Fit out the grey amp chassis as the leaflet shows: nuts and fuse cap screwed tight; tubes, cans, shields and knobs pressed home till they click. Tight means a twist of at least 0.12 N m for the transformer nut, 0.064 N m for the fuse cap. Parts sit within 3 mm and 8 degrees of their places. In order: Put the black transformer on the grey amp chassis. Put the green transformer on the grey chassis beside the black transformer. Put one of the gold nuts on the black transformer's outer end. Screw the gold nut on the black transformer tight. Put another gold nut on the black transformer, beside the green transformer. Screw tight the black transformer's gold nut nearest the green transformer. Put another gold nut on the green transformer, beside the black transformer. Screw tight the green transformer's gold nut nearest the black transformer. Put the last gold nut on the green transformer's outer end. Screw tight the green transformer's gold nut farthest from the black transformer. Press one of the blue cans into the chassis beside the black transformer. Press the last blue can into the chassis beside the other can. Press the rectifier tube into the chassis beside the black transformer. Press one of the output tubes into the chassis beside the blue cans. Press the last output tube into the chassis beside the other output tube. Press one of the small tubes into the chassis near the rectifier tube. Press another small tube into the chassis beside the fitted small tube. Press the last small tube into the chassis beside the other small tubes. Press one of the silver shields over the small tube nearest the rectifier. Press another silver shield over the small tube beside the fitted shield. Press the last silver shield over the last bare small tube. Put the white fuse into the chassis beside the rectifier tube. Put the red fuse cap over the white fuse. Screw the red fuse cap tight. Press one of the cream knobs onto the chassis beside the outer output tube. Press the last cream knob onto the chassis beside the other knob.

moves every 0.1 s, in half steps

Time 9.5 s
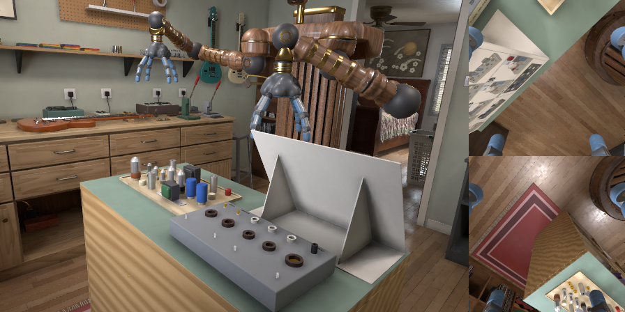C515 R401514678500600500567500426195t500390679i609500679m500609679r391500679e438473772 L537544509500600500432500573195t500610679i610500679m500390679r390500679e632516508

R503498501 L503498501
R503496501 L503496501
R503490501e497492495 L501490502e497492499
R503482501e497482495 L501482502e497484499
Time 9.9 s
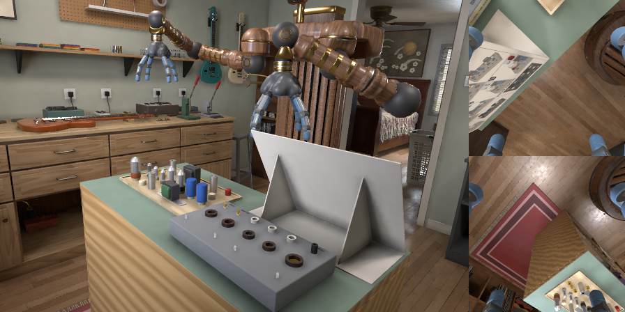C515 R401513678500600500567500426195t500390679i609500679m500609679r391500679e438472771 L537543509500600500432500573195t500610679i610500679m500390679r390500679e632516508

R504472502e498474497 L503474501e497474499
R504466502e497468495 L503468501e497468499
R503458501e497462495 L503460501e497462499
R503452501e496458493 L503452501e494458499
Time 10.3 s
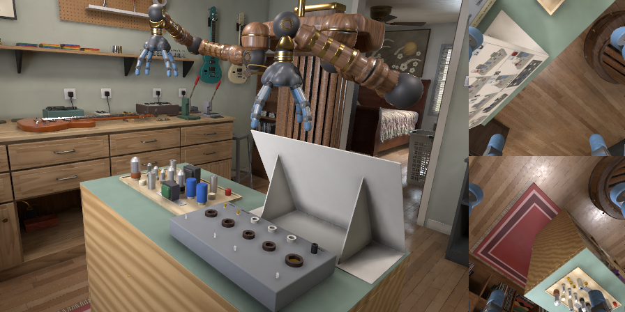C515 R401505678500600500567500426195t500390679i609500679m500609679r391500679e438465771 L537535509500600500432500573195t500610679i610500679m500390679r390500679e632508508

R503448501e496456493 L503448501e493454497
R503454501e496458493 L503454501e496458498
R503458501e497462495 L503460501e497462499
R503460501e497462495 L503460501e497462499
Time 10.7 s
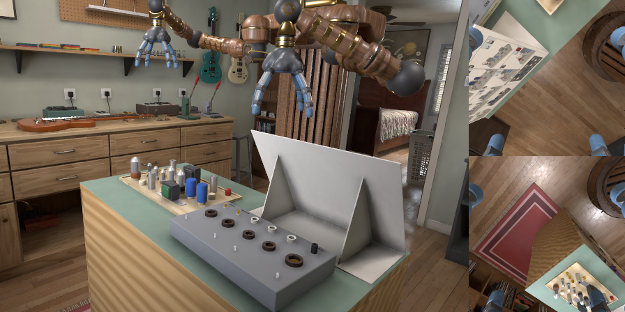C515 R401495678500600500567500426195t500390679i609500679m500609679r391500679e438455771 L537525509500600500432500573195t500610679i610500679m500390679r390500679e632499508

R503462501e497464495 L501462502e497462499
R501464502e497464495 L501464502e497464499
R501462502e497464495 L503464501e497464499
R504462502e497464495 L503464501e497464499
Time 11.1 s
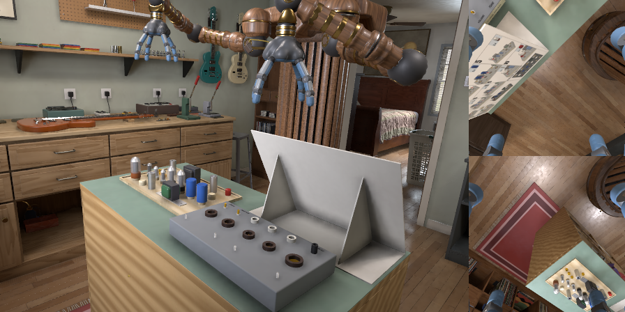C515 R401487678500600500567500426195t500390679i609500679m500609679r391500679e438447771 L537517509500600500432500573195t500610679i610500679m500390679r390500679e632491508

R506462501e497464495 L503462501e497464499
R503462501e497464495 L504462502e496464501
R503460501e495464496 L504462502e497462499
R503458501e496460493 L503458501e497460499
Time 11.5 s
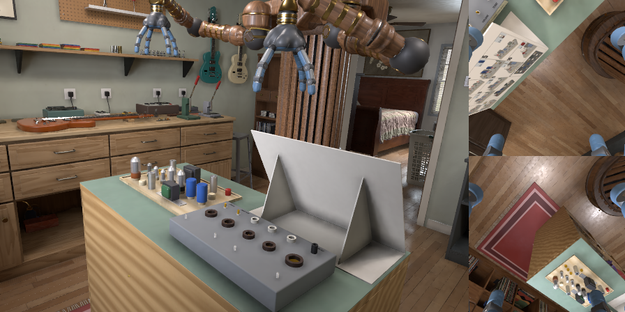C515 R401479678500600500567500426195t500390679i609500679m500609679r391500679e438439771 L537509509500600500432500573195t500610679i610500679m500390679r390500679e632483508

R503458501e497460495 L503458501e494460499
R503460501e497462495 L503460501e494462499
R503460501e497464495 L503462501e496462501
R503458501e497460495 L503458501e497460499
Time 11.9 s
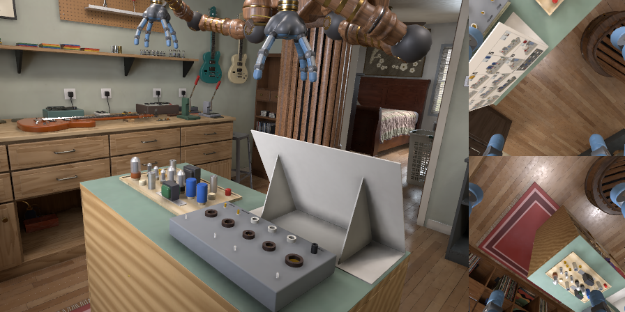C515 R401470678500600500567500426195t500390679i609500679m500609679r391500679e438430771 L537500509500600500432500573195t500610679i610500679m500390679r390500679e632474508

R504460502e497462495 L503460501e497460499
R504462502e497464495 L503462501e497462499
R503460501e497462495 L503462501e496462501
R503458501e497460495 L503460501e496460501
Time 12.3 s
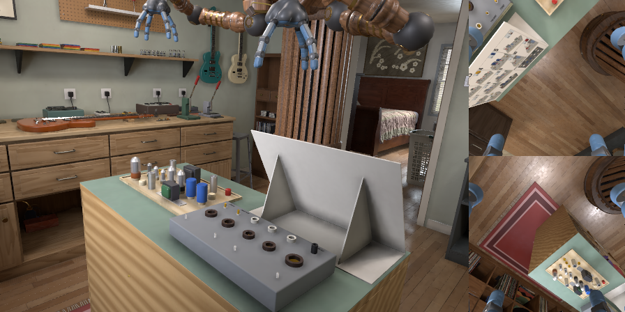C515 R401461678500600500567500426195t500390679i609500679m500609679r391500679e438422771 L537491509500600500432500573195t500610679i610500679m500390679r390500679e632465508

R503456501e497458495 L504458502e497458499
R504458502e497460495 L504458502e496460498
R504462502e497464495 L503462501e494464499
R503462501e494466494 L501464502e494464499
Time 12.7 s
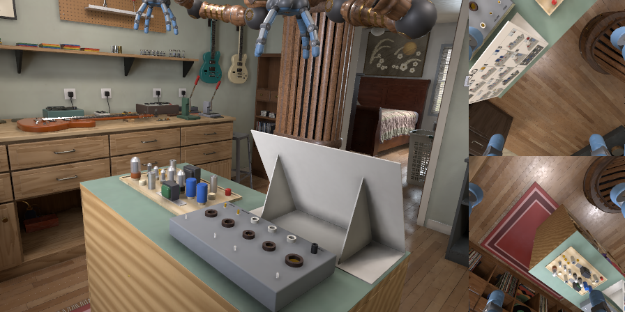C515 R401453678500600500567500426195t500390679i609500679m500609679r391500679e438413771 L537483509500600500432500573195t500610679i610500679m500390679r390500679e632457508

R503460501e494462494 L501462502e496462501
R503458501e497458495 L503458501e497458499
R503462501e497460495 L503460501e497460499
R504466502e495466496 L504468502e498466501
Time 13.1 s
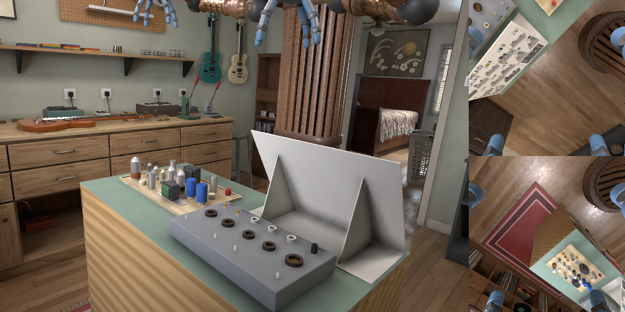C515 R401445678500600500567500426195t500390679i609500679m500609679r391500679e438404771 L537474509500600500432500573195t500610679i610500679m500390679r390500679e632448508

R504474502e495472496 L504476502e498472501
R503484501e497482495 L503484501e496484501
R503492501 L503492501e494494499
hold
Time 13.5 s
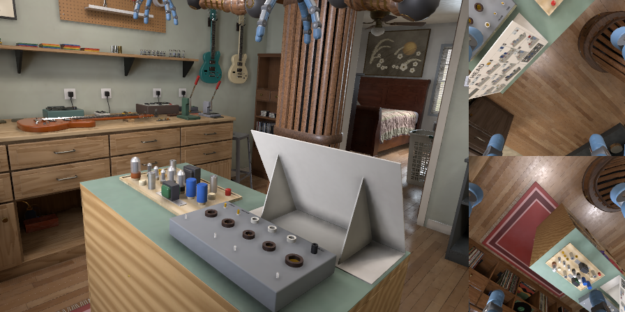C515 R401442678500600500567500426195t500390679i609500679m500609679r391500679e438400772 L537472509500600500432500573195t500610679i610500679m500390679r390500679e632444509

hold
hold
hold
B502501499
B507506494
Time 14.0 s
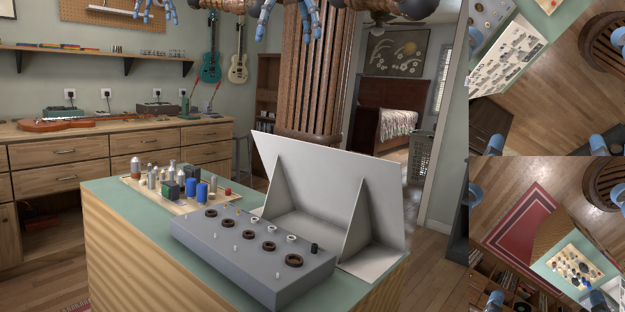C515 R401442679500600500567500426195t500390679i609500679m500609679r391500679e438400772 L537472509500600500432500573195t500610679i610500679m500390679r390500679e632444508

B516513487
B525519481
B532524476
B538529471
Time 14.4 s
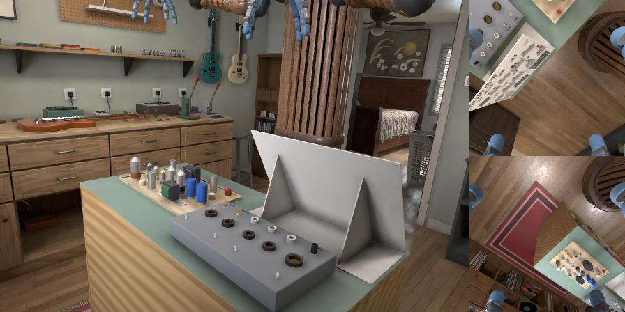C515 R399442677500600500563499423195t500390679i609500679m500609679r391500679e441400766 L526471499500600500436500577195t500610679i610500679m500390679r390500679e621444493

B542532467
B544533465
B544533465
B542532467
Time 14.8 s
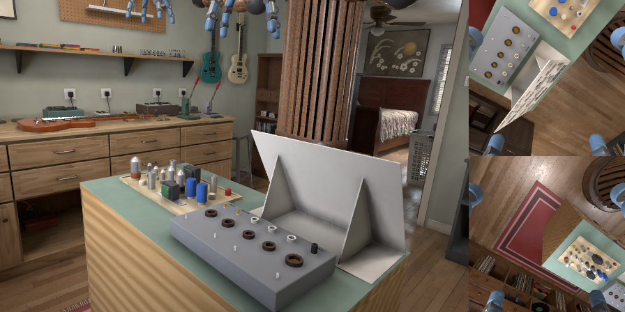C515 R395442671500600500555500416195t500390679i609500679m500609679r391500679e448400757 L503472481500600500445500583195t500610679i610500679m500390679r390500679e597444467

B538529470
B533525474
R504498504 B527520479
B518514486
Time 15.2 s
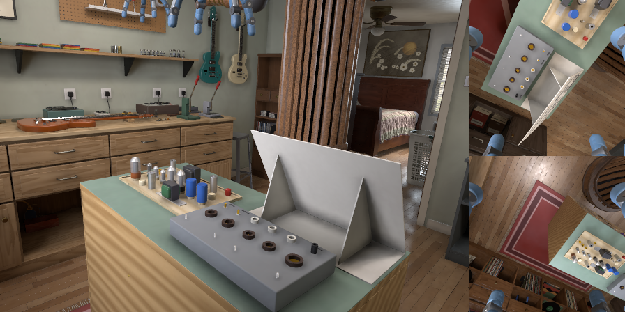C515 R392442667500600500548500412195t500390679i609500679m500609679r391500679e452400750 L485472470500600500452500587195t500610679i610500679m500390679r390500679e577444448

B509507493
hold
hold
hold
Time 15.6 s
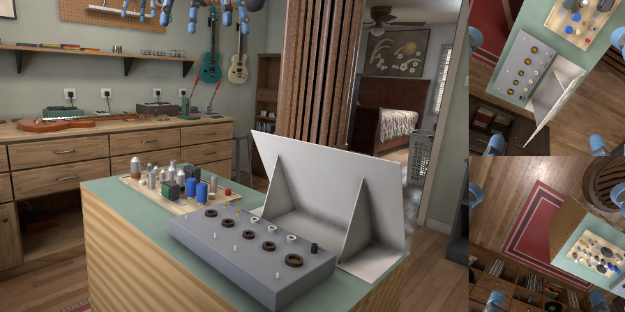C515 R393442668500600500547500412195t500390679i609500679m500609679r391500679e453400749 L482471469500600500453500588195t500610679i610500679m500390679r390500679e574444445

hold
hold
hold
hold
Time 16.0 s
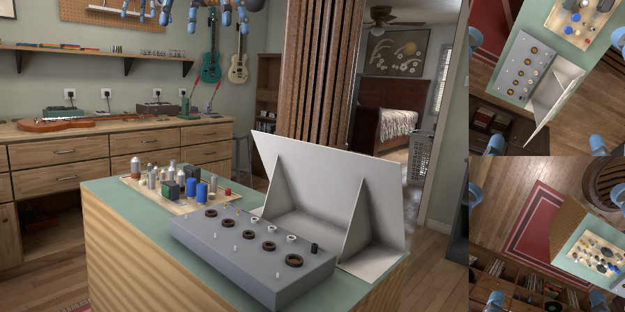C515 R392442667501600500547500412195t500390679i609500679m500609679r391500679e452400748 L481472469500600500453500588195t500610679i610500679m500390679r390500679e574444445

hold
hold
hold
E510510
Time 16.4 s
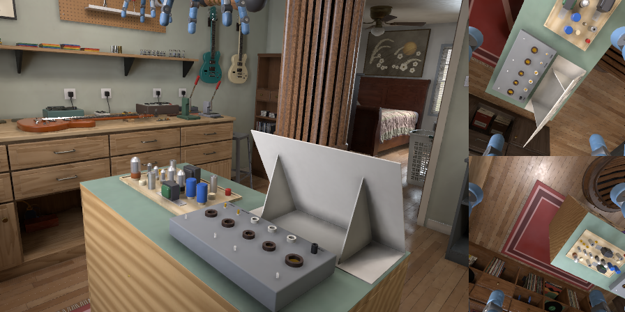C515 R392442668500600500547500412195t500390679i609500679m500609679r391500679e452400749 L482472469500600500453500588195t500610679i610500679m500390679r390500679e574444445

E533534
E559560
L501500499 E574575
R504498499 E567568
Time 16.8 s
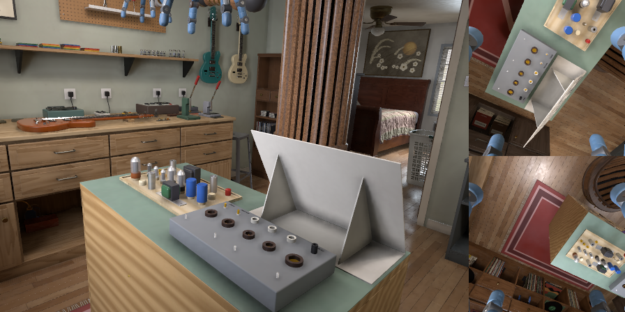C515 R392442667500600500547500412195t500390679i609500679m500609679r391500679e452400748 L482472469500600500453500588195t500610679i610500679m500390679r390500679e574444445

E543544
hold
hold
hold
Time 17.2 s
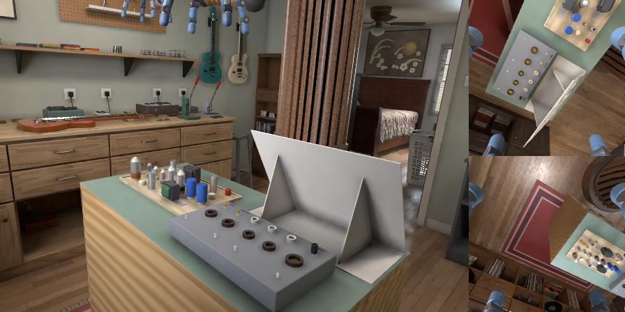C515 R392442667500600500547500412195t500390679i609500679m500609679r391500679e452400748 L482472469500600500453500588195t500610679i610500679m500390679r390500679e574444445

hold
hold
hold
L502506508500506500500e499496498
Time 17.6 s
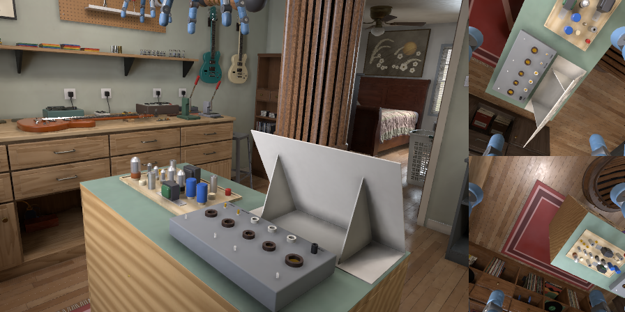C515 R392442667500600500547500412195t500390679i609500679m500609679r391500679e452400748 L482472469500600500453500588195t500610679i610500679m500390679r390500679e574444445

L501514520500514500500e498484496
L501522531500522500500e502476495
L500528538500528500500e501470493
L498536544500534500500e500460491
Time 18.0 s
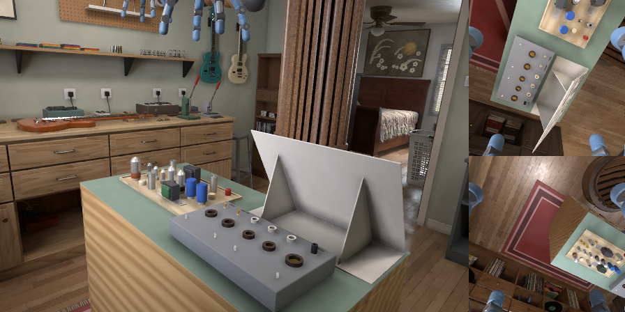C515 R392442667500600500547500412195t500390679i609500679m500609679r391500679e452400748 L481477475501600500467501594195t500610679i610500679m500390679r390500679e575439444

L496538548501536502500e495446491
L496536548501536502500e495444491
L497536547503536501500e486466496
L499538546503536501500e482500500
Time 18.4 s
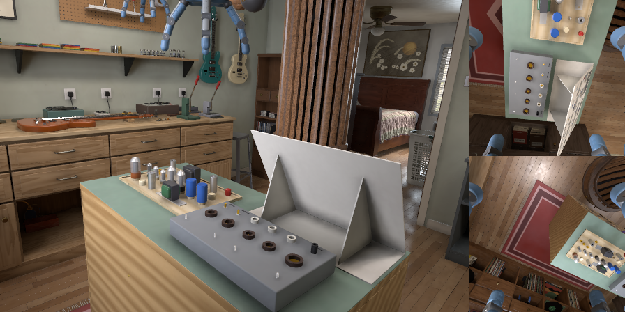C515 R392442667500600500547500412195t500390679i609500679m500609679r391500679e452400748 L480485486501600499494501600195t500610679i610500679m500390679r390500679e573429442

L497538547501534502500e479520502
L497536547501534502500e475524504
L497536547501536502500e469518505
L497538547501536502500
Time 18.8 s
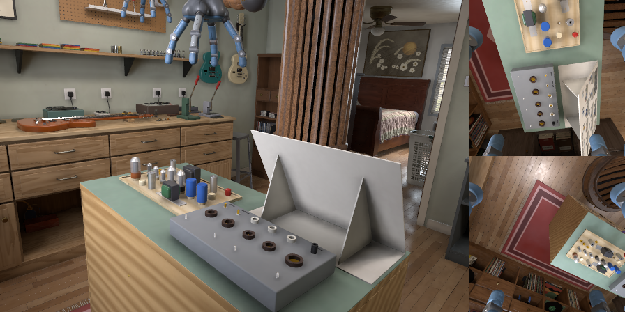C515 R392442667500600500547500412195t500390679i609500679m500609679r391500679e452400748 L478494496500600499522501598195t500610679i610500679m500390679r390500679e568432443

L497538547502534499500
L497536547502534499500
L497536545501534502500
L498538544501534502500
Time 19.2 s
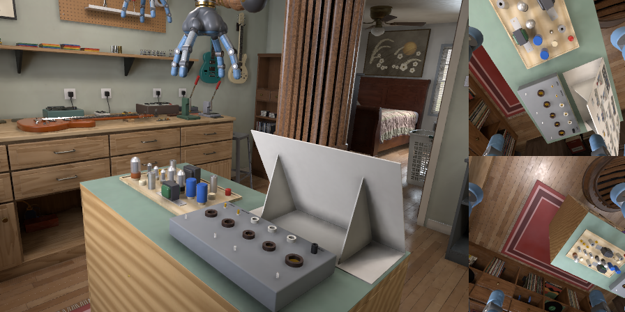C515 R392442668500600500547500412195t500390679i609500679m500609679r391500679e452400748 L477503506500600500547500588195t500610679i610500679m500390679r390500679e561437445

L499536546500536500500
L499536546500536500500e461514512
L497536547501534502500e464510510
L497538547501534502500
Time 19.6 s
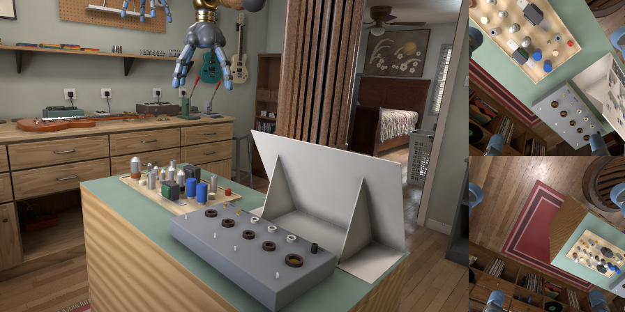C515 R392442668500600500547500412195t500390679i609500679m500609679r391500679e452400748 L476511516500600500569500572195t500610679i610500679m500390679r390500679e553440447

L497538547501534502500
L498536544500536500500
L498536544502536499500
L498536544503534501500
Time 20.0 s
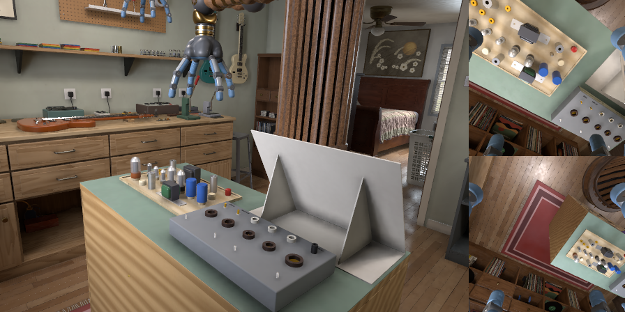C515 R392442668500600500547500412195t500390679i609500679m500609679r391500679e452400748 L475520527501600500586500551195t500610679i610500679m500390679r390500679e545444450

L499536546501534502500e467534522
L497536547501534502500
L497538547500534500500
L497538547500536500500
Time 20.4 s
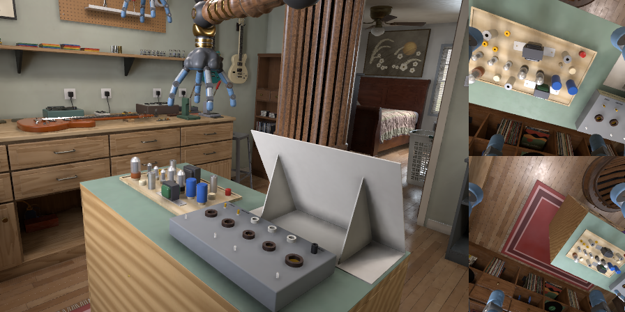C515 R392442668500600500547500412195t500390679i609500679m500609679r391500679e452400748 L473528537501600500596499526195t500610679i610500679m500390679r390500679e536450455

L497538547501536502500
L498534539501532502500
L501528531501526502500
L501518524501518502500
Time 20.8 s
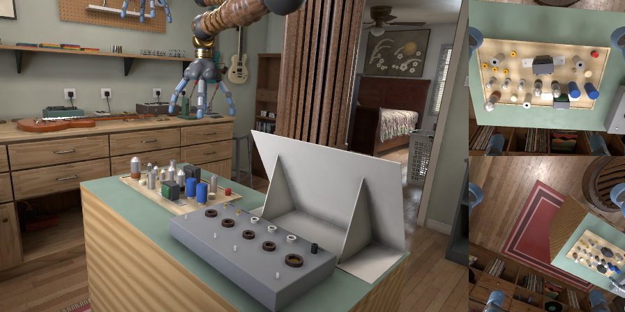C515 R392442668500600500547500412195t500390679i609500679m500609679r391500679e452400748 L472536546500600500600500502195t500610679i610500679m500390679r390500679e529453459

L503512514500512500500
L503506505500506500500
L503500501
hold
hold
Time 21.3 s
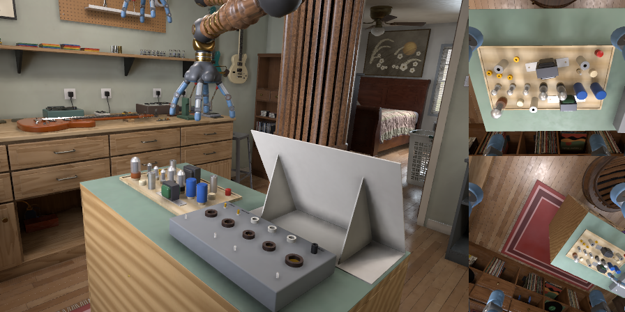C515 R392442668500600500547500412195t500390679i609500679m500609679r391500679e452400748 L472538548500600500600500496195t500610679i610500679m500390679r390500679e526453460

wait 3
L505498497
Le498492496
hold
hold
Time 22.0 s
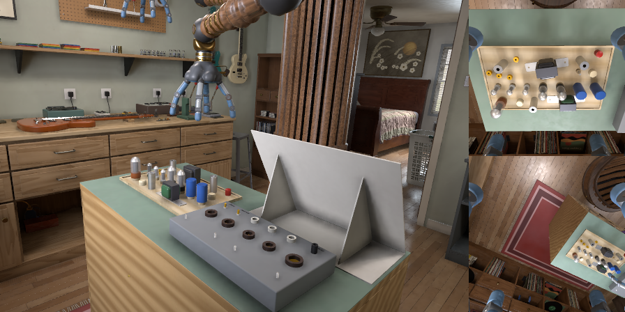C515 R392442668500600500547500412195t500390679i609500679m500609679r391500679e452400748 L472537548500600500600500496195t500610679i610500679m500390679r390500679e526452460

hold
L501512497500506500500t500494500i495500500m500506500r506500500
L497526495500510500500t500489500i489500500m500511500r511500500
L495540491500516500500t500489500i489500500m500512500r512500500
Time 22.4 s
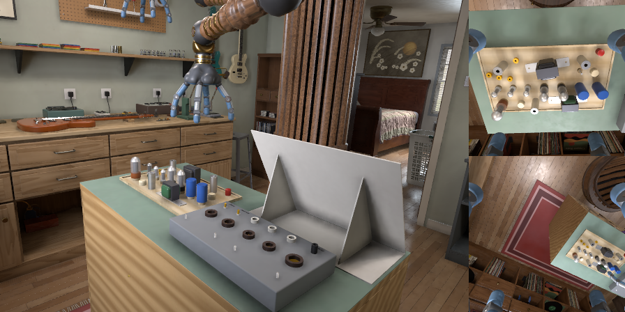C515 R392442668500600500547500412195t500390679i609500679m500609679r391500679e452400748 L472540548500600500600500492187t500603679i604500679m500397679r397500679e526453460

L494552489500520500500t500491500i489500500m500511500r511500500
L492562489501524502500t500494500i489500500m500511500r511500500
L490568485501526502500t500495500i489500500m500511500r511500500e493510508
L489570483500528500500t500494500i489500500m500511500r511500500
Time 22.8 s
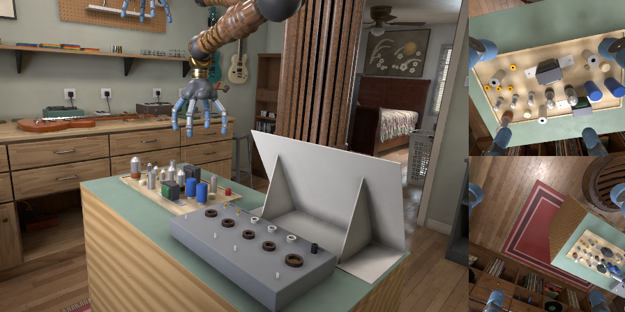C515 R392442668500600500547500412195t500390679i609500679m500609679r391500679e452400748 L469554545500600500597500475162t500593679i589500679m500411679r411500679e526456462

L489572483500528500500t500493500i489500500m500511500r511500500
L490570485501528502500t500492500i489500500m500511500r511500500
L490564485501526502500t500492500i489500500m500511500r511500500
L491552487501522502500t500491500i489500500m500512500r512500500e486508512
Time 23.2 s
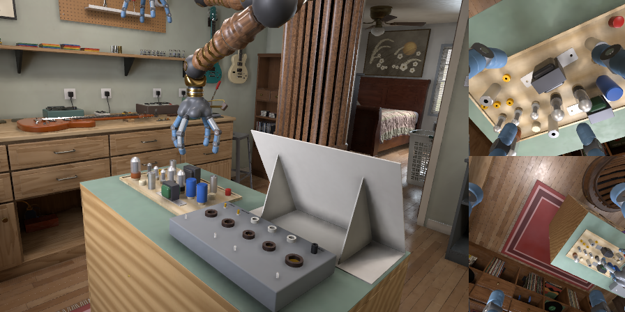C515 R392442668500600500547500412195t500390679i609500679m500609679r391500679e452400748 L466570542501600500589499454139t500583679i576500679m500425679r425500679e524459464

L494542489499516503500t500491500i488500500m500512500r512500500e486506512
L499532494499510503500t500491500i488500500m500512500r512500500
L502524499500506500500t500491500i488500500m500512500r512500500
L504512498500502500500t500490500i488500500m500512500r512500500
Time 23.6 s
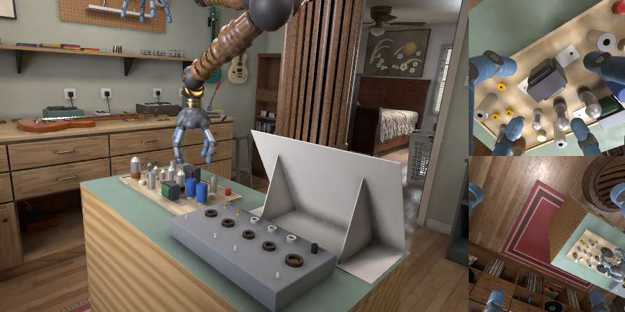C515 R392442668500600500547500412195t500390679i609500679m500609679r391500679e452400748 L465578541501600500584500446112t500571679i561500679m500439679r439500679e522461466

Lt500488500i487500500m500512500r512500500
Lt500488500i494500500m500506500r506500500
L502498499t500488500i494500500m500505500r505500500
Lt500492500i498500500m500501500r501500500
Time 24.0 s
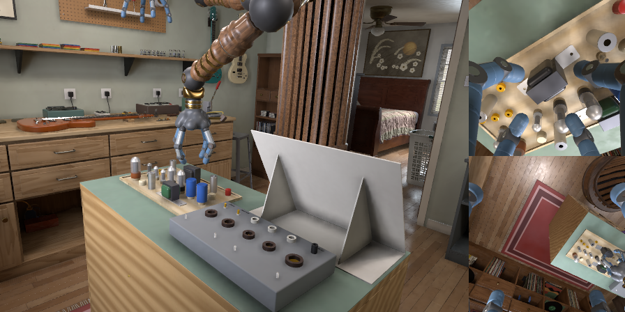C515 R392442668500600500547500412195t500390679i609500679m500609679r391500679e452400748 L465578540500600500584500446089t500558679i551500679m500449679r449500679e522461466

Lt500494498i488500497m500512497r512500497
Lt500497500i499500500m500501500r501500500
Lt500495499i495500499m500505499r505500499
L502504499t500488497i487500496m500513496r513500496
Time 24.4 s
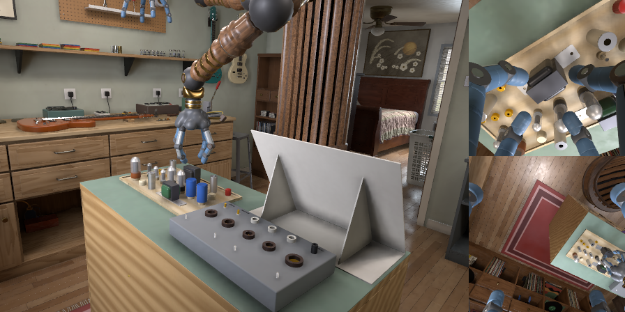C515 R392442668500600500547500412195t500390679i609500679m500609679r391500679e452400748 L465578540500600500584500446075t500550679i545500678m500455678r455500678e522461466

L502524499t500499501i503500501m500497501r497500501
L500542500
L500546500500498500500t500505502
L502540499
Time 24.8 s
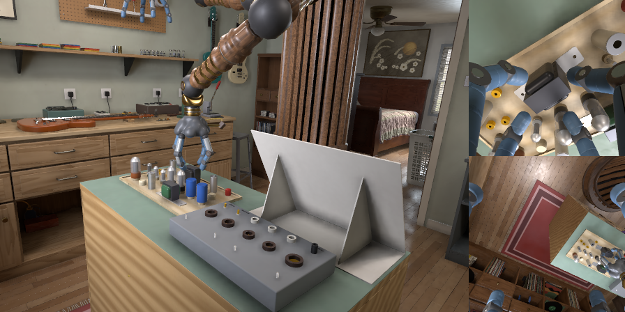C515 R392442668500600500547500412195t500390679i609500679m500609679r391500679e452400748 L464586540501600500585499447075t500548679i546500679m500453679r453500679e522466469

L504532500i502500500e495516512
L504522498
L503510496
L503502501
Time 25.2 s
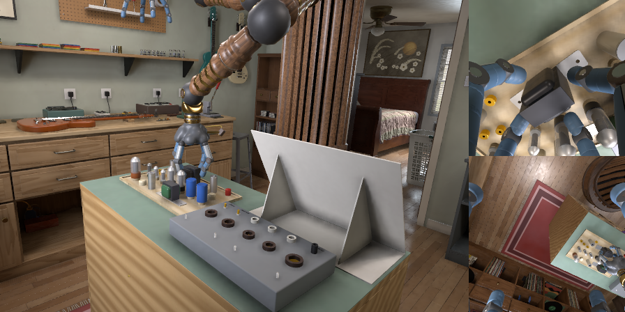C515 R392442668500600500547500412195t500390679i609500679m500609679r391500679e452400748 L464591540501600500585499447076t500548679i548500679m500452679r452500679e522468471

L503500501
hold
Lt500496500i496500500m500504500r504500500
Lt500494500i494500500m500506500r506500500
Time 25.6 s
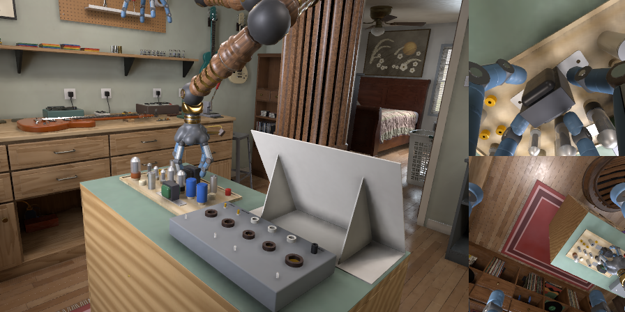C515 R392442668500600500547500412195t500390679i609500679m500609679r391500679e452400748 L464591540501600500585499447072t500546679i547500679m500454679r454500679e522469471

Lt500494500
Lt500494500i494500500m500506500r506500500
Lt500494500i494500500m500506500r506500500
Lt500494500i494500500m500506500r506500500
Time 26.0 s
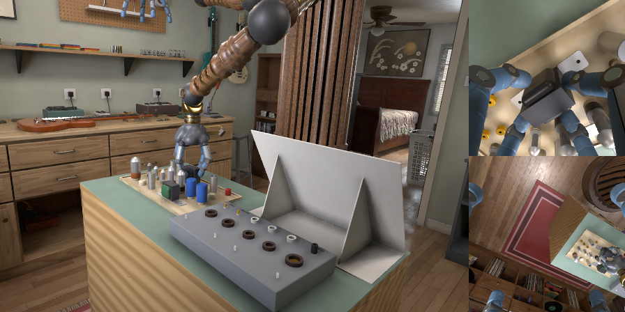C515 R392442668500600500547500412195t500390679i609500679m500609679r391500679e452400748 L464591540501600500585499447059t500539680i539500679m500460680r461500679e522469471

Lt500500499i494500500m500501500r506500500
Lt500500499i494500500r506500500
Li494500500r506500500
Li498500500m500501499r501500499
Lt500489496i485500493m500518493r516500493
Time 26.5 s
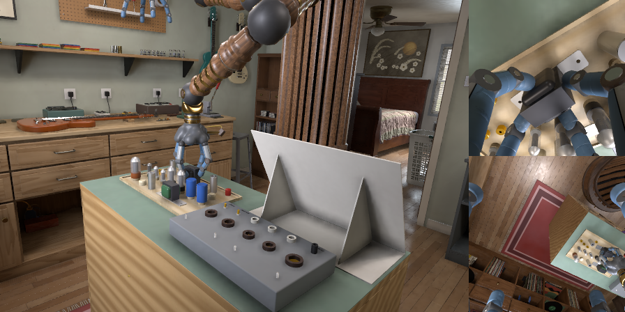C515 R392442668500600500547500412195t500390679i609500679m500609679r391500679e452400748 L464591540501600500585500447060t500540679i534500680m500460680r465500680e522469471

Lt500480491i472500484m500531485r530500484
Lt500474487i463500478m500539479r538500477
hold
Lr537500478
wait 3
L502494499
hold
hold
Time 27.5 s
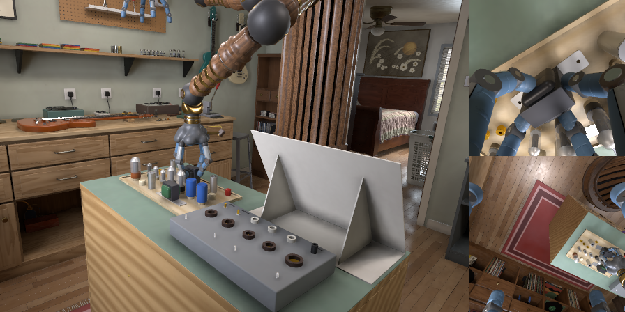C515 R392442668500600500547500412195t500390679i609500679m500609679r391500679e452400748 L464591540501600500585499447055t500538678i532500678m500462679r467500679e522469471

L503482501
L503468501
L501446502
L504422498e498458479
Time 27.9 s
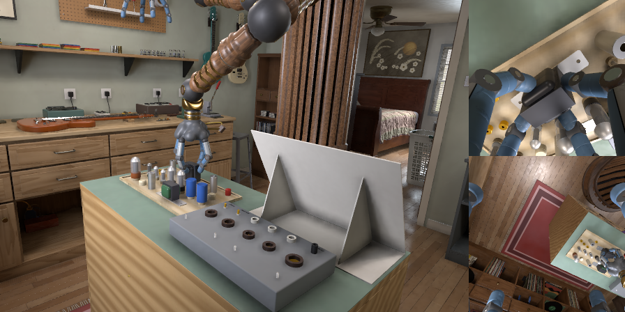C515 R392442667500600500547500412195t500390679i609500679m500609679r391500679e452400748 L464586541501600500585499447055t500538678i532500678m500462679r467500679e522466469

L505402484e504442469
L510398463500502500500e517436459
L518422432500504500500e536436452
L527448409500504500500e551440451
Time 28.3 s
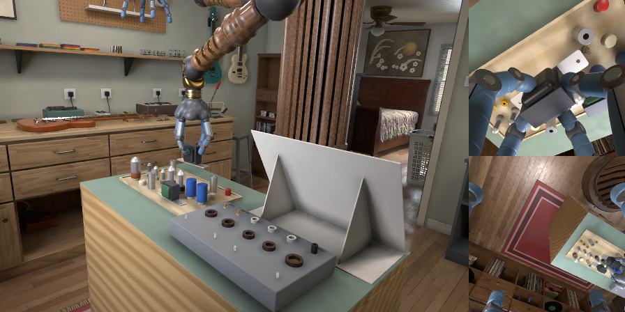C515 R392442668500600500547499412195t500390679i609500679m500609679r391500679e452400749 L466568533500600500584500446055t500537678i532500678m500462679r467500679e527453460

L534470398502504499500m499537480e562448454
L537480399502504499500e563454460
L538486401500504500500e562462467
L537488403498504501500e559462471
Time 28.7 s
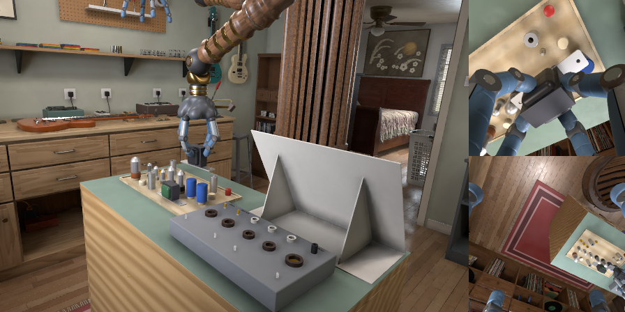C515 R392442667500600500547500412195t500390679i609500679m500609679r391500679e452400749 L473564511500600501582500443055t500537678i532500678m500462679r467500679e542444450

L540488404e561464474
L541490406499502498500e559466478
L540492404499504498500e554468483
L539494403500504500500e552472486
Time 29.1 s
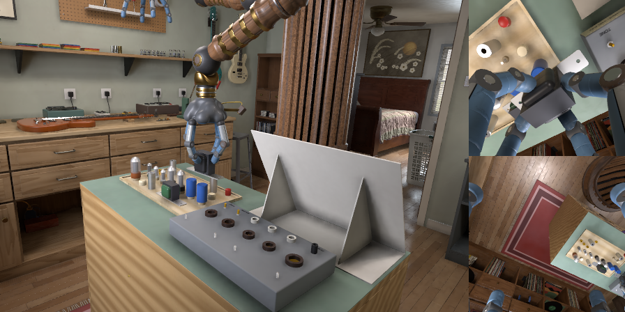C515 R392442667500600500547500412195t500390679i609500679m500609679r391500679e452400749 L481564490501600500581500441055t500537678i532500678m500462679r467500679e557437445

L539494403e548470488
L540494404500502500500e543474491
L538494405498504501500e544476493
L538496405e538484496
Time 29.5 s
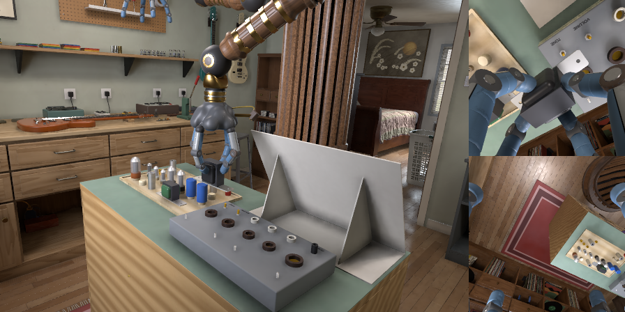C515 R392442667500600500547500412195t500390679i609500679m500609679r391500679e452400749 L489565468500600500579500439055t500537678i532500678m500462679r467500679e569431443

L538496405498502501500e537484497
L538496405500502500500e547506500
L538498405500502500500e554524503
L538500405498502501500e543522504
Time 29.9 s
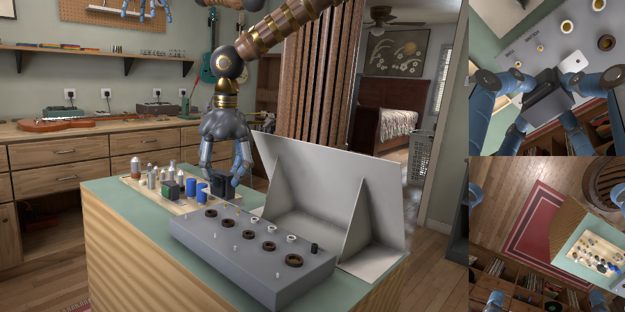C515 R392442667500600500547500412195t500390679i609500679m500609679r391500679e452400749 L497566447501600501578500438055t500537678i532500678m500462679r467500679e580432443

L537498403498504501500e526508502
L536498406e512506501
L536500406497502499500e510510502
L536500406e508514503
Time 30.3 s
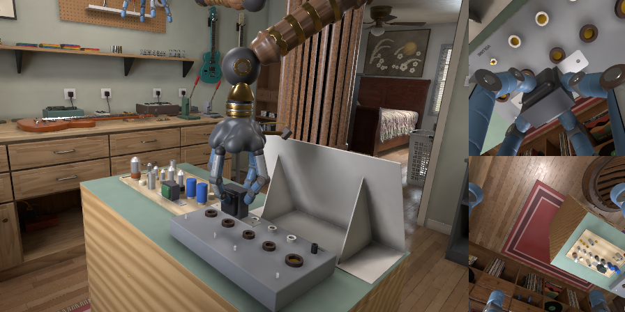C515 R392442667500600500547500412195t500390679i609500679m500609679r391500679e452400748 L505568425501600501577500436055t500537678i532500678m500462679r467500679e586434444

L538502405498502501500e504518503
L536502406e499520503
L533502417498502501500e492522502
L528502429e488522502
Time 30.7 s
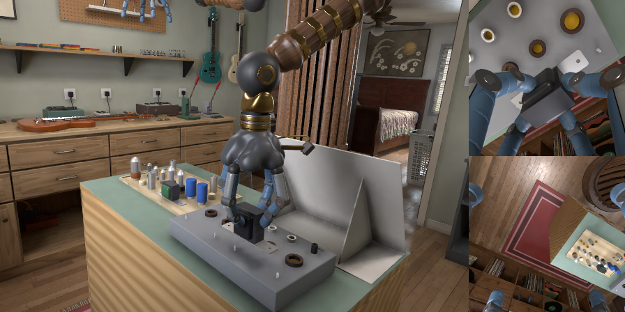C515 R392442667500600500547500412195t500390679i609500679m500609679r391500679e452400749 L513571405501600501576500435055t500537678i532500678m500462679r467500679e587439445

L518504452496502500500e485520501
L510506477e485518501
L505500493e488510499
L503492501498500501500e489502497
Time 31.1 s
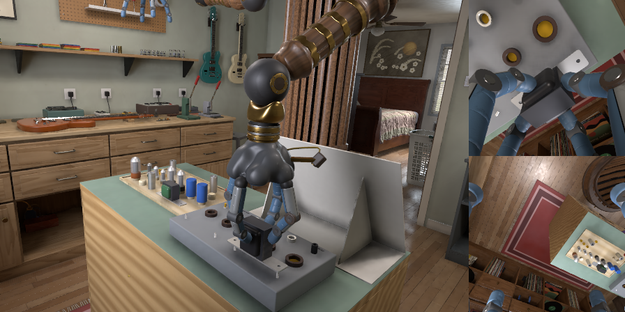C515 R392442667500600500547500412195t500390679i609500679m500609679r391500679e452400749 L515574397501600500575500434055t500538678i532500678m500462679r467500679e586443445

Le490500498
hold
hold
hold
L500488504
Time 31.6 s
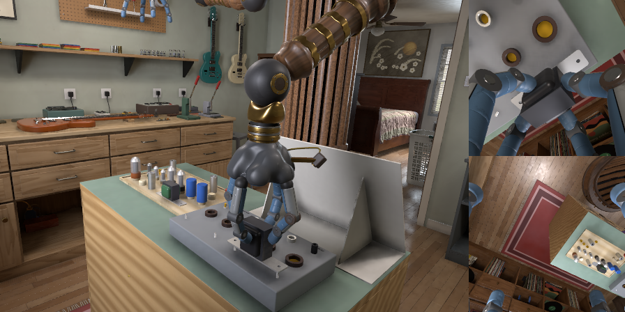C515 R392442667500600500547500412195t500390679i609500679m500609679r391500679e452400749 L515574397500600500575500434055t500538678i532500678m500462679r467500679e586443445

L499488507
hold
hold
hold
L501492502500502500500
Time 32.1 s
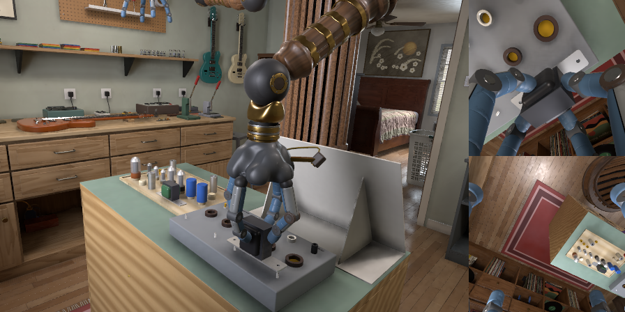C515 R392442667500600500547500412195t500390679i609500679m500609679r391500679e452400749 L515574398500600500575500434055t500537678i532500678m500462679r467500679e586442445

L501496502
L501500502500502500500
L501500502500502500500
L502500504
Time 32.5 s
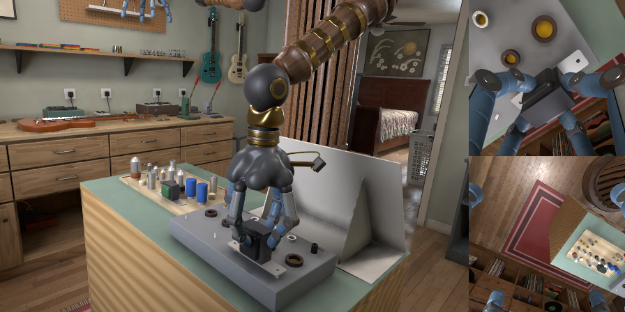C515 R392442667500600500547500412195t500390679i609500679m500609679r391500679e452400749 L515577397500600501574500433055t500537678i532500678m500462679r467500679e585444446

L502500504i465499479m499536481
L502500504
L502500504
L500500504
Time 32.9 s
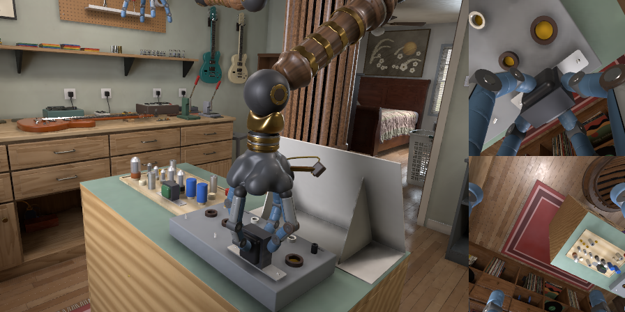C515 R392442667500600500547500412195t500390679i609500679m500609679r391500679e452400749 L515579397500600500574500433055t500537678i532500678m500462679r467500679e585446446

L500500504
L499498503
L502490504
hold
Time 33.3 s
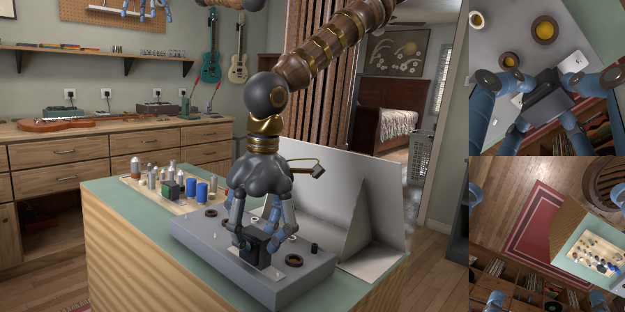C515 R392442667500600500547500412195t500390679i609500679m500609679r391500679e452400749 L515580398500600500574500433055t500537678i532500678m500462679r467500679e584447446

L501490502
hold
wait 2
L501496502t500479490i469500483m499532485r533499482
Lt500491497i486500494m499514495r515500494
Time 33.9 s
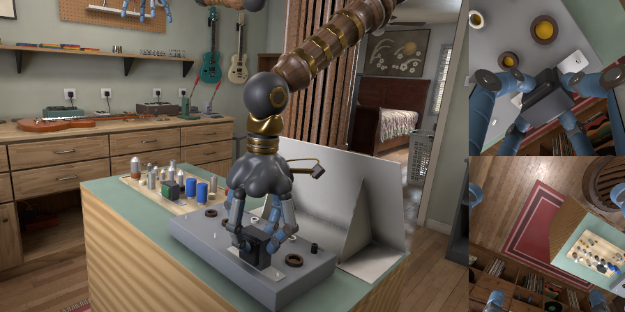C515 R392442667500600500547500412195t500390679i609500679m500609679r391500679e452400749 L515580397500600500574500433056t500537678i532500678m500462679r467500679e584447446

Lt500501500i500500501m500500501r500500501
Lt500501500i501500500m500499500r499500500
Lt500501499i501500499m500499499r499500499
Lt500501499i501500499m500499499r498500499
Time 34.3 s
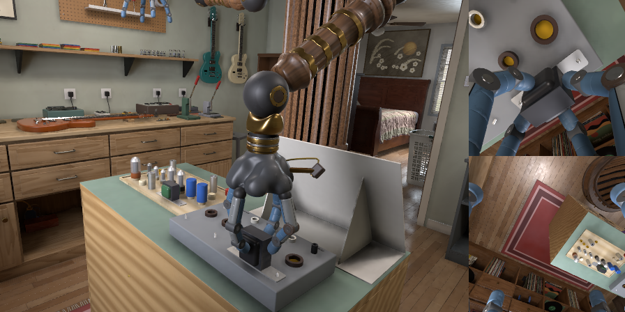C515 R392442667500600500547500412195t500390679i609500679m500609679r391500679e452400748 L515579397500600500574500433061t500540678i535500679m500460679r465500679e584447446

Lt500504499i504500499m500496499r496500499
Lt500510501i514500500m500491500r488500500
Lt500508501i512500500m500494500
Lt500503501i508500500
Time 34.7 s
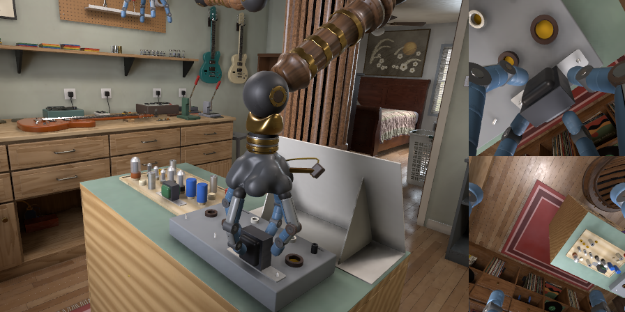C515 R392442667500600500547500412195t500390679i609500679m500609679r391500679e452400748 L515579397500600500574500433076t500549679i546500679m500453679r454500679e584447446

Lt500499500i502500500
hold
hold
L503476501
L503450501
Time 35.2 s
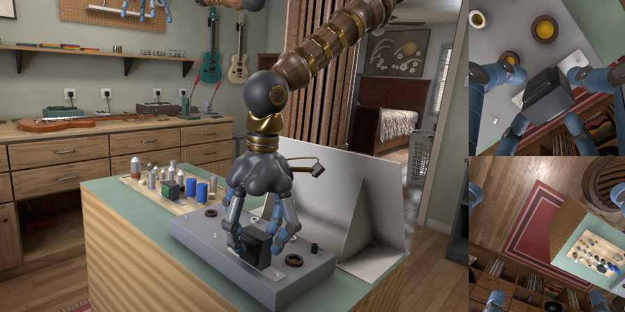C515 R392442667500600500547500412195t500390679i609500679m500609679r391500679e452400748 L515578397500600500574500433075t500547679i547500679m500453679r452500679e585446446

L500434504
L494438514500496500500e509456491
L477464542502484499500e494468494
L458496574503472501500e479490495
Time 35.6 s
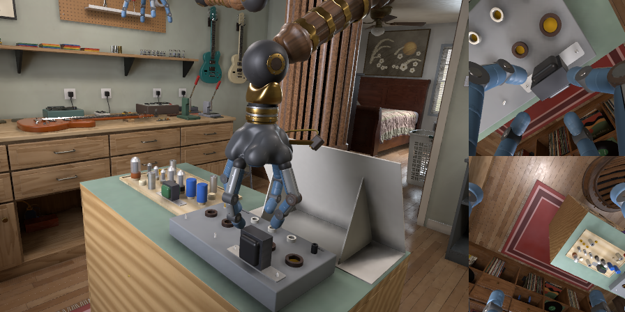C515 R393442667500600500547500412195t500390679i609500679m500609679r391500679e452400748 L513566401500600500578500437075t500547679i547500679m500453679r452500679e588437444

L447514589500468500500e471502497
L447514589500468500500e468508499
L450512590502468499500e466508500
L452510589501468502500e466510500
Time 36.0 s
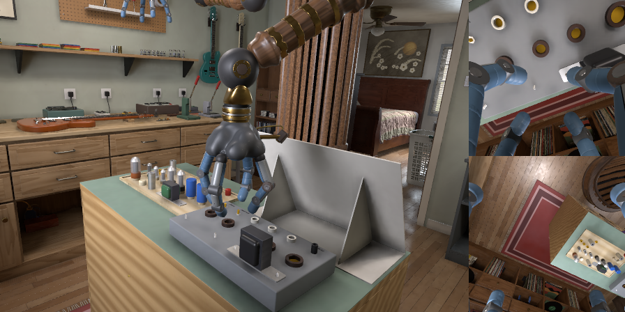C515 R392442667500600500547500412195t500390679i609500679m500609679r391500679e452400748 L501569421501600500591499458075t500547679i547500679m500453679r452500679e582437444

L452510589501468502500e460514501
L451508587500468500500e456516503
L451510587500468500500e453524505
L449512588503468501500e454524506
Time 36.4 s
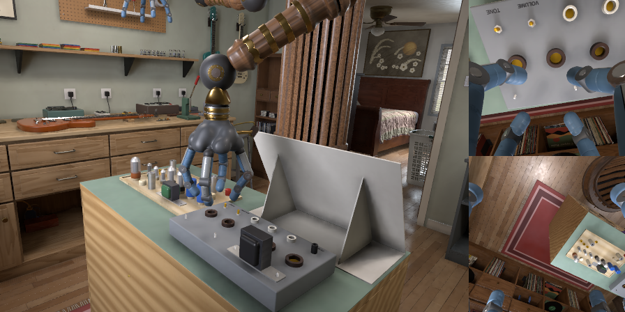C515 R392442667500600500547500412195t500390679i609500679m500609679r391500679e452400748 L490572440500600500598500482075t500547679i547500679m500453679r452500679e575440444

L451510587503468501500
L450510585500468500500
L449510588500468500500e446532513
L453510586500468500500e447530515
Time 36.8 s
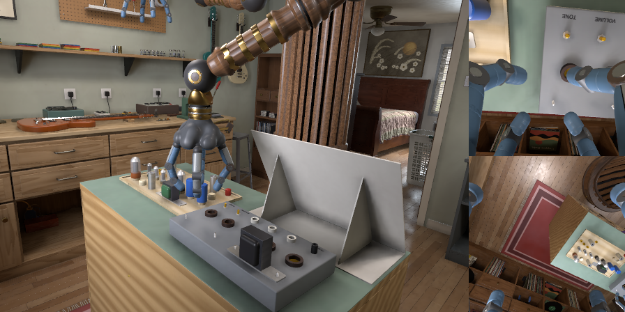C515 R392442667500600500547500412195t500390679i609500679m500609679r391500679e452400748 L478575459500600500600500506075t500547679i547500679m500453679r452500679e564446446

L451510587501468502500e450534517
L451510587500466500500e446538522
L451510587500466500500e443542525
L451510587498468501500e442540528
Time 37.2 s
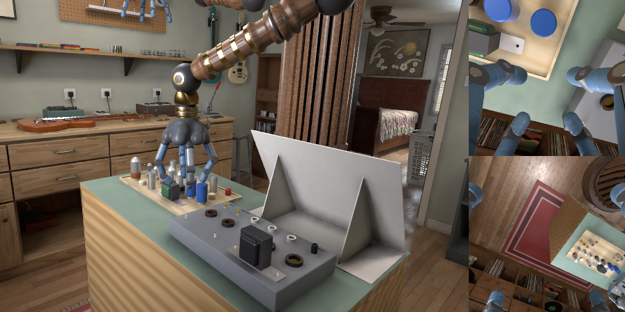C515 R392442667500600500547500412195t500390679i609500679m500609679r391500679e452400748 L467577478501600500595499532075t500547679i547500679m500453679r452500679e553454451

L451510587499468503500e442538531
L452508584501468502500e443538533
L457506577500472500500e447536532
L463506567500476500500e453532531
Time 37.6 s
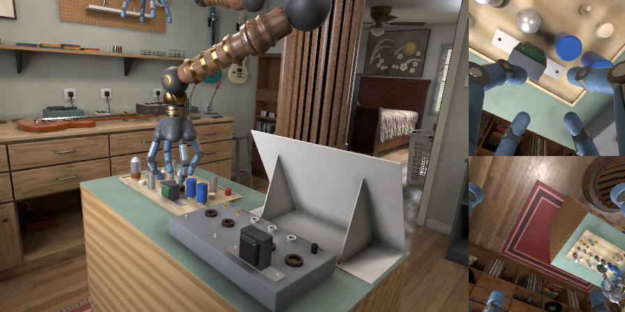C515 R392442668500600500547500412195t500390679i609500679m500609679r391500679e452400748 L456579496500600500585500553075t500547679i547500679m500453679r452500679e541462457

L473508548501482502500e465526528
L485512531501488502500e475520522
L495510516
L500504504501498502500
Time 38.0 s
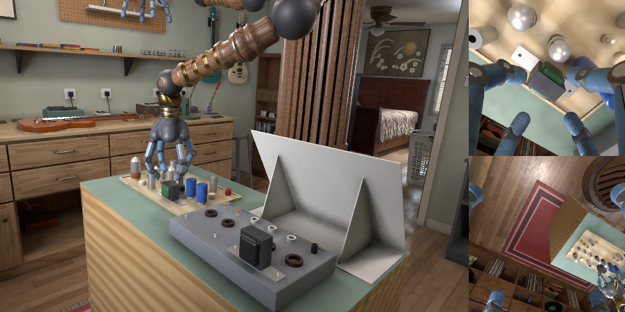C515 R392442668500600500547500412195t500390679i609500679m500609679r391500679e452400748 L451582504501600500579499562075t500547679i547500679m500453679r452500679e536466462

hold
hold
hold
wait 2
L503500496
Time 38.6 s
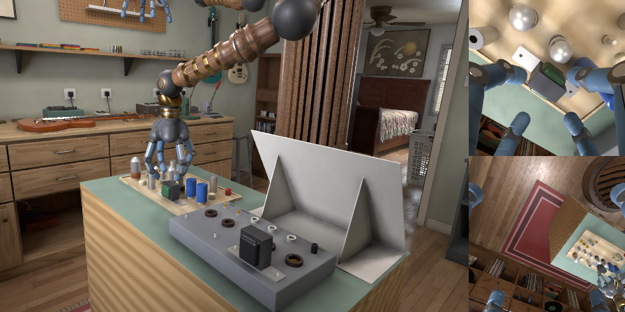C515 R392442668500600500547500412195t500390679i609500679m500609679r391500679e452400749 L451582504500600501579500562075t500547679i547500679m500453679r452500679e536466462

hold
L504500498
hold
hold
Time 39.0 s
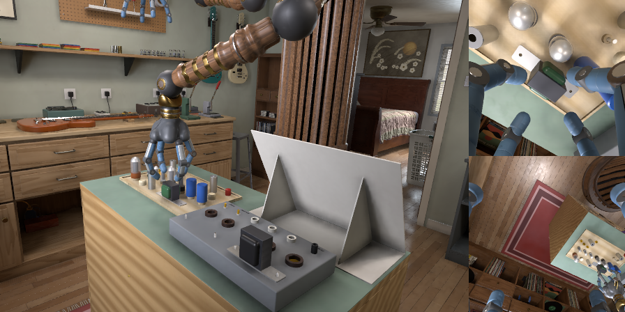C515 R392442668500600500547500412195t500390679i609500679m500609679r391500679e452400749 L451582504500600501579500562075t500547679i547500679m500453679r452500679e536466462

L504520500
L504540500
L503542501
L502536499e488516515
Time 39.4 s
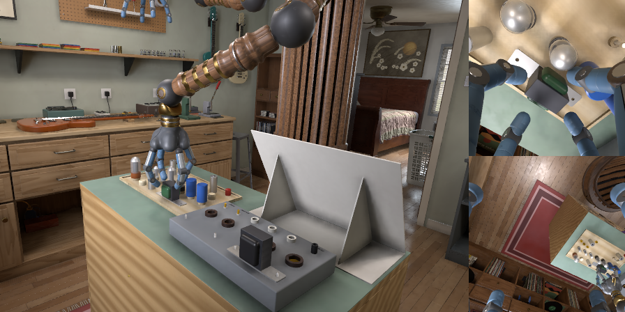C515 R392442668500600500547500412195t500390679i609500679m500609679r391500679e452400749 L451589504500600501579499562075t500547679i547500679m500453679r452500679e536470464

L504528498
L504520500
L504510500
hold
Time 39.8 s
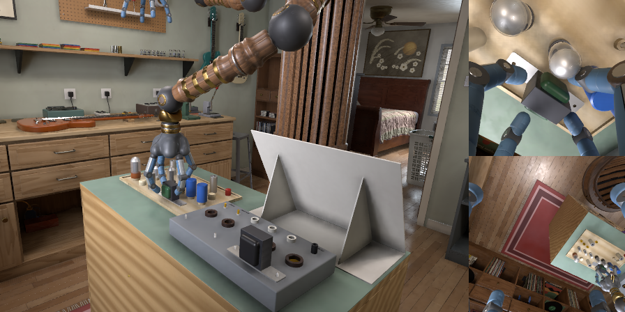C515 R392442668500600500547500412195t500390679i609500679m500609679r391500679e452400749 L452594504500600501579500562075t500547679i547500679m500453679r452500679e535472466

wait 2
Lt500496500i496500500m500505500r505500500
hold
Lt500496500i495500500m500505500r505500500
Lt500496500i495500500m500505500r505500500
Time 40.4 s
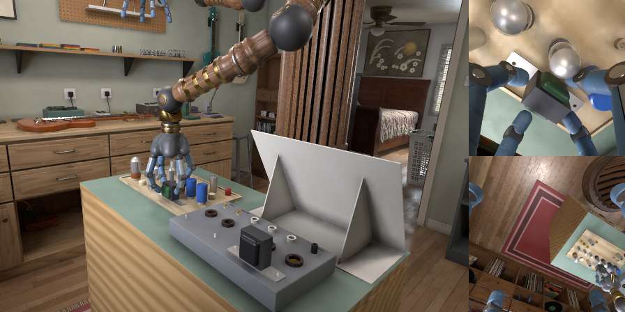C515 R392442668500600500547500412195t500390679i609500679m500609679r391500679e452400748 L452593504500600501579500562066t500543679i543500679m500457679r457500679e535472466

Lt500496500i496500500m500505500r505500500
Lt500496500i495500500m500505500r505500500
Lt500496500i495500500m500505500r505500500
Lt500496500i495500500m500505500r505500500
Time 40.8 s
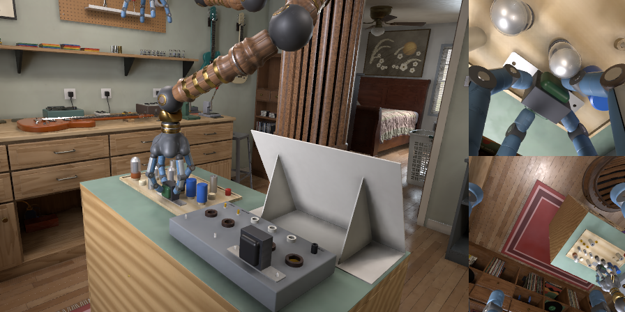C515 R392442668500600500547500412195t500390679i609500679m500609679r391500679e452400749 L452593504500600501579500562055t500538679i538500679m500463679r462500679e535472466

L502500499t500496500i495500500m500505500r502500500
Lt500496501i500499500m500501500r500500499
Lt500496500i501500499m500499499
Lt500496498i492500497m500508497r509499497
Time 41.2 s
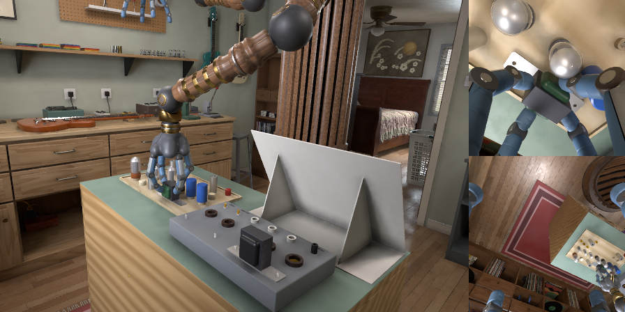C515 R392442668500600500547500412195t500390679i609500679m500609679r391500679e452400748 L451594504500600501579500562050t500534679i537500679m500464679r462500679e535472466

Lt500487493i477500490m500524489r524499490
Lt500479488i465500482m500536481r536500482
Lt500476487i463500480m500538479r538499479
Lm500537479
Lm500536479
Li464499480
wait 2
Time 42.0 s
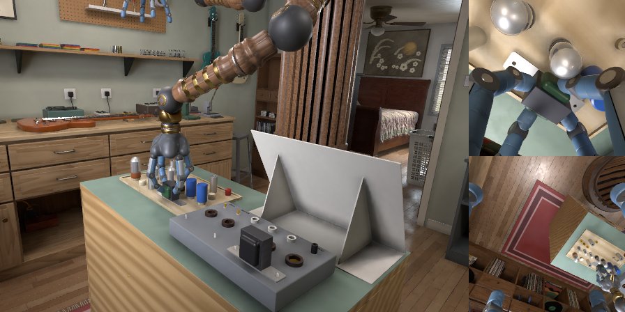C515 R392442668500600500547500412195t500390679i609500679m500609679r391500679e452400749 L451594504500600500578500562045t500532678i534500678m500467678r465501678e535472466

L502484504
L501470506
L503450496
L507436478e503464476
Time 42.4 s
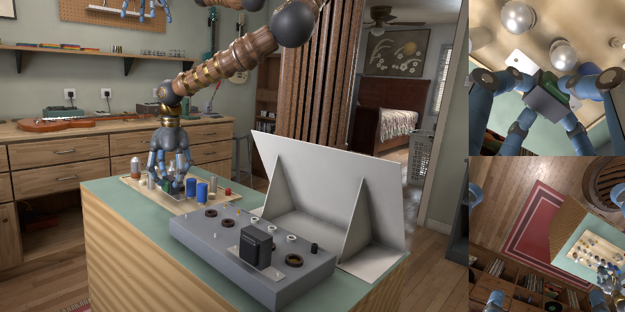C515 R392442668500600500547500412195t500390679i609500679m500609679r391500679e452400749 L451587504500600500579500562045t500532678i534500678m500468678r466500678e536470464

L516442444e522462468
L528456415500502500500e539466466
L539468403e546466467
L545474406e548470470
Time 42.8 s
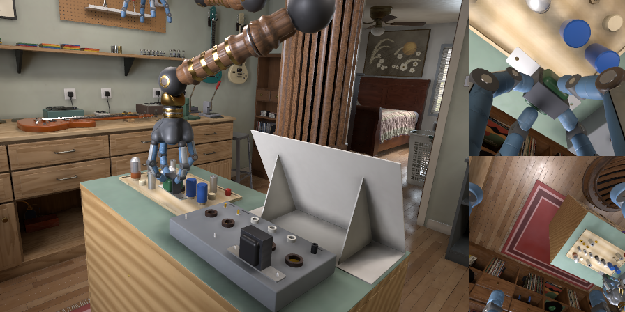C515 R392442667500600500547500412195t500390679i609500679m500609679r391500679e452400749 L457579486500600500579500561045t500532678i534499678m499468678r466500678e545462456

L547476409500502500500e547472473
L549476413e549474477
L546476412500502500500e548474479
L547478414e543476482
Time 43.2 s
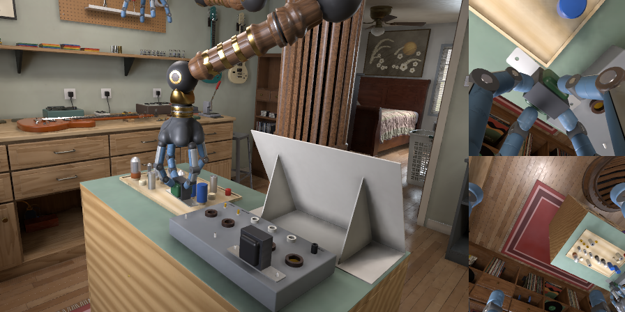C515 R392442667500600500547500412195t500390679i609500679m500609679r391500679e452400749 L467575466500600501580500560045t500532678i534499678m499468678r466500678e558456451

L546480412499502498500e540478486
L547482409e539480488
L546486408e536482490
L544492409498502501500i463502479e530488493
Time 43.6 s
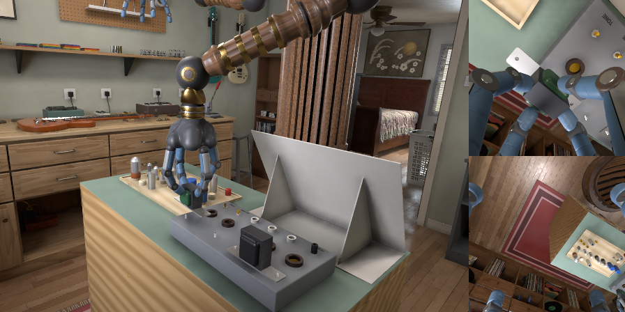C515 R392442667500600500547500412195t500390679i609500679m500609679r391500679e452400749 L477573446500600501581500559045t500532678i534499678m499468678r466500678e568452448

L540498418e525492496
L534502432e512500498
L521508457e501508502
L511512478e493512504
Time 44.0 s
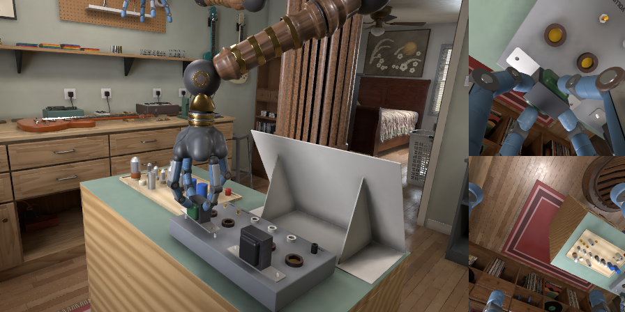C515 R392442667500600500547500412195t500390679i609500679m500609679r391500679e452400749 L483576433500600500581500558045t500532678i534499678m499468678r466500678e572451447

L504508495e490508503
Le489504501
hold
hold
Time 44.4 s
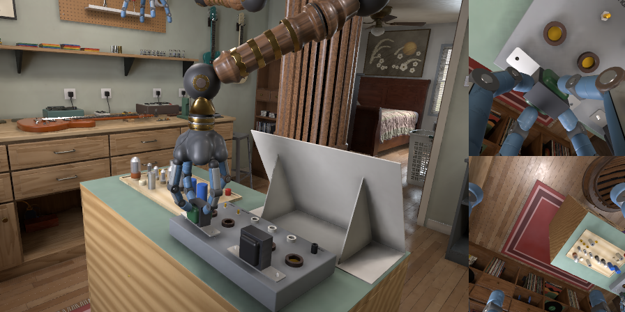C515 R392442667500600500547500412195t500390679i609500679m500609679r391500679e452400749 L483577433500600500581500558045t500532678i534499678m499468678r466500678e572452448

hold
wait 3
L504492503
hold
hold
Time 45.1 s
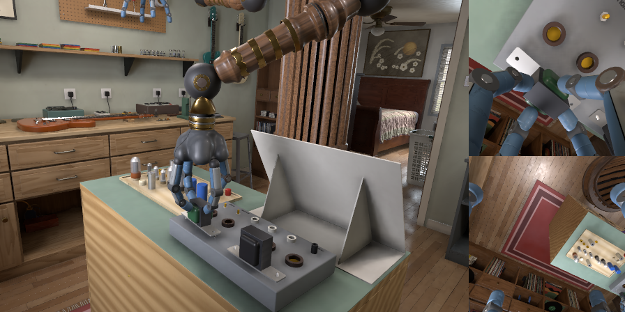C515 R392442667500600500547500412195t500390679i609500679m500609679r391500679e452400749 L483577433500600500581500558045t500532678i534499678m499468678r466500678e572452448

L501494502
L501496502502496499500
L502498499502488499500
L502500499501486497500
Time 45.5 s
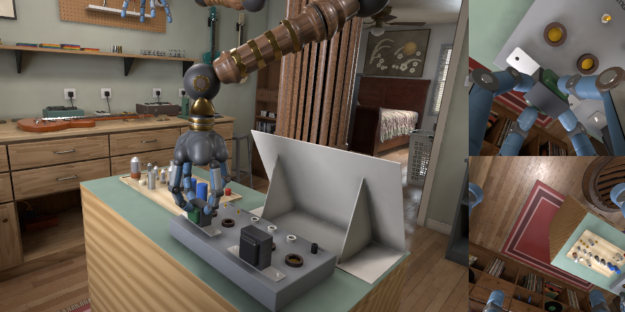C515 R392442667500600500547500412195t500390679i609500679m500609679r391500679e452400749 L483577433501600501579499562045t500532678i535499678m500468678r466500678e572453448

L503502501
L501506502500498500500
L501508502
L503490501
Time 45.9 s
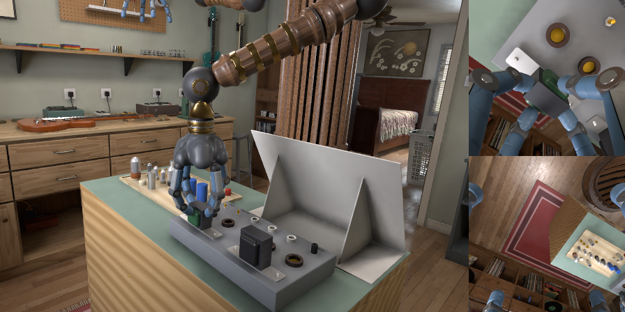C515 R392442667500600500547500412195t500390679i609500679m500609679r391500679e452400748 L483579433501600501577498564045t500532678i534499678m499468678r466501679e571455449

hold
hold
hold
hold
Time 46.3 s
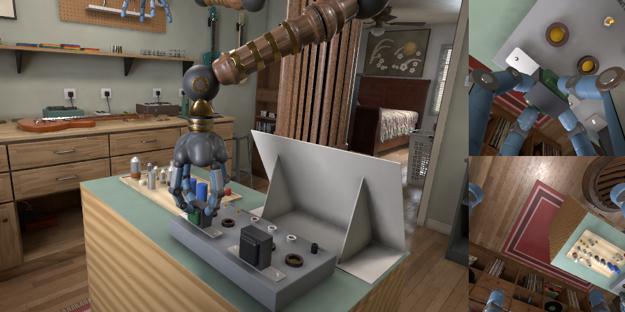C515 R392442667500600500547500412195t500390679i609500679m500609679r391500679e452400749 L483578433501600501577498564045t500532678i534499678m499468678r466501679e572454448

hold
L501486502
L501480502
L501482502
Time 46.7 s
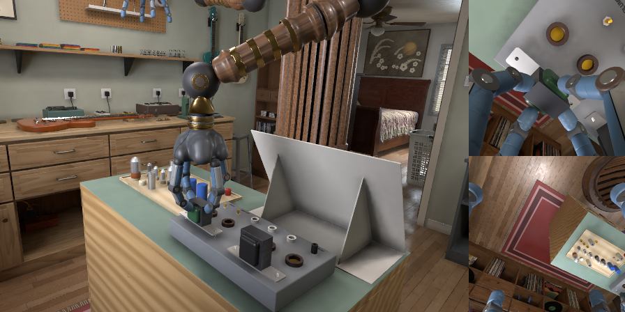C515 R392442667500600500547500412195t500390679i609500679m500609679r391500679e452400749 L483576433501600501577499564045t500532678i534499678m499468678r466501679e572453448

hold
hold
hold
hold
L501496502501500497500
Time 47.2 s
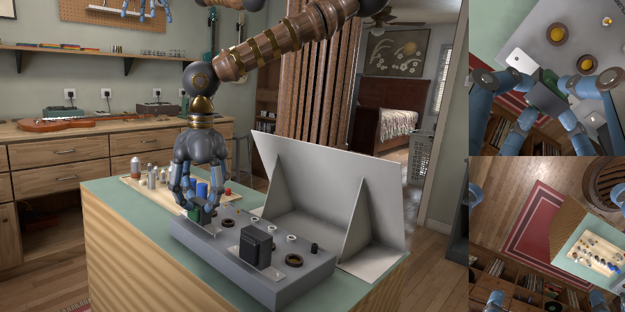C515 R392442667500600500547500412195t500390679i609500679m500609679r391500679e452400749 L483576433502600501577498564045t500532678i534499678m499468678r466501679e572453448

L501500502503500496500
L501502502
L503504501
L502504504i463500479m501535480r537500478
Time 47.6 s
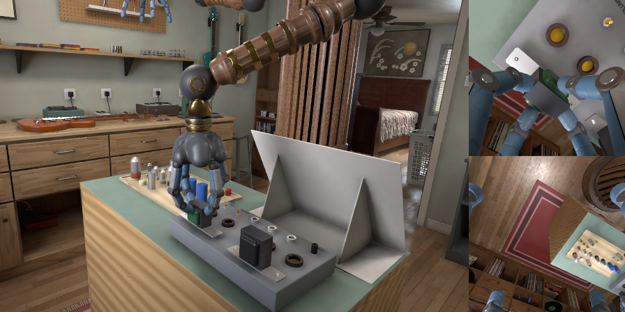C515 R392442667500600500547500412195t500390679i609500679m500609679r391500679e452400749 L483578433503600502576496564044t500532678i534499678m499468678r466501679e570454449

L502504504
L501502502
L503502501
L501494502
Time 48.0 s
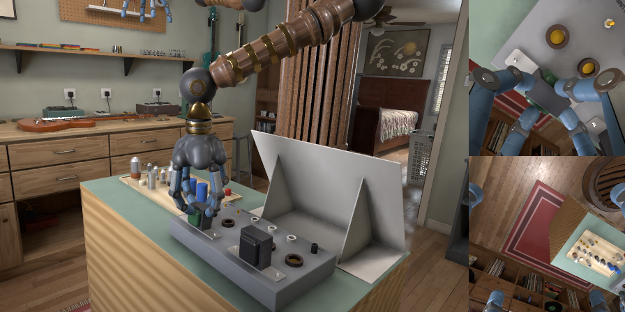C515 R392442667500600500547500412195t500390679i609500679m500609679r391500679e452400749 L483579433503600502576496564036t500527676i535501678m499471677r466503679e570455449

hold
L502494499
hold
hold
hold
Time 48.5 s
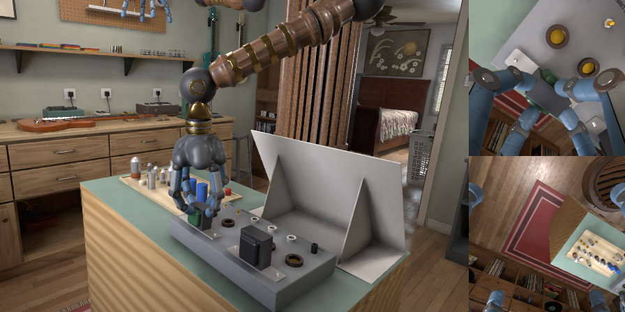C515 R392442667500600500547500412195t500390679i609500679m500609679r391500679e452400748 L483579433503600502576496564036t500527676i534501678m499471677r466503679e570455449

L503498501t500485492i468499483m501527485r532497483
Lt500494497i486499494m500512495r514499494
Lt500501500i500500501m500500501r499500500
Lt500501500i501500500m500499500
Lt500502500i501500499m500499499r499500499
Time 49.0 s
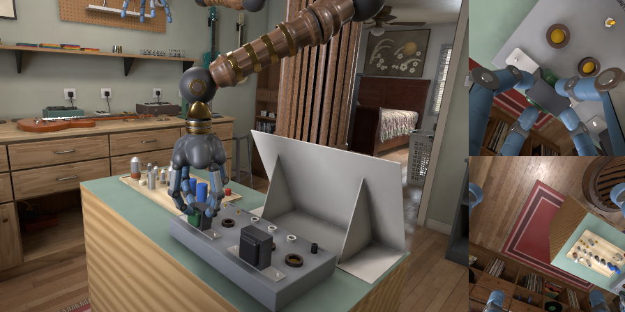C515 R392442667500600500547500412195t500390679i609500679m500609679r391500679e452400749 L483579433503600502576496564040t500528676i537501679m499469678r463503679e570455449

Lt500503500i501500499m500499499r499500499
Lt500506501i504500500m500496500r496500500
Lt500515502i510499499m501487500r491498500
Lt500514503i508499500m501486501
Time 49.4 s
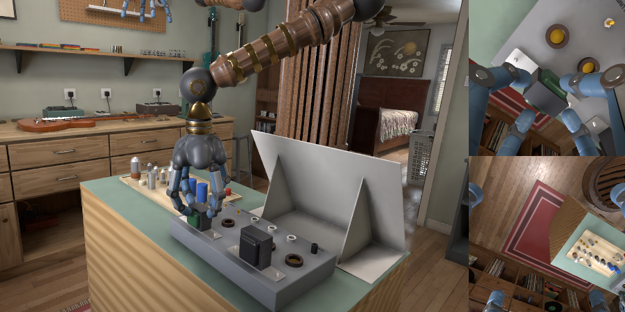C515 R392442667500600500547500412195t500390679i609500679m500609679r391500679e452400748 L483579433503600502577496564059t500539677i543501678m500460678r457502679e570455449

Lt500509502i504499500m501489501r495498500
Lm500497501r499499500
hold
L500498500
L503480496
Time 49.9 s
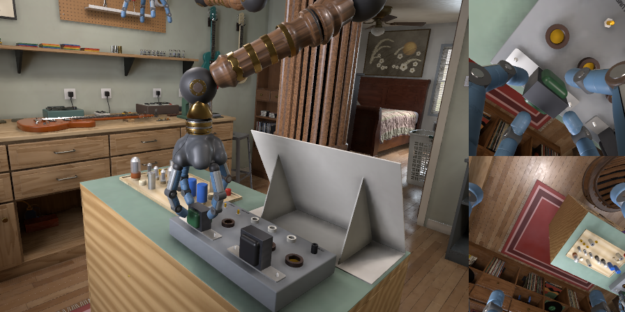C515 R392442667500600500547500412195t500390679i609500679m500609679r391500679e452400748 L483579433503600502577496564071t500545679i545500679m500454679r455501679e570455449

L505456493
L499452512
L491466543500504500500e494480494
L484480576499508503500e491488496
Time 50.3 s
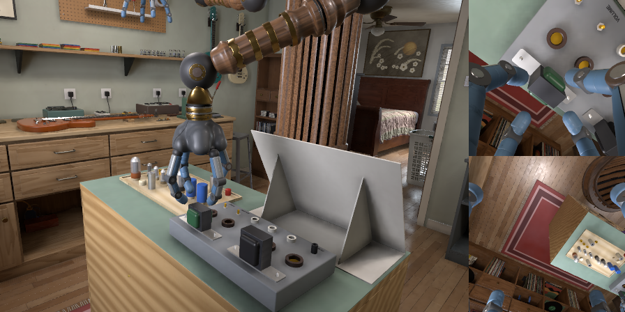C515 R392442667500600500547500412195t500390679i609500679m500609679r391500679e452400749 L482571437503600502577497563071t500545679i545500679m500454679r455500679e572451447

L479488597497510504500e488498499
L479490597497510504500e485502501
L480490587499508503500e481504503
L485490571501506502500e477504503
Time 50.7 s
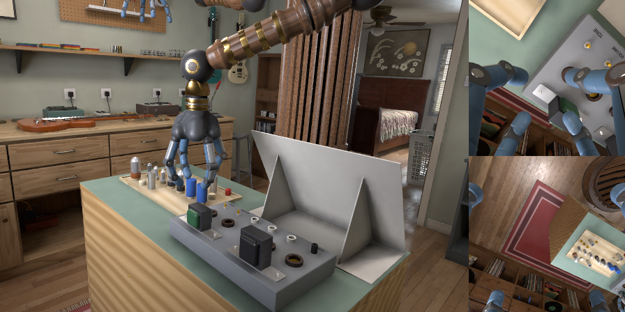C515 R392442667500600500547500412195t500390679i609500679m500609679r391500679e452400748 L477568457500600500582500558071t500545679i545500679m500454679r455500679e570450447

L490492553501506502500
L495494530
hold
L503500501502500499500
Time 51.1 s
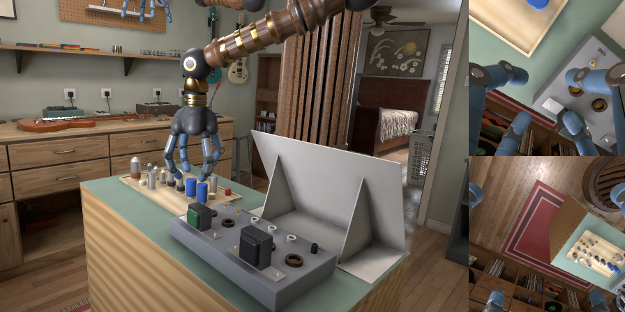C515 R392442667500600500547500412195t500390679i609500679m500609679r391500679e452400748 L476567464499600500583501556071t500545679i545500679m500454679r455500679e568450447

L502500499
hold
Lt500507502i511500503m500494502r489500503
Lt500525506i533500507m500475505r471500506
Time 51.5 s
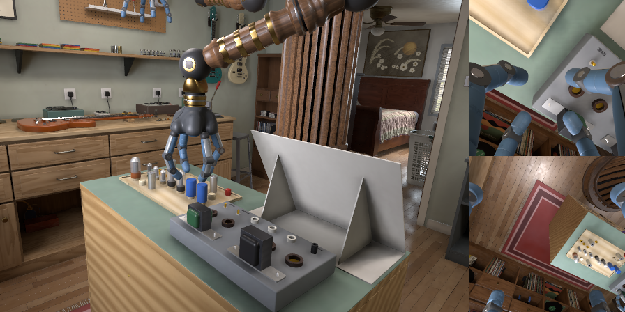C515 R392442667500600500547500412195t500390679i609500679m500609679r391500679e452400748 L475568464500600500583500556073t500547679i547500679m500453679r453500679e568450447

Lt500548504i576500494m500456503r424500494
Lt500552498i582500480m500451499r417500480
Li561500474m500460495r436499474
Lt500518495i529500481
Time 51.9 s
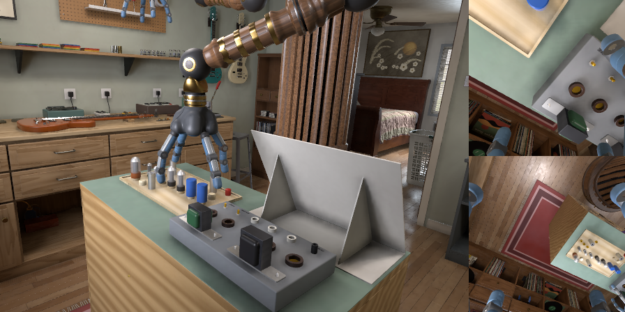C515 R392442667500600500547500412195t500390679i609500679m500609679r391500679e452400748 L475567464500600500583500556183t500603681i635500667m500400682r366500667e568450447

Lt500509497i511500491r488500490
Lt500505499i509500492
Lt500501500i505500496
Lt500494501i502500498m500501500
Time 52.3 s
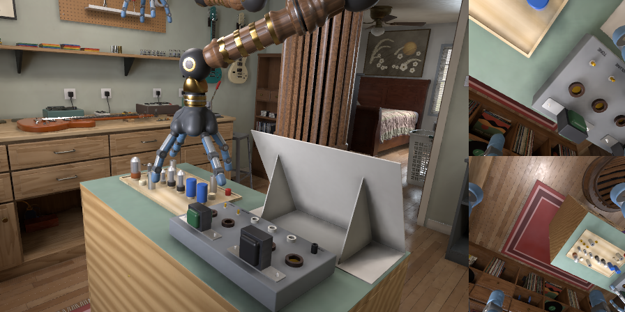C515 R392442667500600500547500412195t500390679i609500679m500609679r391500679e452400748 L475567464500600500583500556195t500612679i645500658m500391679r355500658e568450447

L499500512t500486500m500507500
L496504527500502500500t500488500i501500499m500512500
L490506546500504500500t500491500m500511500
L487508561500504500500t500494500m500511500e468514508
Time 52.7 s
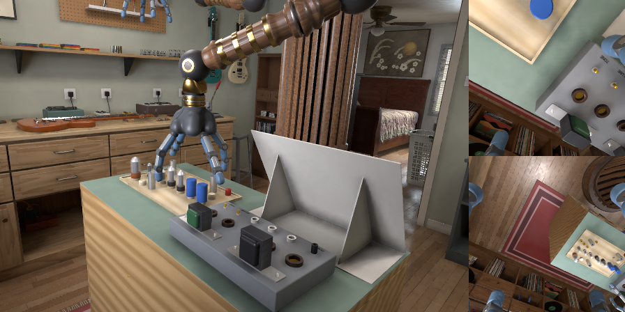C515 R392442667500600500547500412195t500390679i609500679m500609679r391500679e452400748 L474568470500600500584500555175t500597679i646500658m500403679r354500657e566452448

L485510574500506500500t500495500m500511500e460516510
L483512579500506500500t500495500m500511500e457520513
L480512583500506500500t500494500m500511500e453526518
L480512585500506500500t500493500m500511500e451524519
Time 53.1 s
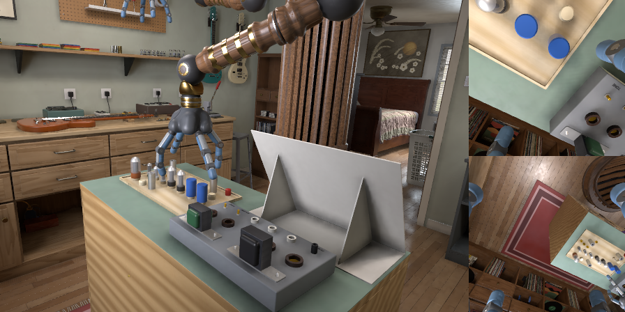C515 R392442667500600500547500412195t500390679i609500679m500609679r391500679e452400748 L470571487500600500586500551154t500590679i646500658m500416679r354500657e557456451

L481512585500506500500t500492500m500511500e449524520
L482512582501506502500t500492500m500511500e450524522
L480512583501506502500t500492500m500511500
L480510583501508502500t500492500m500512500
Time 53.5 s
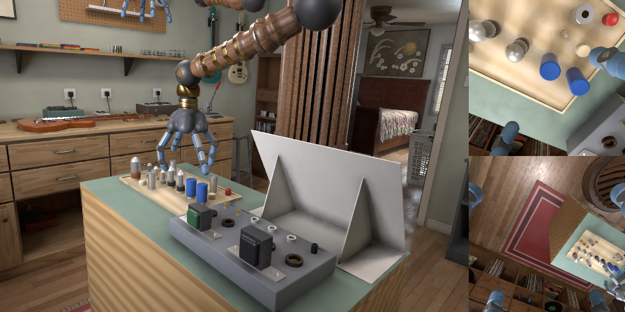C515 R392442668500600500547500412195t500390679i609500679m500609679r391500679e452400748 L465574505500600500588500547130t500579679i646500658m500429679r354500657e547462455

L482510582501508502500t500492500m500512500
L482510582503506501500t500492500m500512500e449524532
L482510582503508501500t500491500m500513500e445520533
L483512584501508502500t500489500m500513500e449524536
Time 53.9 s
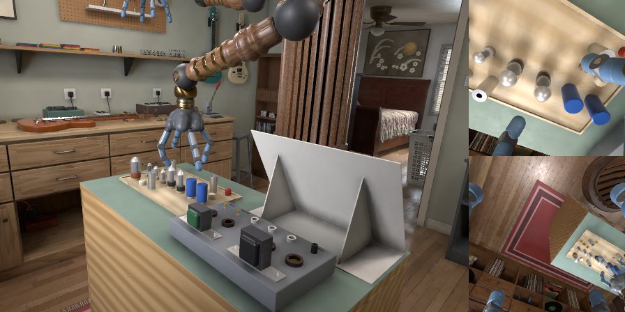C515 R392442668500600500547500412195t500390679i609500679m500609679r391500679e452400748 L460576524500600501591500542105t500569679i646500658m500444679r354500657e536467462

L487514582501508502500t500488500m500513500e453528539
L489516583503506501500t500488500m500513500e456528541
L492518583503508501500t500487499m500513499e457528543
L497522585504508503500t500487499m500514499e461530546
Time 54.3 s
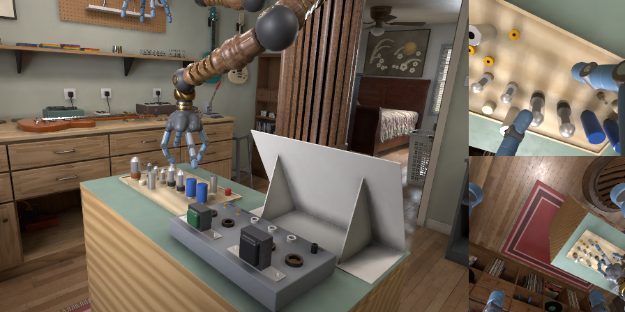C515 R392442668500600500547500412195t500390679i609500679m500609679r391500679e452400748 L457580542500600502593499537073t500553679i646500658m500460679r354500657e526473471

L497526581502508504500t500487500m500513500e463530546
L496530574504510503500t500488500m500512500e463528546
L489530560503512501500t500488500m500505500
L481528546501512502500t500488500m500505500
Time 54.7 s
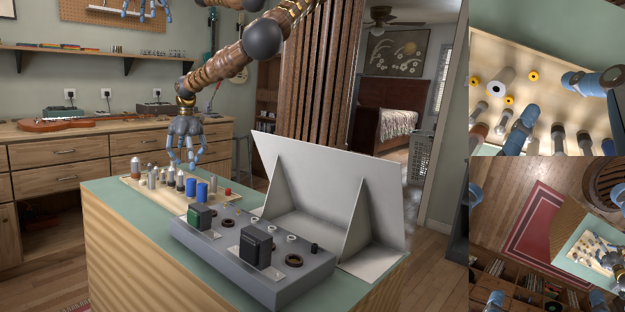C515 R392442668500600500547500412195t500390679i609500679m500609679r391500679e452400748 L455587559500600504596499530043t500536679i646500658m500474679r354500657e518479481

L480524526501510502500t500488500m500503500
L487522509501506502500t500499499m500504498
L495514498t500493496i496500503m500515493r504500503
Lt500496500i500500499m500501500r500500501
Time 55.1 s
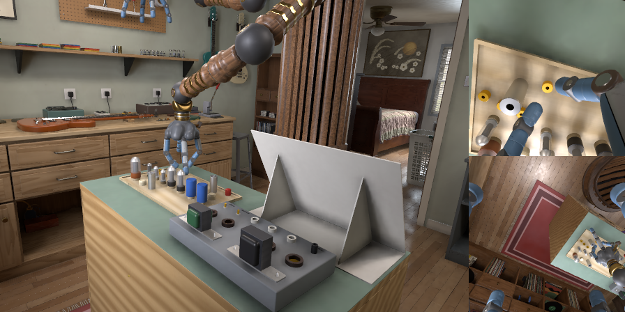C515 R392442668500600500547500412195t500390679i609500679m500609679r391500679e452400748 L451592562499600504597500525027t500527677i645500659m500480677r355500658e515481486

L502498499t500498501i501500499m500497502
Lt500499502r498500499
L503500501t500497498i499500501m500505497r502500501
L503512501t500501500i500500501m500499500r500499500
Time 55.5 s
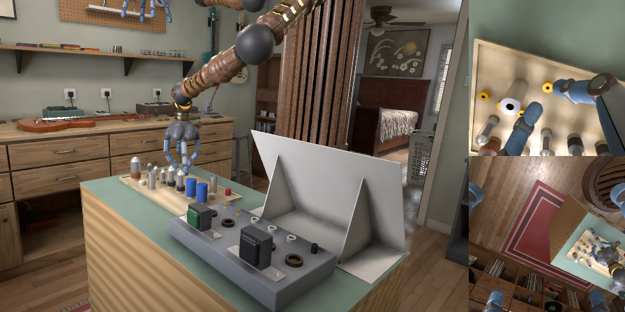C515 R392442668500600500547500412195t500390679i609500679m500609679r391500679e452400748 L451592562499600504597500525024t500523678i646500658m500480678r355500658e515481486

L502526499t500500501m500498501r499500499
L502530499i501500499e496508514
L504526498
L504522498
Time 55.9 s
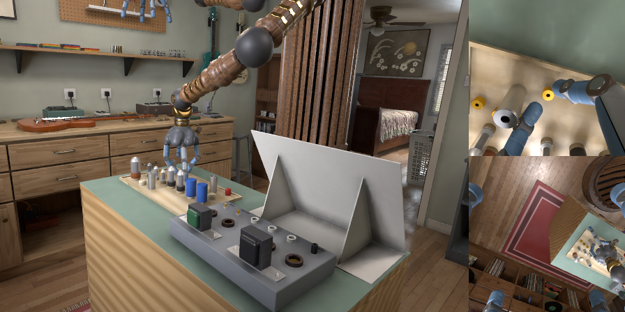C515 R392442668500600500547500412195t500390679i609500679m500609679r391500679e452400748 L451598562499600504597500525025t500523679i646500658m500478679r354500657e515483488

L504518500
L504508498
hold
hold
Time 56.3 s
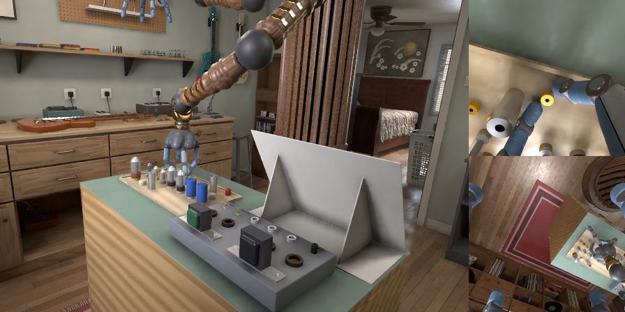C515 R392442668500600500547500412195t500390679i609500679m500609679r391500679e452400748 L451601562499600504597500525025t500523679i646500657m500478679r354500657e515485489

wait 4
L502500499
hold
hold
Lt500495500m500504500
hold
Lt500495500m500505500
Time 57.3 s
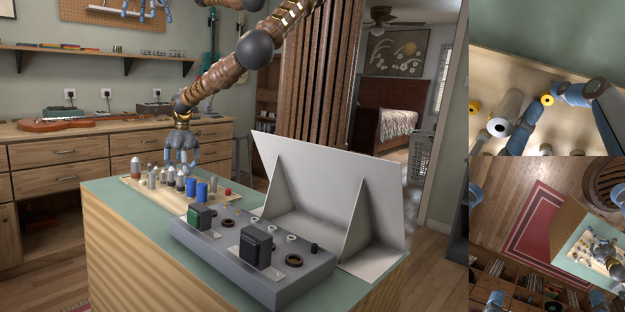C515 R392442668500600500547500412195t500390679i609500679m500609679r391500679e452400748 L451601562499600504597500525018t500519679i646500657m500481679r354500657e515485489

Lt500495500m500505500
Lt500495500m500505500
Lt500499499m500502499
L504500498t500495496i498500502m500508495r503500502
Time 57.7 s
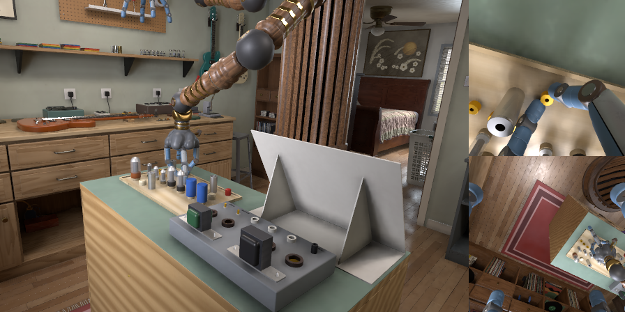C515 R392442668500600500547500412195t500390679i609500679m500609679r391500679e452400748 L451601562499600504597500525014t500517679i646500657m500483679r354500657e515485489

Lt500491494i494500505m500514491r507500506
Lt500489494i492500506m500516491r508500506
Li492500506r508500506
Li492500506r508500506
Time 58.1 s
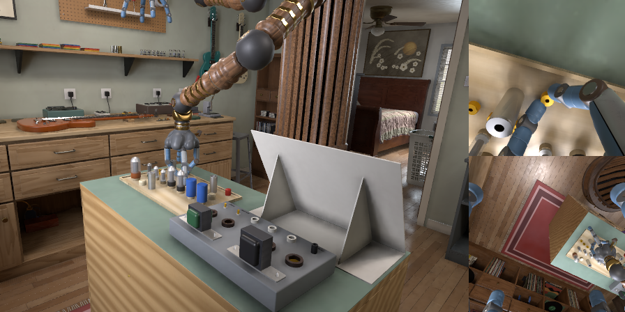C515 R392442668500600500547500412195t500390679i609500679m500609679r391500679e452400748 L451601562499600504597500525011t500516678i637500664m500485678r363500665e515485489

Li492500505r508500505
Li492500505r508500505
Li492500505r508500505
Li493500504r508500505
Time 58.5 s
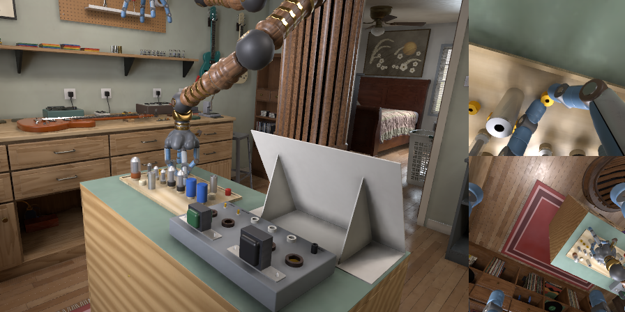C515 R392442668500600500547500412195t500390679i609500679m500609679r391500679e452400748 L451601562499600504597500525011t500516678i627500670m500485678r373500671e515485489

L502492499i493500504r508500504
L503472501i493500504r509500504
L503452501r507500504
L504436498i494500503e491470478
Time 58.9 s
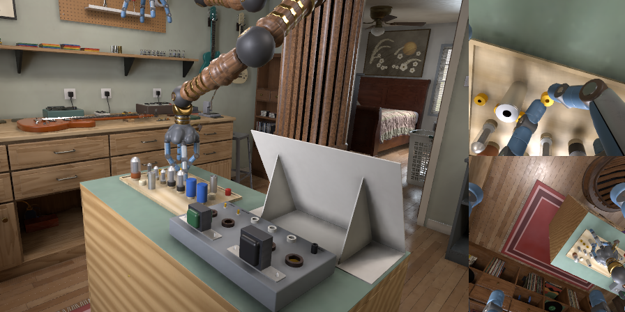C515 R392442668500600500547500412195t500390679i609500679m500609679r391500679e452400748 L451593562499600504597500525011t500516678i620500675m500485678r383500676e515483487

L510428485e498464467
L528426458500498500500e522462448
L543438432502494499500e547462435
L553458416502492499500e562466433
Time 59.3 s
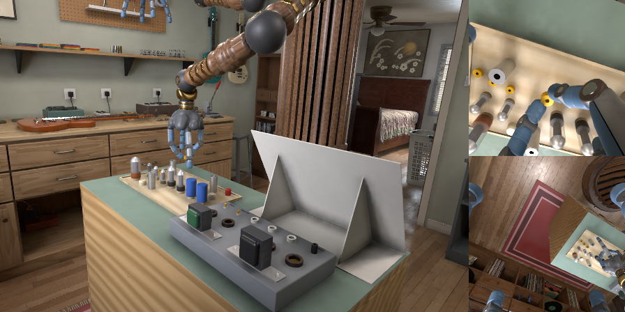C515 R392442668501600500547499412195t500390679i609500679m500609679r391500679e452400748 L457579552498600504596501528011t500515678i617500676m500485678r384500677e521474475

L553474408501492497500e567470438
L550482406499494498500e568470444
L547484405499496498500e568468448
L544484404499496498500e567464451
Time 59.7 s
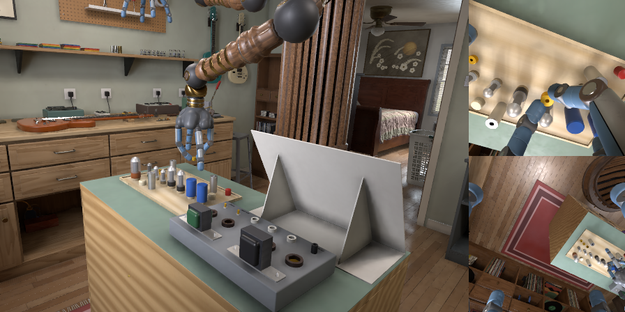C515 R392442667500600500547500412195t500390679i609500679m500609679r391500679e452400748 L468575531498600504595500532011t500516678i617500676m500485678r384500677e537467462

L543486405e565462456
L542484403e565460461
L541486402500498500500e563458465
L541488402
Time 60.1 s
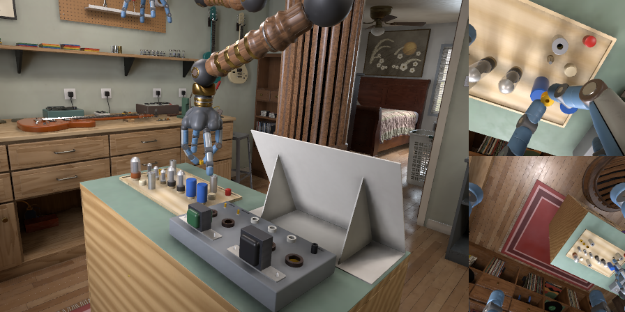C515 R392442668500600500547499412195t500390679i609500679m500609679r391500679e452400748 L476572510498600504594501533011t500515678i617500676m500485678r384500677e553459453

L540486404
L539486403499498498500
L539488403e553462481
L539488403e550458483
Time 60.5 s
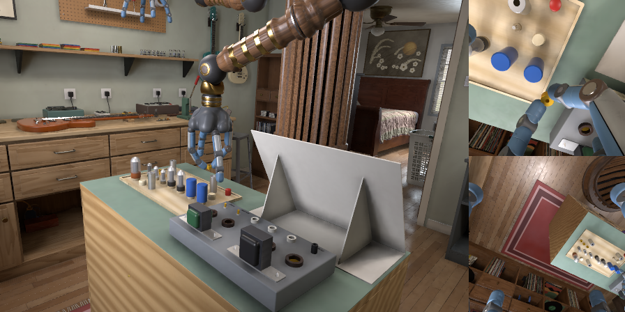C515 R392442667500600500547500412195t500390679i609500679m500609679r391500679e452400748 L485569488498600504594500534011t500516678i617500676m500485678r384500677e568450447

L539488403e549460485
L540488404500502500500e546464489
L542488403e545468492
L541488402e540472495
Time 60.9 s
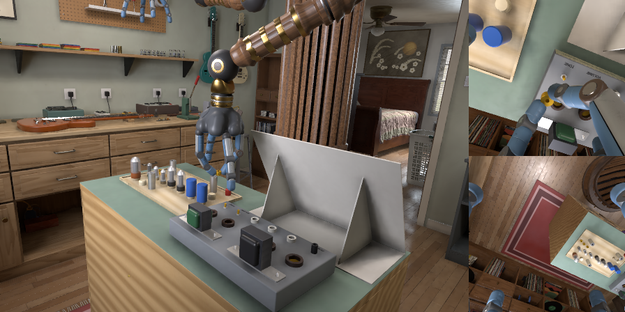C515 R392442667500600500547500412195t500390679i609500679m500609679r391500679e452400748 L493567467498600504594500533011t500516678i617500676m500485678r384500677e579442445

L540490404e539478497
L540490404500502500500e533480498
L540492404e531482499
L540492404e530484500
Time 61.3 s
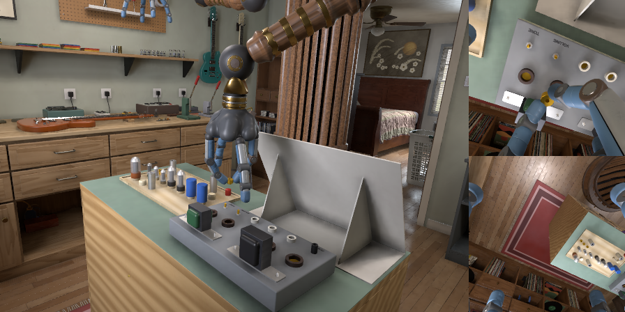C515 R392442667500600500547500412195t500390679i609500679m500609679r391500679e452400748 L501565446499600505595500532011t500516678i617500676m500485678r384500677e588437444

L540492404497502499500e523490501
L543492405e522494502
L541494406500502500500e517498502
L541496406500502500500i499500501m502514492e510502502
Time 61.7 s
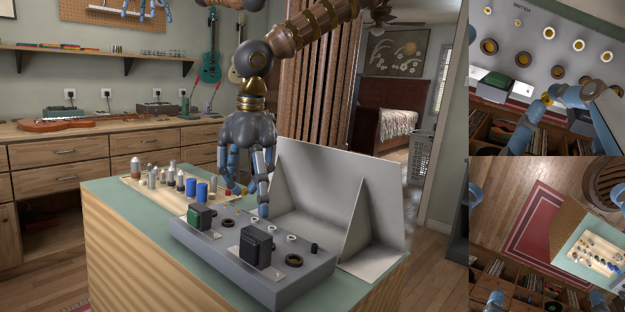C515 R392442667500600500547500412195t500390679i609500679m500609679r391500679e452400748 L510564424499600505595500530011t500515678i617500676m500485678r384500677e594435445

L542498403e506510503
L540498404498502501500e501510502
L541500406e494514501
L542502403497502499500m499514491e488520502
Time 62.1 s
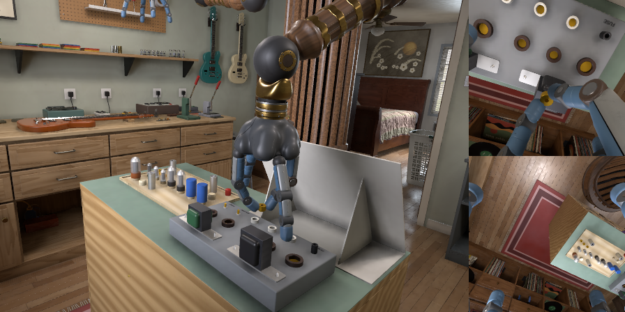C515 R392442667500600500547500412195t500390679i609500679m500609679r391500679e452400748 L519564403499600505596500529011t500515678i616500677m501485678r384500677e596437445

L540510404497502499500e476530501
L536532411497502499500e462546504
L531550430497502499500e455556508
L515560469e460554510
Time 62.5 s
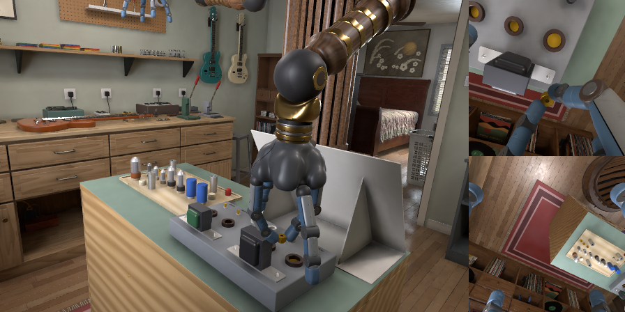C515 R392442667500600500547500412195t500390679i609500679m500609679r391500679e452400748 L526572385499600505596500527011t500516678i616500677m500485677r384500677e589446447

L503562501e466546509
L497556508e470540511
L498542505e473534510
L502522504e482520505
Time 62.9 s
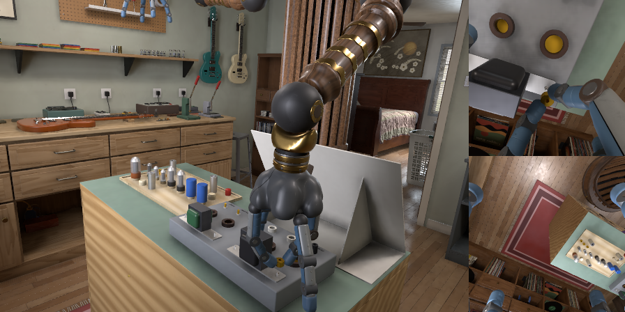C515 R392442667500600500547500412195t500390679i609500679m500609679r391500679e452400748 L526584386499600505596500527011t500516678i616500677m500485677r384500677e584455449

L502504504e492506502
Le496502500
hold
L501500502t500489494m500514493
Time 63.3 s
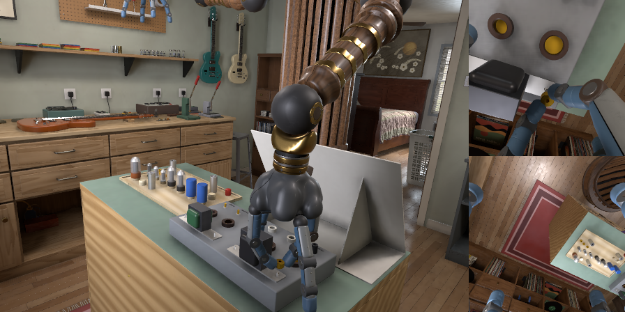C515 R392442667500600500547500412195t500390679i609500679m500609679r391500679e452400748 L526584386499600504596500527011t500516678i616500677m500485677r384500677e584456449

L499504503
L497506504
L499508503
L501508502
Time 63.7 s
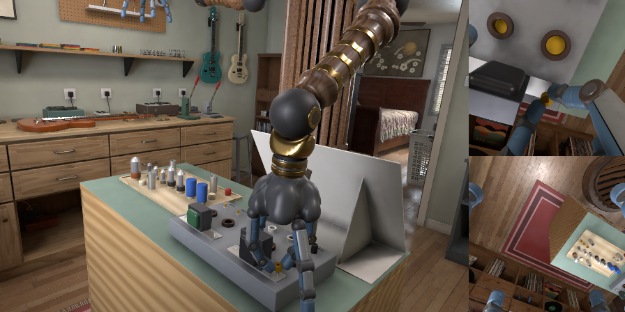C515 R392442667500600500547500412195t500390679i609500679m500609679r391500679e452400748 L525586386499600504596500527011t500515678i616500677m500484678r384500677e583457450

L502508504
L502506504
L504508503
L503506501501506502500
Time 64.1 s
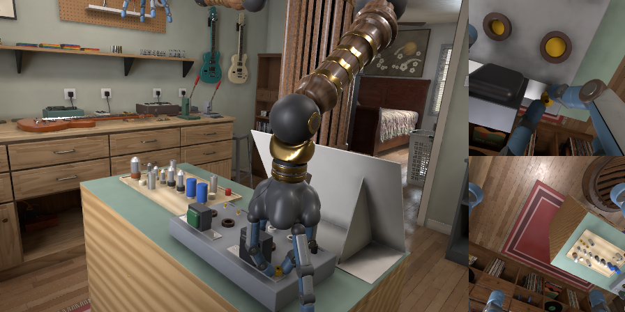C515 R392442667500600500547500412195t500390679i609500679m500609679r391500679e452400748 L525588386499600504596500527011t500515678i616500677m500484678r384500677e582459450

L501502502501518502500
L501500502500528500500
L501500502500532500500e484500499
L501500502500526500500
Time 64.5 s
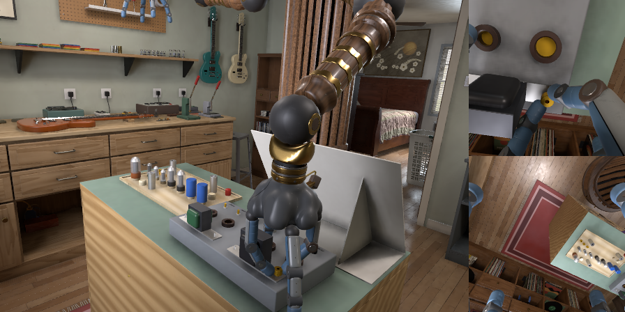C515 R392442667500600500547500412195t500390679i609500679m500609679r391500679e452400748 L525588386500600505600500507011t500515678i616500677m499484678r384500677e580459450

L501500502500514500500
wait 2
L501500502t500494497m501509495
Lt500499499m500502499
Lt500501500m500499500
Lt500501500m500499500
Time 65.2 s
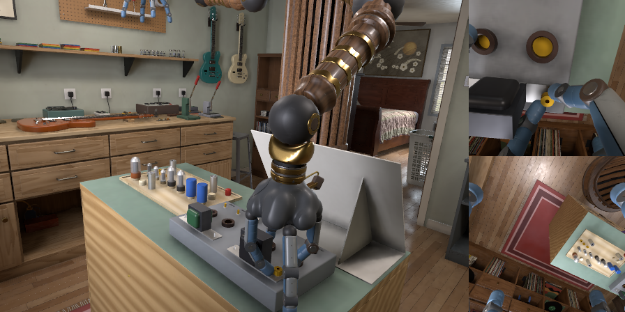C515 R392442667500600500547500412195t500390679i609500679m500609679r391500679e452400748 L525588386500600505600500503013t500516678i616500677m499483679r384500677e580459450

L501498502t500502500m500498500
hold
Lm500498500
Lt500501500i502500499m500499500r498500499
L501498502497496499500i515500492r484500491
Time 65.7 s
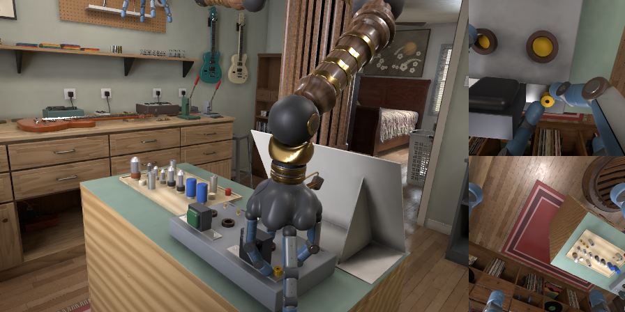C515 R392442667500600500547500412195t500390679i609500679m500609679r391500679e452400748 L525588386500600505600500503018t500518678i616500677m499481679r384500677e580459450

L501498502496486500500t500502500i517500491m501499500r483500490
L502498504496478500500i517500490r483500490
L504500503496474500500i516500489r485500489
L501500502496478500500i513500490r488500491
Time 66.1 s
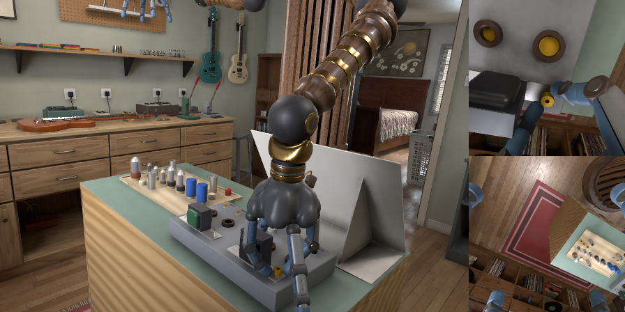C515 R392442667500600500547500412195t500390679i609500679m500609679r391500679e452400748 L525588386500600502598500518020t500520678i637500665m500480679r362500665e582459450

L501498502r492500493
Li504500496
L502498504500500500500r499500499
Li502500498r496500496
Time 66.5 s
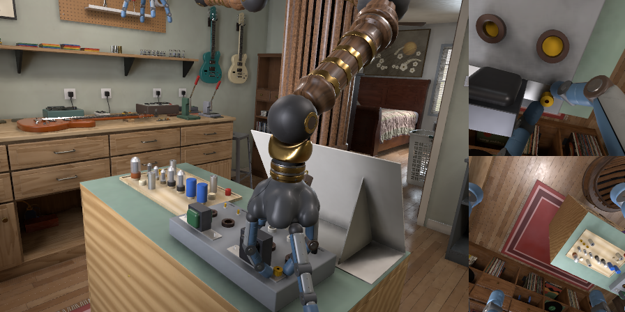C515 R392442667500600500547500412195t500390679i609500679m500609679r391500679e452400748 L525588386500600501597500522020t500520678i643500660m500480679r357500661e583458450

Li503500497
Li503500497r496500496
Li505500496
Li503500497r496500496
L500496504i503500497
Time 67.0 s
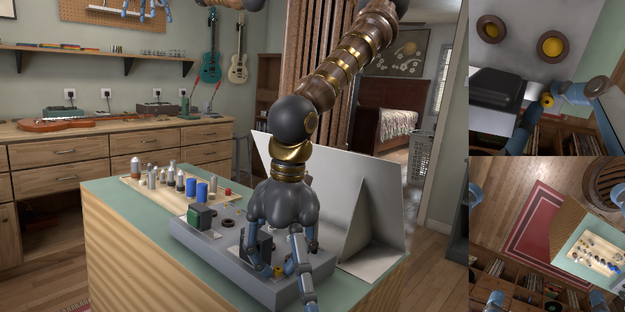C515 R392442667500600500547500412195t500390679i609500679m500609679r391500679e452400748 L525588386500600501597500522020t500520678i645500659m500480679r357500660e583458450

hold
hold
hold
L519498492
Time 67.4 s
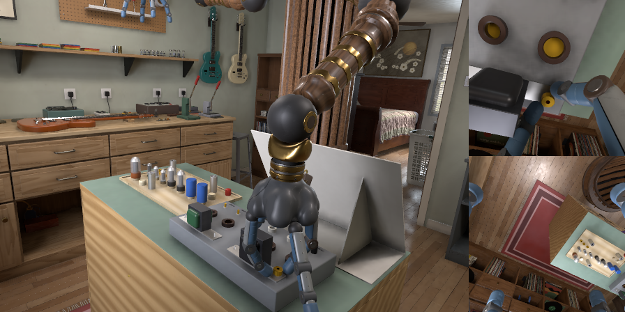C515 R392442667500600500547500412195t500390679i609500679m500609679r391500679e452400748 L525588386500600501598500522020t500520678i646500658m500480679r357500660e583458450

L532498488
L520498512e514490497
L499500541m500505498
L472500533
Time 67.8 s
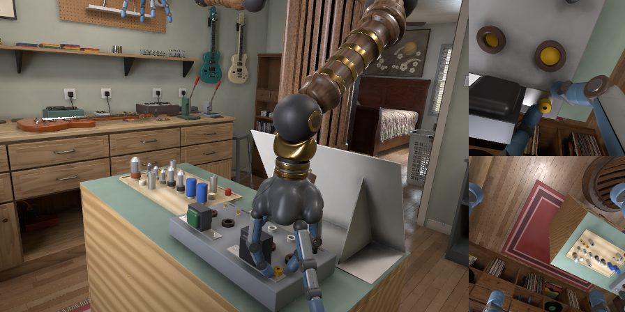C515 R392442667500600500547500412195t500390679i609500679m500609679r391500679e452400748 L527588389499600500597500522025t500520678i646500658m497475680r357500660e587456449

L454500504m505509497
L467498472m504505498
L498498458m504503499
L533498469t500496499m501499500
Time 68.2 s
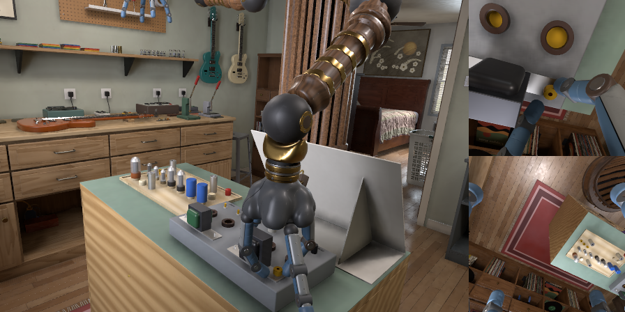C515 R392442667500600500547500412195t500390679i609500679m500609679r391500679e451400748 L524588384500600501597500523022t500524680i646500658m501483678r357500660e579459450

L547500500498500501500t500493498m499498501e535490497
L535498531m499497501
L505496547t500499500
L470500534t500501500
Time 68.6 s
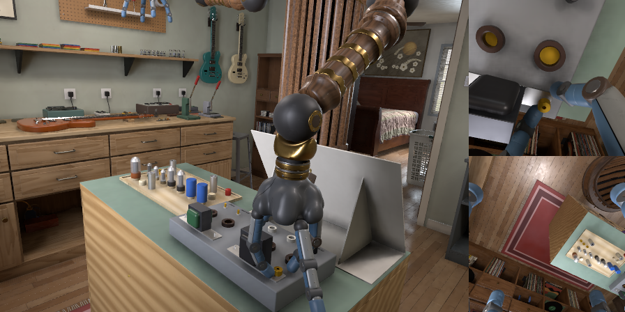C515 R393441667500600500547500412195t500390679i609500679m500609679r391500679e452400749 L527588389500600500597500523025t500519679i646500658m497475681r357500660e587456449

L454500506m505508497
L468498474m504505498
L498498458
L533498469m501500500e494504501
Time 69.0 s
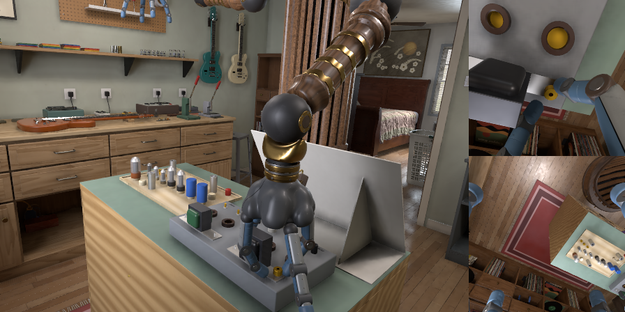C515 R392442667500600500547500412195t500390679i609500679m500609679r391500679e451400748 L524588384500600501597499523023t500525681i646500658m502481678r357500660e579459450

L549500499t500493497m499499501e532490497
L534498530
L503498548t500499500m499500500
L470500534t500501500m504504498
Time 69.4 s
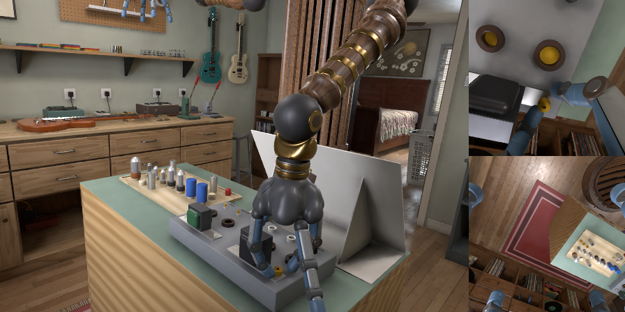C515 R393441667500600500547500412195t500390679i609500679m500609679r391500679e452400749 L527588389499600500597501523025t500520679i646500658m495474681r357500660e587456449

L452500507m505508497
L467498472m504505498
L500498457
L533498469m502500500e496504502
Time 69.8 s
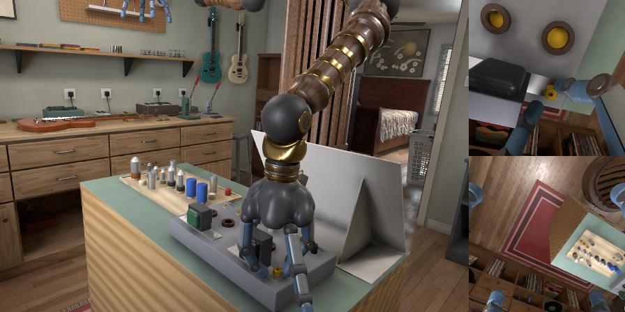C515 R392442667501600500547500412195t500390679i609500679m500609679r391500679e451400748 L524588384500600501597500523024t500525680i646500658m501481678r357500660e579459451

L549500499t500493498m499499501e535490497
L536498529
L503498548t500499500
L471500536m504504498
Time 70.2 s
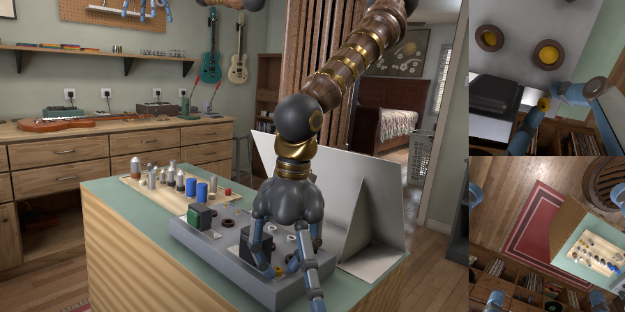C515 R393441667500600500547500412195t500390679i609500679m500609679r391500679e452400749 L527588389499600500597501523025t500520679i646500658m494474681r357500660e587456450

L452500507t500501500m509507497
L465500473
L498500458m504502499
L533498469t500496499m501500500e496502500
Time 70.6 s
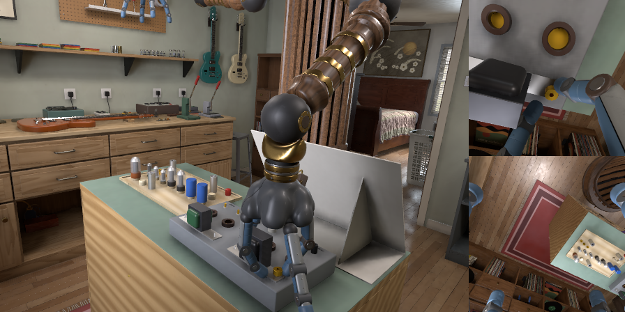C515 R392442668501600500547500412195t500390679i609500679m500609679r391500679e451400748 L524588384500600501597499523024t500525681i646500658m501481678r357500660e579460451

L550500496t500493497m499499500
L536498529
L503498548
L470498534t500501500m504505498
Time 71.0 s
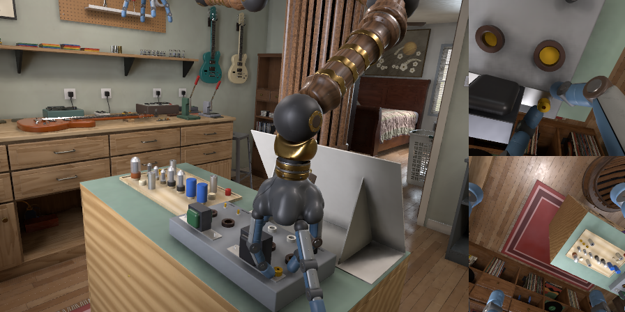C515 R393441667500600500547500412195t500390679i609500679m500609679r391500679e452400749 L527588389499600500597501523025t500519678i646500658m496474681r357500660e587456450

L452500507t500501501m505508498
L465498473m504505499
L500498457m504502499e450516504
L535498468m502500500e496502500
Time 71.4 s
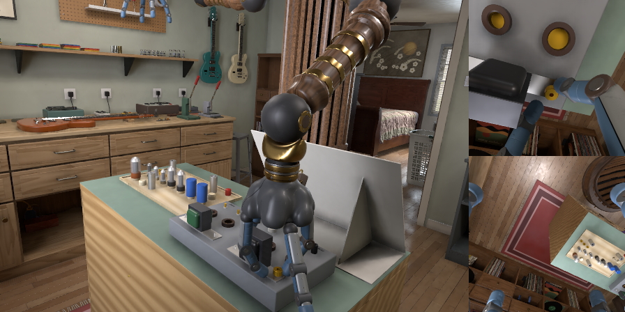C515 R392442668501600500547500412195t500390679i609500679m500609679r391500679e451400748 L524588384500600501597499523023t500525681i646500658m501482678r357500660e579459450

L550502496t500493497m499499500
L536500529
L503496548t500499500
L471498536
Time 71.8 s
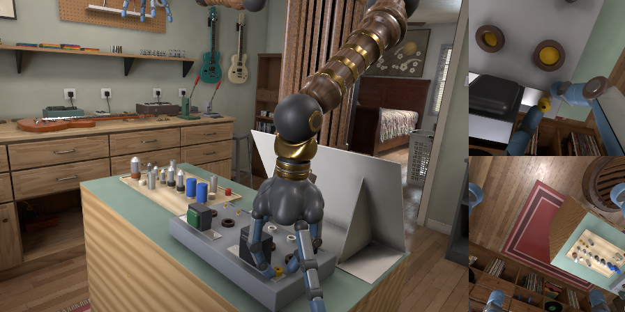C515 R393441667500600500547500412195t500390679i609500679m500609679r391500679e452400749 L527588389499600500597501523025t500520679i646500658m496474681r357500660e587456450

L453500509t500501500m505508497
L476498488m504505498e455508501
L512500485
L522498486
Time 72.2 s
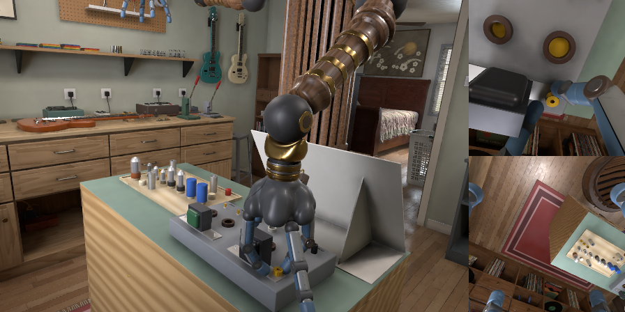C515 R391442667501600500547500412195t500390679i609500679m500609679r391500679e451400748 L525588387500600500597500523020t500521679i646500658m501481678r357500660e582458450

L513498495m500499501
Lm499498501
hold
L503498501m499499500
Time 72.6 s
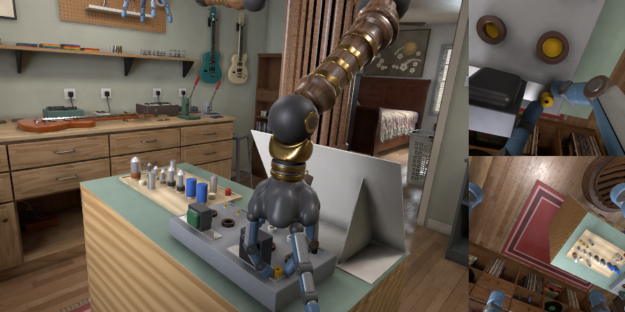C515 R393442667500600500547500412195t500390679i609500679m500609679r391500679e452400748 L526588386500600500597500523021t500521679i646500658m501480679r357500660e583458450

L517498493
L530498489
L521498514
L501498540m499505498
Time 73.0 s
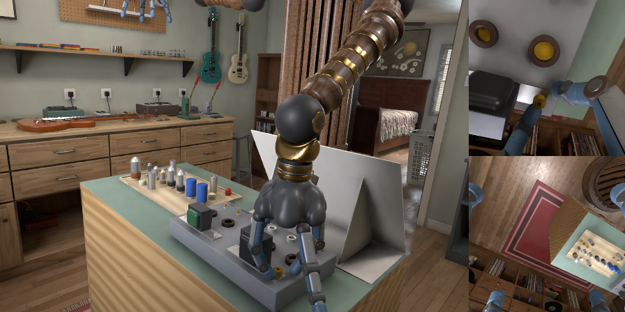C515 R392442667500600500547500412195t500390679i609500679m500609679r391500679e452400749 L528588387500600500597500523028t500521679i646500658m496473681r357500660e586457450

L473500530e485496497
L456500503m505510496e444508498
L469498471m503506498
L498498458m503503499
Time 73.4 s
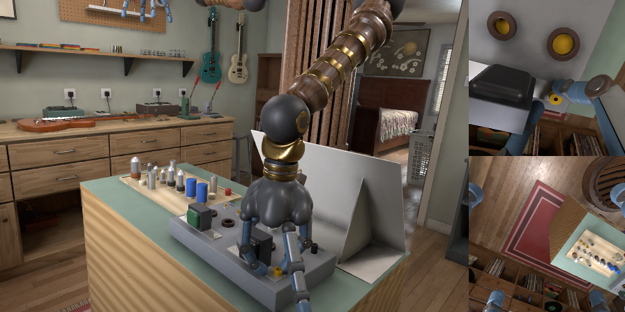C515 R392442667500600500547500412195t500390679i609500679m500609679r391500679e452400748 L523588386500600501597499523023t500525681i646500658m501483678r357500660e580458450

L532498470t500496499m500499501
L548500502t500494498m499497501
L537498532e552482495
L505496547t500500499e528480494
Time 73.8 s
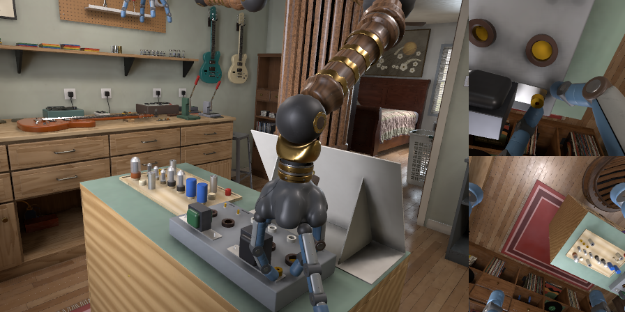C515 R392442667500600500547500412195t500390679i609500679m500609679r391500679e452400749 L529588386500600500597500523026t500519679i646500658m493474681r357500660e586457450

L470500534t500501500
L452500507m509508497
L468498474m504505498
L500498457
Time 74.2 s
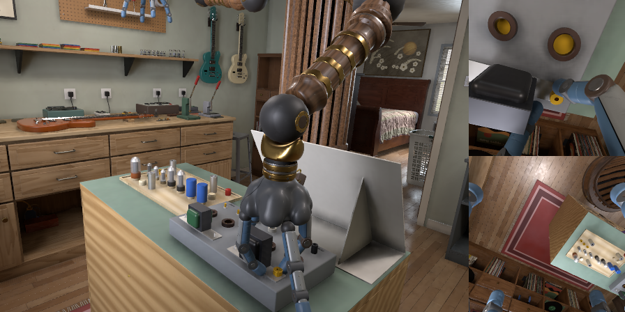C515 R392442667500600500547500412195t500390679i609500679m500609679r391500679e452400748 L523588386500600501597499523025t500525681i646500658m501480678r357500660e580458450

L533498469
L550500501t500494497m499499500e538492498
L536498531t500497499e549480494
L505496547t500499500m499500500
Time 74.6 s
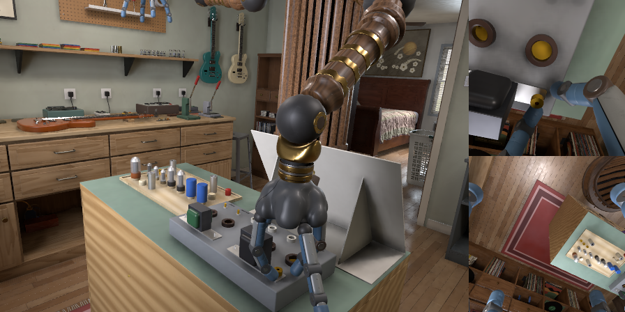C515 R393442667500600500547500412195t500390679i609500679m500609679r391500679e452400749 L529588386500600500597500523026t500520678i646500658m493474681r357500660e586457450

L470498534
L452500507t500501500m505509497
L466500475m504506498
L500500457
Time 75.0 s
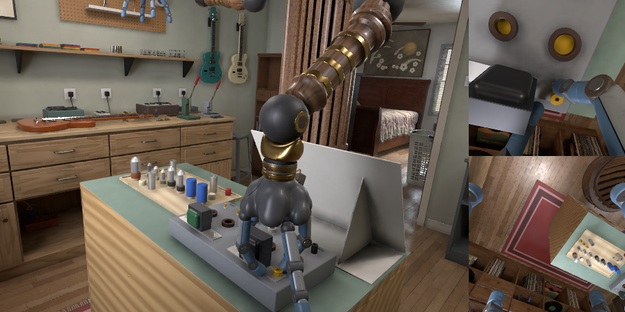C515 R392442667500600500547500412195t500390679i609500679m500609679r391500679e452400748 L523588386501600501597499523025t500526681i646500658m500481678r357500660e580459450

L535498468t500496499m501500500
L549500499t500493498e536490499
L536498531t500497499e546478494
L505496547t500500499
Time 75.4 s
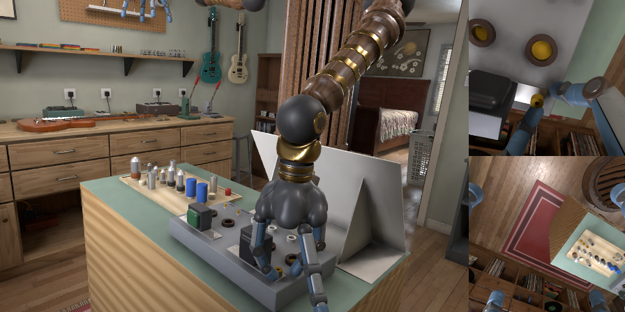C515 R393442667500600500547500412195t500390679i609500679m500609679r391500679e452400749 L529588386500600500597500523025t500519679i646500658m492475680r357500660e586457450

L471498536t500501500
L450500508m510508497
L466500475m505506498
L500498457
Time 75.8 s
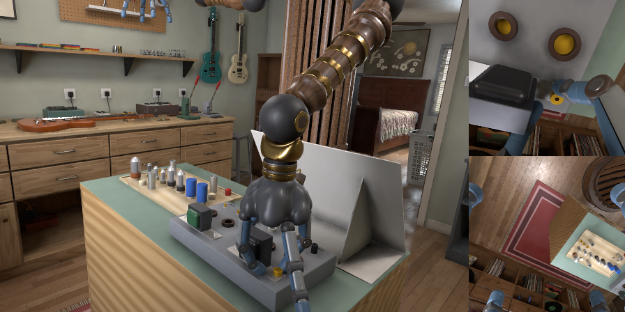C515 R392442667500600500547500412195t500390679i609500679m500609679r391500679e452400748 L523588386501600501597499523025t500525681i646500658m501481678r357500660e580459450

L535498468m500501500
L549500499t500494497m499499500e538492498
L535498531e549480494
L505496547t500499500e529484496
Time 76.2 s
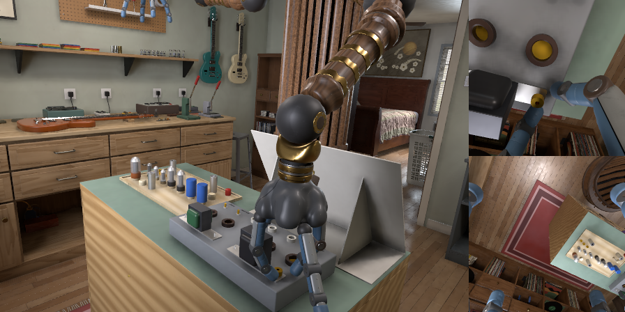C515 R393441667500600500547500412195t500390679i609500679m500609679r391500679e452400749 L529588386500600500597500523026t500520678i646500658m493474681r357500660e586457450

L471500536t500500501e486500499
L452500507m505509497e446514501
L468498474m503506498e436520502
L500498457m503502500
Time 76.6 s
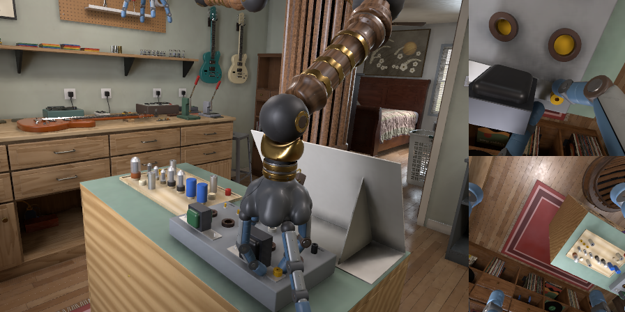C515 R392442667500600500547500412195t500390679i609500679m500609679r391500679e452400748 L523588386501600501597499523024t500525681i646500658m500481678r357500660e580458450

L534498466t500497498m502499500
L549502499t500494497
L535500531m499499500
L503496548t500499500
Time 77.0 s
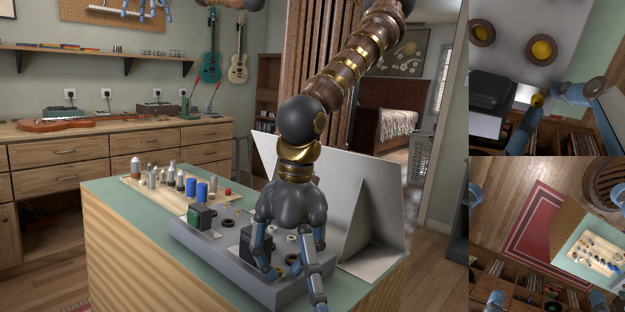C515 R393441667500600500547500412195t500390679i609500679m500609679r391500679e452400749 L529588386499600500597501523025t500519678i646500658m493474680r357500660e586458450

L471498536t500501501m504505499
L454500511t500501500m509508497e447508499
L478498489m504506498e459506499
L513498482m504502499
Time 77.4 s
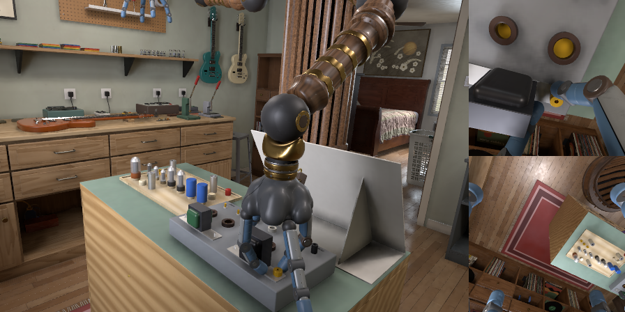C515 R392442667500600500547500412195t500390679i609500679m500609679r391500679e452400748 L524588388500600500597500523020t500521679i646500658m500481678r357500660e582458450

L523498488
Lm499499500
hold
L503498501
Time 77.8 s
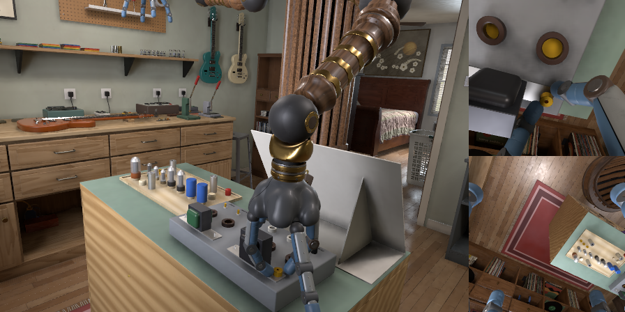C515 R393441667500600500547500412195t500390679i609500679m500609679r391500679e452400749 L526588386500600500597500523021t500520679i646500658m500480678r357500660e583458450

L502498499
L514498493m499500500
L527498490
L519498515
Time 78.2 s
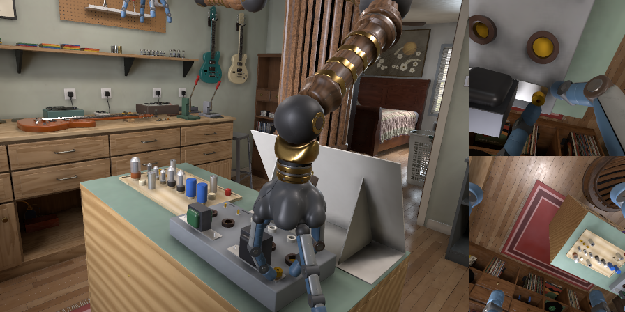C515 R392442667500600500547500412195t500390679i609500679m500609679r391500679e452400748 L528588385500600500597500523026t500520679i646500658m499475681r357500660e584458450

L501498540
L474500532m503507497e485494497
L456500503m505509497
L467498472m504506498
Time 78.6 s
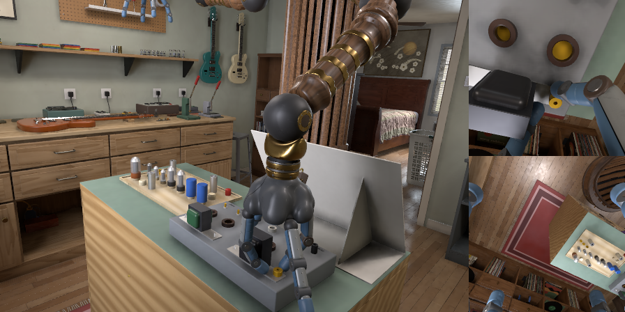C515 R393441667500600500547500412195t500390679i609500679m500609679r391500679e452400748 L522588388500600501597500523020t500521679i646500658m500481678r357500660e583457450

L498500458
L532498470m500499501
L550500501t500494498m499497501
L536498531e550482496
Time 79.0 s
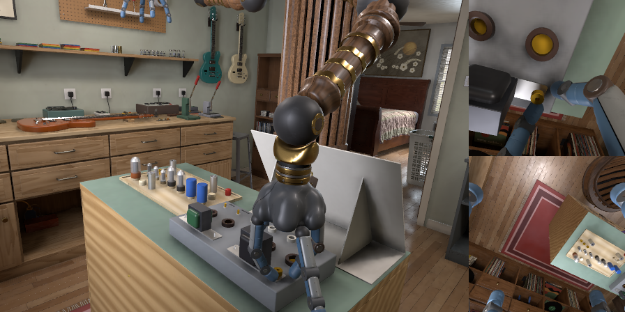C515 R392442667501600500547500412195t500390679i609500679m500609679r391500679e452400748 L529588384500600500597500523023t500520679i646500658m499477680r357500660e583459450

L505496547t500499500e528480494
L471498536t500501500
L452500507m505508497
L465500473m504506498
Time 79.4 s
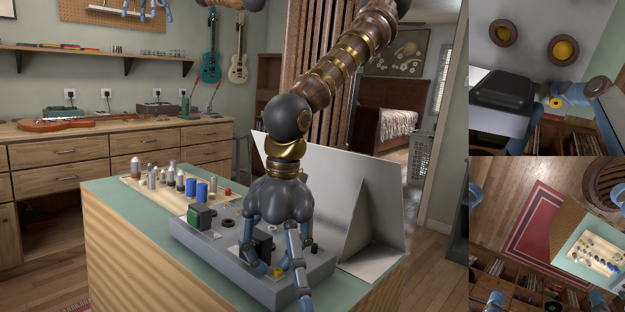C515 R393442667500600500547500412195t500390679i609500679m500609679r391500679e452400748 L522588388500600501597500523022t500521679i646500658m498480679r357500660e583457450

L498500458
L533498469t500496499m501500500
L549500499t500493498e536492499
L536498531e547480495
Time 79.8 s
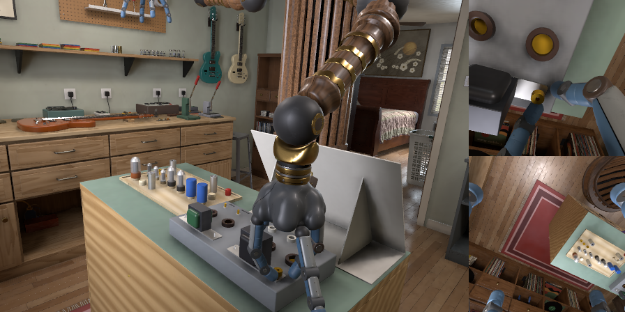C515 R392442667500600500547500412195t500390679i609500679m500609679r391500679e452400748 L529588384500600500597500523022t500520679i646500658m499477680r357500660e583459450

L505496547t500499500
L471498536t500501500
L452500507m506508497
L465500473m504506498
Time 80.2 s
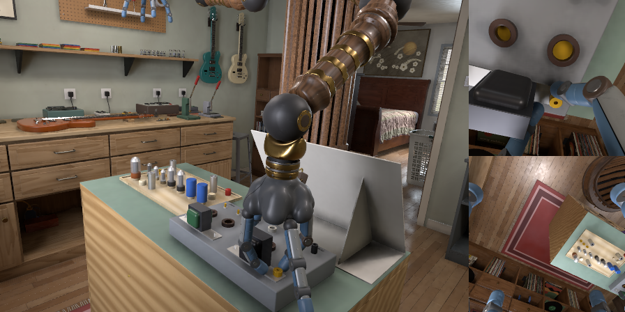C515 R393442667500600500547500412195t500390679i609500679m500609679r391500679e452400748 L522588388500600501597500523022t500521679i646500658m498480679r357500660e583458450

L498500458m503502499
L533498469m501500500
L551500498t500493497e538490498
L536498531m499499501
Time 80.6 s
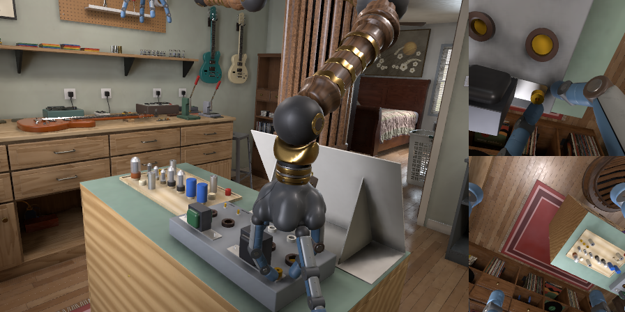C515 R392442667500600500547500412195t500390679i609500679m500609679r391500679e452400748 L529588384500600500597500523023t500520679i646500658m499477680r357500660e583459450

L505496547t500499500
L470500536t500501500
L450500508m510508497
L466500475m506506497
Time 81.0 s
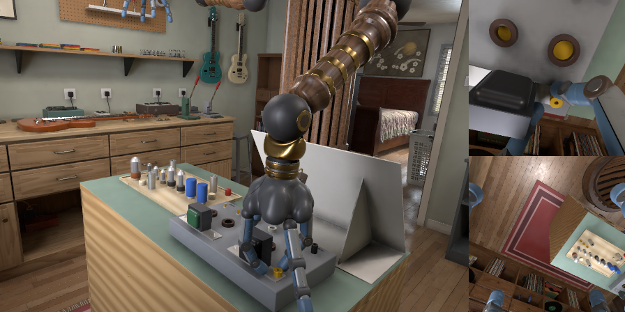C515 R393441667500600500547500412195t500390679i609500679m500609679r391500679e452400748 L523588389500600500597500523021t500520678i646500658m498479679r357500660e583458450

L500498457
L535498468t500496499m501500500e496502500
L549500499t500493498m499499501
L536498529t500497499
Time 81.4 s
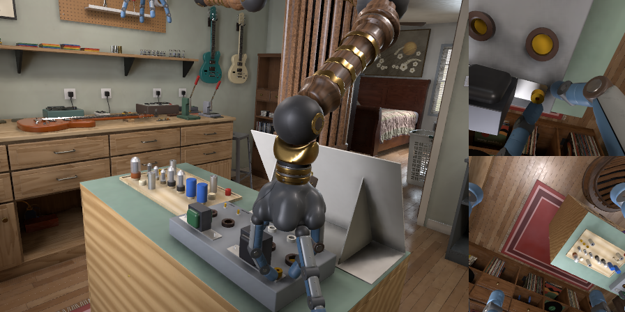C515 R392442667500600500547500412195t500390679i609500679m500609679r391500679e452400748 L528588384500600500597500523023t500520679i646500658m499477680r357500660e583458450

L505496547m499500500
L471500536t500501500m504505498
L452502507m505509496
L467500472m504506497
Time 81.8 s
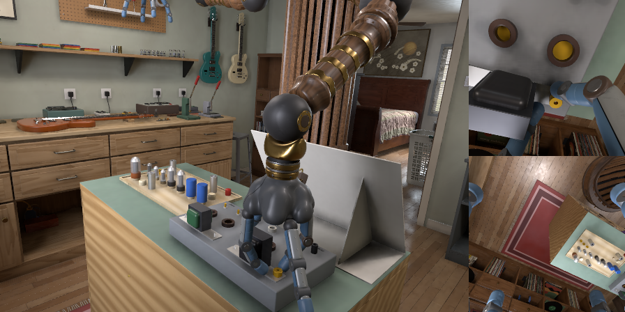C515 R393442667500600500547500412195t500390679i609500679m500609679r391500679e452400748 L522588388500600500597500523021t500521679i646500658m499480678r357500660e583458450

L498498458
L533498469m501499500e496502500
L549500499t500494498m499498501e535488497
L536498529
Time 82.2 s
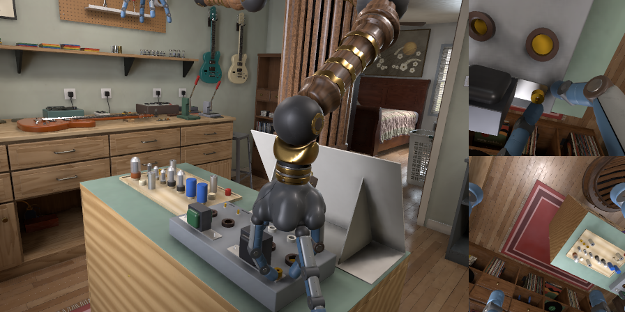C515 R392442667500600500547500412195t500390679i609500679m500609679r391500679e452400748 L529588384500600500597500523024t500520679i646500658m499477680r357500660e583458450

L505496547t500499500
L470498534m504505498
L453500509t500501500m505509497
L478500489m504506498
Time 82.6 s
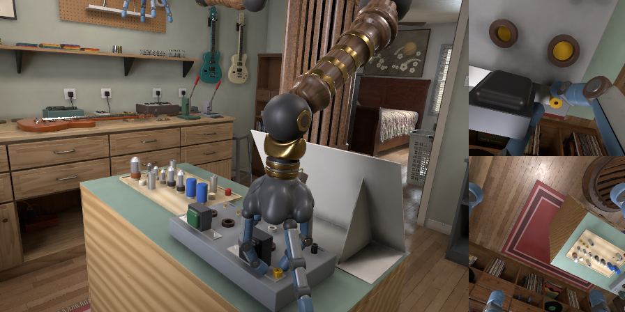C515 R392442667500600500547500412195t500390679i609500679m500609679r391500679e452400748 L523588389500600500597500523020t500520679i646500658m498480679r357500660e583458450

L514500484m504503499
L523498488m502500500
Lt500499500m500499501
Lm499498501
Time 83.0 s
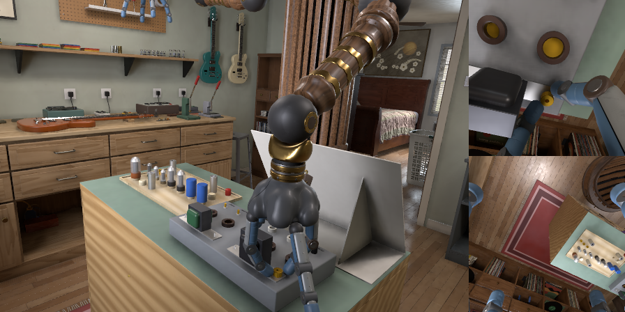C515 R392442667500600500547500412195t500390679i609500679m500609679r391500679e452400749 L526588386500600501597500523020t500520679i646500658m501481679r357500660e584459450

hold
L503498501
L516498492
L528498490e504498498
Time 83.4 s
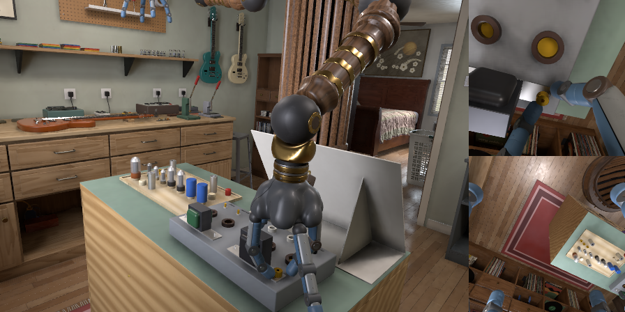C515 R392442667500600500547500412195t500390679i609500679m500609679r391500679e452400748 L527588385500600501597500523023t500520679i646500658m501477680r357500660e584459451

L521498514
L503498539m498504498
L473500530m501507497
L456502503m504510496
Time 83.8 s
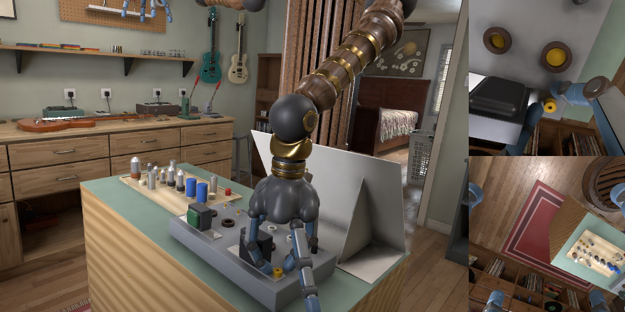C515 R393441667500600500547500412195t500390679i609500679m500609679r391500679e452400748 L525588389500600500597500523021t500520679i646500658m498479679r357500660e587457450

L469498471m503506498
L498498458m503503499
L532498470m501499501e494502501
L548500502t500495497m500497501
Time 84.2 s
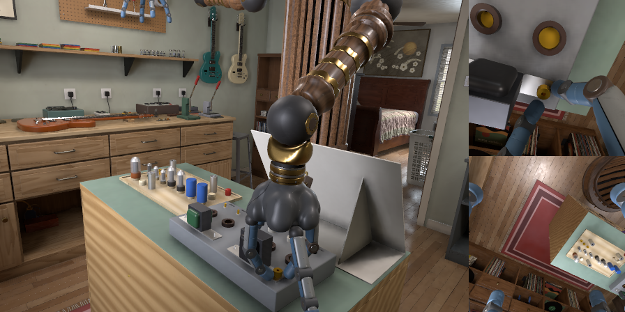C515 R392442667501600500547500412195t500390679i609500679m500609679r391500679e452400748 L526588383500600501597499523019t500521679i646500658m501482678r357500660e580460451

L535496531t500498499m499497501
L503496548
L470500534
L452500507t500501500m510508497
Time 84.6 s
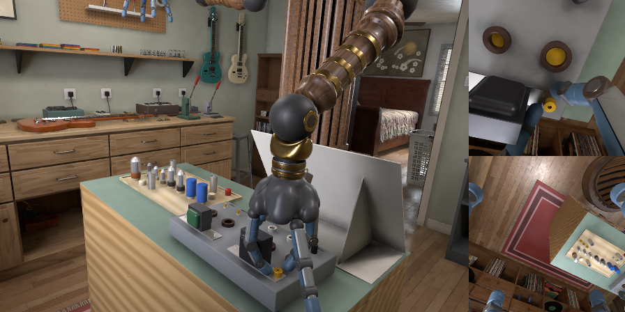C515 R393441667500600500547500412195t500390679i609500679m500609679r391500679e452400749 L525588389500600500597500523022t500520679i646500658m498478679r357500660e586457450

L467498472m505506498
L496498459
L517498480t500495498m500501500e488500499
L522500511t500493497m499499500
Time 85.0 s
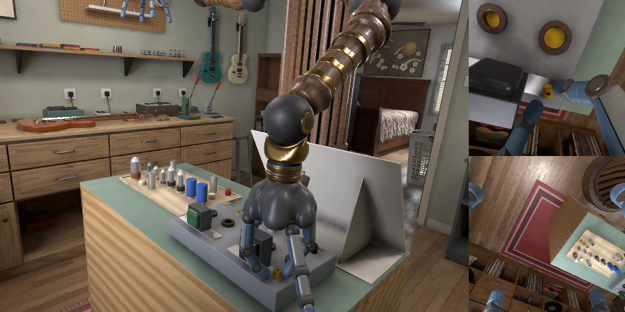C515 R392442667501600500547500412195t500390679i609500679m500609679r391500679e451400748 L524588385500600501597500523021t500522679i646500658m501482678r357500660e579459451

L518498518t500494498m498498500
hold
Lt500500501
Lt500502501
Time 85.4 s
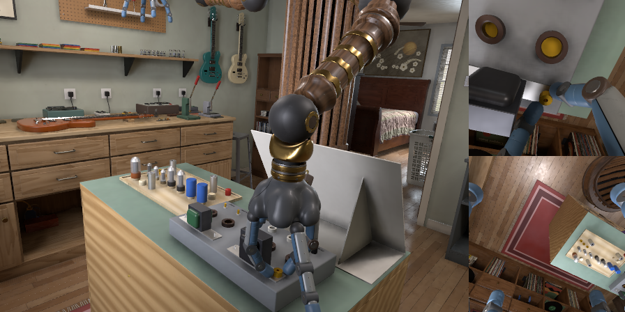C515 R393442667500600500547500412195t500390679i609500679m500609679r391500679e452400748 L526588386500600500597500523019t500519679i646500658m500480678r357500660e583458450

hold
hold
L502478504
L502460504500496500500
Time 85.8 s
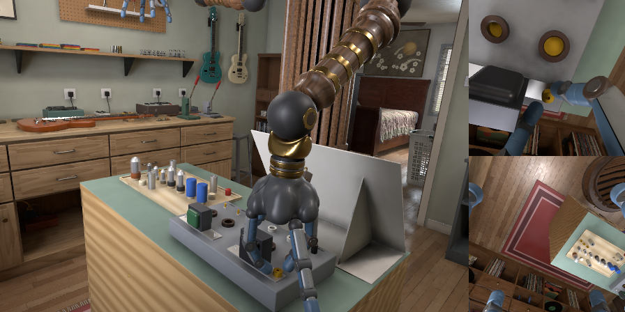C515 R392442667500600500547500412195t500390679i609500679m500609679r391500679e452400748 L525585386500600500597500523021t500520679i646500658m500480678r357500660e584457450

L503468501500472500500
L501490502500452500500e495496498
L499500503500466500500e488500499
L498498501500488500500
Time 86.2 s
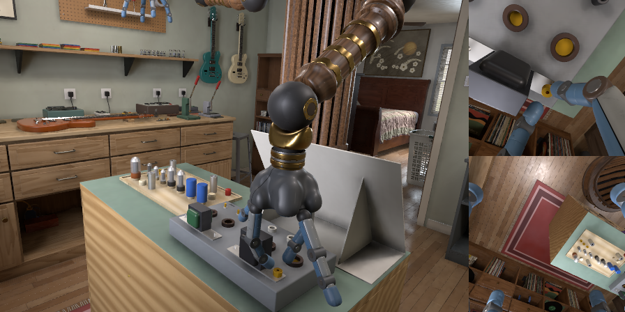C515 R392442667500600500547500412195t500390679i609500679m500609679r391500679e452400748 L525583386500600500589500546021t500520679i646500658m500480678r357500660e585454449

hold
hold
Lt500497500m500502501r497500497
Lt500495500m500504501
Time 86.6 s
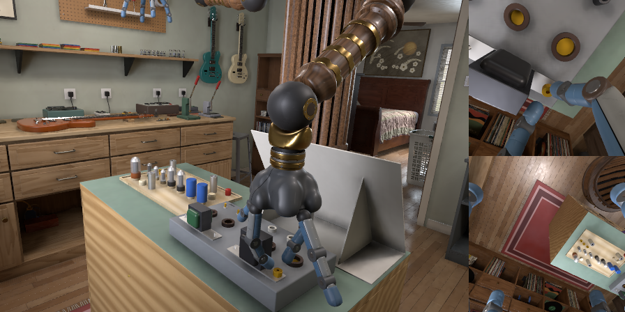C515 R392442667500600500547500412195t500390679i609500679m500609679r391500679e452400748 L525583386500600500589500546020t500520679i646500658m500480679r357500660e585454449

Lt500495500m500505500
Lt500494500m500506500r497500497
Lt500497499m500505498
Lt500489494i495500504m500516491r499500499
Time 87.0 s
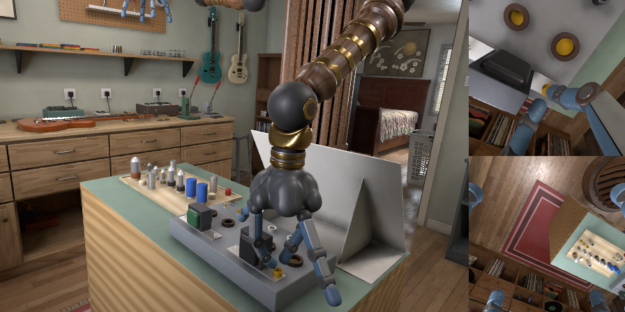C515 R392442667500600500547500412195t500390679i609500679m500609679r391500679e452400748 L525583386500600500589500546005t500512678i646500658m500487678r358500661e585454449

L503500501t500497499i500499500m500504498r496500496
L503510501t500493497i496500503m500510495r498500499
L502522504t500489493i493500506m500516490r502500501
L502534504t500503502i502500498m500496503r496500496
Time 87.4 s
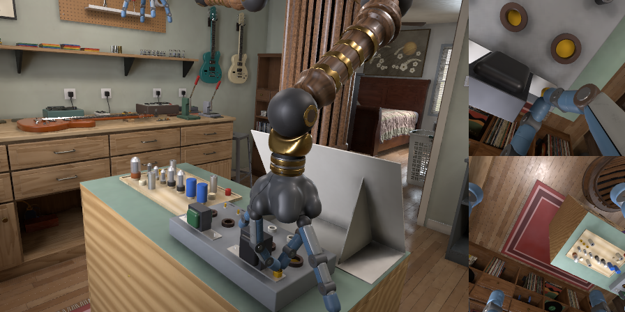C515 R392442667500600500547500412195t500390679i609500679m500609679r391500679e452400748 L525586386500600501589500546000t500508676i640500663m500494675r360500662e584456449

L502540504i505500496
L502538504t500504502m500494503
L502538504500506500500t500499500i500500501m500499501r501500501
L502538504502532499500t500497498i492500506m500504498r507500506
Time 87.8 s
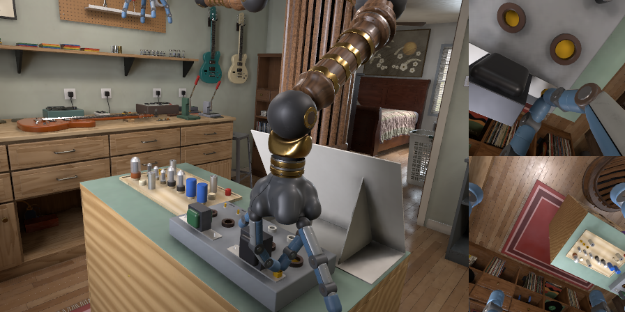C515 R392442669500600499547499412195t500390679i609500679m500609679r391500679e451400748 L525587386500600500591500542000t500508676i645500658m500493674r356500659e582459450

L502538504502560499500t500493496m500511494r508500506e485518506
L500536504501572502500t500489493i491500507m500516490r508500506e488516504
L500536504501568502500t500486492i496500503m500519488r508500506e490520507
L500536504501542502500t500484490i498500502m500522485r508500505
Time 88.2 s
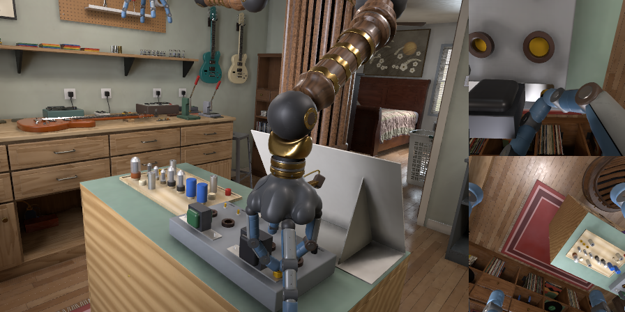C515 R392442668500600500547499412195t500390679i609500679m500609679r391500679e451400748 L526587386501600500600499495000t500507675i630500670m499494673r366500667e582458450

L500536504501516502500i499500500m500523484r508500505
Lt500484490i499500500r508500505
L498536505498504501500i498500501r508500505
L498530505i494500504m501522485r509500505
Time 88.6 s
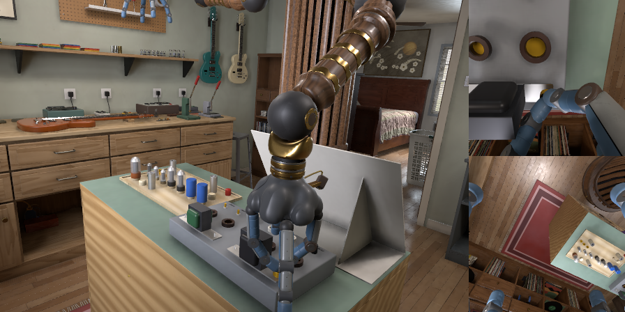C515 R392442668500600500547499412195t500390679i609500679m500609679r391500679e451400748 L526587386501600501600499493000t500507675i628500671m499494673r376500673e581459450

L498502505i493500504r508500504
L498474505498500501500i496500502r506500503
L500470504498472501500t500484490i498500501m502521485r504500502e520472491
L503480505498444501500t500486491i498500501m501518487e506482494
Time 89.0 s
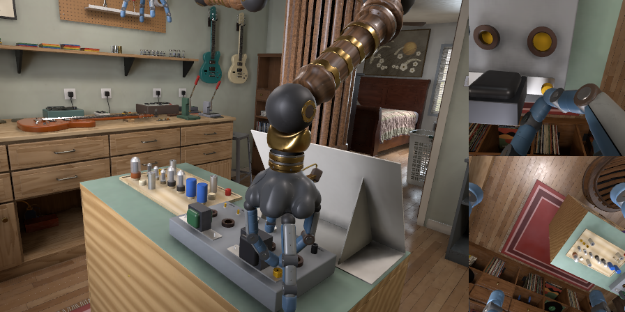C515 R392442666500600500547500412195t500390679i609500679m500609679r391500679e451400748 L525584386501600501600499509000t500508676i623500674m500494674r384500677e585455449

L504494507500502500500t500488493i497500501m501516490
R502500508
Lt500488492i498500501
L500500500i496500501m500517489
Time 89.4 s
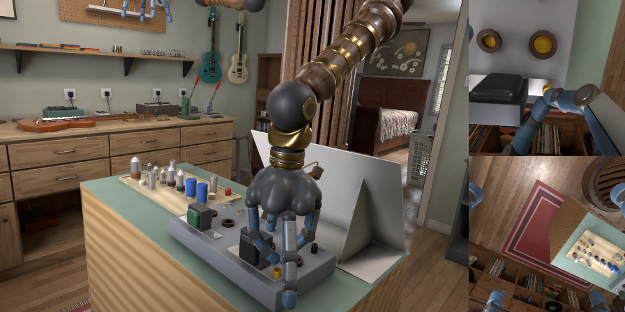C515 R392442668500600500547500412195t500390679i609500679m500609679r391500679e452400748 L525583387501600501600499502000t500508677i619500676m500494675r384500677e585455449

Lt500487492
Lt500504502i513500492m500494504r485500492
L503498501i524500486r470500480
L504496498i524500485r473500482
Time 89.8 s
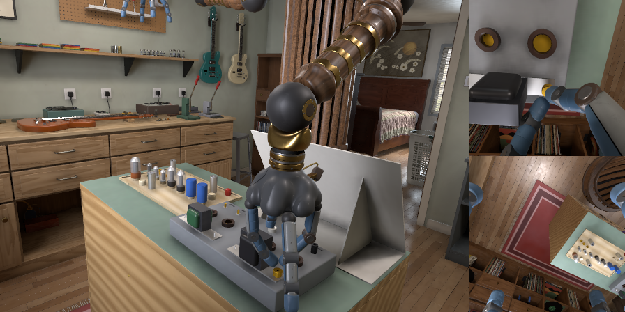C515 R392442667500600500547500412195t500390679i609500679m500609679r391500679e452400748 L525583386501600501600499502001t500511678i634500667m500490678r363500665e585455449

L504496498498482501500i517500488
L503498501498458501500
L501500502500444500500
L501500502500442500500e488502499
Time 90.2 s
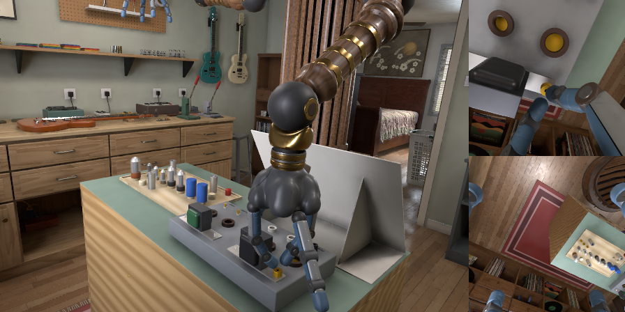C515 R392442667500600500547500412195t500390679i609500679m500609679r391500679e452400748 L525583386500600501594499534003t500512678i646500658m500488679r354500657e585455449

L501508502500460500500
L503518501499484498500
L502532504
L500540504500500500500
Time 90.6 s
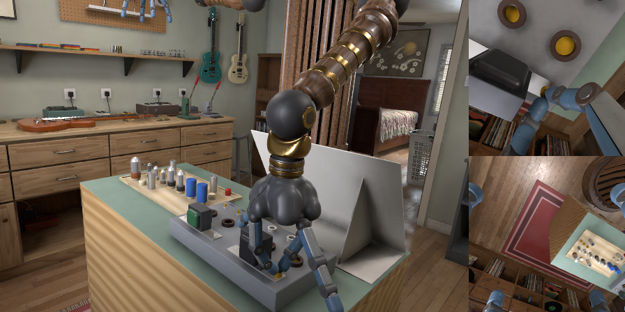C515 R392442667500600500547500412195t500390679i609500679m500609679r391500679e452400748 L525586385501600500589499546001t500511678i646500658m500490678r354500657e583457450

L504540507
L504540507500502500500
L503540505502524499500t500502502m500498502
L501540506503554501500e486520507
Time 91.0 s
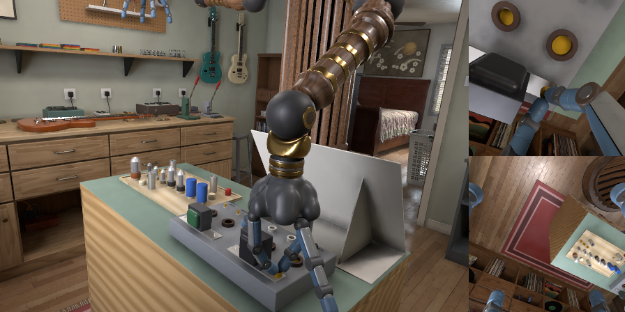C515 R392442668500600499547499412195t500390679i609500679m500609679r391500679e451400748 L525586385501600500594499535001t500510677i646500658m499489677r354500657e581459450

L503540505503570501500t500503503e488518507
L503540505503574501500m501497503e487522509
L505540504501552502500m502497503
L505540504500522500500t500505503
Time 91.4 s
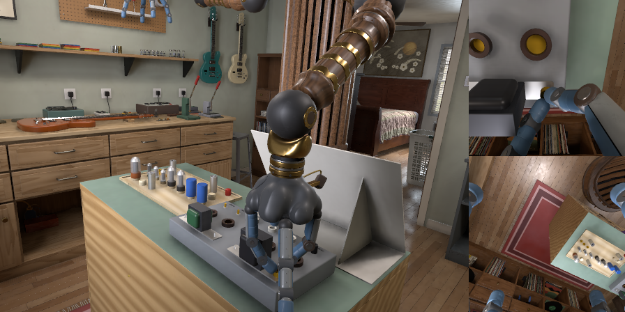C515 R392442668500600500547499412195t500390679i609500679m500609679r391500679e451400748 L525586386500600500600500493000t500509677i646500658m497489678r354500657e581459450

Lt500506504m504497503
Lt500507504
Lm505496504
L505518504t500508505m506496504
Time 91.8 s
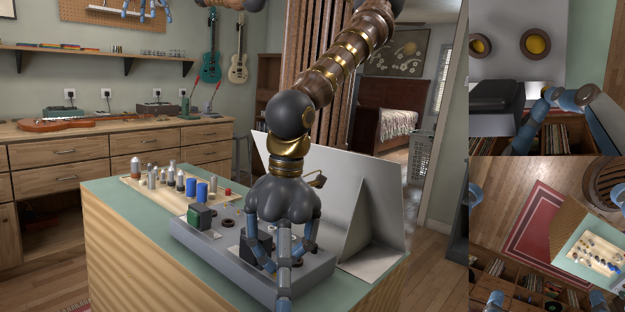C515 R392442668500600500547499412195t500390679i609500679m500609679r391500679e451400748 L525586386501600500600499492000t500510678i646500658m497490678r354500657e581459450

L504486503m506495504
L505476502501480502500t500508504m507494503
L505480504501450502500t500503501e509484495
L504488507500432500500t500497498m500500499e495492498
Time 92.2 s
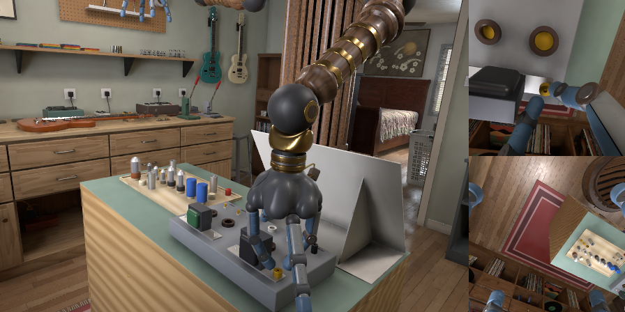C515 R392441666500600500547500412195t500390679i609500679m500609679r391500679e451400748 L525584385500600501598499517012t500517682i646500658m504485681r354500657e585455449

L501494506499430498500t500495497m497502498e488500502
L500504504500450500500m496503498
L501518502500480500500
L503534501
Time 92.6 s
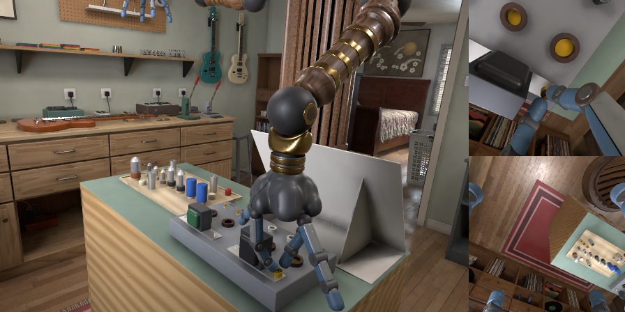C515 R392442668500600500547500412195t500390679i609500679m500609679r391500679e452400748 L525586386501600501589499546004t500512679i646500658m500488679r354500657e584457450

L501544502
L505540504
Lm498497502
L506538506502522499500
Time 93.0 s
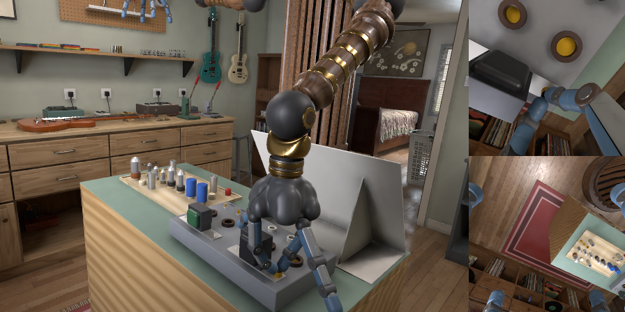C515 R392442669500600499547499412195t500390679i609500679m500609679r391500679e451400748 L525587386501600500590500544000t500510677i646500658m501490677r354500657e581459450

L505538504503554501500m498497503e485518506
L505538504503570501500t500503502e488516507
L506538503500574500500m500496503e490520507
L505538502500552500500t500503503m500496504
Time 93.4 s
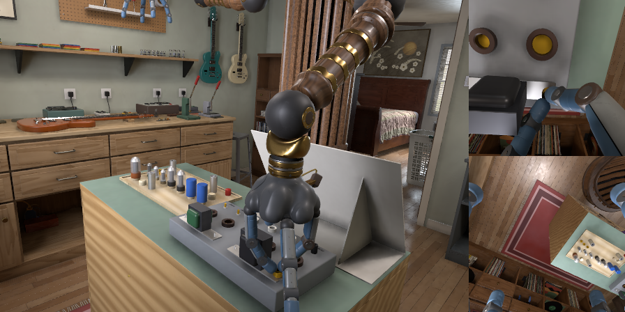C515 R392442668500600500547499412195t500390679i609500679m500609679r391500679e451400748 L525587386501600500600499496001t500510677i646500658m497490677r354500657e581459450

L505540502500522500500t500504503m502495504
Lm504495504
Lt500505503
L505538502501504502500m505494504
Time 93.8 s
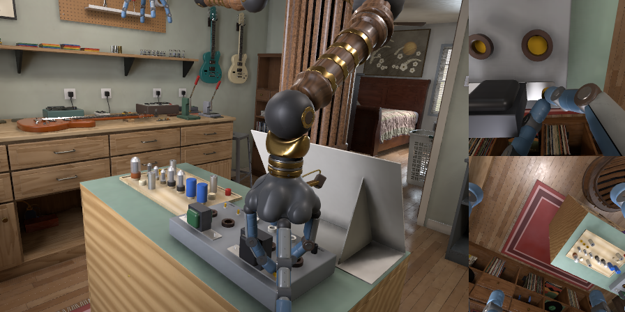C515 R392442668500600500547499412195t500390679i609500679m500609679r391500679e451400748 L525586386501600500600499493000t500510678i646500658m497490678r354500657e581459450

L506516499t500506504m506494505
L506486499500502500500m507494505
L505476502500480500500t500507503m507494504
L504480503498450501500t500502500e511480494
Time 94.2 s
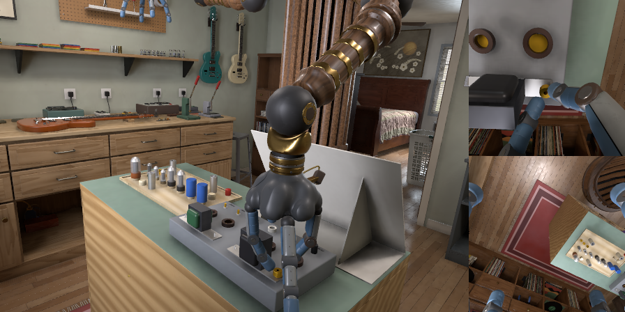C515 R392442666500600500547500412195t500390679i609500679m500609679r391500679e451400748 L525584385501600501600499504012t500516681i646500658m503484682r354500657e584457449

L503486505498432501500t500497498m500501498e498488496
L503492505498430501500t500496498m497504497e493500499
L500504504500450500500
L501518502500480500500
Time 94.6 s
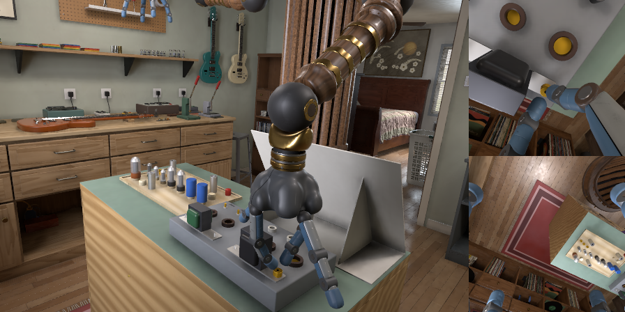C515 R392441668500600500547500412195t500390679i609500679m500609679r391500679e452400748 L525584386501600501589499546005t500512679i646500658m501487679r354500657e585455449

L501536502m499501499
L501544502
L505538504
Lm498498502
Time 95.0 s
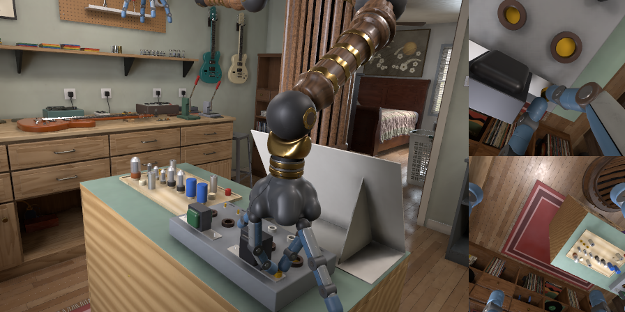C515 R392442669500600499547499412195t500390679i609500679m500609679r391500679e451400748 L525587386500600500589500546003t500512679i646500658m501489677r354500657e582459450

L505538504502522499500m498499502
L504538503502554499500e483518507
L504538503502570499500m498498503e486516507
L504538503503574501500e487520509
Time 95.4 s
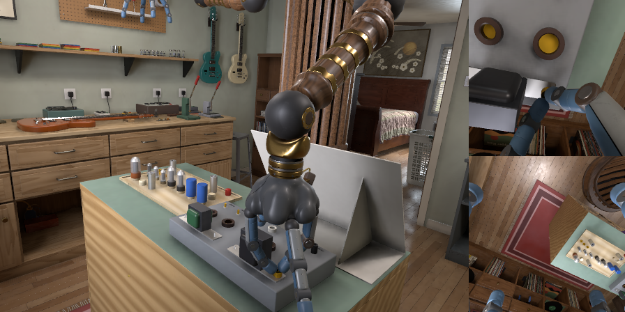C515 R392442668500600500547499412195t500390679i609500679m500609679r391500679e451400748 L525587386501600500600499508001t500510677i646500658m498490677r354500657e581459450

L505538504501552502500
L505538502500522500500t500502502m502497503
Lt500503503m504496504
Lm505496504
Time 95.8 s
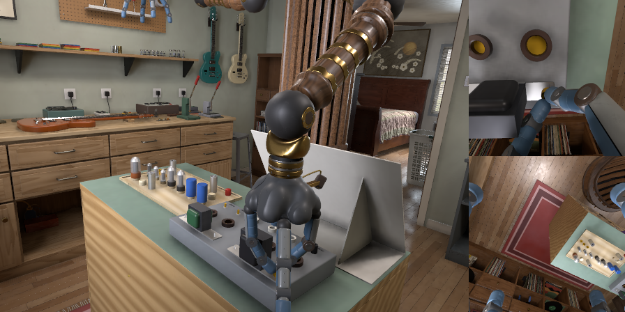C515 R392442668500600500547499412195t500390679i609500679m500609679r391500679e451400748 L525587386501600500600499492000t500509678i646500658m496490678r354500657e581459450

L505538502501502502500t500504503m506496504
L505516502m506495504
L505486502t500505503m507495504
L505476502500480500500m507494503
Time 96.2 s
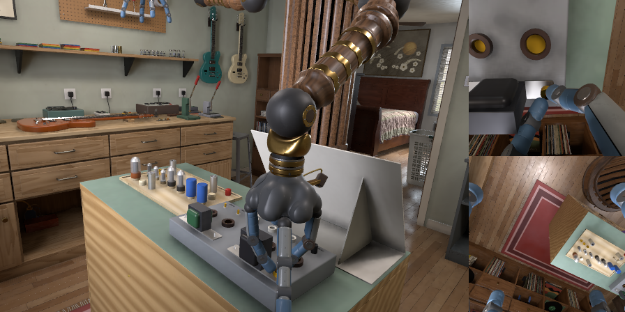C515 R392442666501600500547500412195t500390679i609500679m500609679r391500679e451400748 L525585385501600501600499494007t500513680i646500658m500486681r354500657e583458450

L504478503500450500500t500502501m506497501e506482494
L503486505500432500500t500499499m500501499e492490497
L503494505500428500500t500498498m497503497e489500501
L500504504497450499500
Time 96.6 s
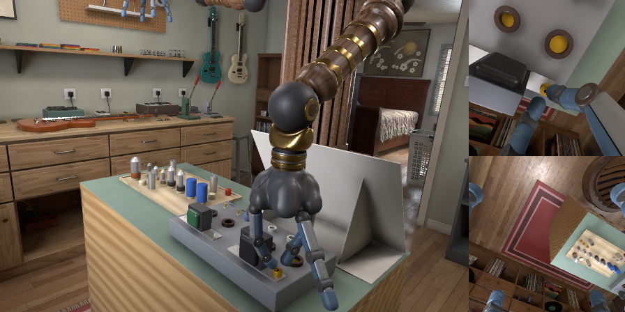C515 R392441667500600500547500412195t500390679i609500679m500609679r391500679e452400748 L526583386501600501591499542005t500512679i646500658m501488680r354500657e585455449

L501518502500480500500
L501534502m499500500
L501546502
L505538504
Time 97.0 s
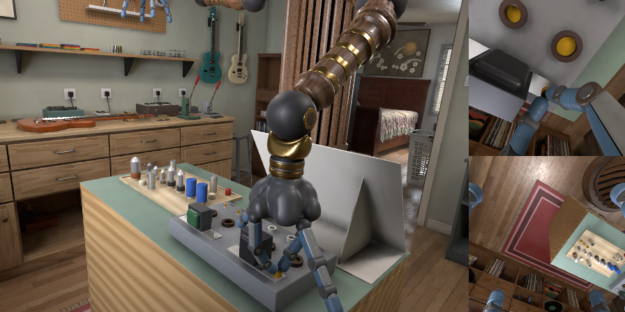C515 R392442668500600500547500412195t500390679i609500679m500609679r391500679e451400748 L525587385500600501589499546001t500511678i646500658m502491677r354500657e582458450

L506538506499502498500
L504538507500524500500m498497503
L503538505502554499500
L505538504502570499500t500501502m498496504e486520507
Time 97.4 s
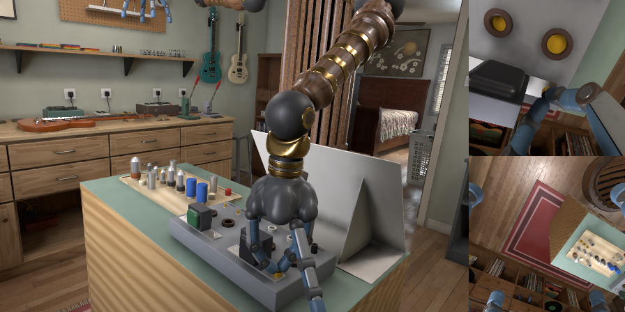C515 R392442668500600500547499412195t500390679i609500679m500609679r391500679e451400748 L525587386501600500598499522000t500510677i646500658m498491677r354500657e581459450

L506538503503574501500t500502502m500495504e486518507
L507538501501552502500t500503503
L505540502500522500500m504494505
Lm505494505
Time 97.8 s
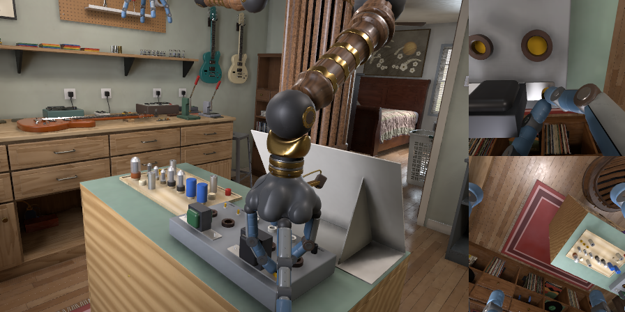C515 R392442668500600500547499412195t500390679i609500679m500609679r391500679e451400748 L525586386501600500600499493000t500510678i646500658m496491677r354500657e581459450

Lt500505503m506493505
L505540502
L507518501t500505503m507492505
L506486499t500506503m508491505
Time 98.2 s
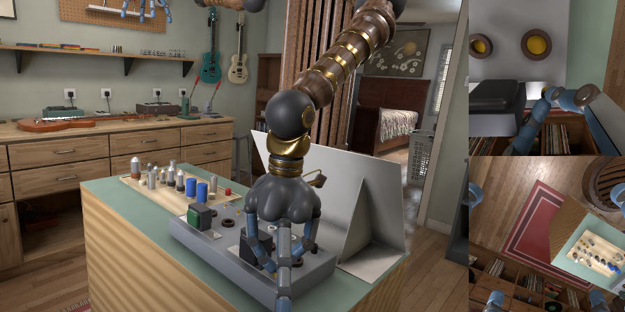C515 R392442667500600500547500412195t500390679i609500679m500609679r391500679e451400748 L525586386501600500600499492002t500511679i646500658m498489679r354500657e582459450

L504476500501482502500m508491505
L502480504500450500500t500502501m506495502e504482495
L504488507500432500500t500498499m500502499e494490497
L504492507500430500500t500497498m496505497e491498500
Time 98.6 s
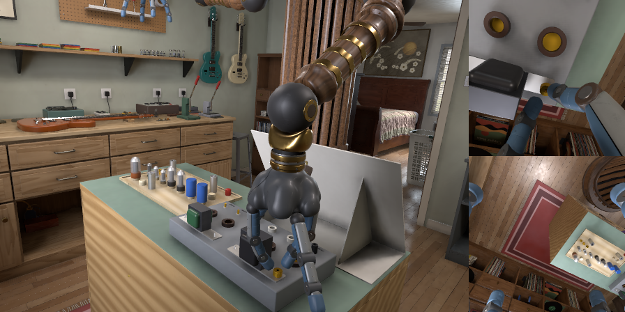C515 R392441667500600500547500412195t500390679i609500679m500609679r391500679e452400748 L526583386501600501595499531011t500514680i646500658m504484682r354500657e585455449

L502504504500450500500t500497498
L500518500500480500500m497503498
L501536502m499502499
L501544502
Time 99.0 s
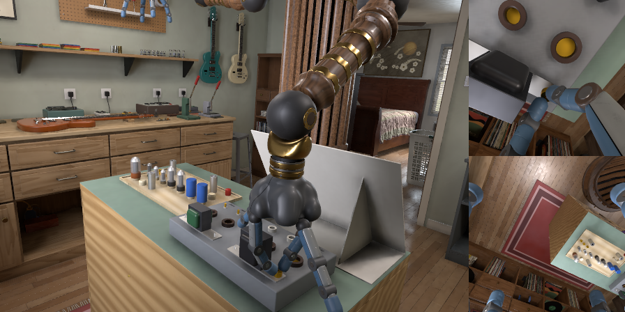C515 R392442667500600500547500412195t500390679i609500679m500609679r391500679e452400748 L525587386501600501589499546003t500512679i646500658m501489678r354500657e583458450

L503538505
hold
L505538504500522500500
L504538503500552500500m499500501e488518507
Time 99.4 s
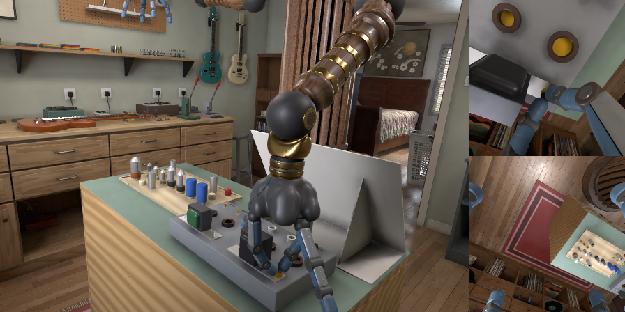C515 R392442668500600499547499412195t500390679i609500679m500609679r391500679e451400748 L525587386501600500594500535003t500511678i646500658m500488678r354500658e581459451

L504536503502570499500t500501502e486518507
L504536503503574501500e486520507
L504536503501554502500t500504503
Lt500505504m504500501
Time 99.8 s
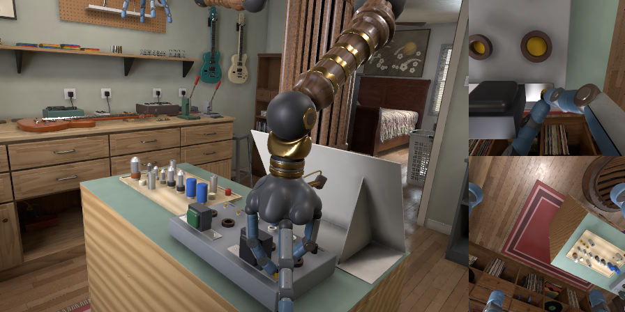C515 R392442668500600500547499412195t500390679i609500679m500609679r391500679e451400748 L525587386501600500600499492000t500508677i646500658m495488679r354500657e581459450

L503524501500506500500t500506504
L502504499t500507504m506500501
L502488499t500508504m507500501
L504472503m507500500
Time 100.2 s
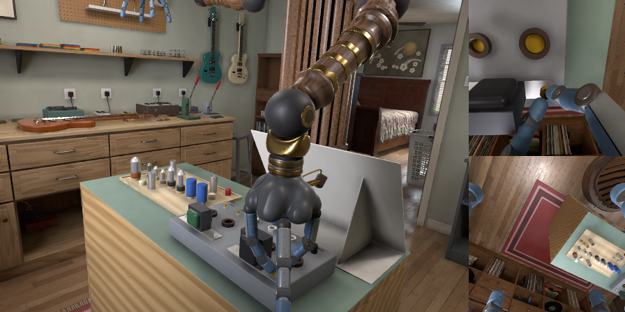C515 R391442666500600500547500412195t500390679i609500679m500609679r391500679e451400748 L525585385501600501600499492006t500514680i646500658m500488680r354500658e583457450

L506470506t500505502m505500500
L506480506t500498499
Lt500496498m499500500
Lm498500500
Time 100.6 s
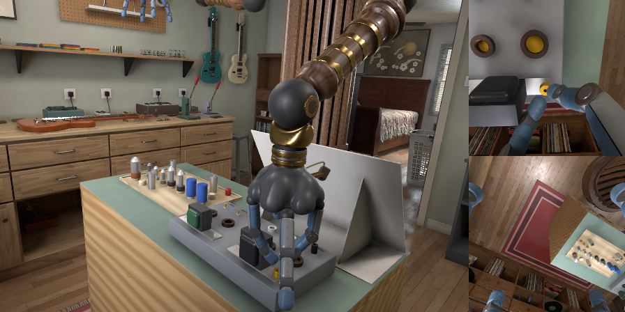C515 R393441667500600500547500412195t500390679i609500679m500609679r391500679e452400748 L526582386501600500600499491005t500513680i646500658m501488679r354500658e586455449

Lm498500499
L500482500t500505499m499494499
L502456499t500511499m500486499e511468490
L498436510e520452487
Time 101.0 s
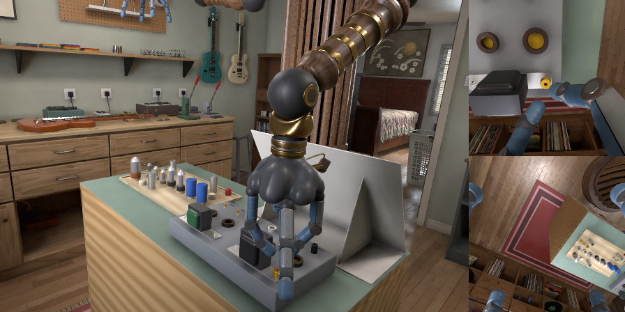C515 R392442667500600500547500412195t500390679i609500679m500609679r391500679e452400748 L525576386501600500600499491019t500520678i646500658m500481678r354500657e588451448

L489434531501498502500m500493501e523452488
L474452557501492502500m500499501e515462490
L458474583502490499500e506474494
L448492595502490499500e496488497
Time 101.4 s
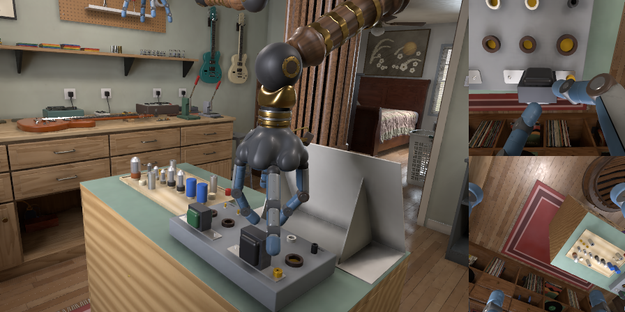C515 R392441667500600500547500412195t500390679i609500679m500609679r391500679e452400748 L518567400501600500600499497026t500523678i646500658m500477679r354500657e593441446

L449500597502490499500e490494498
L450500594503488501500e482494496
L453500595503488501500e478498496
L453502595503490501500e474504498
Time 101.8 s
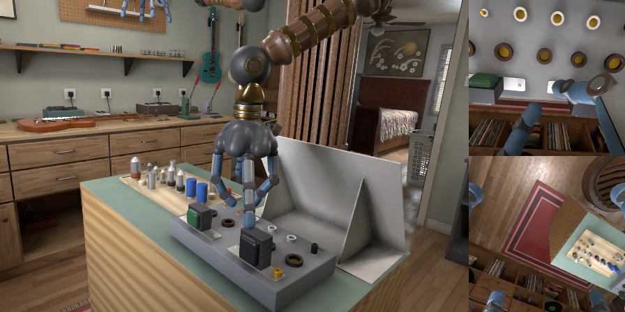C515 R392442667500600500547500412195t500390679i609500679m500609679r391500679e452400748 L507568420501600500600499506026t500523678i646500658m500477679r354500657e591439445

L453504595503490501500e470508498
L453504595503490501500
L452504593503490501500
L450504594500488500500e460514501
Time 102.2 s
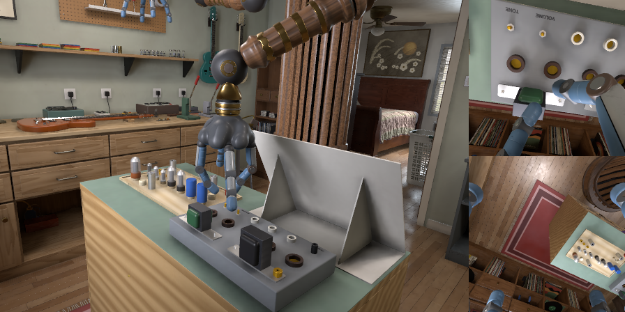C515 R392442667500600500547500412195t500390679i609500679m500609679r391500679e452400748 L496569441500600501599500514026t500523678i646500658m500477679r354500657e585442445

L452504593500488500500e454516502
L453504595503490501500e450522504
L452504593503490501500e451526506
L452504593501488502500e447526507
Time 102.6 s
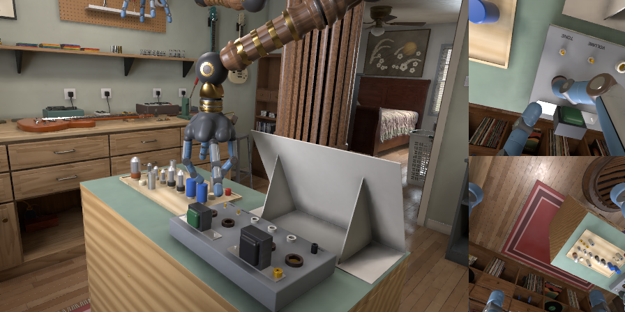C515 R392442667500600500547500412195t500390679i609500679m500609679r391500679e452400748 L485570461500600502597500523026t500523678i646500658m500477679r354500657e576445446

L454506592500488500500
L454506592500490500500
L453506595503490501500
L452506593501488502500e438534519
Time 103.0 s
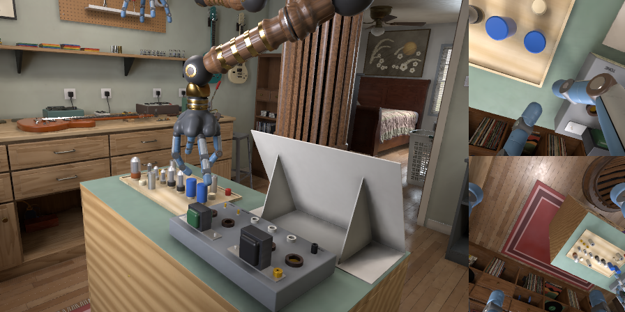C515 R392442667500600500547500412195t500390679i609500679m500609679r391500679e452400748 L474571482500600502595499532026t500523678i646500658m500477679r354500657e564453448

L454508592501488502500e432532522
L454508592501490502500e433534527
L454508592501490502500e433536531
L452506593501490502500
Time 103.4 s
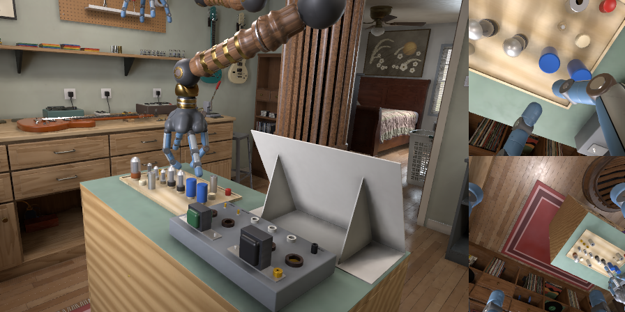C515 R392442667500600500547500412195t500390679i609500679m500609679r391500679e452400748 L463573503499600502592500540026t500523678i646500658m500477679r354500657e550460454

L454508592501490502500
L454508592501488502500e430536544
L453510591500488500500e428532547
L453510591501490502500e430532551
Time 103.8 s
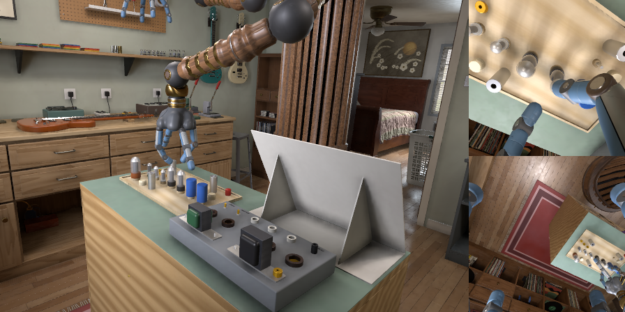C515 R392442668500600500547500412195t500390679i609500679m500609679r391500679e452400748 L452575523499600503588500548026t500523678i646500658m500477679r354500657e534468463

L454510592501490502500e433532553
L456510591501490502500e433530558
L456512591501490502500e436528563
L453512591502490504500e438526567
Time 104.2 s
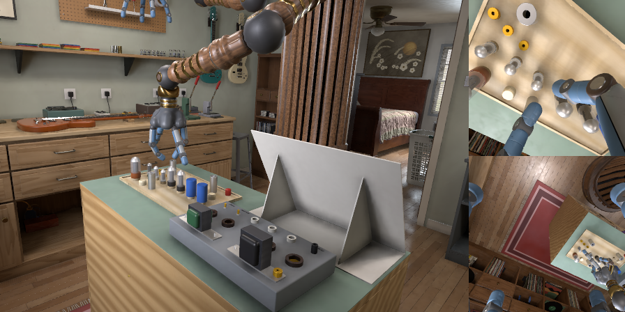C515 R392442668500600500547500412195t500390679i609500679m500609679r391500679e452400748 L441578544499600503584499555026t500523678i646500658m500477679r354500657e520474476

L453516591502490504500e438526571
L455518590501490502500e438524576
L456522589501490502500e441522581
L461528580499492503500e451520578
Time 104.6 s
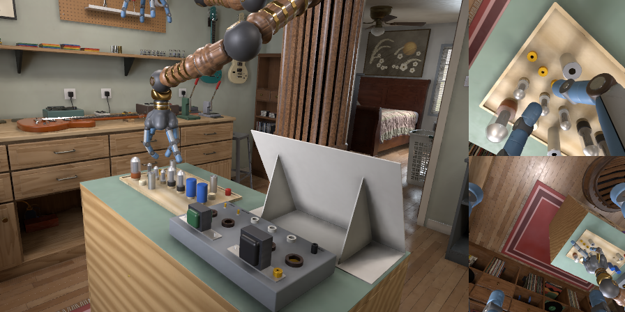C515 R392442668500600500547500412195t500390679i609500679m500609679r391500679e452400748 L430583563499600503579499561026t500523678i646500658m500477679r354500657e506479492

L469536566499494503500e461520572
L481540542500496504500e476518553
L491538518502498504500
L499524503
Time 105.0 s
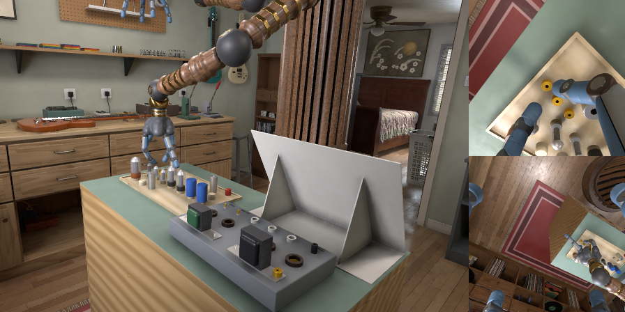C515 R392442668500600500547500412195t500390679i609500679m500609679r391500679e452400748 L426592571498600503577499563026t500523678i646500658m500477679r354500658e501483504

hold
hold
hold
hold
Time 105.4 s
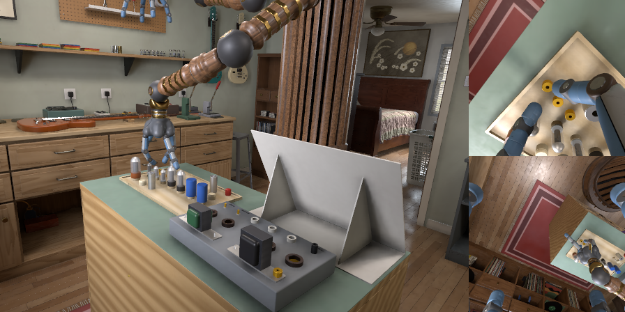C515 R392442667500600500547500412195t500390679i609500679m500609679r391500679e452400748 L426592571498600503577500563026t500523678i646500658m500477679r354500657e501484504

hold
L502500499
L503500496
hold
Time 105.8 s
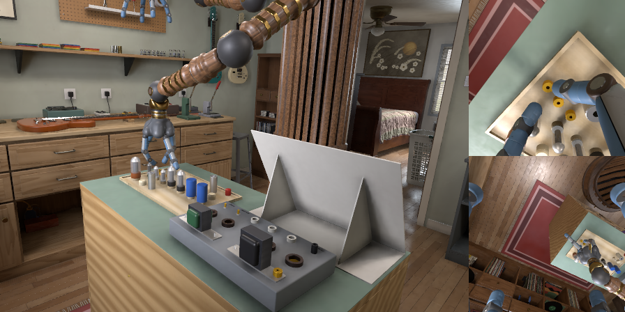C515 R392442668500600500547500412195t500390679i609500679m500609679r391500679e452400748 L426592571498600503577500563026t500523678i646500658m500477679r354500657e501484504

hold
hold
hold
L503520501
L503540501
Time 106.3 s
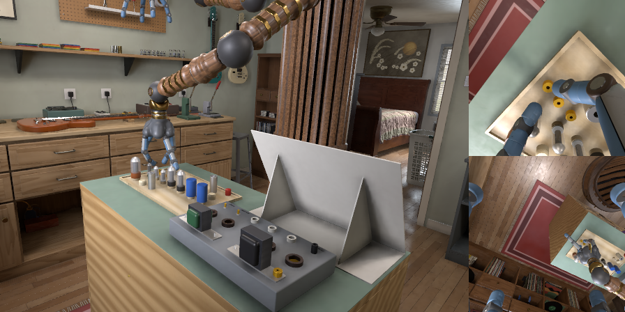C515 R392442667500600500547500412195t500390679i609500679m500609679r391500679e452400748 L426594571498600503577500563026t500523678i646500658m500477679r354500657e501484505

L504540500
L504526498
L504514498
hold
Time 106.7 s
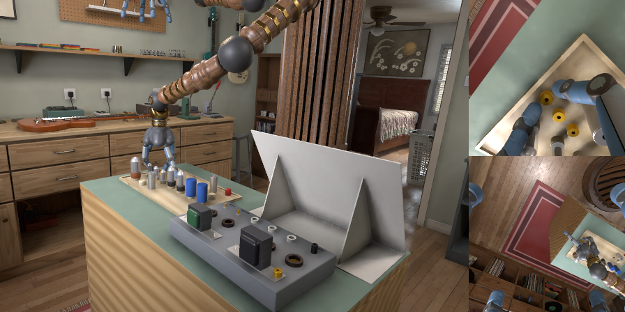C515 R392442668500600500547500412195t500390679i609500679m500609679r391500679e452400748 L426601571498600503577500563026t500523678i646500658m500478678r354500657e502487509

hold
hold
Lt500498501m500502501
Lt500496500m500504500
L503498501t500495500m500505500
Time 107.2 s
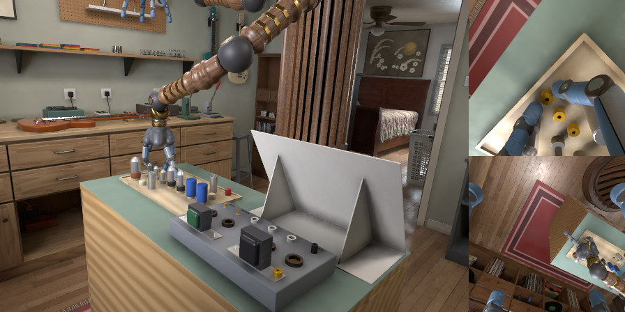C515 R392442668500600500547500412195t500390679i609500679m500609679r391500679e452400748 L426601571498600503577500563022t500521679i646500658m500479679r354500657e502487508

Lt500495500m500505500
Lt500495500m500505500
Lt500495500m500505500
Lt500498498i499500500m500504497
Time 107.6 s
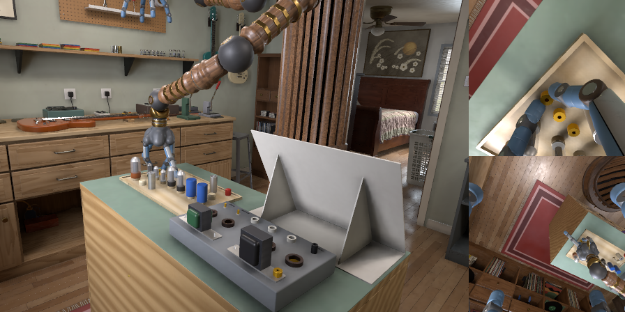C515 R392442668500600500547500412195t500390679i609500679m500609679r391500679e452400748 L426601571497600503577500563014t500516680i646500658m500483680r354500657e502487509

Lt500494496i497500503m500510494r503500503
Lt500490493i492500506m500516490r508500506
Lt500489494r509500508
L502498499i489500508r508500506
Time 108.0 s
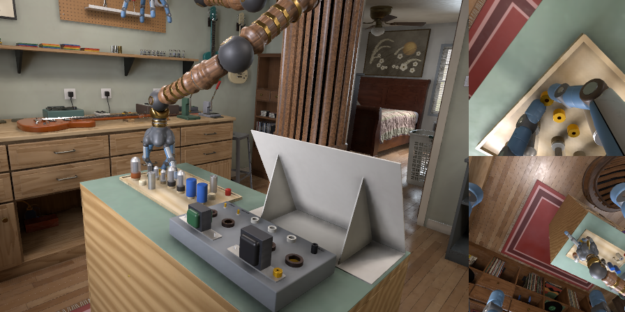C515 R392442668500600500547500412195t500390679i609500679m500609679r391500679e452400748 L426601571498600503577500563011t500516678i637500665m500485678r361500663e502487509

L502494499i494500504r508500506
L502478499i498500501r508500506e489488497
L503460501i501500499r508500505e489480488
L503444501r507500504e491478482
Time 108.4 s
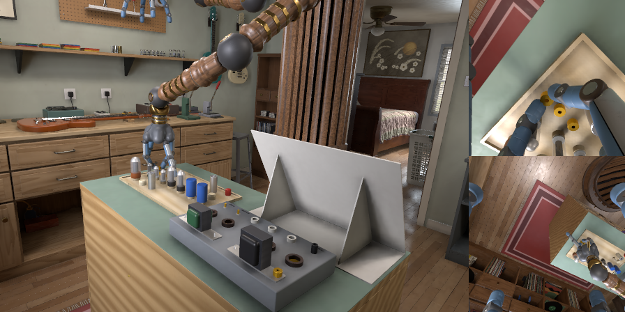C515 R392442668500600500547500412195t500390679i609500679m500609679r391500679e452400748 L426597572497600503577500563011t500515678i625500674m500484678r370500670e501485506

L506432494e495476473
L524428469r506500503e513474448
L543432441i505500497r506500503e534476428
L553446420r506500503e549480422
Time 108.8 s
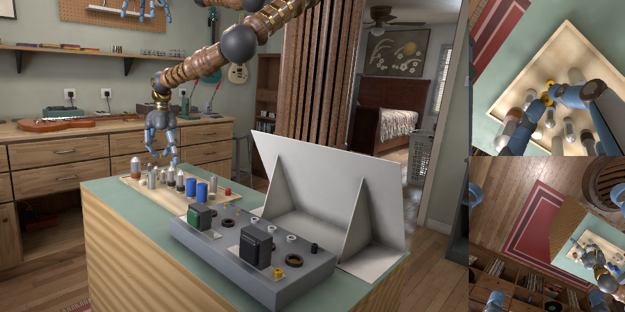C515 R392442668501600500547499412195t500390679i609500679m500609679r391500679e452400748 L430582565497600503577501563011t500515678i624500674m500484678r378500674e506480494

L556464414499502498500r505500502e554482426
L553474411499504498500e554480431
L551478412501506497500r503500501e555478437
L547482409501506497500e557476441
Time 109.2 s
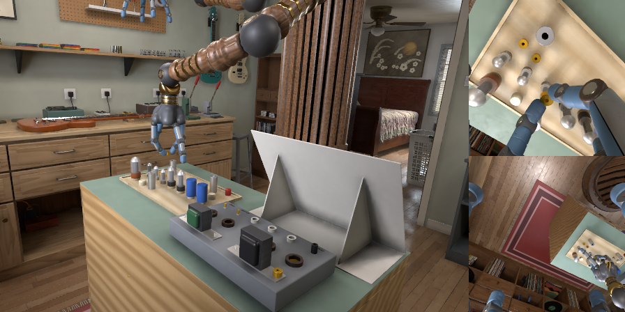C515 R392442667500600500547500412195t500390679i609500679m500609679r391500679e452400748 L442575546496600503579501561011t500515678i629500671m500484678r383500676e519476477

L545486406499506498500e557476445
L543490405499506498500e554474449
L543490405499508498500e554472453
L542492403499508498500e555472458
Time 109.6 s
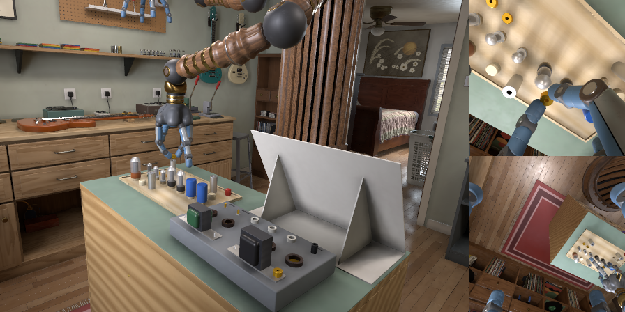C515 R392442668500600500547499412195t500390679i609500679m500609679r391500679e452400748 L450573526497600503582501557011t500515678i629500671m500484678r384500677e533470465

L540492404501508497500e554472460
L537494403499508498500e551472464
L537494403500508500500e553472468
L537494403500508500500e550470471
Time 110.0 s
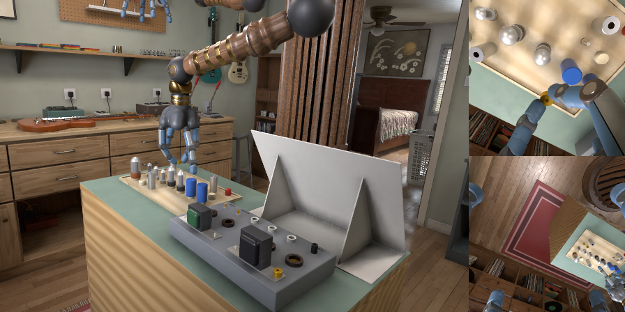C515 R392442667500600500547500412195t500390679i609500679m500609679r391500679e452400748 L458571505497600503586501551011t500515678i629500671m500484678r384500677e547463456

L538494405499508498500e548472475
L535494404499510498500e544472477
L537496403499510498500e543472479
L537494403500508500500m498515491e543474482
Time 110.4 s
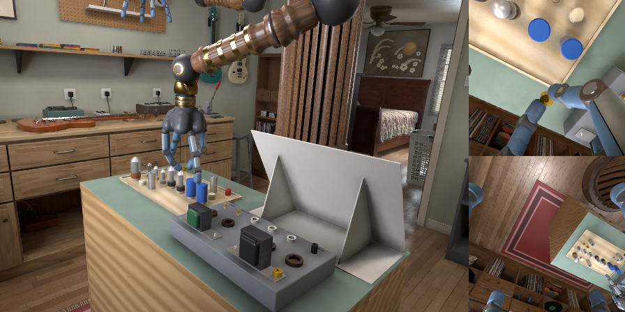C515 R392442667500600500547500412195t500390679i609500679m500609679r391500679e452400748 L466570484498600503589500545011t500515678i629500671m500484678r384500677e558457451

L535494404500508500500e540476486
L535494404500508500500e535480488
L537496403500508500500e531482490
L538496405500508500500e534482491
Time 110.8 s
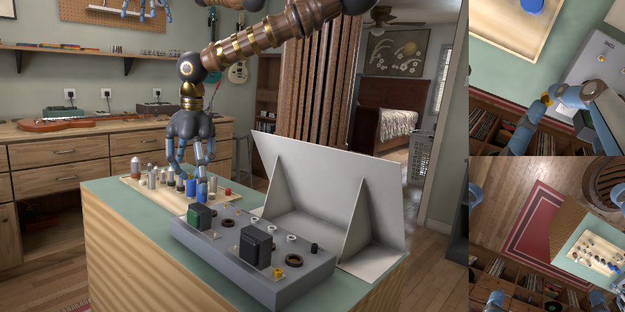C515 R392442667500600500547500412195t500390679i609500679m500609679r391500679e452400748 L474570463498600504592500539011t500516678i629500671m499485678r384500677e568452448

L536496406500508500500e528486494
L538496405498508501500m501515492e522490495
L538496405497508499500e520490496
L542498408497506499500e517496498
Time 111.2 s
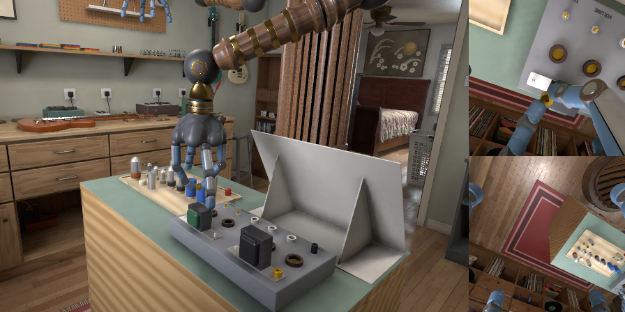C515 R392442667500600500547500412195t500390679i609500679m500609679r391500679e452400748 L482569442499600504594500533011t500515678i629500671m500485678r384500677e575449447

L545500410500506500500e520496499
L553504411500504500500e521500500
L557510416498504501500e522506502
L564518421e522510504
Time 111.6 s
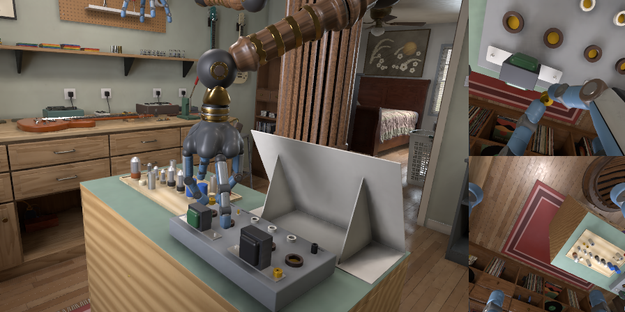C515 R392442667500600500547500412195t500390679i609500679m500609679r391500679e452400748 L492570422499600504596500529011t500515678i629500671m500485678r384500677e581449447

L567526426e519518506
L558538442e509528509
L542548464e497534511
L521546484e484532508
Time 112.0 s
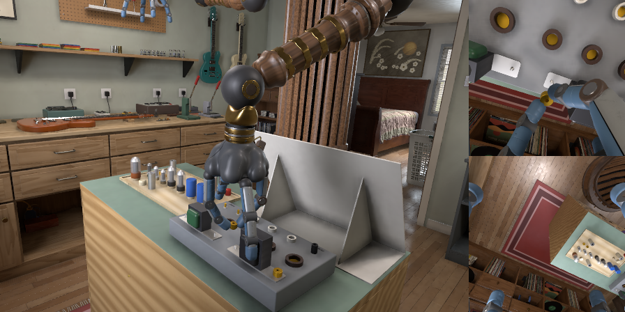C515 R392442667500600500547500412195t500390679i609500679m500609679r391500679e452400748 L504579409498600504596500529011t500515678i629500671m500485678r384500677e584454449

L507536496
L500518504
hold
L501496502
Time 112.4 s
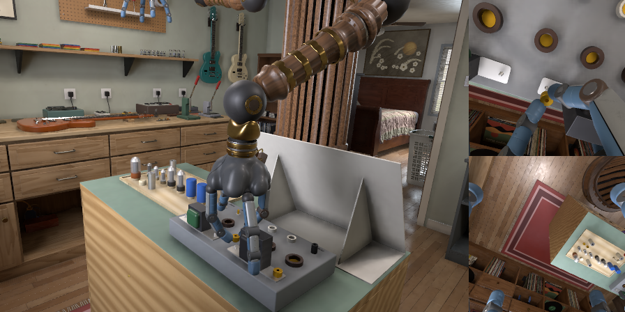C515 R392442667500600500547500412195t500390679i609500679m500609679r391500679e452400748 L505584408499600504596500529011t500515678i629500671m500485678r384500677e583457450

hold
hold
hold
hold
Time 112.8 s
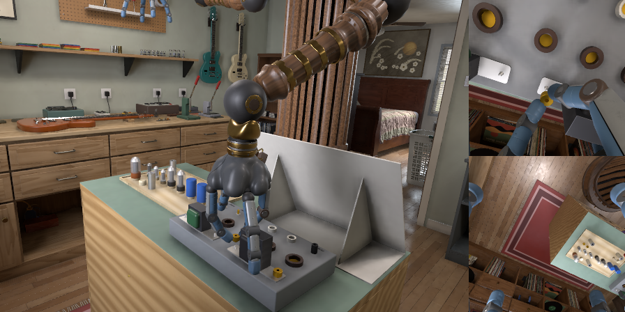C515 R392442667500600500547500412195t500390679i609500679m500609679r391500679e452400748 L505584408499600503596500529011t500516678i629500671m500485678r384500677e583457450

L499498503
L499498503
hold
hold
Lm498515491
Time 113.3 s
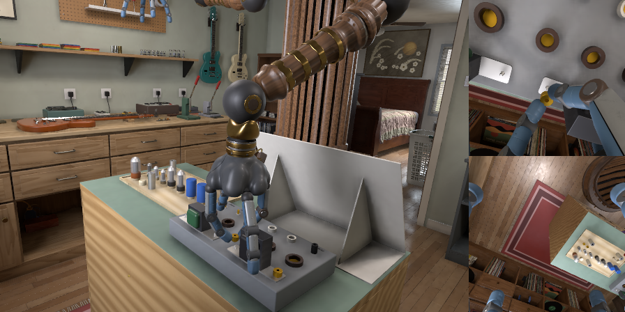C515 R392442667500600500547500412195t500390679i609500679m500609679r391500679e452400748 L505584409499600503596500529011t500516678i629500671m500485678r384500677e583457450

L503504501
L503508501
L503508501
L503508501
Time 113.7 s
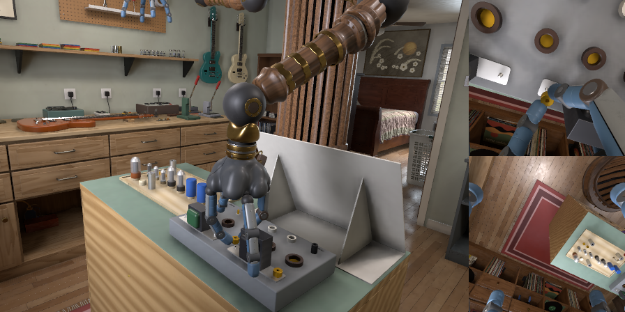C515 R392442667500600500547500412195t500390679i609500679m500609679r391500679e452400748 L505585408499600503596500529011t500516678i629500671m499485678r384500677e582458450

L503510501m501515491
L501508502
L501508502
L503508501500502500500
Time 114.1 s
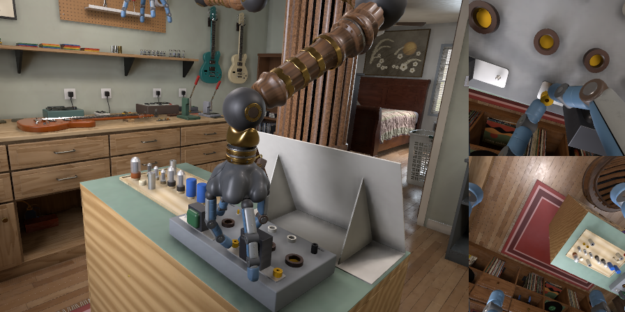C515 R392442667500600500547500412195t500390679i609500679m500609679r391500679e452400748 L505588408499600503596500529011t500516678i629500671m500485678r384500677e581460451

L503504501500514500500
L503500501500526500500
L503502501500530500500e486498499
L503502501500530500500
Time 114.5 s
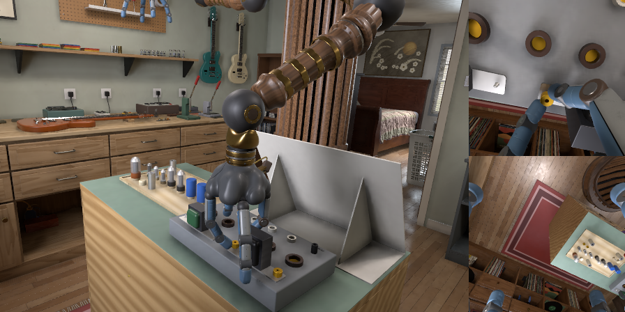C515 R392442667500600500547500412195t500390679i609500679m500609679r391500679e452400748 L505588409499600504599500514011t500516678i629500671m500485678r384500677e580460451

L503498501500494500500
hold
hold
hold
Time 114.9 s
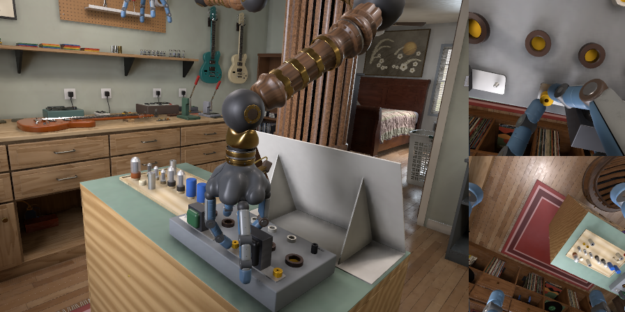C515 R392442667500600500547500412195t500390679i609500679m500609679r391500679e452400748 L505588408499600504599500516011t500515678i629500671m501485678r384500677e581460451

Lm498515492
hold
Lt500492496m498511494
Lt500497499m500504498
Lt500501500m501500500
Lt500501500m500499500
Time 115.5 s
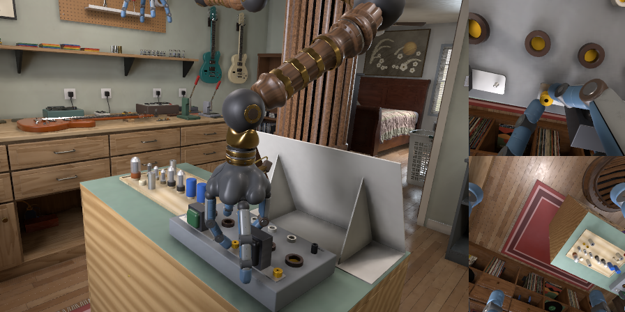C515 R392442667500600500547500412195t500390679i609500679m500609679r391500679e452400748 L505588409499600504599500516014t500517679i629500671m501483679r384500677e581460451

Lt500502499m500499499
Lm500499499
L501498502t500502500
Lm500499500
hold
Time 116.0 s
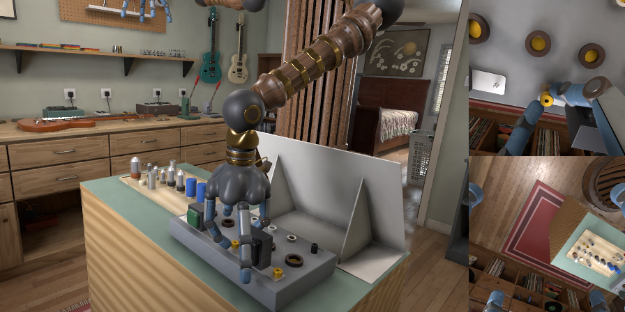C515 R392442667500600500547500412195t500390679i609500679m500609679r391500679e452400748 L505588409499600504599500516018t500519678i629500671m501482678r384500677e581460451

L501498502498492501500i506500495r489500494
L501498502496482500500t500501500i511500491m499499500r483500491
L502500504493478499500i509500493m499499501r483500490
L502500504495478498500i509500493r485500490
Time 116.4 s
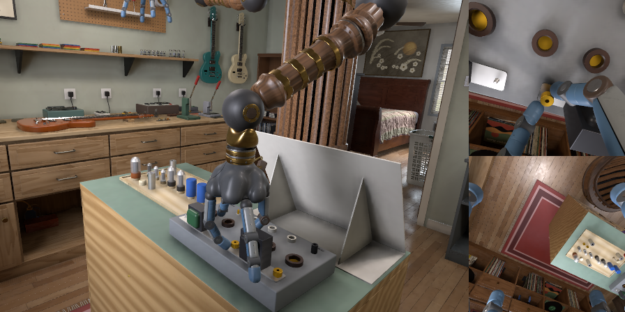C515 R392442667500600500547500412195t500390679i609500679m500609679r391500679e452400748 L505588409499600500596501529020t500520678i633500668m500480679r367500667e582460451

L501498502497486499500i514500488r487500491
Lr490500493
Li511500491r494500495
Li509500492
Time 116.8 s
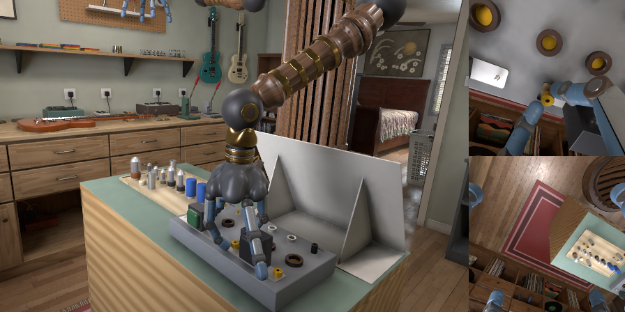C515 R392442667500600500547500412195t500390679i609500679m500609679r391500679e452400748 L505588409500600500594501533020t500520678i642500661m500480679r356500660e582460451

Li505500496r498500498
Li503500497
L504498503i501500499r496500496
L505498502
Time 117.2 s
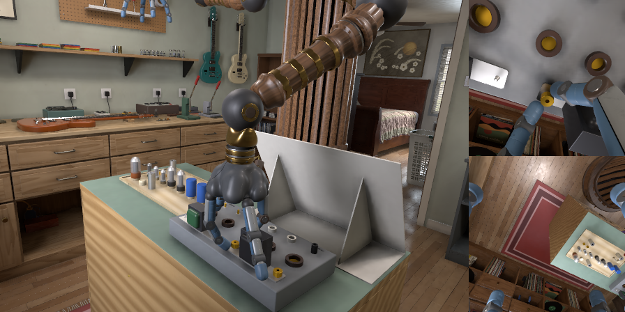C515 R392442667500600500547500412195t500390679i609500679m500609679r391500679e452400748 L505588409500600500594500533020t500520678i646500658m500480679r357500660e582460451

hold
Lr496500496
Lr497500497
hold
L510500497
L527500488
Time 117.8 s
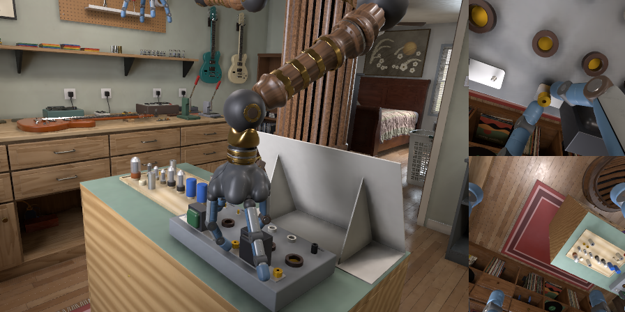C515 R392442667500600500547500412195t500390679i609500679m500609679r391500679e452400748 L506588408500600500595501533021t500520678i646500658m500479680r358500661e583460451

L527498499r497500497
L510498531e513494500
L483500541m502504498e490496498
L457502521m505507497r497500497e454504499
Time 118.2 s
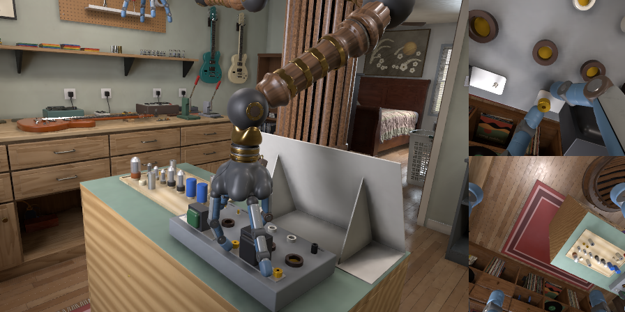C515 R392441667500600500547500412195t500390679i609500679m500609679r391500679e452400748 L506588412499600499594501533025t500520678i646500658m496475681r359500662e585459450

L457502491t500500501m506509496
L484498461m503503498r497500497
L521498462t500499500m502500500r497500497
L547500478r497500497
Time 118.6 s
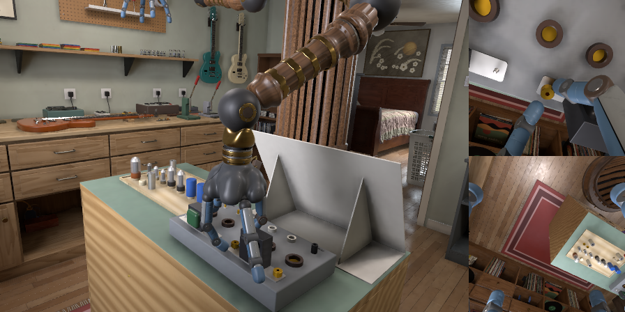C515 R392442668501600500547499412195t500390679i609500679m500609679r391500679e451400748 L505588406500600500594500533021t500522680i646500658m500481678r361500664e579460451

L545502512t500495497r497500497
L520498542t500499499r497500497e529490498
L485498544r496500496
L456500523m505506498
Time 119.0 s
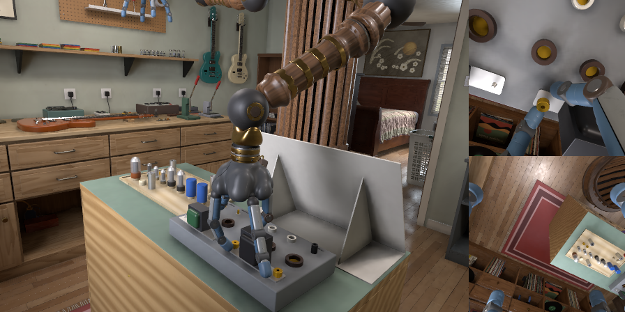C515 R393441667500600500547500412195t500390679i609500679m500609679r391500679e452400748 L506588411499600499594501533025t500520678i646500658m495475681r363500665e585459450

L456500494m506508497r494500495
L483500464m503503499r494500495
L520498460m502500500
L547500478e529494498
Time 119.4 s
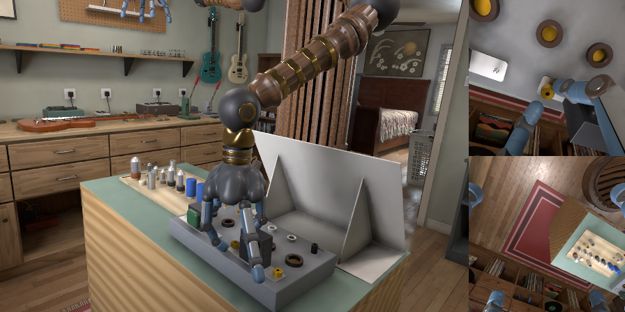C515 R391442668501600500547499412195t500390679i609500679m500609679r391500679e451400748 L505588406500600500594500533022t500522679i646500658m500480679r360500663e579461451

L545502512t500494498r495500496e539490497
L520498542t500499500r495500496e529492498
L485498544r495500496e496500500
L456500523m505506497r497500497e455508501
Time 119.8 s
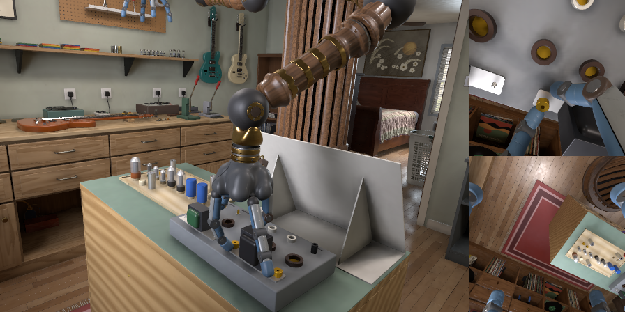C515 R393441667500600500547500412195t500390679i609500679m500609679r391500679e452400748 L506588411499600499594501533025t500520679i646500658m495475681r356500659e586459450

L456500494m506509497
L482498462m503504499
L520498460m502501500
L549500477m501499500
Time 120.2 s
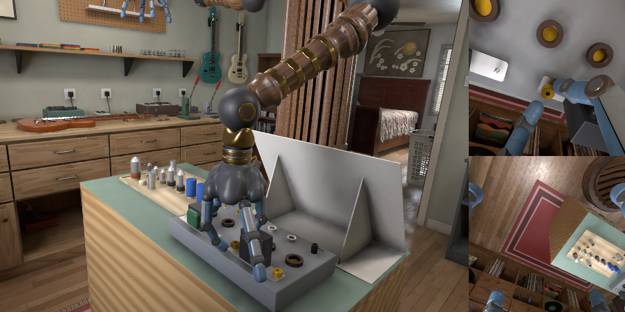C515 R391442668501600500547499412195t500390679i609500679m500609679r391500679e451400748 L505588406500600500594500533022t500522680i646500658m500481679r354500657e579460451

L545502512t500494497
L518500543t500499499e526490498
L484498542
L456500523m505506498
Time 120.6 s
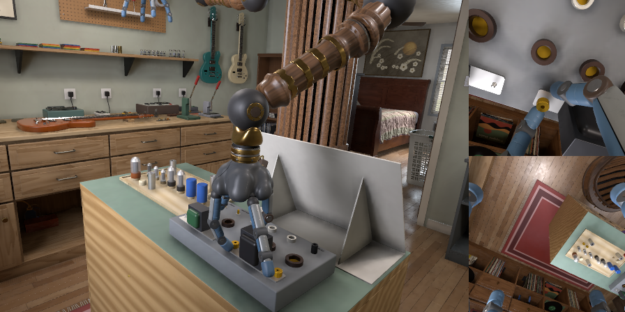C515 R393441667500600500547500412195t500390679i609500679m500609679r391500679e452400748 L506588411499600499594501533025t500520678i646500658m495475680r354500657e585459450

L456500494m506508497
L484498461m504503499
L520496460m502500500
L547500477t500494498e530494500
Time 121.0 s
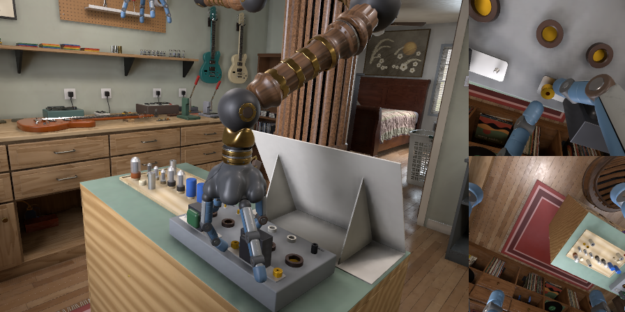C515 R391442668501600500547499412195t500390679i609500679m500609679r391500679e451400748 L505588406500600500594500533022t500522679i646500658m500480678r354500657e579461451

L546502514t500494498e539490497
L520500542t500499500
L484498542
L456500523m505506498
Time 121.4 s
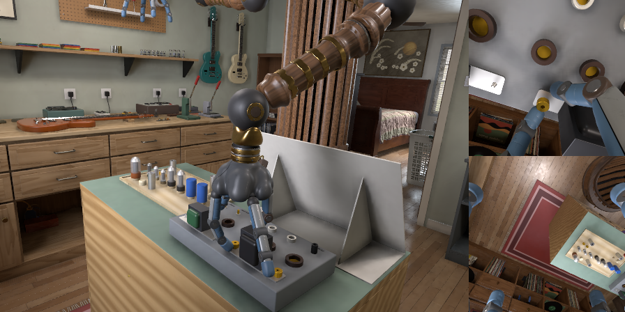C515 R393441667500600500547500412195t500390679i609500679m500609679r391500679e452400748 L506588411499600499594501533025t500520679i646500658m495475680r354500657e586459450

L456500494m509509497
L484498461m503504499
L520498460m501501500
L549500477m500499500e527494499
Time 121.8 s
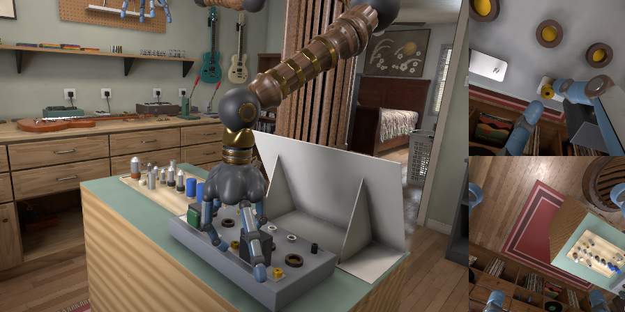C515 R391442668501600500547499412195t500390679i609500679m500609679r391500679e451400748 L505588406500600500594500533022t500522680i646500658m500481679r354500657e580461451

L543502513t500494497e540488499
L520498542t500499499e529492498
L484498542e496500500
L456500523m505506498e457508500
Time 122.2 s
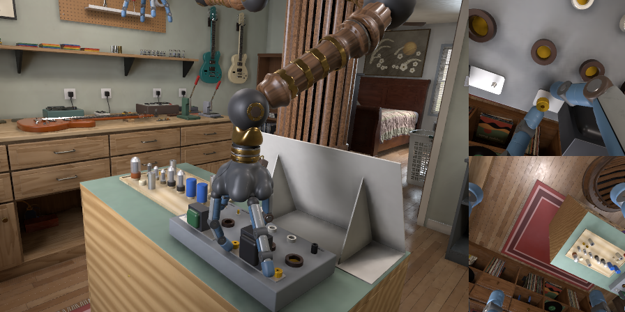C515 R393441667500600500547500412195t500390679i609500679m500609679r391500679e452400748 L506588411499600499594501533025t500520678i646500658m496475680r354500657e586459450

L461500503m509509497
L499498485m503503499
L525498482m501500500
hold
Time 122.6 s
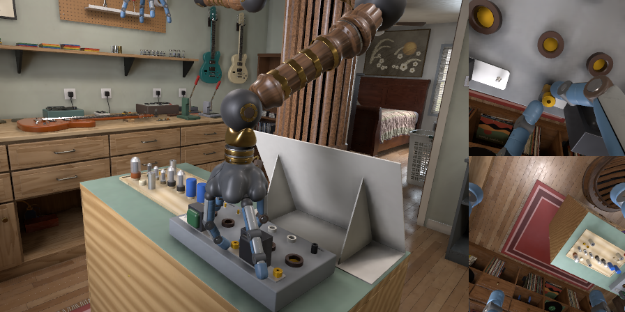C515 R392442667501600500547500412195t500390679i609500679m500609679r391500679e452400748 L505588409500600500594500533020t500520678i646500658m501480679r354500657e582460451

L508498498
hold
hold
Lm499500500
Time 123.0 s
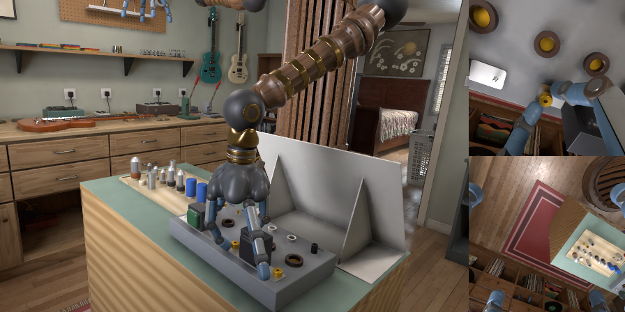C515 R392442667500600500547500412195t500390679i609500679m500609679r391500679e452400748 L505588409500600500595501533021t500520678i646500658m500480679r354500657e582460451

hold
L501498502
L501498502
hold
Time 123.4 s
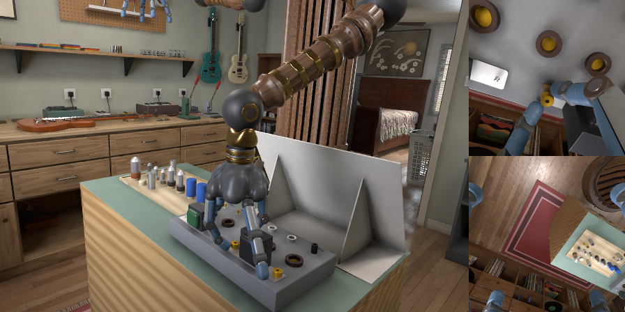C515 R392442667500600500547500412195t500390679i609500679m500609679r391500679e452400748 L505588409500600500595500533021t500520678i646500658m500480679r354500657e582460451

hold
hold
L518498491
L532498488
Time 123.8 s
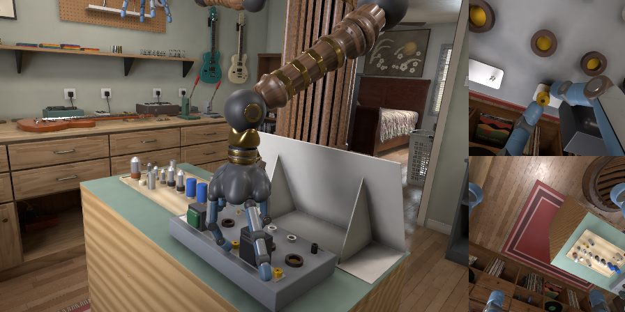C515 R392442667500600500547500412195t500390679i609500679m500609679r391500679e452400748 L507588407500600500594500533022t500520678i646500658m500478679r354500657e583460451

L521498514
L496498540e504494498
L469500532m504506498e472500499
L454502506m505509496e446510501
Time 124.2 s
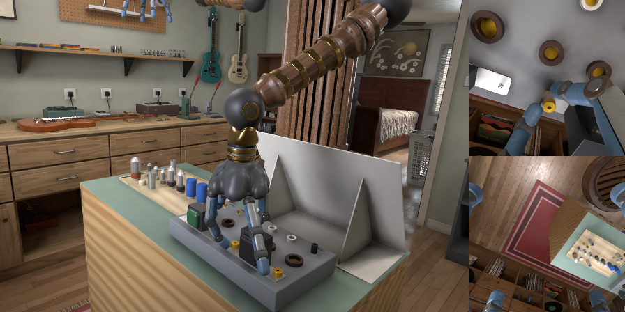C515 R392441667500600500547500412195t500390679i609500679m500609679r391500679e452400748 L504588412499600499594501533022t500520678i646500658m499478680r354500657e584459450

L470500473m504506497e449510502
L500498457m501501500
L534496466
L551500494t500493498m499499501
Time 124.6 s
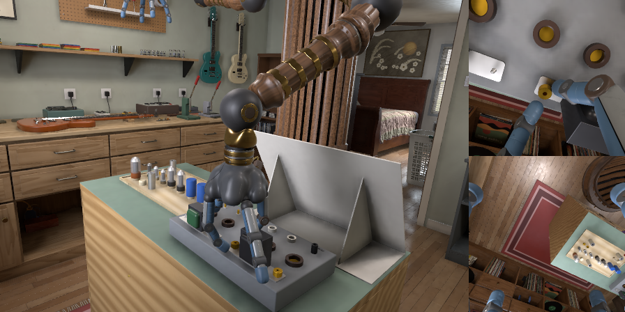C515 R392442667501600500547499412195t500390679i609500679m500609679r391500679e451400748 L506588406500600500594500533021t500521679i646500658m500480679r354500657e580460451

L536500529t500496499
L504498546t500499500e512494498
L470500534m504504498e472500499
L449502511t500501500m506507497e444510500
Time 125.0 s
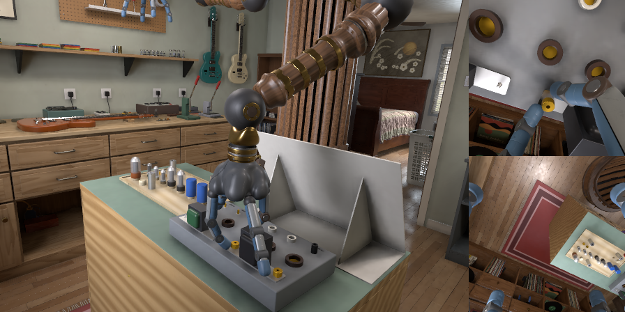C515 R393441667500600500547500412195t500390679i609500679m500609679r391500679e452400748 L504588412499600499594501533022t500519679i646500658m498478680r354500657e584459450

L467500477m506506497
L501496454m502501499
L538496464m501500500
L553500490t500492497
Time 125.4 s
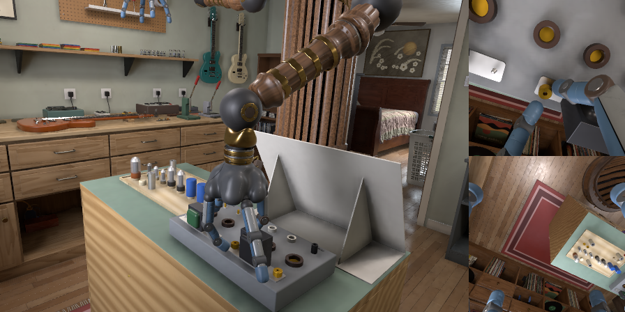C515 R391442668501600500547499412195t500390679i609500679m500609679r391500679e452400748 L506588406500600500594500533022t500522679i646500658m501480678r354500657e580461451

L535502527e536492499
L502500546t500499500e512492498
L469500535e475502500
L449500511t500501500m505507497e446512501
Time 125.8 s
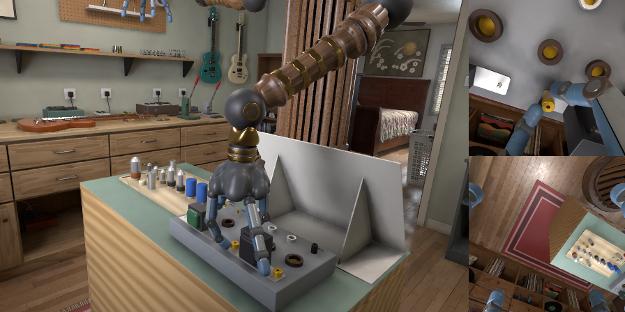C515 R393441667500600500547500412195t500390679i609500679m500609679r391500679e452400748 L506588411499600499594501533024t500520679i646500658m496476680r354500657e584459450

L469498476m505506498e449510502
L502498456m502501500
L536498465m501500500
L553500493t500492497
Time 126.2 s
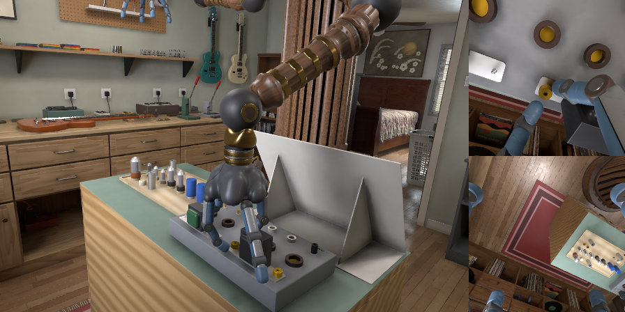C515 R392442668501600500547499412195t500390679i609500679m500609679r391500679e452400748 L506588406500600500594500533022t500522679i646500658m500480678r354500657e580461451

L535500527
L503498544t500499500e512494498
L469500535e474500498
L451500510m505508497e445508499
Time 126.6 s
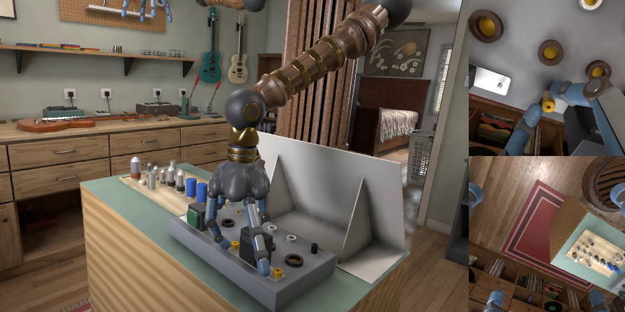C515 R393441667500600500547500412195t500390679i609500679m500609679r391500679e452400748 L504588412499600500594501533022t500520679i646500658m499478679r354500657e584459450

L468498474m505506498
L502496456m502501500
L536498465m501499501
L552502491t500492497
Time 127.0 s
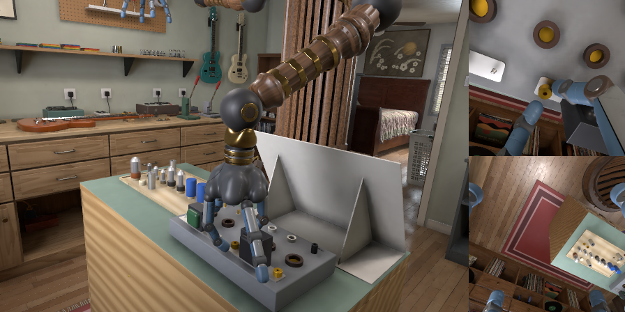C515 R392442668501600500547499412195t500390679i609500679m500609679r391500679e452400748 L506588406500600500594500533021t500521679i646500658m501480679r354500657e580461451

L533502528e536492499
L504498546t500500499e512492498
L470498534t500501500m504504498e475502500
L451500510m505507497e446512501
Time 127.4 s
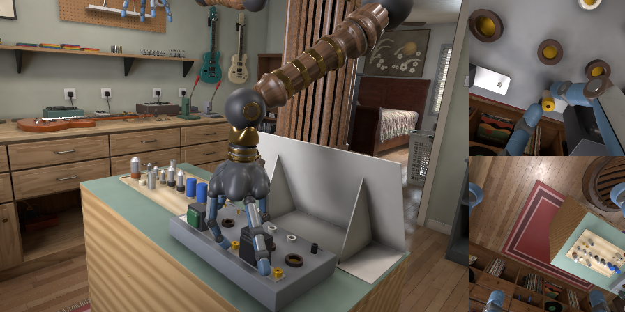C515 R393441667500600500547500412195t500390679i609500679m500609679r391500679e452400748 L504588412499600499594501533023t500520679i646500658m499478680r354500657e584459450

L467500477m505506497e449512502
L502498456m501501499e471506502
L536498465m501500500
L553500490t500493497
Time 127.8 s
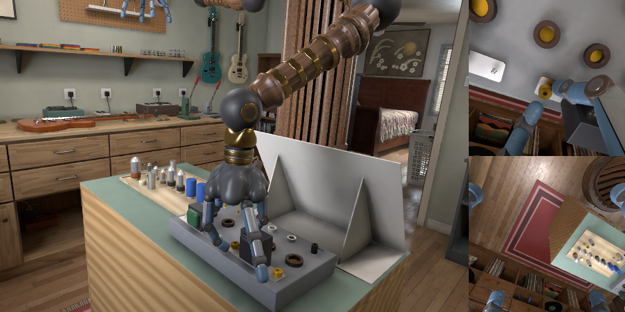C515 R392442668501600500547499412195t500390679i609500679m500609679r391500679e452400748 L506588406500600500594500533022t500522679i646500658m500480678r354500657e580460451

L535502527
L502498546
L469498535e474500498
L452500512m505508497
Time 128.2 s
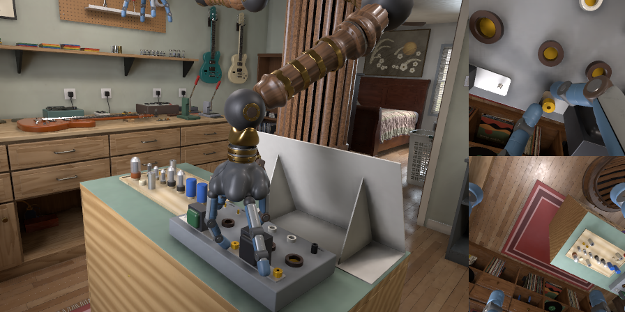C515 R393441667500600500547500412195t500390679i609500679m500609679r391500679e452400748 L504588412499600499594501533023t500520678i646500658m499478679r354500657e584460451

L478498489m504506498
L516498483m502501500
L525496487m501500500
L514498493
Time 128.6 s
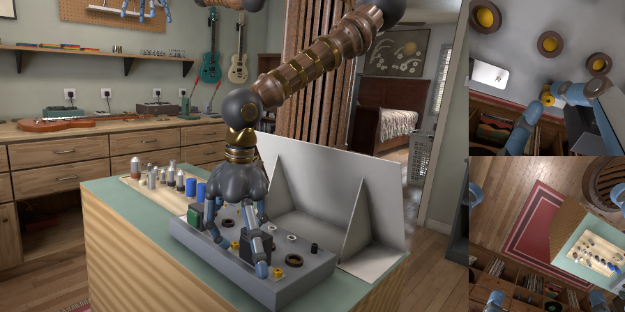C515 R392442667500600500547500412195t500390679i609500679m500609679r391500679e452400748 L505588409500600500594500533020t500520678i646500658m500480679r354500657e583460451

hold
Lm500499500
L501498502
L517498493
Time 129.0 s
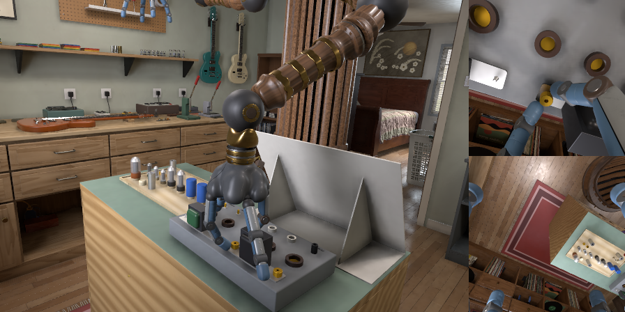C515 R392442667500600500547500412195t500390679i609500679m500609679r391500679e452400748 L505588409500600500595500533020t500520678i646500658m500480679r354500657e582460451

L532498488
L522498511
L498498539m500504499e504494498
L468498533e471498497
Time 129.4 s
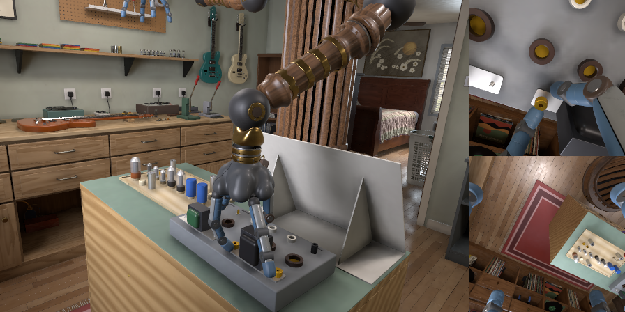C515 R392441667500600500547500412195t500390679i609500679m500609679r391500679e452400748 L507588411499600499594501533027t500520678i646500658m495473681r354500657e586459451

L452500507m505509497e446508501
L470500473m504506498e449510502
L500498457m501501499
L535498468t500497499m501499500
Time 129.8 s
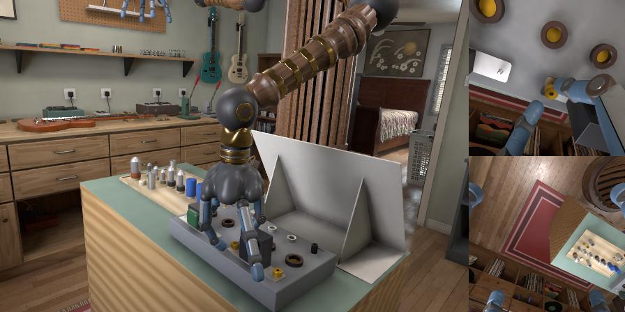C515 R392442668501600500547499412195t500390679i609500679m500609679r391500679e451400748 L503588406500600500594500533024t500525681i646500658m500481678r354500657e579461451

L550500496t500493497
L534500530t500497499
L504498546e513494500
L470500534t500500501e475500500
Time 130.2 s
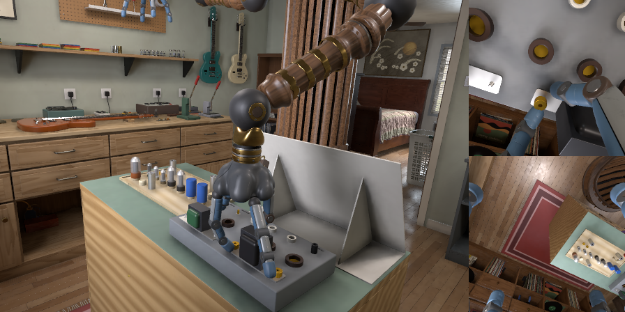C515 R393441667500600500547500412195t500390679i609500679m500609679r391500679e452400748 L507588411499600499594501533027t500520679i646500658m494473681r354500657e586459451

L450500508t500501500m505508497e445508499
L468500474m504506498e449510502
L502496456m501502500e471506502
L536498465t500497499m501500500e512500501
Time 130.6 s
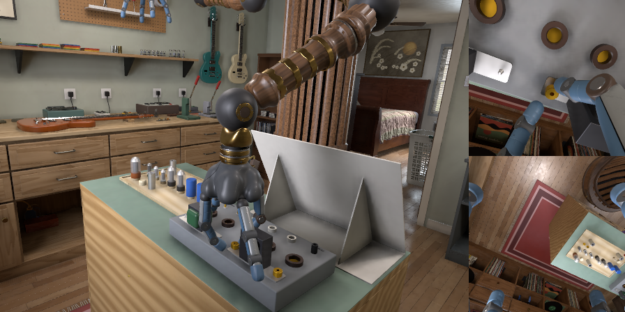C515 R391442668501600500547499412195t500390679i609500679m500609679r391500679e451400748 L503588406500600500594500533025t500525681i646500658m500480679r354500657e579461451

L552502495t500492497e541496501
L534500530
L502496546t500499500
L469500535
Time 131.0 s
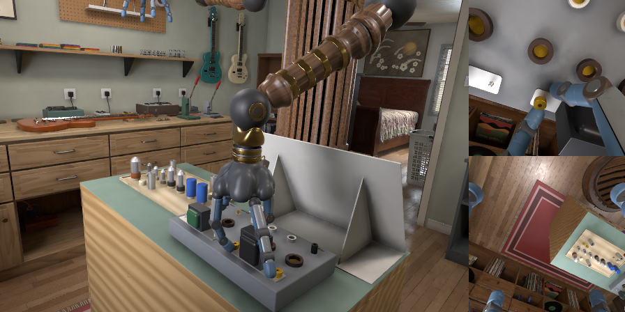C515 R393441667500600500547500412195t500390679i609500679m500609679r391500679e452400748 L507588411499600499594501533027t500519679i646500658m492473681r354500657e586459451

L450500508t500501500m506507497
L469500476t500501500m506506497
L500498457m502502499e470502500
L534498466t500496499m501500501e508494498
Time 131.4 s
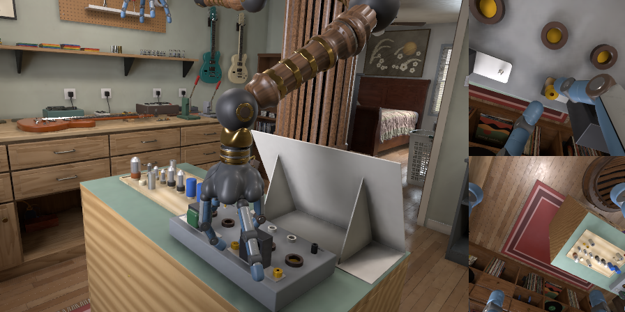C515 R391442668501600500547499412195t500390679i609500679m500609679r391500679e451400748 L503588406500600500594500533025t500525681i646500658m501480678r354500657e579461451

L551500494t500493497
L536500529
L505498545
L484500526t500501500m504504498
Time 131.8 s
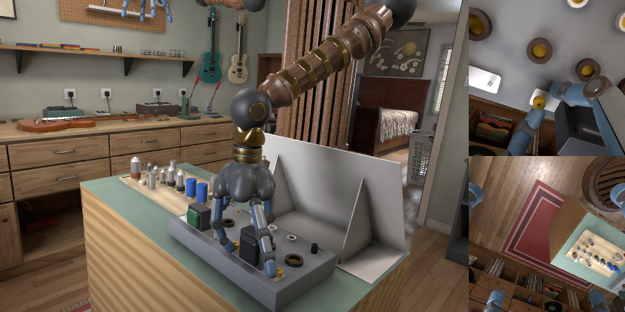C515 R393441667500600500547500412195t500390679i609500679m500609679r391500679e452400748 L508588410499600499594501533026t500519678i646500658m491473681r354500657e587460451

L478502498t500501501m506507497
L484500491m507508497
Lm507506497
Lm503501500
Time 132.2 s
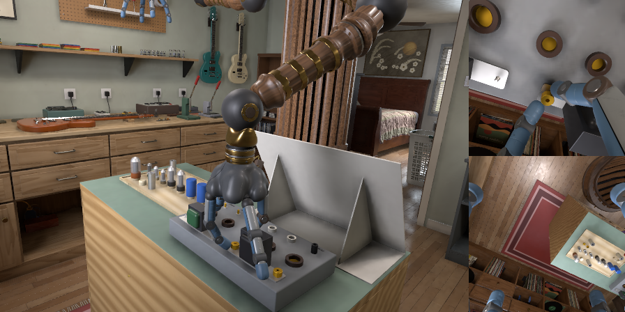C515 R392442667500600500547500412195t500390679i609500679m500609679r391500679e452400748 L505588409500600500594500533019t500520679i646500658m502482678r354500657e583461451

Lm500498501
Lm498498501
hold
L502500499
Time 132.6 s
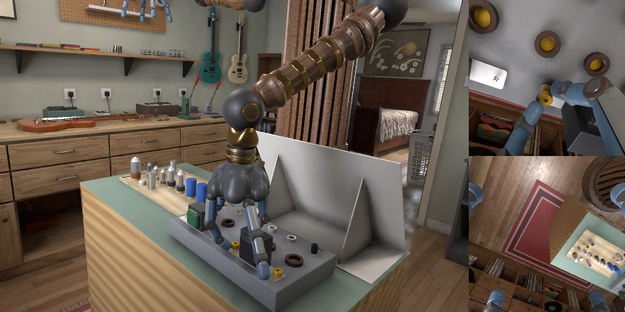C515 R392442667500600500547500412195t500390679i609500679m500609679r391500679e452400748 L505588409500600500594501533021t500520679i646500658m500480679r354500657e583461451

hold
hold
L503498501
hold
hold
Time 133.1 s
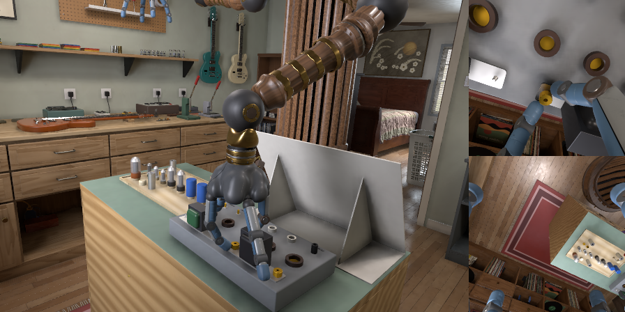C515 R392442667500600500547500412195t500390679i609500679m500609679r391500679e452400748 L505588409500600500594500533021t500520679i646500658m500480679r354500657e583461451

L519498492e501496497
L530498489
L518498513
L496498540
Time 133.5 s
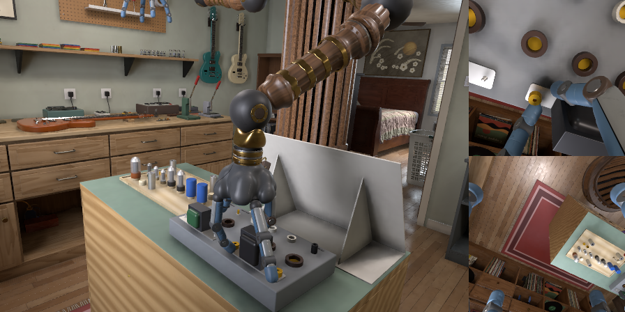C515 R392442667500600500547500412195t500390679i609500679m500609679r391500679e452400748 L508588408499600499594501533025t500520679i646500658m497475681r354500657e586460451

L469500532m504506498
L454502506m505509497
L470500473m504506497e446506501
L500498457m501501499
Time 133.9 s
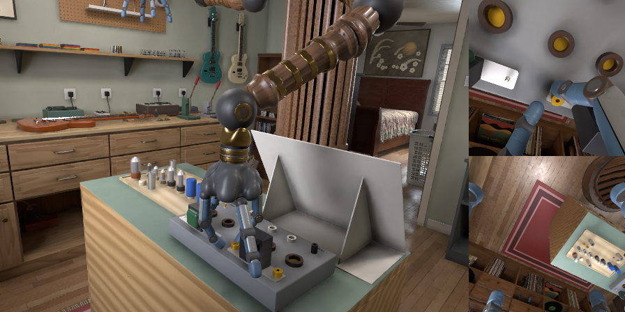C515 R392442667500600500547500412195t500390679i609500679m500609679r391500679e452400748 L502588410500600500594500533022t500523680i646500658m500481679r354500657e579461451

L534498466m501499500
L550502496t500493497
L536500529
L505498547e515494499
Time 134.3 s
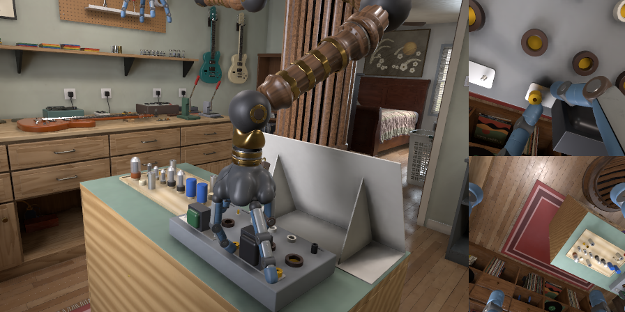C515 R392442667500600500547500412195t500390679i609500679m500609679r391500679e452400748 L509588408499600499594501533023t500520679i646500658m497477680r354500657e586460451

L469498535t500501500e474500498
L450500508t500501500m509507497e444508500
L469500476m505506498
L500498457m500501500
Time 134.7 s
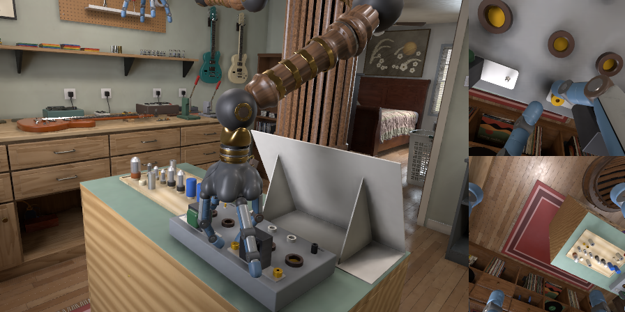C515 R392442667500600500547500412195t500390679i609500679m500609679r391500679e452400748 L502588410500600500594500533024t500524680i646500658m501480678r354500657e579461451

L534498466t500496499
L550500496t500492497
L536500529t500496499e540492499
L505500545t500499500e514492497
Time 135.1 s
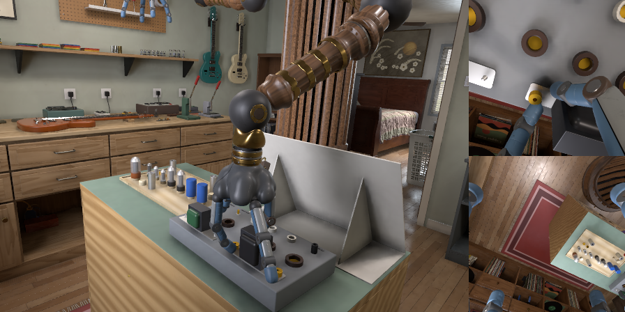C515 R392442667500600500547500412195t500390679i609500679m500609679r391500679e452400748 L509588408499600499594501533023t500519678i646500658m497476680r354500657e586460451

L485500524t500501500
L478500496m509507497
L485500490t500501500m506508497
Lm505505498
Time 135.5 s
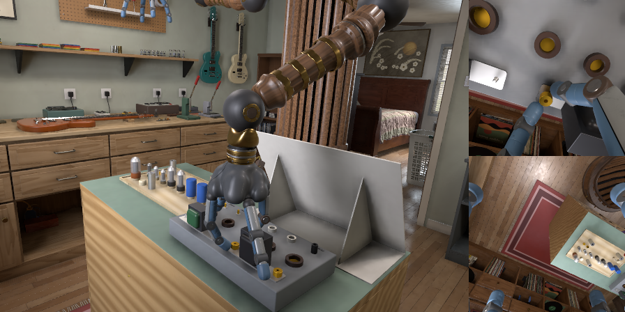C515 R392442667500600500547500412195t500390679i609500679m500609679r391500679e452400748 L505588409500600500594500533020t500520679i646500658m500480679r354500657e583460451

Lm501501500
L503498501m500499500
L503496501
L500478500m499499500
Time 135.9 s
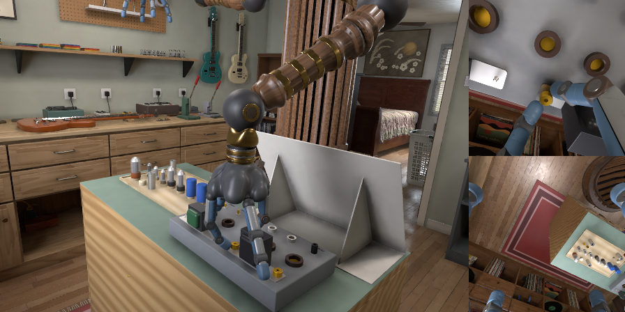C515 R392442667500600500547500412195t500390679i609500679m500609679r391500679e452400748 L505588409500600500594501533020t500520679i646500658m501480678r354500657e583460451

L500462500500496500500
L500472500500474500500
L502492504500454500500e498500501
L504498503500464500500
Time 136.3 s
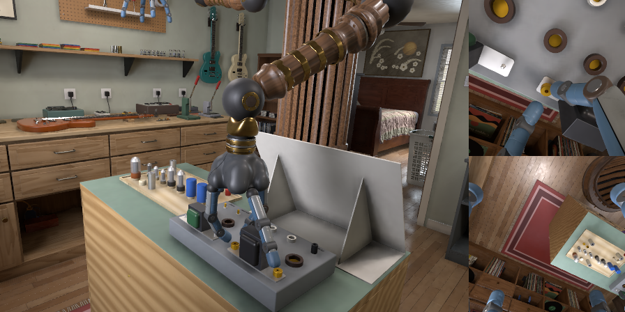C515 R392442667500600500547500412195t500390679i609500679m500609679r391500679e452400748 L505583409500600499587501550020t500520679i646500658m500480678r354500657e585458450

hold
L502500499
hold
Lt500498500m500502500
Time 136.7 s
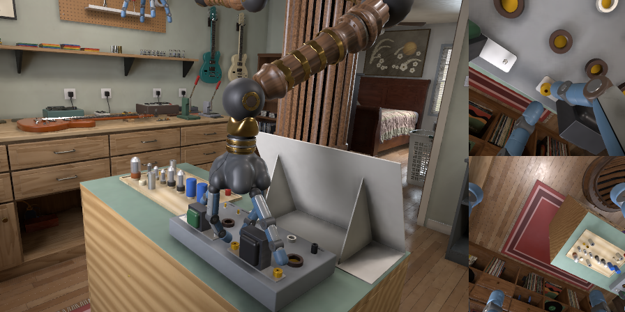C515 R392442667500600500547500412195t500390679i609500679m500609679r391500679e452400748 L505583408500600500584500554020t500520679i647500657m500480678r354500657e585458450

Lt500495500m500504500
hold
Lt500495500m500504500
Lt500496500m500504500
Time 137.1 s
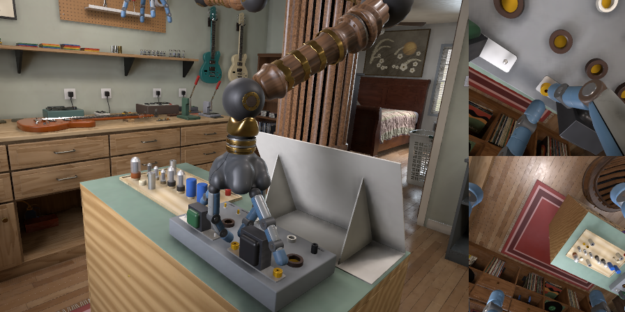C515 R392442667500600500547500412195t500390679i609500679m500609679r391500679e452400748 L505583408500600500584501554011t500515679i647500657m500484679r354500657e585458450

Lm500504500
Lt500495497i498500502m500508496r502500502
Lt500488493i494500505m500518489r507500506
L501500502t500485491i492500507m500521486r507500506
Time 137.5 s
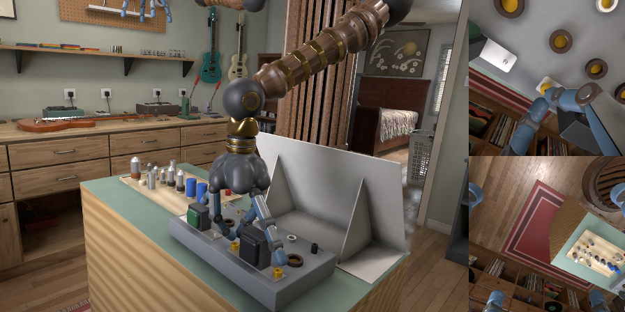C515 R392442667500600500547500412195t500390679i609500679m500609679r391500679e452400748 L505583409500600500584501554000t500508676i646500658m500492675r356500659e585458450

L503510501t500489494m500516490r508500506
L503524501t500490494i492500506m500515491r508500506
L504540503t500491494i492500507m500514491r508500506
L503552505t500492495i493499506m500512492r508500505
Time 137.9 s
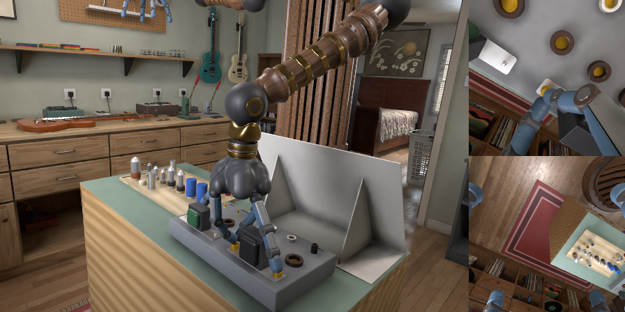C515 R392442667500600500547500412195t500390679i609500679m500609679r391500679e451400748 L505586408497600503584501554000t500507676i649502655m500493675r366500667e584461451

L501544506t500493496i493498507m500510494r508500505
L500540504489504492500i489499510m500512493r508500505
L500540504489526492500t500492495m500514491r508500505e475506500
L500540504490550494500i490499509m500515491r508500504e474502498
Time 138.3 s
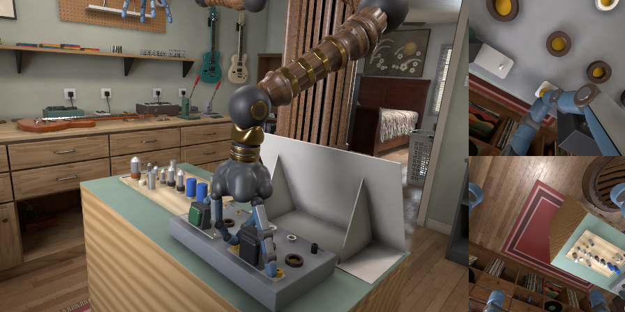C515 R392442668500600499547499412195t500390679i609500679m500609679r391500679e451400748 L506586409497600503588502547000t500506675i648500655m500492675r376500673e583462452

L499540503491562496500i490500509r505500502e474504498
L500540504494560497500t500489494i491500507m500519488r503500501
L500540504496538497500t500487492i492500506m500522485r504500501
L500538504499514498500t500486491i492500506m500523484
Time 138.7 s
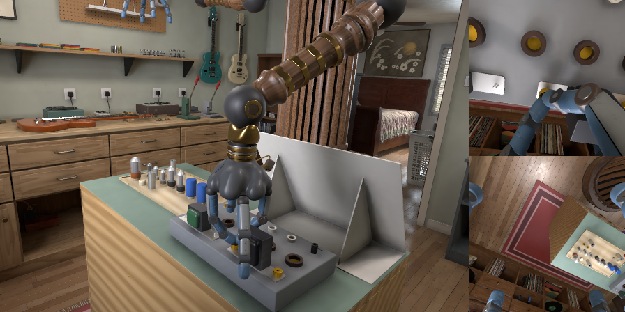C515 R392442668500600500547499412195t500390679i609500679m500609679r391500679e451400748 L505587408499600499599501510000t500506674i635500666m500493674r383500676e582459450

Lt500506505i511500491m500495505r472500481
Lt500503502i511500491m500500501r471500482
L500536504t500496497i507500495m500511493r484500490
L500512504t500488492i496500503m500522485r505500504
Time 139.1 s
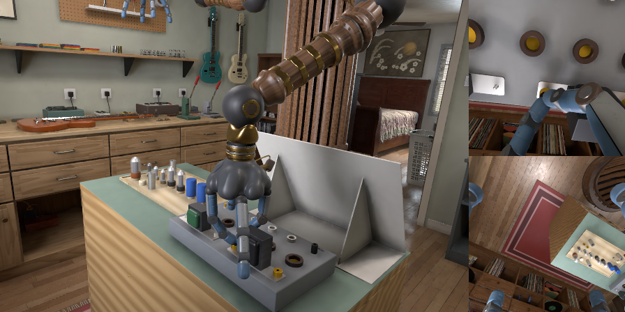C515 R392442668500600500547499412195t500390679i609500679m500609679r391500679e451400748 L505587408500600499600500509000t500507674i643500660m500493674r359500661e581459450

L501482502t500485491i492500506m500524483r508500506
L501472502501478502500t500483489i491500507m500526480r508500506
L504478503499452503500t500484489i495500504m500524482r508500505e510490497
L506490506498440501500t500485490i498500501m500523483r508500505e497500499
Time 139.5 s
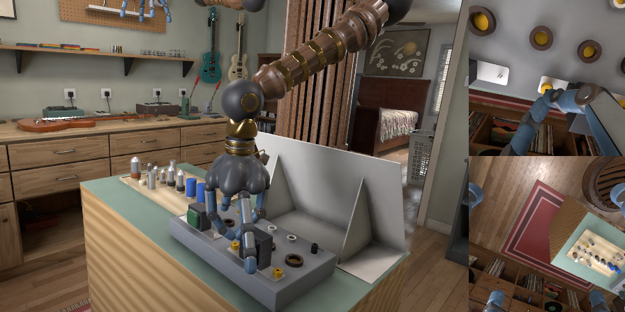C515 R392442666500600500547500412195t500390679i609500679m500609679r391500679e452400748 L505584408499600500596501526000t500507675i631500670m500494674r369500669e584457449

L504498503500522500500r508500505e492506502
Li499500501r509500505
R499500498 Li495500503r509500504
Li495500503r507500503
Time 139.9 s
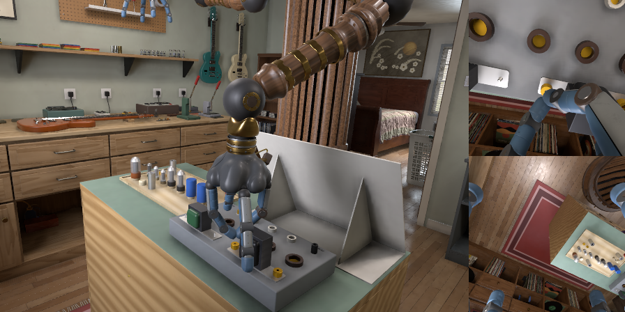C515 R392441667500600500547500412195t500390679i609500679m500609679r391500679e452400748 L505583409499600500599501517000t500507675i628500671m500493674r380500675e584457450

R502500499 Li498500501r504500502
L504498503t500504502i520500485m500497502r472500482
L503496505t500497498i515500489m500507496r477500486
L503496505500492500500t500489493i504500497m500517488r491500494
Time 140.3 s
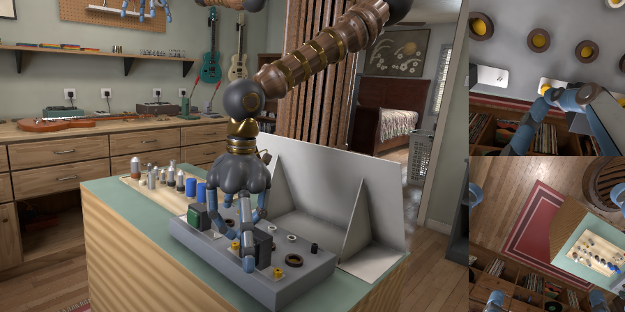C515 R392442667500600500547500412195t500390679i609500679m500609679r391500679e452400748 L505583409499600500599501517000t500509676i639500664m500492675r363500665e585457450

L504498503500476500500t500487492i494500505m500519487r508500505
L503498501500464500500i492500506m500517488
L501500502500460500500t500489493i492500505m500516489r508500505
L501506502500468500500t500490493i494500504r508500505
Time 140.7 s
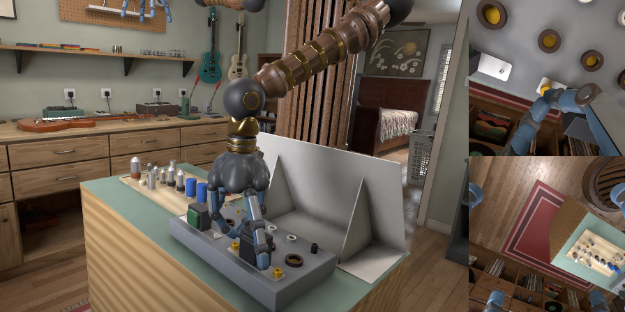C515 R392442667500600500547500412195t500390679i609500679m500609679r391500679e451400748 L505583409500600500592500540000t500507675i631500670m500493675r371500670e585459450

L501516502t500490494i493500504m500515490r508500505e483510502
L501530502i493500504r508500504
L501540502i494499503r508500504
L504536503t500491494i494498503m500514491
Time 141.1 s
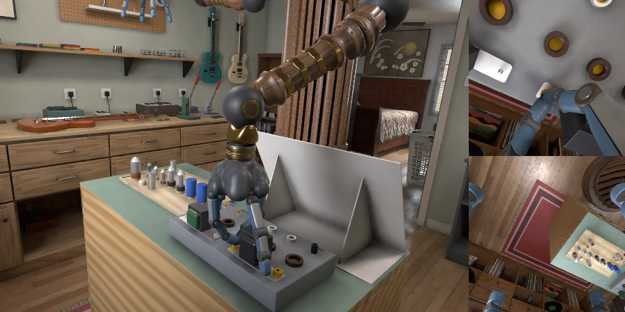C515 R392441667500600500547500412195t500390679i609500679m500609679r391500679e451400748 L505587409499600500589501545000t500507675i626502672m500494674r381500675e583461451

L504538503t500490494i494498503m500515491
L504538503500514500500t500489493i493498503m500517489r502500501
L501538502500538500500t500486491i493498503m500520486
L502536504499556498500i494499503m500521486e480508501
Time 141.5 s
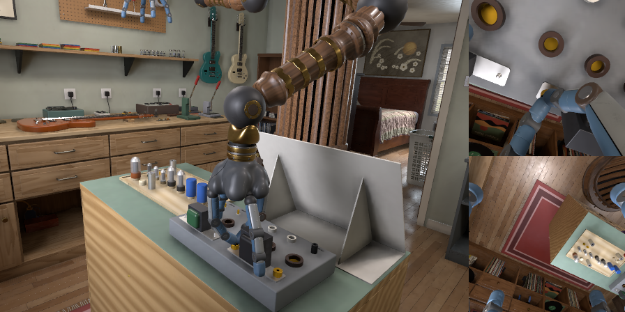C515 R392442668500600499547499412195t500390679i609500679m500609679r391500679e451400748 L505587409499600499595501533000t500507675i619500675m500494673r384500677e583462451

L502536504499564498500t500484490m500523484e480506501
L502536504500552500500t500483489i498500501m500524483e486512503
hold
L502536504500506500500
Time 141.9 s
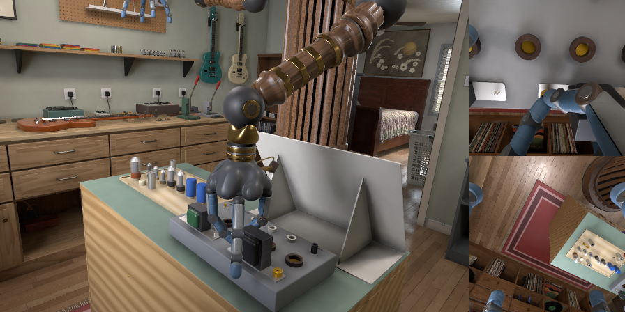C515 R392442668500600500547499412195t500390679i609500679m500609679r391500679e451400747 L505587409500600499600500499000t500507675i615500677m500494673r384500677e582460450

hold
hold
L501504502
L501476502503498501500
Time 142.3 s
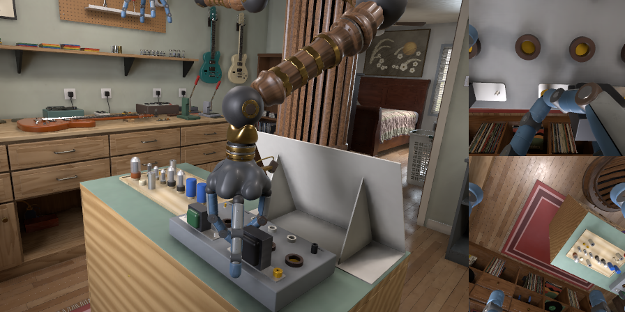C515 R392442668500600500547500412195t500390679i609500679m500609679r391500679e451400748 L505587409500600499600500499000t500507675i615500677m500494674r384500677e582459450

L500472500501474502500
L503480501501450502500t500485490m500522484e506492499
R506498508 L505494504500502500500t500487491m500520486e496504502
Le491502500
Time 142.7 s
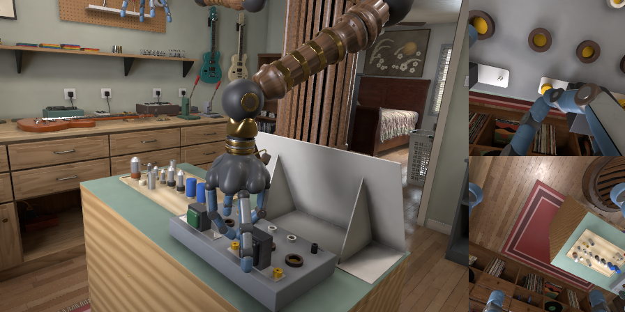C515 R392441667500600500547500412195t500390679i609500679m500609679r391500679e451400748 L505583409500600500599500511000t500507676i615500677m500494674r384500677e585458450

R502500504 Lt500486491
L500500500
hold
Lt500487491m500519487
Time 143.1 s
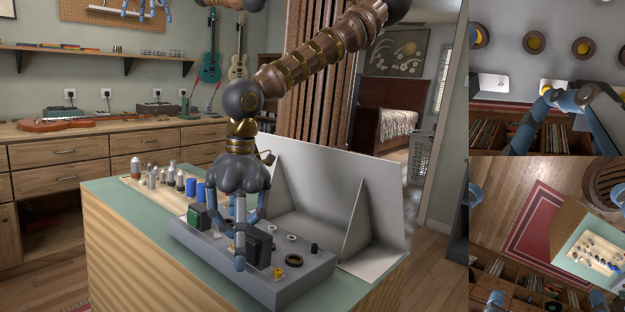C515 R392442667500600500547500412195t500390679i609500679m500609679r391500679e451400748 L505583409500600499600500506000t500507676i615500677m500494674r384500677e584458450

L503498501t500505503i531500480m500493504r470500480
L505496502t500499499i527500483m500502499r473500483
L504496503498484501500t500492495i513500492m500511493r487500492
L503498501498462501500t500489493i492500505m500515490r506500504
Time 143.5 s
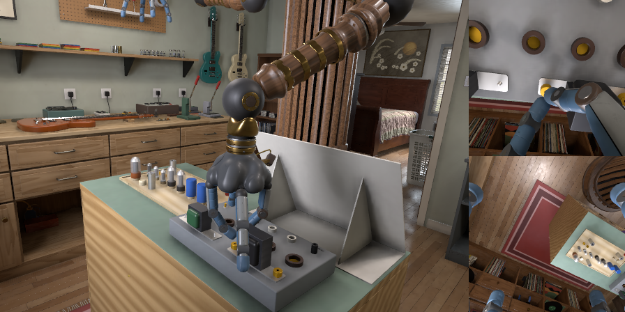C515 R392441667500600500547500412195t500390679i609500679m500609679r391500679e451400748 L505583409500600499599500511000t500508676i640500663m500493675r360500662e585458450

L501500502500450500500t500491495i492500506m500513492r508500506
L501500502501448502500i492500505m500512492r508500505e495510503
L501508502501464502500t500492495i492500505m500511493r508500505
L503518501500486500500i492500505r508500505
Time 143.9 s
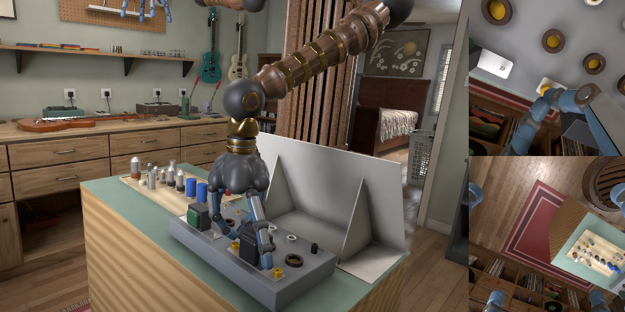C515 R392442667500600500547500412195t500390679i609500679m500609679r391500679e451400748 L505584409500600499590501544000t500508676i628500670m500493675r371500670e585459451

L502532504t500493496i492500505m500510494r508500505
L501542502i491499504r509500504
L502538504i492499504r508500504
Lt500492495i492498504m500512493
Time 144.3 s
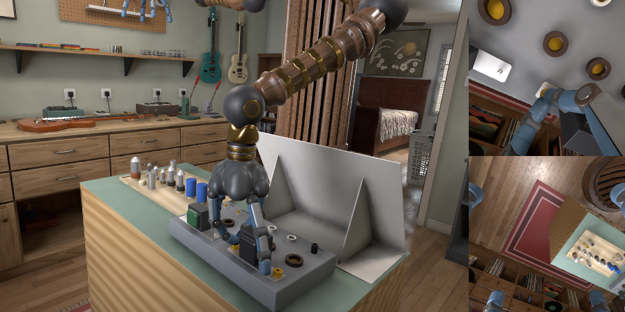C515 R392442668500600499547499412195t500390679i609500679m500609679r391500679e451400748 L505587409499600499590501545000t500507676i622502674m500494674r382500675e584462452

L501538502501518497500t500490494m500514491
L501538502501544497500t500489493i494498503m500516490e481510503
L502538504500560500500t500487492m500519488e485506501
L502538504500564500500t500485491m500521486e488508504
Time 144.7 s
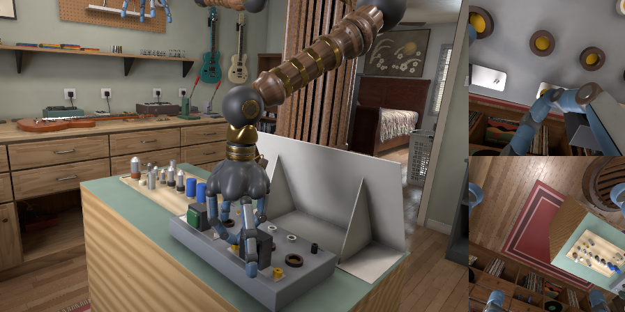C515 R392442668500600500547499412195t500390679i609500679m500609679r391500679e450400747 L505587409500600499598500518000t500507675i616500677m500494673r384500677e582461451

L502538504500546500500t500484490m500523485e487514505
hold
Lr501500500
Lm500522485
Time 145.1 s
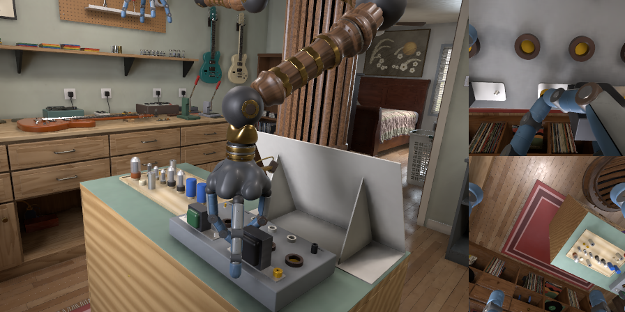C515 R392442668500600500547499412195t500390679i609500679m500609679r391500679e451400747 L505587409500600498600500499000t500507675i616500677m500495673r385500677e582460451

L502536504m500521485
L501514502t500485491m500521486
L501482502
L501472502501482502500m500520486
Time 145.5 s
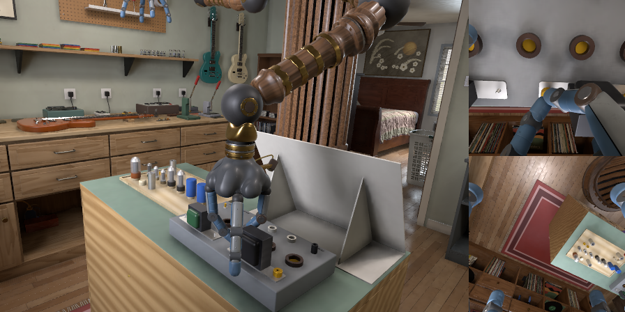C515 R391442666501600500547500412195t500390679i609500679m500609679r391500679e451400748 L505585408500600499600500501000t500508676i616500677m500494674r385500677e583459450

L503478501501456502500t500486491m500518487e508492498
L506490506501442502500t500488492m500516489e498502501
L503496505498520501500t500489493m500515490e493502499
R502500504
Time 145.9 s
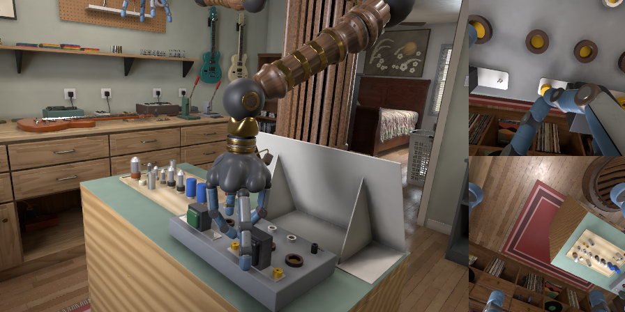C515 R392441667500600500547500412195t500390679i609500679m500609679r391500679e451400748 L505583409500600498600501507000t500508676i616500677m500494675r385500677e585458450

hold
hold
hold
Lt500502501i530500481m500496502r470500481
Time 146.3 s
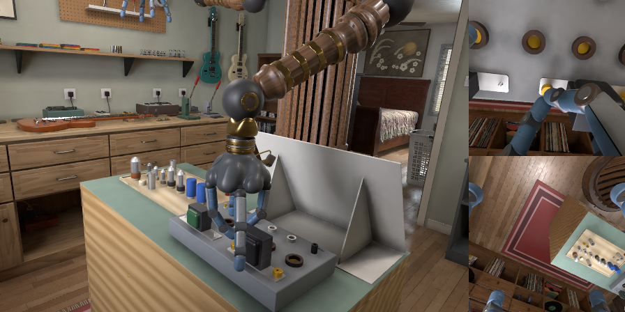C515 R392442667500600500547500412195t500390679i609500679m500609679r391500679e451400748 L505584409500600499600500506000t500508676i617500676m500494675r384500676e585458450

L504496500500496500500t500497498i525500485m500504498r475500485
L504496500500478500500t500492495i510500494m500511493r490500494
L503498501500458500500i492500505m500511493r507500505
L501500502500448500500t500493496i492500506m500510494r508500505
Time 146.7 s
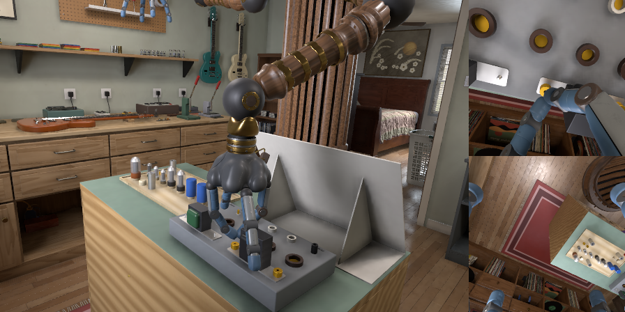C515 R392441667500600500547500412195t500390679i609500679m500609679r391500679e451400748 L505583409500600499596500528000t500508676i632500668m500494675r368500668e586459450

L499502503501450502500i492500505m500509495r508500505
L502512504501470502500i492500505r508500505e491512505
L503522501500490500500i492500505m500508495r507500504e484512504
L503534501t500494496i492500504r508500504e479522507
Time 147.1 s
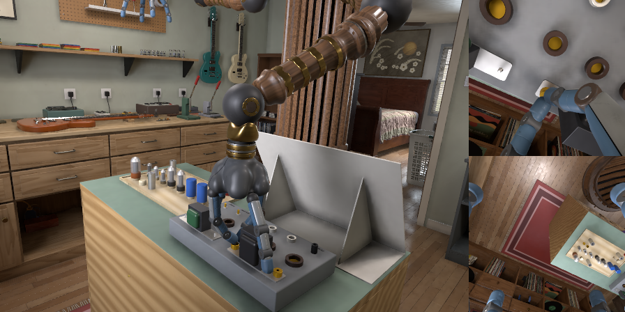C515 R392442667500600500547500412195t500390679i609500679m500609679r391500679e451400748 L505586409500600499589501545000t500509677i626502672m500494675r377500673e585461451

L502542504t500494497m500507496r508500504e479528511
L502540504m500507496e481524510
L502538504499504498500t500491495i493498503m500512493e481520508
L501538502499526498500t500490494i493498503m500514492e482516505
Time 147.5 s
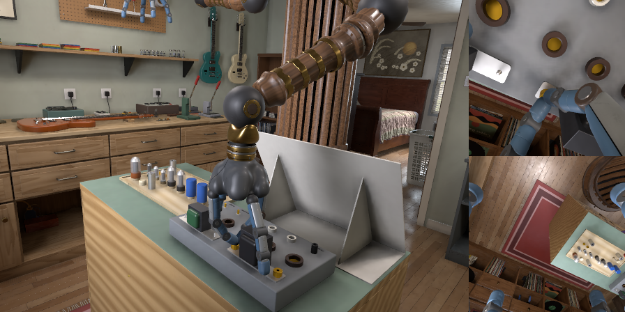C515 R392442668500600499547499412195t500390679i609500679m500609679r391500679e451400748 L505587409500600498591501541000t500508676i619501675m500494674r384500676e584463452

L501538502499550498500t500489494m500515491e484512504
L502538504502562499500t500488493m500517490e486510503
L502538504502560499500t500487492m500518488e484512504
L502538504500538500500
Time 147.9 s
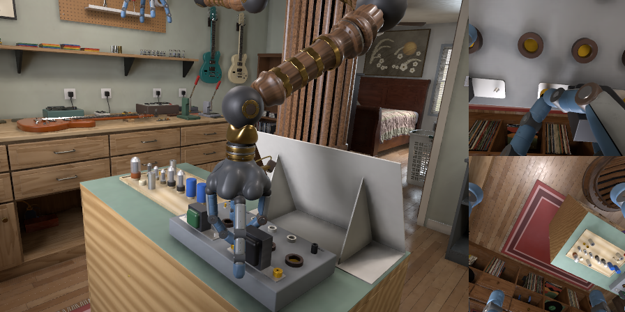C515 R392442668500600500547499412195t500390679i609500679m500609679r391500679e450400747 L505587409500600499600500501000t500507675i616500676m499494673r384500677e582461451

Lm501519488r501500500
Lt500486491m501520487
Lt500485491
L504532503
L503504501m501521486
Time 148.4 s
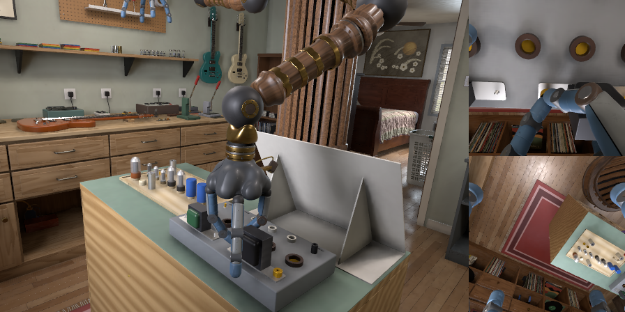C515 R392442667500600500547499412195t500390679i609500679m500609679r391500679e450400747 L505587409500600498600500499000t500507676i616500676m499494674r385500677e582461451

L503478501501498502500
L501472502501476502500t500486491m501520487e511484494
L504480503501450502500t500488492m500516489e504492498
R506498508 L505496504500502500500t500490493m500514491e496502502
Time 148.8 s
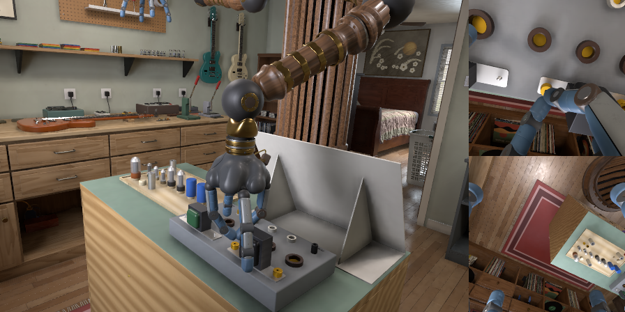C515 R392441666500600500547500412195t500390679i609500679m500609679r391500679e451400748 L505584408500600499598500519000t500508676i616500676m500494675r385500677e585458450

hold
hold
hold
L500500500
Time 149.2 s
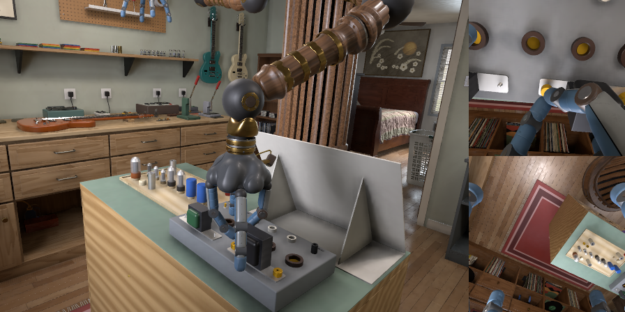C515 R392441667500600500547500412195t500390679i609500679m500609679r391500679e451400748 L505583409500600499600500506000t500508676i616500676m500494675r385500677e585459450

Lt500490494m500512492
Lt500491495m500511493
L504496503t500492496m500510494
L502494504498484501500t500493496m500509495
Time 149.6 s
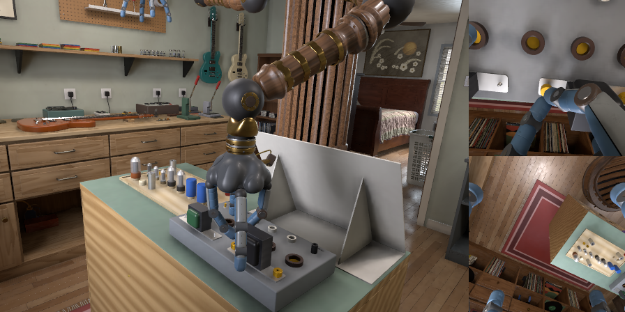C515 R392441666500600500547500412195t500390679i609500679m500609679r391500679e451400748 L505583409500600499600500508000t500509677i616500676m500494675r385500677e585458450

L501496502498462501500t500504502i508500497m500494504r492500497
L501500502501450502500t500503502i524500486r475500486
L501500502501448502500r477500486e495508503
L503508501500464500500i518500487r481500486
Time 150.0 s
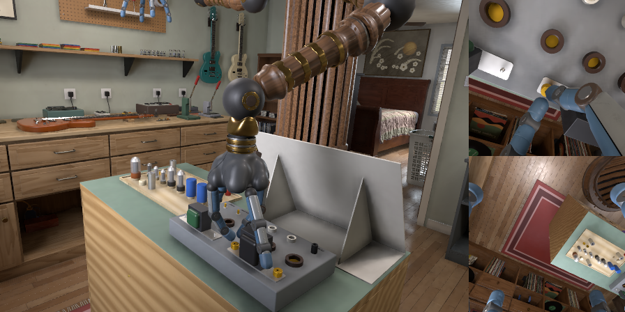C515 R392441667500600500547500412195t500390679i609500679m500609679r391500679e451400748 L505583409500600498590501543003t500512679i637500665m500489678r363500664e586460451

L503518501500486500500i511500491r489500491
L502534504
L502542504
L506538506
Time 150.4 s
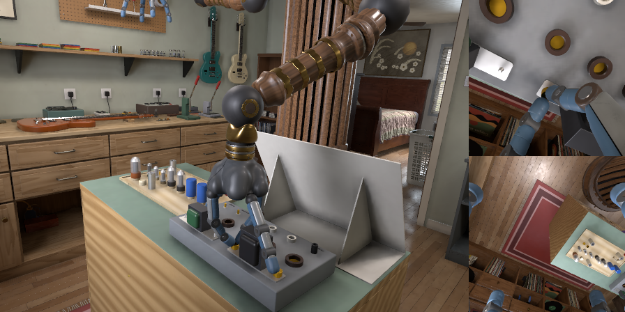C515 R392441668500600500547500412195t500390679i609500679m500609679r391500679e451400748 L505586409499600498589502545002t500511678i645500658m499490677r354500657e584463452

L506540506
L505540504502520499500m501498503
L505538504501546497500t500501501m502497503e483510502
L506538503501560497500e482506500
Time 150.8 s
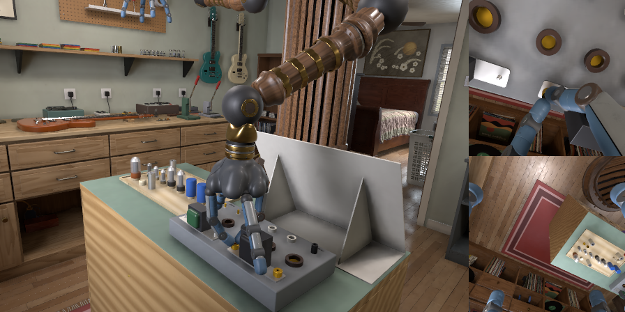C515 R392442668500600500547499412195t500390679i609500679m500609679r391500679e450400747 L504587409499600497597501525000t500510678i646500658m497490677r354500657e584462452

L506538503504564498500t500502502m504496504e483508502
L507538501502546499500t500503502m505495504
L507538501502520499500m507495504
L507540501502506499500t500504502m507494504
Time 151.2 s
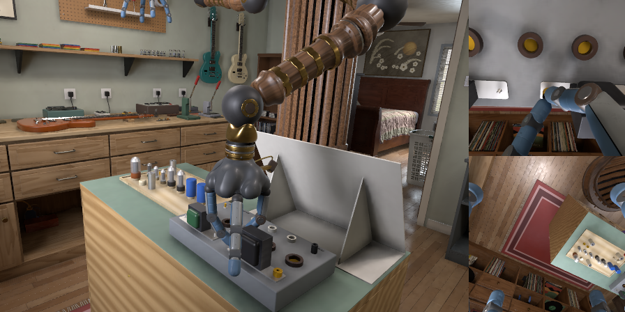C515 R392442668500600500547499412195t500390679i609500679m500609679r391500679e450400747 L504586409499600498600501499000t500510678i646500658m496491677r354500657e583461451

Lt500504503m508493505
L507538501m509493505
L507516501t500504503m510492505
L506484499t500505503m511491505
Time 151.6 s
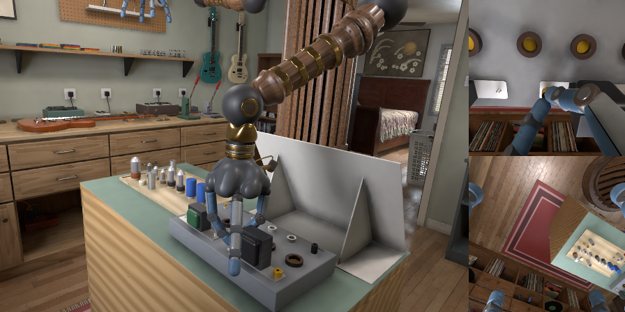C515 R391442667500600500547500412195t500390679i609500679m500609679r391500679e450400747 L505586409500600498600500499002t500511679i646500658m500489679r354500657e583461451

L505476502500482500500m511491505
L505480502500454500500m501499501e505490497
L505490504501440502500t500499499m495504498e498502501
L503494505501438502500t500497498m494505497e496510505
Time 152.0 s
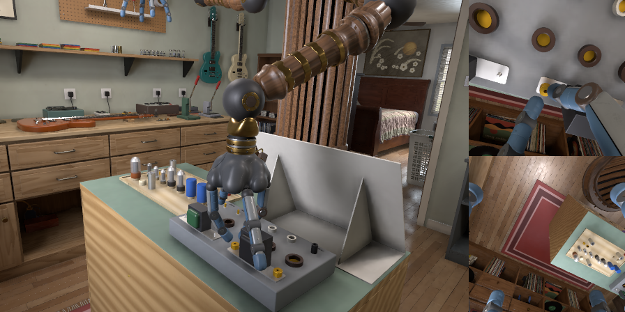C515 R392441666500600500547500412195t500390679i609500679m500609679r391500679e451400748 L505583409500600499594501533008t500514680i646500658m503486681r354500657e586459450

L500504504500456500500m496504497
L499520503
L500536500
L503544501
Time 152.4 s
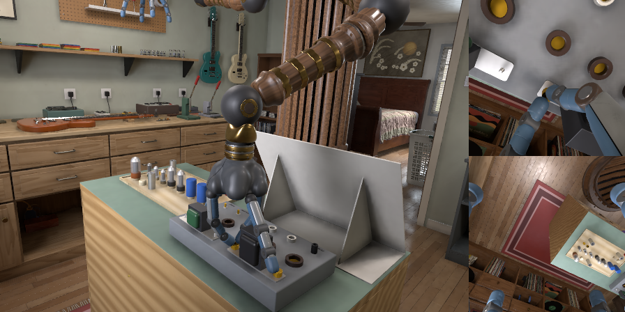C515 R392441667500600500547500412195t500390679i609500679m500609679r391500679e451400748 L504587409500600499589501546001t500512679i646500657m501491677r354500657e584462452

L506538503m499497502
L509538504
L506538503500520500500m499496503
L505538502502546499500m499496504e486510503
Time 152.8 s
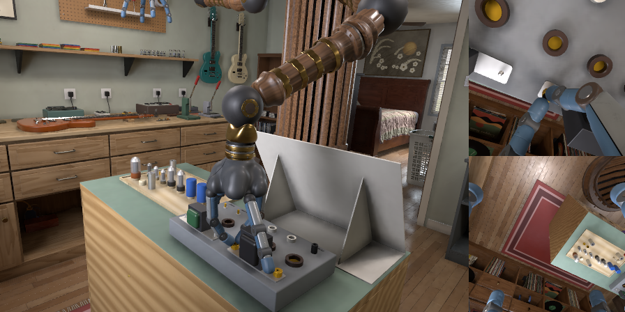C515 R392442668500600499547499412195t500390679i609500679m500609679r391500679e451400747 L504587409499600497593502536001t500511678i646500657m499490676r354500657e584463452

L505538502501562497500e482506500
L508538503501564497500m500495505e483508502
L508538503502546499500t500502502
L509538500502520499500m504493505
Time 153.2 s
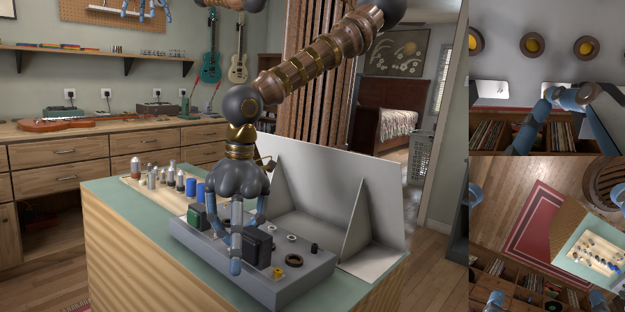C515 R392442668500600500547499412195t500390679i609500679m500609679r391500679e450400747 L504586410499600498600501499000t500511678i646500657m496491677r354500657e583461451

Lt500502502m505492505
hold
Lm507491506
L508516498t500503503
L507484496t500504502m508490506
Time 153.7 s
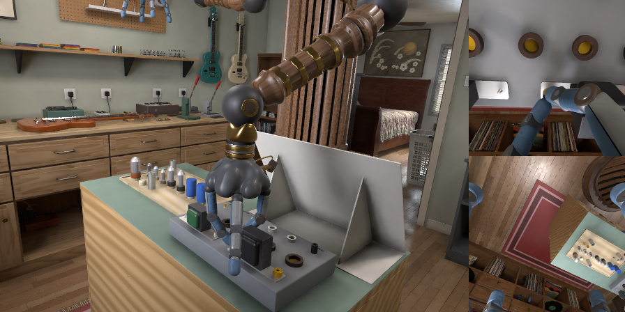C515 R392442667500600500547499412195t500390679i609500679m500609679r391500679e450400747 L505586409499600498600501499000t500510679i646500657m497491678r354500657e583461451

L504476500502482499500t500504502m508490505
L504480503500456500500t500501500m502497501e505490497
L505490504498442501500t500499499m497504497
L503494505499438503500t500498499m496506497
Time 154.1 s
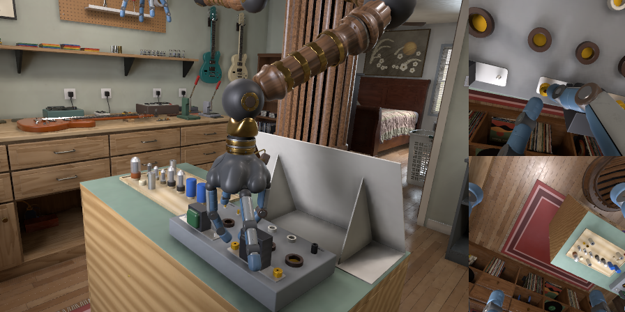C515 R392441666500600500547500412195t500390679i609500679m500609679r391500679e451400748 L505583408500600498596500527010t500513680i646500657m503484682r354500657e586459450

L500504504501456502500m497505497
L501520502500482500500e481512503
L502534499m500501499
L503544501
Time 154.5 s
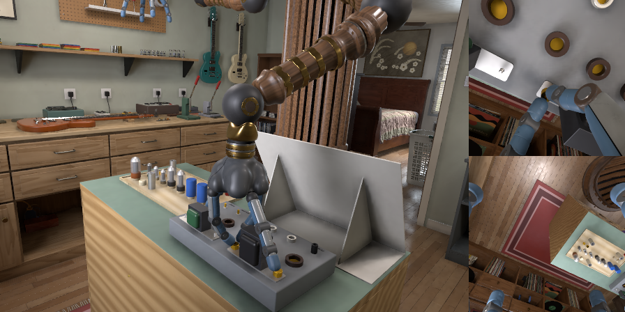C515 R392441667500600500547500412195t500390679i609500679m500609679r391500679e451400748 L505586409499600498589501546002t500512679i646500657m500490677r354500657e585462451

L506538503
L507538505502502499500
L506538503502520499500m500498503
L505538502501546497500m500497503
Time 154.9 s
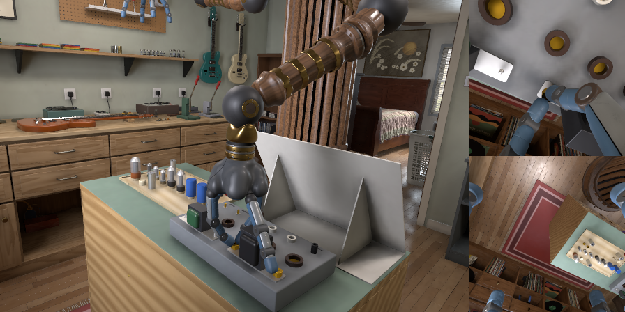C515 R392442668500600499547499412195t500390679i609500679m500609679r391500679e451400747 L505587409499600498591502541002t500512679i646500657m499490677r354500657e584463452

L506538503501562497500m500497504e483508502
L506538503501564497500m501496504e483506502
L508538503502546499500m502495504e486512503
L507538501502520499500t500502501m505494505
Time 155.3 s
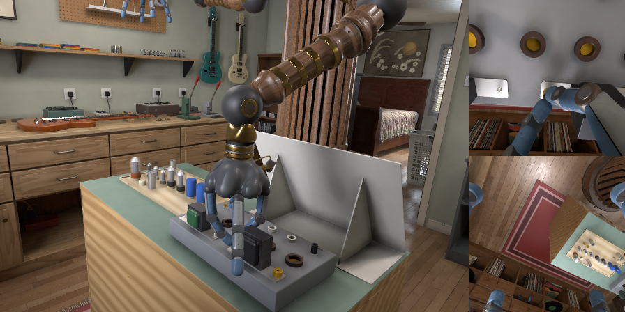C515 R392442668500600500547499412195t500390679i609500679m500609679r391500679e450400747 L504587409499600498600501501000t500510678i646500657m495491677r354500657e583461451

L507538501502506499500
Lt500503501m507493505
L509538500t500504502m507490506
L509524500t500505502m508488506
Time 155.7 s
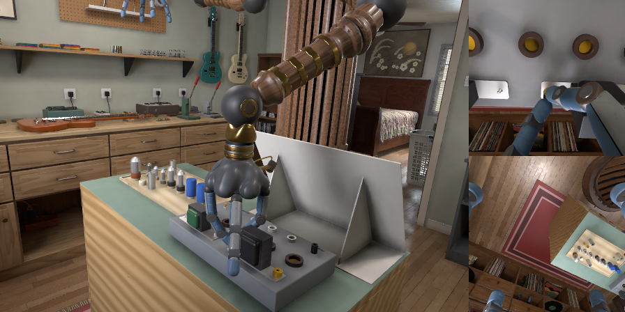C515 R392442668500600500547499412195t500390679i609500679m500609679r391500679e450400747 L504587409499600498600501499000t500511678i646500657m495492677r354500657e582461451

L510506502m509487506
L508500503t500506502m510486506
L506500503t500505502m509487506
L507480496500498500500m501498500
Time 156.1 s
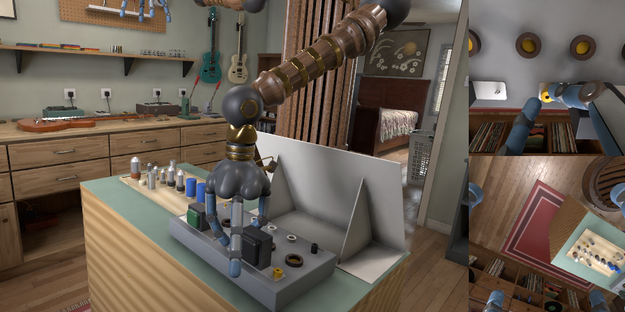C515 R391441666500600500547500412195t500390679i609500679m500609679r391500679e451400747 L505587409500600499600500499017t500516679i646500657m506479683r354500657e584460450

L510456488500496500500t500501501m495505497
L501444511500506500500t500499500m495507496
L489450547500520500500t500499500e511462487
L473464582500530500500t500498499m499503499e503468489
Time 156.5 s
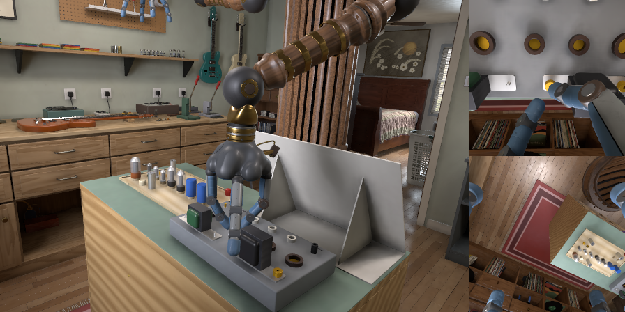C515 R392441667500600500547500412195t500390679i609500679m500609679r391500679e451400748 L504577413500600498600500494012t500516680i646500657m501485679r354500657e588453448

L467474596502534499500t500498499e496476493
L465480600502536499500t500498499m499501500e484488495
L463484597502536499500e475492495
L457490595504534500500e464498496
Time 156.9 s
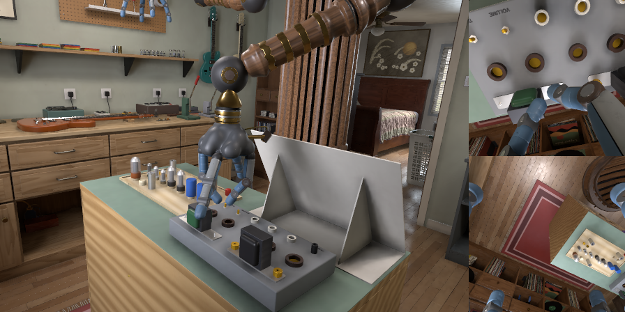C515 R392441667500600500547500412195t500390679i609500679m500609679r391500679e451400748 L496572434499600498595500468008t500514679i646500657m500486679r354500657e587449447

L455492594504532500500e455500497
L456496591502532499500e449502498
L455498590502532499500e444504500
L455500590502534499500e440506502
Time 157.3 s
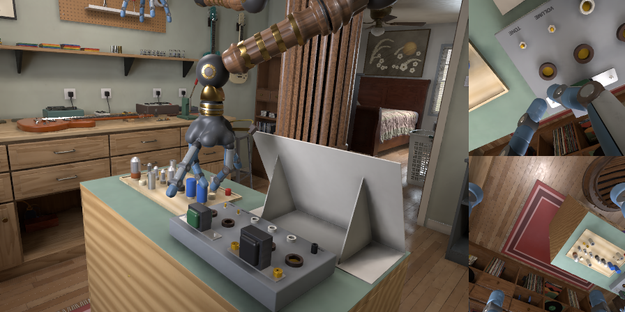C515 R392441667500600500547500412195t500390679i609500679m500609679r391500679e451400748 L486571454500600499584500446008t500514679i646500657m500486679r354500657e577449446

L455500590502534499500e435508505
L453502591502532499500e431510507
L453502591502532499500e429510511
L453502591502532499500e426512514
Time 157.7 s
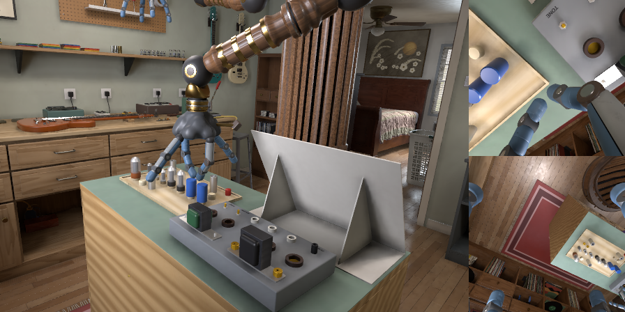C515 R392442667500600500547500412195t500390679i609500679m500609679r391500679e451400748 L475572474501600500567500426008t500514679i646500657m500486679r354500657e562450448

L452502589503532501500e423512518
L453504591502532499500e421514521
L455504590500532500500e418512525
L455504590500532500500e417508528
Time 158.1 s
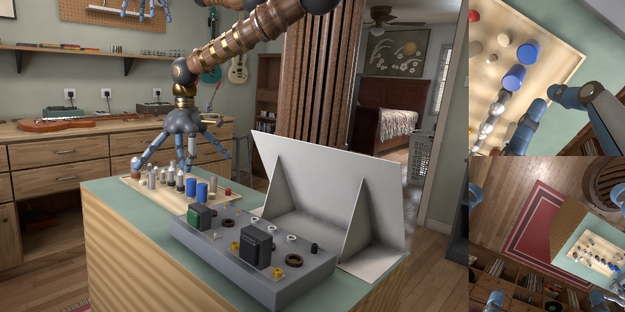C515 R391442667500600500547500412195t500390679i609500679m500609679r391500679e451400748 L464572494502600500547500412008t500514679i646500657m500486679r354500657e546453452

L455504590502532499500
L455506590502534499500
L455506590500534500500
L455508590500532500500e419512547
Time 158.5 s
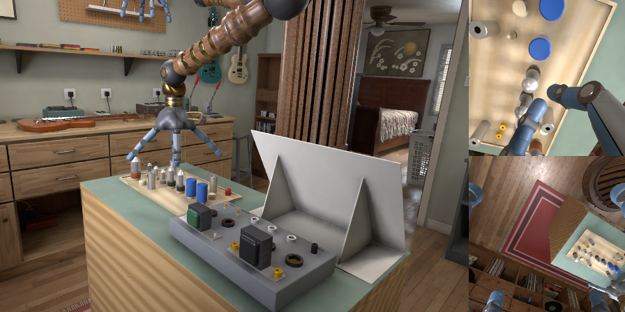C515 R391442667500600500547500412195t500390679i609500679m500609679r391500679e451400748 L453574514503600500523500403008t500514679i646500657m500486679r354500657e528455460

L456510589503532501500e419510552
L456512589503532501500
L458514588500532500500
L461518589500534500500
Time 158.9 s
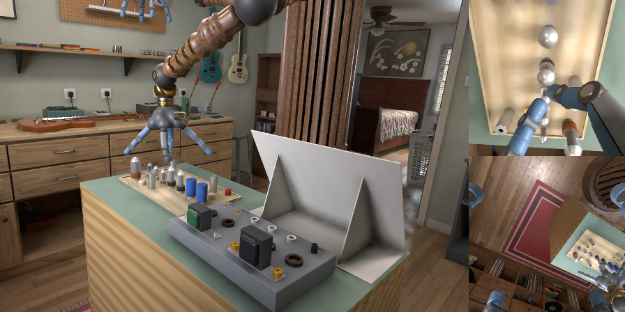C515 R391442667500600500547500412195t500390679i609500679m500609679r391500679e451400748 L443577533504600500498500400008t500514679i646500657m500486679r354500657e511458472

L460520591500534500500e427514575
L461526593500534500500e428516583
L463532592501536502500e437522586
L471534583501532502500e450524581
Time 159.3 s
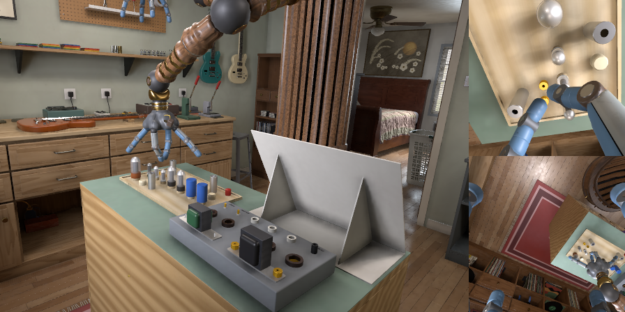C515 R391442667500600500547500412195t500390679i609500679m500609679r391500679e451400748 L434583554505600499471501404008t500514679i646500657m500486679r354500657e496462490

L477536568499526503500e461524572
L485536544499518503500e477524555
L496532518e493522533
L501520502e501514515
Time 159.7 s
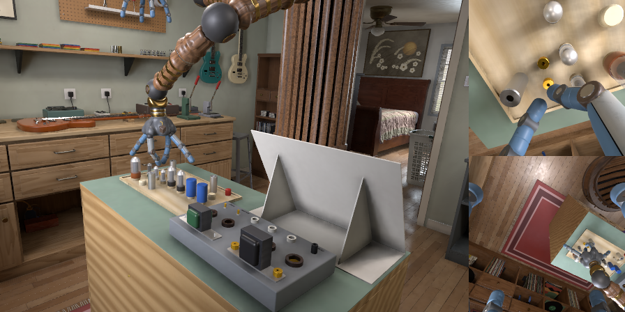C515 R391442667500600500547500412195t500390679i609500679m500609679r391500679e451400748 L430591564505600498458500409008t500514679i646500657m500486679r354500657e490467502

L504506498502500504500e500506504
hold
hold
hold
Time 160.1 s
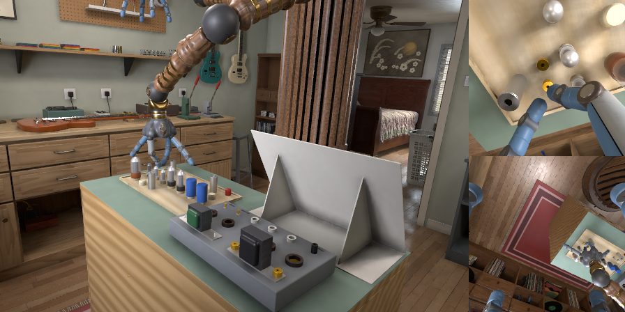C515 R392442667500600500547500412195t500390679i609500679m500609679r391500679e451400748 L430592564504600499458500409008t500514679i646500657m500486679r354500657e490467502

hold
hold
hold
hold
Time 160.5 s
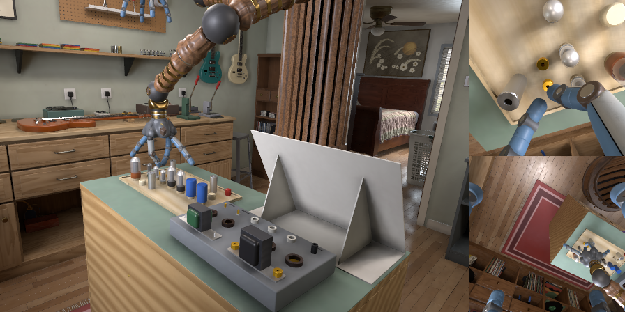C515 R391442667500600500547500412195t500390679i609500679m500609679r391500679e451400748 L430592564504600499458500409008t500514679i646500657m500486679r354500657e490467502

L504498498t500504500m500496500
L504498498t500509500m500491500
hold
hold
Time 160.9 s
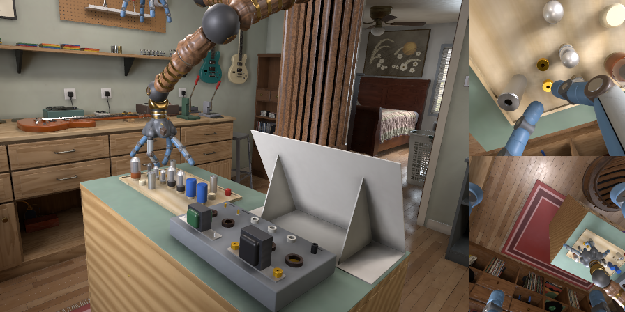C515 R391442667500600500547500412195t500390679i609500679m500609679r391500679e451400748 L430592564504600499458500409023t500522679i646500657m500479679r354500657e490467501

hold
hold
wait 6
L504504498
L503518496
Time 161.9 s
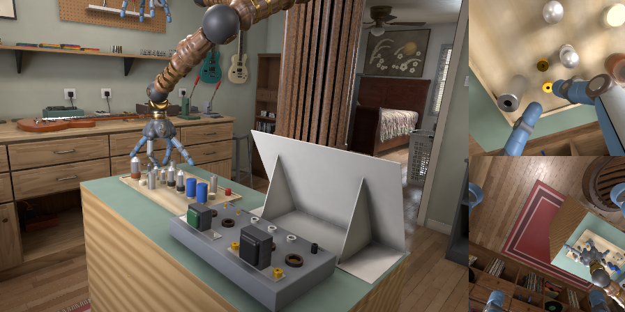C515 R391442667500600500547500412195t500390679i609500679m500609679r391500679e451400748 L430593564504600499458500409025t500523679i646500657m500478679r354500657e490467501

L503528496
L503528496
L504524498500500500500
L504520498
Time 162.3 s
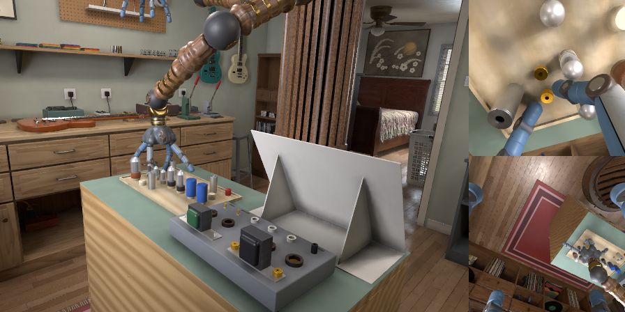C515 R391442667500600500547500412195t500390679i609500679m500609679r391500679e451400748 L430599564504600499458501409025t500523679i646500657m500478679r354500657e491471504

L503514501
L503506501
hold
hold
Lt500496500m500504500
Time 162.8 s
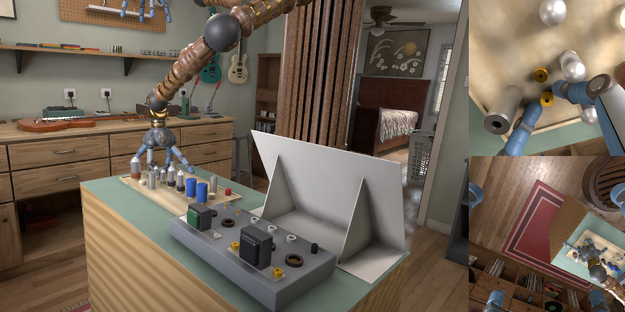C515 R391442667500600500547500412195t500390679i609500679m500609679r391500679e451400748 L430601564504600499458500409025t500523679i646500657m500478679r354500657e491473505

Lt500495500m500505500
Lt500495500m500506500
Lt500495500m500506500
Lt500495500m500506500
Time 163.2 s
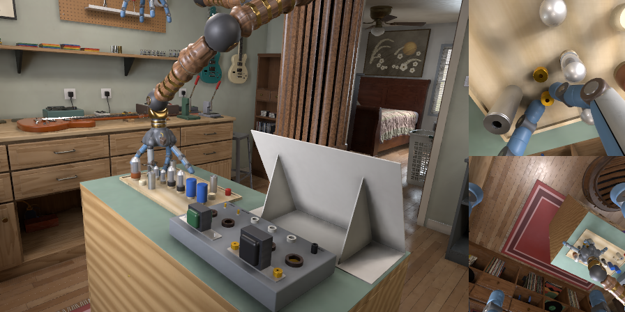C515 R391442667500600500547500412195t500390679i609500679m500609679r391500679e451400748 L430601564504600499458500409014t500517679i646500657m500483680r354500657e491473505

Lt500499499m500503498
Lt500495496i497500503m500509494r503500503
Lt500491494i493500506m500515491r507500506
Lt500488493i492500506m500516490r507500506
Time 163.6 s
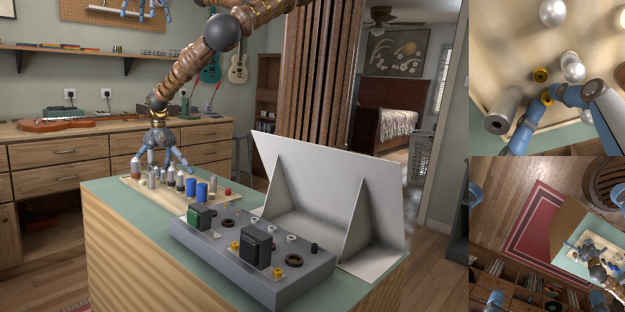C515 R391442667500600500547500412195t500390679i609500679m500609679r391500679e451400748 L430601564504600499458500409012t500516679i643500660m500485679r357500660e491473505

L504492500t500489494i492500506m500515491r508500506
L504472500i492500506r508500506
L504452498i492500505r508500506e492472484
L505436493500496500500i492500505r508500505e493462474
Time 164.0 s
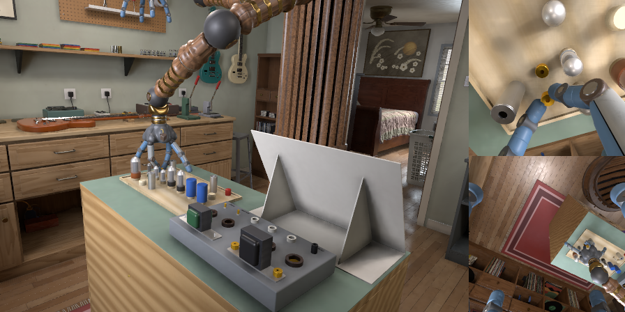C515 R391442667500600500547500412195t500390679i609500679m500609679r391500679e451400748 L430595564504600499458500409011t500516678i633500668m500485678r366500668e491469502

L510428481500488500500i492500505r508500505e503462462
L520424460500476500500i492500505r508500505e518462443
L529428444501468497500i491500505r508500505e530464432
L533438435501464497500i491500504e539470432
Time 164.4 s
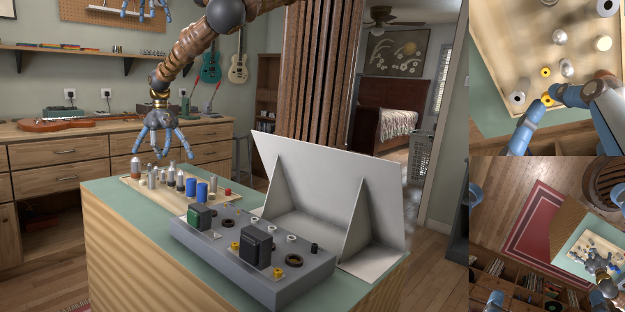C515 R391442667500600500547499412195t500390679i609500679m500609679r391500679e451400748 L434580556503600499473500404011t500516678i623500674m500485678r376500674e495460489

L534448432501464497500e543476436
L535458429502464499500e548484441
L535464425499464498500e552484443
L537472424499464498500e553486447
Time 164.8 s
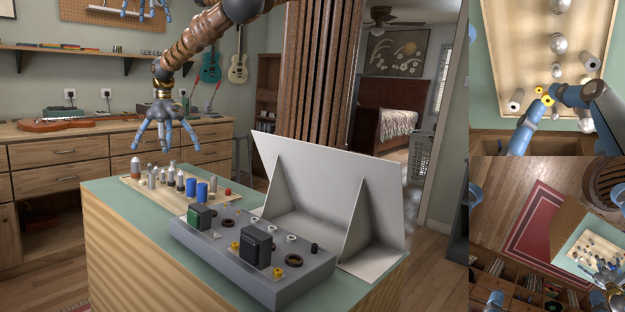C515 R392442667500600500547500412195t500390679i609500679m500609679r391500679e451400748 L441570541504600500501500400011t500516678i617500676m500485678r379500676e507455474

L539478423500464500500e557490450
L538482419500464500500e561492452
L538486417501464497500e561494457
L538490419501464497500e563494460
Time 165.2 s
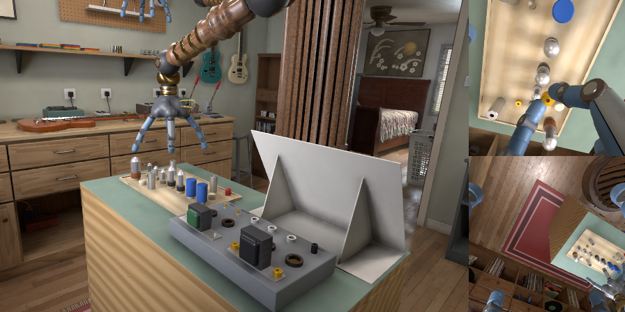C515 R392442667500600500547499412195t500390679i609500679m500609679r391500679e451400748 L449566523503600502528500404011t500516678i617500676m500485678r379500676e521453463

L540492418500464500500e564496464
L540494418500464500500e566496467
L540496418499464498500e564498471
L539496416499464498500e563496474
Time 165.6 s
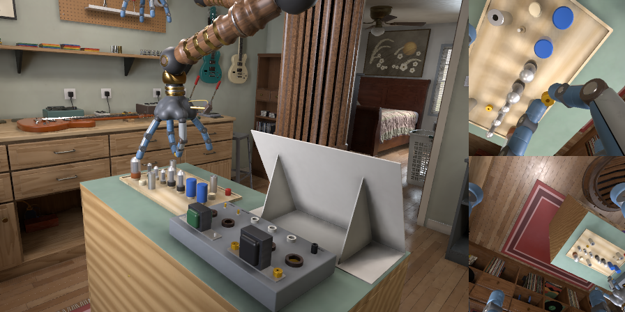C515 R392442667500600500547500412195t500390679i609500679m500609679r391500679e451400748 L457565505503600503554500416011t500516678i617500676m500485678r379500676e537452455

L539498416500464500500e563500478
L539498416500464500500e562498481
L540500418500464500500e560500484
L540500418499466498500e558496485
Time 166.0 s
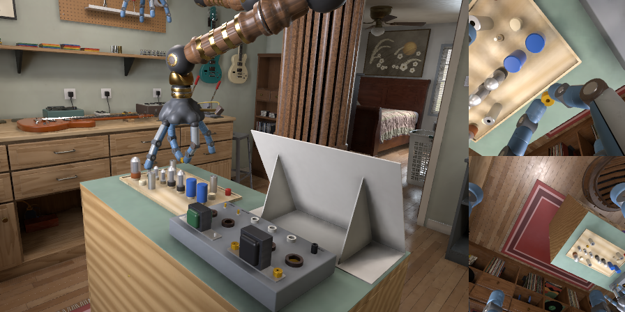C515 R392442667500600500547499412195t500390679i609500679m500609679r391500679e451400748 L465565487502600504575501434011t500516678i617500676m500485678r379500676e552451450

L540498418499466498500e555498489
L539498416500464500500e556500491
L539500416498464501500e553500493
L539502416498464501500e547500495
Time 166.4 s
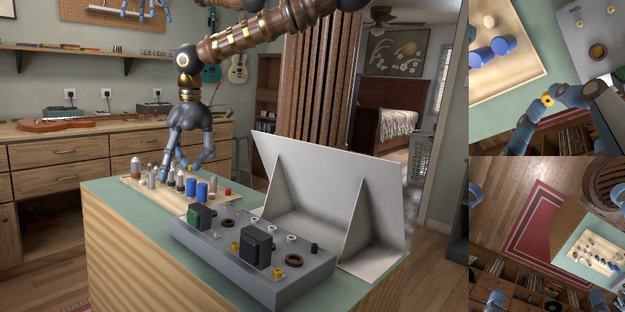C515 R392442667500600500547500412195t500390679i609500679m500609679r391500679e451400748 L473565469502600504590500457011t500516678i617500676m500485678r379500676e566451447

L538502419500464500500i499500501m500514492e546502498
L538502419500464500500e540504499
L538504419500464500500e534504500
L537504420498464501500
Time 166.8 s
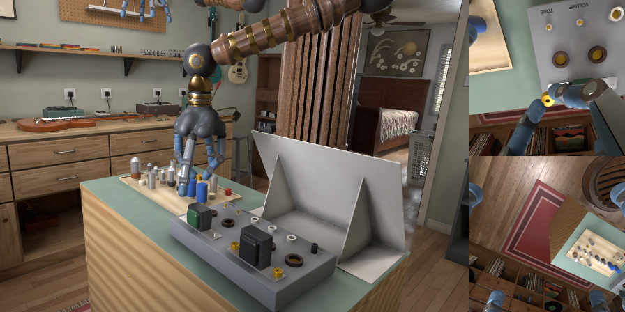C515 R392442667500600500547500412195t500390679i609500679m500609679r391500679e451400748 L481565450500600505599500483011t500516678i616500677m500485678r379500676e576451447

L538506421498464501500
L536510422499464498500
L536514422500464500500e514510504
L536522422498464501500e509512504
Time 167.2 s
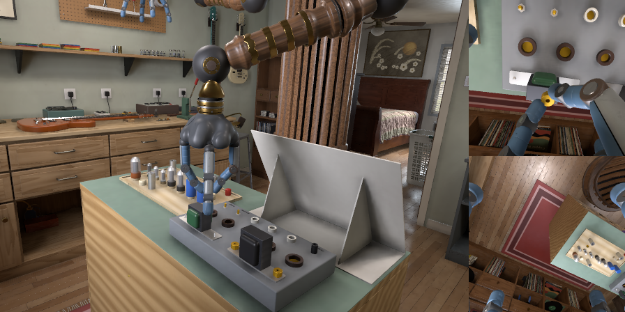C515 R392441667500600500547500412195t500390679i609500679m500609679r391500679e451400748 L489568433500600505599500511011t500516678i616500677m500485678r379500676e582453448

L532532429498468501500e502522508
L522548452498478501500e489532510
L512556476497486499500
L503554494
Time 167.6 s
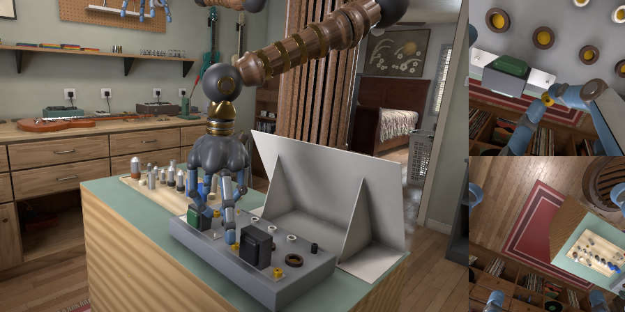C515 R392442666500600500547500412195t500390679i609500679m500609679r391500679e451400748 L494578421499600504596500529011t500516678i616500677m500485678r379500676e582459450

L502542504
L502520504498502501500t500488494
hold
hold
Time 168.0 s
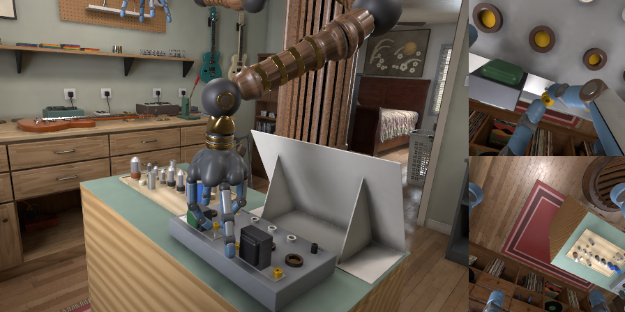C515 R392442667500600500547500412195t500390679i609500679m500609679r391500679e451400748 L494584421499600504596500529011t500516678i616500677m500485678r379500676e580463451

hold
hold
hold
L501500502
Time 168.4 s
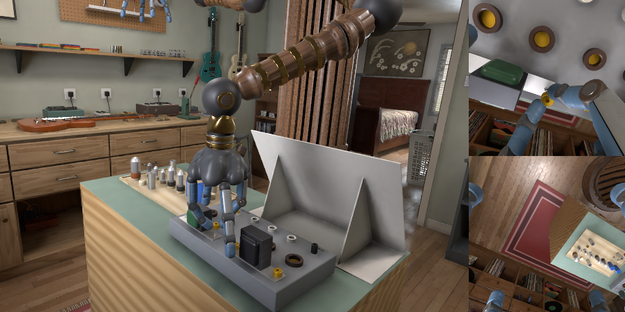C515 R392442667500600500547500412195t500390679i609500679m500609679r391500679e451400748 L494584421499600504596500529011t500515678i616500677m500485678r379500676e580463451

hold
L501498502
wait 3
L501502502
L501506502
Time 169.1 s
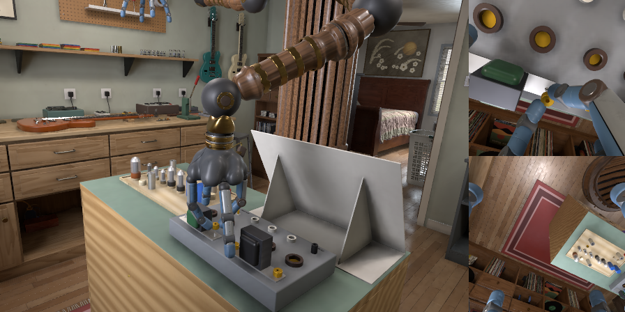C515 R392442667500600500547500412195t500390679i609500679m500609679r391500679e451400748 L493584422499600504596500529011t500515678i616500677m500485678r379500676e580463452

L502508504
L501508502
L501508502
L503508501
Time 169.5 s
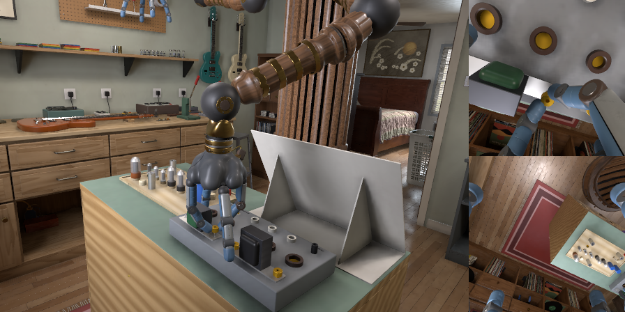C515 R392442667500600500547500412195t500390679i609500679m500609679r391500679e451400748 L493586422499600504596500529011t500515678i616500677m500485678r379500676e579464452

L503508501
L501508502
L501506502500510500500
L503502501500522500500e486496499
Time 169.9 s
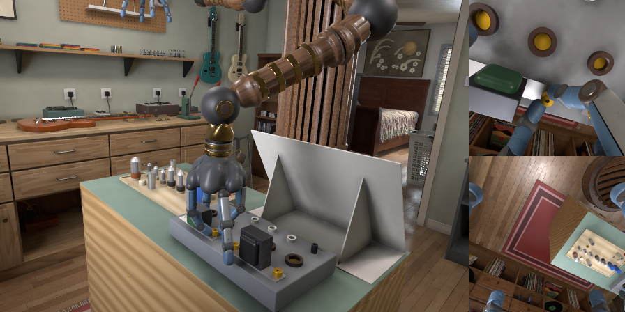C515 R392442667500600500547500412195t500390679i609500679m500609679r391500679e451400748 L493588422499600504596500526010t500515678i616500677m500485678r379500676e579466453

L503500501500530500500
L500500500500532500500
L500500500501522502500
hold
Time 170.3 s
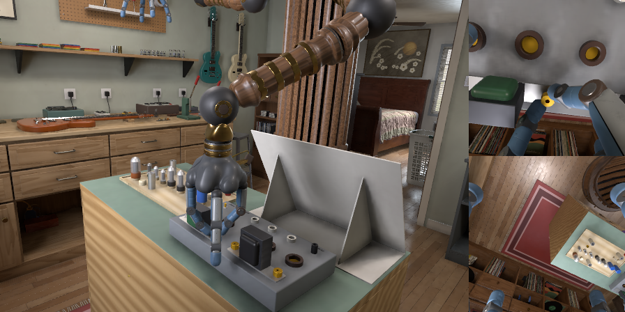C515 R392442667500600500547500412195t500390679i609500679m500609679r391500679e451400748 L493588422500600504600500506011t500515678i616500677m499484678r379500676e577464452

hold
hold
Lt500493496m500510495
Lt500498499m500502499
L503498501497490499500t500501500m500499500
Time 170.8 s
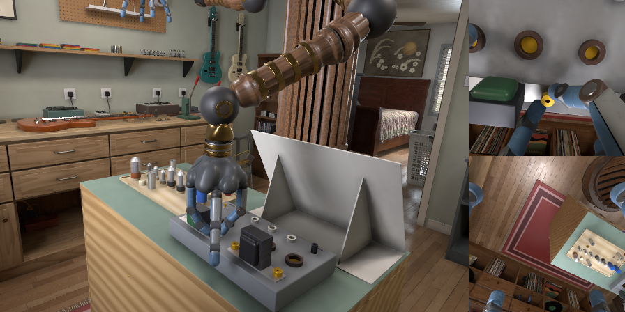C515 R392442667500600500547500412195t500390679i609500679m500609679r391500679e451400748 L493588422500600504600500506012t500516679i616500677m499484679r379500676e578464452

L503500501495480498500t500501500m500498500
L501500502493478499500t500502500m500498500e497498499
L501500502494480501500t500502500m500498500
L503498501498488501500m500498500
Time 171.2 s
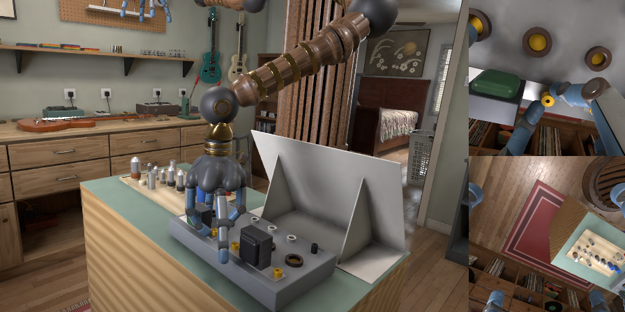C515 R392442667500600500547500412195t500390679i609500679m500609679r391500679e451400748 L493588422500600500598500522018t500519679i616501677m500481679r379500676e578464452

L503498501500496500500t500501499
hold
hold
L519500492
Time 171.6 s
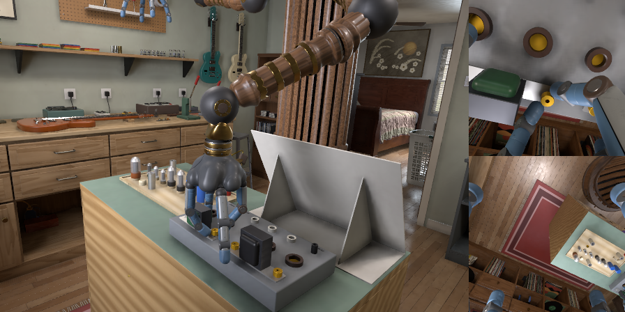C515 R392442667500600500547500412195t500390679i609500679m500609679r391500679e451400748 L493588422500600500598500522019t500519678i616501677m500480679r379500676e578464452

L532500488
L522498511
L498498539m500504498e499498498
L469500532m504507497e466502500
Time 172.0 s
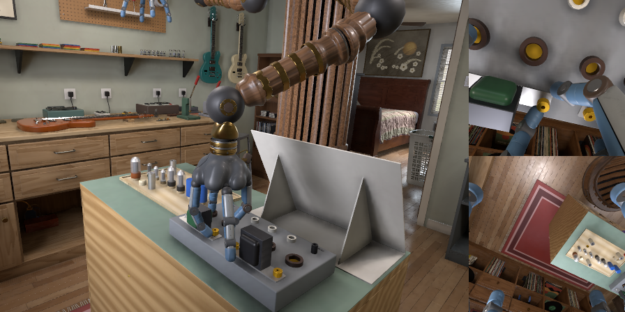C515 R392441666500600500547500412195t500390679i609500679m500609679r391500679e451400748 L495588425499600500597501522025t500520678i616500677m495474681r379500676e582464452

L454500506m505510496e445506502
L471498470m503505498
L502500456
L534498466t500495498m501499500
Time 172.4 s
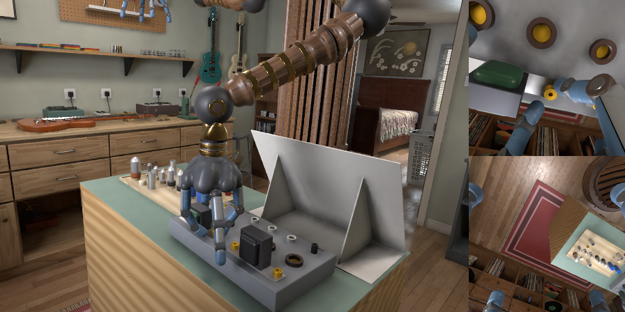C515 R391442667500600500547500412195t500390679i609500679m500609679r391500679e451400748 L492588419500600500597500522022t500524680i616500677m500482678r379500676e575465452

L550500496t500491497
L533500532t500497499i505500498r495500497e533494498
L502498546i506500497
L470500534t500501501m504504499
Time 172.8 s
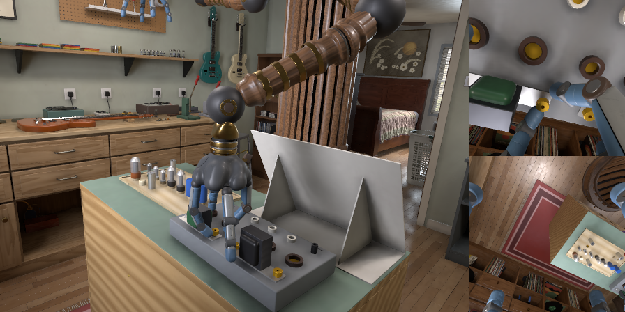C515 R392441666500600500547500412195t500390679i609500679m500609679r391500679e451400748 L495588424499600500597501522024t500518678i621500675m495474681r375500673e582464452

L452500507i502500499m505509497
L469498471t500501500i505500498m503505498r496500498
L502500456i505500497m502502500r495500497
L535498463m501499500e514494497
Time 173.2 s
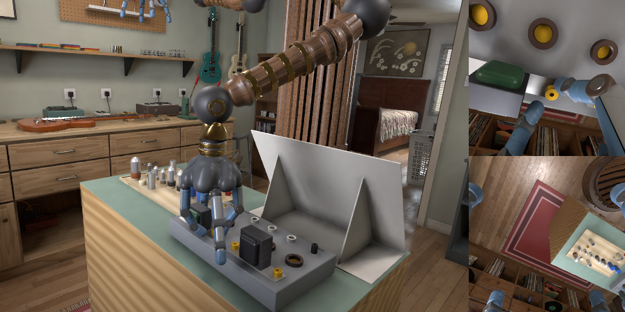C515 R391442667501600500547499412195t500390679i609500679m500609679r391500679e451400748 L492588419500600500597500523024t500525680i625500672m500481678r371500671e575465453

L551500494t500491496e541492496
L534500530t500496499i506500497r496500497e536496499
L503498548t500500501i511500493r491500494
L470500534t500501501
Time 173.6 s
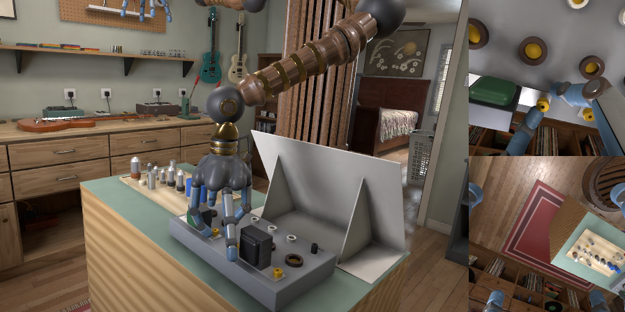C515 R392441666500600500547500412195t500390679i609500679m500609679r391500679e451400748 L495588425499600500597501522025t500519679i634500667m495474681r364500666e582464452

L452500507t500501500m505508497
L469496471t500501500i504500497m503505499r498500498
L502498456m502502500r497500498
L536498465m501500500r498500498e514494497
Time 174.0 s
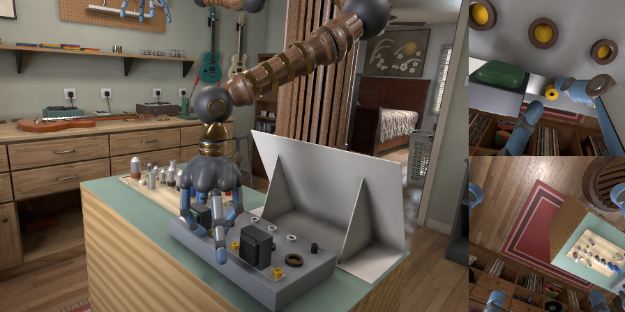C515 R391442667501600500547499412195t500390679i609500679m500609679r391500679e451400748 L491588419500600500597500523024t500525681i638500664m500481679r361500664e575465453

L552500495t500491496e541492496
L534500530t500496498i502500498r498500498e536496499
L502498546t500499500i504500497r496500497e507502501
L470500534t500501501e470506502
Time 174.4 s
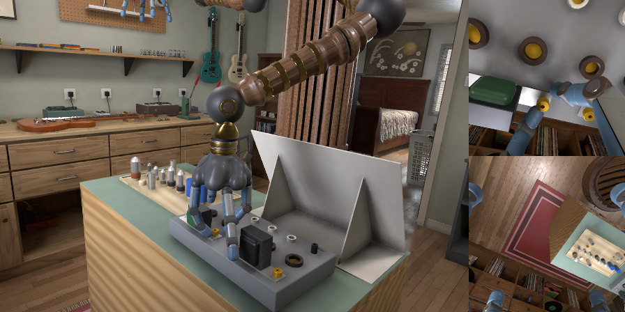C515 R392441666500600500547500412195t500390679i609500679m500609679r391500679e451400748 L495588425499600500597501522025t500519679i642500661m496474681r357500660e582464452

L452500507m505508497e443510503
L469498471m503505498e451506501
L502500456m502502500e478502501
L535498463t500496498m501500500
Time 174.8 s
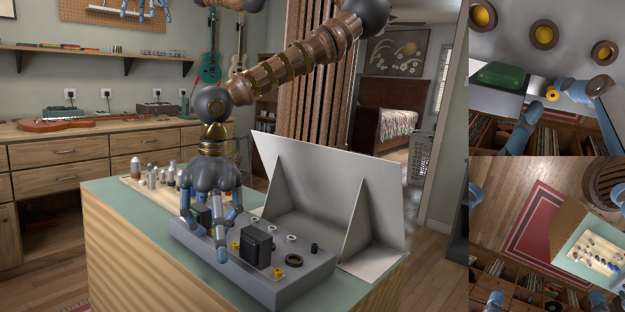C515 R391442667501600500547499412195t500390679i609500679m500609679r391500679e451400748 L491588420501600500597499523024t500525681i643500660m500481678r356500660e575465452

L552500491t500492496
L536500529i501500499
L502498546t500499500m500499500r499500499
L469500535t500501501m504504499e469502501
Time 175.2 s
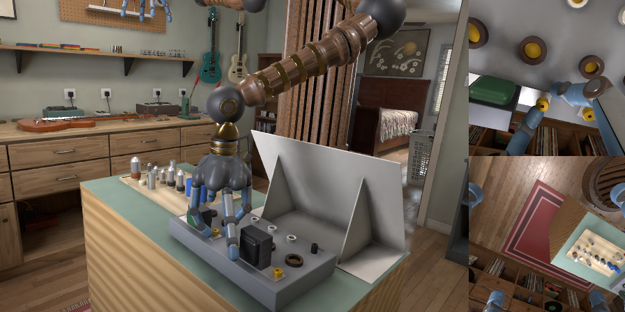C515 R392441666500600500547500412195t500390679i609500679m500609679r391500679e451400748 L495588424499600500597501522025t500519678i643500660m496474681r357500660e582464452

L453500509i501500499m505508497
L470498473m503505498r498500498
L502500456m502502499r497500497
L535498463m501500500
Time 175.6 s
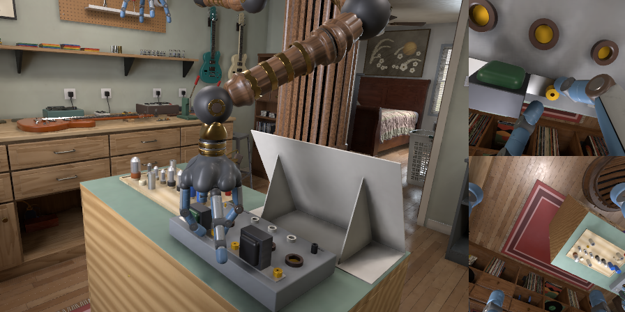C515 R391442667501600500547499412195t500390679i609500679m500609679r391500679e451400748 L491588419501600500597499523025t500525681i644500659m501481678r358500661e575465452

L553500493t500492496r496500496e542494498
L534502530i501500499e536494499
L502498546t500499500r495500496e506500499
L470500534t500501501
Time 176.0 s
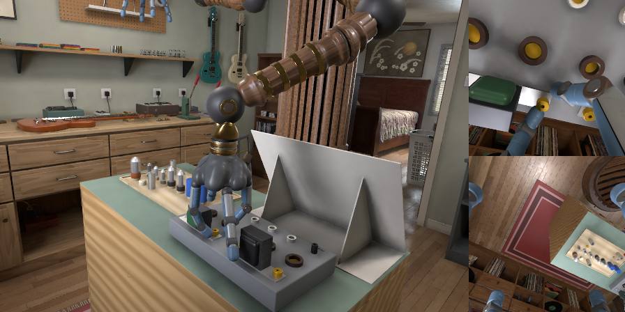C515 R392441666500600500547500412195t500390679i609500679m500609679r391500679e451400748 L495588424499600500597501522026t500519679i645500658m494474681r356500659e582464452

L454500511m505508497r497500497
L480498488m504504498
L516498483m502501500
L524498485
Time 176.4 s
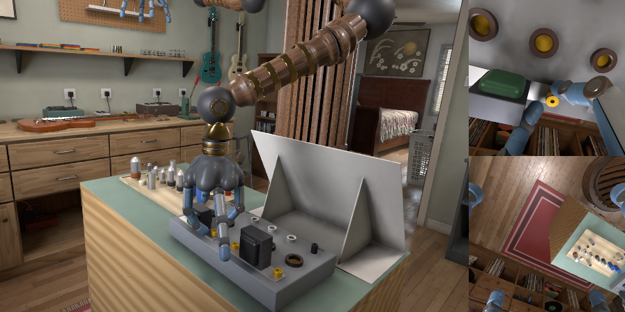C515 R391442667501600500547499412195t500390679i609500679m500609679r391500679e451400748 L493588422500600500597500522021t500521679i645500658m501480679r354500658e578465452

L514498493t500499499m500499500
hold
Li501500500
L503498501
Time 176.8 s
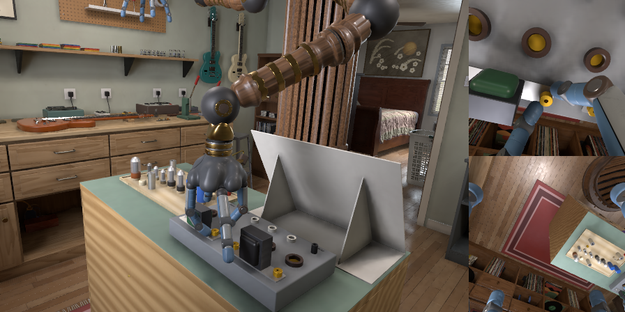C515 R392441666500600500547500412195t500390679i609500679m500609679r391500679e451400748 L493588422500600500598500522020t500520679i646500658m501480678r354500658e579465452

L519498492
L532498488
L520498512m499501500e511496499
L500500538m498505499e497498499
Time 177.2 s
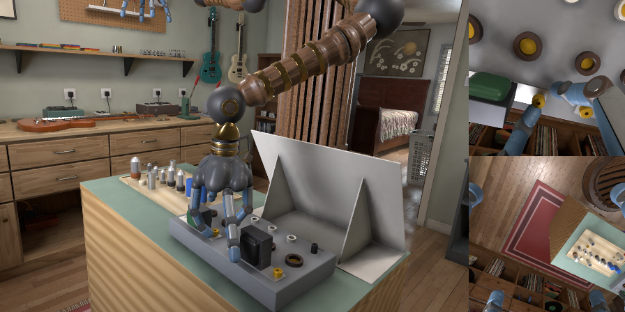C515 R392442667500600500547500412195t500390679i609500679m500609679r391500679e451400748 L496588422499600500597501522027t500520679i646500658m496473681r354500658e582464452

L473502530m502508497e469504501
L456500503m505510496
L471498470m502505498
L502500456m501501500
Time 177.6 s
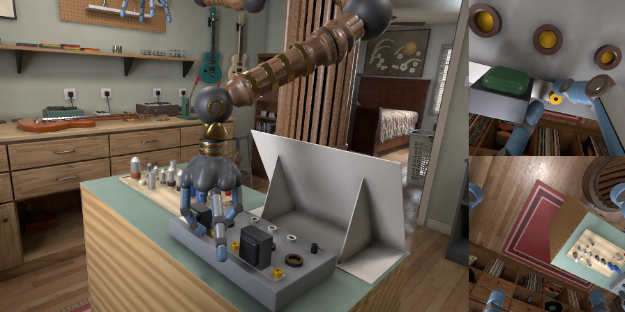C515 R391442667500600500547500412195t500390679i609500679m500609679r391500679e451400748 L491588421501600500597499522024t500526681i646500658m500482678r354500658e576465452

L533498469m500499501
L549500499t500493498m500498501e542492498
L535500531t500498499
L502496546
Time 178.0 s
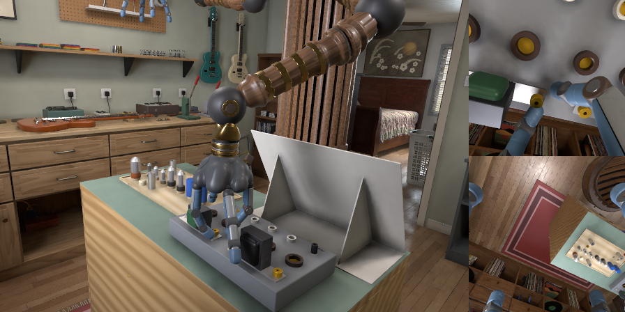C515 R392441666500600500547500412195t500390679i609500679m500609679r391500679e451400748 L497588422499600499597501522025t500519678i646500658m493474681r354500658e582464452

L470500534t500501500
L452502507m509508497
L470498473
L502498456m501502499
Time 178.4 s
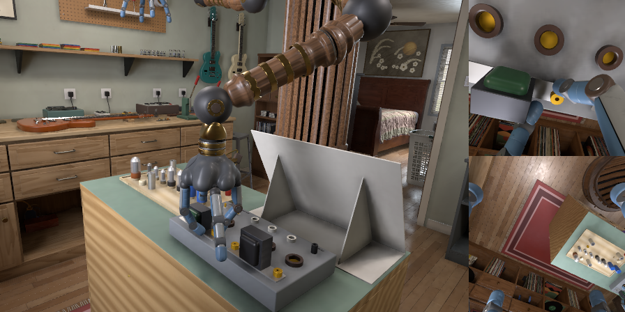C515 R391442667500600500547500412195t500390679i609500679m500609679r391500679e451400748 L490588422501600500597499522026t500526681i646500658m501480679r354500658e576466453

L534498466e514492497
L551500498t500493497m499500500
L535500531t500497499
L504498546t500499500
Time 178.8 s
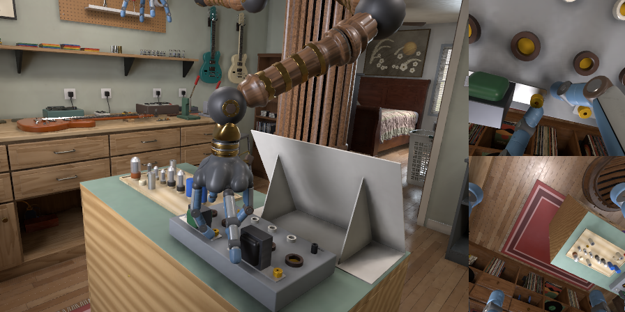C515 R392441666500600500547500412195t500390679i609500679m500609679r391500679e451400748 L497588422499600499597501522025t500519678i646500658m493474681r354500658e582464452

L470500534t500501500
L452500507m506508497
L468500474m506506497e448502500
L502498456m502501499e474496498
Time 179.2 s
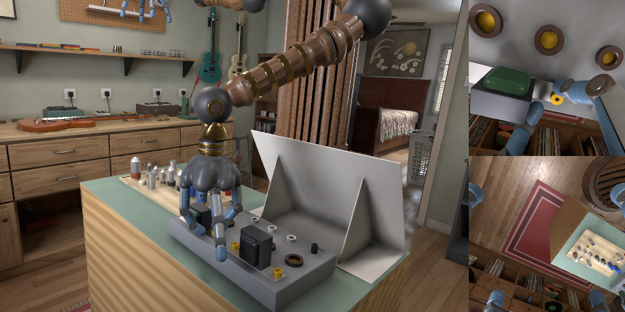C515 R391442667500600500547500412195t500390679i609500679m500609679r391500679e451400748 L490588422501600500597499522026t500526681i646500658m500481678r354500658e576465453

L534496466t500496499m501500500e514496497
L552498495t500493498m499499501e542496498
L535500531
L502498546t500499500
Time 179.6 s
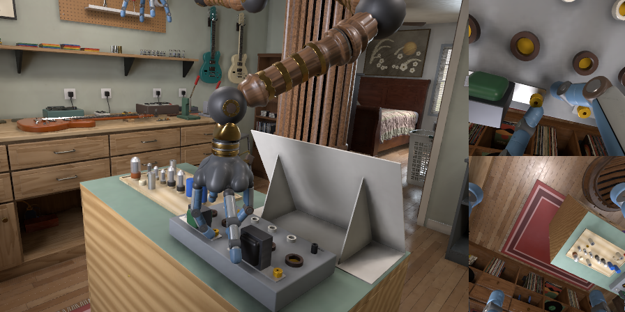C515 R392441666500600500547500412195t500390679i609500679m500609679r391500679e451400748 L497588422499600499597501522025t500519679i646500658m492474681r354500658e582464452

L469500535t500501500
L452500507t500501500m506509497
L470500473m505506497
L501500454m502501499e475498500
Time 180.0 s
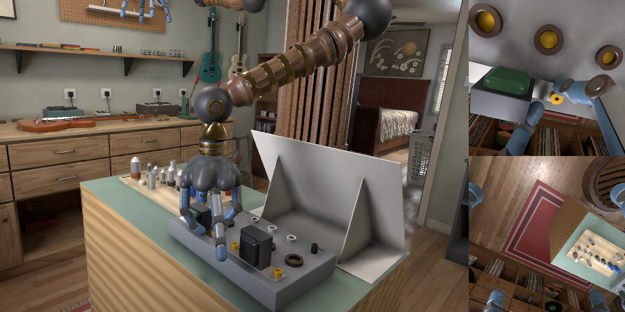C515 R391442667500600500547500412195t500390679i609500679m500609679r391500679e451400748 L491588422500600500597499523026t500526681i646500658m500481678r354500658e576466453

L534498466e512492496
L551498498t500493497
L535500531t500497499
L502498546t500499500
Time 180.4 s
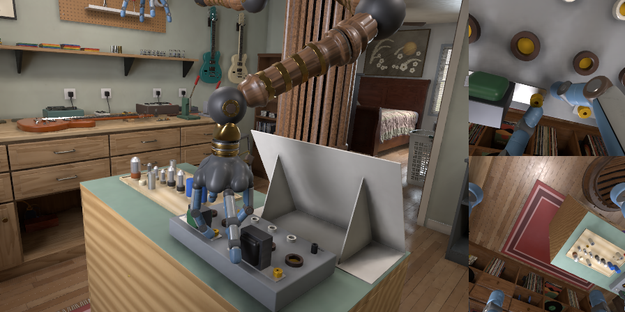C515 R392441666500600500547500412195t500390679i609500679m500609679r391500679e451400748 L497588422499600499597501522026t500519678i646500658m494474681r354500658e582464452

L470500534m504505498
L452500507t500501500m505509497
L469498471m503506498e450500499
L502498456m501502500e474496498
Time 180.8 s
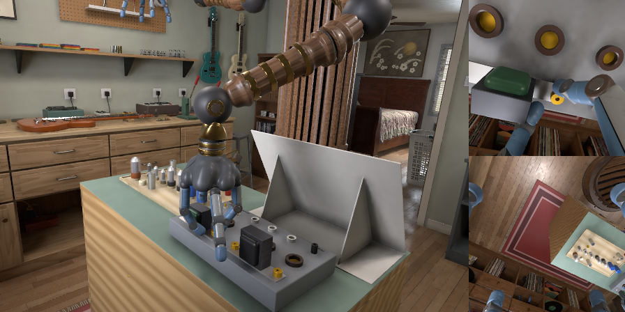C515 R391442667500600500547500412195t500390679i609500679m500609679r391500679e451400748 L490588422501600500597499522025t500526681i646500658m500481678r354500658e576465453

L536498465t500496499m501500501e515496499
L552500495t500493497m500499500e542498498
L534500530t500497499m500499500e536498499
L502498546t500499500
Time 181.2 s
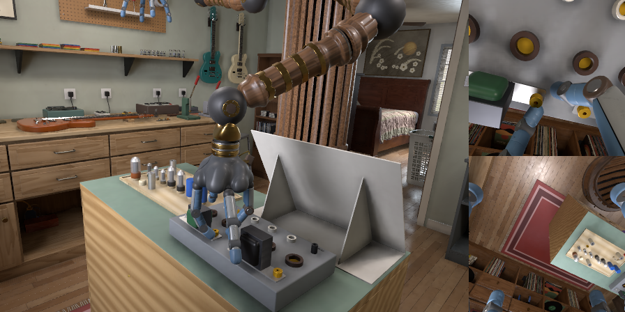C515 R392441666500600500547500412195t500390679i609500679m500609679r391500679e451400748 L497588422499600499597501522025t500519678i646500658m493475681r354500658e582464452

L469498535t500501500
L452500512t500501500m509508497
L479500491m505506497
L516498483m502502499
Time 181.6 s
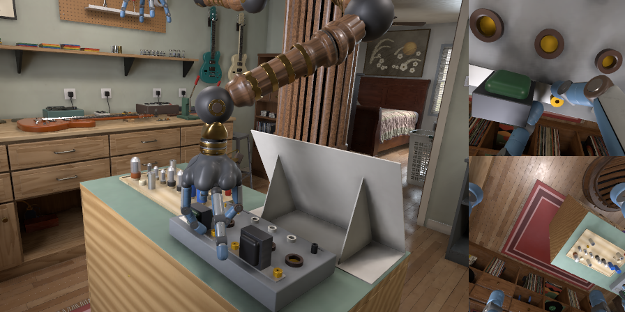C515 R391442667501600500547500412195t500390679i609500679m500609679r391500679e451400748 L491588423500600500597500522021t500521679i646500658m501481678r354500658e577466453

L526498484m501500500
Lm499499501
hold
hold
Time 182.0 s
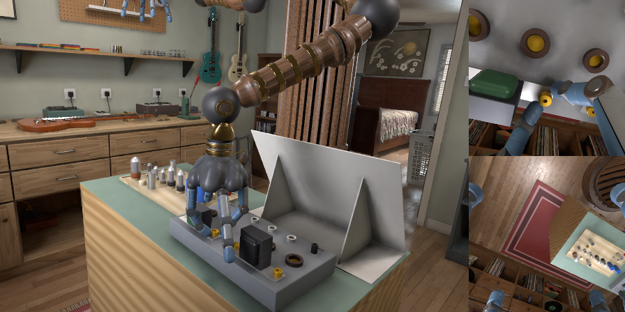C515 R392441667500600500547500412195t500390679i609500679m500609679r391500679e451400748 L494588422500600500598500522021t500521679i646500658m500479679r354500658e579465453

L514498493
L528498490e512494498
L520498512e512494498
L500498538m499504498
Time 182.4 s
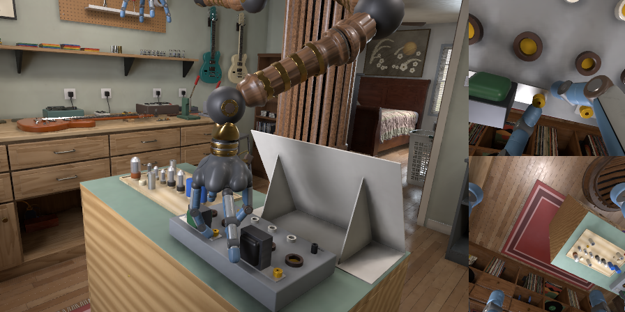C515 R391442667500600500547500412195t500390679i609500679m500609679r391500679e451400748 L496588422499600500597501522027t500521679i646500658m495474681r354500658e582464452

L473500530m502507497
L456502503m505510496
L471500470m502505498
L500498457m501501499
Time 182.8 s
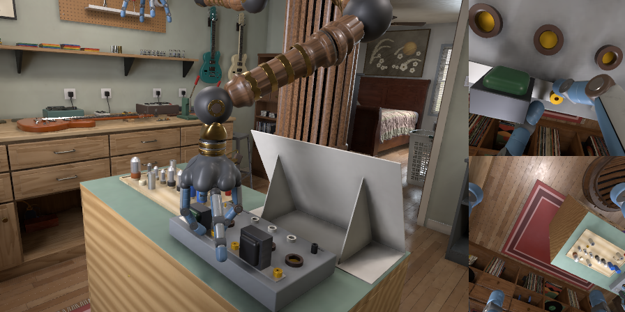C515 R392442667500600500547500412195t500390679i609500679m500609679r391500679e451400748 L491588422500600500597499523025t500526681i646500658m500482678r354500658e576466453

L534498466t500496499m500499501e514492497
L551500498t500493498m500498501
L535498531
L503498548t500500499
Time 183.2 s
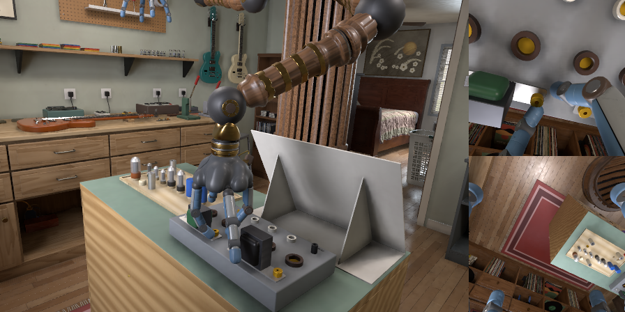C515 R392441666500600500547500412195t500390679i609500679m500609679r391500679e451400748 L497588422499600499597501522025t500519679i646500658m493474681r354500658e582465452

L470500534t500501500
L452500507m505509497e442504501
L468500474m504506498e448500500
L501498454m502502499e477500499
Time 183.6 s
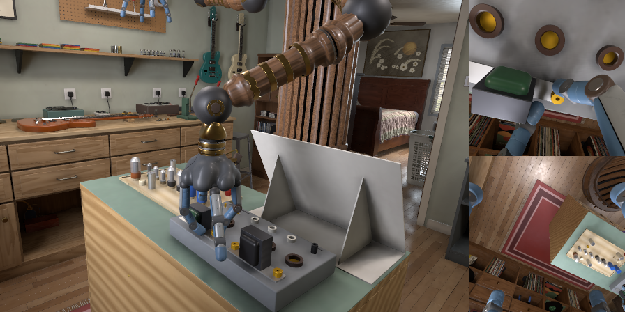C515 R391442667500600500547500412195t500390679i609500679m500609679r391500679e451400748 L490588422501600501597499522025t500526681i646500658m500481679r354500658e575465453

L536498465m501499500e517498498
L552500495t500492497
L535500531t500497499
L502498546t500499500
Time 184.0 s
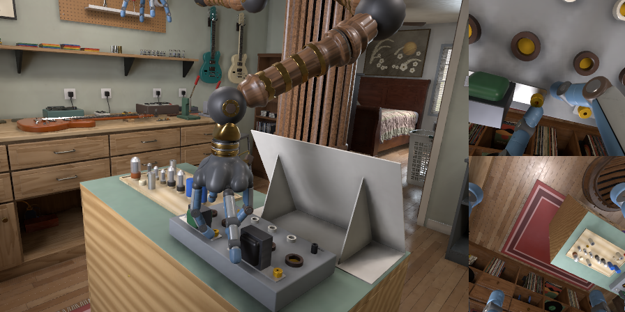C515 R392441666500600500547500412195t500390679i609500679m500609679r391500679e451400748 L497588422499600500597501522026t500519679i646500658m493474681r354500658e582465452

L470500534t500501500m504505498
L452500507m505509497
L469498471m504506498e450500499
L502498456m502502499e474496498
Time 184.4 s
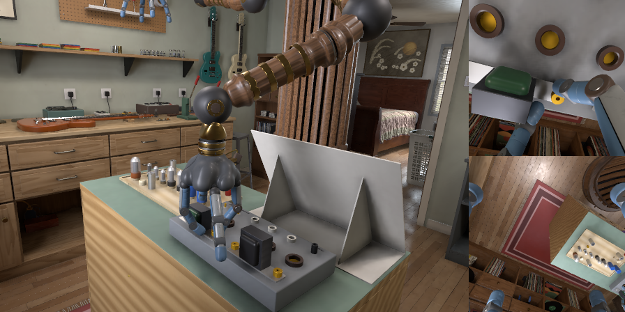C515 R391442667500600500547500412195t500390679i609500679m500609679r391500679e451400748 L490588422501600500597499522026t500526681i646500658m500481678r354500658e576466453

L536498465m501499500e515496499
L552500495t500493497e542498498
L534500530t500497499e536498499
L502498546t500499500
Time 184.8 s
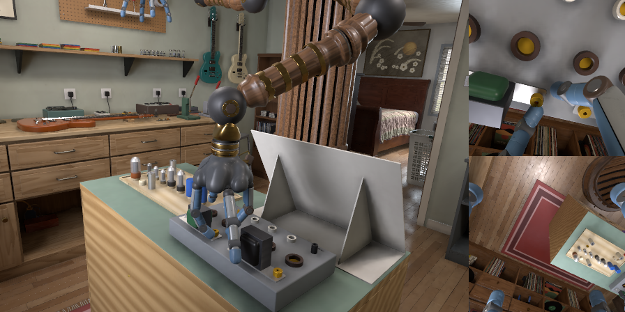C515 R392441666500600500547500412195t500390679i609500679m500609679r391500679e451400748 L497588422499600500597501522026t500520678i646500658m493474681r354500658e582465452

L469500535
L452500507t500501500m505509497
L470498473m504506498
L502498456m502502499
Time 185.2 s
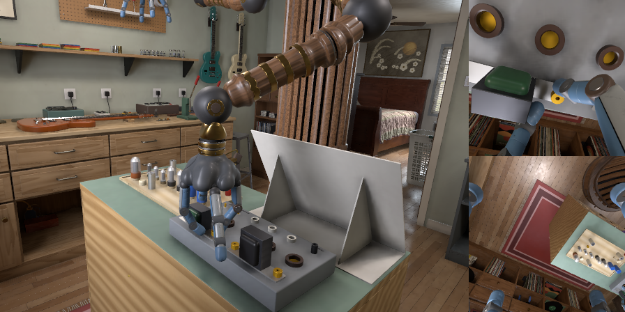C515 R391442667500600500547500412195t500390679i609500679m500609679r391500679e451400748 L490588422500600500597499522026t500526681i646500658m500481678r354500658e576466453

L536498465m501500500e514494497
L552500495t500492497e539492497
L534500530t500497499m500499501e534496500
L502498546t500499500
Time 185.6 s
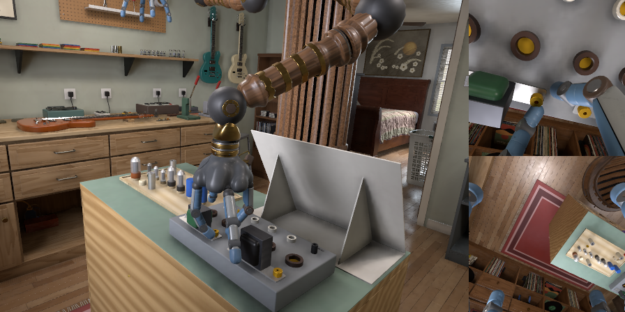C515 R392441666500600500547500412195t500390679i609500679m500609679r391500679e451400748 L497588422499600499597501522025t500519678i646500658m493475681r354500658e582465452

L469500535t500501501
L451500510m506508497
L468500474m505505497
L501498454m502502499
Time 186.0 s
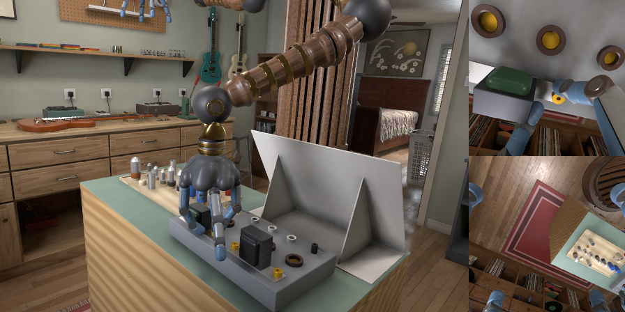C515 R391442667500600500547500412195t500390679i609500679m500609679r391500679e451400748 L490588422501600501597499522026t500526682i646500658m500481678r354500658e576466453

L538498464t500496498m501500500e514494497
L554500494t500492497m499499501e541492496
L536500529e536496499
L502498546t500500499
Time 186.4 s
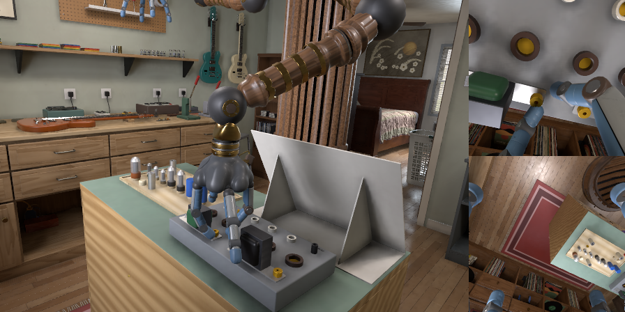C515 R392441666500600500547500412195t500390679i609500679m500609679r391500679e451400748 L497588422499600499597501522025t500519679i646500658m493474681r354500658e583465452

L469500535t500501500
L452502512m506508496
L479498491m505506497
L516498483m503502499
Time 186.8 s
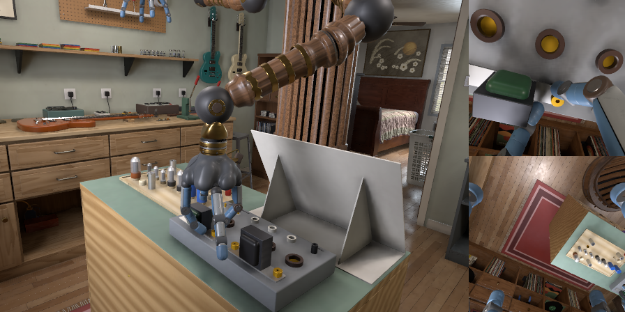C515 R391442667501600500547500412195t500390679i609500679m500609679r391500679e451400748 L491588424500600500597500522020t500521679i646500658m500481678r354500658e577466453

L526498484m501500501
L514498493
hold
hold
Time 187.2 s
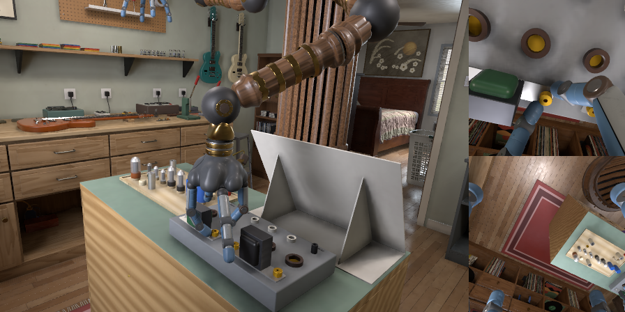C515 R392441667500600500547500412195t500390679i609500679m500609679r391500679e451400748 L494588422500600500598500522021t500520679i646500658m500480679r354500658e580466453

L516498492
L529498487e514494497
L522498511m500501499e512494498
L500500538
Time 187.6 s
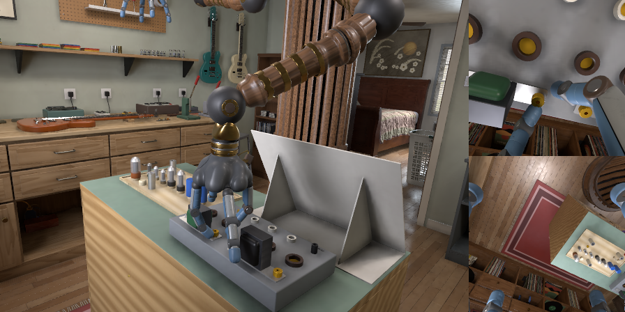C515 R391442667500600500547500412195t500390679i609500679m500609679r391500679e451400748 L496588422499600500597501522027t500520679i646500658m495473682r354500658e582465452

L471500531m503507497
L454502506m505510496
L470500473m502505498
L502498456m501501499
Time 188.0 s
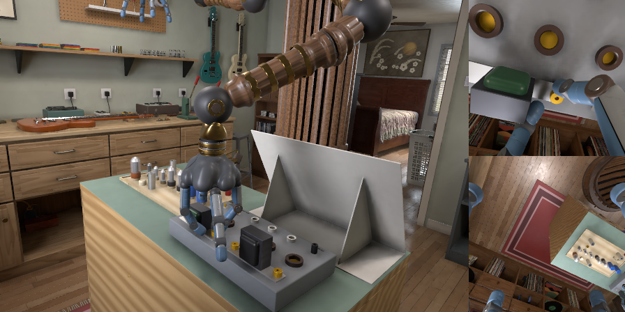C515 R392442667500600500547500412195t500390679i609500679m500609679r391500679e451400748 L491588422501600500597499522025t500526681i646500658m500481678r354500658e576466453

L536498465m500499500e516492496
L551500498t500493497
L534498530t500498499m500499501
L502498546
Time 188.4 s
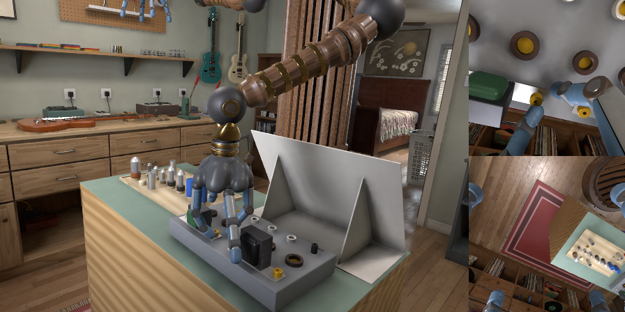C515 R392441666500600500547500412195t500390679i609500679m500609679r391500679e451400748 L497588422499600499597501522024t500520678i646500658m493475681r354500658e583465453

L469500535
L451502510t500501500m507507497
L468500474m506505497e450500499
L500498457m502501499
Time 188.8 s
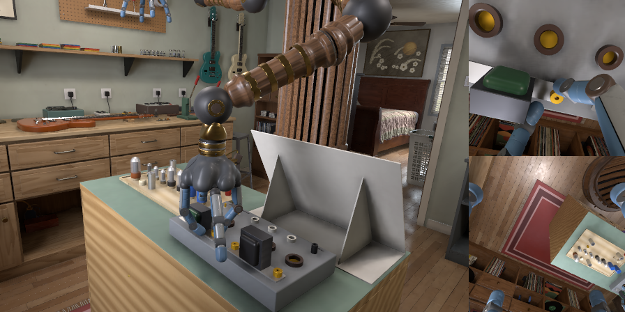C515 R391442667500600500547500412195t500390679i609500679m500609679r391500679e451400748 L490588422500600500597499522027t500527681i646500658m500481678r354500658e576466453

L519496476t500495498m501500500
L523498510t500492497m499499501
L517500518t500494498
Lt500498499
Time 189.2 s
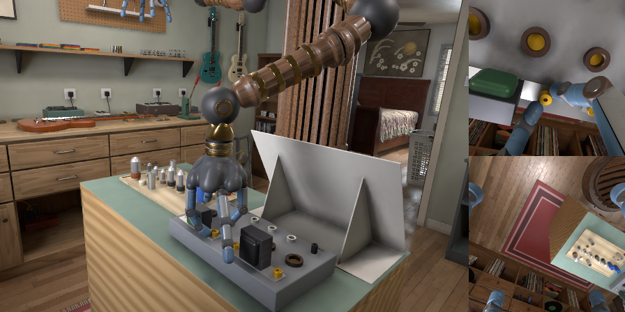C515 R392441666500600500547500412195t500390679i609500679m500609679r391500679e451400748 L494588422500600500598500522019t500518678i646500658m500480679r354500658e579466453

Lt500501501
Lt500502501
L501494502
L503478501
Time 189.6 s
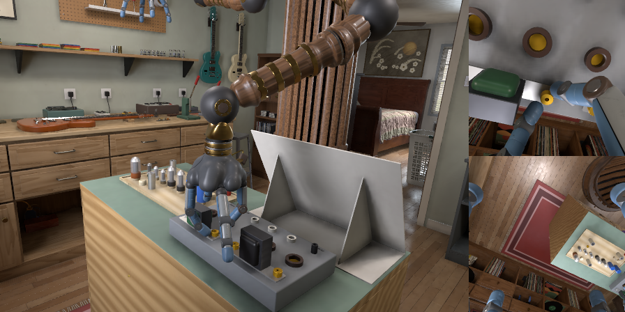C515 R391442667500600500547500412195t500390679i609500679m500609679r391500679e451400748 L493587422500600500598500522021t500520679i646500658m500479679r354500658e579466453

L503464501500494500500
L503472501500472500500e499488494
L502488499500454500500
L500498500500466500500
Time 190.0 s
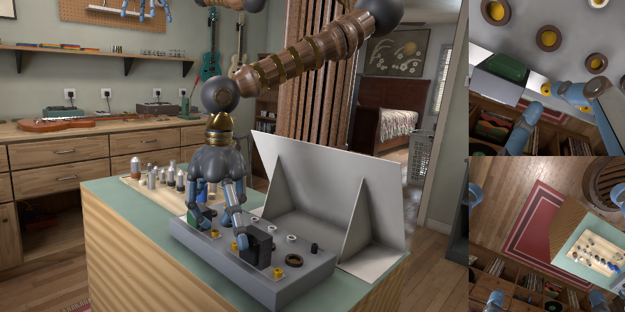C515 R392441667500600500547500412195t500390679i609500679m500609679r391500679e451400748 L493583422500600500590500543021t500520679i646500658m500479679r354500658e581463452

L501500502500488500500
L503498501500498500500
L503498501
Lt500497500m500503500
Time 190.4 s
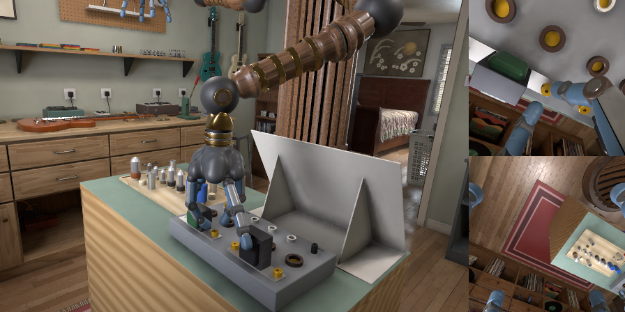C515 R392442667500600500547500412195t500390679i609500679m500609679r391500679e451400748 L493583422500600500589500546021t500520679i646500658m500480679r354500658e581464452

Lt500495500m500505500
Lt500495500m500506500
Lt500495500m500506500
Lt500497498m500505497
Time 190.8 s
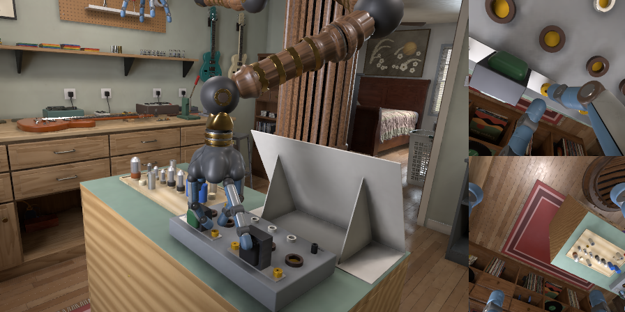C515 R392442667500600500547500412195t500390679i609500679m500609679r391500679e451400748 L493583422500600500589500546008t500514679i646500658m500486679r354500658e581464452

Lt500489494i495500504m500516491r505500504
L503500501t500498499i500499500m500504498r500500501
L503510501t500494497i496500503m500510495r504500503
L503522501t500488493i492500506m500517489r507500505
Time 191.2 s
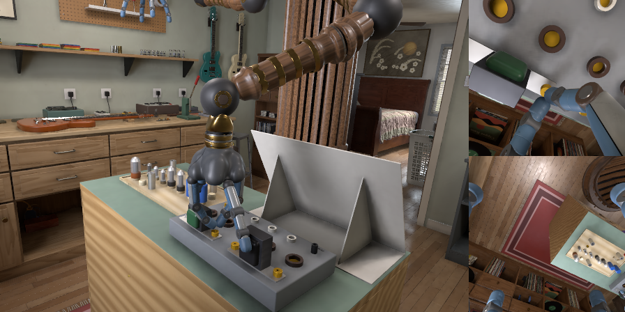C515 R392442667500600500547500412195t500390679i609500679m500609679r391500679e451400748 L493585422500600500589500545000t500509676i642500661m500494675r357500660e581465452

L502536504t500486491i492500506m500520486r508500506
L502542504t500489493i492500506m500516489r508500506
L503538505t500494496i492500505m500512492r508501506
L503538505501504502500t500498500i492500505m500507497r508502506
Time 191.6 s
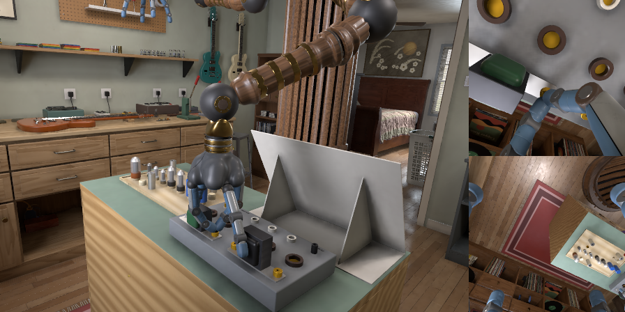C515 R392442668500600499547499412195t500390679i609500679m500609679r391500679e451400748 L493587422500600499590500544000t500507674i631500668m500493674r363498664e579467453

L502538504503528501500t500502502i493500505m500501500r507502505e487510505
L502538504503556501500i499500501r505502504e485502501
L503538505500570500500i504500498r500500501e487502500
L503538505500568500500i506500496r497500498e488506502
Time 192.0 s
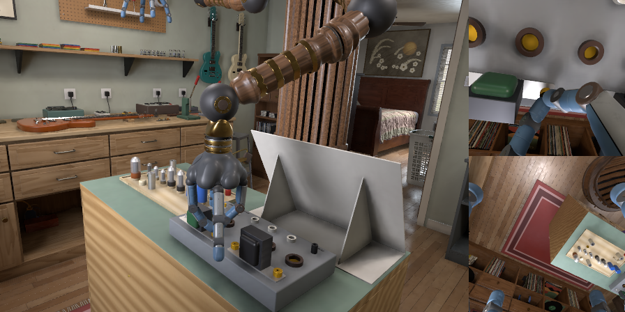C515 R392442667500600500547500412195t500390679i609500679m500609679r391500679e450400747 L493587422500600499600500504000t500507674i631500669m500493674r367500668e578464452

L503538505501544502500i506500496r497500497e488512504
Li505500497r497500497e493516508
Li504500497r497500498
hold
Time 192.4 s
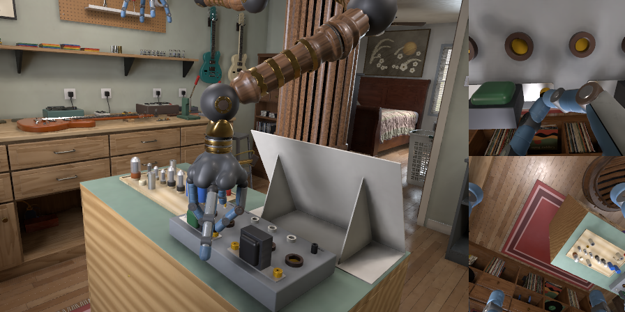C515 R392442667500600500547499412195t500390679i609500679m500609679r391500679e450400747 L493587421500600499600500492000t500507674i636500665m500493674r364500665e577463452

L502532504i502500498r498500499
L502504504i501500499
L502476504500496500500
L504474503500470500500
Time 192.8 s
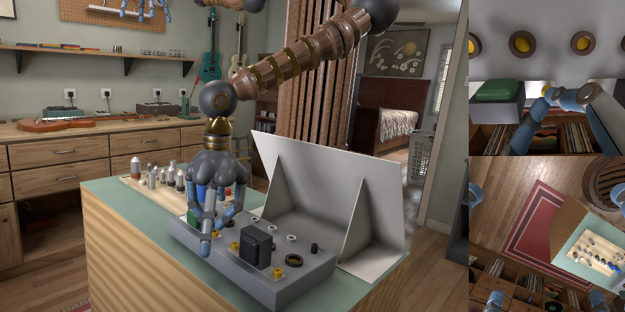C515 R391442666501600500547500412195t500390679i609500679m500609679r391500679e451400747 L493584421500600500600500496000t500509677i637500664m500492676r362500664e579462451

L505482502501442502500t500498499i499500501m500504498r501500501e507500501
L505494504500502500500t500497499i498500502m500505498r502500502e496500500
Lt500496498i497500502m500506497r504500503
R501500502 L501500502i496500503m500507496r502500501
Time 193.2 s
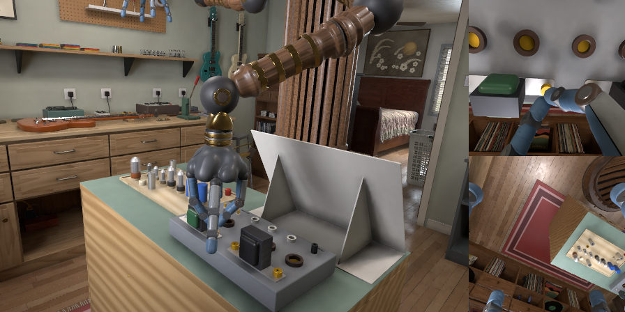C515 R392441667500600500547500412195t500390679i609500679m500609679r391500679e451400748 L493583422500600499600500500000t500509677i635500666m500493676r365500667e580462451

Lt500495497i497500502m500508495
Lt500494497i496500502m500509495r503500502
Lt500503502i511500491m500495503r490500492
L503498501i514500489r488500491
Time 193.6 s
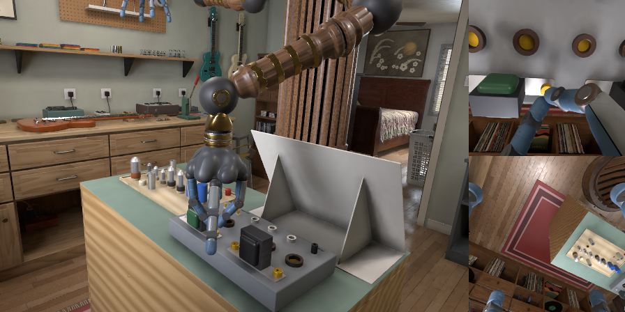C515 R391441666500600500547500412195t500390679i609500679m500609679r391500679e451400748 L493583422501600500600499500000t500510678i638500664m500492677r361500663e580462451

Li511500492
L503496501498482501500i505500496
L503498501498456501500
L503500501500442500500
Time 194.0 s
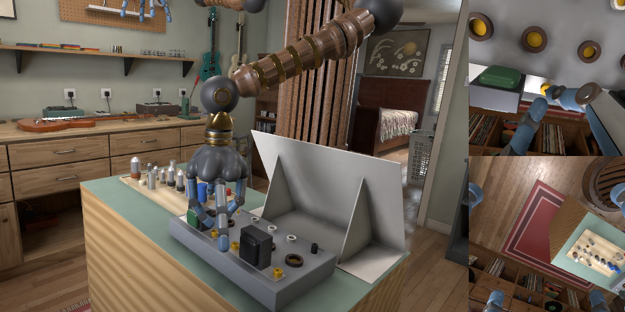C515 R392441667500600500547500412195t500390679i609500679m500609679r391500679e451400748 L493583422500600499598500522003t500512678i645500659m500489678r354500658e581463451

L502502499500440500500e495514507
L502508499500458500500
L501518502
L502532504i503500497
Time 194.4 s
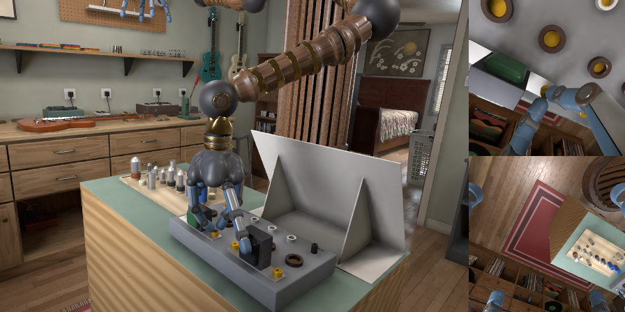C515 R392441666500600500547500412195t500390679i609500679m500609679r391500679e451400748 L493586422501600500589500545003t500512678i644500660m500489678r354500657e580466453

L504542503498500501500
L505538504
L505540504500502500500m499498502
L505538504502522499500t500502502e484510504
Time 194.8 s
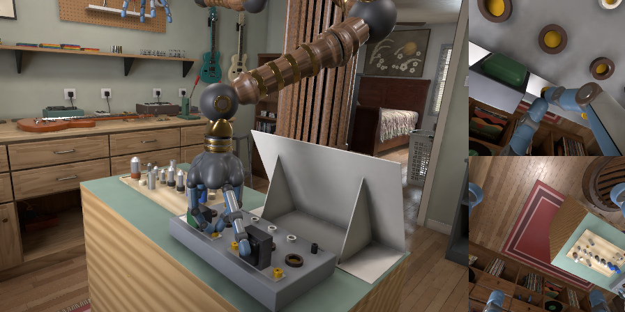C515 R392442668500600499547499412195t500390679i609500679m500609679r391500679e451400747 L493586421500600498590501543001t500510677i644500660m500489677r354499657e579468454

L505538504504552498500t500503503r500501500e484502499
L505538502502570499500m501498503e484502499
L505538502502574499500t500504503e485504501
L507538501502552499500t500505504m503497504e487510505
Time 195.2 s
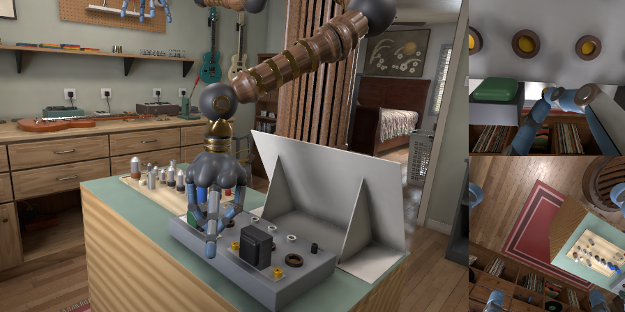C515 R392442668500600500547499412195t500390679i609500679m500609679r391500679e450400747 L493586422500600499600500496000t500509677i644500660m496490677r354500657e577464452

L506540499502522499500t500506504m505496504e491516509
L506540499m506495504e491518509
Lt500507504e491518509
Lm507494504
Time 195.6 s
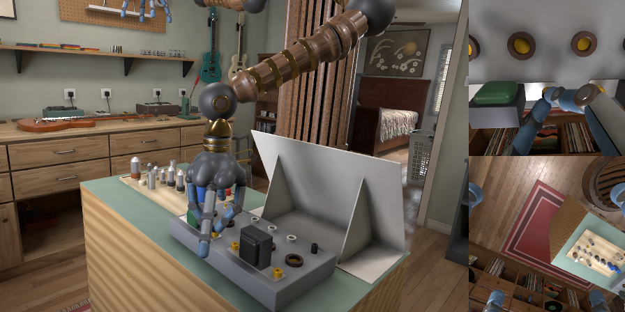C515 R392442668500600500547499412195t500390679i609500679m500609679r391500679e450400747 L493586422501600499600499492000t500509678i644500660m497491678r354500657e577464452

Lm507493504
Lt500508504m508492504
L506516499m509492504
L506486499t500509505m509492505
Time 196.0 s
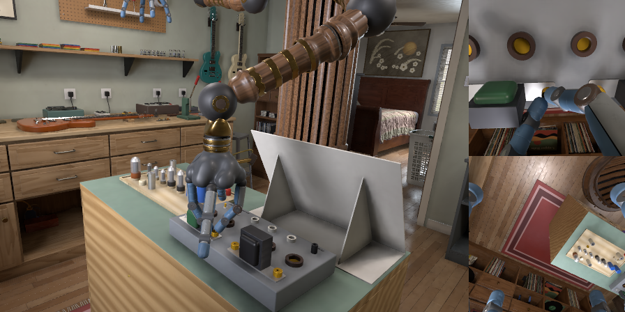C515 R391442667500600500547500412195t500390679i609500679m500609679r391500679e450400747 L493586422501600499600499492003t500510678i644500660m502487680r354500657e577464452

L505474497501480502500m506493503e515484494
L505480502499450503500t500502501m503497501e511496499
L506490506498432501500t500496497m497503498e506510506
L504494507500428500500t500495497m495505497e497518508
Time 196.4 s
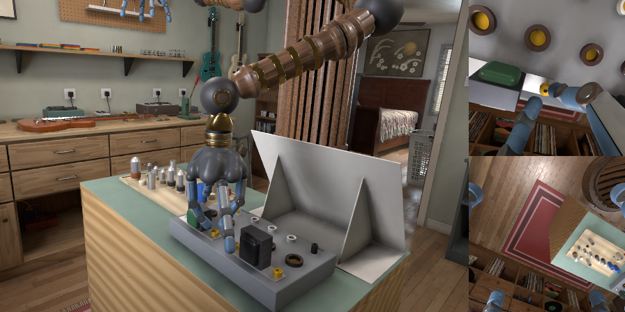C515 R392441666500600500547500412195t500390679i609500679m500609679r391500679e451400748 L493583421500600499595500531010t500515680i644500660m504484681r354500657e581463451

L501504502500450500500t500496498m495505497
L500520500500480500500
L500536500
L503546501
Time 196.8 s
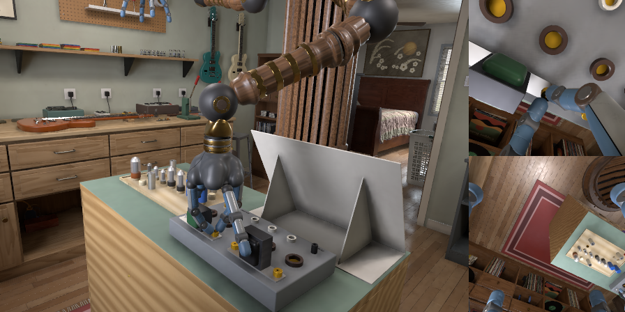C515 R391441667500600500547500412195t500390679i609500679m500609679r391500679e451400748 L493587422501600499589500545003t500511678i644500660m500489678r353499657e580467453

L506538503
hold
L505538502500522500500t500503502
L504538503502552499500t500504503m499500502e485502501
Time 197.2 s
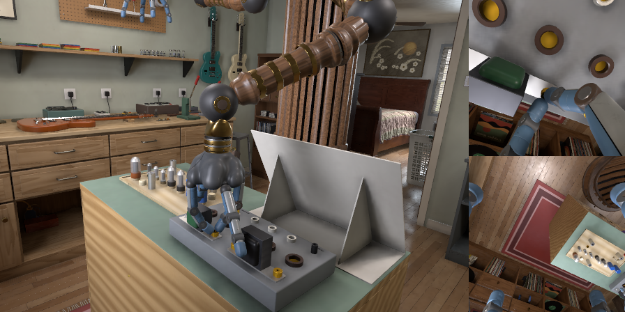C515 R392442668500600499547499412195t500390679i609500679m500609679r391500679e450400747 L493587422500600498594500534001t500509677i644500660m499488678r353500657e579467453

L505538502502570499500r501500501e483498498
L504538500502574499500t500505503e485502501
L506538499502552499500t500505503m503499502e489508506
L506538499500522500500t500505503e492514506
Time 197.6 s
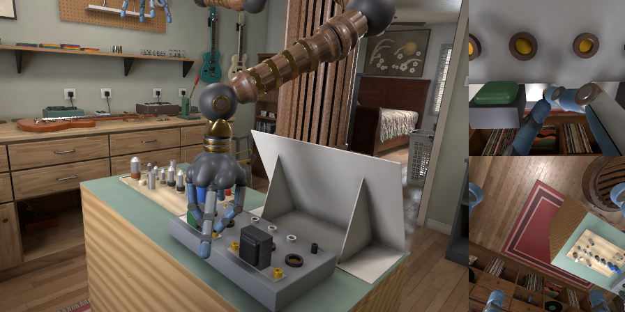C515 R392442668500600500547499412195t500390679i609500679m500609679r391500679e450400747 L493587422501600499600499492001t500510678i644500660m495490678r354500658e577464452

Lt500505503m506498502e493516508
L507538496t500506504
Lm507497503
L507514496t500507504m508497503
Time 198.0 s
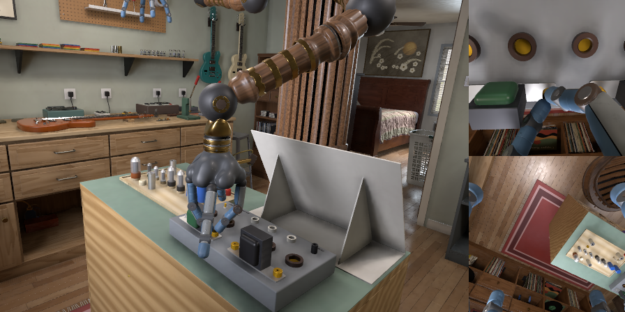C515 R392442668500600500547499412195t500390679i609500679m500609679r391500679e450400747 L493586422501600499600499492001t500510678i644500660m496489678r354500658e577463452

L507484496m509497503
L505474497501480502500t500507504m508497502
L504478500501448502500t500502501m504499500e511496499
L506490506500432500500t500497498m498501498e502506504
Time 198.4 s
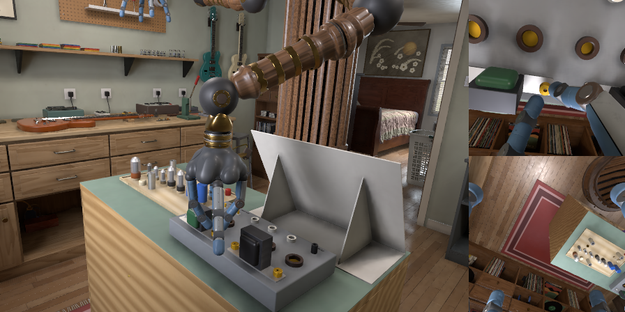C515 R391441666500600500547500412195t500390679i609500679m500609679r391500679e451400747 L493583421501600499598500517010t500516681i644500660m505486681r354500658e580462451

L503494505498430501500t500495497m495502498e497514506
L502506504498450501500
L503520501500480500500
L500536500
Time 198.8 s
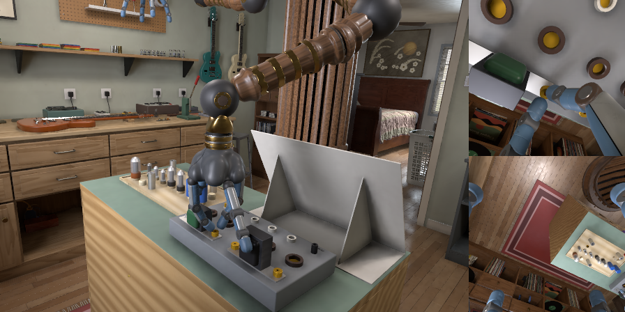C515 R392441667500600500547500412195t500390679i609500679m500609679r391500679e451400748 L493586422501600499589500545004t500512679i644500660m501488679r354499657e581465453

L501546502
L506538503500500500500r501501500
L506538503m499498502
L505538502502522499500e484510504
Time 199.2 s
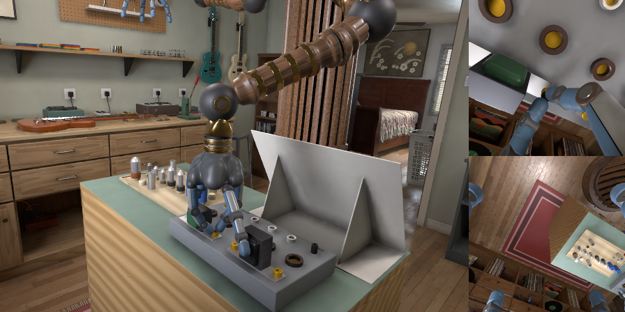C515 R392442668500600499547499412195t500390679i609500679m500609679r391500679e451400747 L493587422500600498590501543002t500511678i644500660m500489677r355500658e579467454

L505538502502552499500r500501500e484502499
L505538502502570499500r499500500e485502501
L505538502502574499500t500502502m501497503e486504503
L507538501502552499500t500502503m504497504
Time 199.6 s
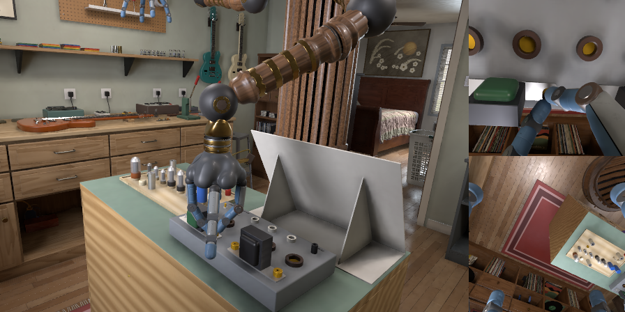C515 R392442667500600500547499412195t500390679i609500679m500609679r391500679e450400747 L493587422500600499600500501000t500510677i644500660m495490677r353500657e577464452

L508536498500522500500t500503503m505496504
L507524496500506500500
L506506494t500504503m507495504
L505488497m508495504
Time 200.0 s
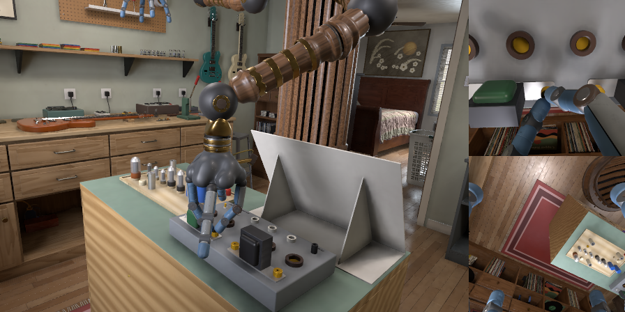C515 R391442666500600500547500412195t500390679i609500679m500609679r391500679e450400747 L493586421500600499600499492002t500511679i644500660m498489680r354500657e578463451

L505472502t500505503m508494503
L505470504t500502500m503498500
Lt500499499m498502498
Lt500498498
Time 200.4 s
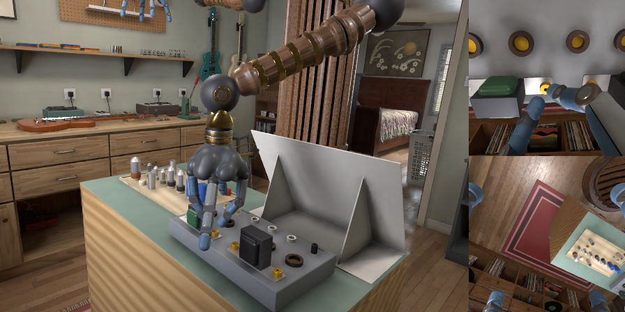C515 R392441666500600500547500412195t500390679i609500679m500609679r391500679e451400748 L493582421500600499600500491008t500513680i644500660m503486681r354500657e581460450

hold
Lm499501499
Lm499501499
hold
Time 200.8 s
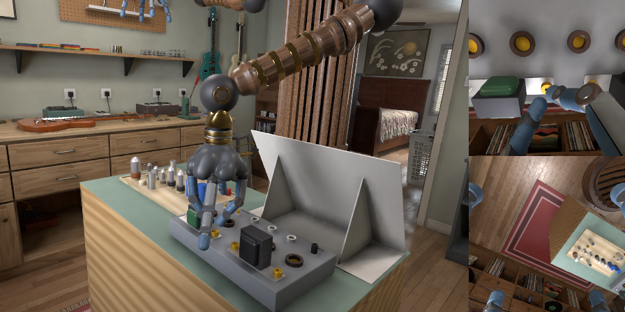C515 R391441666500600500547500412195t500390679i609500679m500609679r391500679e451400748 L493582422500600499600500491004t500512679i644500660m500488679r354500657e580461450

L504500498
L504500498
hold
hold
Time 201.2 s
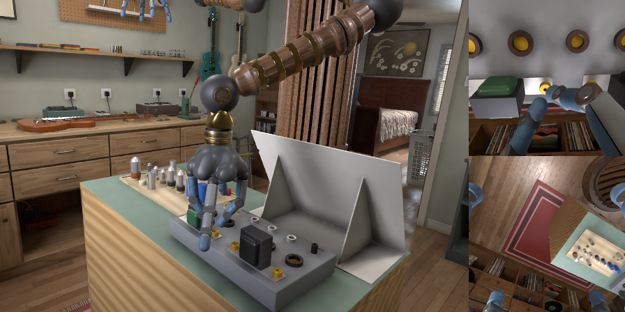C515 R392441667500600500547500412195t500390679i609500679m500609679r391500679e451400748 L493582421500600499600500491004t500512679i644500660m500488679r354500657e580461450

hold
L504478495t500504500m500496500e498482492
L503454494t500509500m500490500
L496444518500502500500t500510500m500490500
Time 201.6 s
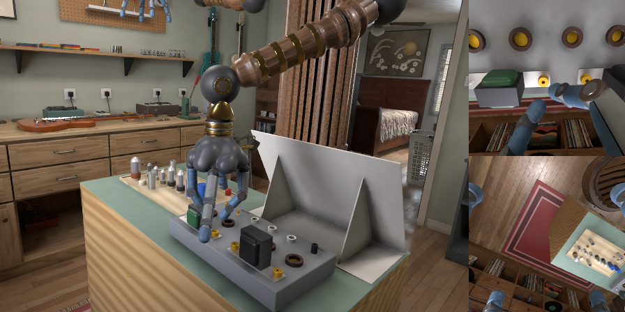C515 R391441666500600500547500412195t500390679i609500679m500609679r391500679e451400748 L493576421500600499600500491015t500518679i644500660m500483678r354500657e581457449

L483450554500506500500
L472468580500510500500e488486495
L465488596500512500500e474496498
L463500601502512499500m500499500e467506502
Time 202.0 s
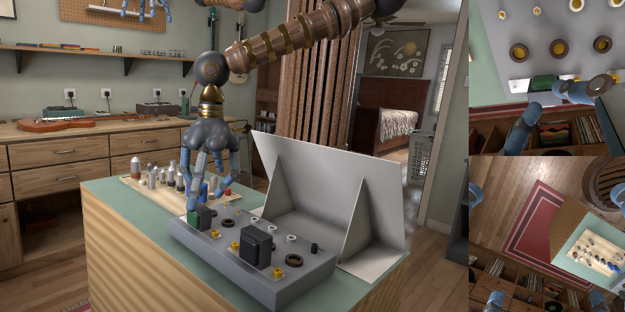C515 R392441667500600500547500412195t500390679i609500679m500609679r391500679e451400748 L487570439500600498599500483025t500523679i644500660m500478679r354500657e581453448

L464502598500512500500e465510503
L465500596500512500500e463512504
L468500594500510500500e460514505
L468502594501510502500e458514506
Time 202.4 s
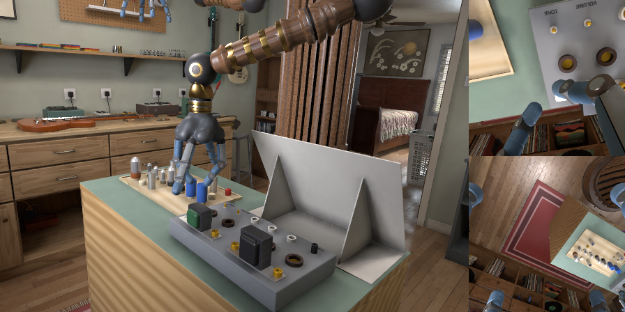C515 R391441667500600500547500412195t500390679i609500679m500609679r391500679e451400748 L479571460500600498597500475026t500523679i644500660m500477679r354500657e574455448

L468502594501512502500
L467502596500512500500
L466502595500512500500
L466504595500512500500e438518515
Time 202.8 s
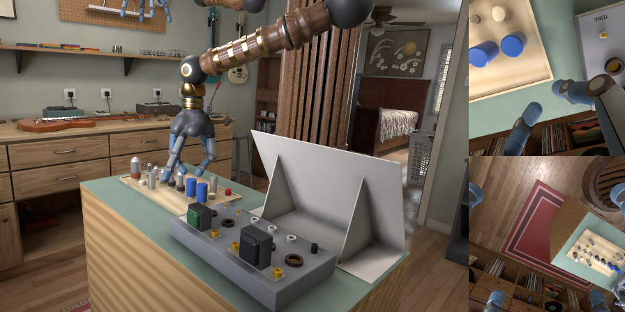C515 R391442667500600500547500412195t500390679i609500679m500609679r391500679e451400748 L471571480499600498594500467026t500523679i644500660m500477679r354500657e564459451

L466504595500512500500e434516517
L466504595500512500500e434520521
L465504593501512502500e434522526
L467506592501512502500e434522528
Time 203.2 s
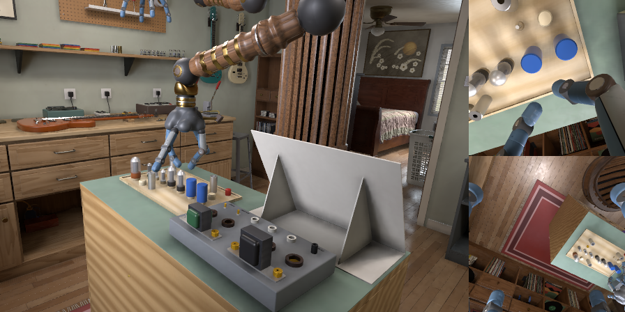C515 R391442667500600500547500412195t500390679i609500679m500609679r391500679e451400748 L463573501499600497591500458026t500523679i644500660m500477679r354500657e550463455

L468508594498512501500e432524534
L467510592498512501500e429524537
L465512593501510502500e429524542
L464514589501512502500
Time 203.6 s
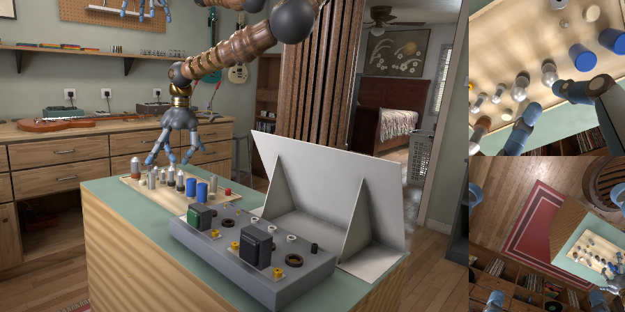C515 R391442667500600500547500412195t500390679i609500679m500609679r391500679e451400748 L454575522499600497587500451026t500523679i644500660m500477679r354500657e535468463

L464516589499512503500
L461522589499512503500
L460526587501512502500e428522561
L455532582501512502500e428520565
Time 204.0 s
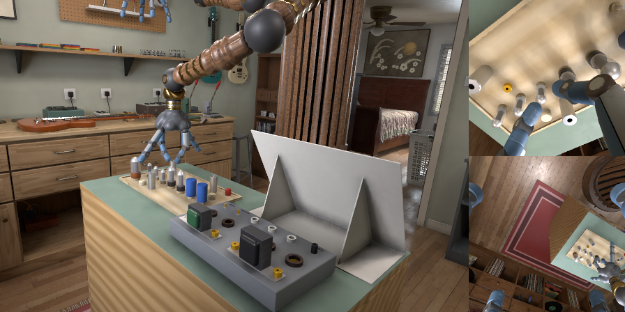C515 R391442667500600500547500412195t500390679i609500679m500609679r391500679e451400748 L445581541498600497582500443026t500523679i644500660m500477679r354500657e520474475

L453538577499512503500e434522571
L459540567499512503500
L465536550501510502500
L478532532501506502500
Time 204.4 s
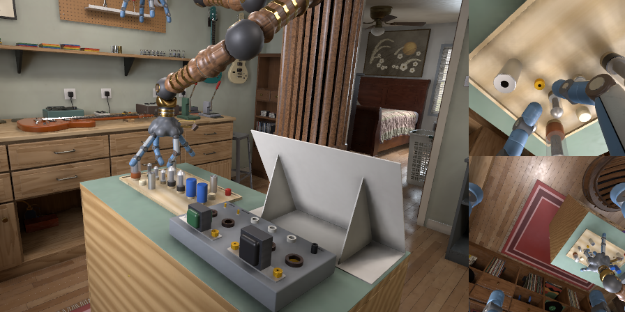C515 R391442667500600500547500412195t500390679i609500679m500609679r391500679e451400748 L436590555498600496577499436026t500523679i644500660m500477679r354500657e508478489

L490526515
L497514504
hold
hold
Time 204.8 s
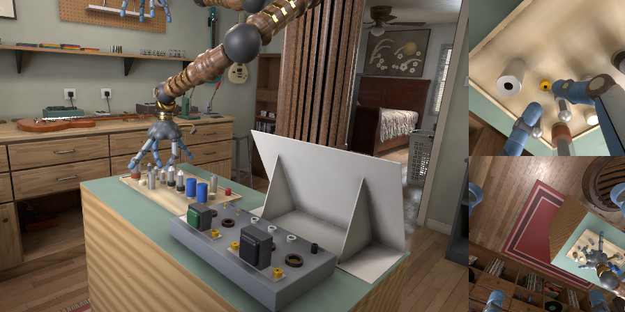C515 R392442667500600500547500412195t500390679i609500679m500609679r391500679e451400748 L435592556497600496577500436026t500523679i644500660m500477679r354500657e506480493

hold
hold
hold
L504496500
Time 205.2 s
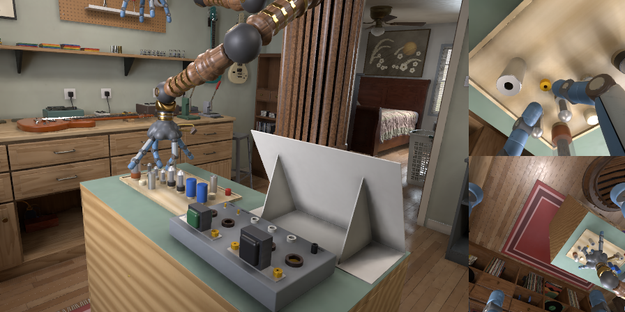C515 R391442667500600500547500412195t500390679i609500679m500609679r391500679e451400748 L435592556497600496577500436026t500523679i644500660m500477679r354500657e507480493

hold
hold
hold
hold
L504520500
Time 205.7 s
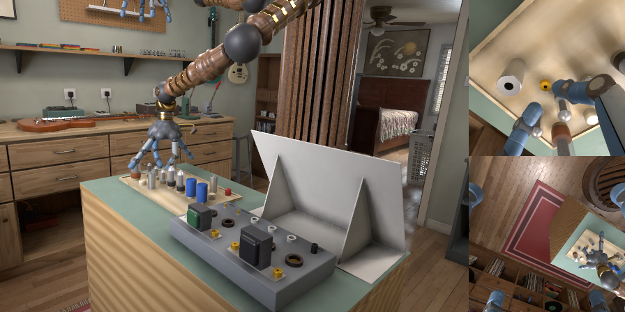C515 R391442667500600500547500412195t500390679i609500679m500609679r391500679e451400748 L435592556497600496577500436026t500523679i644500660m500477679r354500657e507480492

L504540500
L504540500e495514521
L502528499
L503514501501502502500
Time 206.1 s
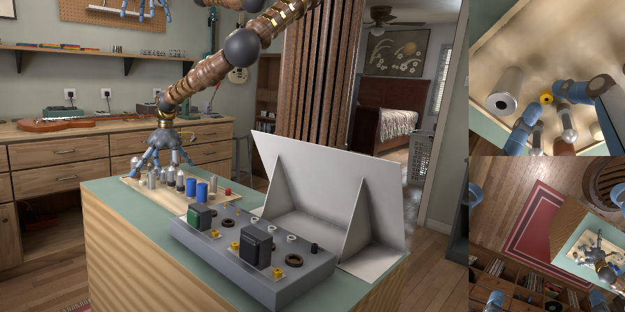C515 R391442667500600500547500412195t500390679i609500679m500609679r391500679e451400748 L435601556497600496577500436026t500523679i644500660m500477679r354500657e507483496

hold
hold
hold
Lt500497500i502500498m500502500
Lt500495500m500504500
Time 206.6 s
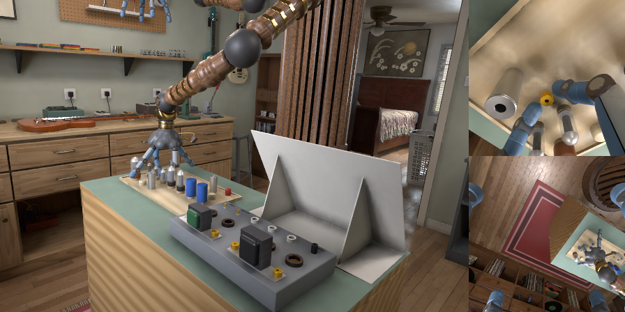C515 R391442667500600500547500412195t500390679i609500679m500609679r391500679e451400748 L435601556497600497576500436025t500522679i644500660m500478679r354500657e507484496

Lt500495500m500505500
Lt500495500m500505500
Lt500495500m500505500
Lt500499500m500501500
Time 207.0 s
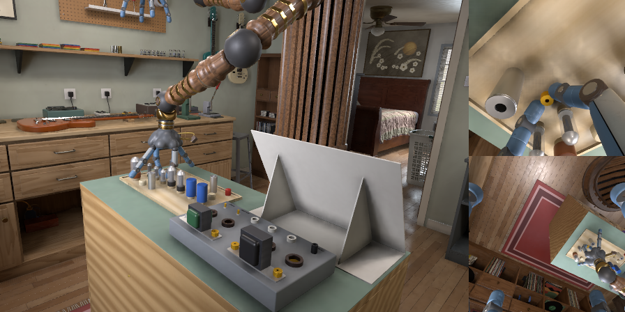C515 R391442667500600500547500412195t500390679i609500679m500609679r391500679e451400748 L435601557497600497576500436015t500516679i643500660m500482680r354500657e507484496

Lt500496497i502500498m500507496r501500501
Lt500492495i498500501m500513492r505500504
Lt500489493i494500505m500516490r509500508
Lt500490494i493500505
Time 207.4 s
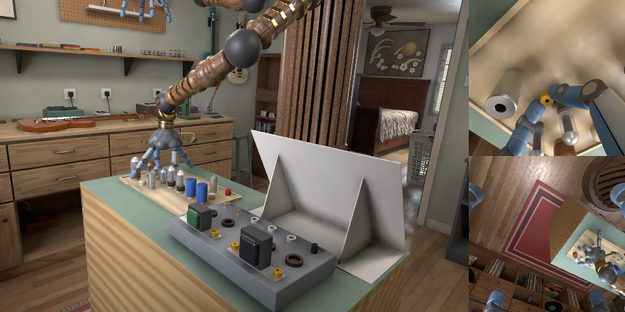C515 R391442667500600500547500412195t500390679i609500679m500609679r391500679e451400748 L435601556497600497576500436012t500515678i637500665m501484678r359500662e507484496

Lt500489494i494500504m499514492r508500506
Li496500503r508500506
Lr508500506
Li502500499m498514492r508500505
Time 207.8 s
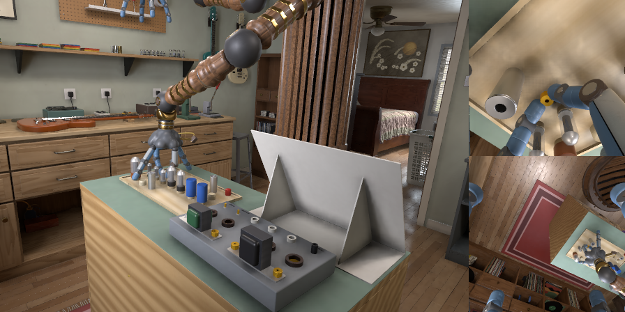C515 R391442667500600500547500412195t500390679i609500679m500609679r391500679e451400748 L435601557497600497576500436011t500515678i629500671m501484678r368500669e507484496

Lt500490494r504500502
L502496499
L502480499i499500500r504500502
L503460501r507500504
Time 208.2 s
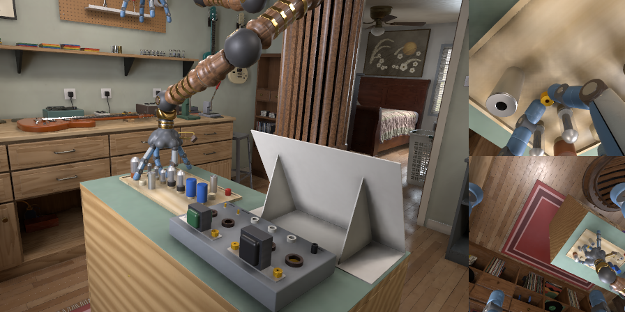C515 R391442667500600500547500412195t500390679i609500679m500609679r391500679e451400748 L435599557497600497576501436011t500515678i629500671m500484678r373500672e507483495

L503442501i498500501
L505430497i494500503r505500502e491468478
L514426467500490500500e507464458
L526428439499480498500i495500503r503500501
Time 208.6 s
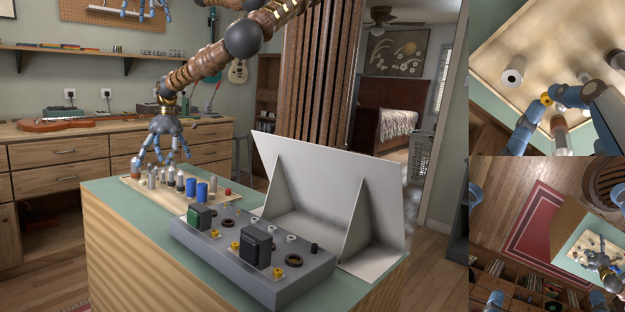C515 R391442667500600500547500412195t500390679i609500679m500609679r391500679e451400748 L436585554496600496578501438011t500515678i624500674m500484678r381500676e508477487

L530444416501476497500i495500503r504500501
L528460404502476499500
L526472400500474500500i498500501r502500501e553484447
L525478401499476498500e548482454
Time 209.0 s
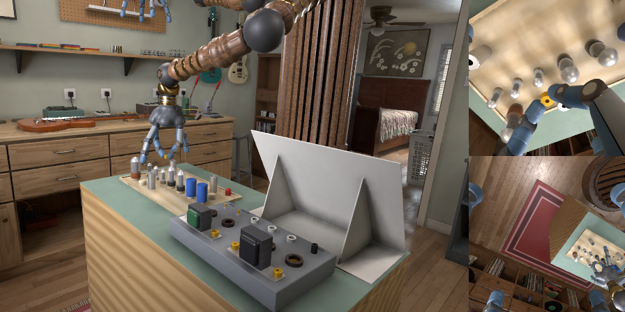C515 R392442667500600500547500412195t500390679i609500679m500609679r391500679e451400748 L442575534497600496588501453011t500515678i619500676m500484678r385500677e521473473

L525486401499476498500e548484459
L526490403500476500500e550488462
L527494402500478500500e553492468
L529496401499478498500e552492470
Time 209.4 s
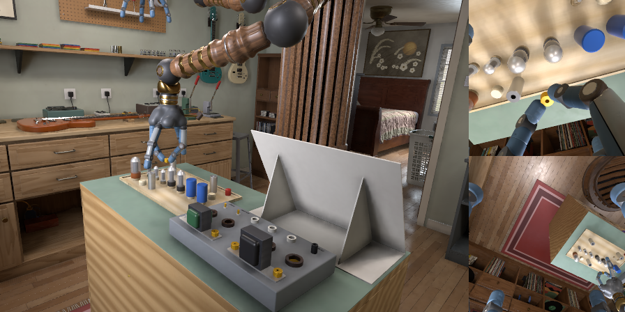C515 R391442667500600500547499412195t500390679i609500679m500609679r391500679e451400748 L447573513498600496595501470011t500515678i619500676m500484678r385500677e534470464

L529500401499478498500e548492475
L529504401500478500500e548496479
L530504403500476500500e547496482
L530506403500476500500e543496484
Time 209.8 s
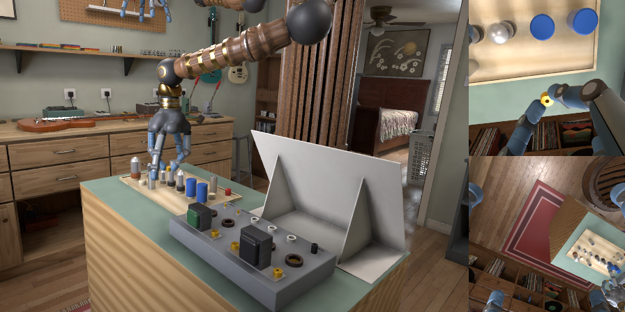C515 R391442667500600500547500412195t500390679i609500679m500609679r391500679e451400748 L453574491499600496599500487011t500515678i619500676m500484678r385500677e546468459

L531508404498478501500e540496486
L533510404497478499500e539498488
L535510403499478498500e537500492
L535510403500478500500e535500493
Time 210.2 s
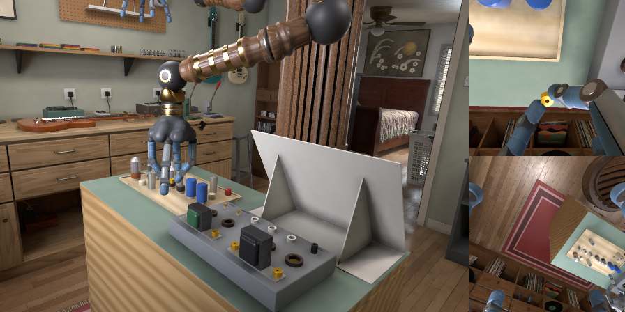C515 R391442667500600500547500412195t500390679i609500679m500609679r391500679e451400748 L459576470500600495600500504011t500515678i619500676m500484678r385500677e556468456

L540514404498476501500e536502495
L545518410498474501500e535504497
L547518423500476500500e533506498
L544518438500480500500e528508501
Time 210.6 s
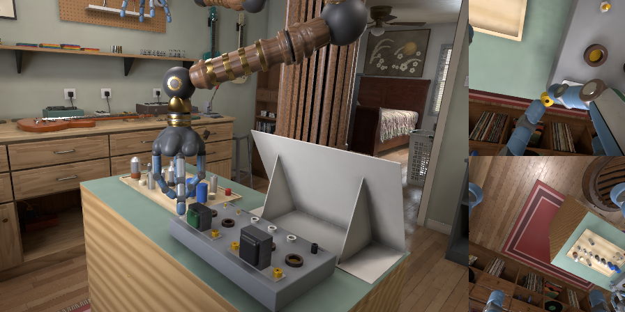C515 R392442667500600500547500412195t500390679i609500679m500609679r391500679e451400748 L469580450501600496597500523011t500515678i619500676m500484678r385500677e564468455

L531518461498488501500e515510503
L520518478498494501500e505508504
L510512493
hold
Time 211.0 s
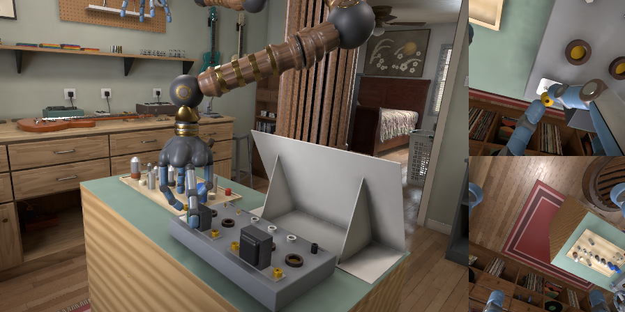C515 R392442667500600500547500412195t500390679i609500679m500609679r391500679e451400748 L473584444501600496596500529011t500515678i619500676m500484678r385500677e568470455

hold
L503498501
L503500501500498500500
L503504501
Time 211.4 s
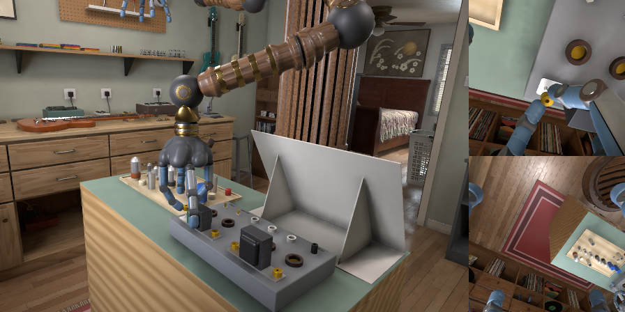C515 R391442667500600500547500412195t500390679i609500679m500609679r391500679e451400748 L473584444501600495596500529011t500515678i619500676m500484678r385500677e568470455

L503506501
L501508502
L501508502
L503510501
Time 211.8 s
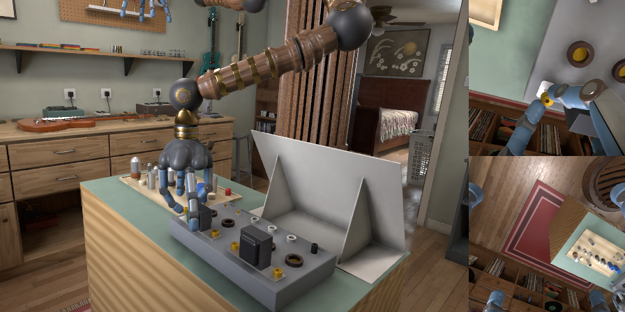C515 R391442667500600500547500412195t500390679i609500679m500609679r391500679e451400748 L473586445501600495596500529011t500515678i619500676m500484678r385500677e567471456

L503510501
L503508501
L503506501500502500500t500489494i499500500m499513493
L503504501500514500500
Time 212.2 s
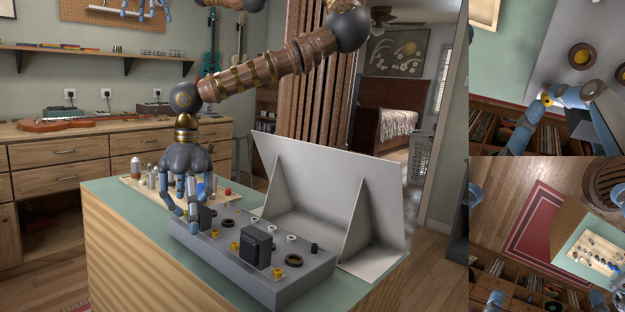C515 R392442667500600500547500412195t500390679i609500679m500609679r391500679e451400748 L473588445501600496596500529011t500515678i619500676m500484678r385500677e567472457

L503500501500526500500
L503500501500532500500i498500501
L502500499500530500500
L502500499500518500500
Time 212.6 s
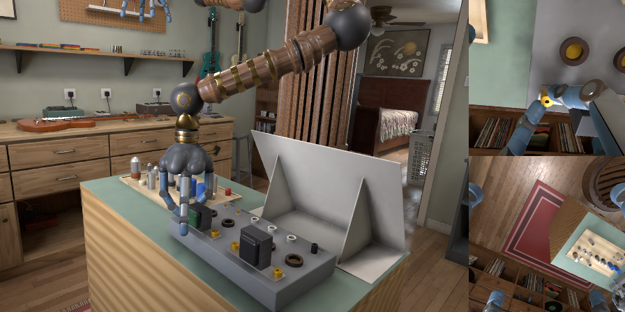C515 R392442667500600500547500412195t500390679i609500679m500609679r391500679e451400748 L473588445500600495600500508011t500515678i617500677m499484678r385500677e566471456

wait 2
Lt500492496i499500500m500511495
Lt500497498i499500500m500504498
L503498501t500501500i501500500m500499500
Lt500501500i501500500m500499500e495494498
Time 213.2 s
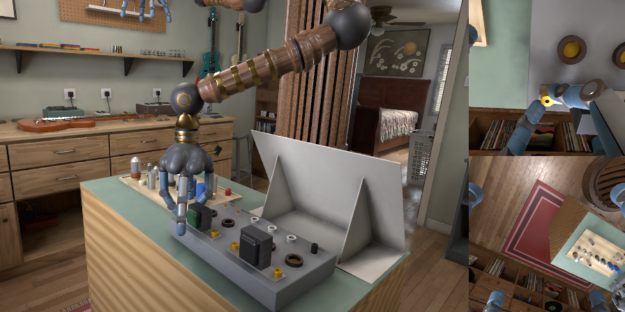C515 R391442667500600500547500412195t500390679i609500679m500609679r391500679e451400748 L473588445500600495600500505013t500516678i616500677m500483679r385500677e566471456

Lt500502500m500498500
hold
hold
hold
Lt500501500i514500492r485500492
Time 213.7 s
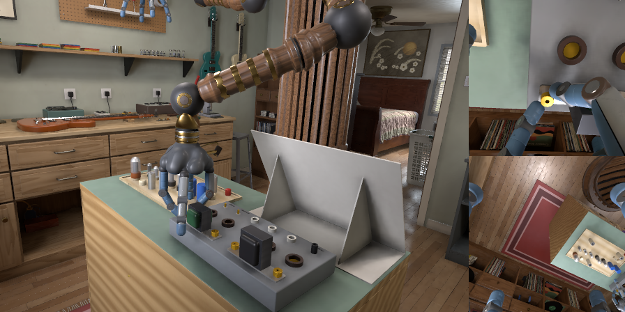C515 R392442667500600500547500412195t500390679i609500679m500609679r391500679e451400748 L473588445500600495600500505017t500518678i617500677m500481679r385500677e566470455

L504500498503490501500t500502500i521500487m500499500r483500491
L504500498505482502500i520500487r483500490
L502500499505478502500i515500489r484500489
L503500501505480502500i510500492r486500490
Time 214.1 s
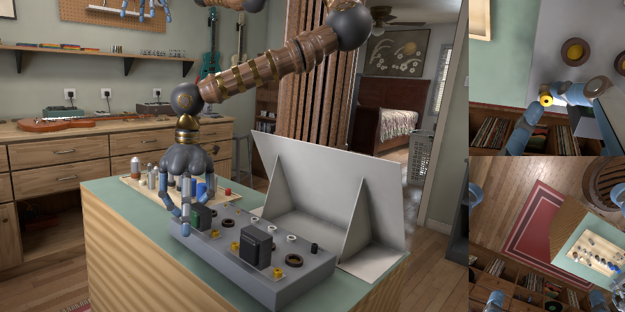C515 R392442667500600500547500412195t500390679i609500679m500609679r391500679e451400748 L473588445500600498599500517020t500520678i639500663m500480679r364500666e567472456

L503500501503488501500
Li504500497r496500496
L502498499r498500498
L502498499500500500500r496500497
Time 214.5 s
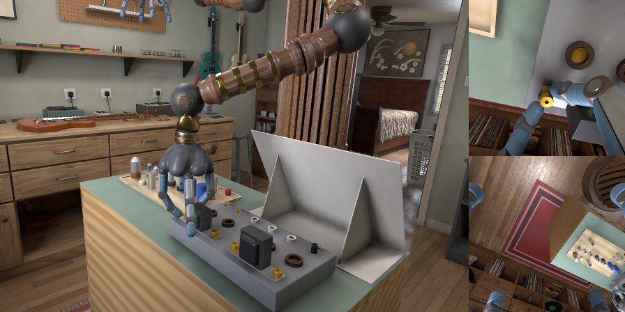C515 R392442667500600500547500412195t500390679i609500679m500609679r391500679e451400748 L473588445500600500598500522020t500520678i646500657m500480679r358500661e567472457

L505498497
L519498490r498500498
L532498488
L520498512
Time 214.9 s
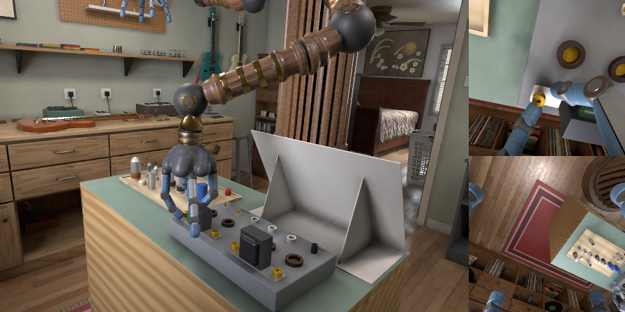C515 R391442667500600500547500412195t500390679i609500679m500609679r391500679e451400748 L476588443500600499598500522024t500520678i646500658m499476680r354500657e570472456

L496500540e492502502
L469500532m505507498e461502503
L454500506m509510497e442502506
L471498475m504506498e457498505
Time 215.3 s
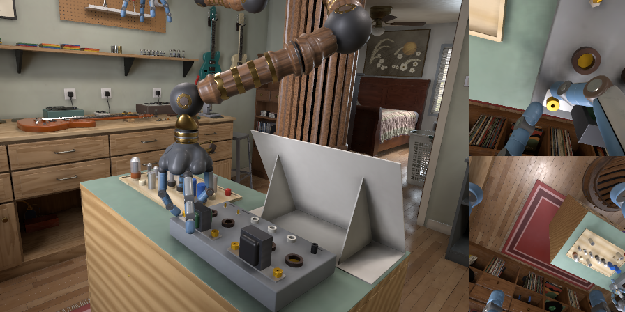C515 R392441667500600500547500412195t500390679i609500679m500609679r391500679e451400748 L471588447500600500598500522020t500520678i646500658m500480679r354500658e565473457

L502498456m500500499e487496500
L534498466m499498500e522496495
L550500496t500493498e543500495
L536500531t500498500e531504499
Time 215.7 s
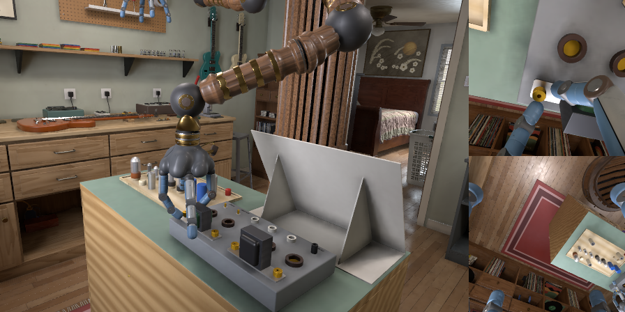C515 R391442667500600500547500412195t500390679i609500679m500609679r391500679e451400748 L475588442500600500598500522020t500520679i646500658m500480679r354500658e569472456

L502498546
L469500535m504505499
L453502509m509509497
L470498473
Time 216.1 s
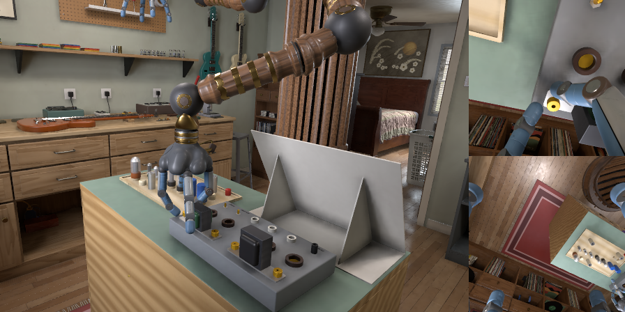C515 R392441667500600500547500412195t500390679i609500679m500609679r391500679e451400748 L471588447500600500598500522021t500520679i646500658m500479679r354500658e565473457

L503498453m501501500
L535498463t500496498e521492493
L552500495t500493496m499499500e541494492
L534500530t500498499
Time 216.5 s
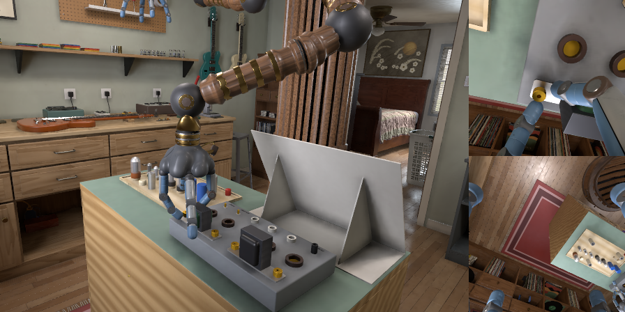C515 R391442667500600500547500412195t500390679i609500679m500609679r391500679e451400748 L476588442500600500598500522020t500520679i646500658m500480679r354500658e569472456

L502498546
L469500535
L453500509t500501500m509508497
L470498473m504506498
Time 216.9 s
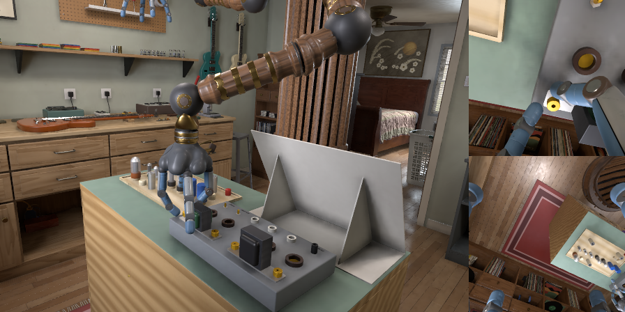C515 R392441667500600500547500412195t500390679i609500679m500609679r391500679e451400748 L471588447500600500598500522021t500520679i646500658m500479679r354500658e565473457

L503498455m501502499
L536498465t500496498m499500500e521492493
L552500495t500493497e541494492
L534500530t500497499
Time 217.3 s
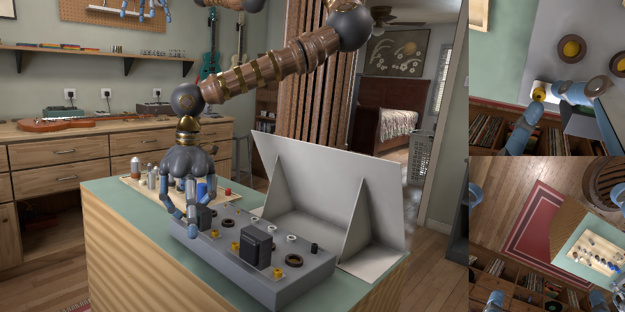C515 R391442667500600500547500412195t500390679i609500679m500609679r391500679e451400748 L476588442500600500598500522021t500520678i646500658m499480679r354500658e569472456

L502498546t500499500
L469500535t500500501
L450500508m508508497
L470498473t500501500m506506497
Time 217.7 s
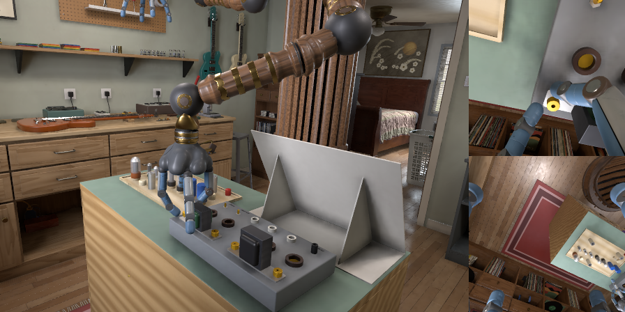C515 R392441667500600500547500412195t500390679i609500679m500609679r391500679e451400748 L471588447500600500598500522021t500520679i646500658m499479679r354500658e565473457

L503498455m502501500e485492497
L535498463t500496498e521492493
L552500495t500493497m499499501e543498495
L536500529t500497499e531504499
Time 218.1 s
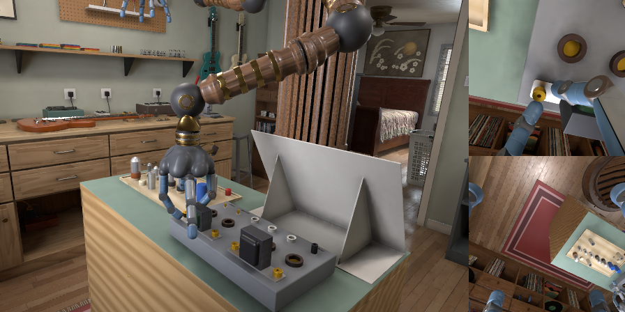C515 R391442667500600500547500412195t500390679i609500679m500609679r391500679e451400748 L476588442500600500598500522021t500520679i646500658m500479679r354500658e569472456

L502498546t500499500e499506503
L469500535m504505497e463506506
L451500510t500501500m509509496e441504508
L470498473m505506497e454498504
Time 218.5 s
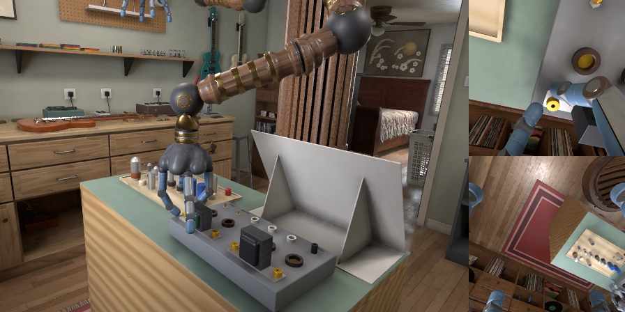C515 R392441667500600500547500412195t500390679i609500679m500609679r391500679e451400748 L471588447500600500598500522021t500520679i646500658m499479679r354500658e565473457

L503498453m501501500
L535498463t500496499
L552500495t500493497m499499501
L536500529t500497499
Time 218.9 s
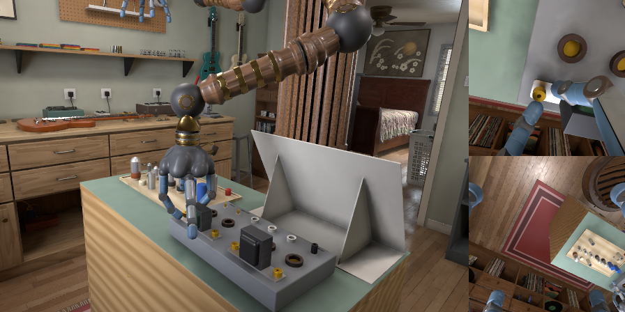C515 R391442667500600500547500412195t500390679i609500679m500609679r391500679e451400748 L476588442500600500598500522021t500520679i646500658m500479679r354500658e570472456

L502498546
L469500535t500501500m504505498e462502504
L452500512m506509497
L478498489m505507497
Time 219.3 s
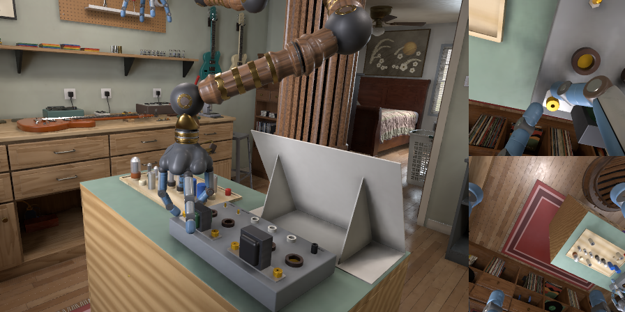C515 R392441667500600500547500412195t500390679i609500679m500609679r391500679e451400748 L471588447500600499598500522022t500520678i646500658m499479679r354500658e565473457

L517498482m502502499
L527498483t500499500m501499500
hold
hold
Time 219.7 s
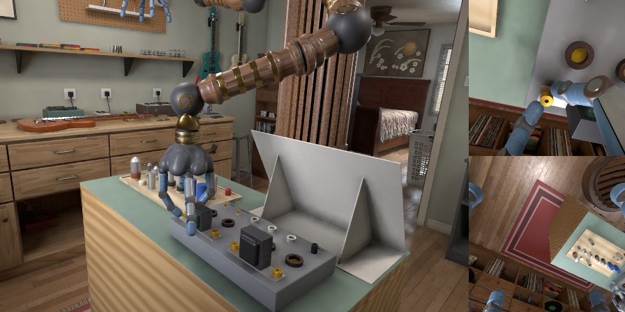C515 R392441667500600500547500412195t500390679i609500679m500609679r391500679e451400748 L473588445500600500598500522020t500520679i646500658m500480679r354500658e568473457

hold
hold
hold
L501500502
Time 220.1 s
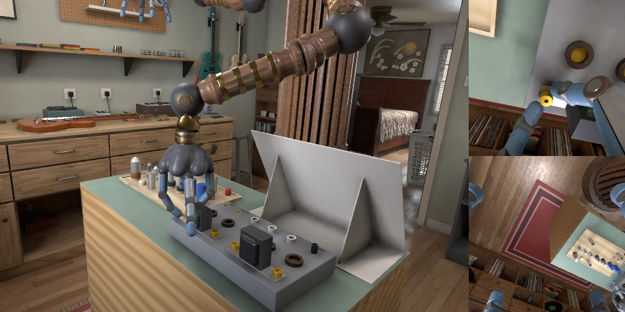C515 R391442667500600500547500412195t500390679i609500679m500609679r391500679e451400748 L473588445500600500598500522021t500520679i646500658m500480679r354500658e567473457

hold
L502498499
L502498499
hold
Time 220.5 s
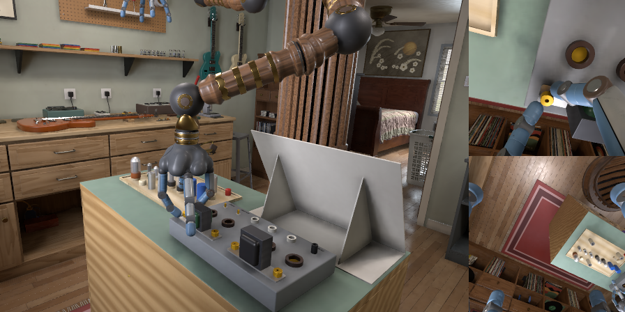C515 R392441667500600500547500412195t500390679i609500679m500609679r391500679e451400748 L473588445500600500598500522021t500520679i646500658m500480679r354500658e567473457

hold
L518498491
L532498488
L522498511
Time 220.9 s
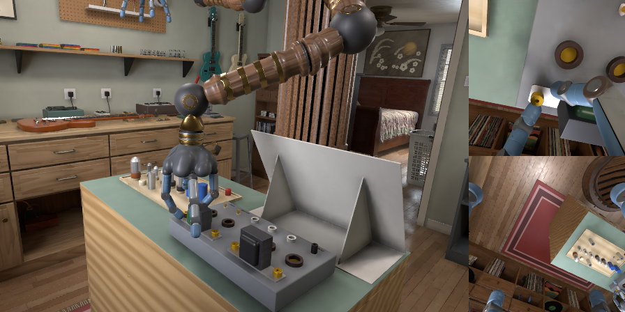C515 R391442667500600500547500412195t500390679i609500679m500609679r391500679e451400748 L476588443500600499598500522026t500520679i646500658m499475681r354500658e570473457

L498500539e492502502
L469502532m503507497e459502504
L453500505m505510496e440502507
L469498471m502505498e457498505
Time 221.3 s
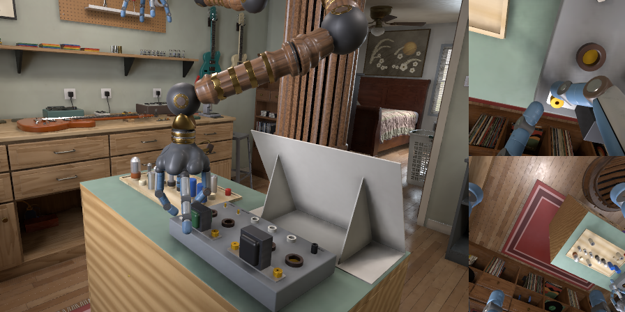C515 R392441667500600500547500412195t500390679i609500679m500609679r391500679e451400748 L470588446500600500598500522022t500522680i646500658m500481678r354500658e565473457

L502498456m501500500e488496499
L536498465e524496494
L551500494t500492497
L533500528t500497499m500499501
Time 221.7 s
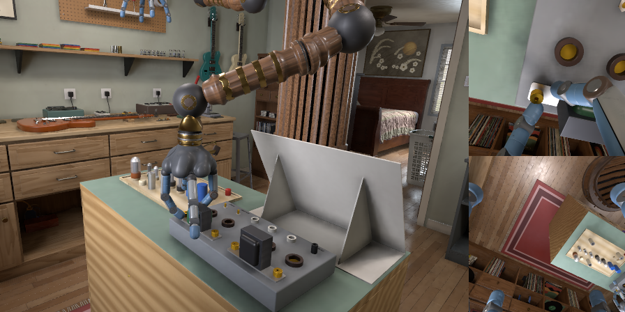C515 R391442666500600500547500412195t500390679i609500679m500609679r391500679e451400748 L476588442500600500598500522022t500520679i646500658m499477679r354500658e569472456

L502498546
L469500535t500501500m504504499
L452500507m505508497
L470498473m502505498e454494502
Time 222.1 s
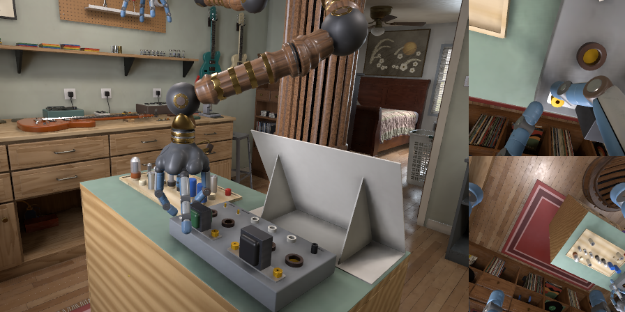C515 R392442667500600500547500412195t500390679i609500679m500609679r391500679e451400748 L469588447500600500598500522023t500522679i646500658m500480679r354500658e565474457

L503500455m501501499e485490497
L537498463e524494494
L551500494t500492497m500499500e546500496
L534500530e531504499
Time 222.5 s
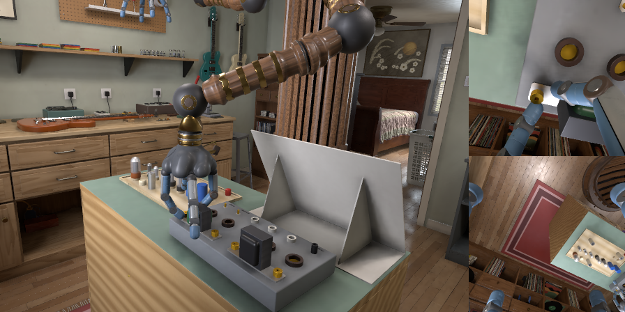C515 R392441666500600500547500412195t500390679i609500679m500609679r391500679e451400748 L476588443500600500598500522023t500520679i646500658m499477680r354500658e569472457

L502498546t500499500
L470500534m504505499
L452500507t500501500m505509497
L469498471t500501500m503505498
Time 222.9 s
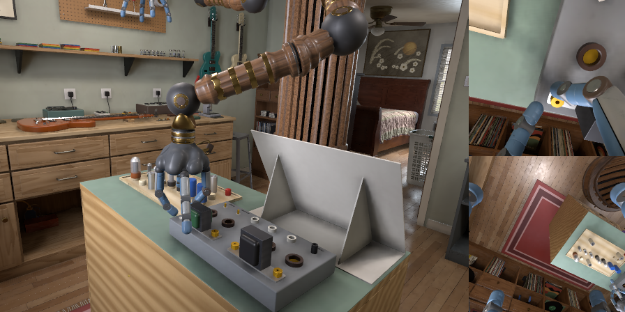C515 R391442667500600500547500412195t500390679i609500679m500609679r391500679e451400748 L469588447500600500598500522022t500522680i646500658m499480679r354500658e565474457

L503498455m501501499
L537498463t500495498m500499500e523492492
L551500494t500491497e544494493
L534500530t500496499e531502499
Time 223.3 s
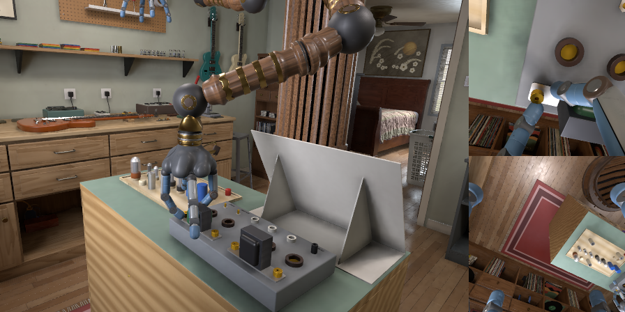C515 R392441666500600500547500412195t500390679i609500679m500609679r391500679e451400748 L476588443500600500598500522022t500519678i646500658m499477680r354500658e569473456

L502498546t500499500e500506504
L470500534t500501500e465506507
L452500507m505508497e443504508
L469498471t500501500m503505498e454498504
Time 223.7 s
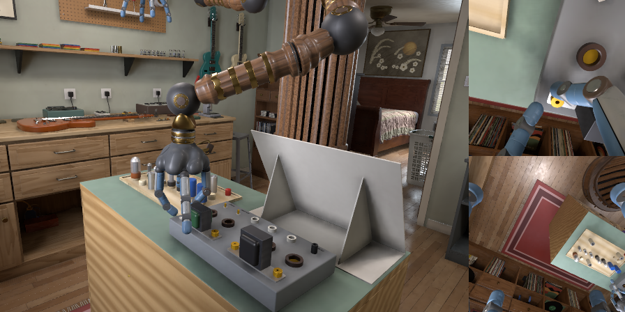C515 R391442667500600500547500412195t500390679i609500679m500609679r391500679e451400748 L469588447500600500598500522023t500522679i646500658m499479679r354500658e565473457

L503498455m501501500e486496499
L537498462e524496494
L551500494t500492497e546500496
L533500528e532504501
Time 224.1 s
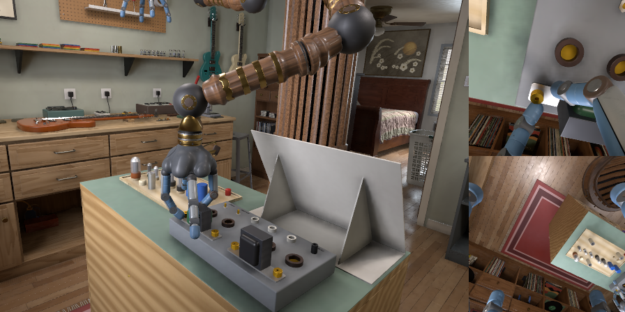C515 R392441666500600500547500412195t500390679i609500679m500609679r391500679e451400748 L476588443500600500598500522023t500520679i646500658m499477680r354500658e569473457

L502498546t500499500e500506504
L470500534t500501500m504505498e463506506
L452500507m505508497
L470498473m503505498
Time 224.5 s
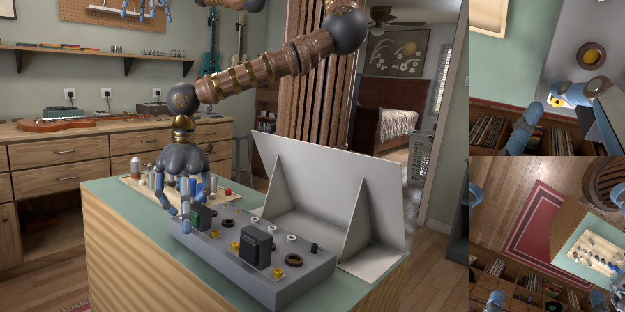C515 R391442667500600500547500412195t500390679i609500679m500609679r391500679e451400748 L469588447500600500598500522023t500522679i646500658m499480679r354500658e565473457

L503498455m501501499
L537498462m501500500
L551500494t500492497e545498495
L534502530e530500498
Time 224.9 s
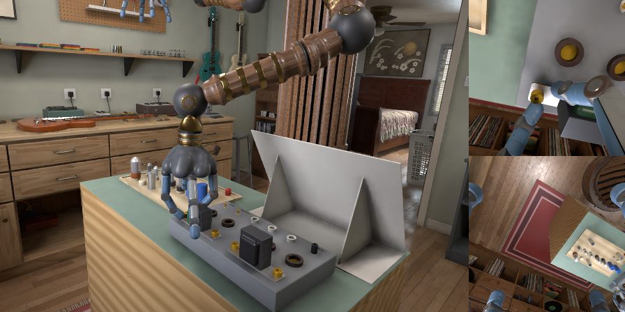C515 R392442666500600500547500412195t500390679i609500679m500609679r391500679e451400748 L476588443500600500598501522023t500520678i646500658m499477680r354500658e569473457

L502498546t500499500
L470500534
L454500511m505508497
L480498488t500501500m503505498
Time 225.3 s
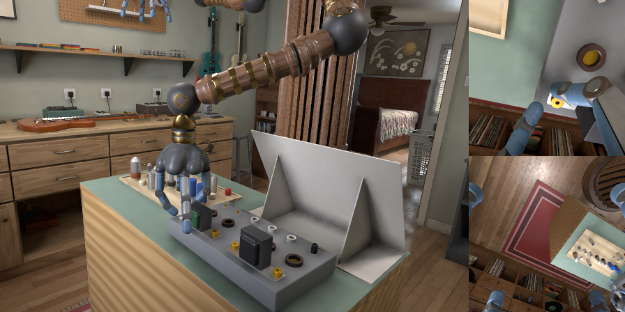C515 R391442667500600500547500412195t500390679i609500679m500609679r391500679e451400748 L470588447500600500598500522021t500520679i646500658m499480679r354500658e565474458

L517498482m501501499
L525498482m501500500
Lt500499500
L506500499
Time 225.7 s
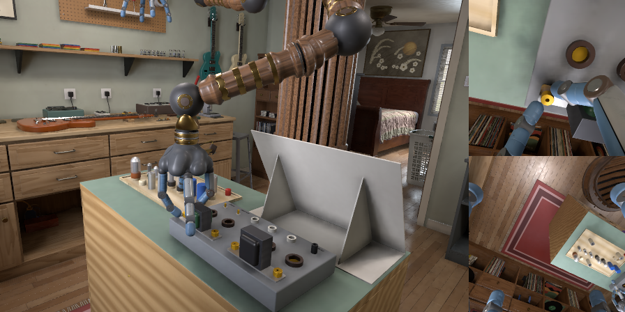C515 R392441667500600500547500412195t500390679i609500679m500609679r391500679e451400748 L473588445500600500598500522021t500521679i646500658m500480679r354500658e567474457

hold
hold
hold
L519498492
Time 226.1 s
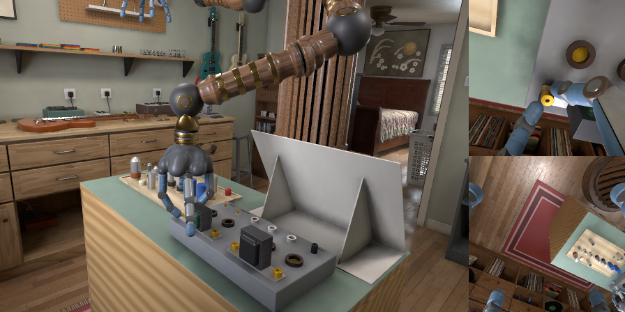C515 R391442667500600500547500412195t500390679i609500679m500609679r391500679e451400748 L473588445500600500598500522020t500520679i646500658m500480679r354500658e567474457

L534498487e520492494
L522498511
L498500539
L471500531m503508497
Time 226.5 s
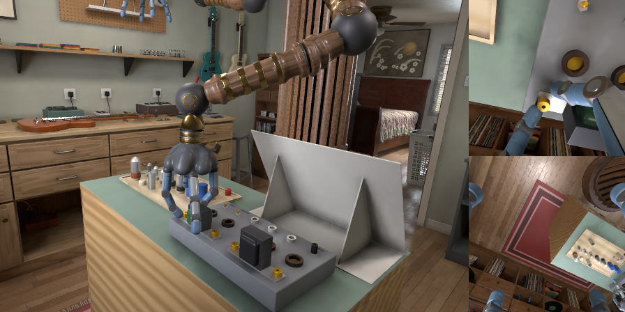C515 R392441666500600500547500412195t500390679i609500679m500609679r391500679e451400748 L475588448499600500598501522026t500520679i646500658m497474681r354500658e571473457

L454500504m505510496
L469500471m502504498
L502500456m501500500e483492498
L536498465t500496498m500499501e523492492
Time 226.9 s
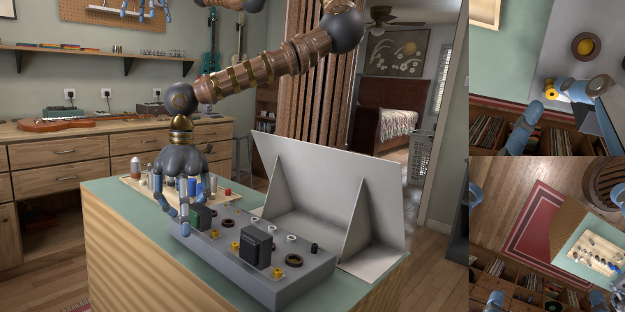C515 R391442667500600500547499412195t500390679i609500679m500609679r391500679e451400748 L471588442501600500597500522024t500525681i646500658m501481678r354500658e564473457

L551500494499500503500t500492497e545498495
L534500530t500497498m499499500
L501498545t500499500
L470500534t500501501m504505498
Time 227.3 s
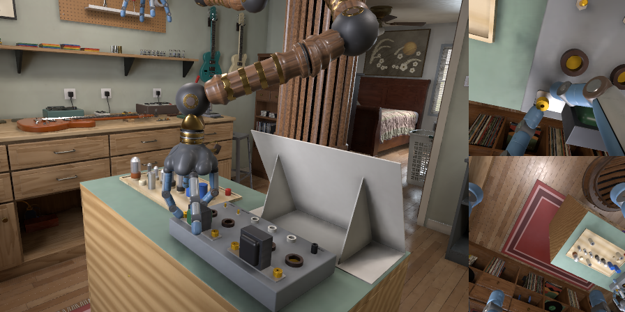C515 R392441666500600500547500412195t500390679i609500679m500609679r391500679e451400748 L475588447499600499597501522026t500519679i646500658m495474681r354500658e571474457

L452500507t500501501m505509497
L470498473m503505498
L503498455m501501500e485492497
L537498463t500496498e522490491
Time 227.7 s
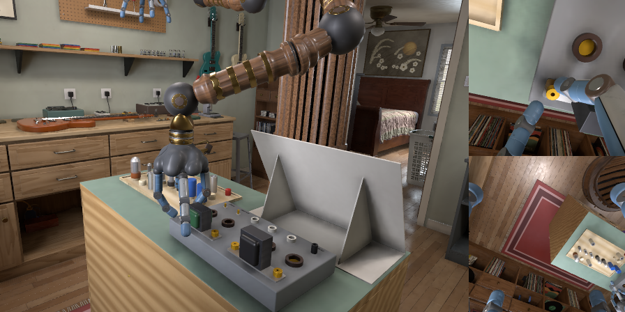C515 R391442667501600500547499412195t500390679i609500679m500609679r391500679e451400748 L471588442500600500597500522025t500525681i646500658m500480679r354500658e564473458

L552500491t500492496
L534502530
L502498546t500499500
L470500534t500501501m504505498
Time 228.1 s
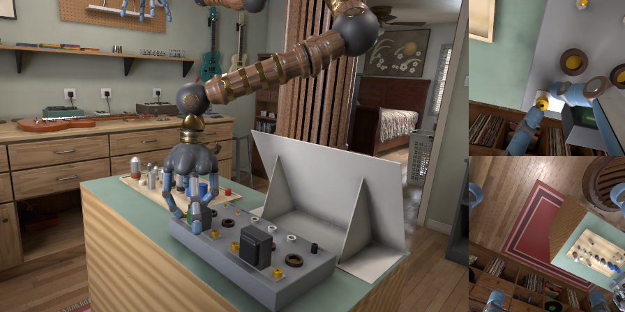C515 R392441666500600500547500412195t500390679i609500679m500609679r391500679e451400748 L475588447499600499597501522026t500519679i646500658m495474682r354500658e571474457

L453502509m505508496
L470500473m503505497e454494502
L503498453m501501500e482488496
L537498462m501499501
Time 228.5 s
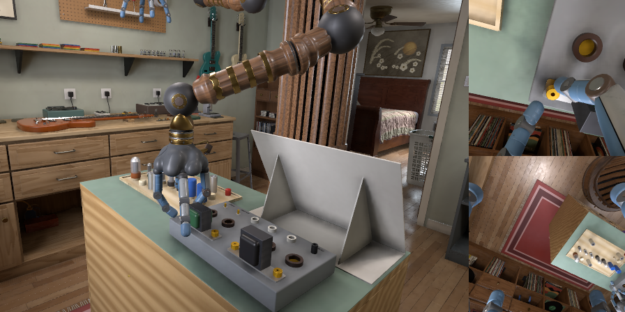C515 R391442668501600500547499412195t500390679i609500679m500609679r391500679e451400748 L471588442501600500597500522025t500525681i646500658m500480679r354500658e564473457

L552500491t500492497
L535500527
L502498546t500499499
L469500536t500501500m504505498
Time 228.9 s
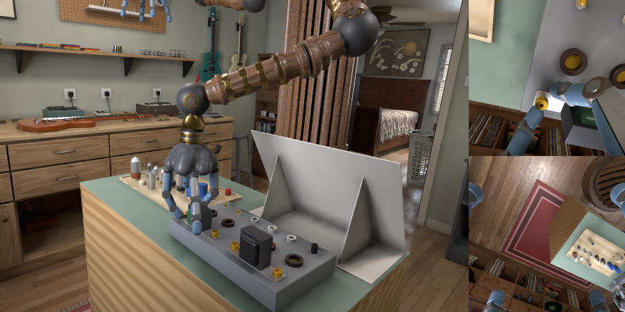C515 R392441666500600500547500412195t500390679i609500679m500609679r391500679e451400748 L475588447499600499597501522026t500519679i646500658m494474681r354500658e571474457

L451500510m505508496e439500505
L470500473m503505497e453492500
L503498453m501501500
L537498462m501499501
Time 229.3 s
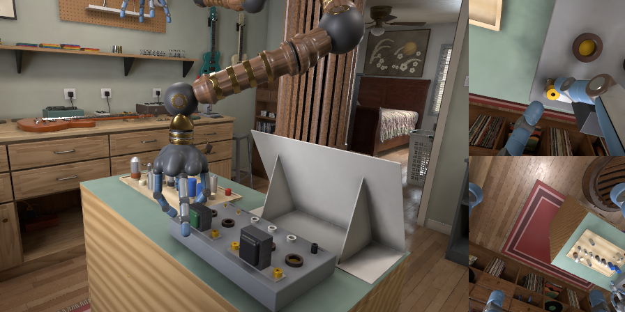C515 R391442668501600500547499412195t500390679i609500679m500609679r391500679e451400748 L471588442500600500597500522025t500525681i646500658m500480678r354500658e564473458

L552500491t500492497
L536500529
L502498546t500499500
L469500535m504505498e460504505
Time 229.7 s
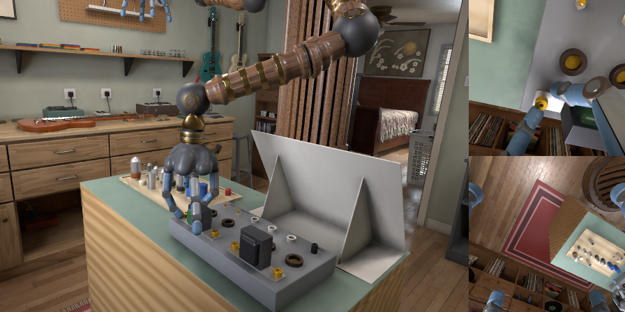C515 R392441666500600500547500412195t500390679i609500679m500609679r391500679e451400748 L475588447499600499597501522026t500520679i646500658m494474681r354500658e571474457

L451500510t500501500m505509497e437498504
L470498473m503505498
L503498455m501501500
L537498462
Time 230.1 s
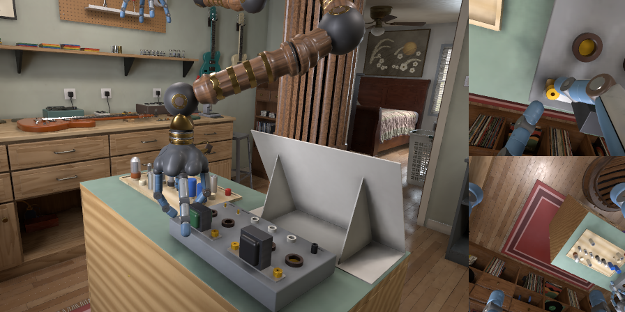C515 R391442668501600500547499412195t500390679i609500679m500609679r391500679e451400748 L471588442500600500597500522025t500525681i646500658m500480679r354500658e564474458

L551500489t500492497m500499500
L523502513
L486498521t500499500
L480498517t500501500
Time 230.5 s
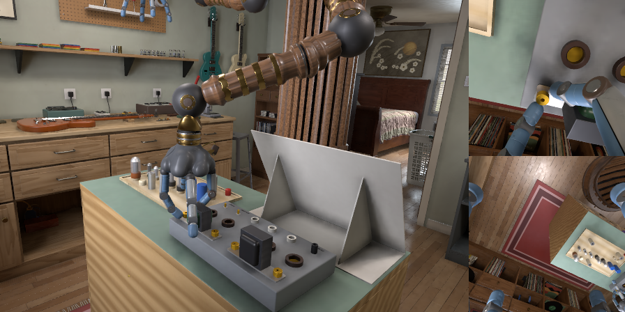C515 R392441666500600500547500412195t500390679i609500679m500609679r391500679e451400748 L473588444499600500598501522021t500519679i646500658m499479679r354500658e569474458

Lm502502499
hold
hold
Lm499500500
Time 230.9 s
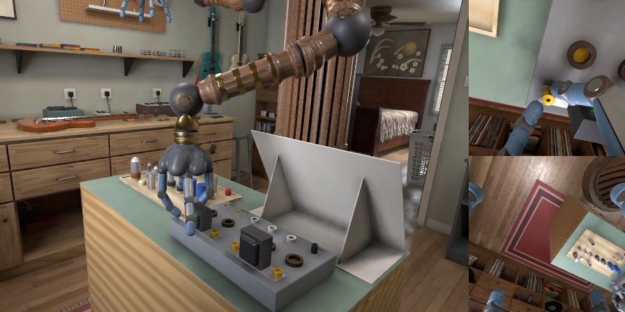C515 R391442667500600500547500412195t500390679i609500679m500609679r391500679e451400748 L473588445500600500598500522021t500520679i646500658m501480679r354500658e568474458

hold
L504500498
L505500497
hold
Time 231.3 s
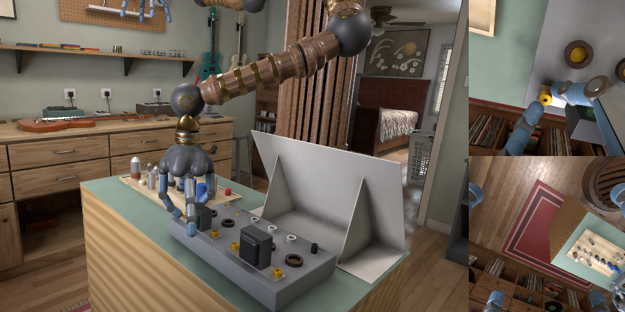C515 R391442667500600500547500412195t500390679i609500679m500609679r391500679e451400748 L473588444500600500598500522021t500520679i646500658m500480679r354500658e568474458

hold
hold
hold
L519498490e506492494
L532498488
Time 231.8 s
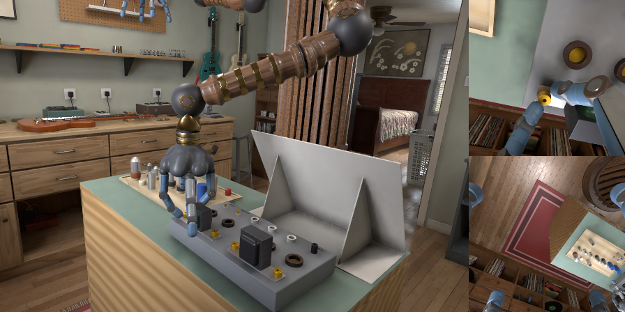C515 R391442667500600500547500412195t500390679i609500679m500609679r391500679e451400748 L475588444500600499598500522023t500520679i646500658m500478679r354500658e569474457

L520498512m500502499
L496500540
L469500532m505506498
L453500509m509509497
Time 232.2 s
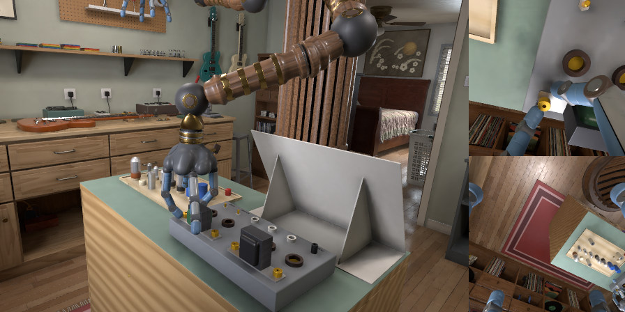C515 R392441666500600500547500412195t500390679i609500679m500609679r391500679e451400748 L474588447499600499597501522025t500520679i646500658m497476680r354500658e569474458

L471500475m505506498
L502498456m501501499e485490497
L536498465t500495498m499499500e520490491
L552498491t500491497
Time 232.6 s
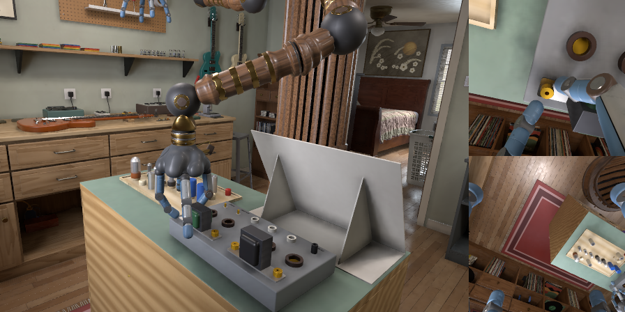C515 R391442667501600500547499412195t500390679i609500679m500609679r391500679e451400748 L473588442500600500597500523024t500524680i646500658m501481678r354500658e567473457

L535500527t500494498
L502498546
L469500535t500501500
L449502511m511506498
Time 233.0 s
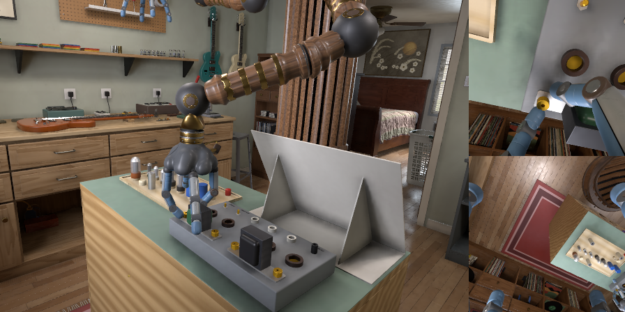C515 R392441666500600500547500412195t500390679i609500679m500609679r391500679e451400748 L474588447499600499597501523024t500519678i646500658m495475680r354500658e569475458

L469500476m507506498e454494502
L503496455m501502499e484488495
L536496465t500495498m499500500
L549498490t500490496
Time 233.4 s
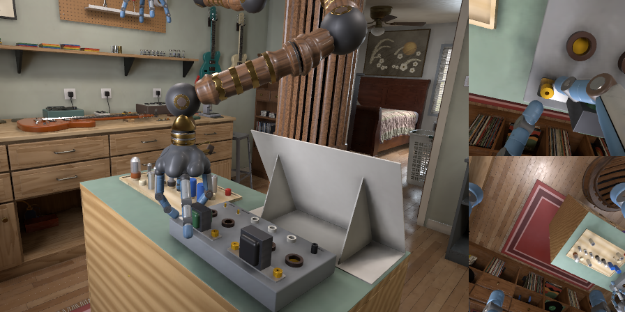C515 R391442667501600500547499412195t500390679i609500679m500609679r391500679e451400748 L473588442500600500597500523024t500524680i646500658m501481678r354500658e567473457

L523500510
L488500520t500498499
L482500517t500501500
L491500509m503501500
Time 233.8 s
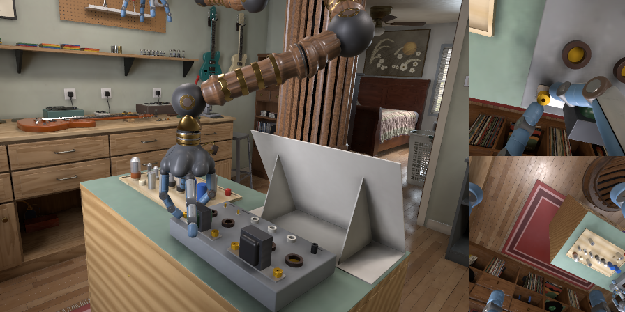C515 R392441666500600500547500412195t500390679i609500679m500609679r391500679e451400748 L474588444500600500598500522020t500519678i646500658m499479679r354500658e568474458

Lt500502501m501501500
Lt500501501
hold
hold
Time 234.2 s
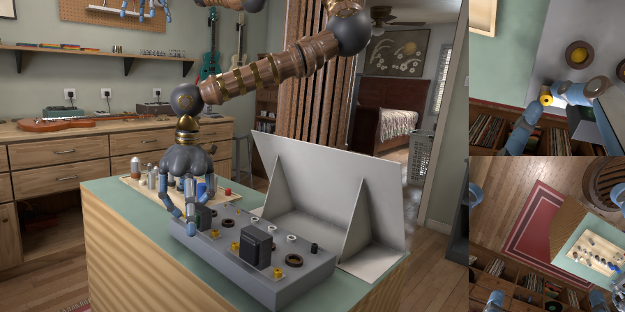C515 R391442667500600500547500412195t500390679i609500679m500609679r391500679e451400748 L473588445500600500598500522021t500521679i646500658m500480679r354500658e568474458

L504478498
L504462498500498500500
L502470499500484500500e501488493
L503490501500470500500e496500500
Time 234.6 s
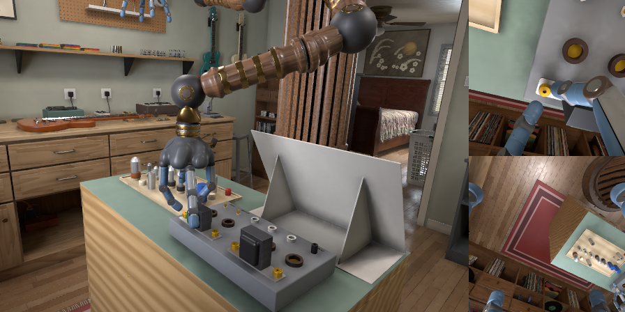C515 R392442667500600500547500412195t500390679i609500679m500609679r391500679e451400748 L474583444500600499596501527021t500521679i646500658m500480679r354500658e570472456

L503498501500464500500
L503500501500466500500
L502500499500480500500
hold
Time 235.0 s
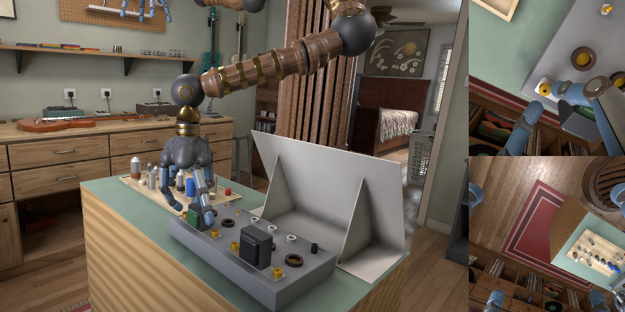C515 R392442667500600500547500412195t500390679i609500679m500609679r391500679e451400748 L474583444500600499588500548021t500521679i646500658m500480679r354500658e570474457

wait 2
L503498501
hold
L502498504
hold
L501498502
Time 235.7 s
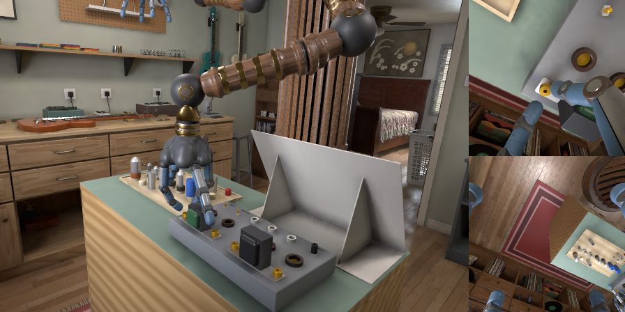C515 R392442667500600500547500412195t500390679i609500679m500609679r391500679e451400748 L473583444500600499588500548021t500521679i646500658m500480679r354500658e570474457

hold
hold
Lt500497500m500503500
Lt500494500m500505500
Lm500505500
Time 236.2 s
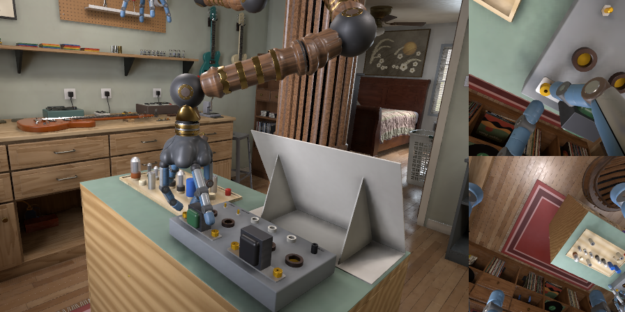C515 R391442667500600500547500412195t500390679i609500679m500609679r391500679e451400748 L473583444500600499588500548016t500518679i646500658m500482679r354500658e570474457

Lt500494500m500506500
Lt500496498m500506497r501500501
Lt500489494i497500503m500516491r505500505
L503500501t500499500i500500499m500501500r500500499
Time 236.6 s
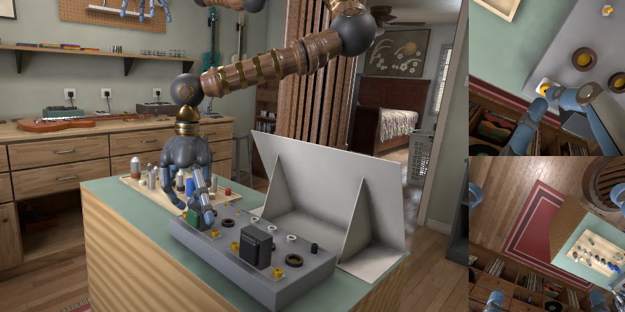C515 R392442667500600500547500412195t500390679i609500679m500609679r391500679e451400748 L473583444500600499588500548000t500510677i645500658m500491676r355500659e570474457

L503510501t500502502i501500499
L503524501i502500498r496500496
L503536501r497500497
L503540501r497500497
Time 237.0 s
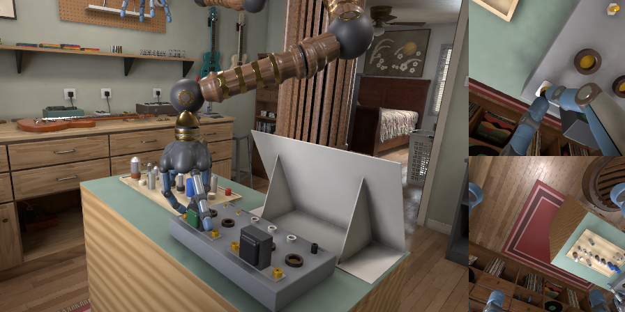C515 R392441667500600500547500412195t500390679i609500679m500609679r391500679e451400748 L473586444500600499588501548000t500511679i646500657m501492676r359500662e569476459

L507540505
L506538503502504499500m499494504r494500495e485512506
L505538502502528499500t500498499i498500502m499499501r495500496e484502499
L504536503502556499500t500494497i493500506m499504498r500500499e483496498
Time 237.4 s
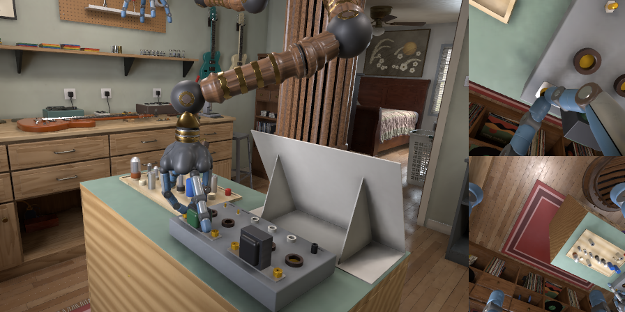C515 R392442668500600499547499412195t500390679i609500679m500609679r391500679e450400747 L473587444499600499591501540000t500510677i646500658m500494674r357500660e568475458

L504536503502568499500t500490494i492500506m500510494r506500505e483494498
L505536502500564500500t500487492i492500506m500516491r508500506e484496499
L506534503500540500500t500486491i492500506m500518488r508500506
Lt500484490i492500505m500522486r508500506
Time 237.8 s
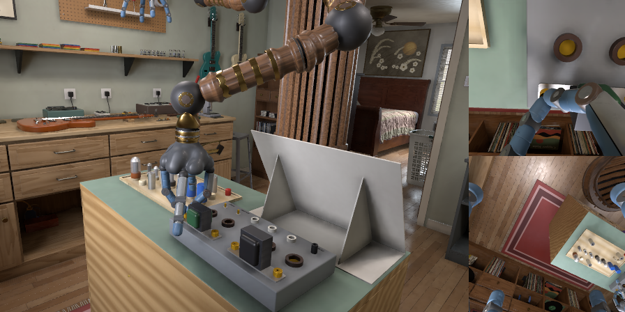C515 R392442667500600500547500412195t500390679i609500679m500609679r391500679e450400747 L473587444499600499600501499000t500507675i636500665m500494673r365500666e566471456

Lt500483489i492500505m500522485r508500505
Li492500505m500523484r508500505
L504528503i492500505r506500504
L504500503i491500505r507500504
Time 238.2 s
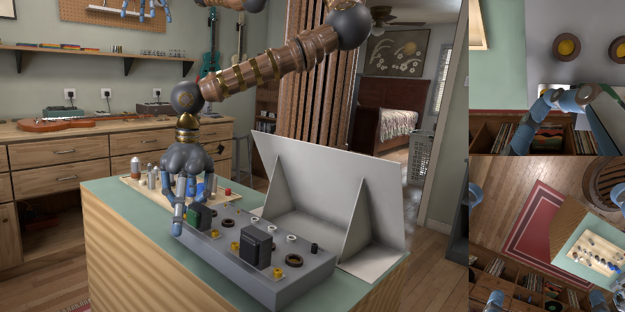C515 R392442667500600500547500412195t500390679i609500679m500609679r391500679e450400747 L473587444500600499600500499000t500507675i626500672m500495673r374500672e566471456

L503472501500498500500i491500504r505500503
L502468499500482500500i493500503m500522484r502500501
L505480502501464502500t500484490m500520486r502500501e504500500
L505496504500502500500t500485491i498500501m500518488e494500501
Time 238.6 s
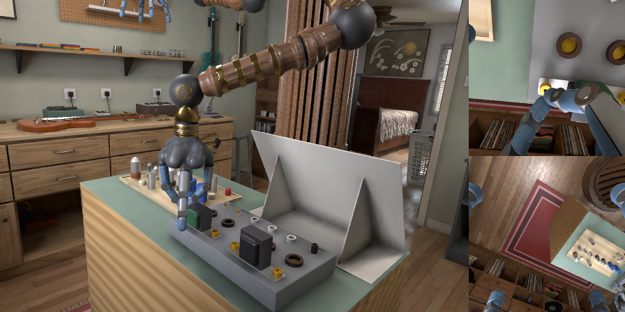C515 R391442666500600500547500412195t500390679i609500679m500609679r391500679e451400748 L473583444500600500599500513000t500508676i617500676m500495674r378500675e569470455

R506498503
L500500500t500485490m500519487r501500500
Lr501500500
R501500497 Lr502500500
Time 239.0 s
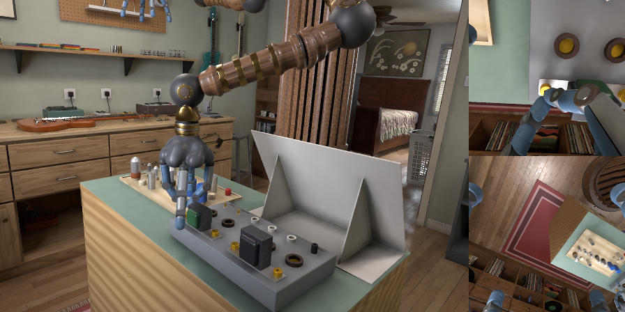C515 R392441667500600500547500412195t500390679i609500679m500609679r391500679e451400748 L473583444500600499600500503000t500508677i616500677m500495674r380500676e568470455

Lt500486491m500517488r503500501
Lt500490493i499500501m500512492r504500502
L505498502t500491495m500510494r503500501
L504498503498480501500t500493495m500508495
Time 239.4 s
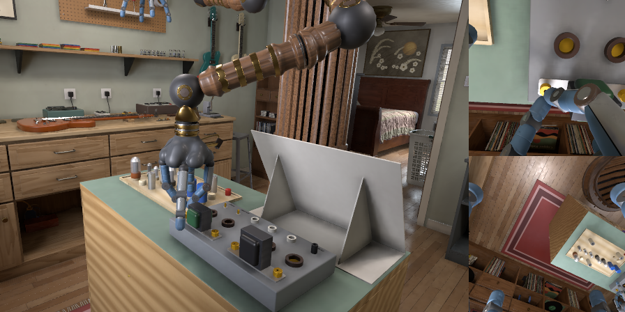C515 R391441666500600500547500412195t500390679i609500679m500609679r391500679e451400748 L473583444500600500600500503000t500508677i615500677m500494674r384500677e569470455

L503500501498454501500t500493496m500507496
L503500501501442502500t500503502i531500480m500494505r469500480
L502500499501440502500r475500486e499520512
L502508499500458500500m500495503r478500486
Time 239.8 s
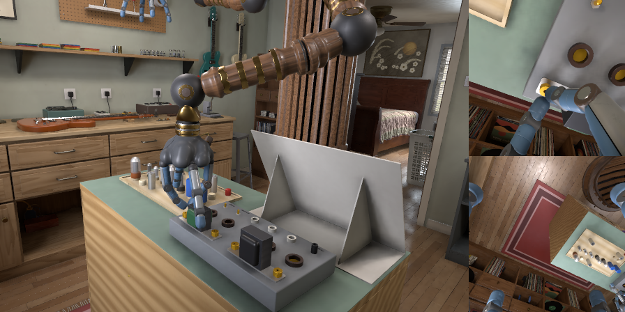C515 R391441666500600500547500412195t500390679i609500679m500609679r391500679e451400748 L473583444500600499591501542001t500511679i639500664m500490678r363500665e570474457

L503520501500482500500r491500493
L504532503
L504542503
L506542503
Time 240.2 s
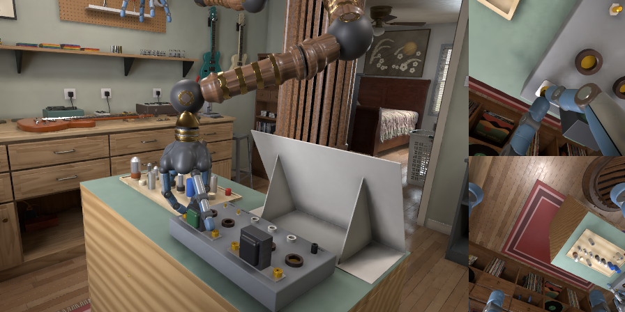C515 R392441667500600500547500412195t500390679i609500679m500609679r391500679e451400748 L473586444499600499587501550000t500510678i646500658m501493675r354500658e569477459

L505540504499502498500m499494505
L504540503501522497500t500503502m499493506
L504538503502550499500m499492506e482496496
L504538503502566499500t500504502m500490507e483490493
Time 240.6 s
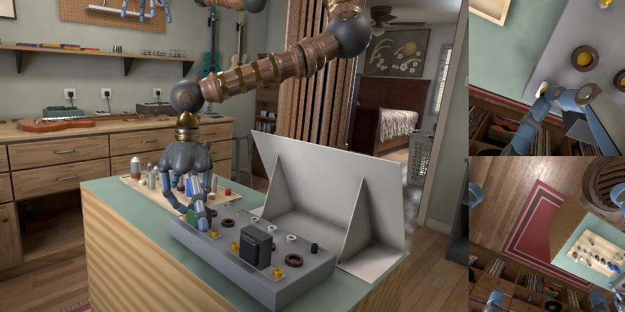C515 R392442667500600500547499412195t500390679i609500679m500609679r391500679e450400747 L473586444500600499594501534000t500510678i646500658m500494675r354500658e568475458

L505538502502570499500m500488508e482494496
L506538503500550500500t500504503m500486509e485502501
L506538503500522500500m500485509
Lm499483510
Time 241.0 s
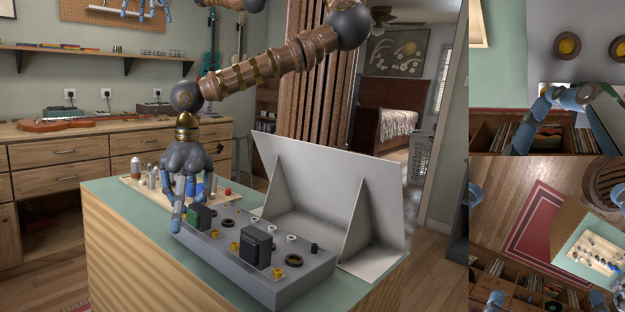C515 R392442667500600500547499412195t500390679i609500679m500609679r391500679e450400747 L473586444500600499600500499000t500511678i646500658m500495675r354500658e566471456

Lt500504503m499482510
Lm499480511
L506516503t500505503m499479511
L505484502m499477511
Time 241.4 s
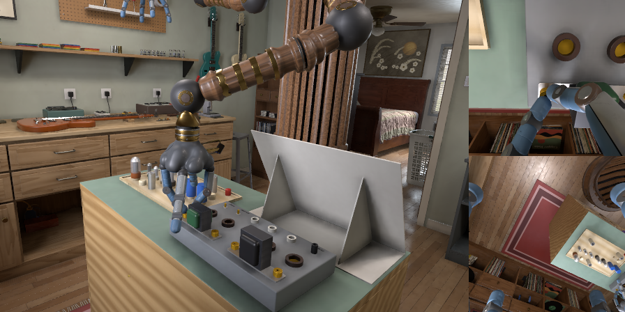C515 R391442667500600500547500412195t500390679i609500679m500609679r391500679e450400747 L473586444500600499600500499002t500514680i646500658m499493677r354500658e567471456

L503476501500486500500m500477511
L503484501500468500500t500498499m501486506
L505492504500458500500t500497498m501508496e498508505
L505494504500456500500m501514493e497510506
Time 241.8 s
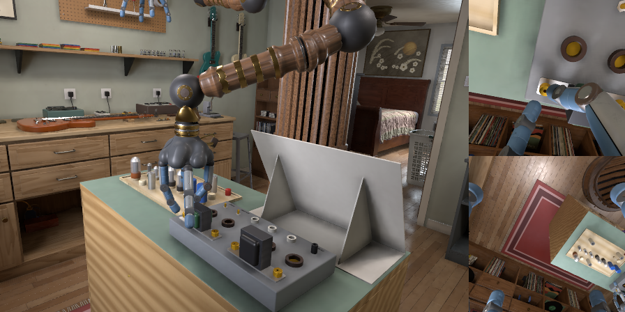C515 R391441666500600500547500412195t500390679i609500679m500609679r391500679e451400748 L473583444500600499597500524014t500513679i646500658m500479684r354500658e569472456

L504498503498456501500m500513494
L500502500498456501500
L499510498500468500500
L502520499m500501499
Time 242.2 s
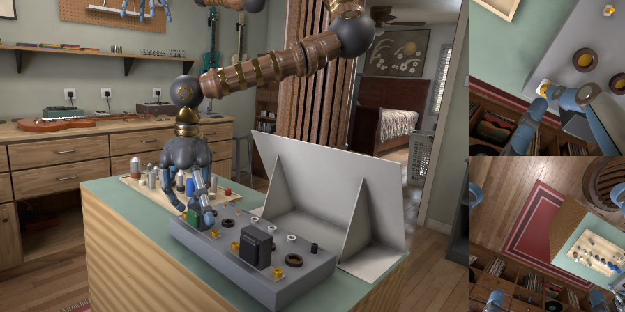C515 R391441667500600500547500412195t500390679i609500679m500609679r391500679e451400748 L473584444501600499587500549004t500512679i646500658m500488679r354500658e570475458

L504532500e487510509
L505542502e483514511
L507538505e486516512
L507538505e488518511
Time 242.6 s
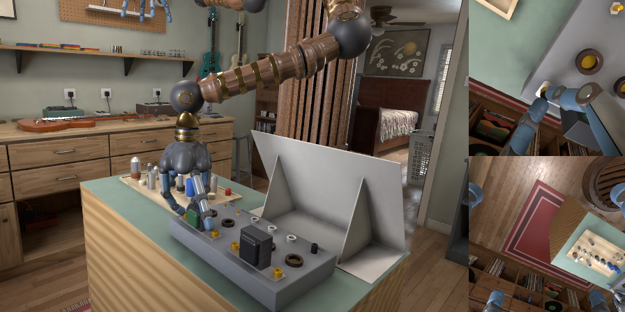C515 R392441668500600500547499412195t500390679i609500679m500609679r391500679e451400748 L473587444500600498587501549002t500511678i646500658m500489677r354500658e568476459

L506538503502520499500m500498503e487510505
L506538503502550499500e484500499
L506538503503566496500e484494499
L508538503503568496500t500501502m502497504e481494499
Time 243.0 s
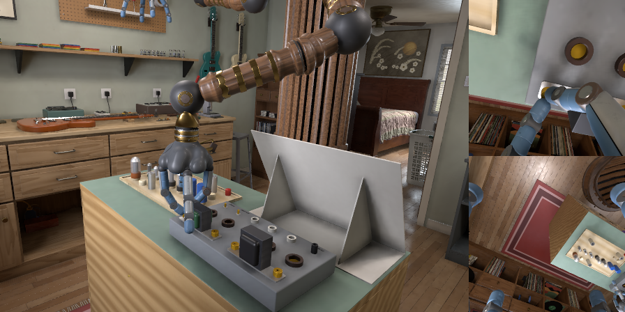C515 R392442667500600500547500412195t500390679i609500679m500609679r391500679e450400747 L473587444500600499599501514000t500510677i646500658m497491677r354500658e567473457

L510538502502548499500m504496504e487502500
L510538502502522499500t500503503m504495505
Lm505494505
Lt500504503
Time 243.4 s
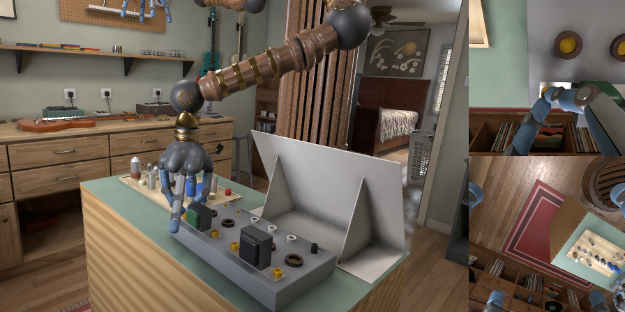C515 R392442667500600500547499412195t500390679i609500679m500609679r391500679e450400747 L472586444499600499600501499000t500510678i646500658m497491678r354500658e566471456

L510538502m506493505
L510516502t500505503m507492505
L510486502m507491505
L508476503502480499500t500505502m507491504
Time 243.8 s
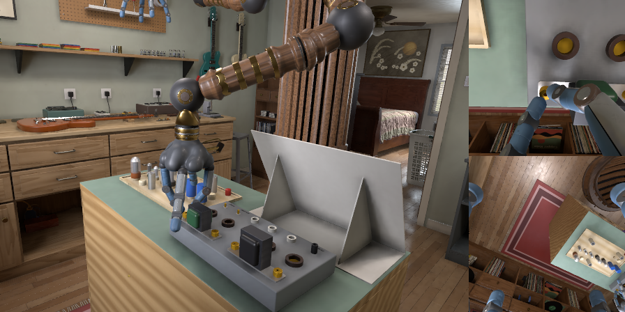C515 R391442666501600500547500412195t500390679i609500679m500609679r391500679e450400747 L473585444500600499600500501009t500514681i646500658m503485682r354500658e568471455

L504480503500452500500t500501499m502497500e505504504
L505490504500436500500t500498498m497503497e500514509
L503496505500434500500m496505497e498522513
L502508504500452500500t500498499
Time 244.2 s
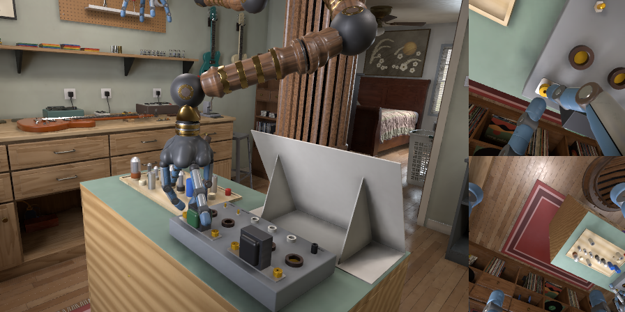C515 R392441667500600500547500412195t500390679i609500679m500609679r391500679e451400748 L474583445500600499589500545006t500513679i646500658m501487679r354500658e570473457

L502520499
L502534499
L502544499
L506542503500500500500
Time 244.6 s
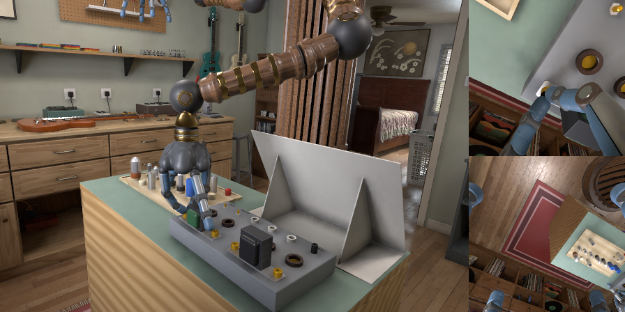C515 R392441667500600500547500412195t500390679i609500679m500609679r391500679e451400747 L473586444500600499587501549000t500511678i646500658m501493675r354500658e569476459

Lm499494504
L508540503501522497500m499493505e484504504
L506540503501550497500t500502502m499493506e481494499
L506540503501566497500m499492506e483492498
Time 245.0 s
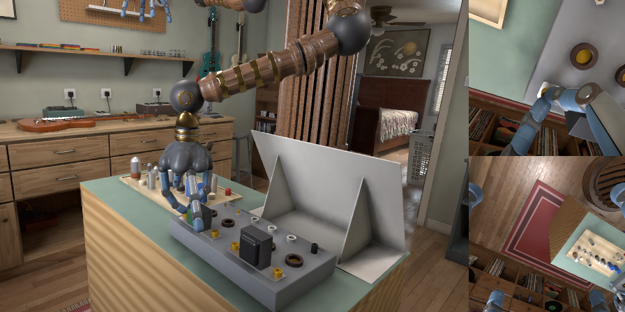C515 R392442667500600500547499412195t500390679i609500679m500609679r391500679e450400747 L473586444500600499596501527000t500510677i646500658m499494675r354500658e567474458

L507540501502570499500t500503503m500490507e483494498
L510540502502550499500m500488508
Lt500504503m501487508
L507540501t500505503m502486508
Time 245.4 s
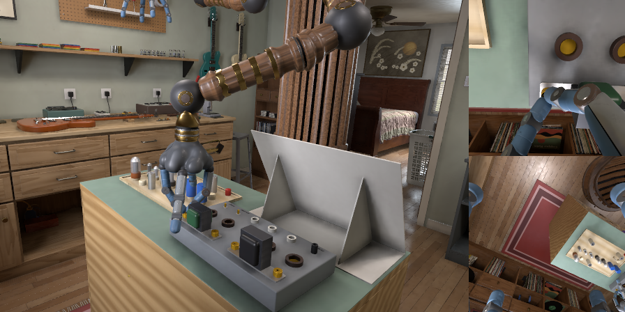C515 R392442667500600500547499412195t500390679i609500679m500609679r391500679e450400747 L473586445499600499600501500000t500509678i646500658m499494675r354500658e566471456

Lt500506503m502485509
Lt500506504m502484510
L507516501t500507504m503482510
L509486500t500507504m503480510
L504478500500488500500m503480510
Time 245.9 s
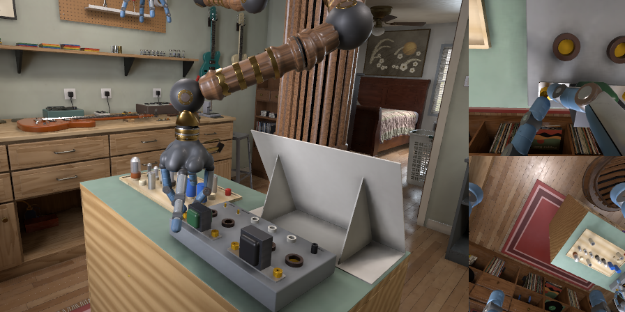C515 R391442666500600500547500412195t500390679i609500679m500609679r391500679e450400747 L473585444500600499600500500008t500515681i646500658m500487680r354500658e568471455

L503482501500470500500t500498498m501487505
L505490504500458500500t500496497m499507496e500506504
L505496504498456501500m498512494e498510505
L502498504498456501500m499511495
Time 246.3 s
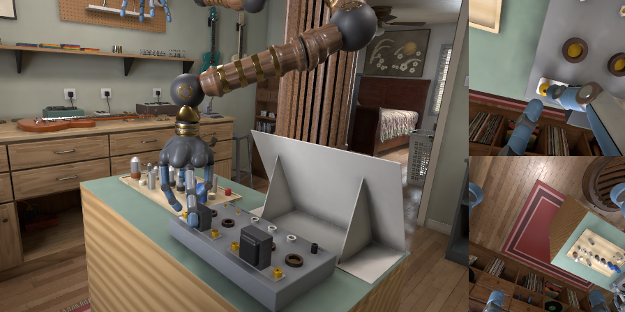C515 R392441666500600500547500412195t500390679i609500679m500609679r391500679e451400748 L473583444500600499596500528010t500512679i646500658m501483682r354500658e570472456

L501500502500456500500
L501510497500468500500
L502522499m500501499
L503534501
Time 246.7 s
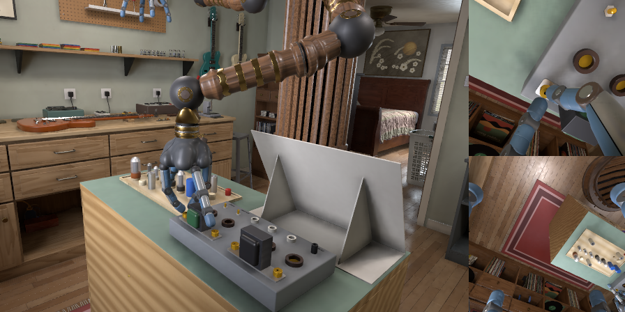C515 R391441666500600500547500412195t500390679i609500679m500609679r391500679e451400747 L473585445500600499587500549004t500512678i646500658m500488679r354500658e570476458

L504542500e481514512
L507538505
L509538504t500500501
L508538503502520499500m499497503
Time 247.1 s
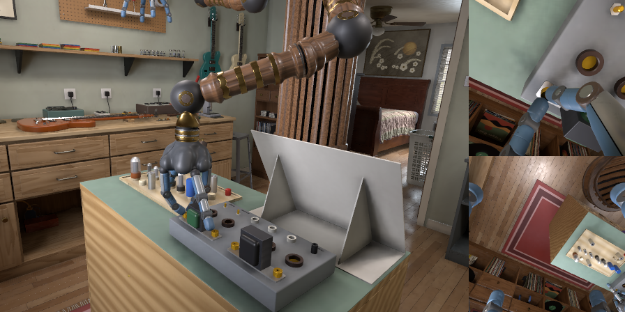C515 R392442668500600499547499412195t500390679i609500679m500609679r391500679e451400747 L473587444499600498587502549002t500511678i646500658m500490677r354500658e568476459

L506538503503550496500
L508538503503566496500t500501502e480494497
L507538501501568497500m502497504e482492496
L509538500502550499500t500503503m504496504e485500501
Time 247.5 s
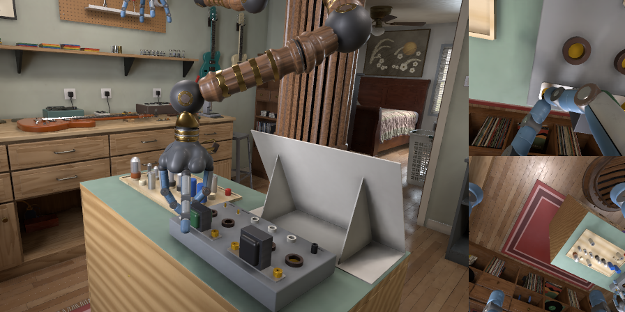C515 R392442667500600500547499412195t500390679i609500679m500609679r391500679e450400747 L473586445499600499600501508000t500509677i646500658m495490677r354500658e567472456

L508538498502522499500t500504503
L508540498t500505503m506495504
Lm507494504
L508538498t500506503m508494504
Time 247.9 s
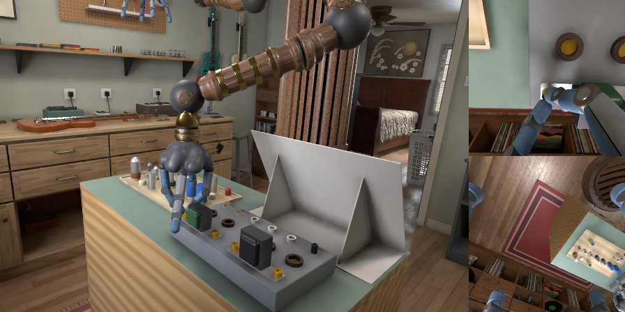C515 R392442667500600500547499412195t500390679i609500679m500609679r391500679e450400747 L473586445499600499600501499000t500509678i646500658m495490677r354500658e566471456

L508516498m509493505
L508484498t500507504
L507476501500488500500m510493505
L504480503500468500500t500501500m504498501e502498499
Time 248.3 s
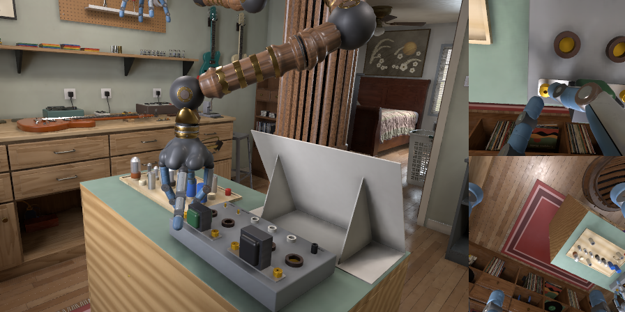C515 R391442665501600500547500412195t500390679i609500679m500609679r391500679e450400747 L473584444500600499600500507012t500516681i646500658m505484683r354500658e569470455

L506490503500458500500t500497498m498503498e497506504
L504494503500456500500m495504497e497512508
L501498502500454500500t500498499
L501502502500456500500
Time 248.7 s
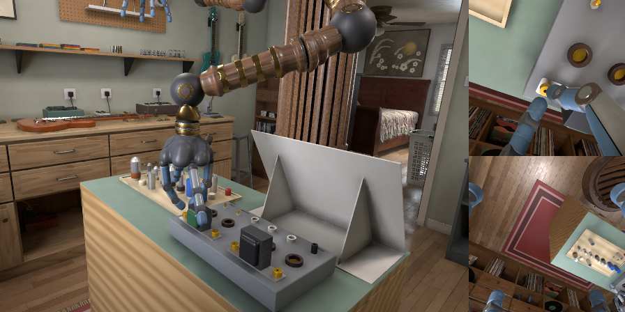C515 R392441667500600500547500412195t500390679i609500679m500609679r391500679e451400748 L473583445500600499591500540005t500513679i646500658m500488680r354500658e570472456

L502512499500470500500m499501499
L502520499500488500500
L503532501
L504542503e483516511
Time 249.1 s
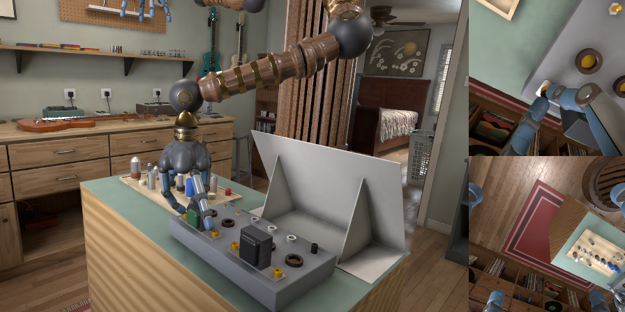C515 R391441667500600500547500412195t500390679i609500679m500609679r391500679e451400748 L473586444500600499587500549000t500512679i646500658m500492676r354500658e569476458

L507542505m500496502e485514510
Lm500494504
L505538502502522499500m500492506
L505538502502550499500m500491507
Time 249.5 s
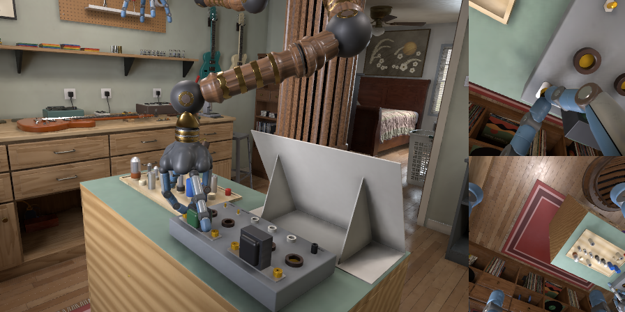C515 R392442667500600499547499412195t500390679i609500679m500609679r391500679e450400747 L473587444500600499592501539000t500510678i646500658m499494674r354500658e568475458

L505538502501566497500m501489508e483492498
L507538501499568498500m501488509e482490496
L507538501500548500500t500503502m502486509
L507538501502522499500m503484510
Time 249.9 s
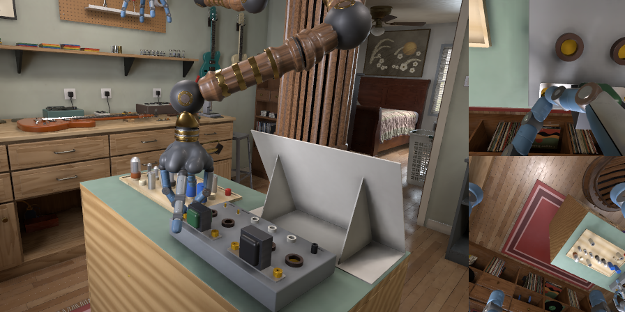C515 R392442667500600500547499412195t500390679i609500679m500609679r391500679e450400747 L473586445500600499600500500000t500510678i646500658m498495675r354500658e566471456

L507524501m503482510
L506506499t500503503m503481511
L505488502t500503502m503479511
L504472503t500501500m502479510
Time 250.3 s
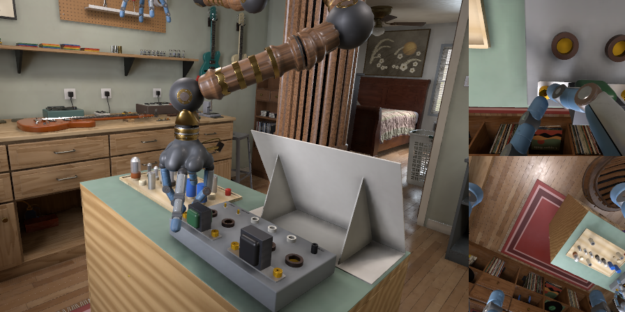C515 R391442666500600500547500412195t500390679i609500679m500609679r391500679e450400747 L473585444500600500600500499004t500514680i646500658m501490679r354500658e567470455

L504474503t500499499m501482507
Lt500498499m499505497
Lt500498499m498512494
Lm498512494
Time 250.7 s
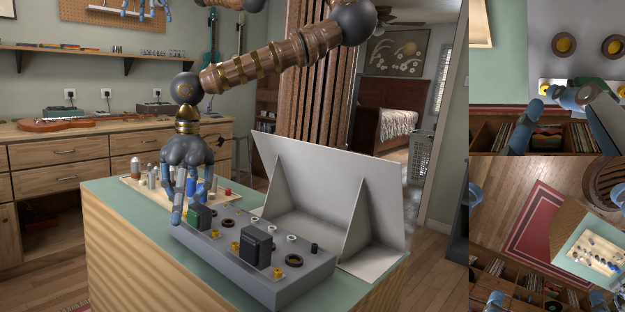C515 R392441667500600500547500412195t500390679i609500679m500609679r391500679e451400748 L473582444500600499600500499009t500512679i646500658m500484681r354500658e569469454

Lm499507497
hold
hold
L502500499
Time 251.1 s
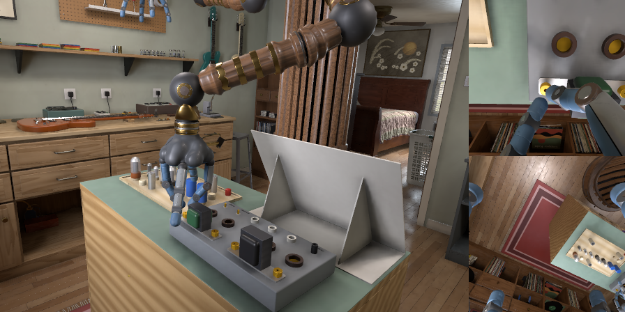C515 R391441666500600500547500412195t500390679i609500679m500609679r391500679e451400748 L473582444500600500600500499004t500512679i646500658m500488679r354500658e568469454

hold
L503500501
hold
hold
L502504499
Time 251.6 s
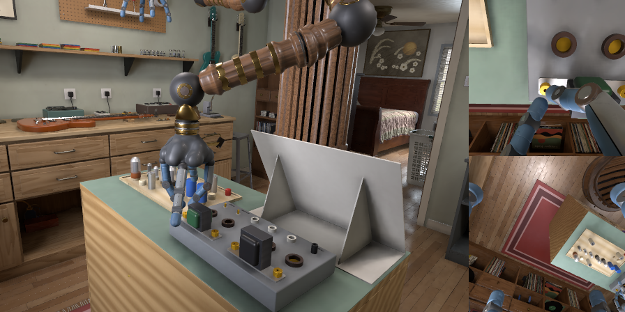C515 R392441667500600500547500412195t500390679i609500679m500609679r391500679e451400748 L473582444500600500600500499004t500512679i646500658m500488679r354500658e568469454

L502508499500496500500
L503504501498472501500e496508505
L503500501498444501500
L503500501501432502500
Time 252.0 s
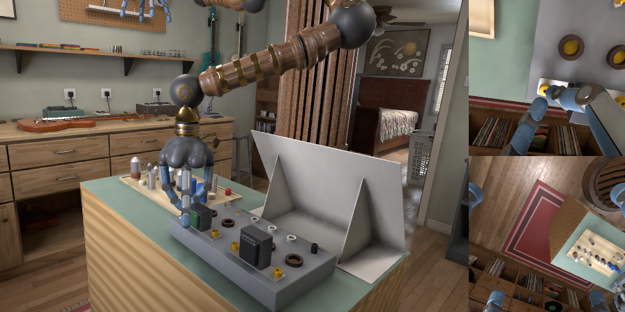C515 R391441666500600500547500412195t500390679i609500679m500609679r391500679e451400748 L473583444500600499598500520004t500512679i646500658m500488679r354500658e569471456

L503502501501436502500e499522512
L503510501500462500500
L502522499
L503536501
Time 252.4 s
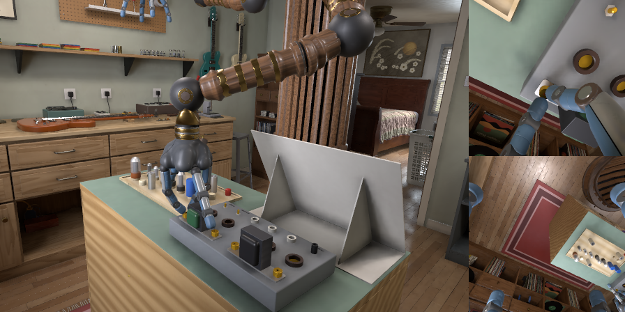C515 R392441667500600500547500412195t500390679i609500679m500609679r391500679e451400748 L473586444500600500587500549003t500512679i646500658m500489679r354500658e569475458

L504542503
L507542505m500497501
L506542503499504498500m500497502
L506542503501528497500m500497502
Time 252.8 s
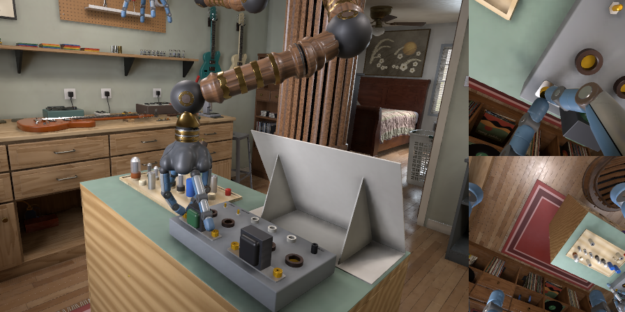C515 R392442668500600499547499412195t500390679i609500679m500609679r391500679e450400747 L473587444499600498588501548001t500510678i646500658m500490677r354500658e568476459

L505540502504556498500t500502502m501497503e483496498
L505540502502568499500e482490496
L507540501502566499500t500504503m503496504e484494499
L507540501502542499500m505496504
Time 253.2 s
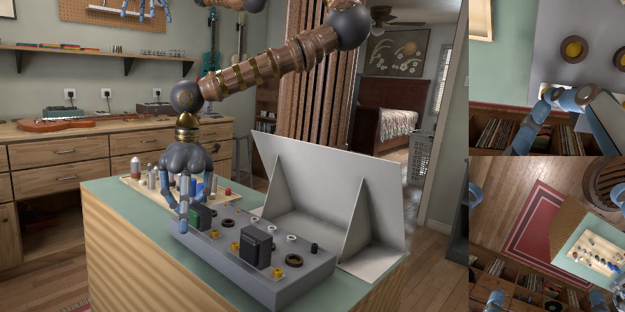C515 R392442667500600500547500412195t500390679i609500679m500609679r391500679e450400747 L473587444499600499600501506000t500509677i646500658m495489677r354500658e566471456

Lt500505504
Lt500506504
Lm508495504
L506538499t500509504m509493504
L508522498t500510505m510492504
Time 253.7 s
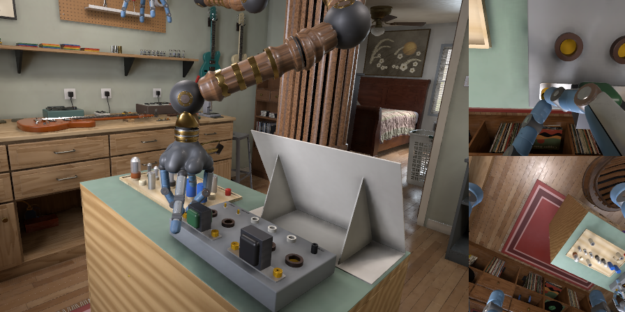C515 R392442667500600500547499412195t500390679i609500679m500609679r391500679e450400747 L473587445500600499600500500000t500509677i646500658m495490678r354500658e566471456

L508506498t500511505m510491504
L507502501500502500500t500512505m511491504
L506500503t500509504m508493503
L505478502t500498499m503498501
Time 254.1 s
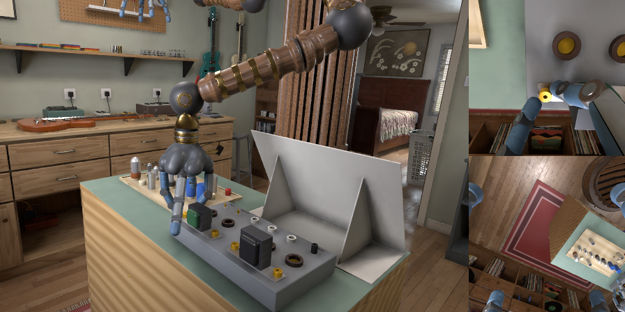C515 R391442666501600500547500412195t500390679i609500679m500609679r391500679e451400747 L473587444500600499600500499019t500520682i646500658m506481682r354500658e567471455

L505456502t500496498m496504498
L505434509t500494497m493505497e509466482
L503426519m494505497e508462480
L502436521502502499500e506470486
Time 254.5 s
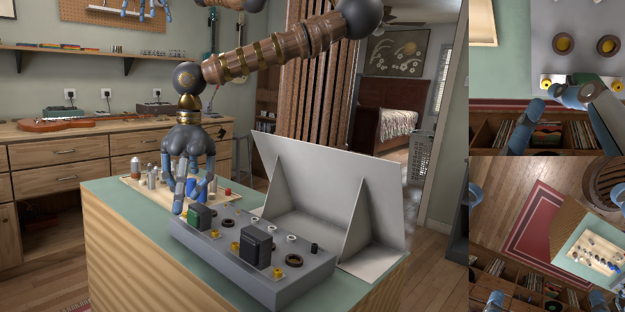C515 R392441667500600500547500412195t500390679i609500679m500609679r391500679e451400748 L474574446499600499600501499010t500515679i646500658m501485679r354500658e571464452

L503452519e504480491
L503474510
hold
hold
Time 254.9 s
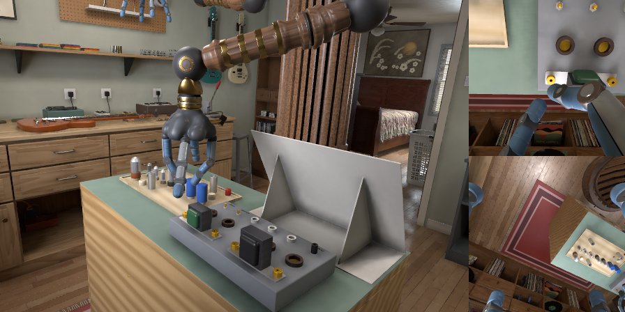C515 R391441666500600500547500412195t500390679i609500679m500609679r391500679e451400748 L474568448500600499600500498009t500515679i646500658m500486679r354500658e573461451

hold
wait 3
L501498502
hold
hold
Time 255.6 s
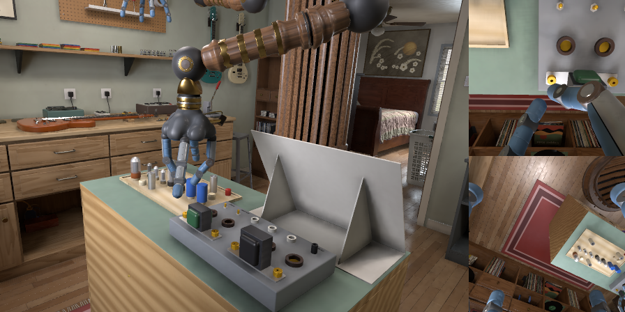C515 R391441666500600500547500412195t500390679i609500679m500609679r391500679e451400748 L474568449500600500600500498009t500515679i646500658m500486679r354500658e572461451

hold
Lt500504502i498500501m500496502r502500501
Lt500527508i490500508m500472508r510500508
Lt500557509i478500515m500446510r522500515
Lt500574501i470500518m500419500r529500517
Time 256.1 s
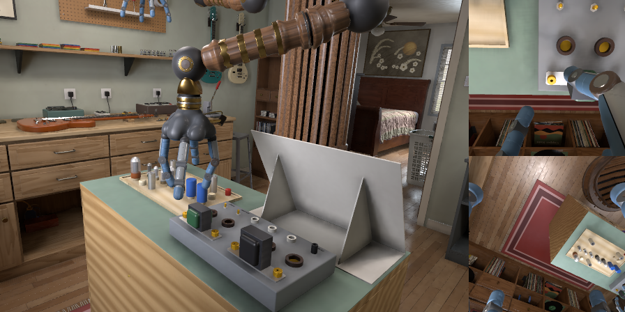C515 R391441666500600500547500412195t500390679i609500679m500609679r391500679e451400748 L474568449500600500600500498090t500558689i631500669m500447689r370500669e572461451

Lt500561493i474500513m500437494r526500513
Lt500538491m500457490
Lt500518493
Lt500508497
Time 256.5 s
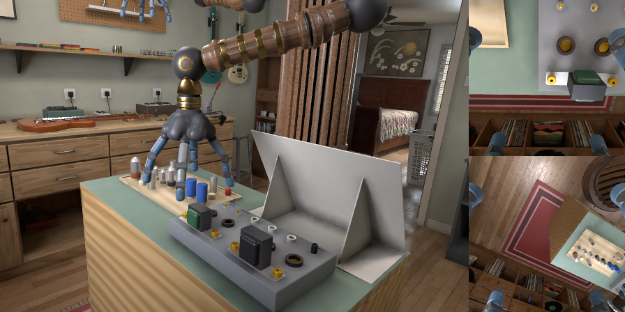C515 R391441666500600500547500412195t500390679i609500679m500609679r391500679e451400748 L474568449500600500600500498195t500609679i610500678m500392680r390500679e572461451

Lt500503499
Lt500501500
Lt500499500
L504500507t500492500i493500500m500505499r506500500
L505502518t500487500i488500500m500510499r512500500
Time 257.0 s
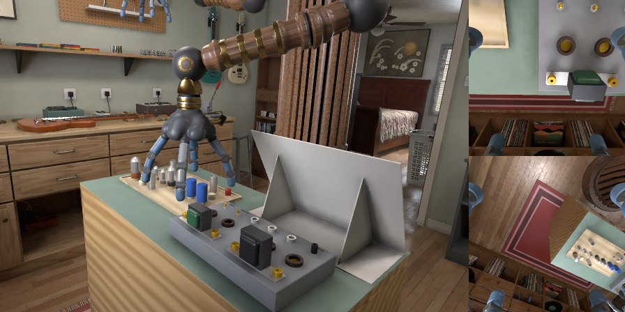C515 R391442666500600500547500412195t500390679i609500679m500609679r391500679e451400748 L474568449500600500600500498195t500608679i608500679m500393679r392500679e572461451

L506506528t500489500i488500500m500511500r512500500
L506508537t500492500i488500500m500511500r511500500
L506508546t500495500i488500500m500512500r512500500
L508508554t500495500i488500500m500511500r512500500
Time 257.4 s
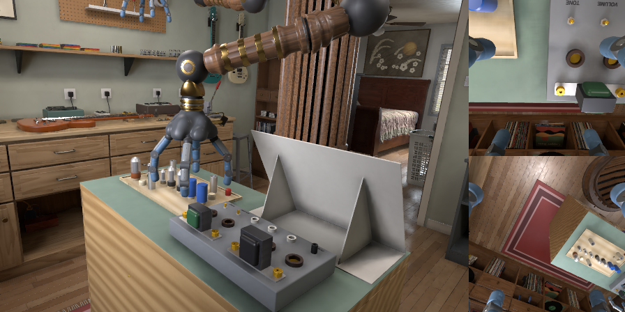C515 R392441666500600500547500412195t500390679i609500679m500609679r391500679e451400748 L475569457500600500600500498167t500594679i591500679m500408679r408500679e573463452

L509510561501502502500t500494500i488500500m500511500r512500500e497512506
L510512565t500493500i488500500m500512500r512500500e494512506
L510514570t500492500i488500500m500512500r512500500
L511514571t500491500i488500500m500512500r512500500
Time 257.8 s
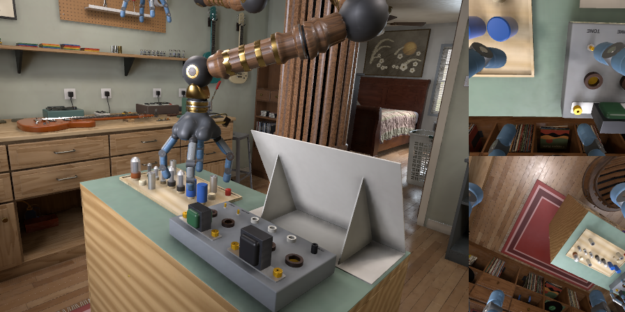C515 R392442667500600500547500412195t500390679i609500679m500609679r391500679e451400748 L476572471499600500600501498144t500586679i576500679m500422679r423500679e574467453

L510514570t500491500i488500500m500512500r512500500
L509512568500502500500t500491500i488500500m500512500r512500500
L508512566t500491500i488500500m500512500r512500500
L508508557t500490500i488500500m500512500r512500500e484512508
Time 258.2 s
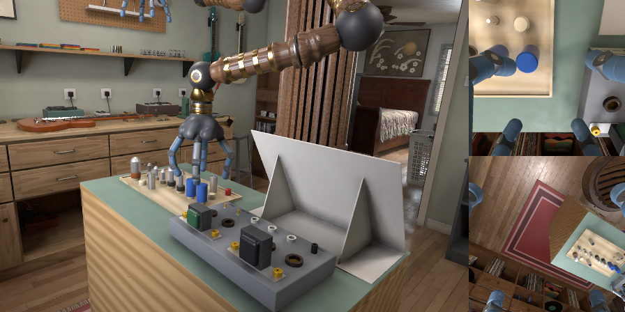C515 R391442667500600500547500412195t500390679i609500679m500609679r391500679e451400747 L478575486499600499600501497118t500574679i562500679m500437679r438500679e573472456

L507506548t500489500i488500500m500512500r512500500
L508506537t500488500i488500500m500512500r512500500
L507510526t500488500i488500500m500512500r512500500
L504512516t500487500i488500500m500512500r512500500
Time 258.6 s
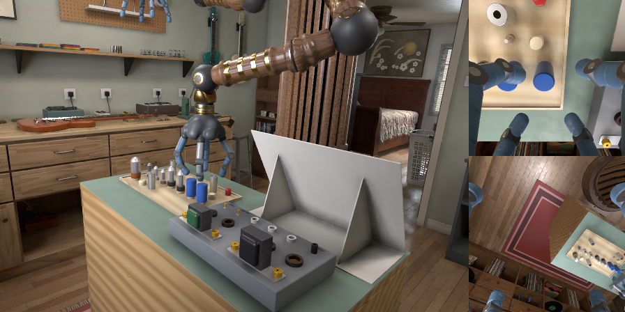C515 R391442667500600500547500412195t500390679i609500679m500609679r391500679e451400748 L479577495499600500600501497088t500559679i547500679m500451679r452500679e571474457

L504512507t500487500i488500500m500513500r513500500
L504506503t500487500i489500500m500513500r512500500
Lt500487500i495500500m500506500r506500500
Lt500487500i496500500m500505500r504500500
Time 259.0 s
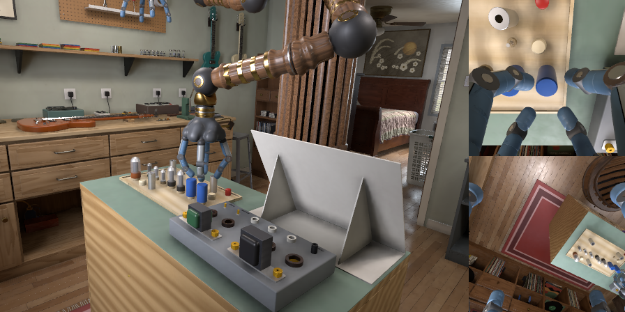C515 R391442667500600500547500412195t500390679i609500679m500609679r391500679e451400748 L479579496499600500600501497057t500542679i535500679m500465679r466500679e571475458

Lt500496498i494500498m500507498r507500498
Lt500490495i482500492m500518492r518500492
Lt500498499i498500499m500502499r502500499
L504498498t500491498i493500497m500508497r507500497
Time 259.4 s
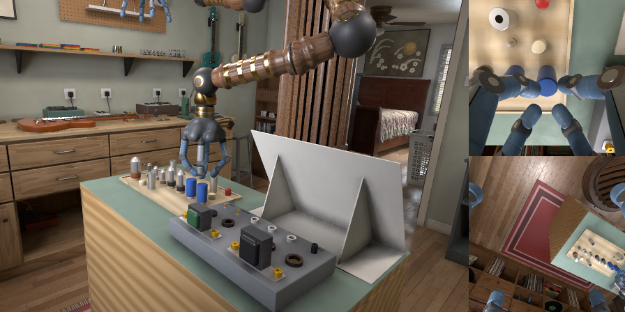C515 R391442667500600500547500412195t500390679i609500679m500609679r391500679e451400748 L479579496499600500600501497035t500531676i523500675m500477675r478500675e571475458

Lt500487495i487500493m500514493r513500493
Lt500503502i507500503m500492503r492500503
Lt500507504
Lm500485506
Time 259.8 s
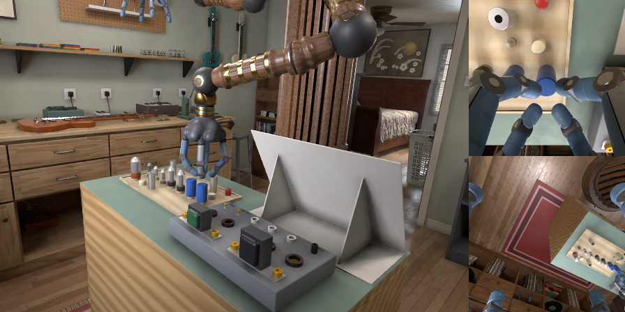C515 R391442667500600500547500412195t500390679i609500679m500609679r391500679e451400748 L479578496499600500600501497037t500530677i527500676m500473677r473500677e571475458

hold
Li502500501
L502504499
L502522499
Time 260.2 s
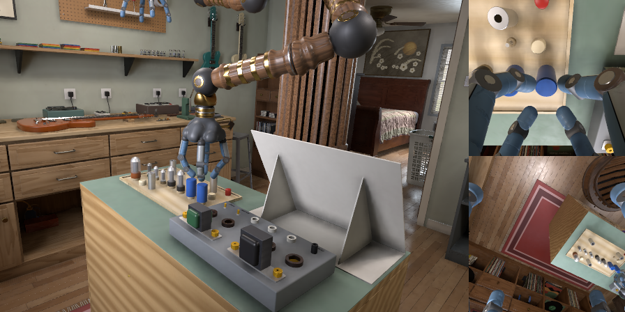C515 R391442667500600500547500412195t500390679i609500679m500609679r391500679e451400748 L479579496499600500600501497045t500532679i532500679m500468679r468500679e571475458

L503540501
L503544501
L504540498
L503532501500500500500
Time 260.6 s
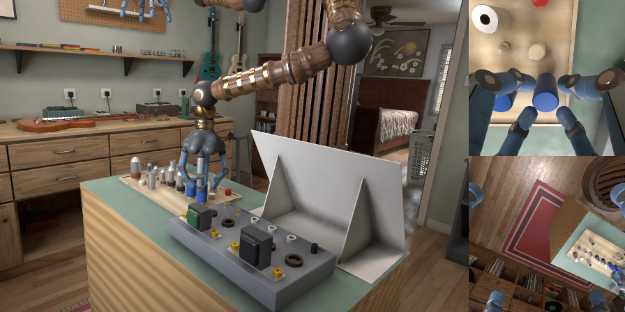C515 R391442667500600500547500412195t500390679i609500679m500609679r391500679e451400748 L479589496500600500600500497045t500532679i532500679m500468679r468500679e570479461

L503524501
L504512498
hold
hold
hold
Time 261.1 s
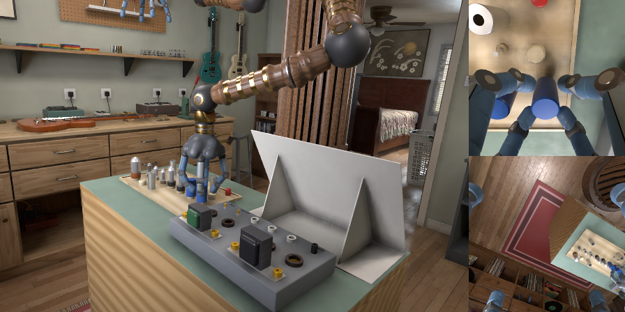C515 R391442667500600500547500412195t500390679i609500679m500609679r391500679e451400748 L479591496500600500600500497045t500532679i532500679m500468679r468500679e570481462

Lt500495500i495500500m500504500r504500500
hold
Lt500495500i495500500m500504500r505500500
Lt500495500i495500500m500505500r505500500
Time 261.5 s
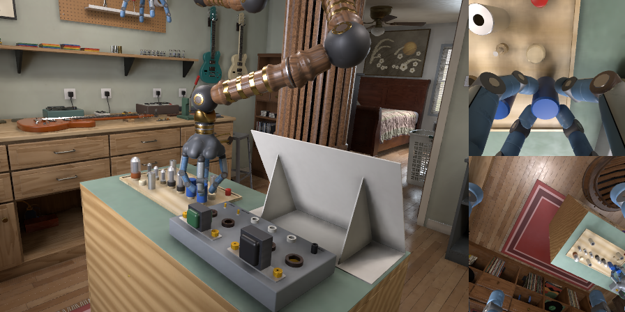C515 R391442667500600500547500412195t500390679i609500679m500609679r391500679e451400748 L479591496500600500600500497035t500527679i527500679m500472679r472500679e570481462

Lt500495500i495500500r505500500
L503500501t500495500i495500500m500505500r505500500
Lt500499499i498500499m500502499r502500499
Lt500493496i487500494m500513494r512500494
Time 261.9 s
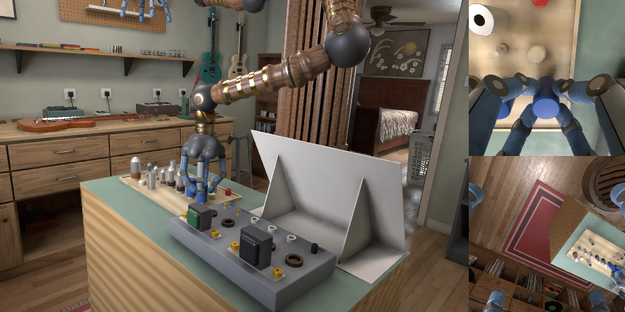C515 R391442667500600500547500412195t500390679i609500679m500609679r391500679e451400748 L479591496500600500600500497031t500524679i525500680m500474679r475500679e570481462

Lt500485492i477500487m500523487r522500487
Lt500481489i471500482m500529483r528500483
hold
hold
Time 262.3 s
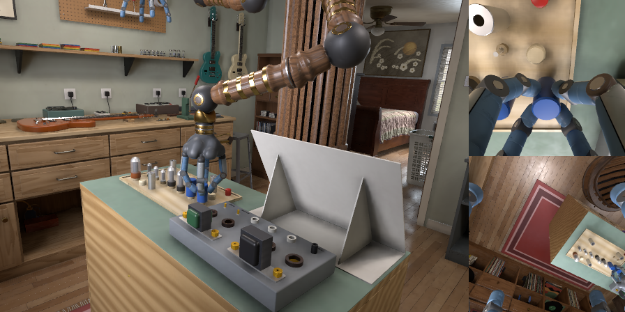C515 R391442667500600500547500412195t500390679i609500679m500609679r391500679e451400748 L479591496500600500600500497027t500522678i523500678m500475678r476500678e570481462

L501478506500502500500
L501460506e495480487
L504454478500498500500e506472481
L508456442500492500500e517468477
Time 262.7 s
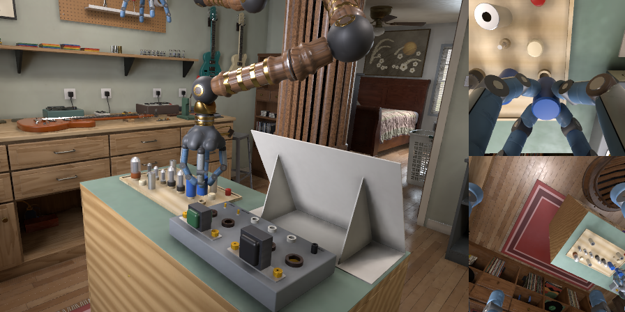C515 R391442667500600500547500412195t500390679i609500679m500609679r391500679e451400748 L479584493500600499600500497027t500522678i523500678m500475678r476500678e570477459

L512458415500490500500
L513460400502490499500
L518464398502490499500
L525468401500490500500e532466483
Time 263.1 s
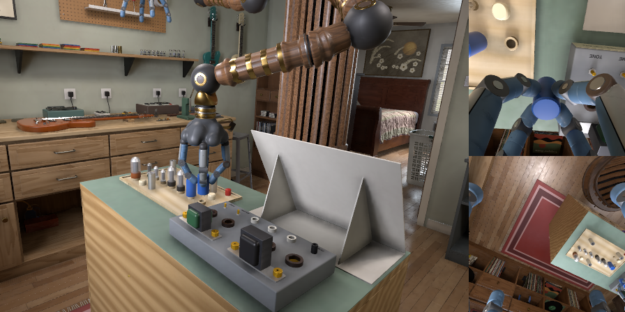C515 R391442666500600500547500412195t500390679i609500679m500609679r391500679e451400748 L482576472500600500600500505027t500522678i523500678m500475678r476500678e578470455

L533472404498490501500e537466485
L543478405500490500500e542470489
L552484409500492500500e544476493
L558488413500494500500e547478495
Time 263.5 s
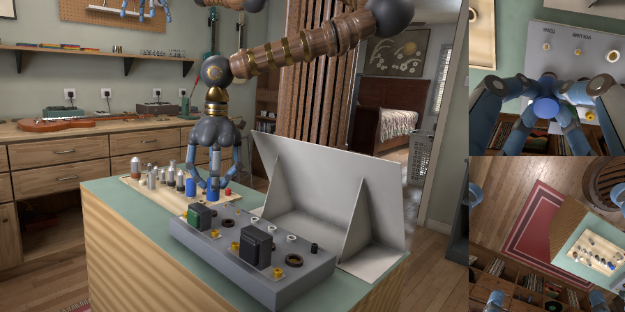C515 R392442666500600500547500412195t500390679i609500679m500609679r391500679e451400748 L491571452500600500599500511027t500522678i523500678m500475678r476500678e588463452

L563492414498494501500e546482498
L567496417498494501500e546484501
L569500421500494500500e542486503
L570500422e540486504
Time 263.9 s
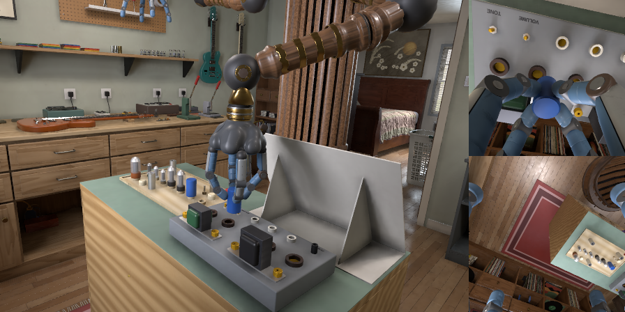C515 R392441666500600500547500412195t500390679i609500679m500609679r391500679e451400748 L506571433500600500599500516027t500522678i523500678m500475678r476500678e599459452

L572500421500496500500e536488504
L573498423497494499500e534488505
L565496430e527490504
L555496442500498500500e517492502
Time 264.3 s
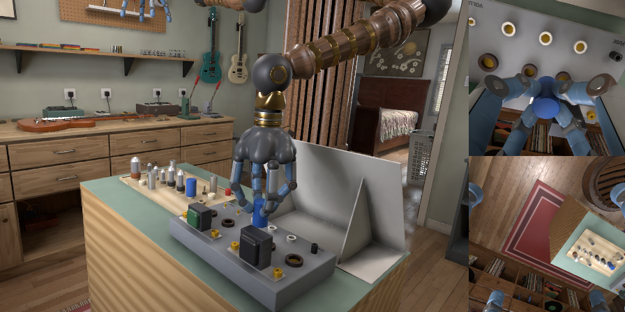C515 R392441666500600500547500412195t500390679i609500679m500609679r391500679e451400747 L520571417500600500598500519027t500522678i523500678m500475678r476500678e608457454

L538504460500498500500
L522512477
L510510493
hold
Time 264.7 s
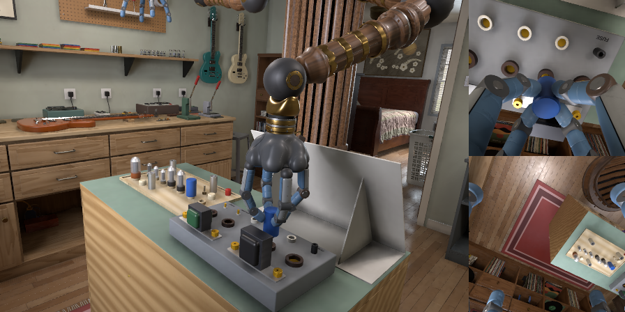C515 R392441666500600500547500412195t500390679i609500679m500609679r391500679e451400747 L524573412500600500598500519027t500522678i523500678m500475678r476500678e609457454

Lm501528483r527499484
hold
hold
L503498501
L503506501
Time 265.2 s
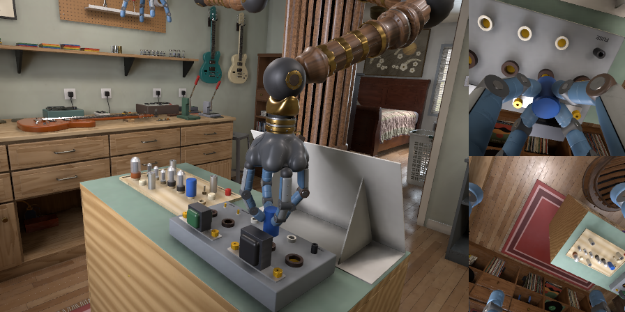C515 R392441666500600500547500412195t500390679i609500679m500609679r391500679e451400747 L525573412500600500598500519027t500522678i523500678m500475678r476500678e609457454

L500516500
L498522501
L499520503
L501514502
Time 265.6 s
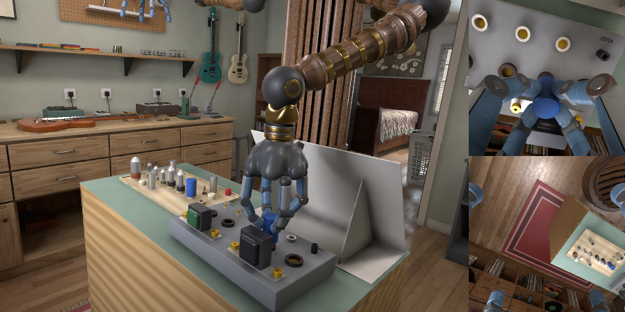C515 R392441666500600500547500412195t500390679i609500679m500609679r391500679e451400747 L524577412500600500598500519027t500522678i523500678m500475678r476500678e608460455

L501510502
L503510501
L503512501
L502516499
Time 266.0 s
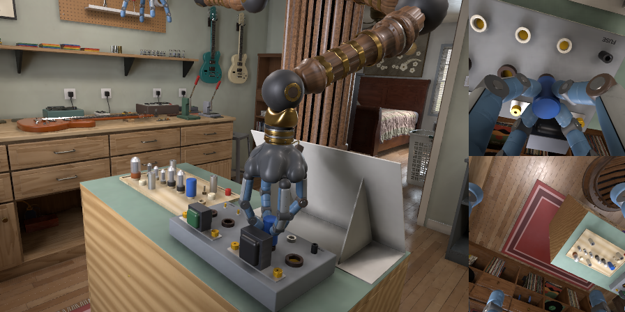C515 R392441667500600500547500412195t500390679i609500679m500609679r391500679e451400747 L524578412500600500598500519027t500522678i523500678m500475678r476500678e607461455

L502518499
L503522501
L503522501
L503520501
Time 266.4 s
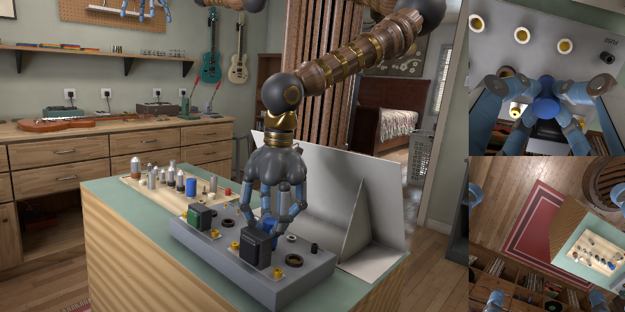C515 R392442667500600500547500412195t500390679i609500679m500609679r391500679e450400747 L524580412500600499598500519027t500522678i523500678m500476678r476500678e606462456

hold
hold
hold
L503510501t500491495i486500493m500514493r514500493e494500497
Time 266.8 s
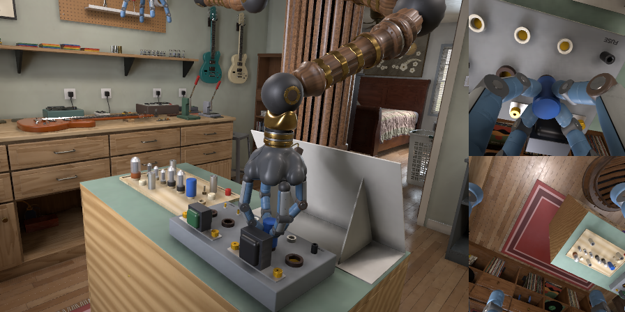C515 R391442667500600500547500412195t500390679i609500679m500609679r391500679e450400747 L524580412500600499598500519027t500522678i523500678m500475678r476500678e606462456

L503502501t500499500i499500500m500501500r501500500
L503500501t500501500i501500500m500499500r499500500
L504496500t500501500i501500500m500499500r499500500
L504474500t500501499i501500499m500498499r498500499
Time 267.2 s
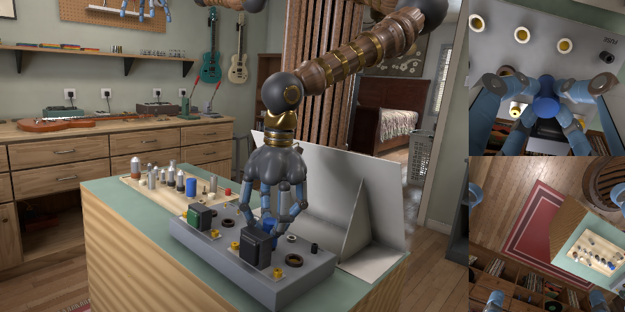C515 R391441666500600500547500412195t500390679i609500679m500609679r391500679e451400747 L524579412500600500598500519032t500525678i526500679m500473679r474500678e607461455

L503448501t500502499i502500499m500498499r498500499
L500434504t500506500i506500500m500494500r495500500
L492438515t500506501m500495501e508464489
L473464544502502499500m500497501r496500501e493480490
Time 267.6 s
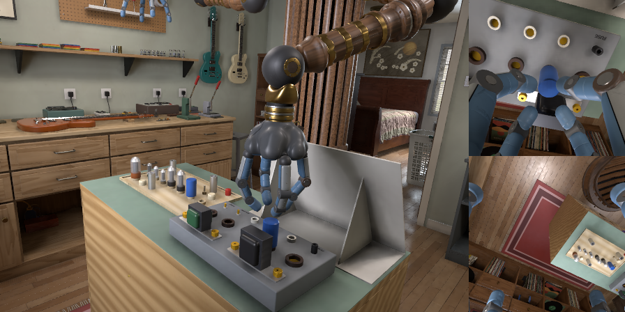C515 R392441666500600500547500412195t500390679i609500679m500609679r391500679e451400747 L523566414500600499598501519043t500531678i531500678m500468678r470500678e611454454

L450490572502504499500t500502501e477502494
L441502585500506500500e468512494
L441502585500506500500e465512494
L445502584500506500500e463514495
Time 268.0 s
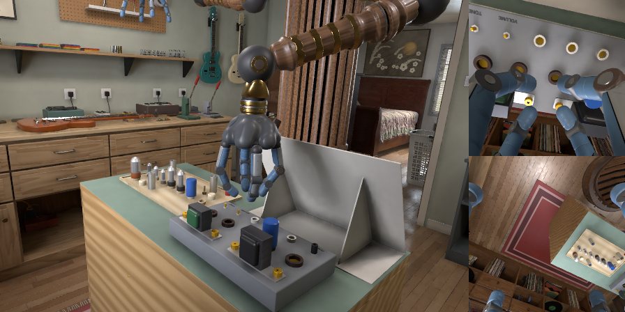C515 R391442666500600500547500412195t500390679i609500679m500609679r391500679e451400747 L510566432500600499599500515044t500532679i532500679m500468679r468500678e606455452

L445498584501506502500e459516495
L446498583503506501500e455518497
L446500583502506499500e451520497
L446502583500506500500e447520498
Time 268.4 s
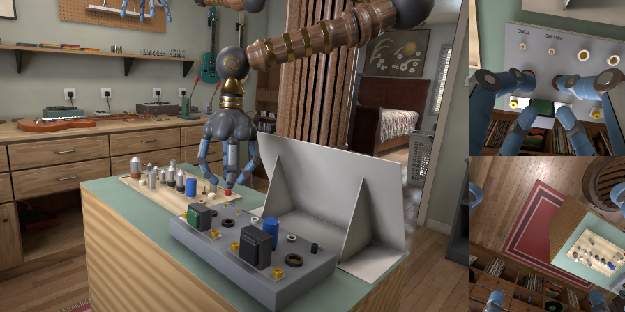C515 R392441666500600500547500412195t500390679i609500679m500609679r391500679e451400747 L498566450500600500599500511044t500532679i532500679m500468679r468500678e597458452

L448506586500506500500e445522499
L451508587501506502500e445524502
L453510586501506502500e444526505
L455512587500506500500e441528508
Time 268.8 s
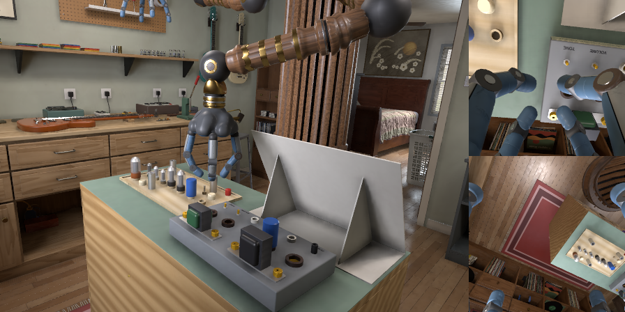C515 R391441666500600500547500412195t500390679i609500679m500609679r391500679e451400747 L486568469500600500600500506044t500532679i532500679m500468679r468500678e586463452

L458516588500506500500e439532512
L460516587501506502500e439532514
L461518589501508502500e439532517
L461518589500508500500e436532520
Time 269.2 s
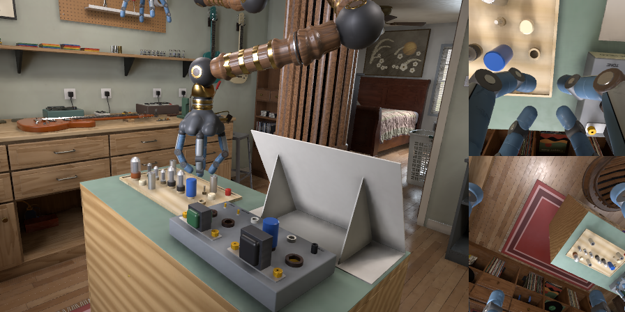C515 R391442667500600500547500412195t500390679i609500679m500609679r391500679e451400747 L477573489500600500600500501044t500532679i532500679m500468679r468500678e573470455

L462518586500506500500e435530523
L468516576501506502500e441528522
L475516563e452524521
L483516545500504500500
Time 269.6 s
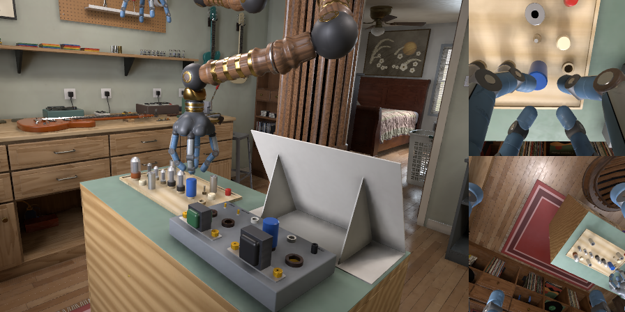C515 R391442667500600500547500412195t500390679i609500679m500609679r391500679e451400747 L470576505500600500600500497044t500532679i532500679m500468679r468500678e561476459

L490516528
L498512513
hold
L503498501501500502500
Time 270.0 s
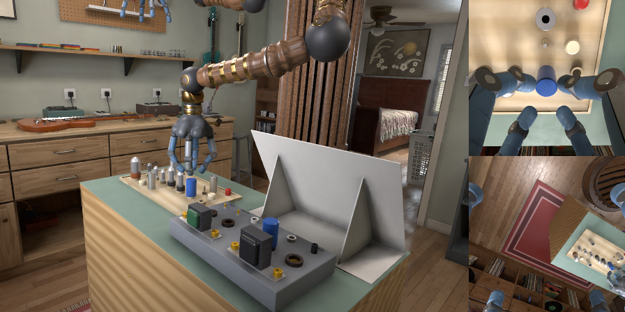C515 R391442667500600500547500412195t500390679i609500679m500609679r391500679e451400748 L468579507500600499600500496044t500532679i532500679m500468679r468500678e557478461

hold
hold
hold
L502522499
L504544498
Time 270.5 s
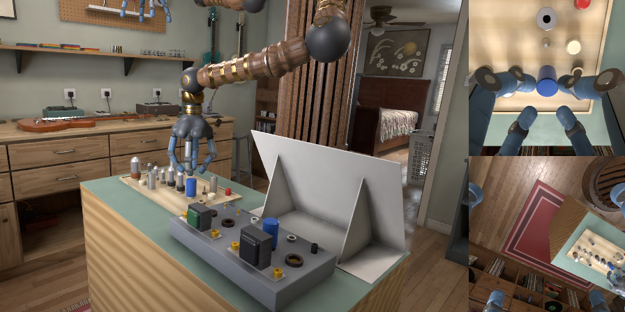C515 R391442667500600500547500412195t500390679i609500679m500609679r391500679e451400748 L468580507500600500600500496044t500532679i532500679m500468679r468500678e558479462

L504548498
L502540499
L503532501
L504522498
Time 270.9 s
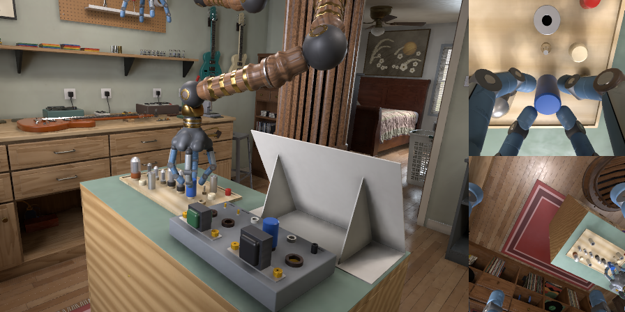C515 R391442667500600500547500412195t500390679i609500679m500609679r391500679e451400748 L468590507500600500600500496044t500532679i532500679m500468679r468500678e557483465

L504512498
hold
hold
hold
Lt500494500i495500500m500505500r504500500
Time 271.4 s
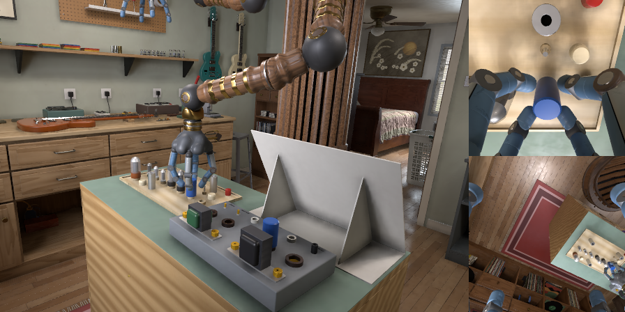C515 R391442667500600500547500412195t500390679i609500679m500609679r391500679e451400748 L468591507500600500600500496044t500532679i532500679m500468679r468500678e557484466

hold
Lt500494500i495500500m500505500r504500500
Lt500494500i495500500m500505500r504500500
Lt500494500i495500500m500505500r504500500
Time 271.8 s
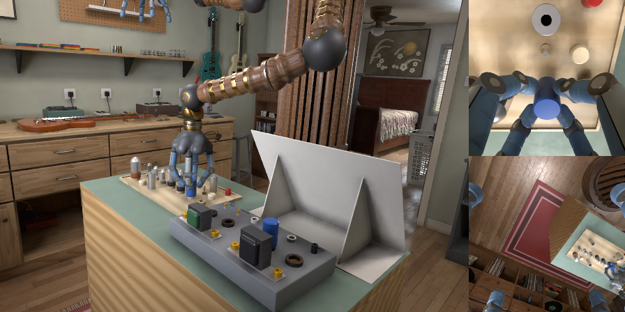C515 R391442667500600500547500412195t500390679i609500679m500609679r391500679e451400748 L468591507500600500600500496032t500525679i527500679m500473679r473500679e557484466

Lt500499499i495500500m500501500r505500500
Lt500500499i495500500m500500499r499500500
Lt500493497i494500497m500509496r507500497
Lt500484493i484500490m500520490r518500490
Lt500483492i480500488m500523488r522500488
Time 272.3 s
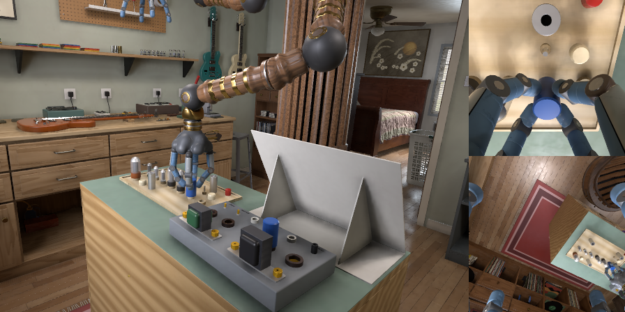C515 R391442667500600500547500412195t500390679i609500679m500609679r391500679e451400748 L468591507500600500600500496028t500522679i523500679m500474679r474500679e557484466

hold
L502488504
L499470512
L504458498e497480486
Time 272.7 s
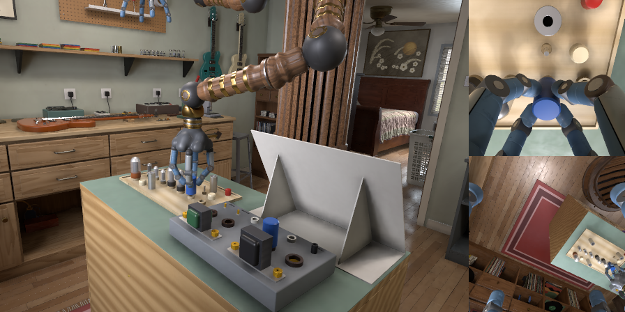C515 R391442667500600500547500412195t500390679i609500679m500609679r391500679e451400748 L468589508500600500600500497028t500522679i523500678m500475679r475500678e557483465

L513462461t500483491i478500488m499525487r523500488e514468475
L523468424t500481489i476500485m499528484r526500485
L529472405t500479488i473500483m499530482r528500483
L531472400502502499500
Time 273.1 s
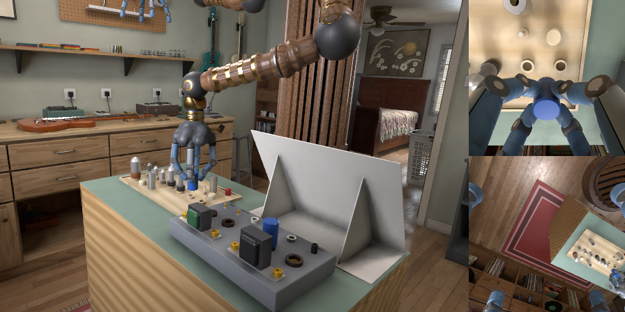C515 R391442667500600500547499412195t500390679i609500679m500609679r391500679e451400748 L472581495499600500600501496027t500522679i522500678m500475679r475500678e564476459

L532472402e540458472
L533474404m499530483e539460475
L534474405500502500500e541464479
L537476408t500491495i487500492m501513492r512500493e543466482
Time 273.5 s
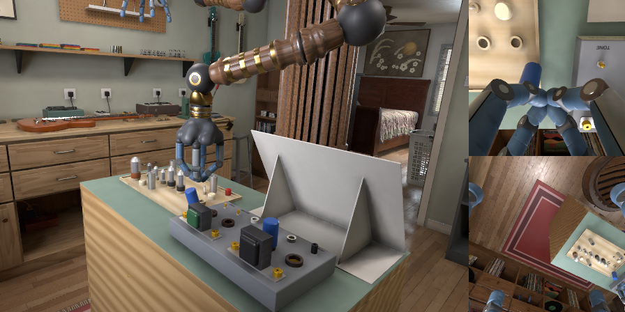C515 R391442666500600500547500412195t500390679i609500679m500609679r391500679e451400748 L479576473500600500600500495001t500510673i510500671m499490671r489500671e574467453

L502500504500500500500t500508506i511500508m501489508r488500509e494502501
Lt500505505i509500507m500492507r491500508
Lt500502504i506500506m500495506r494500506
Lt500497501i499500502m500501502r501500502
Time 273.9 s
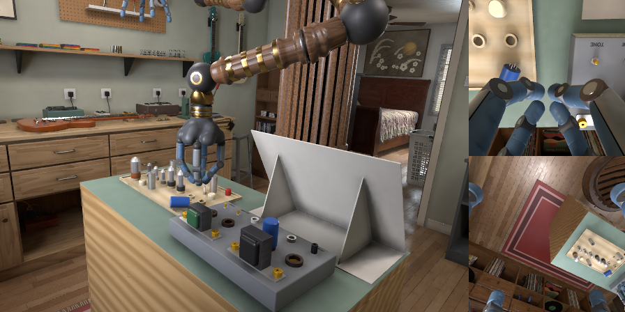C515 R391442666500600500547500412195t500390679i609500679m500609679r391500679e451400747 L479576474500600500600500495014t500515678i518500678m500482679r481500678e574467453

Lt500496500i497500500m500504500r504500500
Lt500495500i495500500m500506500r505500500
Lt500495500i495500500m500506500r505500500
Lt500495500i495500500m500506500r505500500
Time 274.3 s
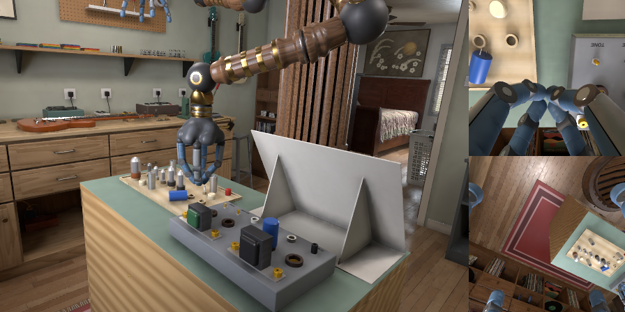C515 R392442666500600500547500412195t500390679i609500679m500609679r391500679e451400748 L479576474500600500600500495003t500510679i514500679m500487680r485500679e574467453

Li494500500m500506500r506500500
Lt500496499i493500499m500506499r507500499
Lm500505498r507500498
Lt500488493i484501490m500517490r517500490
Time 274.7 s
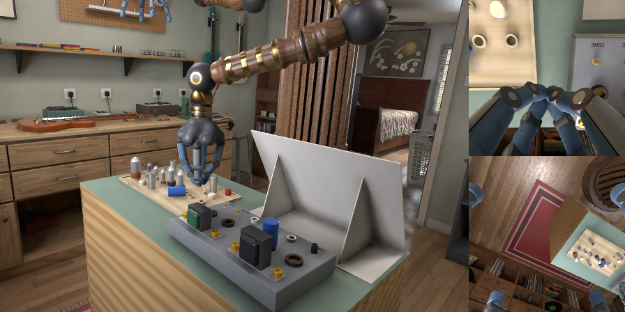C515 R391442667500600500547500412195t500390679i609500679m500609679r391500679e451400747 L478576474500600500600500495001t500509681i513499681m500489681r487500681e574467453

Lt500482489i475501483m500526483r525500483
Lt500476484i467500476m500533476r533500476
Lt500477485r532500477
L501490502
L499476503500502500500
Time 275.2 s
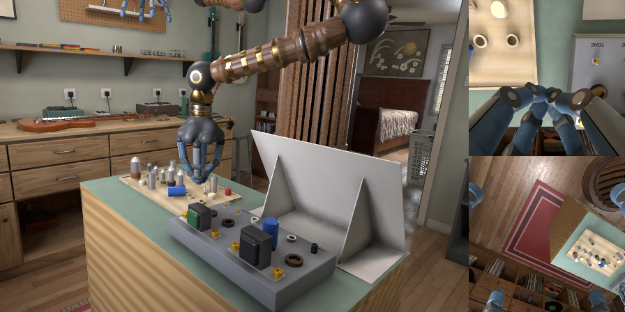C515 R391442666500600500547500412195t500390679i609500679m500609679r391500679e451400748 L478574474500600500600500495000t500507679i511499680m500491680r489499680e574467453

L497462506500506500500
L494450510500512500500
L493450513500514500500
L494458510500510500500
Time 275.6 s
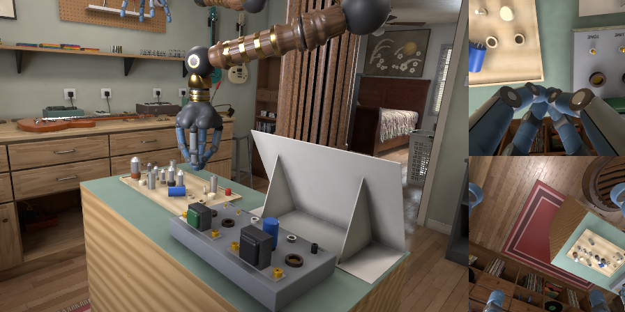C515 R391442667500600500547500412195t500390679i609500679m500609679r391500679e451400748 L477564476500600500599500486000t500507679i511499680m500491680r489499680e574462451

L497476508500506500500
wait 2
Lt500479486i473501484m500530479r527501484
Lt500489493i480501487m500521486r520501487
Lt500519506i526501508m500488503r474500508
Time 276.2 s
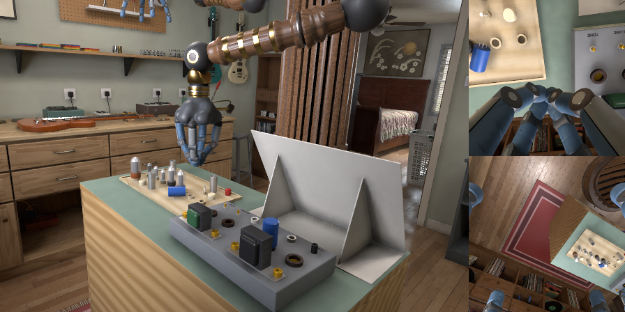C515 R391442666500600500547500412195t500390679i609500679m500609679r391500679e451400748 L476562477500600500599500485000t500508679i511499680m500491680r489500680e573461450

Lt500560510i588501504m500438509r413500504
Lt500591502i616500489m500407503r384500489
Lt500575494i603500471m500422497r397500471
Lt500539491i551500477r449500477
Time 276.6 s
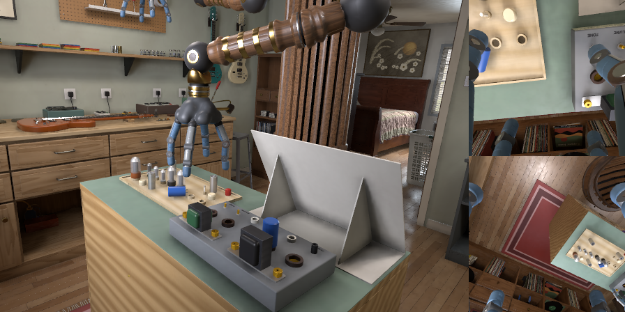C515 R391442667500600500547500412195t500390679i609500679m500609679r391500679e451400748 L476562477500600500599500485162t500593685i619500676m500412686r381500676e573461450

Lt500517494i521500487m500479493r479500486
Lt500508497i512500491r488500491
Lm500493497
Lt500502499
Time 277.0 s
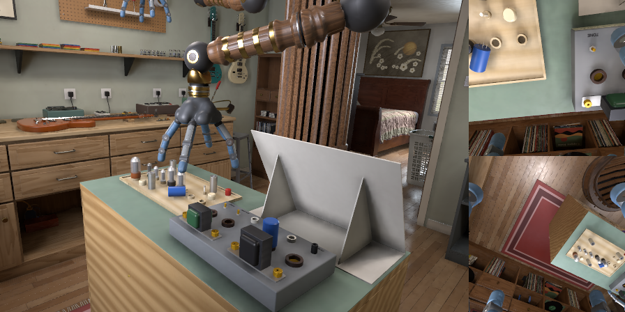C515 R391442667500600500547500412195t500390679i609500679m500609679r391500679e451400748 L476562477500600500599500485195t500610679i644500659m500391680r356500659e573461450

Lt500497500m500500499
L499500503500506500500t500489500m500506500
L496504509500512500500t500487500m500512500
L489512517500518500500t500489500m500512500e470496500
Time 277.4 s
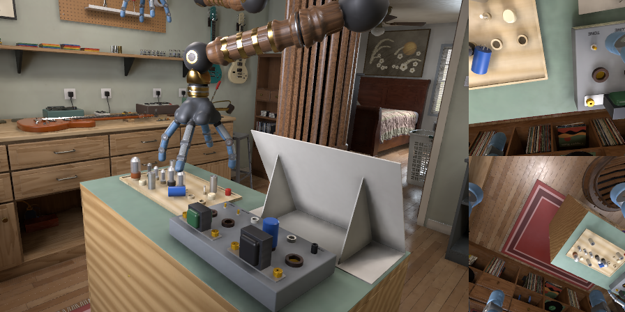C515 R392442666500600500547500412195t500390679i609500679m500609679r391500679e451400748 L475563478500600500598500480183t500600679i644500659m500398679r354500658e572461450

L484518525500526500500t500493500m500511500
L478520527500532500500t500495500m500511500
L476522531500534500500t500496500m500511500
L477524533500536500500t500494500m500511500
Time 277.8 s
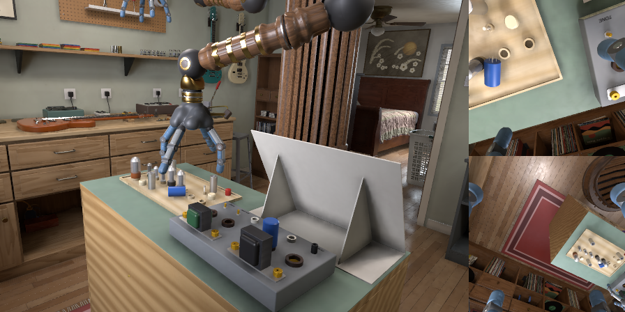C515 R391442666500600500547500412195t500390679i609500679m500609679r391500679e451400747 L470568484500600500591500459160t500592679i644500659m500412679r354500658e563461451

L478524532501534502500t500493500m500511500
L479520529505532504500t500492500m500511500
L478520527507534505500t500492500m500511500
L477520526510534506500t500492500m500512500e471504509
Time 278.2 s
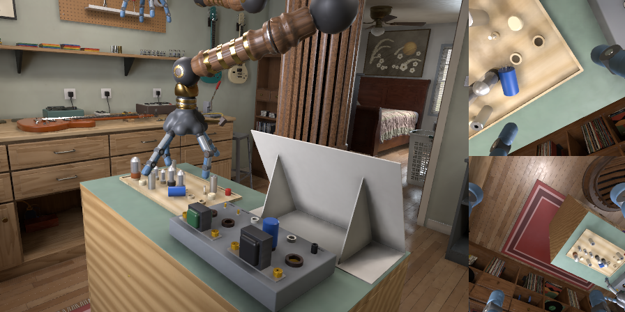C515 R391442667500600500547500412195t500390679i609500679m500609679r391500679e451400748 L465573490499600503577503436137t500582679i644500659m500426679r354500658e556462453

L478520527510532506500t500492500m500512500
L479520525509532504500t500492500m500512500
L478522527511532503500t500492500m500512500
L478520527513532502500t500490500m500512500
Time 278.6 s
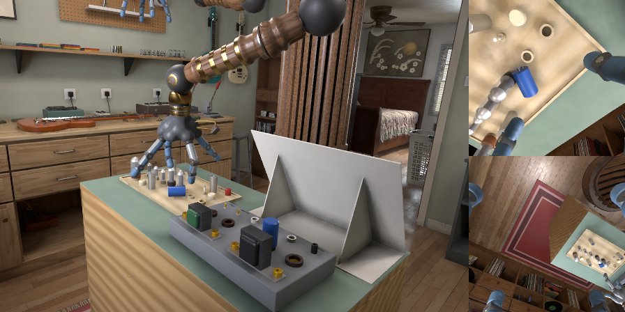C515 R391442667500600500547500412195t500390679i609500679m500609679r391500679e451400748 L459578497498599511558510419112t500572679i644500659m500440679r354500658e550464455

L478520527513532502500t500489500m500513500
L478520527515532503500t500488500m500513500
L477520530517530502500t500488500m500513500
L480514526513528500500t500487500m500513500
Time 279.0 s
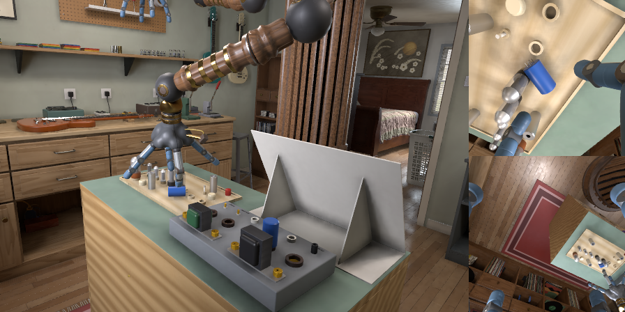C515 R391442667500600500547500412195t500390679i609500679m500609679r391500679e451400748 L454582504501597523536521409081t500557679i644500659m500456679r354500658e543468459

L485508524509526500500t500487500m500513500e460508519
L490510519505518502500t500487500m500506500e467506515
L495518512501512502500t500487499m500505499
L500514504t500487499
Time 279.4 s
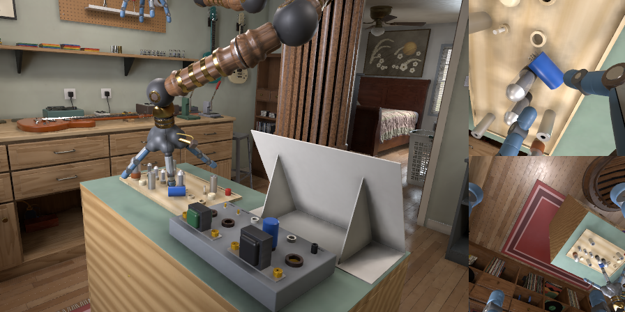C515 R391442667500600500547500412195t500390679i609500679m500609679r391500679e451400748 L451586508505596526522525406053t500540679i644500659m500466679r354500658e537470463

Lt500497498i501500499m500508497r501500501
L504498498t500501500i502500498m500501500r499500500
Lt500500501
Lt500492498i500500499m500508496r502500502
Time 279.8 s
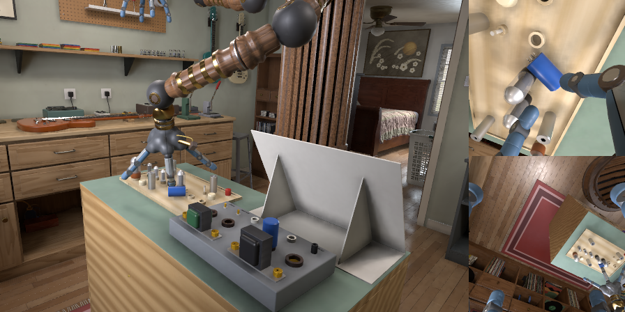C515 R391442667500600500547500412195t500390679i609500679m500609679r391500679e451400748 L451586508505596526522525406046t500536678i644500660m500470678r354500657e537470463

L503508501t500484494i497500503m500520490r506500505
L503530501t500499501i503500497m500497501r499500499
L503544501t500501501i504500496m500498502r498500498
L503544501t500506504i505500495m500487506r496500497
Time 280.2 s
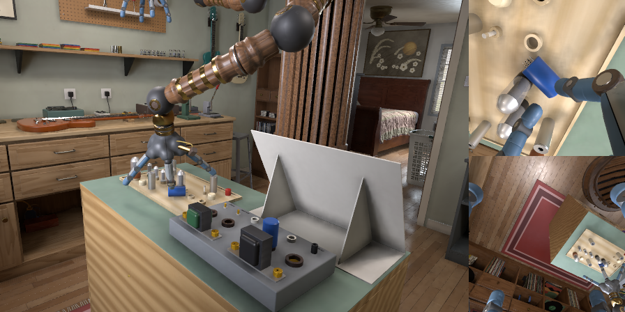C515 R391442667500600500547500412195t500390679i609500679m500609679r391500679e451400748 L451592508505596526522525406033t500529677i643500660m500475676r356500659e536474465

L504536498
L504528498t500502501
L504518498e489508510
Le489500506
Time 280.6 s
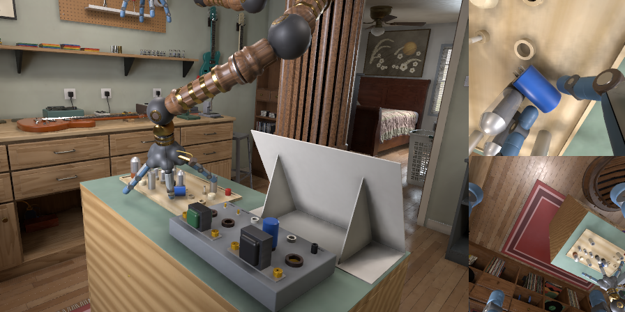C515 R391442667500600500547500412195t500390679i609500679m500609679r391500679e451400748 L451599508505596526522525406042t500531679i646500657m500469679r355500659e535477468

L503500501r498500498
hold
hold
Lt500496500m500504500r498500498
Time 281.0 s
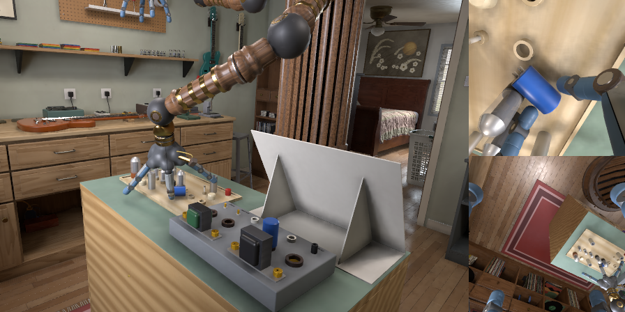C515 R391442667500600500547500412195t500390679i609500679m500609679r391500679e451400748 L451599508505596526522524406042t500530678i646500657m500469679r356500659e535477468

Lm500505500
Lt500496500m500505500
Lt500496500m500505500
Lt500496501m500505500
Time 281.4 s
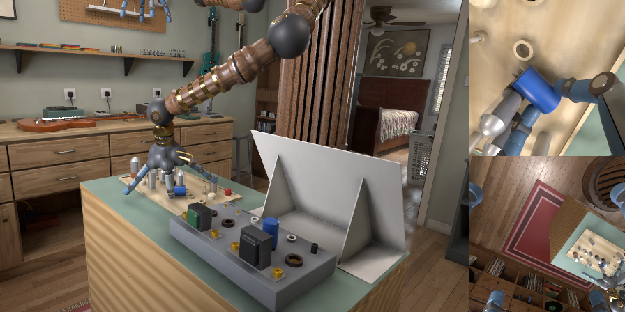C515 R391442667500600500547500412195t500390679i609500679m500609679r391500679e451400748 L451599508505596526522524406032t500525679i646500657m500474679r356500660e535477468

Lt500501500m500502499
Lt500498498i498500502m500506497r499500499
Lt500494496i495500505m500510494r502500502
Lt500491496i492500506m500511494r506500505
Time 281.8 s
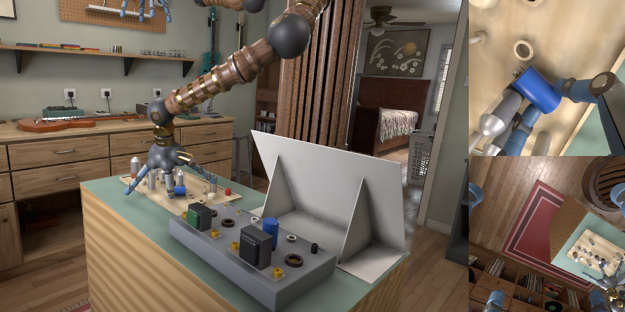C515 R391442667500600500547500412195t500390679i609500679m500609679r391500679e451400748 L451599508505596526522524406030t500526678i643500660m500476678r359500662e535477468

Li492500506r509500507
Li492500506m500510496r509500506
Li492500505r506500504
Li492500505r502500501
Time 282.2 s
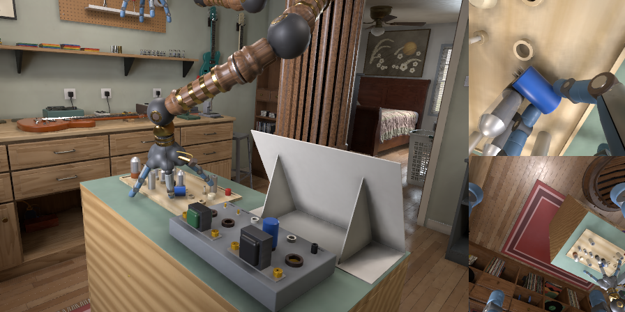C515 R391442667500600500547500412195t500390679i609500679m500609679r391500679e451400748 L451599508505596526522524406030t500525678i632500668m500475679r373500672e535477468

Li492500505m500511495
Li492500505r497500498
L504496498i492500505
L503488496i492500504
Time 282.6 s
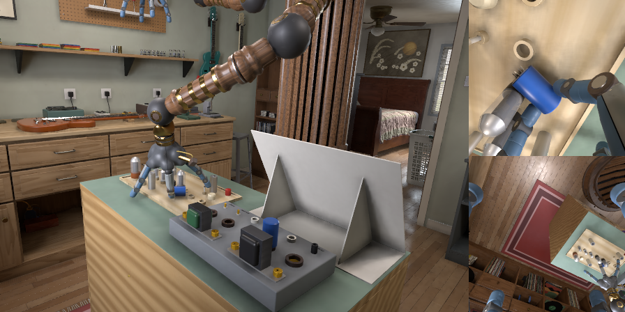C515 R391442667500600500547500412195t500390679i609500679m500609679r391500679e451400748 L451599508505596526522524406030t500525678i623500673m500475679r375500674e535477468

L504482495i492500504
L503480494
L504474495
L504460498502500499500
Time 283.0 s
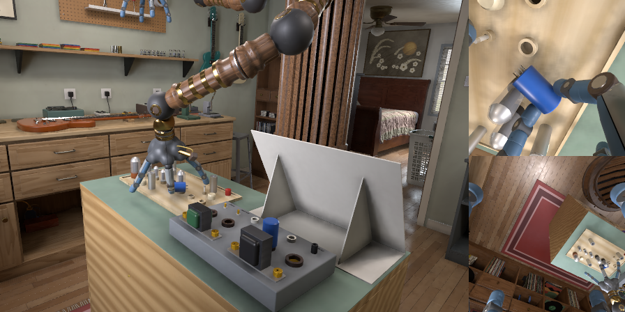C515 R391442667500600500547500412195t500390679i609500679m500609679r391500679e451400748 L451593507505596526522524406030t500525678i617500677m500475679r375500673e536474466

L502460490502496499500
L494484467496486500500e500488491
L489504445489476501500e495492496
R504498498 L485506438485472501500e495492498
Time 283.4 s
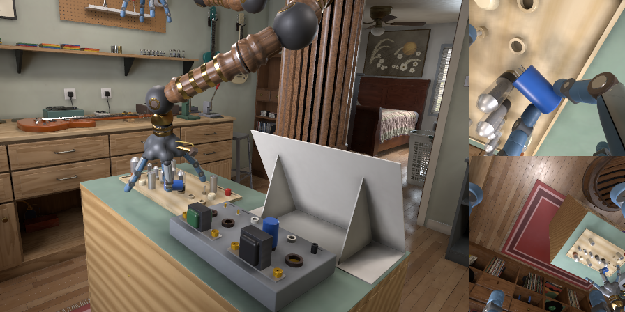C515 R391442667500600500547500412195t500390679i609500679m500609679r391500679e451400748 L449591499502598521534520408029t500525678i616500677m500475679r375500673e537471463

L485502438482470500500e490488498
L487500437482470500500
L486500435484472499500
L485502438483472498500
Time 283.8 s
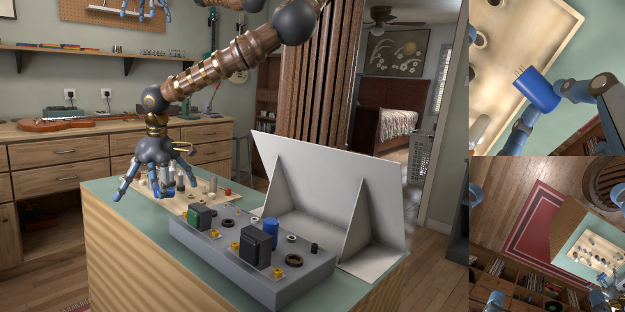C515 R391442667500600500547500412195t500390679i609500679m500609679r391500679e451400748 L445591484499600509554508416029t500525678i616500677m500475679r375500673e536469463

L485504442483474498500
L489502449485476497500
L492502459490480498500
L495512473496488500500
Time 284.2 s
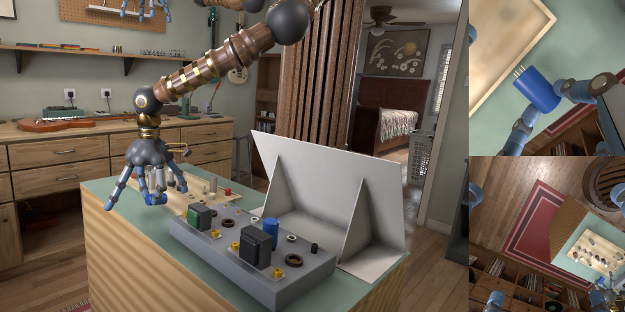C515 R391442667500600500547500412195t500390679i609500679m500609679r391500679e451400748 L442593474500600500567500426029t500525678i616500677m500475679r375500673e532469464

L500518487500494500500e486508512
L503510494
hold
hold
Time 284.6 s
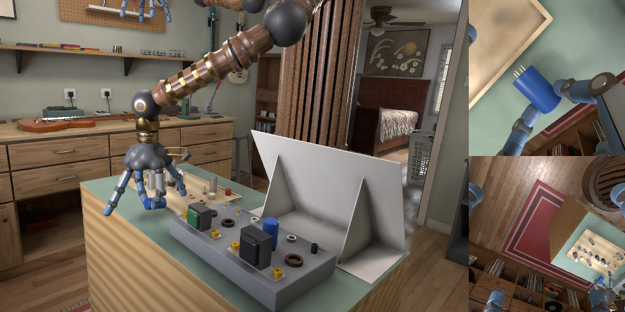C515 R391442667500600500547500412195t500390679i609500679m500609679r391500679e451400748 L442595473500600501568500427029t500525678i616500677m500475679r374500673e531470465

L503498501
L503502501
L503508501
L505514502
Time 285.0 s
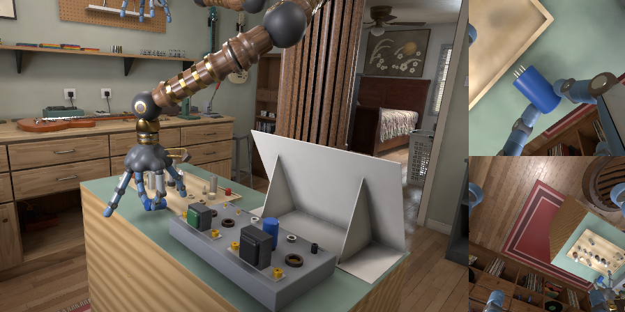C515 R391442667500600500547500412195t500390679i609500679m500609679r391500679e451400748 L442596473500600501568500427029t500525678i616500677m500475679r374500673e531470466

L506512503
L507508505
L509502504
L510500506
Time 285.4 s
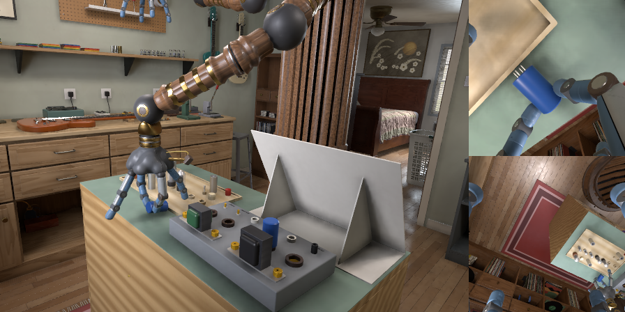C515 R391442667500600500547500412195t500390679i609500679m500609679r391500679e451400748 L443598474500600500568500427029t500525678i616500677m500475679r374500673e532472466

L510498506
L507498505
L506498503i499500500m502510495
hold
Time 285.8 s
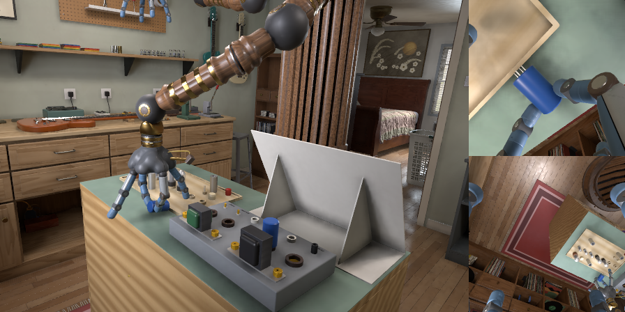C515 R391442667500600500547500412195t500390679i609500679m500609679r391500679e451400748 L444598475500600500568500427029t500525678i615500677m499475679r374500673e533472466

L505498502
L505494502
L506490503
L506486503
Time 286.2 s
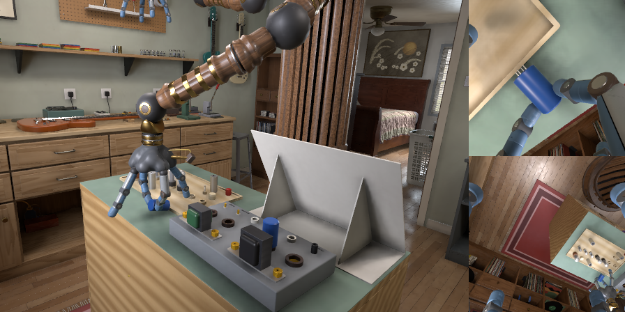C515 R391442667500600500547500412195t500390679i609500679m500609679r391500679e451400748 L445597475500600500568500427029t500525678i615500677m499476679r374500673e533471465

L509486504
L509486504
L510484506
L513484507
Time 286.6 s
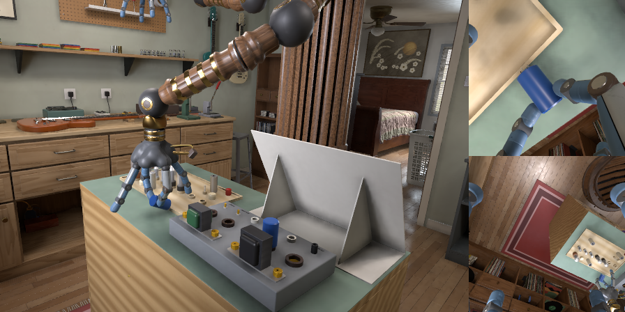C515 R391442667500600500547500412195t500390679i609500679m500609679r391500679e451400748 L446593476500600500568500427029t500524678i615500677m500476678r374500673e535470463

L513486507t500495497m501506497e502490495
L512488510t500497498i503500499m501503499r495500497e500490496
L513488511i507500497r493500495
L514488509500500500500i509500496r492500495
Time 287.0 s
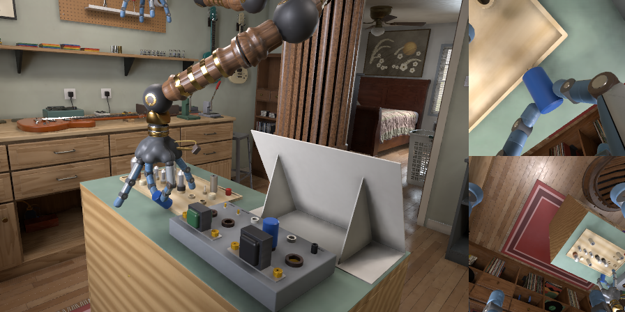C515 R391442667500600500547500412195t500390679i609500679m500609679r391500679e451400748 L448591479500600500568500427029t500524678i620500675m500475679r372500671e537468461

L514490509t500498499
L513494507i505500497r494500496
Li504500498
Lm501504498
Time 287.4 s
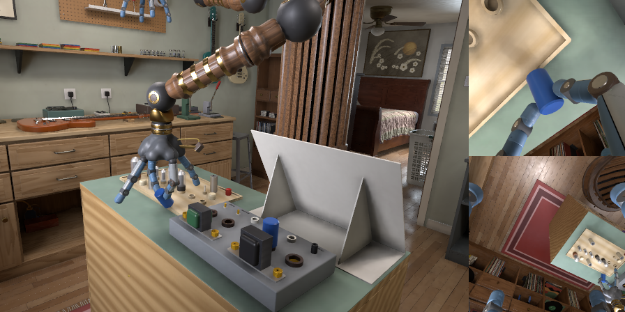C515 R391442667500600500547500412195t500390679i609500679m500609679r391500679e451400748 L450590480500600500568500427029t500524678i627500671m500475679r365500667e539467460

L502498499
hold
L505498502
L510496506
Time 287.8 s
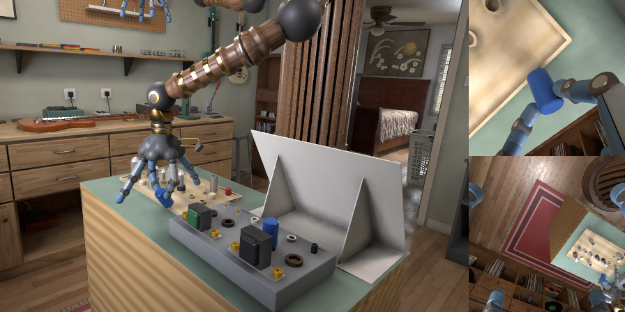C515 R391442667500600500547500412195t500390679i609500679m500609679r391500679e451400748 L450590480500600500568500427029t500524678i628500671m501476678r366500668e539467460

L515492510
L518492513
L517496511
L515498512
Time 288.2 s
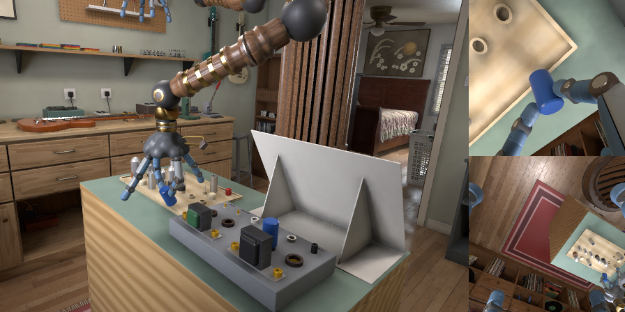C515 R391442667500600500547500412195t500390679i609500679m500609679r391500679e451400748 L453589483500600500568500427029t500524678i628500671m501476678r366500668e541467459

L515498512i501500499m499504499r498500498
L515498510
L512500510
hold
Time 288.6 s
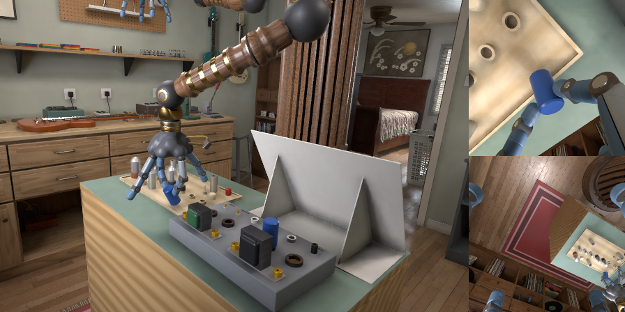C515 R391442667500600500547500412195t500390679i609500679m500609679r391500679e451400748 L455589485500600500568500427029t500524678i628500670m500476679r369500670e543467459

L504496500
L504488498t500497499m500505498e495490498
L502482499t500496499i498500501m500506497r496500497e495486496
L502480499t500495498i495500503m500507496r497500498
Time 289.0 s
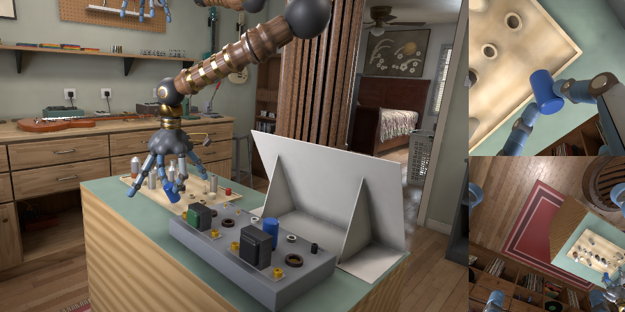C515 R391442667500600500547500412195t500390679i609500679m500609679r391500679e451400748 L455586485500600500568500427028t500524678i628500671m500476679r369500670e543465458

L504484500t500494498i493500504m500508496r499500499
L504490498t500493497i492500504m499509496r500500499
Lt500493496i493500504m499510495r501500501
L502498499i495500503m500510495
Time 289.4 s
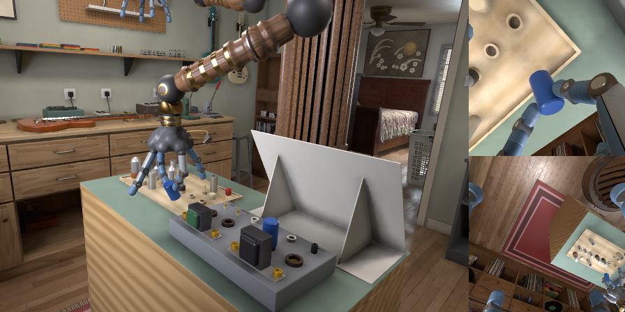C515 R391442667500600500547500412195t500390679i609500679m500609679r391500679e451400748 L456585485500600500568500427027t500523678i619500676m499476679r373500673e544464457

Lt500493497m500511495r497500498
L498498496i497500501
L489498488
L482498478
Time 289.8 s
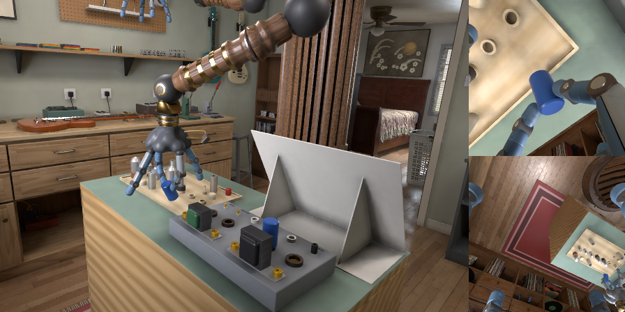C515 R391442667500600500547500412195t500390679i609500679m500609679r391500679e451400748 L453585483500600500568500427027t500523678i615500677m500476679r373500672e542464458

L477500474
L476504476
L480508479
L488514486t500494497m500509496r498500499
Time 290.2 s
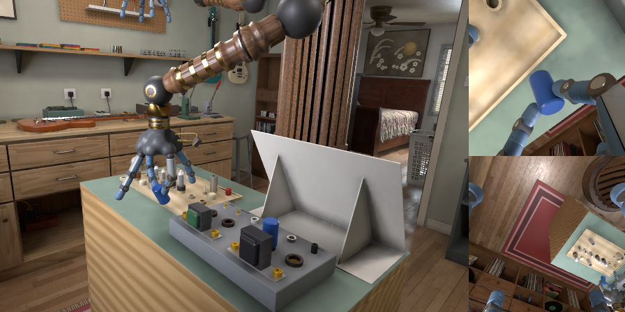C515 R391442667500600500547500412195t500390679i609500679m500609679r391500679e451400748 L448586478501600500568500427027t500523678i615500677m500476679r373500672e539465460

L497518495t500496498i501500500m500505498
L503518501t500497498i504500498m500504498r496500497e489508508
L505514502t500497499i507500497r495500496e492504506
L508508503i508500496
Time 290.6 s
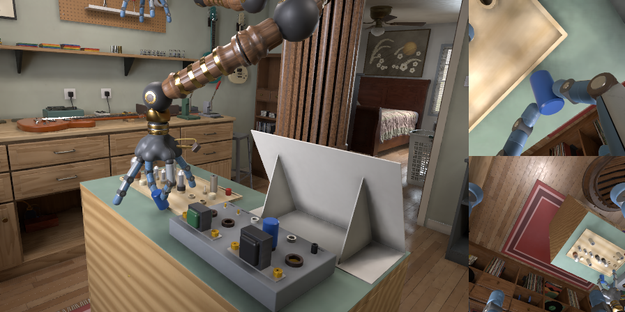C515 R391442667500600500547500412195t500390679i609500679m500609679r391500679e451400748 L448590479500600500568500427029t500524678i620500675m500476679r369500669e537467461

L510504506i507500496r499500499
L513500507i505500497r502500501
L513496507
L514494509t500497498i503500499m501505498r503500502
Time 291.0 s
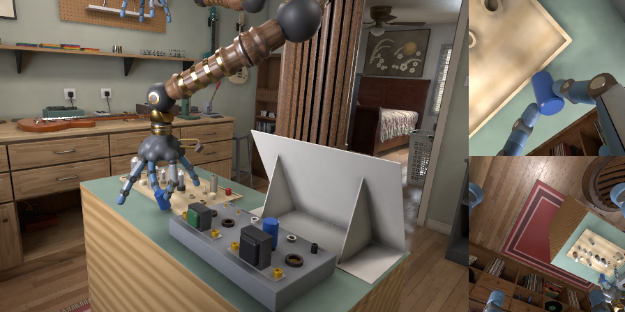C515 R391442667500600500547500412195t500390679i609500679m500609679r391500679e451400748 L450590480500600500568500427028t500524679i626500672m499476679r370500670e539467461

L514494509
L515494510
L515494510
L515496510i501500499m500505498
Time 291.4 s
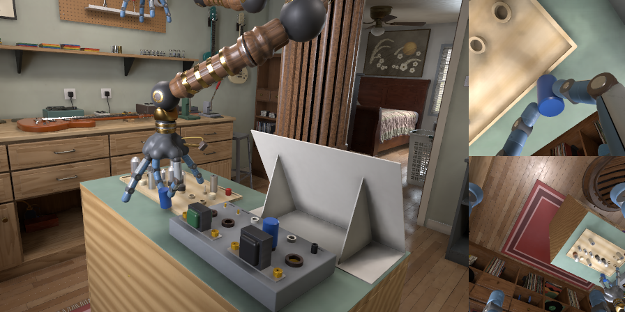C515 R391442667500600500547500412195t500390679i609500679m500609679r391500679e451400748 L453589483500600500568500427028t500524678i628500671m500476679r372500671e541467460

L514496509
L513498507
L507498505
L503496501
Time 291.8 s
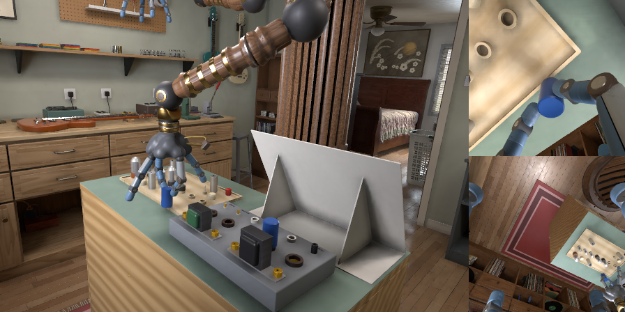C515 R391442667500600500547500412195t500390679i609500679m500609679r391500679e451400748 L454589484500600500568500427028t500524678i629500670m500476679r372500671e542467459

L501488497
L501480497
L499478498e493486495
L502480499i499500501m499505498e493486495
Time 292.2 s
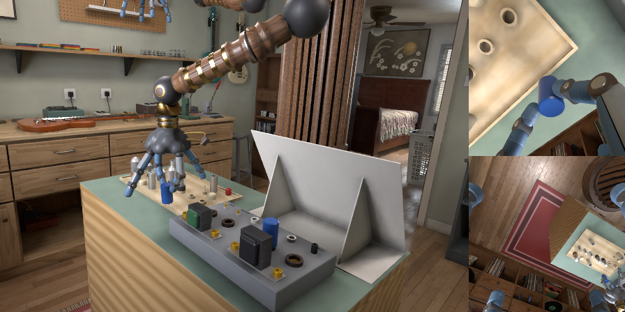C515 R391442667500600500547500412195t500390679i609500679m500609679r391500679e451400748 L454585483500600500568500427028t500524678i629500670m500476679r372500671e542465458

Lt500496498i497500501m499506497r501500500
Lt500495498i496500502m499507497r503500501
Lt500494497i494500503m500509496r505500503
L502498499i492500504m501510496r508500504
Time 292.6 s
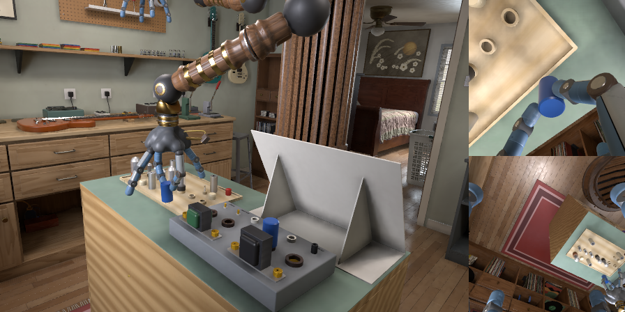C515 R391442667500600500547500412195t500390679i609500679m500609679r391500679e451400748 L454584484500600500568500427027t500523678i624500673m499477679r375500673e542464457

L502492499t500493497i492500504m501511495r508500504
L502474499i494500503
L508464494500496500500m500511495r504500502
L525472480500482500500i498500501
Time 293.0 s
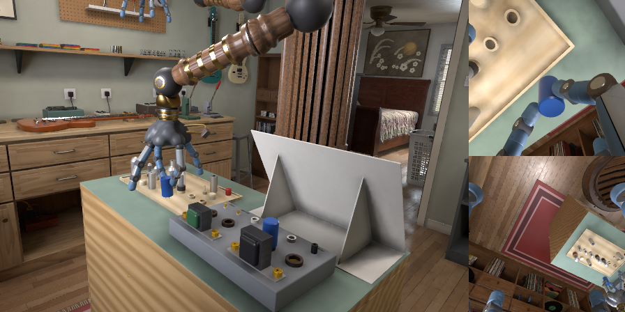C515 R391442667500600500547500412195t500390679i609500679m500609679r391500679e451400748 L455579483500600500571500429026t500523678i617500676m500477679r383500676e543462456

L543482466500470500500
L552482457501466502500e554494483
L554480453499464503500e559490483
L554480453498462501500e556494486
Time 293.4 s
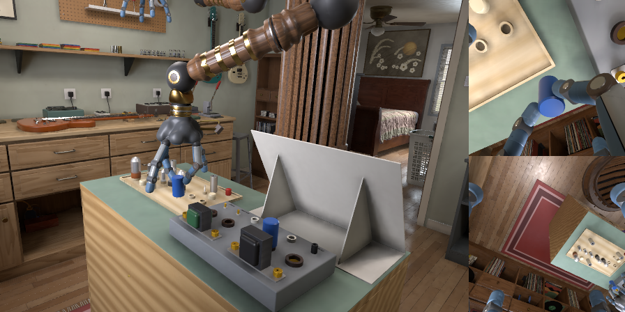C515 R392442667500600500547500412195t500390679i609500679m500609679r391500679e451400748 L465575473499600499587501451026t500523678i617500677m500477679r384500677e556460452

L554482456499464498500e553496490
L551482455500464500500e554496492
L549482456498464501500e554496494
L551484455497464499500e552496495
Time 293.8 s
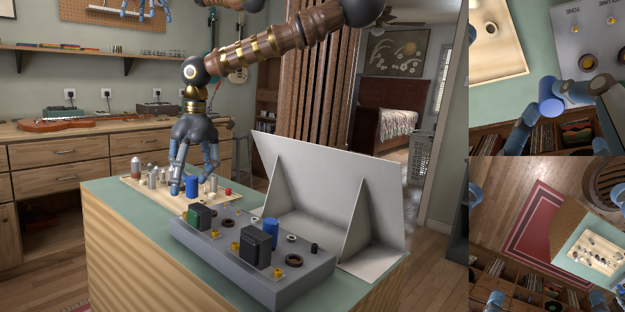C515 R391442667500600500547500412195t500390679i609500679m500609679r391500679e451400748 L476572463499600498597501477026t500523678i617500677m500477679r384500677e570459450

L554484456497464499500e550496496
L553486454498464501500e549498499
L550488453500466500500e546498501
L550492453499466498500e542500503
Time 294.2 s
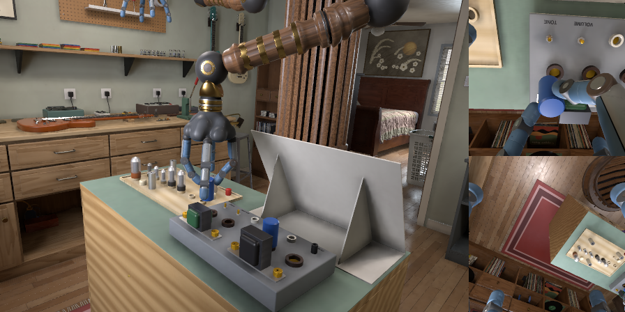C515 R392442666500600500547500412195t500390679i609500679m500609679r391500679e451400748 L487569453500600497600500504026t500523678i617500677m500477679r384500677e582458449

L551494451497464499500e540502504
L549496451497464499500e541502505
L549498451497464499500e535502506
L549500451497464499500e533504507
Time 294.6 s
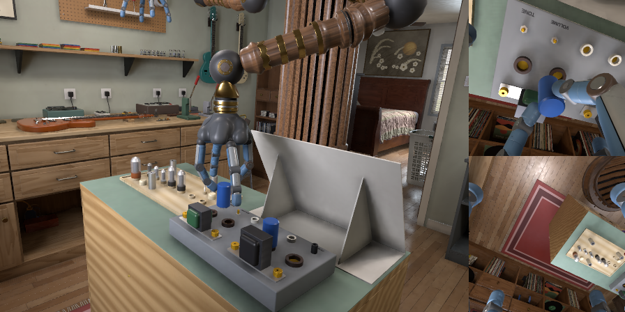C515 R391441666500600500547500412195t500390679i609500679m500609679r391500679e451400748 L498569442501600495595500531026t500523678i617500677m500477679r384500677e593458451

L548502450497464499500e529506507
L547502448497464499500e527508508
L545502449497464499500e524506508
L541504453499468498500e520506508
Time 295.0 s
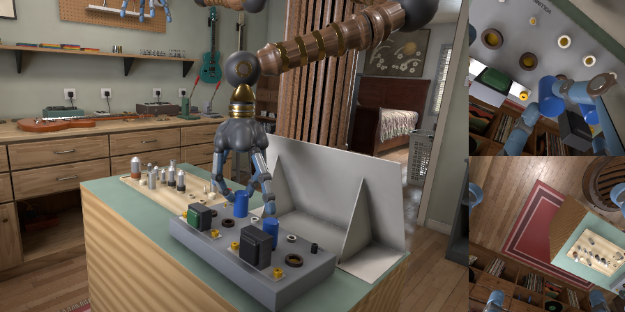C515 R392442666500600500547500412195t500390679i609500679m500609679r391500679e451400747 L508569431503600495583500556026t500523678i617500677m500477679r384500677e600459453

L533506464500474500500e512506505
L522512477500484500500
L512514489500492500500
Lt500494497i499500501m499508496r501500500
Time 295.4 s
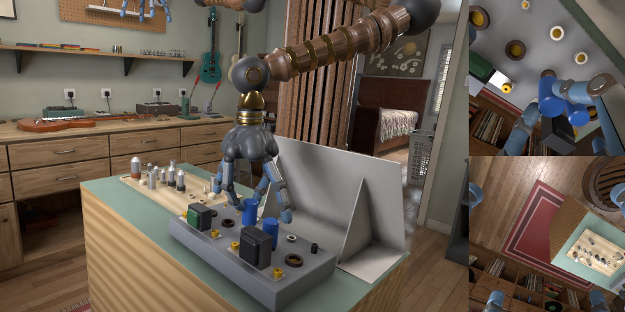C515 R392442666500600500547500412195t500390679i609500679m500609679r391500679e451400747 L512572426504600496576500565026t500523678i616500677m500477679r384500677e602461454

L502500499t500496498m499505498r500500499
L501498502497500499500t500497498i504500498m499504498r495500498
Li508500496r491500496
L503498501500500500500t500497499i509500495r491500496
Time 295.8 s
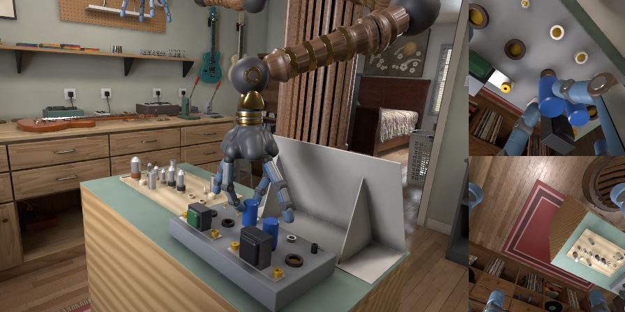C515 R392442666500600500547500412195t500390679i609500679m500609679r391500679e451400747 L512572426504600495576500565027t500523678i621500674m499476679r378500674e602461454

L503498501i507500496r494500497
hold
Li503500498m501504498r497500498
hold
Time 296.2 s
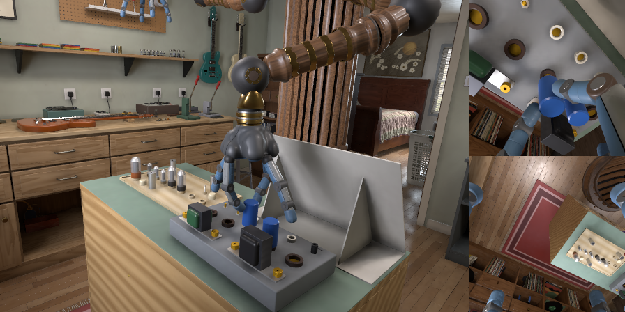C515 R392442666500600500547500412195t500390679i609500679m500609679r391500679e451400747 L512572426504600495576500565027t500523678i627500671m499476679r373500671e602461454

L501498502
L499496503
hold
hold
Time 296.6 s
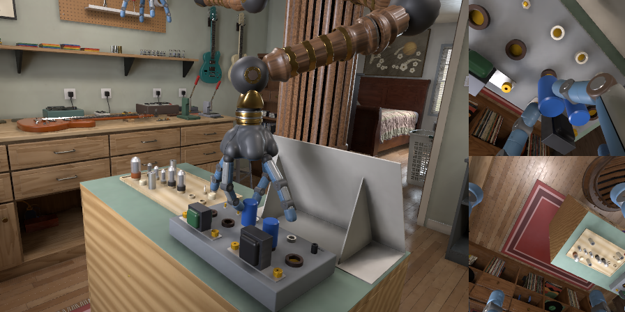C515 R392442666500600500547500412195t500390679i609500679m500609679r391500679e451400747 L511572426504600495576500565027t500523678i628500671m500476679r372500671e602461454

hold
L503500501
L503504501
L504508503497500499500
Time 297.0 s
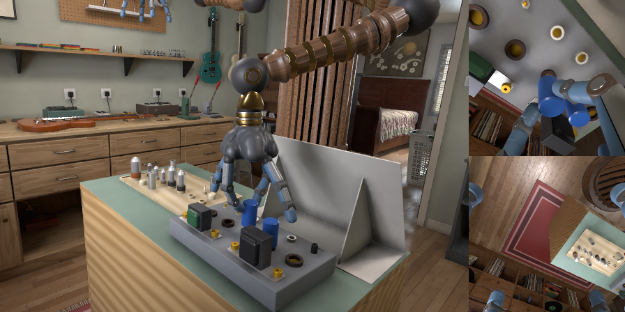C515 R392442666500600500547500412195t500390679i609500679m500609679r391500679e451400747 L512573426504600495576500565027t500523678i628500671m500476679r372500671e602461454

L504508503
L501508502
L501508502
L503506501
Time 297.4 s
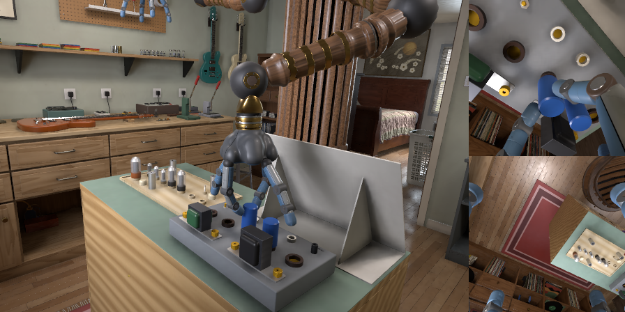C515 R392442666500600500547500412195t500390679i609500679m500609679r391500679e451400747 L512575426505600494576500565027t500523678i628500671m500476679r372500671e601463454

L503504501
L503504501
L503504501
L503504501
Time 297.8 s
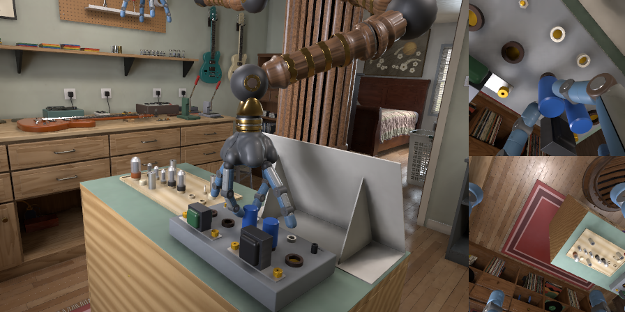C515 R392442666500600500547500412195t500390679i609500679m500609679r391500679e451400747 L512576426505600494576500565027t500523678i628500671m500476679r372500671e601463455

L501506502
L501496502t500496498m499505498
hold
Li499500501r501500501
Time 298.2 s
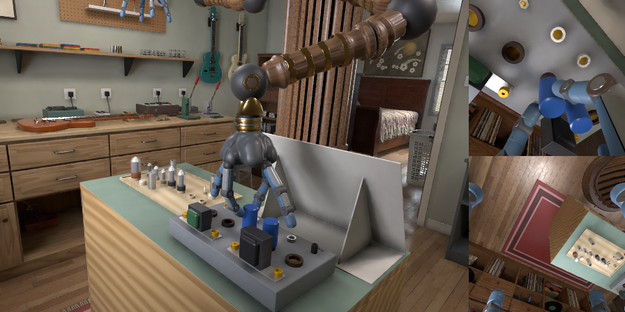C515 R391442666500600500547500412195t500390679i609500679m500609679r391500679e451400747 L512576426505600494576500565027t500523678i628500671m499476679r372500671e601463455

Lm500505498
hold
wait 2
L502496499
L503496501i501500499m501505498r499500499
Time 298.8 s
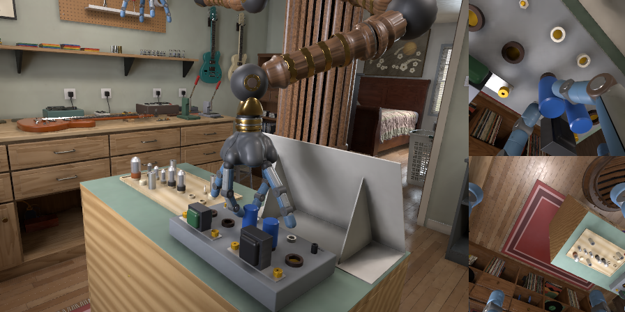C515 R392442666500600500547500412195t500390679i609500679m500609679r391500679e451400747 L512576426505600494576500565027t500523678i627500671m499476679r373500672e601463455

hold
L504498503499500498500
L502500504
L501502502
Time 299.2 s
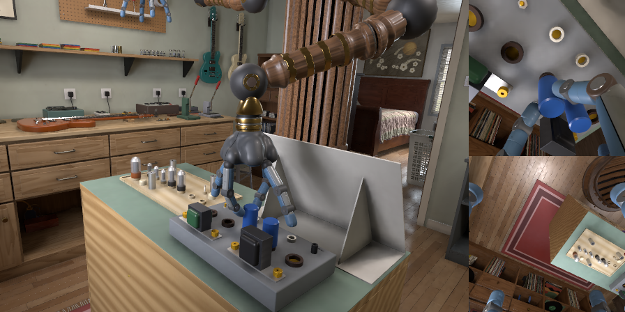C515 R392442666500600500547500412195t500390679i609500679m500609679r391500679e451400747 L512576426505600494576500565027t500523678i628500671m500476679r372500671e601463455

L503504501
L503504501
L503504501
L503506501m499506497r501500500
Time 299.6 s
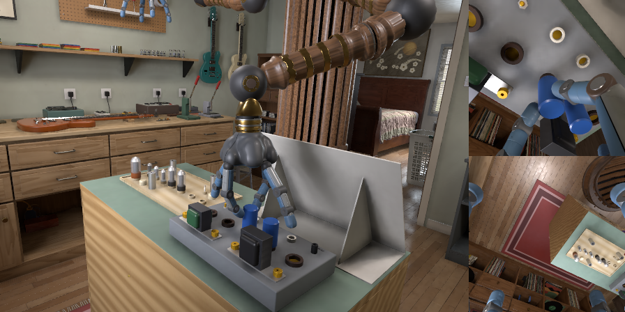C515 R392442666500600500547500412195t500390679i609500679m500609679r391500679e451400747 L512576426505600494576500565027t500522678i628500671m500476679r372500671e601464455

L503506501t500496498i497500502m499508496r503500502
Lt500495498i494500504m500509496r506500503
L503498501t500494497i493500504m501510496r507500504
Li493500504r507500504
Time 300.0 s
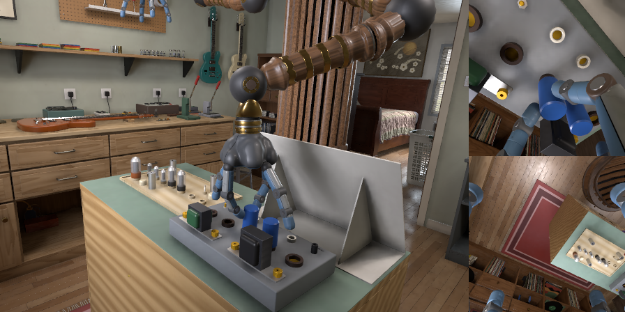C515 R391442666500600500547500412195t500390679i609500679m500609679r391500679e451400747 L512577426505600494576500565025t500522678i623500674m500477678r378500674e601464455

Li495500503r506500503
Li495500502
hold
hold
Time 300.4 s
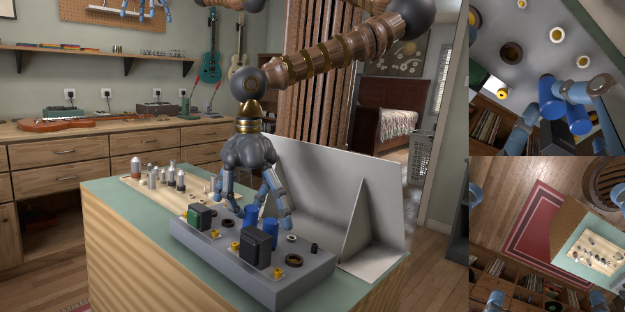C515 R392442666500600500547500412195t500390679i609500679m500609679r391500679e451400747 L512577426505600494576500565025t500522678i616500677m500477679r383500676e601464455

L501500502t500495497m500508496r501500501
Lt500494497m500510495
L503496501
L503494501t500493497
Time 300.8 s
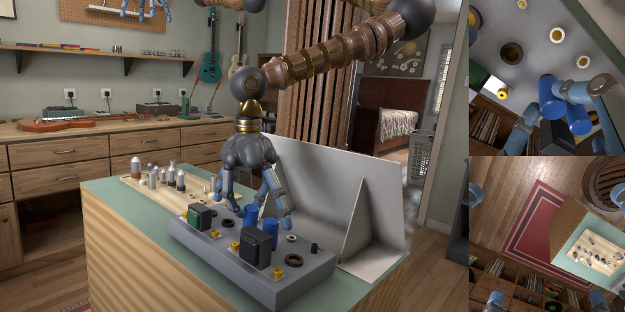C515 R391442666500600500547500412195t500390679i609500679m500609679r391500679e451400747 L512577426505600494576500565025t500522678i616500677m500477678r384500677e601464455

L499494503496500497500
L497496504494500492500
L499498503494500494500
L500498500
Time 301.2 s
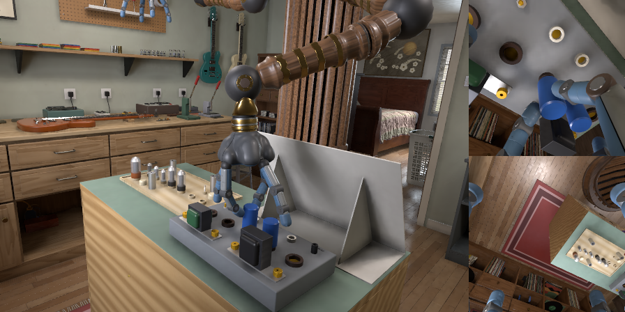C515 R391442666500600500547500412195t500390679i609500679m500609679r391500679e451400747 L512576427509599490576500565025t500522678i616500677m500477678r384500677e599463454

hold
hold
hold
L501498502498500496500
L498498501495500496500
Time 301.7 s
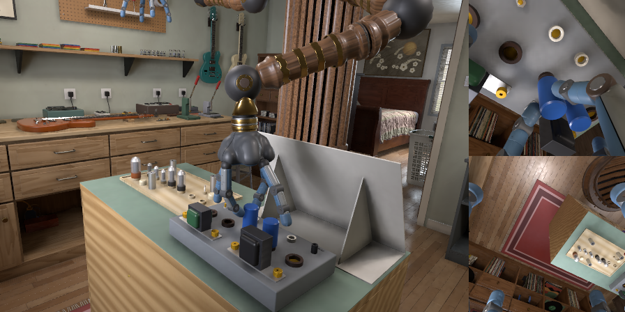C515 R392441666500600500547500412195t500390679i609500679m500609679r391500679e451400747 L512576426510599490576499565025t500522678i616500677m500477678r384500677e598463454

L498500501
hold
L504502503
L503502501
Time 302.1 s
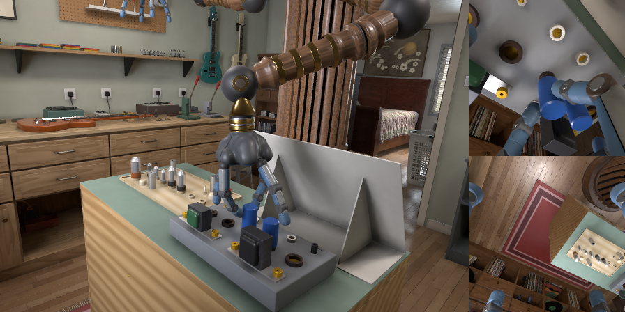C515 R391442666500600500547500412195t500390679i609500679m500609679r391500679e451400747 L511577426511599488576499565025t500522678i616500677m500477678r384500677e597463454

L503504501
L503504501
L503504501
L503504501t500492496m499511495
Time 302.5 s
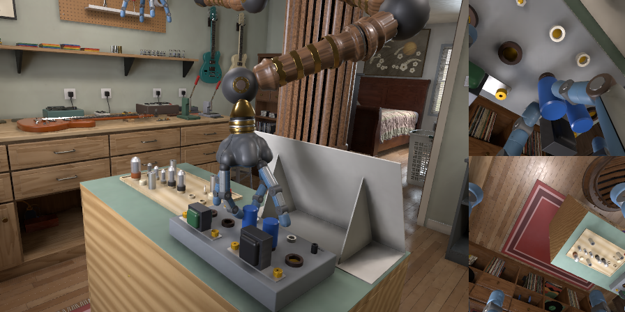C515 R392442666500600500547500412195t500390679i609500679m500609679r391500679e451400747 L511577426511599488576499565025t500522678i616500677m500478678r384500677e597464454

Lt500490495m499514493
Lt500489494m499516492
Lt500487493m500519490
Lt500486492m500522488
L503502501t500482489m500527483
L503506501t500480488m500530481
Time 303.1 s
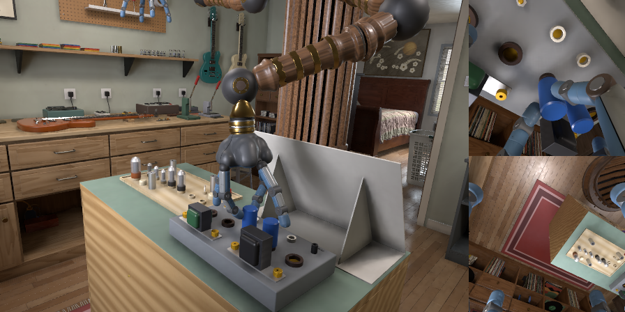C515 R392442666500600500547500412195t500390679i609500679m500609679r391500679e451400747 L511578426511599488576499565023t500521677i616500677m500478678r384500677e597464454

L503508501t500479487m500531480
L503510501
L504514500
L504516500
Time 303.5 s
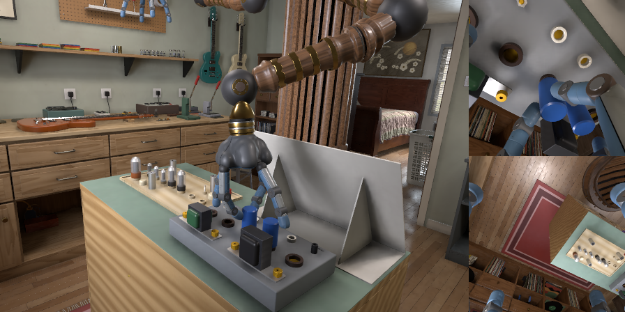C515 R392442667500600500547500412195t500390679i609500679m500609679r391500679e451400747 L511578427511599488576500565022t500520677i616500677m499478677r384500677e596465454

hold
L504514500
hold
hold
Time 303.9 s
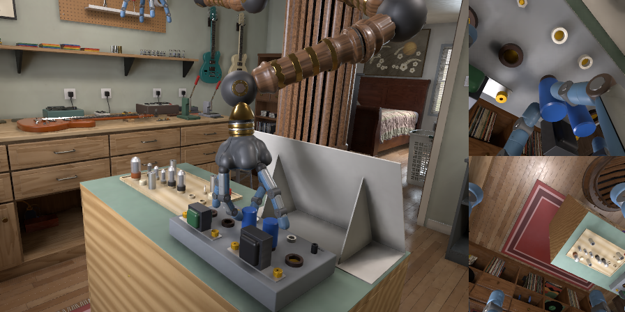C515 R391442667500600500547500412195t500390679i609500679m500609679r391500679e451400747 L511579427511599488576500565022t500520677i616500677m499478677r384500677e596465454

hold
L504512500
L504514500
L504514500
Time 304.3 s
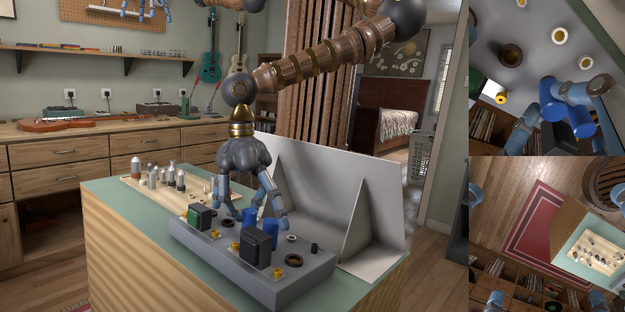C515 R391442667500600500547500412195t500390679i609500679m500609679r391500679e451400747 L511580427511599488576499565022t500520677i616500677m499478677r384500677e596465454

L504516500
hold
hold
Lt500494497m498513492
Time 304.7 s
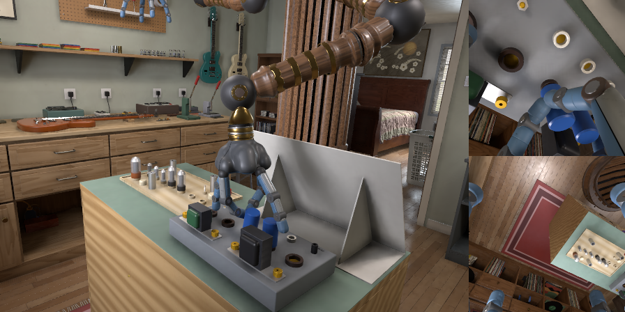C515 R391442667500600500547500412195t500390679i609500679m500609679r391500679e451400747 L511581427511599489576499565000t500509670i616500677m502495668r384500677e595466455

L506502494
Lt500514508i530500481m498485510r470500480
L503502496m498488510
L498502501
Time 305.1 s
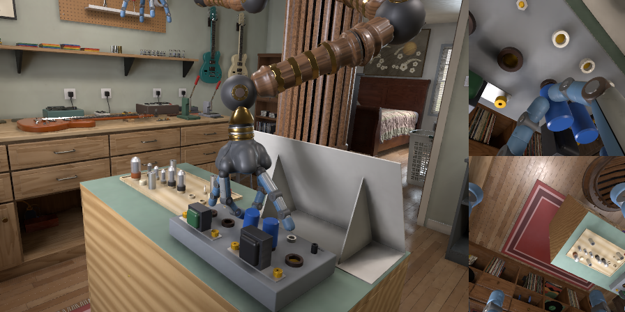C515 R392442667500600500547500412195t500390679i609500679m500609679r391500679e451400747 L511581427511599489576499565010t500520677i639500664m503490674r362500664e595466455

L495500507m497496505
L503500501t500492499m498499500r498500498
L505498497t500479493i498500502m499514491r504500504
Lt500473487i494500505m499525482r507500506
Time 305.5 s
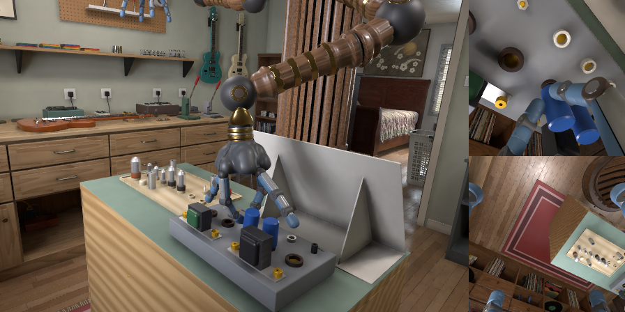C515 R391442666500600500547500412195t500390679i609500679m500609679r391500679e451400747 L510582427511599489576499565007t500514677i645500658m502487677r355500658e595467455

Lt500477486i492500507m498528479r508500506
Lt500483489i492500506m499521485r508500506
Li492500506m499520485r508500506
L499498498t500508504i497500502m499490506r500500501
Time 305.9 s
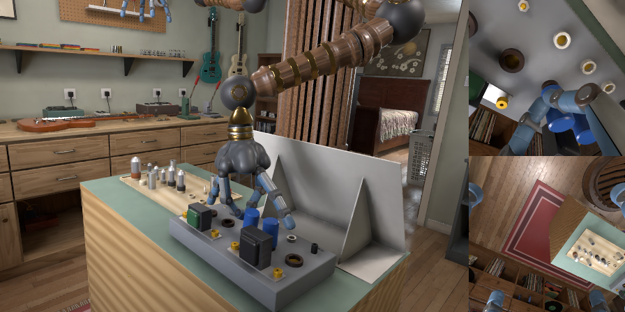C515 R392442667500600500547500412195t500390679i609500679m500609679r391500679e451400747 L510581428511599489576499565000t500507675i635500666m501493673r365500666e595467455

L496498500i511500491m499494506r489500491
L494498506
L492498511m499501502
L494496510m499504501
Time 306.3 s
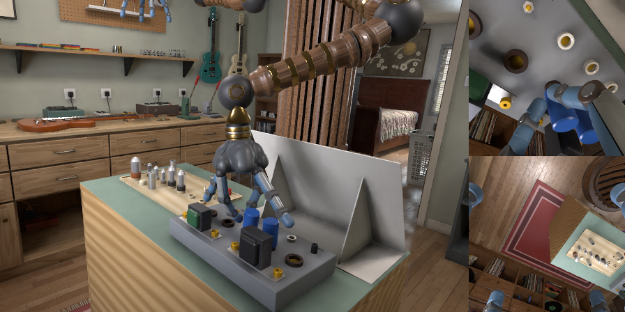C515 R391442666500600500547500412195t500390679i609500679m500609679r391500679e451400747 L509581428511599489576499565007t500514679i645500659m500487679r359500662e594467455

L505498497m500505500
Lm500506500
Lt500491496i499500501m500512492r497500497
Lt500482490i495500504m500524483r500499500
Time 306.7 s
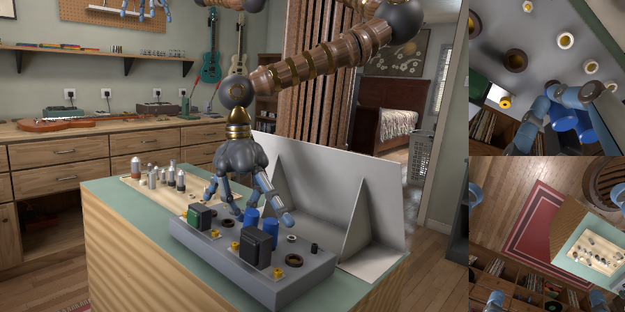C515 R392442666500600500547500412195t500390679i609500679m500609679r391500679e451400747 L509581428511599488576499565000t500513678i646500658m500495678r359500662e595467455

Lt500477485i492500507m500530475r504500503
L500500504i492500506m500529477r506500505
L497498508t500500502i505500496m500498503r492500493
L495496512t500499502
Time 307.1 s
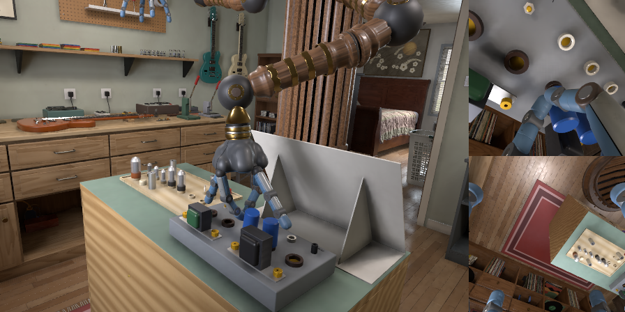C515 R391442666500600500547500412195t500390679i609500679m500609679r391500679e451400747 L509581429511599489576499565000t500510677i639500663m500496677r364500666e594467455

L496496509
L497498506t500496499m500502499
Lt500489494i499500500m500516490r502500502
Lt500481487i496500504m500528479r507500506
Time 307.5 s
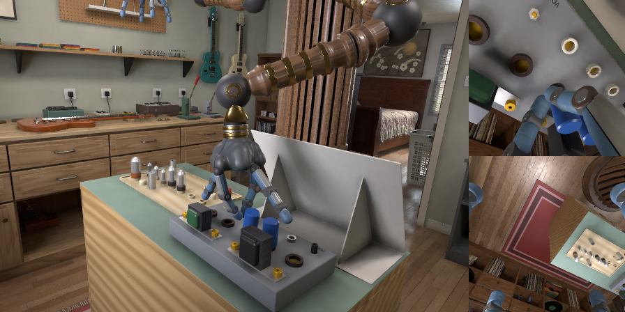C515 R392442666500600500547500412195t500390679i609500679m500609679r391500679e451400747 L508581430511599488576499565000t500509679i644500660m500494679r355500658e594467455

Lt500476483i493500506m500535472r508500506
Li492500506m500534473r508500506
Lt500478484i492500506r508500506
L503498501i494500505r508500505
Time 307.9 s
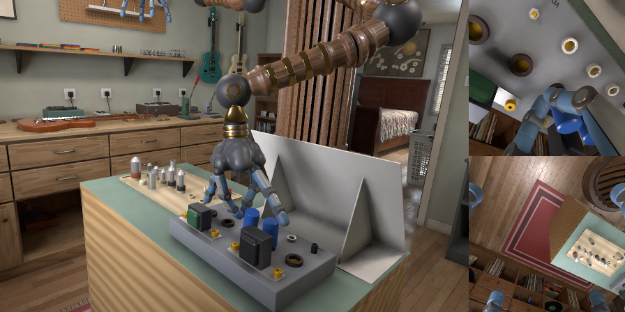C515 R392442666500600500547500412195t500390679i609500679m500609679r391500679e451400747 L508581430511599488576499565000t500508678i634500667m500495678r365500666e594467455

L501488502i494500504r508500505
L498476505i497500502r508500505
L498458505499498498500r508500505
L499448503499496498500r509500505e497472486
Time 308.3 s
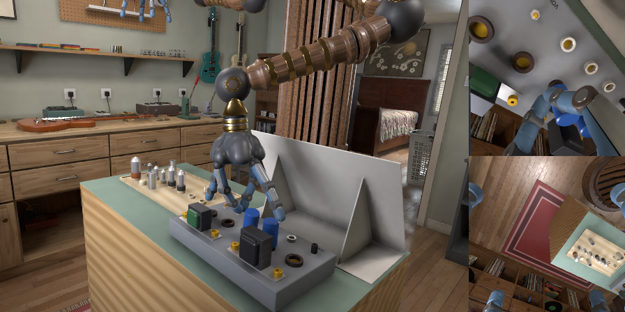C515 R392442666500600500547500412195t500390679i609500679m500609679r391500679e451400747 L507576431511599488575499566000t500508678i627500673m500495678r375500673e595465454

L505456497503508501500i502500498r506500503
L513472491507524505500
L519480485512530510500r503500501
L521478480515530512500r503500501
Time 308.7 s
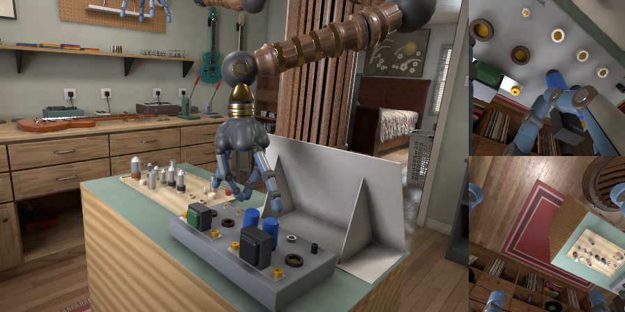C515 R391442666500600500547500412195t500390679i609500679m500609679r391500679e451400747 L509568429506599491584499555000t500508678i623500675m500495678r382500676e600459453

L521476480517530511500r503500501
L519476481514530509500
L514478484506524503500
L511482490502518499500
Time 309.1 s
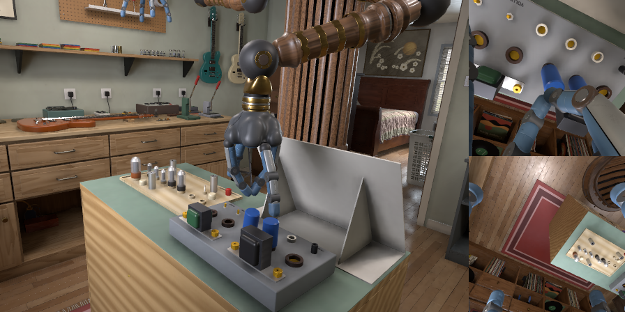C515 R392441666500600500547500412195t500390679i609500679m500609679r391500679e451400747 L513564425500600500594500535000t500508678i623500675m500495678r384500677e606455453

L507488496499512498500
hold
hold
hold
hold
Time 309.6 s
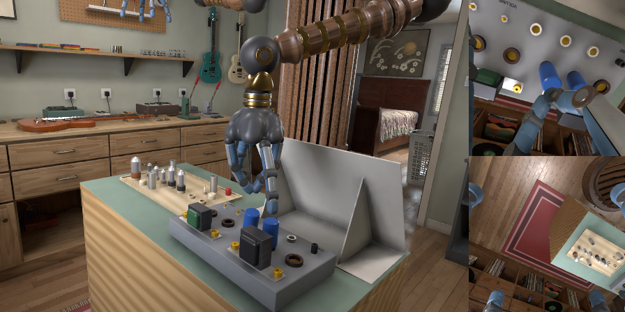C515 R392442666500600500547500412195t500390679i609500679m500609679r391500679e451400747 L513562424500600500595500530000t500508678i623500675m500495678r384500677e607454452

Lt500479485i506500496m500533474
Lt500491494i504500497m500519486r501500500
Lt500526508i503500498m500478506r503500501
Lt500570510i491500503m500426510r504500502
Lt500588503i494500501m500406505r504500501
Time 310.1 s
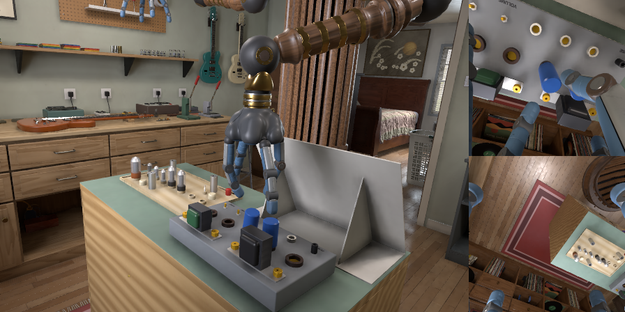C515 R392442666500600500547500412195t500390679i609500679m500609679r391500679e451400747 L513562424500600500595500530084t500557689i617500678m500453689r388500678e607454452

Lt500565495i496500501m500419494r503500501
Lt500533492i495500500
Lt500516494i495500501m500480493
Lt500510496
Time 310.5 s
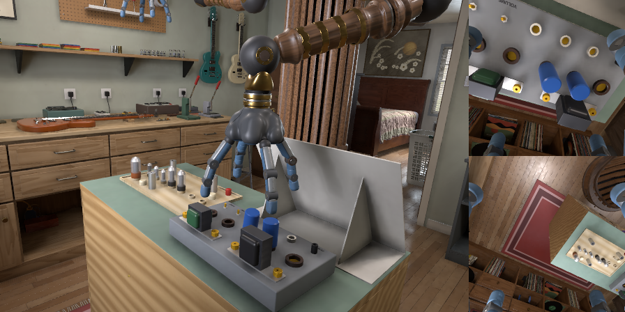C515 R392442666500600500547500412195t500390679i609500679m500609679r391500679e451400747 L513562424500600500595500530195t500608680i610500679m500392679r390500679e607454452

hold
Lt500495500i497500500m500502500r503500500
L502502499500502500500t500486500i492500500m500508500r508500500
L504504498498506501500i488500500m500512500r512500500
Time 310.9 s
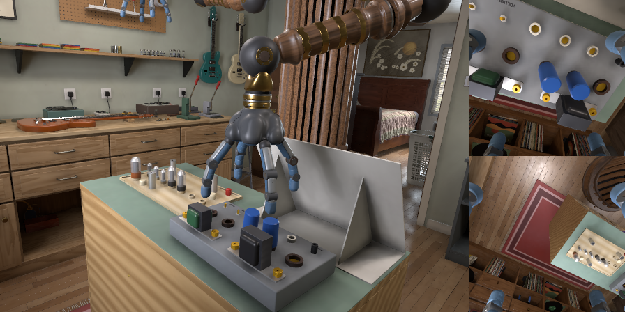C515 R392442666500600500547500412195t500390679i609500679m500609679r391500679e451400747 L513563424501600500596500529184t500600679i604500679m500396679r396500679e606454452

L505504497497508499500t500491500i488500500m500511500r511500500e493490495
L507504496499508498500t500495500i488500500m500511500r511500500
L504502495503506501500t500495500i488500500m500511500r511500500
L504504495506506506500t500495500i488500500m500511500r511500500
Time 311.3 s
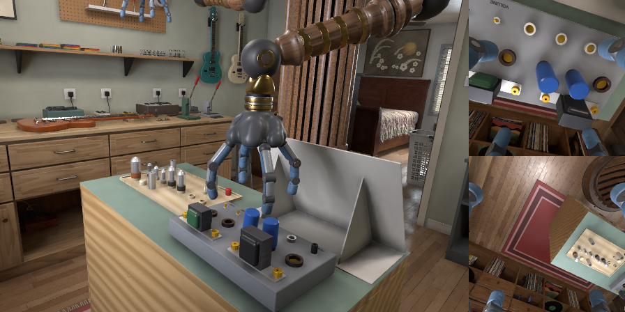C515 R391442666500600500547500412195t500390679i609500679m500609679r391500679e451400747 L514564423500600500597500524162t500592679i588500679m500411679r411500679e606453452

L506504494509506509500t500494500i488500500m500511500r511500500
L508504494509506509500t500493500i488500500m500512500r511500500
L506500494508506507500t500492500i488500500m500512500r511500500
L505500497510504506500t500491500i488500500m500512500r511500500
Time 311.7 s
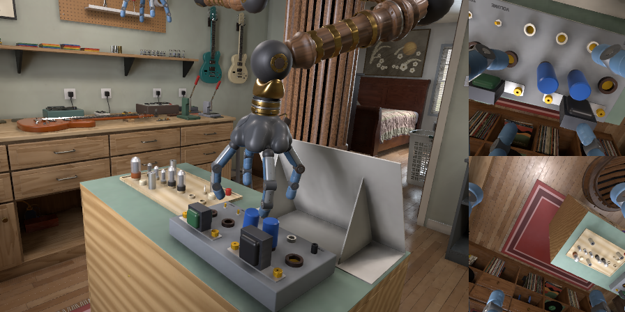C515 R392441666500600500547500412195t500390679i609500679m500609679r391500679e451400747 L515565422495600507598504519138t500583679i573500679m500425679r424500679e608455453

L504498498510504506500t500491500i488500500m500512500r512500500
L504498495508504507500t500491500i488500500m500512500r512500500
L504502498t500491500i488500500m500512500r512500500
L503508501500502500500t500490500i488500500m500512500r512500500
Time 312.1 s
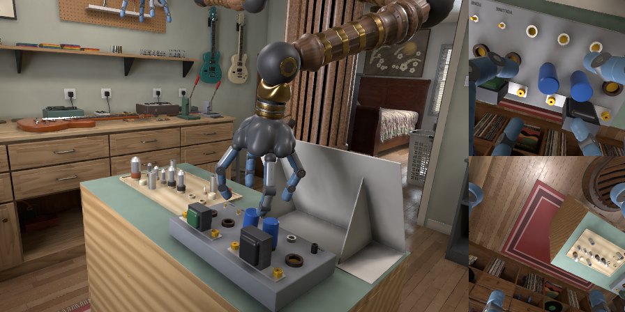C515 R392442666500600500547500412195t500390679i609500679m500609679r391500679e451400747 L515565421491599513598506517112t500571679i559500679m500440679r439500679e609457454

L503510501t500488500i488500500m500512500r512500500
L503510501500502500500t500488500i488500500m500512500r513500500
L501506502500502500500t500488500i488500500m500512500r513500500
L501500502t500487500i488500500m500513500r513500500
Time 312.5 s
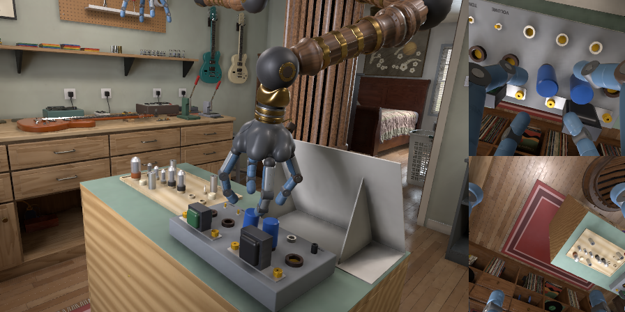C515 R392442666500600500547500412195t500390679i609500679m500609679r391500679e451400747 L515567421492599512599506516081t500556679i544500679m500455679r454500679e608458454

Lt500487500i487500500m500513500r513500500
Lt500487500i493500500m500512500r512500500
Lt500487500i494500500m500506500r506500500
Lt500487500i496500500m500504500r504500500
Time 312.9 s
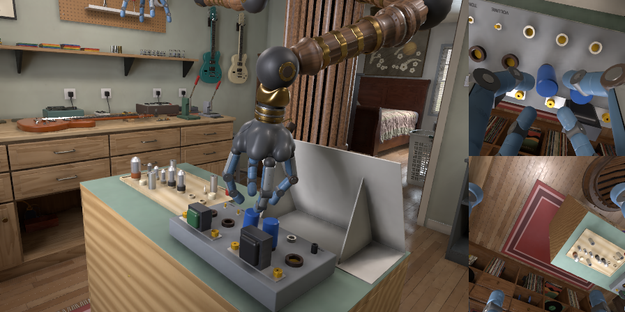C515 R392442666500600500547500412195t500390679i609500679m500609679r391500679e451400747 L515567421492599512599506516052t500538679i534500679m500467679r466500679e608458454

Lt500495497i489500496m500510496r510500496
L503502501t500498500i499500500m500501500r502500500
L502508499503500501500t500498500m500499500r499500500
L500516500
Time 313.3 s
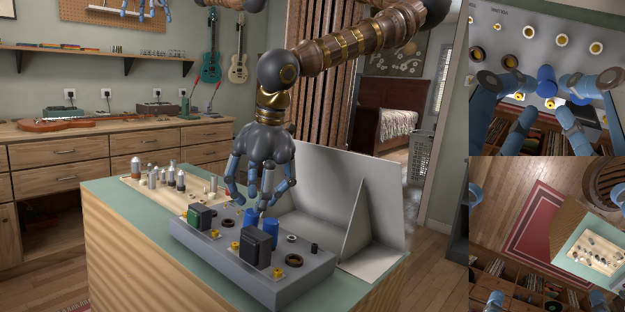C515 R392442666500600500547500412195t500390679i609500679m500609679r391500679e451400747 L515568421492599514599506516044t500533679i531500679m500469678r469500679e608459454

L499526503503500501500t500498500
L500534504e483516502
L501534506
L499528507
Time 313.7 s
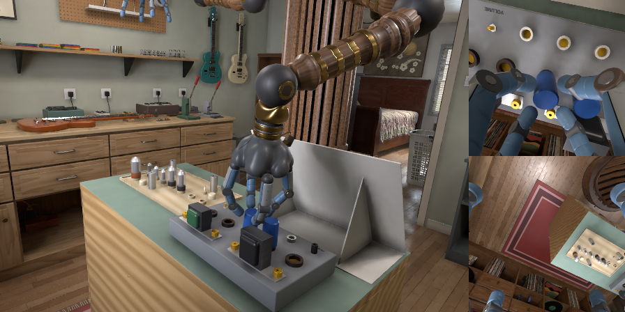C515 R392442666500600500547500412195t500390679i609500679m500609679r391500679e451400747 L515576422492599515599506516044t500532679i532500679m500469679r468500679e605462455

L498522505
L500516504
L502512504
L501508502
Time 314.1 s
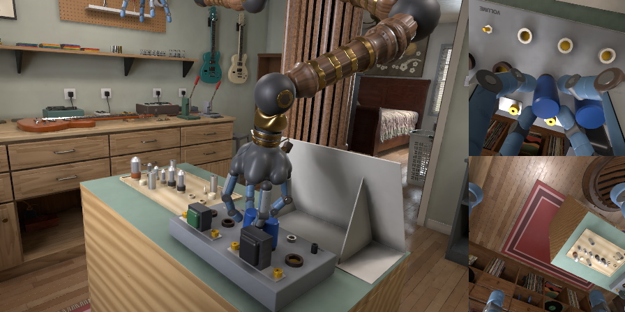C515 R392442666500600500547500412195t500390679i609500679m500609679r391500679e451400747 L515579422492599514599506516044t500532679i532500679m500469679r470501678e604465456

hold
Lr498499501
Lr497498501
hold
Lt500495500i494500500m500504500r503499501
hold
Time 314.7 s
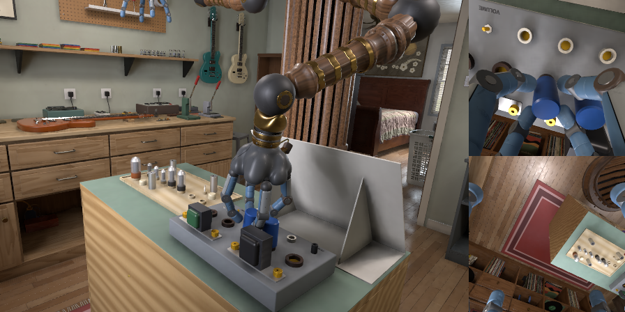C515 R392442666500600500547500412195t500390679i609500679m500609679r391500679e451400747 L515580422492599514598506516042t500531679i531500679m500469679r470501679e604465456

Lt500495500i494500499m500505500r504499500
Lt500495500i494500499m500505500r506499499
Lt500495500i499500500m500505500r505500500
Lt500499500i499500500m500501500r501500500
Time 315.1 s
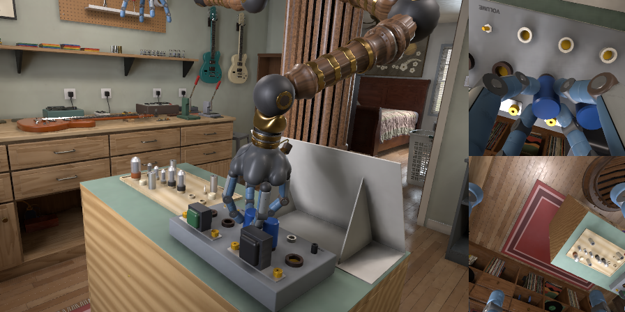C515 R392442666500600500547500412195t500390679i609500679m500609679r391500679e451400747 L514580422492599514599506516032t500525679i526500680m500473680r475500680e604465456

Lt500493496i488500494m500511494r510500494
Lt500488493i479500489m500520489r519500489
Lt500487492i478500488m500521488r520500489
Lt500488493m500520489
Lt500487493i478499488m500521489r520500489
Lt500485492i476499486m500524487r523500487
Lt500483491i473499484m500526485r525500485
Lt500482490i472499483m500527484r526500484
hold
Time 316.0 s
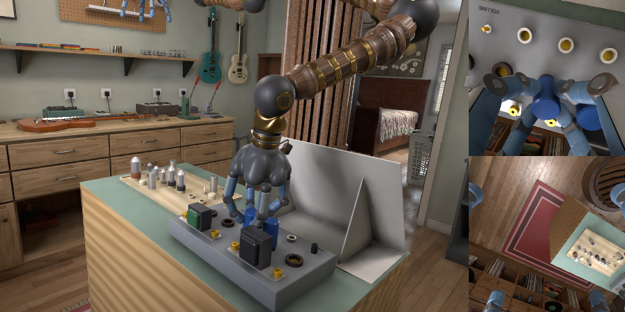C515 R392442666500600500547500412195t500390679i609500679m500609679r391500679e451400747 L514580422492599515599506516028t500523678i524501678m500475678r476500678e604465456

Lt500483490
hold
L503494501
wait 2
L502494504494500497500
L499494507487500493500
L498496510486500491500t500485492i475499486m500524486r523499487
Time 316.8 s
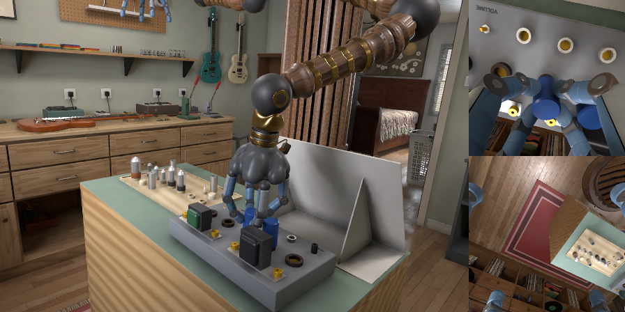C515 R392441666500600500547500412195t500390679i609500679m500609679r391500679e451400748 L514580423494599510599504515028t500523678i524500678m500475678r476501678e604464456

L498496510486500491500t500487493i478499488m500522488r520499489
L498498510487500493500t500489494i480499489m501520489r518499490e485486490
L497498508490500494500
L501502506494500497500
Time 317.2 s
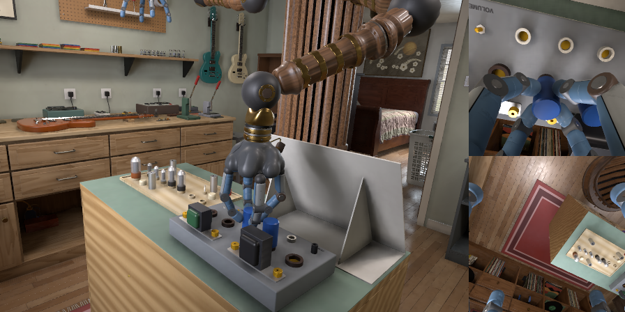C515 R392442666500600500547500412195t500390679i609500679m500609679r391500679e451400747 L513580424499600501599501515029t500523678i524500678m500475678r476501678e602461454

L502506504m501520490
L504510503t500487494i479499489m501521489r520499490
L503512501t500485492i476499487m501524487r522498488
L503512501t500484491i474499485m501526485r525498486
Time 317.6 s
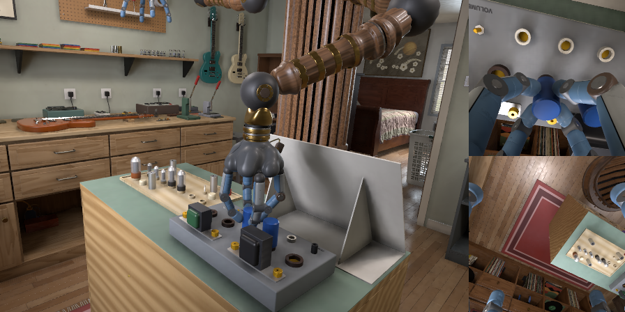C515 R392442667500600500547500412195t500390679i609500679m500609679r391500679e451400747 L513580424499600500599501515028t500523678i524500678m500475678r476501678e602462454

Lt500483491i472499484m501527484r526498485
hold
hold
L504512503
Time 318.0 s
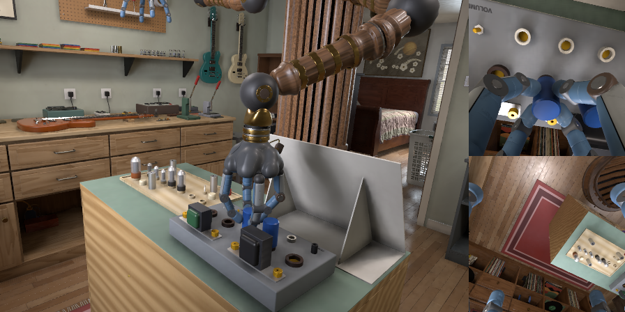C515 R391442667500600500547500412195t500390679i609500679m500609679r391500679e451400747 L513580424499600500599501515028t500523678i524500678m500475678r476500678e602462454

L504516503
hold
L503514501t500483490i472500483m500527484r526500484
hold
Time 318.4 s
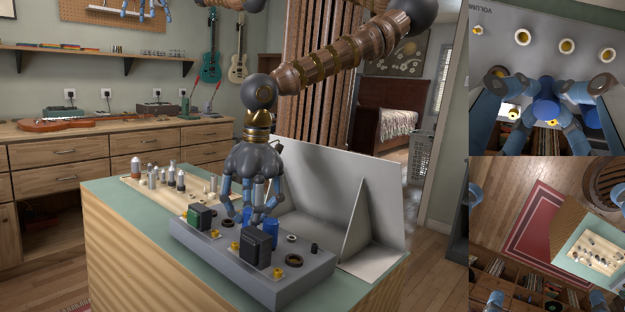C515 R391442667500600500547500412195t500390679i609500679m500609679r391500679e451400747 L513581424499600499599501515028t500523677i524500678m500475678r476501677e602462454

hold
L503506501
L503498501
L503492501
L503488501t500485492i476500486m501524487r523499487
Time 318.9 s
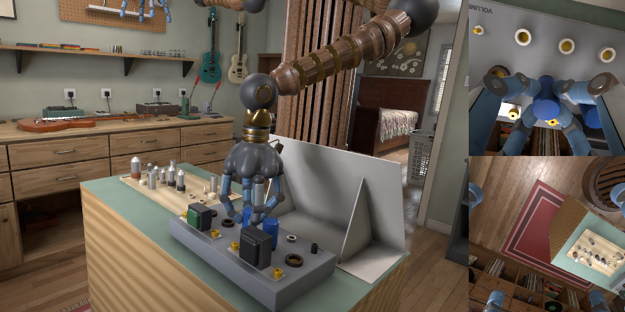C515 R391442666500600500547500412195t500390679i609500679m500609679r391500679e451400747 L513580424500600500599500515028t500523677i524500678m500475678r476501677e602462454

Lt500484491i474500485m501526486r525499486
Lt500482490i472500484m501527484r526499485
hold
Lr527499484
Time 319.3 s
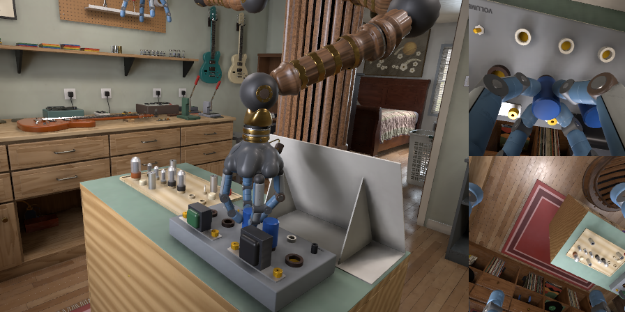C515 R392441666500600500547500412195t500390679i609500679m500609679r391500679e451400748 L513580424499600500599501515028t500523678i524500678m500475678r476501678e602462454

L503490501t500487493i479500488m500521489r521499489
L503492501t500495498i492500497m500507497r507500497
L503496501t500501500i501500500m500499500r499500500
Li501500500m500499500
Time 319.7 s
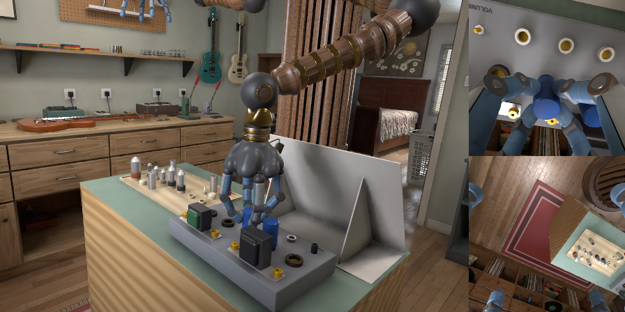C515 R392441666500600500547500412195t500390679i609500679m500609679r391500679e451400748 L513580424499600500599501515031t500524678i525500679m500474679r475501678e602462454

L502494504t500502499i501500499m500499499r498500499
L501472502t500502499i501500499m500499499r498500499
L501446502t500505500i506500499m500496499r495500499e505470488
L499436507t500505501i506500500m500495500r494500500e506462486
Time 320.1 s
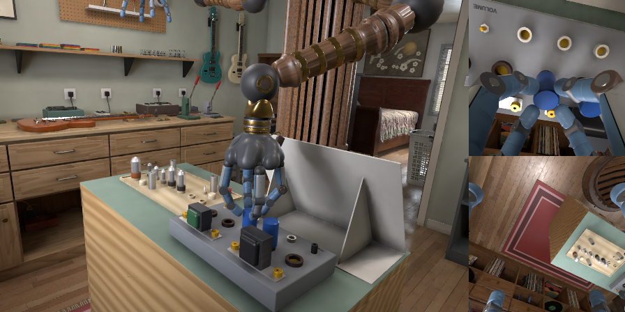C515 R392442666500600500547500412195t500390679i609500679m500609679r391500679e451400747 L513574424499600500599501515036t500527678i528500678m500471678r472501677e604458453

L491442518t500505501r496499501
L467466545502502499500i502500501m500498501
L443492571
L432506581500504500500e443520494
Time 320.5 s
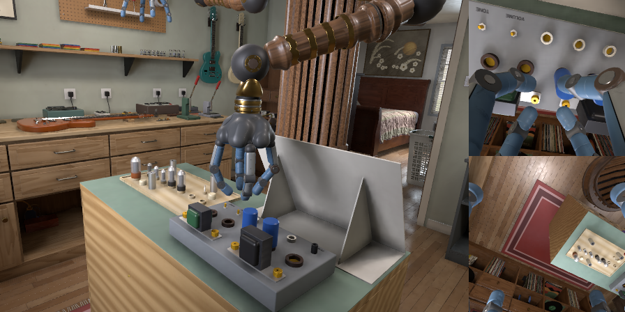C515 R392441666500600500547500412195t500390679i609500679m500609679r391500679e451400747 L506566433500600500599500514045t500532678i532500679m500467679r468500678e601456451

L433508583500504500500e440516493
L437506581500504500500e439516496
L438504580500504500500r499500501e438520499
L437502578500504500500e436524502
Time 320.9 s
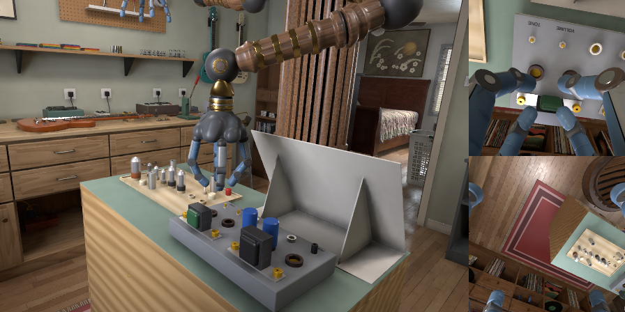C515 R391442666500600500547500412195t500390679i609500679m500609679r391500679e451400747 L492568450500600500599500511045t500532679i533500679m500467679r467500679e589459451

L436502581501504502500e434522503
L437502578501504502500
L437502578500504500500
L438502580500504500500
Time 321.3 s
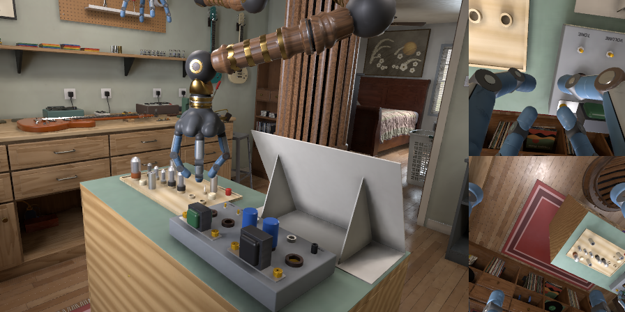C515 R392442666500600500547500412195t500390679i609500679m500609679r391500679e451400747 L477569468500600500600500508045t500532679i533500679m500467679r467500679e575464452

L437502578e423518513
L437502578501502502500e420516515
L437502578501504502500e420516520
L439502577500504500500
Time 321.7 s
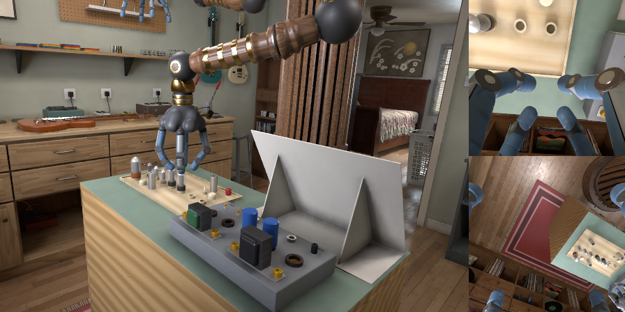C515 R391442667500600500547500412195t500390679i609500679m500609679r391500679e451400748 L463569485500600500600500506045t500532679i533500679m500467679r467500679e558468455

L437500578500504500500
L437500578501504502500
L439500577499504503500e418512534
L439502577499504503500e416508538
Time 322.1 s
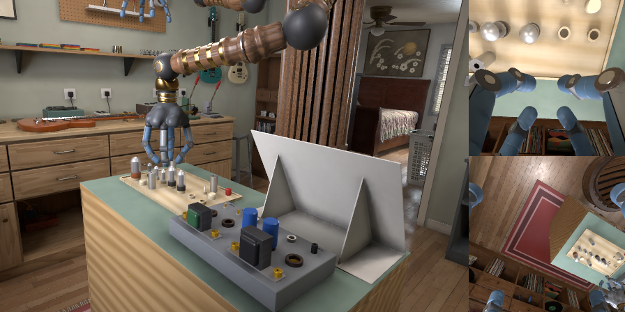C515 R391442667500600500547500412195t500390679i609500679m500609679r391500679e451400748 L448570503501600500600499503045t500532679i533500679m500467679r467500679e541471462

L437500578501504502500e419508543
L439500577501504502500e420510549
L439500577e421506551
L439500577501504502500e421504555
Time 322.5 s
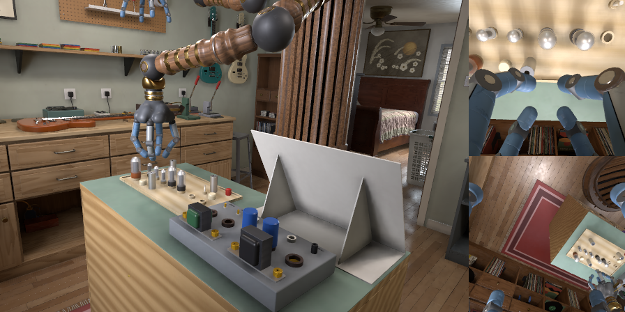C515 R391442667500600500547500412195t500390679i609500679m500609679r391500679e451400748 L436570518501600500600499501045t500532679i532500679m500467679r467500679e523473472

L439498577501504502500e423504559
L439498577499504503500e424502563
L441498576499504503500e426498566
L447498566e436496563
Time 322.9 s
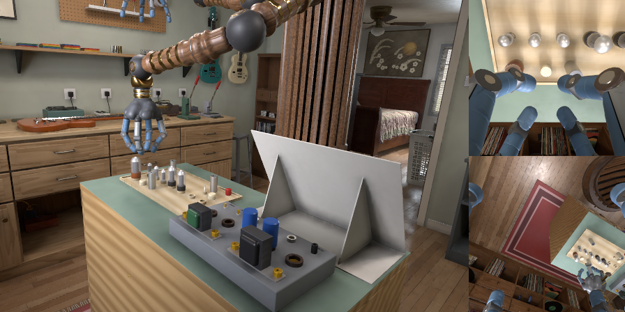C515 R391442667500600500547500412195t500390679i609500679m500609679r391500679e451400748 L420570537501600500600499498045t500532679i533500679m500467679r467500679e506473486

L455500556501502502500e448496557
L468504542
L481508528
L493506513
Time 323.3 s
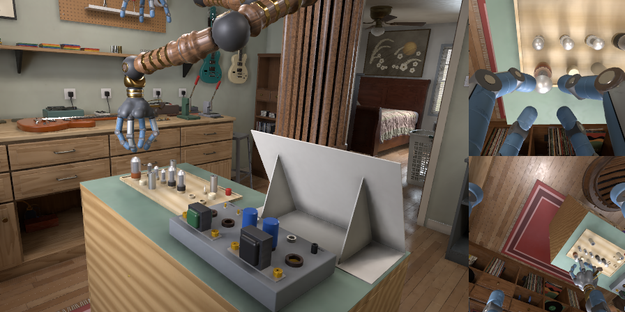C515 R391442667500600500547500412195t500390679i609500679m500609679r391500679e451400748 L411572547501600500600499497045t500532679i533500679m500467679r467500679e498473495

hold
hold
hold
hold
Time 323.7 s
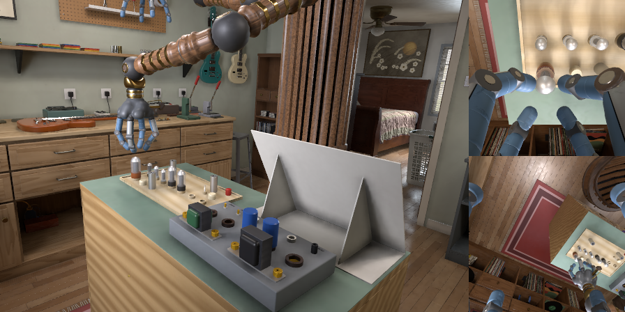C515 R391442667500600500547500412195t500390679i609500679m500609679r391500679e451400747 L411572548500600500600500497045t500532679i533500679m500467679r467500679e498473496

hold
L502500499
hold
hold
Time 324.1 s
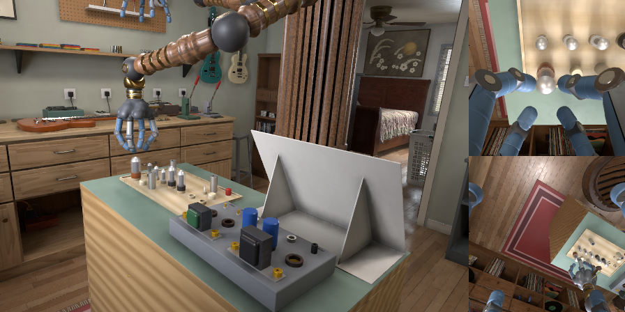C515 R391442667500600500547500412195t500390679i609500679m500609679r391500679e451400748 L411572548500600500600500497045t500532679i533500679m500467679r467500679e498473496

hold
L501518497
L498538496
L498544496
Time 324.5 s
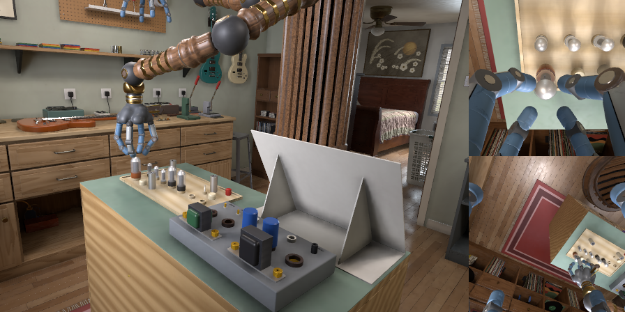C515 R391442667500600500547500412195t500390679i609500679m500609679r391500679e451400748 L410578547501600500600499497045t500532679i533500679m500467679r467500679e498475498

L499542498
L503538501
L504532500e494508519
L504524498
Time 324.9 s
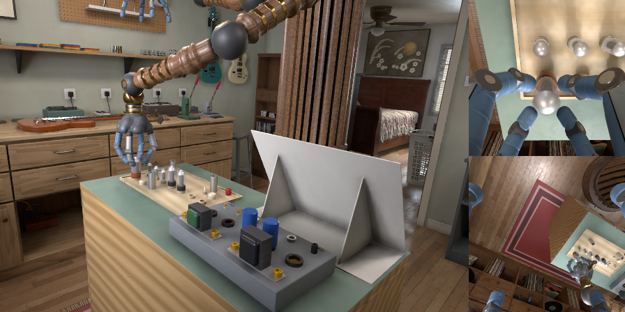C515 R391442667500600500547500412195t500390679i609500679m500609679r391500679e451400748 L410586547501600500600499497045t500532679i533500679m500467679r467500679e497478502

L504518498
L504510500
hold
hold
Lt500498501i497500500m500503500r504500500
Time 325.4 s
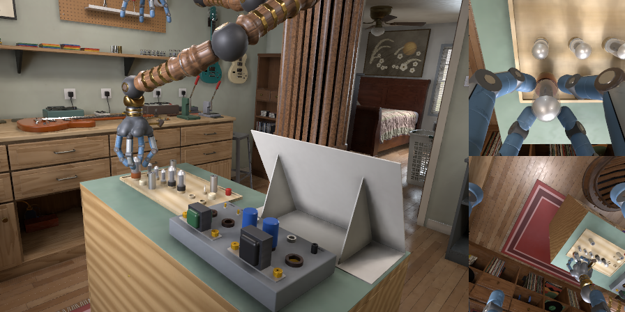C515 R391442667500600500547500412195t500390679i609500679m500609679r391500679e451400748 L410588547500600500600500497045t500532679i532500679m500467679r467500679e497479503

Lt500496501i495500500m500505500r506500500
Lt500495500i495500500m500505500r506500500
Lt500494500i494500500m500505500r506500500
L502498499500502500500t500494500i494500500m500506500r506500500
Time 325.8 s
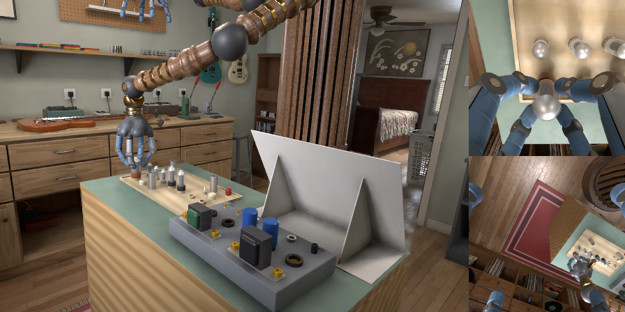C515 R391442667500600500547500412195t500390679i609500679m500609679r391500679e451400748 L410588547500600500600500497034t500526679i527500679m500472679r473500680e497479503

Lt500494500i494500500m500501500r503500500
L504498500t500496498i494500497m500506497r507500497
Lt500489494i483500491m500518491r519500490
Lt500483489i474500484m500528484r528500483
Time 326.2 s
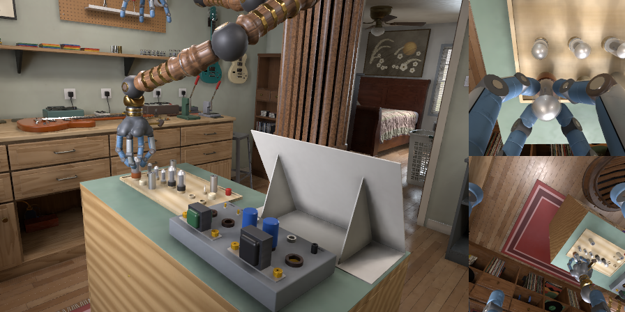C515 R391442667500600500547500412195t500390679i609500679m500609679r391500679e451400748 L410588547500600500600500496030t500524679i525500679m500474679r475500680e497479503

Lt500486492i479500488m500522488r523500487
Lr522500488
L503496501t500487493
L501482502
L499464503
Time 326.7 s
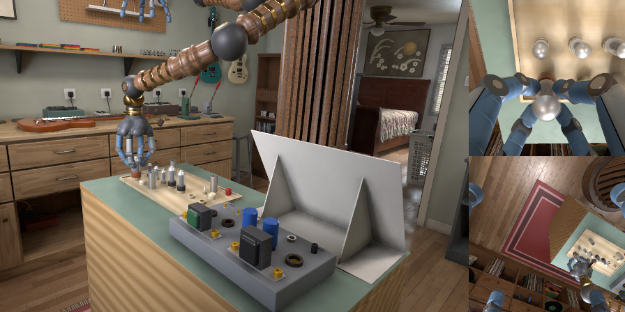C515 R391442667500600500547500412195t500390679i609500679m500609679r391500679e451400748 L410587547500600500600500496030t500524678i524500679m500474679r475500679e497478503

L511446490
L526438473e515476451
L542438446500502500500t500486492i478500487m500522488r523500487e534476432
L557446429500504500500t500484491i475500485m500525486r526500485e548480425
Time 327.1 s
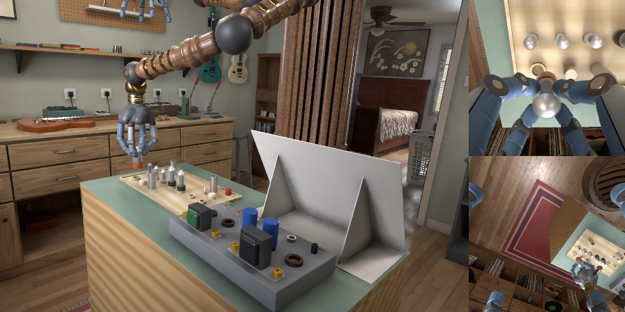C515 R391442667500600500547499412195t500390679i609500679m500609679r391500679e451400748 L414575542500600499600500495030t500524678i524500679m500474679r475500679e502474491

L563456422502504499500t500482490i473500484m500527484r528500483e558484426
L565462422501504497500t500481490i472500483m501529483r530499482e559484432
L566468424501504497500e560486439
L565474422501504497500e565484443
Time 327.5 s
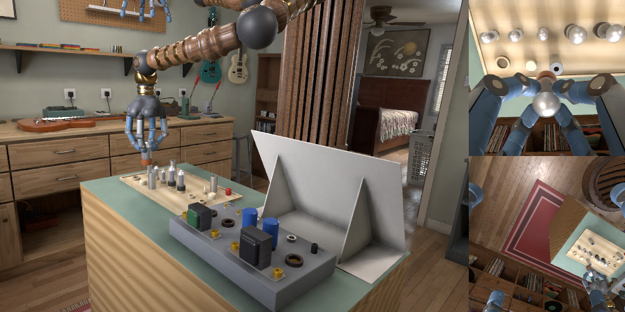C515 R392442666500600500547500412195t500390679i609500679m500609679r391500679e451400748 L428566525499600500600501492029t500523678i524500678m500474679r475500679e517471475

L567478422501504497500e567484447
L570480422499504498500e569484450
L570484422499504498500e571484454
L569484421e571482458
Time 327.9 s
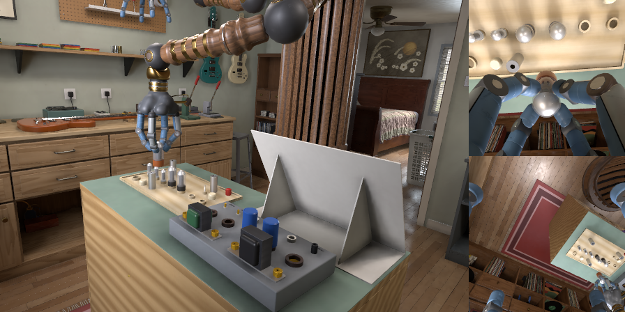C515 R391442667500600500547499412195t500390679i609500679m500609679r391500679e451400748 L442562509499600500599501489029t500523678i524500678m500474679r475500679e534467463

L569486421501504497500e571484463
L567488422e572480464
L568488423500504500500e572480469
L568488423500504500500e574478472
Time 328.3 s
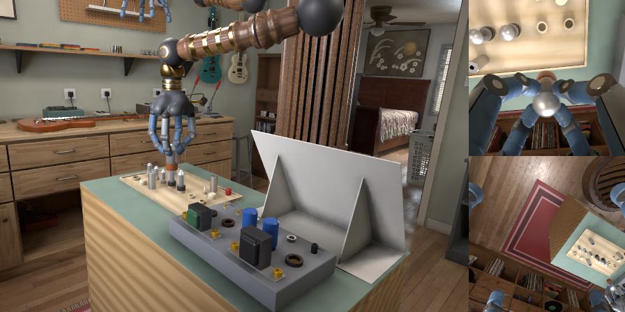C515 R391442667500600500547499412195t500390679i609500679m500609679r391500679e451400748 L457559491499600500599501486029t500523678i524500678m500474679r475500679e552463454

L570490422e571478476
L570490422499504498500e568478480
L570492422e569478484
L568492423500504500500e568476487
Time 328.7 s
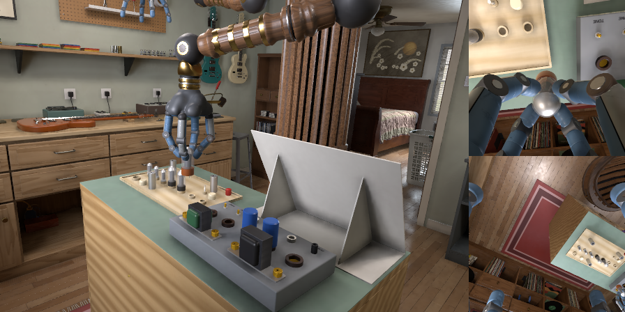C515 R391442667500600500547500412195t500390679i609500679m500609679r391500679e451400748 L471557474500600500599500483029t500523678i524500678m500474679r475500679e569458450

L568492423502504499500e567476490
L568490423e563476491
L568490423499504498500e561476495
L569490425e560476498
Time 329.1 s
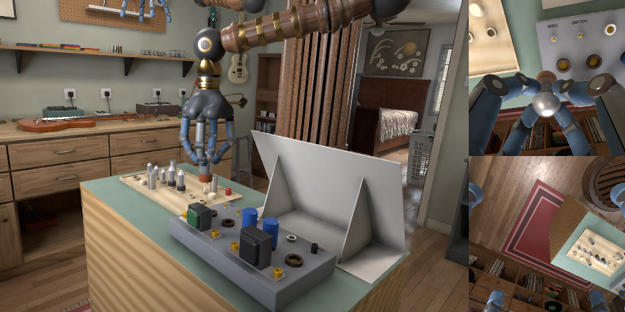C515 R392442666500600500547500412195t500390679i609500679m500609679r391500679e451400748 L486556458500600500598500480029t500523678i524500678m500474679r475500679e585453448

L568490423499504498500m499529483e556476500
L568492423e555476501
L568492423500504500500e551478502
L568492423e550480505
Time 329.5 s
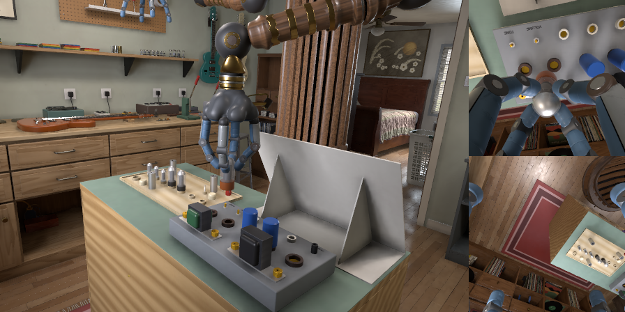C515 R392442666500600500547500412195t500390679i609500679m500609679r391500679e451400748 L501554440500600500597500477029t500523678i524500678m500474679r475500679e599448448

L566490424500504500500e544482506
L568490423e540484506
L567494426500504500500e535486506
L567496426e531488506
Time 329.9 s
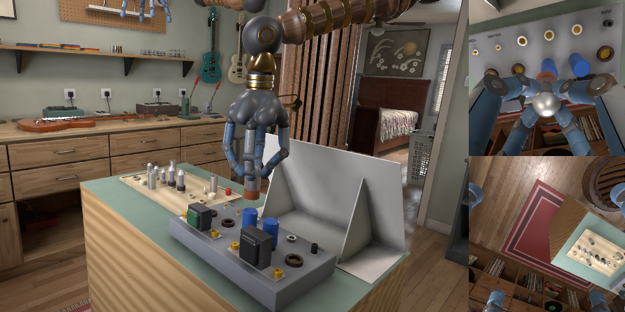C515 R392442666500600500547500412195t500390679i609500679m500609679r391500679e451400747 L515553424500600501597500475029t500523678i524500678m500474679r475500679e609444450

L568496423497504499500e529490507
L570502422497504499500e521492505
L568518423498504501500
L562536429500504500500
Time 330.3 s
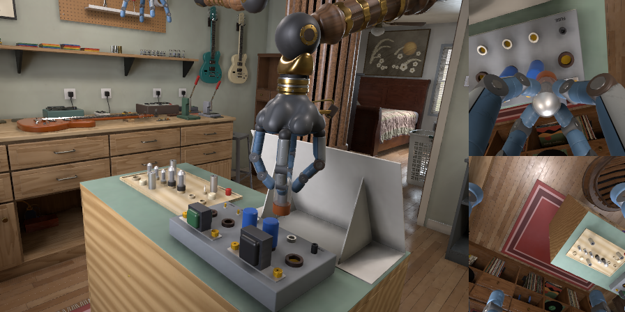C515 R392442666500600500547500412195t500390679i609500679m500609679r391500679e451400747 L530554406500600500596500472029t500523678i524500678m500474679r475500679e615443452

L545554452
L524564474e482536505
L508556494e481530503
L499536503e486522503
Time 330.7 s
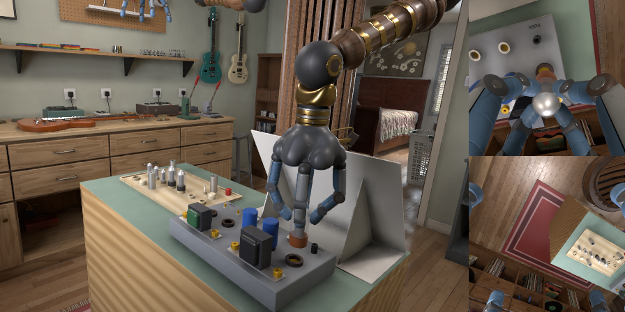C515 R392441666500600500547500412195t500390679i609500679m500609679r391500679e451400747 L537567398500600501596500471029t500523678i524500678m500474679r475500679e613450453

L499516507e491512500
L500502504e495502498
L502498504
hold
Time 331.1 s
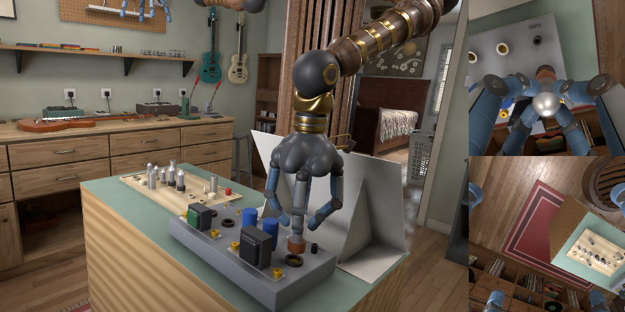C515 R392442666500600500547500412195t500390679i609500679m500609679r391500679e451400747 L536570399500600500596500471029t500523678i524500678m500474679r475500679e612452453

hold
hold
L499498503
L497498504
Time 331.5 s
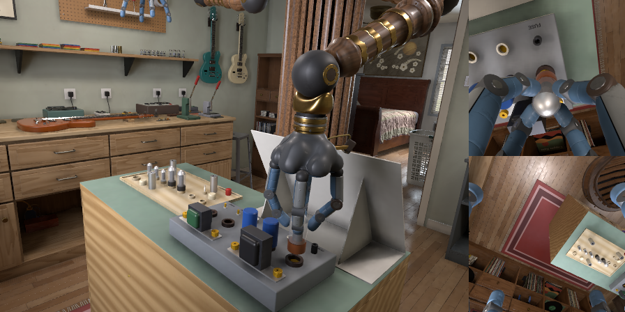C515 R392441666500600500547500412195t500390679i609500679m500609679r391500679e451400747 L536570399500600500596500471029t500523678i524500678m500474679r475500679e612452453

hold
hold
hold
L502504504
L502512504
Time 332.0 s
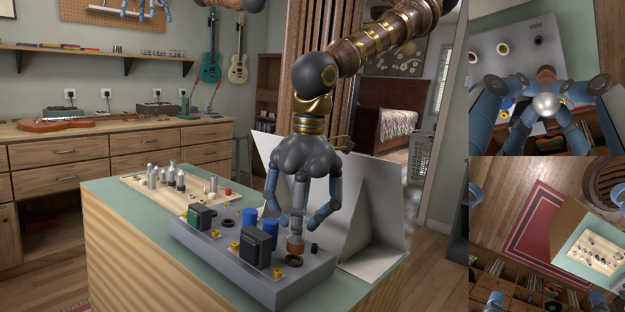C515 R392441666500600500547500412195t500390679i609500679m500609679r391500679e451400747 L536571399500600500596500471029t500523678i524500678m500474679r475500679e612452453

L501514502
L501510502
L501508502
L501508502
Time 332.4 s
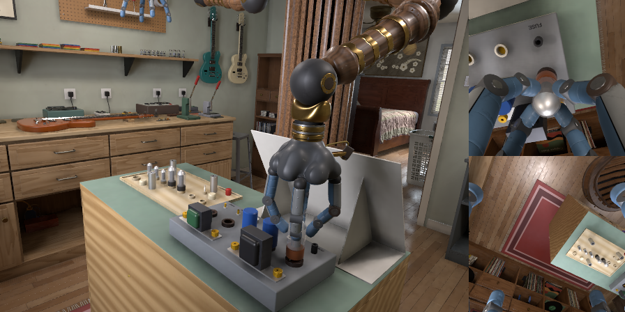C515 R392442666500600500547500412195t500390679i609500679m500609679r391500679e451400747 L536574399500600500596500471029t500523678i524500678m500474679r475500679e611454454

L501508502
L502508504
L501508502
L503510501
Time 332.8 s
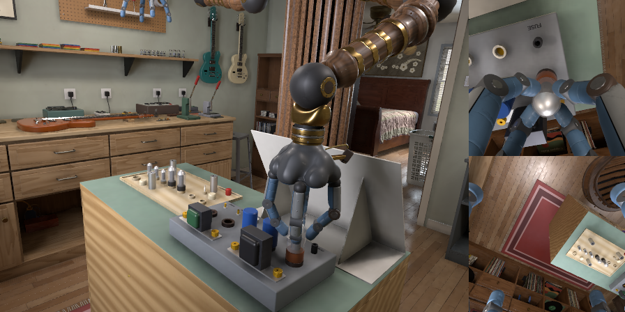C515 R392441666500600500547500412195t500390679i609500679m500609679r391500679e451400747 L536575399500600500596500471029t500523678i524500678m500474678r475500679e610455454

hold
L501508502
hold
hold
L501504502t500486493i479499488m499522488r523498487
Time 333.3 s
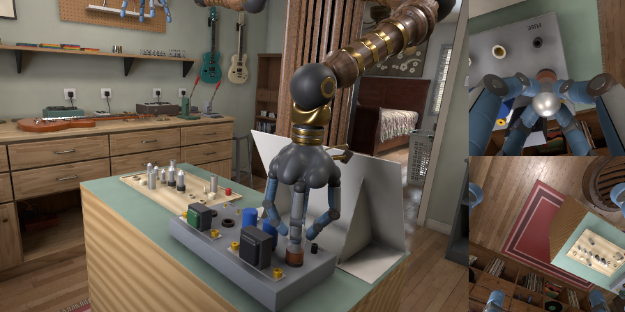C515 R392442666500600500547500412195t500390679i609500679m500609679r391500679e451401747 L536575399500600500596500471029t500523678i524500678m500474678r475500679e610456454

L501498502t500495498i492500497m500508497r508499497
Lt500501500i501500500m500499500r499500500
L501496502t500501500i501500500
L504476500t500501499i501500499m500499499r499500499e502482495
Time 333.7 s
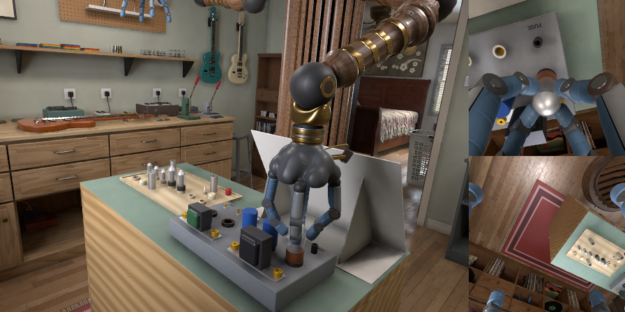C515 R392442666500600500547500412195t500390679i609500679m500609679r391500679e451400747 L536575399500600500596500471033t500525679i526500679m500472679r473500680e610455454

L504454500t500502499i501500499m500498499r498500499
L491442521t500505499i505500499m500495499r495500499
L473448548500498500500t500505500i505500500m500496500r495500500
L456464571500496500500t500504501m500498501e499480494
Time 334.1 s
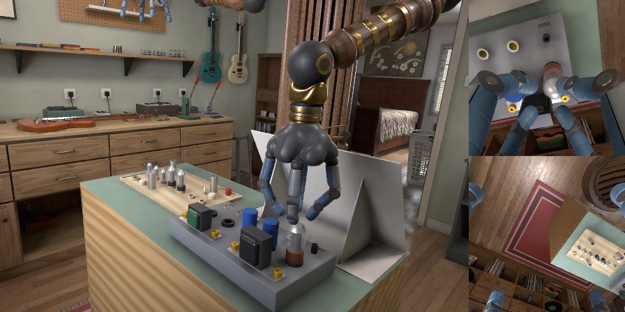C515 R392441666500600500547500412195t500390679i609500679m500609679r391500679e451400747 L533564404500600499596500471041t500530678i530500678m500469678r469500678e614449453

L446484587500496500500e487494493
L442496592503494501500e482506496
L442498587503494501500e475512495
L444500586500496500500e469514494
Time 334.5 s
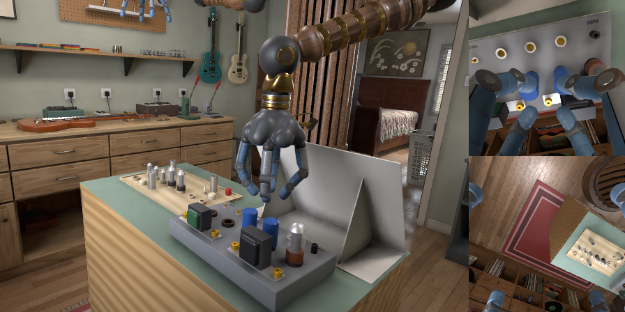C515 R391442666500600500547500412195t500390679i609500679m500609679r391500679e451400747 L521562422500600500597500476044t500532679i531500678m500468679r468500679e611448452

L445502588500496500500e468518494
L444502586503494501500e461522495
L444502586503494501500e457522496
L444502586500494500500
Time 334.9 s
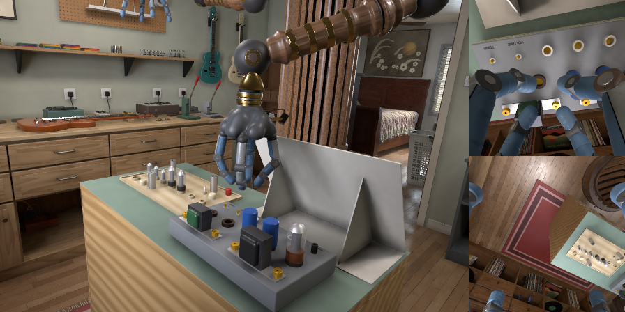C515 R392441666500600500547500412195t500390679i609500679m500609679r391500679e451400747 L510563439500600500598500479043t500532679i531500678m500468679r468500679e604452451

L446504585500496500500
L444504586501496502500
L446504585500494500500e441528500
L446506585500494500500e435528501
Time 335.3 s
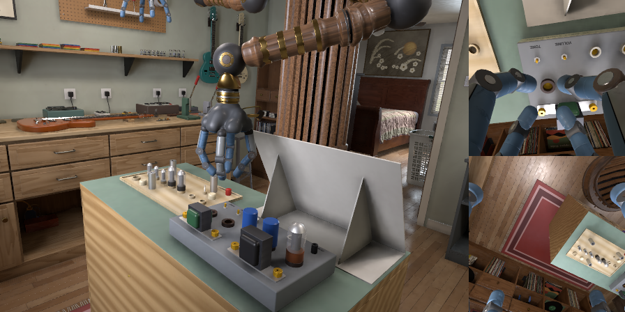C515 R391442666500600500547500412195t500390679i609500679m500609679r391500679e451400747 L495564460500600499599500484043t500532679i531500678m500468679r468500679e593459451

L446508587500496500500e435532505
L446510587501494502500e435534510
L448510586501494502500
L448510586500496500500
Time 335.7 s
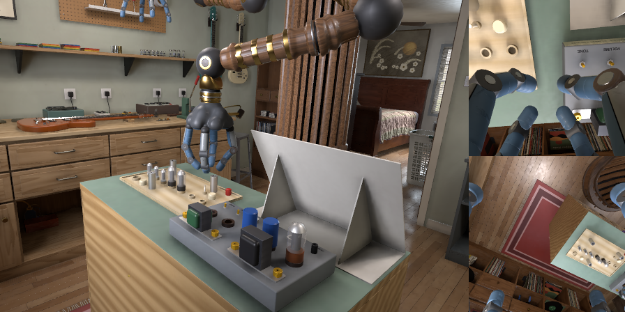C515 R391442666500600500547500412195t500390679i609500679m500609679r391500679e451400747 L483566479500600500599500488043t500532679i531500678m500468679r468500679e580466453

L448510586500496500500
L448512586501494502500
L448514586501494502500e425534526
L449514588500496500500e420530529
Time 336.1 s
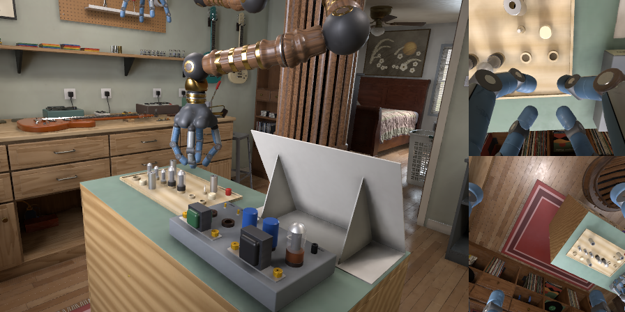C515 R391442667500600500547500412195t500390679i609500679m500609679r391500679e451400747 L471569498500600500600500492043t500532679i531500678m500468679r468500679e564474458

L450512585500496500500e422532532
L455512578501496502500e434530533
L463510567501496502500e444524532
L476512544
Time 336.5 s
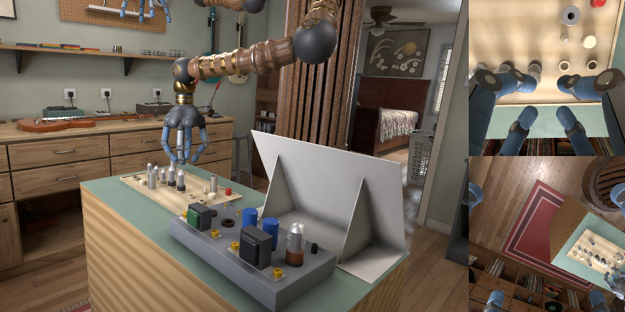C515 R391442667500600500547500412195t500390679i609500679m500609679r391500679e451400748 L460572515501600500600499495043t500532679i531500678m500468679r468500679e549480465

L487516527
L497510511
L501502502
hold
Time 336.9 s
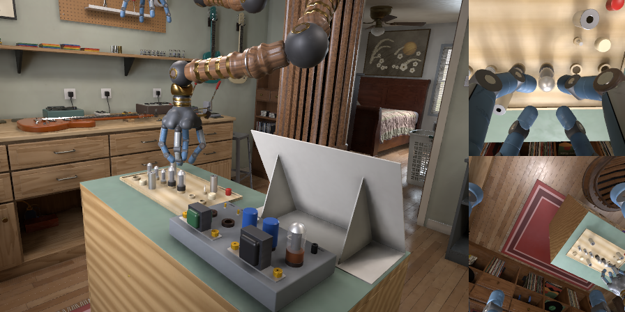C515 R391442667500600500547500412195t500390679i609500679m500609679r391500679e451400748 L458574519500600500600500496043t500532679i531500678m500468679r468500679e546482467

hold
hold
hold
L504500498
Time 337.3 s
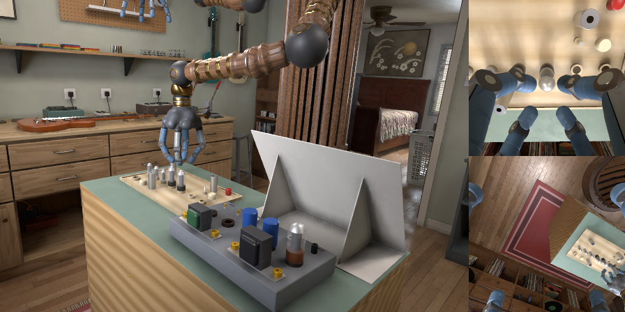C515 R391442667500600500547500412195t500390679i609500679m500609679r391500679e451400748 L458574519500600500600500496043t500532679i531500678m500468679r468500679e546482467

L505500497
hold
L504498498
hold
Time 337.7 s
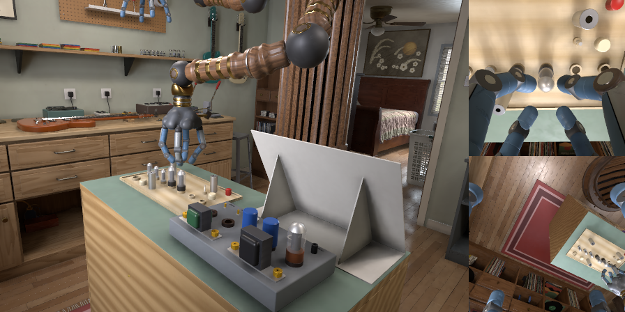C515 R391442667500600500547500412195t500390679i609500679m500609679r391500679e451400748 L458574519500600500600500496043t500532679i531500678m500468679r468500679e547482467

hold
L502518499t500498499i499500499m500502499r502500499
L502536499t500494497i493500497m500509496r508500497
L503542501t500499499i499500500m500502499r501500499
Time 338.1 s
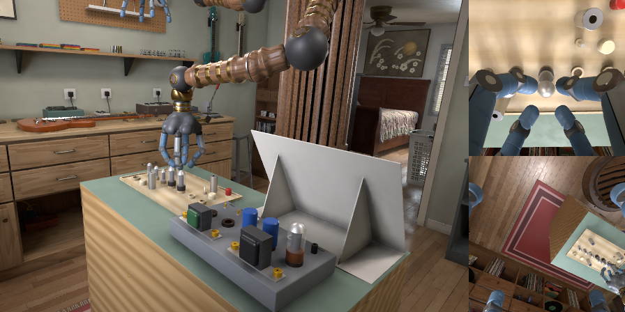C515 R391442667500600500547500412195t500390679i609500679m500609679r391500679e451400748 L458580519501600500600499496035t500528677i528500677m500473677r472500677e547484468

L502540499t500495498i493500497m500507497r507500497
L502536499t500491496i487500494m500513494r513500494
L504530500t500488494i483500491m500517491r517500491e495508507
L504524500t500492496i489500494m500512494r512500494
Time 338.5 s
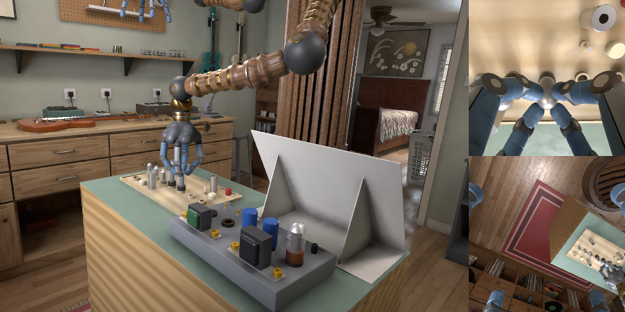C515 R391442667500600500547500412195t500390679i609500679m500609679r391500679e451400748 L458586519500600500600500496020t500521674i519500672m500481673r480500673e546486471

L504522500t500510506i512500507m500487507r488500507
L506522499500498500500t500508504i509500505m500492505r491500505
Lt500503502i503500503m500498502r497500502
Lt500502501i503500502m500496502r497500502
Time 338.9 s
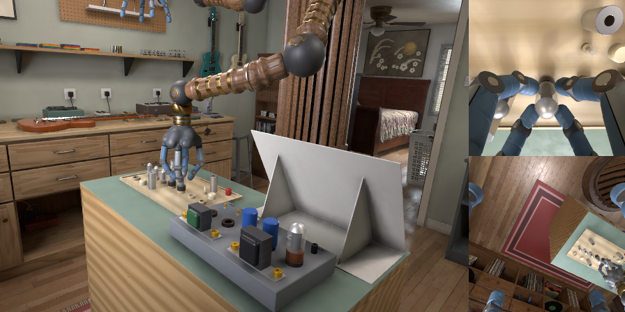C515 R391442666500600500547500412195t500390679i609500679m500609679r391500679e451400747 L458590519500600500600500497032t500527677i526500677m500475677r474500677e546488472

hold
Lm500495502r497500502
Lm500498500
L504496500
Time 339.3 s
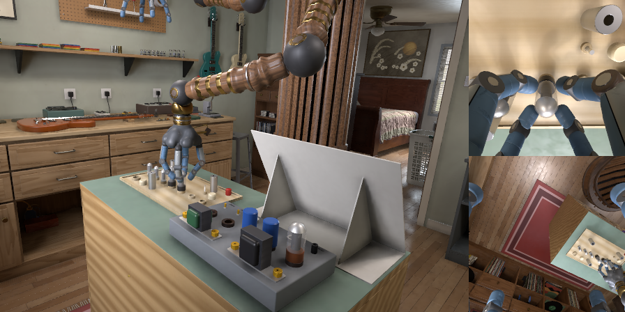C515 R392442667500600500547500412195t500390679i609500679m500609679r391500679e451400748 L458589519500600500600500497039t500530679i529500679m500470679r471500679e546488472

hold
hold
hold
hold
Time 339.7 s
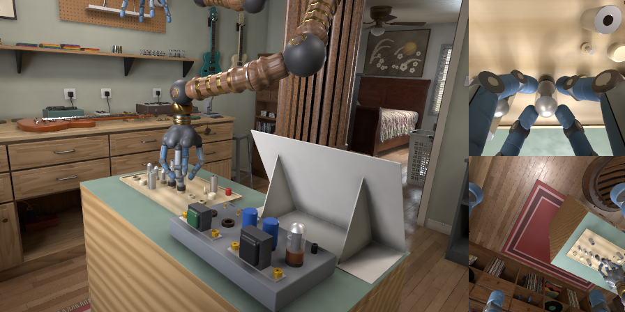C515 R391442667500600500547500412195t500390679i609500679m500609679r391500679e451400747 L458589519500600500600500497040t500530679i529500679m500470679r471500679e546488471

hold
Lt500495500i495500500m500505500r506500500
hold
Lt500495500i494500500m500505500r506500500
Lt500495500i494500500m500505500r506500500
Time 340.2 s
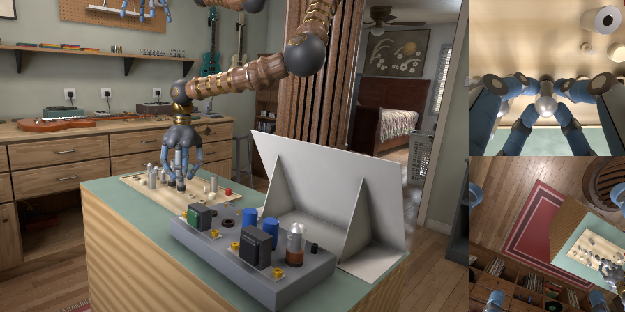C515 R391442667500600500547500412195t500390679i609500679m500609679r391500679e451400748 L458589519500600500600500497030t500525679i525500679m500474679r476500679e546488471

Lt500495500i494500500m500505500r506500500
Lt500495500i499500499m501500500r501500499
Lt500497498i493500497m500506497r508500496
Lt500491494i483500491m500516491r518500490
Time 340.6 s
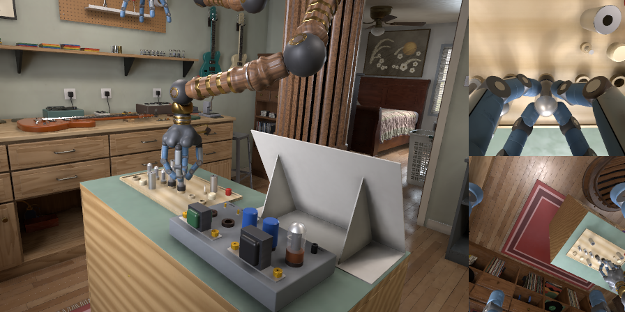C515 R391442667500600500547500412195t500390679i609500679m500609679r391500679e451400747 L458589519500600500600500497026t500521679i523500680m500476679r477500680e546488471

Lt500485491i474500485m500525486r526500485
Lt500483490i472500483m500527484r528500483
Lm500526485
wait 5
L502500499
hold
hold
hold
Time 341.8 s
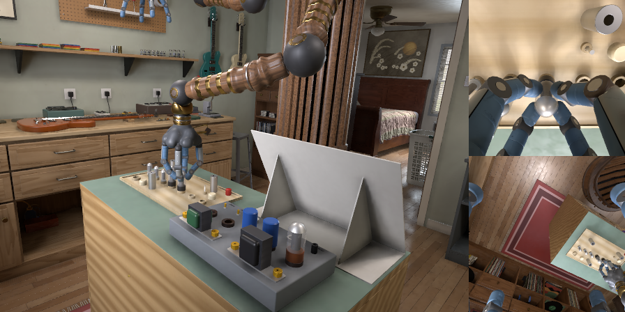C515 R391442667500600500547500412195t500390679i609500679m500609679r391500679e451400748 L458589519500600500600500497023t500520678i521500679m500478678r479500679e546488472

L499480507
L498462510
L509460484
L527470449e532474470
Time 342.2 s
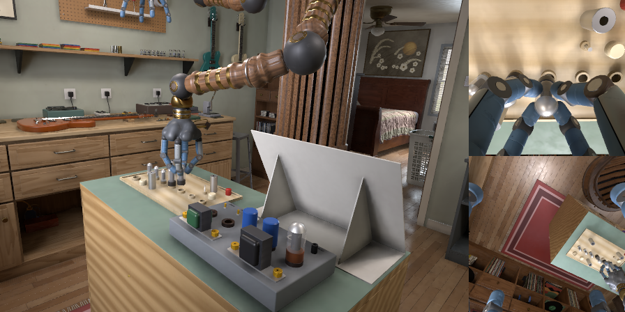C515 R391442667500600500547500412195t500390679i609500679m500609679r391500679e451400747 L458583518500600500600500496023t500520678i521500679m500478678r479500679e547486470

L539478423e548470463
L545482409e556470464
L546482408e556470466
L543480410e554468469
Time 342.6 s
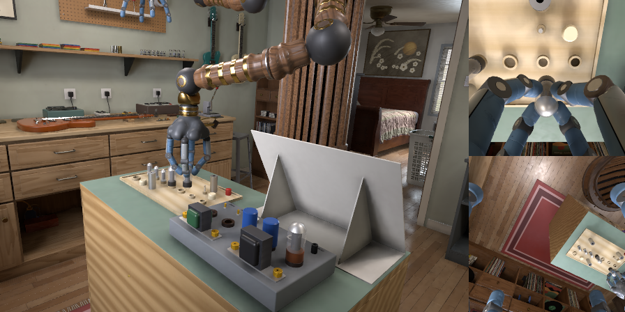C515 R392442666500600500547500412195t500390679i609500679m500609679r391500679e451400748 L467579500500600500600500497023t500520678i521500679m500478678r479500679e560479461

L542480412e550468474
L541478415e549468477
L542478412i473498483m499525485e547468477
L542480412e546468480
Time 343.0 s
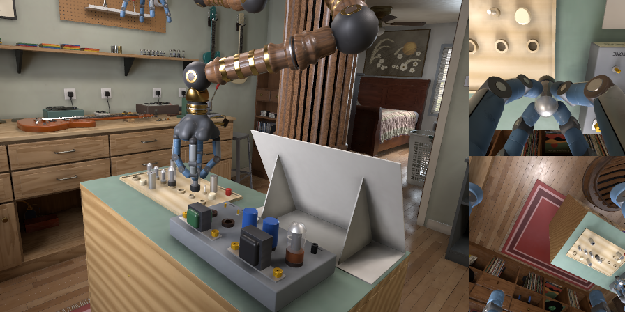C515 R391442667500600500547499412195t500390679i609500679m500609679r391500679e451400748 L476574481500600500600500496023t500520678i521500679m500478678r479500679e572472456

L544480411e545470483
L545482413e544470486
L547484414e544472488
L550486415e543474491
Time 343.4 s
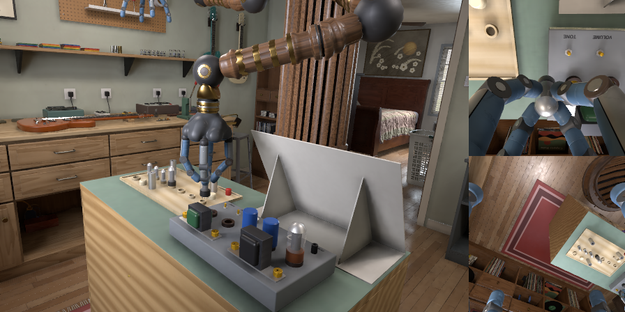C515 R391442666500600500547500412195t500390679i609500679m500609679r391500679e451400748 L485571462500600500600500496023t500520678i521500679m500478678r479500679e584465453

L555488416e544476493
L558490417e543476495
L553492429e537478497
L543494441
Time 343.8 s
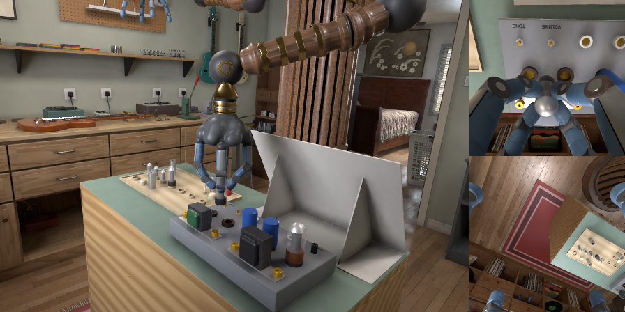C515 R392441666500600500547500412195t500390679i609500679m500609679r391500679e451400748 L497569444500600500600500496023t500520678i521500679m500478678r479500679e594460452

L530504462
L517512480
L508510494
hold
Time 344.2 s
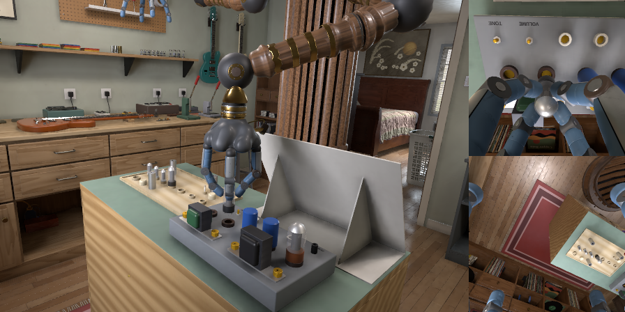C515 R392442666500600500547500412195t500390679i609500679m500609679r391500679e451400747 L501571438500600500600500496023t500520678i521500679m500478678r479500679e597460452

L503498501r527498484
hold
L503500501
L503510501
L501520502
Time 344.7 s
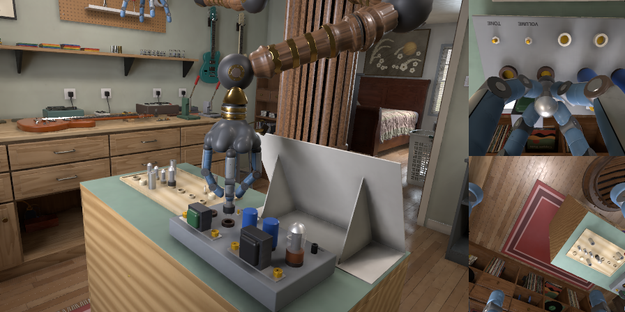C515 R392442666500600500547500412195t500390679i609500679m500609679r391500679e451400747 L501572438500600500600500497023t500520678i521500679m500478678r479500679e596460452

L501522502
L501516502
L501512502
L503508501
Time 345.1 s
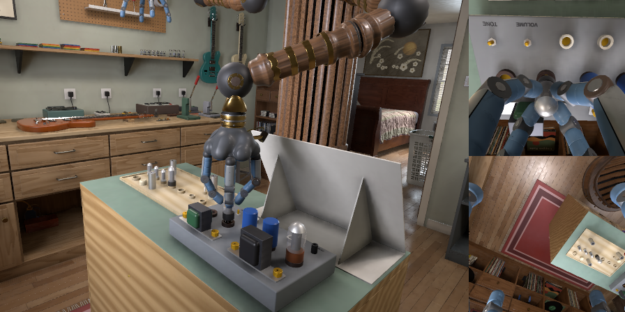C515 R391442666500600500547500412195t500390679i609500679m500609679r391500679e451400747 L501576438500600500600500497023t500520678i521500679m500478678r479500679e595463453

L503508501
L503508501
L503508501
L503508501
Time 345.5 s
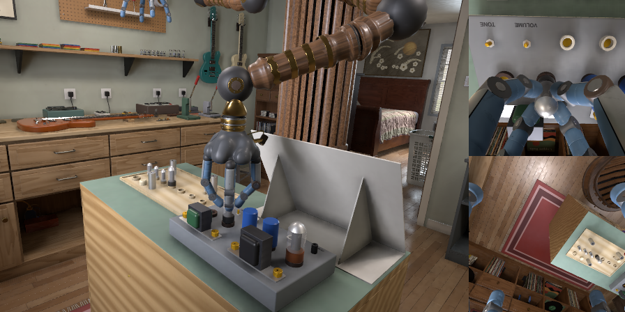C515 R392442666500600500547500412195t500390679i609500679m500609679r391500679e451400747 L501578438500600500600500497022t500520678i521500679m500478678r479500679e595464454

L503512501
L503514501
hold
hold
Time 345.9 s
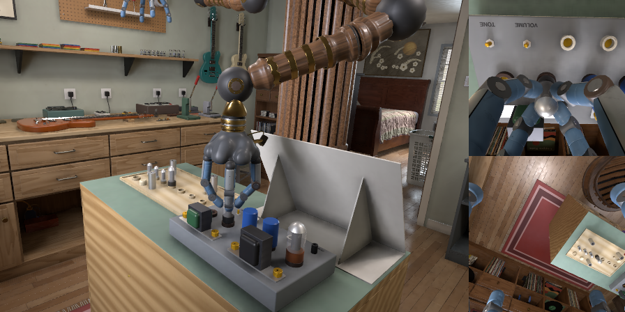C515 R392442667500600500547500412195t500390679i609500679m500609679r391500679e451400747 L501578438500600500600500497022t500520678i521500678m500478678r479500679e595464454

L502506499t500488494i480499489m500519490r521499489
L503500501t500496498i493500497m500507497r507500497
L503498501t500501500i501500500m500499500r499500500
L503496501m500499500r499500500
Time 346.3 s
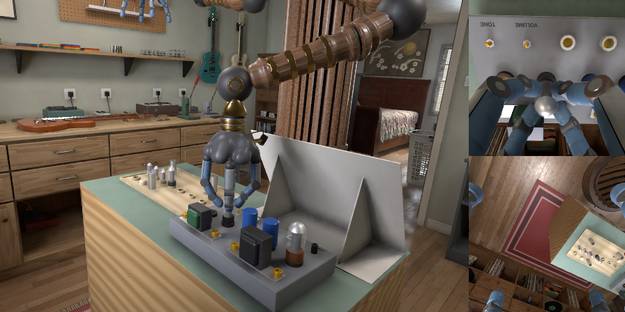C515 R391442666500600500547500412195t500390679i609500679m500609679r391500679e451400747 L501578438500600500600500497025t500521678i522500679m500476679r478500680e595464454

L504474498t500501499i501500499m500499499r499500499e501482493
L503450501t500502499i501500499m500498499r498500499e505470488
L493438513t500506500i505500500m500495500r494500500e502470487
L483446532t500506501i506500500r493500500e490478489
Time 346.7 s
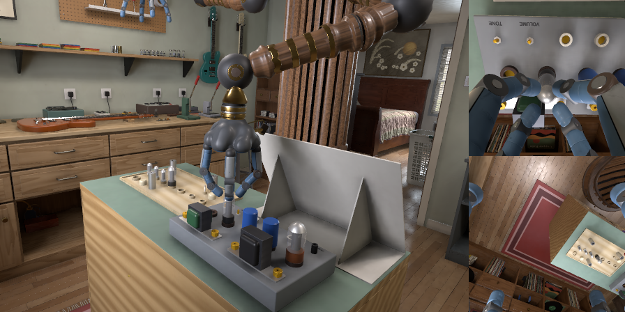C515 R392442666500600500547500412195t500390679i609500679m500609679r391500679e451400747 L500569439500600500600500497031t500524678i525500678m500474678r475500679e597459452

L465468557t500505501r495500500e471494493
L450492581e453514497
L446506590e445524502
L448508591e444526505
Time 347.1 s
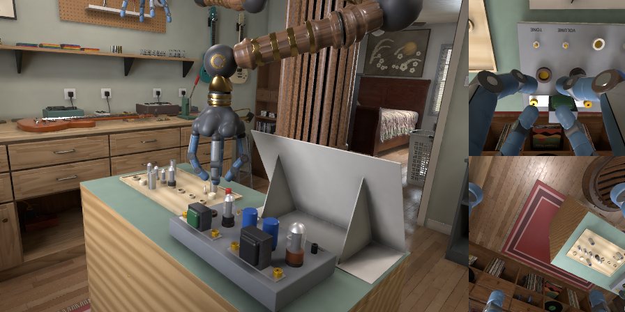C515 R391442666500600500547500412195t500390679i609500679m500609679r391500679e451400747 L490566455500600500600500497039t500529679i530500679m500470679r470500679e589460451

L452510589e445528507
L455510590e442530510
L455508590e439528512
L454508588e435528514
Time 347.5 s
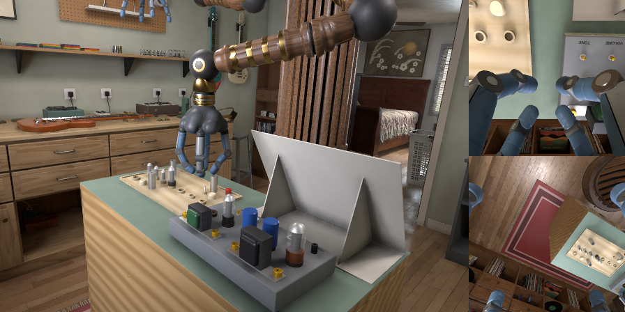C515 R391442666500600500547500412195t500390679i609500679m500609679r391500679e451400748 L481568472500600500600500497039t500529679i530500679m500470679r470500679e577466453

L452510589e432530518
L452510589e432530520
L452508589e429530524
L452506589e428528527
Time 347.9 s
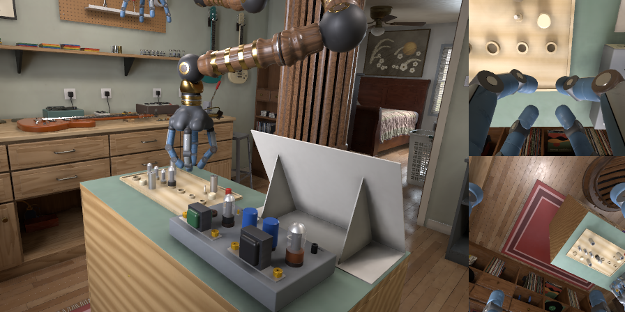C515 R391442667500600500547500412195t500390679i609500679m500609679r391500679e451400747 L468570494500600500600500497039t500529679i530500679m500470679r470500679e562473457

L454506588e427526529
L454506588e427526534
L453504586e425524537
L452504584e426520539
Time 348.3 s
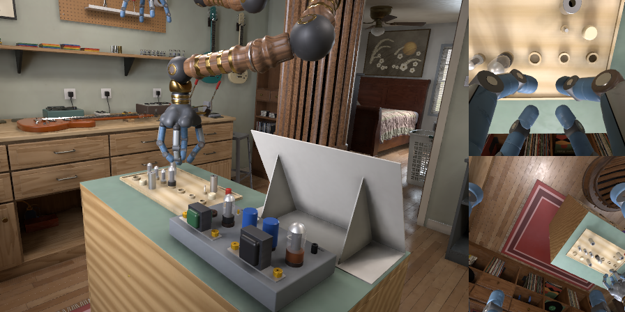C515 R391442667500600500547500412195t500390679i609500679m500609679r391500679e451400748 L457571513501600500600499497039t500529679i530500679m500470679r470500679e546478464

L457504577
L467504565
L478508548
L485512528
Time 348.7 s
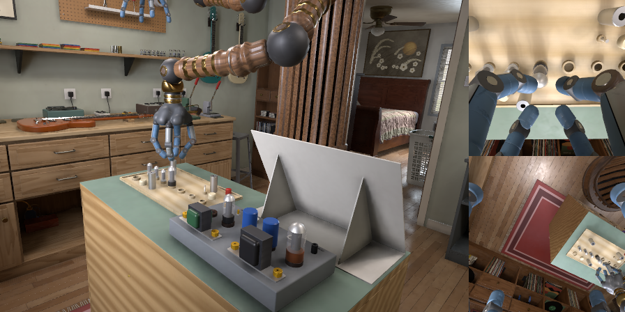C515 R391442667500600500547500412195t500390679i609500679m500609679r391500679e451400748 L449573528501600500600499497039t500529679i530500679m500470679r470500679e534482472

L495508512
L502502504
hold
hold
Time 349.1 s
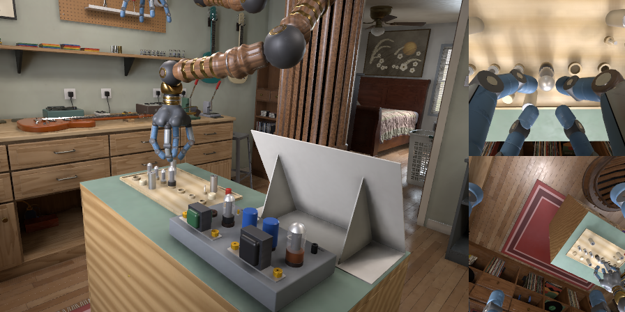C515 R391442667500600500547500412195t500390679i609500679m500609679r391500679e451400748 L448574530500600500600500497039t500529679i530500679m500470679r470500679e533483473

L503518501
L503536501e494510510
L504542500e495510512
L504540498
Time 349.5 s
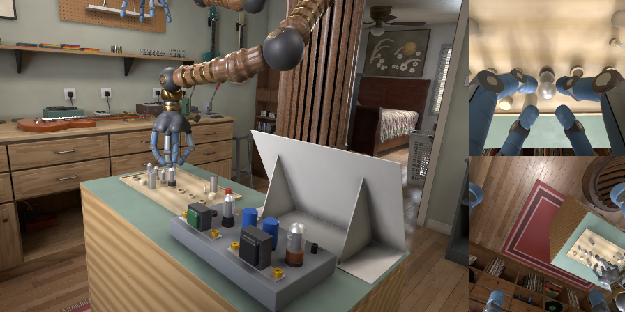C515 R391442667500600500547500412195t500390679i609500679m500609679r391500679e451400748 L448581530500600500600500496039t500529679i530500679m500470679r470500679e533485475

L504536498
L504530498
L504522498
L502518499
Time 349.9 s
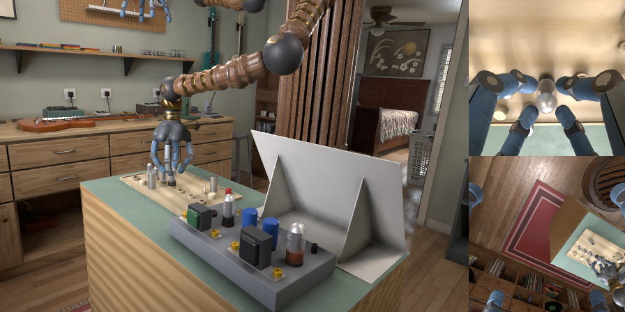C515 R391442667500600500547500412195t500390679i609500679m500609679r391500679e451400748 L448588530500600500600500496039t500529679i530500679m500470679r470500679e533487477

L503510501
hold
hold
hold
Lt500495500i495500500m500505500r505500500
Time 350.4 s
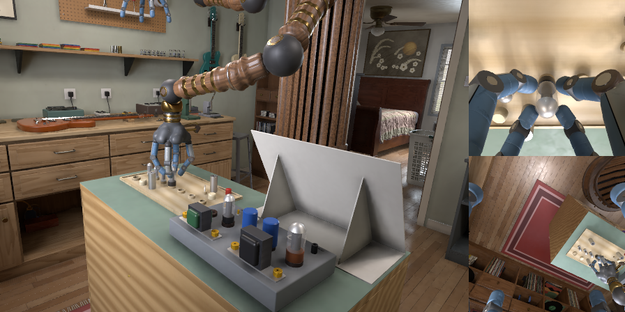C515 R391442667500600500547500412195t500390679i609500679m500609679r391500679e451400748 L448589530500600500600500497039t500529679i530500679m500470679r470500679e533488478

hold
Lt500495500i495500500m500505500r505500500
Lt500495500i495500500m500505500r505500500
Lt500495500i495500500m500505500r505500500
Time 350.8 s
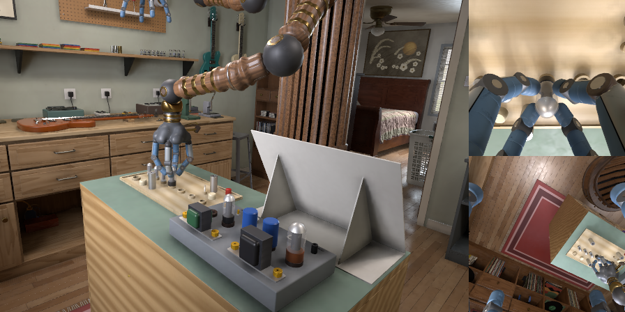C515 R391442667500600500547500412195t500390679i609500679m500609679r391500679e451400748 L448589530500600500600500497028t500523679i524500679m500476679r475500679e533488478

Lt500495500i495500500m500503500r506500500
Lt500500499i497500499m500500499r500500499
Lt500493496i490500495m500512494r511500494
Lt500486492i481500489m500522488r521500488
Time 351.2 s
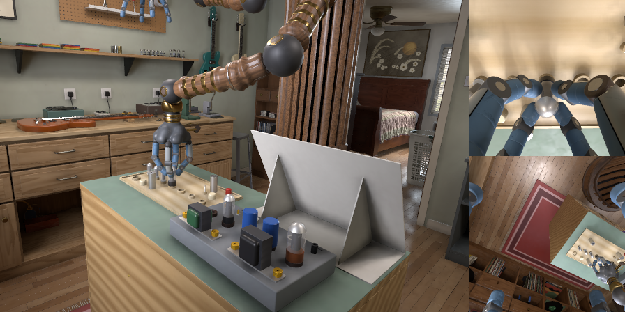C515 R391442667500600500547500412195t500390679i609500679m500609679r391500679e451400748 L448589530500600500600500497024t500521679i521500679m500477679r477500679e533488478

Lt500484492i478500487m500525487r524500487
Lt500487493i482500490m500519490r519500490
hold
hold
L500476504
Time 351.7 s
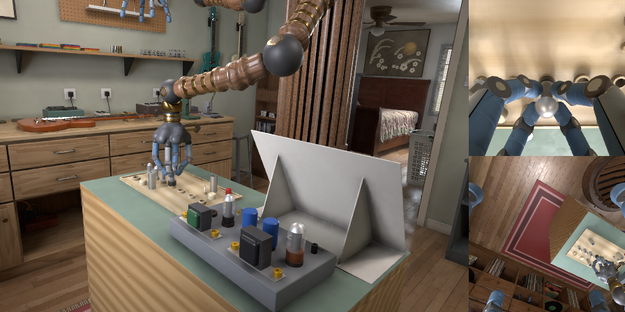C515 R391442667500600500547500412195t500390679i609500679m500609679r391500679e451400748 L448589530500600500600500497023t500521678i521500679m500478679r478500679e533488478

L498458505
L513460477e509478475
L534472441t500486492i480500488m500522488r521500488e536476461
L547480414t500487493i481500489m499520489r520500489e557476454
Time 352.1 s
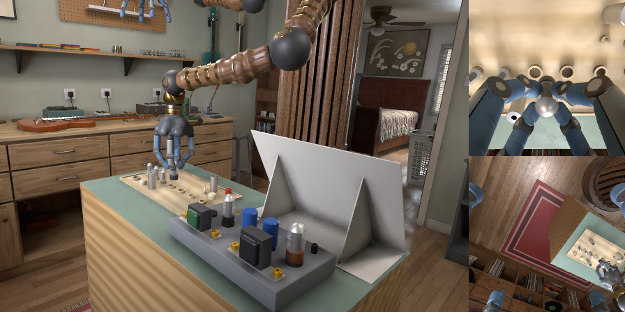C515 R391442667501600500547499412195t500390679i609500679m500609679r391500679e451400748 L452581523500600500600500496023t500520678i521500678m500478679r478500679e537484472

L552486402i482500490m499519490r519500490e564476455
L552486402e565474456
L551484408i481500489m500520489r520500489e562474463
L552484409i483500490m500519490r519500490e561472466
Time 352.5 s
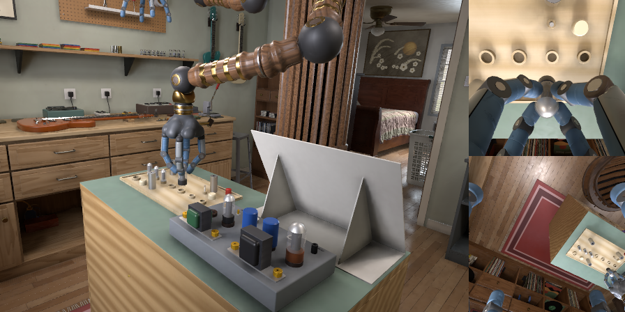C515 R392441666500600500547500412195t500390679i609500679m500609679r391500679e451400748 L463578502499600500600501496023t500520678i521500678m500478679r478500679e553479463

L551484408e560470468
L549482409e558470472
L551482408e557468475
L552484407e554468478
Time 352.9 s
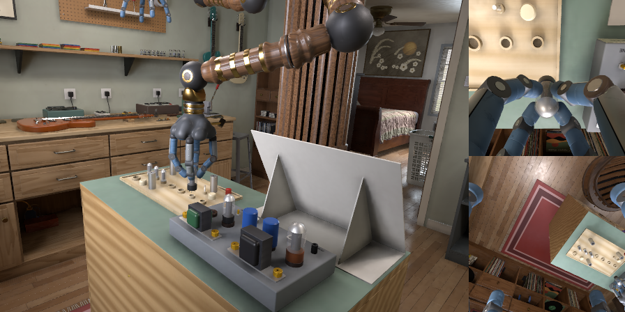C515 R391442667500600500547499412195t500390679i609500679m500609679r391500679e451401748 L473575481500600500600500496023t500520678i521500678m500478679r478500679e568472456

L552484405e553468481
L550482406m499519490
L551480408
L546480417
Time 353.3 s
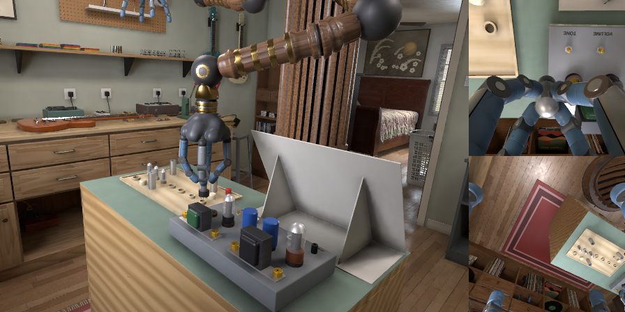C515 R391442666500600500547500412195t500390679i609500679m500609679r391500679e451400748 L484571461500600500600500496023t500520678i521500678m500478679r478500679e581465452

L539484432e531474490
L528494451
L518506470
hold
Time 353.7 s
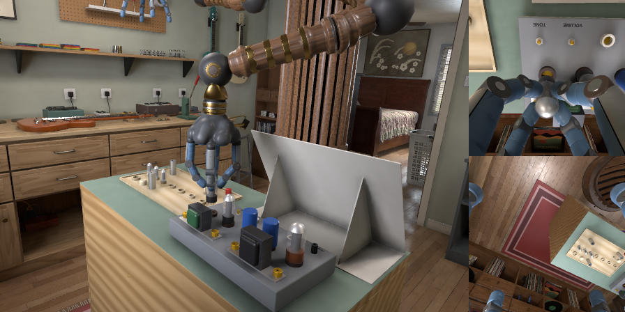C515 R392442666500600500547500412195t500390679i609500679m500609679r391500679e451400747 L489571451500600500600500496023t500520678i521500678m500478679r478500679e587462451

L504502498
hold
L503498501
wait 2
L503510501
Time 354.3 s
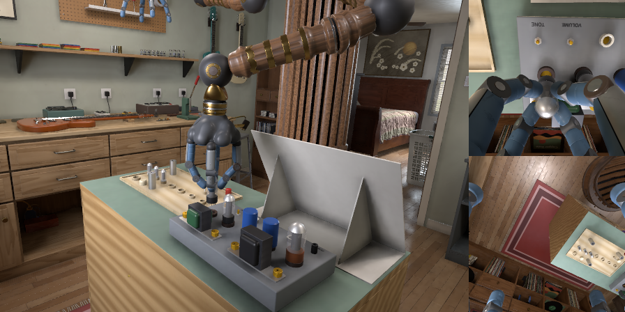C515 R392442666500600500547500412195t500390679i609500679m500609679r391500679e451400747 L489571451500600500600500497023t500520678i521500678m500478679r478500679e587462451

L501522502
L501522502
L500516500
L502512499
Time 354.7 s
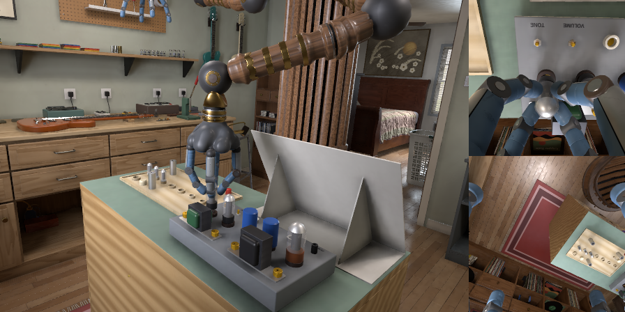C515 R391442666500600500547500412195t500390679i609500679m500609679r391500679e451400747 L489575451500600500600500497023t500520678i521500678m500478679r478500679e586465452

L503510501
L503508501
L503508501
L503508501
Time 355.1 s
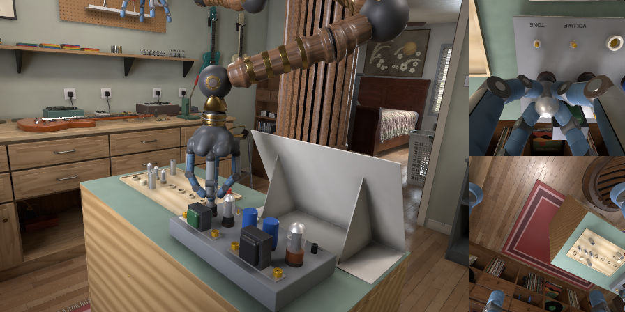C515 R392442666500600500547500412195t500390679i609500679m500609679r391500679e451400748 L489577451500600500600500497023t500520678i521500678m500478679r478500679e585466453

L503510501
L503512501i482500490m499521489r520499489
L502514499t500485492i479500488m499523487r523499487
Lt500483490i477500486m499525485r525499485
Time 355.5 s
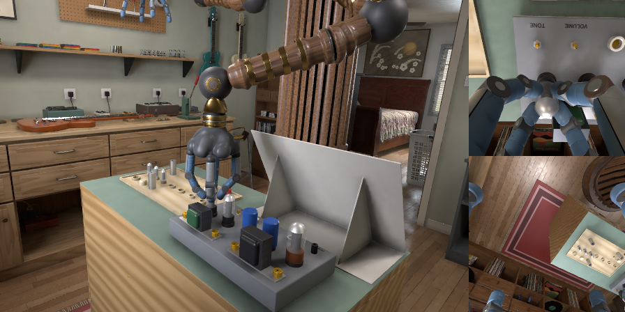C515 R392442667500600500547500412195t500390679i609500679m500609679r391500679e451400747 L489578451500600500600500497022t500520678i521500678m500478679r478501678e585467453

Li475500485m500526484r526499484
hold
hold
L503506501t500487493i481500489m500520489r520500489
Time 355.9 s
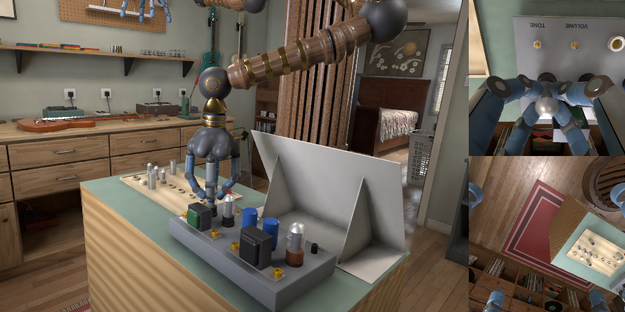C515 R391442667500600500547500412195t500390679i609500679m500609679r391500679e450400747 L489578451500600500600500497022t500520678i521500678m500478678r478501678e585467453

L504500500t500495498i493500497m500507497r507500497
Lt500501500i501500500m500499500r499500500
L504496498t500501500i501500500
L507478496t500502500i501500500m500499500r499500500e501482493
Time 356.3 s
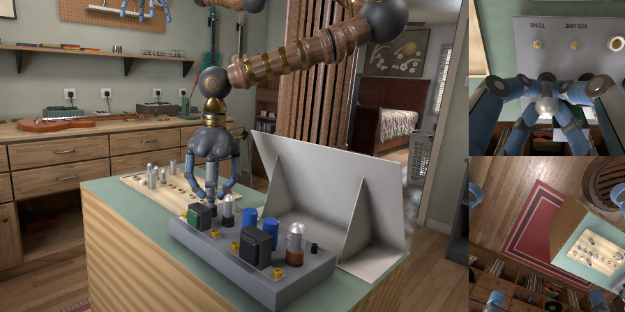C515 R391442666500600500547500412195t500390679i609500679m500609679r391500679e451400747 L489578451500600500600500497026t500522679i523500679m500476679r476501679e585466453

L506456494t500502499i501500499m500499499r498500499
L494440510t500505500i504500499m500496499r496500500
L477438533i504500499m500496499r496500500
L458462561t500504501r497499501
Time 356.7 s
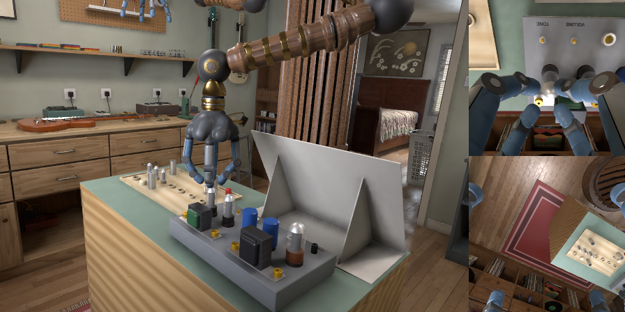C515 R392441666500600500547500412195t500390679i609500679m500609679r391500679e451400748 L487567454500600500600500497034t500527679i526500678m500473678r473501678e586461451

L444488582500498500500t500502500i502500501m500499501e437512501
L441506590500496500500e429522508
L448512591500496500500r499500500e432528513
L455514587500496500500e437532518
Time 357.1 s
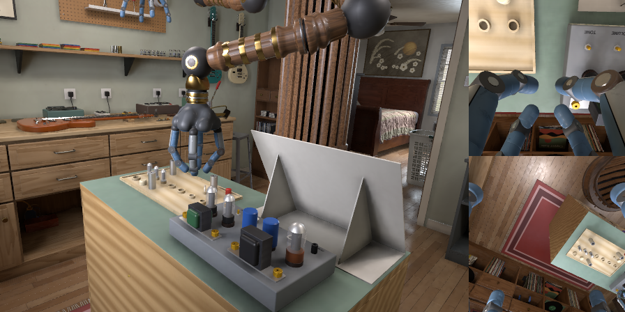C515 R391442666500600500547500412195t500390679i609500679m500609679r391500679e451400747 L475567472500600500600500499037t500529679i529500679m500471679r472500679e573465452

L458516588e438532519
L458516588501496502500e435532523
L457518586e435532527
L456518584500496500500e433532531
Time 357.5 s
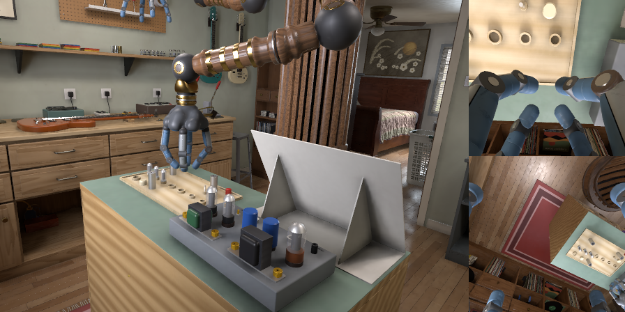C515 R392441667500600500547500412195t500390679i609500679m500609679r391500679e451400748 L465570491500600500600500502037t500529679i528500679m500472679r471500679e559472457

L454518585500496500500e432532534
L454516585501496502500e433530535
L457516586501496502500e433528540
L457516586e432526543
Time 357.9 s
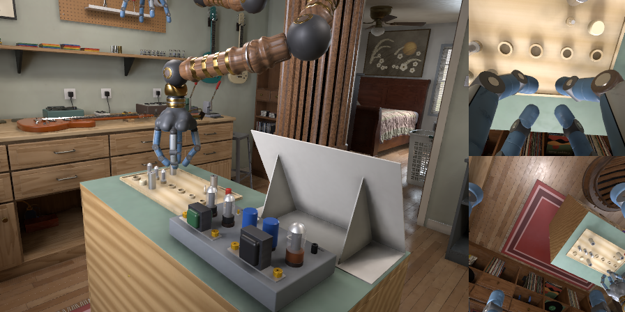C515 R391442667500600500547500412195t500390679i609500679m500609679r391500679e451400748 L454574510501600500600499505037t500529679i528500679m500472679r471500679e545478465

L457514586499498503500e430524548
L456514584499496503500e431524550
L456514584501496502500e431522554
L461510577501496502500e439516551
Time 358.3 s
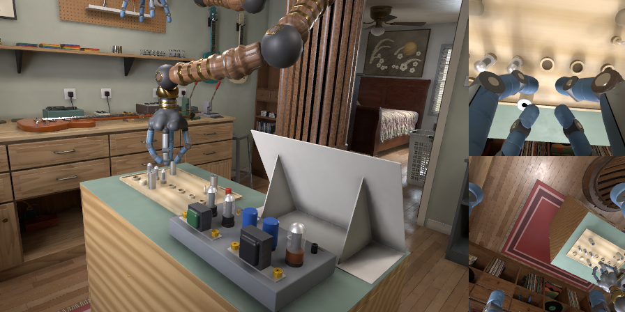C515 R391442667500600500547500412195t500390679i609500679m500609679r391500679e451400748 L444578530501600500600499508037t500529679i528500679m500472679r471500679e530483476

L468508564
L479512543
L490514523501500502500
L497510508
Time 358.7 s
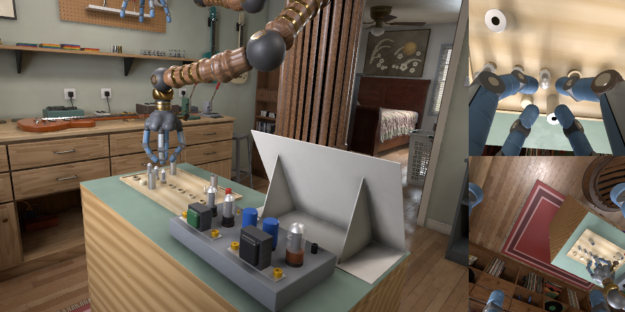C515 R391442667500600500547500412195t500390679i609500679m500609679r391500679e451400747 L438581540500600500600500509037t500529679i528500679m500472679r471500679e522486483

hold
hold
hold
L503520501t500498500i497500500m500503500r503500500
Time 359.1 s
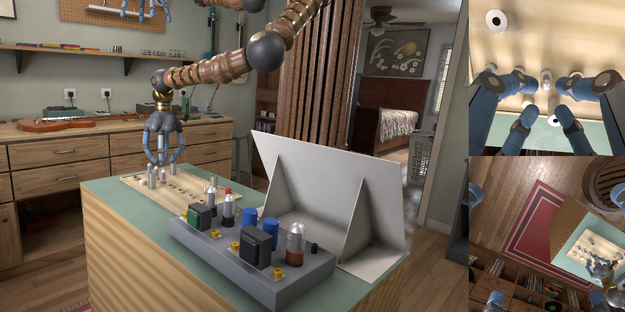C515 R391442667500600500547500412195t500390679i609500679m500609679r391500679e451400748 L438581540500600500600500509037t500529679i528500679m500472679r471500679e522486483

L503542501t500498499i496500498m500504498r504500498
L503546501t500492497i488500495m500512495r512500495
L504540498t500499500i499500500m500502500r501500500e494510514
L503532496t500495498i492500497m500508497r508500497
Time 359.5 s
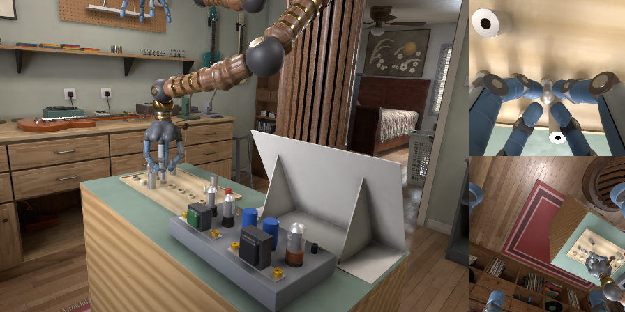C515 R391442667500600500547500412195t500390679i609500679m500609679r391500679e451400748 L438591541500600500600500509024t500523677i521500676m500479676r479500676e522489487

L503522496t500502502i504500503m500495503r496500503
L504510500t500499500i497500499m500503499r503500499
L504502500t500503502i505500503m500494503r495500503
Lm500496501
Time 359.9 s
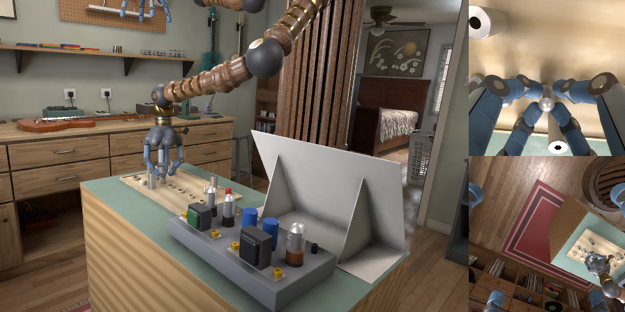C515 R391442667500600500547500412195t500390679i609500679m500609679r391500679e451400748 L438594540500600500600500509025t500524678i521500677m500479677r479500677e522490488

hold
Lt500498500i498500500m500502500r502500500
Lt500495500i495500500m500504500r505500500
Lr506500500
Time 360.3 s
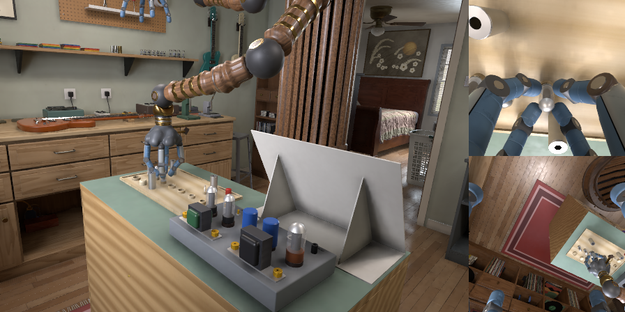C515 R391442667500600500547500412195t500390679i609500679m500609679r391500679e451400748 L438594540500600500600500509026t500523679i522500679m500477679r478500679e522490488

Lt500495500i495500500m500504500r505500500
Lt500495500i495500500m500504500r506500500
Lt500495500i494500499m500505500r506500499
Lt500495500i500500499m500500499r501500499
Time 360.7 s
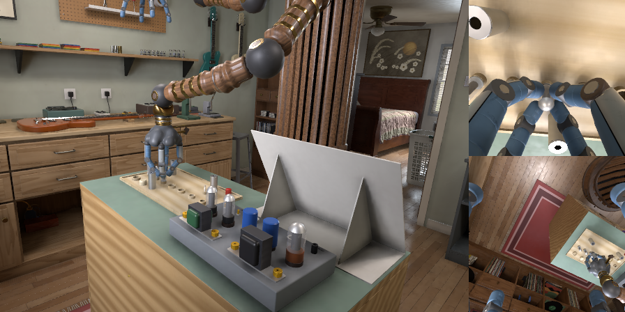C515 R391442667500600500547500412195t500390679i609500679m500609679r391500679e451400748 L438594540500600500600500509018t500518679i518500680m500480679r482500680e522490488

Lt500495497i490500495m500509495r510500494
Lt500490493i481500489m500517490r519500489
Lt500485490i474500484m500525485r526500484
Li476500485m500523486
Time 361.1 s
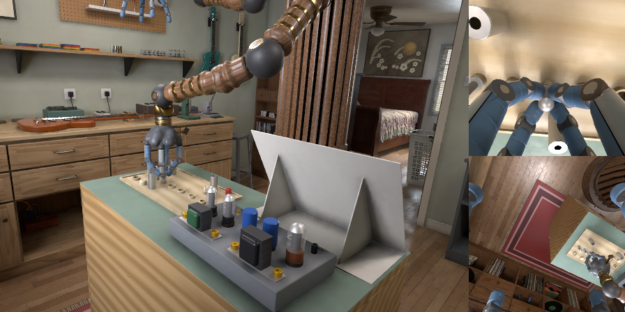C515 R391442667500600500547500412195t500390679i609500679m500609679r391500679e451400747 L438594540500600500600500509014t500516678i517500679m500482678r483500679e522490488

hold
Lt500486491m500522487
hold
hold
L498478505
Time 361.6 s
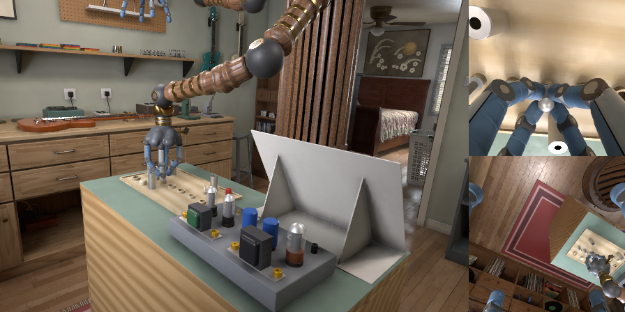C515 R391442667500600500547500412195t500390679i609500679m500609679r391500679e451400748 L438594540500600500600500509014t500516678i517500679m500482678r483500679e522490488

L498460505
L517460482500496500500
L543468448500488500500e543490457
L560474425500482500500e567492447
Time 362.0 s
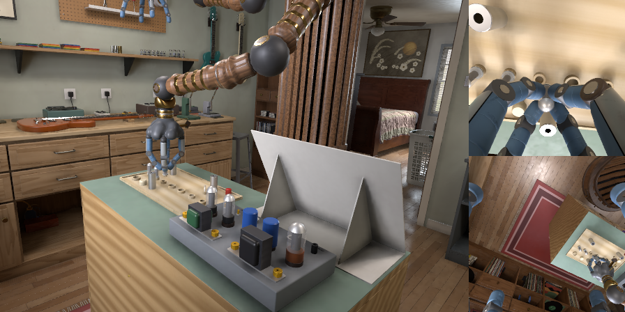C515 R391442667501600500547499412195t500390679i609500679m500609679r391500679e451400747 L441586536500600500599500513014t500516678i517501679m500482678r483500679e527488482

L572478417500478500500e579496449
L572480417502478499500e582494454
L565480418501478497500e578490459
L564480419499478498500e574488465
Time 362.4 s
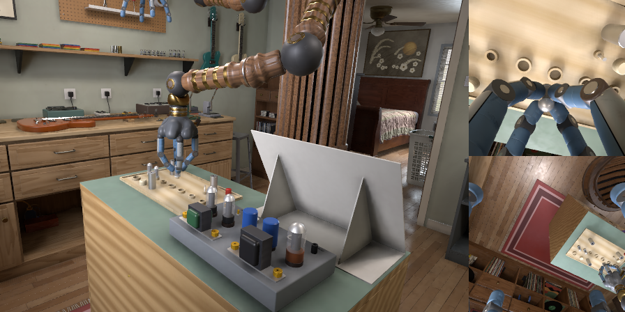C515 R392441666500600500547500412195t500390679i609500679m500609679r391500679e451400748 L456582518499600500596501529014t500516678i517501679m500482678r483500679e547487471

L563480419499480498500e577486466
L565478418499480498500e577484471
L565478418499478498500e576484473
L565478418501478497500e576482478
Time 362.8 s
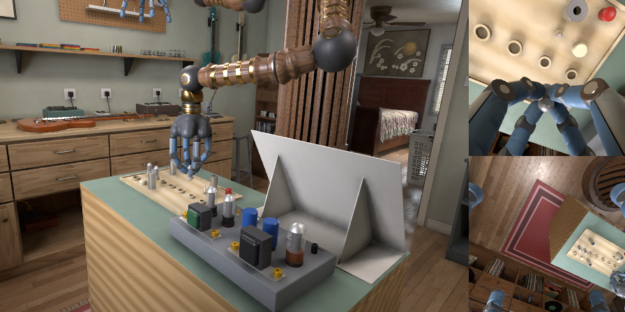C515 R391442667500600500547499412195t500390679i609500679m500609679r391500679e451400748 L470577500499600499590501544014t500516678i517501679m500482678r483500679e566483464

L565478418502480499500e574482481
L565480418500480500500e573478484
L565480418499478498500
L565482418499478498500
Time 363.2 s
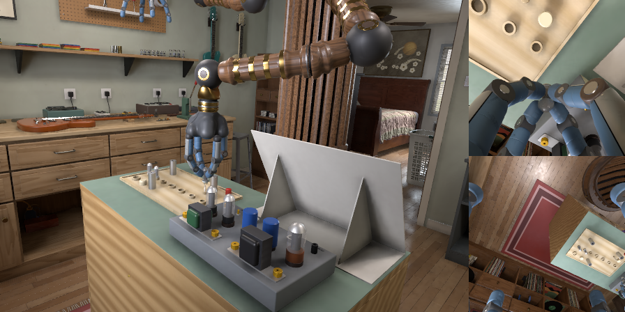C515 R392442667500600500547500412195t500390679i609500679m500609679r391500679e451400748 L484573482499600500581500558014t500516678i517501679m500482678r483500679e584479460

L566482420500480500500t500487492i476498486
L566484420500480500500e564478498
L566486420499478498500e558476499
L569488421499478498500e557480501
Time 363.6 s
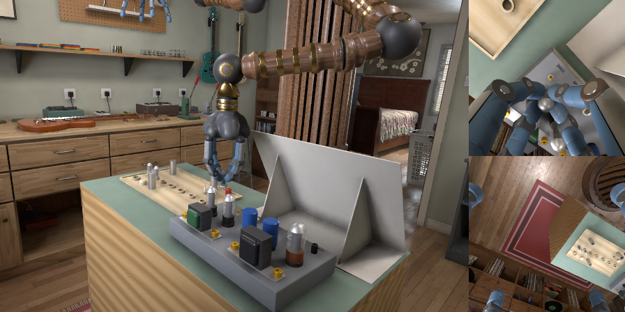C515 R392442667500600500547500412195t500390679i609500679m500609679r391500679e451400748 L498569464500600500571500570014t500516678i517501679m500482678r483500679e600474460

L570492422500480500500e557482506
L570496422500480500500e554484508
L572498421499480498500e549486511
L573502425499480498500e545490512
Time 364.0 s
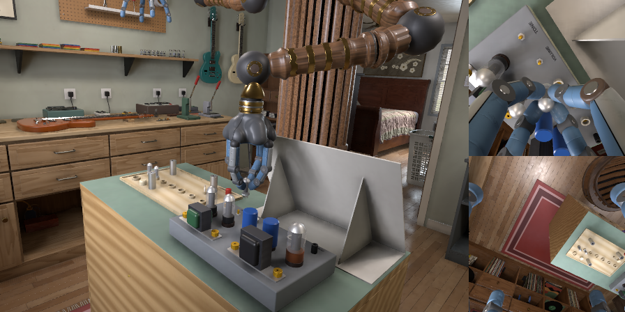C515 R392442666500600500547500412195t500390679i609500679m500609679r391500679e451400747 L511568449500600500561500580014t500516678i517501679m500482678r483500679e613471462

L574506427500480500500e543490513
L576508426500480500500e541490513
L575510424500482500500e533492512
L567512433500484500500e523496510
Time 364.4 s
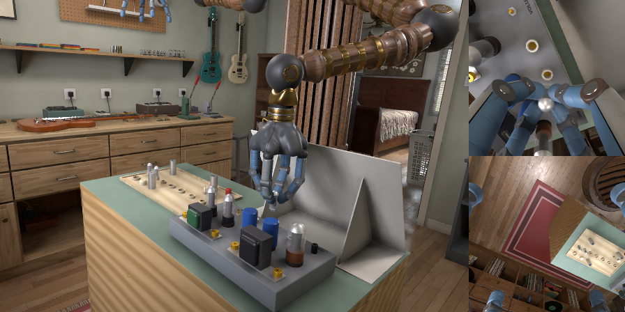C515 R392442666500600500547500412195t500390679i609500679m500609679r391500679e451400747 L529570431500600501547500589014t500516678i517501679m500482678r483500679e623469466

L556514443497486499500e516500509
L538520464497490499500e506506506
L520522483e497508504
L509514495
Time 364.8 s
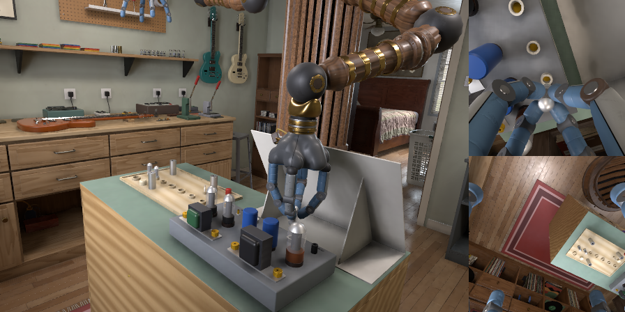C515 R392441666500600500547500412195t500390679i609500679m500609679r391500679e451400747 L538575422500600500540500592014t500516678i517501679m500482678r483500679e625470467

hold
hold
hold
hold
hold
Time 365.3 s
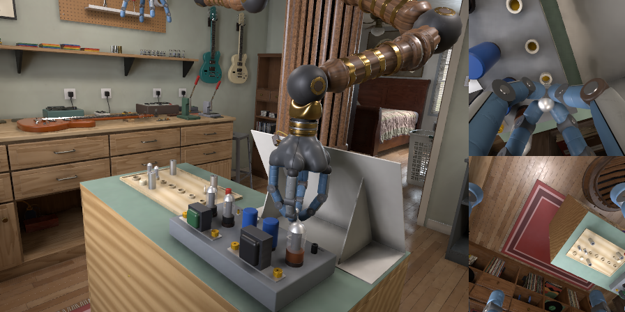C515 R392442666500600500547500412195t500390679i609500679m500609679r391500679e451400747 L538575422500600500540500592014t500516678i517501679m500482678r483500679e625470468

hold
L499498503
hold
hold
hold
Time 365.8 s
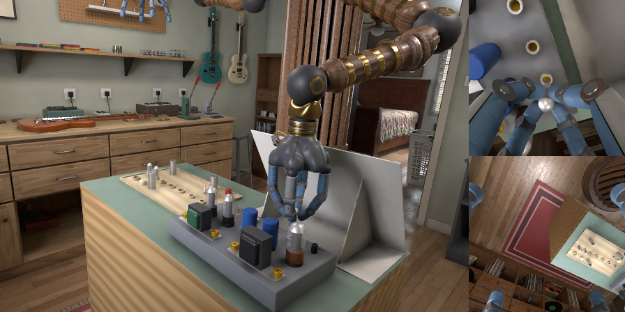C515 R392442666500600500547500412195t500390679i609500679m500609679r391500679e451400747 L538575422500600500540500592014t500516678i517501679m500482678r483500679e625470468

L501510502i476497485r524499485
L501522502
L501522502
L500516500
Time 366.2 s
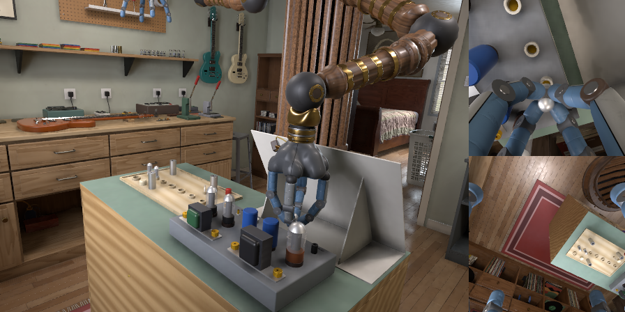C515 R392442666500600500547500412195t500390679i609500679m500609679r391500679e451400747 L538579422500600500540500592014t500516678i517500679m500482678r483500679e624472468

L500512500
L501510502
L503508501
L503508501
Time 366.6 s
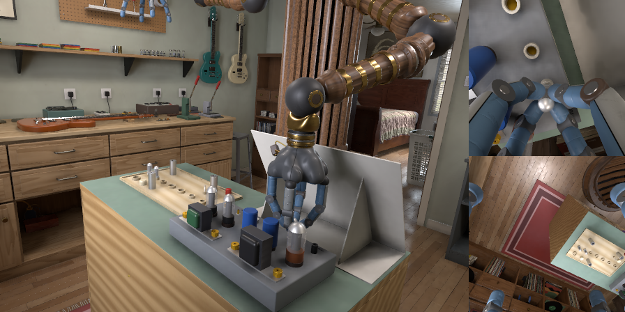C515 R392442666500600500547500412195t500390679i609500679m500609679r391500679e451400747 L538582421500600500540500592014t500516678i517500679m500482678r483500679e623473469

L501508502
L501508502
L501508502
L501510502
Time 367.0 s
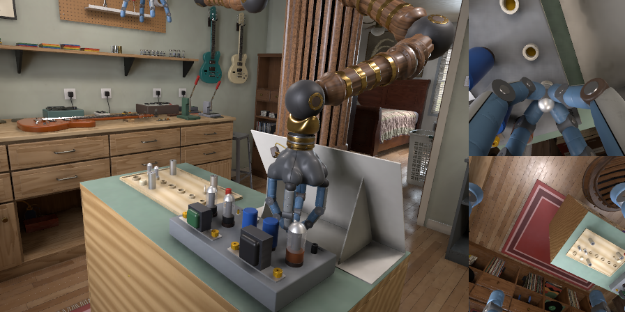C515 R392442667500600500547500412195t500390679i609500679m500609679r391500679e451400747 L538583422500600499540500592014t500516677i517500679m500482678r483500679e623474469

L501510502
hold
hold
L501504502t500494497i487499493m500512494r513499493
L501500502t500499500i499500500m500501500r501500500
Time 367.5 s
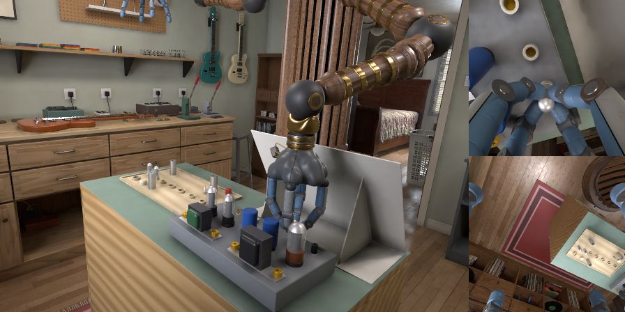C515 R391442666500600500547500412195t500390679i609500679m500609679r391500679e450400747 L538583422500600499540500592015t500516678i517500679m500482678r482500679e623474469

L501500502t500501500i501500500m500499500r499500500
L503496501501498502500t500501500i501500500m500499500r499500500
L505476497t500502499i502500499m500498499r499500499e505486493
L504454498t500502499i502500499m500498499r498500499e510474488
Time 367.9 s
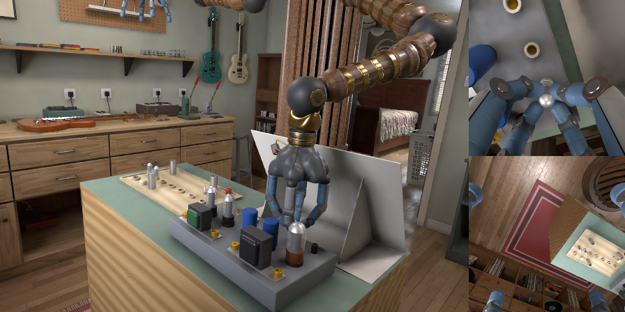C515 R392442666500600500547500412195t500390679i609500679m500609679r391500679e451400747 L538579421500600500539500592020t500519678i520501679m500480678r481500679e624473469

L484444517500504500500t500506499i507499499m500495500r494500499e504474486
L462448543500512500500t500505501i506499500m500496501
L441464563500518500500t500504501
L430480573502520499500i501500501
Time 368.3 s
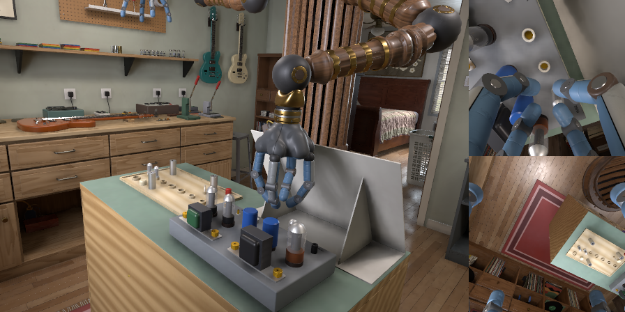C515 R392441666500600500547500412195t500390679i609500679m500609679r391500679e451400747 L528570431500600500548501588029t500524678i525500678m500476679r475500678e623469466

L427490579502520499500e453506480
L428492579500520500500m500499500e450504479
L430494578500520500500
L432496577500522500500
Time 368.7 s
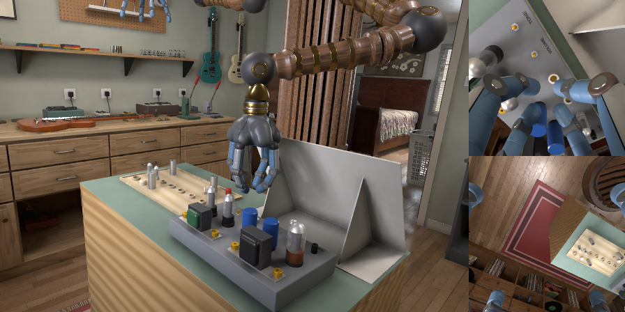C515 R391442666500600500547500412195t500390679i609500679m500609679r391500679e451400747 L512569448500600499561500579030t500525678i525500679m500475679r475500678e614471462

L433500578501522502500
L434502580503522501500e434514487
L434504580502522499500e430512487
L434504580500520500500e427516491
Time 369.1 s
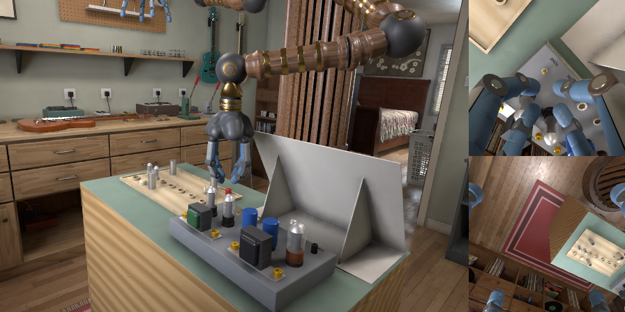C515 R392442666500600500547500412195t500390679i609500679m500609679r391500679e451400747 L497569466501600500573500568030t500525678i525500679m500475679r475500678e600474460

L435506582501520502500e426518496
L437508581501522502500
L438508580500522500500
L438508580500522500500
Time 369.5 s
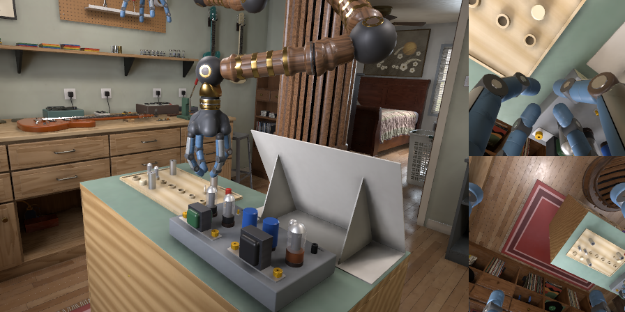C515 R391442667500600500547500412195t500390679i609500679m500609679r391500679e451400747 L482571484501600500584499555030t500525678i525500679m500475679r475500678e584478460

L436508581501522502500e416516508
L438510580501522502500e413512510
L438510580501522502500e412514517
L439510582499522503500e412516522
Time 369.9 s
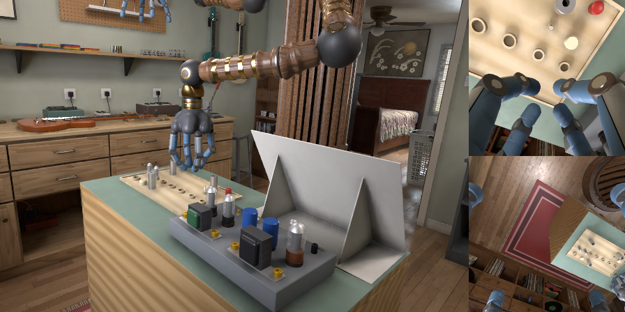C515 R391442667500600500547500412195t500390679i609500679m500609679r391500679e451400747 L468574501501600500592499540030t500525678i525500679m500475679r475500678e565481462

L438510580499522503500e410514527
L438508580501520502500e410512532
L438508580501520502500e410508534
L438510580501522502500e410508539
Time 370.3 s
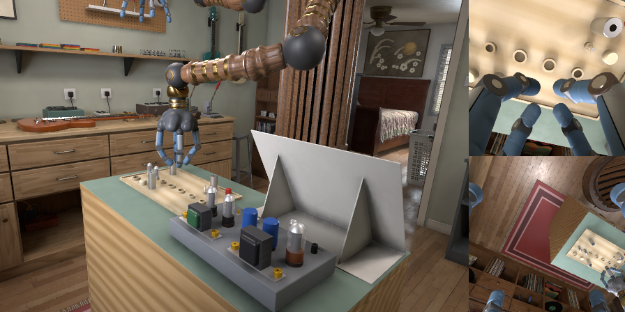C515 R391442667500600500547500412195t500390679i609500679m500609679r391500679e451400748 L453576519501600500597499525030t500525678i525500679m500475679r475500678e545484469

L438510580501522502500e411506545
L438508580501522502500e413502548
L438506580499522503500e413500553
L437506578499522503500e416498556
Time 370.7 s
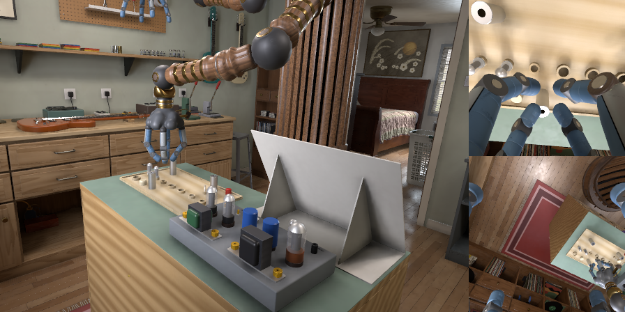C515 R391442667500600500547500412195t500390679i609500679m500609679r391500679e451400748 L439578537501600500600499508030t500525678i525500679m500475679r475500678e526484479

L443506573501520502500e424496554
L453506561501516502500e438494549
L468508542501510502500
L481512524502506504500
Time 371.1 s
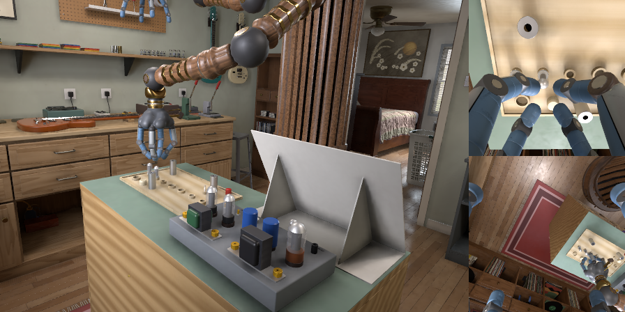C515 R391442667500600500547500412195t500390679i609500679m500609679r391500679e451400747 L429581549501600500600499497030t500525678i525500679m500475679r475500678e512483490

L494508510502504504500
hold
hold
hold
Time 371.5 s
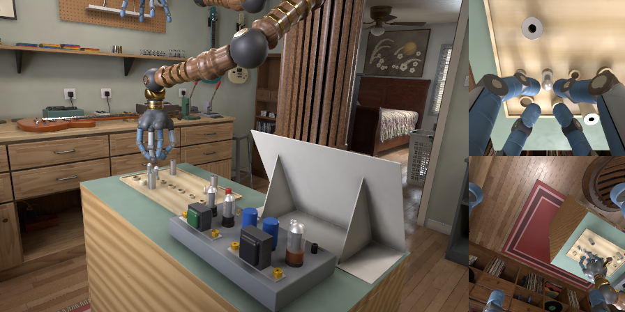C515 R392442666500600500547500412195t500390679i609500679m500609679r391500679e451400747 L429581550500600500600500496030t500525678i525500679m500475679r475500678e511484491

hold
hold
hold
L504498498
hold
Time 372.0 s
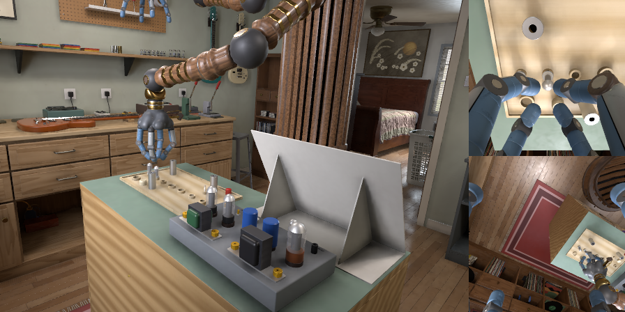C515 R391442667500600500547500412195t500390679i609500679m500609679r391500679e451400748 L429581550500600500600500496030t500525678i525500679m500475679r475500678e511484491

hold
hold
hold
L504522498
L504544498
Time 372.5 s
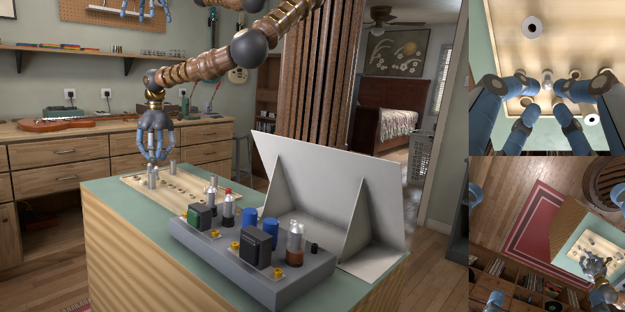C515 R391442667500600500547500412195t500390679i609500679m500609679r391500679e451400748 L429583550500600500600500496030t500525678i525500679m500475679r475500678e511484491

L504548500
L504538498e491510518
L504530498
L504522498
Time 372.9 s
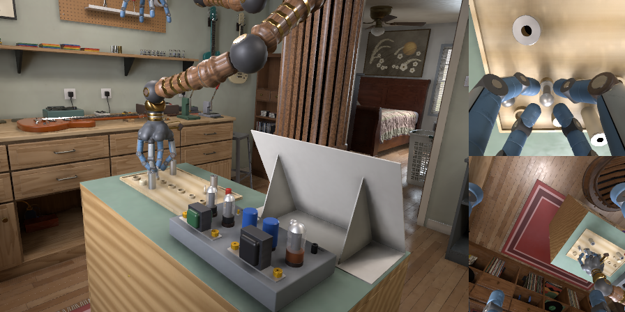C515 R391442667500600500547500412195t500390679i609500679m500609679r391500679e451400747 L429592550500600500600500496030t500525678i525500679m500475679r475500678e511487495

L504512500
hold
hold
L502498499
Lt500498500i497500500m500502500r502500500
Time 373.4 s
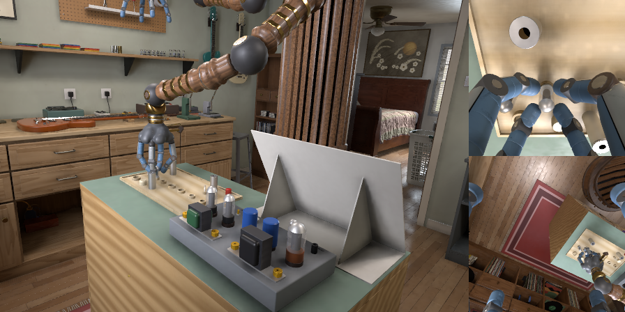C515 R391442667500600500547500412195t500390679i609500679m500609679r391500679e451400747 L429594550500600500600500496030t500525678i525500679m500475679r475500678e512488495

Lt500496500i495500500m500505500r504500500
Li494500499r504500500
Lt500496500i494500499m500505500r505500500
Lt500496500i495500500m500505500r505500500
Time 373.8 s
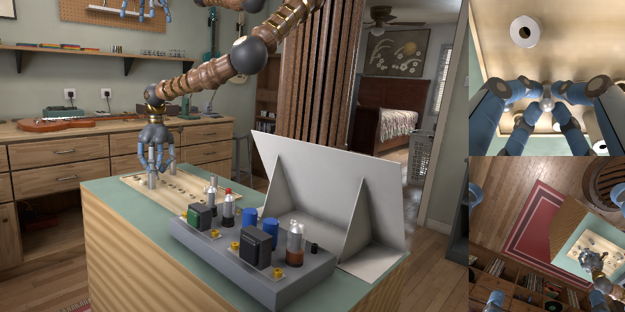C515 R391442667500600500547500412195t500390679i609500679m500609679r391500679e451400747 L429594550500600500600500496021t500520678i519500679m500479679r479500679e511488495

Lt500496500i496500500m500505500r505500500
Lt500496500i501500500m500501500r500499500
Lt500497499i494500497m500506497r506500497
Lt500492495i485500492m500515492r515500492
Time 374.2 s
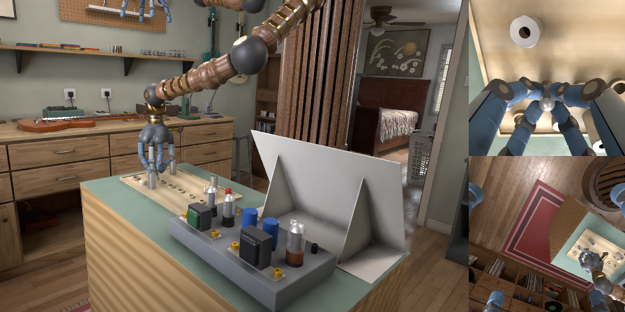C515 R391442667500600500547500412195t500390679i609500679m500609679r391500679e451400747 L429594550500600500600500496016t500517679i517500679m500481679r481500679e511488495

Lt500487491i477500486m500523485r522500486
Lt500486491i477500486m500524485r523500486
hold
Lm500522487
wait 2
L497478506500502500500
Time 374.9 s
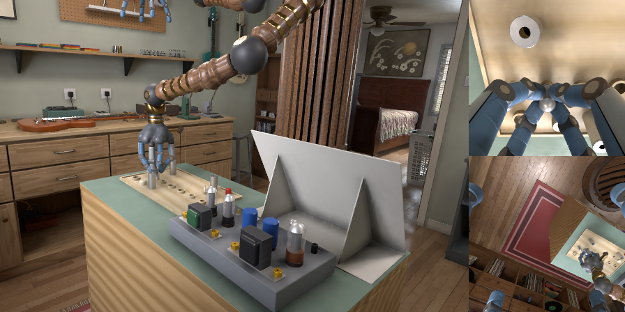C515 R391442667500600500547500412195t500390679i609500679m500609679r391500679e451400747 L429594550500600500600500496014t500517678i516500678m500483678r482501678e511488495

L496458509
L516458483500496500500
L544472447500486500500e540494452
L562480424500478500500e565498439
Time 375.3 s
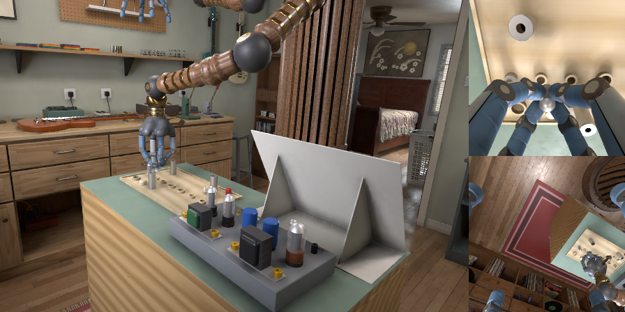C515 R391442667501600500547499412195t500390679i609500679m500609679r391500679e451400747 L432587546500600500600500500014t500517678i516500678m500483678r482501678e516486489

L571482415500476500500e576502442
L571484415500478500500e580502446
L568484419499478498500e576498451
L566482420501476497500e574496456
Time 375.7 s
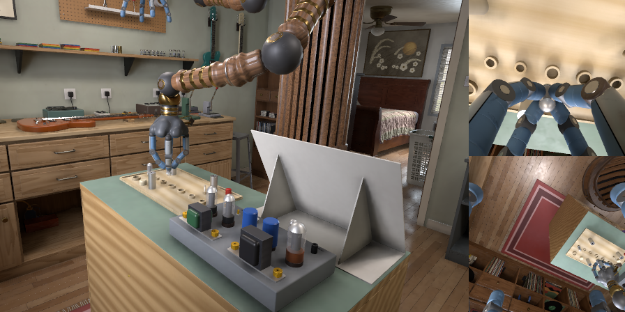C515 R392442666500600500547500412195t500390679i609500679m500609679r391500679e451400748 L447583528499600500598501517014t500517678i516500678m500483678r482501678e535487476

L566482420501476497500e578494459
L566482420499478498500e578492463
L567482422499478498500e577490466
L566480420501478497500e577488471
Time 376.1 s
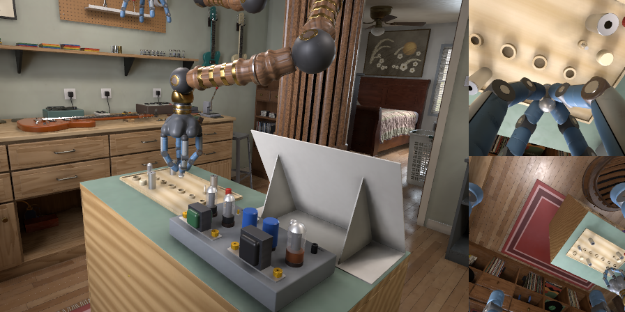C515 R391442667501600500547499412195t500390679i609500679m500609679r391500679e451400748 L461579511499600500594501534014t500517678i516500678m500483678r482501678e554485467

L566480420501478497500e577486475
L566480420499478498500e576484478
L564482421499478498500e576484480
L564482421500478500500e574484486
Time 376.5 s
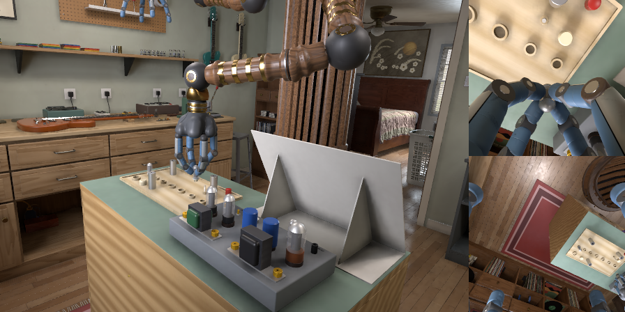C515 R391442667500600500547499412195t500390679i609500679m500609679r391500679e451400748 L475575493500600500587500550014t500517678i516500678m500483678r482501678e572482462

L566482420500476500500e573482489
L566484420499476498500e571482492
L566484420501478497500e567482494
L566484420502478499500e566480497
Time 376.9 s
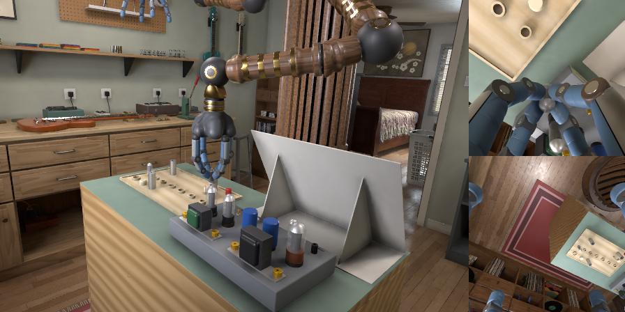C515 R391442667500600500547500412195t500390679i609500679m500609679r391500679e451400748 L489571475500600500577500564014t500517678i516500678m500483678r482501678e590478460

L567486422500478500500e564482500
L568490423499478498500e561482504
L568492423499478498500e557484506
L570496422500478500500e555486510
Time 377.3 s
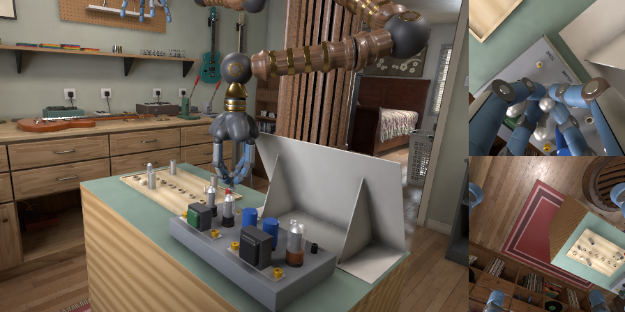C515 R392442666500600500547500412195t500390679i609500679m500609679r391500679e451400747 L503569458500600500565500576014t500517678i516500678m500483678r482501678e605474461

L572500421500478500500e553488510
L574504422499478498500e549488512
L575510424499480498500e543492513
L567514435498482501500e537496514
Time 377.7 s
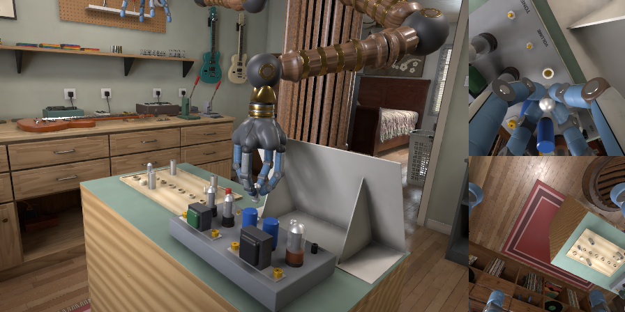C515 R392441666500600500547500412195t500390679i609500679m500609679r391500679e451400747 L519570441500600500551499586014t500517678i516500678m500483678r482501678e617471464

L556518448498484501500e527500513
L537522467499490498500
L518522483
L507514496i478498487m500522486
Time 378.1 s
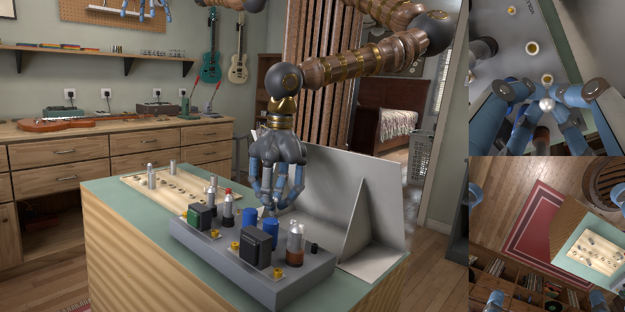C515 R392441666500600500547500412195t500390679i609500679m500609679r391500679e451400747 L528575433500600500545499590014t500517678i516500678m500483678r482501678e621472466

hold
hold
hold
hold
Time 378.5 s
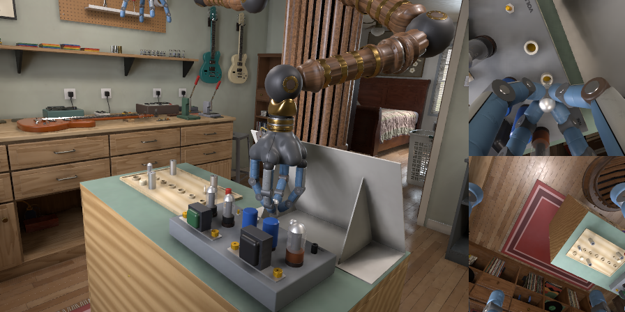C515 R391442666500600500547500412195t500390679i609500679m500609679r391500679e451400747 L528575433501600500545500589014t500517678i516500678m500483678r482501678e621472467

hold
hold
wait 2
L501510502
L501522502
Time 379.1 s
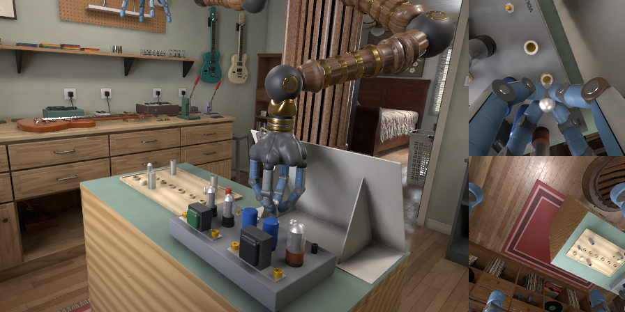C515 R391442666500600500547500412195t500390679i609500679m500609679r391500679e451400747 L528576432501600500545500589014t500517678i516500678m500483678r482501678e620473467

L501522502
L501516502
L501512502
L501510502499498503500
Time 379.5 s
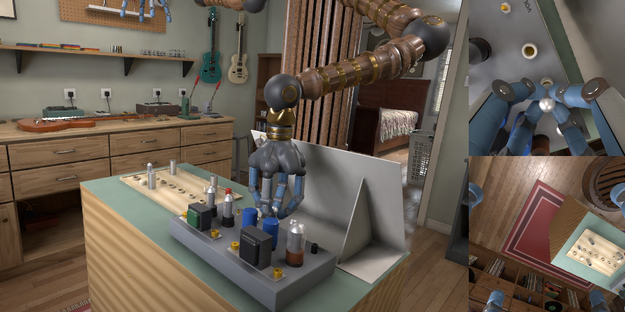C515 R392442666500600500547500412195t500390679i609500679m500609679r391500679e451400747 L528581433501600500545500589014t500517678i516500678m500483678r482501678e619475468

L501508502
L503508501500500500500
L503508501
L503508501
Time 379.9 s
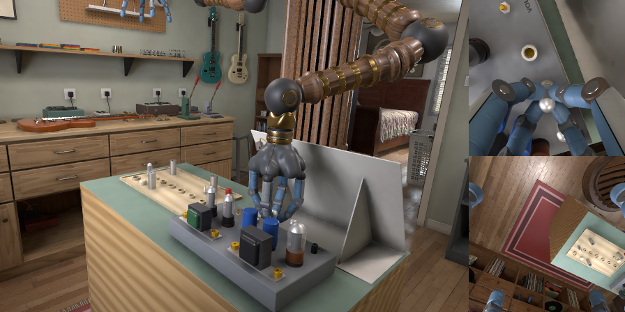C515 R392442666500600500547500412195t500390679i609500679m500609679r391500679e451400747 L528583433500600500544500590014t500517678i516500678m500483678r482501678e619476468

L503508501
L503510501
hold
hold
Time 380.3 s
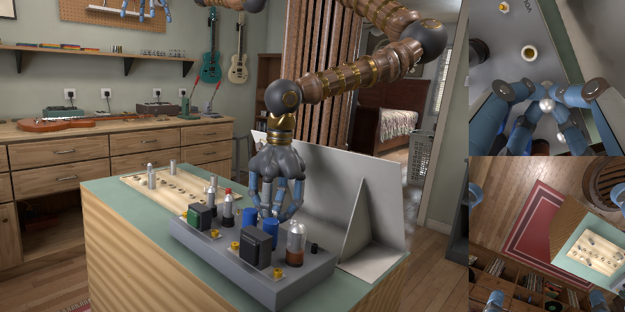C515 R392442667500600500547500412195t500390679i609500679m500609679r391500679e451400747 L528583433500600500544500590014t500517678i516500678m500483678r482501678e619476469

hold
L503506501t500489494i484499491m500517491r517499491
L503500501t500496498i494500497m500506497r506500497
Lt500501500i501500500m500499500r499500500
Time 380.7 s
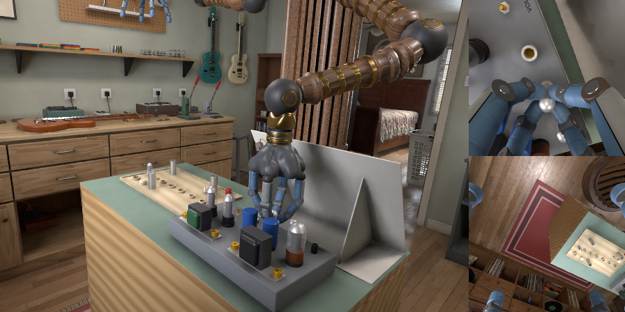C515 R391442666500600500547500412195t500390679i609500679m500609679r391500679e450400747 L528583433500600500544500590016t500517678i517500678m500482679r481501679e619476468

L503498501t500501500i501500500
L505478497t500502500i502500500m500499500r499500500e503484492
L504454498t500502499m500498499r498500499e510474488
L488442515500504500500t500505499i506500499m500495499r495500499e501476486
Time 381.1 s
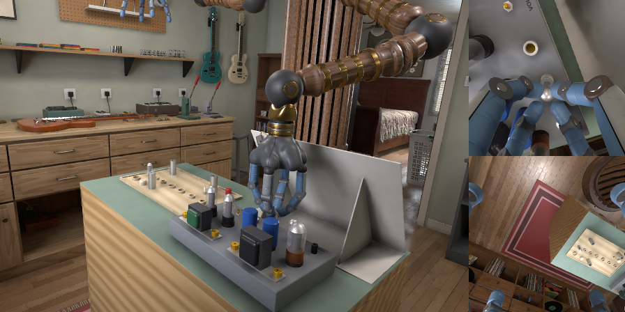C515 R392442666500600500547500412195t500390679i609500679m500609679r391500679e451400747 L528577433500600500544500590020t500520678i519500679m500480678r480501678e620473467

L464444539500510500500t500505500m500495500r495500500e486484482
L442460558500516500500i505500500m500496501e466494479
L427480572502518499500t500502501e451504481
L427492579502520499500i501500501r499499501e443510482
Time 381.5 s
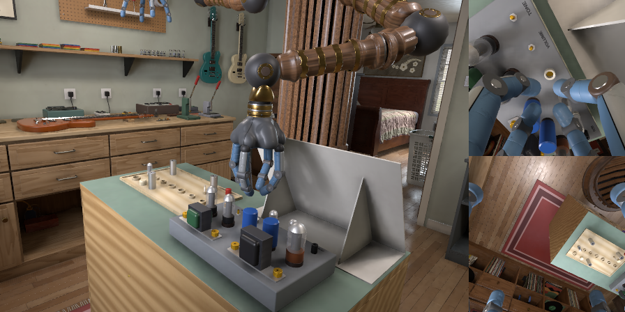C515 R392441666500600500547500412195t500390679i609500679m500609679r391500679e451400747 L514569446500600500555500584030t500525678i525500678m500476679r475501678e615472464

L431496579500520500500m500499500e442512485
L435498578500520500500e442514488
L437500578501520502500e438516490
L436502581501520502500e433518493
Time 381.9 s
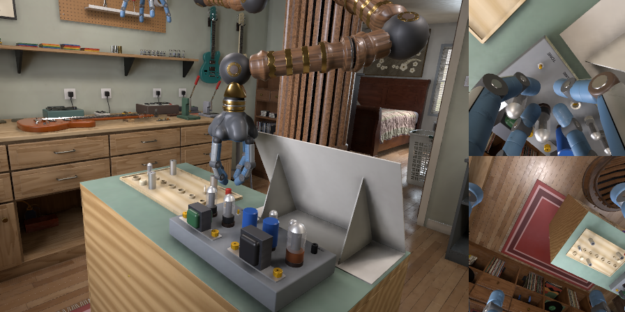C515 R391442666500600500547500412195t500390679i609500679m500609679r391500679e451400747 L499569463500600500567500574031t500525679i525500679m500475679r475500679e603474461

L436504579500520500500e427518495
L436506579500522500500e424518497
L436508579501522502500e423518500
L438508580501520502500e422518503
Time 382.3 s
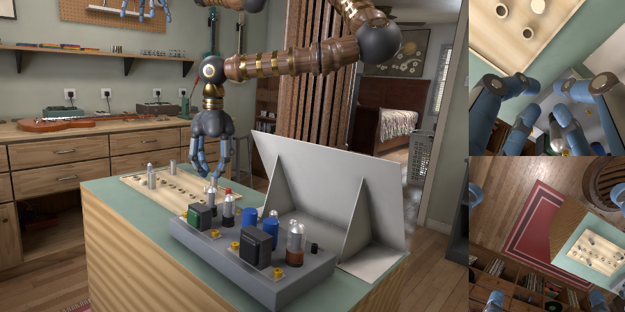C515 R391442666500600500547500412195t500390679i609500679m500609679r391500679e451400747 L485571481500600500578500562031t500525679i525500679m500475679r475500679e587478460

L438508580500520500500
L438508580500520500500
L438508580501520502500
L437510578501522502500e414512516
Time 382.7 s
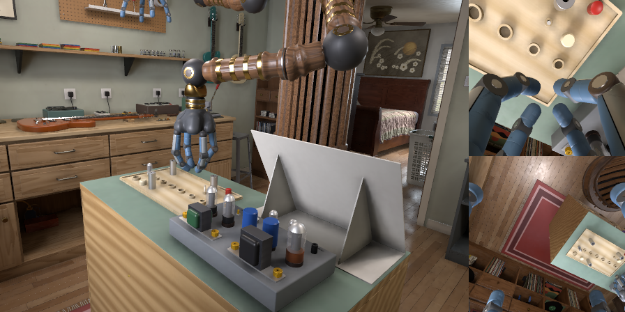C515 R391442667500600500547500412195t500390679i609500679m500609679r391500679e451400747 L470573498501600500587500549031t500525679i525500679m500475679r475500679e569483463

L437508578501522502500e410508518
L437508578501520502500e412510526
L438508580501520502500e412510531
L439508577499520503500e412508535
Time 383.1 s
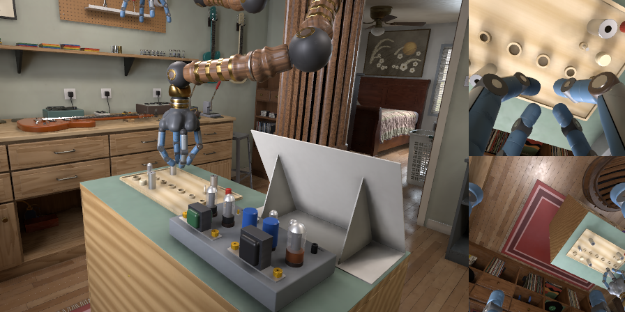C515 R391442667500600500547500412195t500390679i609500679m500609679r391500679e451400747 L456575516501600500594499535031t500525679i525500679m500475679r475500679e549484468

L439508577499520503500e412506540
L437508578501520502500e411502542
L437508578501522502500e412500547
L437506578501522502500e414498552
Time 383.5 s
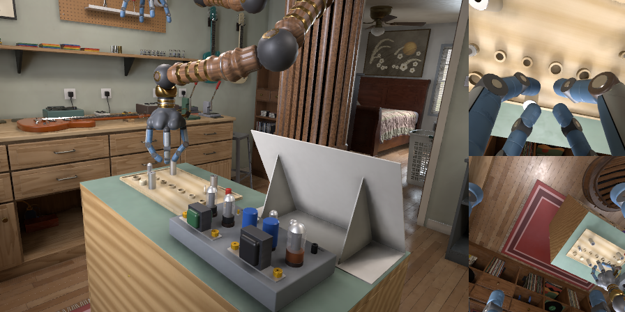C515 R391442667500600500547500412195t500390679i609500679m500609679r391500679e451400747 L443577531501600500598499521031t500525679i525500679m500475679r475500679e529485477

L439506577501520502500e417496557
L437506578501520502500e419494561
L437504578501520502500e421492564
L445502572499518503500e431490561
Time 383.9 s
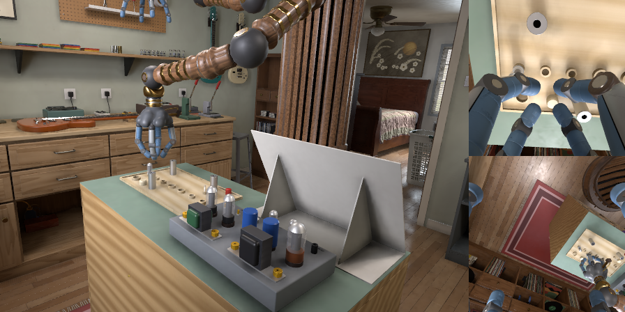C515 R391442667500600500547500412195t500390679i609500679m500609679r391500679e451400747 L427579551501600500600499504031t500525679i525500679m500475679r475500679e511483491

L454504558500516504500e443490555
L467508540502512504500
L483510523501508502500
L496506509
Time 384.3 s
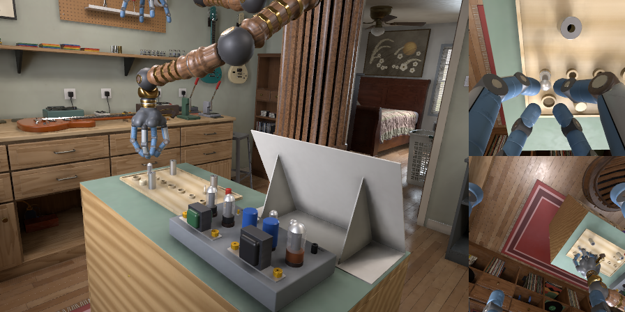C515 R391442667500600500547500412195t500390679i609500679m500609679r391500679e451400747 L420581559501600500600499496031t500525679i525500679m500475679r475500679e502482500

L501500502
L501498497
hold
L502502499
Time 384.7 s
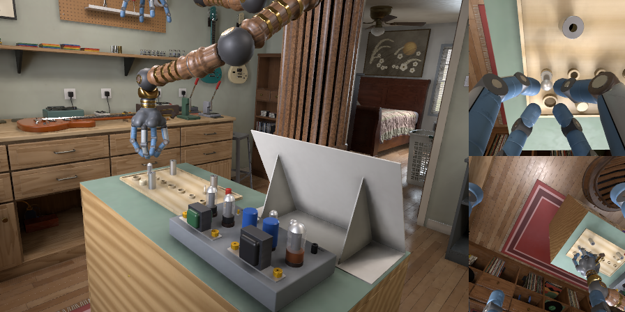C515 R391442667500600500547500412195t500390679i609500679m500609679r391500679e451400747 L420581559500600500600500496031t500525679i525500679m500475679r475500679e502482501

L503520496
L502540495
L503546496
L504540500
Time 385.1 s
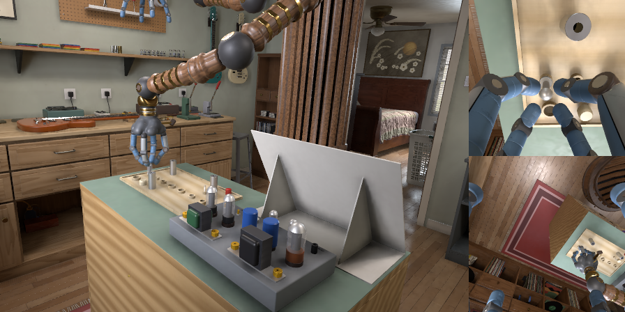C515 R391442667500600500547500412195t500390679i609500679m500609679r391500679e451400748 L420590559501600500600499496031t500525679i525500679m500475679r475500679e502485504

L503530501
L502522499e493502513
L504512498
hold
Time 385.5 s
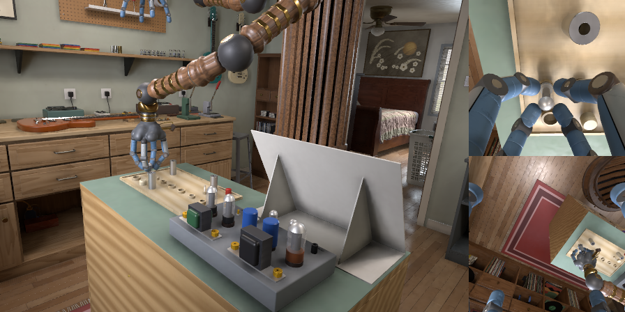C515 R391442667500600500547500412195t500390679i609500679m500609679r391500679e451400747 L420594559500600500600500496031t500525679i525500679m500475679r475500679e502486506

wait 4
L504498498
hold
hold
hold
Lt500496500i495500500m500504500r505500500
hold
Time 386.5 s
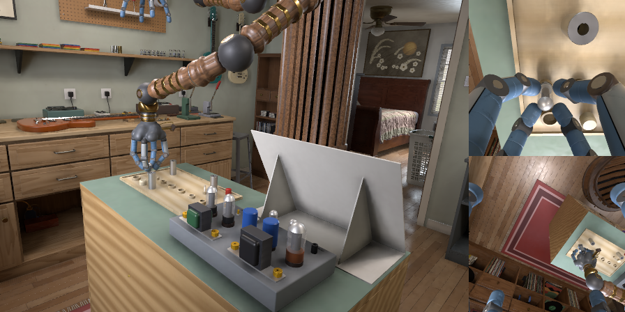C515 R391442667500600500547500412195t500390679i609500679m500609679r391500679e451400747 L420594558500600500600500496027t500523679i523500679m500476679r477500679e502487505

Lt500496500i495500500m500505500r506500500
Lt500496500i494500500m500505500r506500500
Lt500496500i494500500m500505500r506500500
Lt500496500i497500499m500505500r506500499
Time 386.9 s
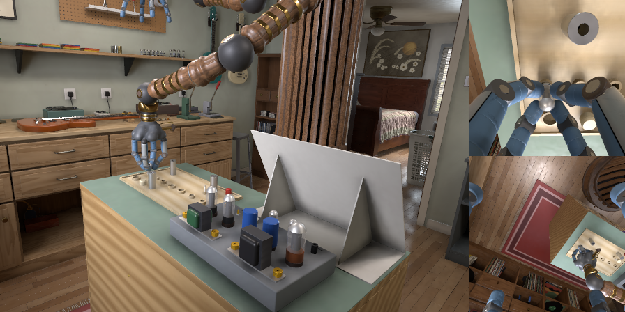C515 R391442667500600500547500412195t500390679i609500679m500609679r391500679e451400747 L420594559500600500600500496018t500519679i519500680m500481680r482500680e502486505

Li499500499m500501500r501500499
Lt500495497i488500494m500509495r511500494
Lt500490493i480500489m500518489r519500489
Li480500489
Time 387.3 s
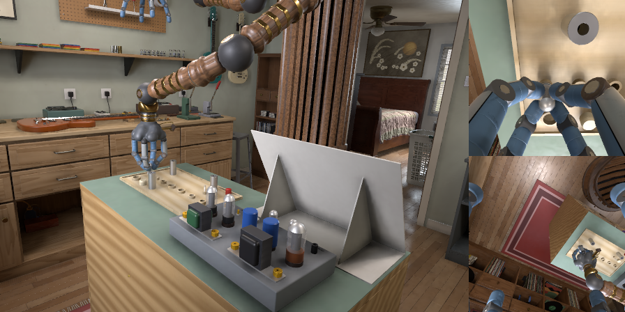C515 R391442667500600500547500412195t500390679i609500679m500609679r391500679e451400747 L420594559500600500600500496015t500517678i518501679m500483679r483500679e502487505

hold
Lm500516491
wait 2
L497478506500502500500
L496458509
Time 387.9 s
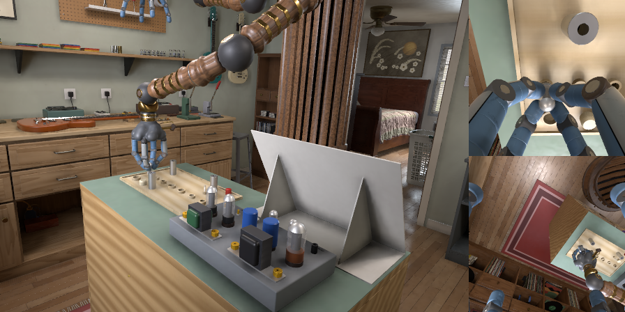C515 R391442667500600500547500412195t500390679i609500679m500609679r391500679e451400747 L419593559500600500600500495015t500517678i517501679m500483679r483500679e502486505

L517458484500496500500
L544470450500486500500t500490495i480499489m500517490r519500489e539498445
L563480426500480500500t500488493i478499487m500519488r521500487e560504430
L571484415500478500500t500487493i476499486m500521487r523500486e572508430
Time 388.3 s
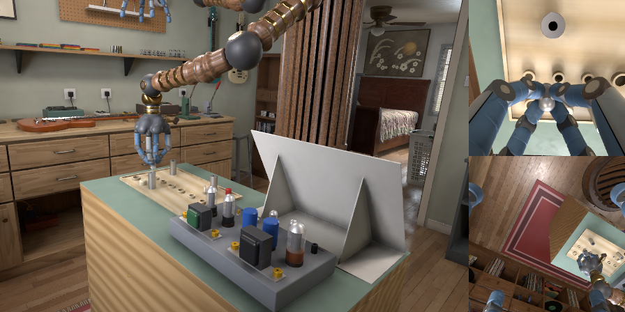C515 R391442667501600500547499412195t500390679i609500679m500609679r391500679e451400747 L426586551500600500600500504015t500517678i517501679m500483678r483500679e510485494

L571486415502478499500t500486492i475499485m500522486r524500485e576508437
L568484419502478499500e574504443
L568486423499478498500e573504450
L568486423499478498500e573502455
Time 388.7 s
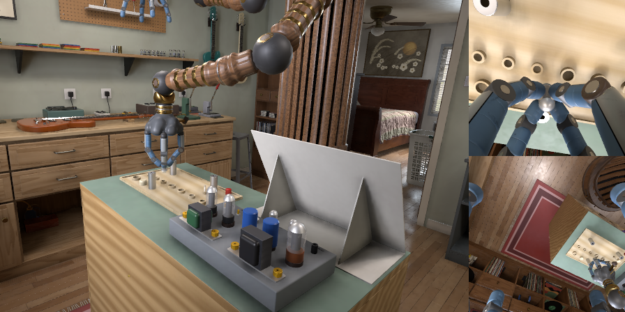C515 R392442666500600500547500412195t500390679i609500679m500609679r391500679e451400748 L441582533499600500598501520014t500517678i517501679m500483678r484500679e529487480

L567486422499478498500e575498458
L568486419501478497500e576496460
L569484421501478497500e576494464
L567484422499478498500e575492467
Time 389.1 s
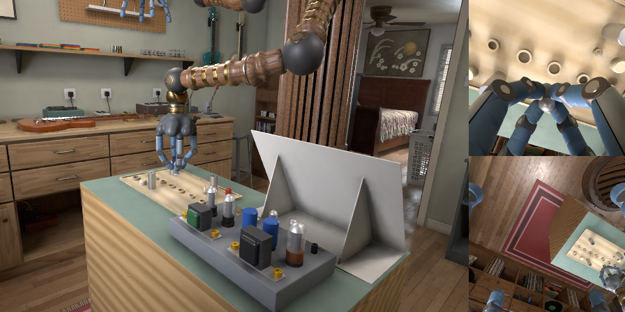C515 R391442667500600500547499412195t500390679i609500679m500609679r391500679e451400748 L456579516499600500593501537014t500517678i517501679m500483678r484500679e548487470

L567484422499480498500
L567484422499480498500
L565484422499478498500
L565484422499478498500e574484481
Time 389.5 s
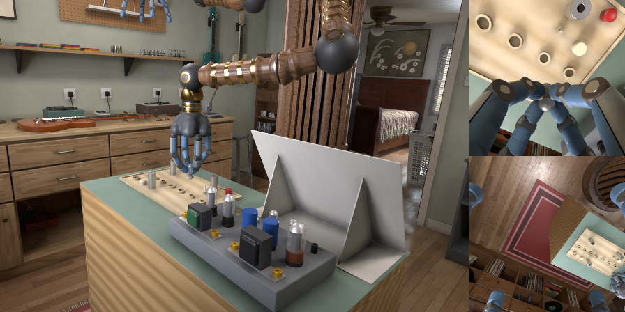C515 R391442667500600500547499412195t500390679i609500679m500609679r391500679e451400748 L470576499499600500586501551014t500517678i517501679m500483678r484500679e567485465

L567484422502478499500e574478481
L567484422502478499500
L565484422499480498500
L566484420499480498500
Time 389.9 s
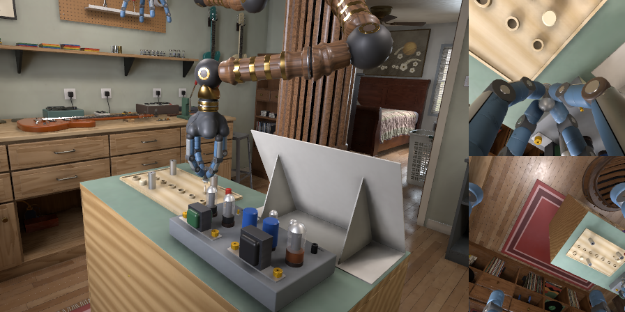C515 R391442667500600500547499412195t500390679i609500679m500609679r391500679e451400748 L484572482500600500576500564014t500517678i517501679m500483678r484500679e585481462

L567484422500478500500e567480494
L565486422500478500500e563478496
L564488421499480498500
L567492422499480498500
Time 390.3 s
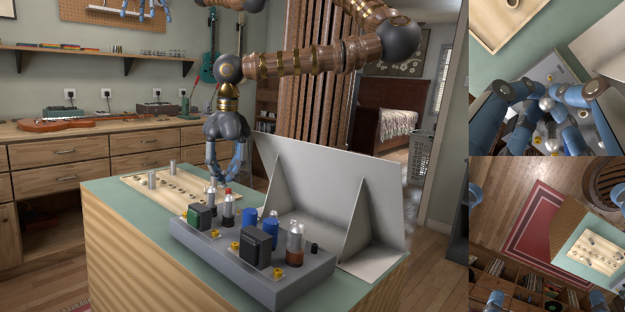C515 R392441666500600500547500412195t500390679i609500679m500609679r391500679e451400747 L498569464500600500565500576014t500517678i517501679m500483678r484500679e600476461

L572498421500478500500
L574502422500478500500e555486510
L569510434499482498500e545486508
L556518448499486498500e532496510
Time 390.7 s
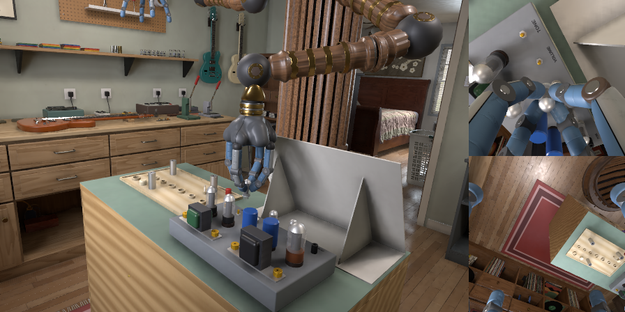C515 R392442666500600500547500412195t500390679i609500679m500609679r391500679e451400747 L513570448500600500552500585014t500517678i517501679m500483678r484500679e613474464

L536524470500492500500e515506510
L514526488500496500500e501510506
L504518498
hold
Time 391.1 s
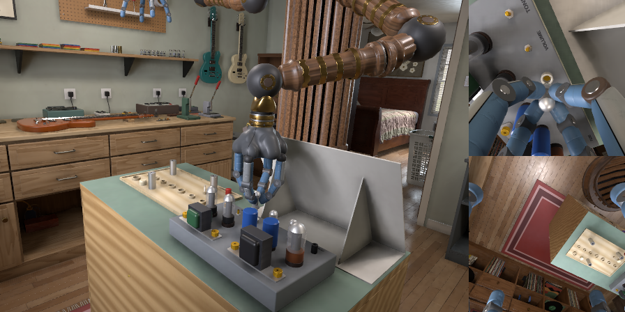C515 R392442666500600500547500412195t500390679i609500679m500609679r391500679e451401747 L518575443500600500549500587014t500517678i517501679m500483678r484500679e615475466

hold
hold
L504510503
L502522504i475498484m499522487r524499485
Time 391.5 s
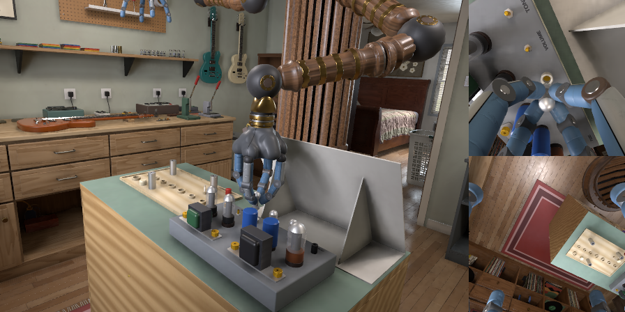C515 R392442666500600500547500412195t500390679i609500679m500609679r391500679e451400747 L518576444500600500549500587014t500517678i517501679m500483678r484500679e615476466

L501522502
L502516499
L502512499t500489494i478498487m500519489r521499488
L501510502t500491495i482498490m500515491r518499490
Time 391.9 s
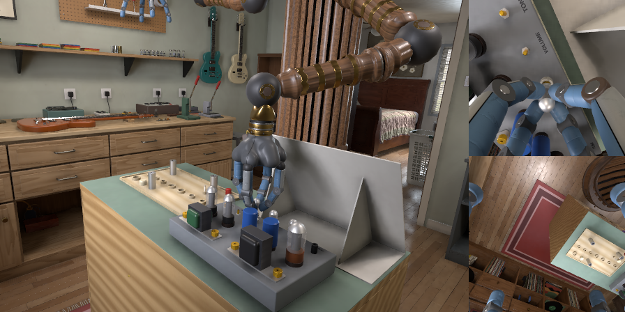C515 R391442666500600500547500412195t500390679i609500679m500609679r391500679e451400747 L518581444500600500549500587014t500517678i517501679m500483678r483500679e614478467

L502508504
L503508501
L503510501
L501510502
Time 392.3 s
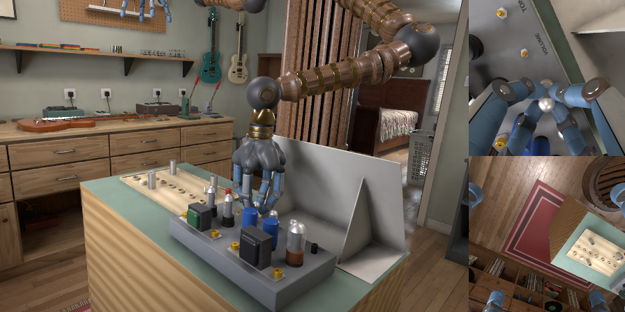C515 R392442666500600500547500412195t500390679i609500679m500609679r391500679e451400747 L518583444500600500549500587015t500517678i517500679m500483678r483500679e614479468

L501508502
L501510502t500490494i479498488m500518490r520499488
Lt500488493i477498486m500520488r522499486
Lt500487492i475498484m500522486r524499485
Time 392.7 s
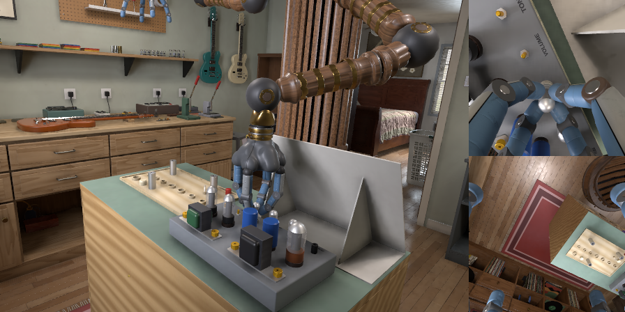C515 R392442667500600500547500412195t500390679i609500679m500609679r391500679e451400747 L518583444500600500549500587014t500517677i517500679m500483678r483500679e614479468

Lt500487493
Li475498485m500522487
Lt500490495i481499490m500517491r519499490
L503504501t500497498i493500497m500506497r507500497
L503500501t500501500i501500500m500499500r499500500
hold
L502498499t500501499i501500499m500499499r499500499
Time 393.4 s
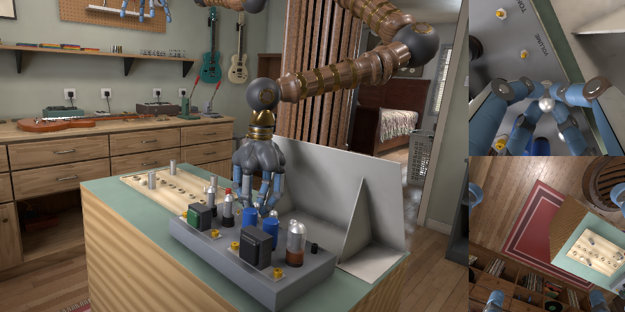C515 R391442666500600500547500412195t500390679i609500679m500609679r391500679e451401747 L518583444500600500549500587018t500518678i519500679m500481678r481500679e614479468

L505478497500498500500t500502499i502500499m500498499r498500499
L505456497t500505500i506500500m500495500r494500500e511476490
L493438508500504500500t500507501i507500500m500495501r494500500e502470483
L473434526500514500500t500504501m500496501e488472477
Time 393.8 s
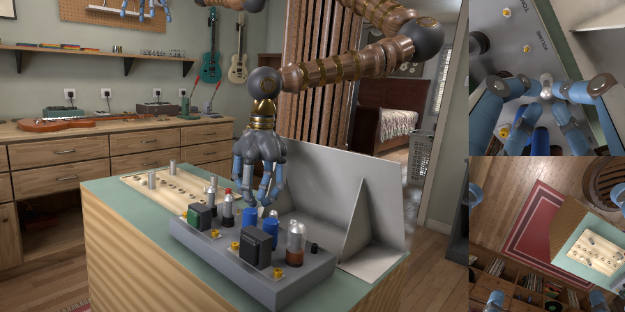C515 R392441666500600500547500412195t500390679i609500679m500609679r391500679e451400747 L517575444500600500549500587027t500524678i524500679m500477678r477500679e615475466

L447450546500524500500t500501501i502500500e463482472
L430472564500534500500e440492473
L427488575502536499500e431500477
L435498578502534499500e433504481
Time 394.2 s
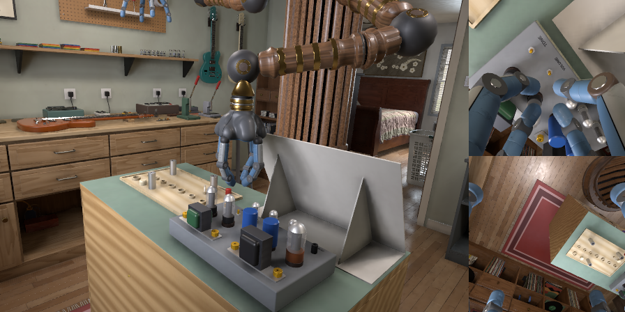C515 R391442666500600500547500412195t500390679i609500679m500609679r391500679e451400747 L504567457500600500568500574030t500525679i526500679m500475679r475500679e605472461

L445504581500534500500e437508488
L454508583501534502500e442510492
L461510589501534502500e444512496
L469514591500534500500e445514499
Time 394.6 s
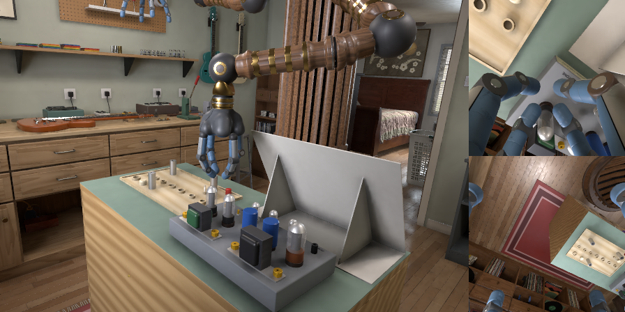C515 R391442666500600500547500412195t500390679i609500679m500609679r391500679e451400747 L492569475500600500584500554030t500525679i526500679m500475679r475500679e593474459

L474514593500534500500e446514501
L482518593501534502500e450514504
L488518597501534502500
L492518597500534500500
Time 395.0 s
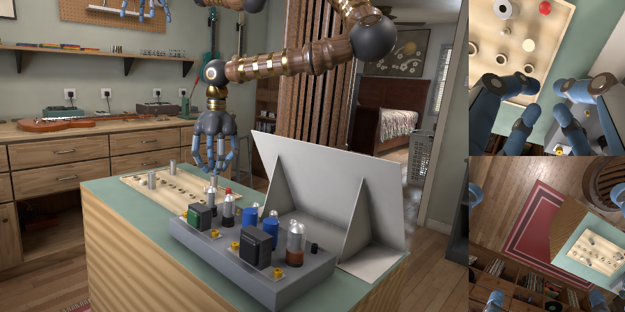C515 R391442667500600500547500412195t500390679i609500679m500609679r391500679e451400747 L487573496500600499595500530030t500525679i526500679m500475679r475500679e582477459

L496518599502534499500
L499518598503534501500
L500514586501530502500
L500510572500524500500e453510509
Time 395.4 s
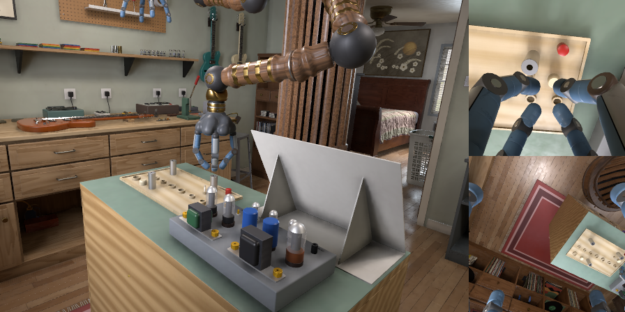C515 R391442667500600500547500412195t500390679i609500679m500609679r391500679e451400747 L486577517500600500600500505030t500525679i526500679m500475679r475500679e572482462

L501514549500516500500
L502516526502510499500
L503512510
L504504503501502502500
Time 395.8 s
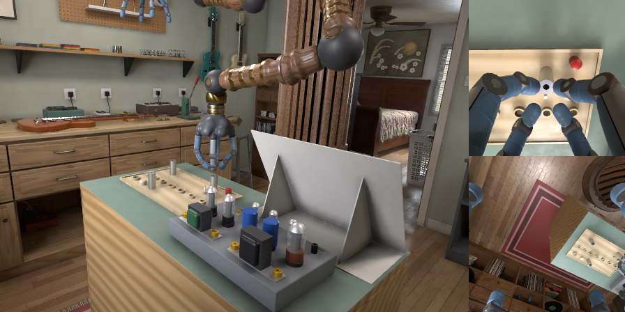C515 R391442667500600500547500412195t500390679i609500679m500609679r391500679e451400747 L486580524501600500600499496030t500525679i526500679m500475679r475500679e566483463

hold
hold
L502520499t500503500i502500500m500497500r497500500
L502540499
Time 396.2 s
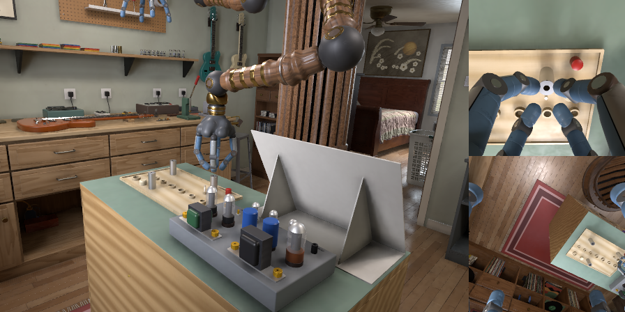C515 R391442667500600500547500412195t500390679i609500679m500609679r391500679e451400747 L486582524500600500600500496031t500525679i526500679m500475679r474500679e567484464

L503542501
L503536501
L504528500
L504520498
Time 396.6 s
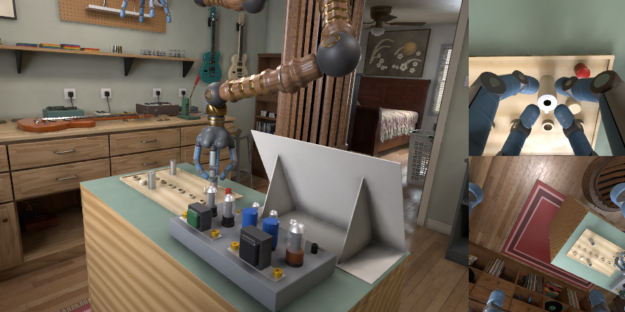C515 R391442667500600500547500412195t500390679i609500679m500609679r391500679e451400747 L486590525500600500600500496036t500528679i528500679m500472679r472500679e567487466

L504512498
L502504499
hold
hold
Lt500497500i497500500m500502500r502500500
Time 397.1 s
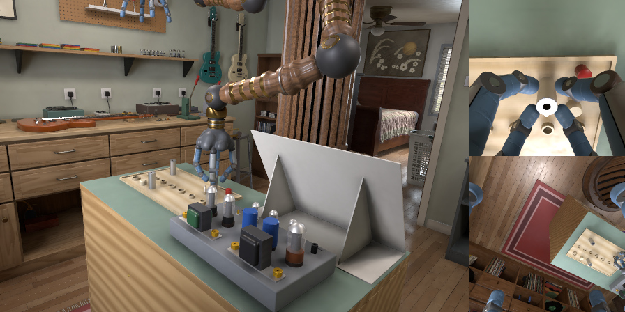C515 R391442667500600500547500412195t500390679i609500679m500609679r391500679e451400747 L486592524500600500600500496035t500528679i528500679m500472679r472500679e567488467

Lt500495500i495500500m500505500r504500500
Lt500495500i495500500r505500500
Lt500495500i494500500m500505500r505500500
Lt500495500i494500500m500505500r505500500
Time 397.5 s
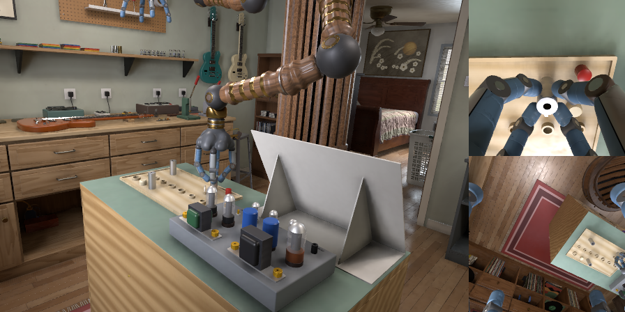C515 R391442667500600500547500412195t500390679i609500679m500609679r391500679e451400747 L486592524500600500600500496024t500521679i522500679m500477679r477500679e567488467

Lt500495500i494500500m500505500r505500500
Lt500499499i498500499m500502499r502500499
Lt500496497i494500496m500507496r506500496
Lt500493496i489500494m500511494r511500494
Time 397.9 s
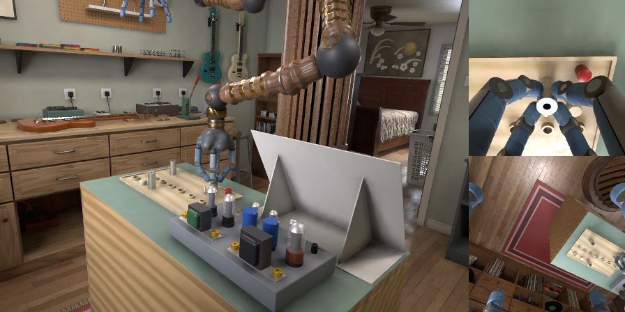C515 R391442667500600500547500412195t500390679i609500679m500609679r391500679e451400747 L486592524500600500600500496022t500520679i520501679m500479679r478500679e567488467

Lt500493496i489499494m500511494
hold
L503496501
L501478506500502500500
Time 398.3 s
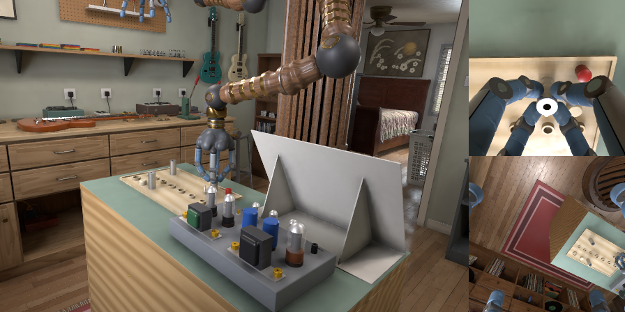C515 R391442667500600500547500412195t500390679i609500679m500609679r391500679e451400747 L486591525500600500600500496021t500520678i519500679m500479679r479500679e567488467

L503462505
L509458475500492500500
L515460438500482500500
L514462411500474500500e547466473
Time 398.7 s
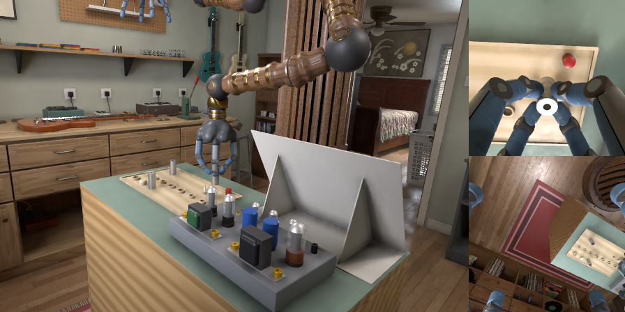C515 R391442667500600500547499412195t500390679i609500679m500609679r391500679e451400747 L488582517500600500600500504021t500520678i519500679m500479679r479500679e571484463

L512466399500470500500
L506468395502470499500
L499468396500470500500
L501468400500470500500
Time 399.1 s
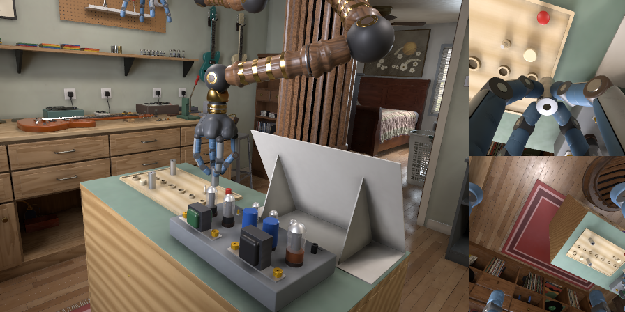C515 R392442666500600500547500412195t500390679i609500679m500609679r391500679e451400747 L488575494500600500596500527021t500520678i519500679m500479679r479500679e582477459

L509468401500470500500
L520468401500470500500e536474488
L530470403497470499500e540474490
L540470404498470501500e547478495
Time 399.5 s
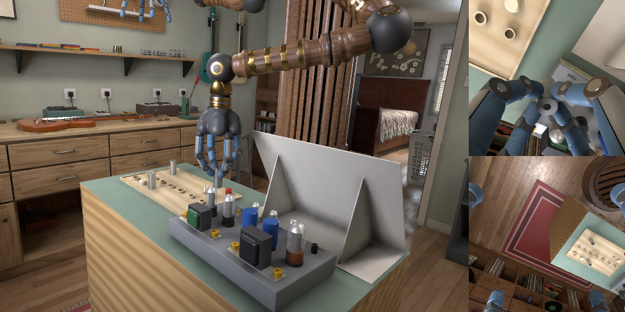C515 R391442667500600500547500412195t500390679i609500679m500609679r391500679e451400748 L493568472500600500587500548021t500520678i519500679m500479679r479500679e591472457

L550472410500468500500e554480499
L559474415500468500500e556480502
L564476419500470500500
L567478422498472501500
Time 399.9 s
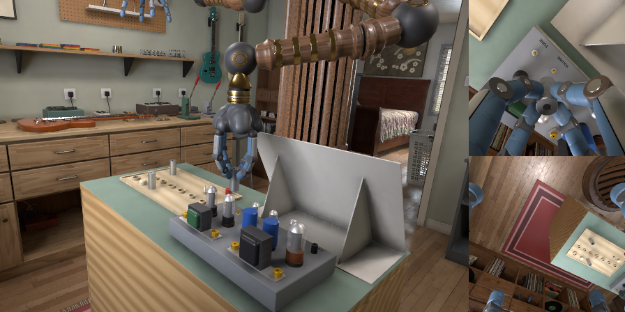C515 R392442666500600500547500412195t500390679i609500679m500609679r391500679e451400747 L505563453500600500573500568021t500520678i519500679m500479679r479500679e605468458

L572482426497472499500
L574486427499470498500e553484510
L576490426500470500500e549484512
L578492425500470500500e550488517
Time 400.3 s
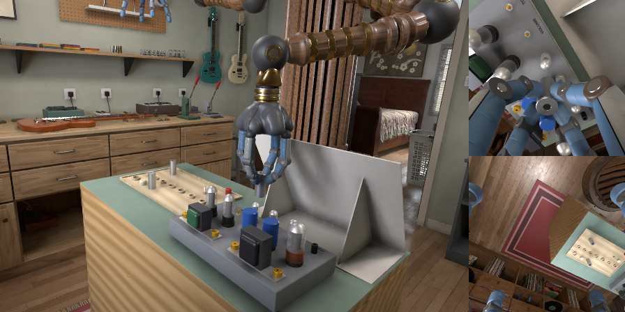C515 R392441666500600500547500412195t500390679i609500679m500609679r391500679e451400747 L521560437500600500556500583021t500520678i519500679m500479679r479500679e619464461

L580496428499470498500e543492518
L572498435499474498500e535494515
L561500445500478500500e524496512
L543508461500484500500e514502509
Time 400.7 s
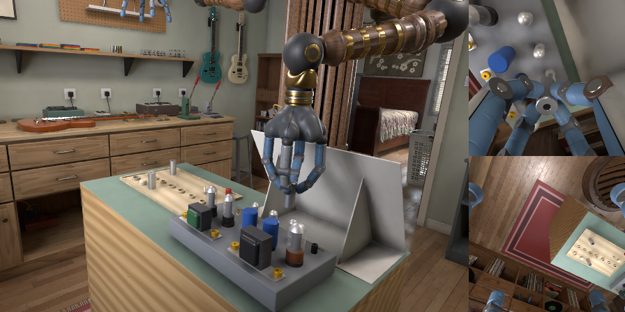C515 R392441666500600500547500412195t500390679i609500679m500609679r391500679e451400747 L536560423500600501540500592021t500520678i519500679m500479679r479500679e627463465

L526514477497490499500e505506504
L510510493
hold
L501498502500500500500
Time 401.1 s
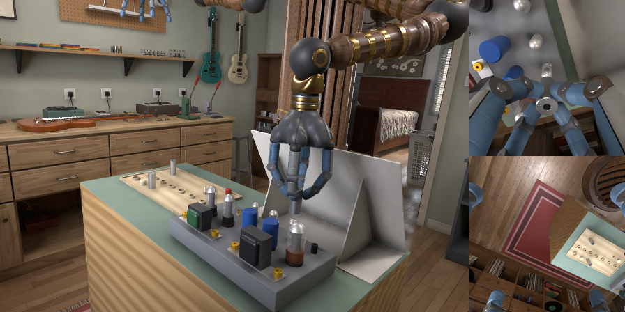C515 R391442666500600500547500412195t500390679i609500679m500609679r391500679e451400747 L538562421500600500537500593021t500520678i519500679m500479679r479500679e628464466

hold
hold
hold
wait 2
L499500503
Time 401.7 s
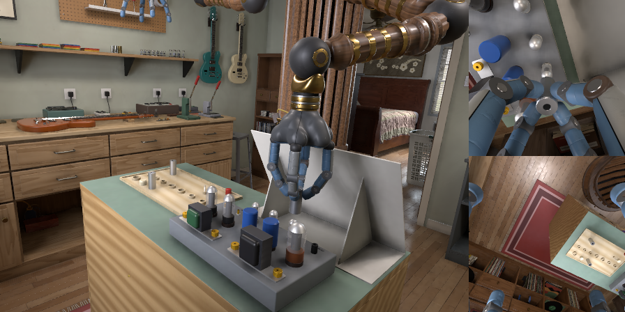C515 R392442666500600500547500412195t500390679i609500679m500609679r391500679e451400747 L538562421500600500537500593021t500520678i519500679m500479679r479500679e628464466

hold
hold
hold
L504510503
L504520503
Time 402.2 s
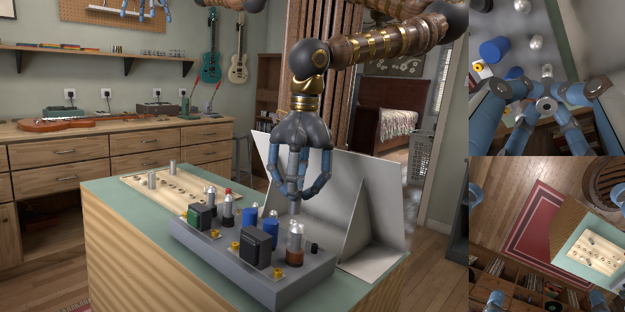C515 R392442666500600500547500412195t500390679i609500679m500609679r391500679e451400747 L538563421500600500537500593021t500520678i519500679m500479679r479500679e628464466

L502524504
L501522502
L501524502
L503524501
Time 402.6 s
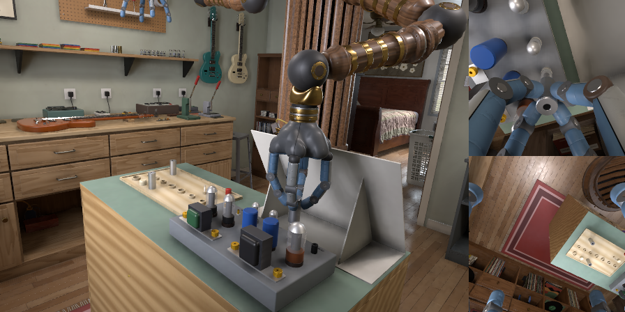C515 R392442666500600500547500412195t500390679i609500679m500609679r391500679e451400747 L538569422500600500537500593021t500520678i519500679m500479679r479500679e627468467

L503526501
L501528502e488510499
L501530502e487510500
L503528501e488512502
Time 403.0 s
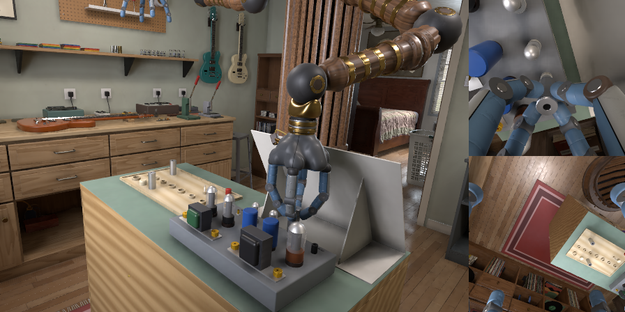C515 R392441666500600500547500412195t500390679i609500679m500609679r391500679e451400747 L538575422500600500537500593021t500520678i519500679m500479679r479500679e625470468

L503522501t500494498i490500495m499511495r510500495
L501516502
L501512502
L503510501
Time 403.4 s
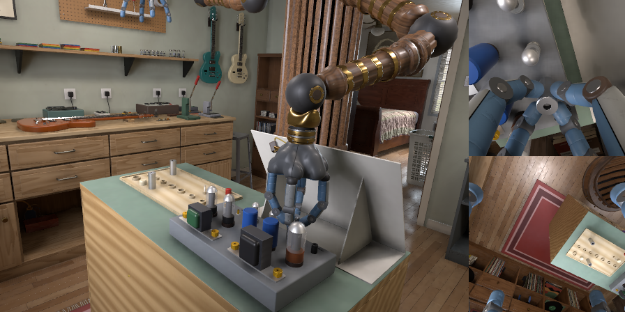C515 R392442666500600500547500412195t500390679i609500679m500609679r391500679e451400747 L538580422500600500537500593021t500520679i519501679m499479679r479500679e624472468

L503508501
L501508502
hold
L503506501
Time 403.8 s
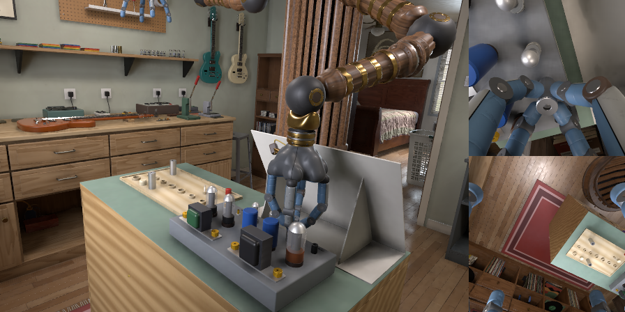C515 R392442667500600500547500412195t500390679i609500679m500609679r391500679e451400747 L538581422500600500537500593021t500520679i519501679m499479679r479500678e623473469

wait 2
L503502501t500497498i495500497m500505497r505500497
L503500501t500499500i499500500m500501500r501500500
L503500501t500501500i501500500m500499500r499500500
L504496500t500502500i502500500m500498500r498500500
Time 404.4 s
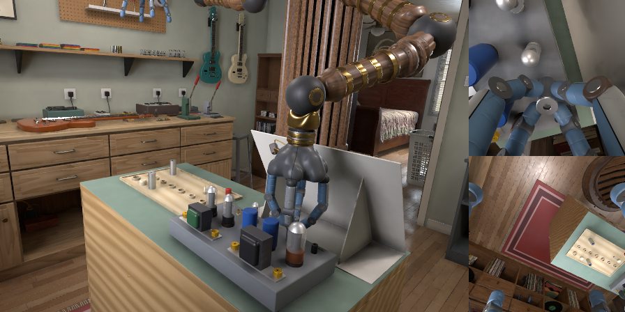C515 R391442666500600500547500412195t500390679i609500679m500609679r391500679e451400747 L538581422500600500537500593024t500521679i521501679m500478679r477500679e623473469

L509476495500498500500t500502500i502500500m500498500r498500500
L511454494t500503500i502500500m500497500r497500500
L489446513500504500500t500506500i505500499m500495500r495500500e506472486
L460452539500512500500t500505499i504499498r497500500
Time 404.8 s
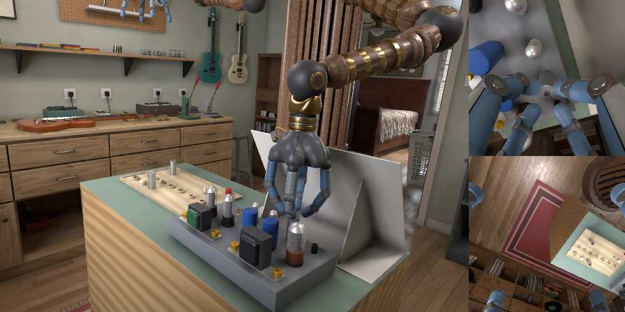C515 R392441666500600500547500412195t500390679i609500679m500609679r391500679e451400747 L536572423500600499539500592033t500526679i525501679m500474679r474500679e626469467

L438468562500520500500i504499500
L426482573502524499500t500501500r499500500
L425488576502526499500e455502479
L430490573500524500500t500499500i499500500e453502480
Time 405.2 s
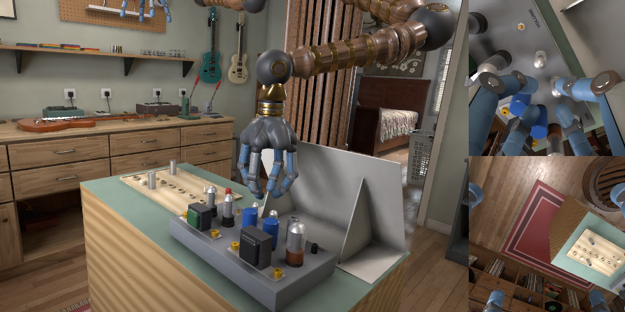C515 R391442666500600500547500412195t500390679i609500679m500609679r391500679e451400747 L520567438501600499555500584037t500528679i529500679m500472679r472500679e619469464

L435492573501524502500i499500500e452504482
L434494576501524502500e446508483
L435496573500524500500e440512484
L433500574502524499500e435512484
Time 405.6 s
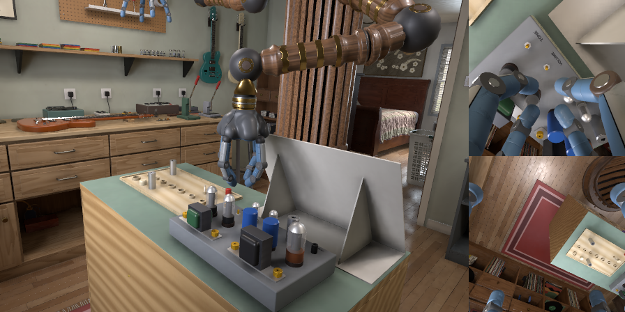C515 R392442666500600500547500412195t500390679i609500679m500609679r391500679e451400747 L505567454500600499569500572036t500528679i528500679m500472679r472500679e608470460

L433502574503524501500e432512486
L432504572501522502500e429514490
L431506570500522500500
L431506570500524500500
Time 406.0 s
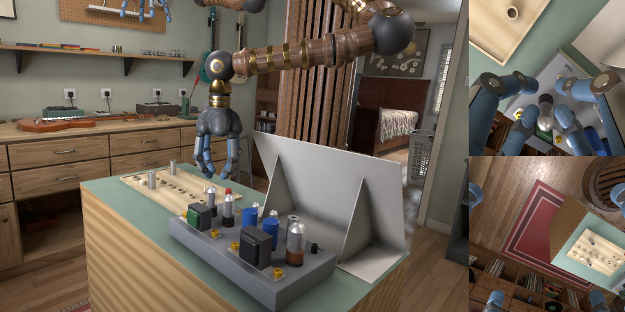C515 R391442666500600500547500412195t500390679i609500679m500609679r391500679e451400747 L489568470501600500581499559036t500528679i528500679m500472679r472500679e592473458

L433508569501524502500
L433510570501524502500e418512503
L433512569501524502500e412510504
L432512568498522501500e410512509
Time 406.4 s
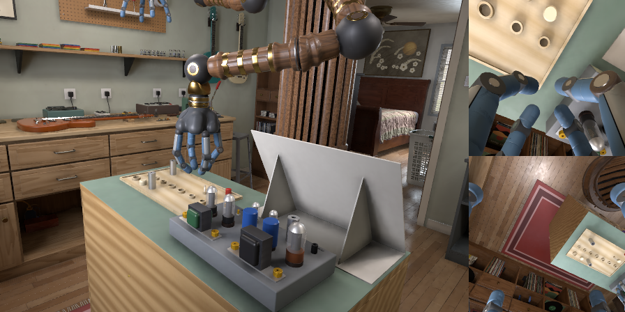C515 R391442667500600500547500412195t500390679i609500679m500609679r391500679e451400747 L474571486501600500590499543036t500528679i528500679m500472679r472500679e574476458

L431512566498522501500e408512515
L429510567501524502500e408510519
L429512567501524502500e410508523
L431514566501524502500e408508528
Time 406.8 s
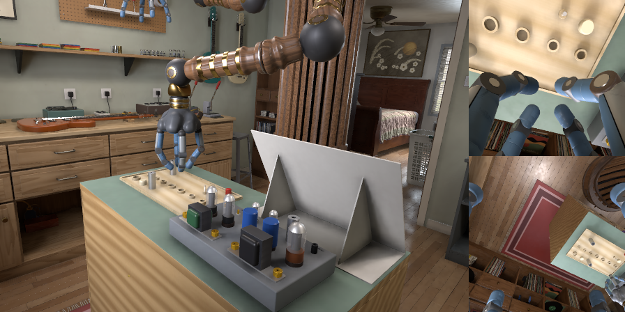C515 R391442667500600500547500412195t500390679i609500679m500609679r391500679e451400747 L458574500501600500596499526036t500528679i528500679m500472679r472500679e554478462

L431512566501524502500e410506532
L430512569499524503500e410504536
L428510570499524503500e409502541
L429510567501522502500e411500545
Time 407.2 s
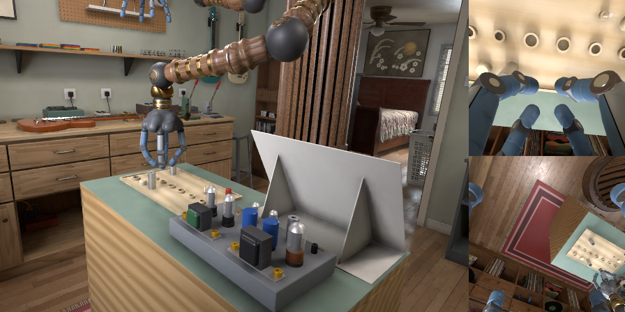C515 R391442667500600500547500412195t500390679i609500679m500609679r391500679e451400748 L441577516501600500600499508036t500528679i528500679m500472679r472500679e534479470

L437508560501520502500e422498546
L449508549499518503500e437498540
L468512533499512503500
L484514517501506502500
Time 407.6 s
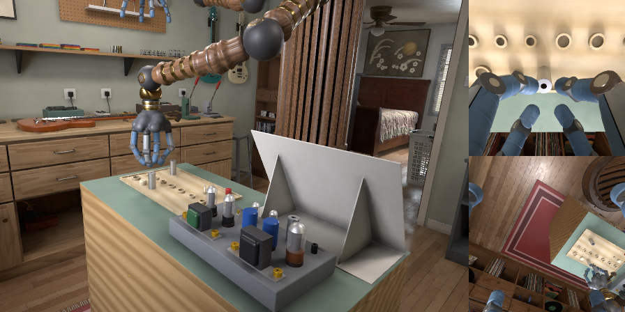C515 R391442667500600500547500412195t500390679i609500679m500609679r391500679e451400748 L431579525501600499600499497036t500528679i528500679m500472679r472500679e520478478

L497508506
L503502501501502502500
hold
hold
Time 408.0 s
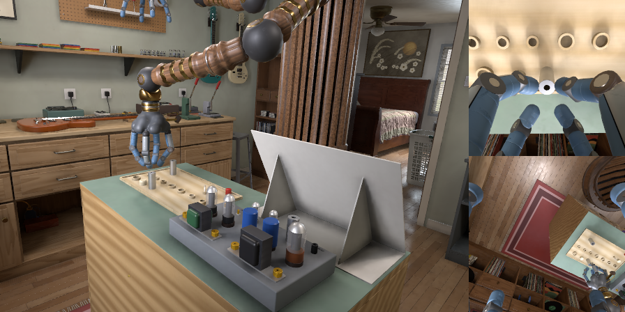C515 R392442667500600500547500412195t500390679i609500679m500609679r391500679e451400748 L431580526500600500600500496036t500528679i528500679m500472679r472500679e519479479

hold
hold
hold
L504498498
hold
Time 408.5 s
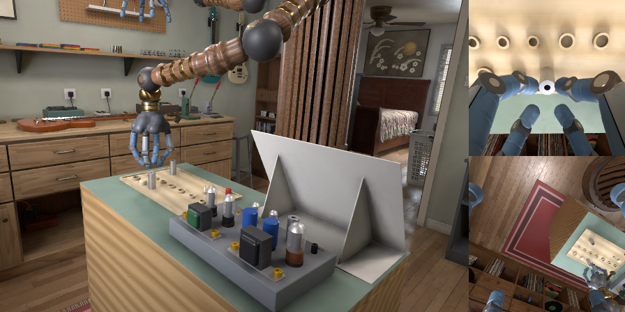C515 R391442667500600500547500412195t500390679i609500679m500609679r391500679e451400748 L431580526500600500600500496036t500528679i528500679m500472679r472500679e519479479

hold
hold
L504520500
L504540500
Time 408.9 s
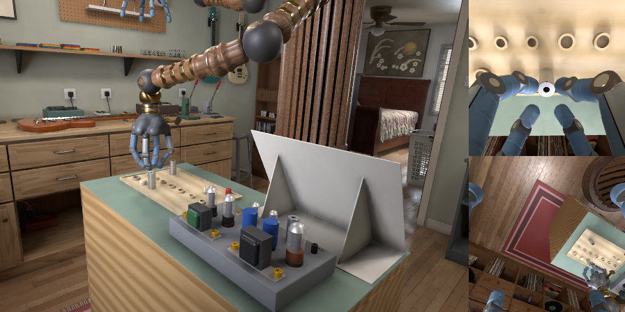C515 R391442667500600500547500412195t500390679i609500679m500609679r391500679e451400748 L431583526501600500600499496036t500528679i528500679m500472679r472500679e519480480

L504542500
L503534496
L502528499
L503522501e492504511
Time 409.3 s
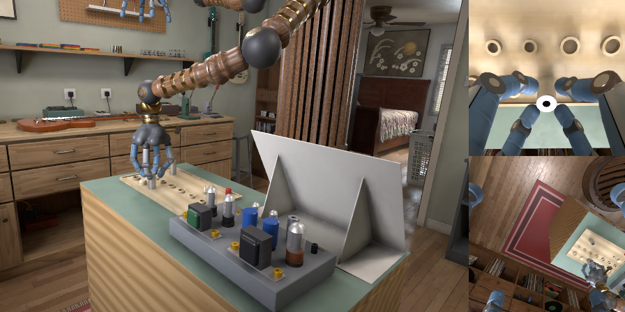C515 R391442667500600500547500412195t500390679i609500679m500609679r391500679e451400748 L431591526501600500600499496036t500528679i528500679m500472679r472500679e519484483

hold
hold
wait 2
Lt500497500i497500500m500503500r502500500
Lt500495500i495500500m500505500r504500500
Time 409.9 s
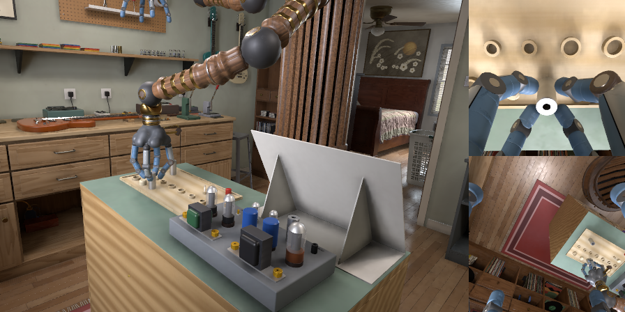C515 R391442667500600500547500412195t500390679i609500679m500609679r391500679e451400748 L431592526500600500600500496035t500527679i527500679m500472679r472500679e519483483

Lt500495500i494500500m500506500r504500500
Lt500495500i494500500m500506500r505500500
L504500498t500495500i494500500m500506500r505500500
Lt500497500i494500499m500501499r505500500
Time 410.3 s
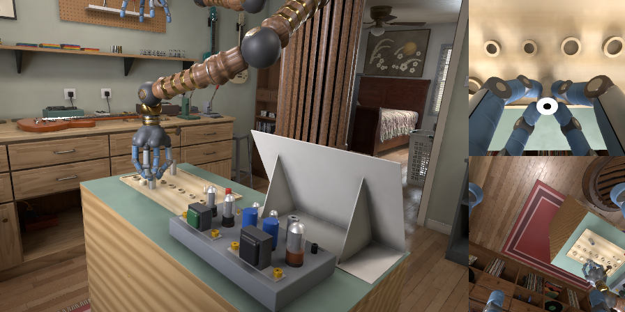C515 R391442667500600500547500412195t500390679i609500679m500609679r391500679e451400748 L431592526500600500600500496023t500521679i521500680m500478680r477500679e519483483

Li497500498m500504498r502500499
Lt500496497i493500496m500509495r506500496
Lt500493496i489500494m500514494r511500494
Lt500493496
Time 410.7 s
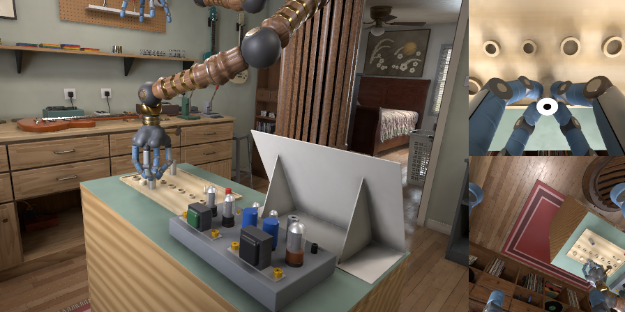C515 R391442667500600500547500412195t500390679i609500679m500609679r391500679e451400748 L431592526500600500600500496021t500520679i519500679m499479679r478501679e519483483

Lm501512494
L501494502r510499495
L498478505500502500500
L497460504
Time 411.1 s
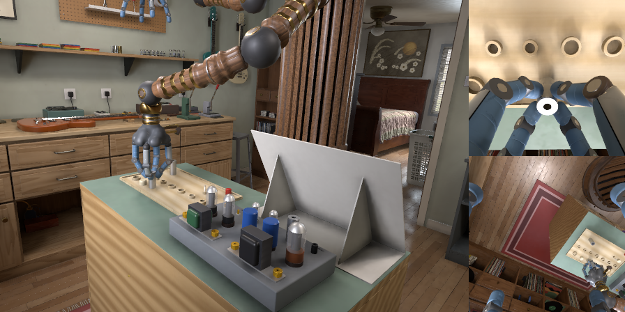C515 R391442667500600500547500412195t500390679i609500679m500609679r391500679e451400748 L430590526500600500600500495021t500520679i519500679m499479679r478501679e519483483

L521460480500492500500
L552470452500482500500e552494457
L573476432500474500500e577498448
L581478426500470500500e587500450
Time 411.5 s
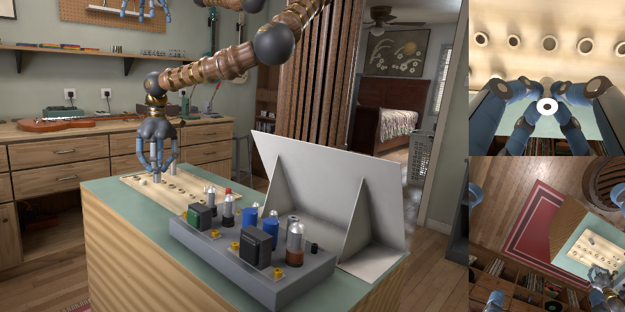C515 R391442667501600500547499412195t500390679i609500679m500609679r391500679e451400748 L439583518500600499600500507021t500520679i519500679m500479679r478501678e530481474

L581480426502470499500e588500456
L579480427502472499500e586496461
L575478429499472498500e584494467
L575476429499470498500e583492472
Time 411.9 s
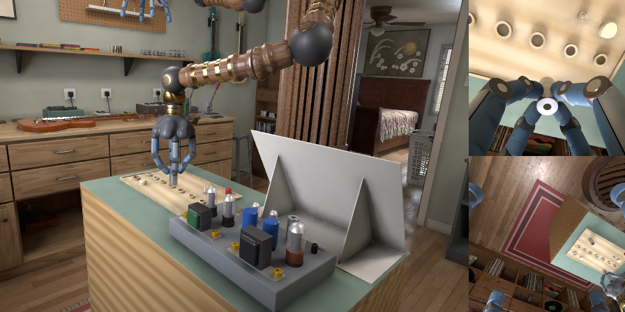C515 R392442667500600500547500412195t500390679i609500679m500609679r391500679e451400748 L456578502499600500596501529021t500520679i519500679m500479679r478501678e551481465

L577476428501470497500e584490476
L576476426501472497500e584490478
L577478428499472498500e582490484
L577476428499472498500e581486487
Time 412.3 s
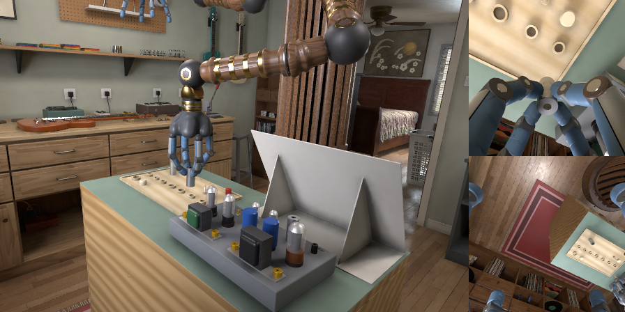C515 R391442667500600500547499412195t500390679i609500679m500609679r391500679e451401748 L472573486499600500587501549021t500520679i519500679m500479679r478501678e571479460

L577476428502472499500e581484491
L575476429502472499500e579486495
L576476430499472498500e576484498
L576476430499472498500e573484502
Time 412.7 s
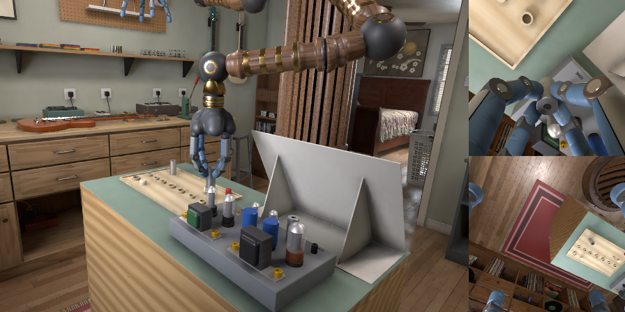C515 R392442666500600500547500412195t500390679i609500679m500609679r391500679e451400748 L489568470500600500574500567021t500520679i519500679m500479679r478501678e591475459

L575476429500472500500e573482505
L575476429500472500500e569482507
L575478429499472498500e564484509
L577480428499472498500e560484511
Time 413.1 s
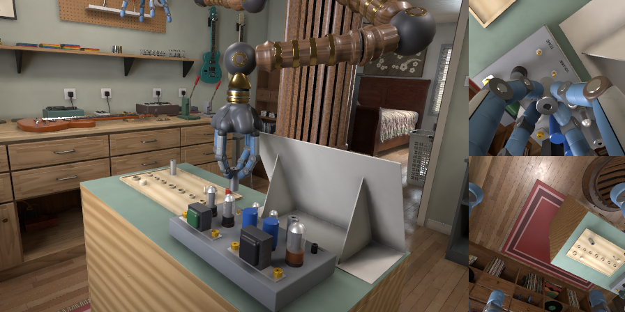C515 R392442666500600500547500412195t500390679i609500679m500609679r391500679e451400747 L505563454500600500558501581021t500520679i519500679m500479679r478501678e608472461

L579484427502472499500i490501494m500511494e558484512
L580486428502472499500e555486514
L571490433499474498500e544490515
L560496443499478498500e534492514
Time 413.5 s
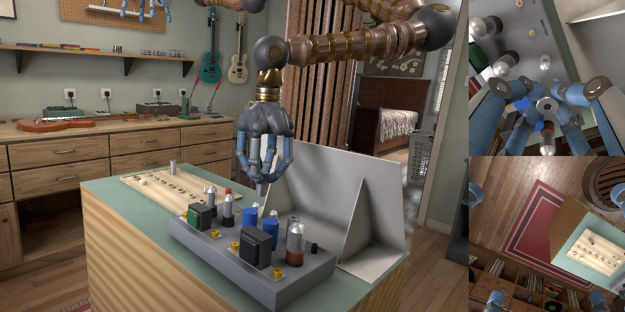C515 R392441666500600500547500412195t500390679i609500679m500609679r391500679e451400747 L522560439500600500540500592021t500520679i519500678m500479679r478501679e621469464

L543508461500484500500e521498509
L526514477498490501500
L511510492
hold
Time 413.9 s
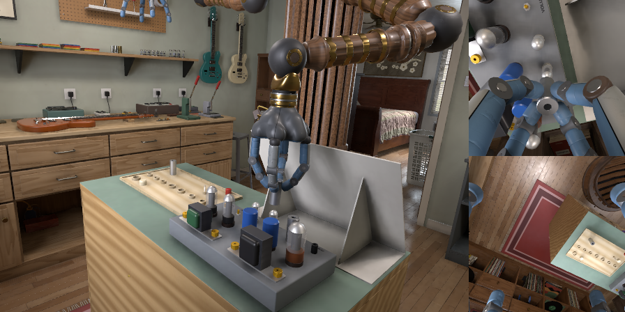C515 R392442666500600500547500412195t500390679i609500679m500609679r391500679e451400747 L528562432499600500532500595021t500520679i519500678m500479679r478501679e624469467

L501498502499500498500t500493496i491500496m500511495r510498495
hold
L503500501
L504510503
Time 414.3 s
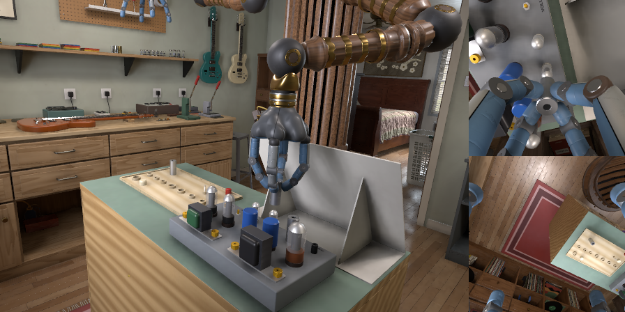C515 R391442666500600500547500412195t500390679i609500679m500609679r391500679e451400747 L528562432500600500532500595021t500520678i519500679m500479679r478500678e624469466

L504522503
L502524504
L501522502
L501524502
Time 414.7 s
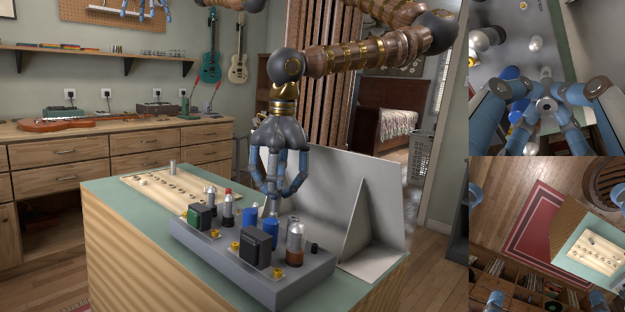C515 R392442666500600500547500412195t500390679i609500679m500609679r391500679e451400747 L528567433500600500532500595021t500520678i519500679m500479679r478500678e623471467

L501526502
L501526502
L503528501
L503530501
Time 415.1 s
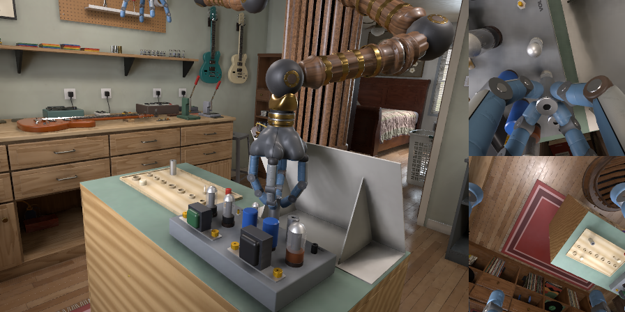C515 R392442666500600500547500412195t500390679i609500679m500609679r391500679e451400747 L528574433500600500532500595021t500520678i519500679m500479679r478500678e622474469

L503530501e489508501
L503522501
L503514501
L503512501
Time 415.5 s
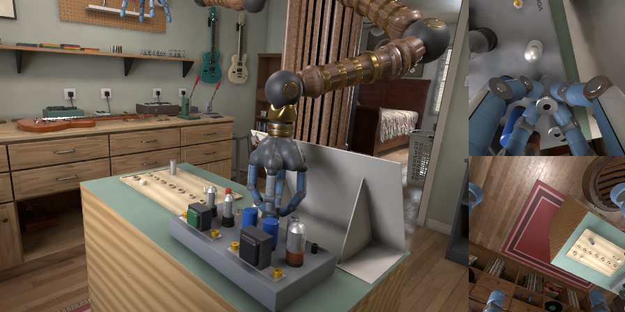C515 R391442666500600500547500412195t500390679i609500679m500609679r391500679e451400747 L528579433500600500532500595021t500520678i519500679m500479679r478500678e620476469

L503510501
L503510501
L503508501m499512494r510500495
L503506501
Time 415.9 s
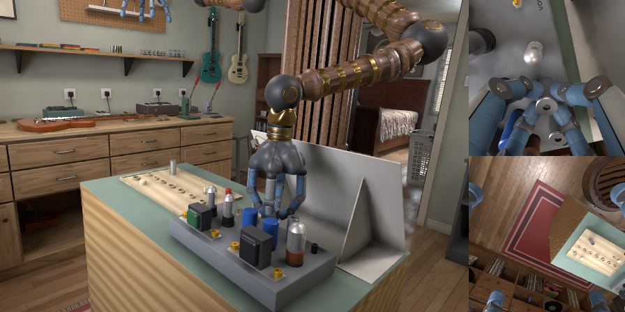C515 R392442667500600500547500412195t500390679i609500679m500609679r391500679e451400747 L528581433500600500532500595021t500520678i519500679m500479679r479500678e620477470

L503506501
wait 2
L504502500t500497499i495500498m499506498r505500498
L504498500t500499500i499500500m500500501r500500501
Lt500501500i501500500m500499500r499500500
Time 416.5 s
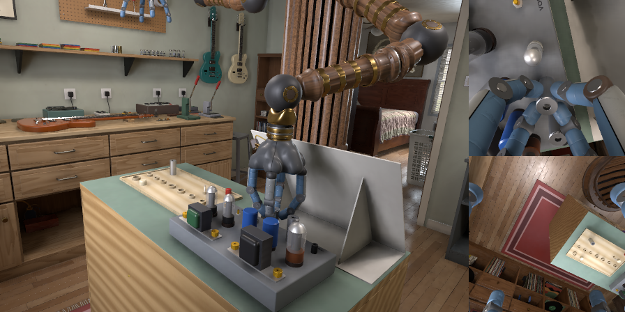C515 R391442666500600500547500412195t500390679i609500679m500609679r391500679e451400747 L528580433500600500532500595022t500521679i520500679m500479680r478500679e620477470

L504496500t500501499i501500499m500499499r499500499
L506474499t500502499i502500499m500498499r498500499
L504450500t500503500i502500500m500497500r497500500
L492444511500502500500t500505500i506500499m500495499r495500500e503476485
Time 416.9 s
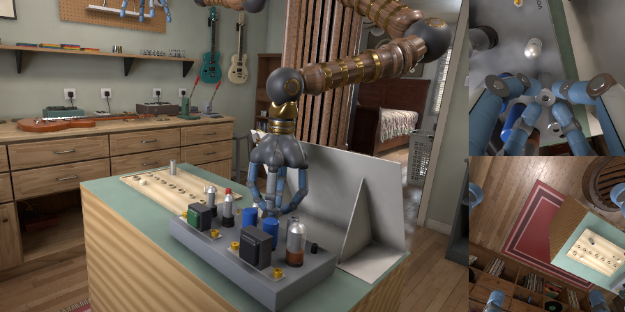C515 R391442666500600500547500412195t500390679i609500679m500609679r391500679e451400747 L528575432500600500532500595027t500523678i524500679m500476679r476500678e622475469

L472452528500508500500m500496500r497500501e490480481
L446472551500516500500i504500500r498500501e469494480
L430490569502522499500e451506481
L426498578502524499500t500501501i500500501e443512482
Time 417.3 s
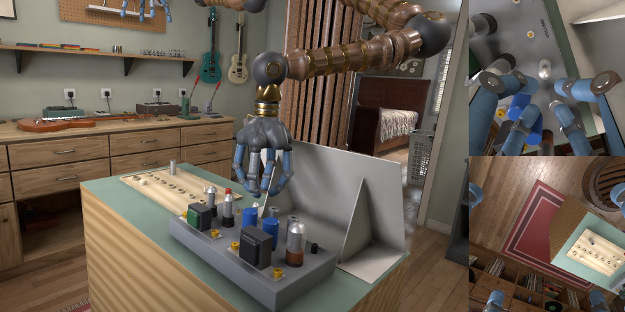C515 R392441666500600500547500412195t500390679i609500679m500609679r391500679e451400747 L518569443500600500542500591035t500527678i528500679m500473679r473500679e616473465

L430498578500524500500e445512486
L437500578501524502500i499500500e446512488
L441502581501522502500e444514489
L444502582500522500500
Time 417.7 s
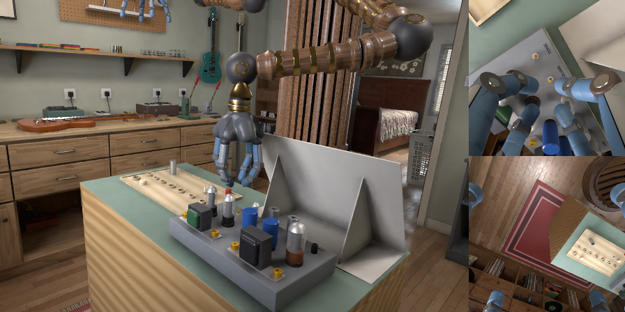C515 R391442666500600500547500412195t500390679i609500679m500609679r391500679e451400747 L503569460500600500558500582035t500528679i528500679m500473679r473500679e605476462

L444504582500524500500
L445506584501524502500
L448506586501522502500e434516499
L451506587500522500500e431512498
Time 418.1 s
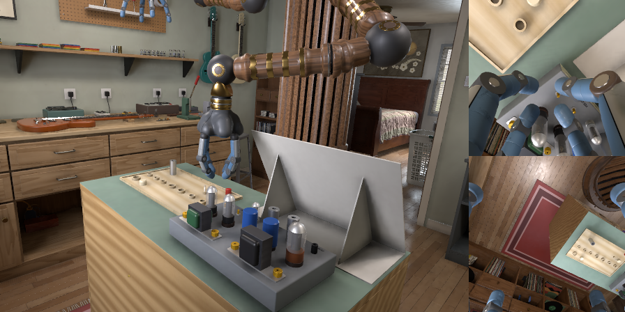C515 R391442666500600500547500412195t500390679i609500679m500609679r391500679e451400747 L490570478500600500571500570035t500528679i528500679m500473679r473500679e592479462

L451506587500524500500e428516502
L452508589501524502500e427518507
L454508588501522502500
L455508587500522500500
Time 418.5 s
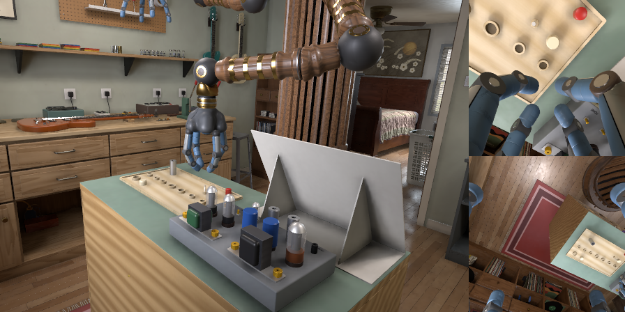C515 R391442667500600500547500412195t500390679i609500679m500609679r391500679e451400747 L479572498500600500582500557035t500528679i528500679m500473679r473500679e576483463

L455508587500524500500
L455508590501524502500e420514520
L455508590501522502500e419512522
L456508589501522502500e419514527
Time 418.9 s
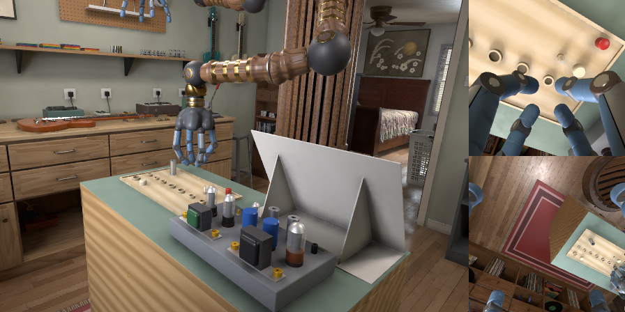C515 R391442667500600500547500412195t500390679i609500679m500609679r391500679e451400747 L469574517500600499591500541035t500528679i528500679m500473679r473500679e558486467

L457508586501524502500e419514531
L457506586501524502500e419510536
L455506587501522502500e418508541
L456506589501522502500e418508546
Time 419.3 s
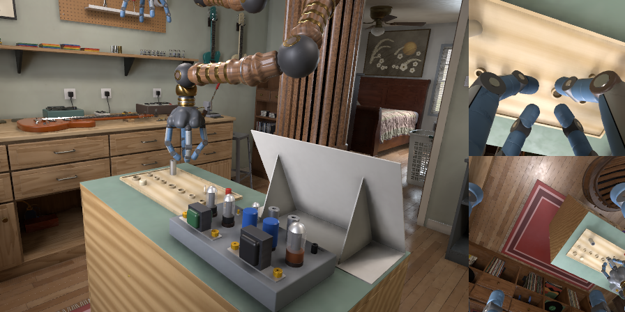C515 R391442667500600500547500412195t500390679i609500679m500609679r391500679e451400747 L458576537501600500597500524035t500528679i528500679m500473679r473500679e540489475

L456506589501524502500e420506549
L456504589501524502500e420504554
L455504587501522502500e422500555
L462504579501520502500e430498553
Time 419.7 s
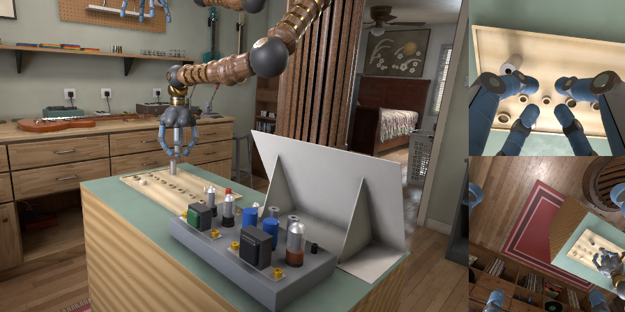C515 R391442667500600500547500412195t500390679i609500679m500609679r391500679e451400747 L448578556501600500600499507035t500528679i528500679m500473679r473500679e523489486

L467504565501518502500e443498546
L477508546501514502500e462500536
L487512527501508502500e479502525
L497508511e490500512
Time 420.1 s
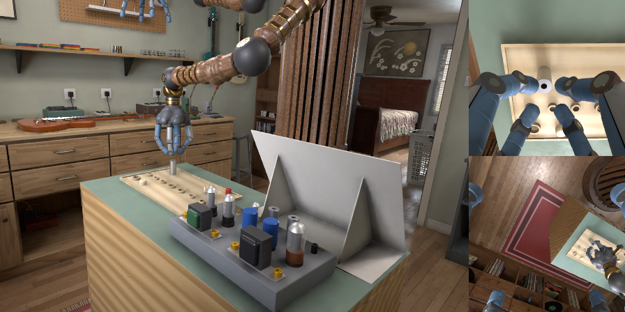C515 R391442667500600500547500412195t500390679i609500679m500609679r391500679e451400747 L442580568501600499600499496035t500528679i528500679m500473679r473500679e514489495

hold
hold
L504498498501500502500
L503502501
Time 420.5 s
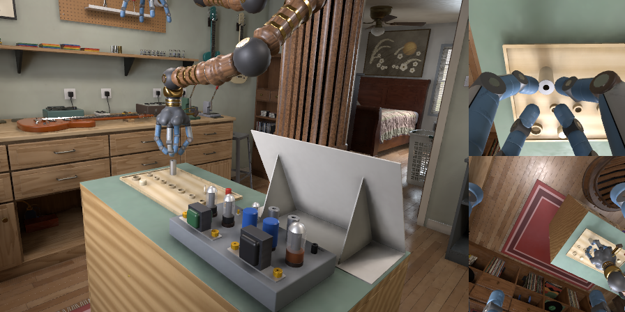C515 R391442667500600500547500412195t500390679i609500679m500609679r391500679e451400747 L442580568500600500600500496035t500528679i528500679m500473679r473500679e514489495

L503520501
L503538501
L504542498
L504536498
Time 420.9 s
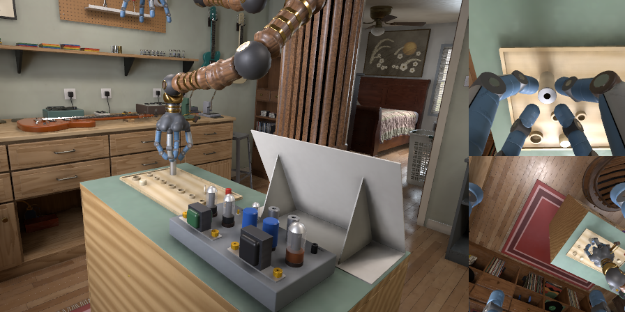C515 R391442667500600500547500412195t500390679i609500679m500609679r391500679e451400747 L442587568500600500600500496035t500528679i528500679m500473679r473500679e514492497

L504528498
L504520498
L503510501
hold
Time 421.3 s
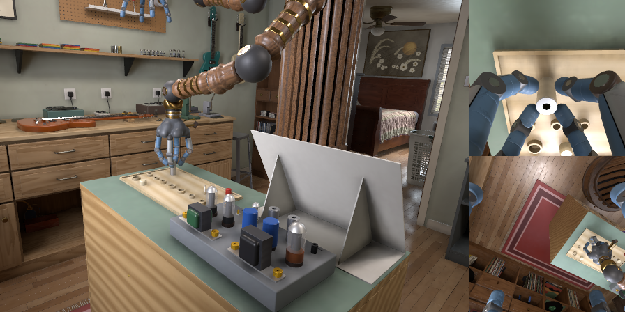C515 R391442667500600500547500412195t500390679i609500679m500609679r391500679e451400747 L442592568500600500600500496035t500528679i528500679m500473679r473500679e515494499

hold
hold
Lt500494500i494500500m500505500r506500500
hold
Lt500494500i494500500m500506500r506500500
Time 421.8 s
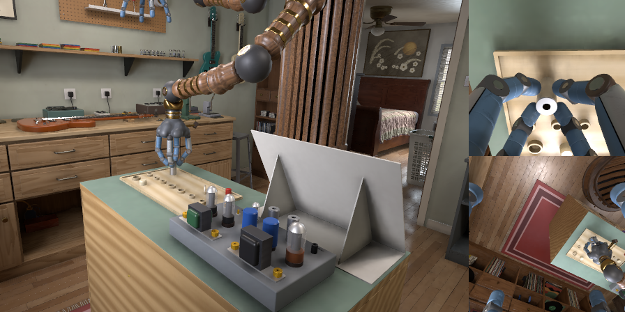C515 R391442667500600500547500412195t500390679i609500679m500609679r391500679e451400747 L442592568500600500600500496026t500523679i523500679m500476679r477500679e515494499

L504498498t500494500i494500500m500506500r506500500
Lt500494500i494500500m500506500r506500500
Lt500498499i496500498m500504498r504500498
Lt500495496i492500495m500509494r509500494
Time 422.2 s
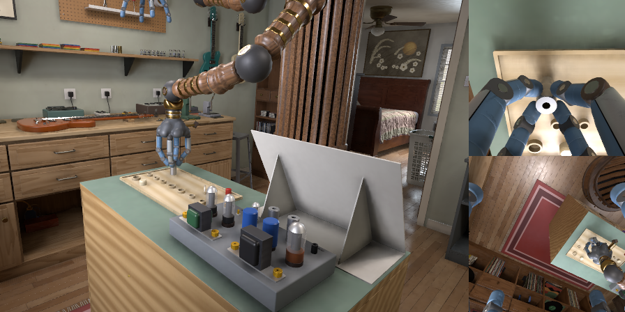C515 R391442667500600500547500412195t500390679i609500679m500609679r391500679e451400747 L442592568500600500600500496022t500520680i521500680m500478680r479500680e515494499

Lt500493494i489500492m500512492r512500492
Li489500494m500511494
Lt500493497
Li490500495r511499495
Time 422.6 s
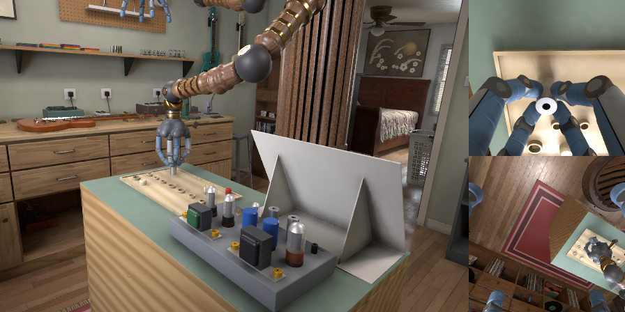C515 R391442667500600500547500412195t500390679i609500679m500609679r391500679e451400747 L442592568500600500600500496021t500520679i521500679m500479679r480501679e515494499

Lt500493497
hold
L501486502e487490500
L497466508500502500500
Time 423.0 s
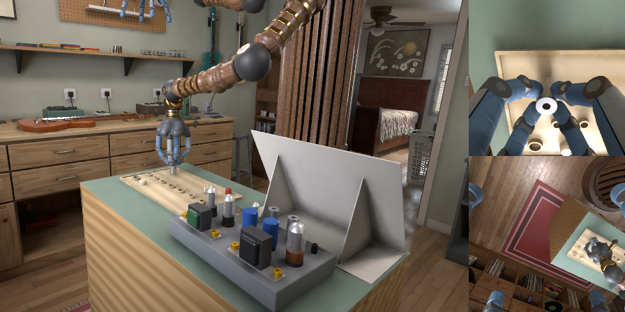C515 R391442667500600500547500412195t500390679i609500679m500609679r391500679e451400747 L441590568500600500600500496021t500520679i521500679m500479679r480500679e515493498

L505460493500498500500
L525468457500490500500
L544478425500480500500e557498445
L552482409500474500500e569498439
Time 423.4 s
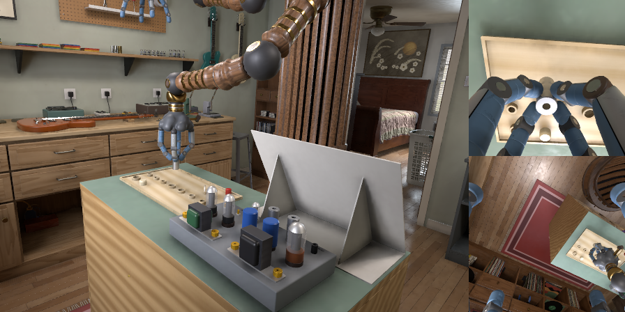C515 R391442667501600500547499412195t500390679i609500679m500609679r391500679e451400747 L447583558499600500600501506021t500520679i521500679m500479679r480500679e521492490

L553484404500474500500e576498442
L553484404501474497500e576496446
L551484408501474497500e574494452
L550484410499476498500e574492456
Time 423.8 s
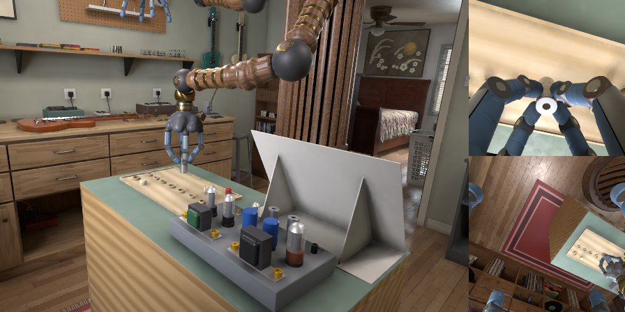C515 R391442667500600500547500412195t500390679i609500679m500609679r391500679e451400747 L458580537499600501597501526021t500520679i521500679m500479679r480500679e540491477

L552482409499476498500e573488459
L551480408499474498500e575486463
L550480406499474498500e574486468
L551482408499476498500e573484471
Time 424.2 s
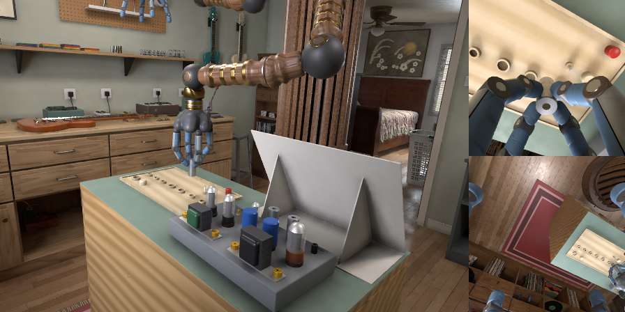C515 R391442667500600500547499412195t500390679i609500679m500609679r391500679e451400748 L469576517499600500590500544021t500520679i521500679m500479679r480500679e558488469

L551482408499476498500e572482473
L551482408499474498500e572480478
L551482408499474498500e569480481
L551482408500476500500e569480484
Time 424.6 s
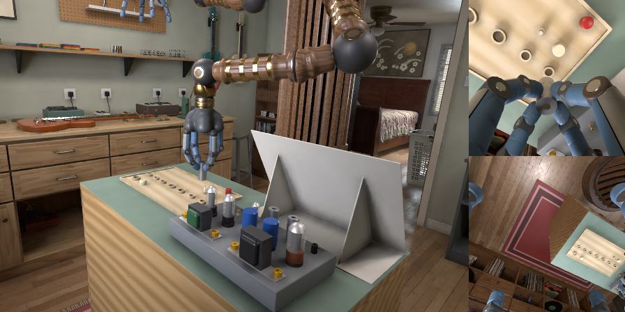C515 R391442667500600500547499412195t500390679i609500679m500609679r391500679e451400748 L480572497500600500580500560021t500520679i521500679m500479679r480500679e575484464

L551482408500476500500e566482488
L552482409499474498500e563482491
L554480410499474498500e560480493
L556480409500476500500e559480496
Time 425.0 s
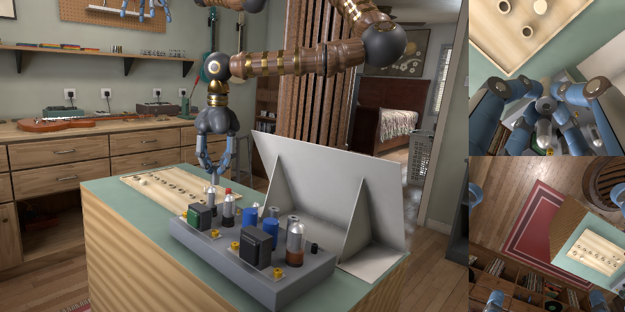C515 R391442667500600500547500412195t500390679i609500679m500609679r391500679e451400748 L491568477500600500567500574021t500520679i521500679m500479679r480500679e591480462

L558482413500476500500e559480500
L562480415500474500500e557480501
L565478418500474500500e558480503
L571478420500476500500e557482506
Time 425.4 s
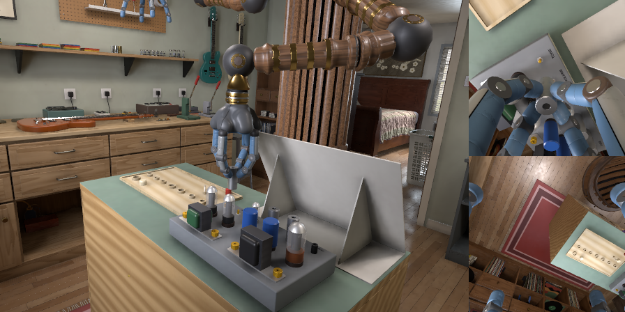C515 R392442666500600500547500412195t500390679i609500679m500609679r391500679e451401747 L504564458499600500551500586021t500520679i521500679m500479679r480500679e606475462

L569478425499476498500e554480508
L564482437499478498500e545484508
L549492451500484500500e531490508
L533504469500490500500
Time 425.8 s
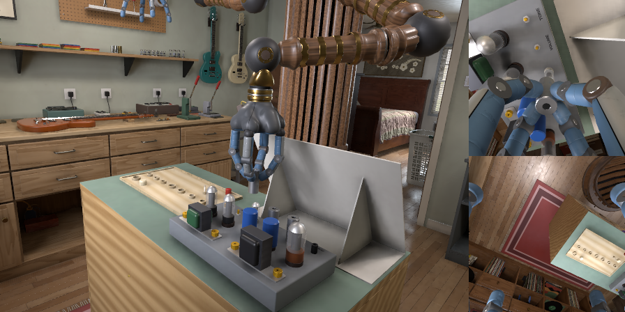C515 R392441666500600500547500412195t500390679i609500679m500609679r391500679e451400747 L516561445499600501538500592021t500520679i521500679m500479679r480500679e617472465

L518508483
L509504495499498498500
hold
hold
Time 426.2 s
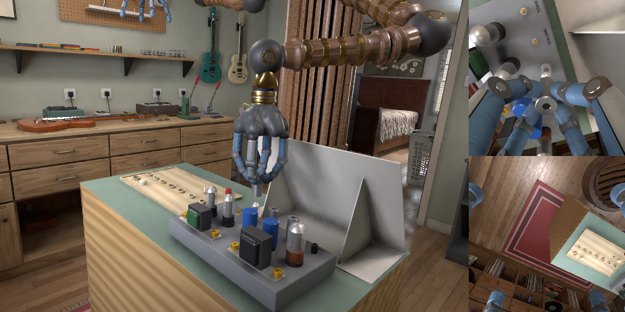C515 R391442666500600500547500412195t500390679i609500679m500609679r391500679e451400747 L518562444500600500537500593021t500520679i521500679m500479679r480500679e618472465

hold
L503500501
hold
hold
L501500502
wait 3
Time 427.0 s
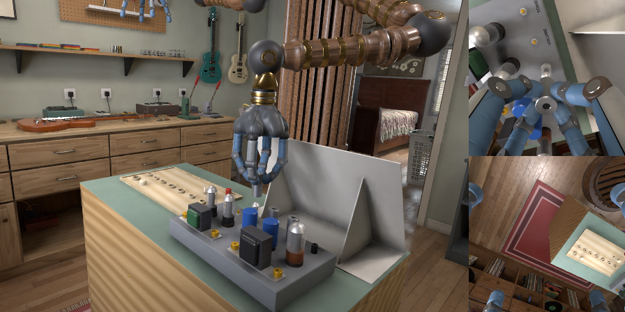C515 R391442666500600500547500412195t500390679i609500679m500609679r391500679e451400747 L518562444500600500537500593021t500520679i521500679m500479679r480500679e618472465

L503510501
L503522501
L501524502
L501522502
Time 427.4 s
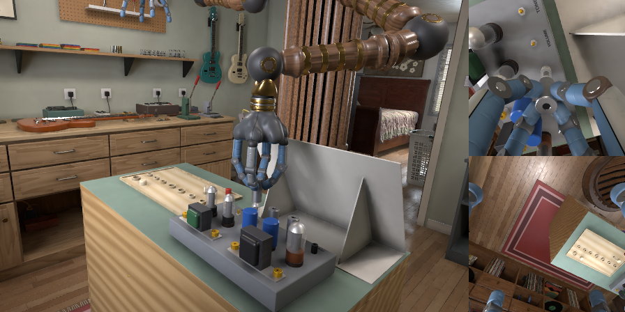C515 R392442666500600500547500412195t500390679i609500679m500609679r391500679e451400747 L518567444500600500537500593021t500520679i521500679m500479679r480500679e617474466

L503524501
L503526501
L501528502
L503528501
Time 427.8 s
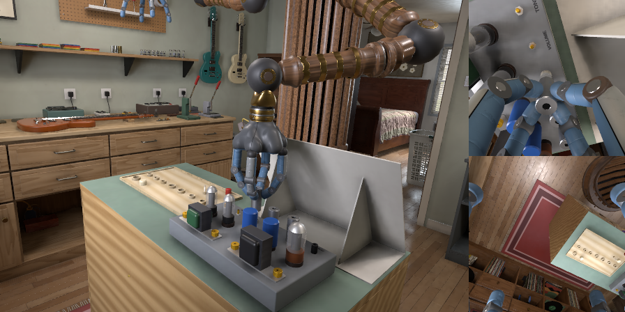C515 R392442666500600500547500412195t500390679i609500679m500609679r391500679e451400747 L518573444501600500537499593021t500520679i521500679m500479679r480500679e616477468

L503528501e492508502
L500528500e491508500
L500524500t500493496i491499495m500510495r511500494e492508502
L501516502
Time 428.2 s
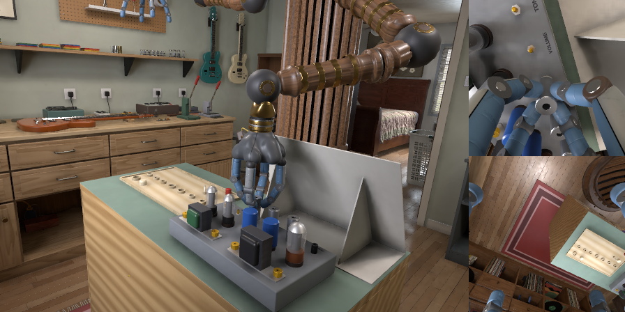C515 R391441666500600500547500412195t500390679i609500679m500609679r391500679e451400747 L518579444500600500537500593021t500520679i521500678m500479679r480501679e615479468

L503510501
L503510501
L503510501
L503508501
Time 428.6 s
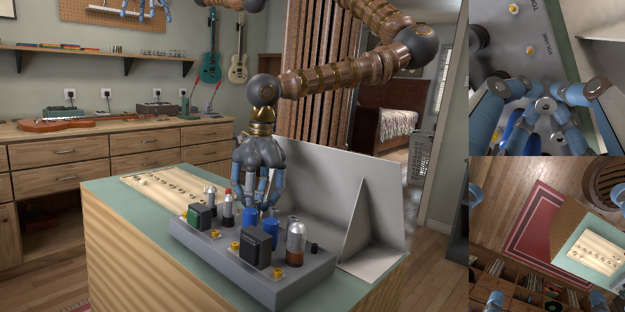C515 R392442666500600500547500412195t500390679i609500679m500609679r391500679e451400747 L518581444500600500537500593021t500519678i520500678m500479679r480501679e614480469

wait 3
L501502502t500497498i495500498m500505498r506500497
L501500502t500499500i500500501m500500501r501500500
Lt500501500i501500500m500499500r499500500
L503496501t500502500i502500500m500499500r499500500
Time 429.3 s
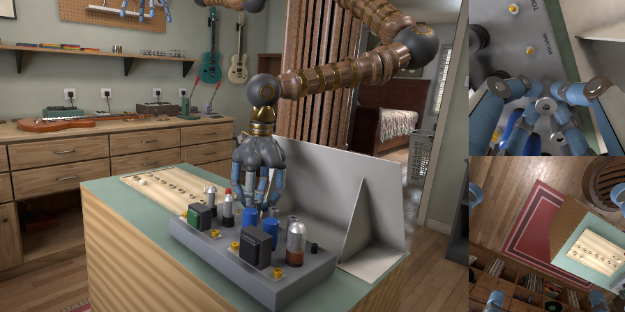C515 R392442666500600500547500412195t500390679i609500679m500609679r391500679e451400747 L518581444500600500537500593023t500520679i522500679m500478680r479501679e614480469

L504474500i502500499m500498499r498500499
L504452500t500503499i503500499m500498499r498500499
L493442508500504500500t500503500i503500500m500496500r496500500
L477448521500512500500t500503500m500497500e486478478
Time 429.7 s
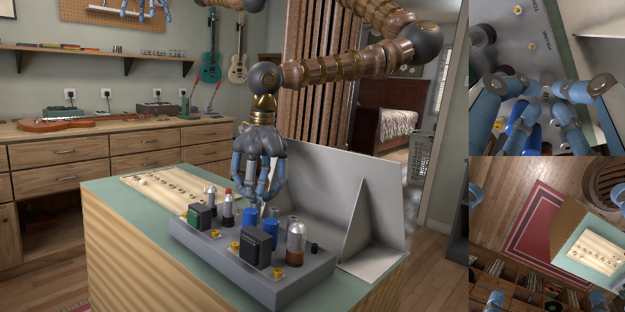C515 R392442666500600500547500412195t500390679i609500679m500609679r391500679e451400747 L517572444500600500538500592029t500524678i525500678m500475679r476501678e616477468

L453468540500524500500e464484474
L439488555500532500500t500502500e446494474
L437500565500534500500i501500501e441502479
L443502568500534500500t500501501e444504484
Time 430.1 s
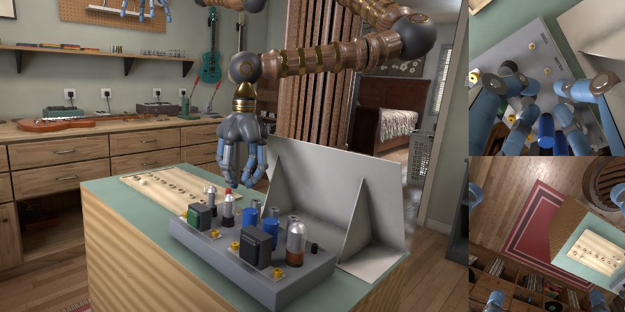C515 R391442666500600500547500412195t500390679i609500679m500609679r391500679e451400747 L505569455500600500557500582033t500526678i526500679m500473679r474501679e607475463

L451504569500534500500i501500500e446504488
L455508569501534502500e447506490
L459512572501534502500
L460516571500534500500
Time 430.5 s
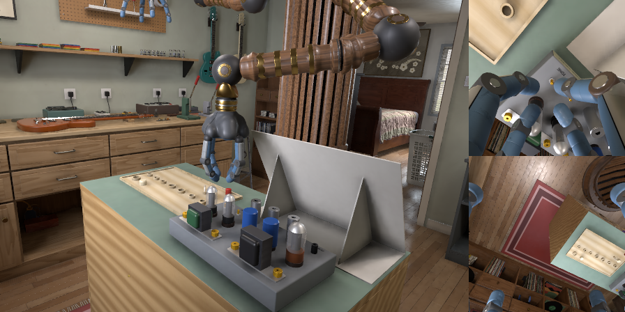C515 R392442666500600500547500412195t500390679i609500679m500609679r391500679e451400747 L495570471500600500576500564034t500527679i527500679m500473679r474501679e596476460

L465520571500534500500
L468522571501534502500
L471524574503534501500e445508499
L477526576500534500500
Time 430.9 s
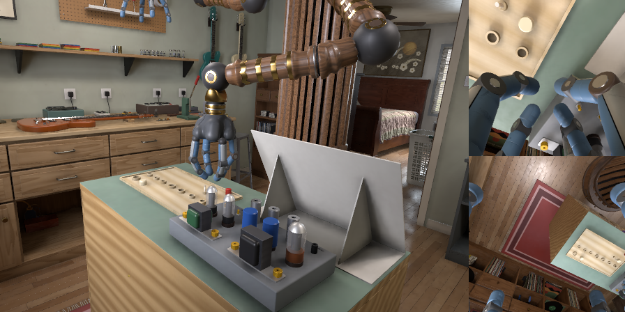C515 R391442666500600500547500412195t500390679i609500679m500609679r391500679e451400747 L487576487500600500591500542034t500527679i527500679m500473679r474501679e584479460

L479524577500534500500
L483524579501534502500
L484524576501532502500
L487522577500532500500
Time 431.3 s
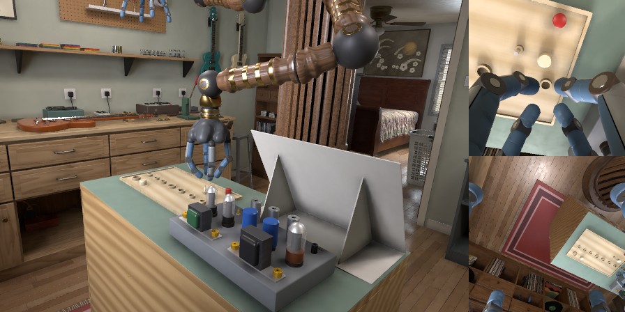C515 R391442667500600500547500412195t500390679i609500679m500609679r391500679e451400747 L482581504500600500598500518034t500527679i527500679m500473679r474501679e573482462

L486518568500530500500e446508508
L489516556501526502500e455504508
L494518540503518501500
L499518523502510499500
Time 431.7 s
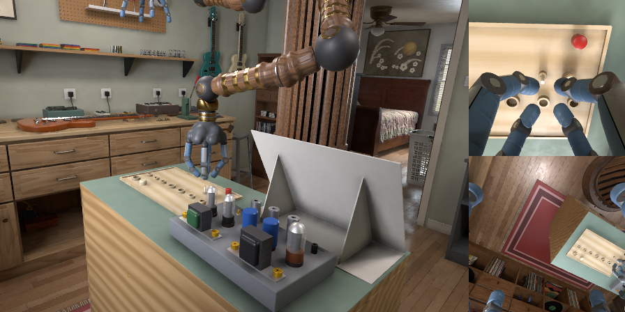C515 R391442667500600500547500412195t500390679i609500679m500609679r391500679e451400747 L479586517500600500600500498034t500527679i527500679m500473679r474501679e564484464

L500512509500504500500
hold
hold
hold
hold
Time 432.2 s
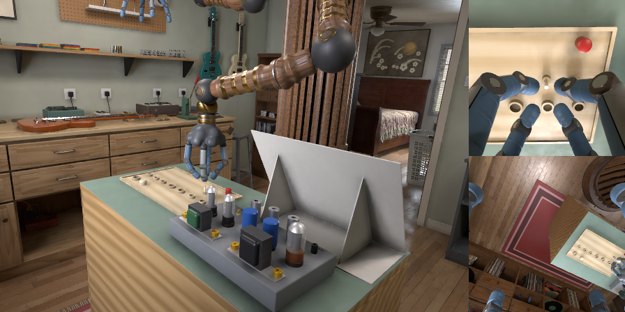C515 R391442667500600500547500412195t500390679i609500679m500609679r391500679e451400748 L479587518500600500600500496034t500527679i527500679m500473679r474501679e563484465

hold
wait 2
Lt500494500i495500500m500505500r505499500
hold
Lt500494500i495500500m500505500r505500500
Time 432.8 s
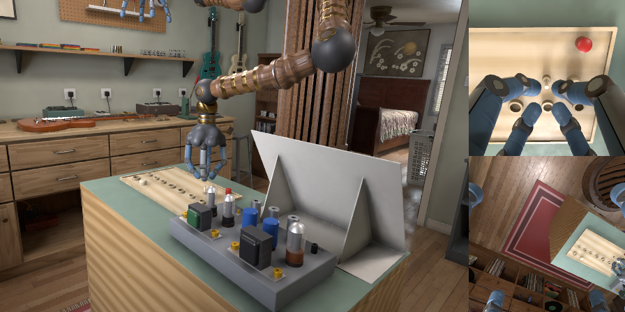C515 R391442667500600500547500412195t500390679i609500679m500609679r391500679e451400748 L479587518500600500600500496024t500521679i523500679m500477679r478500679e563484465

Lt500499500r502500500
Lt500496498i495500498m500505498r506500498
Lt500499500i498500500m500502500r502500500
L502506499t500497499i497500499m500503499r503500499
L502522499t500495498i494500497m500506497r506500497
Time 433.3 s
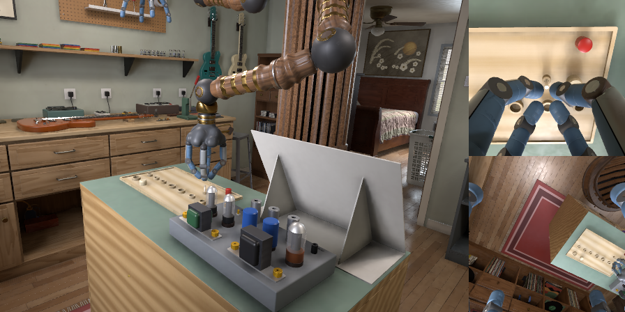C515 R391442667500600500547500412195t500390679i609500679m500609679r391500679e451400747 L479588518500600500600500496017t500518679i519500678m500481678r482500679e563485465

L503532501t500501500i500500501m500500501r499500500
L503532501r498500501
L504526498
L504520498t500501501
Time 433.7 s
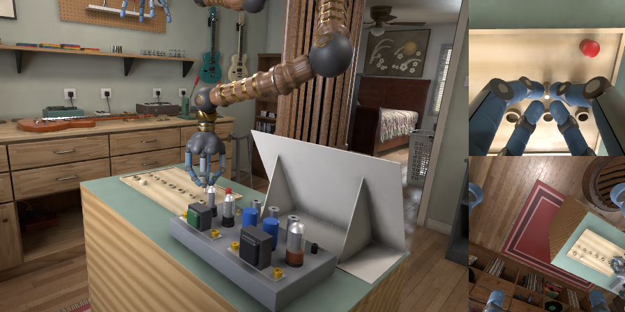C515 R391442667500600500547500412195t500390679i609500679m500609679r391500679e451400747 L479595518501600500600499496018t500519678i519500679m500481679r482500678e562487467

L503512501
hold
hold
hold
Lt500494500i495500500m500506500r504500501
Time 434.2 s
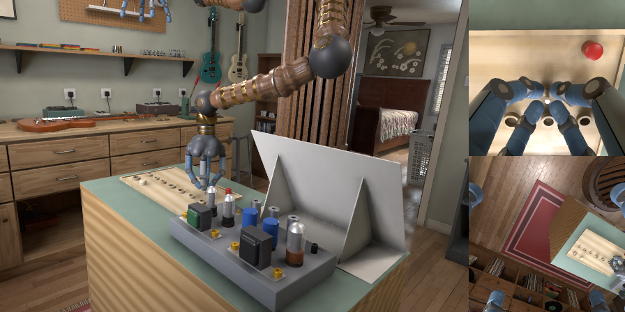C515 R391442667500600500547500412195t500390679i609500679m500609679r391500679e451400747 L479596518500600500600500496018t500519679i519500679m500481679r482500678e562488468

hold
Lt500494500i494500500m500506500r505500500
Lt500494499i494500499m500506499r507500499
Lt500494499i494500499m500506499r506500499
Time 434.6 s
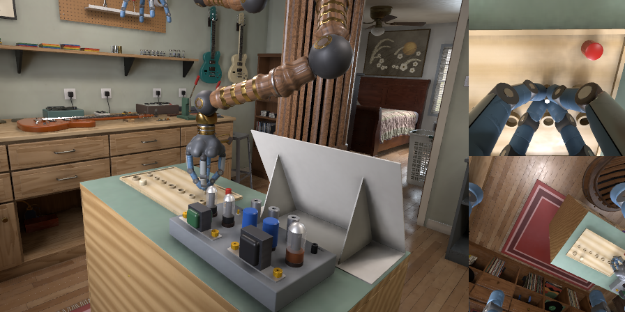C515 R391442667500600500547500412195t500390679i609500679m500609679r391500679e451400747 L479596518500600500600500496005t500512679i513500680m500487680r487500679e562488468

Lt500494499i493500499m500507499r506500499
Lt500498499i497500499m500503499r503500499
Lt500496497i494500496m500508495r507500496
Lt500493495i491500494m500512492r511500493
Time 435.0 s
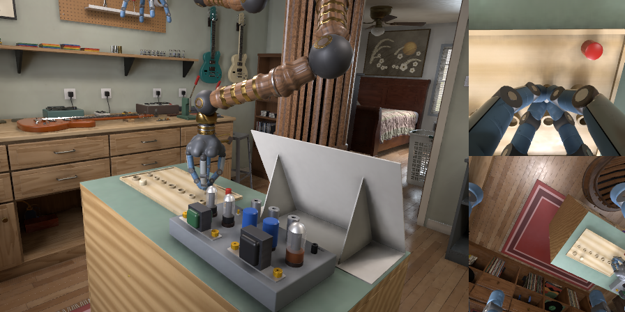C515 R391442667500600500547500412195t500390679i609500679m500609679r391500679e451400747 L479596518500600500600500496002t500511680i511500680m500489680r489500680e562488468

Lt500495497i494500496m500508495r508500495
Lr507500496
L502490504500502500500m499508496
L499472512500504500500
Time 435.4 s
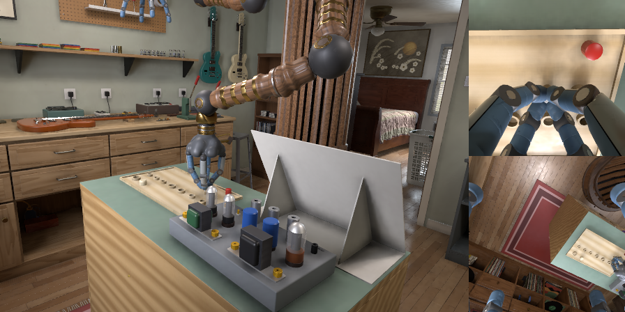C515 R391442667500600500547500412195t500390679i609500679m500609679r391500679e451400747 L479595518500600500600500496002t500510679i511500679m500489680r489500679e562488468

L503460496501500502500
L509458461501488502500
L517460425500476500500e538472473
L521462407500470500500t500494496i493500496m499510494r508500495
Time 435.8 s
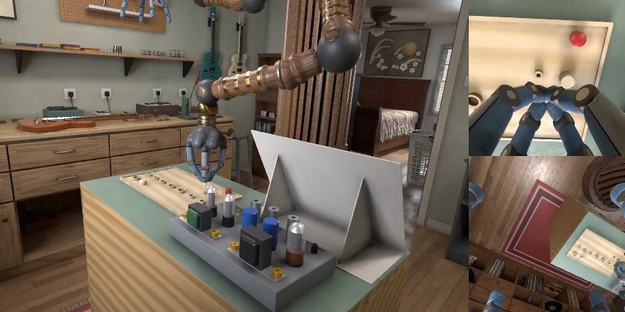C515 R391442667500600500547499412195t500390679i609500679m500609679r391500679e451400747 L480587511500600500600500504002t500510679i511500679m500489680r489500679e567483464

L522464400500468500500t500495497i494500497m499509495r507500496
L523464402502468499500i495500497m499508495
L526464407502470499500
L531464409500470500500e547474486
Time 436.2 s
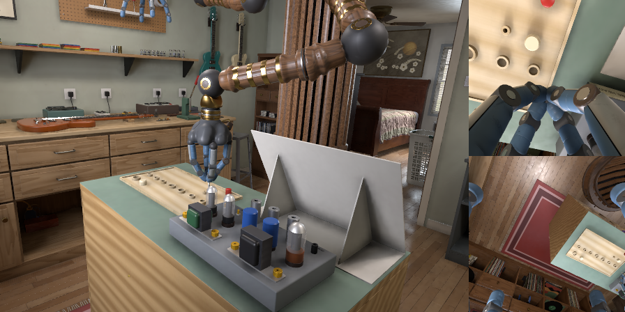C515 R391442666500600500547500412195t500390679i609500679m500609679r391500679e451400747 L485579490500600501596500528002t500510679i511500679m500489679r489500679e580478460

L535464412497470499500e548474488
L542466412499470498500e550476492
L547468414500470500500e554478494
L550470415500468500500e555480498
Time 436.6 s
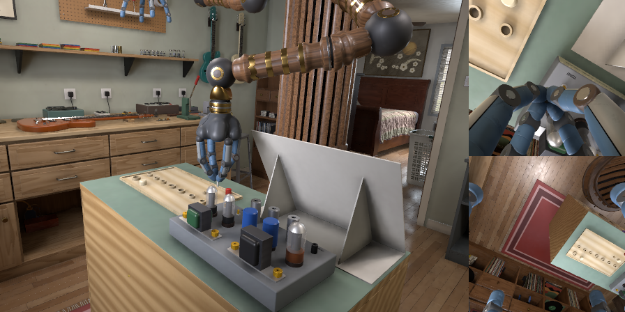C515 R391442667500600500547500412195t500390679i609500679m500609679r391500679e451400748 L493571470500600500587500549002t500510679i511500679m500489679r489500679e593473458

L555472416500468500500e555482501
L560474421500470500500e554482503
L564476423500470500500e555482505
L565476422499470498500
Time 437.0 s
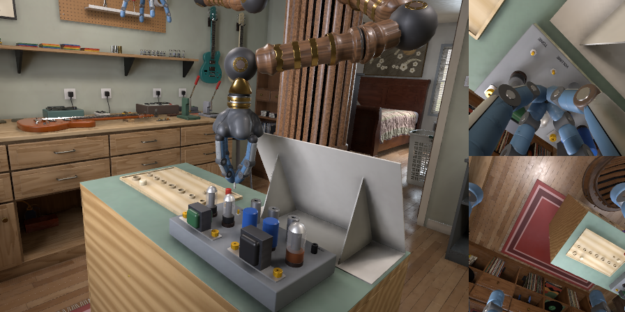C515 R392442666500600500547500412195t500390679i609500679m500609679r391500679e451400747 L506566452500600501573500569002t500510679i511500679m500489679r489500679e607468459

L567480426499472498500
L571484429500472500500
L573488428498470501500e548486513
L574490429497470499500
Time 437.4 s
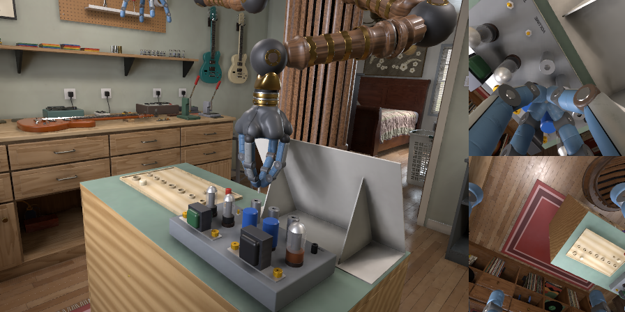C515 R392442666500600500547500412195t500390679i609500679m500609679r391500679e451400747 L520562436500600500556500583002t500510679i511500679m500489679r489500679e619466462

L575494429499470498500
L575500429500470500500
L576510430500468500500e529500516
L577522432500468500500e521502514
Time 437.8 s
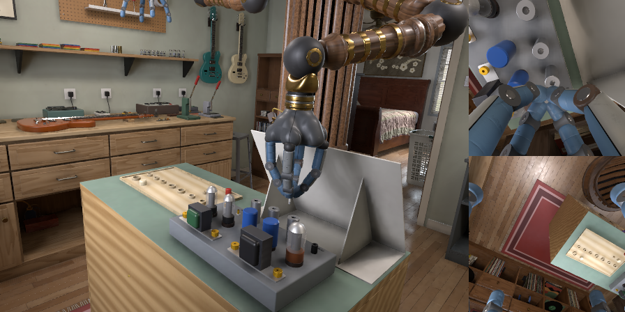C515 R392442666500600500547500412195t500390679i609500679m500609679r391500679e451400747 L537563420500600501535499594002t500510679i511500679m500489679r489500679e627465466

L569536439497470499500e512512514
L553550454497476499500e499522512
L532550474497484499500t500494497i494499497m498510495r508501496
L512540493t500493496m498511494r509501495
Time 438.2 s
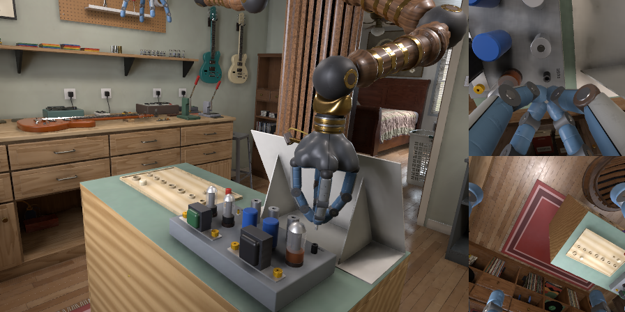C515 R392441666500600500547500412195t500390679i609500679m500609679r391500679e451400747 L549572409500600500517500599002t500510679i511500679m500489679r489500679e628469468

L500526504i493499497r510500495
L498510505t500494497i494499498m499510495r508500496
L499500503500502500500t500495497i496500498m499508495r507500496
hold
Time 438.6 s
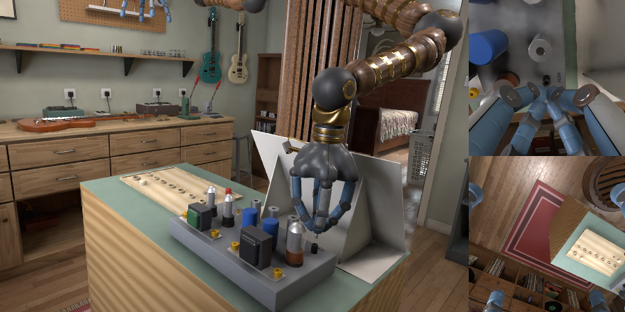C515 R392442666500600500547500412195t500390679i609500679m500609679r391500679e451400747 L548576410500600500517500599002t500510679i511500679m500489679r489500679e627471469

hold
L501508502
L501518502
L499520503
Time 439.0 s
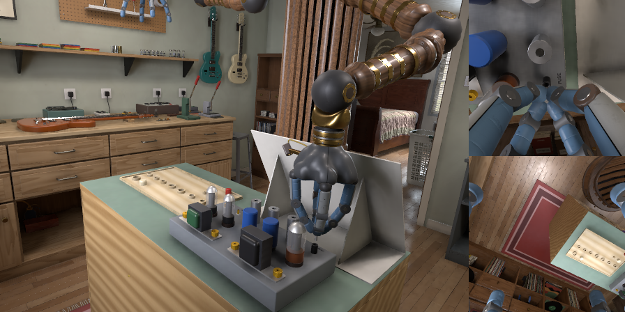C515 R392441666500600500547500412195t500390679i609500679m500609679r391500679e451400747 L548578410500600500517500599002t500510679i511500679m500489679r489500679e626472469

L501518502
L501516502
L501514502
L501512502
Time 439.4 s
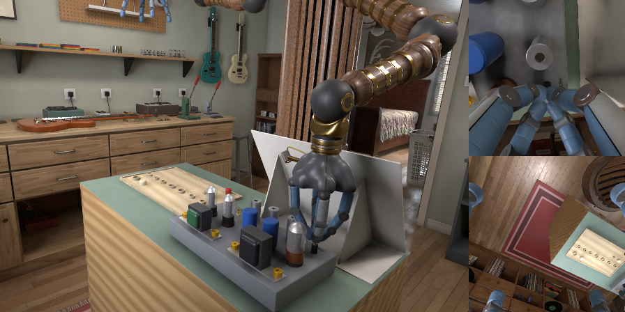C515 R392442666500600500547500412195t500390679i609500679m500609679r391500679e451400747 L548582410500600500517500599002t500510679i511500679m500489679r489500679e625474470

L501512502
L501510502
L501508502
hold
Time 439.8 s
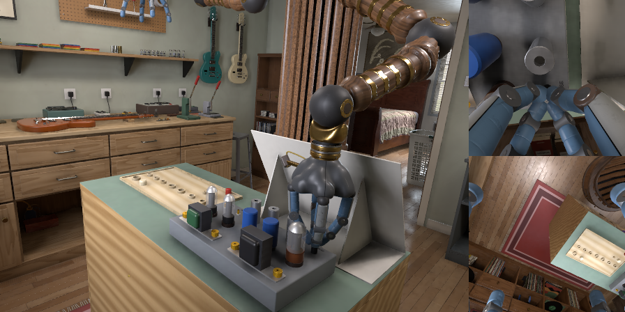C515 R392442666500600500547500412195t500390679i609500679m500609679r391500679e451400747 L548585410500600500517500599002t500510679i511500679m500489679r489500679e624475470

L503500501
hold
hold
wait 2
L502498504
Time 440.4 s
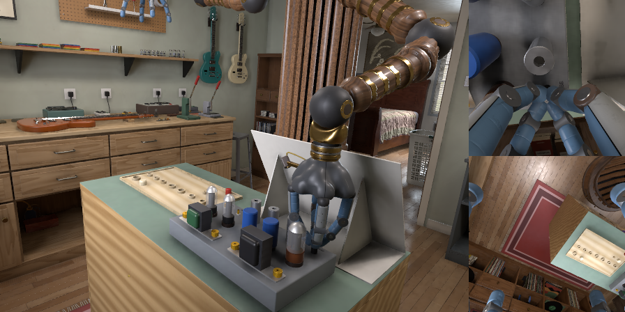C515 R392442666500600500547500412195t500390679i609500679m500609679r391500679e451400747 L548585410500600500517500599002t500510679i511500679m500489679r489500679e624475470

Le498494496
hold
hold
hold
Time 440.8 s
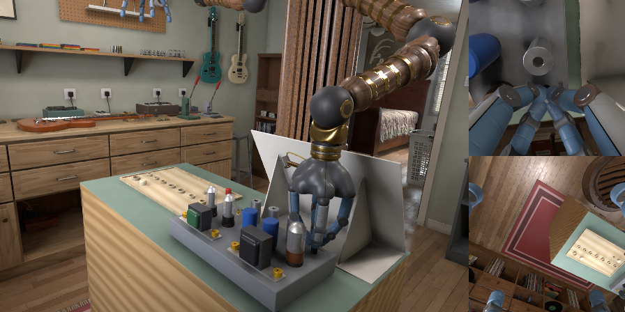C515 R392442666500600500547500412195t500390679i609500679m500609679r391500679e451400747 L548585410500600500517500599002t500510679i511500679m500489679r489500679e624474470

L501498502t500497499i498500499m500504498r504500498
Lt500499500i499500500m500501500r501500500
Lt500501500i501500500m500499500r499500500
Lt500502500i502500500m500499500r498500500
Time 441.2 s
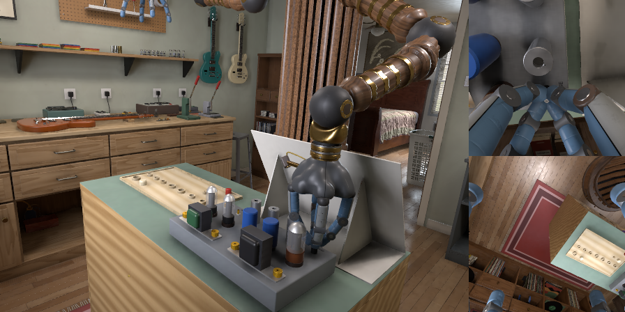C515 R392442666500600500547500412195t500390679i609500679m500609679r391500679e451400747 L548585410500600500517500599004t500511679i512500680m500488680r488500680e624474470

Lt500502499i502500499m500498499r498500499
Lt500503499i503500499m500497499r497500499
Lt500508500i508500500m500492500r492500500
Lt500511500i511500500m500489500r489500500
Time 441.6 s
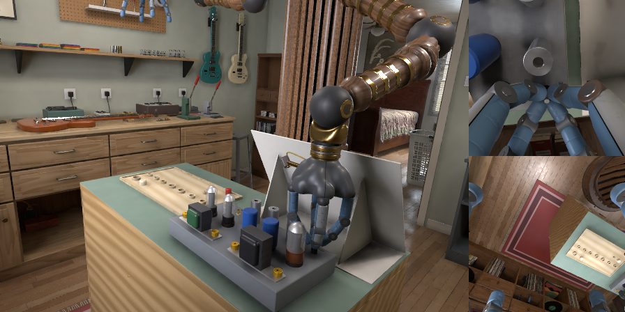C515 R392442666500600500547500412195t500390679i609500679m500609679r391500679e451400747 L548585410500600500517500599012t500516678i515500678m500484679r484500678e624474470

hold
hold
hold
hold
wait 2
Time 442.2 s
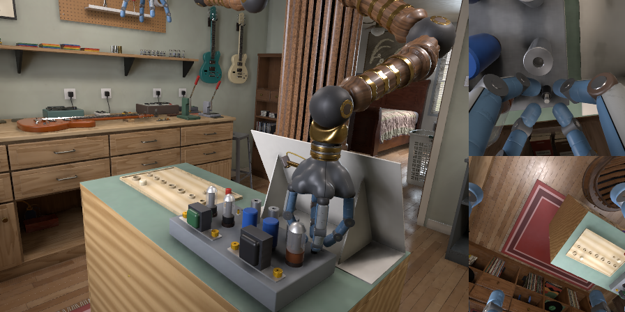C515 R392442666500600500547500412195t500390679i609500679m500609679r391500679e451400747 L548585410500600500517500599029t500524678i524500679m500475679r475500679e624474470

L503486501
L504464498
L498444505
L489430522500496500500e520472494
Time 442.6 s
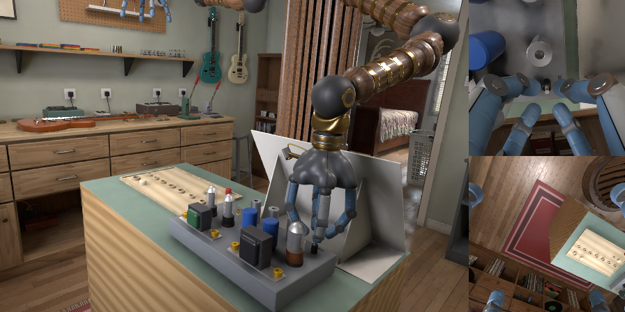C515 R392442666500600500547500412195t500390679i609500679m500609679r391500679e451400747 L548578410500600500517500599029t500524678i524500679m500475679r475500679e626472470

L471438544500492500500e514482497
L453464570500488500500e500502500
L438484585501484497500e482518500
L431492584502484495500e468522494
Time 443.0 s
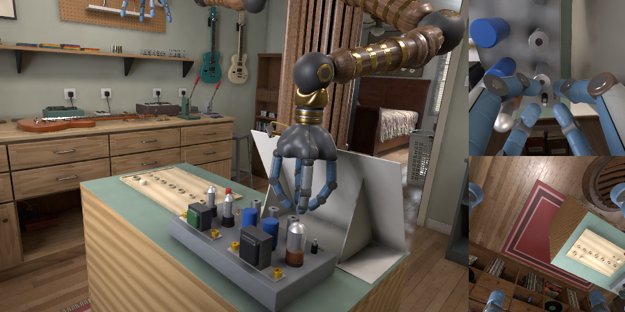C515 R392441666500600500547500412195t500390679i609500679m500609679r391500679e451400747 L539569423501600499508501600029t500524678i524500679m500475679r475500679e628471470

L429498580502486495500e457526491
L430502578500486496500e452528491
L429502576501486497500
L431504575503488496500
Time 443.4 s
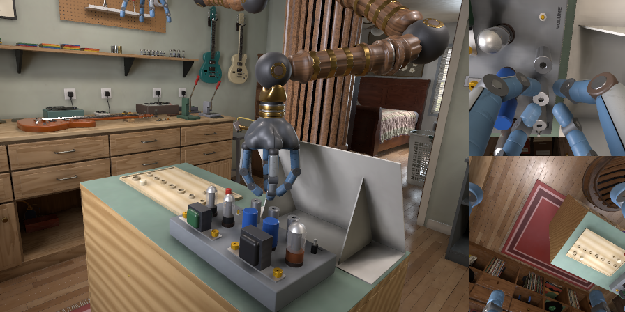C515 R391442666500600500547500412195t500390679i609500679m500609679r391500679e451400747 L523569440504600500497500600029t500524678i524500679m500475679r475500679e618477469

L431508575502488495500
L431514575500486496500e431534498
L434518576500486496500e431534502
L437522578501486497500e432538509
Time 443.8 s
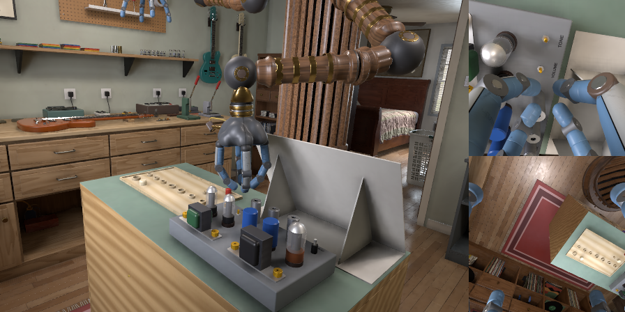C515 R391442666500600500547500412195t500390679i609500679m500609679r391500679e451400747 L508572457508600501487500599029t500524678i524500679m500475679r475500679e604485469

L444526582501486497500e436540516
L452530584501486497500e439542521
L463532588500486496500e449542527
L474532593503486496500e459542533
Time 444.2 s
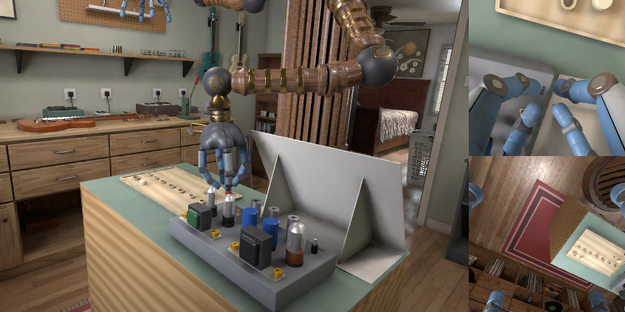C515 R391442666500600500547500412195t500390679i609500679m500609679r391500679e451400747 L496578475511599502476500597029t500524678i524500679m500475679r475500679e592494473

L488528597503486496500e471540536
L499524600501486497500e482540539
L508520600501488497500e489538540
L517518600501488497500e496534540
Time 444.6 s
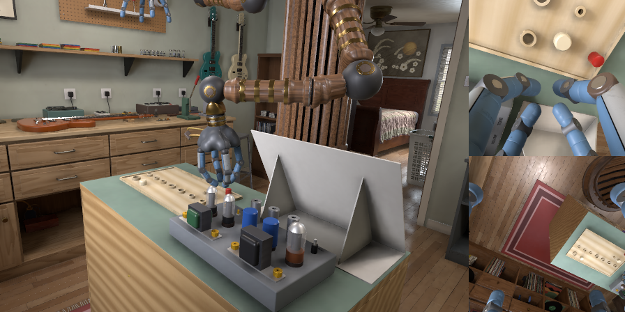C515 R391442667500600500547500412195t500390679i609500679m500609679r391500679e451400747 L495584497514599505466500594029t500524678i524500679m500475679r475500679e588503482

L518516594501488497500
L518516581502492499500
L517516561502494499500
L513516541500496500500
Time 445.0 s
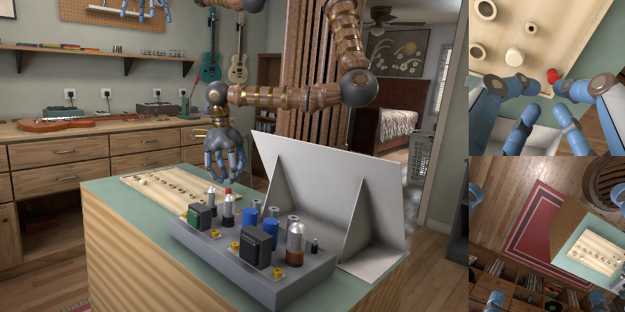C515 R391442667500600500547500412195t500390679i609500679m500609679r391500679e451400747 L498588515514599506459500591029t500524678i524500679m500475679r475500679e590508490

L508514523500498500500
L505506509
hold
hold
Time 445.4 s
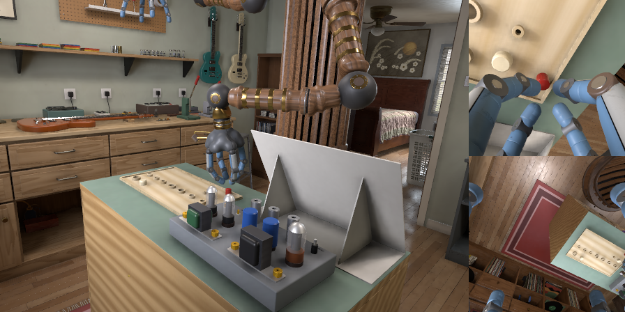C515 R391442667500600500547500412195t500390679i609500679m500609679r391500679e451400747 L499590519515599506458501591029t500524678i524500679m500475679r475500679e590509491

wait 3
L503500496
hold
L504500498
hold
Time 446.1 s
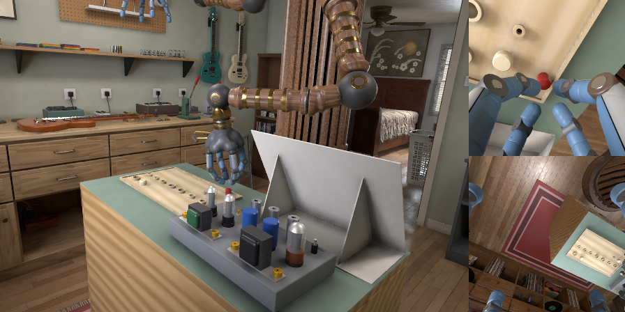C515 R391442667500600500547500412195t500390679i609500679m500609679r391500679e451400747 L499590518515599506458500591029t500524678i524500679m500475679r475500679e590509491

hold
L502516499
L502534499
L503536501
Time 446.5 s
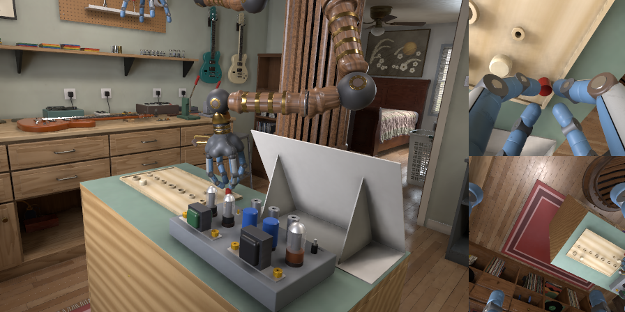C515 R391442667500600500547500412195t500390679i609500679m500609679r391500679e451400747 L499595518515599506458501591029t500524678i524500679m500475679r475500679e590510492

L504530498
L504524498
L504518500
L503510501
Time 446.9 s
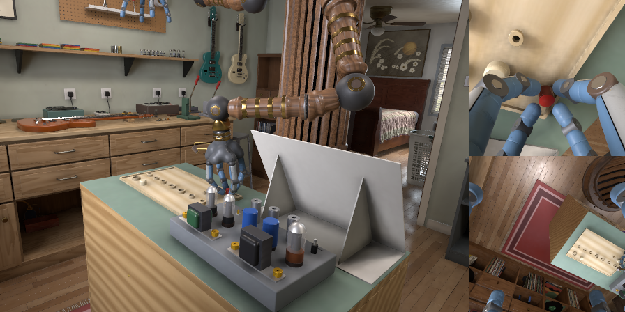C515 R391442667500600500547500412195t500390679i609500679m500609679r391500679e451400747 L499599518515599506458501591029t500524678i524500679m500475679r475500679e589511493

hold
L502498499
hold
Lt500498500i498500500m500502500r502500500
Lt500496500i495500500m500505500r504500500
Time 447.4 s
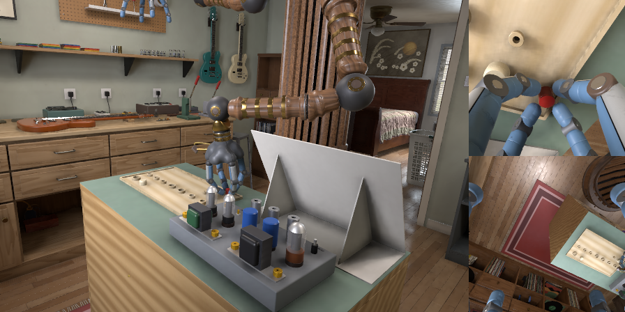C515 R391442667500600500547500412195t500390679i609500679m500609679r391500679e451400747 L499599518515599506458500591027t500523678i523500679m500476679r476500679e589511493

Lt500496500r504500500
Lt500496500i495500500m500505500r505500500
Lt500496500i495500500m500505500r505500500
Lt500496500i495500500m500505500r505500500
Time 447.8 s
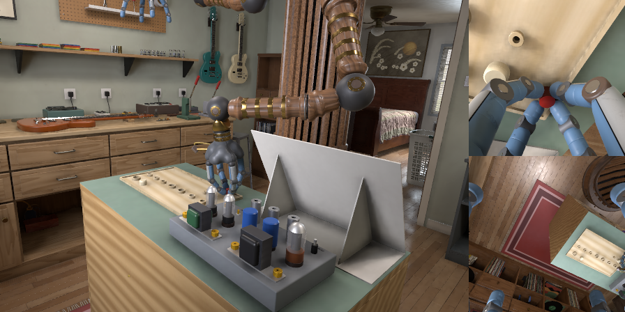C515 R391442667500600500547500412195t500390679i609500679m500609679r391500679e451400747 L499599518515599506458500591018t500519679i519500680m500481680r481500679e590511493

Lt500499499i497500498m500503498r503500498
Lt500495496i490500494m500510494r510500494
Lt500490494i484500490m500516490r516500490
Lt500489494i483500490m500517490r517499490
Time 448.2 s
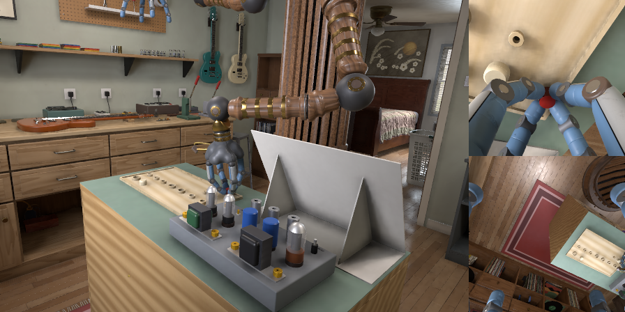C515 R391442667500600500547500412195t500390679i609500679m500609679r391500679e451400747 L499599518515599506458501591015t500518678i517500678m500483678r482501678e589511493

Lr516499491
L503496501
L504480507
L503462505
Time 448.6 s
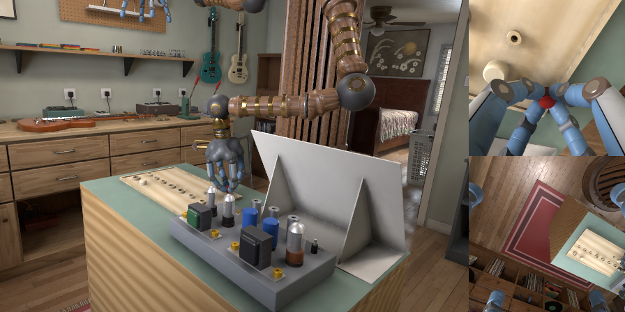C515 R391442667500600500547500412195t500390679i609500679m500609679r391500679e451400747 L499597519514599506458500591015t500518678i517500678m500483678r482501678e590511493

L498462474e497488481
L490470435500502500500e491480471
L485474408502504499500e488476465
L484474397502504499500e487474462
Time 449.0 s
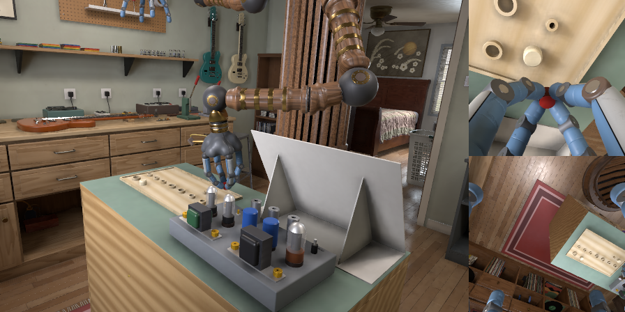C515 R391442667500600500547500412195t500390679i609500679m500609679r391500679e451400747 L496590505515599506460500592015t500518678i517500678m500483678r482501678e589507487

L490472395500504500500e490472460
L494468399500506500500e493468461
L504464401498506501500e500464462
L514460402498506501500e509462461
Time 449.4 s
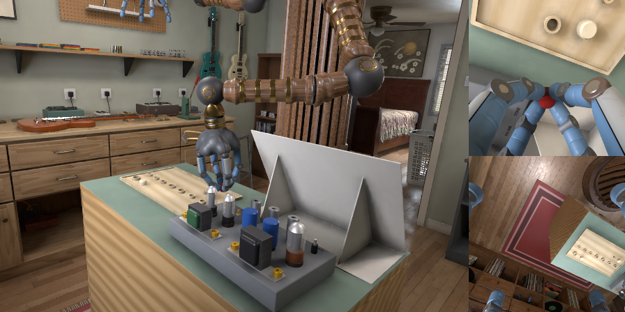C515 R391442667500600500547500412195t500390679i609500679m500609679r391500679e451400747 L495583482515599506464500593015t500517678i517500678m500483678r482501678e588500479

L527456409499506503500e521462462
L537454412501506502500i483501490m501516491e530462466
L548456416500506500500e534460471
L554460417500506500500e539460475
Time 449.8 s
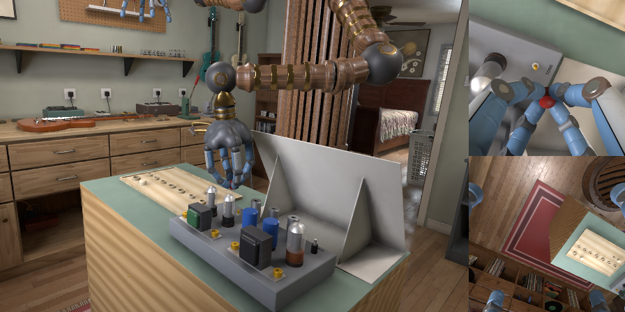C515 R391442667500600500547500412195t500390679i609500679m500609679r391500679e451400748 L504573463515599505469500595015t500518678i517500678m500483678r482501678e595491471

L559464419500508500500e541462479
L563468422499508498500e542462480
L565472422499506498500e541464483
L567478422500506500500e541466487
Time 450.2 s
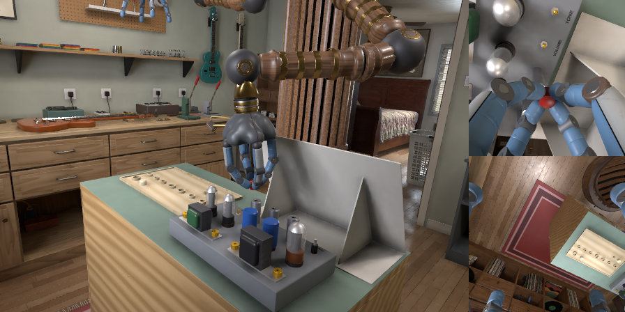C515 R392442666500600500547500412195t500390679i609500679m500609679r391500679e451400747 L517566445515599504474500597015t500518678i517500678m500483678r482501678e606483468

L569484421500506500500e538466491
L569488421500508500500e534468491
L569496421500508500500e530472493
L569504421499508498500e525476496
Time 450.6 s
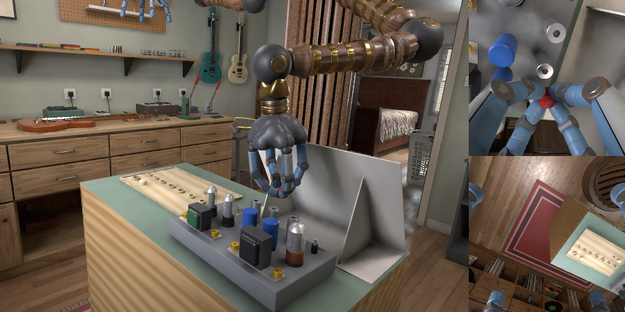C515 R392442666500600500547500412195t500390679i609500679m500609679r391500679e451401747 L532565428515599503480500598015t500518678i517500678m500483678r482501678e615476466

L572512421499508498500e520478496
L569520425498506501500e516484496
L560530434498506501500e508492498
L548538450
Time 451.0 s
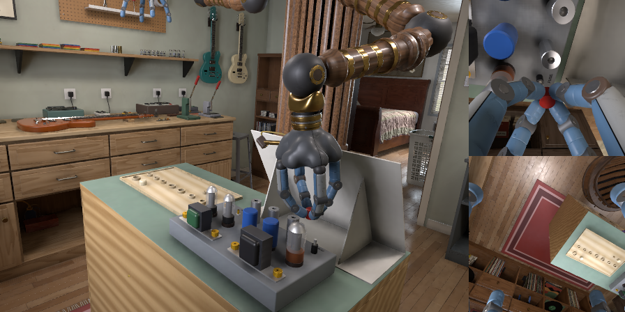C515 R392441666500600500547500412195t500390679i609500679m500609679r391500679e451400747 L546571412515599503485499599015t500518678i517500678m500483678r482501678e619472466

L526538473497504499500
L510534493
L501520502
hold
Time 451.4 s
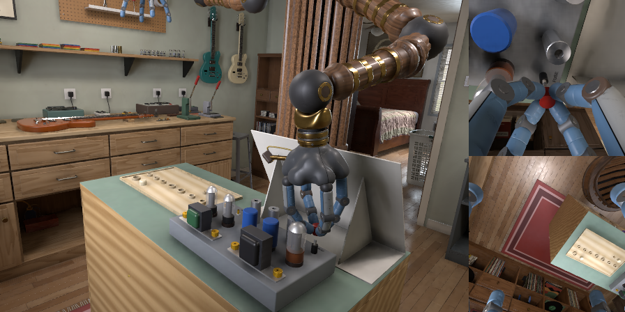C515 R392442666500600500547500412195t500390679i609500679m500609679r391500679e451400747 L548577409516599502486500599015t500518678i517500678m500483678r482501678e617475467

hold
hold
hold
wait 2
L499498503
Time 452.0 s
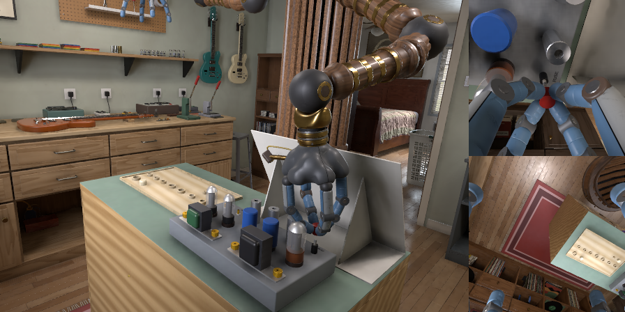C515 R392441666500600500547500412195t500390679i609500679m500609679r391500679e451400747 L548577409516599502486501599015t500518678i517500678m500483678r482501678e617475467

L500498504501500502500
hold
hold
hold
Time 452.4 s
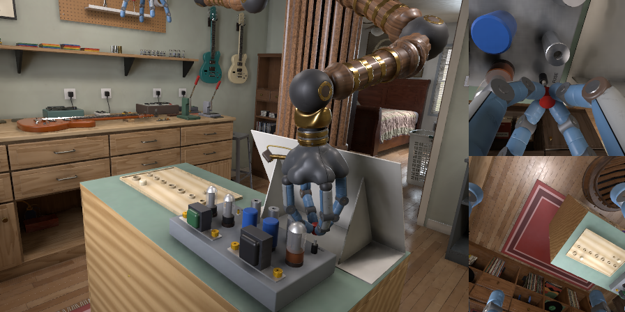C515 R392442666500600500547500412195t500390679i609500679m500609679r391500679e451400747 L548577410515599502486500599015t500518678i517500678m500483678r482501678e618475467

L501510502
L501520502
L503520501
L503516501
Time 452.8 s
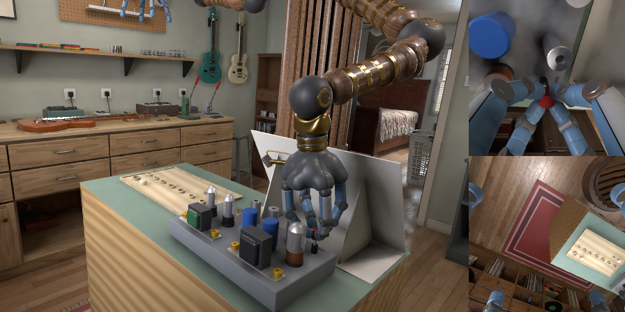C515 R392442666500600500547500412195t500390679i609500679m500609679r391500679e451400747 L548580410515599502486500599015t500518678i517500678m500483678r482501678e616476467

L501514502
L501514502
L503512501
L501508502
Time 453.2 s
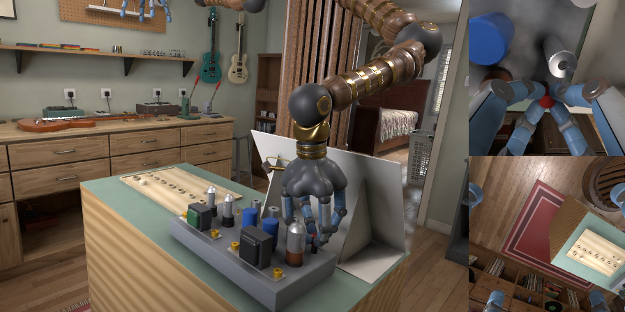C515 R392442666500600500547500412195t500390679i609500679m500609679r391500679e451400747 L548583410515599502486500599015t500518678i517500678m500483678r482501678e615478468

L501504502
L502502504500502500500e494494494
L502500504500518500500
L502500504500538500500
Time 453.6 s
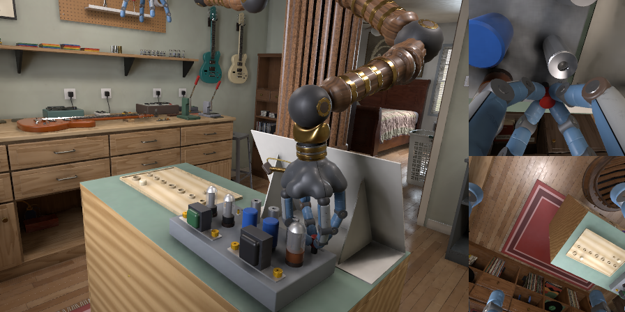C515 R392441666500600500547500412195t500390679i609500679m500609679r391500679e451400747 L548584410515599501491500600015t500517678i517500678m500483678r482500678e615477467

L500500504500546500500
L502500504500542500500
L502500504500526500500i484502491m502515491
hold
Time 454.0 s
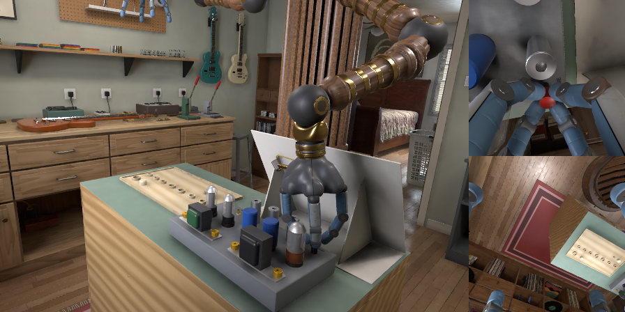C515 R392442666500600500547500412195t500390679i609500679m500609679r391500679e451400747 L548584410515599496520500598015t500517678i517500678m499483678r482501678e617475467

hold
Lt500492496i488501494m502512494r512500494
Lt500497499i496500498m500504498r504500498
Lt500501500i501500500m500499500r499500500
Lt500501500i501500500m500499500
Lt500502500i502500500m500499500r499500500
Lt500502500m500499500r499500500
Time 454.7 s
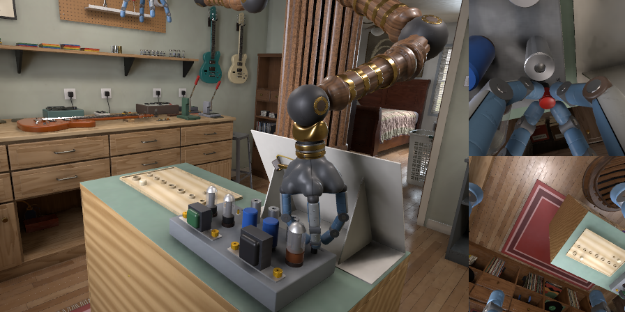C515 R392442666500600500547500412195t500390679i609500679m500609679r391500679e451400747 L548584410515599497520500598019t500519678i518500678m499480679r480500679e617475467

Lm500499499r499500499
Lr499500499
hold
L503496501502496508500
L507496501504490516500e524504515
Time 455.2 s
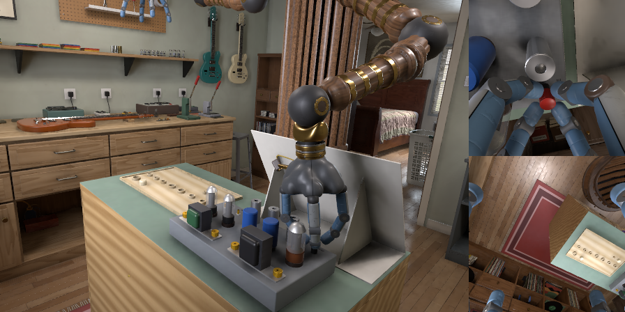C515 R391442666500600500547500412195t500390679i609500679m500609679r391500679e451400747 L548584410513599497519500598021t500520678i519500678m499479678r478500678e618475467

L519498510504488520500
L523498517501490520500i501500500
L500498518502494512500i501501499m500501500
L473500510i498502498
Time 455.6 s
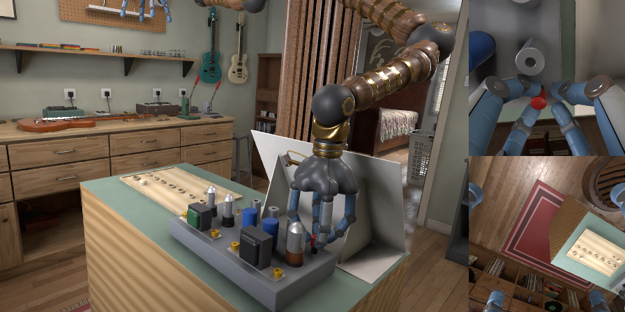C515 R392441666500600500547500412195t500390679i609500679m500609679r391500679e451400747 L550584412500600500512500599027t500520678i522500679m499473680r478500678e626477473

L467500488m501507498
L483502468500500500500m502508497
L514500470
L535498489m500500499r506496498e517492502
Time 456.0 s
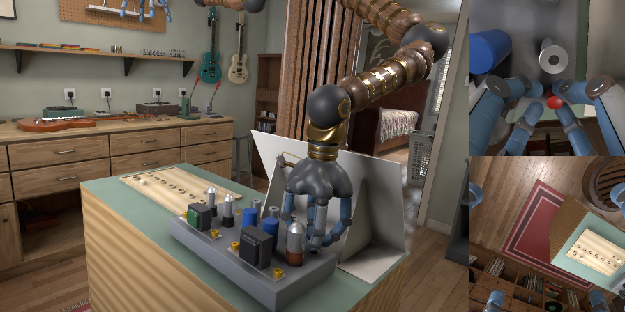C515 R391442666500600500547500412195t500390679i609500679m500609679r391500679e450400747 L547584408500600501512499599024t500524679i521501678m499480678r475502679e622478471

L537498514m500499500e531494511
L520500533t500495498r501500500
L490500532
L467500515i495502499
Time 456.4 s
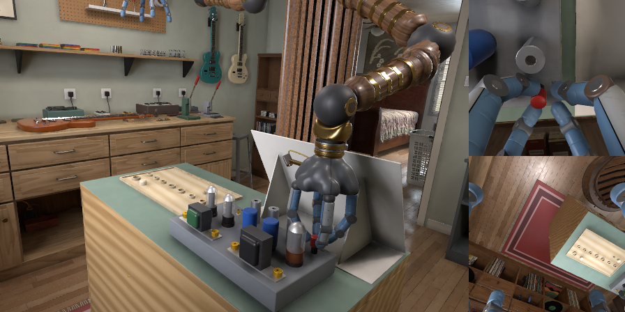C515 R392441666500600500547500412195t500390679i609500679m500609679r391500679e451400747 L550584412500600499512501599026t500520678i523500678m498475680r479500678e627477473

L465502489t500501500i497500499
L481502469t500501500i499500500m505506498
L514498470
L535498489m500501500r505495498
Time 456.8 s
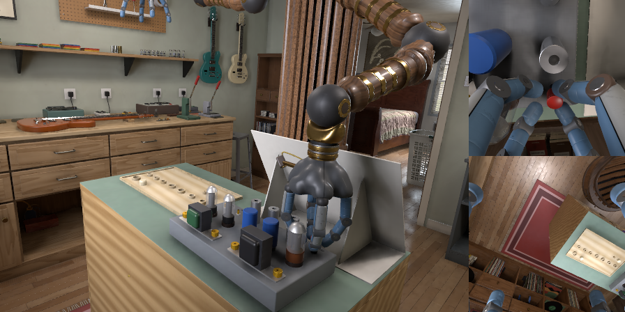C515 R391442666500600500547500412195t500390679i609500679m500609679r391500679e450400747 L547584408500600501512499599025t500524679i521500678m500479678r475502680e622477471

L537498514t500496498r504497498e531494515
L520500534t500494497r501500499
L490502532t500497499r500501500
L465502516t500499500i494503497
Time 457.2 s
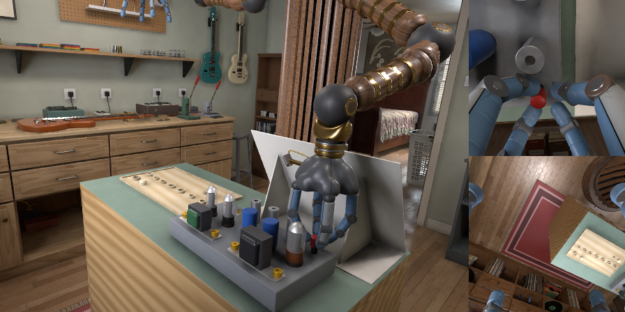C515 R392441666500600500547500412195t500390679i609500679m500609679r391500679e451400747 L550584412500600499512501599025t500520677i523500679m497475680r479500678e626477474

L465502489t500501501m502505498
L481502469i499500499m505507497
L514498470i501499500
L536498488i501499501m501501500r506496498e517490502
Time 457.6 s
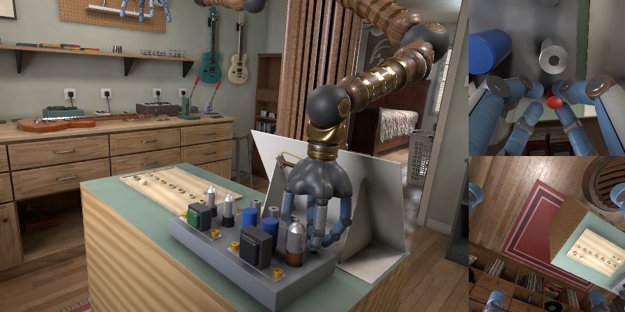C515 R391442666500600500547500412195t500390679i609500679m500609679r391500679e450400747 L547584408500600501512499599024t500524679i520500677m500480678r475502680e622478471

L537498514t500496498m500499500
L520498533r501499499
L488502533
L467502515i494504498r499500501
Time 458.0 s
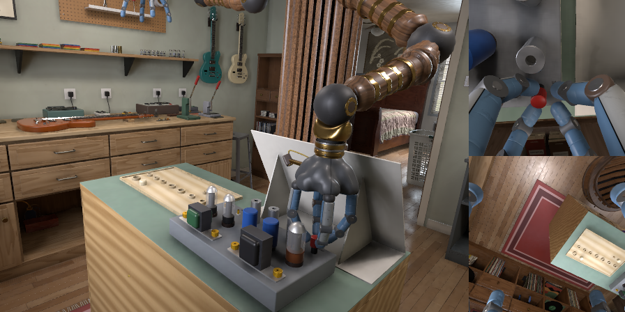C515 R392441666500600500547500412195t500390679i609500679m500609679r391500679e451400747 L550584412500600499512501599026t500520678i523499679m498474679r479500678e626478474

L465500489
L481502469i499500499m504507498r500501500
L514500470
L536498488i501499500m500501500r506496497e514492501
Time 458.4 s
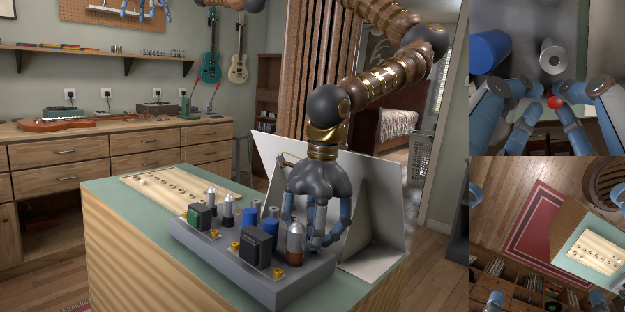C515 R391442666500600500547500412195t500390679i609500679m500609679r391500679e450400747 L547584408500600501512499599024t500523679i520500678m500479678r475502680e622478471

L539498513t500497499r505497498e530494514
L520500533t500495498r501499500
L488502533
L467500515t500499500i495503498
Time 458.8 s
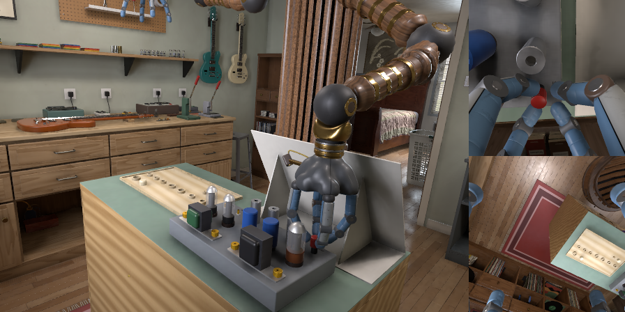C515 R392441666500600500547500412195t500390679i609500679m500609679r391500679e451400747 L550584412500600499512501599026t500520678i523499679m497475680r479500678e626478474

L467500488t500501500r500501500
L481502469t500501500m505507497
L512500471m502504498
L535500489m500501500r505496498
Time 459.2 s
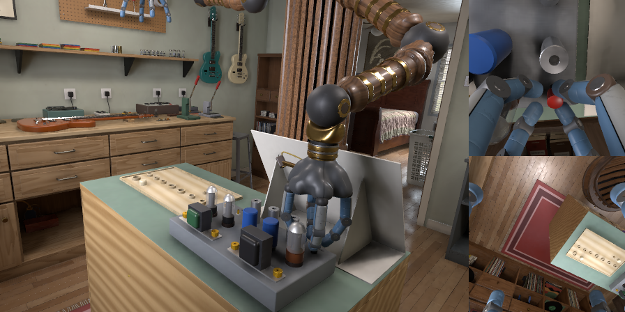C515 R391442666500600500547500412195t500390679i609500679m500609679r391500679e450400747 L547584408500600501512499599025t500524679i521500678m500480678r475502680e621478471

L537498514t500496499r505497498e529496512
L523498531r501499499e528498515
L500500518e504502503
L485502497e478502489
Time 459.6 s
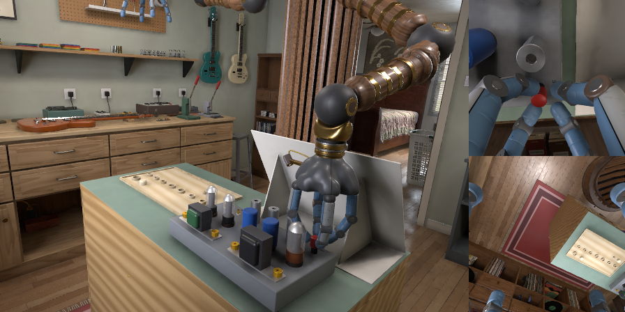C515 R392441666500600500547500412195t500390679i609500679m500609679r391500679e451400747 L550584411500600500512500599023t500520678i525499679m499477679r479500678e626477473

L485500492i495502498r499501501
Lt500501500i497500499
Li500499500m500500499
L502498504t500502501i502499501m500499500
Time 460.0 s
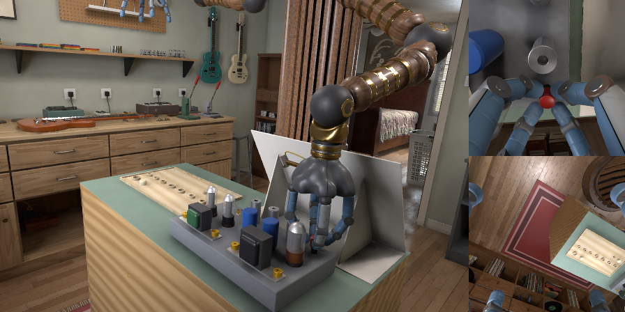C515 R391442666500600500547500412195t500390679i609500679m500609679r391500679e450400747 L548584410500600500512500599022t500521678i520500678m499479678r478500679e624477472

hold
Li502500501
L507498505t500501500r499499500
L519500515
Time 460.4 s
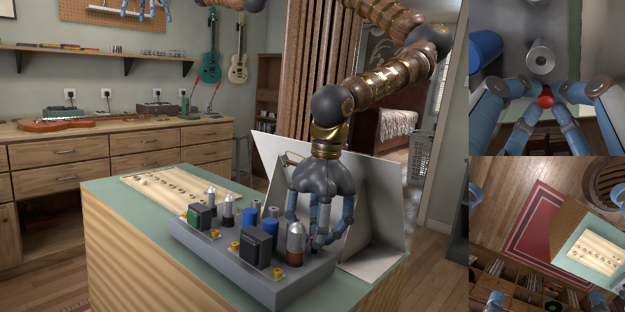C515 R392441666500600500547500412195t500390679i609500679m500609679r391500679e451400747 L549584410500600500512500599025t500522679i522500679m500478679r478500679e625477472

L510500519m501499500
L481498515
L468498499m501504498
L474500476m503507498
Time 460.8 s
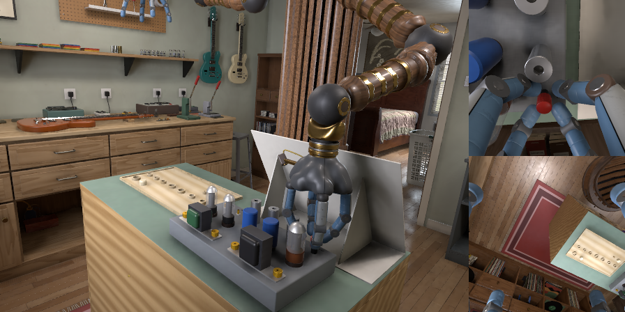C515 R392441666500600500547500412195t500390679i609500679m500609679r391500679e451400747 L547584412500600500512500599029t500523679i523500679m499473680r476500679e624478473

L500500466m502506498r501500500
L527498474m500502500r504497499e503490494
L537498501m500499500r505498498e524492508
L532498526t500497499r502499500e533500519
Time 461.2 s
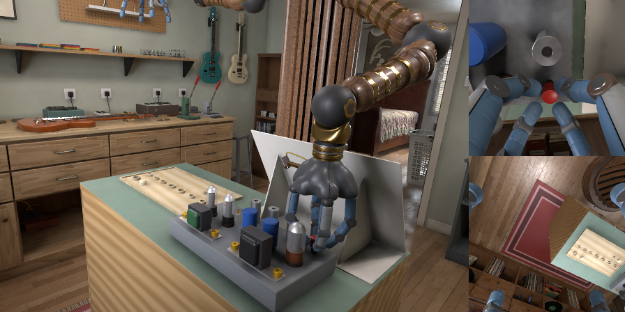C515 R391442666501600500547500412195t500390679i609500679m500609679r391500679e451400747 L550584408500600500512500599027t500525680i523500679m500478679r477500679e624477472

L504498537t500497499e516506514
L474500527t500499500e487508498
L462500502i496502498e467504484
L471502475i499501499m504506498e461498478
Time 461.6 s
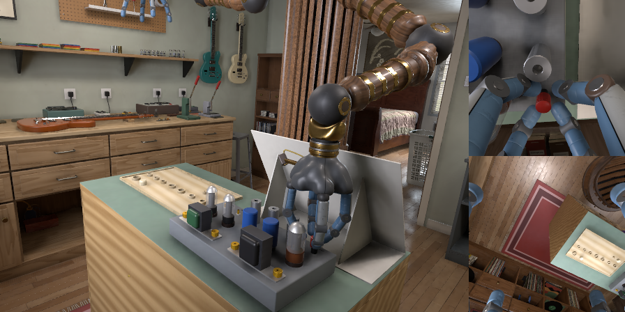C515 R392441666500600500547500412195t500390679i609500679m500609679r391500679e451400747 L547584412500600500512500599030t500522679i523500679m498473680r477500680e624478472

L500500466m502506498r500500499
L528498476m500502500r504496498
L539498502r505498497
L532498526m500499500r502499499
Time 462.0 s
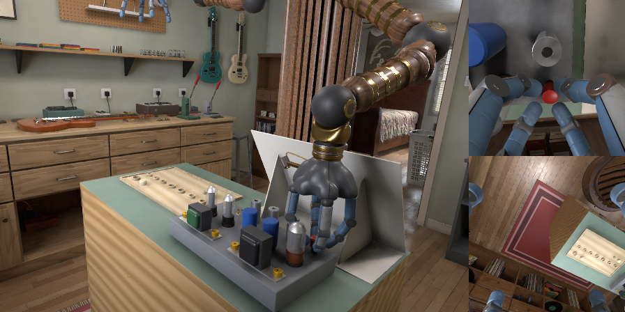C515 R391442666501600500547500412195t500390679i609500679m500609679r391500679e451400747 L550584408500600500512500599027t500525680i523500679m500478679r477500679e624477472

L501498536i499500500r501500500
L473500526r499500500
L464500501
L472502476m504505499e464494474
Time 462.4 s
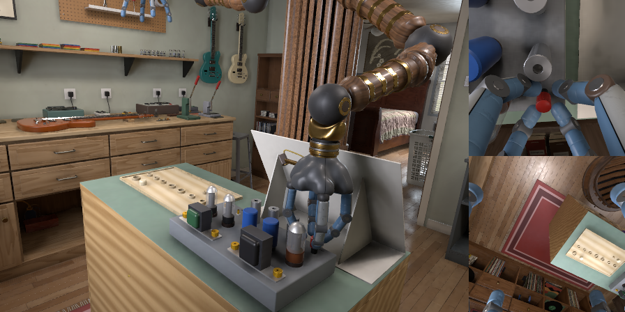C515 R392441666500600500547500412195t500390679i609500679m500609679r391500679e450400747 L547584412500600500512500599029t500523679i523500679m498473680r477500679e624479473

L500500466m503506498r501500500
L528498476m500502500
L538498503m499500500r505498499
L533498528r502499500
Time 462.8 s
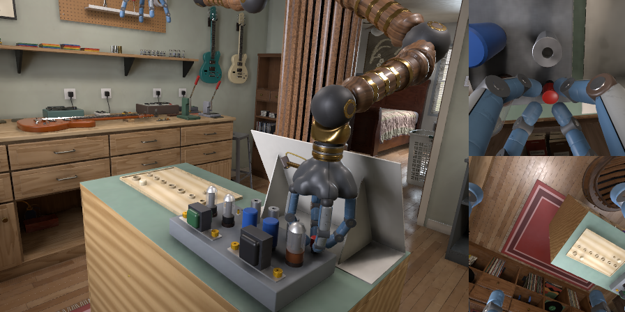C515 R391442666501600500547500412195t500390679i609500679m500609679r391500679e451400747 L550584408500600500512500599027t500525680i523500679m500478679r477500679e624478472

L504498537r501500500
L475500525r499501500
L464500501e469498480
L471500475m505505498r499500500
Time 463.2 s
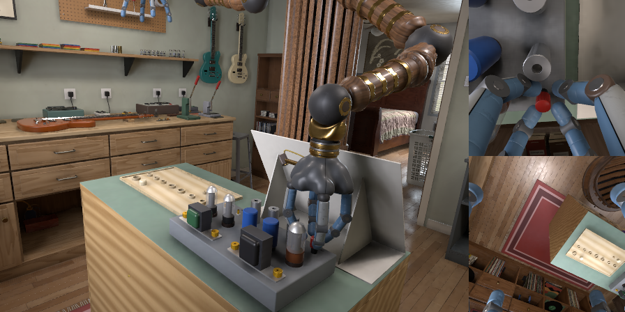C515 R392441666500600500547500412195t500390679i609500679m500609679r391500679e450400747 L547584412500600500512500599030t500523679i523500679m497473680r477500679e624478473

L498500467m504506498
L528498476m501502499r504496499
L539498502r505497498
L533498528m499499500r502499499
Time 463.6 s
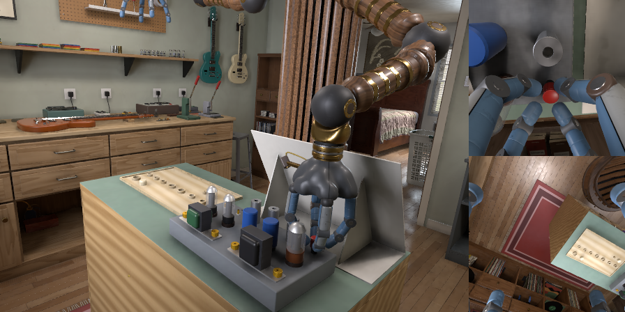C515 R391442666501600500547500412195t500390679i609500679m500609679r391500679e451400747 L550584408500600500512500599027t500525680i523500679m501478678r477500679e624478472

L504498537
L475500525r500501500e488502495
L464500501i497501499
L471502475i499500500m504506499
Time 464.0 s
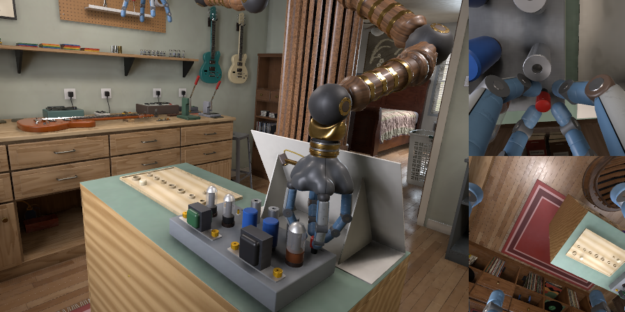C515 R392441666500600500547500412195t500390679i609500679m500609679r391500679e450400747 L547584412500600500512500599030t500523679i523500679m498473680r477500679e624478473

L498500467m503506498
L526498477m501502500r504496499
L538496503498492501500r505496498
L531496529498478501500m500499500r502499499
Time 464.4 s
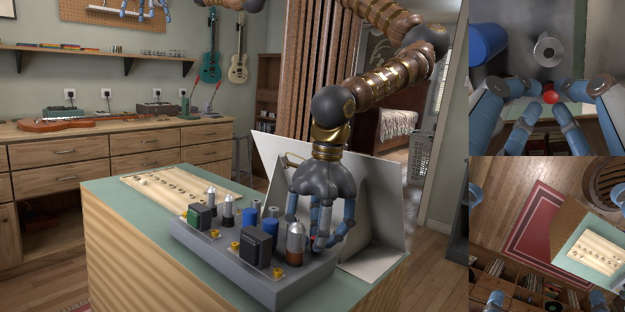C515 R391442666501600500547500412195t500390679i609500679m500609679r391500679e451400747 L549584408500600500509500600027t500525680i523500679m500478679r477500679e624478472

L508498532500470500500t500497498e514512518
L489502506500466500500r500501500e486510499
L483502489500472500500i496502497e475510491
L489500492t500501500i497501498e483506493
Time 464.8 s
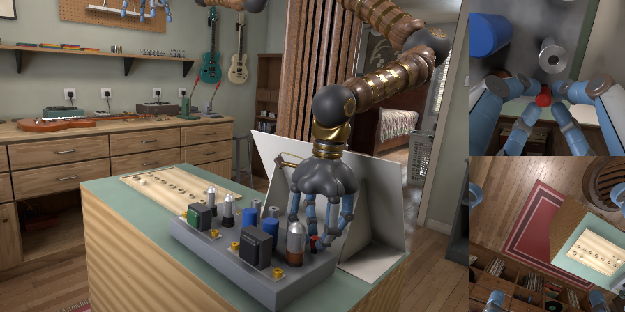C515 R392441666500600500547500412195t500390679i609500679m500609679r391500679e451400747 L549584410500600500486500599026t500522678i523500679m500477679r478500678e624481474

Lt500501501i499500500
L503496501500500500500i501500501
hold
L504498503t500495500i495500500m500505500r504500500
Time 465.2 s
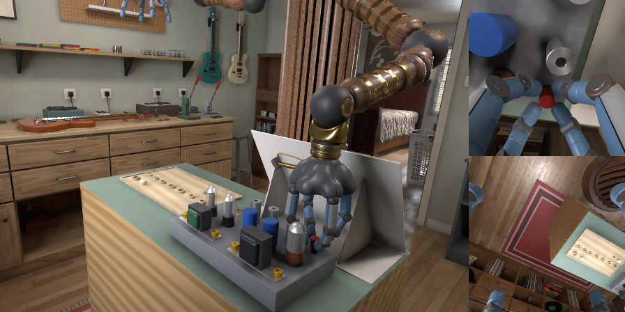C515 R392442666500600500547500412195t500390679i609500679m500609679r391500679e451400747 L548584410500600500485500599027t500523679i523500679m500477679r478500678e624481474

hold
Lt500494500i494500500m500505500r505500500
Lt500495500i497500500m500501500r505500500
Lt500499500i498500499m500503499r501500500
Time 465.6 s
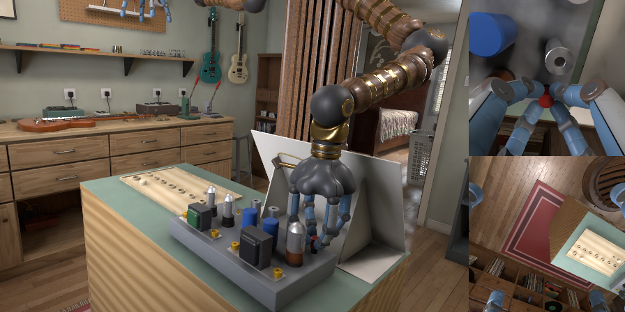C515 R392442666500600500547500412195t500390679i609500679m500609679r391500679e451400747 L548584410500600500486500599018t500517680i518500680m500480680r481500680e624481474

Lt500493495i489500493m500512493r511500493
Lt500487491i479500487m500522487r520500487
Lt500482489i474499483m500528483r526500483
Lt500483490m500527484
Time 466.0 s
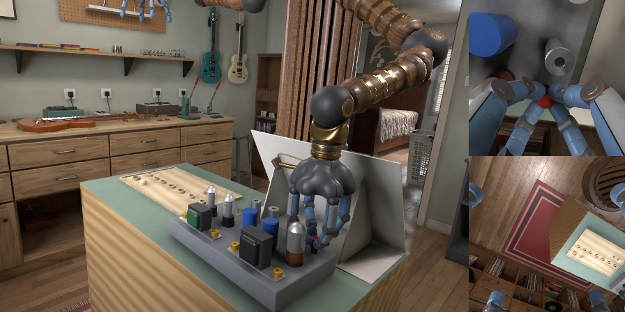C515 R392441666500600500547500412195t500390679i609500679m500609679r391500679e451400747 L548584410500600500486500599015t500516678i517501678m500482678r483500678e624481474

Lm499526484
Lt500484490
hold
L501496502500508500500
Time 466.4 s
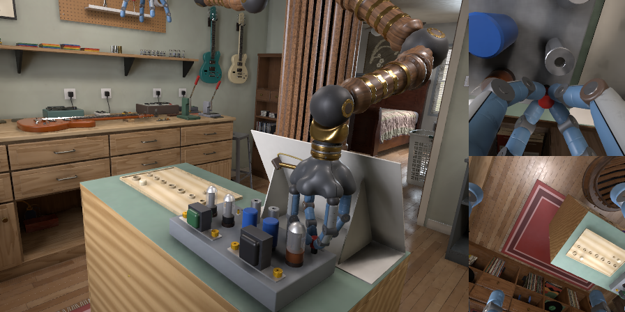C515 R392441666500600500547500412195t500390679i609500679m500609679r391500679e451400747 L548584410500600500486500599014t500516678i517501678m500482679r483501678e624481474

L501496502500522500500
L501496502500532500500
L501496502500536500500
L501496502500536500500i476501485m503526484r525497484
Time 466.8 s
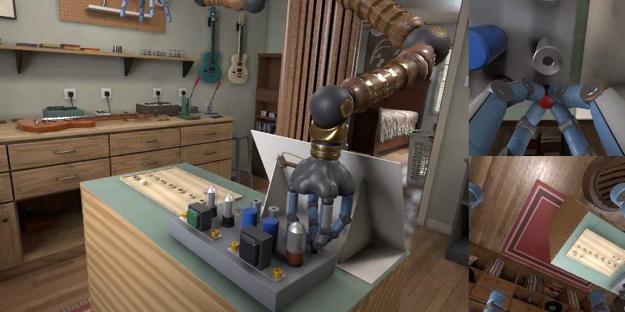C515 R392441666500600500547500412195t500390679i609500679m500609679r391500679e451400747 L548584410500600500507500600014t500516678i516499678m498482678r482502678e624479473

L503496501500534500500
L503496501500534500500e500482487
L503496501500536500500i477503485r525495484
L501496502500528500500
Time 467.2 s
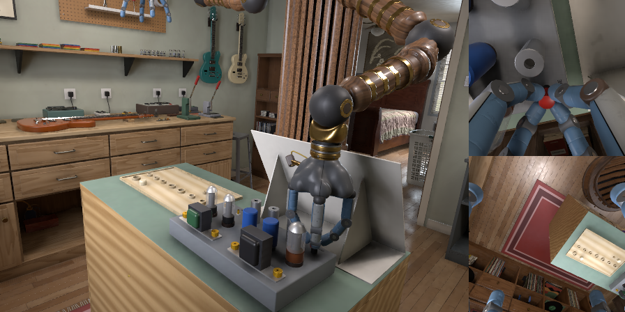C515 R392442666500600500547500412195t500390679i609500679m500609679r391500679e451400747 L548584410500600500533500594014t500516678i516499678m498482678r482502678e624476471

hold
Li477504486m505525484
hold
hold
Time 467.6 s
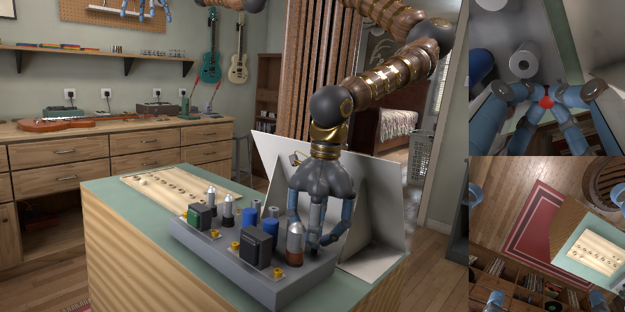C515 R392441666500600500547500412195t500390679i609500679m500609679r391500679e451400747 L548584410501600500538500593014t500516678i516499678m498482678r483502678e624475470

Lm506525484r525494484
hold
L501494502
hold
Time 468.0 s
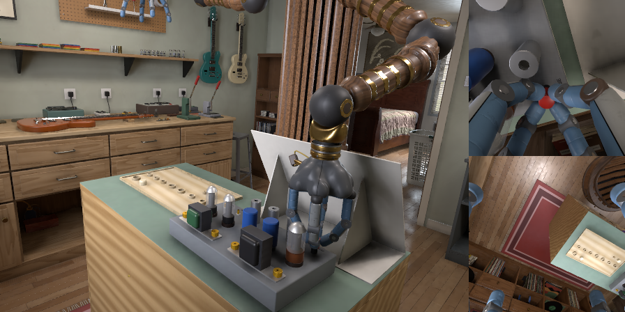C515 R392441666500600500547500412195t500390679i609500679m500609679r391500679e451400747 L548584410501600500538500593014t500516678i516499678m499482678r483501678e624475470

hold
Lt500492496i488502494m503513493r513497493
Lt500499500i499500500m500501500r501500500
Lt500501500i501500500m500499500r499500500
L501496502500502500500t500501499i501500499m500499499r499500499
Lt500502499i502500499m501498499r499499499
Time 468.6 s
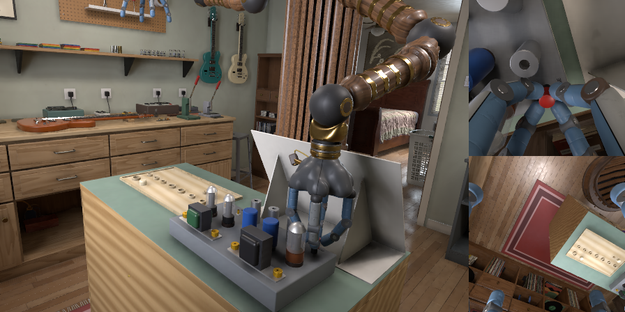C515 R392441666500600500547500412195t500390679i609500679m500609679r391500679e451400747 L548584410501600500538500592018t500518679i518499679m498480679r480502679e624475470

Lt500502499i502500499m501498499r498499499
Lt500502500i502500500m500498500
hold
L501498502500492500500t500501501i502500501m500499501
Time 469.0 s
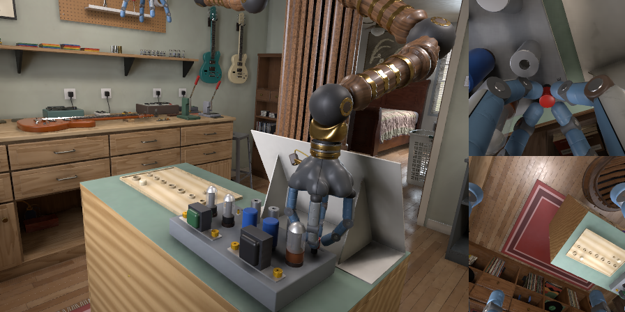C515 R392442666500600500547500412195t500390679i609500679m500609679r391500679e451400747 L548584410501600500539500592022t500520678i520499678m499478678r478501678e624475470

L503498501500478500500t500502501i502501501m501499501r499499501
L503500501500468500500
L501500502498464501500m501500500e497510506
L501500502498464501500i501500500
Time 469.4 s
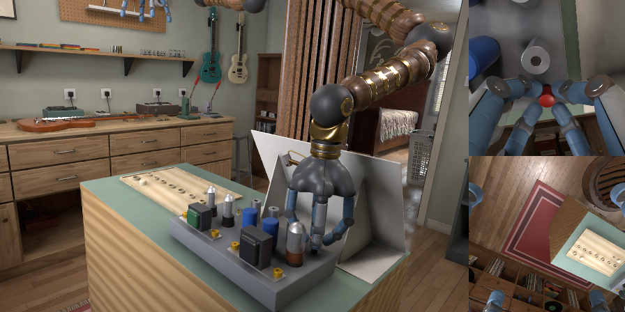C515 R392441666500600500547500412195t500390679i609500679m500609679r391500679e451400747 L548584410500600500518500598025t500522679i522500679m499477679r477500679e624477472

L501498502500466500500
L502498504500466500500
L503498501500464500500
L503500501500472500500
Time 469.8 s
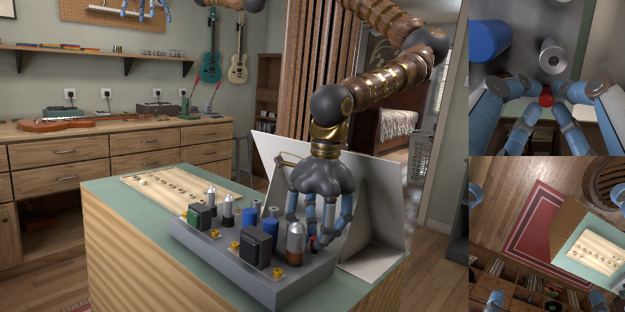C515 R392442666500600500547500412195t500390679i609500679m500609679r391500679e451400747 L548584410500600500491500600025t500522679i522500679m500477679r477500679e624480474

hold
hold
L501498502
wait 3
L503500501
hold
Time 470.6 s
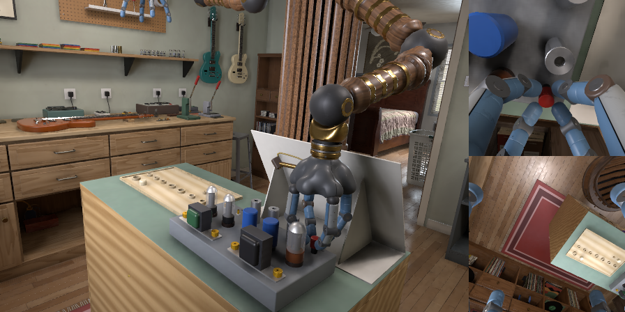C515 R392442666500600500547500412195t500390679i609500679m500609679r391500679e451400747 L548584410501600500486500599025t500522679i522500679m500477679r477500679e623481475

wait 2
Lt500495500i495500500m500506500r505500500
hold
Lt500495500i495500500m500506500r505500500
Lt500494500m500501499r505500500
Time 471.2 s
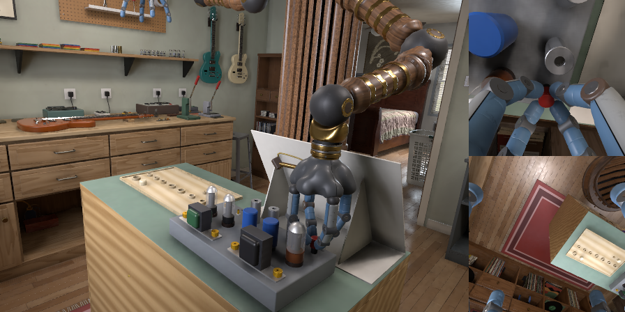C515 R392442666500600500547500412195t500390679i609500679m500609679r391500679e451400747 L548584410500600500486500599018t500518679i519500679m500481680r481500679e623481475

Lt500496498i495500497m500507496r505500497
L501500502t500490493i485500491m500517490r515500491
Lt500485489i476500485m500526484r523500485
Lt500485491i478500487m500525486r522500487
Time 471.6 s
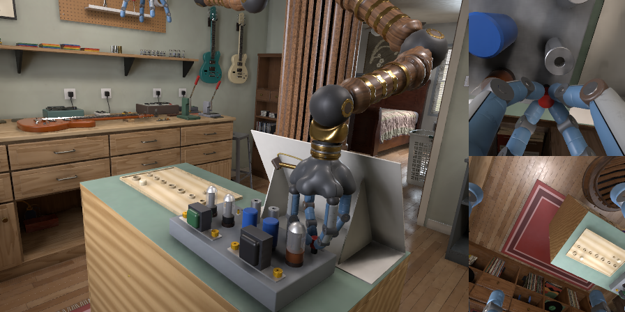C515 R392442666500600500547500412195t500390679i609500679m500609679r391500679e451400747 L548584410501600500486500599014t500516678i517500678m500482679r483500678e623481475

Lr521500487
Lt500486492m501523486
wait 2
L501496502500508500500
L501496502500522500500e501486488
L501498502501532502500
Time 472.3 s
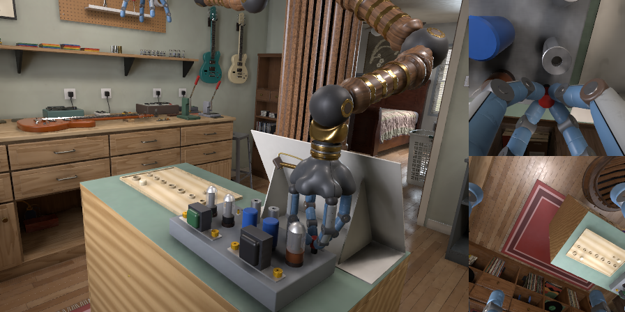C515 R392442666500600500547500412195t500390679i609500679m500609679r391500679e451400747 L548584410501600500494500600014t500516678i517499678m499483679r483501678e624480474

L501498502501534502500
L501496502500536500500t500484491i478502487m503524486r523497486
L501496502500536500500t500483490i476503485m504526484r525496484
L501498502500536500500m505526483e498482488
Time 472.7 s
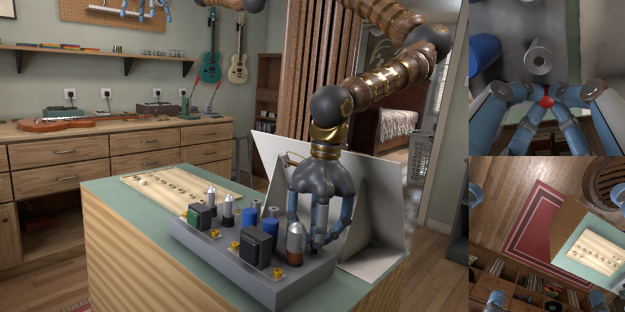C515 R392441666500600500547500412195t500390679i609500679m500609679r391500679e451400747 L548584410500600500520500598014t500516678i516497678m496483679r483503678e624478472

L503498501500536500500i477505485m507526483r525494483
L503496501500528500500m508526484r525493484
Li477507485m510526484r525491484
hold
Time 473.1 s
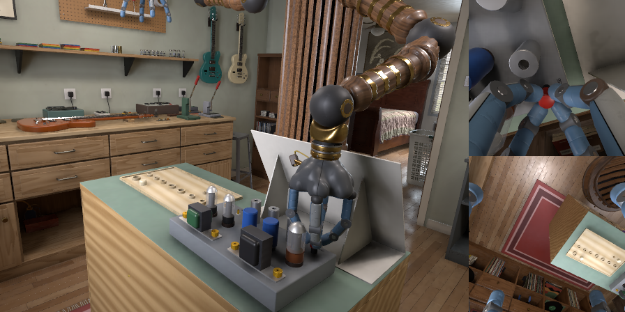C515 R392442666500600500547500412195t500390679i609500679m500609679r391500679e451400747 L548584410500600500538500593013t500516678i517496678m495483678r484505678e624475470

L501496502i476509485m511526484r524489485
hold
Li476510485m512526484r524488485
hold
Lt499483489i476511484m513526483r524487484
L499494503
Lt499483490i475511484m514526483r524486484
hold
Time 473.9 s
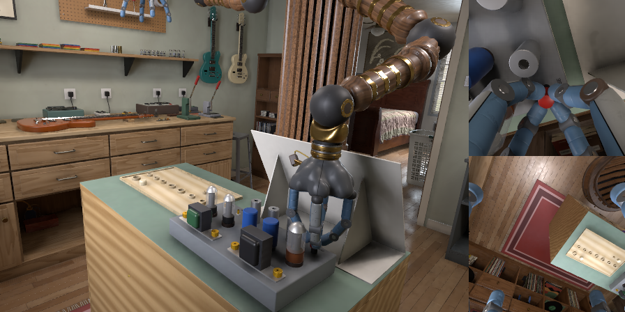C515 R392441666500600500547500412195t500390679i609500679m500609679r391500679e451400747 L548584410500600500537500593013t500516678i517501678m496483679r484503678e624475470

hold
Lt499487493i481504489m506521488r519494489
Lt500496498i493502497m504507497r506496497
Lt500501500i501500500m500499500r499500500
L501496502i501500500m501499500r499499500
Lt500501499i502500499m501499499r499499499
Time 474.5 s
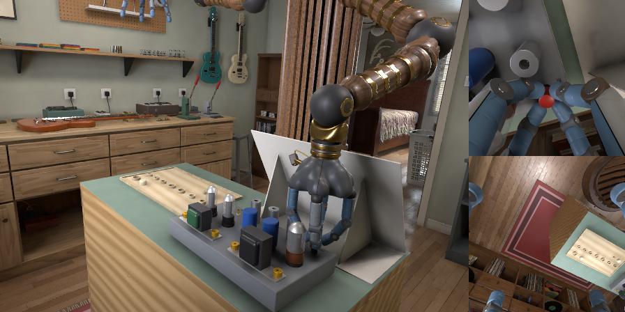C515 R392441666500600500547500412195t500390679i609500679m500609679r391500679e451400747 L548584410500600500538500593018t500518679i518501679m495480680r481504679e624475470

Lt500502499i502500499m501498499r499499499
Lt500503499i503500500m501497499r498499499
L501498502r498499500
Lt500501500r498499500
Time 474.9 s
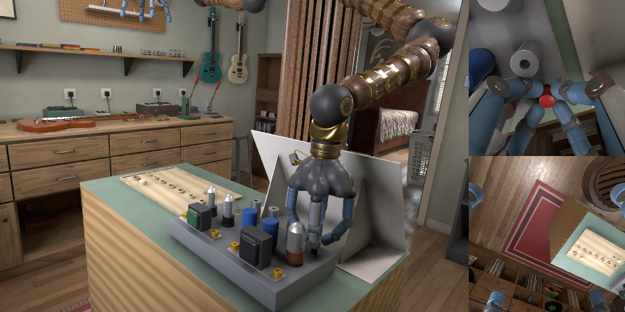C515 R392442666500600500547500412195t500390679i609500679m500609679r391500679e451400747 L548584410500600500538500592023t500521678i521501678m496478678r479503678e624475470

L501498502500486500500r499500500
L501498502500472500500t500501500m502500500r500498500
L503500501500466500500t500501501m503500501r500498501
L503500501498464501500t500501501i501499501r499498501e497512506
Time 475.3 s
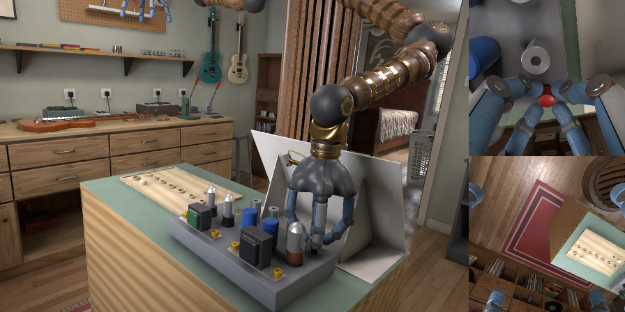C515 R392442666500600500547500412195t500390679i609500679m500609679r391500679e451400747 L548584410500600500518500598025t500522678i521501678m498477679r478502679e624477472

L501500502498464501500m502500500r499498500
L501498502500464500500
L503498501500464500500r500499500
L503498501500468500500
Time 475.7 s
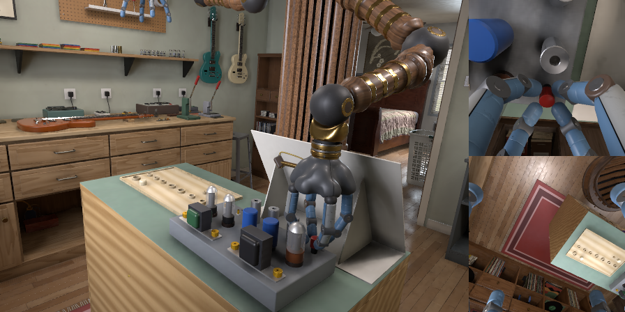C515 R392442666500600500547500412195t500390679i609500679m500609679r391500679e451400747 L548584410500600500491500600025t500522679i522500679m499477679r477500679e624480474

L501498502500480500500t500501500
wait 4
L503500501
hold
hold
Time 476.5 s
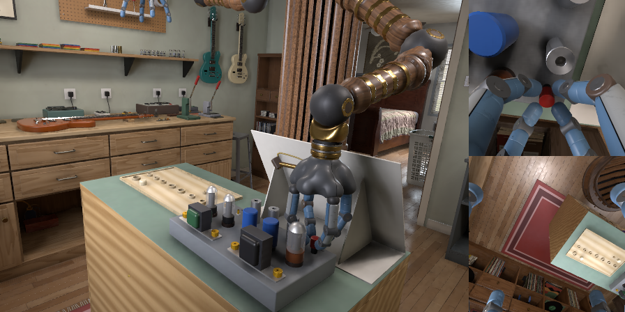C515 R392442666500600500547500412195t500390679i609500679m500609679r391500679e451400747 L548584410500600500485500599026t500523679i522500679m499477679r477500679e623481475

L501500502
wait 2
Lt500495500i494500499m501505500r505500500
hold
Lt500495500i494500500m500505500r505500500
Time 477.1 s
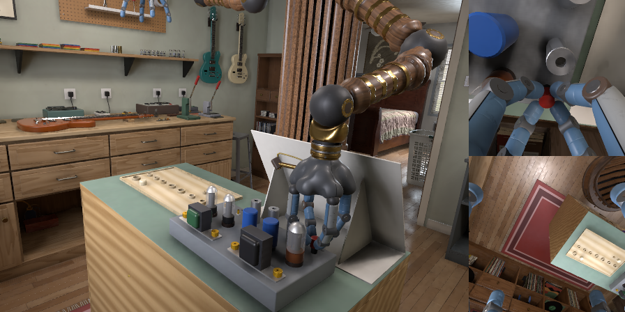C515 R392442666500600500547500412195t500390679i609500679m500609679r391500679e451400747 L548584410500600500485500599019t500519679i518500679m500480679r480500679e623481475

Lt500495500i498500500m500501500r501500500
Lt500499500i498500499m500502499r503500499
Lt500493495i488500493m500512493r513500493
Lt500487491i479500487m500522487r522500487
Lt500483489i474500483m500527483r527500483
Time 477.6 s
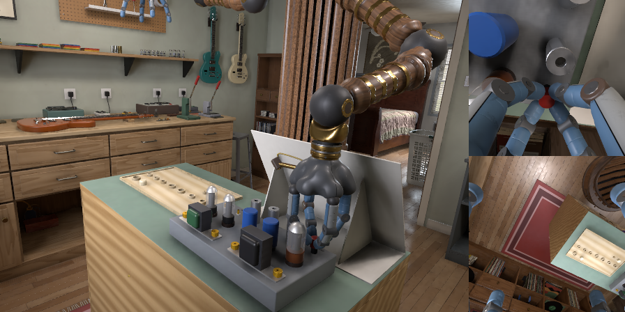C515 R392442666500600500547500412195t500390679i609500679m500609679r391500679e451400747 L548584410500600500485500599015t500517678i517500678m500482678r482500679e623481475

hold
Lm500525484
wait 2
L501496502500508500500e501490493
L502496504500522500500e501484488
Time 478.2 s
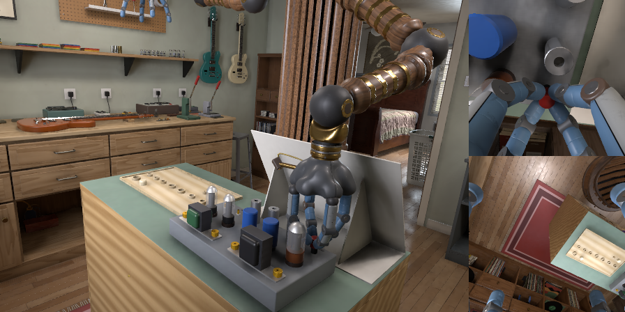C515 R392442666500600500547500412195t500390679i609500679m500609679r391500679e451400747 L548584410500600500490500600014t500516678i516500678m500483678r483500679e623481474

L501496502500532500500
L501496502500536500500
L504496503500536500500
L504496503500536500500i476503485m504525485r526496484
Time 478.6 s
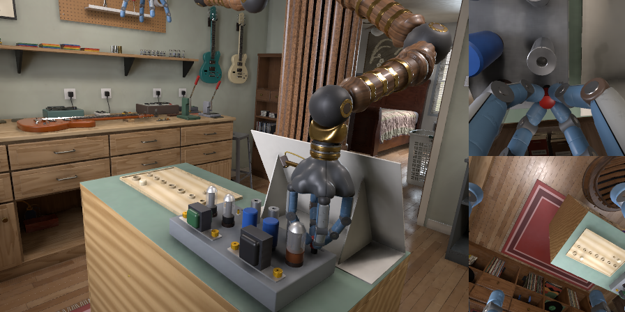C515 R392442666500600500547500412195t500390679i609500679m500609679r391500679e451400747 L548584410500600500517500599014t500516678i515497678m496483678r482503679e624478472

L503496501500536500500
L503496501501536502500i477506485m507525484r526493483e500482487
L503496501501528502500
L503496501500514500500i477509485m510525484r526490483
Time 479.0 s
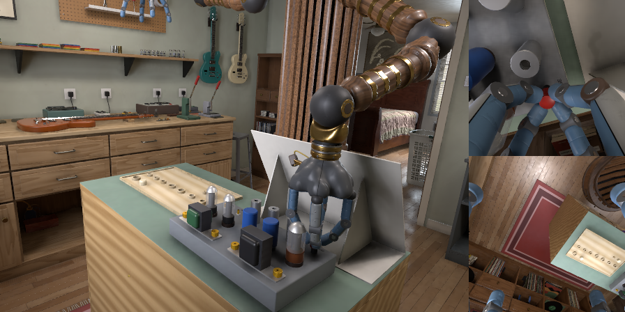C515 R392442666500600500547500412195t500390679i609500679m500609679r391500679e451400747 L548584410500600500538500593014t500516678i515495678m495483678r483505678e624475470

hold
Li476511485m511525484r525488484
Li476512484m511525484r525487484
hold
Lt499484491i476513484m512525484r525486484
L501494502
Lt499484491i475514484m513525484r524484484
hold
Lt499484490i475515483r524483484
hold
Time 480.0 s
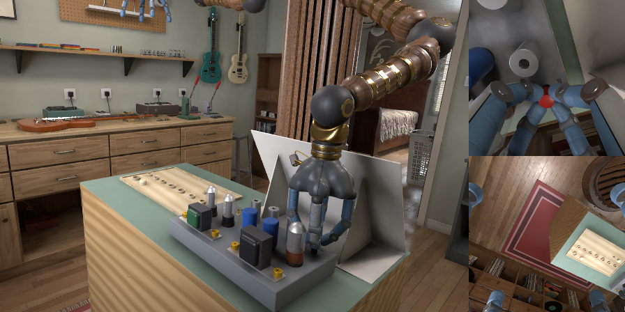C515 R392441666500600500547500412195t500390679i609500679m500609679r391500679e451400747 L548584410500600500538500593014t500516678i517497678m497483678r483504678e624475470

Lt499488493i479507487m504520488r520491488
Lt500496498i493501497m504507497r507496497
Lt500501500i500496500m501500500r499500500
Lt500502500i502496500m501499500r499500500
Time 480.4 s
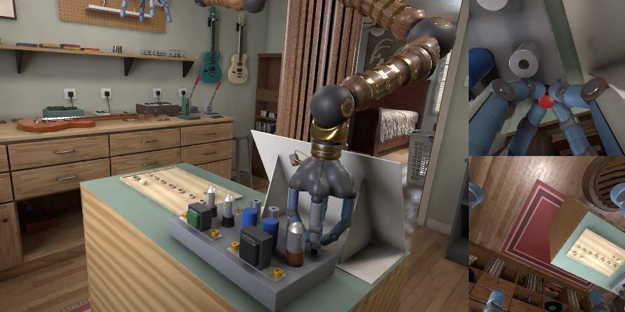C515 R392441666500600500547500412195t500390679i609500679m500609679r391500679e451400747 L548584410500600500538500593016t500517678i517501679m496481679r482505679e624475470

Lt500502500i502496499m501499499r498499499
Lt500502500i502497499m501499499r498499499
Lt500504500i504499500m501497499r497499499
Lt500503500r497499500
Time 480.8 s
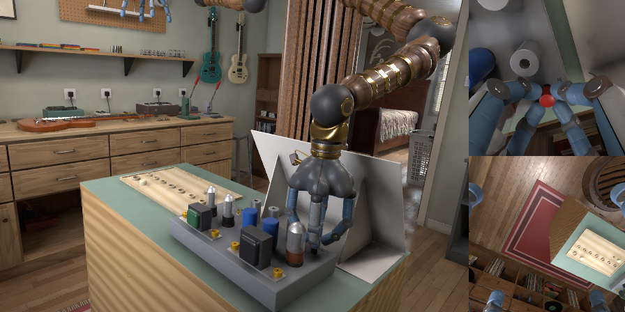C515 R392442666500600500547500412195t500390679i609500679m500609679r391500679e451400747 L548584410500600500538500592021t500521678i520497678m497479678r479504678e624475470

Li502500500r498500500
Li502501500m502499501r499498501
Lt500501500i501502500r499497500
Lm502499500r499497500
L503494501i501502500m501499500r499498500
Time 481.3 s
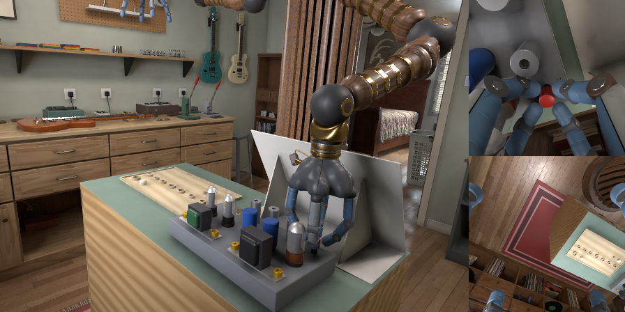C515 R392442666500600500547500412195t500390679i609500679m500609679r391500679e451400747 L548584410500600500538500592026t500523678i523499678m499477678r477501678e624475470

L503476501
L501454502
L490438519500498500500
L475436538500496500500e515478494
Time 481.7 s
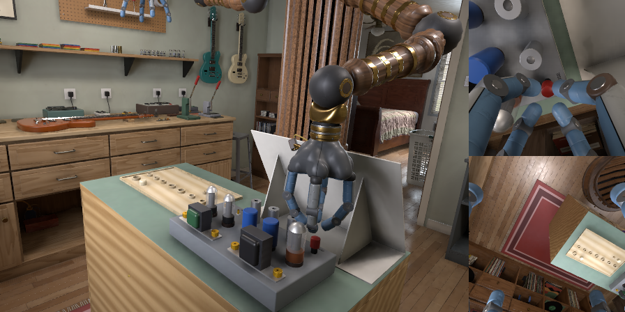C515 R392441666500600500547500412195t500390679i609500679m500609679r391500679e451400747 L546573412500600500538500593027t500523678i524500678m499476679r476500678e627472470

L457452559500492500500m501500500e503490496
L439474577500490500500e488510499
L431488584502488499500e477522499
L429492580502488499500e470526498
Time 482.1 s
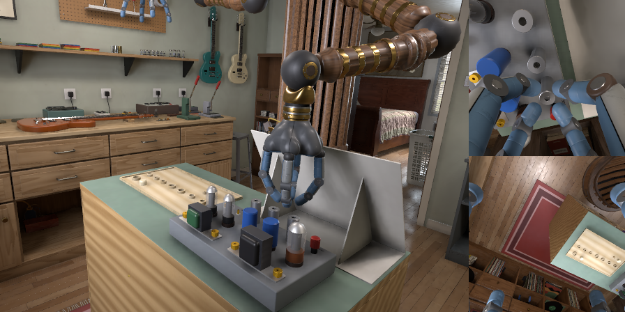C515 R392442666500600500547500412195t500390679i609500679m500609679r391500679e450401747 L533568429500600500530500595027t500523678i524500678m500476679r476500678e627472470

L429496576500488500500e462528497
L427504575501488502500e456532498
L427510575501488502500e450536499
L429514576502488499500e445538502
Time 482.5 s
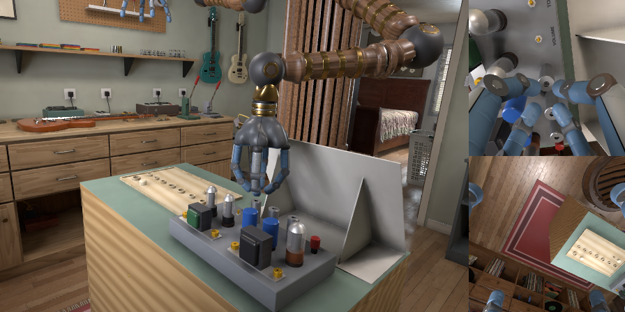C515 R392442666500600500547500412195t500390679i609500679m500609679r391500679e451400747 L517569445500600500521500598027t500523678i524500678m500476679r476500678e618479470

L432520577500488500500e443542508
L434524576500486500500e445542511
L437528578501486502500e445544516
L443530580501488502500e447544519
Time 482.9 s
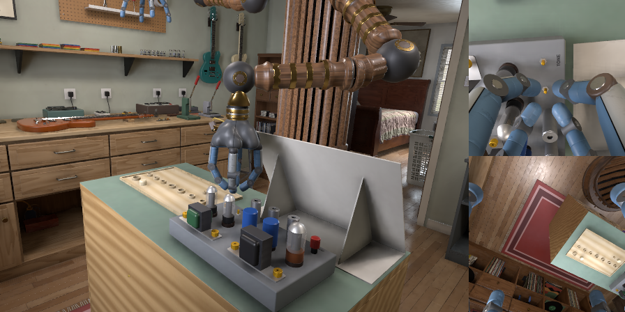C515 R391442666500600500547500412195t500390679i609500679m500609679r391500679e451400747 L502575462500600500511500599027t500523678i524500678m500476679r476500678e606488472

L449532583500488500500e450546524
L454534585498486501500e452546530
L460532591498486501500e459544533
L466530595501488502500e463542537
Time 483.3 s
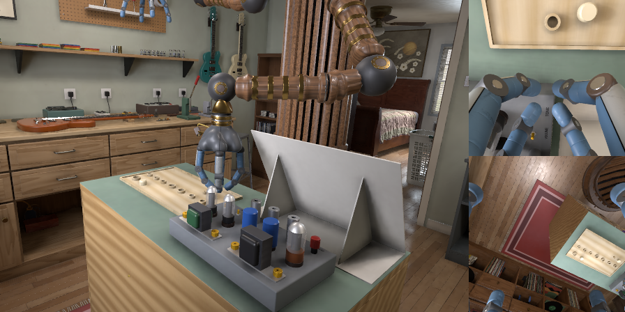C515 R391442667500600500547500412195t500390679i609500679m500609679r391500679e451400747 L492582481501600500500500600027t500523678i524500678m500476679r476500678e596498479

L474526597501488502500e469542539
L479522597500488500500e470540541
L481518589500488500500e473536539
L487516575500490500500e478528534
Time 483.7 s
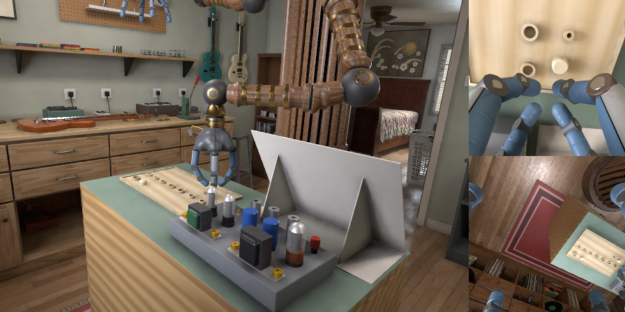C515 R391442667500600500547500412195t500390679i609500679m500609679r391500679e451400747 L487587502501600500491500600027t500523678i524500678m500476679r476500678e590507488

L492518554500494500500
L495518534501496502500
L499512516
hold
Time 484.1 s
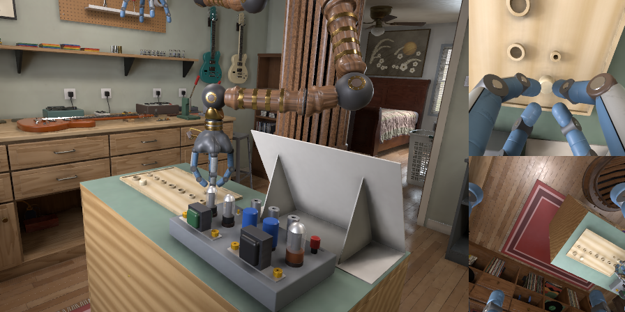C515 R391442667500600500547500412195t500390679i609500679m500609679r391500679e451400747 L485590508500600500488500599027t500523678i524500678m500476679r476500678e588510492

L502498499500500500500
L502498499
L502502499t500504500i503500500m500497500r497500500
L504516498
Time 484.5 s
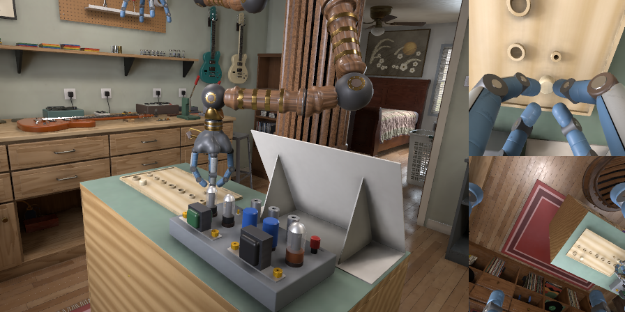C515 R391442667500600500547500412195t500390679i609500679m500609679r391500679e451400747 L485591508500600500488500599031t500525678i525500678m500475678r475500678e588510492

L504530498
L504532498
L503528501
L503522501
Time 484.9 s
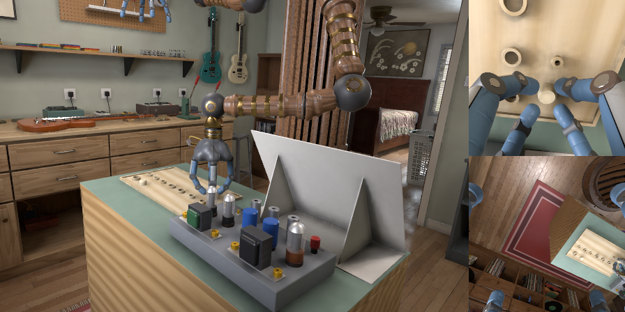C515 R391442667500600500547500412195t500390679i609500679m500609679r391500679e451400747 L485598508501600500488500599034t500527678i527500678m500473679r474500678e587511494

L504516498
L504508498
hold
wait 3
L504500498
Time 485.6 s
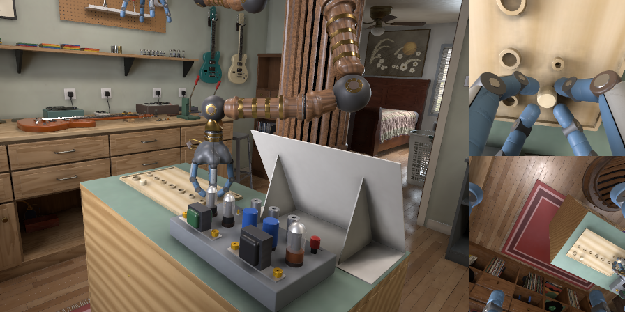C515 R391442667500600500547500412195t500390679i609500679m500609679r391500679e451400747 L485600508500600500488500599034t500527678i527500678m500473679r474500678e587512494

L504502498
hold
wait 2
Lt500496500i496500500m500504500r504500500
hold
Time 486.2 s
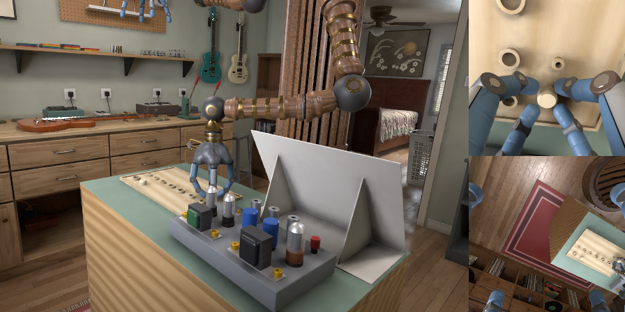C515 R391442667500600500547500412195t500390679i609500679m500609679r391500679e451400747 L486600508500600500488500599032t500526678i526500679m500474679r474500678e588512494

Lt500496500i496500500m500505500r504500500
Lt500496500i495500500m500505500r504500500
Lt500496500m500505500r504500500
Lt500501500i498500500m499500500r502500500
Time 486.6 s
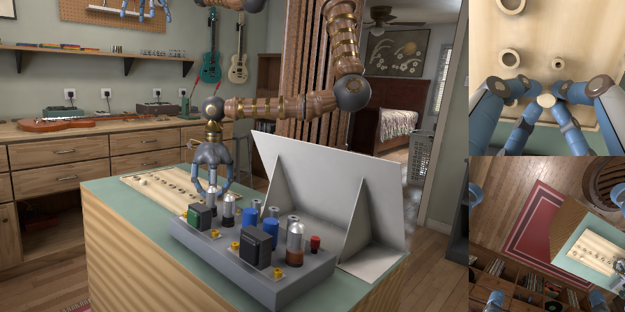C515 R391442667500600500547500412195t500390679i609500679m500609679r391500679e451400747 L486600508500600500488500599023t500522679i522500679m500479680r478500679e588512494

Lt500495497i492500495m500509495r508500495
Lt500489493i483500490m500518489r517500490
Lt500484491i478500486m500523486r522500486
hold
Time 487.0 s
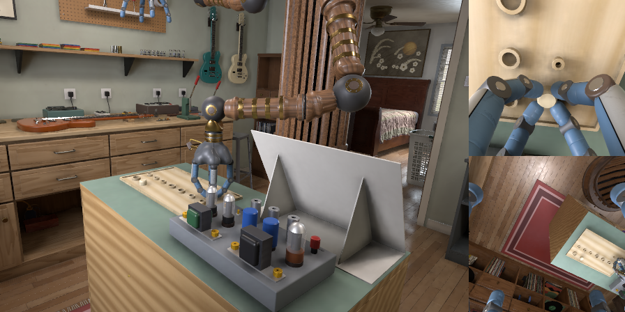C515 R391442667500600500547500412195t500390679i609500679m500609679r391500679e451400747 L486600508500600500488500599020t500521677i520501678m501481678r480500678e588512494

Li479499488m499521488r521500488
L501490502t500486493
L500472509r520501489
L504462498
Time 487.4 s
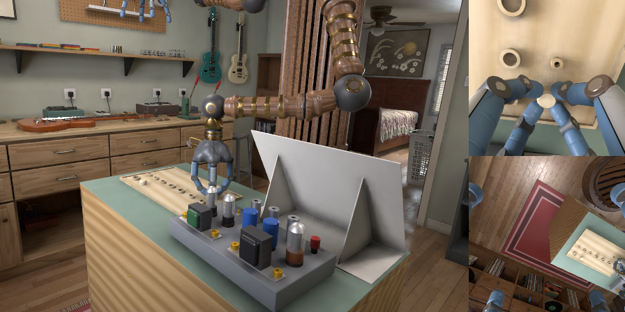C515 R391442667500600500547500412195t500390679i609500679m500609679r391500679e451400747 L485597509500600500488500599020t500520678i520500678m501481678r480499677e588512494

L511462469
L518466441e515478469
L524470417500498500500e522472464
L525470406e522472466
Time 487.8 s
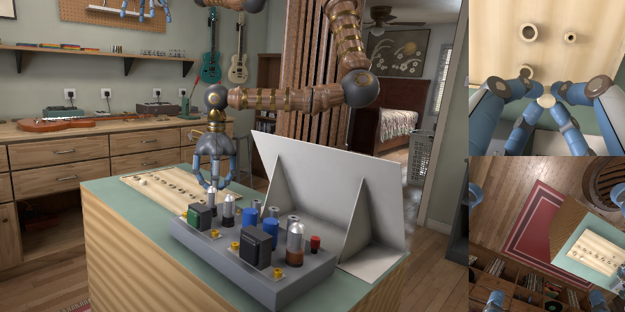C515 R391442667500600500547500412195t500390679i609500679m500609679r391500679e451400747 L488590497500600499488501599020t500520678i520500678m501481678r480500678e592507488

L521468407500498500500e518472470
L520466410500496500500e516472471
L525466410e518470470
L529470417500498500500e520472474
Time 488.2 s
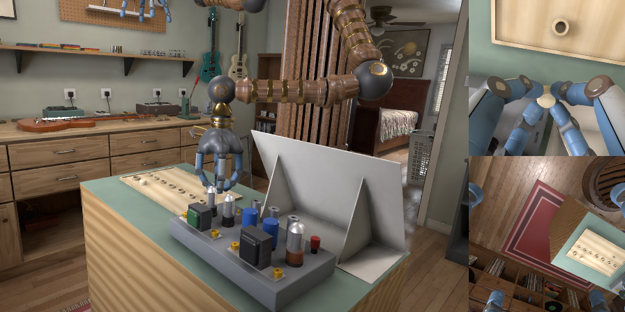C515 R391442667500600500547500412195t500390679i609500679m500609679r391500679e451400747 L493582477500600500486500599020t500520678i520500678m501481678r480500678e597501482

L530476428t500486492i479498488r520502488e518476479
L526492446e512484485
L515510469
L508516485
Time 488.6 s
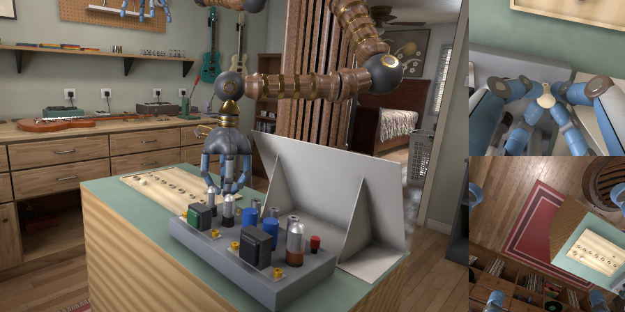C515 R392442666500600500547500412195t500390679i609500679m500609679r391500679e451400747 L498581465500600500485500599020t500520678i520500678m500481678r480500678e600497479

hold
hold
hold
hold
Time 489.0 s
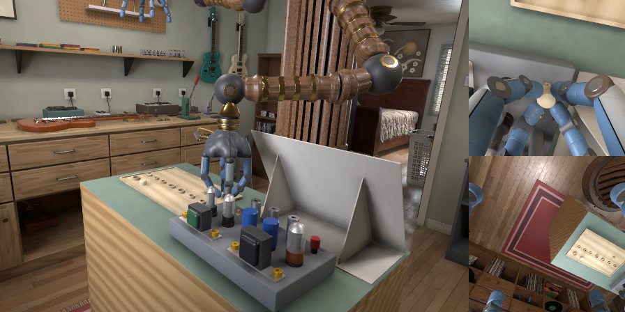C515 R391442667500600500547500412195t500390679i609500679m500609679r391500679e451400747 L498582465500600500485500599020t500520678i520500678m500481678r480500678e600497479

L502508499
L502518499
L503518501
L503512501
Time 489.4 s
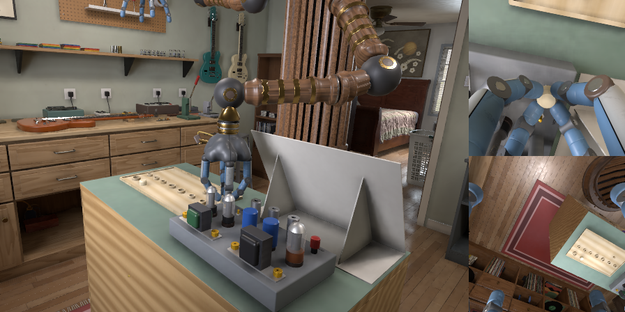C515 R391442666500600500547500412195t500390679i609500679m500609679r391500679e451400747 L498585464500600500485500599020t500520678i520500678m500481678r480500678e600498480

L503508501
L503508501
L503508501
L502508499
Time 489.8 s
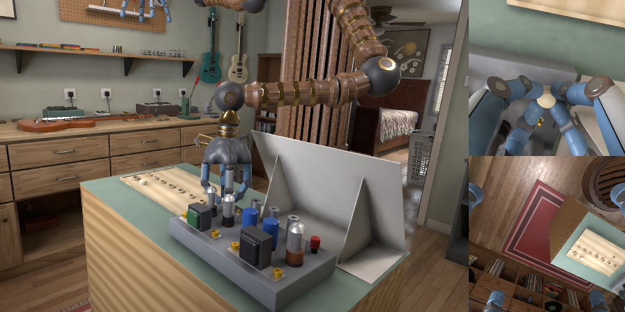C515 R391442667500600500547500412195t500390679i609500679m500609679r391500679e451400747 L498587465500600500485500599020t500520678i520500678m500481678r480500678e600499480

L502508499
L503508501
L501508502
L501508502
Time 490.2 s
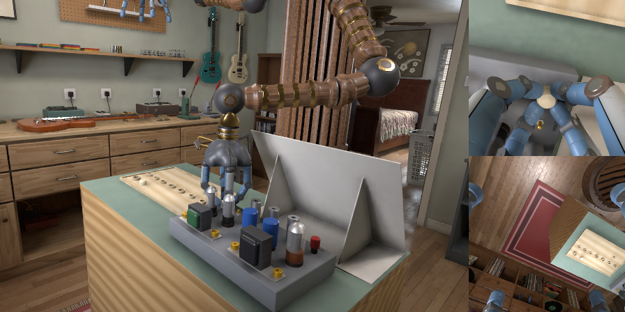C515 R392442667500600500547500412195t500390679i609500679m500609679r391500679e451400747 L498588464500600500485500599020t500520678i520500678m500480678r480500678e599499481

hold
hold
L500504500t500489494i484499491m499516491r516502491
L503500501t500496498i495500497m500506497r506501497
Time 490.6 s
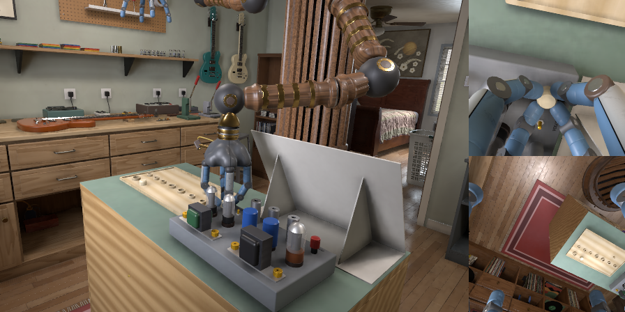C515 R391442667500600500547500412195t500390679i609500679m500609679r391500679e450400747 L498588464500600500485500599020t500520678i520500678m500480678r480500678e599499481

Lt500501500i501500500m500499500r499500500
L502496499t500501500i501500500m500499500
L505474493t500502500i501500500m500499500r499500500
L506452490t500502500i502500500m500498500r498500500e506480481
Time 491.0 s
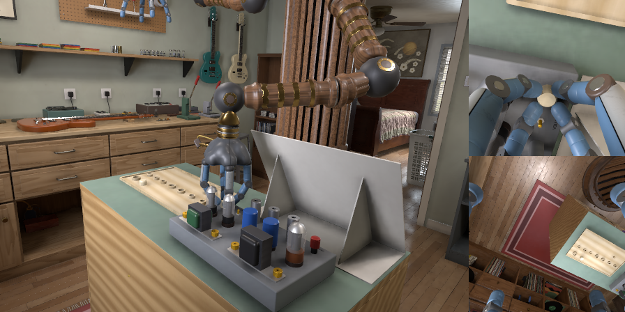C515 R391442666500600500547500412195t500390679i609500679m500609679r391500679e451400747 L498586464500600500485500599024t500522678i521500678m500478678r478500678e600499480

L497456520t500502500i503500500m500497500
L480474560502500499500t500502500i503500500m500496500r497500500
L457494581501500502500t500502501i503500501
L439508582498500505500t500502501r498500501e451528519
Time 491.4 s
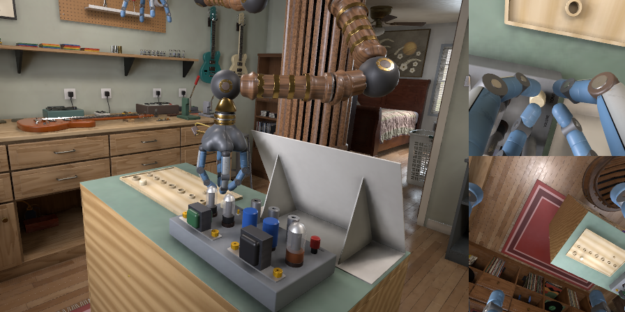C515 R392441666500600500547500412195t500390679i609500679m500609679r391500679e451400747 L493580474499600500485500599030t500525678i525500678m500475678r475500678e597500481

L429514576498500505500i502500501m500499501r498500501e440526516
L427512568498502505500t500501500e436524516
L427510563499502507500e434522517
L429508562501502506500
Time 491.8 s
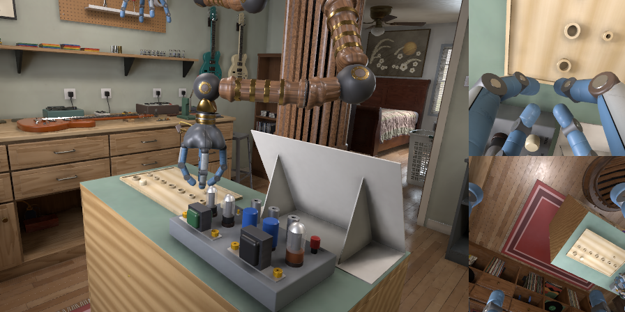C515 R391442667500600500547500412195t500390679i609500679m500609679r391500679e451400747 L476583489496600499486500599033t500526679i526500679m500474679r474500679e584505484

L428508561501504506500
L428508561499504507500e431514519
L426508562499504507500e428510518
L425508560499504507500e427508520
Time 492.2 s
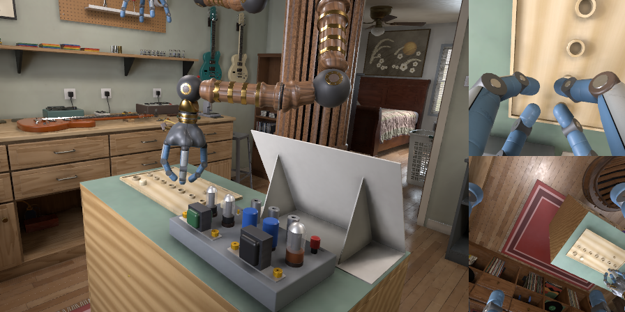C515 R391442667500600500547500412195t500390679i609500679m500609679r391500679e451400747 L460585503493600499489500599033t500526679i526500679m500474679r474500679e568509489

L427508559499502507500e428504522
L427508559499502507500e426502523
L425508560499504507500e425498521
L425508560497504508500e424496522
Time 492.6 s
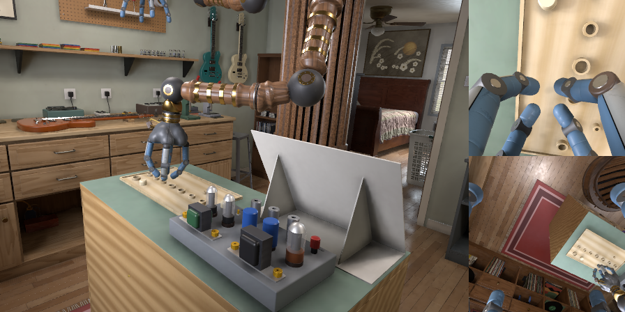C515 R391442667500600500547500412195t500390679i609500679m500609679r391500679e451400747 L443587517490599499491500600033t500526679i526500679m500474679r474500679e552509494

L424506558498504510500e424492524
L424506558500502509500e425488526
L431502554499502507500e427484525
L445502545500502504500e435484523
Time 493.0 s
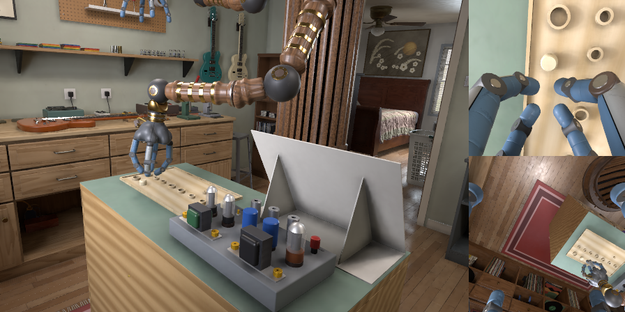C515 R391442667500600500547500412195t500390679i609500679m500609679r391500679e451400747 L426589530486599499493500600033t500526679i526500679m500474679r474500679e535506499

L463506529
L481512512
L495508503
hold
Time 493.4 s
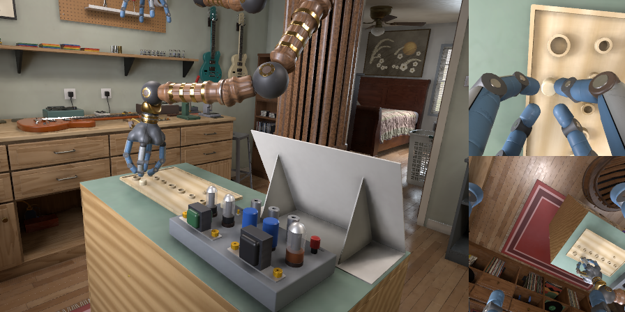C515 R391442667500600500547500412195t500390679i609500679m500609679r391500679e451400747 L420591534485599499493500600033t500526679i526500679m500474679r474500679e529505502

hold
L502498499
L502502499
L502514499
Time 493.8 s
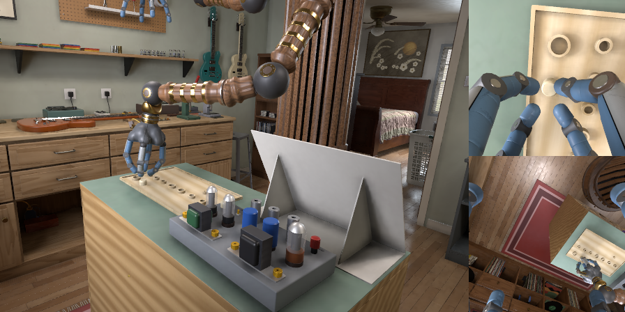C515 R391442667500600500547500412195t500390679i609500679m500609679r391500679e451400747 L420591534485599499493500600033t500526679i526500679m500474679r474500679e529505502

L502528499
L502530499
L502526499
L504520498
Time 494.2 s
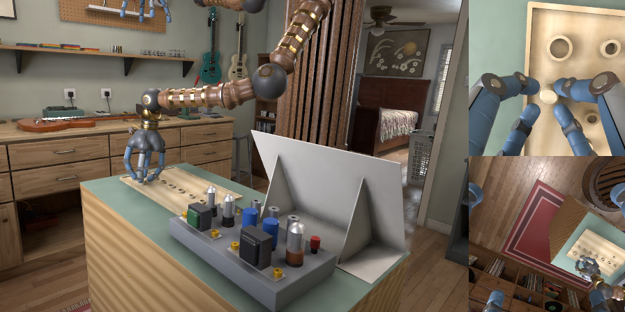C515 R391442667500600500547500412195t500390679i609500679m500609679r391500679e451400747 L420598534485599499493500600033t500526679i526500679m500474679r474500679e529506505

L504516500e489496501
Le490494498
hold
hold
Lt500497500i497500500m500503500r503500500
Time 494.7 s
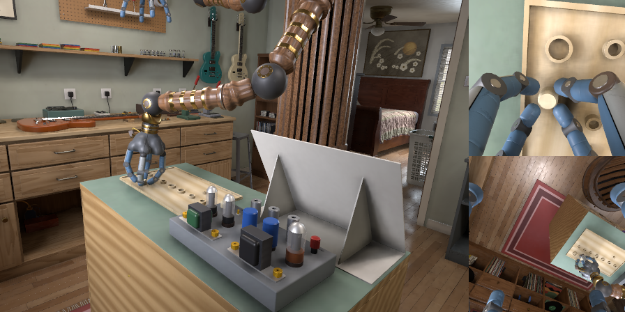C515 R391442667500600500547500412195t500390679i609500679m500609679r391500679e451400747 L420600534485599499493500600033t500526679i526500679m500474679r474500679e528506504

Lt500495500i495500500m500506500r505500500
Lt500495500i495500500r505500500
Lt500495500i495500500m500506500r505500500
Lt500499500i494500500m500502499r506500500
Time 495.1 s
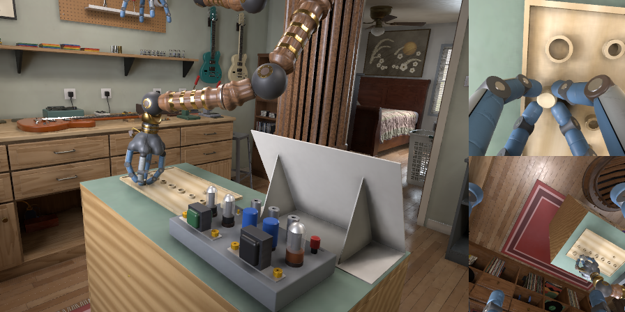C515 R391442667500600500547500412195t500390679i609500679m500609679r391500679e451400747 L420600534484599499493500600023t500521679i522500679m500478680r478500679e528506504

Lt500497498i495500497m500506497r505500497
Lt500491495i487500492m500515492r513500492
Lt500485492i479500487m500522487r521500487
Lt500484491i477500486m500524486r523500486
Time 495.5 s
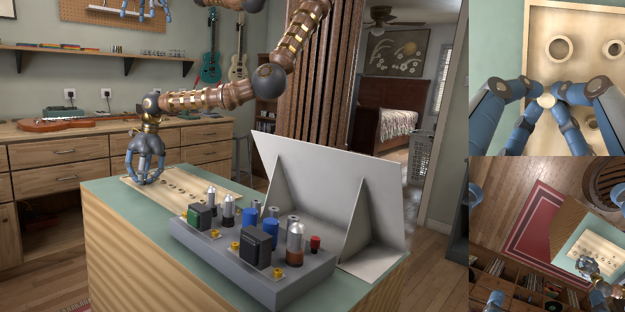C515 R391442667500600500547500412195t500390679i609500679m500609679r391500679e451400747 L420600534485599499493500600020t500520678i520500678m500480679r480500678e528506504

Lm499523486
Lr522501487
Li478499487
hold
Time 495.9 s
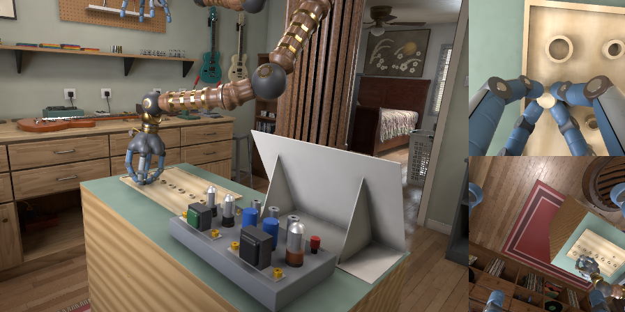C515 R391442667500600500547500412195t500390679i609500679m500609679r391500679e451400747 L420600534484599499493500600019t500520678i520500678m501480679r480500678e528506504

L502496499
L496478505
L494460506
L520462487500502500500
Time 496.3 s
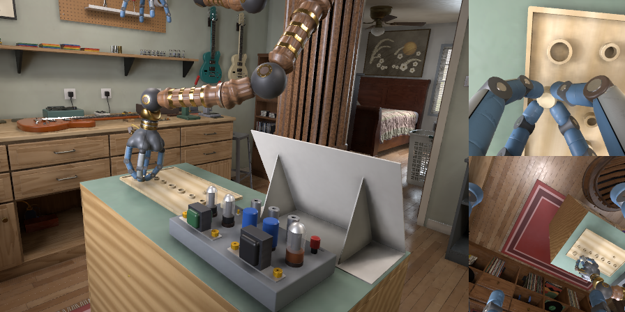C515 R391442667500600500547500412195t500390679i609500679m500609679r391500679e451400747 L419595535484599499493500600019t500520678i520500678m501480679r480500678e528505504

L555474462
L577480444e588538496
L585482435500496500500e601554528
L585482435500490500500e596554549
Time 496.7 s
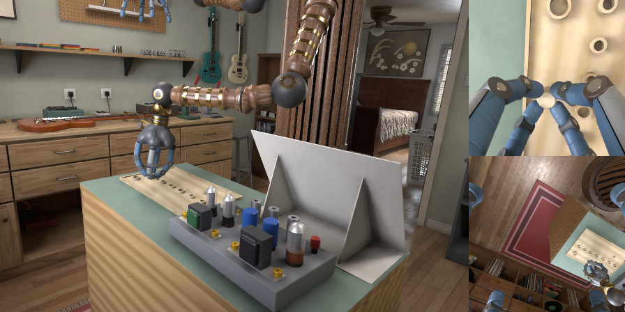C515 R391442666500600500547499412195t500390679i609500679m500609679r391500679e451400747 L432590524484599499493500600019t500520678i520500678m501480679r480500678e547514504

L581480439499486498500e582552570
L577480444498488496500e567550589
L574484447498490496500e552544604
L574486447498492496500e536536615
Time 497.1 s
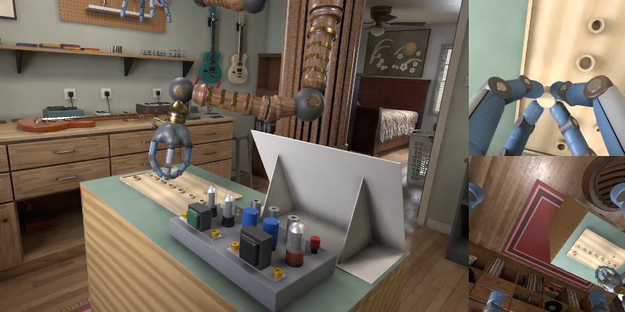C515 R391442667500600500547499412195t500390679i609500679m500609679r391500679e451400747 L449586511483599498485499599019t500520678i520500678m501481679r480500678e564525524

L574488447498494496500e520526619
L577488444
L581486439
L580484433
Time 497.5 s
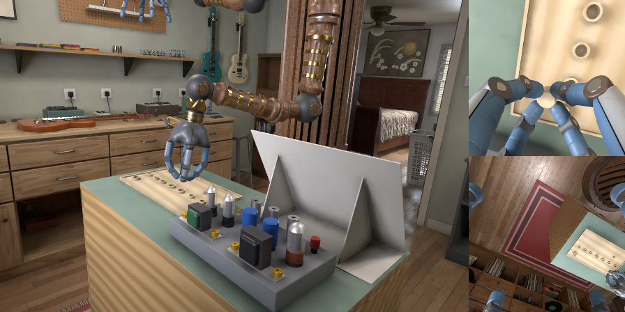C515 R391442667500600500547500412195t500390679i609500679m500609679r391500679e451400747 L465582499484599498482499598019t500520678i520500678m501481679r480500678e567529549

L576482430
L577484428499504498500i478498487m498523487r521502488
L576486426499508498500
L574488427499512498500
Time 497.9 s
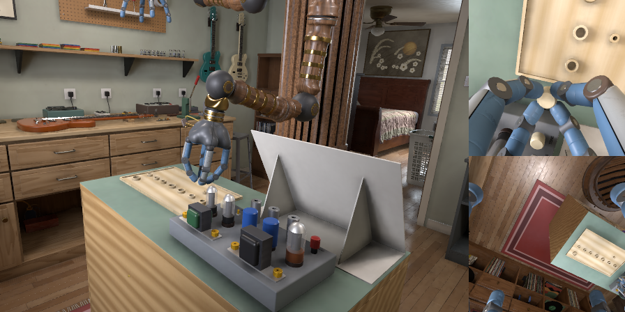C515 R391442667500600500547500412195t500390679i609500679m500609679r391500679e450400747 L481579483484599498485499599019t500520678i519500678m500481679r480500678e567529554

L573490423499514498500
L573494423499514498500
L573496421499516498500
L572500421499516498500
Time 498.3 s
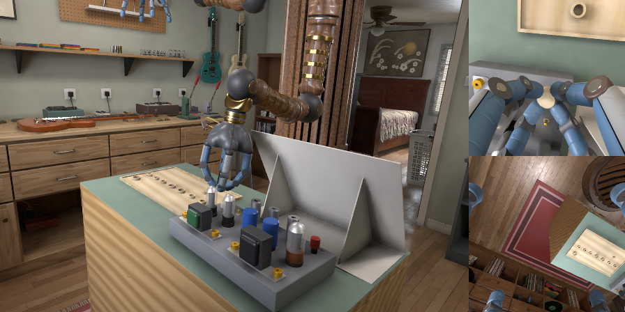C515 R391442667500600500547500412195t500390679i609500679m500609679r391500679e451400747 L496577466484599499497500600019t500520678i519500678m500481679r480500678e569529548

L563506431500514500500
L549512447500512500500
L532520470499508498500
L514524488
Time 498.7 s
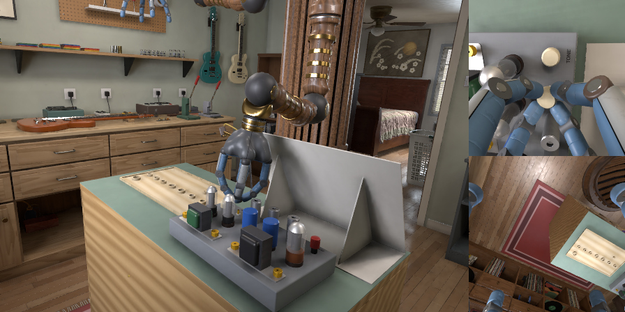C515 R391442666500600500547500412195t500390679i609500679m500609679r391500679e451400747 L506580455485599501506500600019t500520678i519500678m500481679r480500678e572529541

hold
hold
L503500501
hold
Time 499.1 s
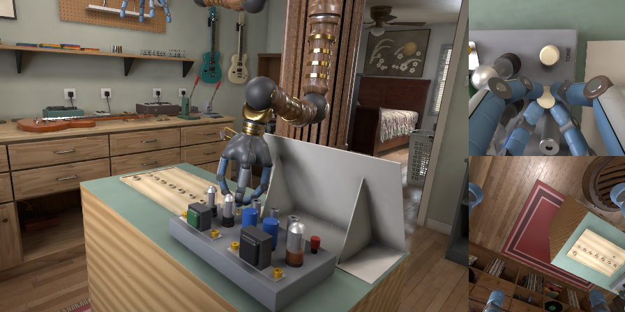C515 R391442667500600500547500412195t500390679i609500679m500609679r391500679e451400747 L507582455485599501506500600019t500520678i519500678m500481679r480500678e572529541

hold
L505508497
L507516496501500502500
L506516499
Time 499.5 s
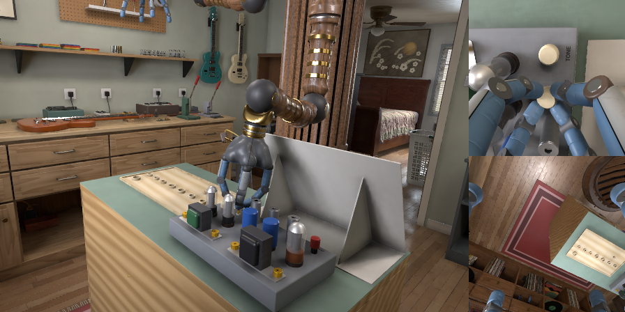C515 R391442667500600500547500412195t500390679i609500679m500609679r391500679e451400747 L507584454485599501506500600019t500520678i519500678m500481679r480500678e572529542

L503512501i479500487r521500487
L502510499
L502508499
L504508498
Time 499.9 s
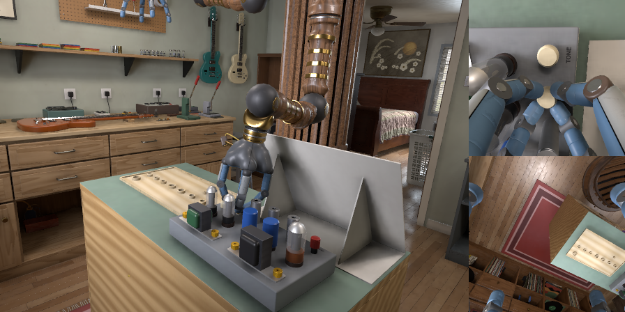C515 R391442667500600500547500412195t500390679i609500679m500609679r391500679e451400747 L507586454484599501506500600019t500520678i519500678m500481679r480500678e572529542

L504508500
L504508500
L504508498
L504508498
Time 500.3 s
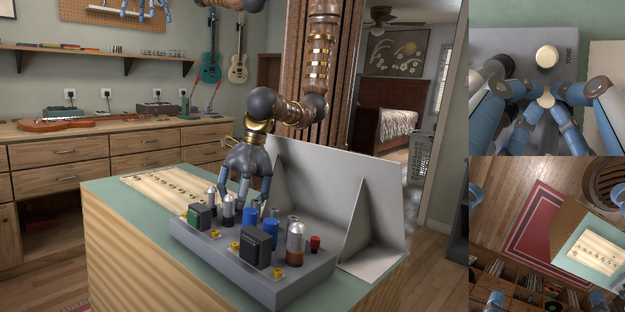C515 R391442667500600500547500412195t500390679i609500679m500609679r391500679e451400747 L507588454484599501506500600019t500520678i519500678m500481679r480500678e572529542

L504508498
hold
L502508499
hold
hold
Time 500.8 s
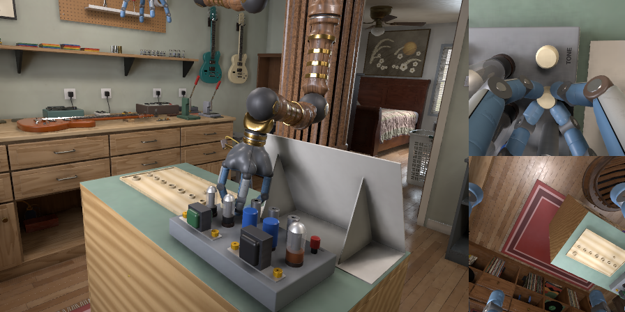C515 R391442667500600500547500412195t500390679i609500679m500609679r391500679e450400747 L507588454484599501506500600019t500520678i519500678m500481679r480500678e572529542

L504504500t500492496i489500495m500512494r511501495
L504500500t500499500i499500500m500501500r501500500
L502500499t500501500i501500500m500499500r499500500
L504498498t500502499i501500499m500499499r499500499
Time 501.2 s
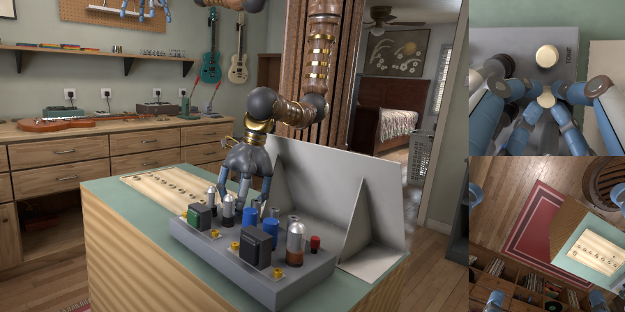C515 R391442667500600500547500412195t500390679i609500679m500609679r391500679e450400747 L507588454484599501506500600023t500522679i521500679m500479679r478500679e572529542

L508482498t500501499m500499499
L508460498
L494436506m500498500
L478422514501500497500i501500501r499500501e511496465
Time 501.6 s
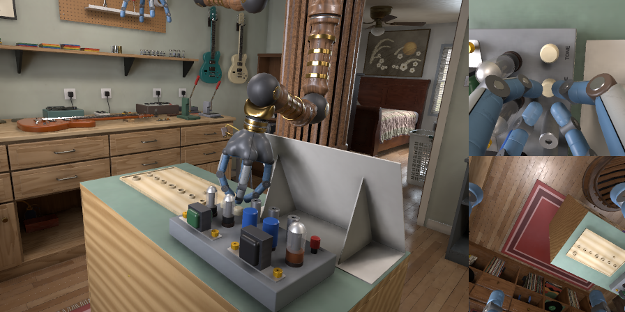C515 R391442667500600500547500412195t500390679i609500679m500609679r391500679e451400747 L506577455484599501506500600025t500522678i521500678m500478678r479500678e572529541

L454416515501500488500t500501501i502500501r498500501
L441420513500500479500
L447436510500502482500
L466454504501502488500
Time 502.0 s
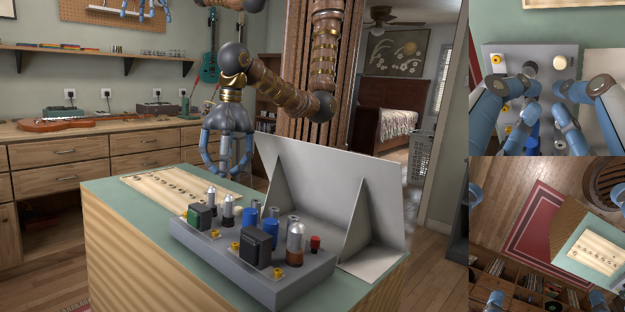C515 R391442666500600500547500412195t500390679i609500679m500609679r391500679e451400747 L496562458497600499506501600027t500523679i523500678m500477679r477500679e573526524

L472460506501500493500e502476427
L473460505500500496500e519464404
L478460505502500495500e528452390
L474452507502500499500e517450396
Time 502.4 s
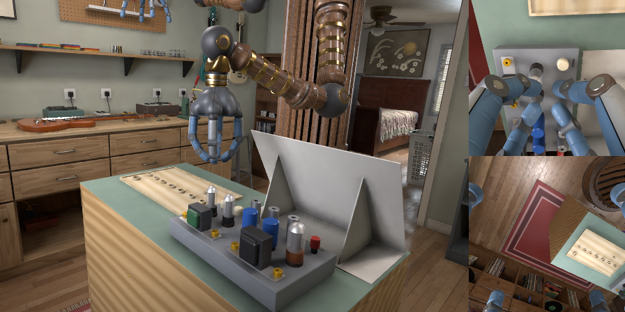C515 R392442667500600500547500412195t500390679i609500679m500609679r391500679e451400747 L489553459502600499506501600027t500523679i523500678m500477679r477500679e576518505

L470448507e503456417
L473458505e494466442
L483472502504500503500e494476463
L494488501e497488481
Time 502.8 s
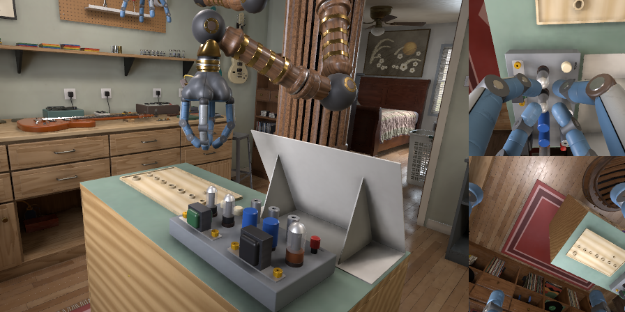C515 R391442666500600500547500412195t500390679i609500679m500609679r391500679e451400747 L484545460501600500506500600027t500523679i523500678m500477679r477500679e576511492

hold
hold
hold
hold
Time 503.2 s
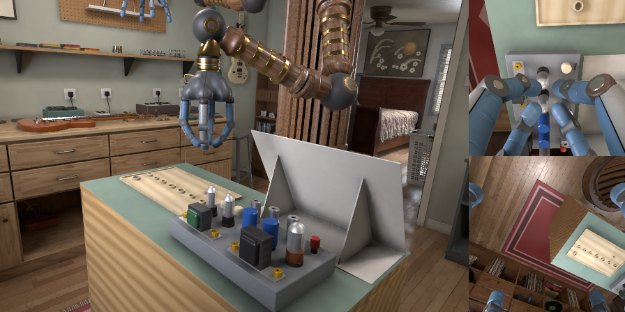C515 R392442667500600500547500412195t500390679i609500679m500609679r391500679e451400747 L484545460501600500506500600027t500523679i523500678m500477679r477500679e577511492

hold
hold
hold
hold
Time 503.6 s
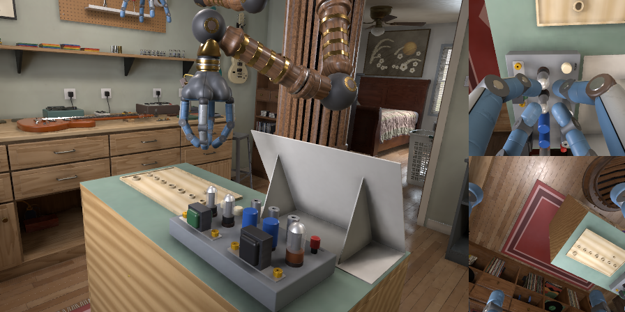C515 R391442667500600500547500412195t500390679i609500679m500609679r391500679e451400747 L484545460500600500506500600027t500523679i523500678m500477679r477500679e577511492

hold
hold
hold
hold
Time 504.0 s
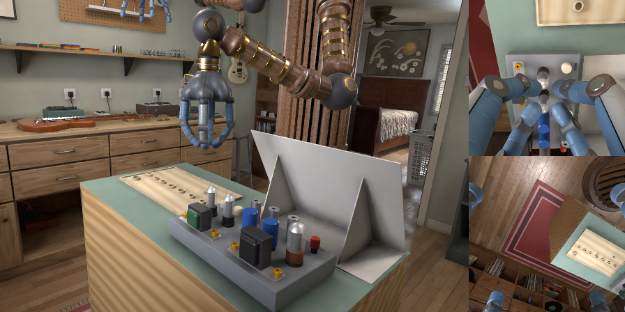C515 R391442667500600500547500412195t500390679i609500679m500609679r391500679e451400747 L484545460500600500506500600027t500523679i523500678m500477679r477500679e577511492

done
